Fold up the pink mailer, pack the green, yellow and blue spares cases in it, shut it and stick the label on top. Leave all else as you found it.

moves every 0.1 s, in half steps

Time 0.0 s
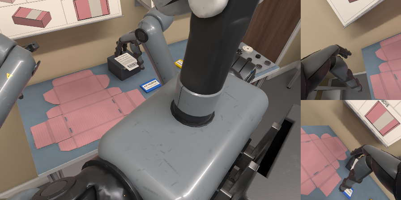C547 R489633424501600500424501564096t517487622i529606624m506607625r482607621e547657377 L399628378499600499577500436096t517513622i529394623m506393625r482393621e412616279

hold
B496500495
B485500483
B470501466
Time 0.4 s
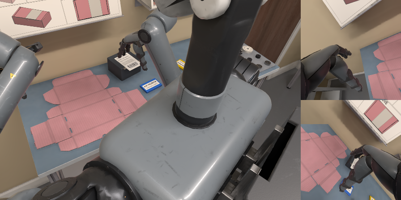C547 R494633423501600499425502567096t517487622i529606623m506607625r482607621e550657375 L403629380500600499575499433096t517513622i529394623m506393625r482393621e414616279

R510496497 L510494497 B456502450
B447503439
R512496496 L510492497 B441504435
L502498499 B441504435
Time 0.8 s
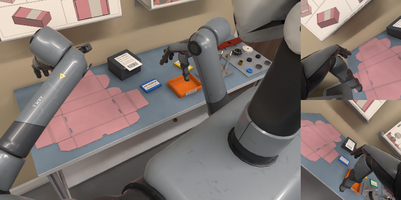C547 R536633410500600499439501579096t517487622i529606623m506607625r482607621e578657356 L438628385499600499561500421096t517513622i529394623m506393625r482393621e427616285

B445503441
B453502451
B465501464
R494502502 L494502502 B480501479
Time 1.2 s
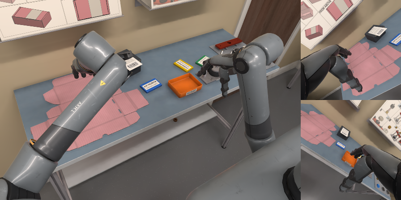C547 R563632395500600500450500587096t517487622i529606623m506607625r482607621e600657334 L464627383499600500550501413096t517513622i529394623m506393625r482393621e440616286

hold
R491504507 L489508506
hold
hold
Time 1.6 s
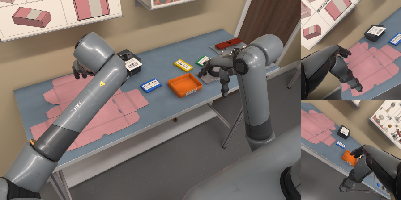C547 R562633396501600499450501587096t517487622i529606623m506607625r482607621e601657332 L462629384499600499550500413096t517513622i529394623m506393625r482393621e441616286

hold
R503498498 L505496496
hold
hold
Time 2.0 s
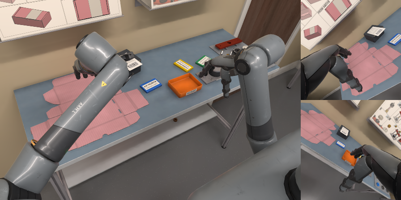C547 R563633395500600499450501587096t517487622i529606623m506607625r482607621e601657332 L463628383499600500550500413096t517513622i529394623m506393625r482393621e441616286

hold
hold
R500500500
R488500507501494502500
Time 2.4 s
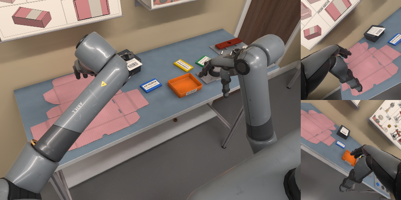C547 R563633395500600499450501587096t517487622i529606623m506607625r482607621e601657332 L463628383499600500550500413096t517513622i529394623m506393625r482393621e441616286

R462504520504486502500
R435506533505476503500e493492526
R406508543507466505500e491486537
R385512547508458507500e485482542
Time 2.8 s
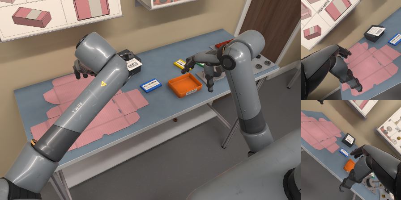C547 R547634403498600503433496575096t517487622i529606623m506607625r482607621e600655337 L463628383499600500550500413096t517513622i529394623m506393625r482393621e441616286

R366516549510454510500e481478548
R353520549510452513500e479474552
R348524545510452515500e478468556
R351526543509456518500e478464556
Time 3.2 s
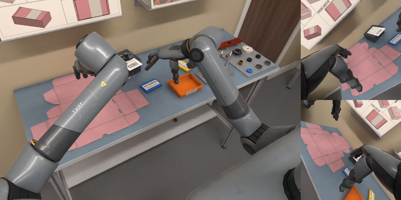C547 R519638412490599506415488551096t517487622i529606623m506607625r482607621e595649349 L463628383499600500550500413096t517513622i529394623m506393625r482393621e441616286

R361526540508462519500e478460553
R380524541508470519500e480458549
R396522543509478521500e482458545
R417520547508486519500e482460539
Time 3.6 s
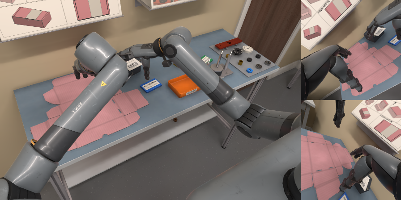C547 R491644422474596507408474528096t517487622i529606623m506607625r482607621e590639361 L463628383499600500550500413096t517513622i529394623m506393625r482393621e441616286

R439514548506492518500e486464534
R456510547505496516500e488468527
R470506539504500512500e490474520
R482502529505500509500e495482514
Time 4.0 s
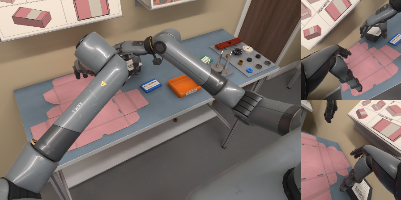C547 R482646432466594509410465525096t517487622i529606623m506607625r482607621e586632367 L463628383499600500550500413096t517513622i529394623m506393625r482393621e441616286

R492500516e498490507
R498500507e501496502
R498500501501502502500
hold
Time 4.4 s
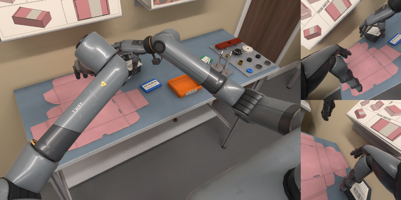C547 R481646434464593510411463524096t517487622i529606623m506607625r482607621e586630368 L463628383499600500550500413096t517513622i529394623m506393625r482393621e441616286

hold
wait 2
L498500501500502500500
L491504507502506499500
L472512517505514493500e503518488
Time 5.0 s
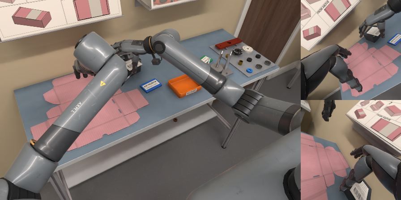C547 R481646433464593510411462524096t517487622i529606623m506607625r482607621e586631368 L462628384499600500548500412096t517513622i529394623m506393625r482393621e441616285

L453520527510522490500e506530478
L431528531517528492500e508536471
L407532530525530496500e510542461
L383538523530528499500e512546457
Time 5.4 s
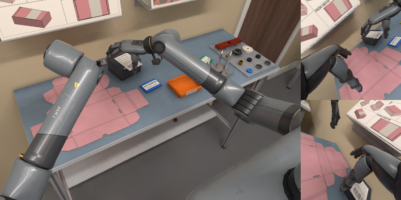C547 R481646434464593510411462525096t517487622i529606623m506607625r482607621e586631368 L448634390506599510530508405096t517513622i529394623m506393625r482393621e443624280

L366542511535520506500e514544453
L358544497535512513500e515542450
L361544482534504517500e516536455
L377540472528498519500e515530460
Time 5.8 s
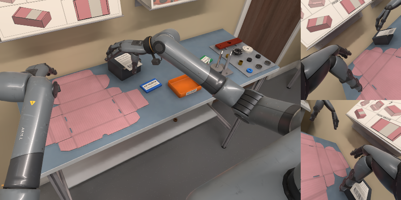C547 R481646433464593510411463525096t517487622i529606623m506607625r482607621e586631368 L419643391501595533518532407096t517513622i529394623m506393625r482393621e445632270

L408530473521496517500e512522470
L445520482511496511500
L479508493
L496500498
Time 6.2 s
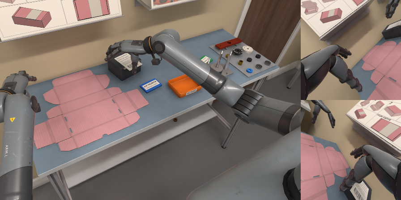C547 R481646433464593510411463524096t517487622i529606623m506607625r482607621e586631368 L405648387492591541517542411096t517513622i529394623m506393625r482393621e447635266

hold
hold
hold
hold
R487534510t500505501i499495501m500494500r500495500 L499532518t500495501i499505501m500506500r501506500
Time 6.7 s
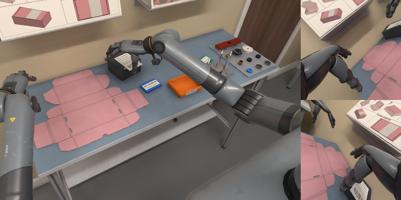C547 R481646433464593510411463524096t517487622i529606623m506607625r482607621e586631368 L406648387492591541517542411096t517513622i529394623m506393625r482393621e447635266

R472568519t500511502i499489501m500489500r501489500 L498566537t500489502i499511501m500511500r501511500
R463586524i499492501m500488500r501488500 L497586545i499511501m500512500r501512500
R463582524t500507500i500495500m500495500r500495500 L496582544t500488500i499512500m500512500r501512500
R472574517t500504500i500496500m500495500r500496500 L500574533t500489500i499512500m500512500r501512500
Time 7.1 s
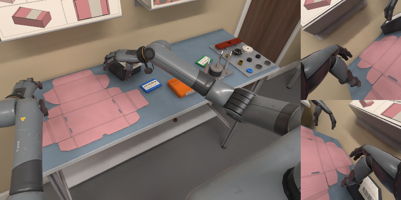C547 R474662438464593510410463524081t517498624i528596625m506595625r483595621e577629367 L405663395493591541517542411078t517501624i528407625m506406625r483406621e450636274

R483564508i500498500m500499500r500497500 L500564520t500490500i499511500m500512500r501512500
R494556502t500513501i499492501m500494500 L501556507t500488500i499511500m500512500r501512500
R500550497t500504500i500498500m500499500 L504548499t500495500i500501500m500501500r500505500
R507536489t500510500i500494500m500497500 L509536488t500485499i500506500m500502500r500504500
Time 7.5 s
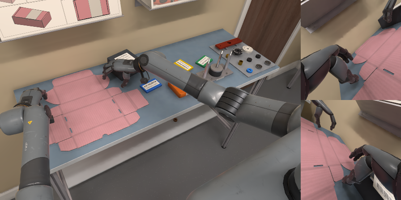C547 R472675439464593510411462524067t517507624i527590625m506591625r483593621e572627366 L405676398492591541517542411052t517488624i527420625m506419625r484420621e453637278

R514520479t500494499i500502499m500501500 L514522479t500499500i500503500m500503500r500502500
R527506466 L526508465i500501500m500502500
R540502456 L537504453t501491499i499508499m500506499
R545502454t500493500i500502500 L543504451t500503500i500501500m500502500
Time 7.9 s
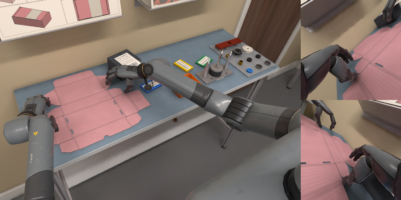C547 R476677434464593511411462524070t517505624i528591624m506592625r483593621e581636362 L409678393492591541517542411044t517482623i526421625m506420625r485422621e455642270

R547504456t500494500 L545504454t500504500
R553504464t500494500 L550500463t499509500
R558504470 L556502471t500507501
R560504476 L560504476t500507501
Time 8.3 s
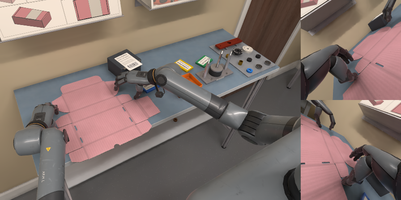C547 R488677424464593511411462524074t517501624i528593625m506592625r483593621e594643356 L421678383492591542517542411043t517482623i526423625m506422625r485422621e461648259

R562506479t501495499 L561504478
R564506481 L561506478
R564506481 L560506479
R564506481t500496499 L562506479
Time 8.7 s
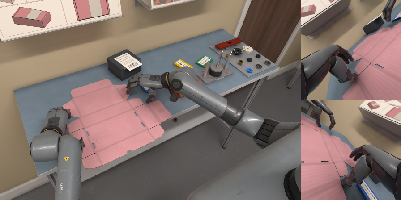C547 R499677420464593510411462524075t517500624i528593625m506592625r483593621e606646351 L432678379492591542516542411045t516484624i526423625m506422625r485422621e469653253

R559506482 L558506480
R537504489 L537506489
R510502497 L513504497
R491490505t500498500 L491492505t501504500
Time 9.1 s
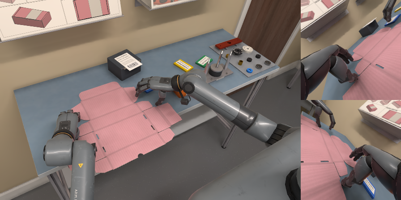C547 R509677417464593510411462524077t517499623i528593625m506592625r483593621e613647348 L442678376492591541516542411046t516485624i526423625m506422625r485422621e474655250

R482474506 L482476506
R488446501t500502500 L488448501t501500500
R501424492t500503500 L501426492t500497500e491496502
R510416487 L509416485t500496500e490496500
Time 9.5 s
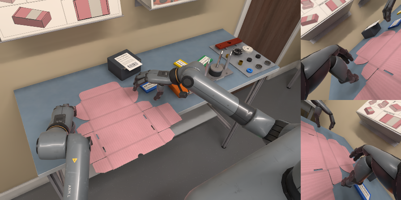C547 R506667417464593510411463524076t517499623i528593625m506592625r483593621e613646351 L439668376492591541517542411048t517487624i526423625m506422625r485422621e471654251

R510424487 L509422485
R504454492 L504454492
R499484498 L500484500
hold
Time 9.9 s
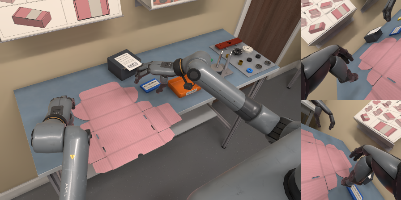C547 R508656415464593510411462525075t517500623i528593625m506592625r483593621e614644352 L441657374492591541517542411045t517484624i526423625m506422625r485422621e469653251

hold
R521504458505502513500t500505500i500496500m500497500r500497500 L505506503498512501500t500497500i500503500m500503500r500503500
R539508416513502526500t500511500i499491500m500492500r501492500 L512512509498524501500t500495500i499505500m500505500r500505500
R547508397513502530500t500514500i499487500m500488500r501488500 L515514509497530502500i499505500m500505500r500505500
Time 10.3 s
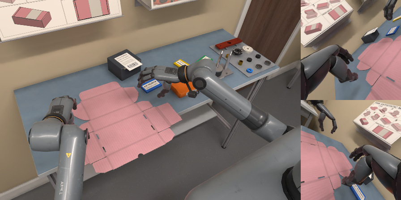C547 R511657407456589514414454523068t517505623i527589625m506589625r484589621e621648343 L442659375495591541509541409040t517482624i526425625m506425625r485424621e465651251

R547506397513504533500t500513500i499488500m500488500r501488500 L514514512497530502500t500495500i499506500m500505500r500505500
R545510401513504533500t500510500i499489500m500488500r501489500e566510367 L513516513496530501500t500495500i499506500m500505500r500505500
R543512403513504533500i500496500m500498500r501494500 L513516513496530501500i499506500m500505500r500505500
R542510401515502532500t500498500m500499500r500499500 L513516513496530501500t500495500i499506500m500505500r500505500
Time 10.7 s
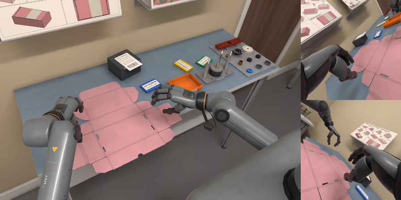C547 R520658386437574524429433520041t517518623i526575625m506576625r485576621e636650316 L445662378503592538488538408028t517477624i525433625m506431625r485431621e457645252

R540508398515500532500t500502500i500498500m500498500r500498500 L513516513496530501500t500495500i499506500m500505500r500505500
R534510407511502530500t500508499i499494499m500495499 L511512511497528502500t500495500i499506500m500505500r500505500
R531514420508504527500t500501500i500498500m500498500e592386573 L511512511497524502500t500495500i499506500m500505500r500505500
R523520429508502527500t500504500i500497500m500498500e552416576 L510512513496524501500t500495500i499506500m500505500r500505500
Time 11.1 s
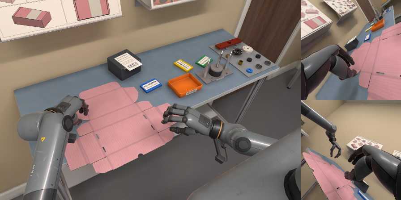C547 R527660367424556531445418514034t517522623i526572624m506573624r485574621e657631316 L448665380509593535469536412016t517471624i525440625m506437625r486437621e451640257

R507532434511502530500t500498501i500502501m500500501e506474553 L511514511496526501500t500494500i499506500m500505500r500506500
R486544443513502533500i500501500 L511516511496528501500t500494500i499507500m500505500r500506500
R467556452514502535500 L513516513496530501500t500494500m500505500r501506500
R456562460514502535500 L514514515497530502500t500494500i500504499m500505500r501506500
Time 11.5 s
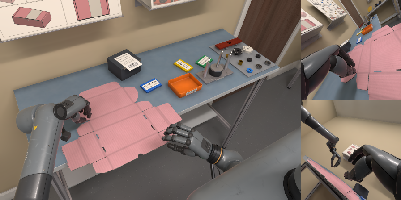C547 R525668355414534538466406507036t517521624i526573625m506574625r485574621e653634324 L451669383515595529451532419003t517464624i524447626m506443625r487443621e448637265

R450564463514502535500 L514514515497530502500t500494500m500506500r500505500
R444562470513502530500 L513516513496530501500t500496499i500502499m500501500
R432558482511502527500m500500499 L513514513496528501500t501487495i499507497m500503498
R425548498508502519500 L513514513497528502500t502480491i499512495m500505497
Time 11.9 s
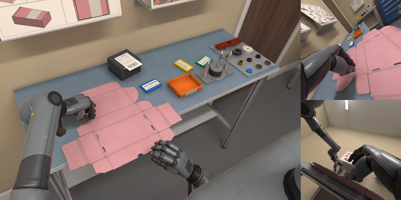C547 R513680349409509541489401497036t517520624i526573624m506573625r485574621e632651324 L454672385519595523434530431000t517459624i524448625m506447624r487448621e448634275

R427530517 L514516515497530502500t504469484i498519491m500509495
R438516525500500500500 L514516515494530502500m500508496
R453508524 L517514515494530502500t505473486
R470504516 L513510510497524502500
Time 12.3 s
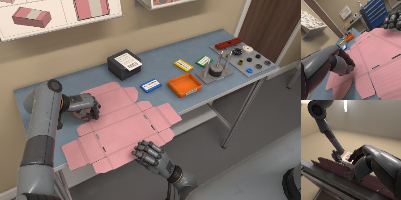C547 R499684353409504542493400495036t517520624i526573624m506573624r485574621e617656326 L457675388522596515420527447000t515455622i524449625m506449623r487448621e450629287

R485502507 L507504505498512501500
hold
L499500498
hold
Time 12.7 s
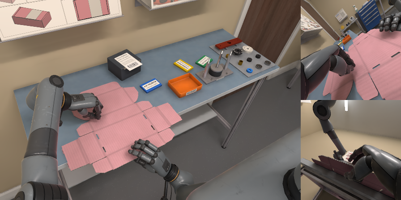C547 R497684354409505542493400495036t517520624i526573624m506573624r485574621e615657326 L458676389523597513417526451000t515455622i524449625m506449623r487448621e451628290

R501500502t500506500i500496500m500496500r500495500
hold
Ri500496500m500496500r500495500
Rt500505499i500496500m500496500r500495500
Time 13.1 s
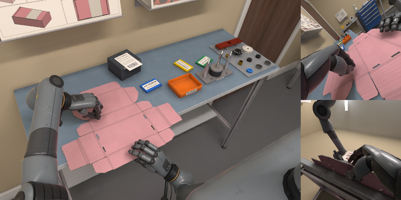C547 R497684354409505542493400496028t517525624i526570624m506570624r485570621e615657326 L458676389522597513417526451000t515455622i524449625m506449623r487448621e451628290

Rt500504500i500496500m500496500r500495500
Ri500496500m500496500r500495500
Rt500503500i500496500m500496500r500495500
Rt500504500i500496500m500496500r500495500
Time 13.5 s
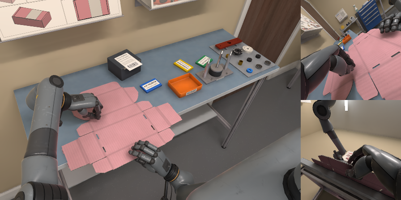C547 R497684354409505542493400496019t517530624i525565624m506565624r486563621e615657326 L458676389522597513417526451000t515455622i524449625m506449623r487448621e451628290

Rt499504500i500496500m500496500r500495500
Rt500504500i500496500m500496500r500494500
Rt500504500i500496500m500496500r500494500
Rt500505500i500495500m500496500r501494500
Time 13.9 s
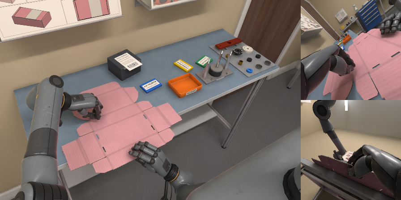C547 R497684354409505542492400496010t517534624i525560625m506560624r487556621e615657326 L458676389522597513417526451000t515455622i524449625m506449623r487448621e451628290

Rt500505500i500495500m500496500r500495500
Rt500505500i500495500m500496500
Rt500505500i500495500m500496500
Rt500500499i500495500m500495500
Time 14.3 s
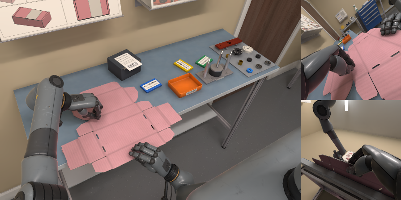C547 R497684354409505542492400496001t517538624i524555625m506555624r487552622e615657326 L458676389522597513417526451000t515455622i524449625m506449623r487448621e451628290

Rt500506498i500497499m500499500r500498499 L500504500
Rt502519493i499491496m500497498r500496498 L500514500
Rt504531487i499486493m500495497r500496498 L500522500
Rt505533484i499483492m500493496r500495498 L500524500
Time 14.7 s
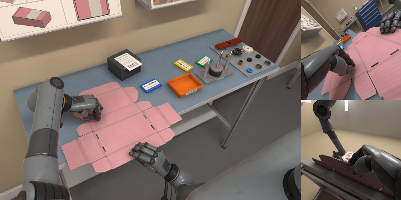C547 R497684354409505542492400496000t517539624i524554625m506553624r487551621e615657326 L457679389522597513417526451000t515455622i524449625m506449623r487448621e452628291

Rt505532484i499482491 L502518499
L502508499
hold
Rm500493496 L500504500
hold
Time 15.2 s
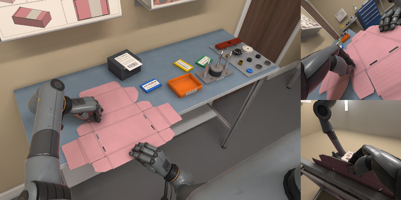C547 R497684354409505542492400495000t517540623i524554625m506553624r487551621e615657326 L458681389522597513417526451000t515454622i524449625m506449624r487448621e453629291

Re501502492
Re499508463
R501500502e494514437
Re486514427
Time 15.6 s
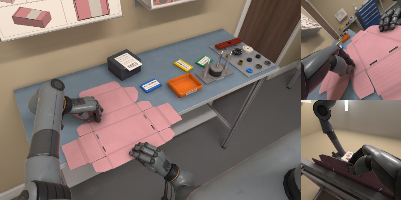C547 R497684354409505541493400496000t517540623i524554625m506553624r487551621e614658319 L458681389522597513417526451000t515454622i524449625m506449624r487448621e453629291

Re480510429
R501500502e474508431
Re470506435
R501502502500502500500e468502439
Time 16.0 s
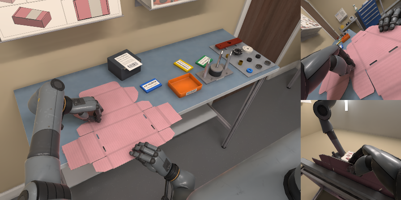C547 R497684354409505541493400496000t517540623i524554625m506553624r487551621e609660305 L458681389522597513417526451000t515454622i524449625m506449624r487448621e453629291

R501502502e463500443
R501500502495500497500e471496447
R501492502481500489500e499490447
R501482504472500484500e522486450
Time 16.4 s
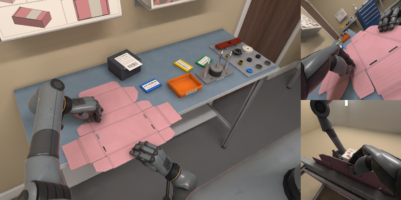C547 R497683354410513541487401504000t517540623i524554624m506553624r487552621e605659293 L458681389523597513417526451000t515454622i524448625m506449624r487448621e453629291

R501476504467500480500t505531485m500493497r500494497
R499472506465500481500
R497468505465500481500
R496468508465500481500
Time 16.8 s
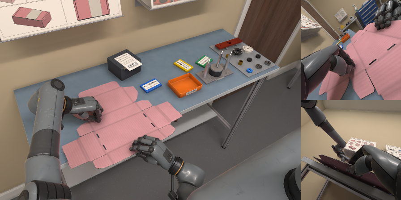C547 R496678355413536534473408528000t516540624i524553624m506553624r487553621e610656284 L458681389522597513417526451000t515454622i524449625m506449624r487448621e453629291

R495468509465500481500
R494466512465500481500
R493466513464500480500
R490468516464500480500t506533484i499484493
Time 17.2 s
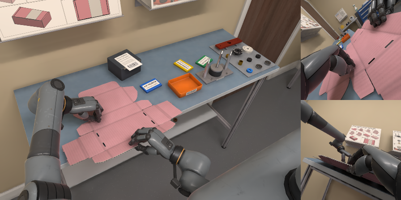C547 R496671356420556523460423550000t516539624i524552624m506553624r487553621e614655282 L458680389522597513417526451000t515454621i524449625m506449624r487448621e453628291

R488468517465500481500
R489468519465500481500
R488470520464500480500
R484472522464500480500e484518564
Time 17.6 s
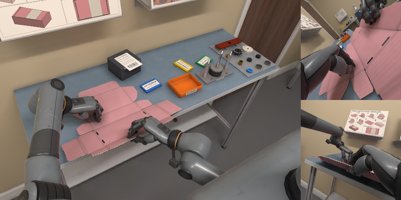C547 R494665359428569509452441565000t516539624i524552624m506553624r487553621e613657289 L458680389522597513417526451000t515454621i524449625m506448624r487448621e453628291

R483472524464500480500e486518589
R481472525464500480500e488514611
R483474526464500480500e482506620
R481476528464500480500e467500604
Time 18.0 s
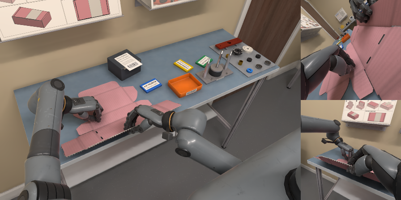C547 R492660363439579491445466576000t516538624i524552624m506553624r487553621e610660310 L457680389522597513417526451000t515454621i524449625m506448624r487448621e453629291

R481478528464500480500e452496588
R479480529464498480500t507534483i499486493m500494497r501492496e453488593
R479482532464498480500e453480593
R479484534464500480500e443478580
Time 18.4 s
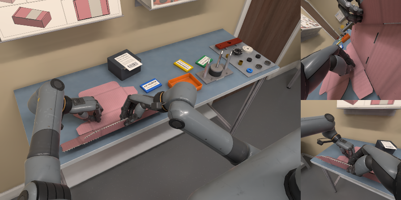C547 R488654369452582468442498581000t516538624i524552624m506553624r487553621e601658330 L457680389522597513417526451000t515454621i524449625m506448624r487448621e453629291

R479486534464500480500e439476565
R477486533464500480500e449466575
R479488534466500479500t507534483r500494497e455458576
R480492536466500479500
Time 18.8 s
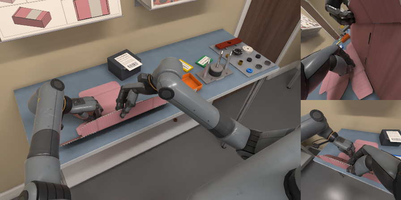C547 R485651375465577448444527578000t516539624i524552624m506553624r487553621e590651345 L457680389522597513417526451000t515454621i524449625m506448624r487448621e453629291

R478494537464500480500e452456558
R477496536464500480500e460448562
R478496537466500479500
R477498536466500479500e450446544
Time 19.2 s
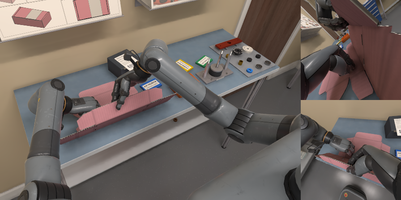C547 R481649382476566429450554567000t516539624i524552624m506553624r487552620e580641357 L458681389522597513417526451000t515454621i524449625m506448624r487448621e453629291

R477502533467500480500e457440546
R481502528472500484500e466446537
R491502517484502490500
R497502505 L492490503500498500500
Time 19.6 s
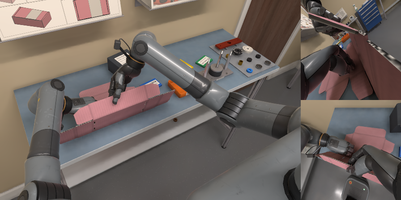C547 R478649386481555419456569557000t516539624i524552624m506553624r487552620e573630364 L457681389522597513417526451000t515454621i524449625m506448624r487448621e453629291

R500502500500500500500 L472458507500494500500
L455432510498488501500
L451438505497476502500
R504504492504500502500 L452452500495468504500
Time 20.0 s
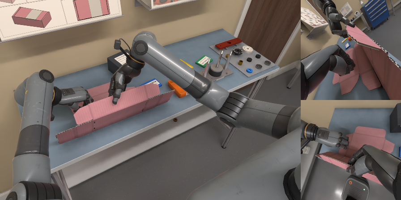C547 R478649386481555419456569557000t517539624i524552624m506553624r487552620e573630364 L450670390520597514422524443000t515454621i524449625m506448624r487448621e449625290

R518512471513502507500 L454464496495466504500
R530522451523502513500 L453464499497464505500
R535532444524500514500 L455466497495464504500
R533542449524500514500 L456466502495464504500e480488475
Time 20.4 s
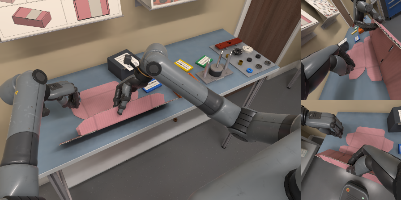C547 R484654377475566429450555567000t517539624i524552624m506553623r487552620e583640358 L438661389512598515442519421000t515454621i524449625m506448624r487448621e445625283

R527548453524500514500 L457474510495466504500
R525550457523500513500 L460482521495466504500
R523554462521500511500 L466488531495466504500
R518560468519500511500 L470494539494464502500
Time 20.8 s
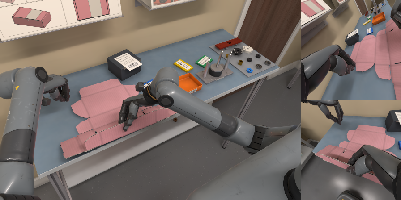C547 R488665368469574440446538575000t517539624i524552624m506553624r487552620e596649348 L430657394506599513463515408000t515454621i524449625m506448624r487448621e443622282

R514564476515500509500 L474498545494464502500
R509556485511500507500 L474500548492464503500
R505532493 L473500547492466503500
L477500538495472504500
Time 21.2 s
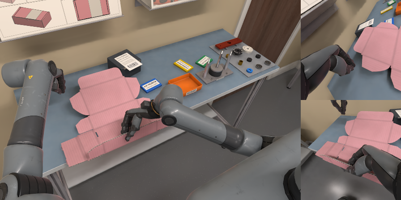C547 R490674366466576445444530577000t517539624i524552624m506553624r487552620e603653341 L424657404502600509488509401000t515454621i524449625m506448624r487448621e445619291

L487500523497484502500
L498500507
Rt507534483m500495498r500495498
hold
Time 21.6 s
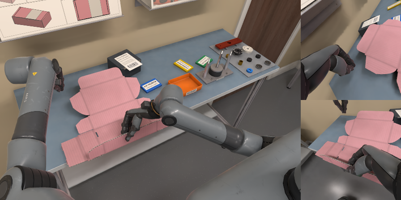C547 R490674366466576445444530577000t517539624i524552624m506553624r487553620e603653341 L423657405501600508492508401000t515454621i524449625m506448624r487448621e446618294

hold
R498504504488500494500 L515542509500502500500
R495508509477500487500 L530580515500506500500t505482491i499513494m500504498r500497500
R491510512472500484500 L540578499t503500499i500498498m500494500r499492500
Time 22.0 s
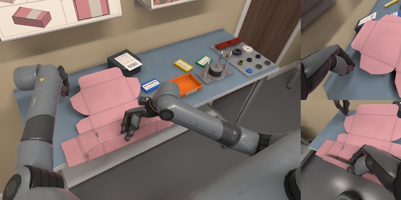C547 R490675367470572438446541574000t517539624i524552624m506553624r487553620e600652343 L427667407501600508489508401000t516454622i524448625m506448624r487447621e449620295

R491508512472500484500 L542546475t501517502i501486500m500489501r499487500
R493506511473500485500 L537494456503506500500t501520502m500485501r499491499
R495504509473500485500 L532452450503512500500i501488501r499491500
R495506509473500485500 L526442455500522500500i501493500
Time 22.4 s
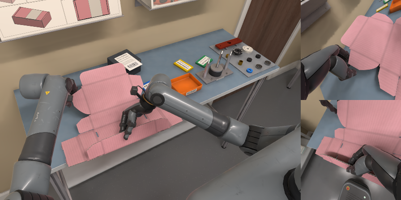C547 R488676368477563426451559565000t517539624i524553624m506553624r487552620e593649348 L433665399501600510485510402021t517472623i525434625m506434625r486436621e447626285

R493508511477500487500 L519456465500534497500t500502500i500496500
R497504505492500496500 L513466475505538496500
R502496499509500505500 L511472479509538495500
R505494493517500509500 L513474477512536493500
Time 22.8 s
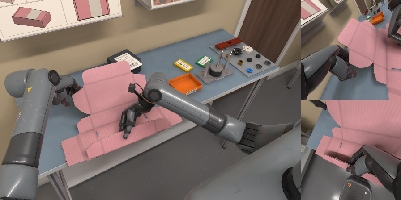C547 R488676369478559422454564561000t517539624i524553624m506553624r487552620e590648349 L437658393505599512461513409026t517474623i526431625m506432625r486432621e443624281

R505492491520500510500 L513474477514536492500
R505494491520500510500 L511482479514534492500
R504496492519500511500 L510488480513534490500i500501499
R504496492519500511500 L510492480511534489500
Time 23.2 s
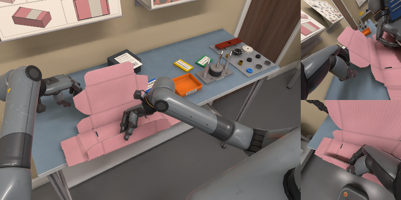C547 R489675368473569433448549571000t517539624i524553624m506553624r487552620e596651346 L440653388517596520438527426025t517474623i525431624m506432625r486432621e443624280

R504496492519500511500 L511494479511534489500
R504496492519500511500 L516500478511534489500i500501500
R505496491517500509500 L522508480513534487500
R505496491519500511500 L539534482512530483500
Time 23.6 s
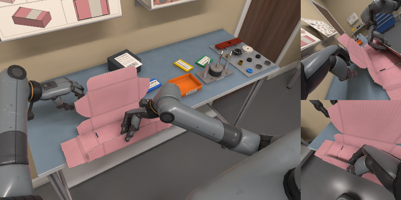C547 R490675366468574441445536576000t517539624i524553624m506553624r487552620e601653342 L443653385530593523426538444025t517474623i525433624m506432625r486432621e444624282

R505498493520500510500 L556562487512526483500i500500501
R504498492520502510500 L570578499507518489500
R504498492519502511500 L574574511503510498500e528530506
R505498491519500511500 L576562506505504503500e521532488
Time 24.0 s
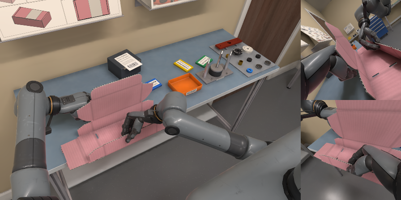C547 R491675365461580454443518580000t517540624i524553624m506553624r487552620e606654338 L459669384541588524423547457025t517474623i525433625m506432625r486432621e450631284

R505498491517500509500 L573546496510502510500
R503498495511500507500 L558530477515500516500
L540518466519500521500
L520510474512500516500i500498500
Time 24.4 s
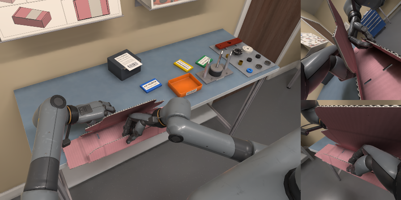C547 R491675364458581460442510581000t518540624i524554624m506553624r487550620e610655334 L469674381532589533418543462024t517474623i525435624m506432625r486432621e452638274

L510506490504500505500i500497500
L505508496i500496501
Li500495501
Li501494501
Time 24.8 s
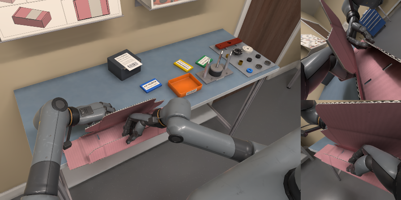C547 R491675363458581460442510581000t518540624i524554625m506552624r487549619e610655334 L469674380530589535417542463023t517474623i525435624m506432625r486432621e452639272

L502506499497500500500
R500500503t505533483i499482492r500499500 L496502511487502490500i501494502
L485494527478500482500i501494502
R500500500 L459488545481492482500t501501501
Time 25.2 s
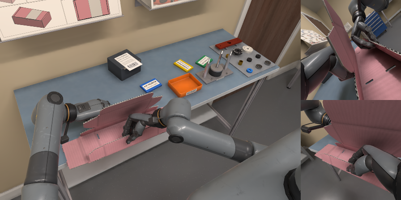C547 R491675363457581460442510581000t518540624i524555625m506553624r487550620e610655334 L467673384538589526422546458026t517473623i526430625m506432625r486432621e452637278

L431484551489484489500t500501500
R502502496 L412482533495480494500i500501500
R503500495 L402482505497478500500i500503499
R503500495 L407484481497476505500i500504499
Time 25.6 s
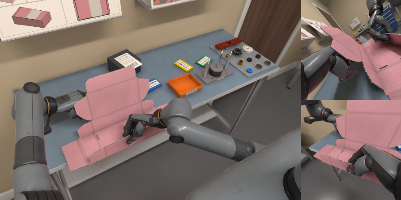C547 R492675363458581460442510581000t518540624i524554625m506554624r487552620e610655334 L449670389537588528430547445026t517474623i526431625m506432625r486432621e451630287

R502500493 L417486468495472507500
L433488463492466509500
L448488462490464510500e474506421
L457488465490466510500
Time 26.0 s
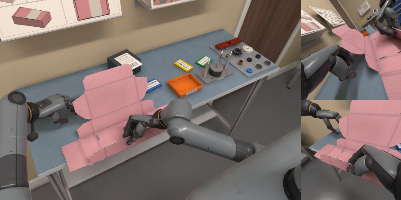C547 R492675362458581460442510581000t518540624i524554625m506554624r487552621e610655333 L436668382526592530441540429025t517474623i525432625m506432625r486432621e445630273

L461488467491468507500
L476492478495480504500
hold
hold
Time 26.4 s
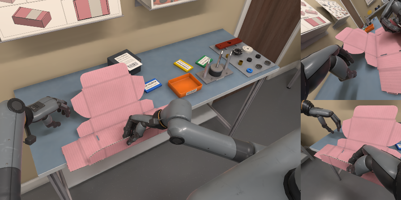C547 R492675362458581460442510581000t518540624i524554625m506554624r487552621e610655333 L430666377518594530451535420025t517474623i525433625m506432625r486432621e443630265

L500500503
hold
hold
R500500503500500500500t504532483m500494497r500496498 L503500488493484501500t500503500i500497500m500497500r500497500
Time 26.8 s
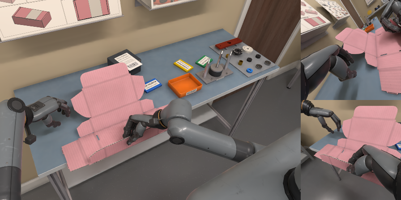C547 R492675362458581460442510581000t518540624i524554625m506554624r487552621e610655333 L430666377518594529452534419025t517474623i525432625m506432625r486432621e443630265

R499500506503500500500 L506500475488470501500t500508500i501491500m500491500r499491500
R499500506504500502500 L508500468487464500500t500513500i501487500m500487500r499489500
R498502504504498502500 L509500470487464500500t500510500r499490500
R498502507504498502500 L509500473487464500500
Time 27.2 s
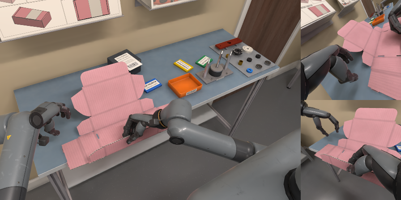C547 R491675363457582462441507581000t517541623i524554625m506554624r487551620e611655334 L432666371510597524475525406049t517486623i527420625m506420625r485421621e443631254

R498502507 L507500474489464499500
R498502507502498503500 L506500472487464500500
R497502505 L509500473487466500500
R498502504 L513502472487464500500
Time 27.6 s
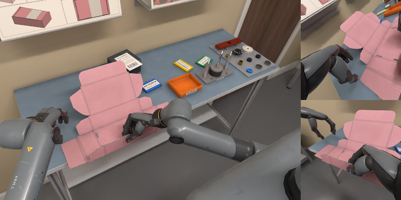C547 R491675365456582463440505580000t517541623i524554625m506554624r487551620e611655334 L433666364505598517501517401051t516487623i527419625m506419625r484419621e444632246

R498502501500500500500 L521506468487464500500
L535516460487464500500
R500502500 L548522455487464500500
L557524453487464500500
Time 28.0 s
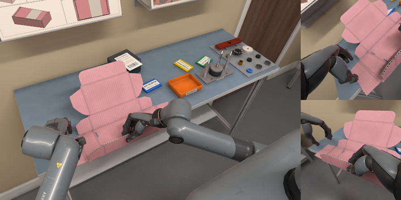C547 R491675365456582463440504580000t517541623i524555625m506554624r487551620e611655334 L441669355502600509528508404051t516487623i527419625m506419625r484419621e450638240

L558524454486466501500
L560526456486466501500
L561526465487468500500
L556528500492480499500
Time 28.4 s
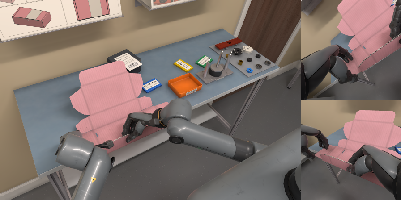C547 R491675365456582463440504580000t517541623i524555625m506554624r487552620e611655334 L454674347500600501550501414052t516487623i527419625m506419625r484419621e459644237

L547528537
L520520558
L496508564
Rt504531484i498481491r500497499 L502500562
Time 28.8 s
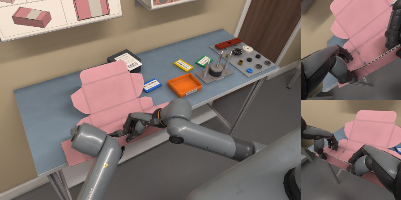C547 R491675365456582463440504580000t517541623i524555625m506554624r487551620e611655334 L457678359500600500551500414053t516488623i527419625m506419625r484419621e461648248

L520498558
R500502497500500500500 L540500548
L550500537t502499500
L535500519t503499500
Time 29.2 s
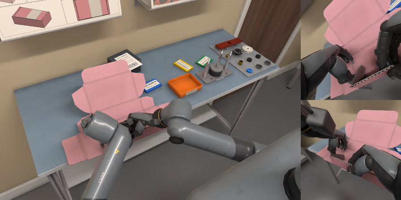C547 R491675365456582463441504580000t517540623i524554625m506554624r487552620e611655334 L465678368500600500551500414051t515487623i527419625m506419625r484419621e463650259

L508500501
L468500479t503500501
L436500464
L418496460
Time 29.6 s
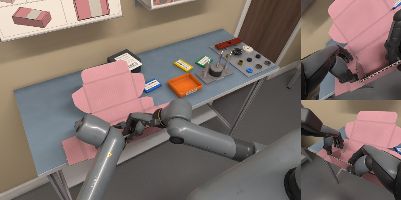C547 R491675365456582463440504580000t517540623i524554625m506554624r487552620e611655334 L457677363500600500551500414051t518487624i527419625m506419625r484419621e462649256

L417494468t499501500
L423492492
L434494519
L456496547
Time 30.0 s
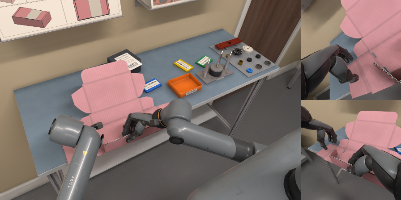C547 R491675365456582463440504580000t517540623i524554625m506554624r487552620e611655334 L441676363501600500551500414052t517488624i527419625m506419625r484419621e457645253

L480500559
L517500538
L544500504e507506502
L556500474
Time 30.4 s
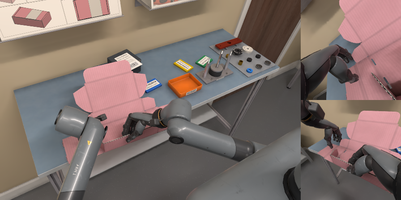C547 R491675365456582463441504580000t517540623i524554625m506553624r487551620e611655334 L446676369500600500551500414053t517488624i527418625m506419625r484419621e457645260

L553500461
L556502471
L559500492
L561500513
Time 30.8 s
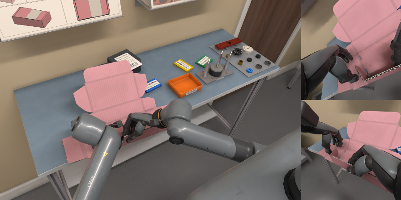C547 R491675365456582463441504580000t517540623i524554625m506553624r487551620e611655334 L458676364500600500551500414052t517488624i527419625m506419625r484419621e461648255

L555500528
L538502526
L515500513
L479500486
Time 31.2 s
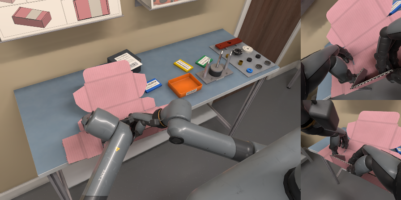C547 R491675365456582463440504580000t517540623i524554625m506553624r487551620e611655334 L464676369500600500551500414052t517487624i527419625m506419625r484419621e463649261

L445500462t501500499
L425500452
L423500456500500497500
L443498476505504486500e478482459
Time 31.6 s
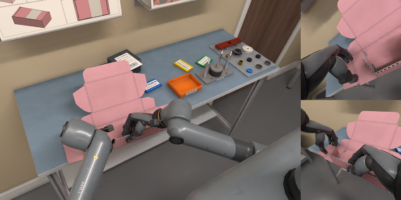C547 R491675365456582463440504580000t517540623i524554625m506553624r487551620e611655334 L449676359502600501551499414052t517487623i527419625m506419625r484419621e459647251

L464494493510510474500
L473492501513512467500t500500501
L473492501513512465500
L473492501513512465500
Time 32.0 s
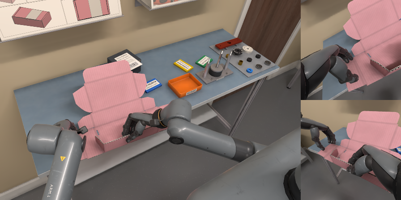C547 R491675365456582463440504580000t517540623i524554625m506553624r487551620e611655334 L444674359527596508542496409052t517487624i527419625m506419625r484419621e456644246

L473492501513512465500
L476494501513512465500
L477494503513512465500
L475494504513512465500
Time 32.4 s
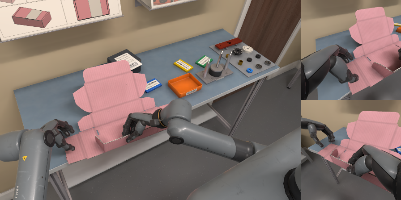C547 R491675365456582463440504580000t517540623i524554625m506553624r487551620e611655334 L440673360552585513532495405052t517487624i527419625m506419625r484419621e453642246

L475494504514512463500
L478496504513512465500
L479498506513512465500
Ri498480490r500499500 L479500506513512465500
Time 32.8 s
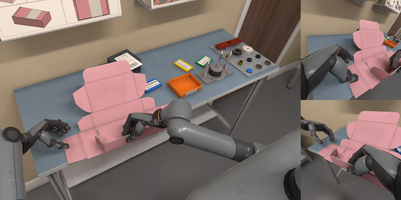C547 R491675365456582463441504580000t517540623i524554625m506553624r487551620e611655334 L436671361573566515522497403052t517487624i527419625m506419625r484419621e452641253

L482500506513512465500
L483502508513512465500
L483502508513510465500
L483502508511510466500
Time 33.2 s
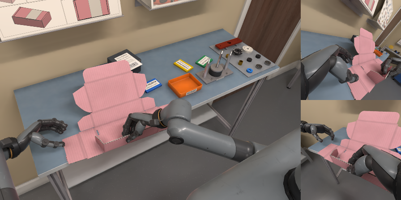C547 R491675365456582463441504580000t517540623i524554625m506553624r487551621e611655334 L433671362588546514515502401052t517487624i527419625m506419625r484419621e451640265

L483504508510512467500
L491502505507508479500
hold
hold
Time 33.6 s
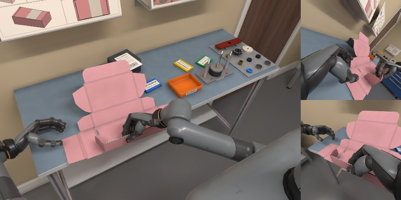C547 R491675365456582463441504580000t517540623i524554625m506553624r487552621e611655334 L432671363595531511510505401052t517487624i527419625m506419625r484419621e450635275

hold
Rr500497499
L498502501
Lt500502500i500498500
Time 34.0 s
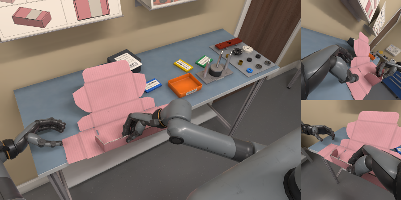C547 R491675365456582463441504580000t517540623i524554625m506553624r487551621e611655334 L432671363594531511510505401052t517487624i527419625m506419625r484419621e450635275

Lt499513500i502485498m500491499r500496500
Lt499530496i503469493m500478497r498483498
Lt500540489i504460486m500461489r497468493
Lt501534485i504466483m500463486r496460486
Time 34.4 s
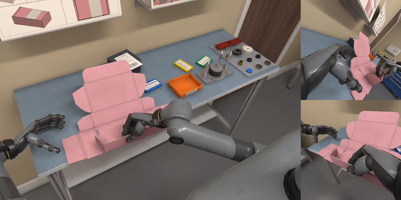C547 R491675365456582463440504580000t517540623i524554625m506553624r487551621e611655334 L432671363594531511510505401096t516521619i530384616m506390619r482396618e450635275

Lt501522486
Lm500487492r498484492
Lt500505495m500493495r499491494
hold
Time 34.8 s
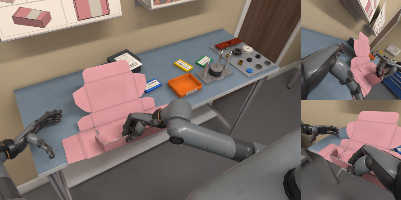C547 R491675365456582463440504580000t517540623i524554625m506553624r487551621e611655334 L432671363594531511510505401096t517536607i532371606m506370608r480372606e450635275

hold
L497498505495494514500t500495504i499505505m500506505r501507506
L495496509491490527500t500491508i499511509m500512510r501512510
L495494509489488531500t500488509i499511509r501512509
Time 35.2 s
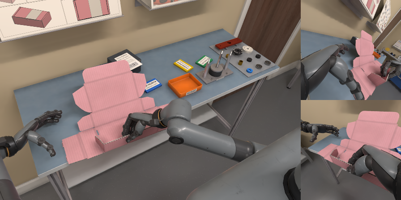C547 R491675365456582463440504580000t517540623i524554625m506553624r487551621e611655334 L431671364589543514514502401096t517531612i531377612m506377614r480378612e450637271

L494494512489488531500t500489507i499512509m500512509r501512508
L494494512489488531500t500489506i499511508m500512508r501512507
L495496514489488534500i499511507m500512507r501511506
L497496512490488533500i499513506m500513504r501511504
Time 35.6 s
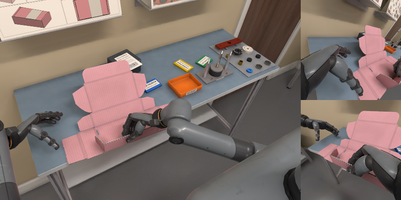C547 R491675365456582463440504580000t517540623i524554625m506553624r487551621e611655334 L429670367574565516523498403096t517518620i529390622m506391624r482392620e449638264

L498498514490488533500t500498501i499514504m500513502r501510502
L507504515489488531500t500497501i499511502m500511500r501511501
L519508518487488533500t500496502i499508500m500512500r501512500
L525510519489488534500t500492503i499509500m500512500r501511500
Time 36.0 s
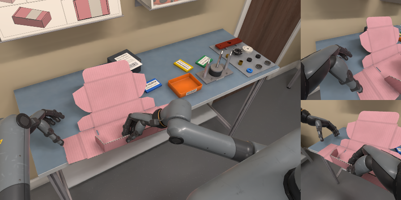C547 R491675365456582463440504580000t517540623i524554625m506553624r487551621e611655334 L430671370558580516531497405095t517515621i528404625m506404624r483404621e449638259

L528512519490488533500t500489503i499512500m500512500r501511500
L528514519490490533500t500489502i499512500m500510500r501510500
L528514519489490531500t500491501i500505500m500505500r500505500
L528514519489488531500t500490500i500504500m500503500r500504500
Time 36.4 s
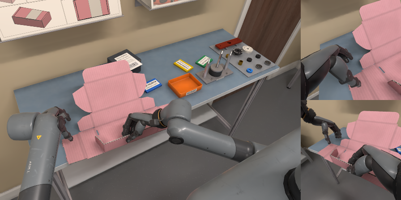C547 R491675365456582463440504580000t517540623i524554625m506553624r487551621e611655334 L435675374533594512540498409069t517502624i527416625m506417624r484417621e450639259

L530512519489488531500t499488500
L542508521493494521500t499488500
L555506518499498508500t500497500i500503500m500502500
L556504481t501488500i499508499m500505499
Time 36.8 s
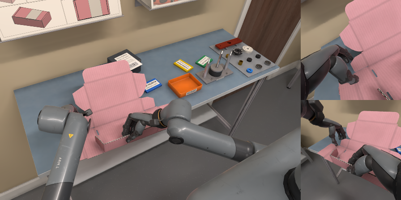C547 R491675365456582463440504580000t517540623i524554625m506553624r487551621e611655334 L445676378520597510545500410055t517491624i527420625m506419624r484418621e454642263

L551502445t500497500i500500499m500501500
L546500441t500492500i500503500m500502500r500505500
L545502460t500502500i500496501m500497501r500500499
L546502484t500502500r500499500
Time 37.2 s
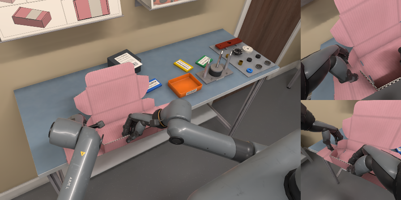C547 R491675365456582463440504580000t517540623i524554624m506553624r487551621e611655334 L454676367520597511545501411050t517486624i527418625m506420625r484420621e458646252

L545502503m500498500
L544502514
L542502521
L542500528
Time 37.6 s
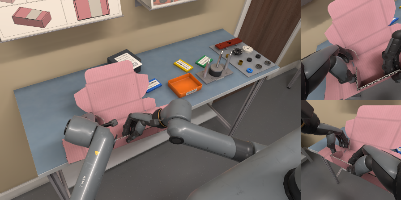C547 R491675365456582463441504580000t517540623i524554625m506553624r487551621e611655334 L463677370520597510545500411053t517488624i527418625m506419624r484418621e461648254

L534500527
L501500504
L464502477i500500499e480488475
L442500464
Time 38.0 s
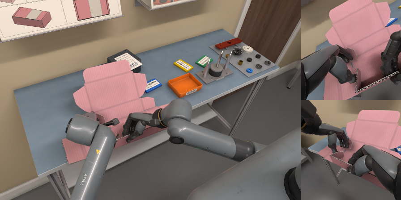C547 R491675365456582463441504580000t517540623i524554624m506553624r487551621e611655334 L462677370520597510544500410052t517488624i527419625m506419624r484418621e460648255

L434500465
L435500469
L441500473
L462500484
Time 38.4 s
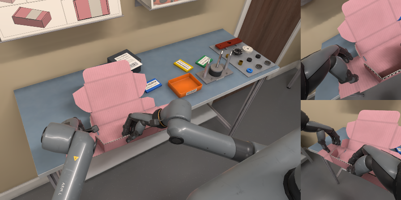C547 R491675365456582463440504580000t517540623i524554624m506553624r487551621e611655334 L450676364520597510544500410053t517488624i527419624m506419624r484418621e456644248

Li500500501
L500500500
hold
L500500500500502497500t500503500i500498500m500497500r500497500
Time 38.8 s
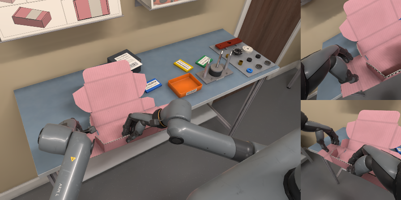C547 R491675365456582463440504580000t517540623i524554624m506553624r487551621e611655334 L448677363520597510544500410053t517488624i527418625m506419624r484418621e455644247

R501502502499498498500 L490498500505506486500t500509500i501492500m500491500r499492500
R501502502496496498500 L479492499509510475500t500514500i501487500m500486500r499487500
R501502502495496497500 L475490497508512468500t500516500i502483500m500483500r499486500
R503502500495496497500 L475492497510512467500t500517498i502483498m500483500r498482500
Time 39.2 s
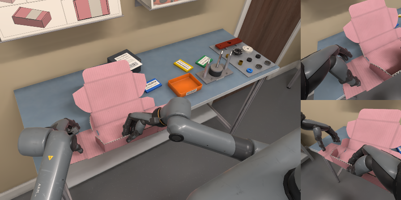C547 R491675365458582461439507579000t517540623i524554624m506553624r487551621e611654336 L445675363539591513537497407086t517504624i528401625m506402625r483404621e453642246

R503502500495496497500 L476490498511512469500t500517495i502484495m500482497r498482497
R503500500496496498500 L478492497510512467500t500518492i502484492m500482493r498483494
R503502500496496498500 L479492499510512467500t500519492i502483490m500482490r499486492
R502502499496496498500 L477492500510512467500t500515490i501487491m500487491r499486490
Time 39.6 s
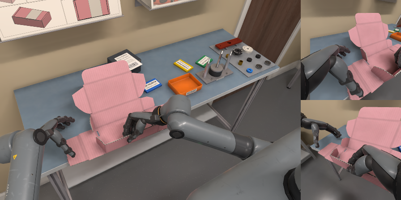C547 R492675365460581458437509577000t517540623i524554624m506553624r487551621e611654337 L441673362558580515529497404096t517523617i530384618m506383619r481385616e451639248

L477492500511512469500i501492494m500492494
L478494502511512469500
L480498503510512467500
L481500508510512467500
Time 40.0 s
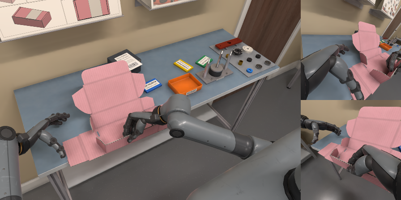C547 R492675365461581457437510577000t517540623i524554624m506553624r487551621e611653338 L437671363579560514518499402096t517532610i531377612m506375613r480375609e450639255

L482502509510512467500
L482504509510512467500
L483504511510512467500
L491506515509510470500
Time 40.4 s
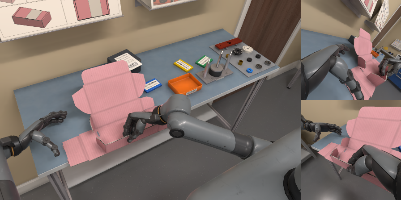C547 R492675365461581457437510577000t517540623i524554624m506553624r487551621e611653338 L434671365592537510510504401096t517532610i531376612m506375613r480375609e449636270

R500502500497498500500 L520512532506506472500
L550518547503504478500
L563516548502502486500
L564508539
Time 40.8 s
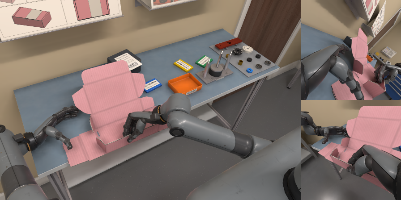C547 R492675365461581456436511576000t517540623i524554624m506553624r487551621e611653338 L444674374597524509508506400096t517532610i531376612m506375613r480375609e453634283

L564504534
L563504525
L556504494500494497500e524544440
Re502496506 L552502459499488493500
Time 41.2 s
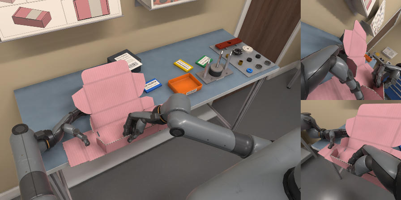C547 R492675365461581456436511576000t517540624i524554624m506553624r487551621e611653338 L457675376597523511510505401096t517532610i531376612m506375613r480375609e458642277

R499500498 L544498443499484493500
L538496448500486497500
R499498498500500500500 L524498469502492499500
hold
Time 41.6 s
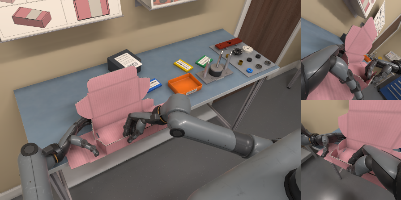C547 R492675365461581456436511576000t517540623i524554624m506553624r487552621e611653339 L464674367596521520519505402096t517532610i531376611m506375613r480375609e464650258

hold
L500500500
R500500500t504531484i498480490m500495498r500496498
L503500498500498500500
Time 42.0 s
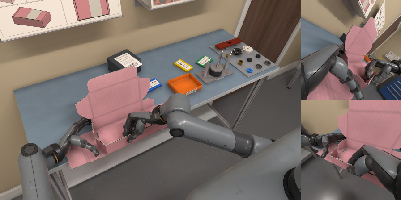C547 R492675365461581456436511576000t517540623i524554624m506554624r487551621e611653339 L464674367596520520519505402096t517532610i531376612m506375613r480375609e464650258

L510500490499488498500
L518500481500474497500
L525500486502468499500
L525498496502468499500
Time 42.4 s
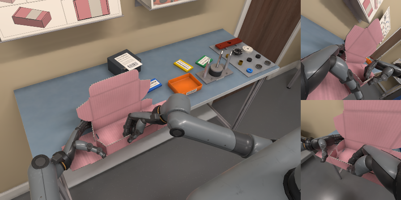C547 R492675365461581456436511576000t516540623i524554624m506554624r487552621e611653339 L467674366591519537537505407096t517532610i531376611m506375613r480375609e471654248

L517498502502480499500
Li500501500
hold
hold
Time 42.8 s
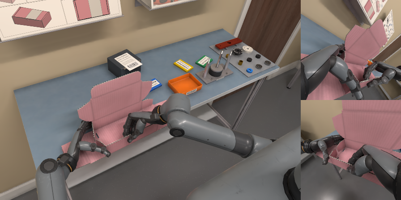C547 R492675365461581456436511576000t516540623i524554624m506554624r487552621e611653339 L468674366589519542542505410096t517532610i531376611m506375613r480375609e475655244

L500500500500500500500t500499502i500499499m500503502r500503502
L500500503t500493506m500509506r501508506
Lt500487508i500499499m500512508r501512508
L498500504i500499499m500512508r501511508
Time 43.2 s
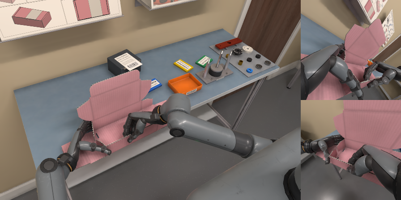C547 R492675365461581456436511576000t516540623i524554624m506554624r487552621e611653339 L468674366589519542542505410096t517525615i531375610m506383619r481384616e474655245

L498498504t500494503i500499499m500504503r500504503
L498498504t500502500i500501501m500500499r500498499
Lt500501500r500497498
Li500503502m500501499r500499499
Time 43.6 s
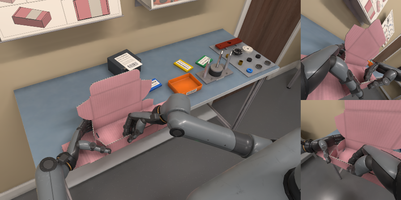C547 R492675365461581456436511576000t516540623i524554624m506554624r487552621e611653339 L468674367589519542542505410096t517524616i531375610m506384619r481384616e474655245

Lt500498501i500503502m500502500r500502501
Lt500496502i500505503m500504502r500502501
Lt500495503i500504503
Lt500494503r500501501
Lt500493503m500503501
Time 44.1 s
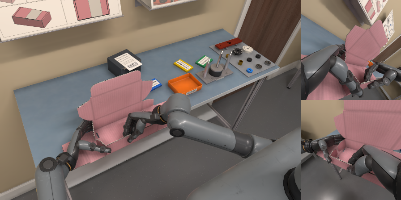C547 R492675365461581456436511576000t516540623i524554624m506554624r487552621e611653339 L468674367589519542542505410096t517523618i531379613m506386620r481386617e474655245

Lt500493503i500502501m500504501r500502501
Lt500492503
Lt500492503i500502501m500505501
Lt500491503i501502501r500502501
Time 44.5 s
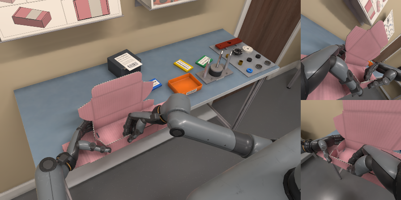C547 R492675365461581456436511576000t516540623i524554624m506554624r487552621e611653339 L468674367589519542542505409096t517521618i531381614m506386620r481387618e474655245

Lt500491503i501502501m500505501
Li501501501r500503501
Lt499491503i500504502
Lm500505502r500503501
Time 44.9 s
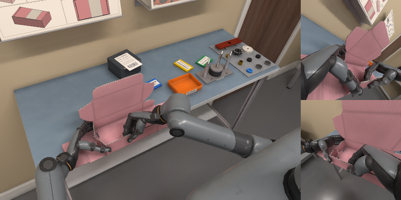C547 R492675365461581456436511576000t516540623i524554624m506554624r487552621e611653339 L468674367589519542542505409096t517519619i530382615m506387621r481387618e474655245

Lm500505502
Lt500491503m500506502
Lr500503501
L500500500500498500500t500490503i500501501
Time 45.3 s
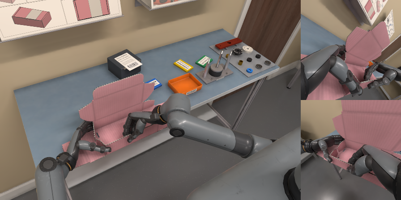C547 R492675365461581456436511576000t516540623i524554624m506554624r487552621e611653339 L468674367589519542542505410096t517519618i530385616m506388622r481388618e474655245

L499500498
L499500498500498500500t500488503i500503502m500507502r500503501
L499500498i500504502
Rt505531485 Li500504502
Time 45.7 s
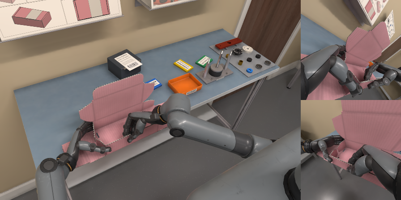C547 R492675365461581456436511576000t516540623i524554624m506554624r487552621e611653339 L468674367588519543543505410096t517518618i530386617m506388622r481388618e474655245

Lt499489503i500503502m500508502r500504501
Li501502501
Li501502501
hold
Rt504527488i499482492r500497499
Rt502512496i499492497m500498499r500499500
Rt500499500i500501500m500501500r500501500
Rt500499500i500501500
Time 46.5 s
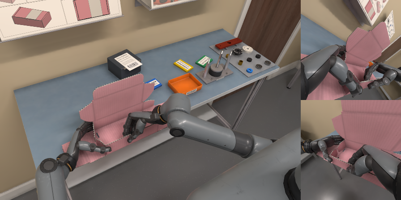C547 R492675365461581456436511576000t517539624i524555625m506554624r487552621e611653339 L468674367588519543543505410096t517517619i530386617m506388622r481388618e475655245

Rt500499500i500502500m500502500r500502500
Rt500498500i500502500m500502500r500503500
Rt500495500i500504500m500505500r500505500
Rt500490499i501511499m500510500r499507499 Lt497490503i501502502m500507502r500505502
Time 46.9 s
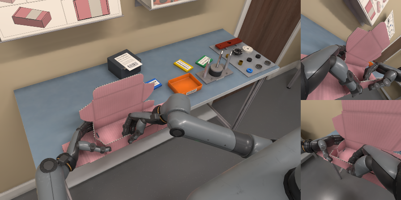C547 R492675365461581456436511576005t517536624i524558625m506557624r487555621e611653339 L468674367588519543543505410096t518517619i530386617m506388622r481388618e474655245

Rt500490499i501511499m500510500r499508500 Li501502502r500505502
Rt500493500i501507500r499509500 Li501503502r500505502
Rr499507501 Li501504501r500505502
Li501504501m500506501r500506502
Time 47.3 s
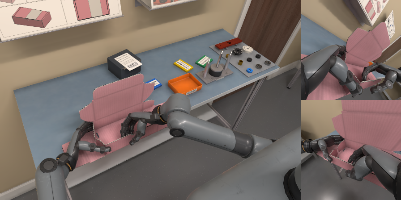C547 R492675365461581456436511576024t517527624i525568625m506567624r486566621e611653339 L467674367588519544543505410096t517518619i530386618m506388623r482388619e474655245

Ri500499500 Li501503501r500506502
Li501502501
Lt497489503i502501501
Li502502501r500507502
Li502502501r500507502
R500498500 Li502503501
R504480499 Li502503501r500507502
R509456498 Li502502501r500507502
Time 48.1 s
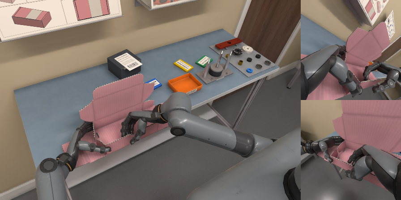C547 R492672365461581456436511576024t517526624i525567624m506567624r486567621e611653339 L467674367588519543543505410096t517518619i530386618m506388622r482389619e474655245

R517444499 Li502502501r500507502
R524444502502502499500 Lt496489503i502502501r500507502
R546454507509504498500 Li502502501r500507502
R574464516513508497500 Li502502501
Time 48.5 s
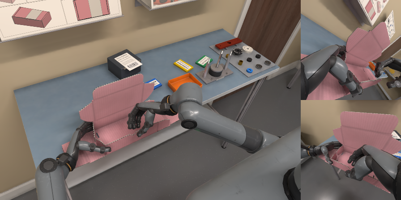C547 R500661366461583460438508578024t517526624i525567624m506567624r486567621e615651341 L467674367588519543543505410096t517518619i530385617m506388622r482389619e474655245

R592476520518510496500 Li502502501r500506502
R596482522518512496500 Li502502501m500505501
R592494530519512495500 Lt497489503i502503501
R585506540523514494500 Li502503501r500507502
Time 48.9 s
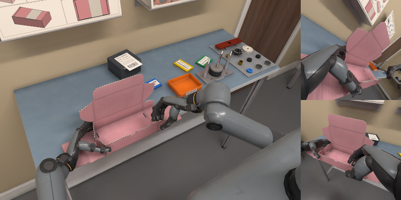C547 R520659372460588476446498584024t517526624i525567624m506567624r486567621e631648334 L468674367588519544543505410096t516518619i530386617m506387622r482388618e474655245

R579518550526516495500 Li502502501r500507503
R573524552525516496500 Li502502501r500507503
R551520536518510496500 Li502502501r500507503
R520508515 Li502502501r500509503
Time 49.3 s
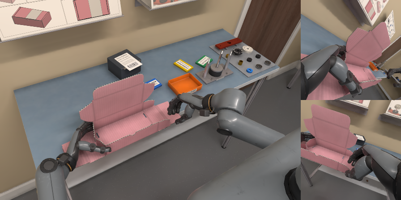C547 R533662381461592493453487587024t517526624i525567624m506567624r486567621e642644325 L468674367588519544543505410096t516518619i530385617m506387622r482388619e474655245

Lt498489503i502502501r500510503
Li502502501r500510503
Li502502501r500509503
Li502502501r500509503
R503512513t500496500i500504500m500505500r500505500 Li502502501r500509503
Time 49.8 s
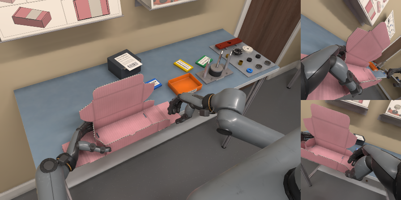C547 R533662382461592493453487587024t517526624i525567624m506567624r486567621e642644325 L468674367588519544543505410096t516518619i530385617m506388622r482388619e474655245

R512538544500502500500t500493500i501507500m500507500r499507500 Li502503501r500509503
R506556556 Li502503501r500509503
R475554533 Li502502501r500509503
R449538509 Li503501501r500509503
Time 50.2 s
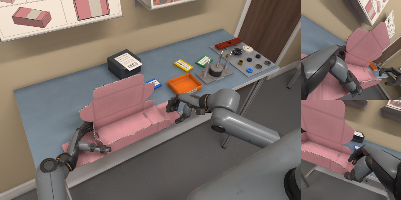C547 R534671390461592493454487588036t517520624i526573624m506573624r485573621e640645326 L468674367588519544543505410096t517518619i530386618m506388622r482389619e474655245

R446518519e453520531 Li503501501r500509503
R449504532 Li503502501r500509503
R447500529 Li503503501r500509503
R444500513 Li503503501r500509503
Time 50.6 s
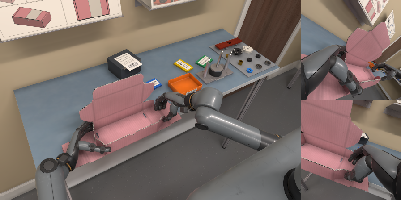C547 R521675395461592493454487588039t516519624i526574624m506574624r485574621e629649334 L467674367588519544544505410096t517518619i530385617m506388622r482389619e474655244

R448498495 Li503503501r500509503
R452498481 Li503502501r500508502
R456500473t503501500 Li503502501r500509503
Rt507502500 Li503502501r500509503
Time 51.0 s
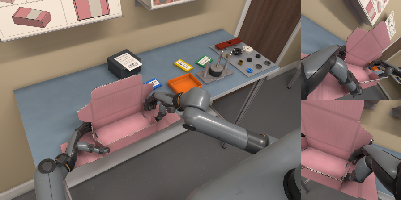C547 R511674393462592494453487587038t511519623i526574624m506574624r485574621e621652335 L467674366588519544544505410096t516518618i530385617m506387622r482388619e474655244

R519502508t508502500 Li503503501r500509503
R560502534t509501500 Lt499488503i503503501r500509503
R579504550 Li503502501r500509503
R570504557t499500500 Li503502501r500509503
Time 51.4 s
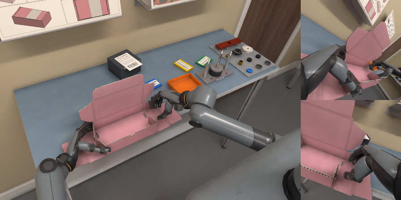C547 R520675398461592493454487588037t520520623i526574624m506574624r485574621e628649335 L468674367588519543543505410096t516518619i530385617m506387622r482388619e474655245

R543504565t497499500 Li503502501r500509503
R511502565e498480540 Li503503501r500509503
R477502558 Lt498489503i503503501r500509503
R458500538 Li503502501r500509503
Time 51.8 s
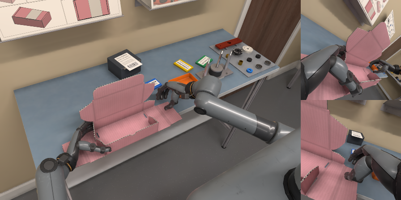C547 R524675412461592493454487588038t517520623i526574624m506574624r485574621e628645342 L468674367588519543543505410096t517518619i530386617m506387622r482388619e474655245

R451500503 Li503502501r500509503
R462498471 Li503502501r500509503
R489498453 Li503503501r500509503
R510500444 Li503503501r500509503
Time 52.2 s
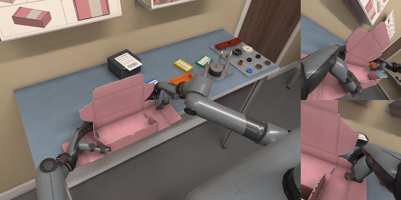C547 R516675408461592493454487588038t517520623i526574624m506574624r485574621e623648342 L467674367588519543543505410096t517518619i530385617m506387622r482388619e474655245

R512500445 Li503502501r500509503
R501500449i500499500 Li503502501r500509503
R484500454 Li503502501r499509502
R470500458i500498500 Li503502501r499509502
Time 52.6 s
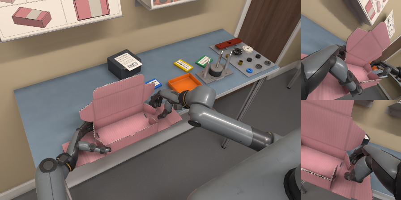C547 R517675397461592494454486588038t517520623i526575625m506574624r485574621e625650335 L467674367588519543543505410096t517518619i530385617m506387622r482388619e474655245

R453500463i500498500 Li503502501r499509503
R453500473 Li503502501r499508503
R480500488498498501500i500497500 Li503503501r499508503
R519502508i500499500e522490508 Li503503501r499510503
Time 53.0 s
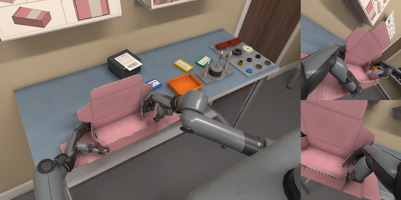C547 R510675392461592494454487588036t514520623i526573625m506574624r485574621e620653334 L466674366588519544544505410096t516518618i530385617m506387622r482388619e474655244

R550502525t504499501 Li503502501r499510503
R570500537502498499500i500501500 Li503502501r499509503
R572494537507492499500t500500501 Li503502501r499509503
R562490528513486497500t499500500 Lt499488504i503502501r499509503
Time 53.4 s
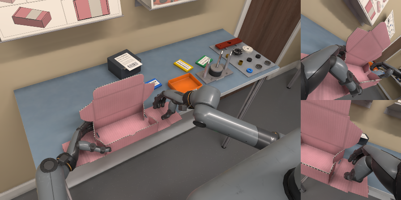C547 R523675399461592494452485586038t518519624i526573625m506574624r485574621e631647335 L468674367588519543543505410096t516518618i530385617m506387622r482388619e474655245

R541490514520480497500 Li503502501r499509503
R524492502525476496500 Li503502501r499509503
R516492498526476497500 Lt500487504i503502501r499508502
R518490496526474497500 Li504502501r499508502
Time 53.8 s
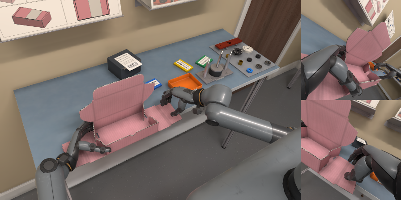C547 R530673400464593504438473574038t517519624i526573625m506574624r485574621e641641336 L468674367588519543543505410096t516519618i530386617m506388622r482389619e474655245

R519490498528474496500 Li504502501r499508502
R519492498528474496500 Li504502501r499508502
R516492498525474496500 Li504502501r499508502
R516492498525474496500 Li504502501r499507502
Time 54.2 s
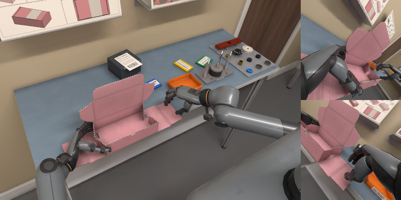C547 R534671400464592515425462554038t517519624i526573625m506574624r485574621e648632338 L468674367588519543543505410096t517519618i530385617m506388622r482389619e474655245

R516492498526474497500 Li504502501r499507502
R519492498526474497500 Li504502501r499507502
R519492498528474496500 Lt499486504i504502501r499507502
R516494498523478497500 Li504502501r499507502
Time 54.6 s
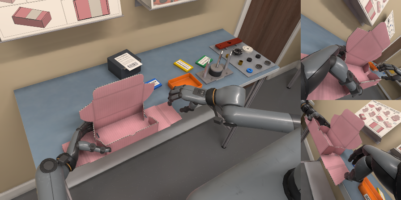C547 R538669401463589526415456530038t517519624i526573625m506574624r485574621e654623340 L468674367588519543543505410096t517519618i530385617m506388622r482389619e474655245

Li504503501r499507502
Li504503501r499507502
R500500500500500500500 Li504503501r499507502
R500500500 Li504502501r499507502
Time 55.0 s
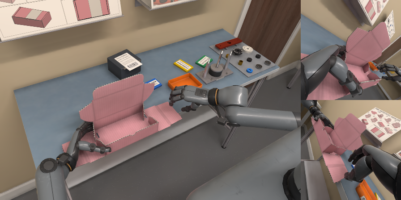C547 R539669401462588529414455523038t517519624i526573625m506574624r485574621e655620341 L468674367588519543543505410096t517519618i530386617m506388622r482389619e474655245

R503502498504496499500t500501500r500498500 Li504502501r499507502
R507508492514486499500t501507499i500497500m500499500 Li504502501r499507502
R513516487523476497500t500501500i500499500m500501500 Li504502501r499507502
R515518483528474496500t500507499i500496499m500498500 Li504502501r499507502
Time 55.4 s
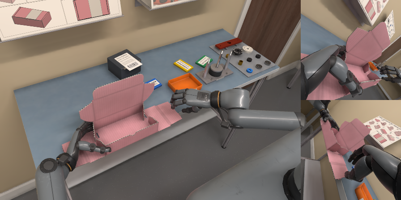C547 R541671399459584535411454507034t517523623i526572625m506574624r485572621e657617341 L468674367588519543543505410096t517519618i530385617m506388622r482389619e474655245

R515516483528474496500t500498500i500501500 Li504502501r499507502
R515518483528474496500i500501500 Li504503501r499507502
R515516486528472496500 Li504503501r499507502
R515518486526472495500 Li504503501r499507502
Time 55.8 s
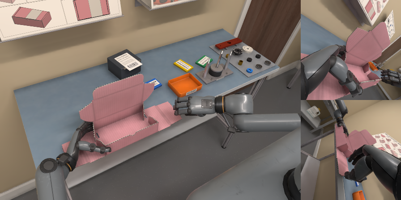C547 R544674396454577543411458480034t517522623i526572624m506572624r485572621e658613342 L468674367588519543543505410096t517519618i530386617m506388622r482389619e474655245

R515516486526474495500 Li504502501r499507502
R515516486528474496500 Li504502501r499507502
R516518485526474497500 Li504502501r499507502
R516518485526474497500 Li504502501r499507502
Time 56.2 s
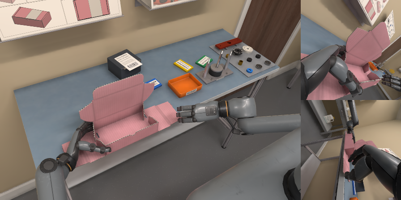C547 R547678393447570548417467455034t517521623i526572624m506572624r485572621e659609343 L468674367588519543543505410096t517519618i530385617m506388622r482389619e474655245

R515518486528474496500 Li504502501r499507502
R515516486528472496500 Li504502501r499507502
R515516486528472496500 Li504503501r499507502
R516518488528474496500 Li504503501r499507502
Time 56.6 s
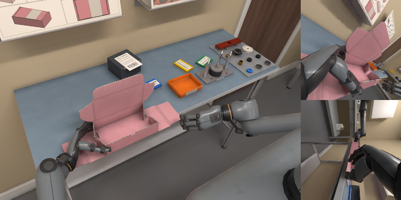C547 R550681390438561550427481434034t517521623i526572624m506572624r485572621e659608344 L468674367588519543543505410096t517519618i530385617m506388622r482389619e474655245

R516518488526474495500 Li505502501r499507502
R516516488526474495500 Li505502501r499507502
R511526491523476497500 Li505502501r499507502
R504554505519482498500 Li505502501r499507502
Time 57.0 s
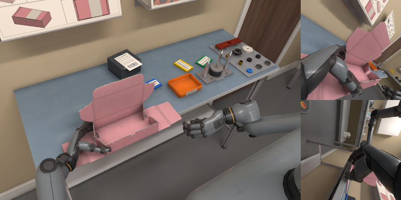C547 R552686388431553549441497420034t517521623i526572624m506572624r485572621e658608345 L468674367588519543543505410096t517519619i530385617m506388622r482388619e474655245

R492566519512490499500 Li505502501r499507502
R478552537504496499500 Li505502501r499507502
R471524548 Li505503501r499507502
R470492546 Li505503501r499507502
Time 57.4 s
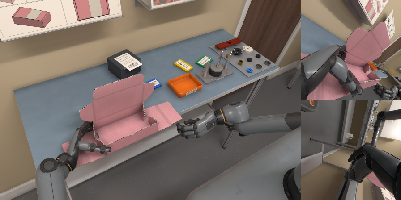C547 R548695396429552549443500418034t517521623i526572624m506572624r485572621e651617349 L468674367588519543543505410096t517519618i530385617m506388622r482389619e474655245

R477464533 Li505503501r499507502
R484438512 Li505502501r499507502
R486422495498500501500 Li505502501r499507502
R476420486497500502500 Li505502501r499508503
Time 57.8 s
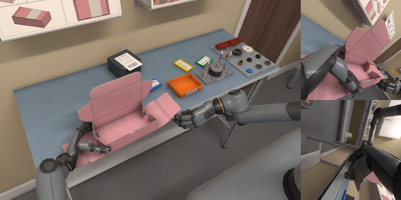C547 R545684398430552548443500418034t517521623i526572624m506572624r485572621e652612353 L467674367588518544544505410096t517518619i530385617m506387622r482388619e475655244

R459428484491500507500r500501500 Lt497487503i505503501r499507502
R445438485481502512500 Li505503501r499507502
R447456488480502513500 Li505504502r499508503
R467476493487500510500 Lt496489503i505504502m500507501r499509503
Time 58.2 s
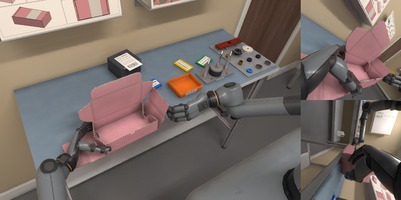C547 R534670395426552543443486419034t517521623i526572624m506572624r485572621e650609355 L467674367588518544544505410096t517517619i530385617m506386622r481388619e475655244

Li505504502r499509503
Li505504501r499510503
Rr500502500 Li505503501r499509503
Lt498492502i503501501m500503501r500505502
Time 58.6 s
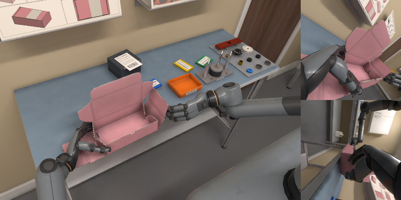C547 R533670395425551542444485419034t517521623i526572624m506572624r485572621e650610355 L467674367588519544544505410096t517518619i530386617m506387622r482388619e474655245

Lt500499500i501499500m500501500r500501500
Lt500501500m500499500r500499499
Rr500502500 Lt500502499i500499499m500499499r500499499
Lt500502499i500499499m500498499r500498499
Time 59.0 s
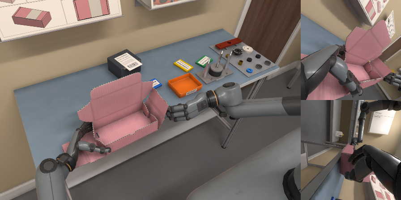C547 R533670395425551542444485419034t517521623i526572624m506572624r485572621e650610355 L467674367588519544543505410096t517520618i530383616m506386621r481387618e474655245

Li500499499
Lm500499499
hold
hold
Lt499499500
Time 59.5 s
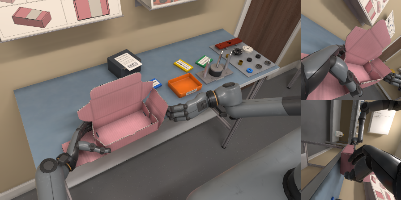C547 R533670395425551542443485419034t517521623i526572624m506572624r485573621e650610355 L467674367588519543543505410096t517522617i530382615m506384620r481385617e474655245

hold
hold
R486494498483500498500
R472488497466500496500 Lt500499501r500501500
R465486497461498495500r500501501
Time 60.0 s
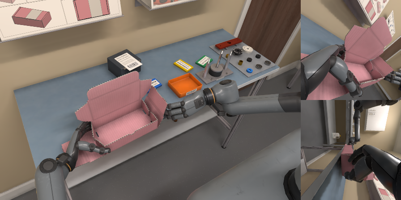C547 R530668394426558534443473422034t517521623i526572624m506572624r485572621e647610358 L467674367588519544544505410096t517522617i531381614m506384620r481385617e474655245

R465488497461498495500 Li500502501
R464486496461498495500
R464486496461500495500 Lt500497502i500503502
R464486496461500495500m500502501 Li500504502m500501501
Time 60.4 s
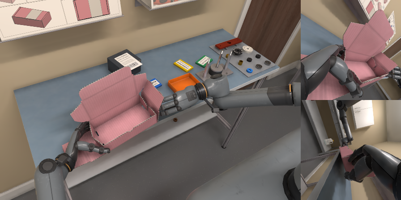C547 R523666393427567515443453432033t517521623i526572624m506571624r485573622e641610364 L466674367588518545545505411096t517523617i531379613m506383620r481385617e474655244

R464488496459500494500r500500499 Lt500496501
R465492497461498492500m500503501r500499499 Lt500499500i500499500m500502500r500499499
R468498497460496491500m500504501 Lt499496501i500501501m500503500r500501500
R470502498460494488500m500505501 Lt499492504i500504503
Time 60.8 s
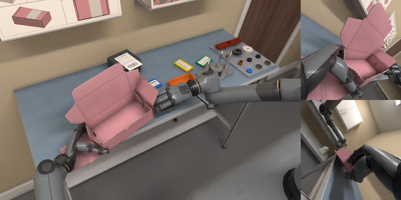C547 R518664393430571493443438447030t517521623i525568624m506569624r485572621e633611369 L466674366587518545545504411096t516523616i531376611m506384619r481385617e474655244

R473504498462494487500i500504501m500506501 Lt500493504
R472506499462492487500i501506502m500507502 Lt501493503
R469506496465492484500i501508502m500509502 Lt501490504i500507504m500505502
R468508492479496476500i501510502 Lt501487505i500508505m500506502
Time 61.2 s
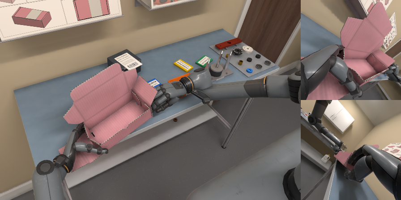C547 R515665393437572471439431461029t517521623i525565623m506568624r485572621e624612373 L464674366587518546546504411096t516522617i531376611m506383619r481386617e474655244

R469512486493498472500i501512502m500510502 Lt501491504i500506504m500505502
R473510485501498479500i501513502m500511502 Lt501497501i500504502m500503501
R478506484501498489500i501514502m500512502 Lt502497501i500504503
Ri501514502m500513502
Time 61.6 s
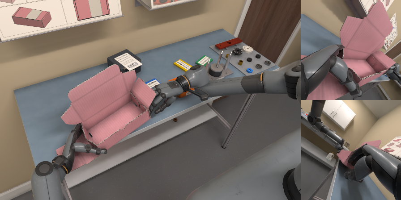C547 R514666392444577470433437462030t517521623i525568624m506568624r485572621e621610375 L464674366586518547547504412096t516522617i531373609m506383619r481385617e475655244

Ri501514502
R483504491i501515502m500514502
R489508496i501516502m500514503
R496514498m500515503
R501516502i501516501
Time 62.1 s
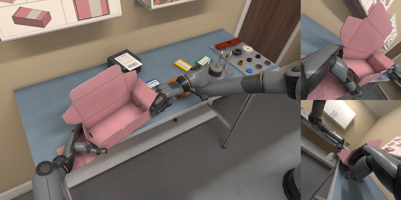C547 R515667393445578469432437461032t517521623i526570624m506571625r485572621e621610375 L464674366587518547547504412096t516522617i532372609m506383619r481385617e475655244

R504514502i501515501m500513501
R505514503
R505516506m500508500
R506514508498500501500i501509501m500505501 Li500505503
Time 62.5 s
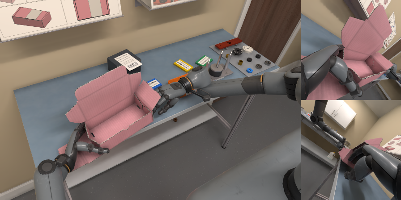C547 R518671395446578469432438461041t517521623i526577625m506579626r485572621e621611375 L466674366587518545545505411096t516522617i531374611m506384619r481386617e475655244

R509510508497500505500i501506501m500502501
R509508508497498505500i500504500m500499500
R510506510497498505500i500501500m500497499 Lt500496502i500502502
R513500513i500499500m500495499
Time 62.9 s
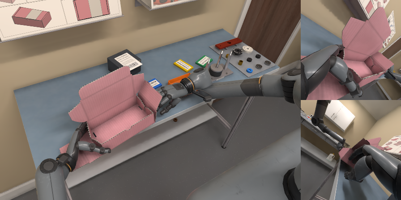C547 R520672397443575467435434462043t517521623i527582626m506579626r485572621e620613375 L467674367588519544544505410096t516522617i531376611m506384620r481386617e475655244

R514496512498500501500i499494500m500496500 Li500502501
R511496507i499492499m500496500
Ri499493499m500497500
Rm500497499
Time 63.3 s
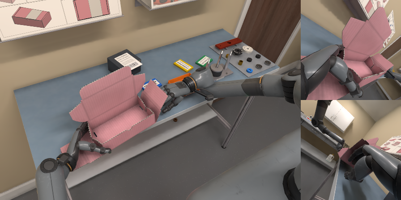C547 R522672399442574466436433463036t517521623i526574625m506574625r485572621e620613375 L468674367588519544543505410096t516523617i531377611m506385620r481386617e474655245

Lt500494503i501500501
R500500500m500498499 Lt500496502
R501504502 Lt500498500i500501500m500501500
R504506502 L499500498t500501500i500501500m500499500r500499500
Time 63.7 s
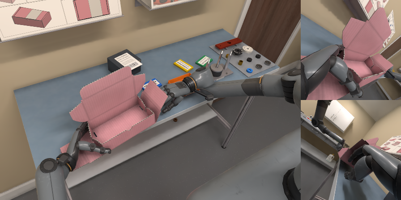C547 R522672399442574466436433462034t517521623i526573625m506571624r485572621e620613375 L467674367588519543543505410096t516523617i531375611m506385620r481386617e474655245

R505508503 Lt500502499i500500499m500498499r500498499
R505508503m500501501 L498500497t500503499i500498498m500498498r500497498
R505508503 Lt500503499i500497498m500497498r500497498
R505506503 L497498500i500497497m500497497r500497498
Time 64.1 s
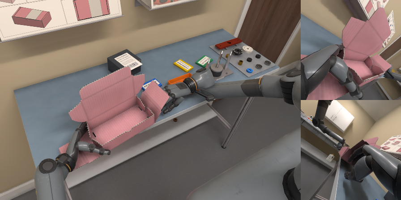C547 R524674400442574466436433463034t517521623i526573625m506572625r485572621e619614374 L467674366588519543543505410096t516526616i531373609m506382618r481383615e474655244

R504504502 Lt500502499
Lt500503497i500499498
Lt500504497
hold
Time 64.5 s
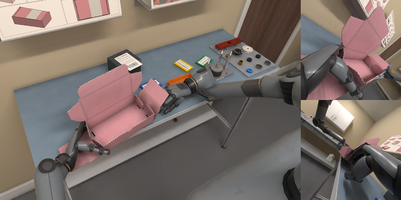C547 R524674400443574466436433463034t517521623i526573625m506572625r485572621e619614374 L467674366588519543543505410096t516526615i532371606m506379616r481381614e474655245

R501500502t500499501i500501500m500502500r500502500 Li500500501m500501501
R517504509507500492500t500499500m500502499 Lt501500499
R535508519510502484500m500502499 Lt501498500i500501501
R547506524512502480500e521462507 L502500499t501498501i500501501
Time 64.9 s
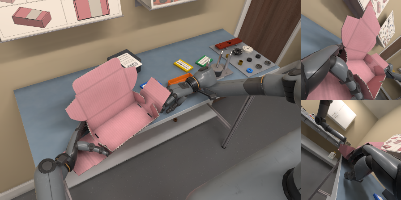C547 R528675402447579469432438460036t517520623i526573625m506573624r485574621e621612375 L467674366588519543543505410096t516531612i532371607m506380617r481381614e474655244

R557504524511502479500 Lt500498502i500501501
R569494514511508479500
R579488497510514480500
R567478478502522483500
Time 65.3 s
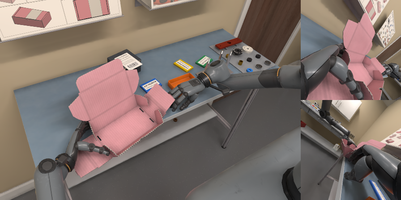C547 R542675405458588479421453461037t517520623i526574625m506574624r485574621e632602373 L467674366588519543543505410096t516529614i532372608m506380617r481381614e474655244

R540470464492528486500
R511466459484530490500
R491468456481530492500
R481468456479532493500 Li500500499
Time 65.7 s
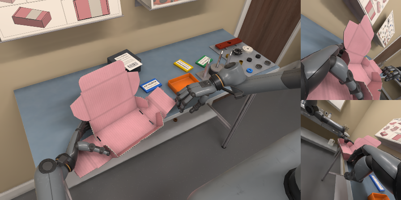C547 R547668397461590480411458484037t517520623i526574625m506574624r485574621e644592366 L467674366588519543543505410096t516529614i532372608m506380617r481381614e474655245

R481470456479530493500
R483468455479530493500
R480468455481530495500r500500501 Lt500499501
R476472456479532496500
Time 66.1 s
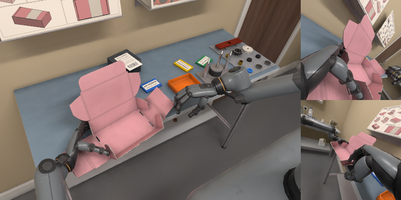C547 R543662387460588475408462511037t517520623i526574625m506574624r485574621e649585361 L467674366588519543543505410096t516529614i532372607m506380617r481381614e474655244

R467476457478532494500
R454482457479532493500 Li500500501
R442484459481530495500
R440488458479530493500
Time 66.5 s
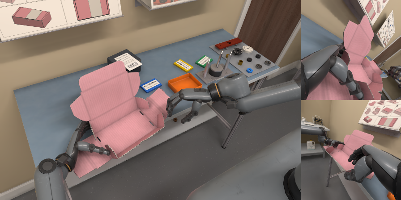C547 R533658378458586471413470538037t517520623i526574625m506574624r485574622e650586360 L467674366588519543543505410096t516528615i532372607m506380617r481381614e474655244

R441488460479532493500
R440488458481532495500
R441488460481532495500
R441486460479532493500
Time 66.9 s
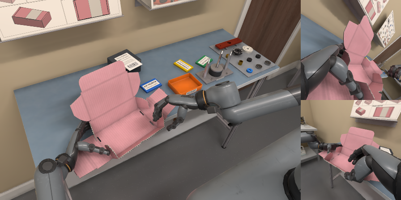C547 R520655369455583468423481561037t517520623i526574625m506574624r485574622e646596363 L467674366588519543543505410096t516528615i532372608m506380617r481381614e474655244

R443488463482530494500
R464494477489518496500
R488498491
hold
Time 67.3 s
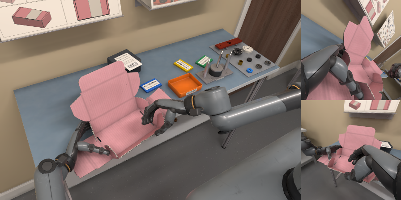C547 R512654364453582467432490573037t517520623i526574625m506574624r485574622e640604366 L467674366588519543543505410096t516528615i532372608m506380617r481381614e474655244

hold
R497506492511500511500
R491512482523500520500
R493516475526500523500
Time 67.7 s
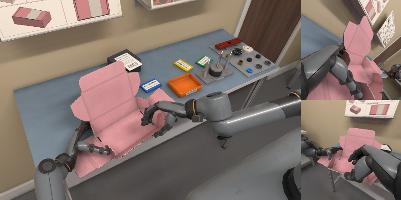C547 R511655362447581474433479571037t517520623i526574625m506574624r485574622e642612362 L467674366588519543543505410096t516528615i532372608m506380617r481381614e474655244

R494516477527500525500
R493518478527498525500
R491520479526498523500
R488526481526500523500e497588398
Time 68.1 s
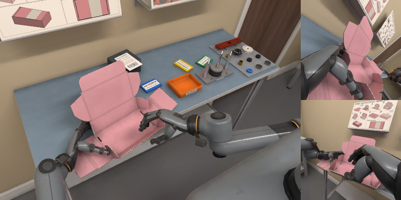C547 R508658357434574488438455564037t517520623i526574625m506574624r485574622e644630347 L467674366588519543543505410096t516528615i532372608m506380617r481381614e474655244

R485534487523500520500e484590385
R479546499514500512500e471574408
R474550513e463552446
R472548517
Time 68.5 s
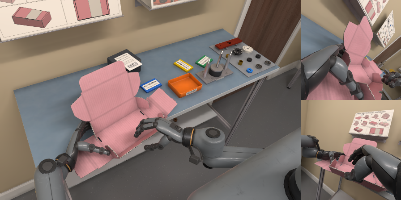C547 R504667357427569496442442558037t517520623i526574625m506574624r485574622e639645329 L467674366588519543543505410096t516528615i532372608m506380617r481381614e474655244

R475540514
R479534512
R483528511
R489518506
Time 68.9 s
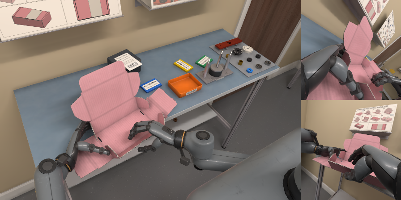C547 R499674359427568496442443558037t517520623i526574625m506574624r485574622e632651323 L467674366588519543543505410096t516528615i532372608m506380617r481381614e474655244

hold
hold
hold
Rt500504501i499494500m500496501r501494499
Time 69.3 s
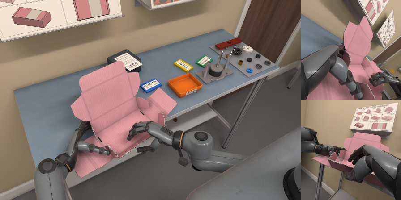C547 R498675360427569496442443558037t517520623i526574625m506574624r485574622e631651323 L467674366588519543543505410096t516528615i532372608m506380617r481381614e474655244

hold
Rt500504500i499494500m500495500r501494500
Rt500505500i499494500m500494500r500495500
Rt500505500i499494500m500494500r500495500
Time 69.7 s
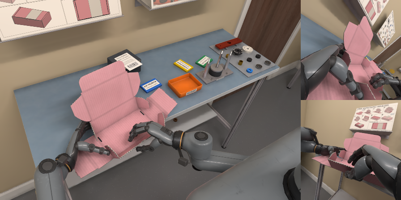C547 R498675360427569496442443558026t517525624i525566625m506568625r486567621e631651323 L467674366588519543543505410096t516528615i532372608m506380617r481381614e474655244

Rt500505500i499494500m500495500r500495500
Rt500505500i499493500m500494500r500495500
Rt500505500i499493500m500494500r500495500
Rt500505500i499493500m500494500r500495500
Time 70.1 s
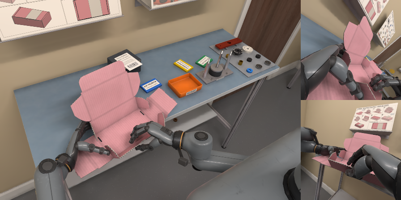C547 R498675360427569496442443558013t517530624i524558625m506561625r486561621e631651323 L467674366588519543543505410096t516528615i532372608m506380617r481381614e474655244

Rt500501499i499493499m500494499r500495500
Rm500494499r500495500 Li500500499
Rt500499500m500495500r500495500
Ri500499500m500495500r500495500
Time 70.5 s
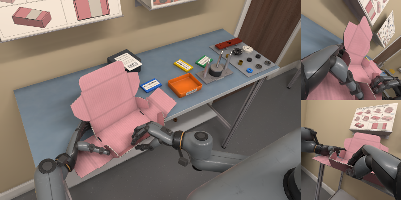C547 R498675360427569496442443558005t517532623i524552624m506554624r487555621e631651323 L467674366588519543543505410096t516528615i532372607m506380617r481381614e474655244

Rt500508498i500496498m500500499
Rt500503500i500499500m500498500
Rt500504500i500501500
Rt501511497i500494498m500497499r500496500 Li500500501
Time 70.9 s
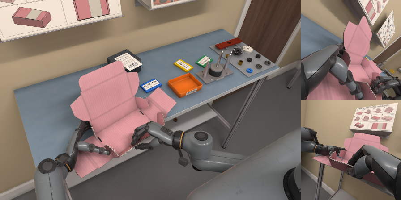C547 R498675360427569496442443558001t517533624i524551624m506552625r487551621e631651323 L467674366588519543543505410096t516528615i532372607m506380617r481381614e474655244

Rt503523491i499487494m500494496
Rt504530486i499482491m500492495
Rr500494497
Ri498482491m500492496r501493497
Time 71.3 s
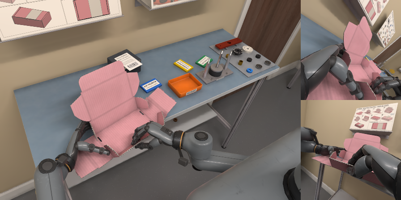C547 R498675360427569496442443558000t517537623i524550624m506550623r487549622e631651323 L467674366588519543543505410096t516528615i532372608m506380617r481381614e474655244

hold
hold
hold
R491496502491504495500 L494500505500504500500t500502498m500499499r500499499
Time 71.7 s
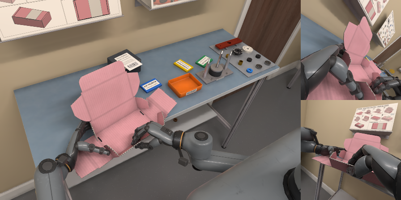C547 R498675360427569496442442558000t517537623i524550624m506550623r487549622e631651323 L467674366588519543543505410096t516528615i532372608m506380617r481381614e474655244

R485494504480508488500 L489500509500510500500
R485496510476510483500 L487500513500514503500i500500499
R485500510475512481500 L486502511500514503500
R485498507476510483500 L486500508500512500500
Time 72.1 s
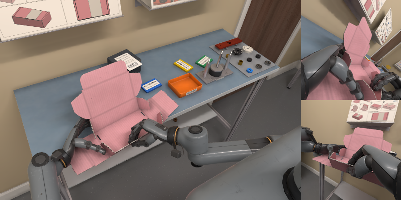C547 R495675362434575490442458570000t517536623i524550624m506550623r487548622e630642345 L464674368591519536535505407096t516530613i532372607m506379616r481380613e470653250

R485496504476510483500 L486500508500512500500
R487496505476510483500 L487500510500512503500
R486498508476510483500 L487500513500514503500
R485498510476512483500m500494497 L487500513498514501500
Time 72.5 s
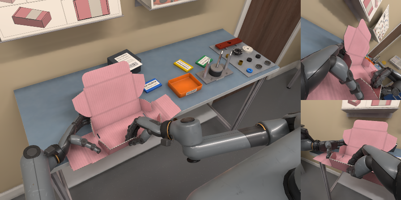C547 R493674363442579483443476579000t517536623i524550624m506550623r487549622e624637356 L462674370594520528528505404096t516530613i532372607m506379616r481380613e466651258

R485496507476512483500e465478540 L487500510500512500500
R485494507475510484500 L487500510501512502500
R485496507478510484500 L489500509501512502500
R491498505484506490500 L492498506
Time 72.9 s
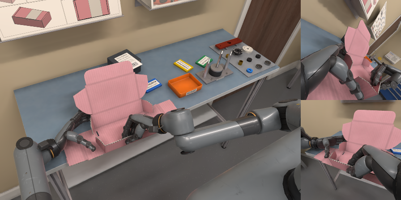C547 R490674364451582472449499586000t517536623i524549624m506550623r487549622e617633364 L459674372596520518517505402096t516530613i532372607m506379616r481380613e462648266

L497500502498502501500i500500501
Rt505530486r501493496
hold
hold
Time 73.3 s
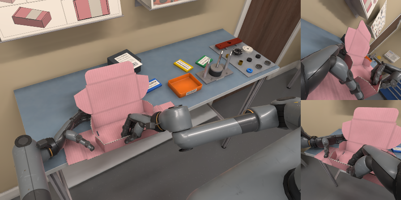C547 R490673364452583470450502586000t517536623i524549624m506550623r487549621e616632364 L459674372596521517516505401096t516530613i532371607m506379616r481380613e461647266

hold
R498504504496500498500 L507500492500502500500
R499506506491498495500 L513498485
R499506506488496494500 L515498483
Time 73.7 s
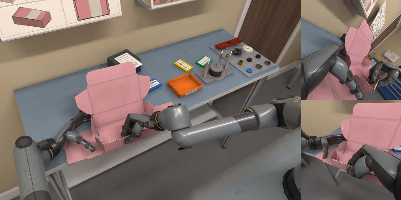C547 R490674365454582467449505586000t517536623i524549624m506550623r487548621e615631365 L460674371597521516515505401096t516530613i532371607m506379616r481380613e462648265

R499504506488496494500 L510500487
R498504507489498493500 L508500491500498500500
R498506507489498493500m500495498 L507500492
R498504504 L507500492502498499500
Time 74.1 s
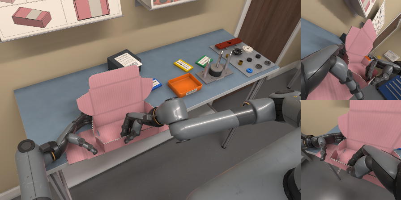C547 R489675366458581460447514584000t517535623i524549624m506549623r487548621e614628368 L462674368596521517516505401096t516530613i532371607m506379616r481380613e463649261

L507500492502498499500i500501500
L506500495500498500500
hold
L500502500
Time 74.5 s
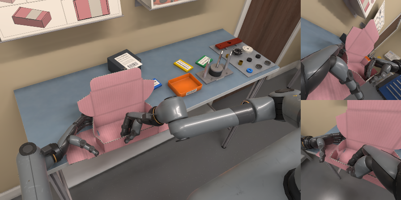C547 R489675366458581459447515584000t517535623i524549624m506549624r487548621e613628369 L463674367596521518518505402096t516530613i532371607m506378615r481380613e464650259

hold
L503500500500498500500m500501501
L512500499502490499500
L522500498500482497500
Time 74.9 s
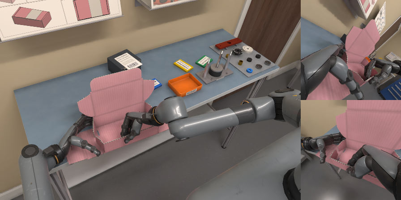C547 R489675366458581459447515584000t517535623i524549624m506549624r487548621e613628369 L464674367596520521521505402096t516530613i532371607m506378616r481380613e465651257

R500502500 L524498499500478497500e528514455
L523498500500478497500i500501501
L513500500500486500500
R500500500 Lm500502501
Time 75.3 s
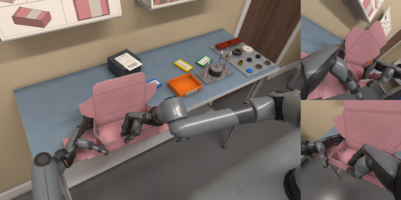C547 R489675366458581459447515584000t517535623i524549624m506549624r487548621e613628369 L467674368592519535535505406096t516530613i532371607m506378616r481380613e471654249

hold
hold
L501498502t501499502i500499500r500503502
L500498503t501491504m500501500r501509506
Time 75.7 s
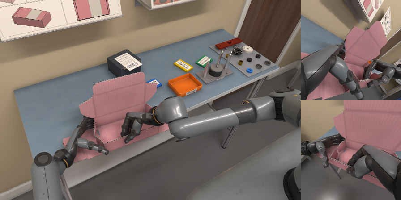C547 R489675366458581459448515584000t517535623i524549624m506549624r487548621e614628369 L467674368592519535535505406096t517528615i532371607m506379616r481381614e471654249

Rt505531486m500496499 Lt501488506i500499499r501511507
L500500503r500499499
L500500503
L500500503t500505498i500502502
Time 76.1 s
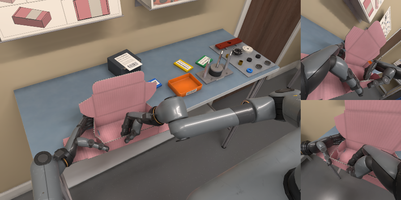C547 R489675366458581459448515584000t517535623i524549624m506549624r487548621e614628369 L467674368592519535535505406096t517520618i532370606m506380616r481382614e470653250

Lt499502499i500505504m500502501
hold
Lt500498501i500504503m500503502r500501501
L500500500t500497502i500504503m500503502
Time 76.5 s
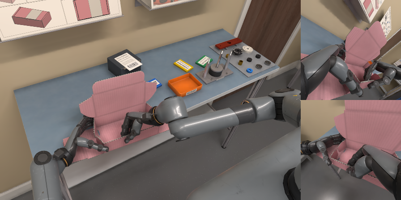C547 R489675366458581459448515584000t517535623i524549624m506549624r487548621e613628369 L467674369592519535535505406096t517522618i531373609m506381617r481381614e470653250

Lt500496502i500504503m500503502r500502501
Lt500496502i500504503m500503502r500502501
Lt500487503i499510507m500510505r500502501
Lt500486503
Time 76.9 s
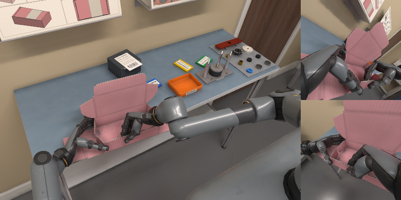C547 R489675366458581459448515584000t517535623i524549624m506549624r487547621e613628369 L467674369592519535535505406096t517517620i531380614m506385620r481384615e470653250

Lt500486503i500508505m500510504r500502501
Lt500488503i500505503m500510503
Li500504502
Lt500488503i501503501r500502501
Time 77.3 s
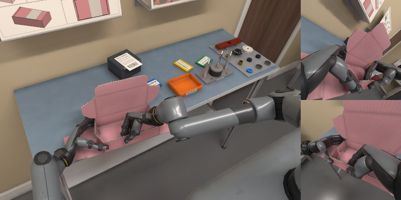C547 R489675366458581459448515584000t517535623i524549624m506549624r487547620e613628368 L467674369592519535535505407096t517515620i530383616m506386622r481385616e470653250

Li501502501
Rt503519493i499489495m500498499r500497499
Rt500503499i500498499m500499500r500499500
Rt500499500i500501500m500501500r500501500 Lt500487503i501502501r500502501
Rt500499500i500502500m500502500r500502500 Li501502501
Rt500499500i500502500m500503500r500503500 Li501501500r500503501
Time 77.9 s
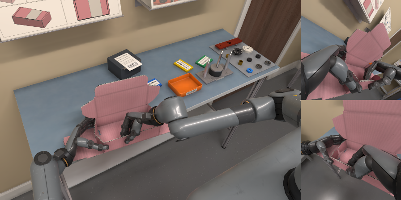C547 R489675366458581459448515584001t517533624i524551624m506550624r487548621e613628369 L467674369592519535535505406096t517515620i530382616m506386622r481385616e470654250

Rt500499500i500503500m500503500r500503500 Li501501500
Rt500494499i501511500m500511500r499506499 Li501501500
Rt500489500i501514501m500511500r498517500 Lt500487504i501501501
Rt500492500i501512501m500513501r499516501 Li501501501
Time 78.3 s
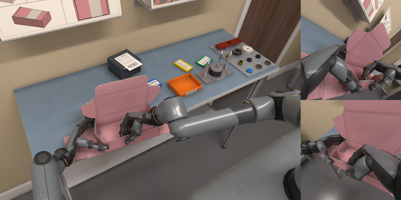C547 R489675366459581459448515584015t517528623i525560624m506559624r487555620e613628369 L467674369592519535535505406096t517515620i530382615m506385622r481386616e470653250

Rt500497500r499512501 Li501501501
Rt500502500 Li501502501
Ri500501500 Li501502501r500503502
Li501502501r500504502
Li501502501r500504502
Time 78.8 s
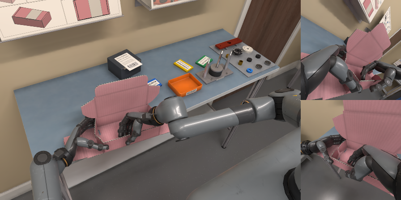C547 R489675366459581459448515584024t517526623i525567625m506567625r486567621e613628369 L467674369592519535535505406096t517515620i530382615m506386622r481386617e470653250

Lt500486504i501502501r500506502
Li501502501m499509502r500506502
Li501502501r500505502
R503490500 Lt500485504i502501501r500505502
R507464499 Li502501501r500505502
R516442498e516466518 Li502501501r500506502
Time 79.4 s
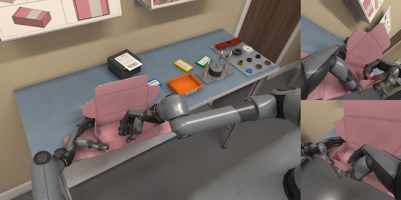C547 R490670366458581459448515584024t517526623i525567625m506567625r486567621e614626369 L467674369592519535535505406096t517515620i531381615m506386622r481386617e470653250

R530434499503500500500 Li501502501r500506502
R549442507509500498500 Lt499484504i501502501m499508502r500505502
R576460516513502497500 Li501502501m499508502r500505502
R597474526519504498500 L502500499500498500500i501502501m499508502r500505502
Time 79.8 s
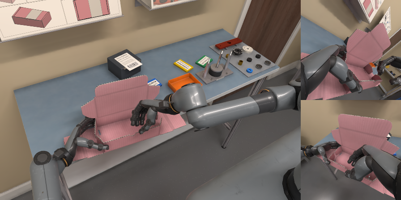C547 R501660368459584465449511585024t517526623i525567625m506567625r486567621e625618371 L467674369592519535535505406096t517515620i530381616m506386622r481386617e470654250

R603484531520504497500e595442472 L503500498500494500500i502502501m499508502r500506502
R599492542522504496500e589436468 L503500495500492500500i502502501r500506502
R586506558522504496500e571442467 L502500493499492498500i502502501m499508502r500506502
R574518572523504497500e555454467 L501500494499490498500i502502501r500506502
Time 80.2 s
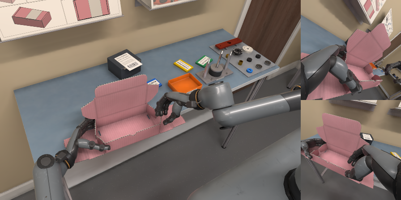C547 R523659380460590482452496588024t517526623i525567625m506567625r486567621e643605364 L467674368590519540540505408096t517515620i530381616m506386622r481386617e472654248

R567526582520504497500 L502500496500490500500i502502501r500506502
R547536583516504498500 L503502498500490500500i502502501r500506502
R508550582512504499500 L503502495500490500500i502502501r500506502
R480552569 L502500496500492500500i502502501r499506502
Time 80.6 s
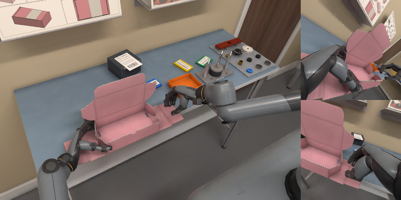C547 R530667397461592493454487588024t517526623i525567625m506567625r486567621e647604360 L468674367586519546546506412096t517515620i530381616m506386622r481386617e475655244

R480530536 Li502502501r499506502
R493508511 Li502502501r499506502
L500500497i502502501r499506502
Li502502501r499506502
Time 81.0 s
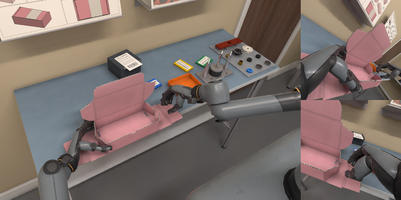C547 R529670400461592493454487588024t517526623i525567625m506567625r486567621e644608362 L468674367586519547547506412096t517515620i530381616m506386622r481386617e476655243

R499500498 Li502502500m499508501r499506502
Li502502500m499508501r499506502
R497500500 L498502501i502501500m499508501r499506502
Li502501501m499508502r499506502
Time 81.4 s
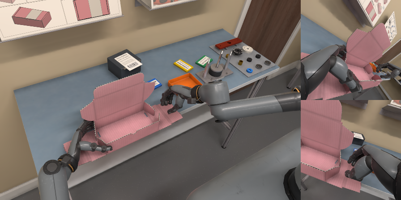C547 R528670400461592493454487588024t517526623i525567625m506567625r486567621e644608362 L468674367586519547547506412096t517515620i530382615m506386621r481386617e476655243

L500502500i502501501m499508502r499506502
Li502502501m499508502r499506502
Li502502501m499508502r499506502
R497502500t500499500i500502500m500502500r500501500 Li502502501m499508502r499506502
R489516499t500494500i501507500m500507500r499507500 Li502501501m499508502r499506502
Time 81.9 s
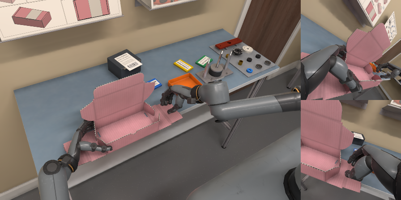C547 R528670400461592493454487588024t517526623i525567625m506567625r486567621e644608362 L468674367586519547547506412096t517515620i530382615m506385621r481386617e476655243

R475534497 Li502502501m499508502r499506502
R461532490 Li502502501m499508502r499506502
R452516481e463536511 Li502502501m499508501r499506502
R452502477e464528513 Li502502501m499508502r499506502
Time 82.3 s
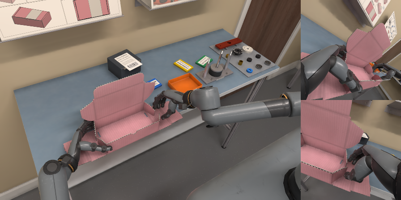C547 R521675398461592493454487588037t517520623i526574625m506574625r485574621e638616363 L468674367586519547547506412096t517515620i530382615m506385621r481386617e476655243

R452500474e463528511 Li502502501m499508502r499505502
R451498470e463528508 Li502502501m499508502r499505502
R453496473t500499500e465524507 Li502502501m499508502r499506502
R474496483t504499501i500502500e482512504 Li502502501m499508502r499506502
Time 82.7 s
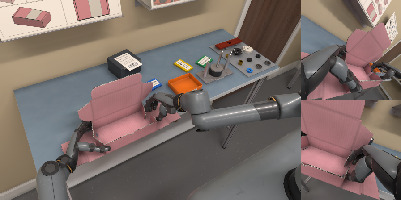C547 R512675393462592493454487588037t511520623i526573625m506574625r485574621e631621365 L466674366586519548548506412096t516515620i531381615m506385621r481386617e475655243

R504498502500500503500t507499501e508498497 Li502502501m499508501r499506502
R538496519t506500501e532478493 Li502502501m499508501r499506502
R558488526 Li502502501m499508502r499506502
R564464524500498500500t501500500 Li502502501m499508502r499506502
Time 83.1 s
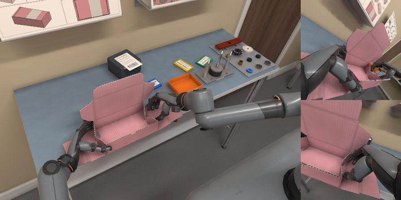C547 R518674396461592493454487588038t519520624i526574625m506574625r485574621e636617364 L468674367586519547547506412096t517515620i531381615m506385621r481386617e476655243

R564436516503494500500t498500500 Li502502501m499508502r499506502
R552438515507484502500 Li502502501m499508502r499506502
R537460514509472505500i500499500 Li502502501m499508502r499506502
R526478517509466505500 Li502502501m499508502r499506502
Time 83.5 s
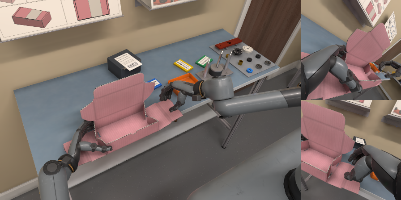C547 R529662399460591493445482581038t517519624i526574625m506574625r485574621e647602362 L468674367586519547547506412096t517515620i531381615m506385621r481386617e476655243

R523484520512466506500 Li502502501m499508502r499506502
R522486518512466506500 Li502502501m499508502r499506502
R521488517512464506500 Li502502501m499508502r499506502
R519486518512464506500 Li502502501m499508502r499506502
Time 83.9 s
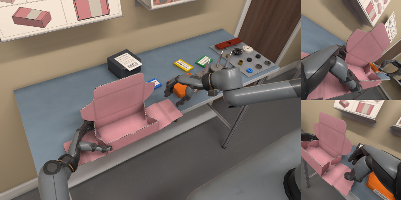C547 R534659403458590490427473562038t517519624i526573625m506574625r485574621e649592361 L468674367586519547547506412096t517515620i531381615m506385621r481386617e476655243

R522488518511466507500 Li502502501m499508502r499506502
R522494518511468507500 Li502502501m499508502r499506502
R522500516512466506500 Li502502501m499508502r499506502
R521506514512466506500e487494513 Li502502501m499508502r499506502
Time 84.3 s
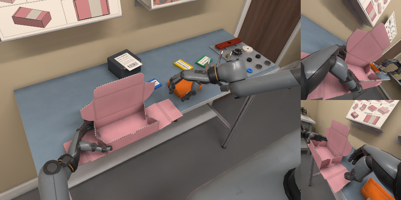C547 R538657407457589487415465539038t517519624i526573625m506574625r485574621e646582364 L468674367586519547547506412096t517515620i531381615m506385621r481386617e476655243

R521512514511466507500 Li502502501m499508502r499506502
R521516511511464507500 Li502502501m499508501r499506502
R520514512512464506500 Li502502501m499508501r499506502
R521514514512466506500 Li502502501m499508502r499506502
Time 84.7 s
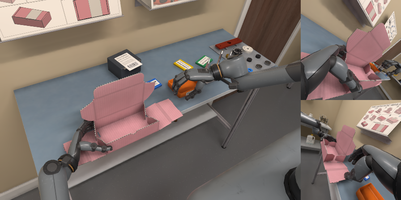C547 R543660409456589484410458513038t517519624i526573625m506574625r485574621e643585367 L468674367586519547547506412096t517515620i530381615m506385621r481386617e476655243

R523514513512466506500 Li502502501m499508502r499506502
R521514511511466507500 Li502502501m499508502r499506502
R520514512509466505500 Li502502501m499508502r499506502
R520516512511466504500 Li502502501m499508502r499506502
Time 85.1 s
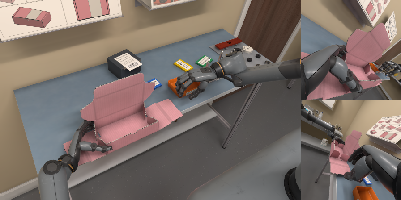C547 R548663412457588480412454486038t517519624i526573625m506574625r485574621e638589371 L468674367586519547547506412096t517515620i530381615m506385621r481386617e476655243

R518514514512466506500 Li502502501m499508502r499506502
R520514515512466506500 Li502502501m499508502r499506502
R521514514512466506500 Li502502501m499508502r499506502
R513510507508476504500 Li502502501m499508502r499506502
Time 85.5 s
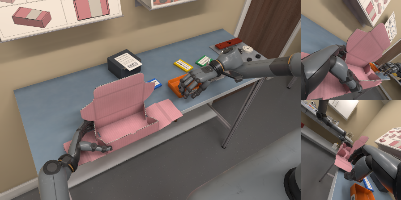C547 R552666414458588478421453460038t517519624i526573625m506574625r485574621e631594375 L468674367586519547547506412096t517515620i530381615m506385621r481386617e476655243

R505504503 Li502502501m499508502r499506502
Li502502501m499508502r499506502
Li502502501m499508502r499506502
R499500498t500502500i500499500m500498500r500498500 Li502502501m499508502r499506502
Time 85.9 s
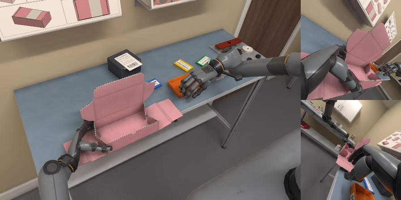C547 R553666415459588477423453456037t517519624i526573625m506574625r485574621e629595375 L468674367586519547547506412096t517515620i530381615m506385621r481386617e476655243

R501504489511498504500t500505499i500498500m500498499 Li502502501m499508502r499506502
R507508477526496510500t500502500i500499500 Li502502501m499508502r499506502
R511512469534496511500 Li502502501m499508502r499505502
R511512466537496512500t500499500 Li502502501m499508502r499505502
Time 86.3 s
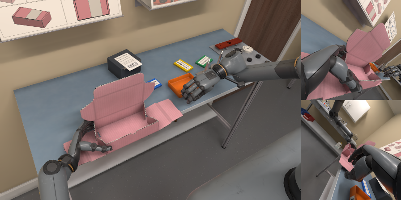C547 R554668410454588493427458446033t517522624i526572625m506572624r485572621e636592372 L468674367586519547547506412096t517515620i530381615m506385621r481386617e476655243

R511512466534496511500 Li502502501m499508502r499506502
R510510467534496511500 Li502502501m499508502r500506502
R510512467535494513500 Li502502501m499508502r500506502
R510514467535494513500 Li502502501m499508502r500506502
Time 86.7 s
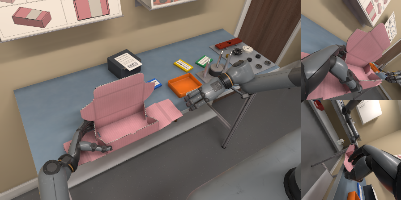C547 R556671404446583514433468433034t517522624i526572625m506572624r485572621e645589365 L468674367586519547547506412096t517515620i530381615m506385621r481386617e476655243

R510516467533494513500 Li502502501m499508502r500506502
R507518469533496513500 Li502502501m499508502r500506502
R501526469534496511500e519496482 Li502502501m499508502r500506502
R495534468534496511500 Li502502501m499508502r500506502
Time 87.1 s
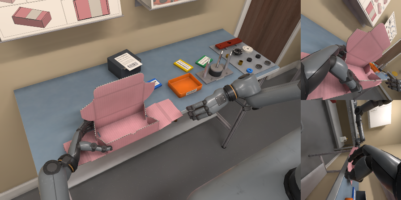C547 R557675398439573531438480424034t517522624i526572625m506572624r485572621e650588360 L468674367586519547547506412096t517515620i530381615m506385621r481386617e476655243

R489538470535494513500 Li502502501m499508502r500506502
R489540470535494513500 Li502502501m499508502r500506502
R489542473535496513500 Li502502501m499508502r500506502
R487548477534496511500 Li502502501m499508502r500506502
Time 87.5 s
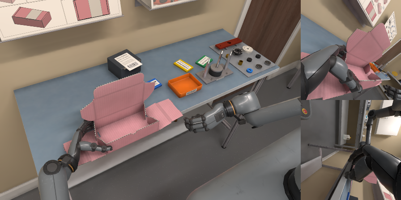C547 R554684392431557545442495418034t517522624i526572625m506572624r485572621e653594357 L468674367586519547547506412096t517515620i530381615m506385621r481386617e476655243

R482556496523498507500 Li502502501m499508501r500506502
R473560521 Li502502501m499508501r500506502
R468540540 Li502502501m499508502r500506502
R467508549500500500500 Li502502501m499508502r500506502
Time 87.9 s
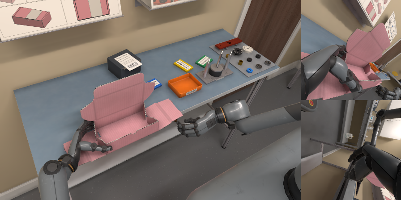C547 R548693397429552548443500418034t517522624i526572625m506572624r485572621e649606358 L468674367586519547547506412096t517515620i530382615m506385621r481386617e476655243

R477468533 Li502502501m499508502r500505502
R487436510 Li502502501m499508502r500505502
R485422494500500500500 L500500500i502502501m499508502r500506502
R473422485497500502500e508452504 Li502502501m499508502r500506502
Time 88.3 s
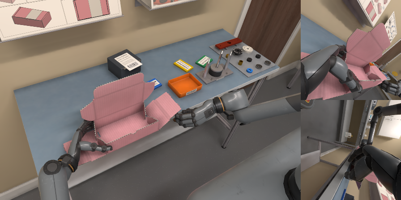C547 R544680399430552549443500418034t517522624i526572625m506572624r485572621e649600360 L468674367586519547547506412096t517515620i530381615m506385621r481386617e476655243

R458432485491500507500 Li502502501m499508502r500506502
R448446485481500512500 Li502502501m499508502r500506502
R460466491483500511500 Lt498485503i502502501m499508502r500506502
R483486495 Li502502501m499508502r500506502
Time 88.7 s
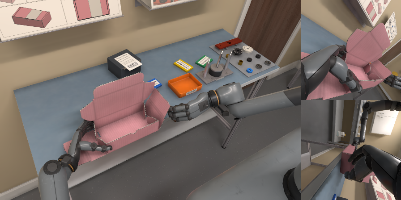C547 R536671397427552544443488419034t517522624i526572625m506572624r485572621e647597362 L468674367586519547547506412096t517515620i530381615m506385621r481386617e476655243

Li502502501m499508502r500506502
R500500500 Li502502501m499508502r500506502
Li502502501m499508502r500506502
Li502502501m499508502r500506502
Lt500499500i501494496m500495498r499493497
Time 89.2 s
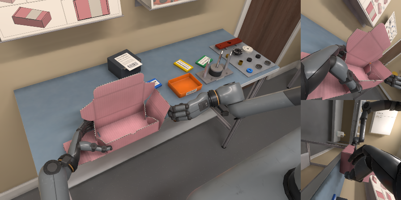C547 R536671397426552543443487419034t517522624i526572625m506572624r485572621e647597362 L468674367586519547547506412096t517514620i530381615m506385621r481386617e476655243

Lt500499500m500494498
Lt500499500i501494496m500494498r499493497
Lr500495498
Lt500499501i500502502m500501502r500498499
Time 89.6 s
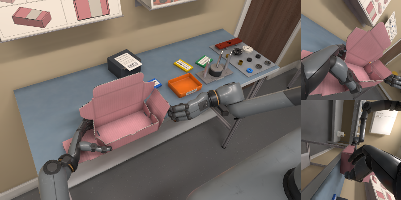C547 R535671397426552543443487419034t517522624i526572625m506572624r485572621e647597362 L468674367586519547547505412096t516516619i531374610m506378619r480377613e476655243

Li500502502m500503502
hold
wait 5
L502498499
Rr500501500
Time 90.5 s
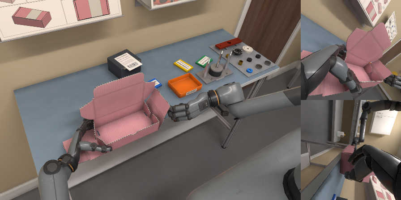C547 R536671397426552543443487419034t517522624i526572625m506572624r485572621e647597362 L468674367586519547547505412096t516517619i531375612m506380620r480377613e476655243

hold
hold
Lt500499500i500497498m500496499r500501501
Lt500499500i501495497
Lt500501500i501495496m500495498
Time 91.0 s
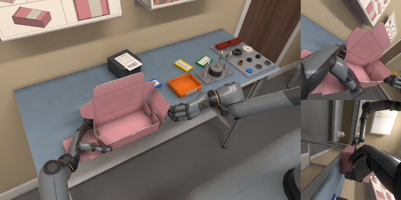C547 R536671397426552543443487419034t517522624i526572625m506572624r485572621e647597362 L468674367586519547547505412096t516517619i532371609m506376619r480378614e476655243

Li500496497m500498499
Lt500499500m500500501
Li500498498r500501501
Li500498498
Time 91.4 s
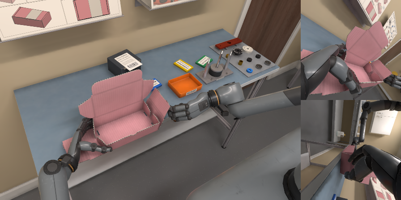C547 R536671397426552543443487419034t517522624i526572625m506572624r485573621e647597362 L468674367586519547547505412096t516518618i532368607m506375619r480377614e476655243

hold
Rr500500499
hold
hold
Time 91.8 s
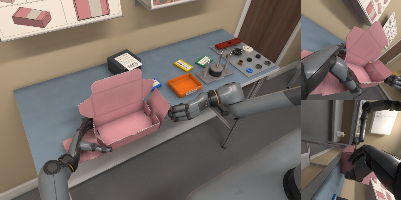C547 R536671397426552543443487419034t517522624i526572625m506572624r485572620e647597362 L468674367586519547547505412096t516520618i532367605m506375620r480378614e476655243

Rr500501500 L498500501
Rr500501501 L498500504
L498500504i500498498m500501500
L498500504i500498497m500500499
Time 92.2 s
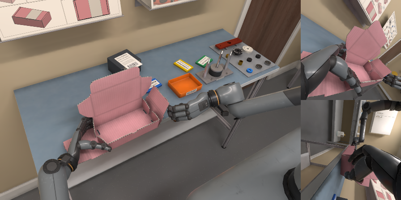C547 R536671397426552543443487419034t517522624i526572625m506572624r485572621e647597362 L467674368586519547547505412096t516519618i532366604m506374619r480378614e475655244

Lr500500499
Lm500501500
Li500500501m500502500
Li500502503m500502501r500500501
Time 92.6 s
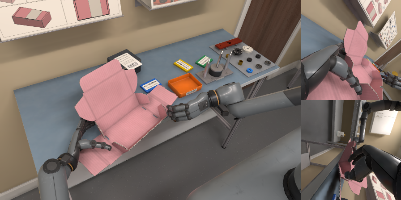C547 R535671396426552543443487419034t517522624i526572625m506572624r485573621e647597362 L467674368586519547547505412096t516517619i532364603m506376619r480378613e475655244

Lm500501501
hold
Li500500501
R508492494498502501500t500498500i500501500m500502500r500501500
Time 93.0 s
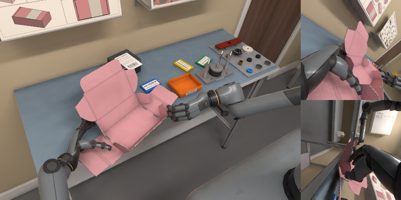C547 R536671396426552544443487419034t517522624i526572625m506572624r485573621e647597362 L467674368586519547547505412096t516517619i532366605m506376620r481378615e475655244

R530474479491504502500
R539464469483508501500i500501500
R522470470476512501500 L502498499
R500484477468514502500
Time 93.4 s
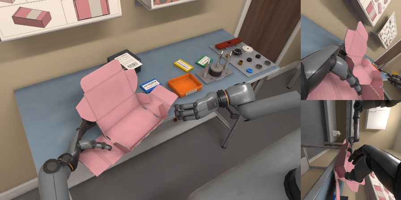C547 R541665391429557541438475426037t517520623i526573625m506574624r485573621e652590358 L468674368586519547547506412096t516517619i532366605m506376620r481378615e475655244

R489488483466514501500
R489488483466516501500
R490486480466516501500
R491486479466516501500
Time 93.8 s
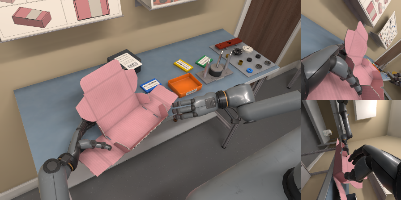C547 R539662387432566533430457443037t517520623i526573625m506574624r485573621e653589357 L467674368586519547547505412096t516517619i532366605m506376620r481378615e475655244

R492486481467516503500
R491488482467516503500
R489488483466516501500
R491488482467514500500
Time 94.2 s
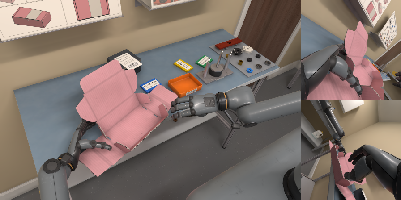C547 R537660382435572524425444464037t517520623i526573625m506574624r485573621e654589356 L467674368586519547547505412096t516517619i532366605m506376620r481378615e475655244

R491488482468514502500
R491490482467516503500
R485492481466516501500e500506500
R480494480466516501500e498510501
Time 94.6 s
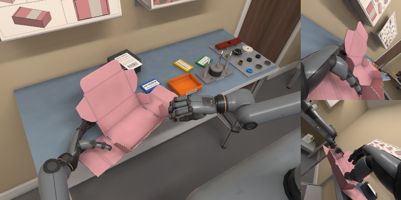C547 R534658378436576513423437488037t517520623i526573625m506574624r485573621e655589355 L467674368586519547547505412096t516517619i532366605m506376620r481378615e475655244

R474498483468516502500e500528497
R471502482468516502500e502542493
R473502485470514501500
R476502486473512501500
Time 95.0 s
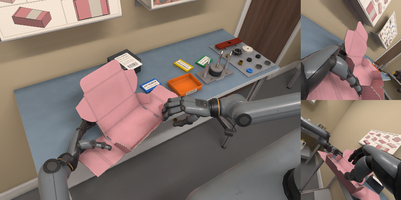C547 R528659374436577502424436511037t517520623i526573625m506574624r485574621e655597354 L467674368586519547547505412096t516517619i532366605m506376620r481378615e475655244

R476502483471512502500
R474502480468514502500
R470502481467516500500
R470504481464516500500
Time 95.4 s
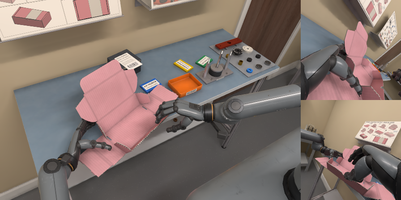C547 R522659370434575492428440534037t517520623i526573625m506574624r485574621e650596360 L467674368586519547547505412096t516517619i532366605m506376620r481378615e475655244

R468508482464516500500
R466514483467514500500
R467528493477510500500
R465542504488506501500
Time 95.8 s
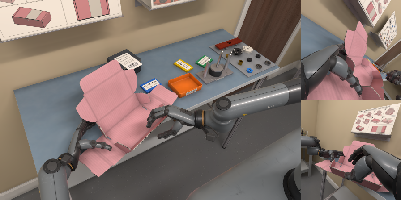C547 R514664367432572483432448552037t517520623i526573625m506574624r485574621e643599366 L467674368586519547547505412096t516517619i532366605m506376620r481378615e475655244

R467548510496502501500
R473546511
R476540508
R478534507
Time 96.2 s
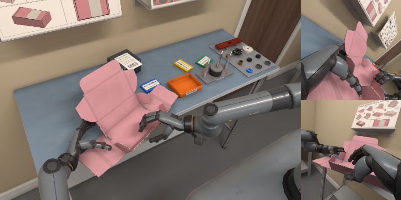C547 R508673369432571483432448552037t517520623i526573625m506574624r485574621e637609367 L467674368586519547547505412096t516517619i532366605m506376620r481378615e475655244

R485522504
R494510502
hold
hold
hold
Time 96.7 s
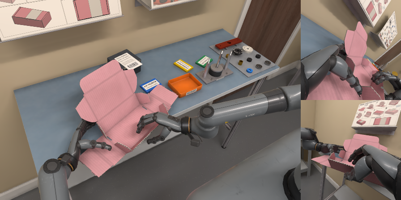C547 R507675369432571483432448552037t517520623i526573625m506574624r485574621e634612368 L467674368586519547547505412096t516517619i532366605m506376620r481378615e475655244

hold
hold
R503498500
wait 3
Rt500504500i500496500m500497500r500496500 Lt500513495i499511507m500499494r500496495
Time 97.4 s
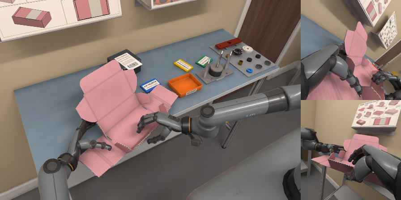C547 R507675370432571483432448552037t517520623i526573625m506574624r485573621e635612368 L467674368586519547547505412096t516517619i532366606m506377620r481378615e475655244

Rt500505500i500495500m500496500r500495500 Lt501519489i500504502m500494491r499493490
Rt500505500m500496500r500495500 Lt501518488i500502499m500492488r499492491
Rt500504500i500495500m500496500r500495500 Lr499495494
Rt500504500i500495500m500496500r500495500 Lt500504496m500497496r500497497
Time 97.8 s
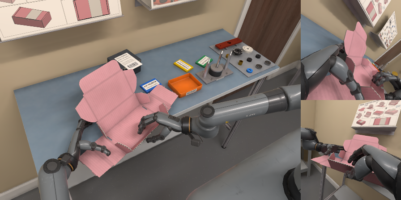C547 R507675370432571483432448552026t517526624i525567625m506569624r486567621e635612368 L467674368586519547547505412096t517536607i532370606m506369608r480370605e475655244

Rt500504500i500495500m500496500r500495500
Rt500504500i500495500m500496500r500495500
Rt500504500i500495500m500496500r500495500
Rt500504500i500495500m500496500r500495500
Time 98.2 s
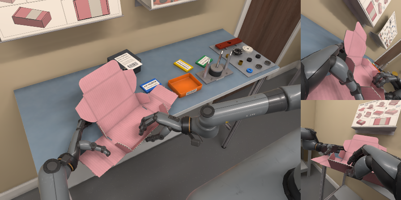C547 R507675370432571483432448552015t517530624i525561625m506564624r486561621e635612368 L467674368586519547547505412096t517537606i532370606m506369608r480369604e475655244

Rt500504500i500495500m500496500r500495500
Rt500504500i499495500m500496500r500495500
Rt500502500i499495500m500496500r500495500
Rt500499500i499494500m500496500r500495500
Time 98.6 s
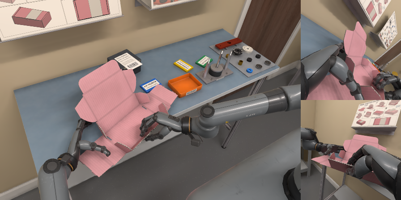C547 R507675370432571483432448552007t517533624i524555625m506559624r487555621e635612367 L467674368586519547547505412096t517537606i532370606m506369608r480369604e475655244

Rm500496500r500496500
Rm500496501
Rm500495500
Rm500495500
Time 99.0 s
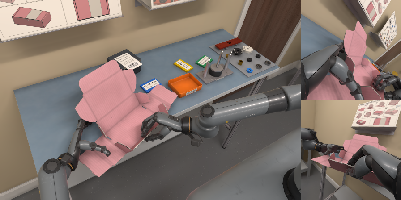C547 R507675370432571483432448552004t517532624i524551625m506554625r487552621e635612368 L467674368586519547547505412096t517537606i532370606m506369608r480369604e475655244

Rt501508499i500496499m500499499
Rt502518495i499491496m500498498
Rt503529489i499483493m500495497r500496500
Rt504530486i498480490m500493496
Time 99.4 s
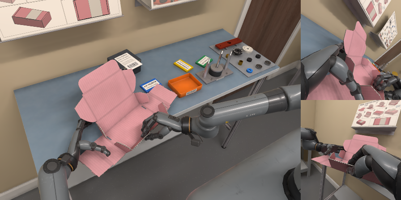C547 R507675370432571483432448552000t517537623i524551625m506551623r487551622e635612368 L467674368586519547547505412096t517537606i532370606m506369608r480369604e475655244

Rt504529486i498478489m500493496r501494498
Rt504530486i498478489m500493496r501493497
Rm500493497 Li500501501
hold
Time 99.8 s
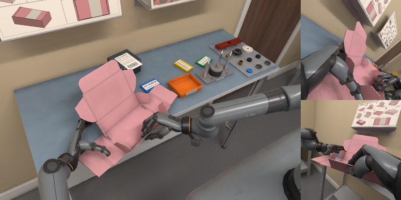C547 R507675370432571483432448552000t517537623i524550625m506550623r487549622e635612367 L467674368586519547547505412096t517537606i532370606m506369608r480369604e475655244

hold
hold
R488500491500510500500 L487500505498508501500
R476500483499520498500 L473500511498518501500
R470500478499526498500 L465500514500522503500i500499500
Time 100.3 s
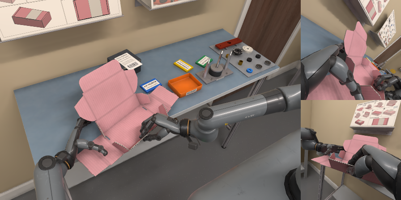C547 R505675368431571488436448557000t517537623i524550625m506550623r487549621e632613369 L465674369589520542541505409096t517537606i532371607m506369608r480369604e472654248

R471502479499526498500 L464500513500522503500
R472500477499524498500 L466498511498522504500
R473498478499524498500 L469498512498520504500
R473500478499524498500 L470498513500520503500
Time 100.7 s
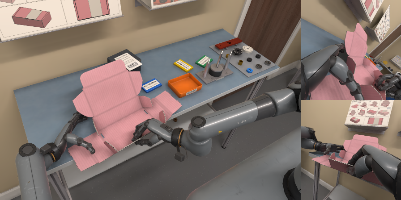C547 R499675364430572500447449568000t517537623i524550625m506550623r487549621e625619370 L458674371594522527526505404096t517537606i532370607m506369608r480369604e463650259

R474502480499524498500 L467500513500522503500
R483500488 L467500513498522504500
R493500495498506501500 L470498513498520504500
L483498508500512503500
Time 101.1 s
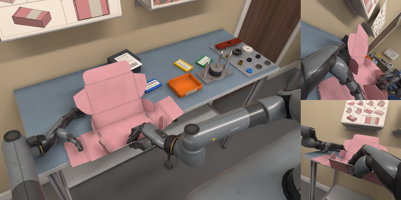C547 R495675361431572507455450574000t517537623i524550625m506550623r487549621e620625368 L451674373597523512511505401096t517537606i532370607m506369608r480369604e457642274

R503500500500500500500
hold
hold
Rt503523491i499484493m500496498r500496498
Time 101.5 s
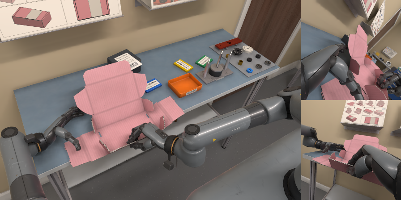C547 R495675361431572507455450574000t517537623i524550625m506550623r487549621e620625368 L450674373597524510509505401096t517537606i532370607m506369608r480369604e456641276

R498500501t501508498i500494498m500499499r500499499
Rt500499500i500501500m500501500r500501500
Rt500499500i500503501m500501500r500501500
Rt500499499i500502500m500502500r500502500
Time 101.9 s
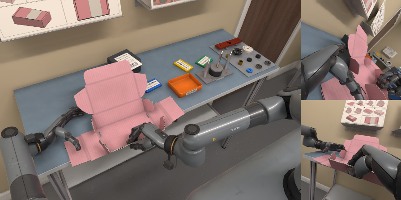C547 R495675361431572507455450574001t517534624i524551625m506551623r487550622e620625368 L451674373597524510509505401096t517537606i532370607m506369608r480369604e456641276

Rt500499499i501506501m500503500r500503500
Rt500496499i500503498m500507500r499507500
Rt500490500i501515500m500513501r499512500
Rt500486501i502517500m500516501r499515500
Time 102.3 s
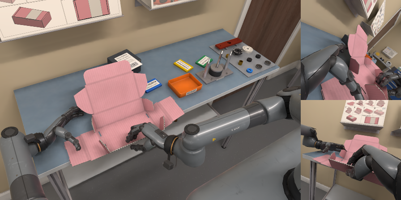C547 R495675361431572507455450574016t517528623i525561625m506561624r486559621e619625368 L450674373597524510509505401096t517537606i532370607m506369608r480369604e456641276

Ri502517501m500514501r498517500
Rt500494500m500509500
Rt500499500m500505500
hold
hold
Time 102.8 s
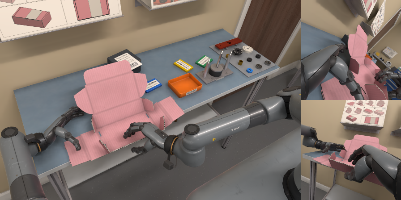C547 R495675361431572507455450574037t517520624i526574625m506574624r485574621e619625368 L450674373597524510509505401096t517537606i532370607m506369608r480369604e456641276

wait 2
R503496498
R511478491
R519458485500498500500
R522442486500492500500
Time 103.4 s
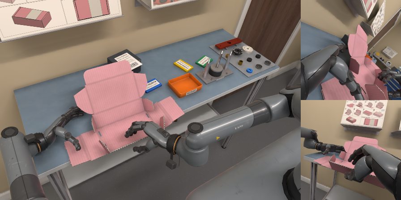C547 R497671360431572507455450574037t517520624i526574625m506574624r485574621e622622369 L450674373597524510509505401096t517537606i532370607m506369608r480369604e456641276

R523436490500488500500
R519440495500484500500
R513448497500482500500e513420526
R510452497500482500500e488390540
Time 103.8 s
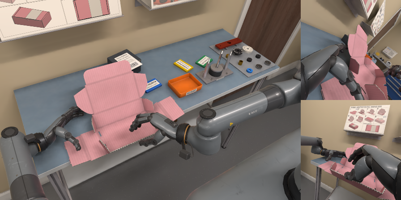C547 R501658358431572500447450569037t517520624i526574625m506574624r485574621e626608374 L451674373597524510509505401096t517537606i532370607m506369608r480369604e456641276

R510460500500486500500e478386537
R507476502e485428520
hold
hold
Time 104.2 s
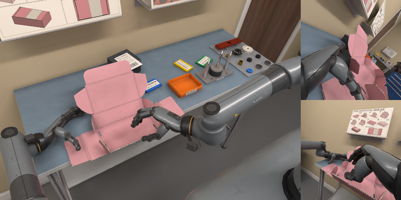C547 R502652358431572496444450565037t517520624i526574625m506574624r485574621e623593378 L450674373597524510509505401096t517537606i532370607m506369608r480369604e456641276

hold
hold
hold
R499500498500498500500
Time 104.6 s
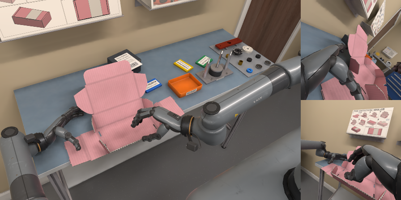C547 R502652358431572496443450565037t517520624i526574625m506574624r485574621e623593378 L450674373597524510509505401096t517537606i532370607m506369608r480369604e456641276

R498498497500498503500
R493494495499496506500
R490490490497494510500
R485486487497492512500
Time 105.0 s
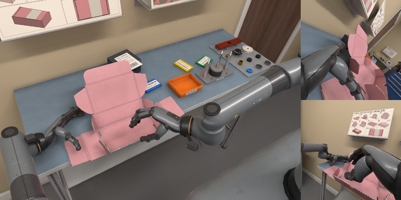C547 R501651357427568492444448564037t517520624i526574625m506574624r485574621e624594378 L451674373597524510509505401096t517537606i532370607m506369608r480369604e456641276

R481482479497488515500
R479480476496486518500
R478478472495482519500
R479474466494480522500e499526496
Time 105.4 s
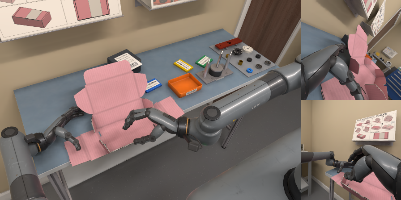C547 R495646351421558481444442559037t517520624i526574625m506574624r485574621e623599377 L451674373597524510509505401096t517537606i532370607m506369608r480369604e456641276

R479472460493478523500e498530494
R481472456493476523500e501536492
R484472454494474522500e501540489
R489474453496472521500e502542486
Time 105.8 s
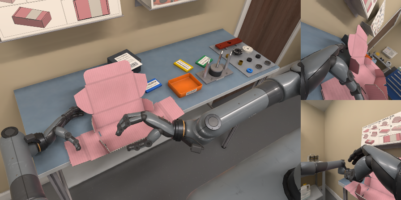C547 R491640340418544464443435551037t517520624i526574625m506574624r485574621e623606376 L450674373597524510509505401096t517537606i532370607m506369608r480369604e456641276

R493476452496470518500e505542483
R496478450497470515500e505546481
R499484450500470513500e506548478 L500500500
R501490456503472508500e506548475
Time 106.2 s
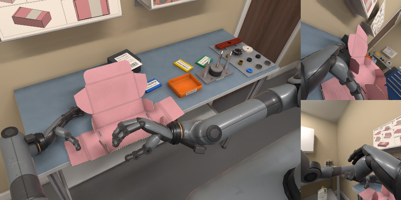C547 R491635329424536445439430538037t517520624i526574625m506574624r485574621e624615372 L450674373597524510509505401096t517537606i532370607m506369608r480369604e456641276

R502496460505476503500e508550471
R503504465506480498500e508550468
R503508472508484494500e509548465
R504514482509490493500e510546464
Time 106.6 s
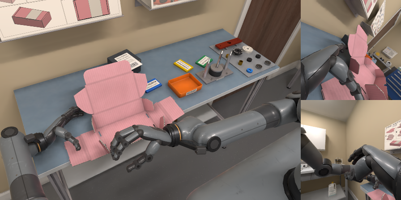C547 R492637322434541437433431526037t517520624i526574625m506574624r485574621e626625366 L450674373597524510509505401096t517537606i532370607m506369608r480369604e456641276

R503520490511496489500e509544463
R500522500510502484500e509542460
R497524510509508483500e510540457
R498528520511516481500e510538454
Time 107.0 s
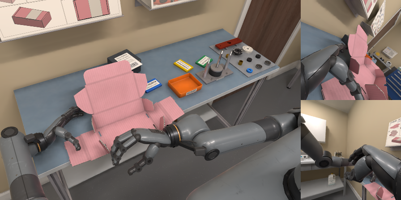C547 R492642322438553442425437522037t517520624i526574625m506574624r485574621e627634357 L450674373597524510509505401096t517537606i532370607m506369608r480369604e456641276

R499528528511522481500e511538453
R501526537509526483500e512536450
R503522543508530484500e512532450
R505520549505534483500e510528451
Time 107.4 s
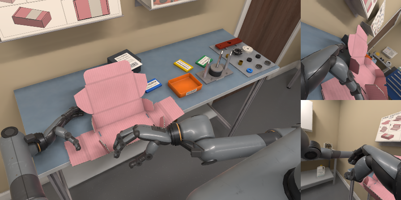C547 R492648330436563456423445532037t517520624i526574625m506574624r485574621e630641348 L450674373597524510509505401096t517537606i532370607m506369608r480369604e456641276

R508520552505538486500e509526453
R512516554504538489500e509524453
R516512553504538489500e507520454
R518508552504538492500e507518457
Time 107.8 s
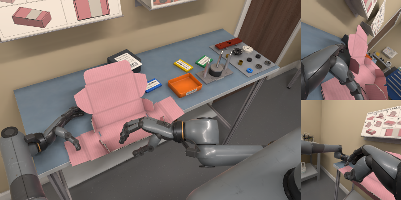C547 R495652343433571478431451553037t517520624i526574625m506574624r485574621e632646338 L450674373597524510509505401096t517537606i532370607m506369608r480369604e456641276

R520506548503536495500e506514462
R522504544503534498500e506512465
R521502540502530499500e504510469
R519500534503526500500e503508472
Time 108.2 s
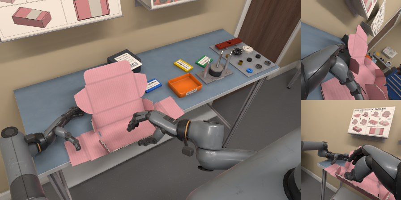C547 R499652354431572496445451568037t517520624i526574625m506574624r485574621e633648331 L450674373597524510509505401096t517537606i532370607m506369608r480369604e456641276

R518500526503522500500e502506476
R516500520502518499500e501506482
R512498516502514499500e500504487
R507498509501510502500e499502493
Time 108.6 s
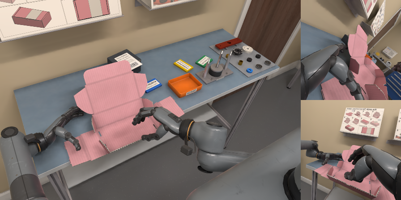C547 R502652358431573506453450573037t517520624i526574625m506574624r485574621e634649327 L450674373597524510509505401096t517537606i532370607m506369608r480369604e456641276

R504500505e499502496
Re499502498
hold
hold
R494546499
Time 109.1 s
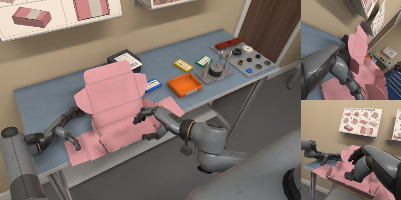C547 R503652358431572506455450574037t517520624i526574625m506574624r485574621e634650326 L450674373597524510509505401096t517537606i532370607m506369608r480369604e456641276

R488590501
R484594505
R480574513e473516473
R480554516
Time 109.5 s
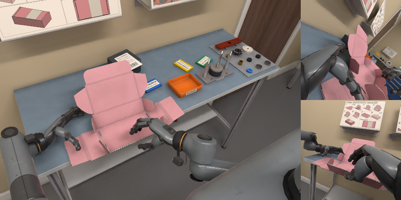C547 R499669360431572506454450574037t517520624i526574625m506574624r485574621e630653317 L450674373597524510509505401096t517537606i532370607m506369608r480369604e456641276

R484540515
R492522509
hold
hold
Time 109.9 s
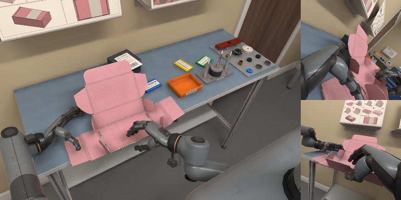C547 R497675362431572506454450574037t517520624i526574625m506574624r485574621e626655315 L450674373597524510509505401096t517537606i532370607m506369608r480369604e456641276

hold
Rt500504500i500495499m500498500r500496500
Rt500506500i499493499m500495500r501494500
Rt500506500
Rt500505500i500495500m500495500r501494500
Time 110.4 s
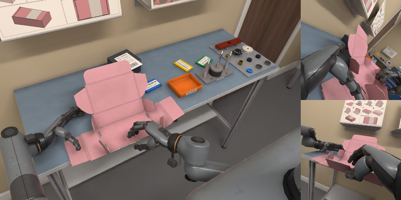C547 R497675362431572506454450574027t517525624i525568624m506570624r485569621e626655315 L450674373597524510509505401096t517537606i532370607m506369608r480369604e456641276

Rt500504500i500496500m500495500r501494500
Rt500504500i500496500m500495500r501494500
Rt500504500i500496500m500495500r501494500
Rt500504500i500496500m500495500r501494499
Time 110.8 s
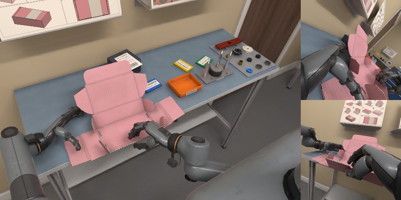C547 R497675362431572506454450574017t517530624i525563624m506564624r486562621e626655315 L450674373597524510509505401096t517537606i532370607m506369608r480369604e456641276

Rt500505500i500496500m500495500r501494499
Rt500505500i500496500m500495500r501494500
Rt500505500i500496500m500495500
Rt500505500i500495500m500495500r500495500
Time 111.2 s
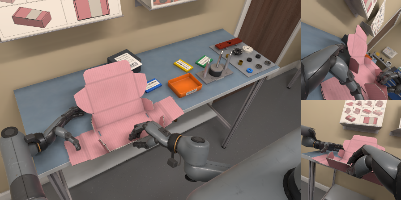C547 R497675362431572506454450574008t517534624i525559625m506559624r487556621e626655315 L450674373597524510509505401096t517537606i532370607m506369608r480369604e456641276

Rt500505500i500495500m500495500
Rt500505500i500495500m500495500
Rt500506498i500497499m500499499
Rt502518493i499492496m500497498r500497499
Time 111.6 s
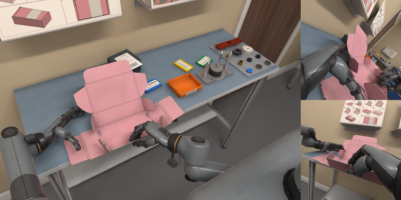C547 R497675362431572506454450574000t517537625i524554625m506554625r487553621e626655315 L450674373597524510509505401096t517537606i532370607m506369608r480369604e456641276

Rt504529486i499486493m500494496r500495498
Rt504531485i499484492m500492496
Ri499482492m500491495r500494497
hold
Rm500491496
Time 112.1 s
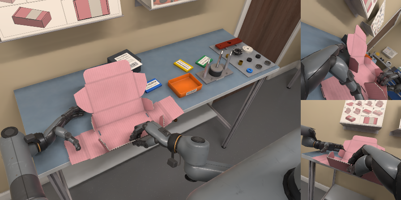C547 R497675362431572506454450573000t516540623i524554624m506553624r487552621e626655316 L450674373597524510509505401096t517537606i532370607m506369608r480369604e456641276

Rt505530485r500495498
hold
R500500500499500498500 Lt500497502i499505504m500503503r500503503
R498498504489500493500 L502500506t500495504i499506505m500505505r501505504
R495494509480500490500 L506502511m500505504r501505504
R493494511476498488500 L510502515t500497502i500503502m500501500r501506505
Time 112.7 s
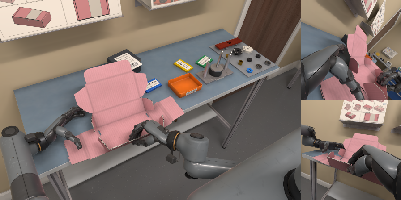C547 R497675362433574503453455576000t516540623i524554624m506553624r487552621e627653323 L451674374597524510509505401096t517534609i531374610m506372611r480373607e456640277

R493496511475498487500 L510502515500502500500t499492505i500506503m500503501r500503503
R495498509475498484500 L507502512t500499500i500501500m500501501r500500501
R495496509475498484500 L509502511
R495496509476498486500 L510502510r500499499
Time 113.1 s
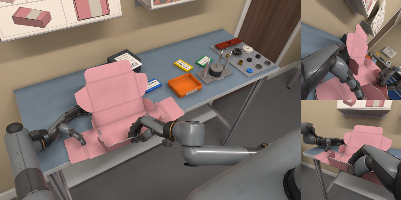C547 R496674364442580486448477582000t516540623i524554624m506553624r487552621e625649338 L453674377597524509508505400096t517530611i531377612m506375612r480376610e457640280

R495498509475498487500 L512500509
R495496509475498487500 L515498506
R495496509476498486500 L515500503
R497498505485498491500 L508500501
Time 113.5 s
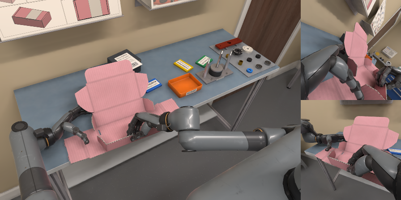C547 R495674366450582471446497584000t516540623i524553624m506553624r487552621e622644349 L456674379597524509508505400096t517531610i531377611m506375613r480375609e458641280

R500498503495500497500
Li500499500
R500500500 L502500499
Re501494507 L505500496
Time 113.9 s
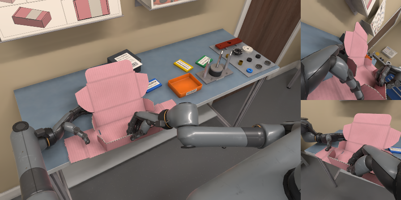C547 R495673366451582469446500584000t516540623i524553624m506553624r487552621e622643350 L456674379597524509508505400096t517531610i531376611m506375613r480375609e458641279

R500502503495498497500 L518500478500494497500
R501502504491494495500 L534500456501488494500i500501500
R501500504488494494500 L541500448501488494500
R501498504488494494500 L534496456502490496500i500501501e522528422
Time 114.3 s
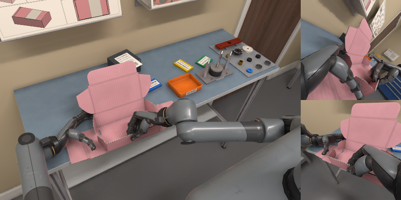C547 R495674367454581464444505583000t516540623i524553624m506553624r487552621e621640354 L461674373597522514514505401096t517531610i531376611m506375613r480375609e462648265

R501500507488492494500 L520498474500494497500i500501501
R499502508491494495500
R498502504493496495500 L503502500500500500500
hold
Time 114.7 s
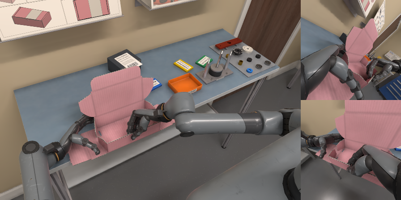C547 R495674368459580457441513580000t516539623i524553624m506553624r487552621e620637358 L464674369596521519518505402096t517531610i531376611m506375613r480375609e464650259

R500500500
Li500501501
L502500499500498500500
L512500493500488497500
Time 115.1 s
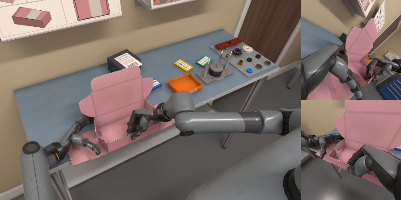C547 R495674368460580456441514579000t516539623i524553624m506553624r487552621e620637359 L465674368596521519519505402096t517531610i531376612m506375613r480375609e464650259

L524498489502476496500
L528498491500470497500
Rt506531484i499484492m500493496 L526498497500470500500
L517498502500482500500i500502500
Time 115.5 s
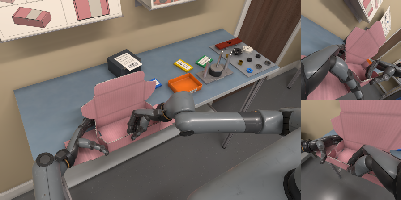C547 R495674368460580456441514579000t516539624i524553624m506553624r487552621e620637359 L468674368592519535535505406096t517531610i531376612m506375613r480375609e472654247

L508500501502494499500
hold
hold
L501498502t500500502i500498499m500503502r500503502
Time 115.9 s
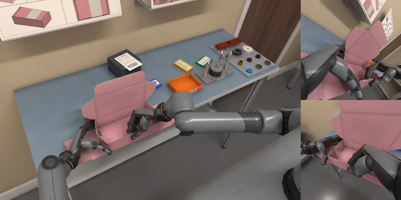C547 R495674368460580456441514579000t516539623i524553624m506553624r487551621e620637359 L470674368590518540540505408096t517531610i531376611m506375613r480375609e473655246

L500498503t500495506m500508507r501508506
L498500504t500488508i500498499m500512509r501512508
Lt500488506m500512508r501511508
L497500502t500491504m500504502r501510506
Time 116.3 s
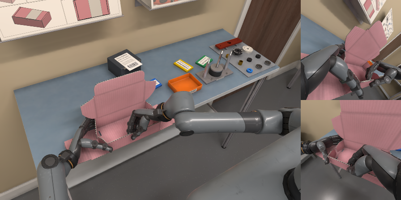C547 R495674368460580456441514579000t517539623i524553624m506553624r487551621e620637359 L469674369590518540540505408096t517523617i531374610m506383620r481385617e473655247

Lt500501500i500501501r500499500
L500498503t500500501i500503502m500503500r500498498
Lt499495502i500506503m500506500
Lt500492503m500505501r500500499
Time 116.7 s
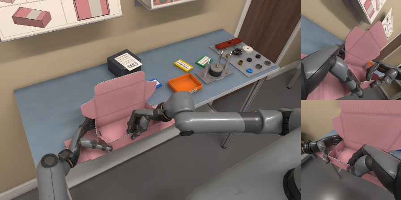C547 R495674368460580456441514579000t517539623i524553624m506553624r487551621e620637359 L469674369590519540540505408096t517523618i531377611m506385620r481385616e473655248

Lt500492504i500505503m500506502r500503501
Lt500491504m500507503r500502501
Li500502502
Li501501501r500501500
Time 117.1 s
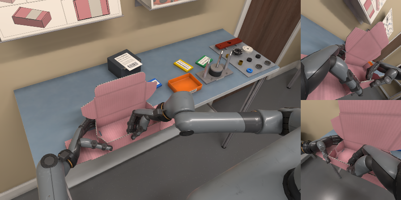C547 R495674368460580456441514579000t517539623i524553624m506553624r487551621e620637359 L469674369590518540540505408096t516520619i531381614m506387622r481386617e473655248

Li501501500
Li501501500
Li501500500
Li501499500
L502500499t501493503i501500500
Li501500500
Li501500500
L503500500t501485504i500507505m500514504
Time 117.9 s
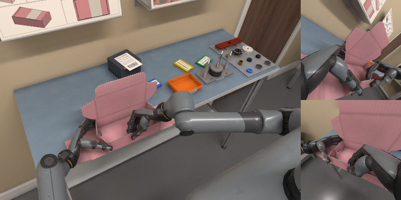C547 R495674368460580456441514579000t517539623i524553624m506553624r487551621e620637359 L469674369590519540539505408096t516520619i531380613m506387622r481387617e473655247

Li500507505
Li500506504
Lt501487503i501503502r500502501
Li501502501
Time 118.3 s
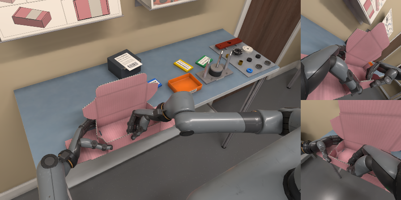C547 R495674368460580456441514579000t517539623i524553624m506553624r487551620e620637359 L469674369590518540540505409096t517517619i530383616m506387623r481387617e473655247

Li501502501r500503501
L502500499i501502501r500503501
Rt505524490i499488495m500495498r500497499 Li501502501m499514502r500503502
Rt501508497i500496498m500498499r500499500 Li501502501m499514502r499503502
Rt500499500i500501500m500501500r500501500 Li501502501m499514502r500504502
Rt500499500i500501500m500502500r500502500 Li501502501m499513502r500506502
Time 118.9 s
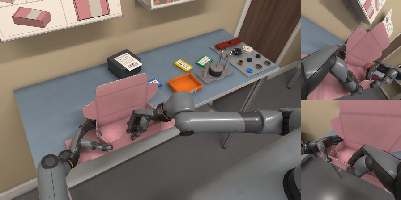C547 R495674368460580456441514579000t517538624i524554624m506553624r487551621e620637359 L469674369589519541540506409096t517517619i530383616m506388623r481388618e473655247

Rt500499500i500502500m500503500r500503500 Li501502501m499513502r500506502
Rt500499499i500503500m500503500r500503500 Lt500487504i501502501m499513502r500505502
Rt500496499i501506500m500506500r499507500 Li501502501m499513502r499505502
Rt500490499i501511500m500511500r499513500 Li501502501m499513502r499505502
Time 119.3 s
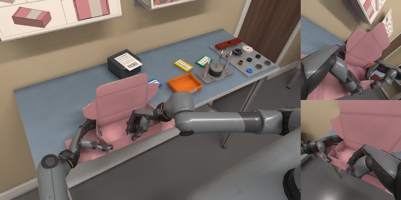C547 R495674368460580456441514579006t517534623i524557624m506557624r487555621e620637359 L469674369590519541540506409096t517518619i530383616m506388623r482389618e473655247

Rt500489500i501509501m500510501 Lt500486504i501502501m499512502r499505502
Rt500493500i501506501r499508500 Li501502501m499512502r499505502
Rt500499501 Li501502501m499512502r499505502
Rt500501500i500501500 Lt499485504i501502501m499512502r499505502
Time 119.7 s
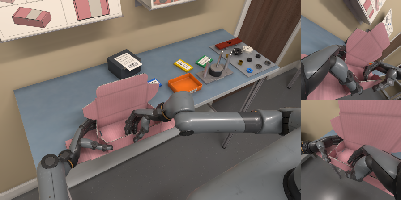C547 R495674368460580456441514579024t517525624i525566625m506566624r486567621e620637359 L469674369590519540540506408096t517518619i530383616m506388623r482389619e473655247

Li501502501m499512502r499505502
Rt500501500 Li501502501m499512502r499506502
Li501502501m499512502r500506502
Li502502501m499512502r499506502
Li502502501m499512502r499506502
R502496499 Li502502501m499512502r499506502
R506474498 Li502502501m499512502r499506502
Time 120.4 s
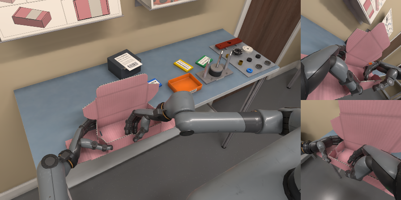C547 R495674368460580456441514579023t517527624i525567625m506566624r486567621e620637359 L469674369590519540540506409096t517518619i530383617m506389623r482389619e473655247

R512450499 Li502502501m499512502r499506502
R520438500503500500500 Li502502501m499512502r499506502
R532440503506502501500 Lt499484504i502502501m499512502r499506502
R560456512512506499500 Li502502501m499512502r499506502
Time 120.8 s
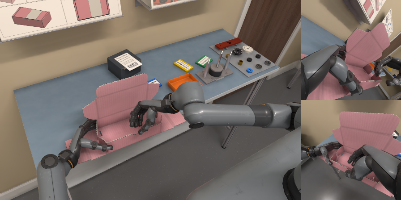C547 R501661368459581459442511581023t517527624i525567625m506567624r486567621e624633360 L469674369590519540540506408096t517518619i530383617m506389623r482389619e473655247

R584470523519508495500 Li502502501m499512502r499506502
R594484533523510494500e586452476 L499500498498498501500t498484504i502502501m499512502r499506502
R590492541525510496500 L498500497i502502501m499512502r499506502
R582506556522510496500 L495502497499496498500i502502501m499512502r499506502
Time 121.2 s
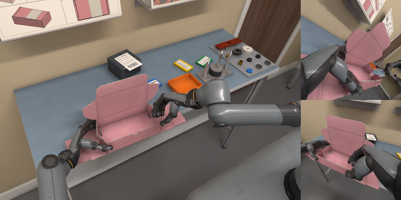C547 R521658377459588477448499586023t517527624i525567625m506567624r486567621e641623355 L469673368589519541541506409096t517517619i530383617m506389623r482389619e473654247

R570518567522510496500 L493502495499496498500i502502501m499512502r499506502
R556526575520508497500 L493502495500496500500i502502501m499512502r499506502
R544534580518508496500 L493502495500494500500t499484504i502502501m499512502r499506502
R512548577512506496500e488516504 Li502502501m499512502r499506502
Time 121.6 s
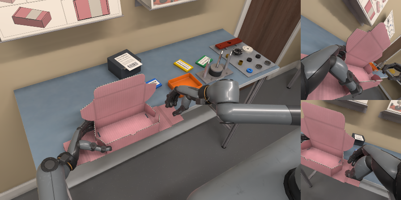C547 R532664393461592491453488588023t517527624i525567625m506567624r486567621e650619350 L468674367588519544544506410096t517517619i530383617m506388623r482389619e474655245

R481556566e462536517 Li502502501m499512502r499506502
R475540543e468528515 Li502502501m499512502r499507502
Re488512504 Li502502501m499512502r499507502
Li502502501m499512502r499506502
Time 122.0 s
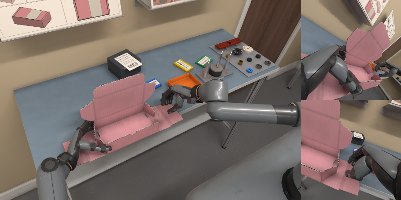C547 R528671401461592492453488588023t517527624i525567625m506567624r486567621e644623353 L468674367588519544544506410096t517517619i530383617m506388623r482389619e474655245

Li502502501m499512502r499506502
Lt500483504i502502501m499512502r499506502
Li502502501m499512502r499507502
Li502502501m499512502r499506502
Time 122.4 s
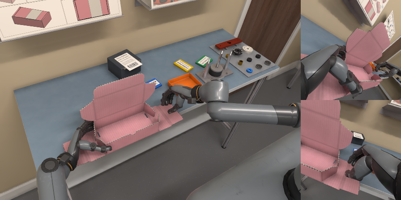C547 R529671401461592493454488588023t517527624i525567625m506567624r486567621e644624353 L468674367588519544544506410096t517517619i530383617m506388623r482389619e474655244

R498502501501500502500 Lt499483504i502502501m499512502r499506502
Li502502501m499513502r499506502
Li502502501m499513502r499507502
Li502502501m499513502r499507502
Lt498483504i502502501m499513502r499507502
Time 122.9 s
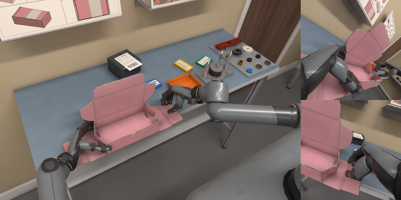C547 R528671401461592493454487588023t517527624i525567625m506567624r486567621e644624352 L468674367588519544544506410096t517517619i530383617m506388623r482389619e474655245

R492508496500502500500t500495500i500505500m500506500r500505500 Li502502501m499513502r499506502
R480524488500504500500 Li502502501m499513502r499506502
R468528482 Li502502501m499513502r499506502
R457518480500502500500 Li502502501m499513502r499507502
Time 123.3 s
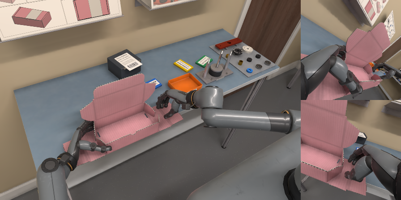C547 R525675398461592494455487588033t517522624i526571625m506572624r485571621e641630351 L468674367588519544544506410096t517517619i530383617m506388623r482389619e474655245

R450506478 Li502502501m499513502r499507502
R450500475e461524508 Li502502501m499513502r499506502
R451496473 Li502502501m499513502r499506502
R449496471i500501500 L507500502499502498500i502502501m498513502r499506502
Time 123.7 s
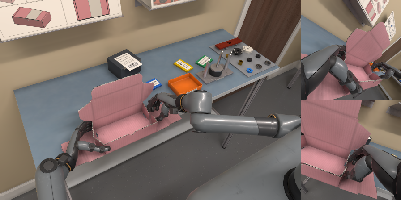C547 R514676394462592495457487589033t517522624i526571624m506572625r485572621e633635352 L466674367587520545545506411096t516517619i530383616m506388623r482388619e474655244

R466496479i500502500 Li502502501m498513502r499507502
R490496487 Lt501487504i500509504m500512502r500503501
R522494506
R545490518t507499501
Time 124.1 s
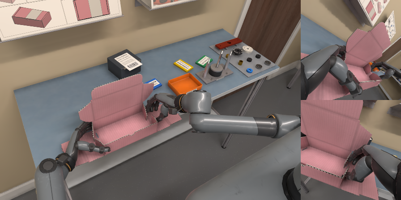C547 R515675394461592494456487589035t514521623i526572624m506572625r485572621e632636352 L467674367588519544544505410096t517518618i530386618m506388623r482388619e474655244

R559470520 Li500504502
R562438508502498499500t502500500e562436505
R548432496509490498500t499500500e555432508
R525458493520480497500 Lt499485504
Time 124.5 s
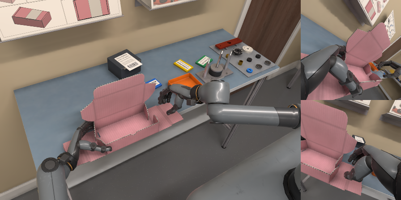C547 R527664395462592496451483586035t518521624i526572624m506572625r485572621e644624352 L468674367588519544544505410096t517519619i530386618m506388623r482389619e474655245

R511482494526474495500
R502492496526474495500
R501496494528474496500
R501498494528472496500 Li501503501
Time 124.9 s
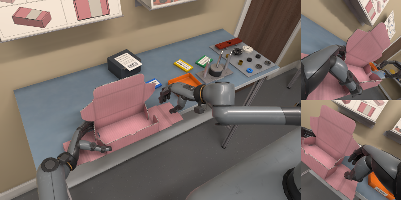C547 R527662394464593508435469569035t517521624i526572624m506572625r485572621e648620352 L468674367588519544544505410096t516518619i530385618m506388623r482389619e474655245

R502498493528472496500
R501498494528474496500
R501498494528474496500 Lt498485504i501503501
R501498494528474496500 Li501503501
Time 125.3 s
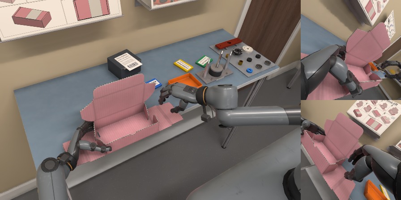C547 R527661394465592519423460550035t517521624i526572624m506572625r485572621e650617351 L468674367588519544544505410096t516518619i530386617m506388623r482388619e474655245

R501498494526474497500 Li501502501
R502498496526472497500 L500500500i501502501
R503498495526472495500 Li501502501
R503498495526474495500 Li501503501
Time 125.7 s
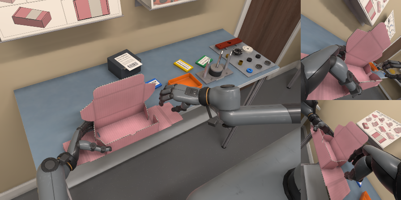C547 R528661393462587531413455521035t517521624i526572624m506572625r485572621e651614351 L468674367588519544544505410096t515518619i530385617m506388623r482388619e474655245

R501498494528474496500 Li501503501
R502498496528474496500 Li501502501
R502498496528474496500 Li501502501
R500498497528474496500 Li501502501
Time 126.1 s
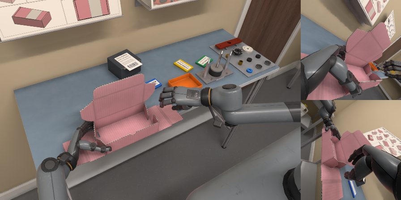C547 R528660392458582539410456498035t517521624i526572624m506572625r485572621e652612351 L468674367588519544544505410096t515518619i530385617m506388623r482388619e474655245

R501500502528474496500 Li501502501
R499500506525472496500 Li501502501
R496500511525472496500 Li501502501
R494502515528474496500 Lt499484504i501502501
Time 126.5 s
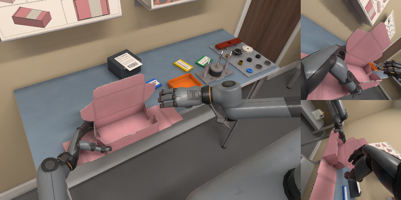C547 R527660394451574547413463468035t517521624i526572624m506572625r485572621e652610353 L468674367588519544544505410096t515518619i530385617m506388623r482388619e474655245

R494504515528474496500 Li501502501
R494502515528474496500 Li501502501
R495502517528472496500 Li501502501r500504501
R494504515526472495500 Li501503501
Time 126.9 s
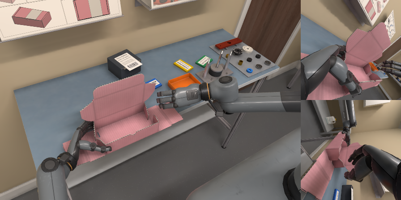C547 R526660398443565550421474444035t517521624i526572624m506572625r485572621e649610356 L468674367588519544544505410096t515518619i530385617m506388623r482388618e474655245

R494502518528474496500 Li501503501
R494502518528474496500 Li501502501r500503501
R494502518528474496500 Li502502501
R494502518528474496500 Li502502501
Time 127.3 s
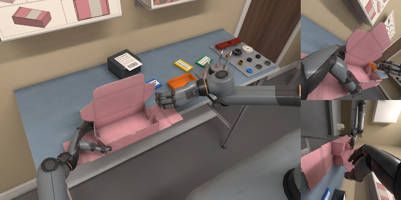C547 R524660402435556551433490426035t517521624i526572624m506572625r485572621e646610360 L468674367588519544544505410096t515518619i530385617m506388623r481388618e474655245

R486502524522476496500 Li501502502
R474502538518482496500 Li502502502
R466500547512490499500 Li502503501
R469502545 Li501504501
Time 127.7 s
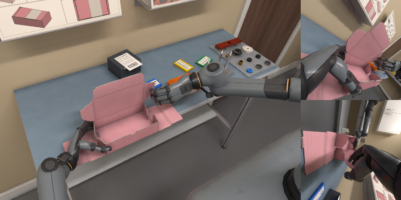C547 R518660410430552549442500418035t517521624i526572624m506572625r485572621e639611365 L468674368588519544544505410096t515517619i530384617m506388623r481388618e474655245

R479500534 Li501503501
R491500517 Li502503502m500513503
Rr500500501 Li501503502
Li501504502
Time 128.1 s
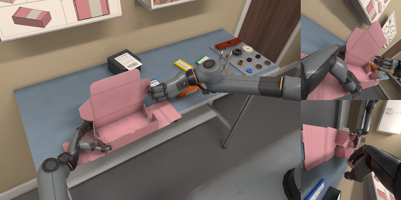C547 R517661413430552549442500418035t517521624i526572624m506572625r485573621e635612367 L468674368587519545545505411096t516517619i530383616m506387623r481388618e474655244

Li501504502
R498500504r500499500 Lt497485504i501504502
R499500511 Li502504502
R498500517 Li502504502
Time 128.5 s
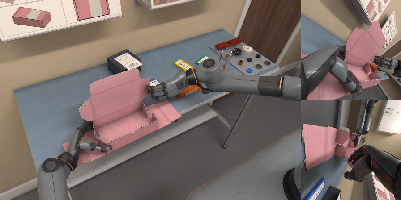C547 R516661414430552549442500418035t517521624i526572624m506572625r485574621e634612367 L468674368587519546546504411096t516517619i530383616m506387623r481388618e474655244

R499500518 Li502504502
R500500516r500498499 Li502504502
Rr500497499 Li502504502r500504502
Li502504502
Lt496485504i502504502r501505502
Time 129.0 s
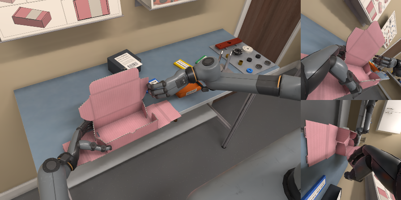C547 R516661416430552549442500418035t517521624i526572624m506572625r485573621e633613368 L467674368587519546546504411096t516517619i530383616m506387623r481387618e474655244

Rr500498500 Li502504502r501506502
R498500504 Li502504502
R495502509 Li502504502
R490502513 Li502504502
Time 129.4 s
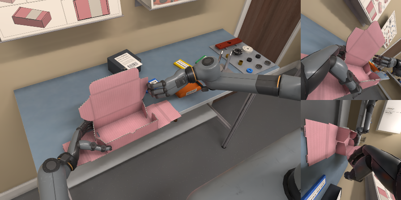C547 R516661417430552550442500418035t517521624i526572624m506572625r485572621e632613369 L468674368587519546546505411096t516517619i530383616m506387623r481388618e474655244

R490500513499500498500r500499501 Li502504502
R493500511 Li502504502
R497500505 Li502504502
Li502504502
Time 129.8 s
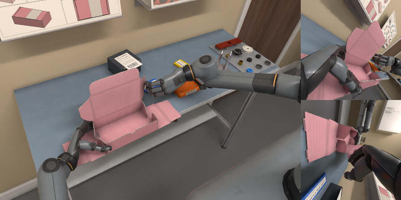C547 R515661419430552549442500418035t517521624i526572624m506572625r485571621e630613370 L468674368587519546546505411096t516517619i530383616m506387623r481388618e474655244

Rr500501500 Li502504502
Li502504502
Li502504502
Rr500501500 Li502504502
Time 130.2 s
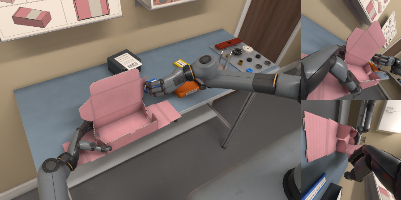C547 R514661419430552549442500418035t517521624i526572624m506572625r485571621e630613370 L468674368587519546546505411096t515517619i530383616m506387623r481388618e474655244

R502500499 Li502504502
R519500475r500501500 Li502504502
R539502446r500501500 Li502504502
R556506436r500502500 Lt498485504i502503502
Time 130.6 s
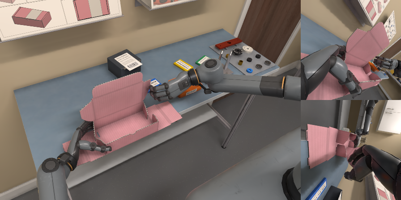C547 R520661412431553549442500418035t517521624i526572624m506572625r485572621e636612367 L468674367587519545545505411096t514518619i530384617m506388623r481388619e474655244

R566508441 Li502502501
R570516450 Lt499484504i502502501
R569520459r500499500 Li502502500m500512502
R544514476r500499500 Li502502500
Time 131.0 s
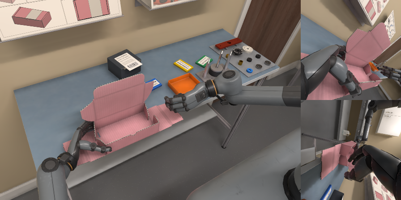C547 R535664402431553549442500419035t517521624i526572624m506572625r485573621e649608357 L468674367588519544544505410096t514518618i530384617m506388623r482388619e474655245

R517506492 Lt500484504i502502500
Li502501501
R498502501500500500500 Li502501501
Li502501501
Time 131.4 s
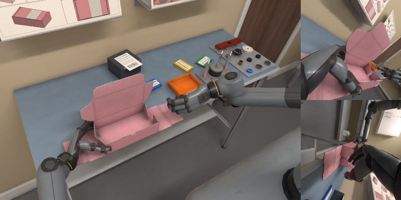C547 R535665401430552549442500418035t517521624i526572624m506572625r485572621e651608355 L468674368588519544544505410096t515518618i530383617m506388623r482388619e474655245

Lt499484504i502503501
R503502498 Li502503501
R529522482 Li502502501
R559546462 Li502502501
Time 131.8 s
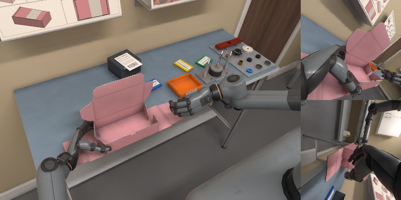C547 R540668399431553549442500418035t517521624i526572624m506572625r485572621e652608353 L468674368588519544544505410096t515518619i530384617m506388623r482388619e474655245

R570562450 Li502502501
R567568453 Li502502501
R549582465 Lt500484504i502502501
R526592482 Li502502501
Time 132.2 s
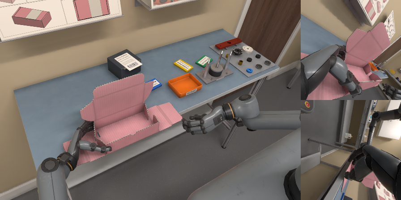C547 R552684390430552549442500418035t517521624i526572624m506572625r485572621e658612342 L468674367588519544544505410096t515518619i530384617m506388623r482388619e474655245

R501584507 Li502502501
R483560534 Li502502501
R474522545 Li502502501
R475486543500502500500 Li502502501
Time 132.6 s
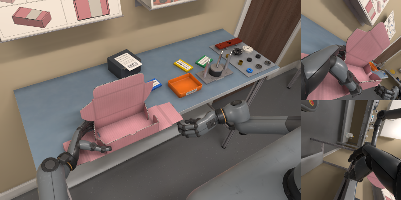C547 R549694395430552549443500418035t517521624i526572624m506572625r485572621e652622344 L468674368588519544544505410096t516517619i530384617m506388623r482388619e474655245

R480450523 Li502502501
R487426503 Lt498484504i502502501
R480420490498502501500 Li502503501
R468424485492502503500 Li502503502m500514503
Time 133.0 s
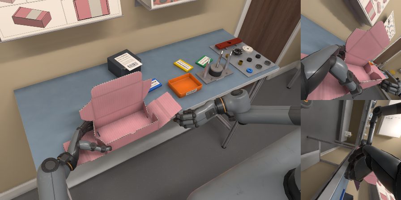C547 R544679397431552550441499419035t517521624i526572624m506572625r485572621e654616347 L468673367588519545545505411096t516517619i530383616m506387623r481388619e474655245

R450434485485502510500 Li502503502
R441446486478502514500 Li502503502
R450464491474500513500 Li502503501
R468480495472500507500 Li502503501
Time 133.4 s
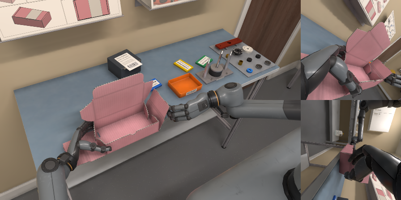C547 R534669394427554542441481421035t517521624i526572624m506572625r485572621e651615351 L468674367588519544544505410096t515517619i530384617m506388623r482388619e474655244

R478490497470500503500 Li502502501
R480490498468500502500r500501500 L500500500i502502501
R480492498470500501500 Li502502501
R479490499470500501500 Li502502501
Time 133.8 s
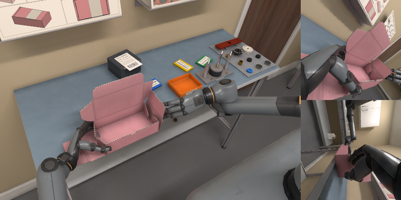C547 R529668393426561529441463428035t517521624i526572624m506572624r485573621e647616355 L468674367588519544544505410096t515517619i530384617m506388623r482388619e474655245

R480490498470500501500 Li502502501
R482490499472500499500 Li502502501
R487494500482500499500 Li502502501
Li502502501
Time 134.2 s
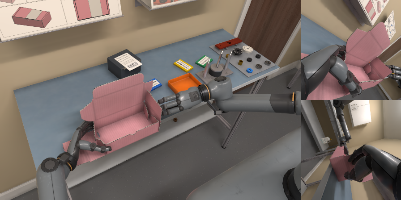C547 R526666393426565518441451436035t517521624i526572624m506572624r485573621e644616359 L468674367588519544544505410096t515517619i530384617m506388623r482388619e474655245

Li502502501
Li502502501
Li502502501
Li502502501
Rm500501501 Li502502501
R502500499 Li502502501
Li502502501
Li502502501m500512502
Li502502501
Li502502501
R493496498494500499500m500501500 Li502502501
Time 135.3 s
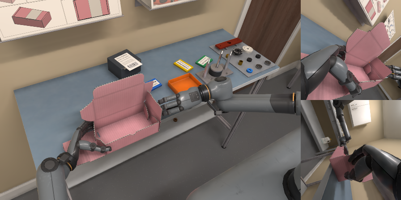C547 R526666393426565518441451436035t517521624i526572624m506572625r485573621e644616358 L468674367588519544544505410096t515517619i530384617m506388623r482388619e474655245

R480492498479498496500 Li502502501
R472490497469496493500m500501499 Li502502501
R472494499467496493500 Li502502501
R474496500467494493500 Li502503501
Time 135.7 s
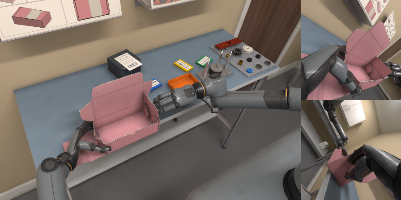C547 R522665392428569506440444443034t517521624i526572624m506571624r485573621e639616363 L467674367588519544544505410096t515517619i530383617m506388623r482388619e474655245

R477500500468494492500 Li502503501
R478502502467494490500m500503501 Lt500483504i502503501
R477504500467492490500i500504501m500504502 Li502502501r500506502
R477506500467492490500i500505501m500505502 Li502502502m500514503r500506502
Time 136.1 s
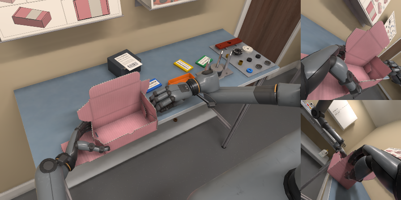C547 R519664392433572483439433457030t517521624i525568624m506568623r485573621e631616368 L466674367587519545545505411096t515516619i530383616m506387623r481387618e474655244

R476508498467492490500i501507502m500507503 Li502503502
R478508497473494491500i501508502m500508503 Lt499485504i502504502
R481506495i501509502m500510503 Lt501488504i499509504m500513503r500504501
Ri501511502
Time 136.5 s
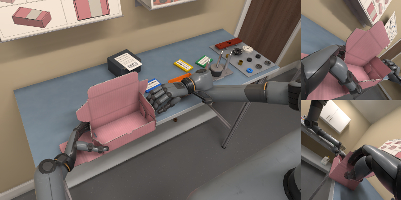C547 R517665393436570467438429467030t517521624i525567624m506568624r485573621e625618370 L465674367587519546546505412096t515516619i530383616m506386623r481387618e474655244

R485504491500500497500i501512502m500511503
hold
Ri501513502m500512503 Li500507503r500502501
Ri501514502m500512502
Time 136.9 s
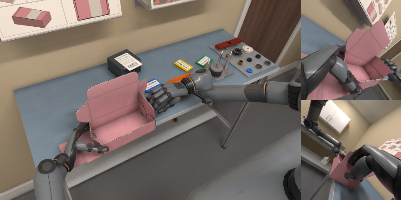C547 R517665392437570467438428468031t517521624i525568624m506569625r485573621e625618370 L465674367587519546546505411096t515518619i530385617m506387623r481387618e474655244

Ri501515502
R487504493m500512502
Ri501516502
R493504498i502516501m500512502
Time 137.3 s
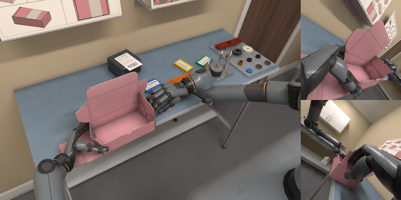C547 R517665393437570467438429467032t517521624i526569625m506571625r485573621e625617371 L465674367587519546546505411096t515518619i530385617m506387623r481387618e474655244

R504504505i502517501
R511502514
R516502523m500507501
R509500528m500503500
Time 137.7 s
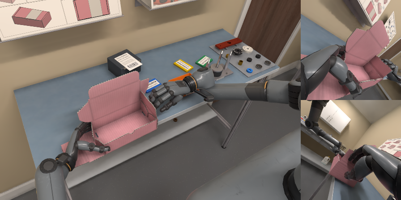C547 R520665396437570467438429467043t517521624i527580625m506581626r485573621e625617371 L467674367587519545545505411096t516518619i530386618m506388623r481388618e474655244

R502500529i500505500m500496499
R493498526i500499500m500492499
R486498521i499492500m500492499
R487498513i499489499 Li500504502r500502501
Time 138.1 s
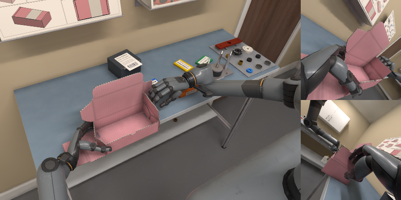C547 R519665401437571467438429467041t517521624i527582626m506575625r485573621e621617372 L468674367588519544544505410096t516519618i530387618m506388623r482388618e474655245

Ri499491499m500497499
hold
Ri500498500 Lt499485505i500504502r500502501
hold
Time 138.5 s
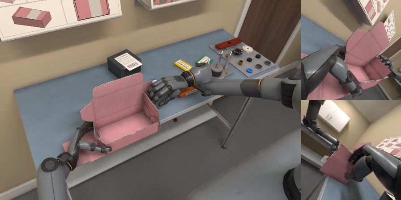C547 R518665402437571467437429467035t517521624i526573625m506572624r485573621e620617373 L468674367588519544544505410096t516519618i530386618m506388624r482388619e474655245

R498502501i500499500
R497502505
R493500508
R492500509
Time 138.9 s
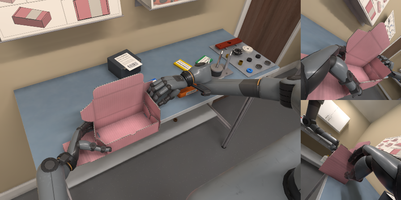C547 R518665403437571467437429467034t517521624i526572625m506572624r485573621e619618373 L468674367588519544544505410096t515520619i530387619m506389624r482388619e474655245

R491500507
R492498506r500499500
R494500505
R497500502m500501501 Lt499483504i501504501r500503501
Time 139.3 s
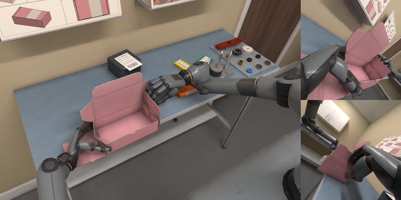C547 R516665404437571467438429467034t517521624i526572625m506572624r485572621e616618374 L467674367587519545545505411096t516519619i530386618m506388624r482388619e474655244

hold
Rr500501500
hold
R498500504
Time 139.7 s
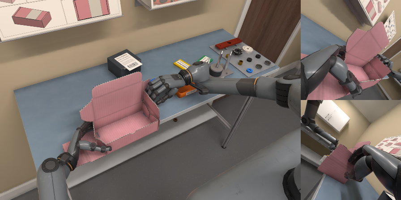C547 R516665404437571467438429467034t517521624i526572625m506572625r485572621e616618374 L468674367587519545545505411096t516518619i530386618m506388623r482388619e474655244

R493500508 Li501505502
R489500509 Li501505502
R490500503r500501501 Li501505502
R490498497m500500499 Lt498485504i501505503
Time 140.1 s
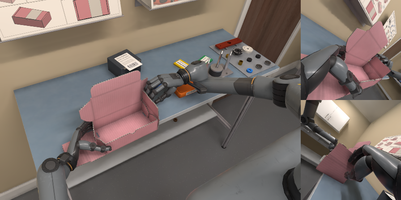C547 R514665406437571467438429467034t517521624i526572625m506572625r485572621e614618374 L467674368587519545545505411096t516518619i530386617m506387623r482388619e474655244

R488498494 Li501505503
R491500495 Li501505503r500503501
Rr500502500 Li501506502
R496500498 Lt497484504i501506502
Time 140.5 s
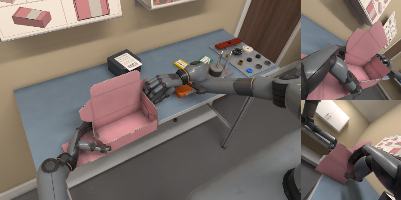C547 R513665405437571468438429467034t517521624i526571624m506572624r485571621e614618374 L467674367587519546546505411096t516518619i530385618m506388623r482388619e474655244

Ri500501500 Li501506502
Rr500503500 Li501505502
Ri500502501 Li501505502
R495500497 Li501505502
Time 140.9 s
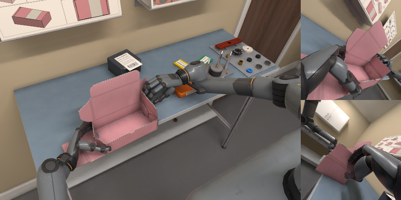C547 R513665405437571468438429467034t517521624i526571625m506572624r485572621e614618374 L467674367587519546546505411096t515518619i530386617m506387623r481388619e474655244

R493500495 Li501505502
R489500493r500503500 Lt499484504i501505502
R487500490i500502500 Li501505502
Li501505503
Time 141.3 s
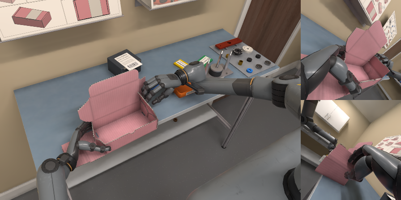C547 R512665404437570468438429467034t517521624i526571625m506572624r485571621e614619374 L467674367587519546546505411096t515517619i530385617m506387623r481388619e474655244

Li501506503r500503501
R495502497 Li501506503
Ri500503500 Li501507503
Rr500504501 Li501506503
R500500490499498498500 Li501506503
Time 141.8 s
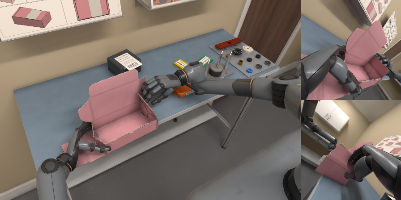C547 R511665404437570468438429467034t517521624i526571624m506572624r485572621e613619374 L467674367587519546546505411096t515517619i530385617m506387623r481388618e474655244

R505500481499496498500i500503500 Li501507503
R509500475 Li501507503
R509502473 Li501506502
R508502471i500503501 Li501506502
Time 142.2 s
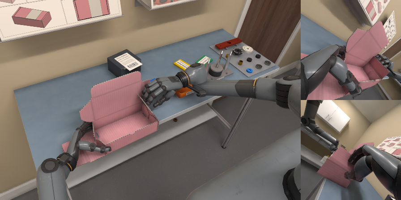C547 R513665400438571467438429467034t517521624i526571624m506572624r485574621e617618373 L467674367587519545545505411096t515518619i530385618m506387623r481388619e474655244

R505502471i500504501r500501500 Li501505502r500502501
R501506472r500498500 Lt501484505i501504502
R497508477 Li501504502
R495506484r500497500 Li501505502r500503501
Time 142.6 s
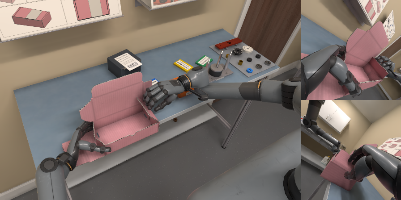C547 R514665395438570466438429467034t517521624i526572624m506572624r485574621e620618372 L467674367588519544543505410096t514519618i530386618m506388623r481388619e474655245

Li501504502
R497504492i500504501 Lt502482505i501504502m500511502
R498504494 Li501504502
Li501504502r500502500
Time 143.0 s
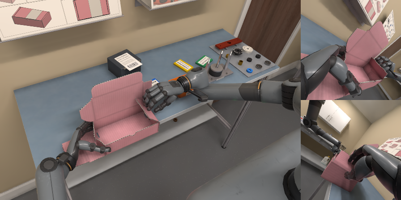C547 R514665394438570466438429467035t517521624i526572625m506572624r485572621e621619372 L467674367588519544543505410096t514519618i530386618m506388624r482388619e474655245

Li501505502
Li501505502r500501500
R495504494503500495500 Li501505502
R493506491507500487500i500502501 Li501504502r499500500
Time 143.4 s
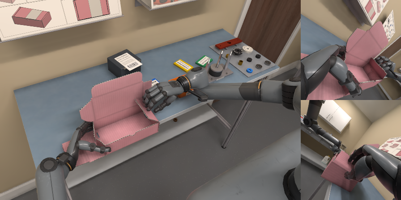C547 R513666394439572467436431466035t517521624i526573625m506572624r485572621e621618372 L467674367588519544543505410096t515519618i530386618m506388624r481388618e474655245

R490508490509500483500 Li501504502
R489508489511500481500 Li501504502
R493506491509500485500 Li501505502
Li501505502
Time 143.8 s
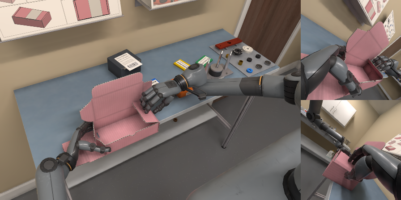C547 R512667393447580472429440462035t517521624i526573625m506572624r485572621e621614374 L467674367588519544543505410096t515519618i530385618m506388623r481388618e474655245

Ri500501500 Li501505502
Lt502482505i501505502
Li501505502
R496506495502500493500 Li501504502
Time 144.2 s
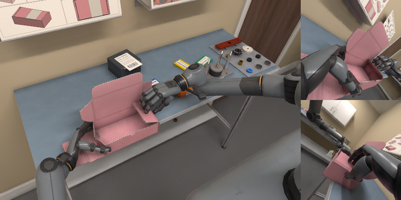C547 R512667393448581472429441462035t517521624i526573625m506572624r485572621e621614374 L467674367588519544543505410096t515519618i530386618m506388623r481388618e474655245

R495508494508500484500i500500499 Lt501482505i501504502
R495510491511500479500 Li501504502r499501500
R495512491511500479500i500499500m500500501 Li501505502r499501500
R497510492509500485500i500499500 Li501505502m500510501r499501500
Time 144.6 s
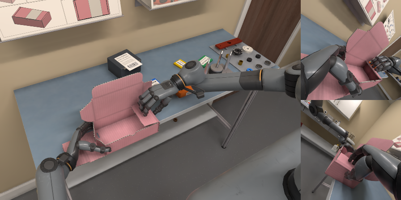C547 R511668392459589479421454459034t517521624i526573625m506571624r485572621e620609376 L467674367588519544544505410096t515519618i530385618m506388623r481388618e474655245

R499506496504498492500 Li501505502r499500500
Li501504502r499500500
Rm500501501 Li501504502m500511502r499500500
Li501504502r499500500
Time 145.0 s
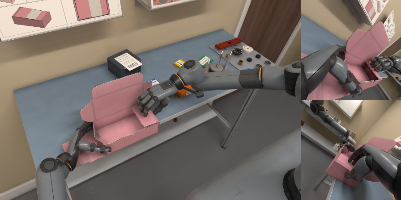C547 R511668392461590479421456458034t517521624i526572625m506571624r485572621e620608377 L468674367588519544543505410096t515519618i530385618m506388623r481387618e474655245

Li501505502r499500500
R498508497504500492500m500501502 Li501505502r499500500
R495512494509500483500m500502502 Li501505502r500502501
R494512492512500476500 Li501504502
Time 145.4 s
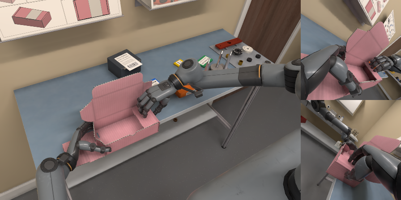C547 R511669391468593483418464456035t517521624i526572625m506572625r485572621e619606378 L468674367588519544544505410096t515519618i530385618m506388623r481387618e474655245

R495514491513500475500 Li501504502
R495518491513498475500 Li501504502r500502501
R495520491512498473500t500501500 Li501505502
R498516494510500480500m500499499 Li501505502
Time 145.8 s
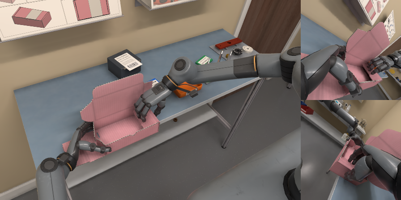C547 R510672390485599492413483454037t517520624i526572625m506574626r485572621e613598381 L468674367588519544544505410096t515519618i530385618m506387623r481388618e474655245

R499508498505500491500t500502499m500498499 Lt500481505i501505502r500503501
Li501504502
Rt500503499m500497499 Li501504502
R502502499t500502499m500498499r500498500 Li501504502
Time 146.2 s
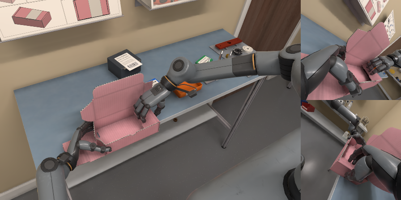C547 R510673390487599494413486453036t517520623i526572625m506574625r485572621e612597382 L468674367588519544543505410096t515519618i530385618m506387623r481388618e474655245

R506508501499498498500t501508499i500497500m500497499r500495500 Li501505502r500502501
R514514505500496497500t501507499 Li501505502
R517518505503494495500 Li501505502
R514516505504496492500t500503500i500496499m500497500r500497499 Li501504502r500503501
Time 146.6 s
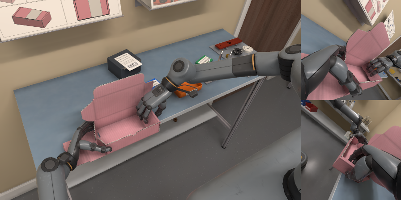C547 R513675391490599495414488451029t517526622i526571625m506572624r485569622e612597381 L468674367588519543543505410096t515519618i530385618m506387623r481388618e474655245

R507510502505498491500t500503500 Li501504502
R503506500507498489500m500498500 Li501504502
R500506500506500488500t500502500i500497500m500498500 Li501505502
R500506500504500489500t500502500i500497500 Li501504502
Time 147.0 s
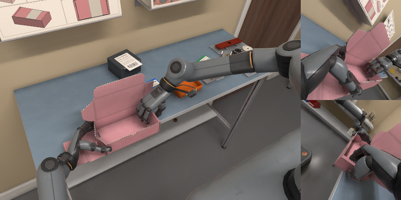C547 R513676391497600498413497450024t517528623i526569624m506569624r486567621e609594382 L468674367588519543543505410096t515519618i530385618m506387623r481388618e474655245

R500504500504500492500t500502500i500497500m500498500 Li501504502
Rt500503500i500497500m500498500 Li501504501
Rt500504499i500496499m500497499 Li501505502
Rt500505499i500495499m500497499 Li501505502
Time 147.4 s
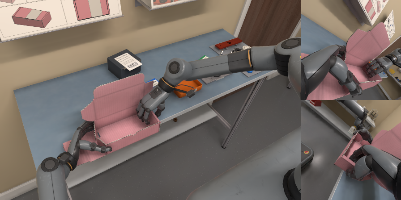C547 R513676391500600500413500450020t517531622i525567624m506568624r486567621e608593383 L468674367588519543543505410096t515519618i530385618m506387623r481388618e474655245

Rt500505499i500494499m500496499r500499500 Li501504502
Rt500506499 Li501504502
Rt501506498i500494499 Li501504502
Rt501508498i500494499m500497500r500499500 Li501504502
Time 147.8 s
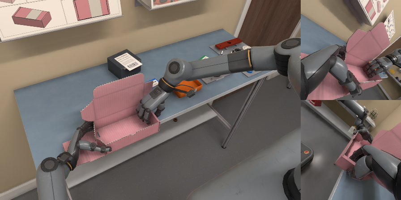C547 R513677391500600500413500450016t517533622i525565624m506565624r486566621e608593383 L468674367588519544543505410096t515519618i530385618m506387623r481388618e474655245

Rt501509498i499493499m500497500 Li501505502r500502501
Ri499493498m500497499r500499500 Lt499481505i501505502
Rt501511497i499492498m500496499r500498500 Li501505502
Rt502512497i499492498m500496499 Li501504502r500503501
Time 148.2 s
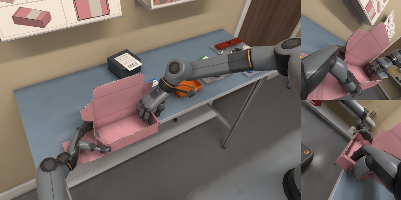C547 R513677391500600500413500450010t517535622i525561624m506562623r486564621e608593383 L467674367588519544544505410096t515518618i530385618m506387623r481387618e474655245

Rt502512496i499492498m500496499 Lt500481505i501504502
Rt502514495i499492497m500496499r500498500 Li501504502
Rt502514495i499492497m500496499 Lt501481505i501504502
Rt502515495r500498499 Li501504502
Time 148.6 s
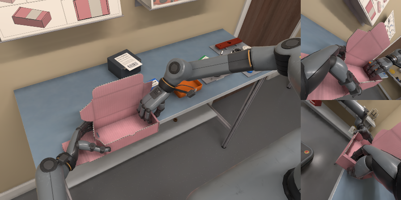C547 R513677392500600500413500450005t517538622i525559623m506559623r486562621e608593383 L467674367588519544544505410096t515518618i530385618m506387623r481387618e474655245

Rt503516494i499491497r500498499 Li501505502
R498496497t503517494m500496499 Li501505502
R498494497t503518493i499489497 Li501505502
R496494498t503519492i499489496m500495498r500499500 Li501504502
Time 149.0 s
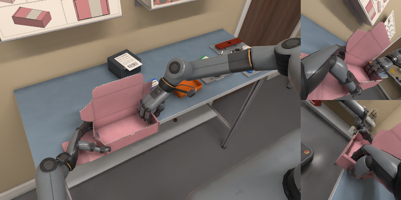C547 R514676391500600500413500450004t517538622i525559624m506559624r486561620e608593383 L467674367588519544544505410096t515518618i530385618m506387623r481388618e474655245

R496494498t504521491i499488495m500494498 Li501504502
Rt504522491i499487495 Li501504502
Rt504523490i499487495r500499500 Li501505502
R498498497t504524490i499486495m500494498 Li501505502
Rt504525488i499486494r500499500 Li501505502
Li501504502
Rt505526488i499485494m500493497r500498500 Li501504502r500502501
Li501504502
Li501505502
Li501505502r500503501
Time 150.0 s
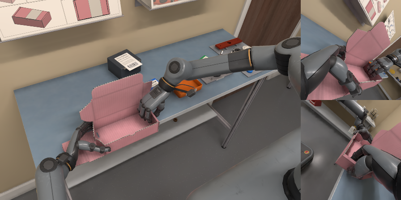C547 R513676391500600500413500450003t517538622i524558624m506558624r486559620e608593383 L467674367588519544544505410096t515518618i530385618m506387623r481387619e474655245

R498502497 Li501504502
R498506497 Li502504502
R496508498 Li502504502
R497510500 Li502504502
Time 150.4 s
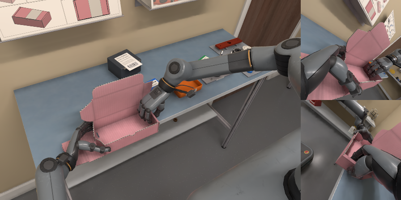C547 R513677391500600500413500450003t517538622i524558624m506558624r486558620e608593383 L467674367588519544544505410096t515518618i530385618m506387623r481387619e474655245

R499512498 Li502504502
R499516498r500498499 Li502505502
Li501505502
Li501505502
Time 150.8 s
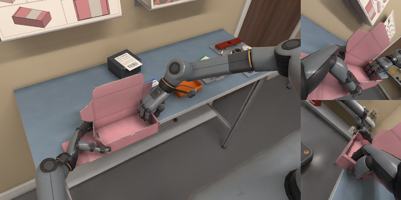C547 R513677391500600500413500450003t517538622i524558624m506558624r486558620e608593383 L467674367588519544544505410096t515518618i530385618m506387623r481387619e474655245

Li502504502m501512502
Li502504502m501512502
Li502504502m501512502
Li502505502m501512502r500502500
Lt500481505i502505502m501512502
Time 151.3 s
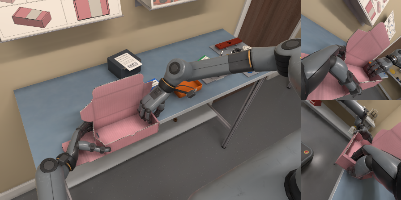C547 R513677391500600500413500450003t517538622i524558624m506558624r486558620e608594383 L467674367588519544544505410096t515518618i530385618m506387623r481387618e474655245

Lt500487504i501503501m500508502
Lt500496501i501500500m500502500r500500501
Lt500501500i500499500m500499500r500499500
Lt500502499i500498499m500499499r500499500
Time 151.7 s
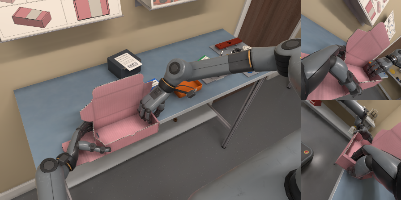C547 R513677391500600500413500450003t517538622i524558624m506558624r486558620e608594383 L467674367588519544544505410096t515519618i530383617m506386622r481386618e474655245

Lt500502499i500499499m500499499r500498499
Lt500502499i500498498m500498498r500497498
Lt500507497i501494495m500493494r499493495
Lt501512491i501488490m500489490r499490492
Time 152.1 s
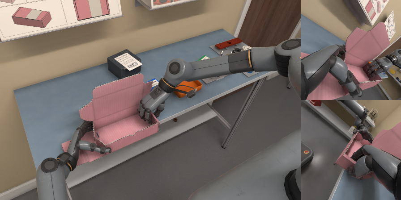C547 R513677391499600500413499450003t517538622i524558624m506558624r486558620e608594383 L468674367588519544544505410096t515523616i531380614m506383620r481383616e474655245

Lt501513489i502487489m500486488r499487489
Lt501512491i501490491r499491492
Lt500516489i500498498r499495495
Lt499519487i500502502m500499499
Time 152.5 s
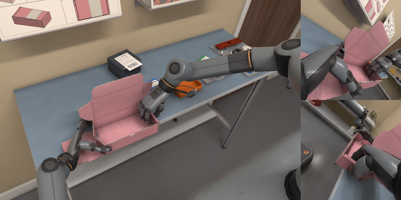C547 R513677391499600500413499450003t517538622i524558624m506558624r486558620e608594383 L468674367588519544544505410096t518523616i532367603m506370608r480371606e474655245

Lt499513489i499504504
Rm500495498 Lt500503496
Lt500502499
Lt500502498
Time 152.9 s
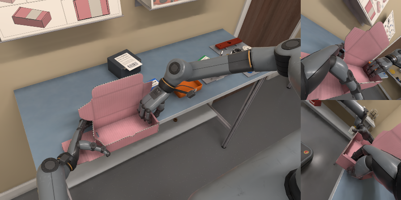C547 R513677391499600500413499450003t517538622i524558624m506558624r486558620e608594383 L468674367588519544544505410096t517536607i532371607m506370608r480371605e474655245

Lt500501499
hold
L493496498
L472478487
L452460471
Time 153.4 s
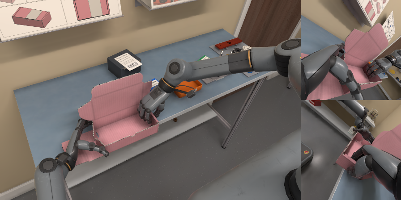C547 R513677391499600500413499450003t517538622i524558624m506558624r486558620e608594383 L466671366588519544544505410096t517536607i532371607m506370608r480371605e473654244

L448452462
L452448459
L454444457
L459450461
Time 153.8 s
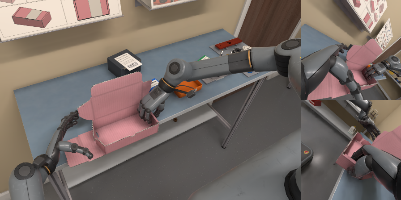C547 R513677391499600500413499450003t517538622i524558624m506558624r486558620e608594383 L455660357588519544544505410096t517536607i532371607m506370608r480370605e469651237

L476472478
L491492495
hold
hold
hold
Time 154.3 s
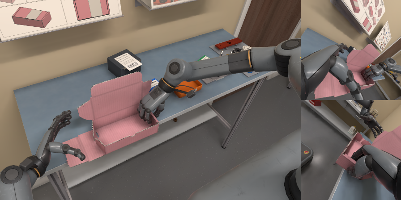C547 R513677391499600500413499450003t517538622i524558624m506558624r486558620e608594383 L452656354588519544544505410096t517536607i532371607m506370608r480370605e467650235

hold
L497504502
L495504504
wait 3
Lt500499501i500502502
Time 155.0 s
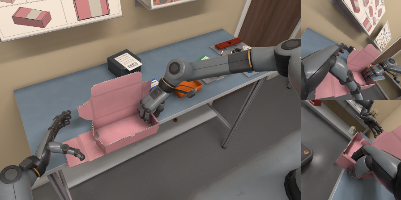C547 R513677391499600500413499450003t517538622i524558624m506558624r486558620e608594383 L452656354588519544544505410096t517536607i532371607m506370608r480370605e467650235

Lt500495505i499507507m500504504r500501502
Lt500488510i499512511m500511510r501507506
Lt500481513i498517512m500515512r501514511
Lt500483510i498515509m500517511r502516512
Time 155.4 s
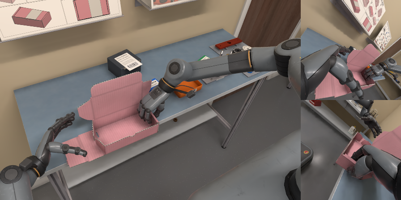C547 R513677391499600500413499450003t517538622i524558624m506558624r486558620e608594383 L452656354588519544544505410096t517525616i530382617m506379617r480377611e467650235

Lt500488506i499512506m500514507r501511508
Lr501509505
Lm500504502r501507503
hold
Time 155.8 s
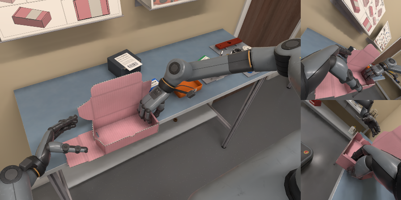C547 R513677391499600500413499450003t517538622i524558624m506558624r486558620e608594383 L452656354588519544544505410096t517514622i529393623m506393624r482391620e467650235

R500518500
R500520500
R499524498t504526488m500493497
R500526500
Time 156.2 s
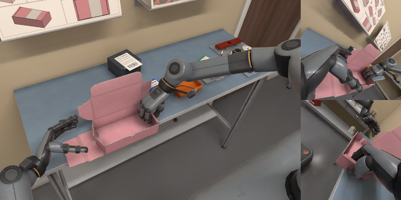C547 R513677391499600500413499450003t517538622i524558624m506558623r486558620e608594383 L452656354588519544544505410096t517513622i529394623m506393625r482393621e467650235

R500528500
hold
hold
hold
R499528498
hold
hold
hold
hold
hold
hold
hold
hold
hold
R500528500
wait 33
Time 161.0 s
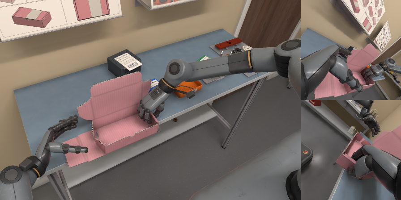C547 R513677391499600500413499450003t517538622i524558624m506558623r486558620e607594383 L452656354588519544544505410096t517513622i529394623m506393625r482393621e467650235

R499514498500502497500t503522491i499487495m500494498r500499500 L496504498507504512500t500492502i499505502m500502500r500502500
R498502497500504497500t501510497i500495498m500498499 L494506492515508526500t500486502i499512502m500507500r501508500
R498502497t500499500i500501500m500500499r500500499 L493506491517512532500t500483501i499515501m500512500r501513500
R499500498m500501500r500501500 L493502488517512532500t499487500i499511500m500512500r501512500
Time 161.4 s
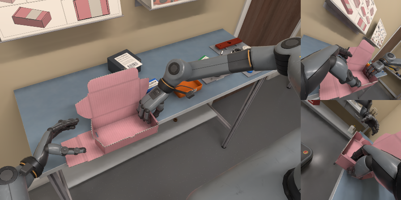C547 R513677391500600500412500452005t517537623i525558624m506558623r486558620e608593383 L451657352586529542537519409081t517500624i528405626m506400625r483401621e467650236

R502482499t500499500i500502500m500502500r500502500 L496502485517510532500t499489500i499509499m500512500r501512500
R500462500t500499500i500502500m500502500r500503500 L496504485517510532500t500488500i499511500m500512500r501512500
R500442503t500496500i500504500m500504500r500505500 L496504485517512532500t500486500i499511500m500512500r501512500
R500436503t500492500i501508500m500508500r499508501 L496502485519512531500t500488500i499512500m500512500r501512500
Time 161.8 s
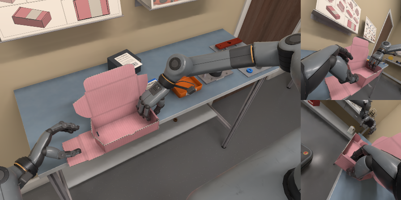C547 R513669391500600500412500452012t517533623i525562624m506562624r486561620e609589383 L450658349581544539523539411053t517486624i527418625m506415625r484416621e467650237

R498458501t500491500i501508500m500509500 L496504485518512529500t500497500i499510500m500512500r501512500
Rt501492500i501507500m500505501 L496504485516510530500t500499500i499505500m500505500r500505500
R500500500t501495500m500501501 L496504485517510532500t500499500i500503500m500505500r500505500
Rt500501500i500502500m500501500r500499500 L496504485517512532500t500497500m500503500r500502500e493494495
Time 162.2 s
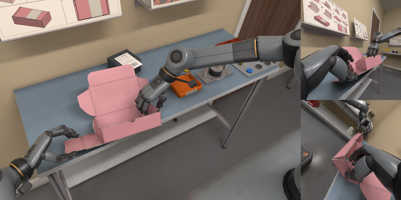C547 R512664391500600500412500452032t517522623i526572624m506569625r486568621e610586383 L449659346572556540505553416038t517481624i526427625m506425625r485426621e467650237

Rt500508500i500497500m500500499r500497500 L496504485517512532500t500495499i500505499m500503499e492494496
Rt500514498i499493499m500499499 L496504485519512531500t500499500i500501500m500502500e496496495
Rt501515497i499491498m500497499 L498504484519512531500
Rt501509498i500495499m500498500r500503500 L498504484517510532500
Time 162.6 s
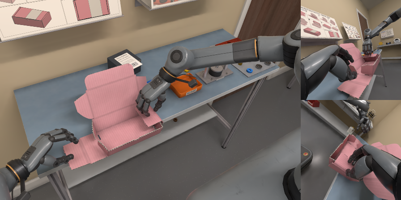C547 R512664391500600500412500452017t517534622i525566624m506568623r486565621e610586383 L448661343562566542484563424033t517478624i526429625m506428625r485428621e466649236

Rt499492502i500502501m500500501 L498504484517510532500i500499500
L498504484516512530500
Rt499490502i500504502m500501501 L498506484516512530500
Ri500504502 L496506485519510531500
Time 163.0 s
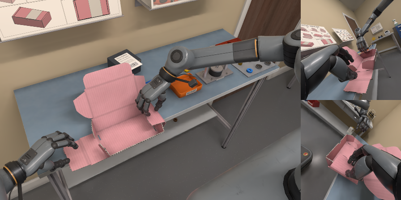C547 R513664391500600500412500452023t517528623i525566624m506568624r485568621e610586383 L447661340550573546465566433034t517479624i526428625m506428625r485428621e466649235

R500502500 L498508484519510531500
L499508486517512532500
Ri500503500 L499512486517512532500
L500516487517510532500
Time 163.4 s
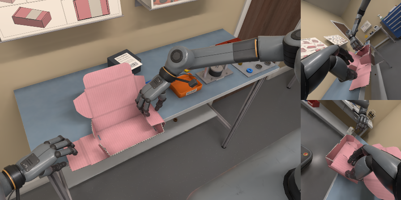C547 R513664391500600500412500452026t517526624i525568625m506568625r485569621e610586383 L446664337535577554442563448034t517479624i526428625m506428625r485428621e467649233

L503520488517510532500
Ri500502500 L505522486516512530500
L505526486516512530500
L505526486519510531500
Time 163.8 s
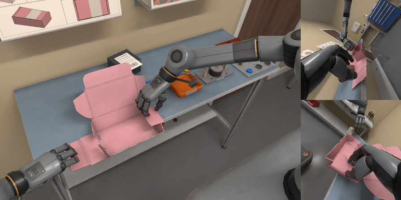C547 R513664391500600500412500452026t517525624i525569625m506568625r485569621e610586383 L446668334522576561425553461034t517479624i526428625m506428625r485428621e470649230

L505528486519510531500
Ri500501500 L504528489516510530500
L504528489517512532500
L506528488517512532500
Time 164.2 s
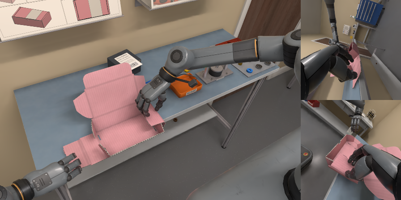C547 R512664391500600500412500452026t517525624i525569625m506568625r485569621e610586383 L446674332510570570411538474034t517479624i526428625m506428625r485428621e474650227

L505530486516510530500
L505528486517510532500
L503528488517510532500
L504528489519512531500
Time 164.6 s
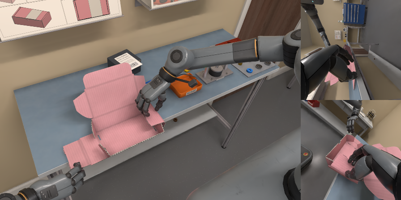C547 R512664391500600500412500452026t517525624i525568625m506568625r485569621e610586383 L447680329500562579403518485034t517479624i526428625m506428625r485428621e478650223

L503530488519512531500
L503528488516510530500
L502518493509504518500
hold
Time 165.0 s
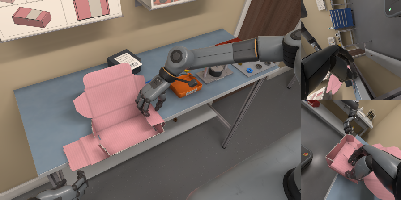C547 R512664391500600500412500452026t517525624i525568625m506568625r485569621e610586383 L448685327494552585400500493034t517479624i526428625m506428625r485428621e482650221

Ri500500501 L500500500500500500500
hold
Rt500497500i500504500m500503500r500503500 L500498500499500498500t500502500i500497500m500497500r500498500
R507502505498500501500t500491500i501511500m500508500r499508500 L497488502489496489500t500508500i501492500m500492500r499492500
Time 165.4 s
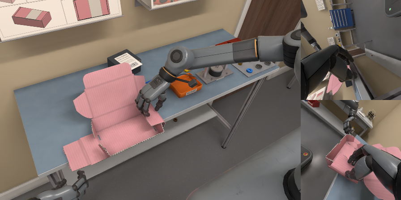C547 R513664391500600500412500452029t517524624i526569625m506570625r485570621e610586383 L448685327495553585400502493036t517480624i526427625m506427625r485427621e482650221

R513502507498498504500t500486500i502519499m500514500r499512500 L495476507480492478500t500513500i501487500m500486500r499487500
R516500510498498504500t500486500i502521499m500514500r499513500 L495472507475488471500t500517500i502484500m500483500r499485500
R515500509497498505500i502517498r499509500 L495472507475488471500t500518500i502483500m500482500r498483500
R505504503491498515500i501506500m500505500 L495472507477488470500t501516500i502483500m500482500r499484500
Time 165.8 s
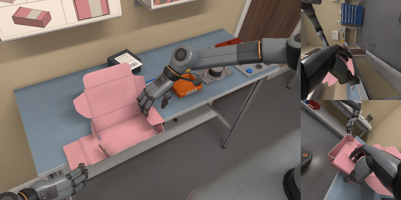C547 R515664393495600497413495450062t517510624i528592624m506584625r484584621e613587382 L447679328500568574404520482076t517499624i528407625m506406625r483408621e477649223

R499508498486500524500i500496501r500502500 L493472508477490470500t500515498i501486499m500486499r499485500
R497512500484500528500i499493501 L493474508475490471500r499490500
R497512500483500531500 L493472508475488471500m500496500
R495512497483500531500 L493474508475488471500
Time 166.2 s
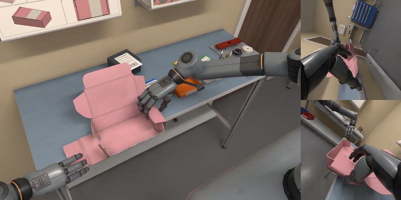C547 R514666392475596485417471452061t516508624i527586625m506585625r484585621e618597380 L446674329510579560412535469096t517511622i529396624m506395624r482395621e471648226

R495512497484502528500i500499500 L494476505479490473500
R496508498489502519500 L495484504486494483500
hold
hold
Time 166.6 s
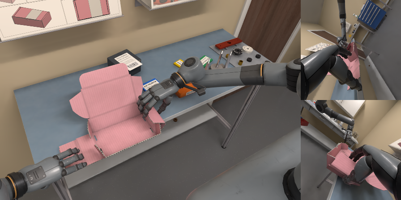C547 R513667391465591480421459455060t516508624i527585625m506585625r484585621e620605377 L445671330517582554417542462096t517511622i529396624m506395625r482395621e468647228

hold
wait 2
L503500498
hold
hold
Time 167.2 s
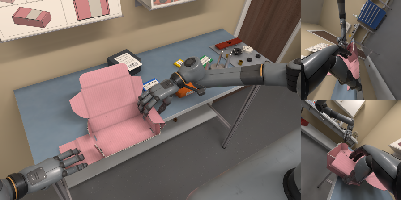C547 R513667391465591480421459455060t516508624i527585625m506585625r484585621e620605377 L445671330517582554417541463096t517511622i529396624m506395625r482395621e468647228

hold
hold
hold
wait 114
R498498497502500499500t500497500i500503500m500503500r500504500 L493494511491496489500
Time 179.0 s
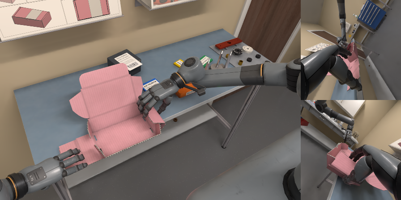C547 R513667391465591480421459455060t516508624i527585625m506585625r484585621e620605377 L445671330517582554417541463096t517511622i529396624m506395625r482395621e468647228

R493496495502502499500t500491500i501509500m500509500r499509500 L486490524483490478500
R492496496500502497500t500489500i501511500m500511500r499511500 L482490529477490474500
R490496497502502496500 L484492528476490473500
R491496495 L484492528476488473500
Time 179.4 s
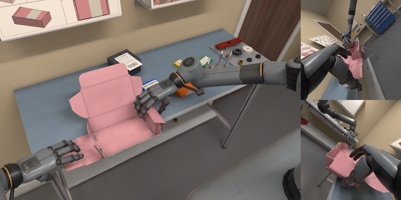C547 R511667391466592481419461456081t516498624i528596625m506596625r483596621e619603378 L442669335528586543428549450096t517511622i529396624m506395625r482395621e462646235

R492498493502502496500 L483492526479488473500
R489510493507502487500 L484490525479490473500
R488524494514500476500 L485492527477490474500
R488534497517498469500 L484494528477488474500
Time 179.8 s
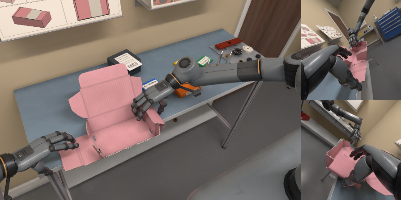C547 R510669389475596487416472454083t516496624i528596625m506597625r483597621e616600380 L440668340543585532443552436096t517511622i529396624m506395625r482395621e457645243

R490536497517500469500 L481492528477488474500
R494538499517500469500 L483492526479490473500
R499538498516500472500 L485492527479490473500
R497534500511500479500 L485494527477488474500
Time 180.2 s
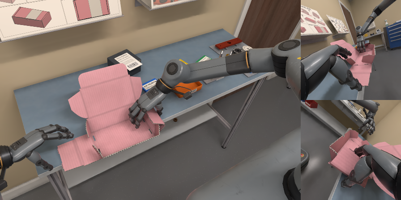C547 R509677390497600498412497452083t516497624i528596625m506597625r483597621e606594383 L437666346557579522460551424096t517511622i529396624m506395625r482395621e453642251

R497528500507500487500 L484496525477488474500
R499516506505498493500 L485500527477488474500
R500510510 L487502525477490474500
R497510515500498497500t501500500 L488506527477490474500
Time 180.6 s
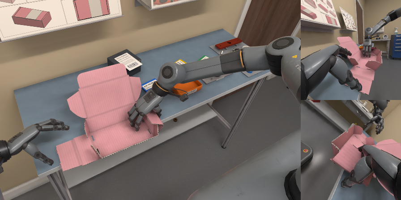C547 R509680390503600502413504451084t516497624i528596625m506597624r483597621e601593384 L434665351570570515476543413096t517511622i529396624m506395625r482395621e450640259

R496510518500496497500 L488508527479488473500
R496510518 L488512527479488473500
R498510517500498497500 L490512526477488474500
L491514525477488474500
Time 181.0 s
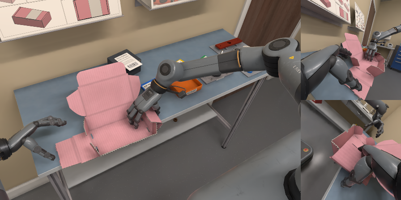C547 R507680393503600502414503449084t517497624i528596625m506598624r483597621e599595384 L432667356582556511491531405096t517511622i529396624m506395625r482395621e449638266

R502510506t499500500m500499502 L491514525477490474500
Rm500498502 L491516525477490474500
L493516526477488474500
L491516525477488474500
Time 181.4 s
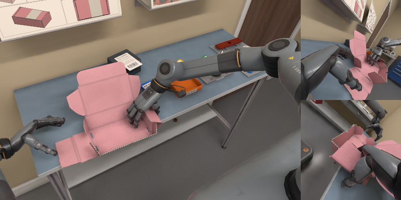C547 R507680394503600502414503449084t517497624i528596625m506598624r483597621e599595384 L431669361591541510504516401096t517511622i529396624m506395625r482395621e449635273

L492514522479490476500
Rm500497501 L494510515488494484500
hold
L500502503
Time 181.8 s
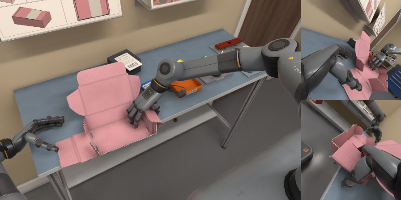C547 R507680394502600502414503449084t516497624i528596625m506598625r483597621e599595384 L430671364595531511510506401096t517511622i529396624m506395625r482395621e448632278

L501502502498500501500
hold
Rm500497501
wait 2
Rm500496501 L497502502
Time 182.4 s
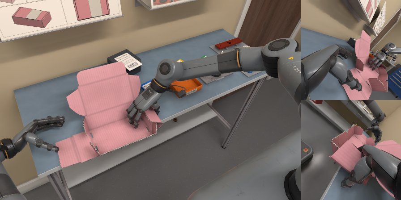C547 R507680394502600502414503449084t516497624i528596625m506598624r483597621e599595384 L430671363594531511510505401096t517511622i529396624m506395625r482395621e449633278

L495502504
hold
hold
L500502503
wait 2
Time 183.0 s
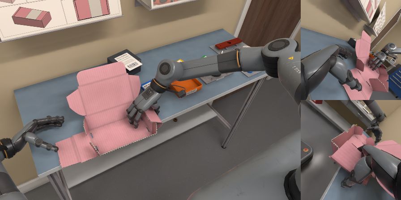C547 R507680394503600502414503449084t516497624i528596625m506598624r483597621e599595384 L430671364594531511510505401096t517511622i529396624m506395625r482395621e448632279

hold
Li500499500
Rm500496501 Lt500503499i500496498m500499499
Lt500510496i501488494m500492496r500496498
Rm500495501 Lt500518490i502482489m500483490r499492495
Lt500521487i503477484m500481488r498481488
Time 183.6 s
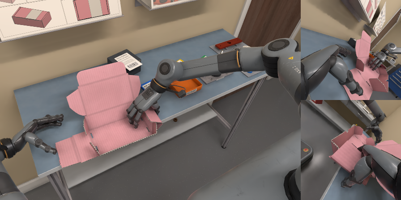C547 R507680394503600502414503449084t516497624i528596625m506598624r483597621e599595384 L430671364594531511510505401096t516520619i530388621m506387621r482391619e448632279

Lt501516489i502482486m500483487r498479486
Li501491490
Lm500494495r499492493
Rm500495502 Lt500502498
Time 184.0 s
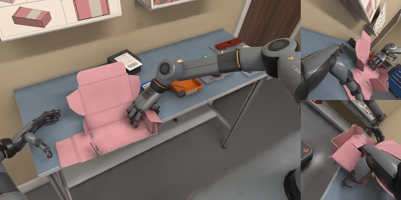C547 R507680394503600502414503449084t516497624i528596625m506597624r483597621e599595384 L430671364594531511510505401096t517536608i532371607m506370608r480371605e448632279

hold
hold
hold
R500512503t500502500i500497500m500496500r500497500 L524512517501498492500
R494512499t500508500i499494500m500493499r501492500 L549520533500496484500
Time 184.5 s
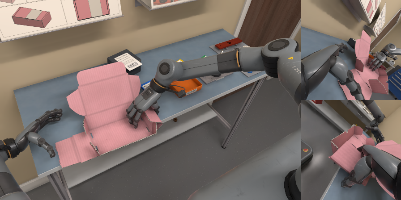C547 R507680393503600502414503449081t517497624i528595625m506596625r483595621e599595384 L433672366595527512511505401096t517536607i532370606m506369608r480370604e449633279

R493512498t500502500m500490499r501495500 L561518536502496486500
R492510496t500499500i499494500m500495500r500495500 L563510532501498492500
Rt500496500i499494500m500494501r500495500 L567506527501498494500e527534476
Rt500507501i500497501m500499501r501494500 L567504521
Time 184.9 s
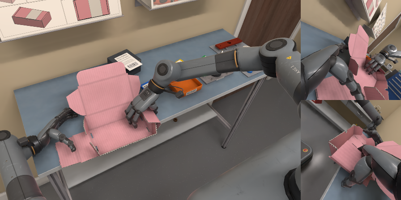C547 R505680393503600502414504449075t516497623i527588625m506590624r484588621e598595384 L447674372597522513513505401096t517536607i532370606m506369608r480370604e456640277

R500510500t501522501i499491501m500496501 L559504497502498499500
Rt502534499i499485500m500493500 L552504475503496498500
Rt502533496i499483498m500491499 L545506460505490496500
Ri498480497m500489499 L540504456505482496500
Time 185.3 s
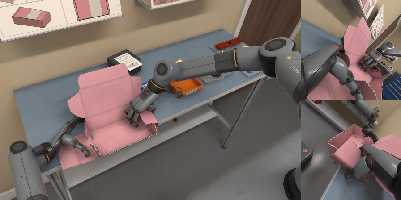C547 R505680393503600502414504449039t517524623i526577624m506582624r484585621e597595384 L458675367596520520518507402096t517536607i532370606m506369608r480370604e462648265

Rt501515496i499483497m500487499r501494500 L535502470503472498500
Rt501504499i500493500m500492500r501488500 L531500488502468499500
R503508500t501498500i500502501m500497500r501488500 L519498498502480499500
Rt500495501i501506501m500502501 L508500501
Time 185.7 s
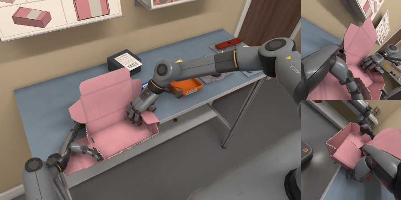C547 R505680393504600502414504449030t517524622i525567623m506574623r485573621e597595384 L463675364591519536536508407096t517536607i532370606m506369608r480370604e472654250

Rt501495501i501506501r500498500
R500508500500500500500t500495501i501507501r500501500
Rt500496501i501507502m500504501r500499500 Lt500501498
Rt500497501r500499500
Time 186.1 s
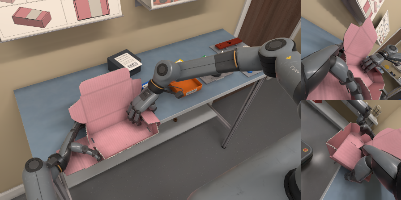C547 R505680393503600502414504449038t516517623i526569623m506575623r485572621e597595384 L463675365591519536535508407096t517537606i532370606m506369608r480370604e473655250

Rt500497500 Li500501501
Ri501507501
Rm500502501 Lt500501499
Rt500502500i500504501m500499501r500497500
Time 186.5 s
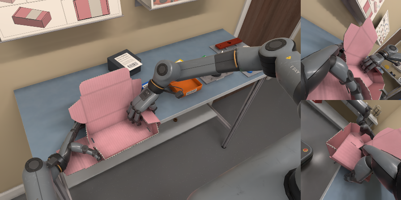C547 R505680393503600502414504449041t516515623i526570623m506576623r485572621e597595384 L463675365591519536535508407096t517536607i532370606m506369608r480370604e473655250

hold
hold
hold
R503508500
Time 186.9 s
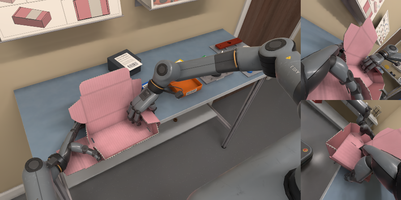C547 R505680393503600502414504449039t516516623i526569624m506574624r485569621e597595384 L463675365591519536535508407096t517537606i532370606m506369608r480370604e473655250

L492500506500504503500
L472500517498510501500
L452500520496514501500
L440498511496512501500
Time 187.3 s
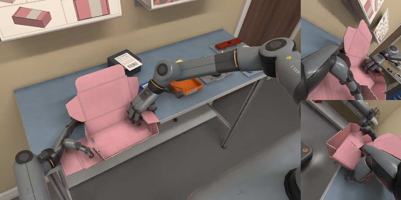C547 R505680393503600502414504449039t516516623i526570624m506575624r485569621e597595384 L456674367594520529528507404096t517537606i532371607m506369608r480370604e467652256

R506502501 L438498498497510502500
R515486506 L440498491497508502500
R522458506 L450496491498506501500
R521420501498502501500i500505500m500503500r499508500e532444503 L475496494
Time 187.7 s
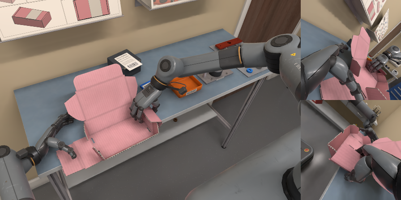C547 R508674394504600502414504449040t516517623i526573624m506575624r485569621e600592384 L445674366595520524523506403096t517537606i532371607m506369608r480370604e460647264

R515404493497510505500t500494500i501509500m500507500r499512500 L495498497
R508412484493520511500t500490500i501512500m500511500r499516500
R503432478488528514500
R499446476485532517500
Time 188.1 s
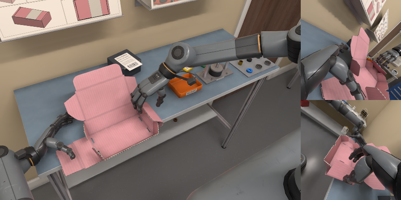C547 R509657390495600496407494464060t516508623i527585624m506585624r484585621e611582383 L445674365595521524523506403096t517537606i532371607m506369608r480370604e459646264

R497462474485532517500
R497478467486532518500 L500500500
R493490462486532518500
R492498458486532518500
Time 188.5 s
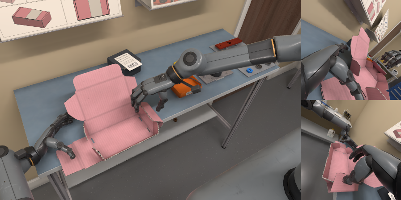C547 R507652383480597490403479489062t516507623i527585624m506586624r484586621e620581380 L445674365595521524523506403096t517537606i532371607m506369608r480370604e459646264

R492500458486532518500
R492500461488532517500
R492500461488532517500
R492502458486532518500
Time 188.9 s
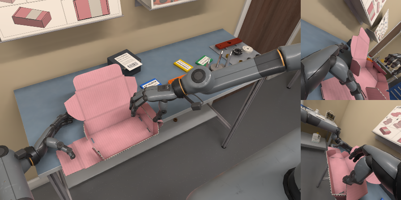C547 R505652374464593488407466514062t516507623i527585624m506586624r484586621e626583378 L444674365595521524523506403096t517537606i532371607m506369608r480370604e459646264

R492502458486532518500
R491502456486532518500
R491504456488532517500
R491508456488534517500e491536502
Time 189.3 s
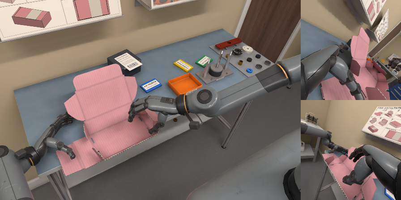C547 R503653365450586489419457539062t516507623i527585624m506586624r484586621e627589377 L445674365595521524523506403096t517537606i532371607m506369608r480370604e459646264

R491510453486532518500e488546501
R493512455486532518500e484558500
R493512455488532517500e478566497
R493512455488534517500e471574495
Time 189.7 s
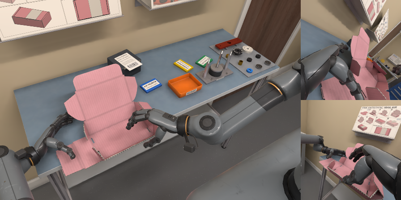C547 R501655356439579494434453559062t516507623i527585624m506586624r484586621e624600377 L444674365595521524523506403096t517537606i532371607m506369608r480370604e459646264

R492510461488528514500
R496508478493516508500
R498502494
hold
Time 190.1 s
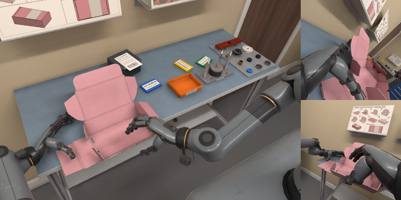C547 R500656351433574499446452569062t516507623i527585624m506586624r484586621e620609376 L444674365595521524523506403096t517537606i532371607m506369608r480370604e459646264

hold
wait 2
L502500499
hold
L502500499
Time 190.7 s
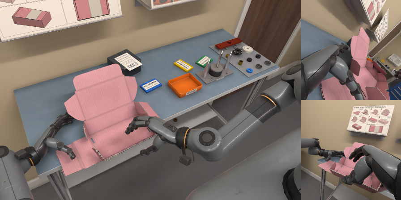C547 R500656351433574499446452569062t516507623i527585624m506586624r484586621e620609376 L445674365595521524523506403096t517537606i532371607m506369608r480370604e459647264

hold
hold
R492522506501500502500t501504500i500498500m500498500r500498500
R483544511t501509500i499492500m500493500r501493500
R480552513501502502500t500512500i499488500m500488500r501488500e476530496
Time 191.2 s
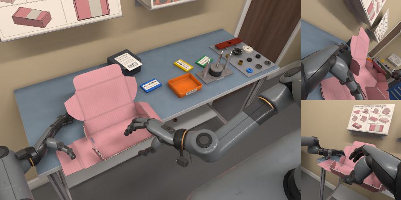C547 R498661352433574499446451569056t517511623i527583624m506584624r484584621e619612375 L445674365595521524523506403096t517537606i532371607m506369608r480370604e459647264

R480550513t500504500i500498500m500499500r501494500e476526496
R483546511t501514498i500494499m500497499r500495500e478524494
R485538510t500501500i500497500m500497500r500497500e482520496
R486534508t500502500m500495500e483518495
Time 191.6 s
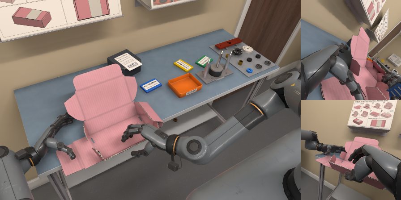C547 R494671355432574500447451569037t517522623i526575624m506578624r485575621e614617374 L445674365595521524523506403096t517537606i532371607m506369608r480370604e459647264

R486530508m500496501e483516495
R492518506t500509499i500496500m500499500
Rt500500501i500500501m500499500
R500500500i500501500
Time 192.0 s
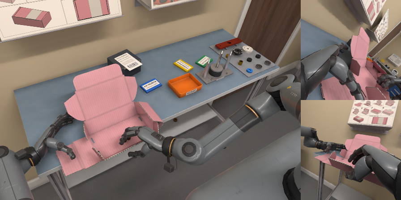C547 R492675356432574500447451569032t517525623i526572625m506574624r485574621e612620374 L445674365595521524523506403096t517537606i532371607m506369608r480370604e459646264

Rt500495501
Rt500503500i500496500m500498500r500497500
Rt500506499m500495500r500495500
Rt500506500i500495500r500495500
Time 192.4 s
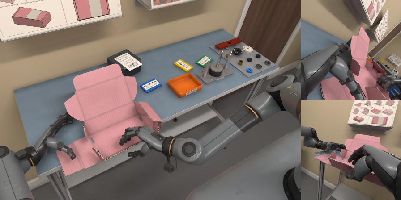C547 R492675356432574500447451569031t517524624i526570625m506572624r485571621e612620374 L445674365595521524523506403096t517537606i532371607m506369608r480370604e459646264

Rt500505500i499494500m500495500r500495500
Ri499494500m500495500r500495500
Rt500504500i499494500m500495500r500495500
Rt500504500i499494500m500495500r500495500
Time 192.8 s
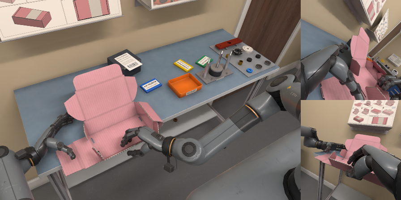C547 R492675356432574500447451569018t517529624i525563625m506565624r486564621e612620374 L445674365595521524523506403096t517537606i532371607m506369608r480370604e459646264

Rt500505500i499494500m500495500r500495500
Rt500505500i499494500m500495500r500495500
Rt500505500i499493500m500495500r500495500
Rt500505500i499493500m500495500r500495500
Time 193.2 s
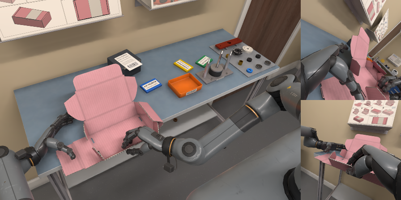C547 R492675356432574500447451569006t517535624i524556625m506559625r486558621e612620374 L445674365595521524523506403096t517537606i532371607m506369608r480370604e459646264

Rt500505500m500495500r500495500
Rm500495500r500495500
Rt500500499m500495500r500496500
Rt500508497i499493497m500499499r501493500
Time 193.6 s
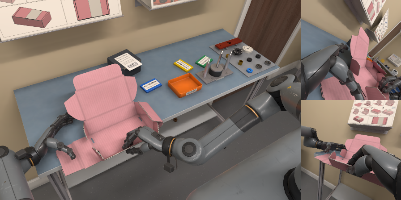C547 R492675356432574500447451569001t517536624i524553626m506553625r487553621e612620374 L445674365595521524523506403096t517537606i532371607m506369608r480370604e459646264

Rt502520493i499486495m500497498
Rt504531486i498481491m500495496
Rt505533484i498480490m500494496r501493497
Ri498479490m500494496r501492496
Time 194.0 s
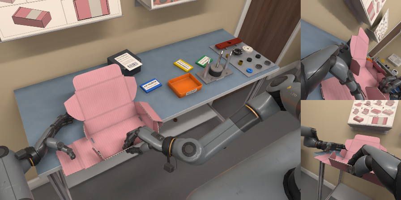C547 R492675356432574500447451569000t517538623i524552625m506552623r487550622e612620374 L445674365595521524523506403096t517537606i532371607m506369608r480370604e459646264

Rm500494497
hold
L498500501500502500500
R493500508489502493500 L496500508500504500500
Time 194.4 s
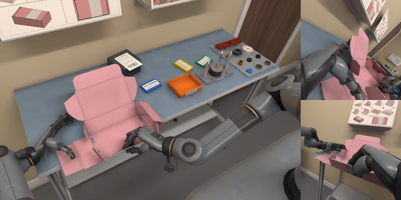C547 R492675356433574500447452569000t517539623i524552625m506552623r487550622e612620374 L444674365595521523522506403096t517537606i532371607m506369608r480370604e459646264

R486498518479504486500 L494500518498506501500
R484496522474504483500 L491500525498506501500
R485496520472504484500 L490500523500506500500
R486498518472504484500e482464519 L495500514
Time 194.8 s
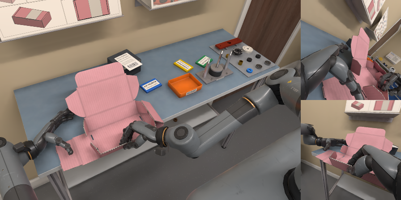C547 R489674360441580487445472579000t517539623i524552625m506552623r487550622e610615376 L443674370596521519518505402096t517537606i532371607m506369608r480370604e456642272

R488500517472502484500 L499500506500502500500
R490500516472500484500 L500500500
R490500513474500483500
R491502512472500481500
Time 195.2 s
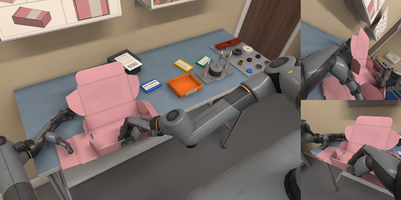C547 R487674363451582471443495582000t517538623i524552625m506552623r487550622e606607380 L443674370596521518517505402096t517537606i532371607m506369608r480370604e456642273

R493504511474500483500
R496504508483500491500
Rt505532485m500496498
hold
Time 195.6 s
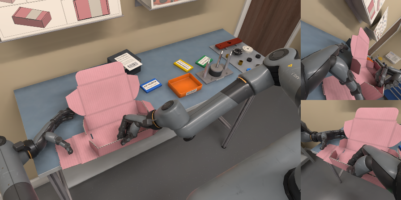C547 R487674364455581462443507582000t517538623i524552625m506552623r487550622e604601382 L443674370596521518517505402096t517537606i532371607m506369608r480370604e456642273

hold
L527502512t500497502i500503503m500503503r500502502
L554502521t500495503i499505504m500505504r500504504
L562502505t500495503i499505504m500505504
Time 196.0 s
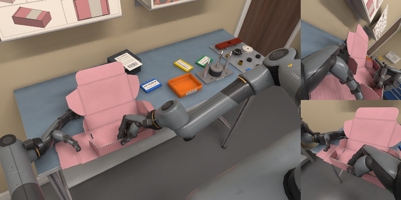C547 R487674364455581462443507582000t517538624i524552625m506552623r487550622e604601382 L450674372596521518517505402096t517533609i531374610m506373611r480372607e459644272

L552500479i500502501m500501500r500504503
L542500460500496497500t499492505i500505503m500503501r500504503e523528432
L533498454501494494500t499487508i500509505m500505502r500501501
L518500471t499489507i500508504m500504502r501505504
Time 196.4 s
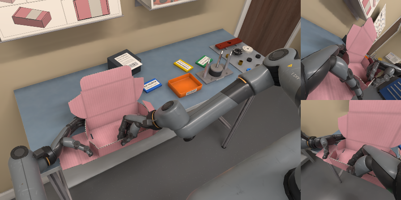C547 R487674364455581462443507582000t517538624i524551625m506552623r487550622e604602382 L458674364596519521521505402096t517523615i531379613m506377612r480376609e464650259

L507500489t500505497i500498499m500499501r500499500
Li501495498
Li501494498
Li500497499r500499499
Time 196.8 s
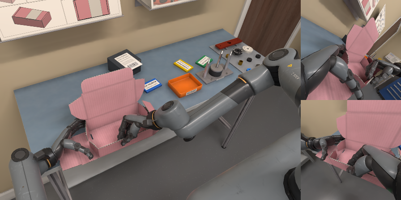C547 R487674363455581462443507582000t517538624i524551625m506552623r487550622e604602382 L459674364596519521520505402096t517530611i531374611m506375613r480375609e465650257

Rm500497499r501492496
L500500500500498500500
R498500501 L509500495500490500500i500501500
L517500489500480500500i500502500
R500498500 L521500491500476500500
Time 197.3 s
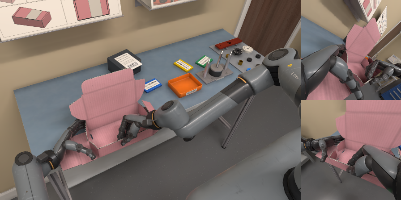C547 R487674364455581462443507582000t517538624i524551625m506552623r487550622e604601382 L460674363594519528528505404096t517530611i531374610m506375613r480375609e468652252

L518500496500476500500i500503501
R498498501 L511500501500484500500i500502502
Li500502502
Li500502502
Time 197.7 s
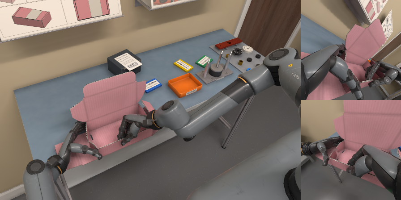C547 R487674364455581462443507582000t517538624i524551625m506552623r487550622e604601382 L462674363590519539539505408096t517530611i531375610m506375613r480375609e473654246

Li500503502
L502498499
Li500503502
Lt500500502i500502501m500503502r500503502
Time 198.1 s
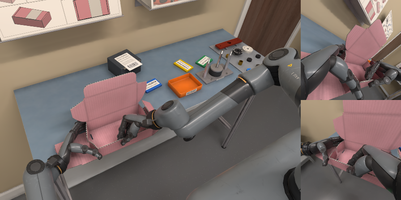C547 R487674364455581462443507582000t517538624i524551625m506552623r487549621e604601382 L462674363590519539539505408096t517530611i531376611m506375613r480375609e473654246

Lt500494505i500501500m500509506r501509506
L500500503t500488507m500512508r501512509
Lt500489506i500499500m500512508r501511508
L498500501i500499500m500499499r501511506
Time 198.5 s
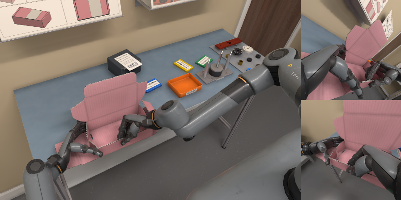C547 R487674364455581462443507582000t517538624i524551625m506551623r487549621e604601382 L462674364590519539539505408096t517523616i531376611m506383619r481384617e473654247

L498500501t500501500i500501500m500501499r500499499
L500498503t500501499i500504502m500502499
Lt500496501i500506503m500505501r500498498
Lt500494503
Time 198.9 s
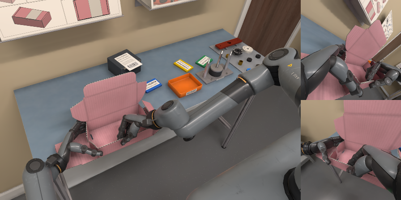C547 R487674364455581462443507582000t517538624i524551625m506551623r487549621e604601382 L462674364590519539539505408096t517522617i531378612m506384618r481384616e473654247

Lt500493504i500508505m500507503r500503501
Rt506533484i498480491r501492496 Lt500491504i500506504m500507503
Lr500502501
Lt500487504i500507504m500511505
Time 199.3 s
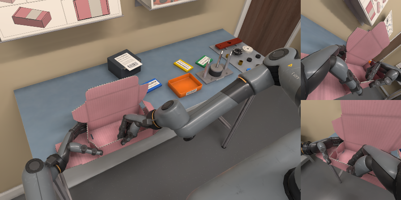C547 R487674364455581462443507582000t517538624i524551625m506551623r487549621e604601382 L462674364590519539538505408096t517519619i530384616m506386620r481386617e472654247

Lt500486503i500505503r500502501
Li500504503
Li501503502r500503501
Li501503501
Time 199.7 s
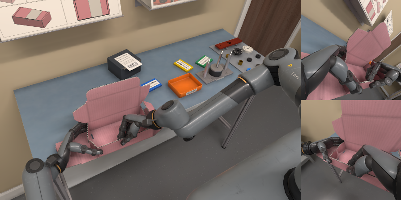C547 R487674364455581462443507582000t517538624i524551625m506551623r487548621e604601382 L462674364590519539539505408096t517517619i530385618m506387623r481386617e473654247

Li501504501r500503501
Rt504525489i499485493m500498499r500494497
Rt501509497i500495498m500499499r500498499 Lt500487504i501502501
Rt500499500i500501500m500501500r500501500
Rt500499500i500501500m500502500r500502500
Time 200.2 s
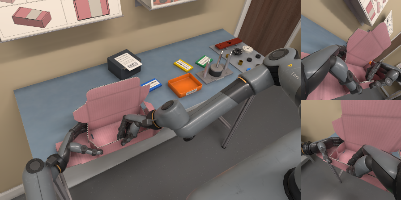C547 R487674364455581462443507582000t517536624i524552625m506552623r487549621e604601382 L462674364590519539539505408096t517517619i530385618m506387623r481387617e473654247

Rt500499500i500502500m500502500r500502500 Li501502501r500504502
Rt500499499i500502500m500503500r500503500 Li501502501r500504502
Rt500496500i501510501m500506501r499507500 Lt500486504i501502501r500504502
Rt500490499i501513500m500512501r499513500 Li501501501m500509502r500505502
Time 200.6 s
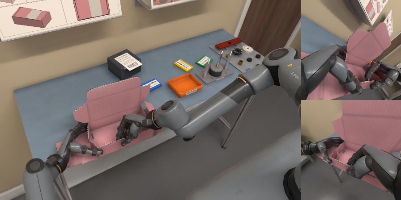C547 R487674364455581462443507582009t517532624i524558626m506557623r487554621e604601382 L462674364590519539539505408096t517517619i530385618m506387623r481387618e473654247

Rt500485499i502516499m500516501r499516500 Li501501501r500505502
Rt500486500i501514499m500517501r498517500 L500500500i501502501r500506502
Rt500492500m500511500r499512500 Li501502501r500506502
Rm500505500r499508500 Li501502501r500506502
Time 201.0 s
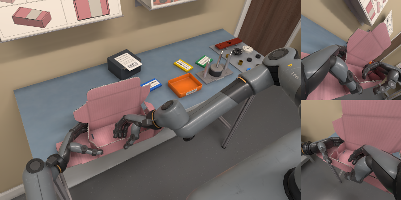C547 R487674364455581462443507582039t517518623i526574625m506574624r485573621e604601382 L462674364590519539539505408096t517518619i530384618m506387623r481388618e473654247

Lt499485504i502502501r500506502
Li502502501r500506502
R502496499 Li502502501r500506502
R506472498e502470506 Li502502501r500506502
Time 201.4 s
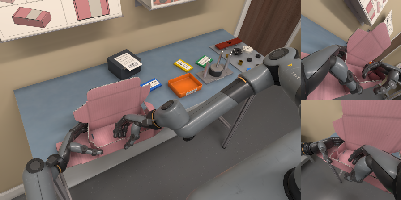C547 R487673364455581462443507582040t517518623i526575625m506575624r485575621e604601382 L462674364590519539539505408096t517518619i530384618m506387623r481388618e473654247

R513448497 Li502503501r500506502
R520438497504494502500 Li502503501m500508501r500506502
R527440499509488505500 Li502502501r500506502
R535454503516482510500 Lt499484504i502502501r500506502
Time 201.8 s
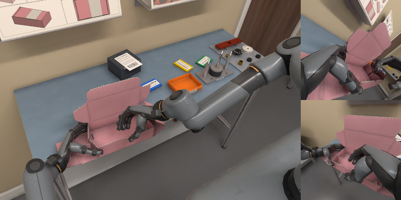C547 R492660363455582464439501579040t517518623i526575625m506575624r485575621e609592383 L462674364590519539539505408096t517518619i530385618m506387622r481388618e473654247

R539472505518476514500 Li502502501r500506502
R539482508520472515500 Li502502501r500506502
R537484509521472517500 Li502502501r500506502
R540486509521472517500 Li502502501r500506502
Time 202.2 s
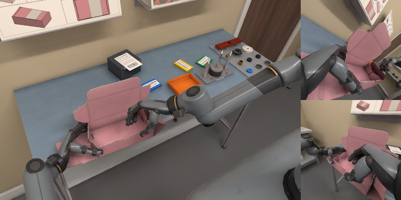C547 R500656365453582467425483564040t517518623i526575625m506575624r485575621e622592379 L462674364590519539539505408096t517517619i530384618m506387622r481388618e473654247

R540486509521472517500 Lt498484504i502502501r500506502
R540488509521472517500 Li502503501r500506502
R540490512521472517500 Li502503501r500506502
R537492522521472517500 Li502502501r500506502
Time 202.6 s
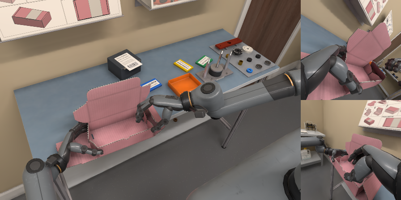C547 R507653367450581470418467546040t517518623i526575625m506575624r485575621e636598371 L462674364590519539539505408096t517517619i530385618m506387622r481388618e473654247

R535494531521472517500 Li502502501r500506502
R531498539519474518500 Li502502501r500506502
R529502543519474518500 Li502502501r500506502
R529502546521474517500 Lt499483504i502502501r499506502
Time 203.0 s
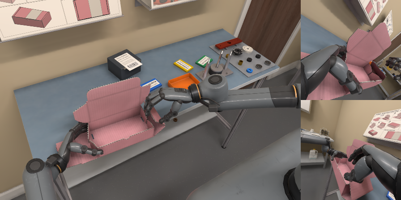C547 R515653375446579472416450519040t517518623i526575625m506575624r485575621e643610362 L462674364590519539539505408096t517517619i530384618m506387622r481388618e473654247

R527500547521474517500 Li502502501r499506502
R529500546521472517500 Li502502501r499506502
R527502545521472517500 Lt499484504i502503501r499507502
R522508544520474515500 Li502503501r499507502
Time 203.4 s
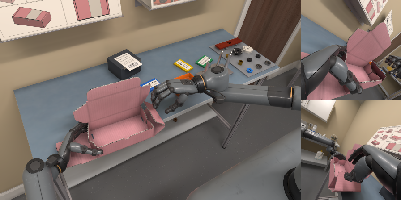C547 R520653384443577472421439496040t517518623i526575625m506575624r485575621e642616360 L462674364590519539539505408096t517517619i530384618m506387622r481387618e473654247

R515520542520474515500e466532509 Li502502501r499507502
R501544540522472516500 Li502502501r499506502
R487564533521474514500 Li502502501m499508501r499506502
R486544518512484509500 Li502503501m499508501r499506502
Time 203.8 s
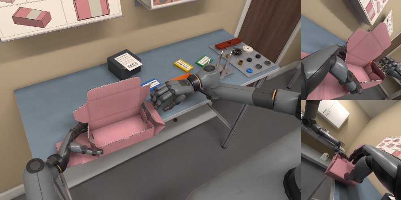C547 R520662393439574472432433470040t517518623i526575625m506575624r485575621e631624363 L462674364590519539539505408096t517517619i530384617m506387622r481387618e473654247

R494516505 Li502502501r499506502
Li502502501m499507502r499506502
Li502502501m499508502r499506502
Li502503501m499508502r499506502
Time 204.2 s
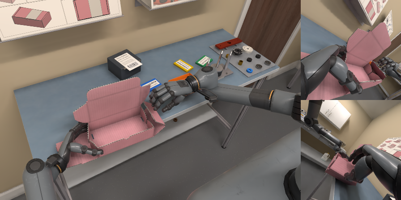C547 R520663393439574472433433469040t517518623i526575625m506575624r485575621e629625364 L462674364590519539539505408096t517517619i530384617m506387622r481387618e473654247

Li502503501r499507502
R496500501t500495500i501506500m500506500r500505500 Li502502501r499507502
R490504503498496501500t500489500i501511500m500511500r499511500 L500500500499498498500i502502501r499506502
R485506507500494503500t500485500i501515500m500515500r499514500 L498500501497494500500i502502501r499506502
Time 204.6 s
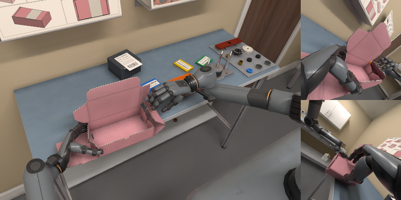C547 R519663393439574471433433468050t517514623i527580625m506580624r484580621e628625364 L462674364590519539539504408096t517517619i530385617m506387622r481387618e473654247

R483508508500494503500r499511500 L500500503496494498500i502502501r499506502
R484508505500496503500 L500500503496494498500i502502501r499506502
R484508505497496502500 L500500500496494498500i502502501r499506502
R484508502498496501500 Li502502501r499506502
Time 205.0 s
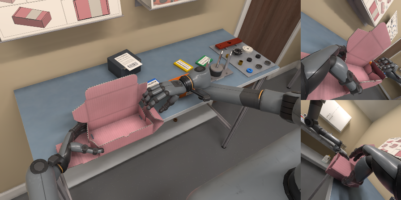C547 R516665394439572468436431467071t517503623i528591625m506591624r483591621e622627366 L462674365588519543543501410096t517517619i530384617m506387622r481387618e473655245

R482510496 L500500500500498500500i502502501r499506502
R480514490502500499500 Li502502501r499506502
R480512490 Li502502501r499506502
R481504489502500496500 Li502503501r499506502
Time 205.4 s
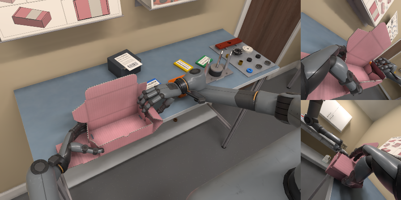C547 R511668393439573468436431466072t517502623i528591625m506591624r483591621e618629366 L462674365588519543544501410096t517517619i530384617m506387622r481387618e474655245

R481494489 Li502503501r499506502
R485490491502500496500 Li502502501r499506502
Li502502501r499507502
R499498498 Li502502501r499506502
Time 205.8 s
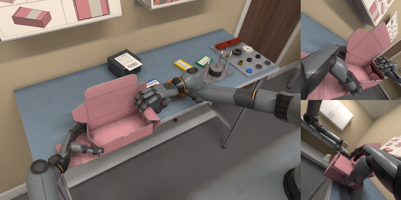C547 R509667391441575468434433465072t517502623i528591625m506591624r483591621e618628367 L462674365588519543544501410096t517517619i530385617m506387622r481387618e474655245

Rt500501501 Li502502501m499508501r499506502
Li502502501m499508501r499506502
R499500498t500502500i500495500m500494500r500495500 Lt500484504i502502501r499506502
Rt500499500i499490500m500489501r501490500 Li502502501m499508502r499506502
R498502497t500498500i499489500m500488501r501489500 Li502502501m499508502r499506502
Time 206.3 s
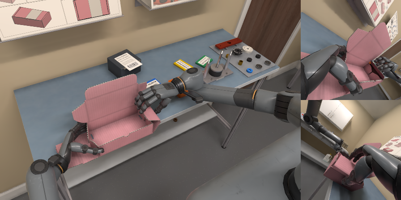C547 R508667391441575468434433465066t516501624i527584625m506583625r484584621e618628367 L462674365588519543544501410096t517517619i530384617m506387622r481387618e474655245

R498502497i499489500m500488500r501488500 Li502502501m499508502r499506502
R498502497t501501500i500501500m500500499r500495500 Li502503501m499508502r499506502
Rt501510500i500499499m500501499 Li502503501m499508502r499506502
R498502497t501524500i500494499m500499499r500498499 Li502502501m499508502r499506502
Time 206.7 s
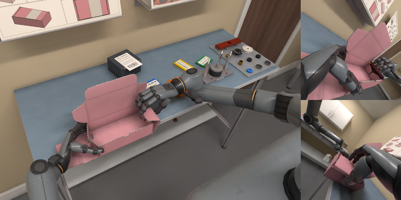C547 R508667391441575468434433465059t517504624i527579625m506579624r485577621e618628367 L462674365588519543544501410096t517517619i530385617m506387622r481387618e474655245

Rt502535497i499485497m500493498r500496499 Lt499484504i502502501r499506502
R496502498503502495500t502530497i499487498 Li502502501m499508501r499506502
R492502496509502483500t502527493i499483497m500486498r500496500 Li502503501m499508501r499506502
R489502493513500475500t501516495i499487498m500487499 Li502503501r499506502
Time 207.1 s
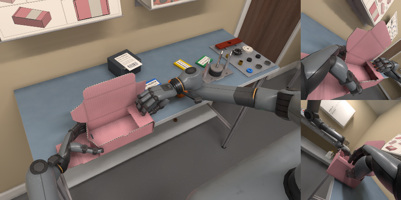C547 R507668390448581472429441463019t517530622i525564623m506567622r485573621e618626368 L461674365588519543544501410096t517517619i530384617m506387622r481387618e474655245

R489502493515498473500t501508497i499490499m500489500 Li502503501m499508502r499506502
R489504493515498473500t501503499m500495501r500499500 Li502502501m499508502r499507502
R491506492515500470500t501498501i500500501m500499502 Li502502501m499508502r499507503
R491508492515500470500t500496501i500503502m500501502 Lt501484504i502502501m499508502r499507503
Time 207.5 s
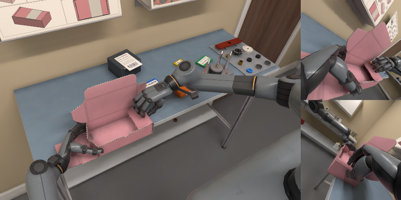C547 R506669390465592482419461457016t517528622i525559623m506562624r485571621e617618373 L461674365588519544544501410096t516517619i530384617m506386622r481386618e474655245

R491514492515500470500 L502500503499500498500i502503502m499508502r499507503
R491518492515500470500t500500501i500500501m500497500 Li501503502m499509502r500508503
R492520493515500470500t500501500 Li501503502m499509502r500509503
R496514495511498479500t501500500m500497500 Li501503502m499508502r500509503
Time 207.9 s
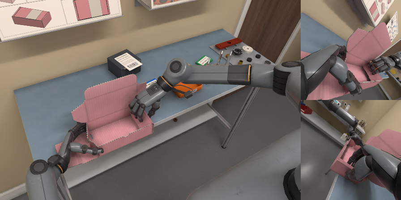C547 R505672389485599492413483454020t517524623i525561624m506560624r485571621e612609378 L461674365588519544544501410096t516517619i530384617m506386622r481387618e474655245

R498508497507500489500m500499500 L503500500i501503502m499508502r499509503
Li501503502m499508502r499508503
R503502500500500500500t500501500i500501500r500501500 Li501504502m499508502r499508503
Rt499500500 Li501504502m499508502r499508503
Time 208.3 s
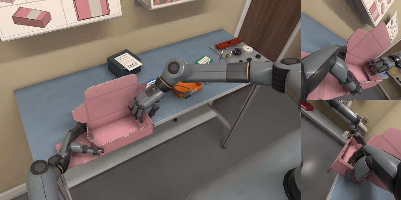C547 R505673388488599494412487454021t517523623i525561624m506560624r485572621e610607379 L462674365588519544544501410096t516517619i530383617m506386622r481387618e474655245

Li501504502m499508502r499509503
R503504500500498500500t501509499i500497499m500499500 Lt501484505i501504502m499508502r499509503
R511514504500496500500t502516497i499493498m500498500r500499500 Li501504502m499508502r499508503
R514518505502494496500 Li501504501m499508501r499508503
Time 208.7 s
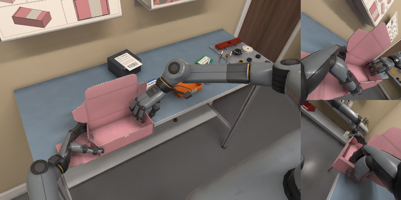C547 R507675389489599494413487452012t517530622i525559624m506560624r485572621e611608379 L462674365588519544544501410096t516518619i530383618m506387622r481387618e474655245

R510512503504496492500t502514497i499492498m500495499 Lt501482505i501504501m499507501r499508503
R503508500505498491500t501510497i499492498m500494498r500498500 Lt502482505i501503501m499507502r499508503
R500506497505500491500t501509498i499492498m500494498 Li501502501m499507502r499508503
R500506497505500491500t501510497i499491497m500494498r500498500 Li501502501m499507502r499509503
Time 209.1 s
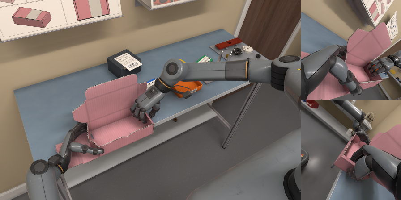C547 R508675389495600497413494451005t517535622i524556623m506556624r485570621e609606380 L462674365588519544544501410096t516518619i530384617m506387622r481387619e474655245

R499506498505500491500t502512496i499491497m500494498r500498500 Li501502501m499508501r499509503
R502506499504500492500t502513496i499491497m500494498r500498500 Li501502501m499508501r499509503
R502504499t502515495i499490497m500494497r500498500 Li501502501m499508501r499509503
Rt502516494m500493497r500498500 Li501502501m499507501r499509503
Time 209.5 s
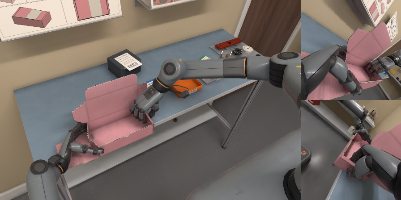C547 R508675389500600500413500451004t517534622i524554624m506555624r486567621e607603381 L462674365588519544544502410096t516518619i530384617m506387622r481387619e474655245

Rt503518494i499489496m500492497r500498500 Li501503501m499507502r499509503
R503504500t503519493i499488495r500498500 Li501503501m499507502r499509503
Rt503520493i499487495m500491496r500497500 Li501502501m499508502r499509503
Rt503521492 Li501502501m499508502r499509503
Rt503522491m500490495r500497499 Li501502501m499508501r499509503
Rt504523491i499486494r500497499 Li501502501m499508501r499509503
Li501502501m499508501r499509503
Rt504525490i499485493m500489494 Li501502501m499507502r499509503
R503506500t503521492i499487494m500490495 Li501502501m499507502r499509503
R503510500t503518493i499488495 Li501502501m499507502r499509503
R503512500t503516494i499489496m500491495 Li501502501m499508501r499509503
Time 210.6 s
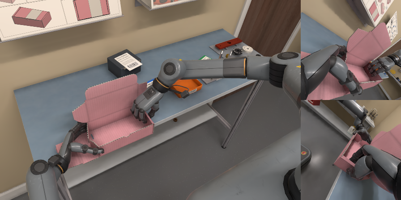C547 R507675389500600500413500451003t517534622i524554624m506554624r486561620e607603381 L462674365588519544544502410096t516518619i530384617m506387622r481387619e474655245

R503516500t503515495i499491496 Li501502501m499508501r499509503
R503520500t502514496r500500501 Li501502501m499508501r499509503
R503522500t502514496i499492497m500492496 Li501503501m499508501r499509503
R503524500t502514496i499493497 Li501503501m499508501r499509503
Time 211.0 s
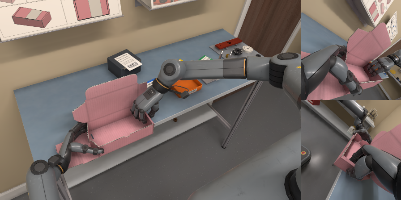C547 R507675389499600501413500451004t517533623i524553623m506553623r486562620e607604381 L462674365588519544544502410096t517518619i530384617m506387622r481387619e474655245

R504526502t502514496i500494498m500493497r500499500 Li501502501m499508502r499509503
R504526502t502515495i499492497m500496499 Li501502501m499508502r499509503
Rr500498500 Li501502501m499508502r499509503
Li501502501m499508501r499509503
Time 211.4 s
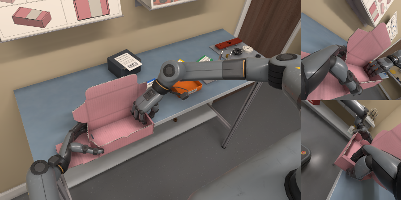C547 R507677389499600501413500451004t517533622i524553624m506553623r486561620e606604381 L462674365588519544544502410096t517518619i530384617m506387622r481387619e474655245

Li501502501m499508501r499509503
Rm500495498r500499500 Li501502501m499508501r499509503
Rt501507498i500496498m500497499 Lt501491503i501501501m499504501r499504502
Rt500500501i500499500m500499500r500501500 Lt500499500i500501500m500500501r500500501
Rt500499500i500501500m500501500r500502500 Lt500501499i500499499m500499499r500499499
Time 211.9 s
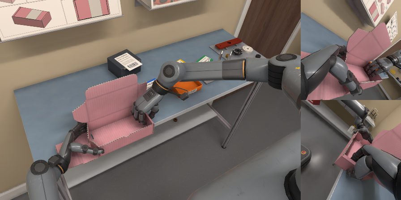C547 R507678389500600501413500450006t517532623i524554624m506554624r486560620e606605381 L462674365588519544544501410096t516519618i530384617m506386622r481386619e474655245

Rt500499500i500502500m500502500r500503500 Lt500502499i500499499m500499499r500499499
Rt500499500 Lt500502499i500497498m500498498r500498498
Rt500499500m500501500r500501500 Lt500503499i500497498m500497498r500497498
Lt500507497i501494495m500492494r499493495
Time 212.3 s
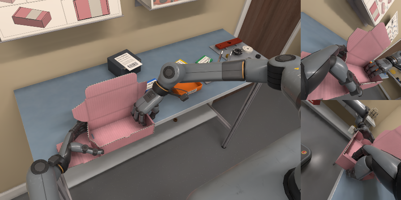C547 R508679389500600500413500450009t517530623i524556624m506556624r486562621e606605381 L462674365588519543544501410096t516522617i531381615m506383620r481383616e474655245

Lt501507497i501494495m500494495r499494495
Rt500500499m500500499 Lt501507497i501494496
Lt501507496i500496497m500500499r500499498
Lt500505498
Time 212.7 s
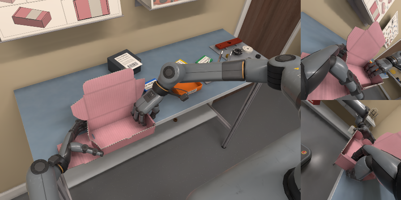C547 R508679389500600500413500451011t517529622i524556624m506557623r486562621e606605381 L462674365588519543544501410096t517531613i531374610m506378615r480378612e474655245

Lt500499500i500501500
R500498500 Lt500498501i500503502
R500496500t501502499 Li500504504
hold
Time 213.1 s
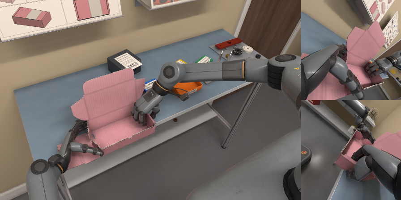C547 R508679389500600500413500451012t517528622i524556624m506557623r486562621e607605381 L462674365588519543544501410096t517529614i531376612m506378615r480379612e474655245

Rt501503499 Li500504503
Rt501503500 Lt499496502i500501500m500501501r500504503
Rt500500501i500501500m500502501r500499500 Lt499491505i500503501m500503501
Rt500503501i500499500m500501501r501493500 Lt499490505
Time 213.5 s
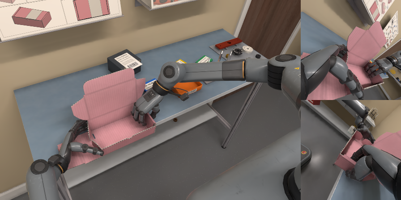C547 R508679389500600500413500451014t517527623i524557624m506557624r486561621e607605381 L462674365588519543544500410096t516526616i531379613m506380616r481382614e474655245

Rt500508499i500497499m500499500r501491500 Lt500498501i500501500m500501500
R499500498m500499500 Li500501501r500501501
Rt501507499m500498500r500495500 L501500502
R498500497t501504499i500499500r500499500 Li500502501
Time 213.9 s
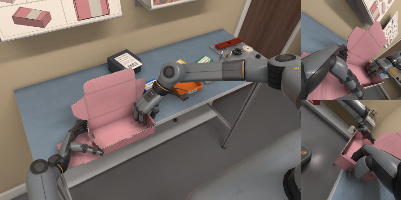C547 R508679389500600500413500451010t517529623i524555623m506556624r487554621e606605381 L461674365588519543544500410096t516526616i531378613m506381616r481383615e474655245

R498498497t501503499 L504500502t501499501
Rt500502500i500500501m500501500r500499500 Lm500500501
R498500497t500502500
Rt500502500i500501500
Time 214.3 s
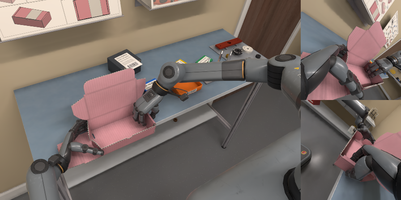C547 R507678389500600500413500451013t517526624i524555625m506557624r487554622e606605381 L462674365588519543544501410096t517526616i531379613m506381617r481383615e474655245

L503500500t500497501i500502501m500501500
Rt500503499 Lt500496502i500503502m500502500
R500500500 Lt500495503i500504503m500502501r500501500
Lt500494503i499505503m500502501r500501501
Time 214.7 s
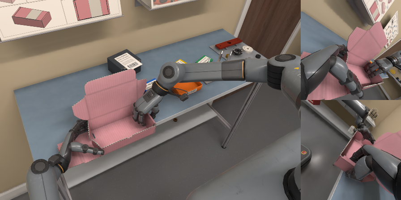C547 R507678389500600500413500450015t516525624i524556624m506557624r487554622e606605381 L462674365588518543544500410096t517524617i531380614m506382617r481384615e474655245

Lt500494503i500505503m500502501
Lt500487504i499511506m500509505r500504503
Lt500490502i499509505m500508504r501507504
Rt501504499 Lt500493502i499506504m500506504r501507504
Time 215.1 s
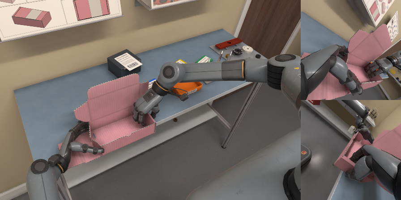C547 R507679389500600500413500450016t516524624i524556624m506557624r487554622e606605381 L462674365588519543544501410096t517518619i530387618m506387621r481387618e474655245

Lt500495501m500504502r500503501
R501500502t501508499i500498500m500499500r500498499 Lt500496502r500504501
R505500503t501514497i500495498m500498499r500497499 Lt500497501i500501500m500502501
R509500505t501520495i499492497m500496498 Li501500500r500502501
R509500505t501520495i499492497r500496498 Lt500498500i501499499m500501500
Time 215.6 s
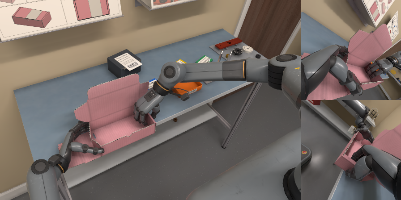C547 R508679389500600500413500450010t517528623i524554624m506556624r487553621e607605381 L462674365588519544545501410096t517520618i530387619m506388622r482388618e474655245

R505498503i499493498m500497499r500496498
Ri499492497m500497499 Lt499499500i501499499m500501500
R501500502i499491497 Li501499500
R501500502
Rm500497499
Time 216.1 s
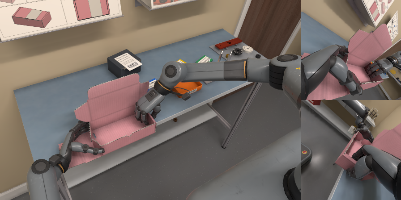C547 R509679390500600500413500450004t517532623i524553624m506554623r487553621e608605380 L462674365588519544544501410096t517519618i530385618m506387621r481387618e474655245

hold
Lt500500501
hold
hold
R500504500t503518494i499490496m500496499r500495498
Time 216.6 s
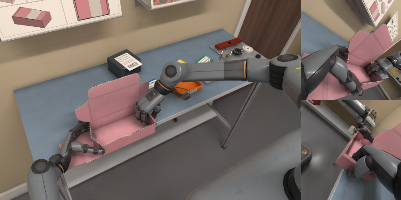C547 R509679390500600500413500450004t517532623i524553624m506553623r487553621e608605380 L462674365588519543544501410096t517520618i530385618m506387621r482388619e474655245

R500508500t504527489i499485493m500494497r500494497
R500510500m500493497
R500514500t504530487i499483492m500492496
R500518500t504530488
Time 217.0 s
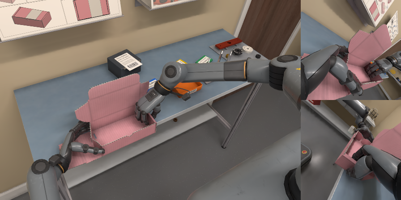C547 R509679390499600500413500450003t517532623i524552624m506552623r487552621e607605380 L462674365588519543544501410096t517520619i530385618m506387621r482388619e474655245

R502520499
R502520499499500498500
Lt500499500
R500520500
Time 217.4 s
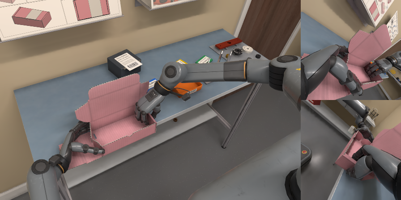C547 R509679390499600500413500450003t517532623i524551624m506552623r487552621e607606380 L462674365588519544544501410096t517520619i530385618m506387621r482388619e474655245

Rt504531487m500493497r500497499
Li500503502m500495499r500498499
Lm500493498r500497499
Lr500496499
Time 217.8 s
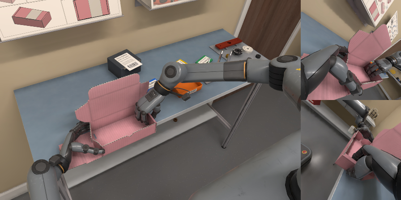C547 R509679390500600500413500450003t517532623i524551624m506552623r487552621e607606380 L462674365588519543544501410096t517520618i530386619m506382620r481386618e474655245

Li500503501m500498499r500499500
Lm500501500r500501500
Li500503502m500501501
Li500503502m500501501
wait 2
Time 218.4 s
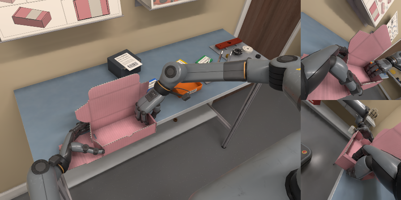C547 R509679390500600500413500450003t517532623i524551624m506552623r487552621e607606380 L462674365588519544544501410096t517520618i530388620m506382621r481386618e474655245

hold
R503516500 L504502505
R503512500 L506502508
R500508500 L509502508
R500504500 L509500508
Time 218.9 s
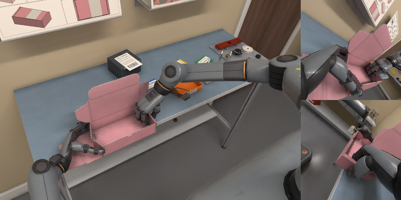C547 R509679390500600500413500450003t516532623i524551624m506552623r487552621e607605380 L463674365588519544544501410096t517522617i530388620m506382621r481386618e474655245

R497504505 L505500513
R491504512 L501502517
R488504514 L496502518
R488504514 L495502517
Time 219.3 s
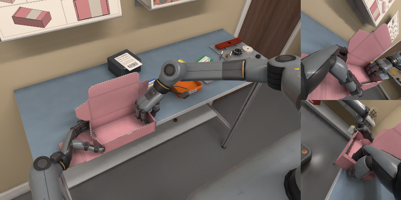C547 R509679392500600500413500450003t516532623i524551624m506552623r487552621e606606381 L462674368588518544544501410096t517522617i530388620m506382621r481386618e473655248

L499500511
L502500506
R497504500
hold
Rt503524492i499488495m500495498 Lt500498501i500502501
Rt501508498i500496498m500498499r500499500 Lt500499500i500501500
Rt500499500i500501500m500501500r500501500 L501502502t500501500i500499500m500499500
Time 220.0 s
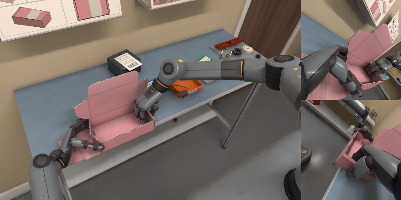C547 R508679393500600500413500450004t517531623i524552624m506552623r487552621e605606381 L461674369588518544544501410096t517522617i530387620m506382621r481386618e473655249

Rt500499500r500502500 Lt500502499i500499499m500498499r500498499
Rt500499500i500502500m500502500r500503500 Lt500503499i500498499m500497498r500497498
Rt500499499i500503500m500503500r500503500 Lt500503498i500498498m500497497r500496498
Rt500497499i501508500m500508500r499507500 Lt500505497i501493495m500494495r499493495
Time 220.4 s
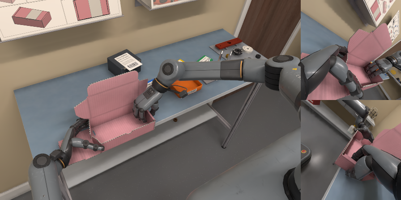C547 R508679393500600500413500450010t516528624i524554624m506554623r487555621e605606381 L462674369588518543544500410096t517526616i530384618m506380619r481384616e473655249

R500502500t500498500i501510501m500510501r499508500 Lt501509491i501489490m500492492r499489491
Ri501510500r499507500 Lt501512489i502485486m500490490r499492492
Ri501507500m500503501 Lt500512489i502487486m500494493r499494494
Rt501503500i500502500r500501500 Lt500513489i501491490r499495495
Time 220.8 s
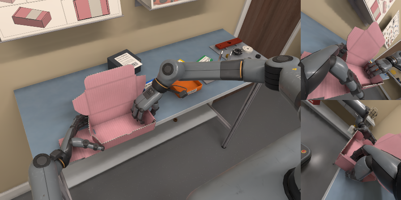C547 R507679393500600500413500450023t516525624i525566624m506564624r486563621e605606381 L462674369588519543544501410096t518530613i532369605m506370609r480374608e473655249

Rt501509499i500495500m500498500r500495500 Lt499507493i500499500
Rt502516496i499489498m500495498 Li500504505
Rt502523493i499486496m500493497 Lt499501499
R498498501t501518494i499489496r500496499
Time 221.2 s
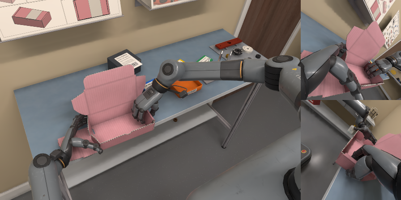C547 R508680393500600500413500450014t517531623i525562624m506562624r486560621e605606381 L462674369588519543544501410096t517536607i532369605m506369608r480370604e473655249

R498492507t501513497i499492498r500496498 Li500502502
R495484514t501509498i500494499m500496499
R494480518500498500500t501507498i500495499m500497499r500497499
R494482515t501505499i500497499m500500501r500499500
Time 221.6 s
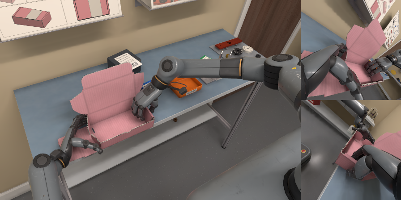C547 R507677395500600500413500450013t516531623i525561624m506561624r486560621e603605381 L462674369588519544544501410096t517536607i532370607m506369608r480370604e473655249

R497488510t501503499i500498499
Rt501502500i500500499m500501500
Rt501502500i500501500
Rt501501500 Li500501501
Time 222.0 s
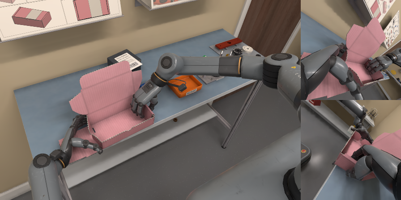C547 R507675397500600500414500449017t516529624i525562624m506562624r486561622e603605381 L462674369588519544544501410096t517536607i532371607m506369608r480370604e473655249

hold
Rt501504499i500498500 Li500501501
R500502500t501514496i499493498m500497499r500496499
Rt503525491i499487496m500494498r500495498
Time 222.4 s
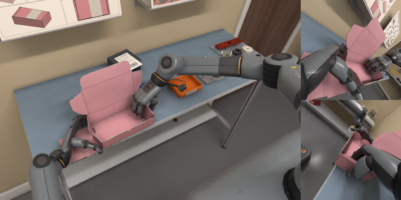C547 R507676397500600500414500449015t517529623i525561624m506562624r486560622e603605381 L462674369588519543544501410096t517536607i532371607m506369608r480370604e473655249

R500502500t504531488i499484494m500492497r500494498
R500502500t503526489m500493497r501493497 Li500501500
R500502500t503524490i499485494m500492497
Ri499485494
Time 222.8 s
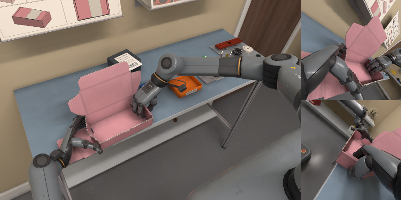C547 R507676397500600500414500449004t516537622i524557623m506558623r486558621e603605381 L461674369588518544544501410096t517536607i532372607m506369608r480370604e473655249

Ri499485494
Rt504524490
Li500499500
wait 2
R500504500 L501500502501500502500
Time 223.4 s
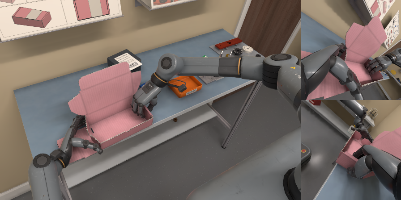C547 R507676397500600500414500449004t516537622i524557624m506558623r486558620e603605381 L462674369588519543544501410096t517536607i532370607m506369608r480370604e473655249

R500508500 L501500504502498503500
R502510499 L503500508504498502500i500501500
R502510499 L503500508504498502500
R502510499 L502498506504498502500
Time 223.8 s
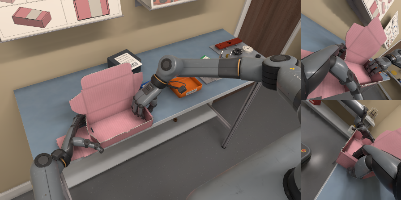C547 R507678397500600500414500449004t517537622i524557624m506557623r487557620e603606381 L462674371587519545545503411096t517536607i532371607m506369608r480370604e474655250

R500510500 L502498506
R500506500
L501500502501500502500
hold
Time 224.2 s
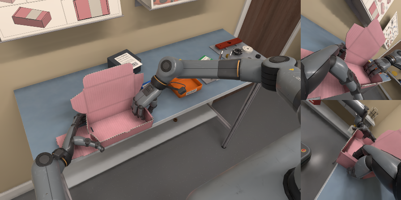C547 R507679397500600500414500449004t517537622i524557624m506557623r487557620e602607381 L462674372587519546546505411096t517536607i532371607m506369608r480370604e474655251

L500500500
Rt503518493i499488495m500495498r500497499 Lt500497502i500499500m500503503r500502502
Rt501506498i500496498m500498499r500499500 Lt500494506m500509507r501508507
Rt500499500i500501500m500501500r500501500 Lt500488510m500512510r501511510
Rt500499500i500501500r500501500 Lt500489508m500513509r501512509
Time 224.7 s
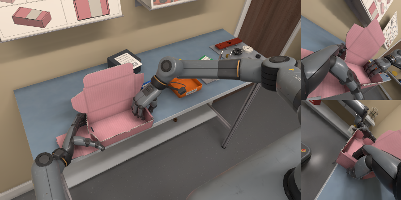C547 R507679397500600500414500449007t517534623i525558624m506558623r486557620e602607381 L462674372587519546545505411096t517531612i532370606m506377614r480376610e474655251

Rt500500499i500502500m500502500r500502500 Lt500488507m500512508r501512508
Rt500501499i500502500m500502500r500502500 Lt499497502i500503502m500501499r500501500
Lt499498501i500505503
Lt499498500m500499497
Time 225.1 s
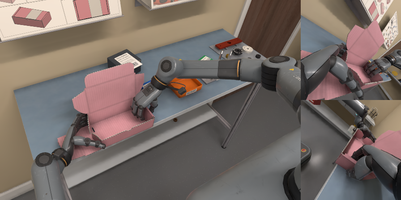C547 R507679397500600500414500449013t516531623i525560624m506561623r486560620e602607381 L462674372587519546545505411096t517526615i532373608m506380617r481383615e474655251

Rt500504499 Lt500496502i500505503m500502500r500499500
Lt501498502i500502502
Rt500505499
hold
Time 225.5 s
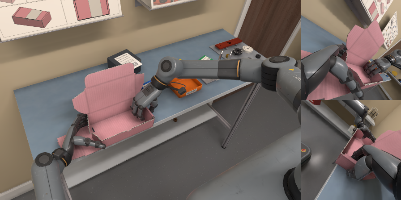C547 R507680397500600500414500449013t516531623i525561624m506561623r486560621e602607381 L462674372587519546545505411096t517526616i531375610m506381616r481382614e474655251

Lt500498501
Rt501505498m500500499 Lt500496502i500502501m500502501r500501500
Rt501506498 Li500503501m500503501
Lt500495503i500503502m500503502
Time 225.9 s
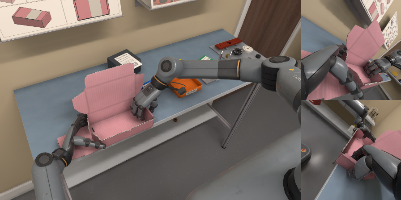C547 R507680397500600500414500449012t517532622i525561624m506561623r486560621e602607381 L462674372587519546546505411096t517526616i531376611m506381617r481383615e474655251

Rt501500501i500502501m500503502r500502500 Lt500494503i500503502
Rt501502500i500499500m500502501r500498500 Lt500494503i500503502m500504502
Rt501507499i500497499m500500501 Lt499487504i499511507m500512506r500504503
Lt500486504r501507505
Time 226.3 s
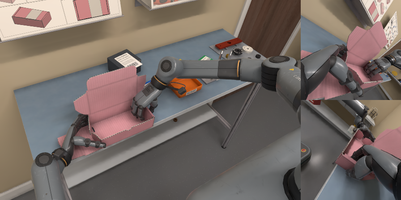C547 R507679397500600500414500449014t517531623i525561624m506563624r486560621e602607381 L462674372587519546546505411096t516520619i530382615m506384620r481384616e474655251

Rt500507498r500499500 Lt500485504i500509506m500512505r501507505
Rt500505499i500499500 Lt501488503i500505503m500511503r500506503
Rt500503499i500501500m500501500 Li500505502
R497498502t500501500i500502501 Li501504502r500506502
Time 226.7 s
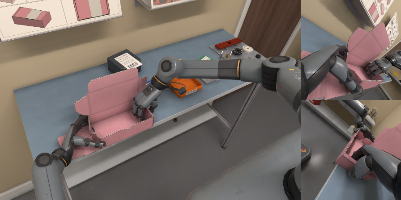C547 R507679397500600500414500449014t517531623i525561624m506562624r486559621e602607381 L462674372586519547546506412096t517518619i530385617m506387621r481387619e474655251

R495494507 L504502499i501504502
R495492509t500501500 Li501503501
R494490512 L503504500t499488503i501503501
R494490512t499501500 Li501503501m499509502r500506502
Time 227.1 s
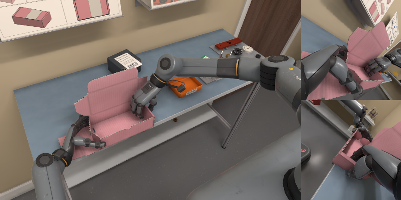C547 R506678399500600500414500449017t518529624i525562625m506563624r486560621e601606381 L462675372586519546546505412096t518518619i530385617m506387622r482388619e474655251

R493490511500498500500 Li501502501r500506502
R495492509m500501501 Li502502501r500506502
Lt498488504i502502501r500506502
Li502502501r500507502
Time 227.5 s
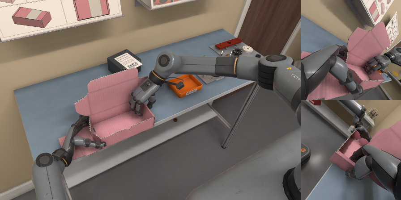C547 R505677400500600500414500449018t517528624i525562625m506564625r486560621e600606381 L462675372587519546546505411096t517518619i530384617m506387622r482388619e474655251

Li502502501r500507502
Li502502501m499508502r500507502
R502500499t501509498i500496499m500498499 Li502501501m499508502r500506502
R504502499t502519494i499491497m500495498r500498499 Li503501501m499508502r500506502
R506502501500502500500t503529488i499485494m500492496r500496499 Li503501501m499508502r500506502
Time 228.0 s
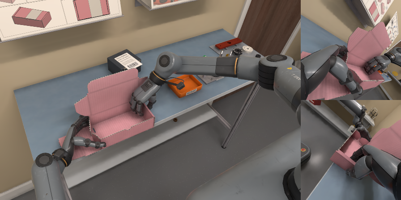C547 R506677401500600500414500449009t517534623i525559624m506561624r486559620e600606381 L462675372587519546546505411096t517519619i530384617m506387622r482389619e474655251

R506502501t503529488i499484494m500493497 Li503502501m499508502r500506502
Ri499486494m500494498r500497499 Li503502501m499508502r500506502
Ri499485494r500496499 Li503502501m499508502r500506502
R499498498t504524489m500494498 Li503502501m499508502r500506502
Lt499486504i503502501m499508502r500507502
Ri499485494r500496498 Li503502501m499508502r500507502
Li503502501m499508502r500506502
Li503502501m499508502r499506502
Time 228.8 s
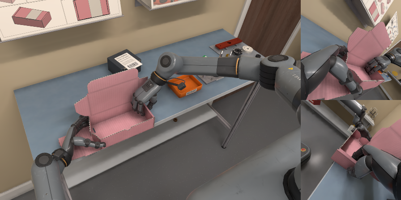C547 R507677401500600500414500449003t517537622i524557624m506557623r487557620e601606381 L462675372587519546546505411096t517518619i530384617m506387622r482389619e474655251

Li503502501m499508502r500506502
Li503502501m499508502r500507502
R499500498 Lt499493502i501501500m499504501r500503501
R499504498 Lt501500500i500501500m500501500r500500501
R497508500 Lt500501499i500499499m500499499r500499499
R498510501 Lt500501499i500498499m500498499r500499499
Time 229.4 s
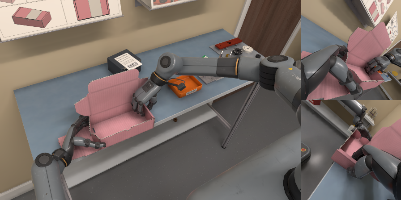C547 R506678400500600500414500449003t517537622i524557624m506557623r487557620e601606381 L462674372587519546546506411096t517520618i530384617m506386621r481387619e474655251

R500510500 L487484490t500502499i500497498m500498499r500498498
L458458472501504504500t500503499i500496498m500497498r500498498
L445442459505508513500t500509496i501491493m500490492r499492494
Rt503523490m500494497 L454440455513512523500t500512492i501488490m500486488r499489491
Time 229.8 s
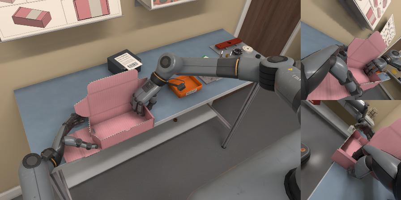C547 R506678400500600500414500449003t517537622i524557624m506557623r487557620e600607381 L455667366587522544543509410096t517523617i531378614m506382618r481384616e470653248

L467444455515516529500t500512491i501492492r498486489
L472446458515518532500t500510492i500496496
L480456468511514524500t500507494i500501500
L490480485506508511500t500503496i500501501
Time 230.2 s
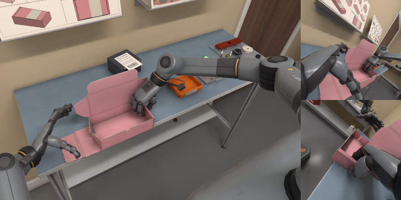C547 R506678400500600500414500449003t517537622i524557624m506557622r487557620e600607381 L449656357585537537529526408096t517535609i532370606m506370609r480370605e465650244

hold
Lt500501499
hold
hold
hold
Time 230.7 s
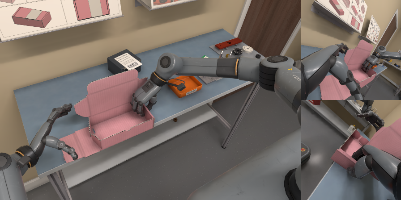C547 R506678400500600500414500449003t517537622i524557624m506557622r487557620e600607381 L449656357586537536528527408096t517536607i532371607m506370608r480370605e464650244

L498500504
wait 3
Lt500499500i500501501
Lt500495504i499506506m500503503r500501501
Lt500488510i499512511m500509508r501507506
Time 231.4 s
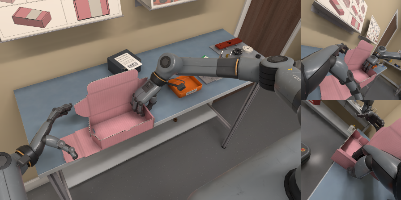C547 R506678400500600500414500449003t517537622i524557624m506557622r487557620e600607381 L449655357586537536528527408096t517535608i532373609m506371609r480370605e464650244

Lt500481513i498519514m500518513r501511509
Lt500483510i498517511m500514511r502520514
Lt500488506i499512506m500510507r502515510
Rt504522491m500493497r500496498 Lm500508504
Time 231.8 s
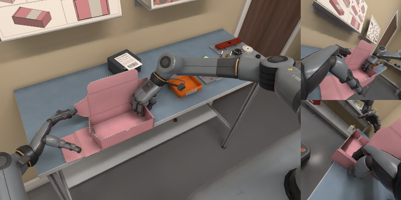C547 R506678400500600500414500449003t517537622i524557624m506557622r487557620e600607381 L449655357586537536528527408096t517516621i529392623m506387622r481388618e464650244

Lr501505503
hold
L504500502503504508500t500494502i500504501m500507501r501507501
L511496501509510518500t500495501
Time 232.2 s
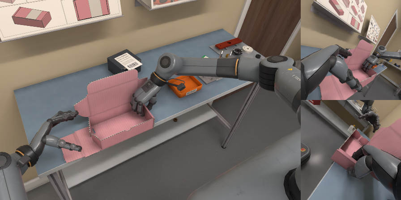C547 R506678400500600500414500449003t517537622i524557623m506557622r487557620e600607381 L449656357585538536526528408096t517512622i529398625m506394624r482394621e464650245

L518492504514516527500t500493501i500503500m500506500
L521492501515518532500t500493501i500500499m500505500r500504500
L521492501515516532500t500494500i500498498m500505500r500504500
L521490501516516530500t500494500i500497498m500505500r500504500
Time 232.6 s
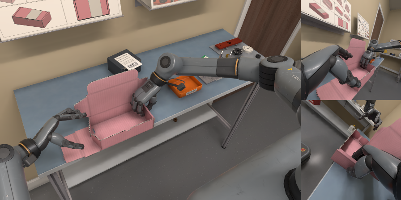C547 R506678400500600500414500449003t517537622i524557623m506557622r487557620e600607381 L453654357579553531507542409083t517503624i528406627m506401625r483400621e462649246

L520490502515518529500i500497498m500505500r500504500
L521492501513518530500t500495500i500496498m500505500r500504500
L521494501515516532500t500494500i501495498m500505500r500505500
L521494501515518532500t500494500i501491498m500505500r500505500
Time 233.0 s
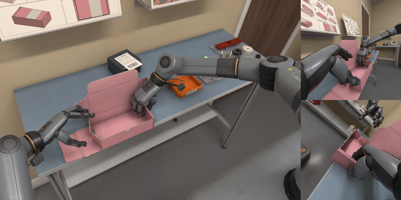C547 R506678400500600500414500449003t517537622i524557623m506557622r487557620e600607381 L458653357569567528485551415074t517497623i528406627m506407625r483405621e461648248

L521492501515518532500t500495500m500505500r500505500
L521492501515516529500t500495500m500505500r500505500
L524492502515516529500t500495500m500505500r500505500
L524492502515518532500t500495500m500505500r500505500
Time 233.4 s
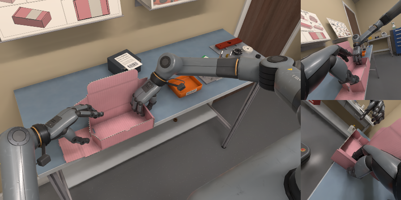C547 R506678400500600500414500449003t517537622i524557623m506557622r487557620e600607381 L462651357556578528463554424068t517491623i529399625m506413625r484412621e459647248

L525494503515518532500t500496500m500505500r500505500
L531496507515518529500t500497500m500505500r500505500
L540498512515516529500t499497500m500505500r500505500
L550502519515516532500t499497500m500505500r500505500
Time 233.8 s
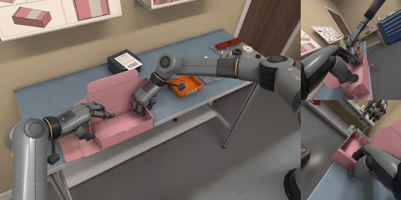C547 R506678400500600500414500449003t517537622i524557623m506557622r487557620e600607381 L468651358541586531441550436061t517487623i529399625m506419625r484418621e458646250

L558504526515518532500m500505500r500505500
Rt503522491i499486494m500493496r500496498 L561506529516518530500t500497500m500505500r500505500
L561506529515516529500m500505500r500505500
L563506529515516529500t500497500m500505500r500505500
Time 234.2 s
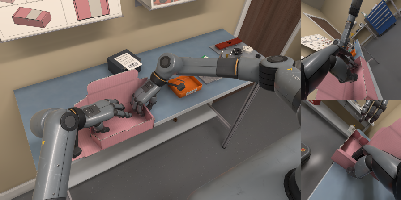C547 R506678400500600500414500449003t517537622i524557623m506557622r487557619e600607381 L481652364524590536423541450055t517484623i529399625m506426625r485424621e457646254

L563506529515518532500m500505500r500505500
L563508529515518532500t500497500m500505500r500505500
L566510532516516530500m500505500r500505500
L571512536515516529500t500497500m500505500r500505500
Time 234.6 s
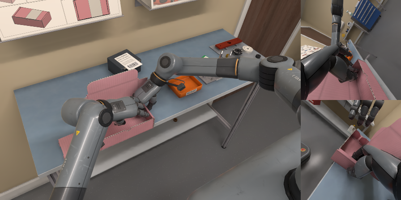C547 R506678400500600500414500449003t517537622i524557623m506557622r487557619e600607381 L494654371508589544410526465049t517481624i529399625m506432625r485430621e457645262

L576520545512512521500t500497500m500505500r500505500
L578530558506506511500t500497500m500505500r500505500
L565536561502502503500t500497500m500505500r500505500
L539536553t500497500m500505500r500505500
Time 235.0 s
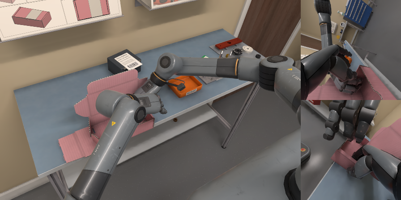C547 R506678400500600500414500449003t517537622i524557623m506557622r487557619e600607381 L509659382502588548406517472043t517478624i529399625m506438625r486436621e462646274

L516530536t500497500m500505500r500505500
L504516518t500497500m500505500r500505500
Lt500497500m500505500r500506500
Lt500496500m500505500r500506500
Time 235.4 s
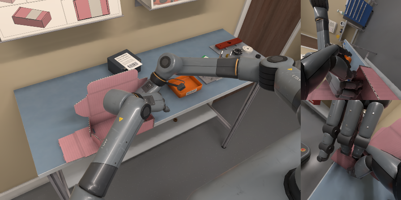C547 R506678400500600500414500449003t517537622i524557623m506557622r487557619e600607381 L512663387502587548406518472037t517474624i529399625m506444625r486442621e464646278

Lm500505500r501506500
Lt500497500
Rt503521492m500492496 Lt500497500
Lt500496500
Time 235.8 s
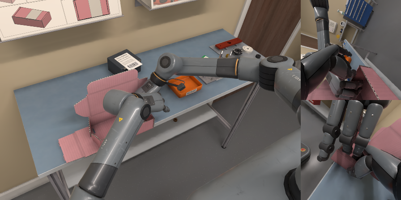C547 R506678400500600500414500449003t517537622i524557623m506557622r487557619e600607381 L512663387502587548406518472030t517471624i529399625m506449625r487448621e464646278

Lt500496500
Lt500496500
Lt500496500
Lt500496500
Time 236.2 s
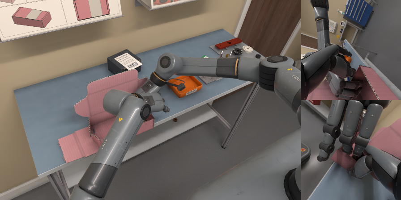C547 R506678400500600500414500449003t517537622i524557623m506557622r487556619e600607381 L512663387502587548406518472026t517466624i529399625m506449625r487448621e464646278

Lt500496500
Lt500496500
Lt500496500
Lt500496500
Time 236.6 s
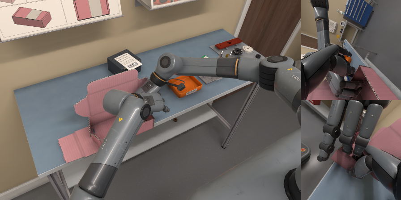C547 R506678400500600500414500449003t517537622i524557623m506557622r487556619e600607381 L512663387502587548406518472021t517461624i529399625m506449625r487448621e464646278

Lr500498500
Lt501492497i500505501m500503498r498482500
Lt500498500i500502500m500500499r500497500
Li500502499r500505500
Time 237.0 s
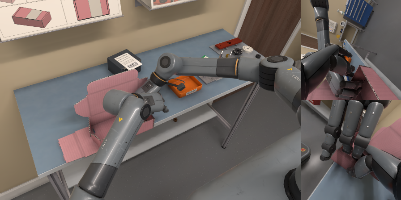C547 R506678400500600500414500449003t517537622i524557623m506557622r487556619e600607381 L512663387502587548406518472013t517457623i528405627m506449624r486438622e464646278

Li500497498r501506499
Li500497498m500501500r501506499
Li500496498
Li500496498
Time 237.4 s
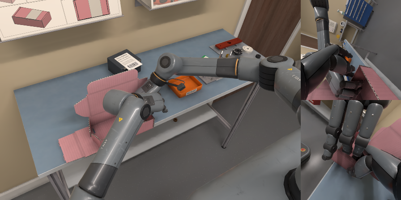C547 R506678400500600500414500449003t517537622i524557623m506557622r487556619e600607381 L512663387502587548406518472014t517458624i528406627m506448625r487447621e464646278

Lt500493497m500502499r499486501
Lt502481492i500503500m500505497r498481500
Lt500501500i500495498m500501500r500503500
Li501495497r501506499
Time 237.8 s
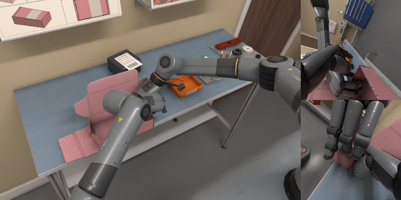C547 R506678400500600500414500449003t517537622i524557623m506557622r487556619e600607381 L512663387502587548406518472004t519450621i527410628m506449624r486435622e464646278

Lt498508503i501492497r501506499
Lr500504499
Li500501499m500499500r500505500
Li500504500r500504500
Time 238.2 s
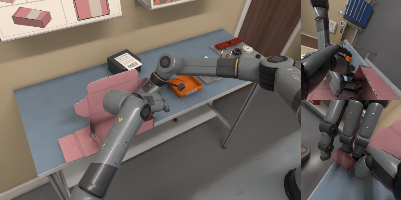C547 R506678400500600500414500449003t517537622i524557623m506557622r487556619e600607381 L512663387502587548406518472013t518456623i528403625m506449625r487445621e464646278

Li500505500r500504500
Li500505500r500502500
Li500505500
Li500505500
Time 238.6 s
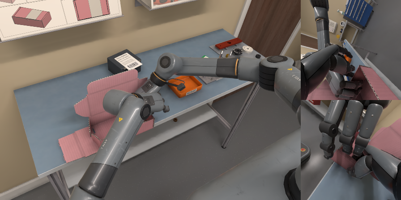C547 R506678400500600500414500449003t517537622i524557623m506557622r487556619e600607381 L512663387502587548406518472011t518457624i528410625m506449625r487448621e464646278

Li500505500
Ri499487495m500491495 Li500505500
Li500505500
Li500505500
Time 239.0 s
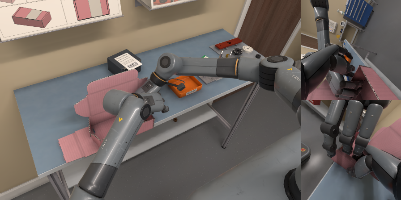C547 R506678400500600500414500449003t517537622i524557623m506557622r487556619e600607381 L512663387502587548406518472009t517457624i527415625m506449625r487449621e464646278

Li500505500
Li500505500
Li500505500
Li500505500
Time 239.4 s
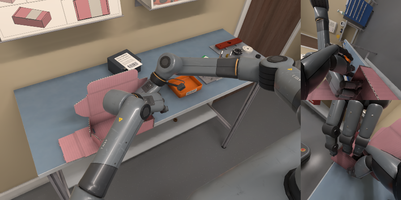C547 R506678400500600500414500449003t517537622i524557624m506557622r487556619e600607381 L512663387502587548406518472005t517457624i526422625m506449625r487449621e464646278

Li500505500
Lt499507500i498519500m500494500r499494500
L500498500i498517500
L500496500i499514500
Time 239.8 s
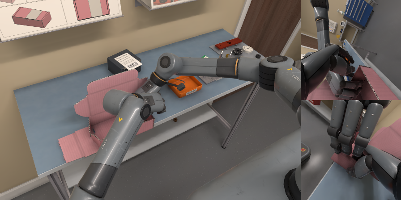C547 R506678400500600500414500449003t517537622i524557624m506557622r487556619e600607381 L512663387502587548406518472004t517461624i525437625m506445624r487445621e464646278

hold
Lr500499500
hold
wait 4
L500506500t500496500i500505500m500503500r500503500
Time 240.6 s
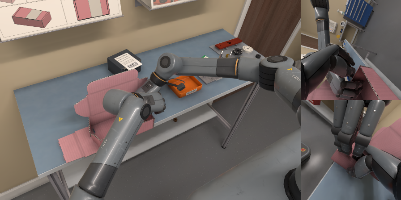C547 R506678400500600500414500449003t517537622i524557624m506557622r487556619e600607381 L512662387502587548406518472005t516464624i524443625m506443625r486442621e464646278

L498512501t500495500i499506500m500505500r500504500
L498514501t500495500m500505500r500505500
L500514503t501496498i500505498m500501499r500504500
L500514503t502486495i499509496m500504498
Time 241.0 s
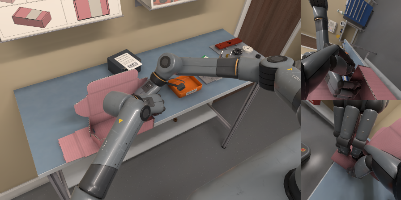C547 R506678400500600500414500449003t517537622i524557624m506557622r487556619e600607381 L512665387502587548406518472000t516460624i524448625m506447625r487447621e464646277

L498512501t503475489i499515493m500507496
L498514501t504475489i499516493m500507497r500505500
L500516503t504482492i499513495m500504498
Lt503488496i499510497m500503499
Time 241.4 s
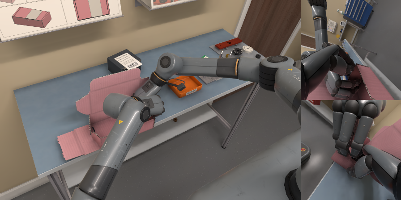C547 R506678400500600500414500449003t517536622i524556623m506556622r487556619e600607381 L511666387502587549406518472000t515456622i524448625m506448624r487451621e464646277

Lt502493498i499507498m500502500
Lt502496499i500506498m500501500
hold
hold
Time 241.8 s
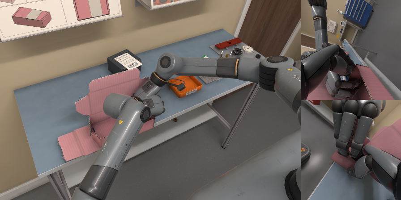C547 R506678400500600500414500449003t517536622i524556623m506556622r487556619e600607381 L512666387502587549406518472000t515458623i524450625m506448624r487453621e464646277

hold
R501510502 L498518504
R501512502 L498520504
R501514502 L497524502
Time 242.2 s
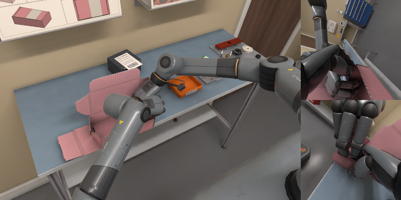C547 R506678400500600500414500449003t517536622i524556623m506556622r487556619e600607381 L512666387502587549406518472000t515459623i524450625m506449624r487453621e465647277

L497526502
R501516502 L497530502
L498532504
hold
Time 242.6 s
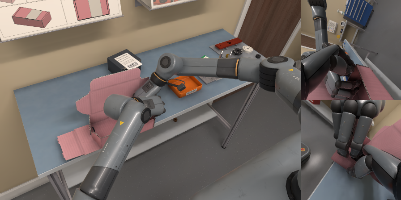C547 R506678400500600500414500450003t516536622i524556623m506556622r487556619e600607381 L512666387502587550406519472000t515459623i524450625m506448624r487453621e465647276

L495532504
hold
hold
R500512500 L494530502
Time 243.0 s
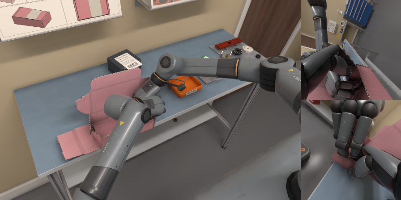C547 R506678400500600500414500450003t516536622i524556623m506556622r487556619e600607381 L512667387502586550406519472000t515459623i524450625m506448624r487453621e465647277

R500510500 L493526501
R501506502 L491524502
R501502502 L493522501
hold
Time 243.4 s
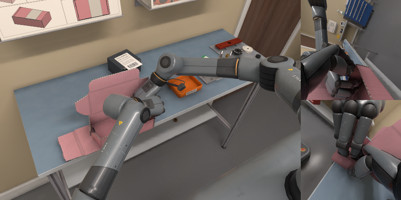C547 R506678400500600500414500449003t516536622i524556624m506556622r487556619e600607381 L511666387502587550406518472000t515459623i524450625m506448624r487453621e464647276

hold
hold
Rt503517494i500491497m500493496
Rt503513496i500494498m500495497r500498499
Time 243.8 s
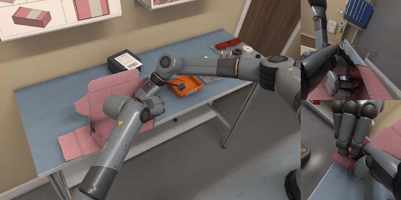C547 R506678400500600500414500449004t517536622i524557624m506556622r487556619e600607381 L511666387502587550406518472000t515459623i524450625m506448624r487453621e464647276

Rt502510497i500496498m500496498r500499499
Rt502509498m500498499
Rt502507498m500499499r500501500
Ri500496499m500499500
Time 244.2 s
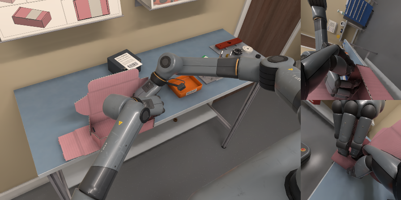C547 R506678400500600500414500449005t517536623i524557624m506557622r487557619e600607381 L511666387502587550406518472000t515459623i524450625m506448624r487453621e464647276

Rt501506498i500497499r500501501
Rt501505499m500499500
Ri500495499m500498500r500502501
Ri500496499
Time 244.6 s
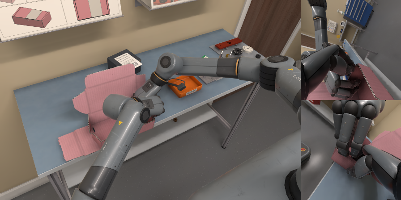C547 R506678400500600500414500449006t517535623i524558624m506558623r486558620e600607381 L511666387502587549406518472000t515459623i524450625m506448624r487453621e464647276

hold
Rt501506498i500495498m500498499 L497516502
L497510502
R500506500i500496499 L497506502
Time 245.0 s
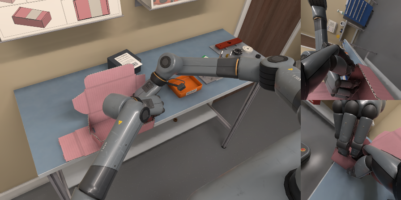C547 R506678400500600500414500449005t517535623i524557624m506557623r486559620e601607381 L511666387502587549406518472000t515459623i524450625m506448624r487453621e464646276

R501506502 L497502502
R501506502 L497500502
L498502501t502493498
L498508501e508506497
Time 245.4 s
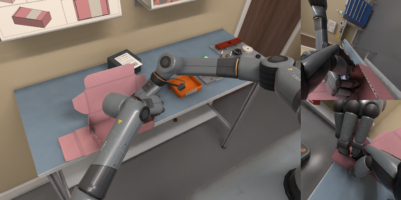C547 R506678400500600500414500449005t517536623i524558624m506557623r486559620e601607381 L511666387502587548406518472000t515459623i524450625m506449624r487453621e464646277

L498512501
L498516501
L498520501
L498524501
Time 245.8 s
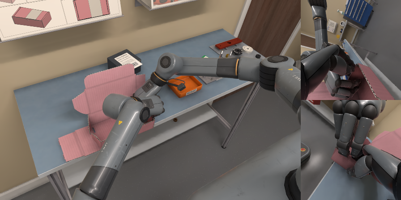C547 R506678400500600500414500449005t517536623i524558624m506557623r486559620e601607381 L511666387502587549406518472000t515459623i524450625m506448624r487453621e465647276

L498528501
hold
L496528501
hold
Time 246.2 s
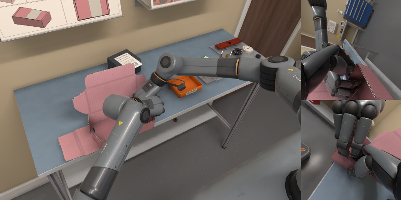C547 R506678400500600500414500450005t517536623i524558624m506557623r486559620e600607381 L511667387502587550406519472000t515459623i524450625m506448624r487453621e465647276

hold
L497528502
hold
Rt501504499i500497499
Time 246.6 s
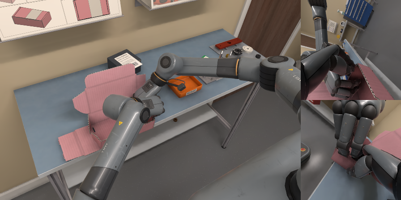C547 R506678400500600500414500450005t517535623i524558624m506557623r486559620e600607381 L511667387502587550406519472000t515459623i524450625m506448624r487453621e465647276

Rt500501500i500499500m500499500
R498504501t500499500i500501500m500501500 L496530501
Rt500499500i500502500m500502500r500502500
R500502503t500498500i500502500m500503500r500503500 L496532501
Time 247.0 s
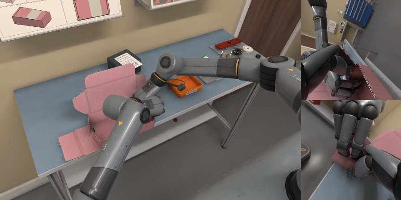C547 R506678400500600500414500449009t516533623i525559624m506559623r486560620e600607381 L511667387502587550406519472000t515459623i524450625m506448624r487453621e465647276

Rt500498500i500503500m500503500r500503500
R499500506
hold
hold
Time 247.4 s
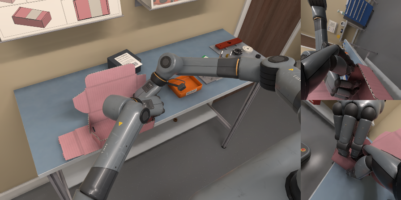C547 R506678400500600500414500449013t516532623i525562625m506561623r486562620e601607381 L511667387502586550406519472000t515459623i524450625m506448624r487453621e465647276

hold
hold
hold
R498504507i500499499
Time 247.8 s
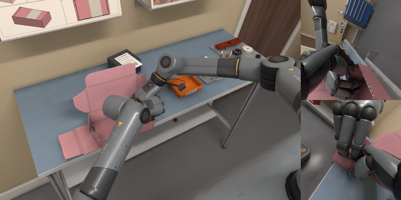C547 R506678400500600500414500449013t516532623i525562625m506561623r486562620e601607381 L511667387502586550406519472000t514459623i524450625m506448624r487453621e465647276

R497506510
Ri500498499
hold
Ri500498500
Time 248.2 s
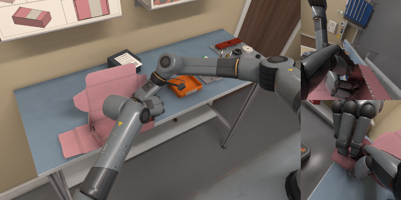C547 R506678401500600500414500449013t516532623i525562624m506561623r486562620e600607381 L511667387502586550406519472000t514459623i524450625m506448624r487453621e465647276

hold
Rt501503501i500502501m500498502r500497501
hold
Rt501504500m500497501r500496500
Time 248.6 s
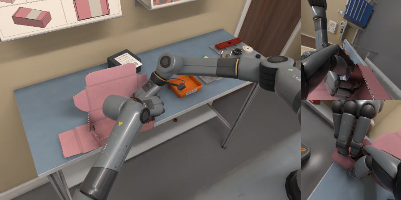C547 R506678401500600500414500449013t517533624i525563625m506561625r486560621e600607381 L511667387502586550406519472000t514459623i524450625m506448624r487453621e465647276

Rt500502499i500498499m500500499r500496500
Rt500506498i500496499m500499499 L497526502
Rt501509497i500494499m500498499 L497518502
Rr500498499 L497508502
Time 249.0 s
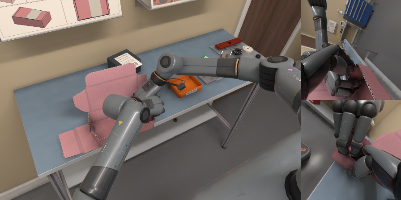C547 R507678401500600500414500449008t517535623i525560624m506559624r487557621e600607381 L511666387502587549406518472000t515459623i524450625m506448624r487453621e465647276

Rr500498499 L497500502
Ri500497499r500498499 L496496501
L493496498
L490498497
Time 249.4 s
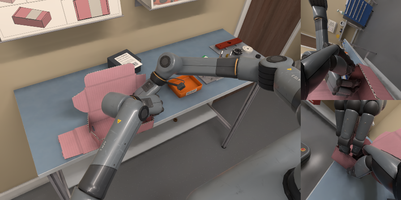C547 R506678401500600500414500449006t517537623i525559624m506559624r487557621e600607381 L510666387502588548406518472000t515459623i524450625m506448624r487453621e464647277

Rm500498499 L490500497
L493500498
Rt500506499 L496500498
Lt502495499i500501499r500496500
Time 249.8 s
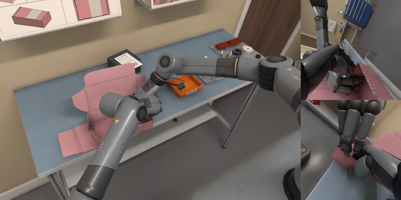C547 R506678401500600500414500449006t517537623i525560624m506558624r487556621e600607381 L509665386502587548406518472000t515459623i524450625m506448624r487453621e463646276

hold
hold
Lt502495499m500501500
Rt500506498i500495499 Li500500499
R502500496 Lt502496499
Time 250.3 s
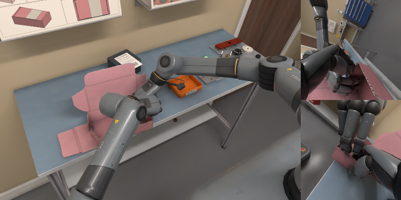C547 R506678401500600500414500449005t517537623i525560624m506558624r487556621e600607381 L509665386502588548406518472000t515459624i524450625m506449625r487449621e463646276

R501500494 Lt502497499i500499500
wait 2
Lt501495499
Li500500499
hold
Lt502497499i500499500
Lt502498499
hold
Lt502495499
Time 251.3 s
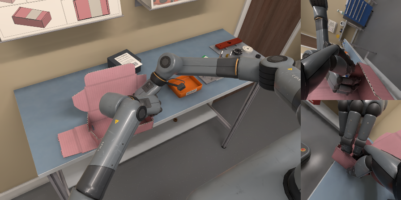C547 R506678401500600500414500450006t516536623i525559624m506558624r487556621e601607381 L509665386502588548406518472000t516460624i524450625m506449624r487449621e463646276

Lt502493498i500500499
hold
Lt501495499
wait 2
Lt502497499i500499500
Lt502498499i500498500
hold
Lt502495499i500499500
Lt502493498i500500499
hold
Lt501495499
hold
Lt502495499
Lt502497499i500499500
Li500498500
hold
Lt502495499i500499500
Lt502494499i500500499
hold
Lt501496499i500499500
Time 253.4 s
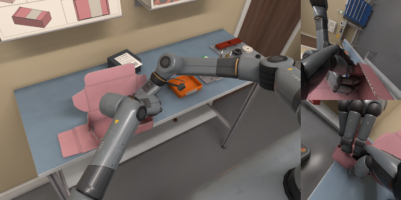C547 R506678401500600500414500449005t516536623i525559624m506558624r487556621e600607381 L509666386502588548406518472000t515460624i524451624m506449624r487449621e463646276

Lt501498499i500498500
hold
Lt502497499
Lt502494499i500499500
Li500500499
hold
Lt501497499i500498500
hold
hold
hold
Lt502496499i500499500
hold
hold
hold
hold
hold
hold
hold
hold
hold
hold
hold
hold
hold
hold
hold
hold
hold
hold
hold
Li500499500
hold
hold
hold
hold
hold
hold
hold
hold
hold
hold
hold
hold
hold
hold
hold
hold
hold
hold
hold
hold
hold
hold
hold
hold
hold
hold
hold
Ri500495498m500499500r499500500
Li500499500
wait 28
Li500499500
hold
hold
hold
hold
hold
hold
hold
hold
hold
hold
hold
hold
hold
hold
hold
hold
hold
hold
hold
Rm500498499
hold
hold
hold
hold
hold
hold
hold
hold
hold
Li500499500
hold
hold
hold
hold
hold
hold
hold
hold
hold
hold
hold
hold
L500504500
L500506500
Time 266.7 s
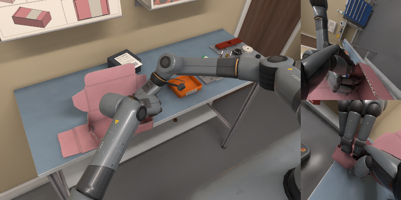C547 R506678401500600500414500450005t516536623i525559624m506558624r487556621e601607381 L509666386502587548406518472000t515460624i524451624m506449624r487449621e463646276

L500508500
R500502500 L500510500
L500512500
L498514501
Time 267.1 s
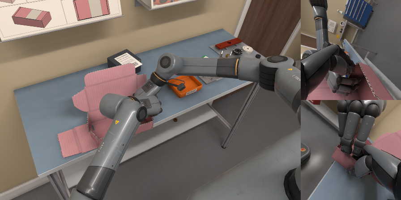C547 R506678401500600500414500450005t516537623i525559624m506558624r487556621e600607381 L509666386502587549406518472000t515460624i524451624m506449624r487449621e464646276

R500504500 L497516500
L497518500
L497522500t502489497i500505498m500502499r500504500
R500504500 L497524500
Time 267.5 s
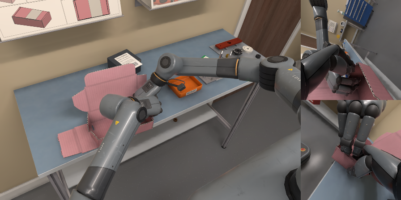C547 R506678400500600500414500450005t516537623i525559624m506558624r487557621e600607381 L509666387502587549406519472000t515460624i524452624m506449624r487450621e464646275

hold
hold
L496496488
L492470476496498501500
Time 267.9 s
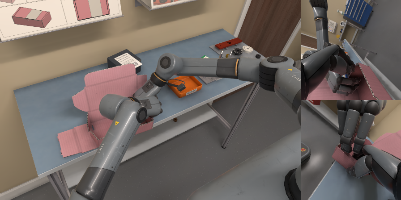C547 R506678400500600500414500449005t517537623i525559624m506558624r487557621e600607381 L509665385502588548406518471000t515460624i524452624m506449624r487453621e463647275

L479454463491492492500
L464450454485484481500t502498499i500497500m500499500r500496500
L456460453480480475500m500499500e492504461
L451466457479480473500m500500501e494504464
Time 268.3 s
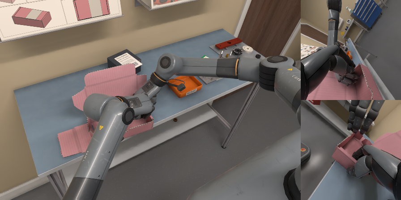C547 R506678400500600500414500449005t517537623i525559624m506558624r487556621e601607381 L501656375509592539413527458000t515461624i524451624m506448624r487450621e460647268

R500504503500496500500 L446478463479482473500t502494499i500499500m500501500e494502467
R498504504500494500500 L443488469479482473500t502493498i500500499m500502499
R498502504500492500500 L438492472478482472500t502495499i500499500m500501499
R498502504500492500500 L439494474479482473500t502497499i500498500
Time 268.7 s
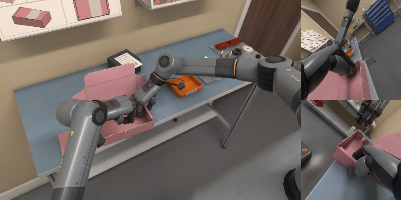C547 R506678401500600499416500446005t517537623i525559624m506558624r487556621e599607381 L491653368522593529425535444000t515460624i524451624m506449624r487449621e459647261

R497502505502492499500 L439496474479482473500t502495499i500499500
R498502504502490499500 L441496473479482473500t502495499
R498502504501490502500 L441496473481482472500
R497502502500492500500 L439496474481482472500t502496499i500498500
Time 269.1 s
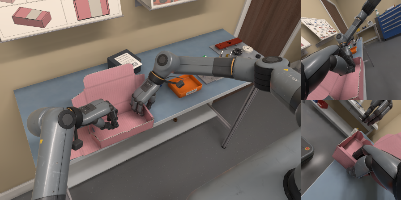C547 R506678401500600500420500440005t517537623i525559624m506558624r487556621e597607381 L477651361540590518443540428000t515460624i524451624m506449624r487449621e458646255

R497502502500492500500 L440498476479484473500
R497500502500492500500 L439500477479484473500
L441508483481484472500
R500500500500498500500 L443516489482484471500
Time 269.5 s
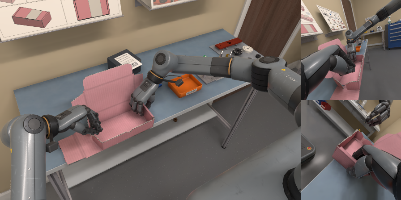C547 R505678402500600500422500437005t517537623i525559624m506558624r487556621e595608381 L466652357554583512459538417000t515460624i524451624m506449624r487449621e457645252

L445520495482484471500
L446524496482484471500
L445526497482484471500
L445528497482484471500
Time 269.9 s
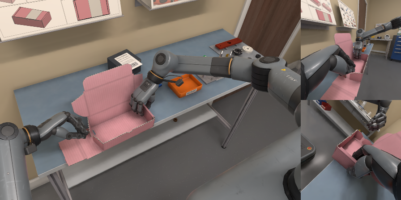C547 R505678402500600500422500437005t517537623i525559624m506558624r487556621e595608381 L454657356572569509480533408000t515460624i524451624m506449624r487449621e456645253

L446526499481486472500
L446526499481486472500
L447528501483484472500
L448530505482484471500
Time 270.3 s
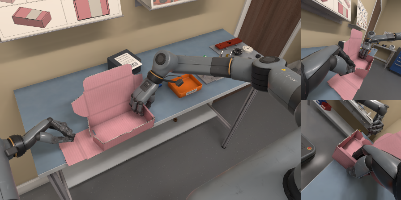C547 R505678402500600500422500437005t517537623i525559624m506558624r487556621e595608381 L443662355584553510497523403000t515460624i524451624m506449624r487449621e454644257

L448532518482484471500
L448536531482484471500
L450540539482484471500
L455538540483484475500
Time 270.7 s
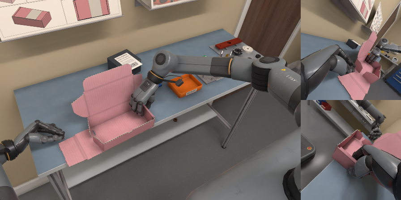C547 R505678402500600500422500437005t517537623i525559624m506558624r487556621e595608381 L433668361592536514510511401000t515460624i524451624m506449624r487449621e452639269

L473524527489490486500
hold
hold
hold
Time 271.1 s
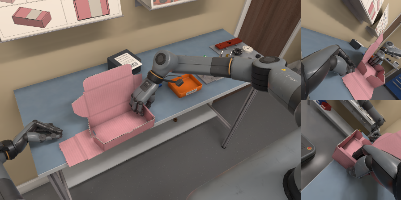C547 R505678402500600500422500437005t516537623i525559624m506558624r487556621e595608381 L430671364594531516515505401000t515460624i524451624m506449624r487449621e450636275

L500500500500500500500
hold
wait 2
Lt502497499i500496501
Lt501511502i502479503m500491502r500497501
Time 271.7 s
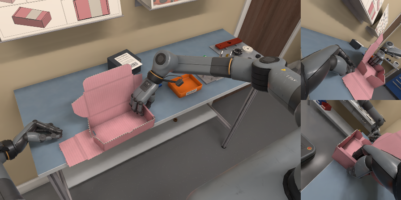C547 R505678402500600500422500437005t516537623i525559624m506558624r487556621e595608381 L430671364594531516515505401000t515460624i524450625m506449624r487449621e450636275

Lt499530502i505452500m500465503r498480504
Lt500556495i507430488m500437494r495449499
Lt501560485i506439479m500432482r494432487
Lt502543485i504466483m500455482r494442480
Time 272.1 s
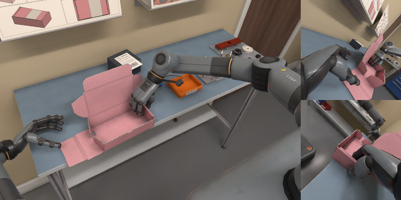C547 R505678402500600500422500437005t516537623i525559624m506558624r487556621e595608381 L430671364594531516515505401096t516510623i530385618m506391622r483403622e450636275

Lt501526485i501489492
Li501494495m500493494r499488491
Lt500507494r500496496
hold
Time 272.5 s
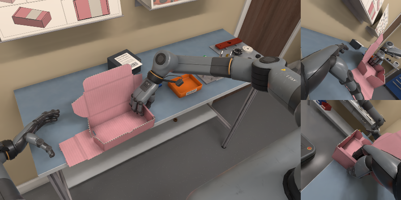C547 R505678402500600500422500437005t516537623i525559624m506558624r487556621e595608381 L430671364594531516515505401096t517535608i532371607m506370608r480370605e450636275

Li500499499r500499499
L511502501500498497500
L540508509501494492500
L566512517503490488500
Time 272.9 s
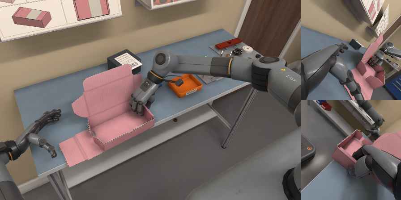C547 R505678402500600500422500437005t516537623i525559624m506558624r487556621e595608381 L433672365594528518517505402096t517537606i532370606m506369607r479369604e453639273

L577514521503488488500
L580512521501488489500
L588508522501490492500
L585504515502490496500
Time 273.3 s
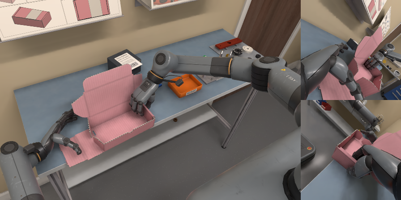C547 R505678402500600500422500437005t516537623i525559624m506558624r487556621e595608381 L451674370594521526526505403096t517537606i532370606m506369607r479369604e464649265

L566502497503488498500
L542498485502486496500
L527498489500482497500
L520500497500480500500
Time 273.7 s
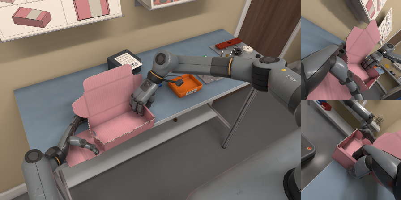C547 R505678402500600500422500437005t516537623i525559624m506558624r487556621e595608381 L461674370591519536536505407096t517537606i532370606m506369607r479369604e473655255

L519502498500480500500
L516500500500482500500
hold
hold
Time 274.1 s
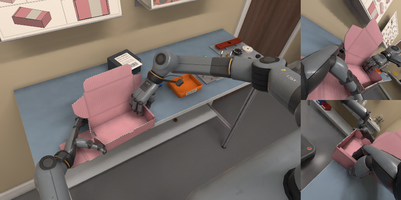C547 R505678402500600500422500437005t516536623i525559624m506558624r487557621e595608381 L464674370586520547547505412096t517537606i532370606m506369607r479369604e479657250

L500500500502500499500
hold
hold
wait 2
L502498499
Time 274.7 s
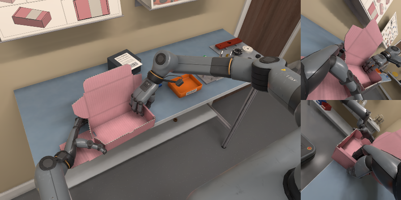C547 R505678402500600500422500437005t516536623i525559624m506558624r487557621e595608381 L464674370586519547547505412096t517537606i532370606m506369607r479369604e480657250

hold
hold
hold
Lt500496503i499505504m500504504r500504504
Lt500493508i499511509m500510509r501510509
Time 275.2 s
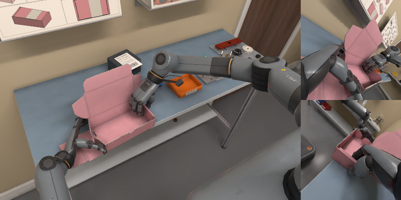C547 R505678402500600500422500437005t516536623i525559624m506558624r487557621e595608381 L464674370586519547547505412096t517535608i532372608m506371609r480371606e480657250

Lt500488510i499512510m500512510r501512510
Lt500488507i499509507m500512509r501512509
L500500500t500498501i500497497m500513508r501513508
Lt500502498m500512507r501512507
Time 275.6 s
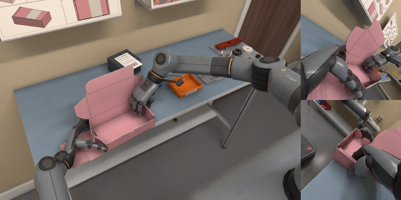C547 R505678402500600500422500437005t516536623i525558624m506558624r487557621e595608381 L464674369586519547547505412096t517528614i531379614m506387621r481387618e480657250

Lt500498502i500505503m500499499r500503502
Lt500495503m500495496
Lt500492505i499509506
Lt500494503m500500499r500500499
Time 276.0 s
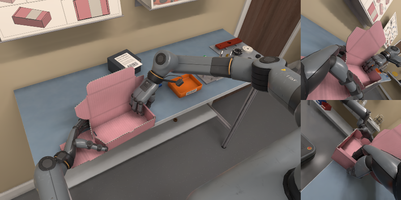C547 R505678402500600500422500437006t516536623i525558624m506557624r487557621e595608381 L464674369586519547547505412096t516526616i530383617m506383619r481388618e480657250

Lr500501500
hold
L500500503
hold
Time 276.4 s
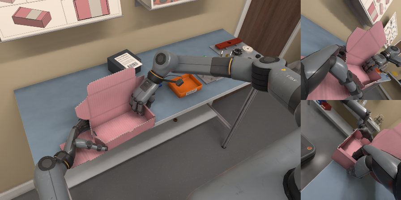C547 R505678402500600500422500437005t516536623i525558624m506557624r487556621e595608381 L464674370586519547546505412096t516525616i530384617m506385619r482389618e479657250

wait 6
Rt500504499i500498500m500499500
Rt500501500i500499500m500499500
Rt500499500i500501500m500501500r500501500 Li501501500
Rt500499500i500502500m500502500r500502500 Lt500497501
R500502500t500499500i500503500m500503500r500503500 Lt500496502i501502501m500501501r500501501
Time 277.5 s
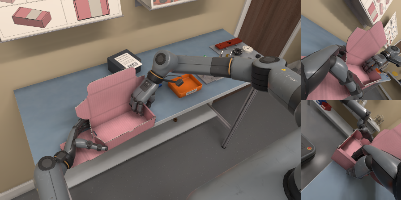C547 R505678402500600500422500437009t516533624i525559624m506558624r487557621e595608381 L464674370586519547546505412096t516525616i530384617m506385619r482389618e479657250

Li501502502
Li501502502
Rt501501499 Lt499496502i501503502
Lm500501501r500501501
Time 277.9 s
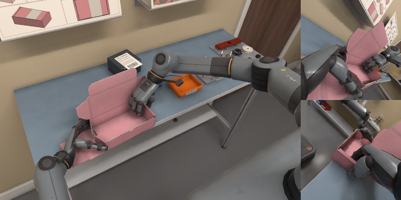C547 R505678402500600500422500437013t516531624i525562624m506561624r486559621e595608381 L464674370586519547547505412096t516524617i530385618m506386620r482390619e479657250

Ri500499499 Lt500496502i501503501
Li501502501
Rt500502499 Lt500495502i501502501
Rt500503499 Lt500496502i501501501r500501500
Ri500499500 Li501502501r500502500
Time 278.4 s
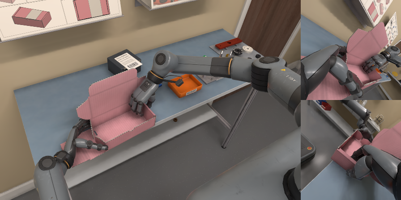C547 R505678402500600500422500437013t516531623i525562624m506561624r486559621e595608381 L464674370586519547547505412096t516523617i530385619m506387621r482390620e479657250

Rt501501500i500503501m500501501r500503500 Li501502501
Rt502504499i500501500r500499500 Li501502501
Rt502507499i500498500m500499500
Rt501508498m500498499r500497500 Li501502500
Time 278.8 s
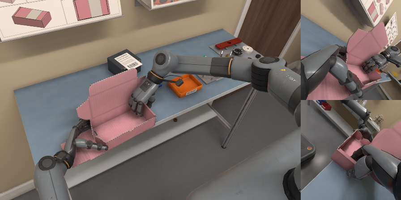C547 R505678402500600500422500437014t517531623i525563624m506562625r486559621e595608381 L464674370586519547547505412096t516524617i530386619m506387621r482391620e479657250

Rm500497498 Li501502500
Rt500506499m500497499r500498500 Li501501500
Rt501503500m500499500
Rt501502500i500501500
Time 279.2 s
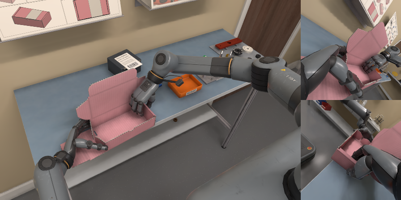C547 R505678402500600500422500437011t516533623i525561624m506559624r486558621e595608381 L464674370586519547547505412096t516524617i530386619m506387621r482391620e479657250

hold
Rt500501499 Lt501490503i500507504m500506503
Ri500501500m500501500 Li500507504
Rt500501500
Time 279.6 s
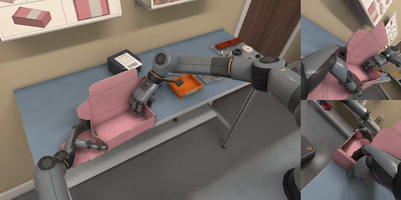C547 R505678402500600500422500437014t516531623i525562624m506560624r486558621e595608381 L464674370586519547547505412096t516521618i530387620m506390623r482391620e479657250

Rt501502500 Lt500493502i500506503m500504501r500499500
Rt501504499
Ri500499500m500499500 Lr500499500
Rt501504499 Li500507503r500501500
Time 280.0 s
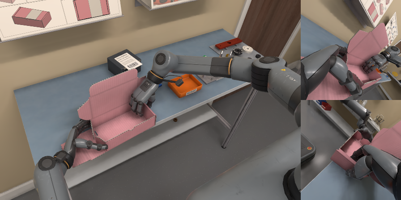C547 R505678402500600500422500437015t516530623i525562624m506560624r486558621e595608381 L464674370586519547547505412096t516520618i530387620m506391623r482390620e479657250

Rt501505499
Rt501506499
Rt501512497i500496499m500498499
R499502498t502519494i499492497m500496498r500498499
Rt503524492i499490497m500494498r500497499
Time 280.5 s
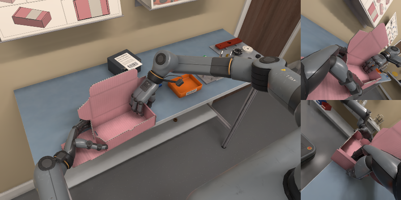C547 R506679402500600500422500437010t516533623i525560624m506559623r487557621e595608381 L464674370586519547547505412096t516520618i530387620m506391623r482391620e479657250

R498502497i499492497
Ri499493498m500496499
R496502495
Rr500498499
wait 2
Rt502514495i500495498m500498499r500499500 Lt500496501i500505502m500502501
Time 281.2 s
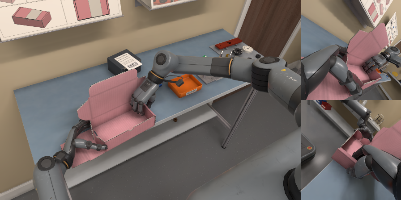C547 R506679402500600500422500437004t516536623i524557623m506556623r487555620e595608381 L463674369586519547547505412096t516520618i530387620m506391623r482391620e479657250

Rt501504499i500499500m500499500r500499500 Lt500499500i500501500m500501500
Rt500499500i500501500m500501500r500501500 Lt500501500i500499500m500499500r500499500
Rt500499500i500502500m500502500r500502500 Lt500501499i500498499m500499499r500498499
Lt500502499i500498499m500498499r500497498
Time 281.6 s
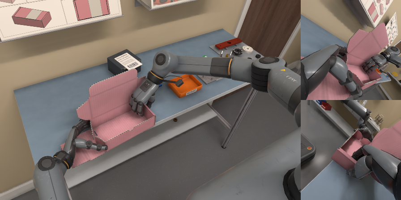C547 R505679402500600500422500437010t516532623i525559623m506558623r487556620e595608381 L464674370586519547547505412096t516522617i530384619m506390623r482390619e479657250

Rt500501499i500501500r500502500 Lt500502499i500498499m500497498r500497498
Rm500501500 Lt500504499i501494496m500493496r499494496
Rt501503499 Lt500504499i500497497
Li500500497
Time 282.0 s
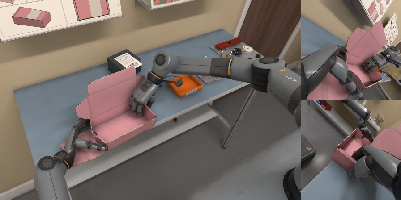C547 R505679402500600500422500437012t516531623i525560623m506559623r486558620e595608381 L464674370586519547547505412096t517527616i531380616m506384620r481385616e480657250

Li500502499r500498499
Rt501504499 Lt500499500i499507504m500503501r500504503
Rt501505499 Lt500497501i499508505m500504501r501507505
hold
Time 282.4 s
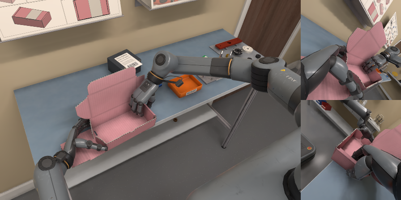C547 R505679402500600500422500437012t516531623i525560623m506559623r486558620e595608381 L464674370586519547547505412096t517526616i530385618m506385620r482388618e479657250

Rt501506499 Lt500496502i500504502
Lt500495503m500501501r500502501
Rt501506499
Rt501506499 Li500502501
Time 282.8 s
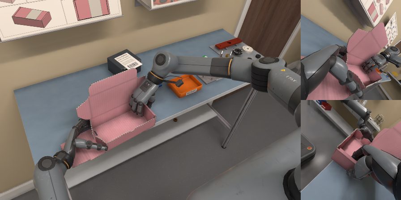C547 R505679402500600500422500437011t516532623i525560623m506559623r486558620e595608381 L464674369586519547547505412096t517524617i530387619m506387621r482391620e479657250

Rt501507499
Lt500498501
Rt501507498i500499499
Rt501507498 Lt499499500i500501501
Rt501502500i500503501m500499501r500498501 Lt499500500m500499500
Rt501500500i500505501m500497501r500497501 Lt499501499
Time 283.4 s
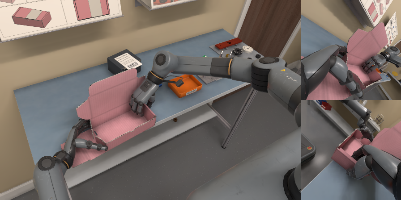C547 R505679402500600500422500437011t516532623i525561623m506559624r486558620e595608381 L464674370586519547547505412096t516525617i530386619m506387621r482391620e479657250

Rr500496501 Lt500496502i501502501m500501500
Rt501507499i500499500m500501500r500501500 Li501502501m500501500
Rt502517495i499493498m500500498 L503500500i501501501
Rt503524492i499488497m500497498
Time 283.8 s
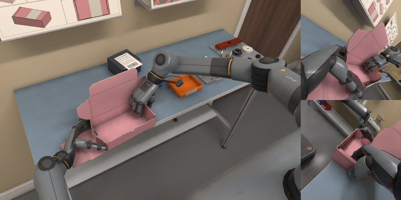C547 R505679402500600500422500437012t516532624i525562624m506559624r487557621e595608381 L464674370586519547547505412096t516524617i530386619m506387621r482391620e479657250

Ri499490497m500495498r500498499 Li501502501
R496500498t503520493m500494498r500496499 Lt500497501
Ri499493498r500497499 Lt500498501m500499500
Rr500498499 Lt500499500i500501500
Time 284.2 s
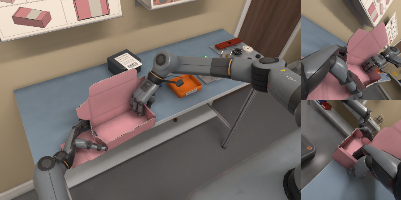C547 R506679402500600500422500437004t516536623i524558623m506557623r487556621e595608381 L464674369586519547546505412096t516525617i530386619m506387621r482391620e479657250

Rr500498499
Rt503520492 Lt501500500
Lt500501500
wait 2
Lt500504498
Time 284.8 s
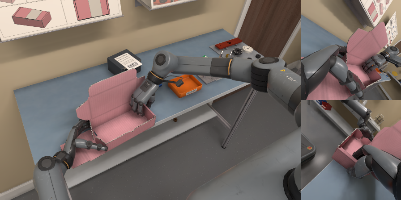C547 R506679402500600500422500437004t516536623i524557623m506557623r487556620e595608381 L464674369587519546546505411096t516526616i530387619m506386621r482391620e479657250

L502500503500498500500t500507495
hold
hold
Lt500501500
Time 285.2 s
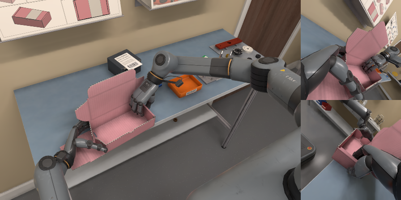C547 R505679402500600500423500437004t516537622i525558623m506557623r487556621e594608381 L464674370586519547547505412096t516532612i530387619m506386621r482391620e480657250

Lt500498501
Lt500497502
Rt503518493i499492497r500497499 Lt500498501
Lt500498502
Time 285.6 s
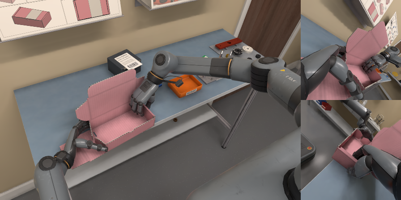C547 R505679402500600500422500437004t516537622i525558623m506557623r487556621e594608381 L464674370586519547547505412096t517529614i530386619m506386621r482391620e480657250

hold
hold
Lt499501499i500503501r500501500
Rt503513496i500494498m500497499r500498499
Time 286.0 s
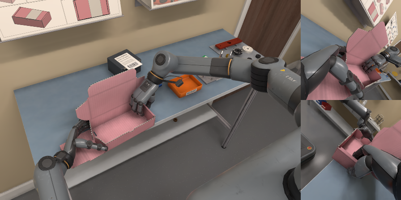C547 R505679402500600500422500437004t516537622i525558623m506557623r487556621e595608381 L464674370586519547547505412096t517527615i530387619m506386621r482391620e479657250

Rt501504499i500498500m500499500r500499500
Rt500499500i500501500m500501500r500501500 Lt500498501i500501500
Rt500499500i500502500m500502500r500502500
hold
hold
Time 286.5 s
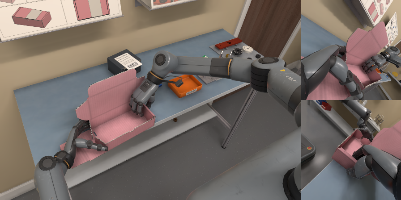C547 R505679402500600500422500437009t516534623i525560624m506559624r486558621e595608381 L464674370586519547547505412096t517527615i530388619m506386621r482391620e480657250

Lt500498502
Rt500501499
hold
Rt500503499
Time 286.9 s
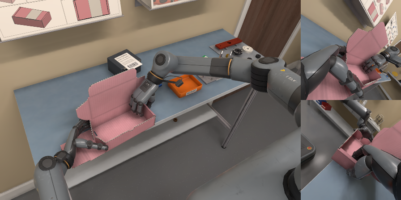C547 R505679402500600500422500437011t516532623i525560624m506559624r486558621e595608381 L464674370586519547547505412096t517524617i530388619m506386621r482391620e479657250

hold
Rt500504499m500500499 Lt500499500
hold
Rt501499501i500503501m500498501r500497500
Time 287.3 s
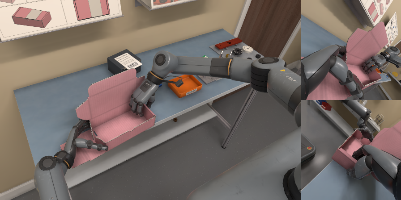C547 R505679402500600500422500437011t516533623i525561624m506560623r486558621e595608381 L464674370586519547547505412096t517526616i530387619m506386621r482391620e480657250

Rr500496500
Rt501498501m500497501r500498500 Lt500498501
Rt501506499i500498500m500501500r500501500
Rt502515496i499493498m500500499r500501500
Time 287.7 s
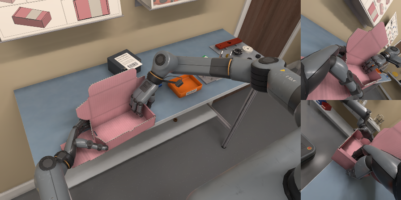C547 R505679402500600500422500437013t516531624i525563625m506558625r487556621e595608381 L464674370586519547547505412096t517525616i530387619m506386621r482391620e480657250

Rt502522492i499489496m500498497r500499500
Rt502519493m500496498r500497499
Rt502517493i499491497m500495498r500497499
Rt502516494r500496499
Rr500497499
Rt502517494m500496499
Rr500497499
Lt500499500i500501500
Lt500501500i500499500r500499500
Lt500502499i500498499m500498499r500498499
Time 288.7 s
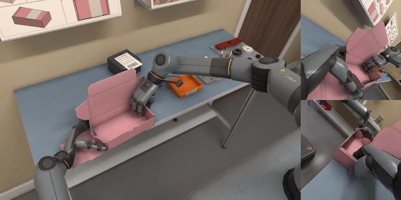C547 R505679402500600500422500437004t516537623i524558623m506557624r487556621e595608381 L464674370586519547547505412096t517525616i530386618m506386621r482390620e480657250

Lt500502499i500497498m500497498r500497498
Lt500503498i500497498m500496498r500497498
Lt500507493i501492494m500491494r499492495
Lt500509491i502487490m500490492r499486490
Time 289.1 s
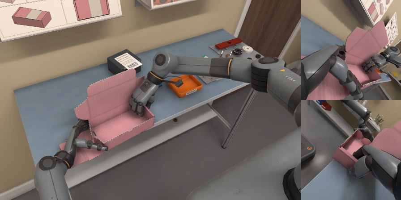C547 R505679402500600500422500437004t516537623i525558624m506557624r487556621e595608381 L464674370586519547547505412096t517527615i531380614m506379616r481385616e480657250

Li501488490m500490492
Lt499512490i501493494m500493493
Lt499519487i500498499r499493495
Lt498521486m500498498
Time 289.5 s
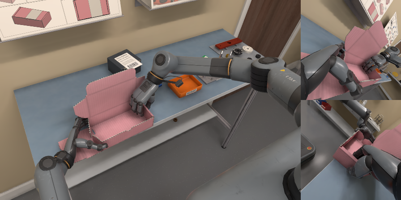C547 R505679402500600500422500437004t517537623i525559624m506557624r487555621e595608381 L464674370586519547547505412096t519517617i532371607m506371608r480372607e480657250

hold
Lt498516487
Lt500503496r500500499
hold
Rt501517493r500497499 Lt500501499
hold
L495494497
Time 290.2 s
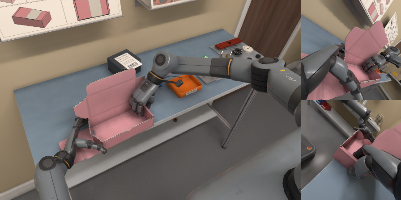C547 R505679402500600500422500437004t516537622i525559624m506557624r487555621e595608381 L464674370586519547547505412096t517536607i532371607m506370608r480370605e480657250

L474476480
L458458462
L457446452
L469440448
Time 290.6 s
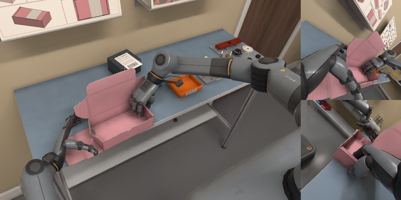C547 R505679402500600500422500437004t516537622i525559624m506557624r487555621e595608381 L457666363586519547547505412096t517535607i532371607m506370608r480370605e477656245

Rt500516494i499492497m500496498 L474438444
L479444450
L486466473
L495490491
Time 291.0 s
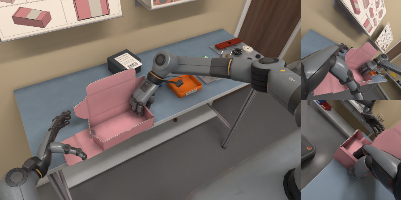C547 R505679402500600500422500437004t516537622i525559624m506557624r487555621e595608381 L453655354586519548547505412096t517535607i532371607m506370608r480370605e475654237

L500500500
hold
hold
Lt500498502i500503504m500501502r500500501
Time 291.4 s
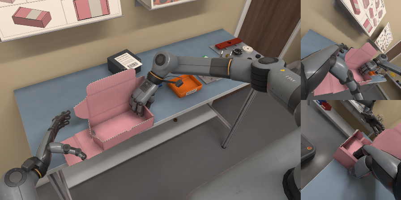C547 R505679402500600500422500437004t516537622i525559624m506557624r487555621e595608381 L453655354586519547547505412096t517535607i532371607m506370608r480370605e475654237

Lt500492508i499511510m500507507r500504504
Lt500483512i498517513m500513511r501508507
Lt500481512i498518512m500516512r502517513
Lt500485508m500511508r502519513
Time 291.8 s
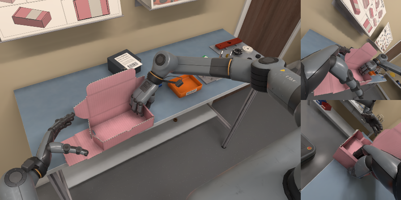C547 R505679402500600500422500437004t516537622i525559624m506557624r487555621e595608381 L453655354586519547547505412096t517521618i530386620m506381619r480378612e475654237

Li499508504m500512506
hold
Lm500505502
hold
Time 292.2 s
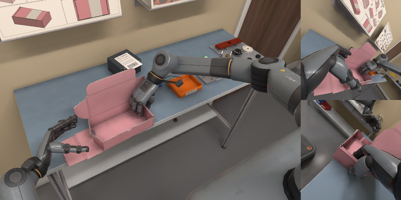C547 R505679402500600500422500437004t516537622i525559624m506557624r487555621e595608381 L453655354586519547547505412096t517513622i529394623m506393625r482393621e475654237

hold
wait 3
L508496501505506513500t499495501i500503501m500501500r500501500
L518492501511512527500t499488502i499509501m500505500r500505500
L524490502512516531500
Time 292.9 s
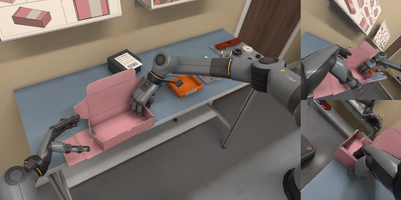C547 R505679402500600500422500437004t516537622i525559624m506557624r487555621e595608381 L454655354586525544543513410095t517508623i529398624m506394625r482395621e474654238

L527490502510516533500t500492501i499506500m500505500r500504500
L527490502513516533500t500495500i500505500m500505500r500504500
L524490502513516533500t500496500i499506500m500505500r500504500
L526490500513516533500t500496500i499506500m500505500r500504500
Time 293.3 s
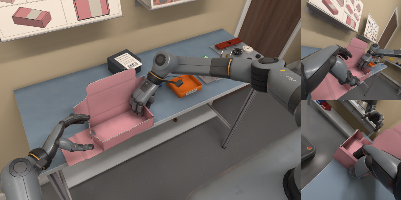C547 R505679402500600500422500437004t516537622i525559624m506557624r487555621e595608381 L460653354583542537526529408078t517498624i528407625m506401625r483400621e472653239

L526490500512514531500t500495500i499505500m500505500r500504500
L526490500512514531500t500495500i499506500m500505500r500504500
L526490500513516533500t500496500i499506500m500505500r500504500
L526490500512516531500t500496500i499505500m500505500r500504500
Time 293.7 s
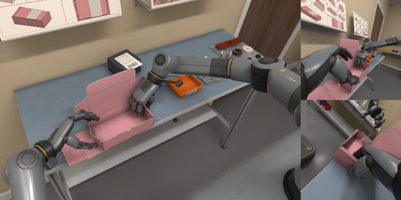C547 R505679402500600500422500437004t516537622i525559624m506557624r487555621e595608381 L465652354574558533507542410066t517493624i527414625m506407624r483405621e470652239

L527490502512514531500t500496500i499505500m500505500r500504500
L529492505515516532500i500505500m500505500r500504500
L532494508513516530500t500497500i500505500m500505500r500505500
L538496513512516531500t500497500i500505500m500505500r500505500
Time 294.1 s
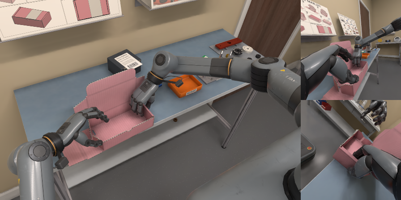C547 R505679402500600500422500437004t516537622i525559624m506557624r487555621e595608381 L471651355563571531486550414056t517489624i527420625m506413624r484410621e468651241

L542500518512514531500t500497500i500505500m500505500r500505500
L544502521513514533500t500497500i500505500m500505500r500505500
L544502521513514533500t500497500i500505500m500505500r500505500
L546502523512516531500t500497500i500505500m500505500r500505500
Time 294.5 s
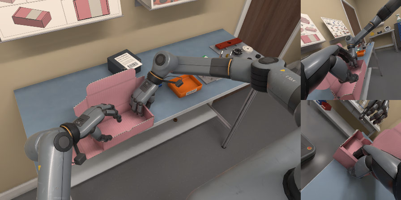C547 R505679402500600500422500437004t516537622i525559624m506557624r487555621e595608381 L479651359547582532464551422047t517486624i526426625m506419625r484416621e465650244

L546502523512516531500t500497500i500505500m500505500r500505500
L546502523515514532500t500496500i500505500m500505500r500505500
L546502523515514532500t500496500i500505500m500505500r500505500
L546502523512514531500t500496500i500505500m500505500r500505500
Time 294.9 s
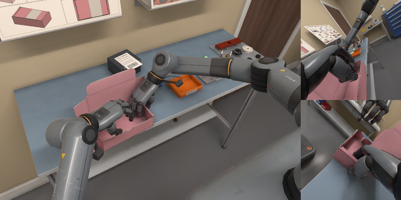C547 R505679402500600500422500437004t516537622i525559624m506557624r487555621e595608381 L489652365531588536444547432037t517482624i525432625m506425625r485422621e463650249

L546504523512516531500t500496500i500505500m500505500r500505500
L546504523513516533500t500495500i500505500m500505500r500505500
L546506523513514533500t500495500i500505500m500505500r500505500
L550510532513514530500t500495500i500505500m500505500r500505500
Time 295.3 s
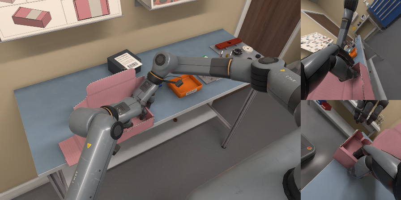C547 R505679402500600500422500437004t516537622i525559624m506557624r487555621e595608381 L498653370513590541426536443026t517477624i525438625m506431625r485428621e461649256

L556516545513516530500t500495500i500505500m500505500r500505500
L558528561512514531500t500495500i500505500m500505500r500505500
L556536568511512527500t500495500i500505500m500505500r500505500
L536538559508508517500t500495500i499505500m500505500r500505500
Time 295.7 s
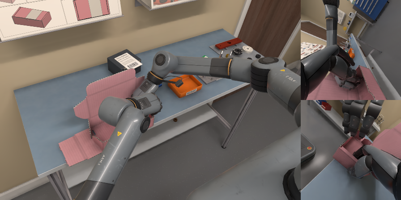C547 R505679402500600500422500437004t516537622i525559624m506557624r487555621e595608381 L509659382498588548414523454014t517471624i524444625m506437625r486435621e463648270

L512534541505504509500t500495500i500505500m500505500r500506500
L499520521t500495500m500505500r500506500
Rt500516494i500493498r500496498 Lt500495500m500505500r501506500
Lt500494500m500505500r501506500
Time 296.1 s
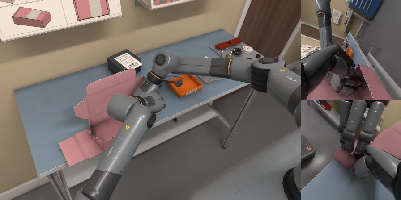C547 R505679402500600500422500437004t516537622i525559624m506557624r487555621e595608381 L510664388495587549412520456003t517465624i524449625m506443625r486442621e465647275

Lt500494500m500505500r501506500
Lt500494500m500504500r500505500
L497502500t500496498i500502499m500501499
L493502501t501486495i499508497m500504498
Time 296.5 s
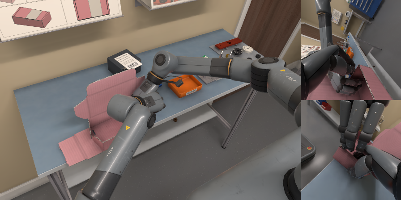C547 R505679402500600500422500437004t516537622i525559624m506557624r487555621e595608381 L510664388496587550412521456000t517460624i524448625m506448625r487448621e465648274

L492502499t502479491i499513495m500506497
L493504501t504469485i499518491m500509496e503502498
L496506501t505471485e506504498
L500508500m500508496
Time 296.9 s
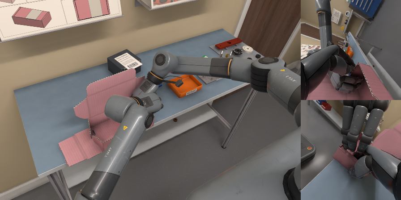C547 R505679402500600500422500437004t516537622i525559624m506557624r487555621e594608381 L509665389496587550412521456000t515455622i524449625m506450624r487448621e465648274

L500508500
R500500500 L500508500
R500502500 L499510498t505476488i498520492m500507496r500504500
L499512498t504481491i499517493m500506497
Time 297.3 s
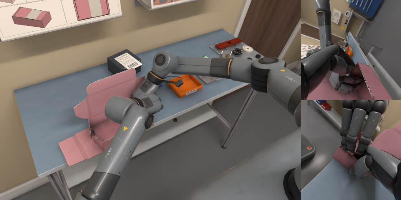C547 R505679402500600500422500437004t515537622i525559624m506557624r487555621e594608381 L509665389496586550412521456000t516455622i524449625m506449624r487449621e465648274

R500504500 L499516498t503486494i499514495m500505498
L499518498m500504498
R500504500 L499520498t504484493i499512495m500504498
L496524498t504482493i499513495m500505498
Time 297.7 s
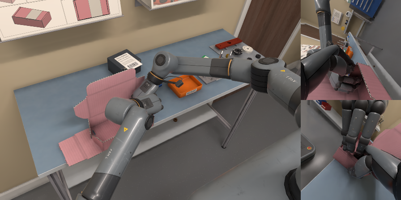C547 R505679402500600500422500437004t515537622i525559624m506557624r487555621e594608380 L509666389496586551413522457000t515457623i524450625m506450624r487452621e465648273

R500506500 L497526500t504482492i499514494m500505497
R500506500 L497528500t504481491
L496528498t505479491i499514494m500505497
Lt505478490i499514493m500505497
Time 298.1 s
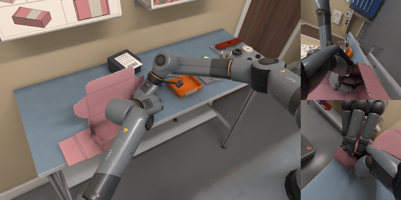C547 R505680402500600500422500437004t515538622i525559624m506558624r487555621e594609380 L509666389496586551413522457000t515457623i524452624m506450624r487452621e466648273

Lt505477490i499515493m500506497
Lt505477489i499516493
Lt505476489
Lt505476488i499518491m500507496
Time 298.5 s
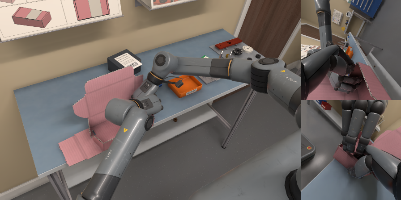C547 R505680402500600500422500437004t515538622i525559624m506558624r487555621e594609380 L509666389496586551413522457000t515456622i524451625m506450624r487452621e465648273

Lt506475487
Lt506474487i498518491m500508496
Lt506474487i498519491
Rt502515494i500492497m500495497 Lt506473486i498520490
hold
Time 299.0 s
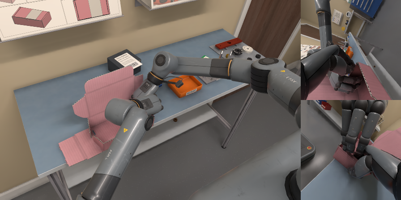C547 R505680402500600500422500437004t515537622i525559624m506557623r487555621e594609380 L509666389497586551413522457000t515455622i524450625m506449624r487452621e465648273

hold
hold
hold
hold
hold
hold
hold
hold
hold
hold
hold
hold
hold
hold
hold
hold
hold
hold
hold
hold
hold
hold
hold
hold
hold
hold
hold
hold
hold
hold
hold
hold
hold
Rt502514495m500495498r500495498
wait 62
Rt502513496r500494497
hold
hold
R501502502t501510497i500495498m500497499r500497498
R501500502t500503499i500499500m500499500r500499500
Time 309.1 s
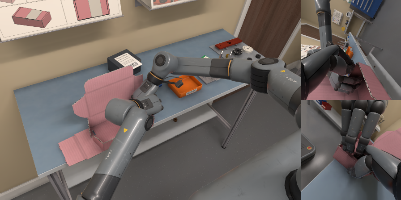C547 R505680402500600500422500437005t516537622i525559624m506557624r487555620e594609380 L509666388497586551413522457000t515455622i524450625m506449624r487452621e465648273

R500498503t500499500i500501500m500501500r500501500
R498496501t500499500i500501500m500501500r500501500
R500492503t500498500i500502500m500502500r500502500
R500490503t500498500i500502500m500503500r500503500
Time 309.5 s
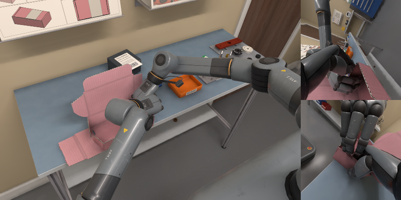C547 R505678401500600500422500437009t516535623i525561624m506559624r487557621e595608381 L509666388497586551413522457000t515455622i524450625m506449624r487452621e465648273

R498488504t500494500i501506500m500506500r499508500
R498490504t501494500i501507500m500506500r499509500
Rt501494500i500505500
R498500501t501497501i500501501m500503501r500504500
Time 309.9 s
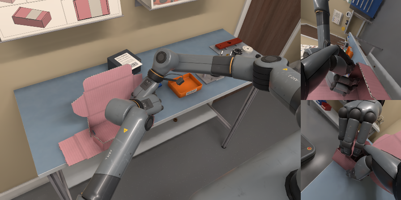C547 R505676401500600500422500437021t516529623i525568624m506565624r486566621e595607381 L509666388497586551413522457000t515455622i524450625m506449624r487452621e465648273

hold
Ri500499500m500501500
Rt500499500
hold
R498504507
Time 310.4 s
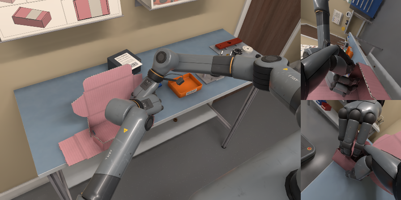C547 R505676401500600500422500437024t516526624i525567624m506567624r486567621e595607381 L509666388497586551413522457000t515455622i524450625m506449624r487452621e465648273

hold
R497504505
hold
hold
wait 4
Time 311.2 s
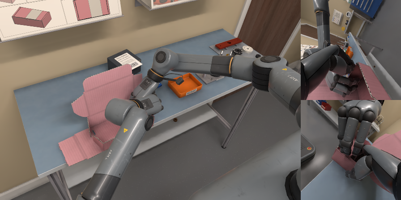C547 R505676402500600500422500437024t516526623i525567624m506567624r486567621e595607381 L509666388497586551413522457000t515455622i524450625m506449624r487452621e465648273

hold
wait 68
R498466504500508500500
R497434505500516497500
R495436507505514491500
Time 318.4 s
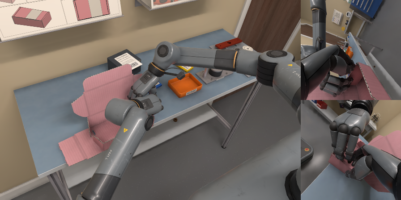C547 R505667402501600501418502443024t516526623i525567624m506567624r486567621e597603382 L509666388497586551413522457000t515455622i524451625m506449624r487452621e465648273

R494462502512508483500
R493478501516504478500
R493488501514500476500
R494494502508500484500
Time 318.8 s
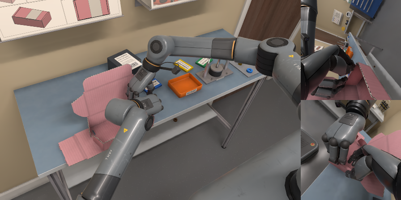C547 R504662402515598510418518446024t516526623i525567624m506567624r486567621e594594384 L509666388497586551413522457000t515455622i524450625m506449624r487452621e465648273

hold
hold
Lm500509495
hold
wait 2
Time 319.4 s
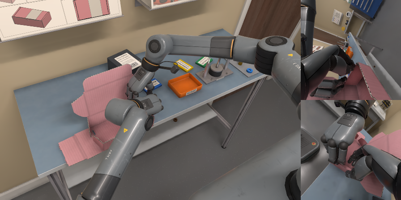C547 R504662402517598511418521446024t516526623i525567624m506567624r486567621e593593384 L509666388497586551413522457000t515455622i524450625m506449624r487452621e465648273

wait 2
Rt500501500m500499500r500499500
Rt500505500i500496500m500496500r500495500
hold
Rt500505500i500496500m500495500r500495500
Rt500504500i500496500m500495500r500495500
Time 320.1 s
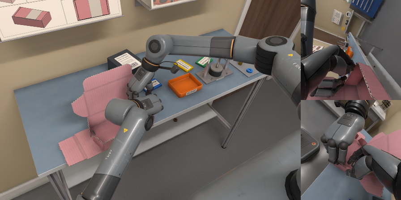C547 R504662402517598511418521446014t516531623i525563624m506562624r486562621e593593384 L509666388497586551413522457000t515455622i524450625m506449624r487452621e465648273

Rt500504500i500496500m500495500r500495500
Rt500504500i500496500m500495500r500495500
Rt500504500i500495500m500495500r500495500
Rt500504500i500495500m500495500r500495500
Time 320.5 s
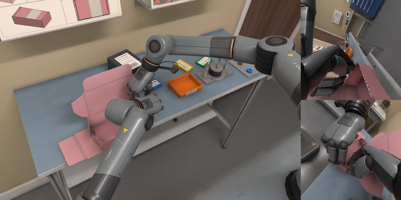C547 R504662402517598511418521446004t517536624i524558625m506556625r487556621e593593384 L509666388497586551413522457000t515455622i524450625m506449624r487452621e465648273

Rt500504500i500495500m500495500r500495500
Rt500504500i500495500m500496500
Rt500505500i500496500
Rt501505498i500497499m500498499
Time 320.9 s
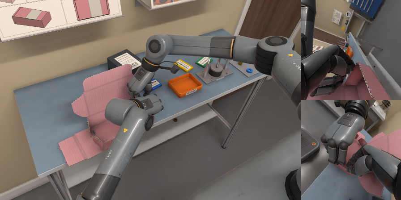C547 R504662402517598511418521446000t516540624i524553625m506552625r487552621e593593384 L509666388497586551413522457000t515455622i524450625m506449624r487452621e465648273

R500506503t502515494i499491496m500495498
R500510503t504526488i499485493m500492496
R498514504t505530485i499482491m500491495
R497514502t505528486
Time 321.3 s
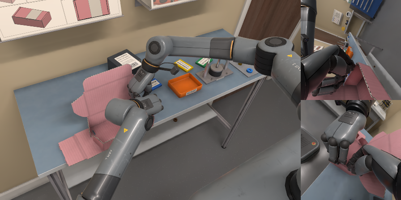C547 R504663402517598511418521446000t516545622i524552624m506550624r487551621e593594384 L509666388497586551413522457000t515455622i524451625m506449624r487452621e465648273

R497510502t505527486
hold
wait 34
R501506504
R503510508
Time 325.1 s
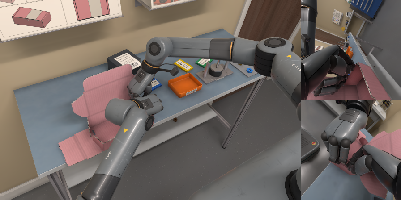C547 R505664402517598511418521446000t516545622i524552624m506550624r487551621e592594384 L509666388497586551413522457000t515455622i524450625m506449624r487452621e465648273

R502512506
R501514504
R500516503
R500520503i499483492
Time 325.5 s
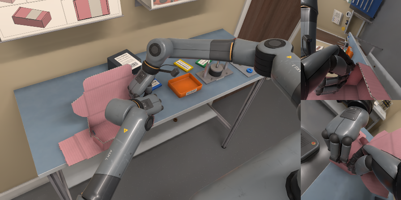C547 R505665402517598511418520446000t515545622i524551624m506550624r487551621e593595384 L509666388496586551413522457000t515455622i524450625m506449624r487452621e465648273

R501524504
R501528504
hold
Rm500492496
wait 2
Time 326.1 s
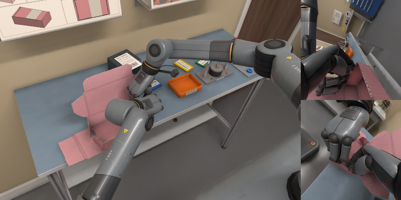C547 R504666402517598511418520446000t515544622i524549623m506550624r487551621e592595383 L509666388496586552413522457000t515455622i524450625m506449624r487452621e465648273

hold
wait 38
L496516498
L496504495
L497492492
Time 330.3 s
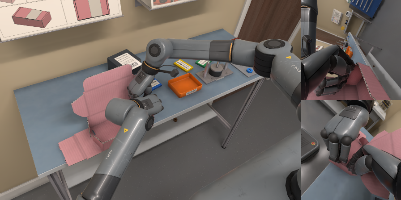C547 R504666402517598511418520446000t515544622i524549623m506550624r487551621e592595383 L509666388496586550413521456000t515454622i524449625m506449624r487452621e465648273

L493476488496500498500
L474458464490496487500t505478489i499515492m500508496r500496500
L456450440483492478500
L444456438478488472500t506477488i499515492e476494450
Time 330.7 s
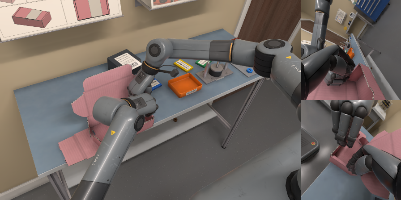C547 R504666402517598511418520446000t515544622i524549623m506550624r487551621e592595384 L503656377503590543417527451000t515455622i524450624m506449624r487449621e461647268

L437468448477488470500t506474486i499517491m500509495r500499500e483494455
L432482462475488468500e486494463
L428492470475486468500
L429496474478486469500t506475487
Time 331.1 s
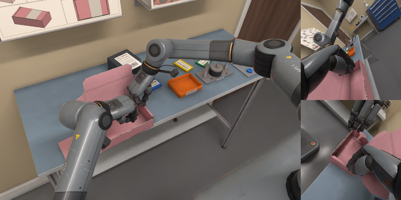C547 R504666402517598511418520446000t515544622i524549623m506550624r487551621e592595384 L490652368521593529430535438000t515454621i524450624m506448624r487448621e458646259

L429498474478486469500
L429498474478486469500
L427498475478486469500
L429498477478486469500
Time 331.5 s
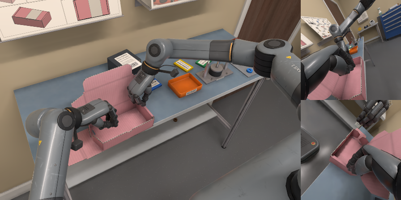C547 R504666402517598511418520446000t515544622i524549623m506550624r487551621e592595383 L476651361540590519446539426000t515454621i524450624m506448624r487448621e456645254

L432502477478486469500
L434508483478486469500
L436516489478486469500
L436522496479484470500
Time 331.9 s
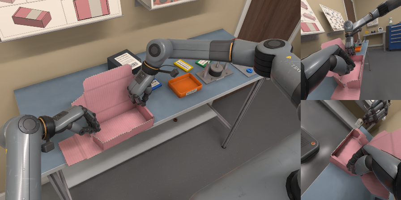C547 R504666402517598511418520446000t515544622i524549623m506550624r487551621e592595383 L463652356558581511464538415000t515454621i524450624m506448624r487448621e455644252

L440528501481484469500
L441530503481484469500
L441532503481484469500
L441532503481484469500
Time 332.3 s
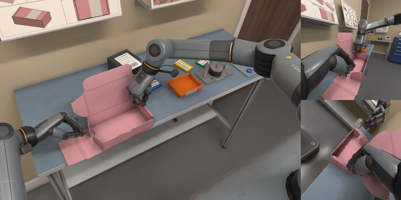C547 R504666402517598511418520446000t515544622i524549623m506550624r487551621e592595383 L452657355574566509483532407000t515454621i524450624m506448624r487448621e454643254

L441532503481484469500
L442532507479484470500
L442534510479484470500
L443536522481484469500
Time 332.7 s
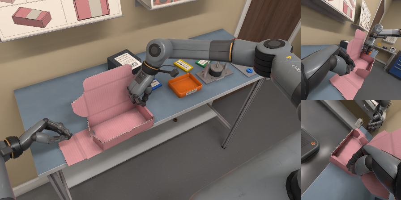C547 R504666402517598511418520446000t515544622i524549623m506550624r487551621e592595383 L441662356585551510498522402000t515454621i524450624m506448624r487448621e452641259

L445540533482484471500
L445544546481484472500
L450544547481484472500
L469528532486490483500
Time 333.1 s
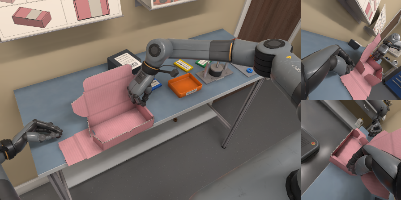C547 R504666402517598511418520446000t515544622i524549623m506550624r487551621e592595383 L430670364594531515514506401000t515454621i524450624m506448624r487448621e450635274

L490512513
R505526506502500499500
hold
hold
hold
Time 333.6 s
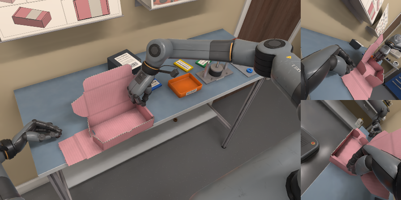C547 R504666402517598511418520446000t515544622i524549623m506550624r487551621e593595383 L430671364594531515515505401000t515454621i524450624m506448624r487448621e449634276

hold
L498506507
L495508509
hold
L498504507
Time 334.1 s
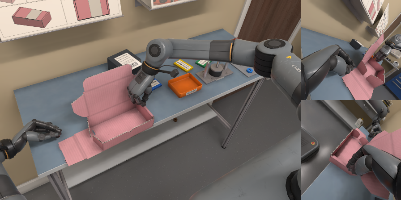C547 R504666402517598511418520446000t515544622i524549623m506550624r487551621e593595384 L429671365594531515515505401000t515454621i524450624m506448624r487448621e449633278

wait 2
Lt506476488i499516492m500507496
Lt504484493i500504498m500505497
Lt500514504i503472503m500483503r499488502
Lt497546503i506443495m500449499r496461502
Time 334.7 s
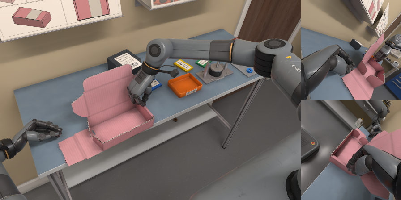C547 R504666402517598511418520446000t515544622i524549623m506550624r487551621e593595384 L429671365594531515515505401000t515453622i524444625m506445625r487446622e449633278

Lt499574492i508426482m500431490r495441494
Lt501565486i505449482m500443483r494435481
Lt504544481
Lt503520487i501492493r498479487
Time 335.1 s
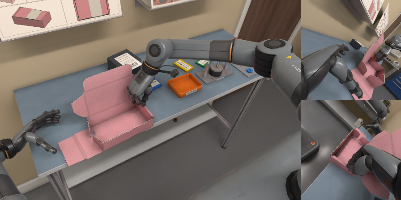C547 R504666402517598511418520446000t515544622i524549623m506550624r487551621e593595383 L429671365594531515515505401096t516526615i531374610m506376613r480376609e449633278

Lm500493495r499493494
Lt500504496r500498498
Lt500502498
L502504506
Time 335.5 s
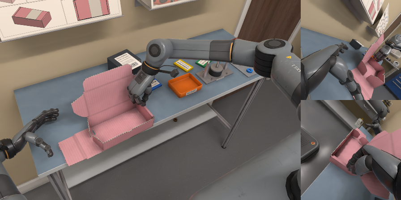C547 R504666402517598511418520446000t515544622i524549623m506550624r487551621e593595383 L429671365594531515515505401096t517536607i532370606m506370608r480370604e449633278

L527510512501494494500
L556516520501490489500
L572518520503488485500
L576516522503490485500
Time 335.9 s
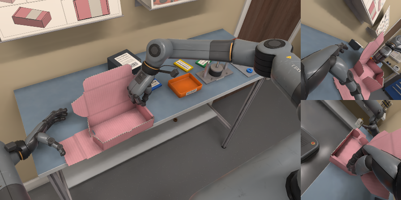C547 R504666402517598511418520446000t515544622i524549623m506550624r487551621e593595383 L439673368595525521520505402096t517537606i532370606m506369608r480370604e455642271

L585514525503490490500
L592510527499490496500
L575506512500488497500
L549502495502486496500
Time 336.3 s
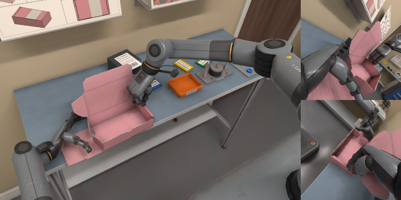C547 R504666402516598511418520446000t515544622i524549623m506550624r487551621e593595384 L457674372594521529528505404096t517537606i532370606m506369608r480370604e466651262

L528502491500484497500
L520504500500480497500
L517504505499480498500
L515504506499480498500
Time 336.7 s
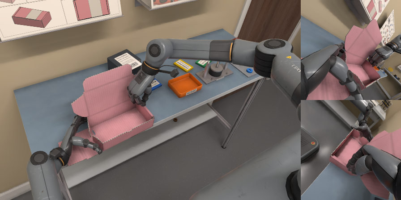C547 R504666402517598511418520446000t515544622i524549623m506550624r487551621e593595384 L462674371589519541541505409096t517537606i532370606m506369608r480370604e474655253

L509502505499486498500
L502504503
L498504504500500500500
hold
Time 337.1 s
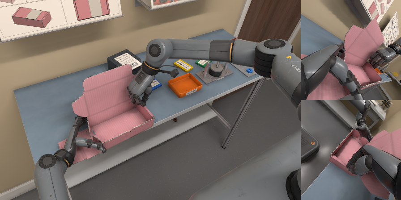C547 R504666402517598511418520446000t515544622i524549623m506550624r487551621e593595384 L464674371586519547547505412096t517537606i532370606m506369608r480370604e477656251

Lt500498501m500502502r500502502
Lt500494506m500508507r501507507
Lt500489510m500512510r501512510
Lt500489508m500513509r501512509
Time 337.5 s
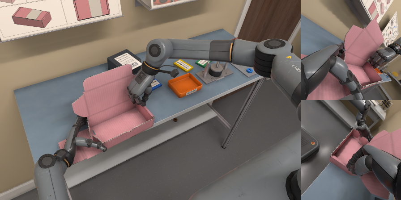C547 R504666402517598511418520446000t515544622i524549623m506550624r487551621e593595384 L464674371586519547547505412096t517532611i532370606m506376614r480376610e477656251

Lt500493505m500513509r501513509
Lt500501498m500513507r501512508
Lt500496502i500503502m500501499r500498499
Lt500494503m500499497r499494496
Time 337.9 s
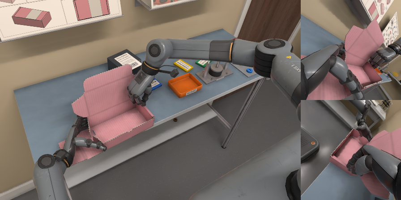C547 R504666402517598511418520446000t515544622i524549623m506550624r487551621e593595384 L463674371586519547547505412096t517531612i532370606m506385621r482388619e477656251

L502504506t500490507i500504504m500498498r499495496
R504524505 Lt500492505i500502502
R504522505 Lm500502501
R504520505 Lt500496502m500503501
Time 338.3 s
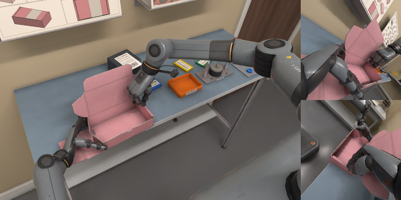C547 R504666402517598512418520446000t515544622i524549623m506550624r487551621e593595384 L463674371587519546546505412096t517527615i531373609m506382619r481383615e477656251

R504516505
Lt500495503r500501500
Lt500493504i500503502m500504502
hold
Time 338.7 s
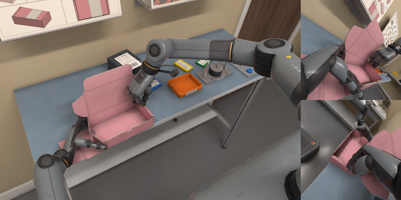C547 R504666402517598512418521446000t515544622i524549623m506550624r487551621e593595384 L463674371587519546546505411096t517526616i531373609m506383619r481384615e477656251

hold
Lm500504501r500499500
Lt500496501i499504504m500506504r501505504
Lm500507504
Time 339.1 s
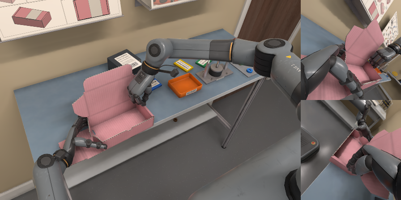C547 R504666402517598512418521446000t515544622i524549623m506550624r487551621e593595384 L463674371587519546546505411096t517525617i531375610m506384620r481384616e476656251

Lr501505504
Lm500505502r500503502
Li500501500m500504501
Lt499495503i501500500
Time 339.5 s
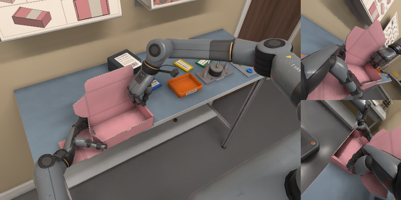C547 R505666402517598512418520446000t515544622i524549623m506550624r487551621e593595384 L463674371586519547547505412096t517525616i531378613m506386622r482389620e477656251

Li501499500r500502501
hold
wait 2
R502520503
R502522503
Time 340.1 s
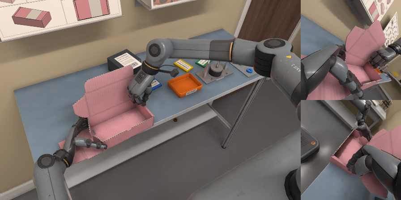C547 R504666402517598512418520446000t515544622i524549623m506550624r487551621e593595384 L463674371586519547547505412096t517525617i531376613m506386622r482389620e477656251

R502526503
R500528503
R500530503
R502532503
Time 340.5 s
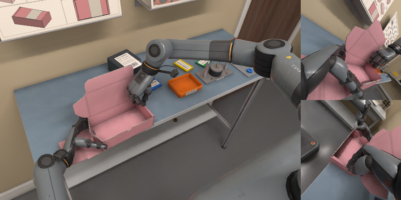C547 R504666402517598512418520446000t515544622i524548623m506549623r487551621e592595383 L463674371586519547547505412096t517525617i531376612m506386622r482389620e477656251

R502532503
R501532504
hold
hold
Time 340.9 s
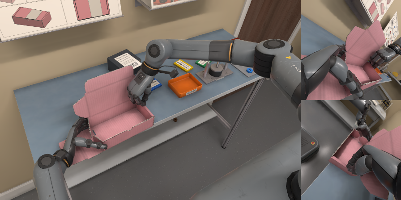C547 R504666402517598512418520446000t514543623i523547622m506548623r487551621e592595383 L463674371586519547547505412096t517525617i531376613m506386622r482389620e477656251

hold
R500532503504498492500
R498532501509498485500
R497532500509500483500
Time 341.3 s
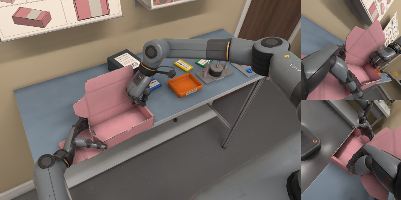C547 R504666402523596516420528447000t514543623i523546622m506548623r487551621e590594383 L463674371586519547547505412096t517525617i531376613m506386622r482389620e477656251

R497530500509500483500i499488494
R498530501509500483500
R497530500509498483500
R497528500509498483500
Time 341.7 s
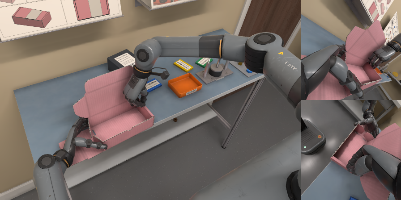C547 R503666402534591523424541449000t514542623i523546622m506547622r487551621e584591383 L463674371586519547547505412096t517525617i531376613m506386622r482389620e477656251

R497528500510500484500
R500526500507500489500
hold
hold
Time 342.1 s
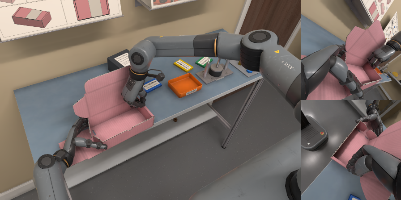C547 R503666401539588527426548452000t514542623i523546622m506547622r487551621e580589383 L463674371586519547547505412096t517525617i531376613m506386622r482389620e477656251

R502520503
R501514504
R501510504
R498506504
R498502504
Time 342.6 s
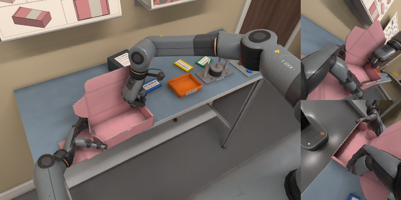C547 R503666402540588526427548452000t514543623i524548623m506549623r487551621e580589383 L463674371586519547547505412096t517525617i531376613m506386622r482389620e477656251

R498500504
R500500503
R500498500i499484492
hold
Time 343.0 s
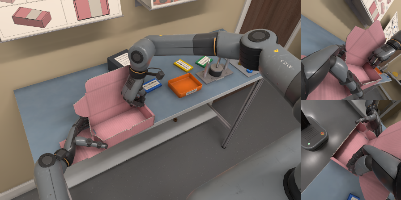C547 R503666402540588526427547451000t515545622i524550624m506550624r487551621e580588383 L463674372586519547547505412096t517525617i531376613m506386622r482389620e477656251

hold
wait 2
R502500499
R502500496
hold
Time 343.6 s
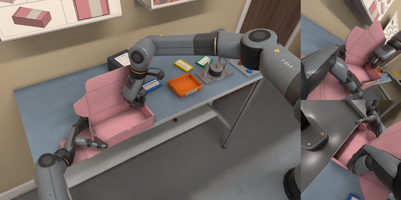C547 R503666402540588526427547451000t515545622i524550624m506550624r487551621e580588383 L463674372586519547547505412096t517525617i531376613m506386622r482389620e477656251

hold
R501500502
hold
R502490499
R502470496
R499460488497500505500 L502500499
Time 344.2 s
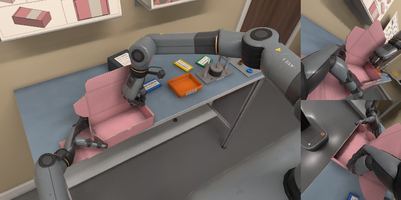C547 R503663401540588526427547451000t515545622i524550624m506550624r487551621e581587383 L463674372586519547547505412096t517525617i531376613m506386622r482389620e477656251

R491468472490500516500 L503500498
R486478460483500524500 L503500495e495500491
R486482455481500528500 L505500493
R487486464484500522500 L503500495
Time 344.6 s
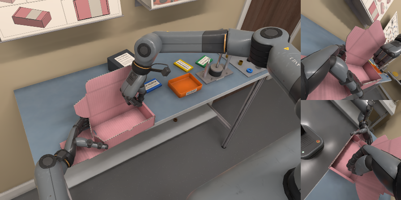C547 R500657394525595517421531447000t515545622i524550624m506550624r487551621e588587384 L464674371586519547547505412096t517525617i531376613m506386622r482389620e476656249

R492492481491500512500
hold
R500502500
L500500500
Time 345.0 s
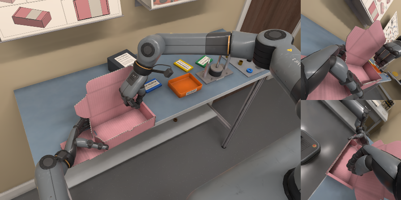C547 R499657391520597513419524446000t515545622i524550624m506550624r487551621e590589384 L464674371586519547547505412096t517525617i531376613m506386622r482390620e477656249

Li500502501
Li500502502
L500498497i500503502r500503500
L502498496
L502498496r500503501
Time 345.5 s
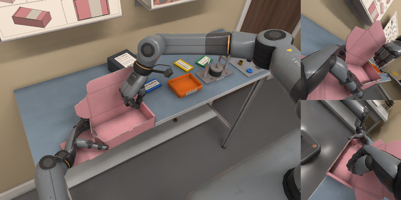C547 R499657391520597513419524446000t515545622i524550624m506550624r487551621e590589384 L464674370586519547547505412096t517525617i531378614m506387622r482390620e477656249

Li500500501
hold
hold
hold
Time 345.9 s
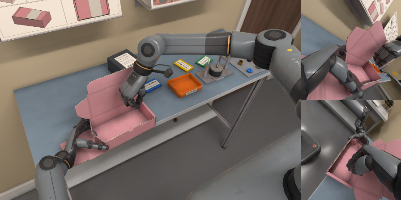C547 R499657391520597513419524446000t515545622i524550624m506550624r487551621e590589384 L464674370586519547547505412096t517525617i531376614m506387623r482390620e477656248

hold
R498498497495500509500t506524488i499487494m500494497r500502500 Lt500497501m500502500r500499500
R492496493490500516500t503503498i500504500m500508501r499514502 Lt500499500i500501500m500501500r500499500
R491498492488500520500t501475503i502524503m500527503r497530502 Lt500501499i500499499m500499499
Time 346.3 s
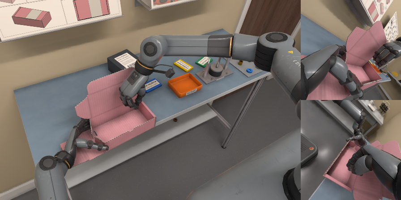C547 R497656390513599509418516445000t516545622i524553624m506554625r486559622e592590384 L464674370586519547547505412096t517525616i531377614m506387622r482389620e477656248

R491498492486500521500t499459502i503534501m500540501r497533500 L498496497t500501499i500498498m500498499r500499499
R491498492486502521500t501461501m500530499 L476478483t500502497i500497498m500497499r500498498
R491496492486502521500i502520498r499513498 L459460466t500503497i500497498m500497498r500497498
R491498489486500521500m500504499 L455448452t500509494i501493494m500490493r499490493
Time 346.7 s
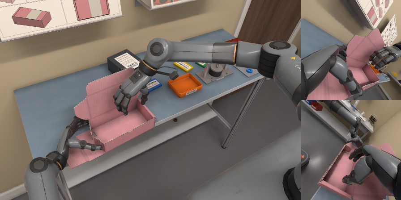C547 R495656388497600498416497445066t517506623i527587625m506589625r484589621e597596383 L459668365586519547547505412096t517521618i531374612m506384621r481387618e475655246

R491498489486500521500m500502500 L461444447t500514491i501494493m500487489r498482486
R491498492486500521500t500499500i500501500 L467444445t500513490i500497495m500490491r498485488
R492498493488500520500 L472448448i500500499m500493493
L481468466
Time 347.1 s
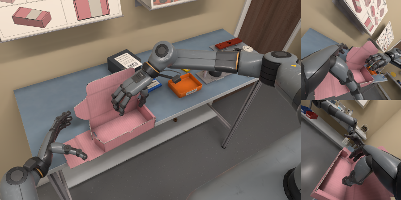C547 R493656386483598489418480446070t517504623i527590625m506590625r484590621e601603382 L452657354586519547547505412096t517536608i532370606m506371610r480371605e472652236

R498500497498500504500 L493488488i500501501
hold
Li500501500
hold
hold
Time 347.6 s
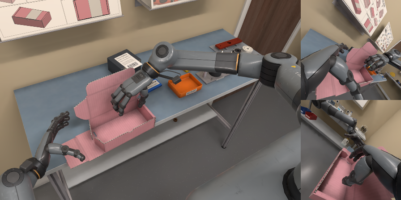C547 R493656385483598489418479446069t517504623i527590625m506590625r484590621e601604382 L452657353586519547547505412096t517536607i532371607m506370609r480370605e472652236

hold
hold
R502500499
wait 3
Lt500499500i500501501
Lt500495504i499506506m500503503r500501501
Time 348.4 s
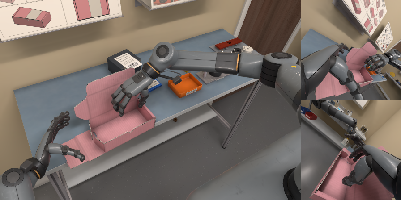C547 R493656385483598489418479446069t517504623i527590625m506590625r484590621e601604382 L452657354586519547547505412096t517536607i532371607m506370609r480370605e472652236

Lt500487510i499512511m500509508r501507506
Lt500482512i498518513m500518513r502515511
Lt500482511i498517511m500514511r502517512
Lm500511507r501511508
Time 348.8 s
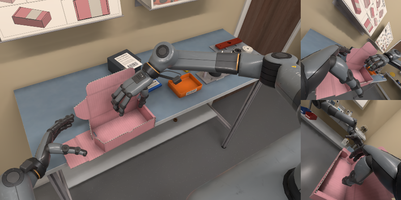C547 R493656385483598489418479446069t517504623i527590625m506590625r484590621e601604382 L452657354586519547547505412096t517519619i530388620m506385620r481383615e472652236

Li499506503m500508504r501508505
Lr501506503
hold
hold
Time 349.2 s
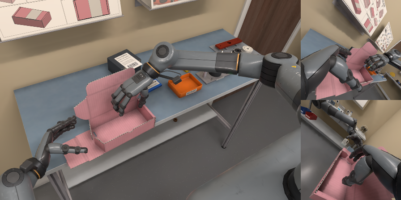C547 R493656385483598489418479446069t517504623i527590625m506590625r484590621e601604382 L452657354586519547547505412096t517513622i529393623m506392624r482392620e472652236

hold
hold
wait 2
Rt500496501i500504500m500504500r500504500 L498500494505504513500t499489502i500504501m500505500r500505500
Rt500490501i501509500m500509500r499509500 L497502490514510527500t499483502i499510501m500511500r501511500
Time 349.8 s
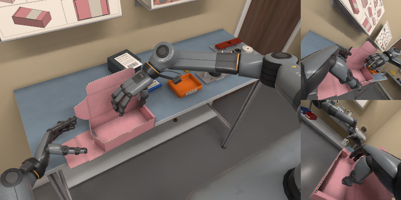C547 R493656385483598489418479446074t517501624i528592625m506592625r483592621e601604382 L451657353586523546544510411095t517508623i529396624m506395624r482396621e472652236

Rt500487499i501511500m500513499r499512500 L495502487517512532500t500483501i499511501m500512500r501513500
R499500498r499510500 L497502487517510532500t500488500i499513500m500512500r501513500
R495500497i500504500m500506500 L499502486516510533500t500489500i499512500m500512500r501513500
R489500493i500502499 L499502486516510533500t500487500i499512500m500512500r501513500
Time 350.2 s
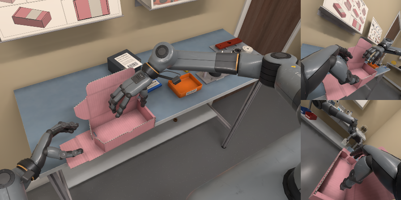C547 R492656385483598489418479446095t517491623i529602625m506603624r482603621e601604382 L451658350583537543534528410066t517492624i527411625m506409624r484410621e471652236

R488500491498500501500 L496502485516512533500t500486500i499512500m500512500r501512500
R488502491 L497504487515512532500i499512500m500512500r501512500
R488502491 L497502487515510532500t500498500i499510500m500511500r500505500
R488500491 L499502486516510533500t500499500i500505500m500505500r500505500
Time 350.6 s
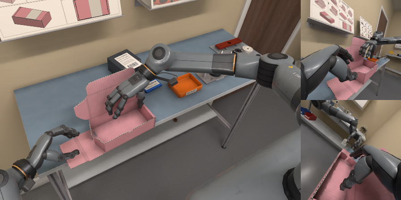C547 R489656383482598488418479446095t517490623i528599626m506604625r482604621e599605381 L450659347574553541515547413038t517480624i526426625m506425624r485424621e470651237

R488500491 L499502486517510532500t500502500i500501500m500499500r500503500
R488500491 L499502486516512530500t500493499i500504500m500501500
R488502491498500501500 L499504486515512532500t500499500i500501500m500502500
R489502493 L497504487515510532500t500494499i500504499
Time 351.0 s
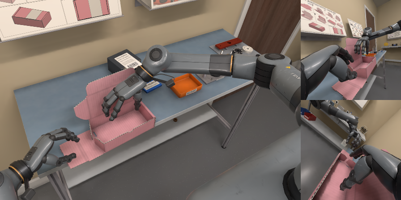C547 R487656381482598487419478446095t517490623i528599626m506604625r482604621e597605381 L449660344563565543495558419033t517477623i526429625m506427624r485427621e470651236

R489500493 L499504486515510532500t500502500i500499500m500502500
R488500491 L499502486516512533500
R487500490 L499504486516512533500
R488500491500500503500 L499504486515510532500
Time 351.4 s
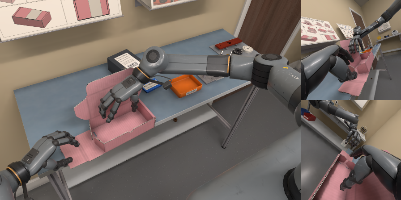C547 R484656379482597487419478446095t517490623i528599626m506604625r482604621e595606381 L448661341550573546474563427034t517478623i526428625m506428624r485427621e470651235

R488500491 L500504484516510530500
R488502491 L500504484516510530500
R488502491 L500506484516510533500
R488500491 L499510486516512533500
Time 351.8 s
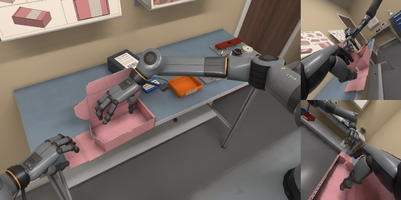C547 R481657378481597487419477446095t517490623i528599626m506604625r482604621e593606381 L447663338535578552453563438034t517479623i526428625m506428624r485427621e471651232

R488500491 L502512486515512532500
R488502491498500501500 L503516488515510532500
R488502491 L505520486515510532500
R489500493 L506522488516510530500
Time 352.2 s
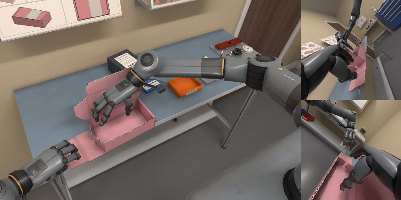C547 R479657376480597486419476446095t517490623i528599626m506604625r482604621e591607381 L448666335521578558434555449034t517479623i526428625m506428624r485427621e473651229

R489500493 L506524488516510533500
R488502491 L506526488516512533500
R487502490 L506526488515512532500
R488500491500500503500 L506528488515510532500
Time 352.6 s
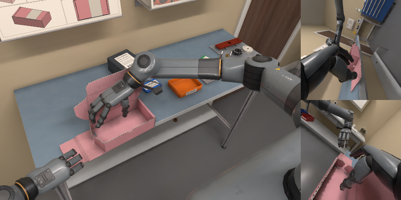C547 R476657374480597486419476446095t517490623i528599626m506604625r482604621e588607380 L448671333509575565420545460034t517479623i526428625m506428624r485427621e477651226

R488500491 L506528488515510532500
R490500490 L507528487516510533500
R488502491 L506528488517510532500
R488502491 L506528488516510530500
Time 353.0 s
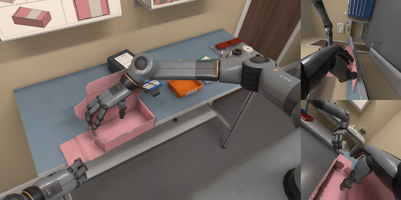C547 R474658372479597486419475446095t517490623i528599626m506604625r482604621e586608380 L449678330496566575407526472034t517479623i526428625m506428624r485427621e481651222

R488500491498500501500 L506528488515510532500
R488500491 L506528488516510533500
R488500491 L506528488516510533500
R488500491 L504526489513510530500
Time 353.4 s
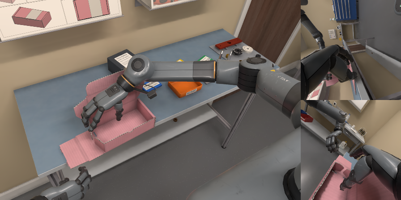C547 R471658370479597486419474447095t517490623i528599626m506604625r482604621e584608380 L450683328488555583402505482034t517479623i526428625m506428624r485427621e486651219

L501516492509506518500
L500506497
hold
hold
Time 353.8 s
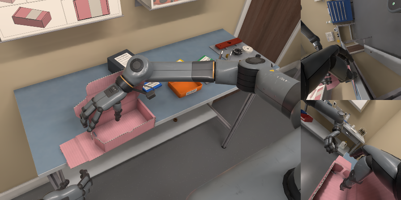C547 R470658370478597486419474447095t517490623i528599626m506604625r482604621e583608379 L450685327486552584401500484034t517479623i526428625m506428624r485427621e488650218

R500500500
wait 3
R500500500
hold
hold
R498540497 L493536508
R497578492500502500500 L485568517498502501500
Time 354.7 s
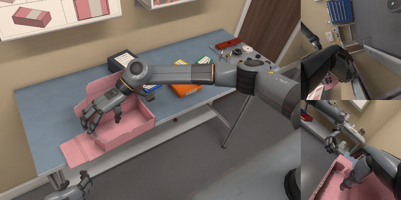C547 R470663369479597486419474447095t517490623i528599626m506604625r482604621e583610379 L449690328486552584401500484034t517479623i526428625m506428624r485427621e487651219

R498584494 L478558530
R500568500 L471530541500500500500
R503552500 L472510545
R502536499 L472502542
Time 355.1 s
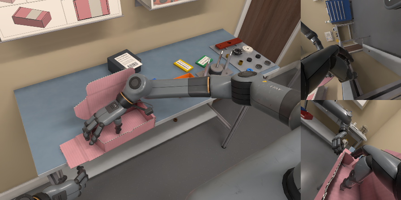C547 R470677369478597486419474447095t517490623i528600626m506604625r482604621e581618375 L443696337487552584401500484034t517479623i526428625m506428624r485427621e482653228

R500518500 L481498525
hold
R503508500
hold
Ri501506498m500492500r500495500
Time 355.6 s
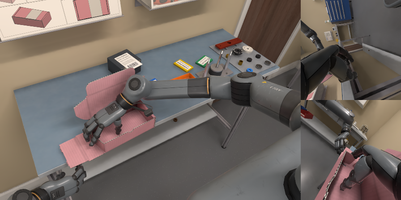C547 R470677369479597487419475447096t516490622i528600625m506604625r482604621e581618375 L442696339487552584401500484034t517479623i526428625m506428624r485427621e479654231

Ri500501500m500486501r501486502
Ri499486503m500486501r501486502
Ri499486503m500489501r501486501
Ri499486502m500489500r501486500
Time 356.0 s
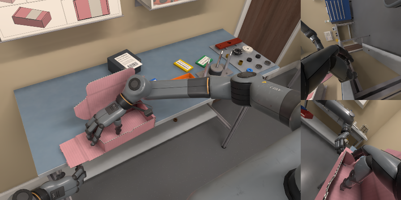C547 R470677369479597487419475447084t516490622i527591628m506589626r484589623e580618375 L442696339487552584401500484034t517479623i526428625m506428624r485427621e479654231

Ri499486501m500490500r501486499
Ri499486500m500490500r501487499
Ri499492500m500491500r501488499
Ri500502500m500491500r501489499
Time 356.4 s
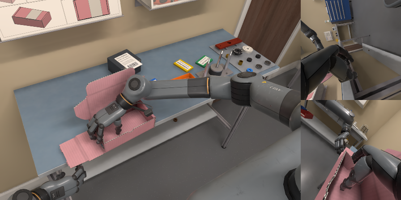C547 R470677369479597487419475447069t516490622i526572629m506578626r485575622e581618375 L442696339487552584401500484034t517479623i526428625m506428624r485427621e479654231

Ri500503500m500491499r501489498
Ri500501500m500490499r501489498
Ri500497500m500491499r501490498
Rr501491498
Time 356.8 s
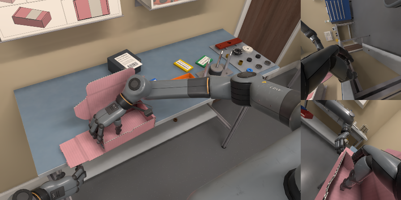C547 R470677369479597487419475447061t516490622i526570629m506565625r486561620e580618375 L442696339487552584401500484034t517479623i526428625m506428624r485427621e479654231

Ri500498500
Ri500497500r500501501
Ri500496500r499508502
Rr499511503
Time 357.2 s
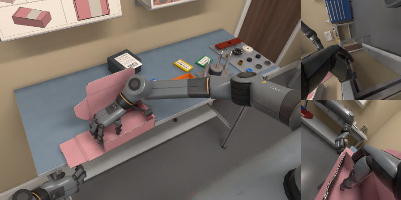C547 R470677369479597487419475447059t516490622i525568628m506562625r486559620e580618375 L442696339487552584401500484034t517479623i526428625m506428624r485427621e479654231

Ri500497500r499508501
Rr500501500
Ri500499500
Ri500497499r500496499
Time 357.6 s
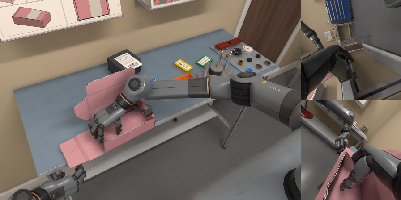C547 R470677369479597487419475447057t516490622i525565628m506562625r486566622e580618375 L442696339487552584401500484034t517479623i526428625m506428624r485427621e479654231

Ri500496499r500495499
Ri500496499r501494498
Ri500497499r500494498
Ri500496499
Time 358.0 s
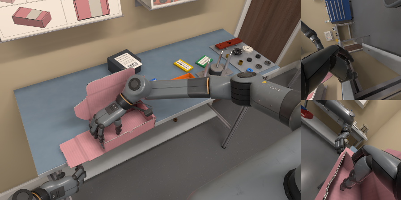C547 R470677369479597487419475447055t516490622i525561627m506562625r486560620e580618375 L442696339487552584401500484034t517479623i526428625m506428624r485427621e479654231

Ri500498500r500501500
Rr500505502
Ri500498500r499507502
Rr500503501
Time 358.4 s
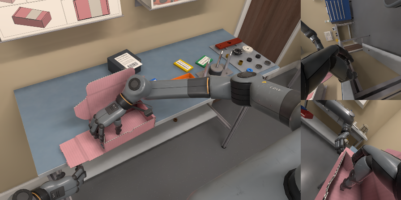C547 R470677369479597487419475447054t516490622i525559627m506562625r486563621e580618375 L442696339487552584401500484034t517479623i526428625m506428624r485427621e479654231

hold
hold
hold
L502466503
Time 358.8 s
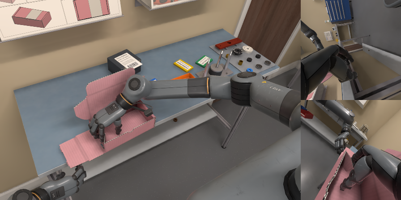C547 R470677369479597487419475447054t516490622i524558627m506562625r486565621e580618375 L442696339487552584401500484034t517479623i526428625m506428624r485427621e479654231

L505430503
L512416509
L521418517500500497500
L535428526501500489500
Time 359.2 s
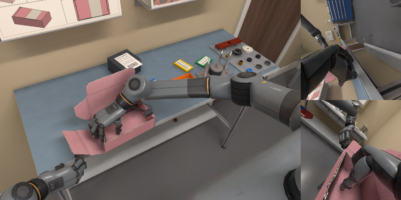C547 R470677369479597487419475447054t516489622i524558627m506562625r486564621e580618375 L444680341487552584401501484034t517479623i526428625m506428624r485428621e478652228

L542442528504500482500
L530464519503500485500
hold
hold
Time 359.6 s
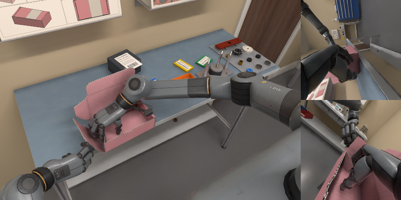C547 R470677369479597487419475447054t516490622i524558627m506562625r486564621e580618375 L450672344491552585402510484034t517479623i526428625m506428624r485428621e479653229

hold
hold
hold
L500502503r500500501
hold
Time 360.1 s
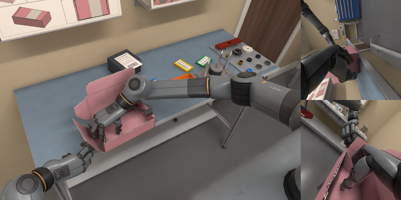C547 R470677369479597487419475447054t516489622i524558627m506562625r486564621e580618375 L450672344491552585402510484034t517479623i526428625m506428624r485428621e479653230

hold
hold
L471510482495498494500r500499500
L443518466487498487500
L441518467479498483500r500499499
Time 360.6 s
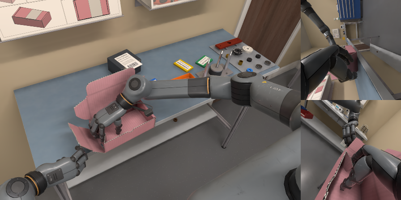C547 R470677369479597487419475447054t516490622i524558627m506562625r486564621e580618375 L445674341493556583403514482034t517479623i526428625m506428624r485428622e476652229

L458514479476498478500
L468512485472496477500
L472512487470496475500
L472512487470496475500
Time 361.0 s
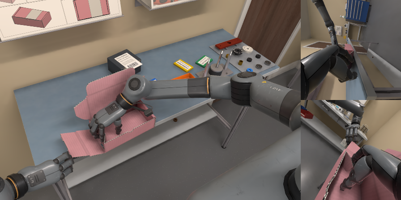C547 R470677369479597487419475447054t516490622i524558627m506562625r486564621e581618375 L437677336502571570406526476034t517479623i526428625m506428624r485427621e468649232

L470510488473496475500
L473504498473496475500
L479498509472498477500
L486492518472498477500
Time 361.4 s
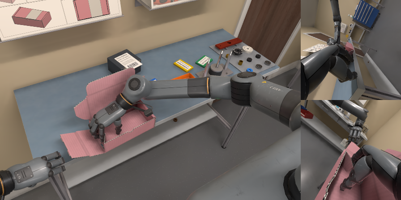C547 R470677369479597487419475447054t516489622i524558627m506562625r486564621e581618375 L432678334515583554413537467034t517479623i526428625m506428624r485427621e460646238

L488490524472496477500
L488490524472496477500
L487490525472496477500
L488490524473496475500
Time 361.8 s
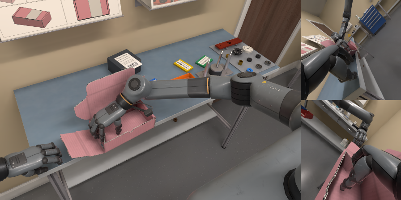C547 R470677369479597487419475447054t516489622i524558627m506562625r486564621e581618375 L430676339529588537422544456034t517479623i526428625m506428624r485427621e453642248

L488490524474496477500
L494494515483498485500
hold
L500500500
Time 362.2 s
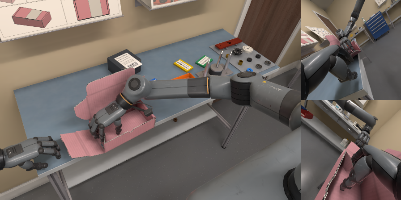C547 R470677369479597487419475447054t516489622i524558627m506562625r486564621e581618375 L429675341539588527428547449034t517479623i526428625m506428624r485427621e450639255

hold
Ri501508501m500508500r499508500
Ri501506501m500507499
Ri501506501m500508500r499508500
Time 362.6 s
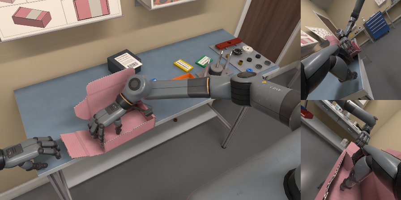C547 R470677369479597487419475447057t516490622i525561627m506566625r486568621e580618375 L429675341539588527428547449034t517479623i526428625m506428624r485427621e450639255

Ri501506500m500508500r499507500
Ri501506500r500504500
Ri501506500
Ri501506500r500499500
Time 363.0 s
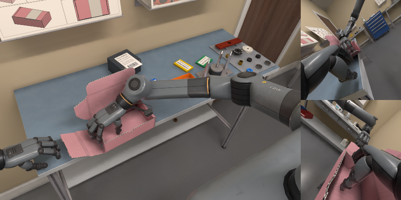C547 R470677369479597487419475447066t516489622i525569628m506575624r485576621e580618375 L429675341538588527428547449034t517479623i526428625m506428624r485427621e450639255

Rr500499500
hold
hold
hold
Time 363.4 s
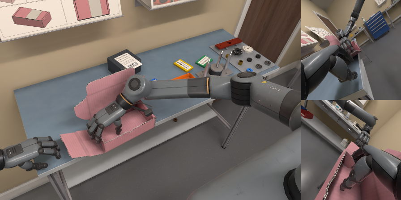C547 R470677369479597487419475447068t516489622i526573628m506576624r485576622e580618375 L429675341538588527428547449034t517479623i526428625m506428624r485427621e450639255

R501482502i500499499
R504456502
R509430505
R521428511
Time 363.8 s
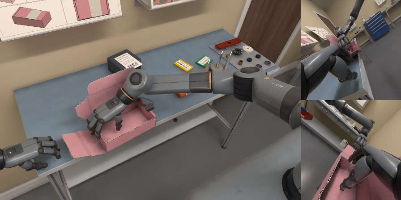C547 R471670370479597486419475447068t517490622i526572627m506576624r485576622e583614377 L429675342539588527428547449034t517479623i526428625m506428624r485427621e450639255

R543440530i500501500
R560462542i500502499
R545482531i500503499
Ri500503499
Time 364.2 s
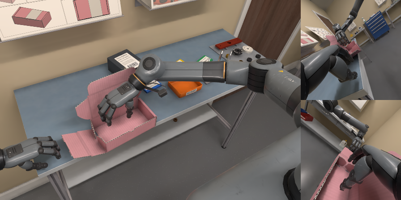C547 R481660376478597486419474448068t517490622i526574626m506576624r485575622e593609380 L429675342539588527428547449034t517479623i526428625m506428624r485427621e450639255

Ri500502499r500501499
hold
hold
hold
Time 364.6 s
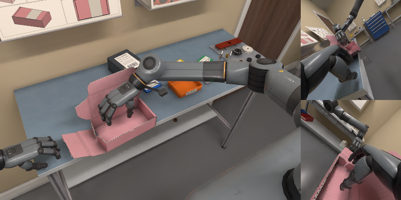C547 R480660376478597486419474447069t517490622i526576625m506576624r485576621e593609380 L429675341539588527428547449034t517479623i526428625m506428624r485427621e450639255

R504500502
hold
hold
hold
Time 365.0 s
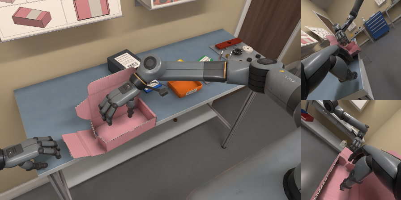C547 R481660376478597486419474447069t517490622i526576625m506576624r485576621e593609380 L429675341539588527428547449034t517479623i526428625m506428624r485427621e450639255

R505508506502506499500t500509501i499494500m500495500r500496500
R510514515502512496500
R512518519501514494500t500508501i499494500m500495500r500496500
R512516519502514496500t500506500i499494500m500495500r500496500
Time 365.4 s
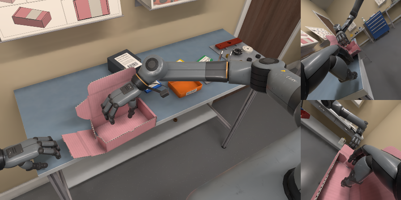C547 R482663379480597488415476453056t517498624i526570625m506571624r485573621e595609380 L429675341539588527428547449034t517479623i526428625m506428624r485427621e450639255

R511518517503516495500t500505500i499494500m500495500r500496500
R511516517503516495500t500505500i499493500m500495500r500496500
R511516517502514496500t500505500i499493500m500495500r500496500
R511516517502514496500t500506500i499493499m500495500r500496500
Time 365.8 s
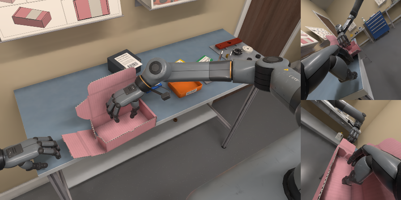C547 R485666383482598492409480462043t517504624i525562625m506565625r486568621e597607381 L429675341539588527428547449034t517479623i526428625m506428624r485427621e450639255

R511518517501514494500t500507500i499493499m500495500r500496500
R511516517502516493500t500507500i499494500m500495500r500496500
R512518519503516495500t500508500m500495500r500496500
R511514517502514496500t500509500i500495500m500495500r500496500
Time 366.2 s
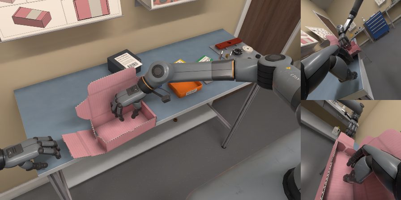C547 R487670387485599496405485473028t517512624i524555625m506559625r486563621e599606381 L429675341539588527428547449034t517479623i526428625m506428624r485427621e450639255

R507510509t500509500m500495500r500496500
R502504503502502499500t500509500m500495500r500496500
Rt500508500m500495500r500496500
Rt500508500r500496500
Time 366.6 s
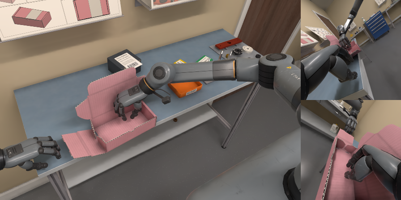C547 R488672388486599497404486476014t517522624i524551625m506554625r486559621e599605381 L429675342539588527428547449034t517479623i526428625m506428624r485427621e450639255

Rt500508500r500496500
Rt500507500r500496500
Rt500507500r500496500
R504504499497492500500t500507500 L500500503
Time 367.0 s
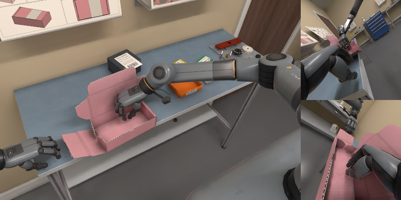C547 R488671388486599497404486476003t517532624i524551625m506551625r487553621e599605381 L429675341539588527428547449034t517479623i526428625m506428624r485427621e450639255

R512514496495478497500t500507500 L499502508
R515526493492466496500t500506500 L499502511
R515530493492464496500t500506500 L498502514
R512532496492472496500t500504498i500498499m500499499 L498502514
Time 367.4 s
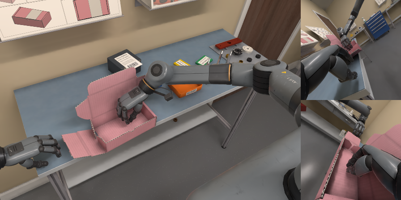C547 R491676387490599489411486457000t517539624i524552625m506551625r487552621e596610380 L429675344539588527428547449034t517479623i526428625m506428624r485427621e449639257

R508534497495484497500t501514495i499492497m500496498 L499502511
R503528498493494495500t503523490i499486494m500494497 L499500511500498500500
R500514500489498493500t505530485i499482491m500492495 L499500511
R498506501488498491500 L512502519502500499500
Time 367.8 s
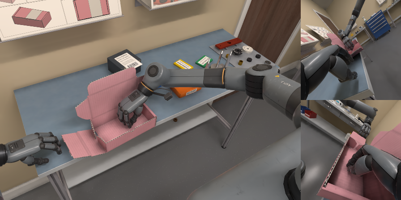C547 R492680386494598482414486451000t516543622i524551624m506549623r487552621e591614378 L428675346538588527428547449034t517479623i526428625m506428624r485427621e449638260

R500506503487500490500t505527486m500493496 L532506528503500495500
R500506503490500490500m500493497 L547502534509500488500
R501506502 L554496537514500482500
L553488535516500478500
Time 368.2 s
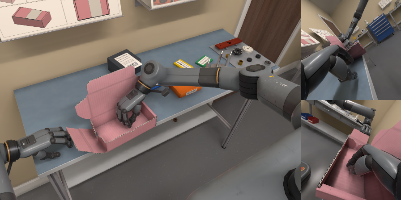C547 R492680386499597476414488451000t516544622i524551624m506549623r487551620e586614378 L437675353545583533432556452034t517479623i526428625m506429624r485427621e453642262

R503508500499502498500 L550484535514500476500m500499500
L550480535514500479500
L550476535510500487500
L551476536507500492500
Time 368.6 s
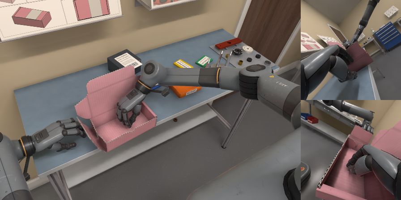C547 R492680386499597476413487452000t516544622i524551624m506549623r487551620e587614378 L448671361557572540441569458034t517479623i526428625m506429624r485427621e458645265

L551476536
L542482528m500498501
L521490514
hold
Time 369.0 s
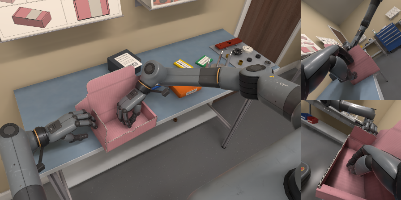C547 R492680387499597476413487452000t516544622i524550624m506549623r487551620e587614378 L457667366557571541442571459034t517479623i526429624m506428625r485427621e461647267

hold
hold
Li500498500
L510500510
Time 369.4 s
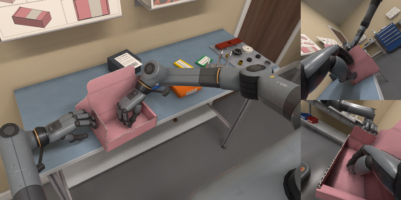C547 R492680387499597476413487452000t516544622i524550624m506549623r487551620e587614378 L456667366558571541442571459034t517479623i526429624m506428625r485427621e461647267

L526500523
Rr500501501 L533500530495498507500
L528504523486498518500i500496501
L522508516480498526500
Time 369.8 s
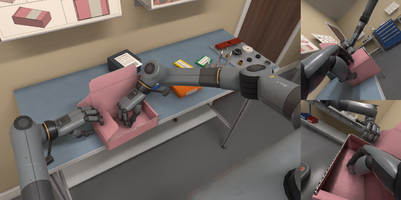C547 R492680387499597476413488452000t516544622i524550624m506549623r487549619e587614378 L461667370553576538439565456033t517479623i526429624m506429624r485427621e462647268

L516508510479500529500i500496501m500497501
L512510509479500529500i500499500
L509512508479500529500i500501500
L508512507479500529500i500502500
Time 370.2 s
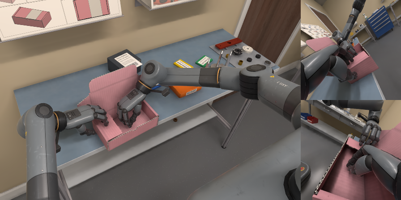C547 R492680387499597476413488452000t516544622i524550624m506549623r487550620e587614378 L463670371533591524426541447036t517479623i526427625m506427625r485427621e459645268

L508512507479500529500
L507516505479500529500
L507518505479500529500
R499508498 L504518505483500521500m500501500
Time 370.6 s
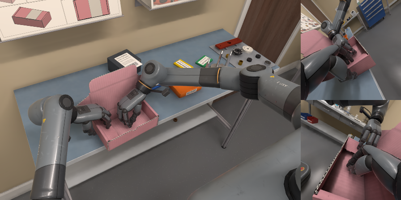C547 R492680387499597476413487452000t516544622i524550624m506549623r487550620e587614378 L464672372514599510420517442036t517479623i526428625m506425625r485427621e456642271

hold
Lm500502500
Lm500502500
Li500501499
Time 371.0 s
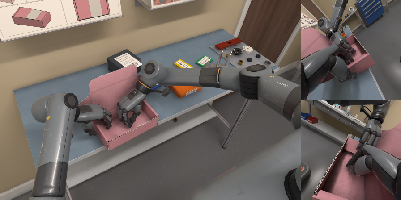C547 R492680387499597476413488452000t516544622i524550624m506549623r487549620e587614378 L464673372512599508420514442036t517479623i526427625m506426625r485427621e455642272

L497504500498500501500m500503499
R504504499504500502500 L496510498498502501500t500496500m500501499r500504500
R509500498509500505500 L496518495498506504500i500499500
R516492500515502509500 L498518497495506507500t500496500r500504500
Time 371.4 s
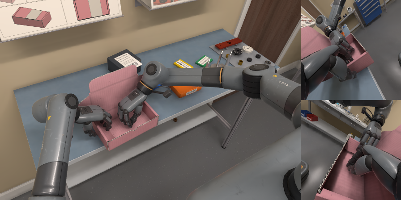C547 R493680387497598479414487451000t516544622i524551624m506549624r487551621e589613378 L464674372510599508419513443033t517476623i526428624m506427624r485430621e455641272

R520482502517504512500 L500514500493504511500t500497500r500499500
R522468506516502510500 L501506502491502512500t500501500i500499500m500499500r500499500
R525456506513500510500 L503504500490500513500t500495499i500503500m500501500r500501500
R519460505509500508500 L502504499493500511500r500501500
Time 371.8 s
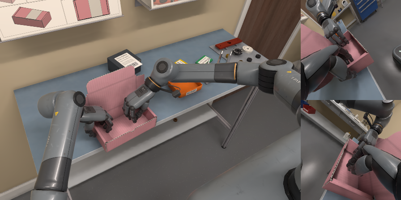C547 R498673388488599492414486451000t516544622i524551624m506549624r487551621e601609380 L464676372501600500417501444031t517475623i526427624m506427624r485430621e454640274

R511480501 L500504500m500502500
L500502500t501494499i500503500m500502500
Lt501493499i500503500m500503500
Lt501492498i500504499r500501500
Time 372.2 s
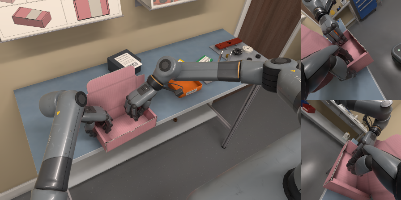C547 R498671388488599493414486451000t516544622i524551624m506549624r487551621e603608380 L464676372500600500417500445028t517473623i526428625m506428624r485430621e454640275

Lt501491498i500505499m500503499
Lt501491498i500506499m500504499
R500500500 Li500506499r500501500
Lt500492498i500507499m500504499r500501500
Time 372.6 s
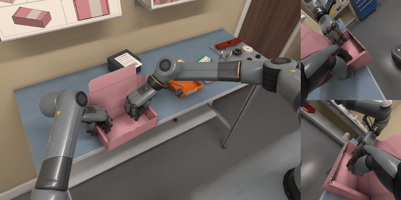C547 R498671388488599493414486451000t516544622i524551624m506549624r487551621e603608380 L464677372500600500417500445020t517468622i526431624m506431624r485432621e454640275

Lt500491498i500507499m500504499r500501500
Lt501491498i500507498m500504499r500501500
Lt501490497i499508498m500504499r500502500
Lt501489497i499509498m500505499
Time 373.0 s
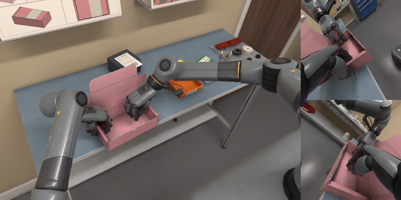C547 R498671388488599493414486451000t516544622i524551624m506549624r487551621e603608380 L464677372500600500417500445016t517466622i525433624m506433624r486433621e454640275

Lt501488496r500502500
Lt502487496i499509498m500505499r500502500
L500500497t502485495i499510497m500506498
Lt502484495i499511497r500503499
Lt502483494m500506498
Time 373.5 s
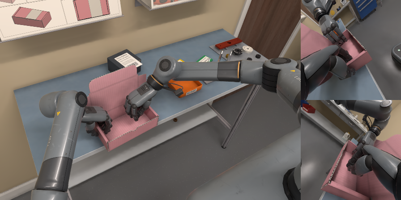C547 R498671388488599493414486451000t516544622i524551624m506549624r487551621e603608380 L464677371500600500417500445016t517466622i525434624m506434624r486435621e454640274

Lt502482494i499512496
Lt502481493i499513496m500507498
hold
Lt503480493i499514496m500507498
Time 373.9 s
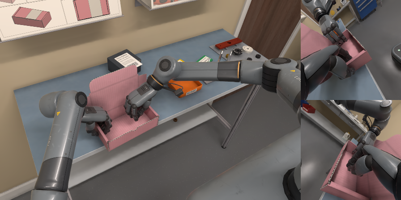C547 R498671388488599493414486451000t516544622i524551624m506549624r487551621e603608380 L464677371500600500417500445012t517464622i525436624m506436623r486436620e454640274

Lt503479492m500507498r500502500
hold
Lt503480491i499514495m500508497r500503500
Lt503481492i499515495m500508498
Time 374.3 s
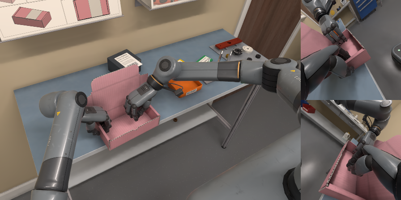C547 R498671388488599493414486451000t516544622i524551624m506549624r487551621e603608380 L464677371500600500417500445004t517459621i525438623m506438623r486437620e454640274

hold
R500494503t505523489i499485493m500494497 L498500504t503483494i499513496m500507498r500502499
R499482506t504519491i499487494m500495497 L494500512500504500500t503487495i499510496m500505498
R497470510t503516493i499488495m500496498 L490500520500506500500t502489496i499509497r500501500
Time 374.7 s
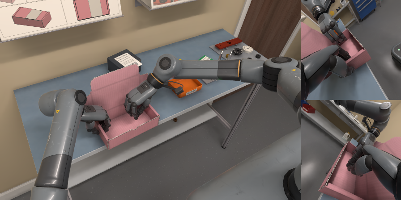C547 R498669389488599493414486451000t516544622i524551624m506549624r487551621e603607380 L463677373500600500416500446004t517460622i525439624m506439624r486438620e454639276

R499464511t503515494i499489496 L487500523500506500500t502491496i500508497m500504498
R498462514t503514495i499490496 L486500524500506500500t502492497i500507498
R499464511t503513495m500497498 L486502524500506500500i500506498m500503499
R499470508t503513495i499491496 L488502520500504500500i500507498m500504499
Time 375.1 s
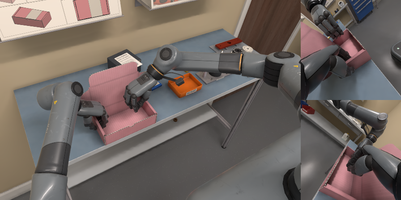C547 R498661392488599493414486451000t516543623i524551625m506550624r487551621e603604382 L460677378501600500413500450005t517461622i525439624m506439624r486438620e454636282

R498484504t503512495 L495504509t501492498
Rm500497499 L500508503i500506498
L500512500t501492498m500503499
Rt502511496
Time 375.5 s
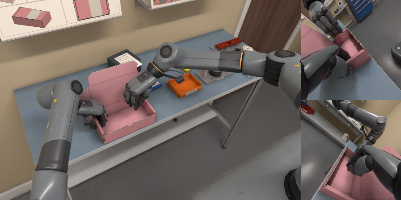C547 R498660392488599493414486451000t516543622i524551625m506550624r487551621e603603382 L460677379500600500413501450005t517461622i525440623m506440623r486439620e454635284

L499512498498500501500m500502499
hold
Ri499492497 Li500504499
hold
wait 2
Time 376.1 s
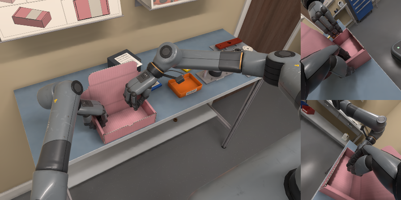C547 R498660392488599493414486451000t516543623i524551625m506550624r487551621e603603382 L460678379500600500413500450005t517461622i525440624m506439623r486439620e454635284

hold
R497502502
hold
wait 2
R489494476512498509500t503514494i499489495m500496498
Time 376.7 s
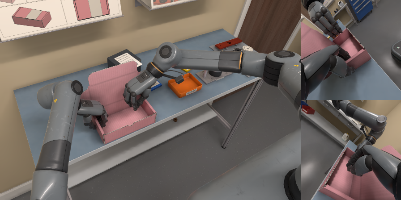C547 R497660392488599493414486451000t516543623i524551625m506550624r487551621e603603382 L460678379500600500413500450005t517461622i525440624m506439623r486439620e454635284

R477490452522496518500t504524488i499484492m500494496
R473488443527494525500t505527486i499482491m500492496
R470488442525494526500t505527486
R460494442524494524500
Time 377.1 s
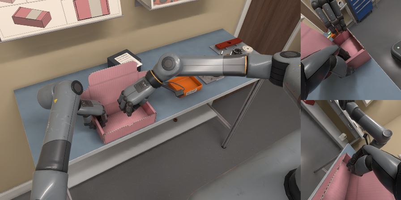C547 R491658381472596509419482445000t516545622i524551624m506549624r487551621e607603381 L460678379500600500413500450005t517461622i525440624m506439623r486439620e454635284

R447502442523494523500
R431512445520496520500
R422518452515496516500
R433526473510498510500
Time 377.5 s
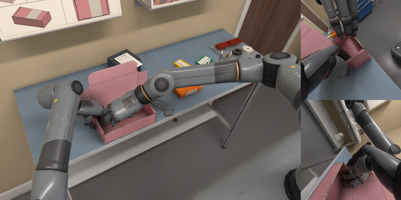C547 R477659370458588522424479439000t516545622i524551624m506550624r487551621e599605382 L460678379500600500413500450005t517461622i525440624m506439623r486439620e454635284

R454528496507498505500
R477518506
hold
R500502503
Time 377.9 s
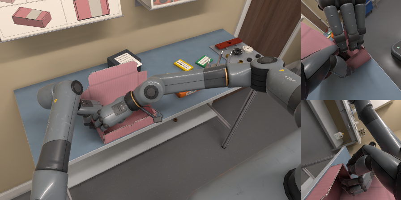C547 R471663369456587524425479437000t516545622i524551624m506550624r487551621e593608381 L460678379500600500413500450005t517461622i525440624m506439623r486439620e454635284

hold
hold
R500506503
R499512506
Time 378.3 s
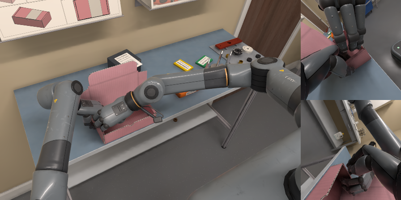C547 R471664370456586524425479437000t516545622i524551624m506550624r487551621e593608380 L460678379500600500413500450005t517461622i525440624m506439623r486439620e454635284

R499514506
R500512503
R500510503
R500512503
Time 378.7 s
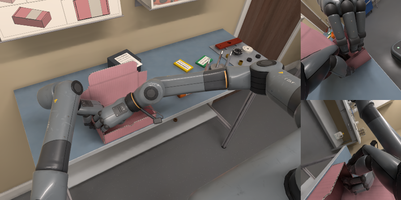C547 R471665370456586524425479438000t516545622i524551624m506550624r487551621e593610380 L460678379500600500413500450005t517461622i525440624m506439623r486439620e454635284

R500516503
R500520503
R500524503
R501528504
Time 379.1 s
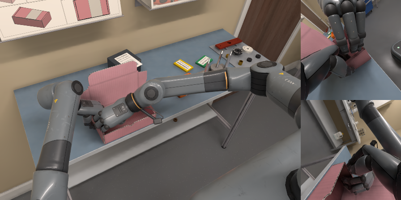C547 R471666370455586524425478438000t515545622i524550624m506550624r487551621e594611379 L460678379500600500413500450005t516461622i525440624m506439623r486439620e454635284

hold
hold
hold
hold
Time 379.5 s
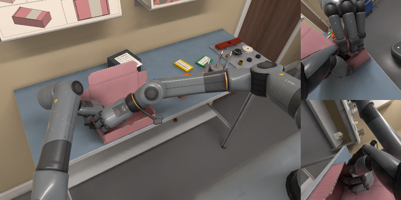C547 R471666370455586524425478438000t515545622i524550624m506550624r487551621e594612379 L460678379500600500413500450005t516461622i525440624m506439623r486439620e454635284

Lt502493498i500505499r500502499
L498506501t501496499i500503499m500501500r500501500
L498500501t500499500i500500499m500501500r500499500
L498498501t500501500i500499500m500499500
L498498501t500501500i500498500m500498500r500498500
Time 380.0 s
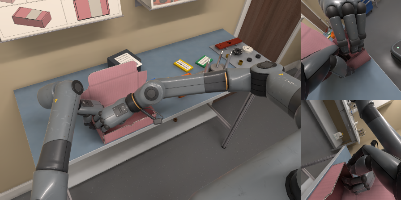C547 R471666370455586524425478438000t515545622i524550624m506550624r487551621e594612379 L460677379500600500413500450008t516463623i525438624m506438624r486438620e454635284

R504514502 L498500501t500502500i500498501m500497500r500497500
R508494501 Lt500502500i500497500m500497500r500496500
R522472503495502491500 L500480500t500511500i501492500m500493500r499493500
R541452511488506484500 L508436494t501511500i501493500
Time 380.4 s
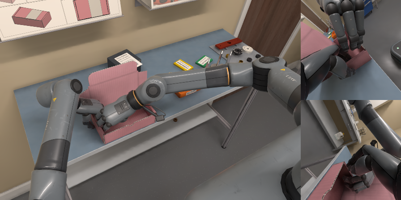C547 R473664371458588523424480438000t516545622i524551624m506550624r487551621e595608381 L459676379500600499413500450015t516466623i525435624m506435624r486434620e454635284

R558452518483508478500 L504410479502498499500i500496501m500496501
R562466530480508475500 L488416459503492498500t501505501i500499501
R558484548478508472500 L466438440503484495500
R553500568478508472500 L452456429504478492500
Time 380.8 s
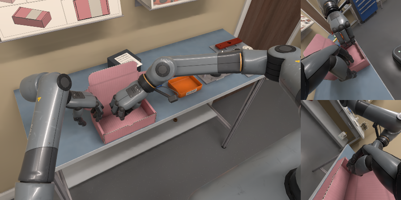C547 R488656379478597510416486447000t516545622i524551624m506550624r487551621e602599383 L456658369502600503418503443029t517476624i526430625m506430625r485430621e449634276

R553510581478508472500 L444468422504474489500
R554514585478510472500 L444472422505472491500
R542510564483508478500 L445478429507470492500
R521504530 L448486439507468492500
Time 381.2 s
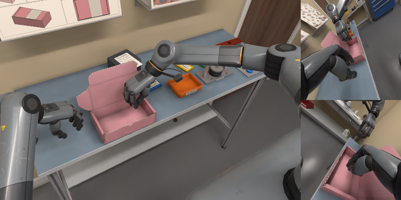C547 R498658393494600497412494453000t516545622i524551624m506550624r487551621e602598383 L444652354507599509432511427029t517476624i526430625m506430625r485430621e448637258

L450490445507466492500
R498500501502500499500 L451492447505466493500
L461494460503472495500
L481498482
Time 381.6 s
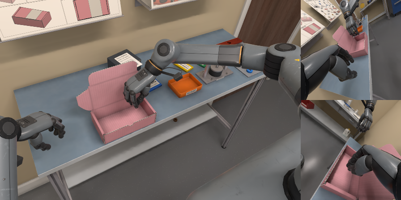C547 R498658393495600498412495453000t516545622i524551624m506550624r487551621e602598383 L435650344509599515450517415029t517476624i526430625m506430625r485430621e451639244

hold
R501502502 L501500502500500500500
hold
hold
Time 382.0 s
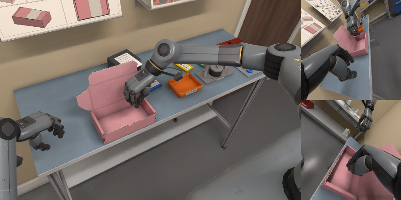C547 R498659394495600498412495453000t516545622i524551624m506550624r487551621e602598383 L435650345509598515451517415029t517476624i526430625m506430625r485430621e451639244

hold
hold
R500500497
hold
hold
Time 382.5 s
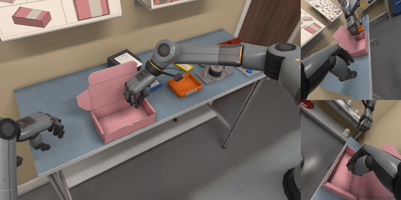C547 R498659393495600498412495453000t516545622i524551624m506550624r487551621e602598383 L436650345509598515451517415029t517476624i526430625m506430625r485430621e451639244

R500500500 L500500500
hold
hold
R503500498 B501500500
R505500493 B503500500
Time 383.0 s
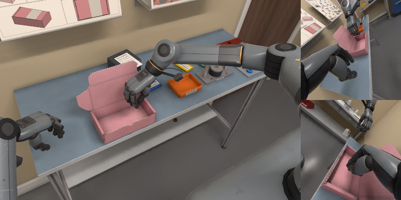C547 R498659393495600498412495453000t516545622i524551624m506550624r487551621e602598383 L435650345509598515451517415029t517476624i526430625m506430625r485430621e451639244

R505500491 B505500500
R506500488 B507500499
R509500485 L500502503 B509500498
R513500485 L502500503 B511500498
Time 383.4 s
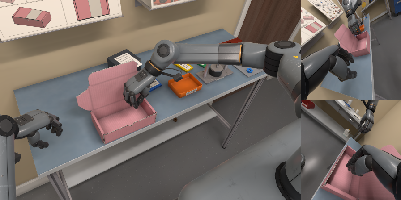C547 R498658393495600498412495453000t516545622i524551624m506550624r487551621e602597386 L433650347509598515451517415029t517476624i526430625m506430625r485430621e450639246

R515500480 L502500503 B512500497
R516500478 L502500503500502500500 B513500497
R519500475 B515500497
R517500474 B516500497
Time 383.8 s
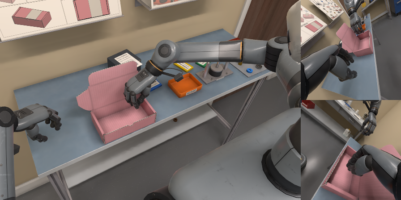C547 R499658393495600498412495453000t516545622i524551624m506550624r487551621e604596390 L431650353509598515450517415029t517476624i526430625m506430625r485430621e447639251

R516500472499502498500 B516500497
R516500472 B516500496
R516500472500500500500 B516500496
R516500472 L503498500 B516500497
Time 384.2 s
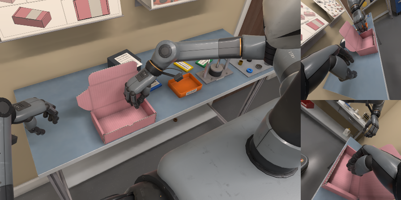C547 R499659393495600498412495454000t516545622i524551624m506550624r487551621e605595395 L427650359509598515450517415029t517476624i526430625m506430625r485430621e443639257

R516500475 L501500502 B515500497
R515500473 B514500497
R514500476 B513500497
R511498479 B512500498
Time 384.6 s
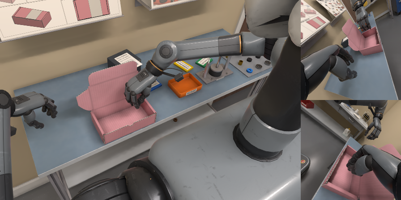C547 R499659393495600498411495454000t516545622i524551624m506550624r487551621e605593400 L425650364509598515450517415029t517476624i526430625m506430625r485430621e440639263

R509500483 L500498497 B510500498
R508500484 B509500498
R506500488 L498500497 B507500499
R503500490 L498500497 B504500500
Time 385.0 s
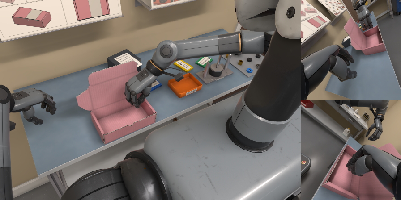C547 R499659393495600498411495454000t516545622i524551624m506550624r487551621e605593402 L423650368509598515450517415029t517476624i526430625m506430625r485430621e438639267

R499500493500498500500 L498500497500498500500
R499498496 L499498496
L501498494
L500500497
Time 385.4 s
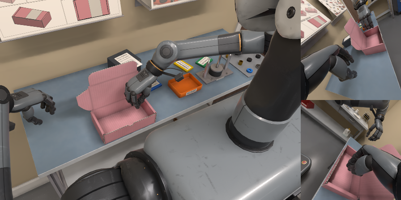C547 R499659393495600498412495454000t516545622i524551624m506550624r487551621e605593403 L423650367509598515450517415029t517476624i526430625m506430625r485430621e438639266

R498500501
hold
hold
hold
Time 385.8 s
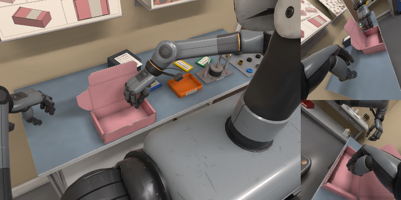C547 R498659393495600498412495453000t516545622i524551624m506550624r487551621e605593403 L423650367509598515450517415029t517476624i526430625m506430625r485430621e438639266

L501500502
hold
Rt504521489i499486493 L500500500
Rt504521490i499489494m500494496
Rt501499501i501515502m500510501r499507502
Rt499464505i505548499m500542502r498528504
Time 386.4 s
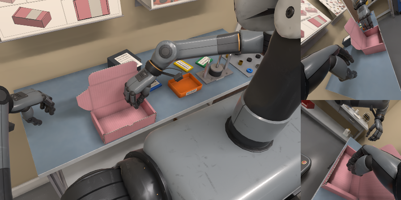C547 R498659393495600498412495453000t516545622i524552624m506550624r487552621e605593403 L423650367509598515451517415029t517476624i526430625m506430625r485430621e438639266

Rt500429493i507569487m500568492r495558496
Rt500430488i506559483m500568483r494567484
Rt502451482m500542482
Rt502477487
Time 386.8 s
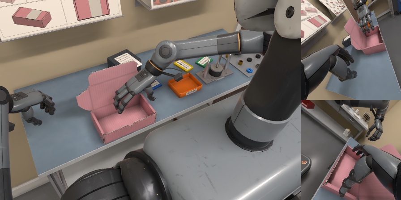C547 R498659393495600498412495453096t516479617i531620614m506620616r481614615e605593403 L423650367509598515451517415029t517476624i526430625m506430625r485430621e438639266

Rt501489492i501506495m500506495r499507494
Rr499505496
hold
Rt500500499i500500501m500500501r500501500
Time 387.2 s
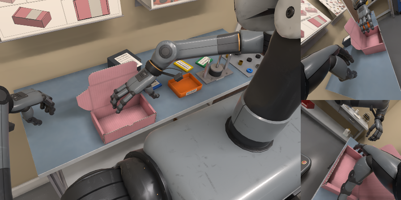C547 R498659393495600498412495453096t517464607i532629607m506631608r480630605e605593403 L423650367509598515451517415029t517476624i526430625m506430625r485430621e438639266

R526492510502494499500t500505504i499493506m500494506r501493506
R567482524502488496500t500509508i499488510m500488510r501487510
R594476536503482495500t500512509i498486510m500487510r501487510
R601474538503478495500t500512507i499488508m500487509r501488508
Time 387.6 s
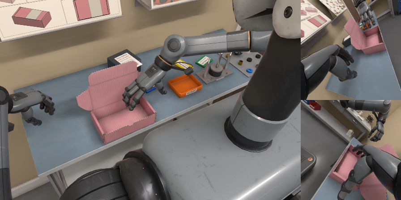C547 R510655397498600499416497446096t517472614i530619616m506621617r481619614e613590400 L423650367509598515451517415029t517476624i526430625m506430625r485430621e438639266

R594478539502474496500t500510505i499494504m500494504r501495503
R581480538502466496500i500496503m500495503r500496502
R564486536500462497500t500502501i500499500m500499500
R551492533500462497500i500493503m500495502
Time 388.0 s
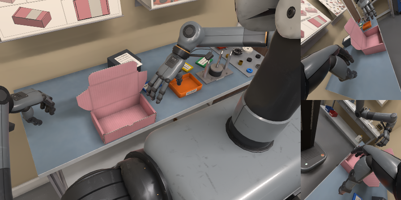C547 R528651405499600500430500428096t517482619i530612621m506613621r481613618e622586396 L423650367509598515450517415029t517476624i526430625m506430625r485430621e438639266

R545494531500462497500t500497498i500499500m500499500
R541494529500460500500t500500499
R541494529500460500500t500502501m500501500
R541494529502460499500
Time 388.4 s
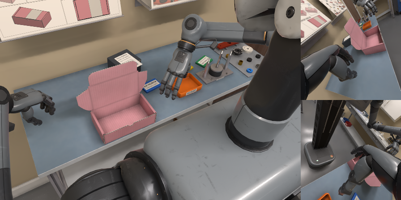C547 R536650410499600500450500413096t517480618i530610621m506612622r481612618e620586396 L423650367509598515451517415029t517476624i526430625m506430625r485430621e438639266

R539492530500462497500
R533492530499462498500
R531494529500462500500
R525494529502462499500
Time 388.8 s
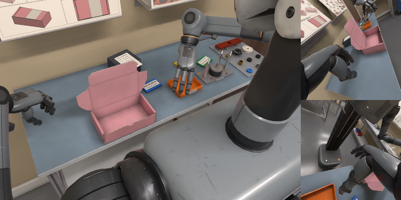C547 R545648417499600499481499402096t517482619i530611621m506612622r481612618e617586398 L423650367509598515451517415029t517476624i526430625m506430625r485430621e438639266

R522494528502462499500
R517494528502460499500
R514494527502462499500
R514494527500462497500
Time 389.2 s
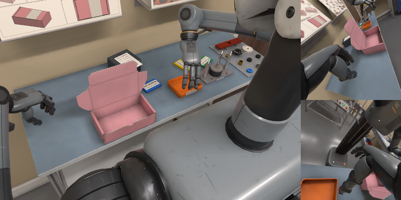C547 R549647423499600500509500400096t517482619i530611621m506612622r481612618e612586400 L423650367509598515451517415029t517476624i526430625m506430625r485430621e438639266

R514494527502462499500
R513494526502462499500
R511492527502462499500e475480510 Le500500500
R511494527500462500500e472470509
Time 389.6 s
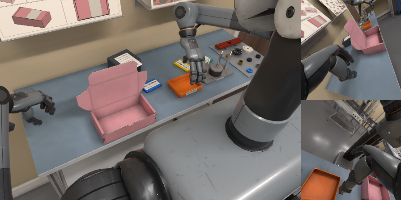C547 R552645429500600500537500407096t517482619i530611621m506612622r481612618e607584403 L423650367509598515451517415029t517476624i526430625m506430625r485430621e438639266

R511494527500462500500e475462507
R509494528502462499500e472460507
R508494529502462499500e471462505
R506494531500462500500e472466504
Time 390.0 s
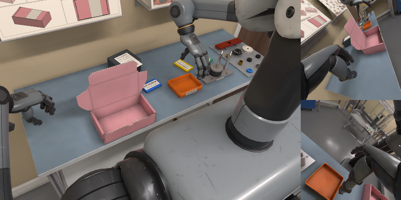C547 R554644435500600500559500419096t517482619i530611621m506612622r481612618e601576404 L423650367509598515451517415029t517476624i526430625m506430625r485430621e438639266

R505496532500462500500e472472504
R501498534500462500500e474478503
R500498536502462499500
R498498537503462500500
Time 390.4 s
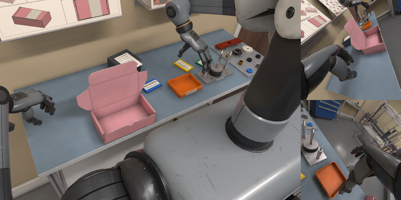C547 R555643443500600499582499442096t517482619i530611621m506612622r481612618e596572404 L423650367509598515451517415029t517476624i526430625m506430625r485430621e438639266

R498498537501462502500
R498498537500460500500
R500498536502462499500
R499500534502462499500
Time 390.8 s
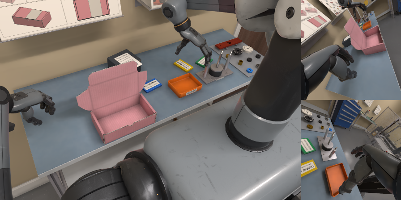C547 R555643451500600500595500468096t517482619i530611621m506612622r481612618e593571405 L423650367509598515451517415029t517476624i526430625m506430625r485430621e438639266

R500500536501462502500
R502500539501462502500
R508500539501462502500
R510504538502462499500
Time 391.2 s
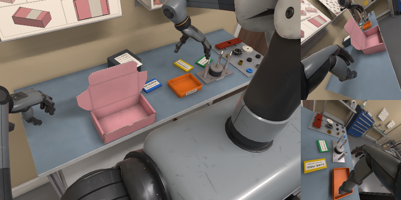C547 R555643458500600500600500493096t517482619i530611621m506612622r481612618e592569405 L423650367509598515451517415029t517476624i526430625m506430625r485430621e438639266

R515506539502462499500
R521510540501462502500
R525510542501462502500
R525512542500462500500
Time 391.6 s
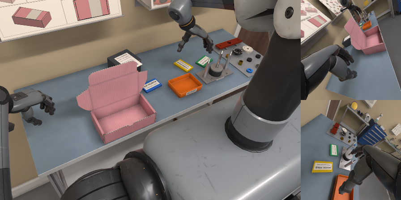C547 R559645468500600500597500525096t517482619i530611621m506612622r481612618e596569404 L423650367509598515451517415029t517476624i526430625m506430625r485430621e438639266

R525512542500462500500
R525512542503462500500
R529514543503462500500
R534518547501464502500
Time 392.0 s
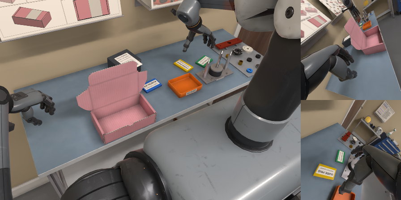C547 R565647477501600500586500552096t517482619i530611621m506612622r481612618e601569403 L423650367509598515451517415029t517476624i526430625m506430625r485430621e438639266

R546530555501466502500
R556544562501470502500
R565554566501474502500
R569558568501478502500
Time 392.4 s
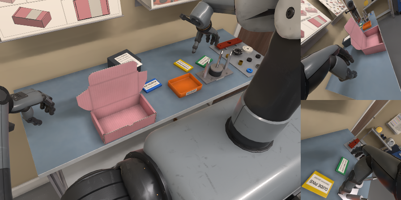C547 R576656490501600499571500570096t517482619i530611621m506612622r481612618e604575403 L423650367509598515451517415029t517476624i526430625m506430625r485430621e438639266

R551544549501486502500
R524520522
R502502503
hold
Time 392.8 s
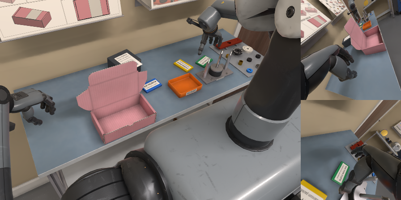C547 R583662496500600500566500575096t517482619i530611621m506612622r481612618e604580403 L423650367509598515450517415029t517476624i526430625m506430625r485430621e438639266

hold
hold
R501502502
hold
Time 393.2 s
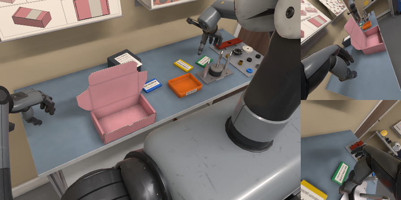C547 R583662496500600500567500575096t517482619i530611621m506612622r481612618e604580403 L423650367509598515451517415029t517476624i526430625m506430625r485430621e438639266

R498500501
hold
hold
hold
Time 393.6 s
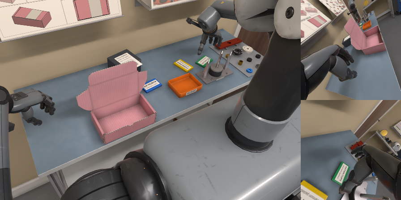C547 R583662497500600500567500575096t517482619i530611621m506612622r481612618e603580404 L423650367509598515451517415029t517476624i526430625m506430625r485430621e438639266

R505534503
R509566508
R506570508
R504556505
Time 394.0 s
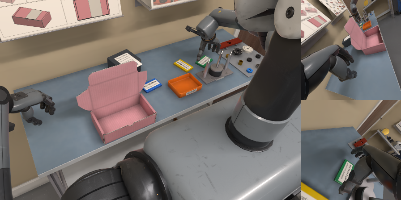C547 R584673498500600500567500575096t517482619i530611621m506612622r481612618e600587405 L423650367509598515451517415029t517476624i526430625m506430625r485430621e438639266

R503548500
R500540497
R499524498
hold
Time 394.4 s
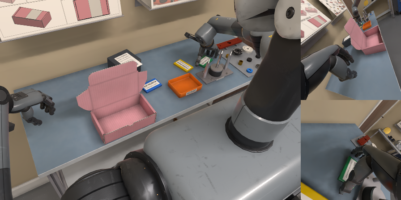C547 R584680498500600500567500575096t517482619i530611621m506612622r481612618e597592405 L423650367509598515451517415029t517476624i526430625m506430625r485430621e438639266

hold
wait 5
Rt500506503i500496503m500494503r500496503
Rt500511504i499491504m500488502r501490503
Rt500512504i499489504m500487502r501488503
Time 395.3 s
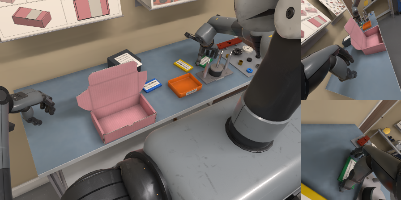C547 R584680498500600501567499575096t517489622i529605624m506607624r482605621e597592405 L423650367509598515451517415029t517476624i526430625m506430625r485430621e438639266

R500502497t500511502i499489502m500488501r501489501
Rt500506501i499491501m500490501r501489500
Rt499500500i500497500m500493501r500496500
Rt500491497i500501500m500494500r500501500
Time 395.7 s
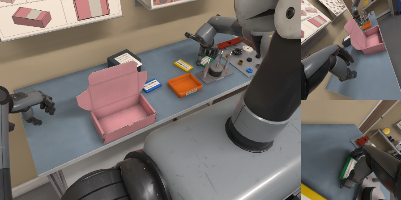C547 R585680498501600501567499575089t517492623i528597625m506598624r483597621e597592405 L423650367509598515451517415029t517476624i526430625m506430625r485430621e438639266

Rm500494501
hold
Rt500502501i500496501m500498501r500499500
Rt500516504i499488502m500494500r500498500
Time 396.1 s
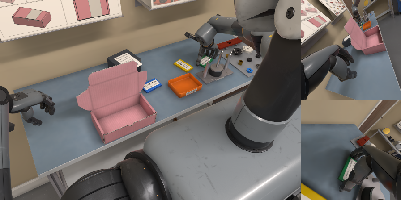C547 R585679498501600501567499575092t517488622i528597625m506596625r483598621e597592405 L423650367509598515451517415029t517476624i526430625m506430625r485430621e438639266

Rt500529505i499482502m500490500r500496501
Rt500531503i499483501m500489500r500495501
Rt501531503i498478499m500485499
Rt502534503r500497500
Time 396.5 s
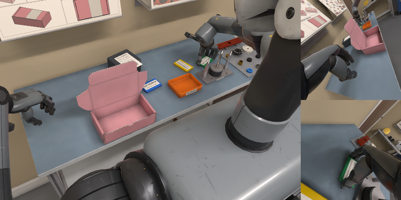C547 R584679498500600500567499575084t516492623i528592626m506593624r483595622e597592405 L423650367509598515451517415029t517476624i526430625m506430625r485430621e438639266

R500492500
R500470500
R500440500t503536503m500488499r500498500
R500414500
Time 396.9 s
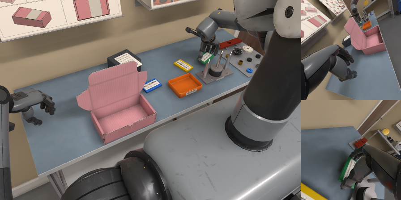C547 R584671498500600500567500575084t516492623i528592625m506592624r483594622e600587405 L423650367509598515451517415029t517476624i526430625m506430625r485430621e438639266

R500424500
R500460500
R500492500t504536503r500498500
hold
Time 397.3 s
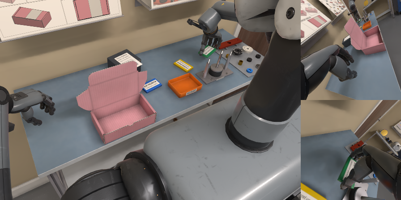C547 R584663498500600500567500575084t516492623i528592625m506592624r483593622e603582404 L423650367509598515451517415029t517476624i526430625m506430625r485430621e438639266

hold
R469474471500506500500
R440450443500514500500
R429438431502518499500
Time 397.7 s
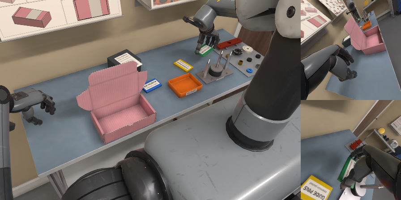C547 R576657490500600500571500570084t517492623i528592625m506592624r483593622e604577403 L423650367509598515450517415029t517476624i526430625m506430625r485430621e438639266

R429444431499522498500
R438454437497528500500
R450466443497536500500
R463476450499538498500
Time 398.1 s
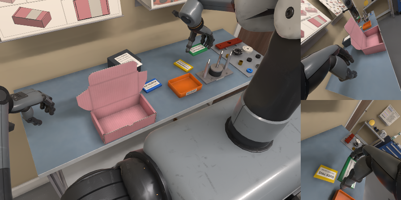C547 R564648478500600500585500552084t517492623i528592625m506592624r483593622e601571403 L423650367509598515451517415029t517476624i526430625m506430625r485430621e438639266

R469480453499540498500e468486505
R471484457499540498500e468490505
R472484458500540500500
R472484458500540500500t503535503r499498500
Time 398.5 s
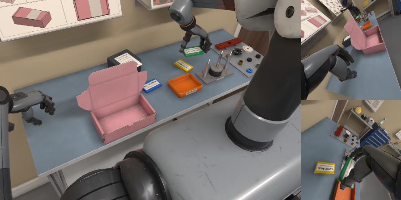C547 R558645468500600501597500526084t517492623i528592625m506592624r483593622e596569404 L423650367509598515451517415029t517476624i526430625m506430625r485430621e438639266

R475486458497540500500
R479488460497540500500
R482492461500540500500
R489494460500538500500
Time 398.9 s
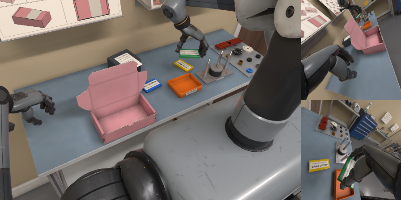C547 R554643460500600501600500496084t517492623i528592625m506592624r483593621e592570405 L423650367509598515451517415029t517476624i526430625m506430625r485430621e438639266

R495496461499538498500
R499498463497540500500
R500502462498540501500
R503502462500538500500e507500499
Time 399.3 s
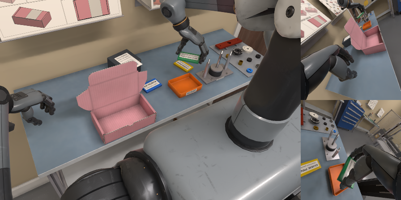C547 R553643452500600500595500467084t517492623i528592625m506592624r483593621e592572405 L423650367509598515451517415029t517476624i526430625m506430625r485430621e438639266

R503502462499538498500e508494497
R502500463500540500500e509496498
R503502462498540501500
R502502463498538501500
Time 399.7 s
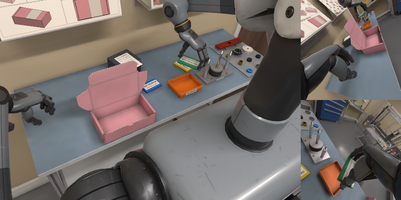C547 R554643443500600500581500441084t517492623i528592625m506592624r483593621e594571405 L423650367509598515451517415029t517476624i526430625m506430625r485430621e438639266

R502502463497538500500t502534503i499480499r499498500
R499502466499538498500
R497502467500540500500
R494504467500540500500
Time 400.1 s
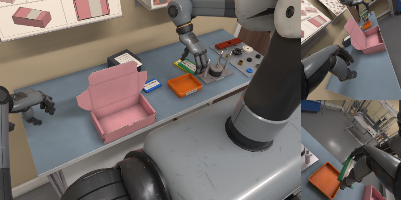C547 R553644436500600501561500420084t517492623i528592625m506592624r483593621e599573404 L423650367509598515451517415029t517476624i526430625m506430625r485430621e438639266

R491504469498538501500i499480500m500488500r499497500
R489506470498538501500
R489506473500540500500
R488506471500540500500
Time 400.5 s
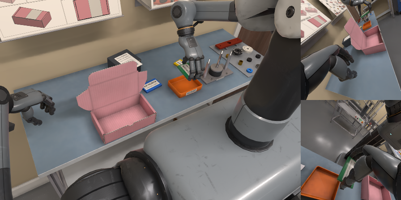C547 R551645430501600501535500406084t517492623i528592625m506592625r483592621e603574403 L423650367509598515451517415029t517476624i526430625m506430625r485430621e438639266

R488506471498538501500
R488506471498538501500
R488506471500538500500
R486506473500540500500
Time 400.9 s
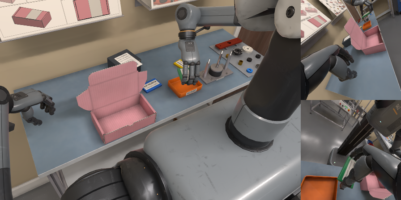C547 R548647424501600500507500400084t517492623i528592625m506592625r483592621e608575402 L423650367509598515451517415029t517476624i526430625m506430625r485430621e438639266

R485506471498538501500
R482506471498538501500
R478506472501538502500
R472508471500540500500
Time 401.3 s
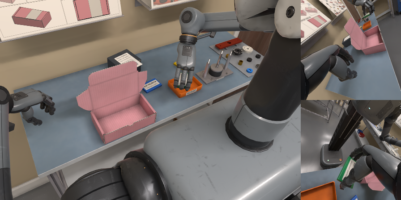C547 R543648418501600500478501402084t517492623i528592625m506592625r483592621e613575399 L423650367509598515451517415029t517476624i526430625m506430625r485430621e438639266

R467508470498540501500
R461506470498538501500t501533503i499480500r499497500
R459506471500538500500i499480500r499497500
R458506469501540502500i499480500r499497500
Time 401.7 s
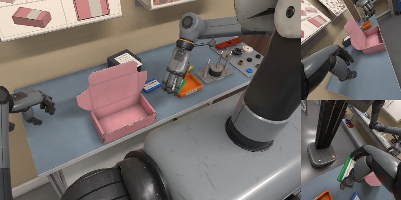C547 R535650411501600500450500413083t517492623i528592625m506592625r483592621e616576398 L423650367509598515451517415029t517476624i526430625m506430625r485430621e438639266

R458508469501540502500i499480500r499497500
R458506469500538500500i499480500r499497500
R454508467498538501500i499480500r499497500
R439510464500536503500i499480500r499497500
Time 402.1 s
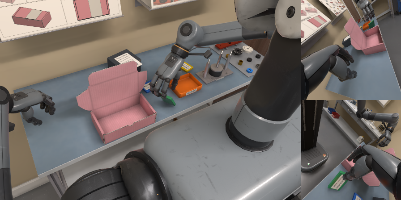C547 R525652405501600499427500431042t518519627i526574625m506582624r484589621e617576397 L423650367509598515450517415029t517476624i526430625m506430625r485430621e438639266

R424514461501532502500t499488497i501514499m500508500r500501500
R407516459501524502500r500502500e440502527
R398520460500518500500t499482497
R394520461500514500500
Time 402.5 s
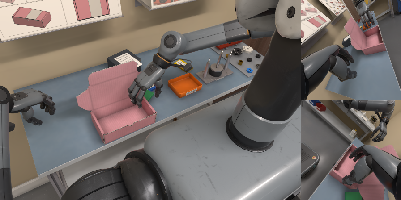C547 R505656396501600499417500445070t517504624i528590624m506591624r483591621e606576403 L423650367509598515451517415029t517476624i526430625m506430625r485430621e438639266

R399526462501512502500
R416548467501508502500
R435570475501506502500
R463576486
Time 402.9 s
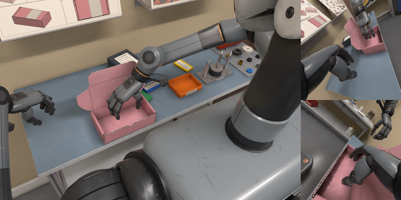C547 R488667390501600499413501450072t517502623i528590624m506591624r483591621e588582407 L423650367509598515451517415029t517476624i526430625m506430625r485430621e438639266

R485568494
R496560498
R500550500
R500530500
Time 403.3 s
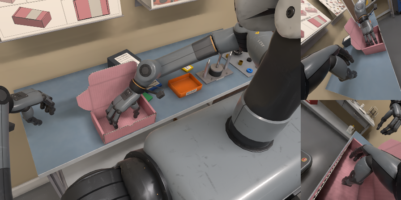C547 R487679390501600500413500450072t517502623i528590624m506591624r483591621e583590407 L423650367509598515451517415029t517476624i526430625m506430625r485430621e438639266

hold
R500500500
hold
R503492500t500499500i500502500m500502500r500502500
R503456500t500496500i500504500m500504500r500504500
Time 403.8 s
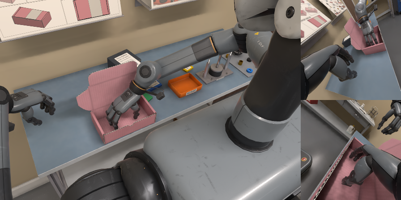C547 R487679390500600500413500450072t517502623i528591624m506591624r483591621e583590407 L423650367509598515451517415029t517476624i526430625m506430625r485430621e438639266

R506418501
R525406506
R550418515
R574442526
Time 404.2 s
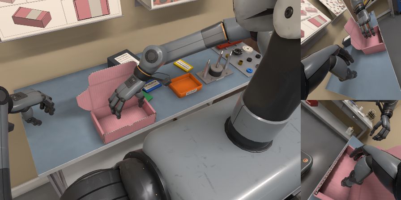C547 R492661391500600501413500450079t517498623i528594624m506595624r483595621e592579406 L422650367509598515451517415029t517476624i526430625m506430625r485430621e438639266

R590462537
R598474540
R596478542
R591484548500498500500
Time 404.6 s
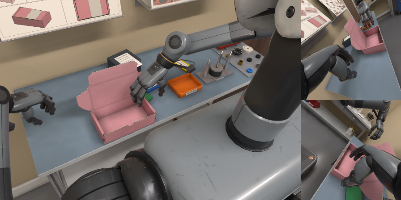C547 R510655398500600500413500450079t517498623i528594624m506595624r483595621e611575400 L423650367509598515450517415029t517476624i526430625m506430625r485430621e438639266

R588490558
R585494566499496498500
R581496571
R576498575499496498500
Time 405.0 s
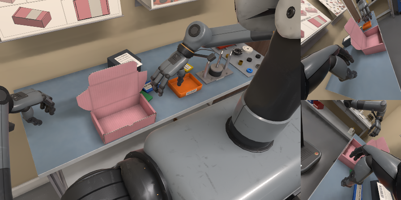C547 R530652412499600500414499448079t517498623i528594624m506595624r483595621e623574394 L423650367509598515451517415029t517476624i526430625m506430625r485430621e438639266

R570500577
R547502585502496499500
R521504595502494499500e464510526
R499510602499492498500
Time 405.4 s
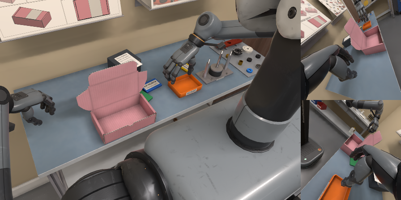C547 R542652430499600500416499445079t517498623i528594624m506595624r483595621e622576395 L423650367509598515450517415029t517476624i526430625m506430625r485430621e438639266

R485510601500494500500
R487508561502496499500
R494502522
hold
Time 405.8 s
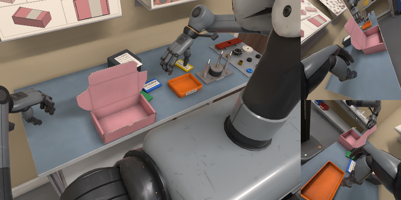C547 R539654444500600499418500442079t517498623i528594624m506595624r483595621e612580400 L422651367509598515451517415029t517476624i526430625m506430625r485430621e438639266

hold
hold
hold
R498502501
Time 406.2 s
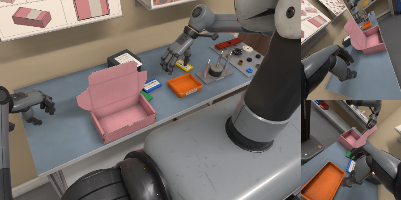C547 R540653444500600500418500442079t517498623i528594624m506595624r483595621e612580400 L423650367509598515451517415029t517476624i526430625m506430625r485430621e438639266

hold
R500500500
hold
hold
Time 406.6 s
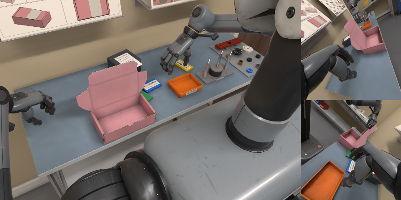C547 R539654444500600500418500442079t517498623i528594624m506595624r483595621e612580400 L423650367509598515451517415029t517476624i526430625m506430625r485430621e438639266

R480522485498504504500t500504500i500496500m500497500r500497500
R459542471495506507500t500510500i499490500m500491500r501492500
R450550465493506508500t500513500i499487500m500488500r501488500
R449548467496508508500t500512500i499493500m500488500r501488500
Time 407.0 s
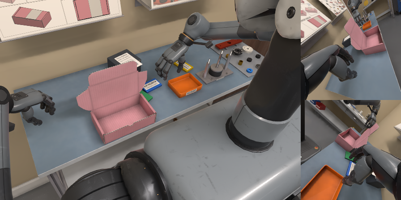C547 R534659441497600498417496445067t517504623i527588624m506589624r484590621e610584401 L423650367509598515450517415029t517476624i526430625m506430625r485430621e438639266

R457550470t500505500i499494500m500495500r500495500
R463548476498502501500t500504500m500496500r500496500
R466546479m500499500
R466546479t501512499i499493500m500496500
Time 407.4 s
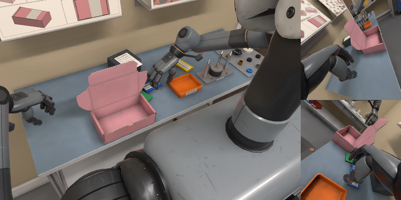C547 R524671434495600496415493447050t517513623i527580624m506580624r484580621e606590403 L423650367509598515451517415029t517476624i526430625m506430625r485430621e438639266

R463534478501500502500t500501500i500499500m500499500
R464520477t500509499i500494499m500496499
R474518483t499495500i500503500m500501500
R489520493m500501500
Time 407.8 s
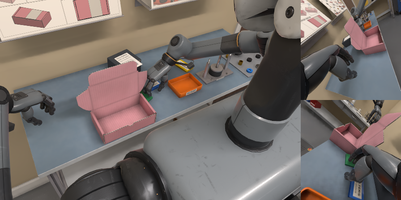C547 R517677430494600496415493447040t517520623i526575624m506578624r484580621e602594404 L423650367509598515451517415029t517476624i526430625m506430625r485430621e438639266

R498516497t500494501
R503504498
R517504486
R533504471
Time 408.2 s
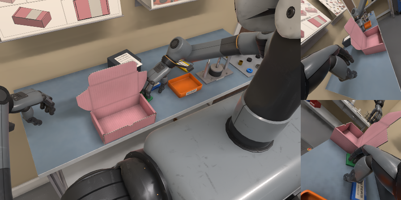C547 R517679429494600496415493447048t517514624i526579624m506579624r484580621e603594403 L423650367509598515451517415029t517476624i526430625m506430625r485430621e438639266

R543502464m500500501
R546502461
R546502464
R543502464499502498500
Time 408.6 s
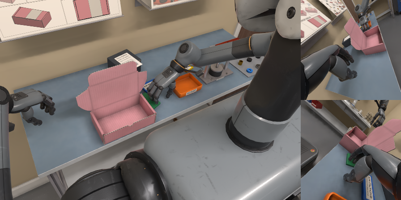C547 R526679421494600497415493447049t517514624i527579625m506579625r484580621e613591400 L423650367509598515451517415029t517476624i526430625m506430625r485430621e438639266

R543502464499506498500
R544502466499508498500
R546502474500510500500
R547504486500512500500
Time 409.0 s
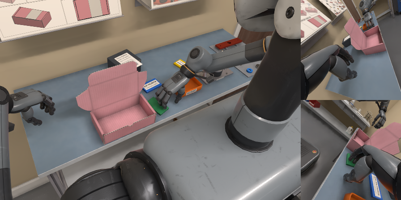C547 R534679415494600497413493452049t517514624i527579625m506579625r484580621e622588395 L423650367509598515451517415029t517476624i526430625m506430625r485430621e438639266

R546504500499512498500
R541502511499510498500m500499500
R527502512499506498500
hold
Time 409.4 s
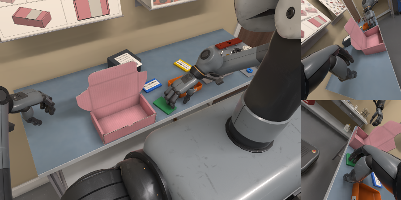C547 R543679415493600497409492459049t517514624i527579625m506580625r484580621e628586391 L423650367509598515451517415029t517476624i526430625m506430625r485430621e438639266

Rm500498500
hold
R502500499t500497500i500503500m500501500r500503500
R495484494t500492500i501508500m500508500r499508500
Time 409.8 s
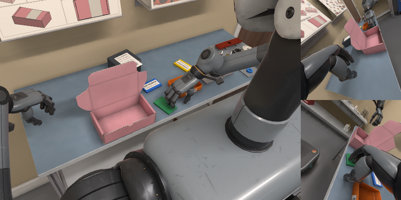C547 R543679415494600497409493459051t517513624i527581625m506580625r484581621e628585391 L423650367509598515451517415029t517476624i526430625m506430625r485430621e438639266

R486468488502498499500t500489499i501511500m500514499r499511500
R474472493503488498500t500491500m500511500e486486511
R468488495503476495500m500505500e464498526
R463498498503468495500t500498500e453508531
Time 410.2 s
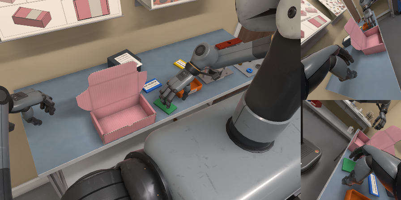C547 R537674413496600498414496448072t517503624i528590625m506592625r483591621e625583393 L423650367509598515450517415029t517476624i526430625m506430625r485430621e438639266

R463500501503468495500m500499500e451508531
R464500500503468495500
R466502499503470495500
R480512498502482496500
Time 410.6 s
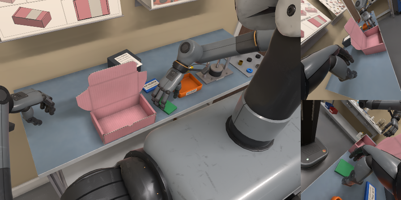C547 R530675414500600500428500431072t517503623i528591625m506591625r483591621e614585400 L423650367509598515450517415029t517476624i526430625m506430625r485430621e438639266

R492522499
R500528500
R501528502
R502516499
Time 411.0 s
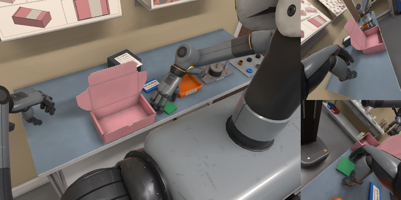C547 R530680414501600500429500430072t517503623i528591625m506591625r483591621e611589401 L423650367509598515451517415029t517476624i526430625m506430625r485430621e438639266

hold
R500500500
R500500500
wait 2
R500498500
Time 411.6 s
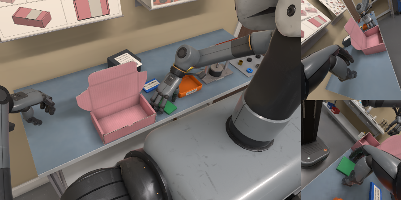C547 R530681414501600500429500430072t517503623i528591625m506591625r483591621e611589401 L423650367509598515451517415029t517476624i526430625m506430625r485430621e438639266

hold
R500498497
hold
hold
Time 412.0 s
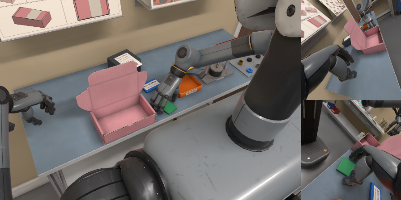C547 R530680413501600500429501430072t517503623i528591625m506591625r483591621e611589401 L423650367509598515451517415029t517476624i526430625m506430625r485430621e438639266

hold
Rt500506500i499494500m500494500r500495500
Rt500512500i499488500m500489500r501489500
Rt500512500i499487500m500488500r501488500
Rt500511500i499488500m500488500r501488500
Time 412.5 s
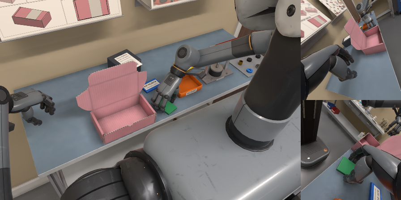C547 R530680413501600500429501430052t517512624i527580625m506581625r484580621e611589401 L423650367509598515451517415029t517476624i526430625m506430625r485430621e438639266

Rt500498500i500501500m500488500r501489500
Rt501505500i500498500m500501500r500497500
Rt501513499i500496499m500502499
Rt501521498i499492499m500502499r500503500
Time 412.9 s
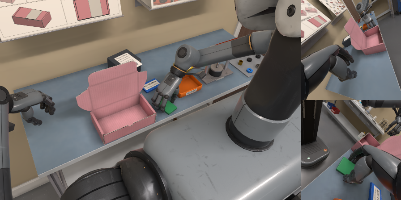C547 R530680413501600500429501430051t517512624i526579625m506580625r485577621e611589401 L423650367509598515451517415029t517476624i526430625m506430625r485430621e438639266

Rt500517498m500498499r500499499
Rt500517498i499489499m500494499
hold
Rr500498500
Rr500499500
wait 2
R501482502
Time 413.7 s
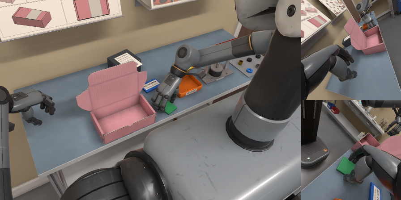C547 R530680413501600500428500430050t516513624i526579625m506580625r485577621e611589401 L423650367509598515451517415029t517476624i526430625m506430625r485430621e438639266

R501464502
R500446500
R499438498
R500426500
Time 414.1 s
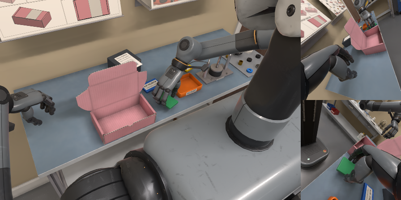C547 R530670413500600500428500430049t516513624i526579625m506580625r485577621e614583400 L423650367509598515451517415029t517476624i526430625m506430625r485430621e438639266

R502428499t503516498r500498500
R500452500
R500484500
hold
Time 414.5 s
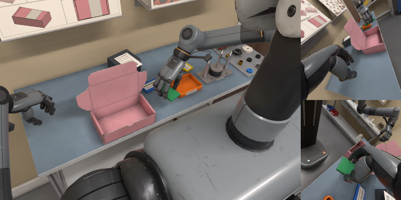C547 R530660413500600500428500430049t517513624i526579625m506579625r485575621e616579398 L423650367509598515451517415029t517476624i526430625m506430625r485430621e438639266

Rr500498500
hold
hold
R466492476500508500500
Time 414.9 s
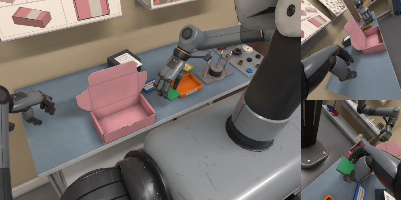C547 R530660413500600500428500430049t517513624i526579625m506579625r485574621e616579398 L423650367509598515451517415029t517476624i526430625m506430625r485430621e438639266

R432486452500518500500
R415484440500520500500
R414490442500520500500
R412496449500516500500e440494521
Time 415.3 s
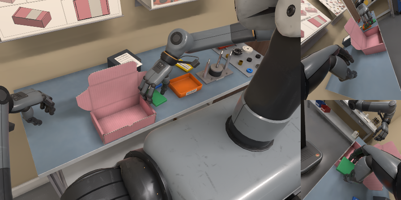C547 R513657402501600500420501441049t517513624i526579625m506579625r485574621e609578401 L423650367509598515451517415029t517476624i526430625m506430625r485430621e438639266

R410504456500514503500e433496522
R410510459500512503500
R412518459500510500500
R429544467500508500500
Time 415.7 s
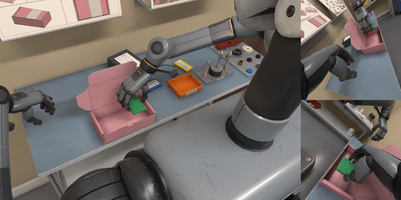C547 R494659394501600500414501448049t517513624i526579625m506579625r485574621e593578406 L423650367509599515451517415029t517476624i526430625m506430625r485430621e438639266

R450568478
R474570490
R492560496
R500552500
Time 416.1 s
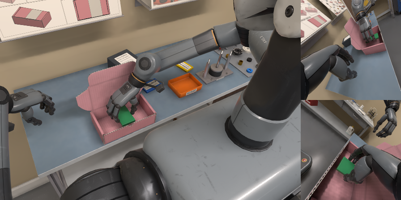C547 R487671391501600500414501450049t517513624i526579625m506579625r485574621e584586407 L422650367509598515451517415029t517476624i526430625m506430625r485430621e438639266

R502546499
R500526500
R500508500
R501504502t500512498i500493499
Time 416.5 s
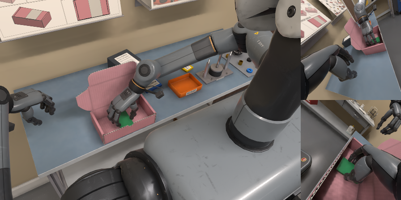C547 R487678390500600500414500450038t518520623i526573624m506576624r485573621e583590407 L423650367509598515450517415029t517476624i526430625m506430625r485430621e438639266

Rm500497500r500499500
R501508502500500500500t500506500
R501502502t499497501i501505501m500505501r499508502
R503490500t499481502i502522502m500519502r498524502
R504454502t500467498i503531499m500525500r498526500
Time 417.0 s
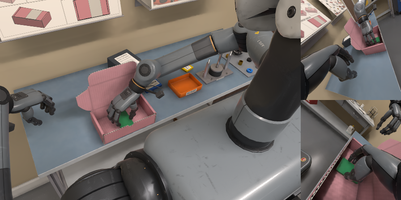C547 R487677390500600500413500450048t517516624i527580626m506582625r484582623e583590407 L423650367509598515451517415029t517476624i526430625m506430625r485430621e438639266

R510416503m500523500r498525498
R536412510500504500500t500481496i502516496m500517498r498516497
R563426519500506500500
R585450530500506500500
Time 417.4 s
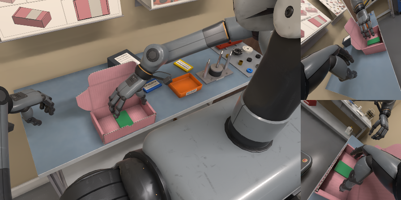C547 R493661392500600500412500452096t517486621i529607623m506607624r482608620e593578406 L422650367509598515451518415029t517476624i526430625m506430625r485430621e438639266

R595468537499508498500i500501500m500502499
R599476539499510498500
R596478542499512498500
R587482553499518498500
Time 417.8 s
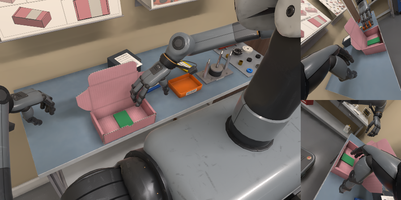C547 R514654401499600500409500459096t517485621i529608622m506609623r482609620e614574399 L423650367509598515450517415029t517476624i526430625m506430625r485430621e438639266

R579486568499524498500
R564490579500530497500
R554496585500536497500
R548498587500538500500
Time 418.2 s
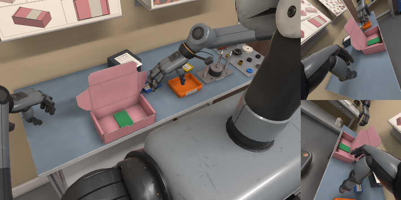C547 R529652416500600500402500479096t517485621i529608623m506609623r482609620e625572392 L423650367509598515450517415029t517476624i526430625m506430625r485430621e438639266

R549496589500538500500
R551496587500538500500
R549498586502536499500
R541504585502536499500
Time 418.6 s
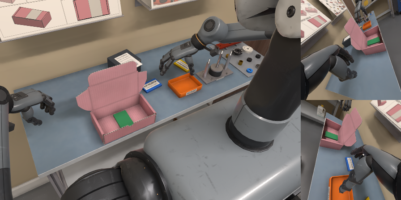C547 R539651435500600500400500507096t517485621i529608623m506609623r482609620e629571389 L423650367509598515451517415029t517476624i526430625m506430625r485430621e438639266

R534512585500538500500
R528520585500538500500
R524524586502538499500
R522526584502536499500
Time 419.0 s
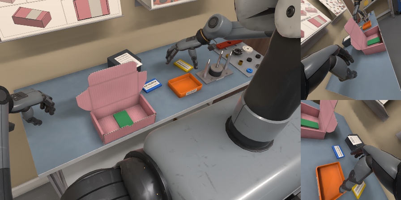C547 R546655454500600500406500535096t517485621i529608623m506609623r482609620e626573391 L423650367509598515451517415029t517476624i526430625m506430625r485430621e438639266

R522526584500536500500e472510522
R524526586500538500500
R522524584502538499500
R522526584502538499500
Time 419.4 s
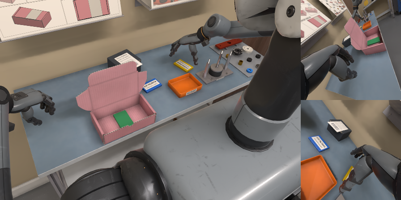C547 R552660472500600499419501559096t517485621i529608623m506609623r482609620e620576396 L423650367509598515451517415029t517476624i526430625m506430625r485430621e438639266

R520524578503534500500
R513516549503522500500
hold
hold
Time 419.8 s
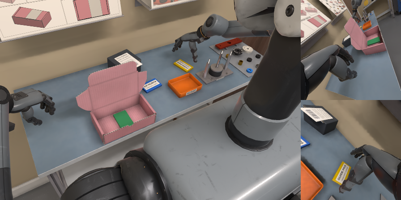C547 R554664483500600500430500572096t517485621i529608623m506609623r482609620e615579399 L423650367509598515451517415029t517476624i526430625m506430625r485430621e438639266

hold
R500500500
hold
R500524503
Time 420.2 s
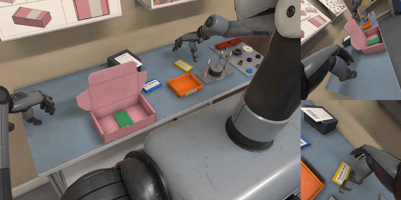C547 R555663483500600500430500571096t517485621i529608623m506609623r482609620e615579399 L423650367509598515451517415029t517476624i526430625m506430625r485430621e438639266

R499560506501502502500
R501582507502504503500
R499576506
R501550502
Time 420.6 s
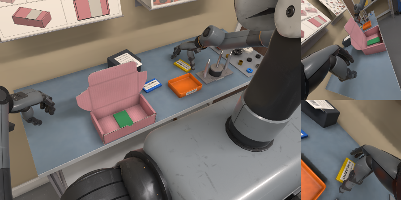C547 R554678484499600501431498573096t517485621i529608623m506609623r482609620e612589400 L423650367509598515451517415029t517476624i526430625m506430625r485430621e438639266

R499522498
hold
R499498498
hold
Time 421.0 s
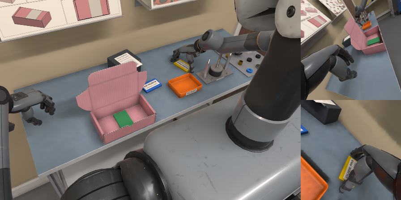C547 R554680484499600501431498573096t517485621i529608623m506609623r482609620e612591400 L423650367509598515451517415029t517476624i526430625m506430625r485430621e438639266

Rt500506502i499494502m500495501r500495501
Rt500511503i499488502m500489501r501489501
Rt500511503m500489501r501489501
Ri499492500m500489500r501488500
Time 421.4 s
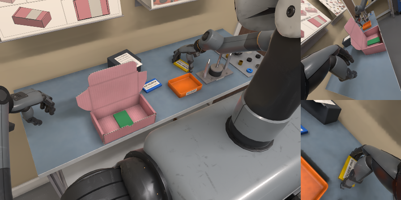C547 R554680484499600502431498573088t517493623i528598624m506599624r483598621e612591400 L423650367509598515451517415029t517476624i526430625m506430625r485430621e438639266

Rt500502500i500499500m500499500r500495500
Rt500507501i500497501m500501500r500499500
Rt500514502i500495501m500501500r500499500
Rt500517503i500493502m500497501
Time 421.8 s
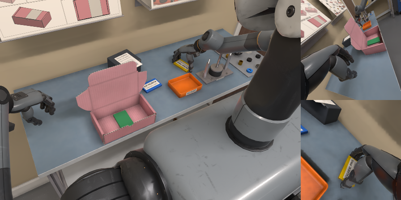C547 R554680484499600502431498573086t517495623i528597625m506598624r483597621e612591400 L423650367509598515451517415029t517476624i526430625m506430625r485430621e438639266

Rt500515502
Rt500515502i499491501m500495500r500497501
Ri499490501r500496501
hold
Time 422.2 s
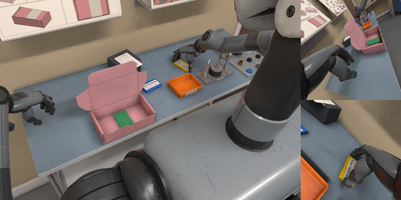C547 R554680484499600501431498573085t516495624i528597625m506597624r483597621e612591400 L423650367509598515451517415029t517476624i526430625m506430625r485430621e438639266

Rr500498500
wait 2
R500482500
R500464500
R501454502
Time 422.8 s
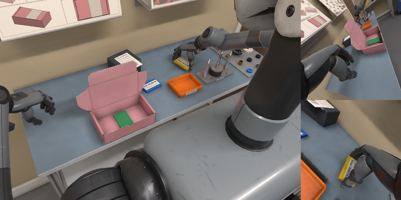C547 R554677484499600502431498573085t516495624i528597625m506597624r483597621e613589400 L423650367509598515451517415029t517476624i526430625m506430625r485430621e438639266

R500458500
R500474500
hold
R500498500
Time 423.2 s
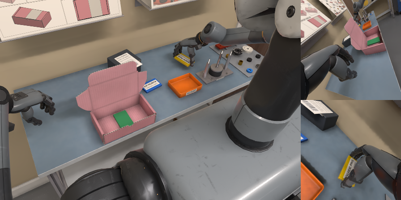C547 R554671484499600502431498573085t516495624i528597625m506597624r483597621e614585400 L423650367509598515451517415029t517476624i526430625m506430625r485430621e438639266

hold
R498498491500496500500
R490492457500482500500
R480486419499468498500t502515502r500497501
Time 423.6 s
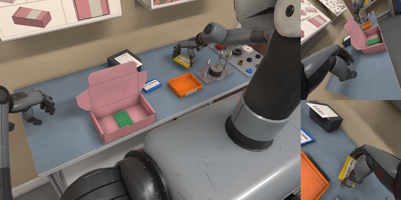C547 R553670478499600501425498566085t516495624i528597625m506597624r483597621e616584399 L423650367509598515451517415029t517476624i526430625m506430625r485430621e438639266

R475484400499462498500
R474482396499460498500
R474484396499460498500
R472484400499460498500
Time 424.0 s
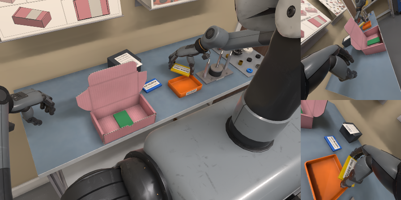C547 R547667456500600501409500542085t517495624i528597625m506597624r483597621e624579394 L423650367509598515450517415029t517476624i526430625m506430625r485430621e438639266

R472482405497460500500
R470480407498460501500
R469482408500460500500
R467482409499460498500
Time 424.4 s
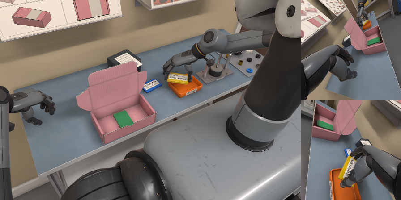C547 R541664439500600501402500518085t517495624i528597625m506597624r483597621e628576391 L423650367509598515450517415029t517476624i526430625m506430625r485430621e438639266

R469480412497460500500t500515502r500499500
R468482411498460501500
R464482412498460501500
R455482413500460500500
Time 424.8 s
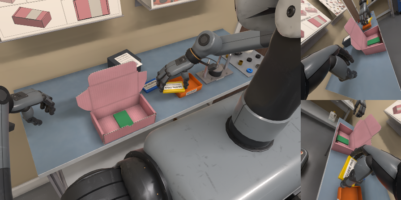C547 R533659417500600500401500485085t517495624i528597625m506597624r483597621e628574390 L423650367509598515450517415029t517476624i526430625m506430625r485430621e438639266

R438486424500460500500
R420490430497462500500
R410494436497464500500e425508546
R405498440500470500500
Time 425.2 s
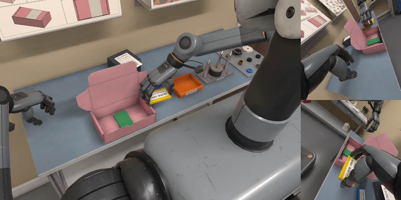C547 R516658403500600500409500458085t517495624i528597625m506597624r483597621e617576398 L423650367509598515451517415029t517476624i526430625m506430625r485430621e438639266

R401502445500480500500
R399508452500490500500
R398518458498494501500
R404530461500496503500
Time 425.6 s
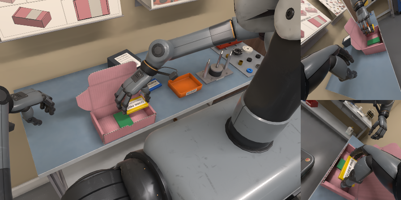C547 R494661393501600499413500451085t517495624i528597625m506597624r483597621e596579405 L423650367509598515451517415029t517476624i526430625m506430625r485430621e438640266

R432552475501498502500
R465570487
R489570496
R500556500
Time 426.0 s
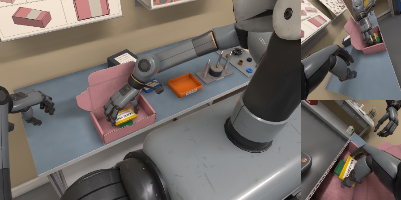C547 R486674390501600500413501450085t517495624i528597625m506597624r483597621e584587407 L423650367509598515451517415029t517476624i526430625m506430625r485430621e438640266

R503530500
R501510502
R500500500
hold
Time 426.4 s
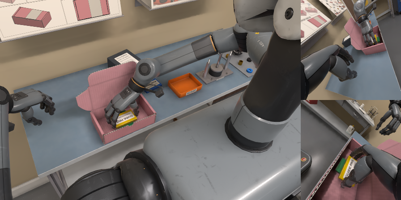C547 R486677390500600500413501450085t517495624i528597625m506597624r483597621e583590407 L423650367509598515451517415029t517476624i526430625m506430625r485430621e438640266

hold
R500502500
R500504500
hold
hold
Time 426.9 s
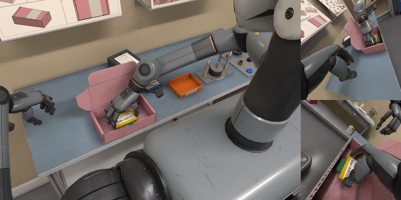C547 R486677390500600500413501450085t517495624i528597625m506597624r483597621e583590407 L423650367509598515451517415029t517476624i526430625m506430625r485430621e438640266

hold
Rt500507501i500496500m500498500
Rt499500500i500499500m500499500r500499500
Rt500499500i500501500m500501500r500501500
Rt500499500i500502500m500502500r500502500
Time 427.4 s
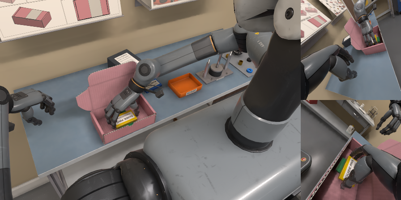C547 R486677390500600500413500450089t516493623i528598625m506598624r483598621e583590407 L423650367509598515451517415029t517476624i526430625m506430625r485430621e438640266

Rt500499500i500503500m500503500r500503500
Rt500498500i500503500m500503500r500504500
Rt501493498i501508499m500509500r499507500
Ri501508498m500509499r499509499
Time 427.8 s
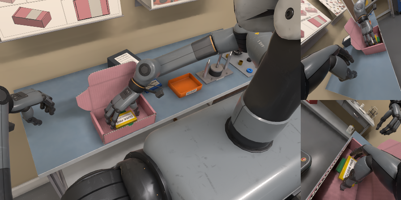C547 R486677390500600500413500450096t517489622i529604624m506605625r482604621e583590407 L423650367509598515451517415029t517476624i526430625m506430625r485430621e438640266

hold
hold
R503476500
R504430499
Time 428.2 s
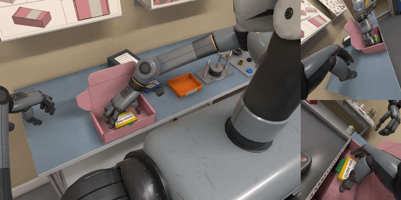C547 R487674390500600500413500450096t517485621i529608622m506609624r482609620e584589407 L423650367509598515451517415029t517476624i526430625m506430625r485430621e438640266

R523408507
R555420518500498500500
R583442532500496500500
R598464540
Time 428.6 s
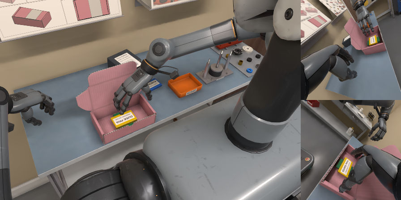C547 R499658395499600501414500449096t517485621i529609622m506609623r482609620e597579405 L423650367509598515451517415029t517476624i526430625m506430625r485430621e438640266

R603478544499496498500
R604482546
R599486549499496498500
R595490560499496498500
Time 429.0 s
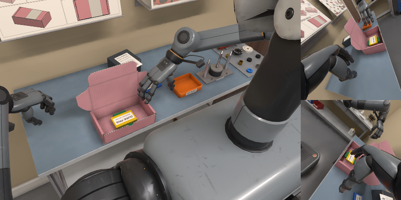C547 R521654405500600500415500447096t517485621i529608622m506609623r482609620e616576398 L423650367509598515450517415029t517476624i526430625m506430625r485430621e438640266

R588494573499496498500
R582498583499494498500
R566502591500494500500
R546506598500494500500
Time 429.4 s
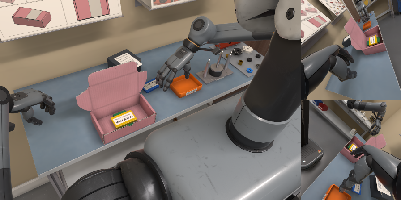C547 R537653423499600500417499444096t517485621i529608622m506609623r482609620e623576394 L423650367509598515451517415029t517476624i526430625m506430625r485430621e438640266

R515510600500494497500e458516528
R475514601500496497500e425526544
R443522590502496499500e406534545
R424532572502496499500
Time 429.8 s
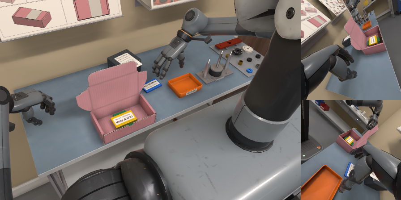C547 R533656441500600499419499441096t517485621i529608622m506609623r482609620e609582402 L423650367509598515451517415029t517476624i526430625m506430625r485430621e438640266

R413538538
R408544493
R426538474
R462520481
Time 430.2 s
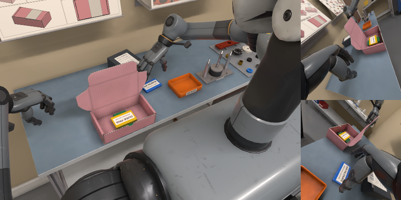C547 R514664443500600500420500440096t517485621i529608622m506609623r482609620e593590406 L422650367509598515451517415029t517476624i526430625m506430625r485430621e438640266

hold
hold
hold
hold
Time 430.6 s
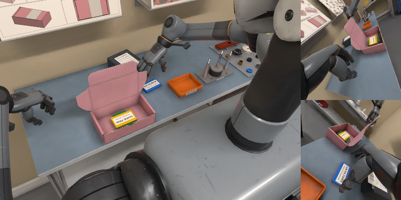C547 R514665443500600500420500440096t517485621i529608622m506609623r482609620e592590406 L423650367509598515451517415029t517476624i526430625m506430625r485430621e438640266

R500536503497500502500
R501572504
R501578504497500502500
R500560503
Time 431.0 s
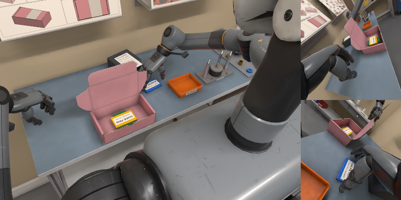C547 R514678444499600498420498440096t517485621i529608623m506609623r482609620e589598405 L423650367509598515451517415029t517476624i526430625m506430625r485430621e438640266

R500534500
hold
hold
hold
Rt500503501i500496502m500497501r500496501
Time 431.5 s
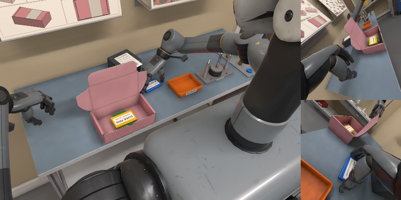C547 R514680444499600498420498440096t517485621i529608622m506609623r482609620e588600405 L423650367509598515451517415029t517476624i526430625m506430625r485430621e438640266

R500500500t499508502i499491502m500492501r501490501
Rt499511502i499487502m500488501r501487501
Ri499489500m500489500r501488500
Rt500506501i499492499m500488500r501490500
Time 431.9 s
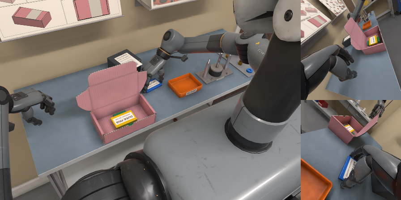C547 R514680444499600498420498440087t516493623i528596625m506598624r483597621e588600405 L423650367509598515451517415029t517476624i526430625m506430625r485430621e438640266

Rt501507502i500504500m500501500r500501500
Rt501514503i500503502r500501500
Rt501519503i500499502m500502501
Rt500514502i500494502m500497501r500497500
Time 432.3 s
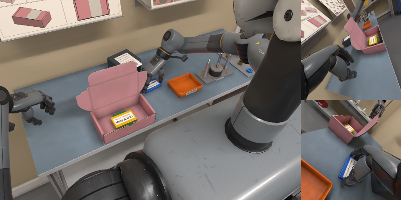C547 R514680444499600498420498440087t517496624i528601625m506600624r483598621e588600405 L423650367509598515451517415029t517476624i526430625m506430625r485430621e438640266

Ri500493501m500494500
Rt499511501r500496501
Ri500494501m500495500
Rm500496500
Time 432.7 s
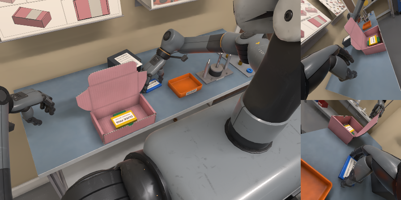C547 R514680444499600498420498440086t517496624i528599625m506599625r483597621e588600405 L423650367509598515451517415029t517476624i526430625m506430625r485430621e438640266

hold
hold
R500482500
R500464500
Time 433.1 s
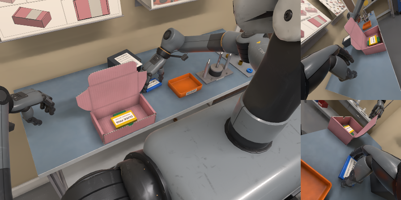C547 R514678444499600498420498440086t516496624i528599625m506599625r483597621e588599405 L423650367509598515451517415029t517476624i526430625m506430625r485430621e438640266

R500454500
R502460499
R500474500
hold
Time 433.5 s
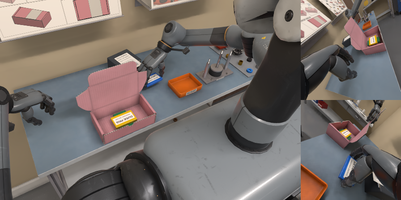C547 R514671444499600499420498440086t516496624i528599625m506599625r483597621e591595406 L423650367509598515451517415029t517476624i526430625m506430625r485430621e438640266

R500500500
hold
R507496499
R542480505502502499500
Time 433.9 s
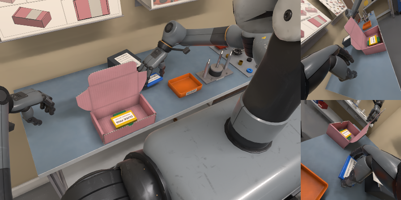C547 R516671444499600498420498440086t516496624i528599625m506599625r483597621e591595406 L423650367509598515451517415029t517476624i526430625m506430625r485430621e438640266

R578462505503504498500
R586456476503504498500
R576460438502504499500
R559464413500504500500
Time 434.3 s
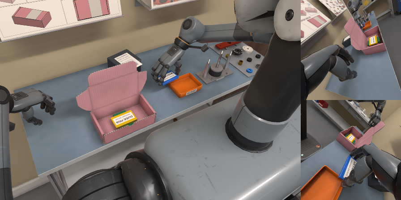C547 R533662436500600501418500443086t516496624i528599625m506599625r483597621e609586402 L423650367509598515450517415029t517476624i526430625m506430625r485430621e438640266

R540468402499504498500e582450459
R501476400499504498500e549464472
R462484406497506500500e513476490
R437490412497506500500e492488503
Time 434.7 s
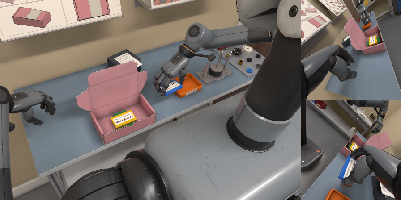C547 R530658416500600500416501446086t516496624i528599625m506599625r483597621e620577396 L423650367509598515450517415029t517476624i526430625m506430625r485430621e438639266

R423492418498504501500t501512501r500498500
R415494424498504501500
R411498432
R403504441500502500500
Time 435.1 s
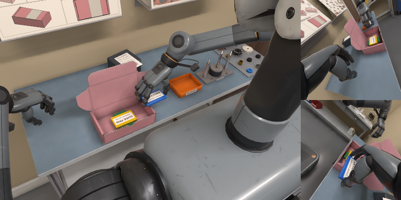C547 R512657400500600500414500448086t517497624i528599625m506599625r483597621e612578400 L423650367509598515451517415029t517476624i526430625m506430625r485430621e438639266

R399508452500502500500
R396512457
R401520461500502503500
R427544471
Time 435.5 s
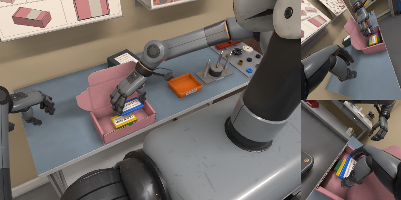C547 R490661392500600500414500450086t517497624i528599625m506599625r483597621e592580406 L422650367509598515451517415029t517476624i526430625m506430625r485430621e438639266

R456568483501502502500
R483570495
R497554500
R501532502
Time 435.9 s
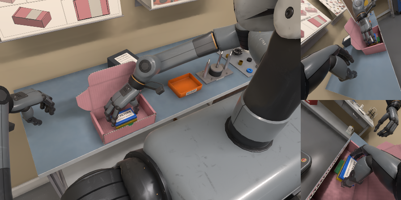C547 R486674390500600500413500450086t517497624i528599625m506599625r483597621e584588407 L423650367509598515451517415029t517476624i526430625m506430625r485430621e438639266

hold
R501502502500500500500r500497501
hold
Rt500509501i500496501m500497500 L501498502t500496500i500504500m500503500r500502500
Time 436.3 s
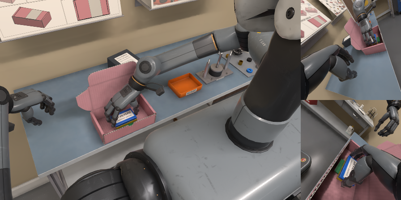C547 R486674390500600500413500450086t517497624i528599625m506599625r483597621e584589407 L423650367509598515451517415029t517476624i526430625m506431625r485430621e438639266

Rt500503500i500499500m500499500r500499500 L501486502505502496500t500493500i499506500m500505500r500504500
Rt500499500i500501500m500501500r500501500 L502472503508504494500i499506500m500505500
Rt500499500i500501500m500501500r500502500 L502468503511504494500t500494500i499506500m500506500r500504500
R501494502t500498500i500502500m500502500r500502500 L502466506512504493500t500495500i499506500m500506500r500504500
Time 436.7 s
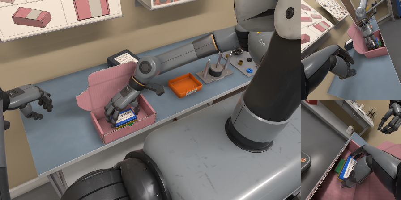C547 R487675390500600500413500450089t517495623i529601625m506600625r483599621e584589407 L423645368513597521449525417015t517469624i525438625m506437625r486434621e438639267

R502456499t500498500i500502499m500503500r500502500 L504466505511504491500t500495500i499506500m500506500r500504500
R506414498500502500500t500494499i501505498m500506500r499507500 L502466503509504493500t500495500i499507500m500506500r500504500
R522398498500506500500t500492498i501507497m500507499r499508499 L504466502509504493500t500495500i499507500m500506500r500504500
R540400502500510500500i501507497 L502466503512504493500t500495500i499506500m500506500r500504500
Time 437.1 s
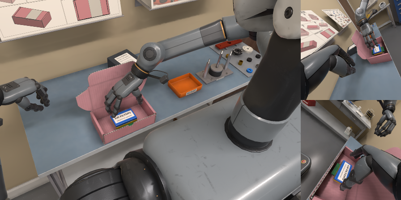C547 R489657390500600500412500453096t517488622i529603625m506607624r482606621e589580406 L424637369519594528449534421001t517463624i524446626m506444625r486439621e438640269

R555410505499516498500i501505498m500502500 L504466505512504493500t500494499i500504499m500505499r500504500
R565418508499520498500r500501500 L504466505509504493500i500505498m500502499r501507500
R570420509499520498500 L504468505509504493500t501486495i499509496m500504498r501507500
R571418510499522498500 L504468505511504491500t503476489i499515493m500506496
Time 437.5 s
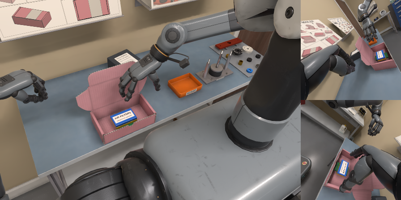C547 R501641392499600500407500464096t516486621i529603625m506608624r482608620e606567401 L425631370525591534448542425000t517459623i524449625m506448624r487446621e437640271

R568420513500522497500 L502466503512504493500t504470485i499518491m500508496
R570422519500524497500 L502466503511504494500
R571424526499526498500 L504468505509504493500
R570428531499528498500 L504468505511504491500
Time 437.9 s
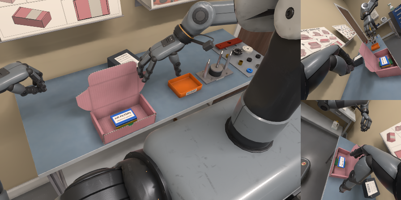C547 R516624395500600500402500482096t516486621i529603625m506608624r482608620e624561389 L426624371530587540449550430000t515455622i524449624m506449624r487448621e437640274

R570428537499530498500 L504466505512504493500
R566432535500528497500 L502470503511502494500
R542458521500516497500 L501482502505502496500
R515484509500506500500
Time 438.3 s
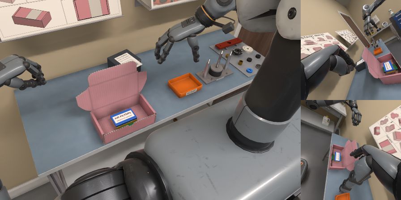C547 R529611401500600500400500500096t516486621i529603625m506608624r482608620e636560377 L427617372535582545449557435000t515455622i524449624m506449624r487448621e437640276

hold
hold
hold
hold
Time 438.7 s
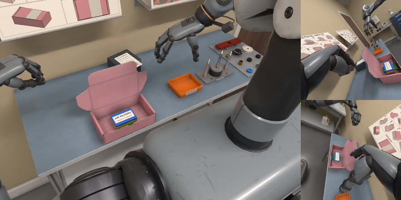C547 R529611402500600500400500500096t516486621i529603625m506608624r482608620e636560377 L426618372535582545449557435000t515455622i524449624m506449624r487448621e437640276

R502500499
L503498500
hold
L500500500
R502500499
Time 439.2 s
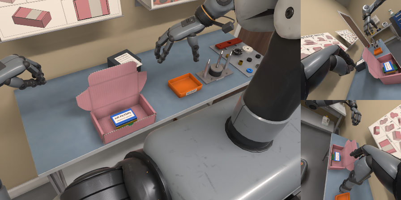C547 R529611402500600500400500500096t516486621i529603625m506608624r482608620e636560377 L427618372535582545449557435000t515455622i524449624m506449624r487448621e437640276

hold
hold
hold
hold
B492500500
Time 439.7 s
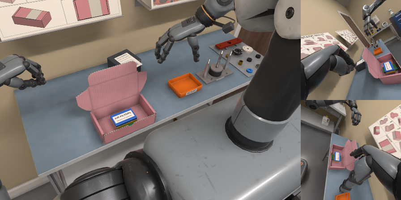C547 R529611402500600500400500500096t516486621i529603625m506608624r482608620e636560377 L427618372535582545449557435000t515455622i524449624m506449624r487448621e437640276

B481500500
B474500500
B479500500
hold
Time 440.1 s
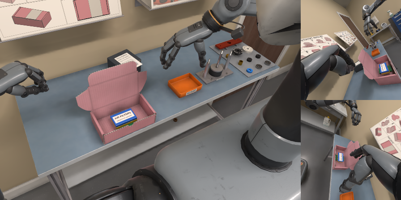C547 R534611393500600500400500500096t516486621i529603625m506608624r482608620e640560369 L431617364535582545449557436000t515455622i524449624m506449624r487448621e441640268

hold
L491510517499500498500
R495504509499500498500
hold
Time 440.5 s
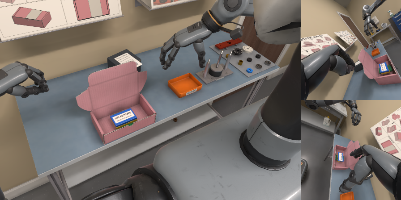C547 R533612395500600500400500500096t516486621i529603625m506608624r482608620e640560369 L430618366535582545450557435000t515455622i524449624m506449624r487448621e442640268

hold
hold
hold
hold
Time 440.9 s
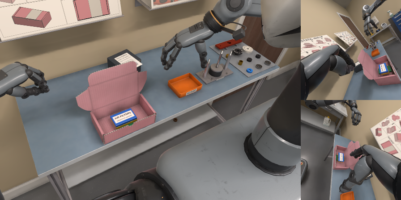C547 R534611394500600500400500500096t516486621i529603625m506608624r482608620e640560369 L431617364535582545449557435000t515455622i524449624m506449624r487448621e442640268

L500500500
hold
hold
hold
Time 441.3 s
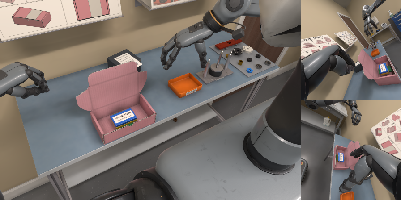C547 R534611394500600500400500500096t516486621i529603625m506608624r482608620e640560369 L431617364535582545449557435000t515455622i524449624m506449624r487448621e442640268

R498508501e500508500 L498508501e500508500
R498522501e500522500 L498524501e500522500
R500538500e500536500 L500538500e500538500
R502550499e500544500 L500548500e502546499
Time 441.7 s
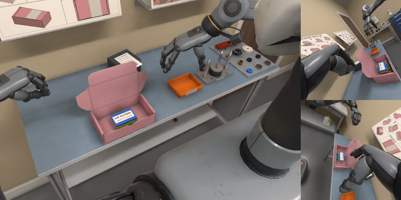C547 R534616394500600500400500500096t516486621i529603624m506608624r482608620e640564369 L431622364535582545449557435000t515455622i524449624m506449624r487448621e442644268

R500554500e500546500 L500554500e503548498
R500548500e500546500 L500550500e502546499
R500542500e500544500 L500542500e500544500
R502532499e502542499 L500532500e497540502
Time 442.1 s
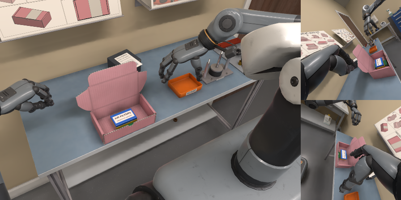C547 R534626394500600500400500500096t516486621i529603624m506608624r482608620e640574369 L431633365535582545449557435000t515455622i524449624m506449624r487448621e442654268

R500516500e502528499 L500516500e497524502
R500504500
hold
hold
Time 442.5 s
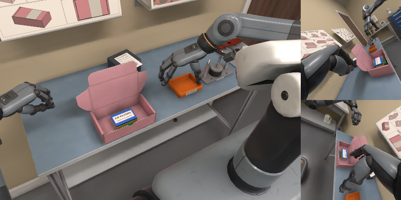C547 R534628394500600500400500500096t516486621i529603624m506608624r482608620e640578369 L431635365535582545449557435000t515455622i524449624m506449624r487448621e441657268

hold
hold
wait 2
Rt500501501 L502500499
Ri500503499r500499500
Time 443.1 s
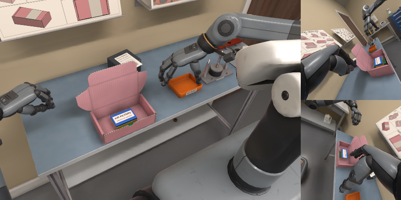C547 R534628394500600500400500500096t516486621i529603624m506608624r482608620e640578369 L431635365535582545449557435000t515455622i524449624m506449624r487448621e442657268

Rm500499500r500499501
hold
hold
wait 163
R492494496501498504500
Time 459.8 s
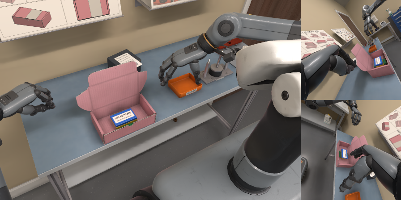C547 R533628394500600500400500500096t517487622i529605624m506607624r482607621e640578369 L431635365535582545449557435000t515455622i524449624m506449624r487448621e442657268

R476486488501494512500
R457476480500488520500
R439464474501484530500
R426450467504484540500e488510517
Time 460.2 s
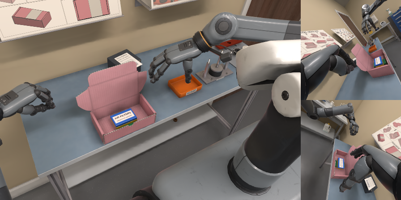C547 R522622390482598501402483491096t517487622i529605624m506607624r482607621e639577371 L431635365535582545449557435000t515455622i524449624m506449624r487448621e442657268

R415434462503484549500e490514520
R412420465502488554500e486518524 L500500500
R413408474503494559500e485524527
R421400486501504563500e484528525
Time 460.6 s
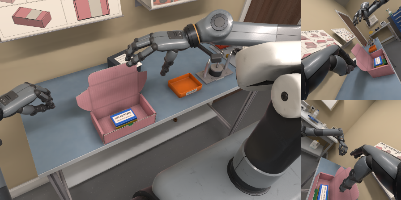C547 R502603383446584501417446483096t517487622i529605624m506607624r482607621e635581377 L431635365535582545449557435000t515455622i524449624m506449624r487448621e442657268

R432400505498516560500
R450410527496528554500
R469426547493538543500e488552524
R489450567489546529500e492556519
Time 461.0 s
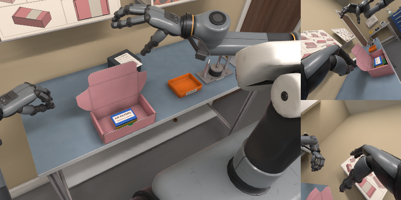C547 R492585391422561514439421501096t517487622i529606624m506607624r482607621e632589382 L431635365535582545449557435000t515455622i524449624m506449624r487448621e442657268

R506480576485548514500e494560515
R525516577483548498500e495568509
R539542573482546486500e504570505
R550564560480540475500e504562499
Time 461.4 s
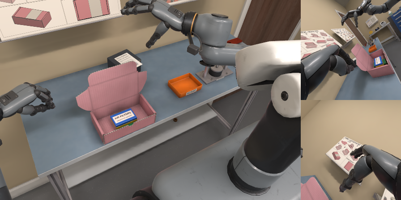C547 R499590407432567530441425531096t517487622i529606624m506607624r482607621e632602383 L431635365535582545449557435000t515455622i524449624m506449624r487448621e442657268

R556576545481532466500e509558493
R559584527482522464500e509554488
R560578512482514464500e507546487
R556572500483508465500e506538488
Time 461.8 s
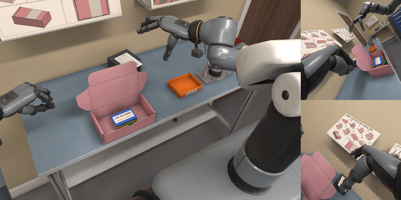C547 R510606411452583528432445548096t517487622i529606624m506607624r482607621e634613381 L431635365535582545449557435000t515455622i524449624m506449624r487448621e442657268

R546560494487504470500e509528488
R537546492490502475500e504520492
R525528493495500484500e501512494
R512512496497500492500
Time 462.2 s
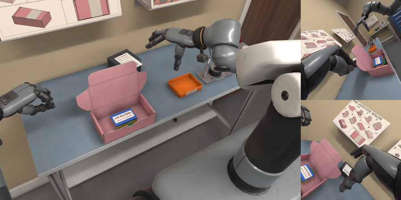C547 R519616410469592522424462553096t517487622i529605624m506607624r482607621e636619379 L431635365535582545449557435000t515455622i524449624m506449624r487448621e442657268

hold
hold
hold
hold
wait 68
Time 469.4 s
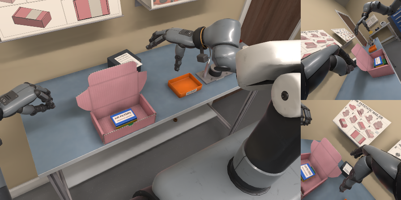C547 R519616409469593521424462553096t517487622i529606624m506607624r482607621e636618379 L431635365535582545449557435000t515455622i524449624m506449624r487448621e442657268

R462500494498512497500t500507502i500499500m500498500r500499500e451498538 L496508521505510493500
R422502488493526495500t500512502i499493501m500493500r501493500e395498574 L493518543512520486500
R398502486492532493500t500517501i499489501m500488500r501488500 L486526557515526483500
R394504484492532493500t500513500i499490499m500487500 L483526559515526483500
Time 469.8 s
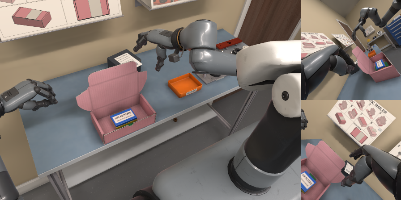C547 R503617407477595522434468568078t517501624i528595626m506598624r483598621e617618391 L430639374549574545447567448000t515455622i524449624m506449624r487448621e441656277

R398500480493532495500t500510499m500488500r501490499 L489522557515526483500
R403500480493532495500t500511500i499494499m500488500r501489500 L496522554515524483500
R404508481495526494500t500508500i499490500m500488500r501489500 L515532552513522485500
R404518484496520495500t500507500i499487500m500489500r501488500 L533544553512520486500
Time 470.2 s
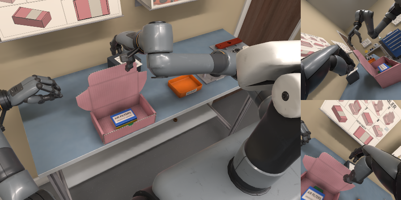C547 R482618403486597522449474582054t517513623i527584625m506583624r484585621e585615398 L432645385566562542448578466000t515455622i524449624m506449624r487448621e441651294

R422536488t500504500i500495500m500495500r500495500 L553552548510518490500
R444552490i500495500m500496500r500495500 L564550539505514493500
R474562495500500503500t500506500i500497500r500497500 L547532521
R495566497t500499500i500499500m500499500r500498500 L521510507
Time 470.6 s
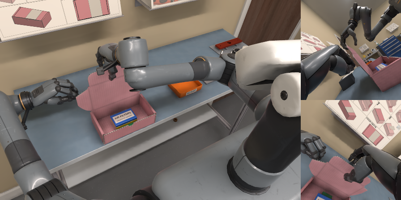C547 R472630402487597522452474584044t517517623i526578625m506578624r485579621e573617396 L442653392572558538449582473000t515455622i524449624m506449624r487448621e446652301

R500570497t500504500i500497500m500498500r500499500e518528496 L502500499500500500500
R500566497t500498500i500499500m500500501 L499500498
R502544499i500499500m500500501
R502518499i500501500m500501500
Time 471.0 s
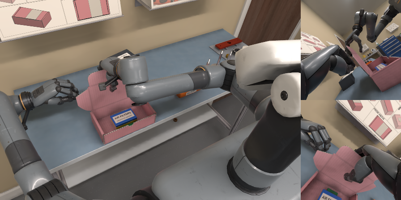C547 R472641402487597522451474584044t517516623i526577625m506577625r485578621e576623395 L442653392572558538449582473000t515455622i524449624m506449624r487448621e447652301

hold
hold
hold
hold
L498500501
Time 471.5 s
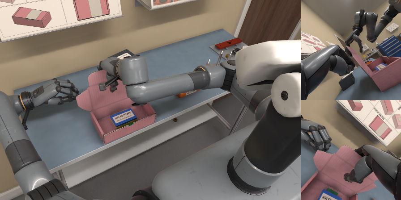C547 R472641401487597522451474584045t517516623i526577625m506578625r485578621e576623395 L442653392572558538449582473000t515455622i524449624m506449624r487448621e447652301

hold
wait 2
Rt500505500i500495500m500495500r500495500 L500500500
hold
Rt500505500i500495500m500495500r500495500
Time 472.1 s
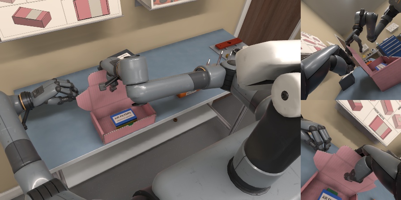C547 R472641401487597522451474584039t517519623i526574625m506574625r485575621e576623395 L442653392572558538449582473000t515455622i524449624m506449624r487448621e446652301

Rt500504500i500495500m500495500r500495500
Rt500504500i500495500m500495500r500495500
Ri500495500m500495500r500495500
Rt500504500i500502500m500495500r500494500
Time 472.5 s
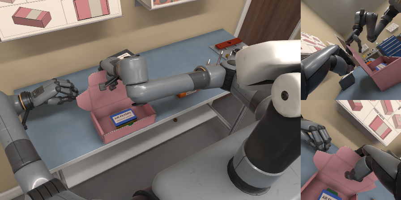C547 R472641401487597522451474584028t517523624i525568625m506569625r485569621e576623395 L442653392572558538449582473000t515455622i524449624m506449624r487448621e446652301

Rt500504500i500503500m500495500r500494500
Rt500504500m500495500r500494500
Rt500504500m500495500r501494500
Rt500504500m500495500r501494500
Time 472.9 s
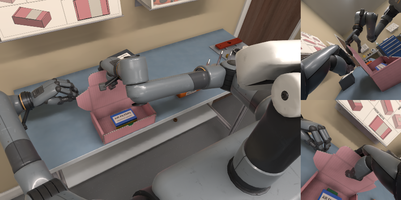C547 R472641401487597522451474584023t517528624i526571625m506563625r486562621e576623395 L442653392572558538449582473000t515455622i524449624m506449624r487448621e446652301

Rt500504500m500495500r500500499
Rt500504500m500495500
Rt500504500m500494500
Rt500504500m500500499r500501500
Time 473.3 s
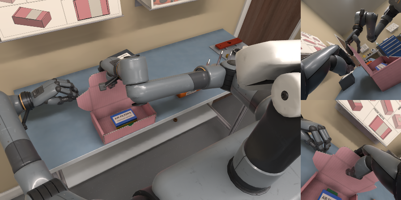C547 R472641401487597522451474583016t517532624i526571625m506558625r486562620e576623395 L442653392572558538449582473000t515455622i524449624m506449624r487448621e446652301

Rt500504500r500501501
Rt500504500
Rt500504500
Rt500504500
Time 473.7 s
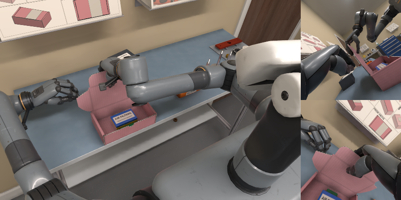C547 R472641401487597522451474584011t517537624i526571625m506559624r486563621e576623395 L442653392572558538449582473000t515455622i524449624m506449624r487448621e446652301

Rt500504500
Rt500504500
Rt500506497i500495499m500498499r500498499
Rt502517492i499489497m500494498r500496499
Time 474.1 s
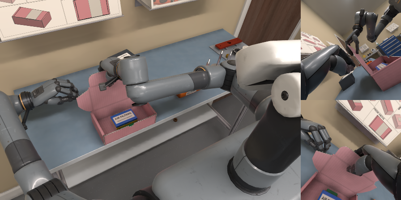C547 R472641401487597522451474584007t517541624i526570624m506559624r486563621e576623395 L442653392572558538449582473000t515455622i524449624m506449624r487448621e446652301

Rt504527486i499483495m500491496r500495498
Ri499486496m500489495
R502500499i499491498m500488495r500497499
R502502499t503521489
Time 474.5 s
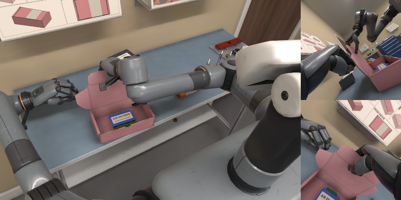C547 R472641401487597522451474583000t517547621i525562623m506559624r486559620e576623395 L442653392572558538449582473000t515455622i524449624m506449624r487448621e446652301

R500502497i499491497m500488494
R502502496t503522489m500487494
R502504496
hold
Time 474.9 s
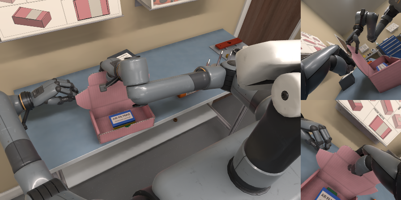C547 R472641401487597522451474583000t517547621i525562623m506559624r486559620e576623395 L442653392572558538449582473000t515455622i524449624m506449624r487448621e446652301

R502504499
hold
hold
L513500475500490500500
L527500451500478500500
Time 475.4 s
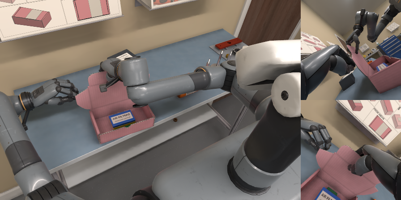C547 R473641401487597522451474583000t517547621i525562623m506559624r486559620e576623395 L442653392572558539449582472000t515455622i524449624m506449624r487448621e447655298

L537500446502470499500
L538500458502466499500
L537500473500464500500
Rt504521489m500486493r500494498 L533500484500462500500
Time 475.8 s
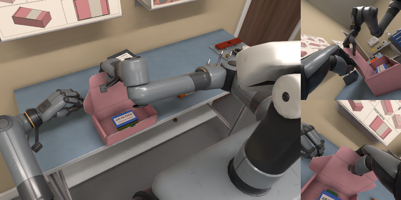C547 R473641400487597522451474583000t516546621i525560622m506559625r486561621e576623395 L449653382559558556458581460000t515455622i524449624m506449624r487448621e458669279

L531502491500462497500
L531502494500462497500
L532502498500462500500
L531500501500462500500
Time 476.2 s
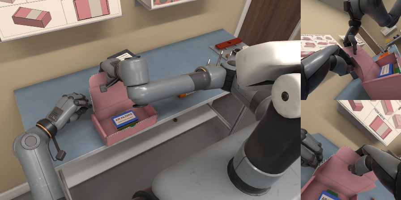C547 R473641400487597522451474583000t516546621i525560622m506559625r486561621e576623395 L454653381543558569470582451000t515455622i524449624m506449624r487448621e471675267

L528500503500462500500e557512456
L525502506500462500500e539504449
Rt505521490m500485493 L522502508502462499500e530500451
L521502511502464499500e536502464
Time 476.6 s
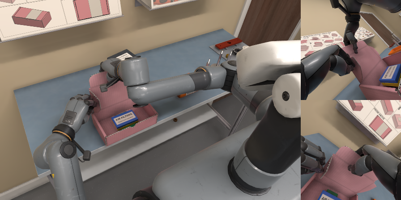C547 R473641401487597522451474583000t516546621i525560622m506559625r486561621e576623395 L459653382519558579487582444000t515455622i524449624m506449624r487448621e481676257

L516500510500474500500e528502483
L509500508500490500500e502500493
L494504502500512500500e446488486
L481506495500530500500
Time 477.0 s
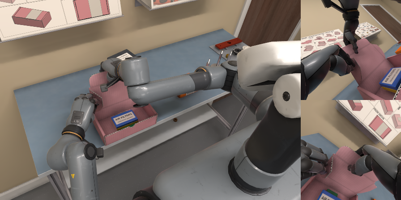C547 R473641401487597522451474583000t517546622i525560622m506559625r486560621e576623395 L461653383513557581491582443000t515455622i524449624m506449624r487448621e480676253

L471504489500538500500
L470502488500538500500e422472510
L468500495500538500500
L464498500500540500500
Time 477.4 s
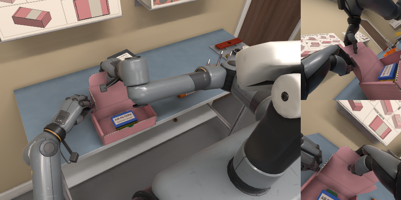C547 R473641401487597522451474583000t517546622i525560622m506559625r486560621e576623395 L455654380534558574476582448000t515455622i524449624m506449624r487448621e462670255

Rt504520491m500485492r500495498 L460498504500540500500
L461496502498536501500
L467486487492520503500
L474476470486500508500
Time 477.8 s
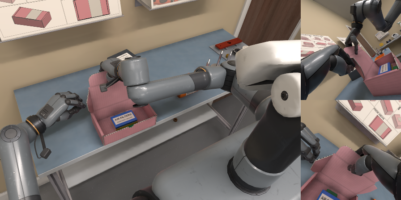C547 R473641401487597522451474583000t517546622i525560622m506559625r486560620e576623395 L448652380550559563463581453000t515455622i524449624m506449624r487448621e452665264

L483466455481484512500
L489460450478474514500
L492460451478472514500
L491464456481474512500
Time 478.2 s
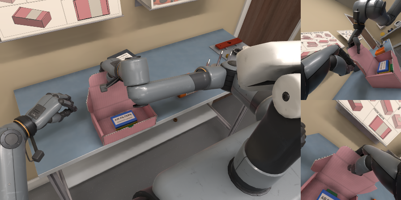C547 R473641401487597522451474583000t517546622i525560622m506559625r486560620e576623395 L444644369534573560465569436000t515455622i524449624m506449624r487448621e448660251

L495478474488484507500
hold
L498500501500498500500
hold
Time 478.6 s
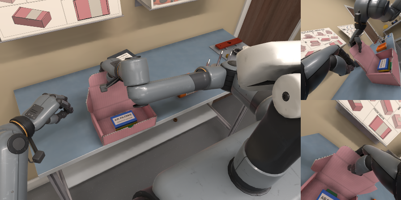C547 R473641401487597522451474583000t517546622i525561622m506558625r486559620e576623395 L443642366527577558468564430000t515455622i524449624m506449624r487448621e447657246

hold
Rt503514494i500494498m500488494r500496499 L500500500t506475487
Rt501505498i500498499m500496498r500499500 Lt504487493i499507496m500499498r499494501
Rt500499500i500501500m500501500r500501500 Lt502510500i501489501m500485502r498482501
Rt500499500i500501500m500501500r500502500 Lt501524503i502477501m500473503r498478501
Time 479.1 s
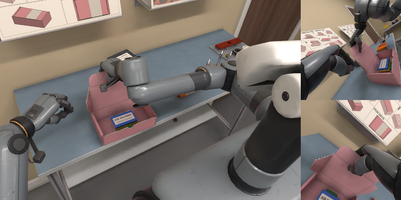C547 R473641401487597522451474583000t517545622i525562623m506560625r486560621e576623395 L443642366527577559468564430000t516455621i524446624m506445623r486442621e447657246

Rt500498500i500502500m500502500r500502500 Lt501525503i502477501m500478502r499484500
Rt500498500i500502500m500502500r500502500 Lt500522501i502483499m500487499r499490499
Rt500492500i501507500m500505499r500505500 Li501493499r499494499
Rt500481501i501514502m500508500r499509500
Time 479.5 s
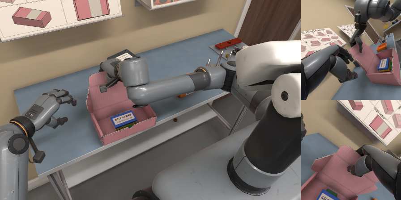C547 R473642401487597522451474584006t517541622i525565623m506562625r486563621e576624395 L443642366527577558468564430042t517482623i526424624m506423625r485424621e447657246

Ri501514502m500507500r499506500 Lt500502500r500498500
Rt500488501i501507501m500504500
R500492500i500500501
R500462500500504500500i500497500
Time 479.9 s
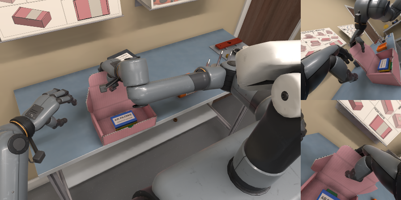C547 R473641401487597522451474584032t517525623i526577625m506569625r485569621e576623395 L443642366527577558468564430045t516484623i526423624m506422624r485422621e447657246

R502426499500506500500i500496500
R506404498i500496500e483454508
R513402500503496500500i500495500
R531430511507482505500i500496500
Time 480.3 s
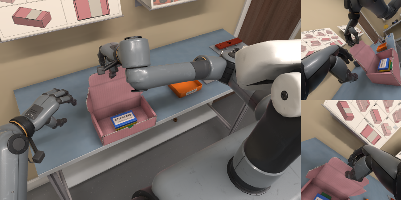C547 R473626401487597523453474585030t517524623i526573625m506569625r485569621e573615396 L443642366527577559468564430045t516484623i526423624m506422624r485422621e447657246

R550466519507470509500
R561488526507466509500
R559494527509464508500 L504496502497498500500
R555496525510464510500 L514478505491488502500
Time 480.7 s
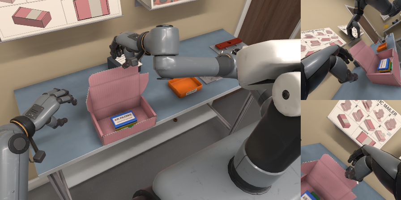C547 R485618406475594524436466569028t517524623i526569625m506569625r485569621e594618397 L443642366527577558468564430045t516484623i526423624m506422624r485422621e447657246

R555496525510464510500e623504475 L526456507482476504500
R558498526509464508500 L535444509478468504500
R555498525507464509500 L536446510481468505500
R536500517506474508500 L526462507487478503500
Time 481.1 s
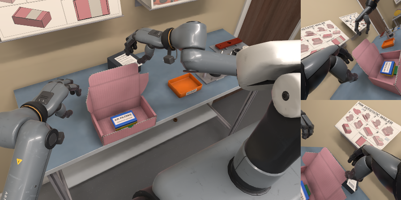C547 R496618411462590522423457547028t517524623i526569625m506569625r485569621e618618390 L449631368513585551482552417045t516484623i526423624m506422624r485422621e439649246

R516502510504486505500 L514478505493486501500
R505502506500492503500 L501486502496490501500e503518530
R506502508500492503500 L498484504498492504500e543578581
R512504509501492502500 L505484503495492504500e589616633
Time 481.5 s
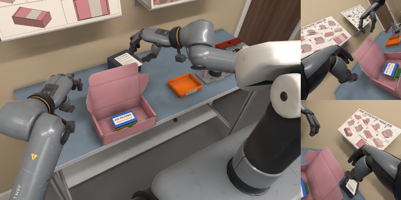C547 R499618412458589519420454539028t517524623i526569625m506569625r485569621e624617387 L450627368507587549489549414045t516484623i526423624m506422624r485422621e440654255

R512504509501492502500 L514486505493492501500e606598648
R512502509500490503500 L514486505493492501500e597560634
R509502508501490504500 L512486503494494502500e584530617
R508508514502482506500 L521476507488486501500e544500602
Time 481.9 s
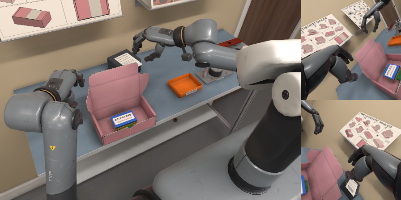C547 R501619414455588517419452533028t517524623i526569625m506569625r485569621e628615385 L453624369504589545494545411045t516484623i526423624m506422624r485422621e461669284

R511518524500470510500 L533464520481474502500e486468579
R516526533500464513500 L549466546481466502500e461454571
R514526537501466514500 L560482570486464501500
R511524537501466514500 L567494585489464499500
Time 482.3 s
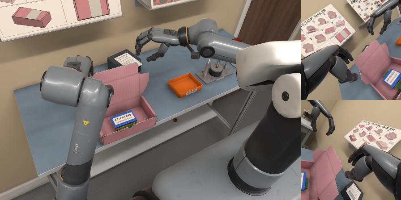C547 R503623420445583506418445513028t517524623i526569625m506569625r485569621e632612383 L462619377495594534515534407045t516484623i526423624m506422624r485422621e457661300

R510524535501464514500 L569496591490464497500
R510524533501462514500 L570496593490466497500
R510526533501464514500 L570500590490468497500e517438580
R509528531501464514500 L561520582494476499500e508452552
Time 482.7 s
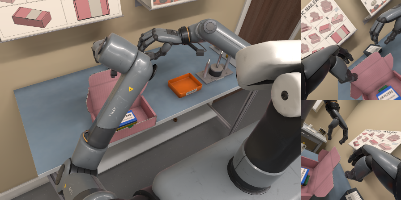C547 R505628427436577490424436491028t517524623i526569625m506569625r485569621e623627385 L477618397489596524540527412045t516484623i526423624m506422624r485422621e460649319

R505534529500464516500 L546544568499486498500e502476522
R498550520498464514500 L526564540e499508493
R490570510497464515500 L510576515
R487588500494470515500 L501580502
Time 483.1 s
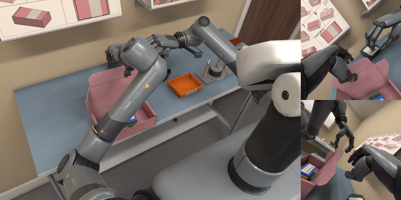C547 R505639430433568472437427473028t517524623i526569625m506569625r485569621e608637388 L483630407488597523545526415045t516484623i526423624m506422624r485422621e461649319

R485598494494476512500 L500576497
R489572493496486508500 L502552496
R498530497 L500520497
hold
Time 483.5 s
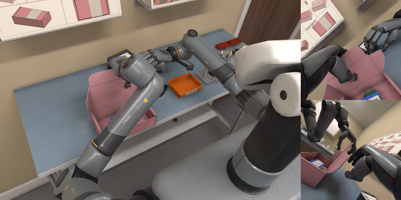C547 R503653429432562461446422469028t517524623i526569625m506569625r485569621e598642387 L483641406488597523545526415045t516484623i526423624m506422624r485422621e460654313

hold
hold
R498500501
Rt500504500i500495500m500496500r500496500 Lt500495500i500504500m500504500r500504500
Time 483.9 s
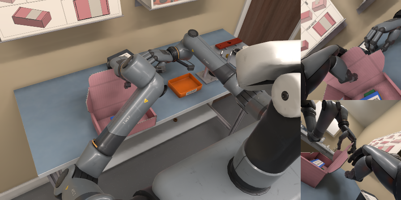C547 R503653429432563462445422469028t517524623i526569625m506569625r485569621e599642387 L483641406488597523545526415045t516484623i526423624m506422624r485422621e460655313

Rm500495500 Lm500505500r500505500
Rt500504500i500495500m500495500r500496500 Lt500495500i500504500m500505500
Rt500504500i500495500m500495500r500496500 Lt500496500i500504500m500505500r500505500
Ri500495500m500495500r500496500 Lt500496500i500504500m500505500r500505500
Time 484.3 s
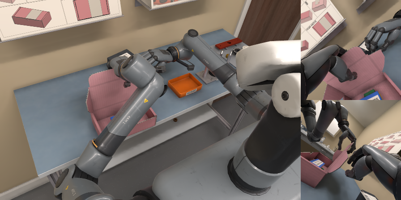C547 R503653429432563462445422469019t517528623i525564625m506564625r486565621e598642387 L483641406488597523545526415035t517479623i526427624m506427624r485427621e460655313

Rt500504500i499495500m500495500r500496500 Li500504500m500505500r500505500
R500500500500498500500t500504500i499494500m500495500r500495500 Lt500496500i500504500m500505500r500505500
Rt500504500i499494500m500495500r500496500 Lt500496500i500504500m500505500r500505500
Rt500504500i499494500m500495500r500495500 Lt500496500i500504500m500505500r500505500
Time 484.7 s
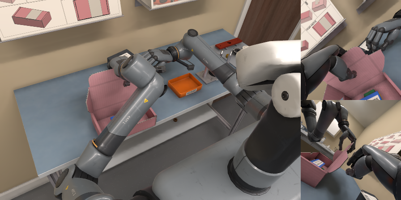C547 R503653429432563461446422469007t517533623i524557625m506557625r486559621e598642387 L483641406488597523545526415024t517474624i525433624m506434624r486434621e460655313

Rt500504500i499494500m500495500r500495500 Lt500496500i500504500m500505500r500505500
Rt500504500m500495500r500495500 Lt500496500i500504500m500505500r500505500
Rt500504500m500497500r500495500 Lt500496500i500504500m500505500r500505500
Rt500504500i500499499 Lt500495500i500504500m500505500r500505500
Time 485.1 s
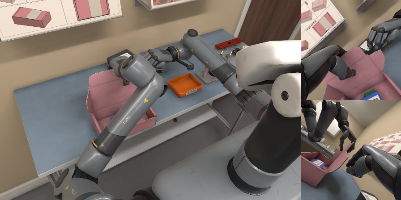C547 R503653429433563461446422469000t517538624i524552625m506552625r487553621e598642387 L483641406488597523545526415014t517470624i525438624m506440625r486440621e460655313

Rt500504500 Lt500495500i500504500m500505500r500505500
Rt500505498i500497498m500498499 Lt500495500i500504500m500505500r500505500
Rt502515494i499491496m500495497 Lt500495500i500505500m500505500r500505500
Rt503524488i499484493m500492496 Lt500495500i500505500m500504500r500505500
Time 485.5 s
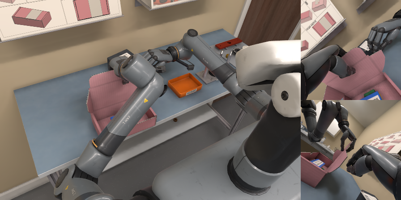C547 R503653429433563461446422469000t517541623i524551624m506550624r487551621e598642387 L483641406488597523545526415004t517464624i524442625m506446625r487445621e460654313

Rt504528485i499482491m500492495 Lt500497500i500505500m500501500r500501500
Rt505527486 Lt500499499m500502499r500501499
L500502500t501489496i500504498m500504498r500503499
R500500497t505525487 L500504500t503477491i499510495m500508496r500504498
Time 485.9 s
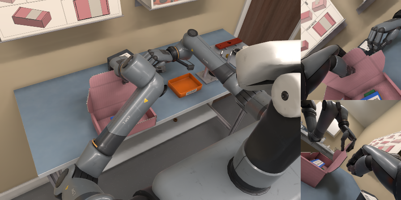C547 R503653429433563461446422469000t516544621i524551624m506550623r487551621e598642387 L483641406488597523545526414000t517463624i524446625m506447625r487446621e460654313

R502498496 L500504500t505468484i499515492m500511494r500505498
R505498496 L500504500t505469485r500506497
R506500495 L498504501
R505502496m500492496 L498506501t505471486i499515493
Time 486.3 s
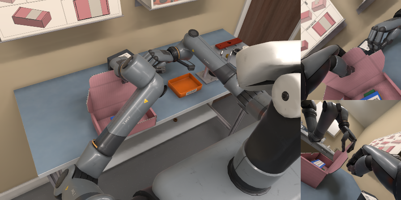C547 R504653428433563461446422469000t516544621i524551624m506550623r487551621e599642387 L483641406488597523545526414000t516461623i524447624m506447625r487446621e460655313

hold
R500500500
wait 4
R500500503
hold
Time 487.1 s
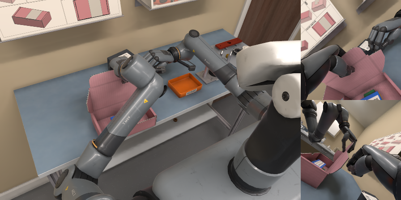C547 R504653428433563461446422469000t516544621i524551624m506550624r487551621e600642387 L483642406488597523544526414000t516461623i524447624m506447625r487446621e460655313

R498500501
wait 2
R524502479500506503500
R544502456497514505500e588528457
R542502444495526507500e606530440
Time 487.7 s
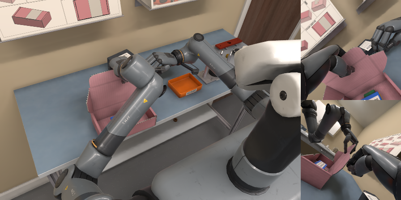C547 R509653424430561464445421472000t516544621i524551624m506550624r487551621e609645382 L483642406488597523544526414000t516461623i524447624m506447625r487446621e460655313

R524500446498534507500
R509500453499536506500
R500500462498538504500
R494500467498538504500
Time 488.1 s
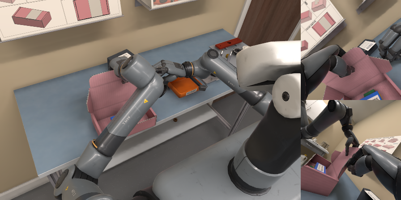C547 R511653415420558484443419488000t515544621i524550624m506550624r487551621e627649368 L483642406488597523544526414000t516461623i524447624m506447625r487446621e460655313

R491500469500538503500e555490457
R488500471498538501500
R485500474498538501500
R480500475500538500500
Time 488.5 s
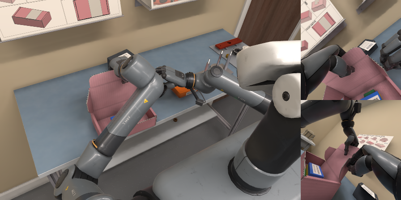C547 R509653409419558506443418505000t515544621i524550624m506550624r487551621e638645362 L483642406488597523544526414000t516461623i524447624m506447625r487446621e460655313

R476498476501538502500
R477498480500538503500e505370572
R484500490498538501500
R485504497499532498500
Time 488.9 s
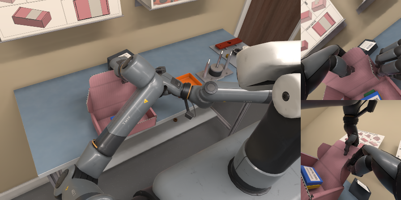C547 R505652406423557529447418521000t515544621i524550624m506550624r487551621e640622373 L483642406488597523544526414000t516460623i524447624m506447625r487446621e460655313

R487502500500518497500
R499500506502494499500
R514498512501472502500
R520498512501466502500
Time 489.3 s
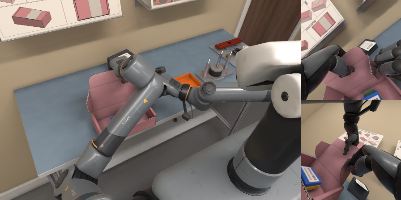C547 R505652407422557528447418519000t515544621i524550624m506550624r487551621e640622373 L483642406488597523544526414000t516460623i524447624m506447625r487446621e460655313

R518500514502470499500
R520504522500472497500e481654414
R526508533500470497500e452646426
R526506536500466500500e439592471
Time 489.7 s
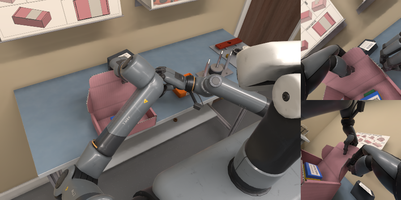C547 R509653409419558512443418508000t515544621i524550624m506550624r487551621e637649358 L483642406488597523544526414000t516460623i524447624m506447625r487446621e460655313

R518502536500462500500
R519494531500464497500
R528482516501482492500
R540470502499500483500
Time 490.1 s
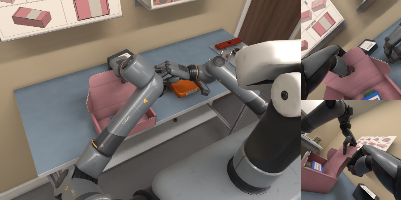C547 R515652415420560492441420494000t515544621i524550624m506550624r487551621e630653362 L483642406488597523545526414000t516460623i524447624m506447625r487446621e460655313

R547462486500516477500
R550460479500526474500
R547460476500528474500
R538464478501524479500e571378480
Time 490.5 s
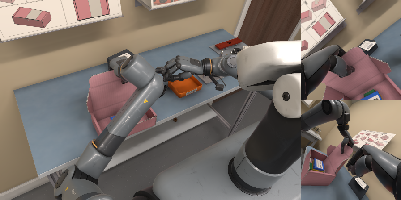C547 R526644413432573504427432505000t515544621i524550624m506550624r487551621e647634358 L483642406488597523544526414000t516460623i524447624m506447625r487446621e460655313

R519480485500514487500
hold
R500502503
hold
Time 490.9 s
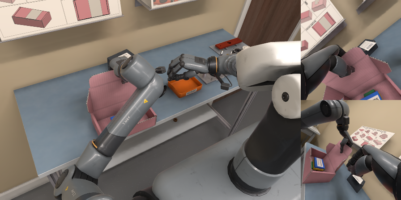C547 R529641411437577508424436510000t515544621i524550624m506550624r487551621e652623357 L483642406488597523545526414000t516460623i524447624m506447625r487446621e460655313

Lt506472487m500512494
Lt504481492i499510496m500508496r500504498
Lt501495499i500502499m500502499r500501500
Lt500501500i500499500m500499500r500499500
Lt500501500i500499500m500499500r500499500
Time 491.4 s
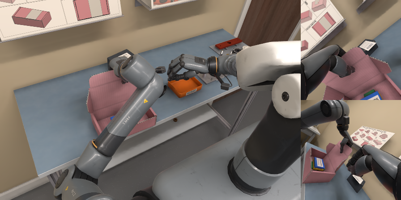C547 R529641411437577508424436510000t515544621i524550624m506550624r487551621e652623357 L483642406488597523545526414000t516462623i524445624m506446625r487445621e460655313

Lt500502500i500498500m500498500r500498500
Lt500502500i500498500m500498500r500497500
Lt500507500i501493500m500491500r499492500
Lt500513500i501488500m500488499r499489499
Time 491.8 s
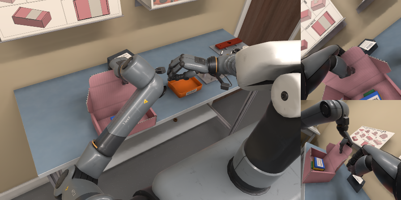C547 R529642411437577508424436510000t515544621i524550624m506550624r487551621e652623357 L483642406488597523545526414006t516465623i524442624m506442625r486441621e460655312

L500498500t500511500i501488500m500488499r499489500
Li501493500
Lm500497500
hold
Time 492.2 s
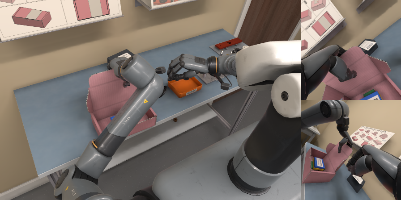C547 R529642411437577508424436510000t515544621i524550624m506550624r487551621e652623357 L483642406488597523545526415028t516475623i526431624m506431624r485431621e460655313

L500488500
L498452501500498500500
L496416501
L492402496e499450547
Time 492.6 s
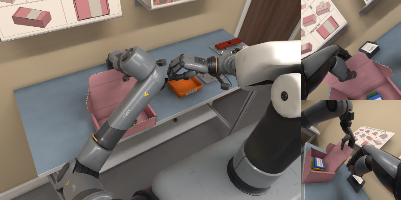C547 R529642411437577508424436510000t515544621i524550624m506550624r487551621e652623357 L483633407488597523546526415028t516476623i526431624m506431624r485431621e461651318

L489414493e494454538
L492450493
hold
hold
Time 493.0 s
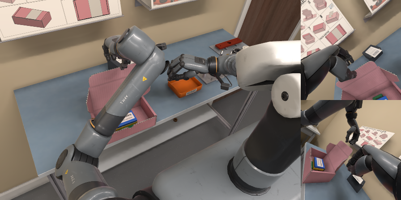C547 R529642411437577508424436510000t515544621i524550624m506550624r487551621e652623357 L481621406488597523546526415028t516476623i526431624m506431624r485431621e460645323

hold
L497500500496500498500t501496500i500502500m500503500r500505500
L496500498492500496500t501495500i500503500m500504500r501506500
L496498498489500496500m500504500
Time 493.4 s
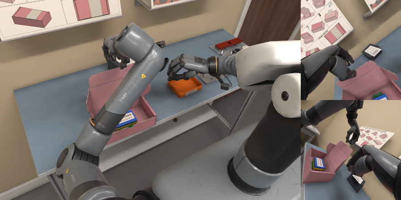C547 R529642411437577508424436510000t515544621i524550624m506550624r487551621e652623357 L481621405490598519546522414022t517472623i525433624m506434624r486435621e461644323

L494498499488500494500t500496500i500503500m500504500r501506500e493484508
L494498499489500493500i500503500m500504500r501506500e485478507
L493498498491500495500t500497500i500503500m500504500r501506500
L493500498489500496500t500497500i500503500m500505500r501506500
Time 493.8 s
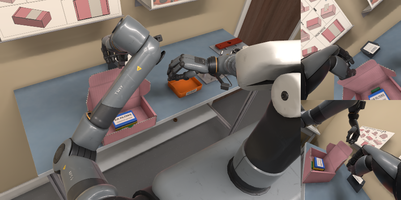C547 R529642411437577508424436510000t515544621i524550624m506550624r487551621e652623357 L480621405494599511547513413015t517469623i525437624m506438624r486442621e459641325

L494498499491500495500t500497500i500503500m500505500r501506500
L497498500495500497500t500497500i500503500m500505500r501506499
L499500498t500497500i500504500m500505500
Lt500497500m500505500
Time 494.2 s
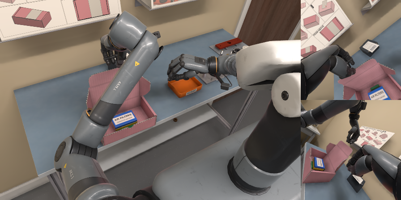C547 R529642411437577508424436510000t515544621i524550624m506550624r487551621e652623357 L479621404496600508547509412006t517465623i525441624m506444625r487448621e460640326

Lt500496500i500504500m500505500
Lt500496500i500504500
L500502500t500496500i500504500
L502520496t500496500i500504500
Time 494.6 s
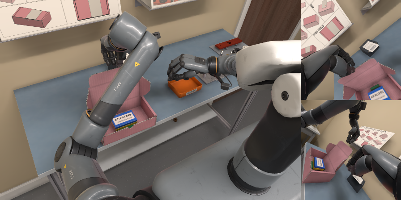C547 R529642411437577508424436510000t515544621i524550624m506550624r487551621e652623357 L479621404496600508547509412000t517461623i524445624m506449625r487449621e460640326

L506536488501500502500t500496500i500504500
L515532473505500503500t500494498i500503499m500502499e491528472
L522522460508500504500t502483493i499509496m500505497
L526530452509500505500t504473486i499514493m500509495
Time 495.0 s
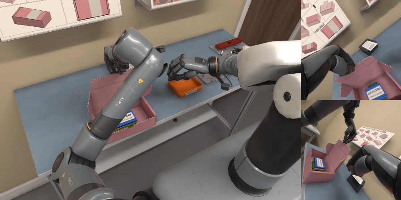C547 R529641411436577508424436510000t515544621i524550624m506550624r487551621e652623357 L483625398493599514547516413000t516457623i524449623m506450624r487449621e459645321

L526536452511500507500t505471485i499515493
L524546453512500509500t505472486m500508496
L523556454513500510500
L519566460513498510500
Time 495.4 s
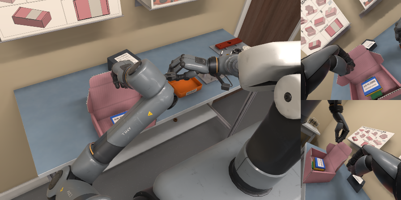C547 R529642411436577508424436510000t515544621i524550624m506550624r487551621e652623357 L488633388487596525546529416000t516455622i524448624m506450624r487449621e457653311

L519556462517500509500
L524540456517500509500
L522520450516500508500
L493484452e494512469
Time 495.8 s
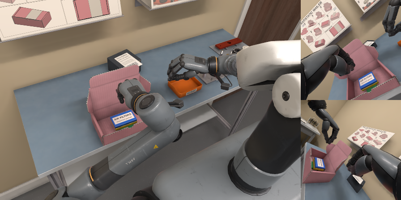C547 R529641411436577508424436510000t515544621i524550624m506550624r487551621e652623357 L492640378481591537543542420000t516455622i524448624m506450624r487449621e453659299

L460454455497500500500e518522481
L432440459493500498500e548536490
L428440463493500498500e585546502
L450464475e573532509
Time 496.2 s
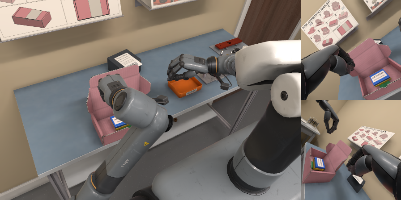C547 R529642411437577508424436510000t515544621i524550624m506550624r487551621e652623357 L480629371482592534544538419000t516455622i524448624m506450624r487449621e463666296

hold
L497500500
hold
L498496507t505475487
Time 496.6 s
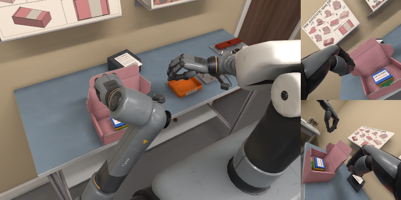C547 R529642411437577508424436510000t515544621i524550624m506550624r487551621e652623357 L478628370482593533544538419000t516455622i524448624m506450624r487449621e467668297

L496478541t504486493i499507496m500501498r500494501
L494460581t502508501i501490501m500489501r499485501
L493458605t501522502i502483501m500480501r498481501e474442577
L491470606t501522502i501486501m500483501r499488500e457438559
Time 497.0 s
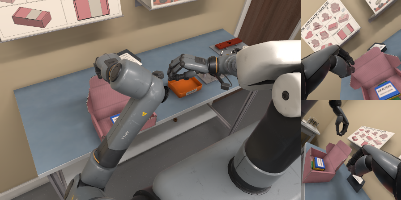C547 R529642411437577508424436510000t515544621i524550624m506550624r487551621e652623357 L477621387482593533544537418014t517467623i525437625m506436625r486433622e466660309

L491498593506500501500t500518501i501487500m500487500r499491499e470464526
L494530573510500503500m500494500
L499554544
L499562518504502502500
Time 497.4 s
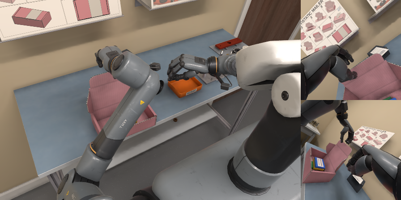C547 R529642411437577508424436510000t515544621i524550624m506550624r487551621e652623357 L476628400480591536543541420035t517479623i526428624m506427625r485427621e462657311

L499542506
L497514500503500500500
hold
hold
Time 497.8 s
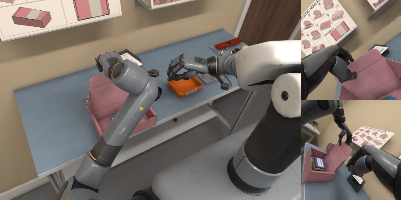C547 R529642411437577508424436510000t515544621i524550624m506550624r487551621e652623357 L475631401480591537543542420035t517479623i526428624m506427625r485427621e461659307

Lt500497500i500502500m500503500r500502500
Lt500494500i500504500m500505500r500504500
Lm500505500r500504500
Lt500496500i500504500m500505500r500504500
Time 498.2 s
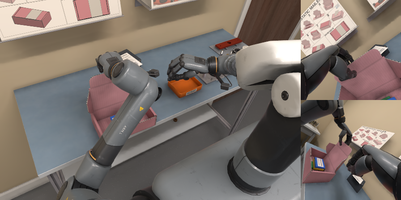C547 R529642411437577508424436510000t515544621i524550624m506550624r487551621e652623357 L475631401480591537543542420027t517474623i526431624m506431625r485430621e461659307

Lt500496500i500504500m500505500r500504500
Lm500505500r500504500
Lt500497500i500504500m500505500r500504500
Lt500496500i500504500m500505500r500504500
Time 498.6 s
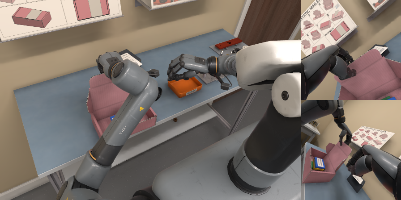C547 R529642411437577508424436510000t515544621i524550624m506550624r487551621e652623357 L475631401480591537543542420017t517470624i525436624m506438625r486435621e461659307

Lm500505500r500504500
Lt500496500i500504500m500505500r500504500
Lt500496500i500504500m500506500r500504500
Lt500496500i500504500m500506500r500504500
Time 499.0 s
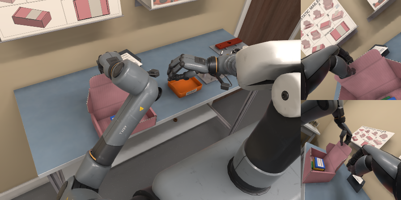C547 R529642411437577508424436510000t515544621i524550624m506550624r487551621e652623357 L475631401480591537543542420007t517466624i525440624m506445625r486440621e461659307

Lt500496500i500504500m500505500r500504500
Lt500496500i500504500r500504500
Lt500501500i500504500m500501499r500504500
L500502500i500504500r500504500
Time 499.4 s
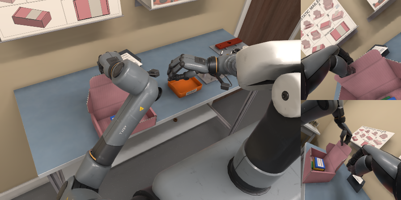C547 R529642411437577508424436510000t515544621i524550624m506550624r487551621e652623357 L475631401480591537543542420003t517465624i524445625m506446625r487445621e461659307

Li500504500r500504500
L500504500t501489497i500503499m500504499r501506500
Lt502480494i500507497m500506498r500501499
Lt503474490i499510495m500508497r500503499
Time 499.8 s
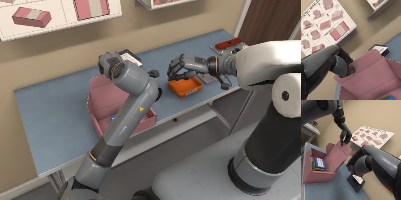C547 R529642411437577508424436510000t515544621i524550624m506550624r487551621e652623357 L475631401480591537543542420000t517462623i524447624m506447625r487446621e461660307

Lm500508496r500505498
Li499511495m500509496r500504498
Lt503478491r500505498
L500502500503500500500
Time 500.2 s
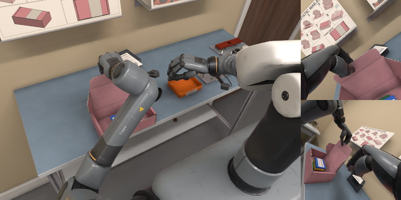C547 R529642411437577508424436510000t515544621i524550624m506550624r487551621e652623357 L475631401480591537543542420000t517462623i524447624m506448625r487447621e461660307

L502504496512500506500m500509495r500504498
L504508489524498512500
L506512485530498515500
L508518484530498515500
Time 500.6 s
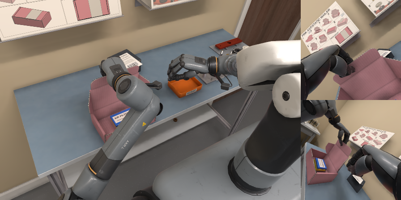C547 R529642411437577508424436510000t515544621i524550624m506550624r487551621e652623357 L476632399473583549539556427000t517461623i524446624m506448625r487448621e460663300

L506524485531500517500
L505530486531500517500e481516434
L503538490528498513500e484512437
L501546494528498513500t503480492i499514494m500510495
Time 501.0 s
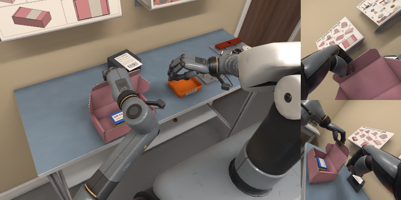C547 R530641411436577508424436510000t515544621i524550624m506550624r487551621e652623357 L478634396463563568530578445000t517459623i524445625m506446625r487446621e456666287

L498550497525500513500t502479491i499513495m500509496r500503499
L497550500523500513500
L495542504512500506500
L494526505503500500500
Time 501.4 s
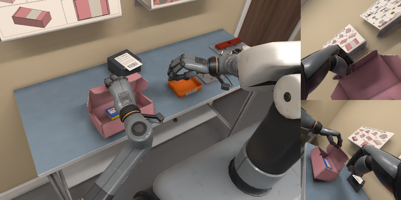C547 R529641411436577508424436510000t515544621i524550624m506550624r487551621e652623357 L479640395459549577523587456000t517460623i524445625m506445626r487446621e455667279

hold
hold
L501516494500500500500
L506518485504500502500
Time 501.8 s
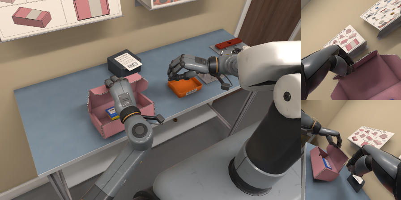C547 R529641411436577508424436510000t515544621i524550624m506550624r487551621e652623357 L480640394459547578522588458000t517460623i524446625m506446625r487446621e455667278

L508520481505500503500
L508520481505498503500
L508520484505498503500
L508522484505500503500
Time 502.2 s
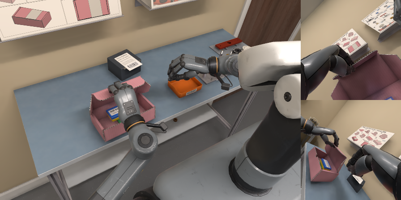C547 R529641411436577508424436510000t515544621i524550624m506550624r487551621e652623357 L483641389456541580518591463000t517460623i524446624m506446625r487446621e455668274

L508522484504500502500t504478490i499511495
L508524484504500502500e493498485
L506524485505500503500
L505524486504500502500
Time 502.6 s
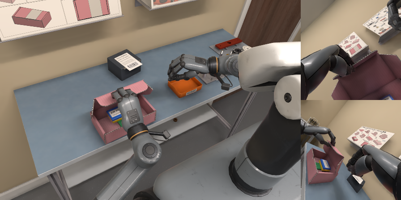C547 R529641411436577508424436510000t515544621i524550624m506550624r487551621e652623357 L485643385455535583515594469000t517460623i524446624m506445625r487446621e454667271

L501520494
L497516502499500498500
hold
hold
L495512504t500496498i500501500m500501500r500501500
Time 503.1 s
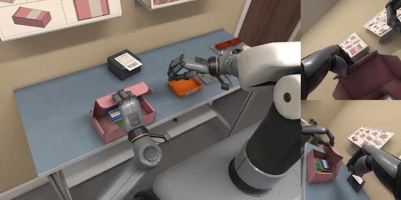C547 R529641411436577508424436510000t515544621i524550624m506550624r487551621e652623357 L486644384455533583514594470000t517460623i524446624m506445626r487446621e454667270

Lt498511501i500501500r500501500
Lt497517502r500501500
Lt496519502r500501500
Lt497519500
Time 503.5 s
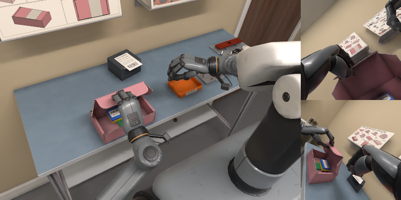C547 R529641411437577508424436510000t515544621i524550624m506550624r487551621e652623357 L486645384455534583515594469014t514475625i524445625m506444626r487446622e454667269

Lt498515499i500501499m500501499
Lt498513498r500501499
Li500501500m500501500
Lt499504499i500501500m500501500
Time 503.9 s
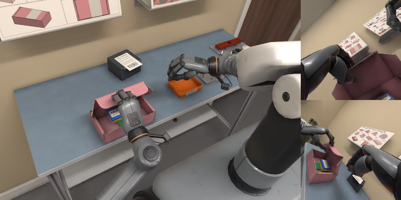C547 R529641411437577508424436510000t515544621i524550624m506550624r487551621e652623357 L486645384455534583515594469031t512492623i524444624m506444626r487445621e454667269

Lt500501500
Lt500499500
hold
L497508502m500501500r500501500
L500514500
L500520497
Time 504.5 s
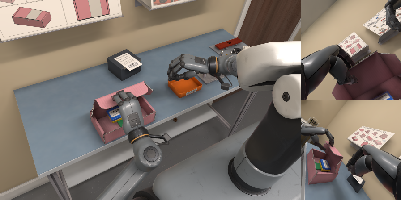C547 R529641411437577508424436510000t515544621i524550624m506550624r487551621e652623357 L486645384455534583515594469032t511492623i524444625m506442626r487444622e454667269

L500524497
L500526497
L500528497i500501500m500504498
L500528497
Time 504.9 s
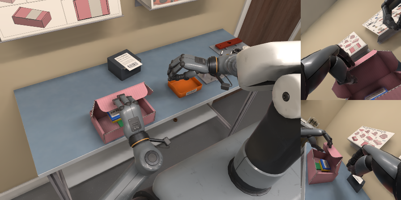C547 R529641411437577508424436510000t515544621i524550624m506550624r487551621e652623357 L486649383455534583515594469035t511492623i524444625m506437628r487444622e454667268

Lm500508497
L498512501m500509497r500501500
Lm500503499r500501499
hold
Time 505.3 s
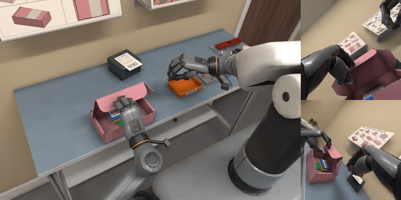C547 R529641411437577508424436510000t515544621i524550624m506550624r487551621e652623357 L487650382455534583515594469035t511492623i524444625m506437628r487446621e454667267

hold
Lm500503499
Rt505524488i499483492m500493496r500501500 L498502504m500502499
Rt504513494i499493496m500501498r499506501 L498486504m500501500
Rt502489501i501515502m500515501r499514501 L497464502495498497500t500501500i500499500m500499500r500499500
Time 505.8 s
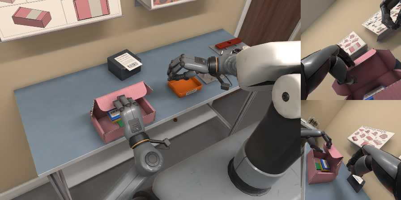C547 R529641411437577508424436510000t515544621i524551624m506551624r487553621e652623357 L486649383455535582515594469035t511492623i524444625m506437628r487445621e455668267

Rt501477502i502525501m500525501r498519501 L497442500485496491500t500502500i500498500r500499500e514508515
Rt501474503i502519501m500522502r498520500 L496432498476496486500t500503500i500498500m500497500r500498500
Rt500480501i501514499m500514500r499513499 L492436499472502484500t500503500i500498500m500497500r500498500
Rt500490500 L484444502469506483500t501504500i501493500m500494499r499493500
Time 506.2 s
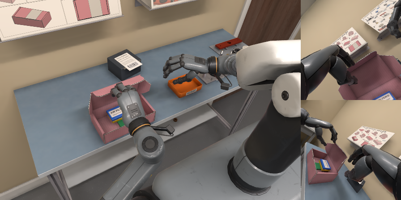C547 R529642411437577508424436510036t517521624i526573625m506575625r485575622e652623357 L485637383458551575524586455040t511494623i525441625m506434628r487443621e459670272

L479450506466508483500t503503500i501486500m500489498r499490499
R498498501 L479454509466510483500t504499500i502483499m500489497r499486500e506494563
R491492507500496503500 L479454509468512485500t504495500m500493497e501486573
R483486514500494503500 L476456508469516486500t503494501i501494500r499490500
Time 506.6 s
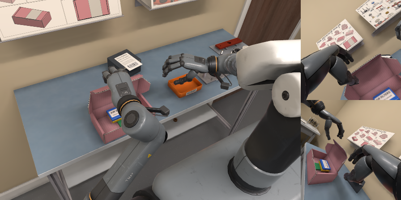C547 R528641412436576508424436509043t517517623i526576624m506577624r485577621e651624358 L481628384471572562530569434054t515495623i526425624m506423625r485430621e461669284

R479484519500494503500 L465468504476522488500t501494500m500500499
R479484519500494503500 L450478498485530494500t501494500m500501500
R478482517501494504500 L441486490495536497500t500494500
R477480516501494504500 L438492485502538499500t500495500
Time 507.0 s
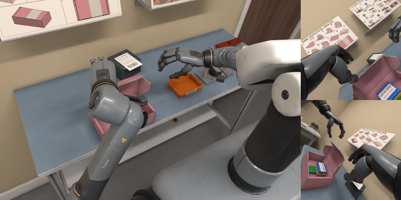C547 R524637416434575504425434506043t517517623i526576624m506577624r485577621e646627364 L472623384488581557518558420048t517487623i526423625m506423624r485424621e457666285

R478482517501494504500 L439498487504538499500t500496500
R479482519501494504500 L439500490506538501500
R479482519500494503500 L439500490504538499500
R481484518500494503500 L440502488504540499500t500499500e472482461
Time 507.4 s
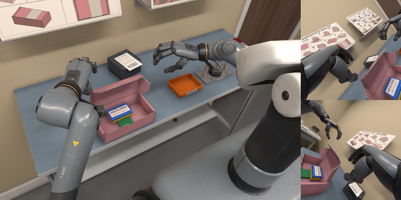C547 R519633419432573501427432502043t517517623i526576624m506577624r485577621e640630369 L459622381504580560494560420044t517484624i526423625m506423624r485424621e450664273

R487490510 L444514483506538498500e484490464
L446530479510538497500e496498462
L450546475512536496500
L456550473513534495500
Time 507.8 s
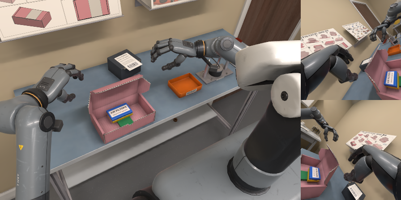C547 R517632420431572500428431501043t517517623i526576624m506577624r485577621e638631371 L448628377522576562474565429043t517483624i526423625m506423624r485424621e448663265

L474534483509522495500
L491514495
L501502502
hold
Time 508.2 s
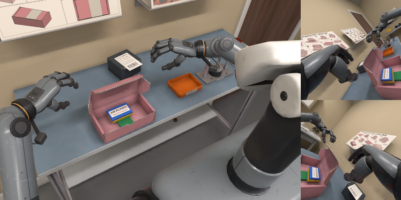C547 R517632420431572500428431501043t517517623i526576624m506577624r485577621e638631371 L444632375530572562469569434043t517483624i526423625m506423624r485424621e450664263

hold
hold
R475512491500502497500 L521512517498498501500
R454524480500504497500 L540524532497496502500
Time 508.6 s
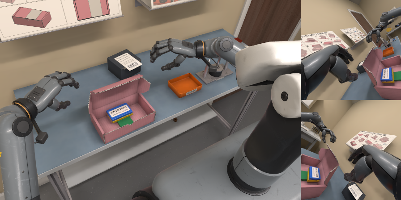C547 R516633420432573501427432501043t517517623i526576624m506577624r485577621e638631372 L446633376529573562469568434043t517483624i526423625m506423624r485424621e450664264

R443528473e487478523 L548528539498496501500
R448526472500502500500e486482521 L547526534
R470514481e490490513 L530516519500498500500
R490504490e497500502 L511504504
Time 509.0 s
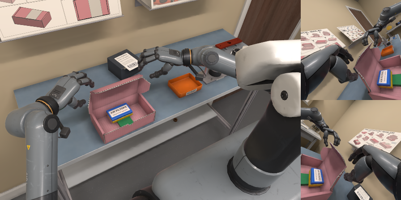C547 R506638415432574502426432502043t517517623i526576624m506577624r485577621e635628376 L455639383527574561470567432043t517483624i526423625m506423624r485424621e453666266

Re502500499
hold
R497502500 L501502502
R492512493 L508512504
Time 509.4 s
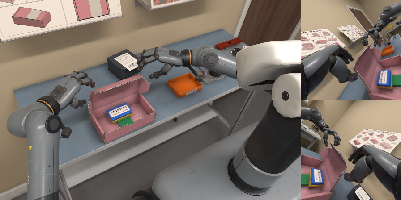C547 R506638415432574502427432502043t517517623i526576624m506577624r485577621e635628376 L455638383527574562470567432043t517483624i526423625m506423624r485424621e453666266

R489520489501498502500 L517522505502502499500
R488522481501494504500 L522522503504506499500
R488520479499490506500 L526520500506510498500
R492518476499486506500 L526516497505516496500
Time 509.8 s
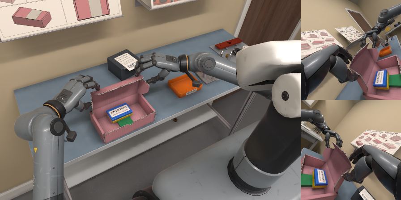C547 R503642412431572500428431500043t517517623i526576624m506577624r485577621e633633375 L459642384529573562468569435043t516483623i526423625m506423624r485424621e456668265

R494514477499480506500 L526516495505522496500
R503516478499472506500 L520518487505528496500
R510518477499466506500 L515520480506532495500
R512520480499464506500 L514520479505536496500
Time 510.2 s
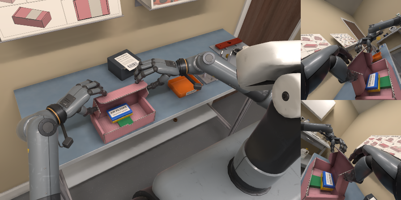C547 R503646405429569486433427486044t517516623i526576624m506577624r485577621e628643373 L464646381544569558459573445044t516484623i526423625m506423624r485424621e456668265

R511518481498466504500t500502500 L514518482502536499500t501499500i500501499
R507512489498478501500 L507510489500522500500
R502504496t500502501 L502504496500508500500
Li500502500
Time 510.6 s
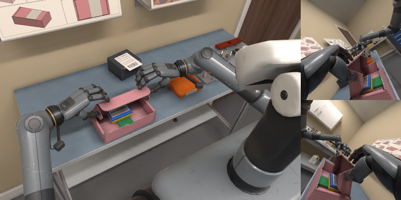C547 R505648402431567474437426476043t517517623i526577624m506577624r485577621e624647373 L466649378554568551451574454044t517484623i526423624m506423624r485424621e454667268

Ri500499501
R500500500 Lt501498500
R500502500500496500500t501501500 L501502502500502500500
R504512492502484499500i500499500 L508510494498514501500i500502500
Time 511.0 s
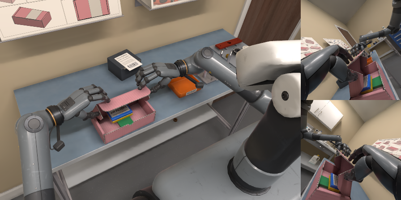C547 R505648402431567473437426475043t516517624i526577625m506577624r485577621e623647373 L466649378554568550450574454044t517484624i526423624m506423624r485424621e454667268

R508520481500474497500 L515520486498526501500
R510528477502478496500t501501499i500499499 L516528482497522502500
R512530476502486496500 L517530479498514504500
R513532475503494495500e514498492 L517532476497506505500
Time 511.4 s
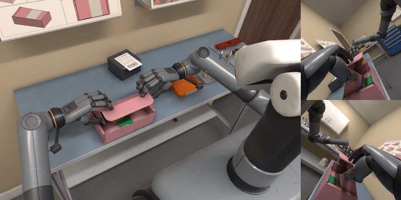C547 R507653398437569465440428466043t517517624i526577625m506577624r485577621e621648374 L469653375559569541444572460043t517483624i526424624m506423624r485424621e453667269

R512532476503498495500 L517532479497502505500t500498500
R507520487502500496500 L511520489
L505508496498500501500
R499500498
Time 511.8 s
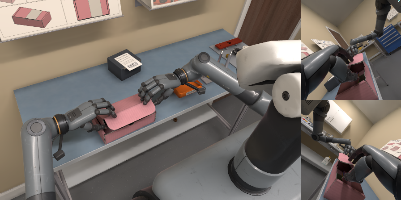C547 R510658394439571465438430464043t517517623i526576624m506577624r485577621e623648372 L472658371558571539441570460043t517483624i526425624m506423624r485424621e455667266

hold
R504496502t501498500i500503500m500503500r500503500 L496498498i500500501
R532482518498504501500t501491500i501510500m500509500r499509500 L468486482
R556464530498508501500t500488500i501511500m500510500r499510500 L439472474500498503500
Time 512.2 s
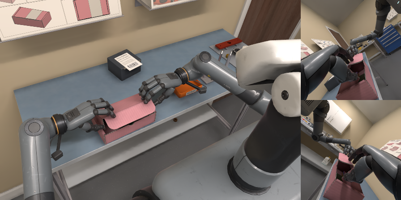C547 R512656396439571465438430465048t518515623i527580625m506580624r484580621e625647371 L469657369558571539441570460043t517482624i526424625m506422625r485424621e454667265

R542448521502518499500t499491500 L434468503491496512500m500502500
R509440505502528496500t499496500i500503500e548460490 L443466544484496522500t500501500i500500499
R488442497501534494500 L449470568481496528500
R478448492501534494500 L454474574479494529500m500499500
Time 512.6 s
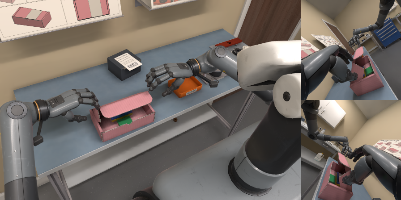C547 R517646399436573475432431474064t517506623i527587625m506587624r484587621e635640369 L458651374549580535435560454042t517482624i526423625m506424625r485424621e443658274

R461462470501532494500 L471482576479494529500m500499500
R445478449502530496500 L489490577481496528500
R449490448502522499500e511426524 L507500561488498520500
R462498461500514500500e504432525 L518508542493498513500
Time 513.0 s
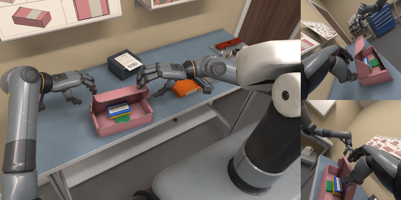C547 R507639391435576492425435491065t517506623i527587625m506587624r484587621e640625372 L452648390530593522426538444043t517483624i526424624m506423625r485424621e436647290

R471502472500510500500e496454521 L523512530495498509500
R472500471501508502500e485494514 L525510529496500508500
R471498467501508502500 L525512532496500508500
R462500461500512500500 L530516542493500511500
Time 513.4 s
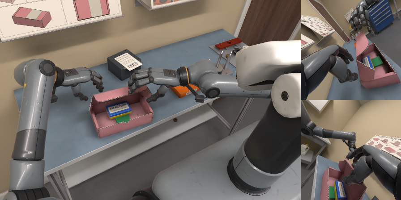C547 R500640385435576496424435496065t517506623i527587625m506587624r484587621e638624375 L457651397524595518424530442043t517483624i526424624m506423625r485424621e437645296

R451502454499516498500 L539520553490500513500
R454498460500518500500e429622474 L538520552491500512500
R472496477 L522512528496500508500
L506502508
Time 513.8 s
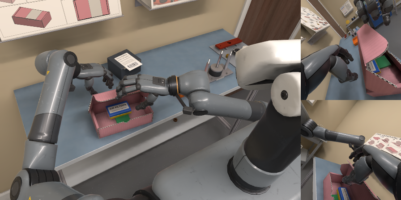C547 R491640377436577502423436504065t517506623i527587625m506587624r484587621e625648371 L463655406517598512422521441043t517483624i526424624m506423625r485424621e440642305

hold
hold
R501500502500502500500
Rt500502500i500498500m500499500r500499500
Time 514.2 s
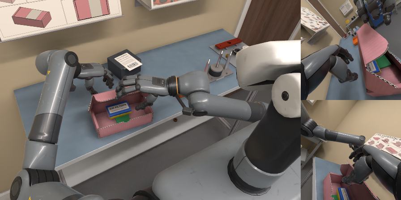C547 R491640377436577503424436504065t517506623i527587625m506587624r484587621e625648371 L463655406516598513422521441043t517483624i526424624m506423625r485424621e440642305

R512496506t500506500i499493500m500493500r501493500e530444522 L483496498502502496500
R528492513501500502500t500506500i499489500m500490500r501490500e561378539 L459490496505508491500
R540490519t500506500i500495500m500495500r500495500e567368524 L445488497507512487500
R544490521500500503500t500505500i500495500m500495500r500496500e554400498 L440486498507514487500
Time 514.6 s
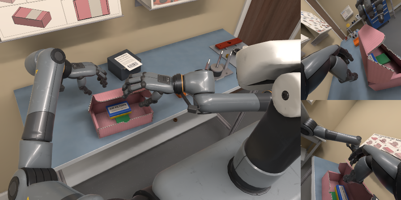C547 R497638380435576504424435504050t517512623i526578625m506579624r485579621e635630376 L456653406523596515420527446043t517483624i526424624m506423625r485424621e439640306

R556488530498500504500t500504500r500498500e557412476 L428478485512512483500
R569486543499498506500t500504500 L417470468517508476500
R573490555501492504500t500505500i500497500 L423462446519498472500
R569498565500484503500t500501500i500499500 L439460428519490470500
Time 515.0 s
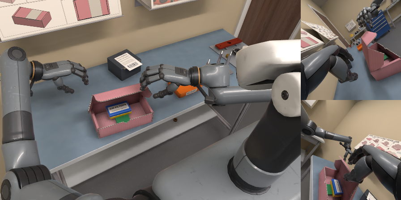C547 R511635389433574503426432503043t517517623i526576625m506576624r485577621e647610369 L441647400539589524424546454043t517483624i526424624m506423625r485424621e436638303

R562502576499480506500i500501500e507418492 L467464422519486470500
R554504582501482507500t500499500i500501500e494466505 L496472427519484470500
R522516577499486508500i500501500 L538484435518482471500
R478528563499492511500 L577496445516484475500
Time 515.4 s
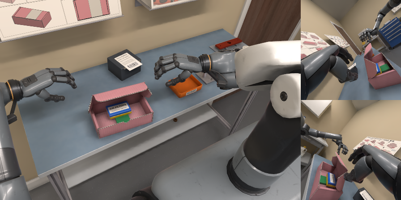C547 R521636404429570494430429493043t517517623i526576625m506576624r485577621e646601370 L440640385552574542442567454043t517483624i526424624m506423625r485424621e438651284

R449534532497498510500 L586508471512488483500
R444528503499500506500 L573516499505494491500
R463516491 L545514508502500496500
L517506505
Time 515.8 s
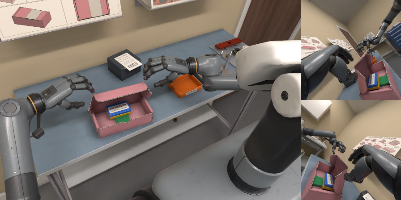C547 R511642407426567492433426493043t517517623i526576625m506576624r485577621e639614377 L454642383555568549449574455043t517483624i526424624m506423625r485424621e446661275

hold
hold
R500500500
hold
R496504498 L504504502
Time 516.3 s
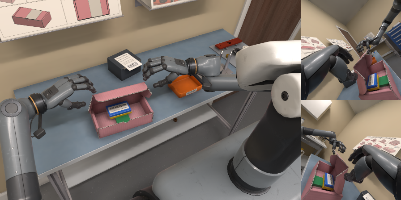C547 R511642407426567492433426493043t517517623i526576625m506576624r485577621e639614377 L455642383555567549449574456043t517483624i526424624m506423625r485424621e446661276

R487512493500502500500 L515512506
R479516489 L526518510
R473512488 L530514512
R475510487500496500500 L527510509500504500500
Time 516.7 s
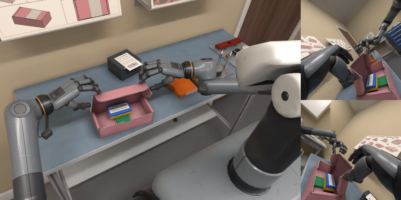C547 R506645405426567493433426494043t517516623i526576625m506576624r485577621e637618378 L459645385555567549449574455043t517483624i526424624m506423625r485424621e448662276

R485516484500488500500 L522514503500512500500
R495524484500478500500t500501500 L516522495500522500500
R502526483500472500500 L513526487500528500500
R505526481502470499500 L509528483498530501500
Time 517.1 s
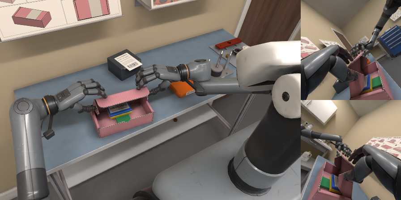C547 R505649401428567483435426484043t517516623i526576625m506576624r485577621e633618381 L463649383562567541444574463043t517483624i526424624m506423625r485424621e448662279

R507528477500476497500 L511528479497526502500
R509530475501482494500 L512530476498518504500
R507530474501490494500 L513530475498508504500
R507526477502498496500t501502500 L511526479498502504500
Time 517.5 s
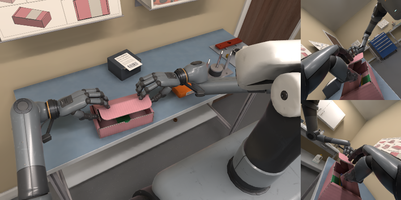C547 R507655397433569474435428475044t516516623i526577625m506576624r485577621e630619383 L465655379565569531438572470044t516484624i526423624m506423625r485424621e448662280

R505514486500500497500 L507514489
hold
R498500501
Lt501498500
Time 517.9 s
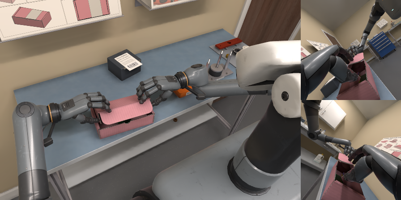C547 R507657395434570474434429474043t517517623i526577625m506576624r485577621e631619383 L467657377564570531436571470044t517484624i526423624m506423625r485424621e448662278

R510492503500502500500t500497500i500505500m500505500r500505500 L500502500
R536474510502508499500t500490500i501512500m500511500r499510500 Li500501501
R549458510502516499500t500488500i501510500
R535450496500524497500t500492500
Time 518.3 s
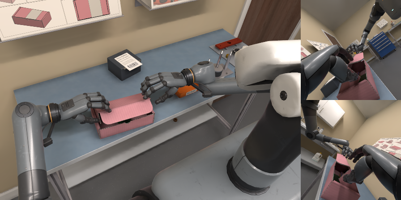C547 R513652396433571478432430478060t517509624i527586625m506585624r484585621e637613379 L466658377564570531437571470044t517483624i526422625m506423625r485424621e448662278

R512450480501530494500t500497500i500501500 Li500503500
R502450476501534494500
R486458473501534494500t500501500 Lt500499500i500504499
R460476465501532494500
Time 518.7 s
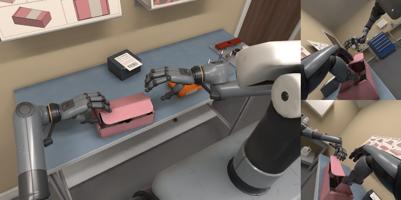C547 R514642392433574495426433495065t517506624i527587625m506587624r484587621e645605371 L467657377564570531437571470044t517483624i526422625m506423625r485424621e448662278

R438490462500532497500
R422498462500532497500
R419502464500530497500 Li500504499
R428508470500524497500
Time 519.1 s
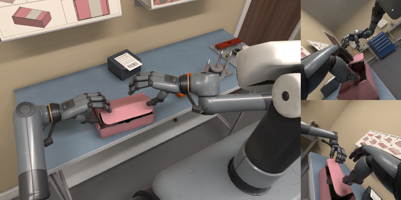C547 R499642385436576509425435512064t517506624i527587625m506587624r484587621e637630373 L467657377564570531436571470043t517483624i526423625m506423625r485424621e448662278

R444516480500516500500
R464522493
R480522500
hold
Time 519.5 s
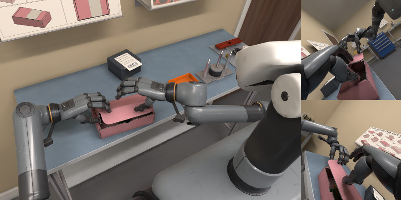C547 R491646382437577514425436517064t517506624i527587625m506587624r484587621e627644373 L467657377564570531436571470043t517483624i526423624m506423625r485424621e448662278

hold
hold
L466486501497500505500i500504500
L435472508494500512500
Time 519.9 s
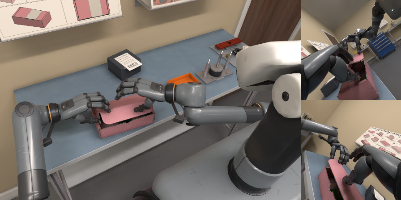C547 R491647382437576514425435517064t517507624i527587625m506587624r484587621e627644373 L464657377563572530435570469042t517483624i526424624m506423625r485424621e447661279

L436466535490498520500
L455472566487496528500t500501500i500498500
L470476582485496532500
L481482583483498534500i500497500
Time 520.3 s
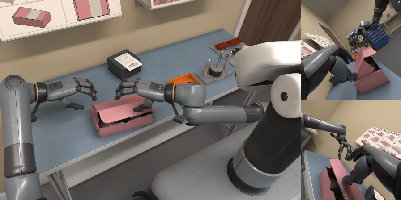C547 R490647382437576514425436517063t517507624i527587625m506587624r484587621e627644373 L452651388549584524425554462042t517483624i526425624m506423625r485424621e439649292

Rt500499500 L513502581485498532500
L546522578486500531500
L566532575488502530500
Rt500498500 L572536573488502530500
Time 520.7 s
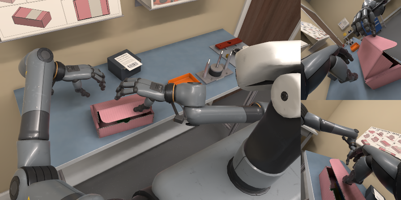C547 R490647382437576514425436517063t517507624i527587625m506587624r484587621e627644373 L458654404529595513415531458043t517483624i526424624m506423625r485424621e441640308

L572548563491502525500
L570558547495500517500
Rt499498500 L564566526497500510500e527514515
L555562508
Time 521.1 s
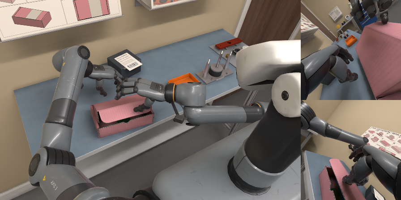C547 R491647382437576514425436517064t517507624i527587625m506587624r484587621e627644373 L472666414516599507411517457043t517483624i526424624m506423625r485424621e448639317

L538544490
L524524482
L509508485
hold
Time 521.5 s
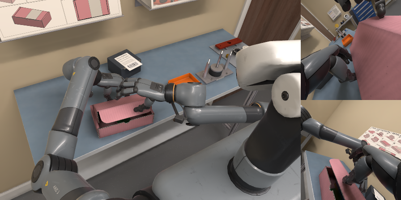C547 R490647382437576514425436517064t517506624i527587625m506587624r484587621e627644373 L477672412515599507411517457043t517483624i526424624m506423625r485424621e448643314

hold
hold
Li500500501
hold
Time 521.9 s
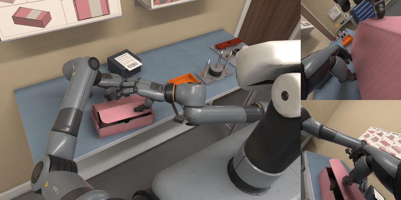C547 R490647382437576514425436517064t517506624i527587625m506587624r484587621e627644373 L477672412516599507411517457043t517483624i526423625m506423625r485424621e448643314

R498506501500502500500
R497516505500504500500
R495522509
R493522513
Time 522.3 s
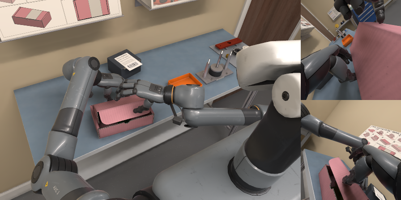C547 R490649383437577515426436518065t517506624i527587625m506587624r484587621e626646372 L477672412516599507411517457043t517483624i526423625m506423625r485424621e448643314

R494522518
R492520519 Li500500499
R494516518
hold
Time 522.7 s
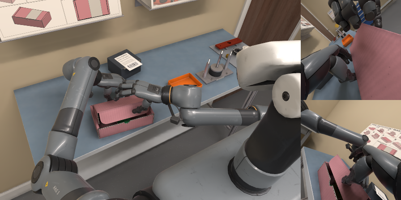C547 R489652386438577515425436518066t519505624i527587625m506587624r484587621e625647372 L477673412515599507411517457043t517483624i526424624m506423625r485424621e448643314

R498506507t497501499
hold
Rt496502499
R498502504t496502500
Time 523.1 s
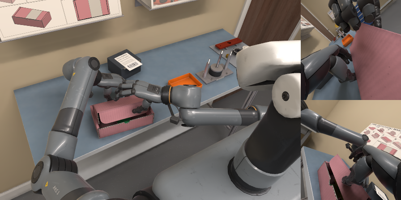C547 R489653386438577515425436518065t518505623i527587625m506587624r484587621e625647372 L477673412515599507411517457043t517483624i526424624m506423625r485424621e448643314

R497504505t496502500
R496510511
R496516511t496502500 Li500500501
R496520508t496502501
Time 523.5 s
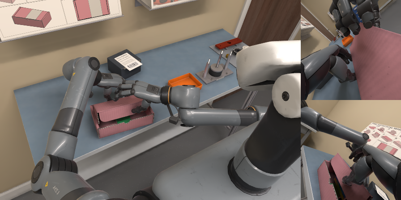C547 R488655387438577514425436518064t517506623i527587625m506587624r484587621e624648372 L477673412515599507411517457043t517483624i526423625m506423625r485424621e448643314

R498522501
R500522497
R500516497
R500508500
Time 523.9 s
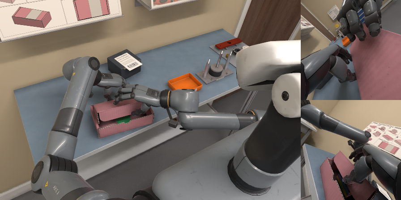C547 R488658387438577515426436518063t516508624i527587625m506587624r484587621e625650369 L477672412516599507411517457043t517483624i526424625m506423625r485424621e448643314

Rt498500500
Li500500499
hold
Ri499488500m500491501r501489500
Ri499492501m500493502r501491501
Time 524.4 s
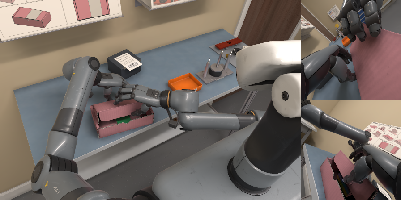C547 R488658387437577515426436518063t516508624i527587625m506587624r484587621e625650369 L477673412516599507411517457043t517483624i526424624m506423625r485424621e448643314

Rt499499499i499492501m500493502r501492501
Ri499493501m500492501r501492501
Rm500491500r501491500
Ri499492500m500490499r501491500
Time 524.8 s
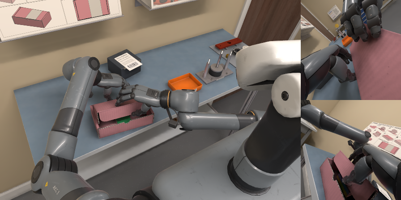C547 R488658387437576515426436518054t516506623i526578626m506575626r485573622e625651369 L477673412516599507411517457043t517483624i526424624m506423625r485424621e448643314

Ri499492500m500490499r501491499 Li500501501
Rt497502500m500490498r501491499
Rm500493499
Li500501500
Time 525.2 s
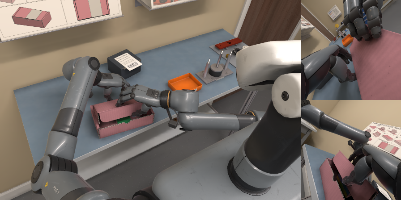C547 R488658387437576515426435518050t516504623i526575627m506565625r486562621e625651369 L477672412516599507411517457043t517483624i526423625m506423625r485424621e448643314

Rm500493499
Rm500490497
Ri500496500m500489496
Rm500488495 L487482503t500495500i499506500m500505500r500505500
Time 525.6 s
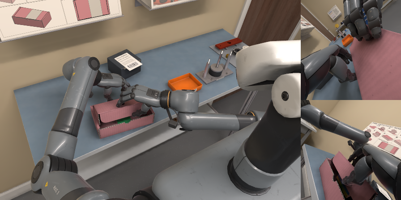C547 R488658387437576515426435518047t516503623i526572627m506562625r486561621e625651369 L477672412516599507411517457043t517483624i526423625m506423625r485424621e448643314

Ri500498500m500489495 L463448511500502500500
Ri500496500m500491495 L447422501502500499500t500495500i499506500m500505500
L443416473502496496500t500496500i499507500m500505500r500505500
L447424445502492496500t500496500i499507500m500505500
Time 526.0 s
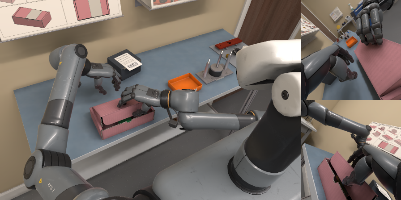C547 R489658387437576515426435518043t515503623i525568627m506557622r486561621e625651369 L468659411517598508412519457031t517478624i526431625m506429625r485429621e444638314

L455434429502492496500t500496500i499507500m500505500r500504500
L466446417500492497500t500495500i499507499m500505500r500504500
L476460407499492498500t500495500i499507499m500505500r500504500
L496484404499492498500t500495500i499506500m500505500r500504500
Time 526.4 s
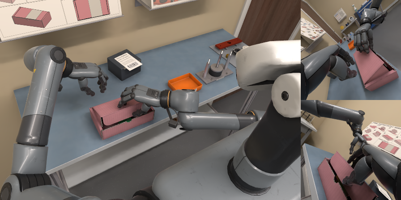C547 R488658387437577515426436518042t515503623i525567627m506556622r486561621e625650369 L461647396518598511415521452020t517473624i525439625m506435625r486434621e436640299

L519514407499494498500t500495500i500505500m500505500r500504500
L527530431499496498500t500495500i500505500m500505500r500504500
L519532465t500495500i499506500m500505500r500504500
L507528489497498500500t500495500m500505500r500504500
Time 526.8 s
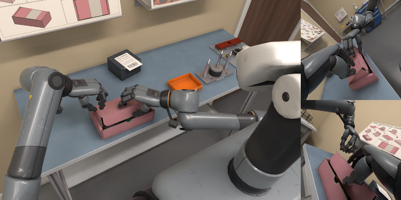C547 R488658387437577515426436518042t515503623i525567627m506556622r486561621e625650369 L464651379517598512417521448006t517467624i524446625m506442625r486439621e435647285

L502528499t500495500m500505500r500504500
L502528499t500495500m500505500r500505500
L502528499t500495500m500504500r500505500
L500522500t500498499i500501499m500501499r501506500
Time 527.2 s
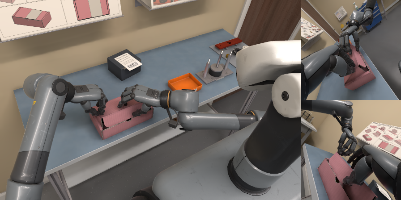C547 R488658387437577515426436518039t514505623i525567627m506553620r486561621e625651369 L464656379517598511417521447000t517462624i524449625m506448625r487445621e436649283

Rm500512505 Lt501490497i500505498m500503499
Rm500511505 Lt502480492i499511495m500506497r500502500
Rm500508504 Lt504471486i499518492m500509496
Lt505471485i498519491
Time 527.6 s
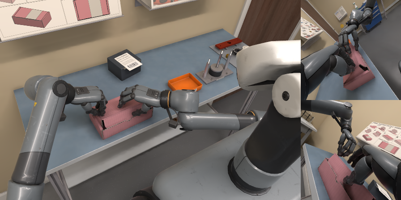C547 R488659387437577515426436518042t514506623i525567627m506562625r486561621e625651369 L465657379518598511417521448000t516456622i524448625m506450624r487448621e436650282

R506494495 Lt505473486
R519486482
R533478484500496497500 L502506499
R541472501501490492500 L503510498m500508496
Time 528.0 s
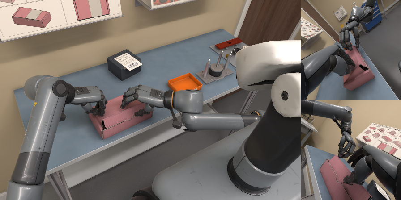C547 R491657385437577515426436518041t514507623i525567627m506562625r486561621e629648369 L464657379518598511417521447000t516455622i524449625m506450624r487448621e436650282

R537476514500480487500 L504514499
R524490522500470484500 L504514499
R515498526499470483500 L504514499
R513500526497478487500 L502510499
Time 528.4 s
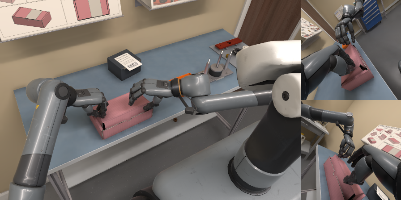C547 R498653388443582506418443505041t514507623i525567627m506562625r486561621e634619380 L465660378517598511417521447000t516455622i524449625m506450624r487448621e437651281

R509500518498484491500 L502506499
R507502512500484490500 L502506499
R507500515500486490500 L502508499
R503500513499488493500
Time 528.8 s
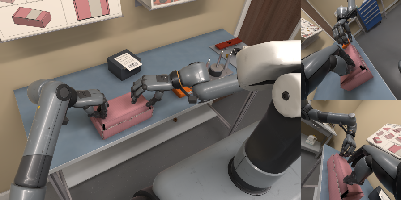C547 R501653392450587498414450494041t514507623i525567627m506562625r486561621e630599385 L466661378517598511417521448000t516455622i524449625m506450624r487448621e437651281

R504500512499488493500 L500506500
R508500514499490493500e464414506 L500506500
R508498517499490493500 L500506500
R508500514499490493500 L503506500
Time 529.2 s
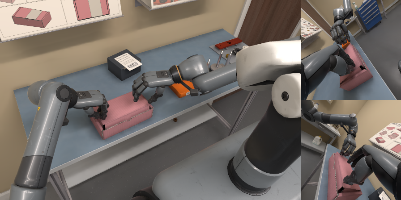C547 R502652395454588494413453487041t514507623i525567627m506562625r486561621e622582386 L466662378517598511417521448000t516455622i524449625m506450624r487448621e437651281

R507502509499492493500 L503508500
R504502505 L503510500
L503508500
R501500502502500499500
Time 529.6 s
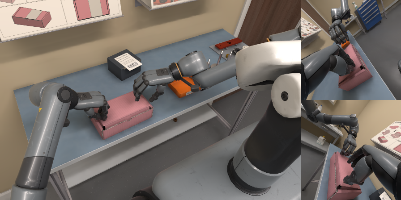C547 R503652396457590492412456484041t514507623i525567627m506562625r486561621e619577387 L466663378517598511417520447000t515455622i524449625m506450624r487448621e438652280

hold
R500500500
hold
R498504501501498494500t503511500i499486498m500495500r500495500
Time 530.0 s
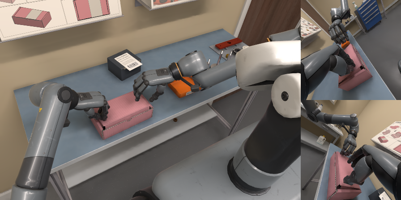C547 R504653396457590492411457484040t514507623i525567627m506562625r486561621e619577387 L466663378517598511417520447000t515455622i524449625m506450624r487448621e438652280

R498510504503496488500
R498516507504494482500t503510500i499488498m500494500r500495500
R498518507504494479500t501508500i499494499m500494500r500495500
R498516507506494478500t501507501m500494500r500495500e451464503
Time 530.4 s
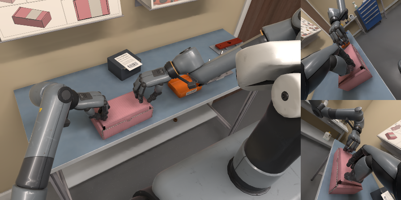C547 R503656398470595493407469479017t517520623i524553625m506554625r487554621e612570387 L466663378517598511417520448000t515455622i524449625m506450624r487448621e438652280

R498516507506492478500t500507501i500498500e451470503
R498516507504494482500t500507500e462482504
R498518504t500509500e482502506
R501522502t500509500e499516508 L500504500
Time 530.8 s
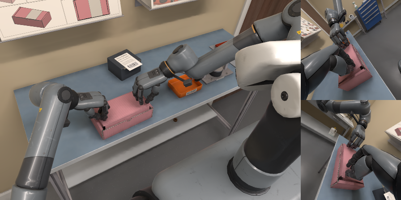C547 R503660399480598495405479476006t517529624i524551625m506551625r487551621e604567388 L466663378517598511417520448000t516455622i524449625m506450624r487448621e438652280

R503522500t500508500e505522509 L502506499
R500520500t500508500e505522509 L502510499
R499522498t500508500 L500510500
R499520498t500507500 L500508500
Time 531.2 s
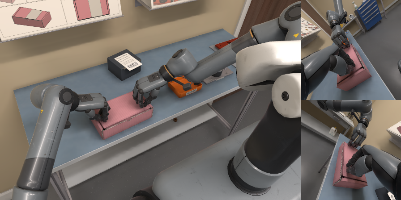C547 R504664399480598495405479476000t517538624i524552625m506551625r487551621e605571390 L466665378517598511417520448000t516455622i524449625m506450624r487448621e438652280

R500516500t501505498i500498499m500499499 L500508500
R500510500t501510497i500495498m500498499 L500506500
R500508500t502515494i499491497m500496498 L499506498
R498508501t505531484i499482491m500491495 L499506498
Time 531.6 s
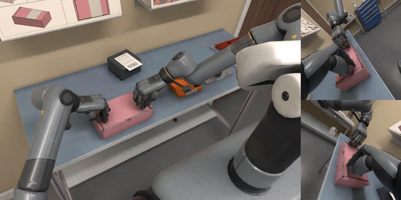C547 R504666399480598495405479476000t516542623i524551625m506550624r487551621e605573391 L466666378517598511417520448000t516455622i524449625m506450624r487448621e438653279

R498510501t504528486i499483492m500492496 L500506500
R498510501i499483491 L498506501
Rt505527486i499482491m500492496
hold
hold
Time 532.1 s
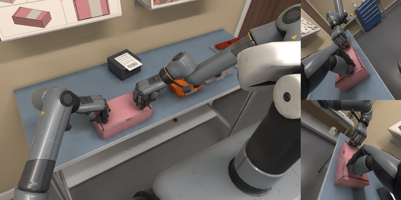C547 R504666399480598495405479476000t516545622i524551624m506550624r487551621e604574391 L467667378517598511417520448000t516455622i524449625m506450624r487448621e438653279

R498492501 L498490501
R500476503502498499500 L498478501
R505460506509492498500 L492466499
R513454510516486495500e505460481 L485460494
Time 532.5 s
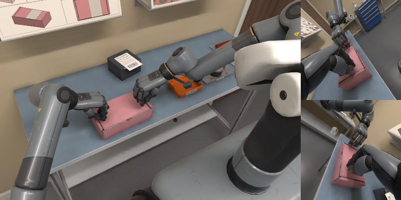C547 R504661400481598498406481471000t516545622i524551624m506550624r487551621e604570390 L465662378517598511417520447000t516455622i524449625m506450624r487448621e437652280

R518452514523482494500e507462479 L470450488
R518460516525480493500e505468481 L459450486
R511474511518486494500e503480488 L468466492
hold
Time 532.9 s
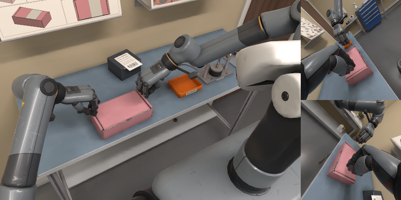C547 R507653403485598511409490459000t516545622i524551624m506550624r487551621e606563386 L459653375517598511417521447000t516455622i524449625m506450624r487448621e434648280

hold
hold
R500500500
hold
R499500498
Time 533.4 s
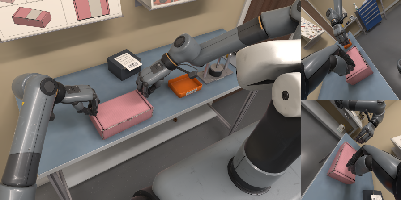C547 R507654403485598511409490459000t516545622i524551624m506550624r487551621e606563386 L459653376517598511417520447000t516455622i524449625m506450624r487448621e434648280

hold
hold
hold
R506490508512490496500t505522489i499485493m500495496r500502500e502494496
R514484517523480494500t503504497i500502499m500507500r499509500e505492493
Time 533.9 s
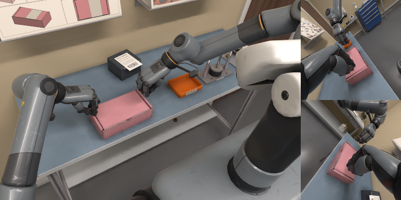C547 R508652404486598516411495454000t516545622i524551625m506550624r487552621e606563385 L459654376517598511417520447000t516455622i524449625m506450624r487448621e434648280

R516480520529476492500t501482502i501516501m500516501r498518500e508492491
R517480522528476491500t501479502i502520500m500520501e509496493
R517480522528476491500t500477502r499509500e511498494
R517482522528476491500i501509500m500509500r499507500e512500496
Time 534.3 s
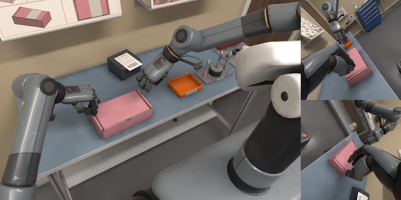C547 R512648410487593534421511439030t517524624i526571625m506570625r485569621e608562384 L459653376517598511417520447000t516455622i524449625m506450624r487448621e434648280

R519482521529478492500t500494500m500504500e515502496
R517484522529476492500e516504498
R513486520528476491500e511508501
R509490521528476491500e508512504
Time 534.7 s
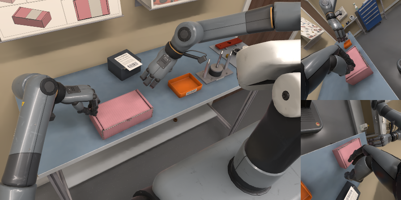C547 R515644415486585551434530431036t517520624i526572625m506573625r485573621e612563383 L459654376517598511417520447000t516455622i524449625m506450624r487448621e434648280

R506496521528478491500e505514506
R503502520529478492500e502512506
R500504520529476492500e495504504
R499504518529476492500e493496501
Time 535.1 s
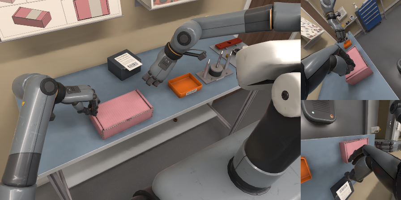C547 R516644420480573565449549429036t517520624i526572625m506573625r485573621e612565384 L459654376517598511417520447000t516455622i524449625m506450624r487448621e434648280

R499502518529476492500e489492499
R499504518528476491500e490492500
R499504518528478491500
R500504520529478492500e494500502
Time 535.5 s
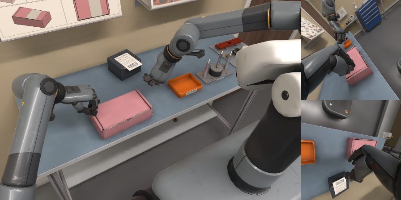C547 R515645424474561574463565433036t517520624i526572625m506573625r485573621e610564385 L459653376517598511417520447000t516455622i524449625m506450624r487448621e434647280

R500504520529476492500e501508504
R500506520529476492500e500506503
R499508521529476492500
R497508522529476492500
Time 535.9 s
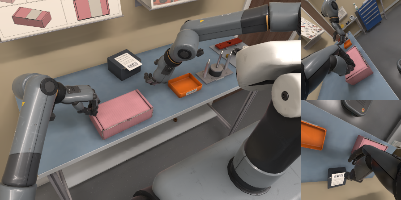C547 R515646429461544581480582446036t517520624i526572625m506573625r485573621e610565385 L459654376517598511417520447000t516455622i524449625m506450624r487448621e434648280

R494512522528478491500
R492518522528478491500e482504509
R488522524529476492500e484514512
R487522525529476492500e484512512
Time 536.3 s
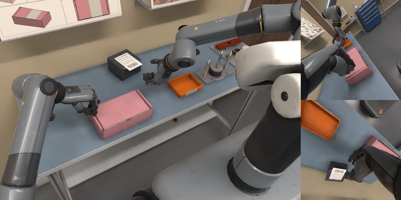C547 R512649435449529581494593463036t517520624i526572625m506573625r485573621e607566387 L459654376517598511417520447000t516455622i524449625m506450624r487448621e434648280

R487522525529476492500
R486524524529476492500
R484528525529478492500
R481532530527478492500
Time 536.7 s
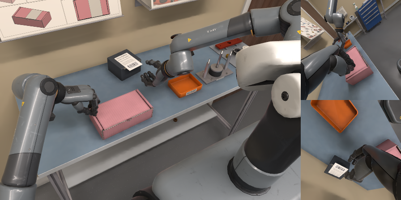C547 R508654440437515576505599484036t517520624i526572625m506573625r485573621e601568390 L459654376517598511417520447000t516455622i524449625m506450624r487448621e434648280

R468550543518486494500
R459562548510492497500e437542526
R469546532
hold
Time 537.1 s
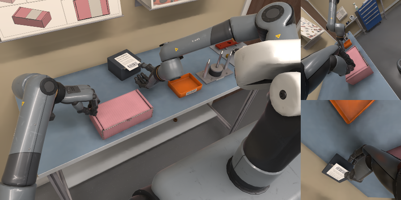C547 R501664448433512573508599491036t517520624i526572625m506573625r485573621e591575394 L459654376517598511417520447000t516455622i524449625m506450624r487448621e434648280

R502500499
hold
hold
hold
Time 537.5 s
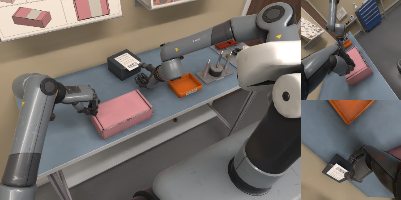C547 R502664448433512573508599491036t517520624i526572625m506573625r485573621e591575394 L459653376517598511417520447000t516455622i524449625m506450624r487448621e434648280

R500502503
R500500503
hold
hold
hold
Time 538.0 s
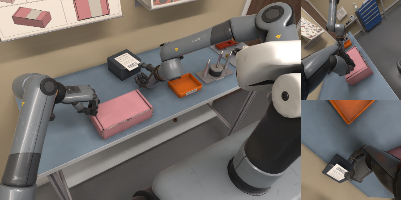C547 R502664448433512573508599491036t517520624i526572625m506573625r485573621e591575394 L459654376517598511417520447000t516455622i524449625m506450624r487448621e434648280

R487500515
R472502529
R466504534
R470504533e460504501
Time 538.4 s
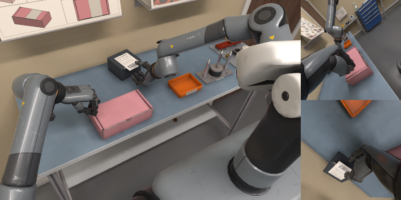C547 R497664453433512573508599491036t517520624i526572625m506573625r485573621e585577395 L459654376517598511417520447000t516455622i524449625m506450624r487448621e434648280

R483502521
hold
hold
R502500499
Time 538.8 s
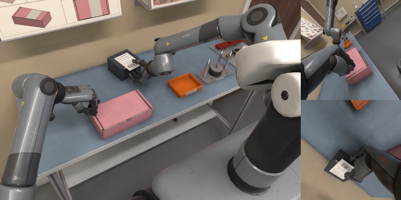C547 R495664456433512573508599491036t517520624i526572625m506573625r485573621e582577395 L459654376517598511417520447000t516455622i524449625m506450624r487448621e434648280

hold
hold
hold
R500498497
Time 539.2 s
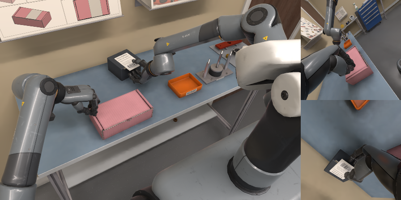C547 R495664456433512573508599491036t517520624i526572625m506573625r485573621e582577395 L459654376517598511417520447000t516455622i524449625m506450624r487448621e434648280

hold
hold
hold
Rt500507500i499494500m500495500r500495500
hold
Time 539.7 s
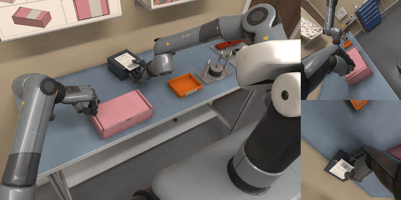C547 R495664456433512573508599491030t517523624i526570625m506571625r485571621e582577395 L459654376517598511417520447000t516455622i524449625m506450624r487448621e434648280

Ri499494500m500495500r500495500
Rt500505500i499493500m500495500r500495500
Rt500504500i499494500m500495500r500495500
Rt500504500i499493500m500495500r500495500
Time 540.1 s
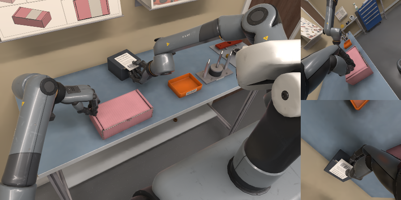C547 R495664456433512573508599491018t517529624i525563625m506565625r486566621e582577395 L459654376517598511417520447000t516455622i524449625m506450624r487448621e434648280

Rt500504500i499493500m500494500r500495500
Rt500505500i499493500m500494500r500495500
Rt500505500i499493499m500494500r500495500
Rt500505500i499494499m500494500r500495500
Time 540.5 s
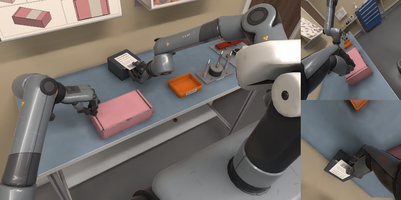C547 R495664456433512573508599491004t517535624i524553625m506557625r486559621e582577395 L459654376517598511417520447000t516455622i524449625m506450624r487448621e434648280

Rt500505500m500494500r500495500
Rt500505500m500494500r500495500
Rt500505498i500497499m500498499r501493500
Rt502517493i499490496m500497497r501492500
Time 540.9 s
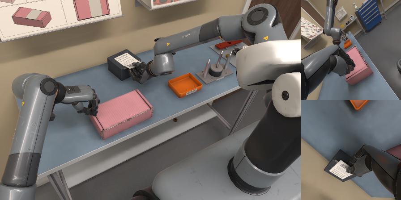C547 R495664456433512573508599491000t517538624i524552625m506552625r487552621e582577395 L459654376517598511417520447000t516455622i524449625m506450624r487448621e434648280

Rt504527487i499483492m500494495
Rt504530485i498481491m500493496
Rm500492496
Rt504528487
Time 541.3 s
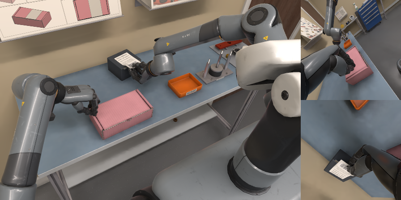C547 R495664456433512573508599491000t516541622i524551625m506552623r487547621e582577395 L459654376517598511417520447000t516455622i524449625m506450624r487448621e434648280

Rt504527487i498481491
hold
hold
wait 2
R502482499
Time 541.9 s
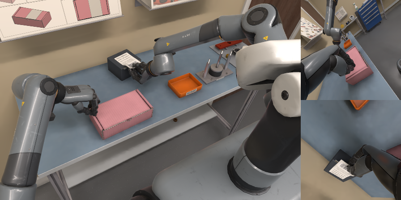C547 R495664456433512573508599491000t516541622i524551625m506552624r487547621e582577395 L459654376517598511417520447000t516455622i524449625m506450624r487448621e434648280

R502466499e518488496
R503454498e528488496
R505450496
R505446496
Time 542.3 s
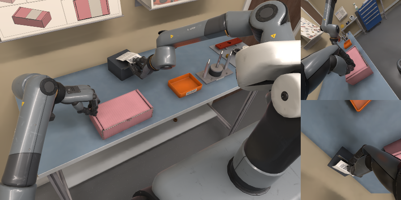C547 R495655455433512573508599491000t516541622i524551625m506553624r487547621e587574394 L459654376517598511417520447000t516455622i524449625m506450624r487448621e434648280

R508446491
R523440472
R540440456
R533462467
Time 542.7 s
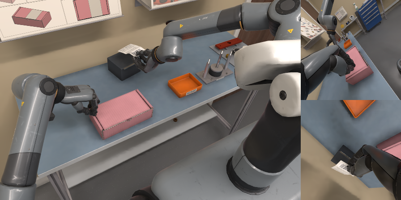C547 R500643450433512573508599491000t516541622i524551625m506553624r487547621e596567390 L459654376518598511417521447000t516455622i524449625m506450624r487448621e434648280

R513488487
hold
hold
R498500501t505526487i498481490
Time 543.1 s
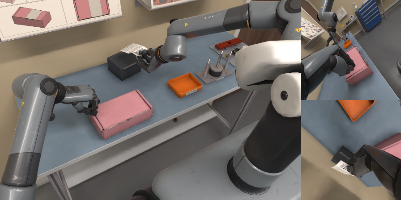C547 R502642448433512573508599491000t516541622i524551625m506553624r487547621e598566389 L459654376518598511417521447000t516455622i524449625m506450624r487448621e434648280

hold
R507498477500504500500e498488494 L498496507501496504500
R515498438500510500500e505476486 L488496524500484513500
R519496407502514499500e509476485 L483494536499476518500
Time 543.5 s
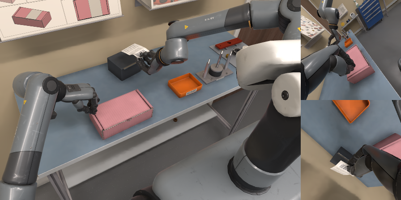C547 R503642443435512575508599491000t516541622i524550624m506553624r487547621e599564388 L458653378513599511419517443000t516455622i524449625m506450624r487448621e434647281

R521494397502516499500e506480488 L482492539500474520500
R518496397500516500500e494482489 L487492533502480516500
R510498399500516500500e478482492 L495496517502490509500
R494504401500512500500e458484498 L498500504
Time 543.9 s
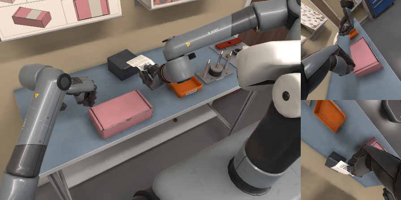C547 R507641424443512581507599490000t516541622i524550624m506553624r487547621e598560386 L455652384501599512426509433000t516455622i524449625m506450624r487448621e433644285

R474508401499506498500e434488501
R460512407e419492500
R456514408e411496496
R455516413497500500500e411502493
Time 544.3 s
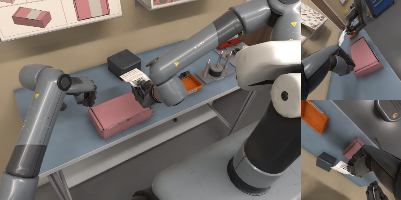C547 R500643401446513583507599490000t516541622i524550624m506553624r487547621e582558385 L454652384500599512426509433000t516455622i524449625m506450624r487448621e433644285

R457520419496500498500e414508491
R463524433496500498500t506526488m500490495e424514491
R473532453495500497500e439518494
R482528474
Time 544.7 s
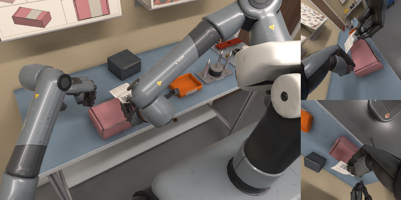C547 R492648387447515583508599487000t516541623i524550624m506553624r487547621e566560384 L454652384500599513426509433000t516455622i524449625m506450624r487448621e433644285

R493516491
hold
hold
hold
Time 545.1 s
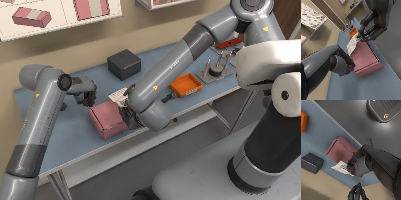C547 R490651385447517583509599486000t517541623i524550624m506553624r487547621e563561384 L455652384500599513426509433000t516455622i524449625m506450624r487448621e433644284

R491510505 L517502512
R482522509497500500500 L534506524
R483530511 L543506530
R491528507500500500500 L543506530
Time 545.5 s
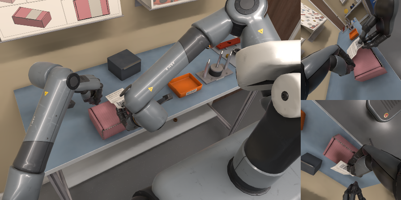C547 R488655387447518583509598485000t517541623i524550624m506553624r487547621e561565384 L460653388500599512426509433000t516455622i524449625m506450624r487448621e434645288

R497526502 L544504527
R500522500 L538504523500500500500
R500514500 L524502514
R500506500 L509500505
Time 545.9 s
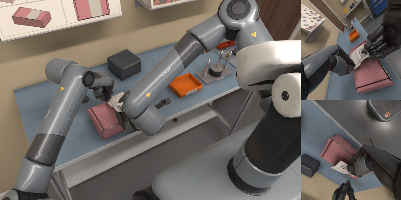C547 R487659387447517583509599486000t517541623i524550624m506553624r487547621e558568385 L468654393500599512426508433000t516455622i524449625m506450624r487448621e436645294

hold
hold
hold
hold
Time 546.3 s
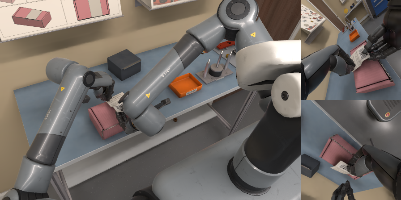C547 R487660387447517583509599486000t517541623i524550624m506553624r487547621e558568385 L468654393500599512426509433000t516455622i524449625m506450624r487448621e436645294

R503500498 L526516517
R503500495 L551532533
L550540532
L530542519
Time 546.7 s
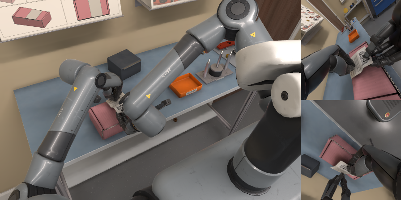C547 R488660387447517583509599486000t517541623i524550624m506553624r487547621e558568385 L476659399500599512426508433000t516455622i524449625m506450624r487448621e440647298

L513538507
L506532501
L502526499
L500524500
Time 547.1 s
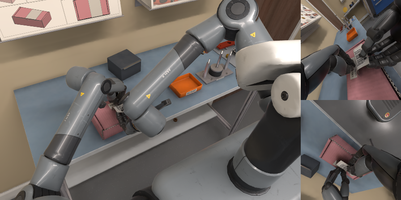C547 R488660386447517583509598486000t517541623i524550624m506553624r487547621e558568385 L477666400500599512426509433000t515455622i524449625m506450624r487448621e441649297

L500520500
hold
L497520500i499517491
hold
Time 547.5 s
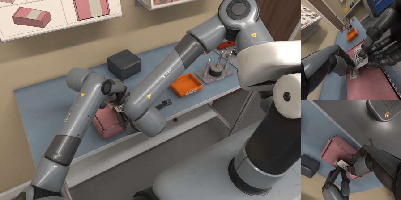C547 R488660386447517583509599485000t517540623i524551625m506552624r487547621e558568385 L478666400501599513426510433000t515455622i524450624m506450624r487448621e441649297

hold
Rt505525488i498480489 L497504500
L493490498
L475482484
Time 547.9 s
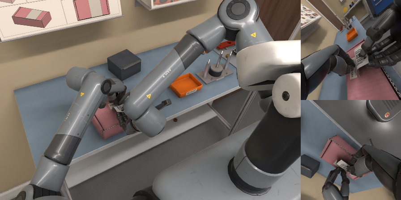C547 R488660387447517583509598485000t517540623i524550624m506552624r487547621e558568385 L477666400501599512426509433000t515455622i524449624m506450624r487448621e441649297

L453482469
L441494457
L441504457
R500500500 L462508474
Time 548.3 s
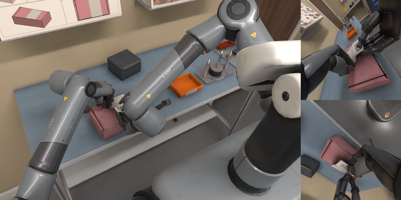C547 R488660386447517583509599486000t517540623i524550624m506552624r487547621e558568385 L466664392500599513426509433000t515455622i524449624m506450624r487448621e437648289

L485504491
hold
hold
hold
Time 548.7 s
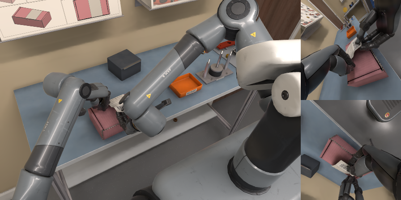C547 R488660387447517583509599485000t517540623i524550624m506552624r487547621e558568385 L464664391500599512426509433000t515455622i524449624m506450624r487448621e436648287

hold
L508484537
L520470571
L539480576
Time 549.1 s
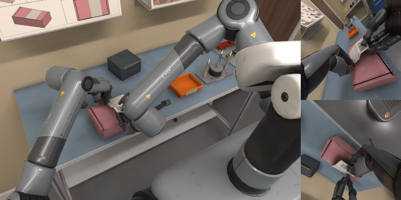C547 R487660386447517583509599486000t517540623i524550624m506552624r487547621e558568385 L466661398500599512426509433000t515455622i524449624m506450624r487448621e437646295

L550504560
L537520534
L517530512
L504532502
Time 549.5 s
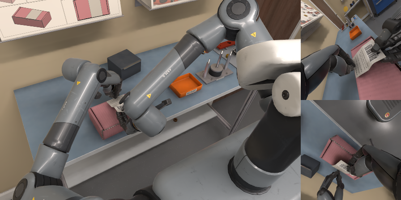C547 R488660387447517583509599485000t517540623i524550624m506552624r487547621e558568385 L473664406500599512426508433000t515455622i524449624m506450624r487448621e441645303

L500528500
L500520500
hold
hold
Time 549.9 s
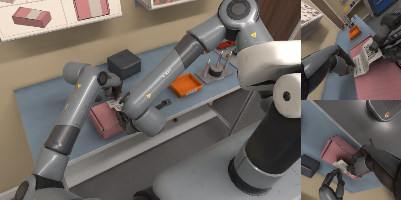C547 R488660387447517583509598485000t518540623i524551624m506551624r487547621e558568385 L474666406501599513426509433000t515455622i524450624m506450624r487448621e442646302

R499496498t503519492i499484492m500494496
R500494497t501507498i500494498m500498499
R502492496t500499500i500501500m500501500r500501500
R502492496t500499500i500501500m500501500r500502500
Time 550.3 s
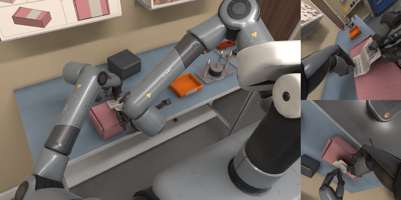C547 R488659386447517583509598485000t518539623i524553625m506552624r487547621e558567385 L474666406501599513426509433000t515455622i524450624m506450624r487448621e442646302

R507494489t500499500i500501500m500502500r500503500
R512496480t500498500i500501499m500501499r500503500e497490492
R517498474t500494500i500504499m500505499r499507500e493490491
R521498468t500490500i501512499m500510499r499515500
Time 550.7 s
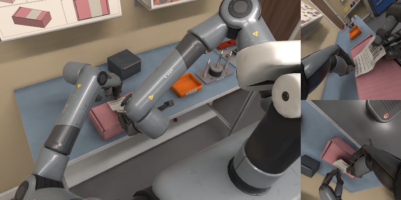C547 R490658383447517583509599486005t518537623i525559625m506557624r487551621e558566384 L474666406501599513426509433000t515455622i524450624m506450624r487448621e442646303

R520496467t499492500i501510498m500511499
R518496471i501509498m500506500r499508500
R512498483m500501501r500504500
Ri500501500
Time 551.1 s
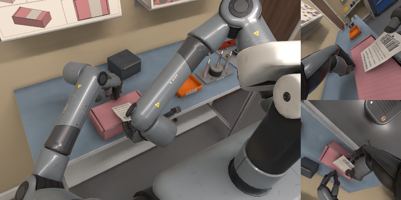C547 R494657377447517583509599486022t517529623i526569623m506566624r486564621e557565383 L474666406501599513426509433000t515455622i524450624m506450624r487448621e442646302

hold
Ri500498501m500499500
Ri500498501
Ri500497501
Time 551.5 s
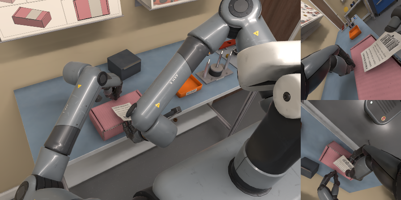C547 R494657377447517583509599486022t517528623i525568624m506565625r486566621e557565383 L474666406501599513426509433000t515455622i524450624m506450624r487448621e442646302

R498502504
R498504504i500497500
hold
hold
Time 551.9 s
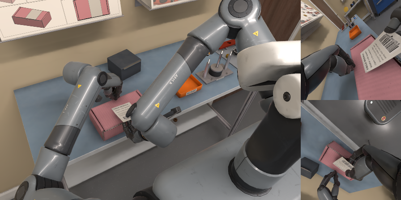C547 R494658377447517583509599486020t517528623i525565625m506565625r486566621e557565383 L474666406501599513426509433000t515455622i524450624m506450624r487448621e442646302

R497500502
hold
L498502497
L496478495498498501500
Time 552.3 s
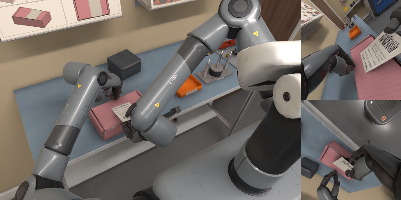C547 R493658377447517583509599486020t517528623i525565624m506565625r486566621e557565383 L473666406501599513426509433000t515455622i524450624m506449624r487448621e442646302

R496496508 L501458489495498497500
R491484517500496500500 L515454473490500490500
R485482530500494500500 L517468469489500489500
R478492540500492500500e522492506
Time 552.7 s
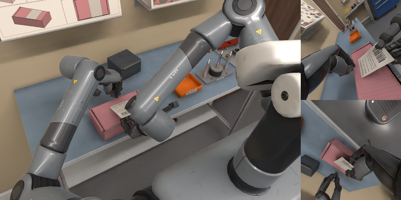C547 R491655381445517582510598486020t517528623i525565624m506565625r486566621e560564384 L476658402506600507427509432000t515455622i524450624m506449624r487448621e440644302

R478506540500492500500 L500498497
R485516527500494500500
R493518511i500501500
R498510501
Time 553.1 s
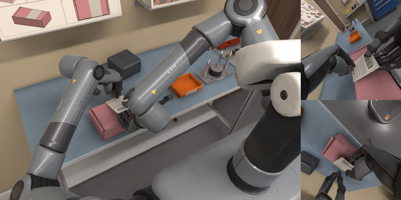C547 R488658387442517579510598486020t517528623i525565624m506565625r486566621e562565385 L476658401507600506428509432000t515455622i524450624m506449624r487448621e440644302

Ri500501501
hold
hold
hold
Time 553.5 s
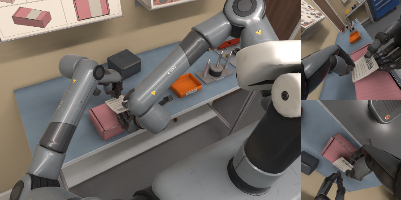C547 R488658387442517579510598486020t517528623i525566625m506565625r486566621e561566385 L476658401506600506428509432000t515455622i524450624m506449624r487448621e440644302

Ri500499499
R502498499
hold
hold
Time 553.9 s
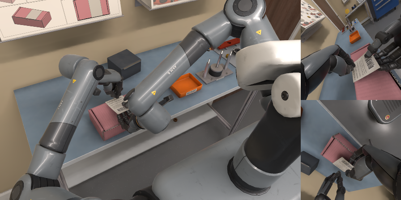C547 R488658387442517579510598486020t517528623i525565624m506565625r486566621e562566385 L476658401506600506428509432000t515455622i524450624m506449624r487448621e440644302

hold
L503518498
L505536496
L503538498
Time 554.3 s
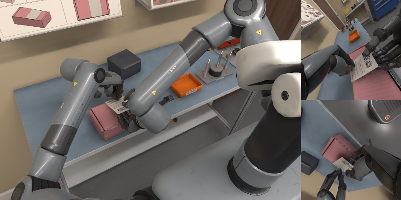C547 R488658387442517579510598486020t517528623i525565624m506565625r486566621e562566385 L476661401506600506428509432000t515455622i524450624m506449624r487448621e441646301

L502532499
L502528499
L502524499
L502518499
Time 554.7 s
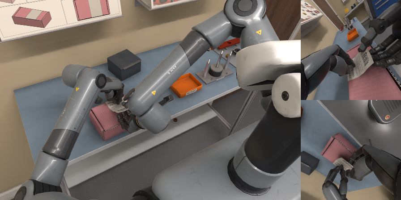C547 R488658387442517579510599486020t517528623i525566625m506565625r486566621e561566385 L476666401506600507428510432000t515455622i524450624m506450624r487448621e441648300

hold
Ri500499500
hold
Ri500499500
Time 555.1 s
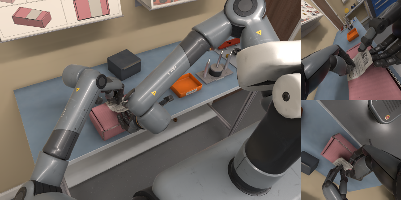C547 R488658387442517579510599486021t517528623i525566625m506565625r486566621e561566385 L476666401506600507428510432000t515455622i524450624m506450624r487448621e441648300

Ri500498500
R500500500
R503502495
R509502488i500498499
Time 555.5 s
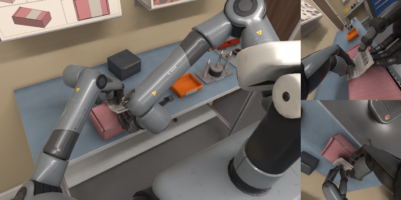C547 R488658386442517579510599486021t517528623i525566626m506565625r486566621e561566385 L476666401506600507427510432000t515455622i524450624m506450624r487448621e441648300

R510504484
R512504483 L499516498
R510502487i500495498
hold
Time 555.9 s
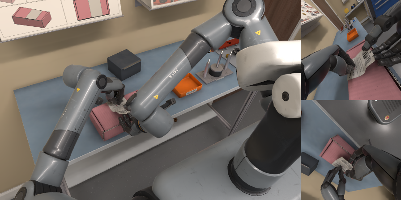C547 R490659384441517579510599487022t517528623i525568625m506566625r486566621e561566385 L477666401506600507427510432000t515454621i524449624m506450623r487448621e441648300

Ri499494498m500498499
Ri499493498
R503500495
Ri499493498 L497520502
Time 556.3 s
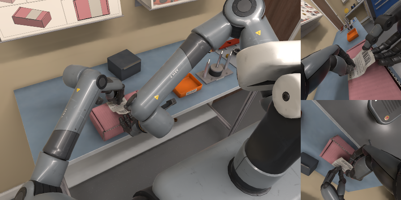C547 R490658384441517579510599487021t517528623i525566625m506565624r486566621e561566385 L477666401506600507427510432000t515454621i524449624m506450623r487448621e441648300

R503500495 L495524504
R504502492
R507504489i499493497
R507506487
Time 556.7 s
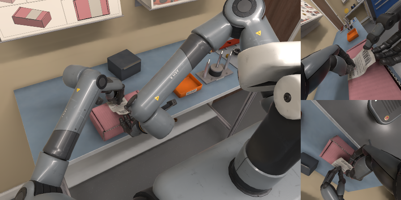C547 R490659383442516579510599487021t517528623i525567625m506565624r486566621e561566385 L477666401506600507427510432000t515454621i524449624m506450623r487448621e442648300

R510504484i499492497
R512504483i499491497m500500501
R514504482i499492498
R509502488i500503501e492494493
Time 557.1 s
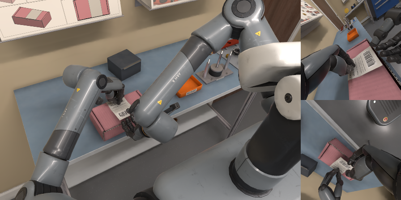C547 R493659380442517579510599486017t517528623i525559622m506565625r486566621e560566385 L477666401506600508427510432000t515454621i524449624m506450623r487448621e442648300

R509502488i500505502
R509502485m500500499
R510502487i500502501
R505502493
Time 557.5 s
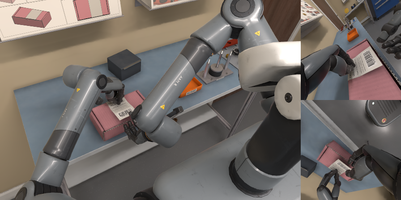C547 R495659376442517579510599486019t517529623i525564624m506565624r486566621e559565384 L477666401506600508427510432000t515454621i524449624m506450623r487448621e442648300

Ri500501500
R498502504
hold
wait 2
R498504507
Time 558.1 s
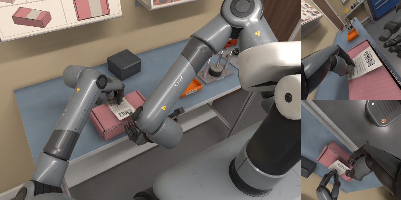C547 R495659376442517579510599486020t517529623i525565624m506565624r486566621e558565384 L477666401506600508427510432000t515454621i524449624m506450623r487448621e442648300

R496506508
hold
hold
R502498506 L497522502
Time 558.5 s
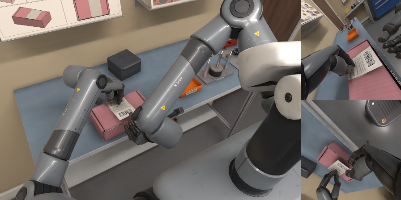C547 R495660376442517579510599486020t517529623i525565624m506565624r486566621e558566384 L477666401506600508427510432000t515454621i524449624m506450623r487448621e442648300

R528480519 L497504500493500498500
R556462532500502500500e578460505 L502488493491500495500
R572460543500504500500e596458503 L518480471488500491500
R575466548500508500500e602468501 L533482451489502489500
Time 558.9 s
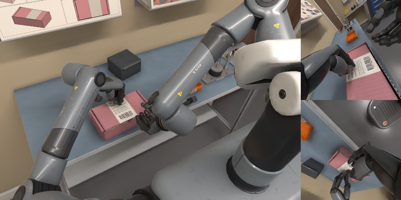C547 R507653384443518580510598486020t517529623i525565624m506565624r486566621e572559385 L479664397511599501428509431000t515454621i524449624m506449624r487448621e441647300

R574470549500510500500e606478499 L525500460491502492500
R571472551500510500500e609484491 L509516485
R570474557502510499500e615490484 L500526500
R572474556502510499500e618500476 L500526503
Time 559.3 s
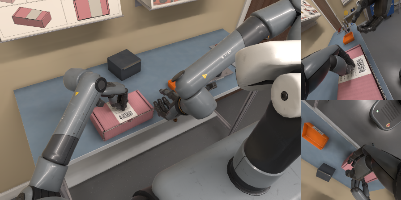C547 R523647395449517584509598485020t517529623i525565624m506565624r486566621e597556383 L482666393514599499428509432000t515454621i524449624m506450623r487449621e441649297

R571474551502510499500e608496463 L499518498
R564476546500510500500e578472444
R539486533e540468454 L499502498
R511494514e510484480 L501484494m500507497
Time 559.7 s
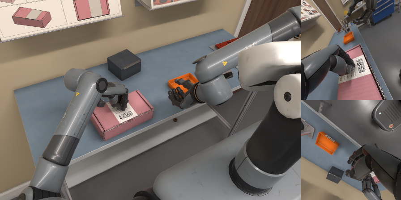C547 R534642403452517586508598485020t517529623i525565624m506565624r486566621e615552374 L482666393513599498428509432000t515454621i524449624m506449624r487449621e441650297

L515476473
L533480449
L531500453
L516516478
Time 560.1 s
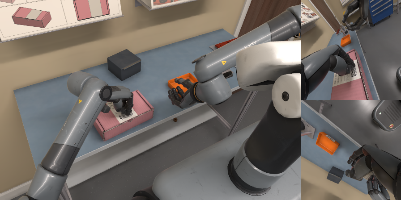C547 R534642403453517586508599485020t517529623i525565624m506565624r486566621e615552373 L487664385513599498428509431000t515454621i524449624m506449624r487448621e440651292

L500528497
R500502503 L498530504
L500520503
L499514498
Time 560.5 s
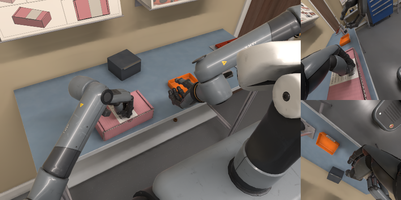C547 R535642403453517587508599485020t517529623i525565624m506565624r486566621e615552373 L487667385513599499428509432000t515454621i524449624m506450623r487449621e441652290

hold
hold
L500498500
L504484502
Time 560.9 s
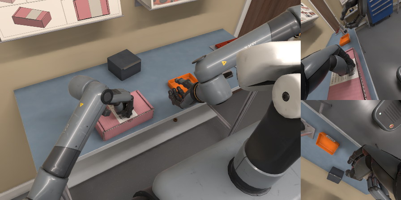C547 R534642403453517587508598485020t517529623i525565624m506565624r486566621e615552373 L487666385513599498428509432000t515454621i524449624m506449624r487449621e441652291

L524482517
L541490526
L533512520
L511528507
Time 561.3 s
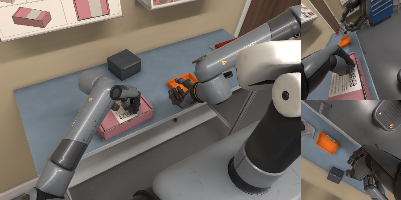C547 R535642403453517587508598485020t517529623i525565624m506565624r486566621e615552373 L493666389513599498427508432000t515454621i524449624m506449624r487448621e443652296

L500524500
L496510501
L487496513m500508496
L476482531
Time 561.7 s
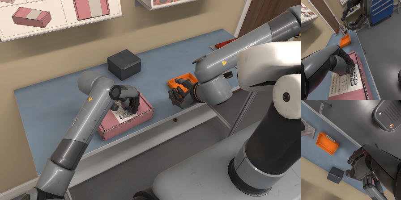C547 R534642403453517587508599485020t517529623i525565624m506565624r486566621e615552373 L492666390513599498427509432000t515454621i524449624m506449624r487448621e443652297

L463482557
L455492569
L469514547
L488528517
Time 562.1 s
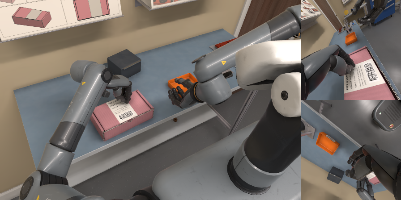C547 R534642403453517587508598485020t517529623i525565624m506565624r486566621e615552373 L485666402514599498427509432000t515454621i524449624m506450624r487449621e444647305

L500524500
L496516495
L487500490
L472486481
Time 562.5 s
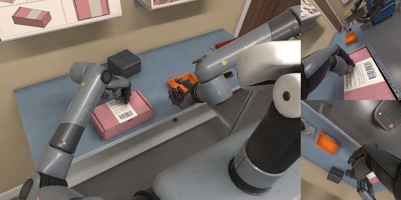C547 R535642403453517587508598485020t517529623i525565624m506565624r486566621e615552373 L484666401513599499427509432000t515454621i524449624m506449624r487448621e444647304

L450486468
L438494457
L457514468
L483528488
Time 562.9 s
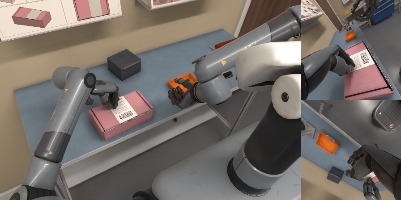C547 R534642403453517587508598485020t517529623i525565624m506565624r486566621e615552373 L473666394514599499428509432000t515453621i524449624m506449624r487448621e439647297

L498524501
L500516500
L507500487
L517486469
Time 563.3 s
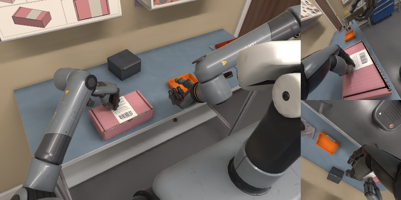C547 R534642403453517587508598485020t517529623i525565624m506565624r486566621e615552373 L474666393513599499428509432000t515454621i524449624m506449624r487449621e439648296

L535484444
L547492430
L536514449
L514528482e511520479
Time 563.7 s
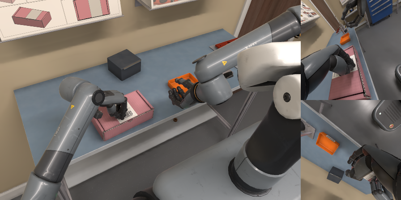C547 R535642403453517587508599485020t517529623i525565624m506565624r486566621e615552373 L482666381513599499428509432000t515453621i524449624m506449624r487448621e439651287

L500524500
hold
hold
hold
L494492499
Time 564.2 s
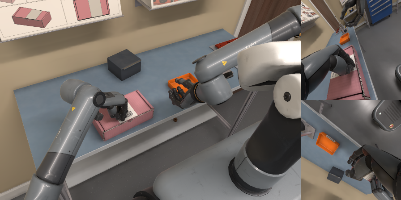C547 R535642403453517587508599485020t517529623i525565624m506565624r486566621e615552373 L482667381513599499427509432000t515453621i524449624m506450623r487449620e440652286

L486470495500498500500
L465452484509496498500
L441446467515494496500
L426448457518492496500
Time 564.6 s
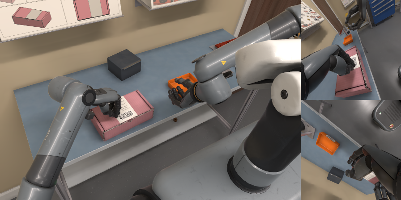C547 R534643403453517587508598485020t517529623i525565624m506565624r486566621e615552373 L475658378515599505430514430000t515453621i524449624m506449624r487448621e437651281

L420452456518490496500
L418460457516490495500
L417464458513488495500
L417472456511484494500
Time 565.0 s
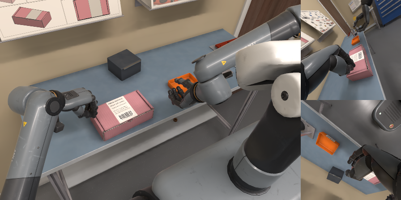C547 R534642403453517586508598485020t517529623i525565624m506565624r486566621e615552373 L457649369517597518436525427000t515453621i524449624m506449624r487448621e435650266

L413478454509482493500
L412482452509482493500e516510452
L417482456508482494500
L449490474505488496500
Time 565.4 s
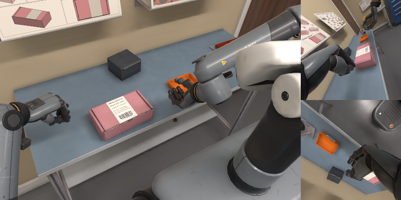C547 R534642403453517586508598485020t517529623i525565624m506565624r486566621e615552373 L441645360518594527446533422000t515453621i524449624m506449624r487448621e438652256

L483498491
hold
L501500502
Rt500496500i500504500m500504500r500503500 L500498500t505478488i499517492m500508496
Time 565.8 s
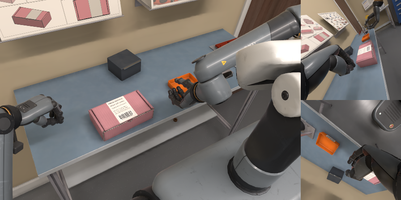C547 R534642403453517587508598485020t517529623i525565624m506565624r486566621e615552373 L437644358518594529449534421000t515453621i524449624m506449624r487448621e439652254

Rt500491500i501509500m500509500r499509500 L497494490t503495498i500501499m500493501r499487504
Rt500486500i501514500m500514500r499514500 L494488479t499531505i503469504m500465504r497466505
Rt500483500i502517500m500516500r499515500 L493486475t501550504i504453501m500452502r496453501
Rt500482500i502518500m500518500r498517500 L492486473t499549502i505452498m500454499
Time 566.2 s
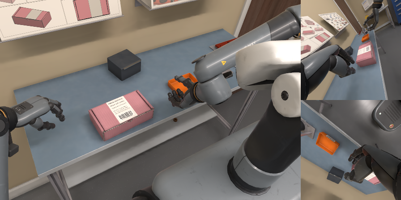C547 R534642403453517587508598485046t517516623i526579625m506578624r485579621e615552373 L436642355518594529449534421038t515476626i526423629m506420628r484418626e439651253

Rt500481500i502518500m500518500r498517500 L492486473t502537496i503471495
Rt500483500i502517500m500518500r498518500 L493486475m500488497r499488497
Rt501484499i501515499m500517500r499514500 L493486475
Rt501489498 L493486475
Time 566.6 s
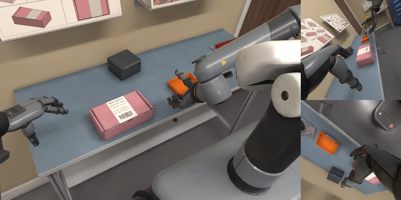C547 R534642403453517587508598485091t517493623i529602625m506601625r483600622e615552373 L434639349518594529449534421096t517512622i529394624m506393625r482395622e439651250

Ri500504499r499507499 L496492485
L499496496
hold
Rr500501500
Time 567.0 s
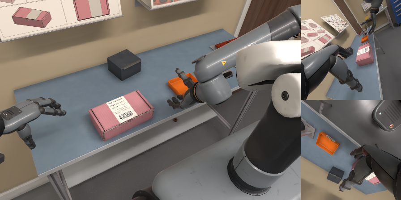C547 R534642403453517587508598485096t517488622i529606624m506607625r482607621e615552373 L434638347518594529449534421096t517513622i529394624m506393624r482393621e439651249

hold
hold
hold
hold
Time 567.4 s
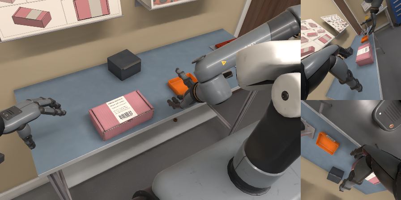C547 R534642403453517587508598485096t517487622i529606624m506607625r482607621e615552373 L434638347518594529449534421096t517513622i529394624m506393624r482393621e439651249

hold
hold
hold
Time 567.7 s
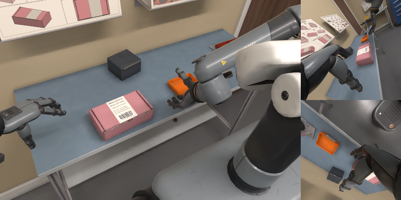C547 R534642403453517587508598485096t517487622i529606624m506607625r482607621e615552373 L434638347518594529449534421096t517513622i529394624m506393624r482393621e439651249

hold
hold
hold
hold
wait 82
done
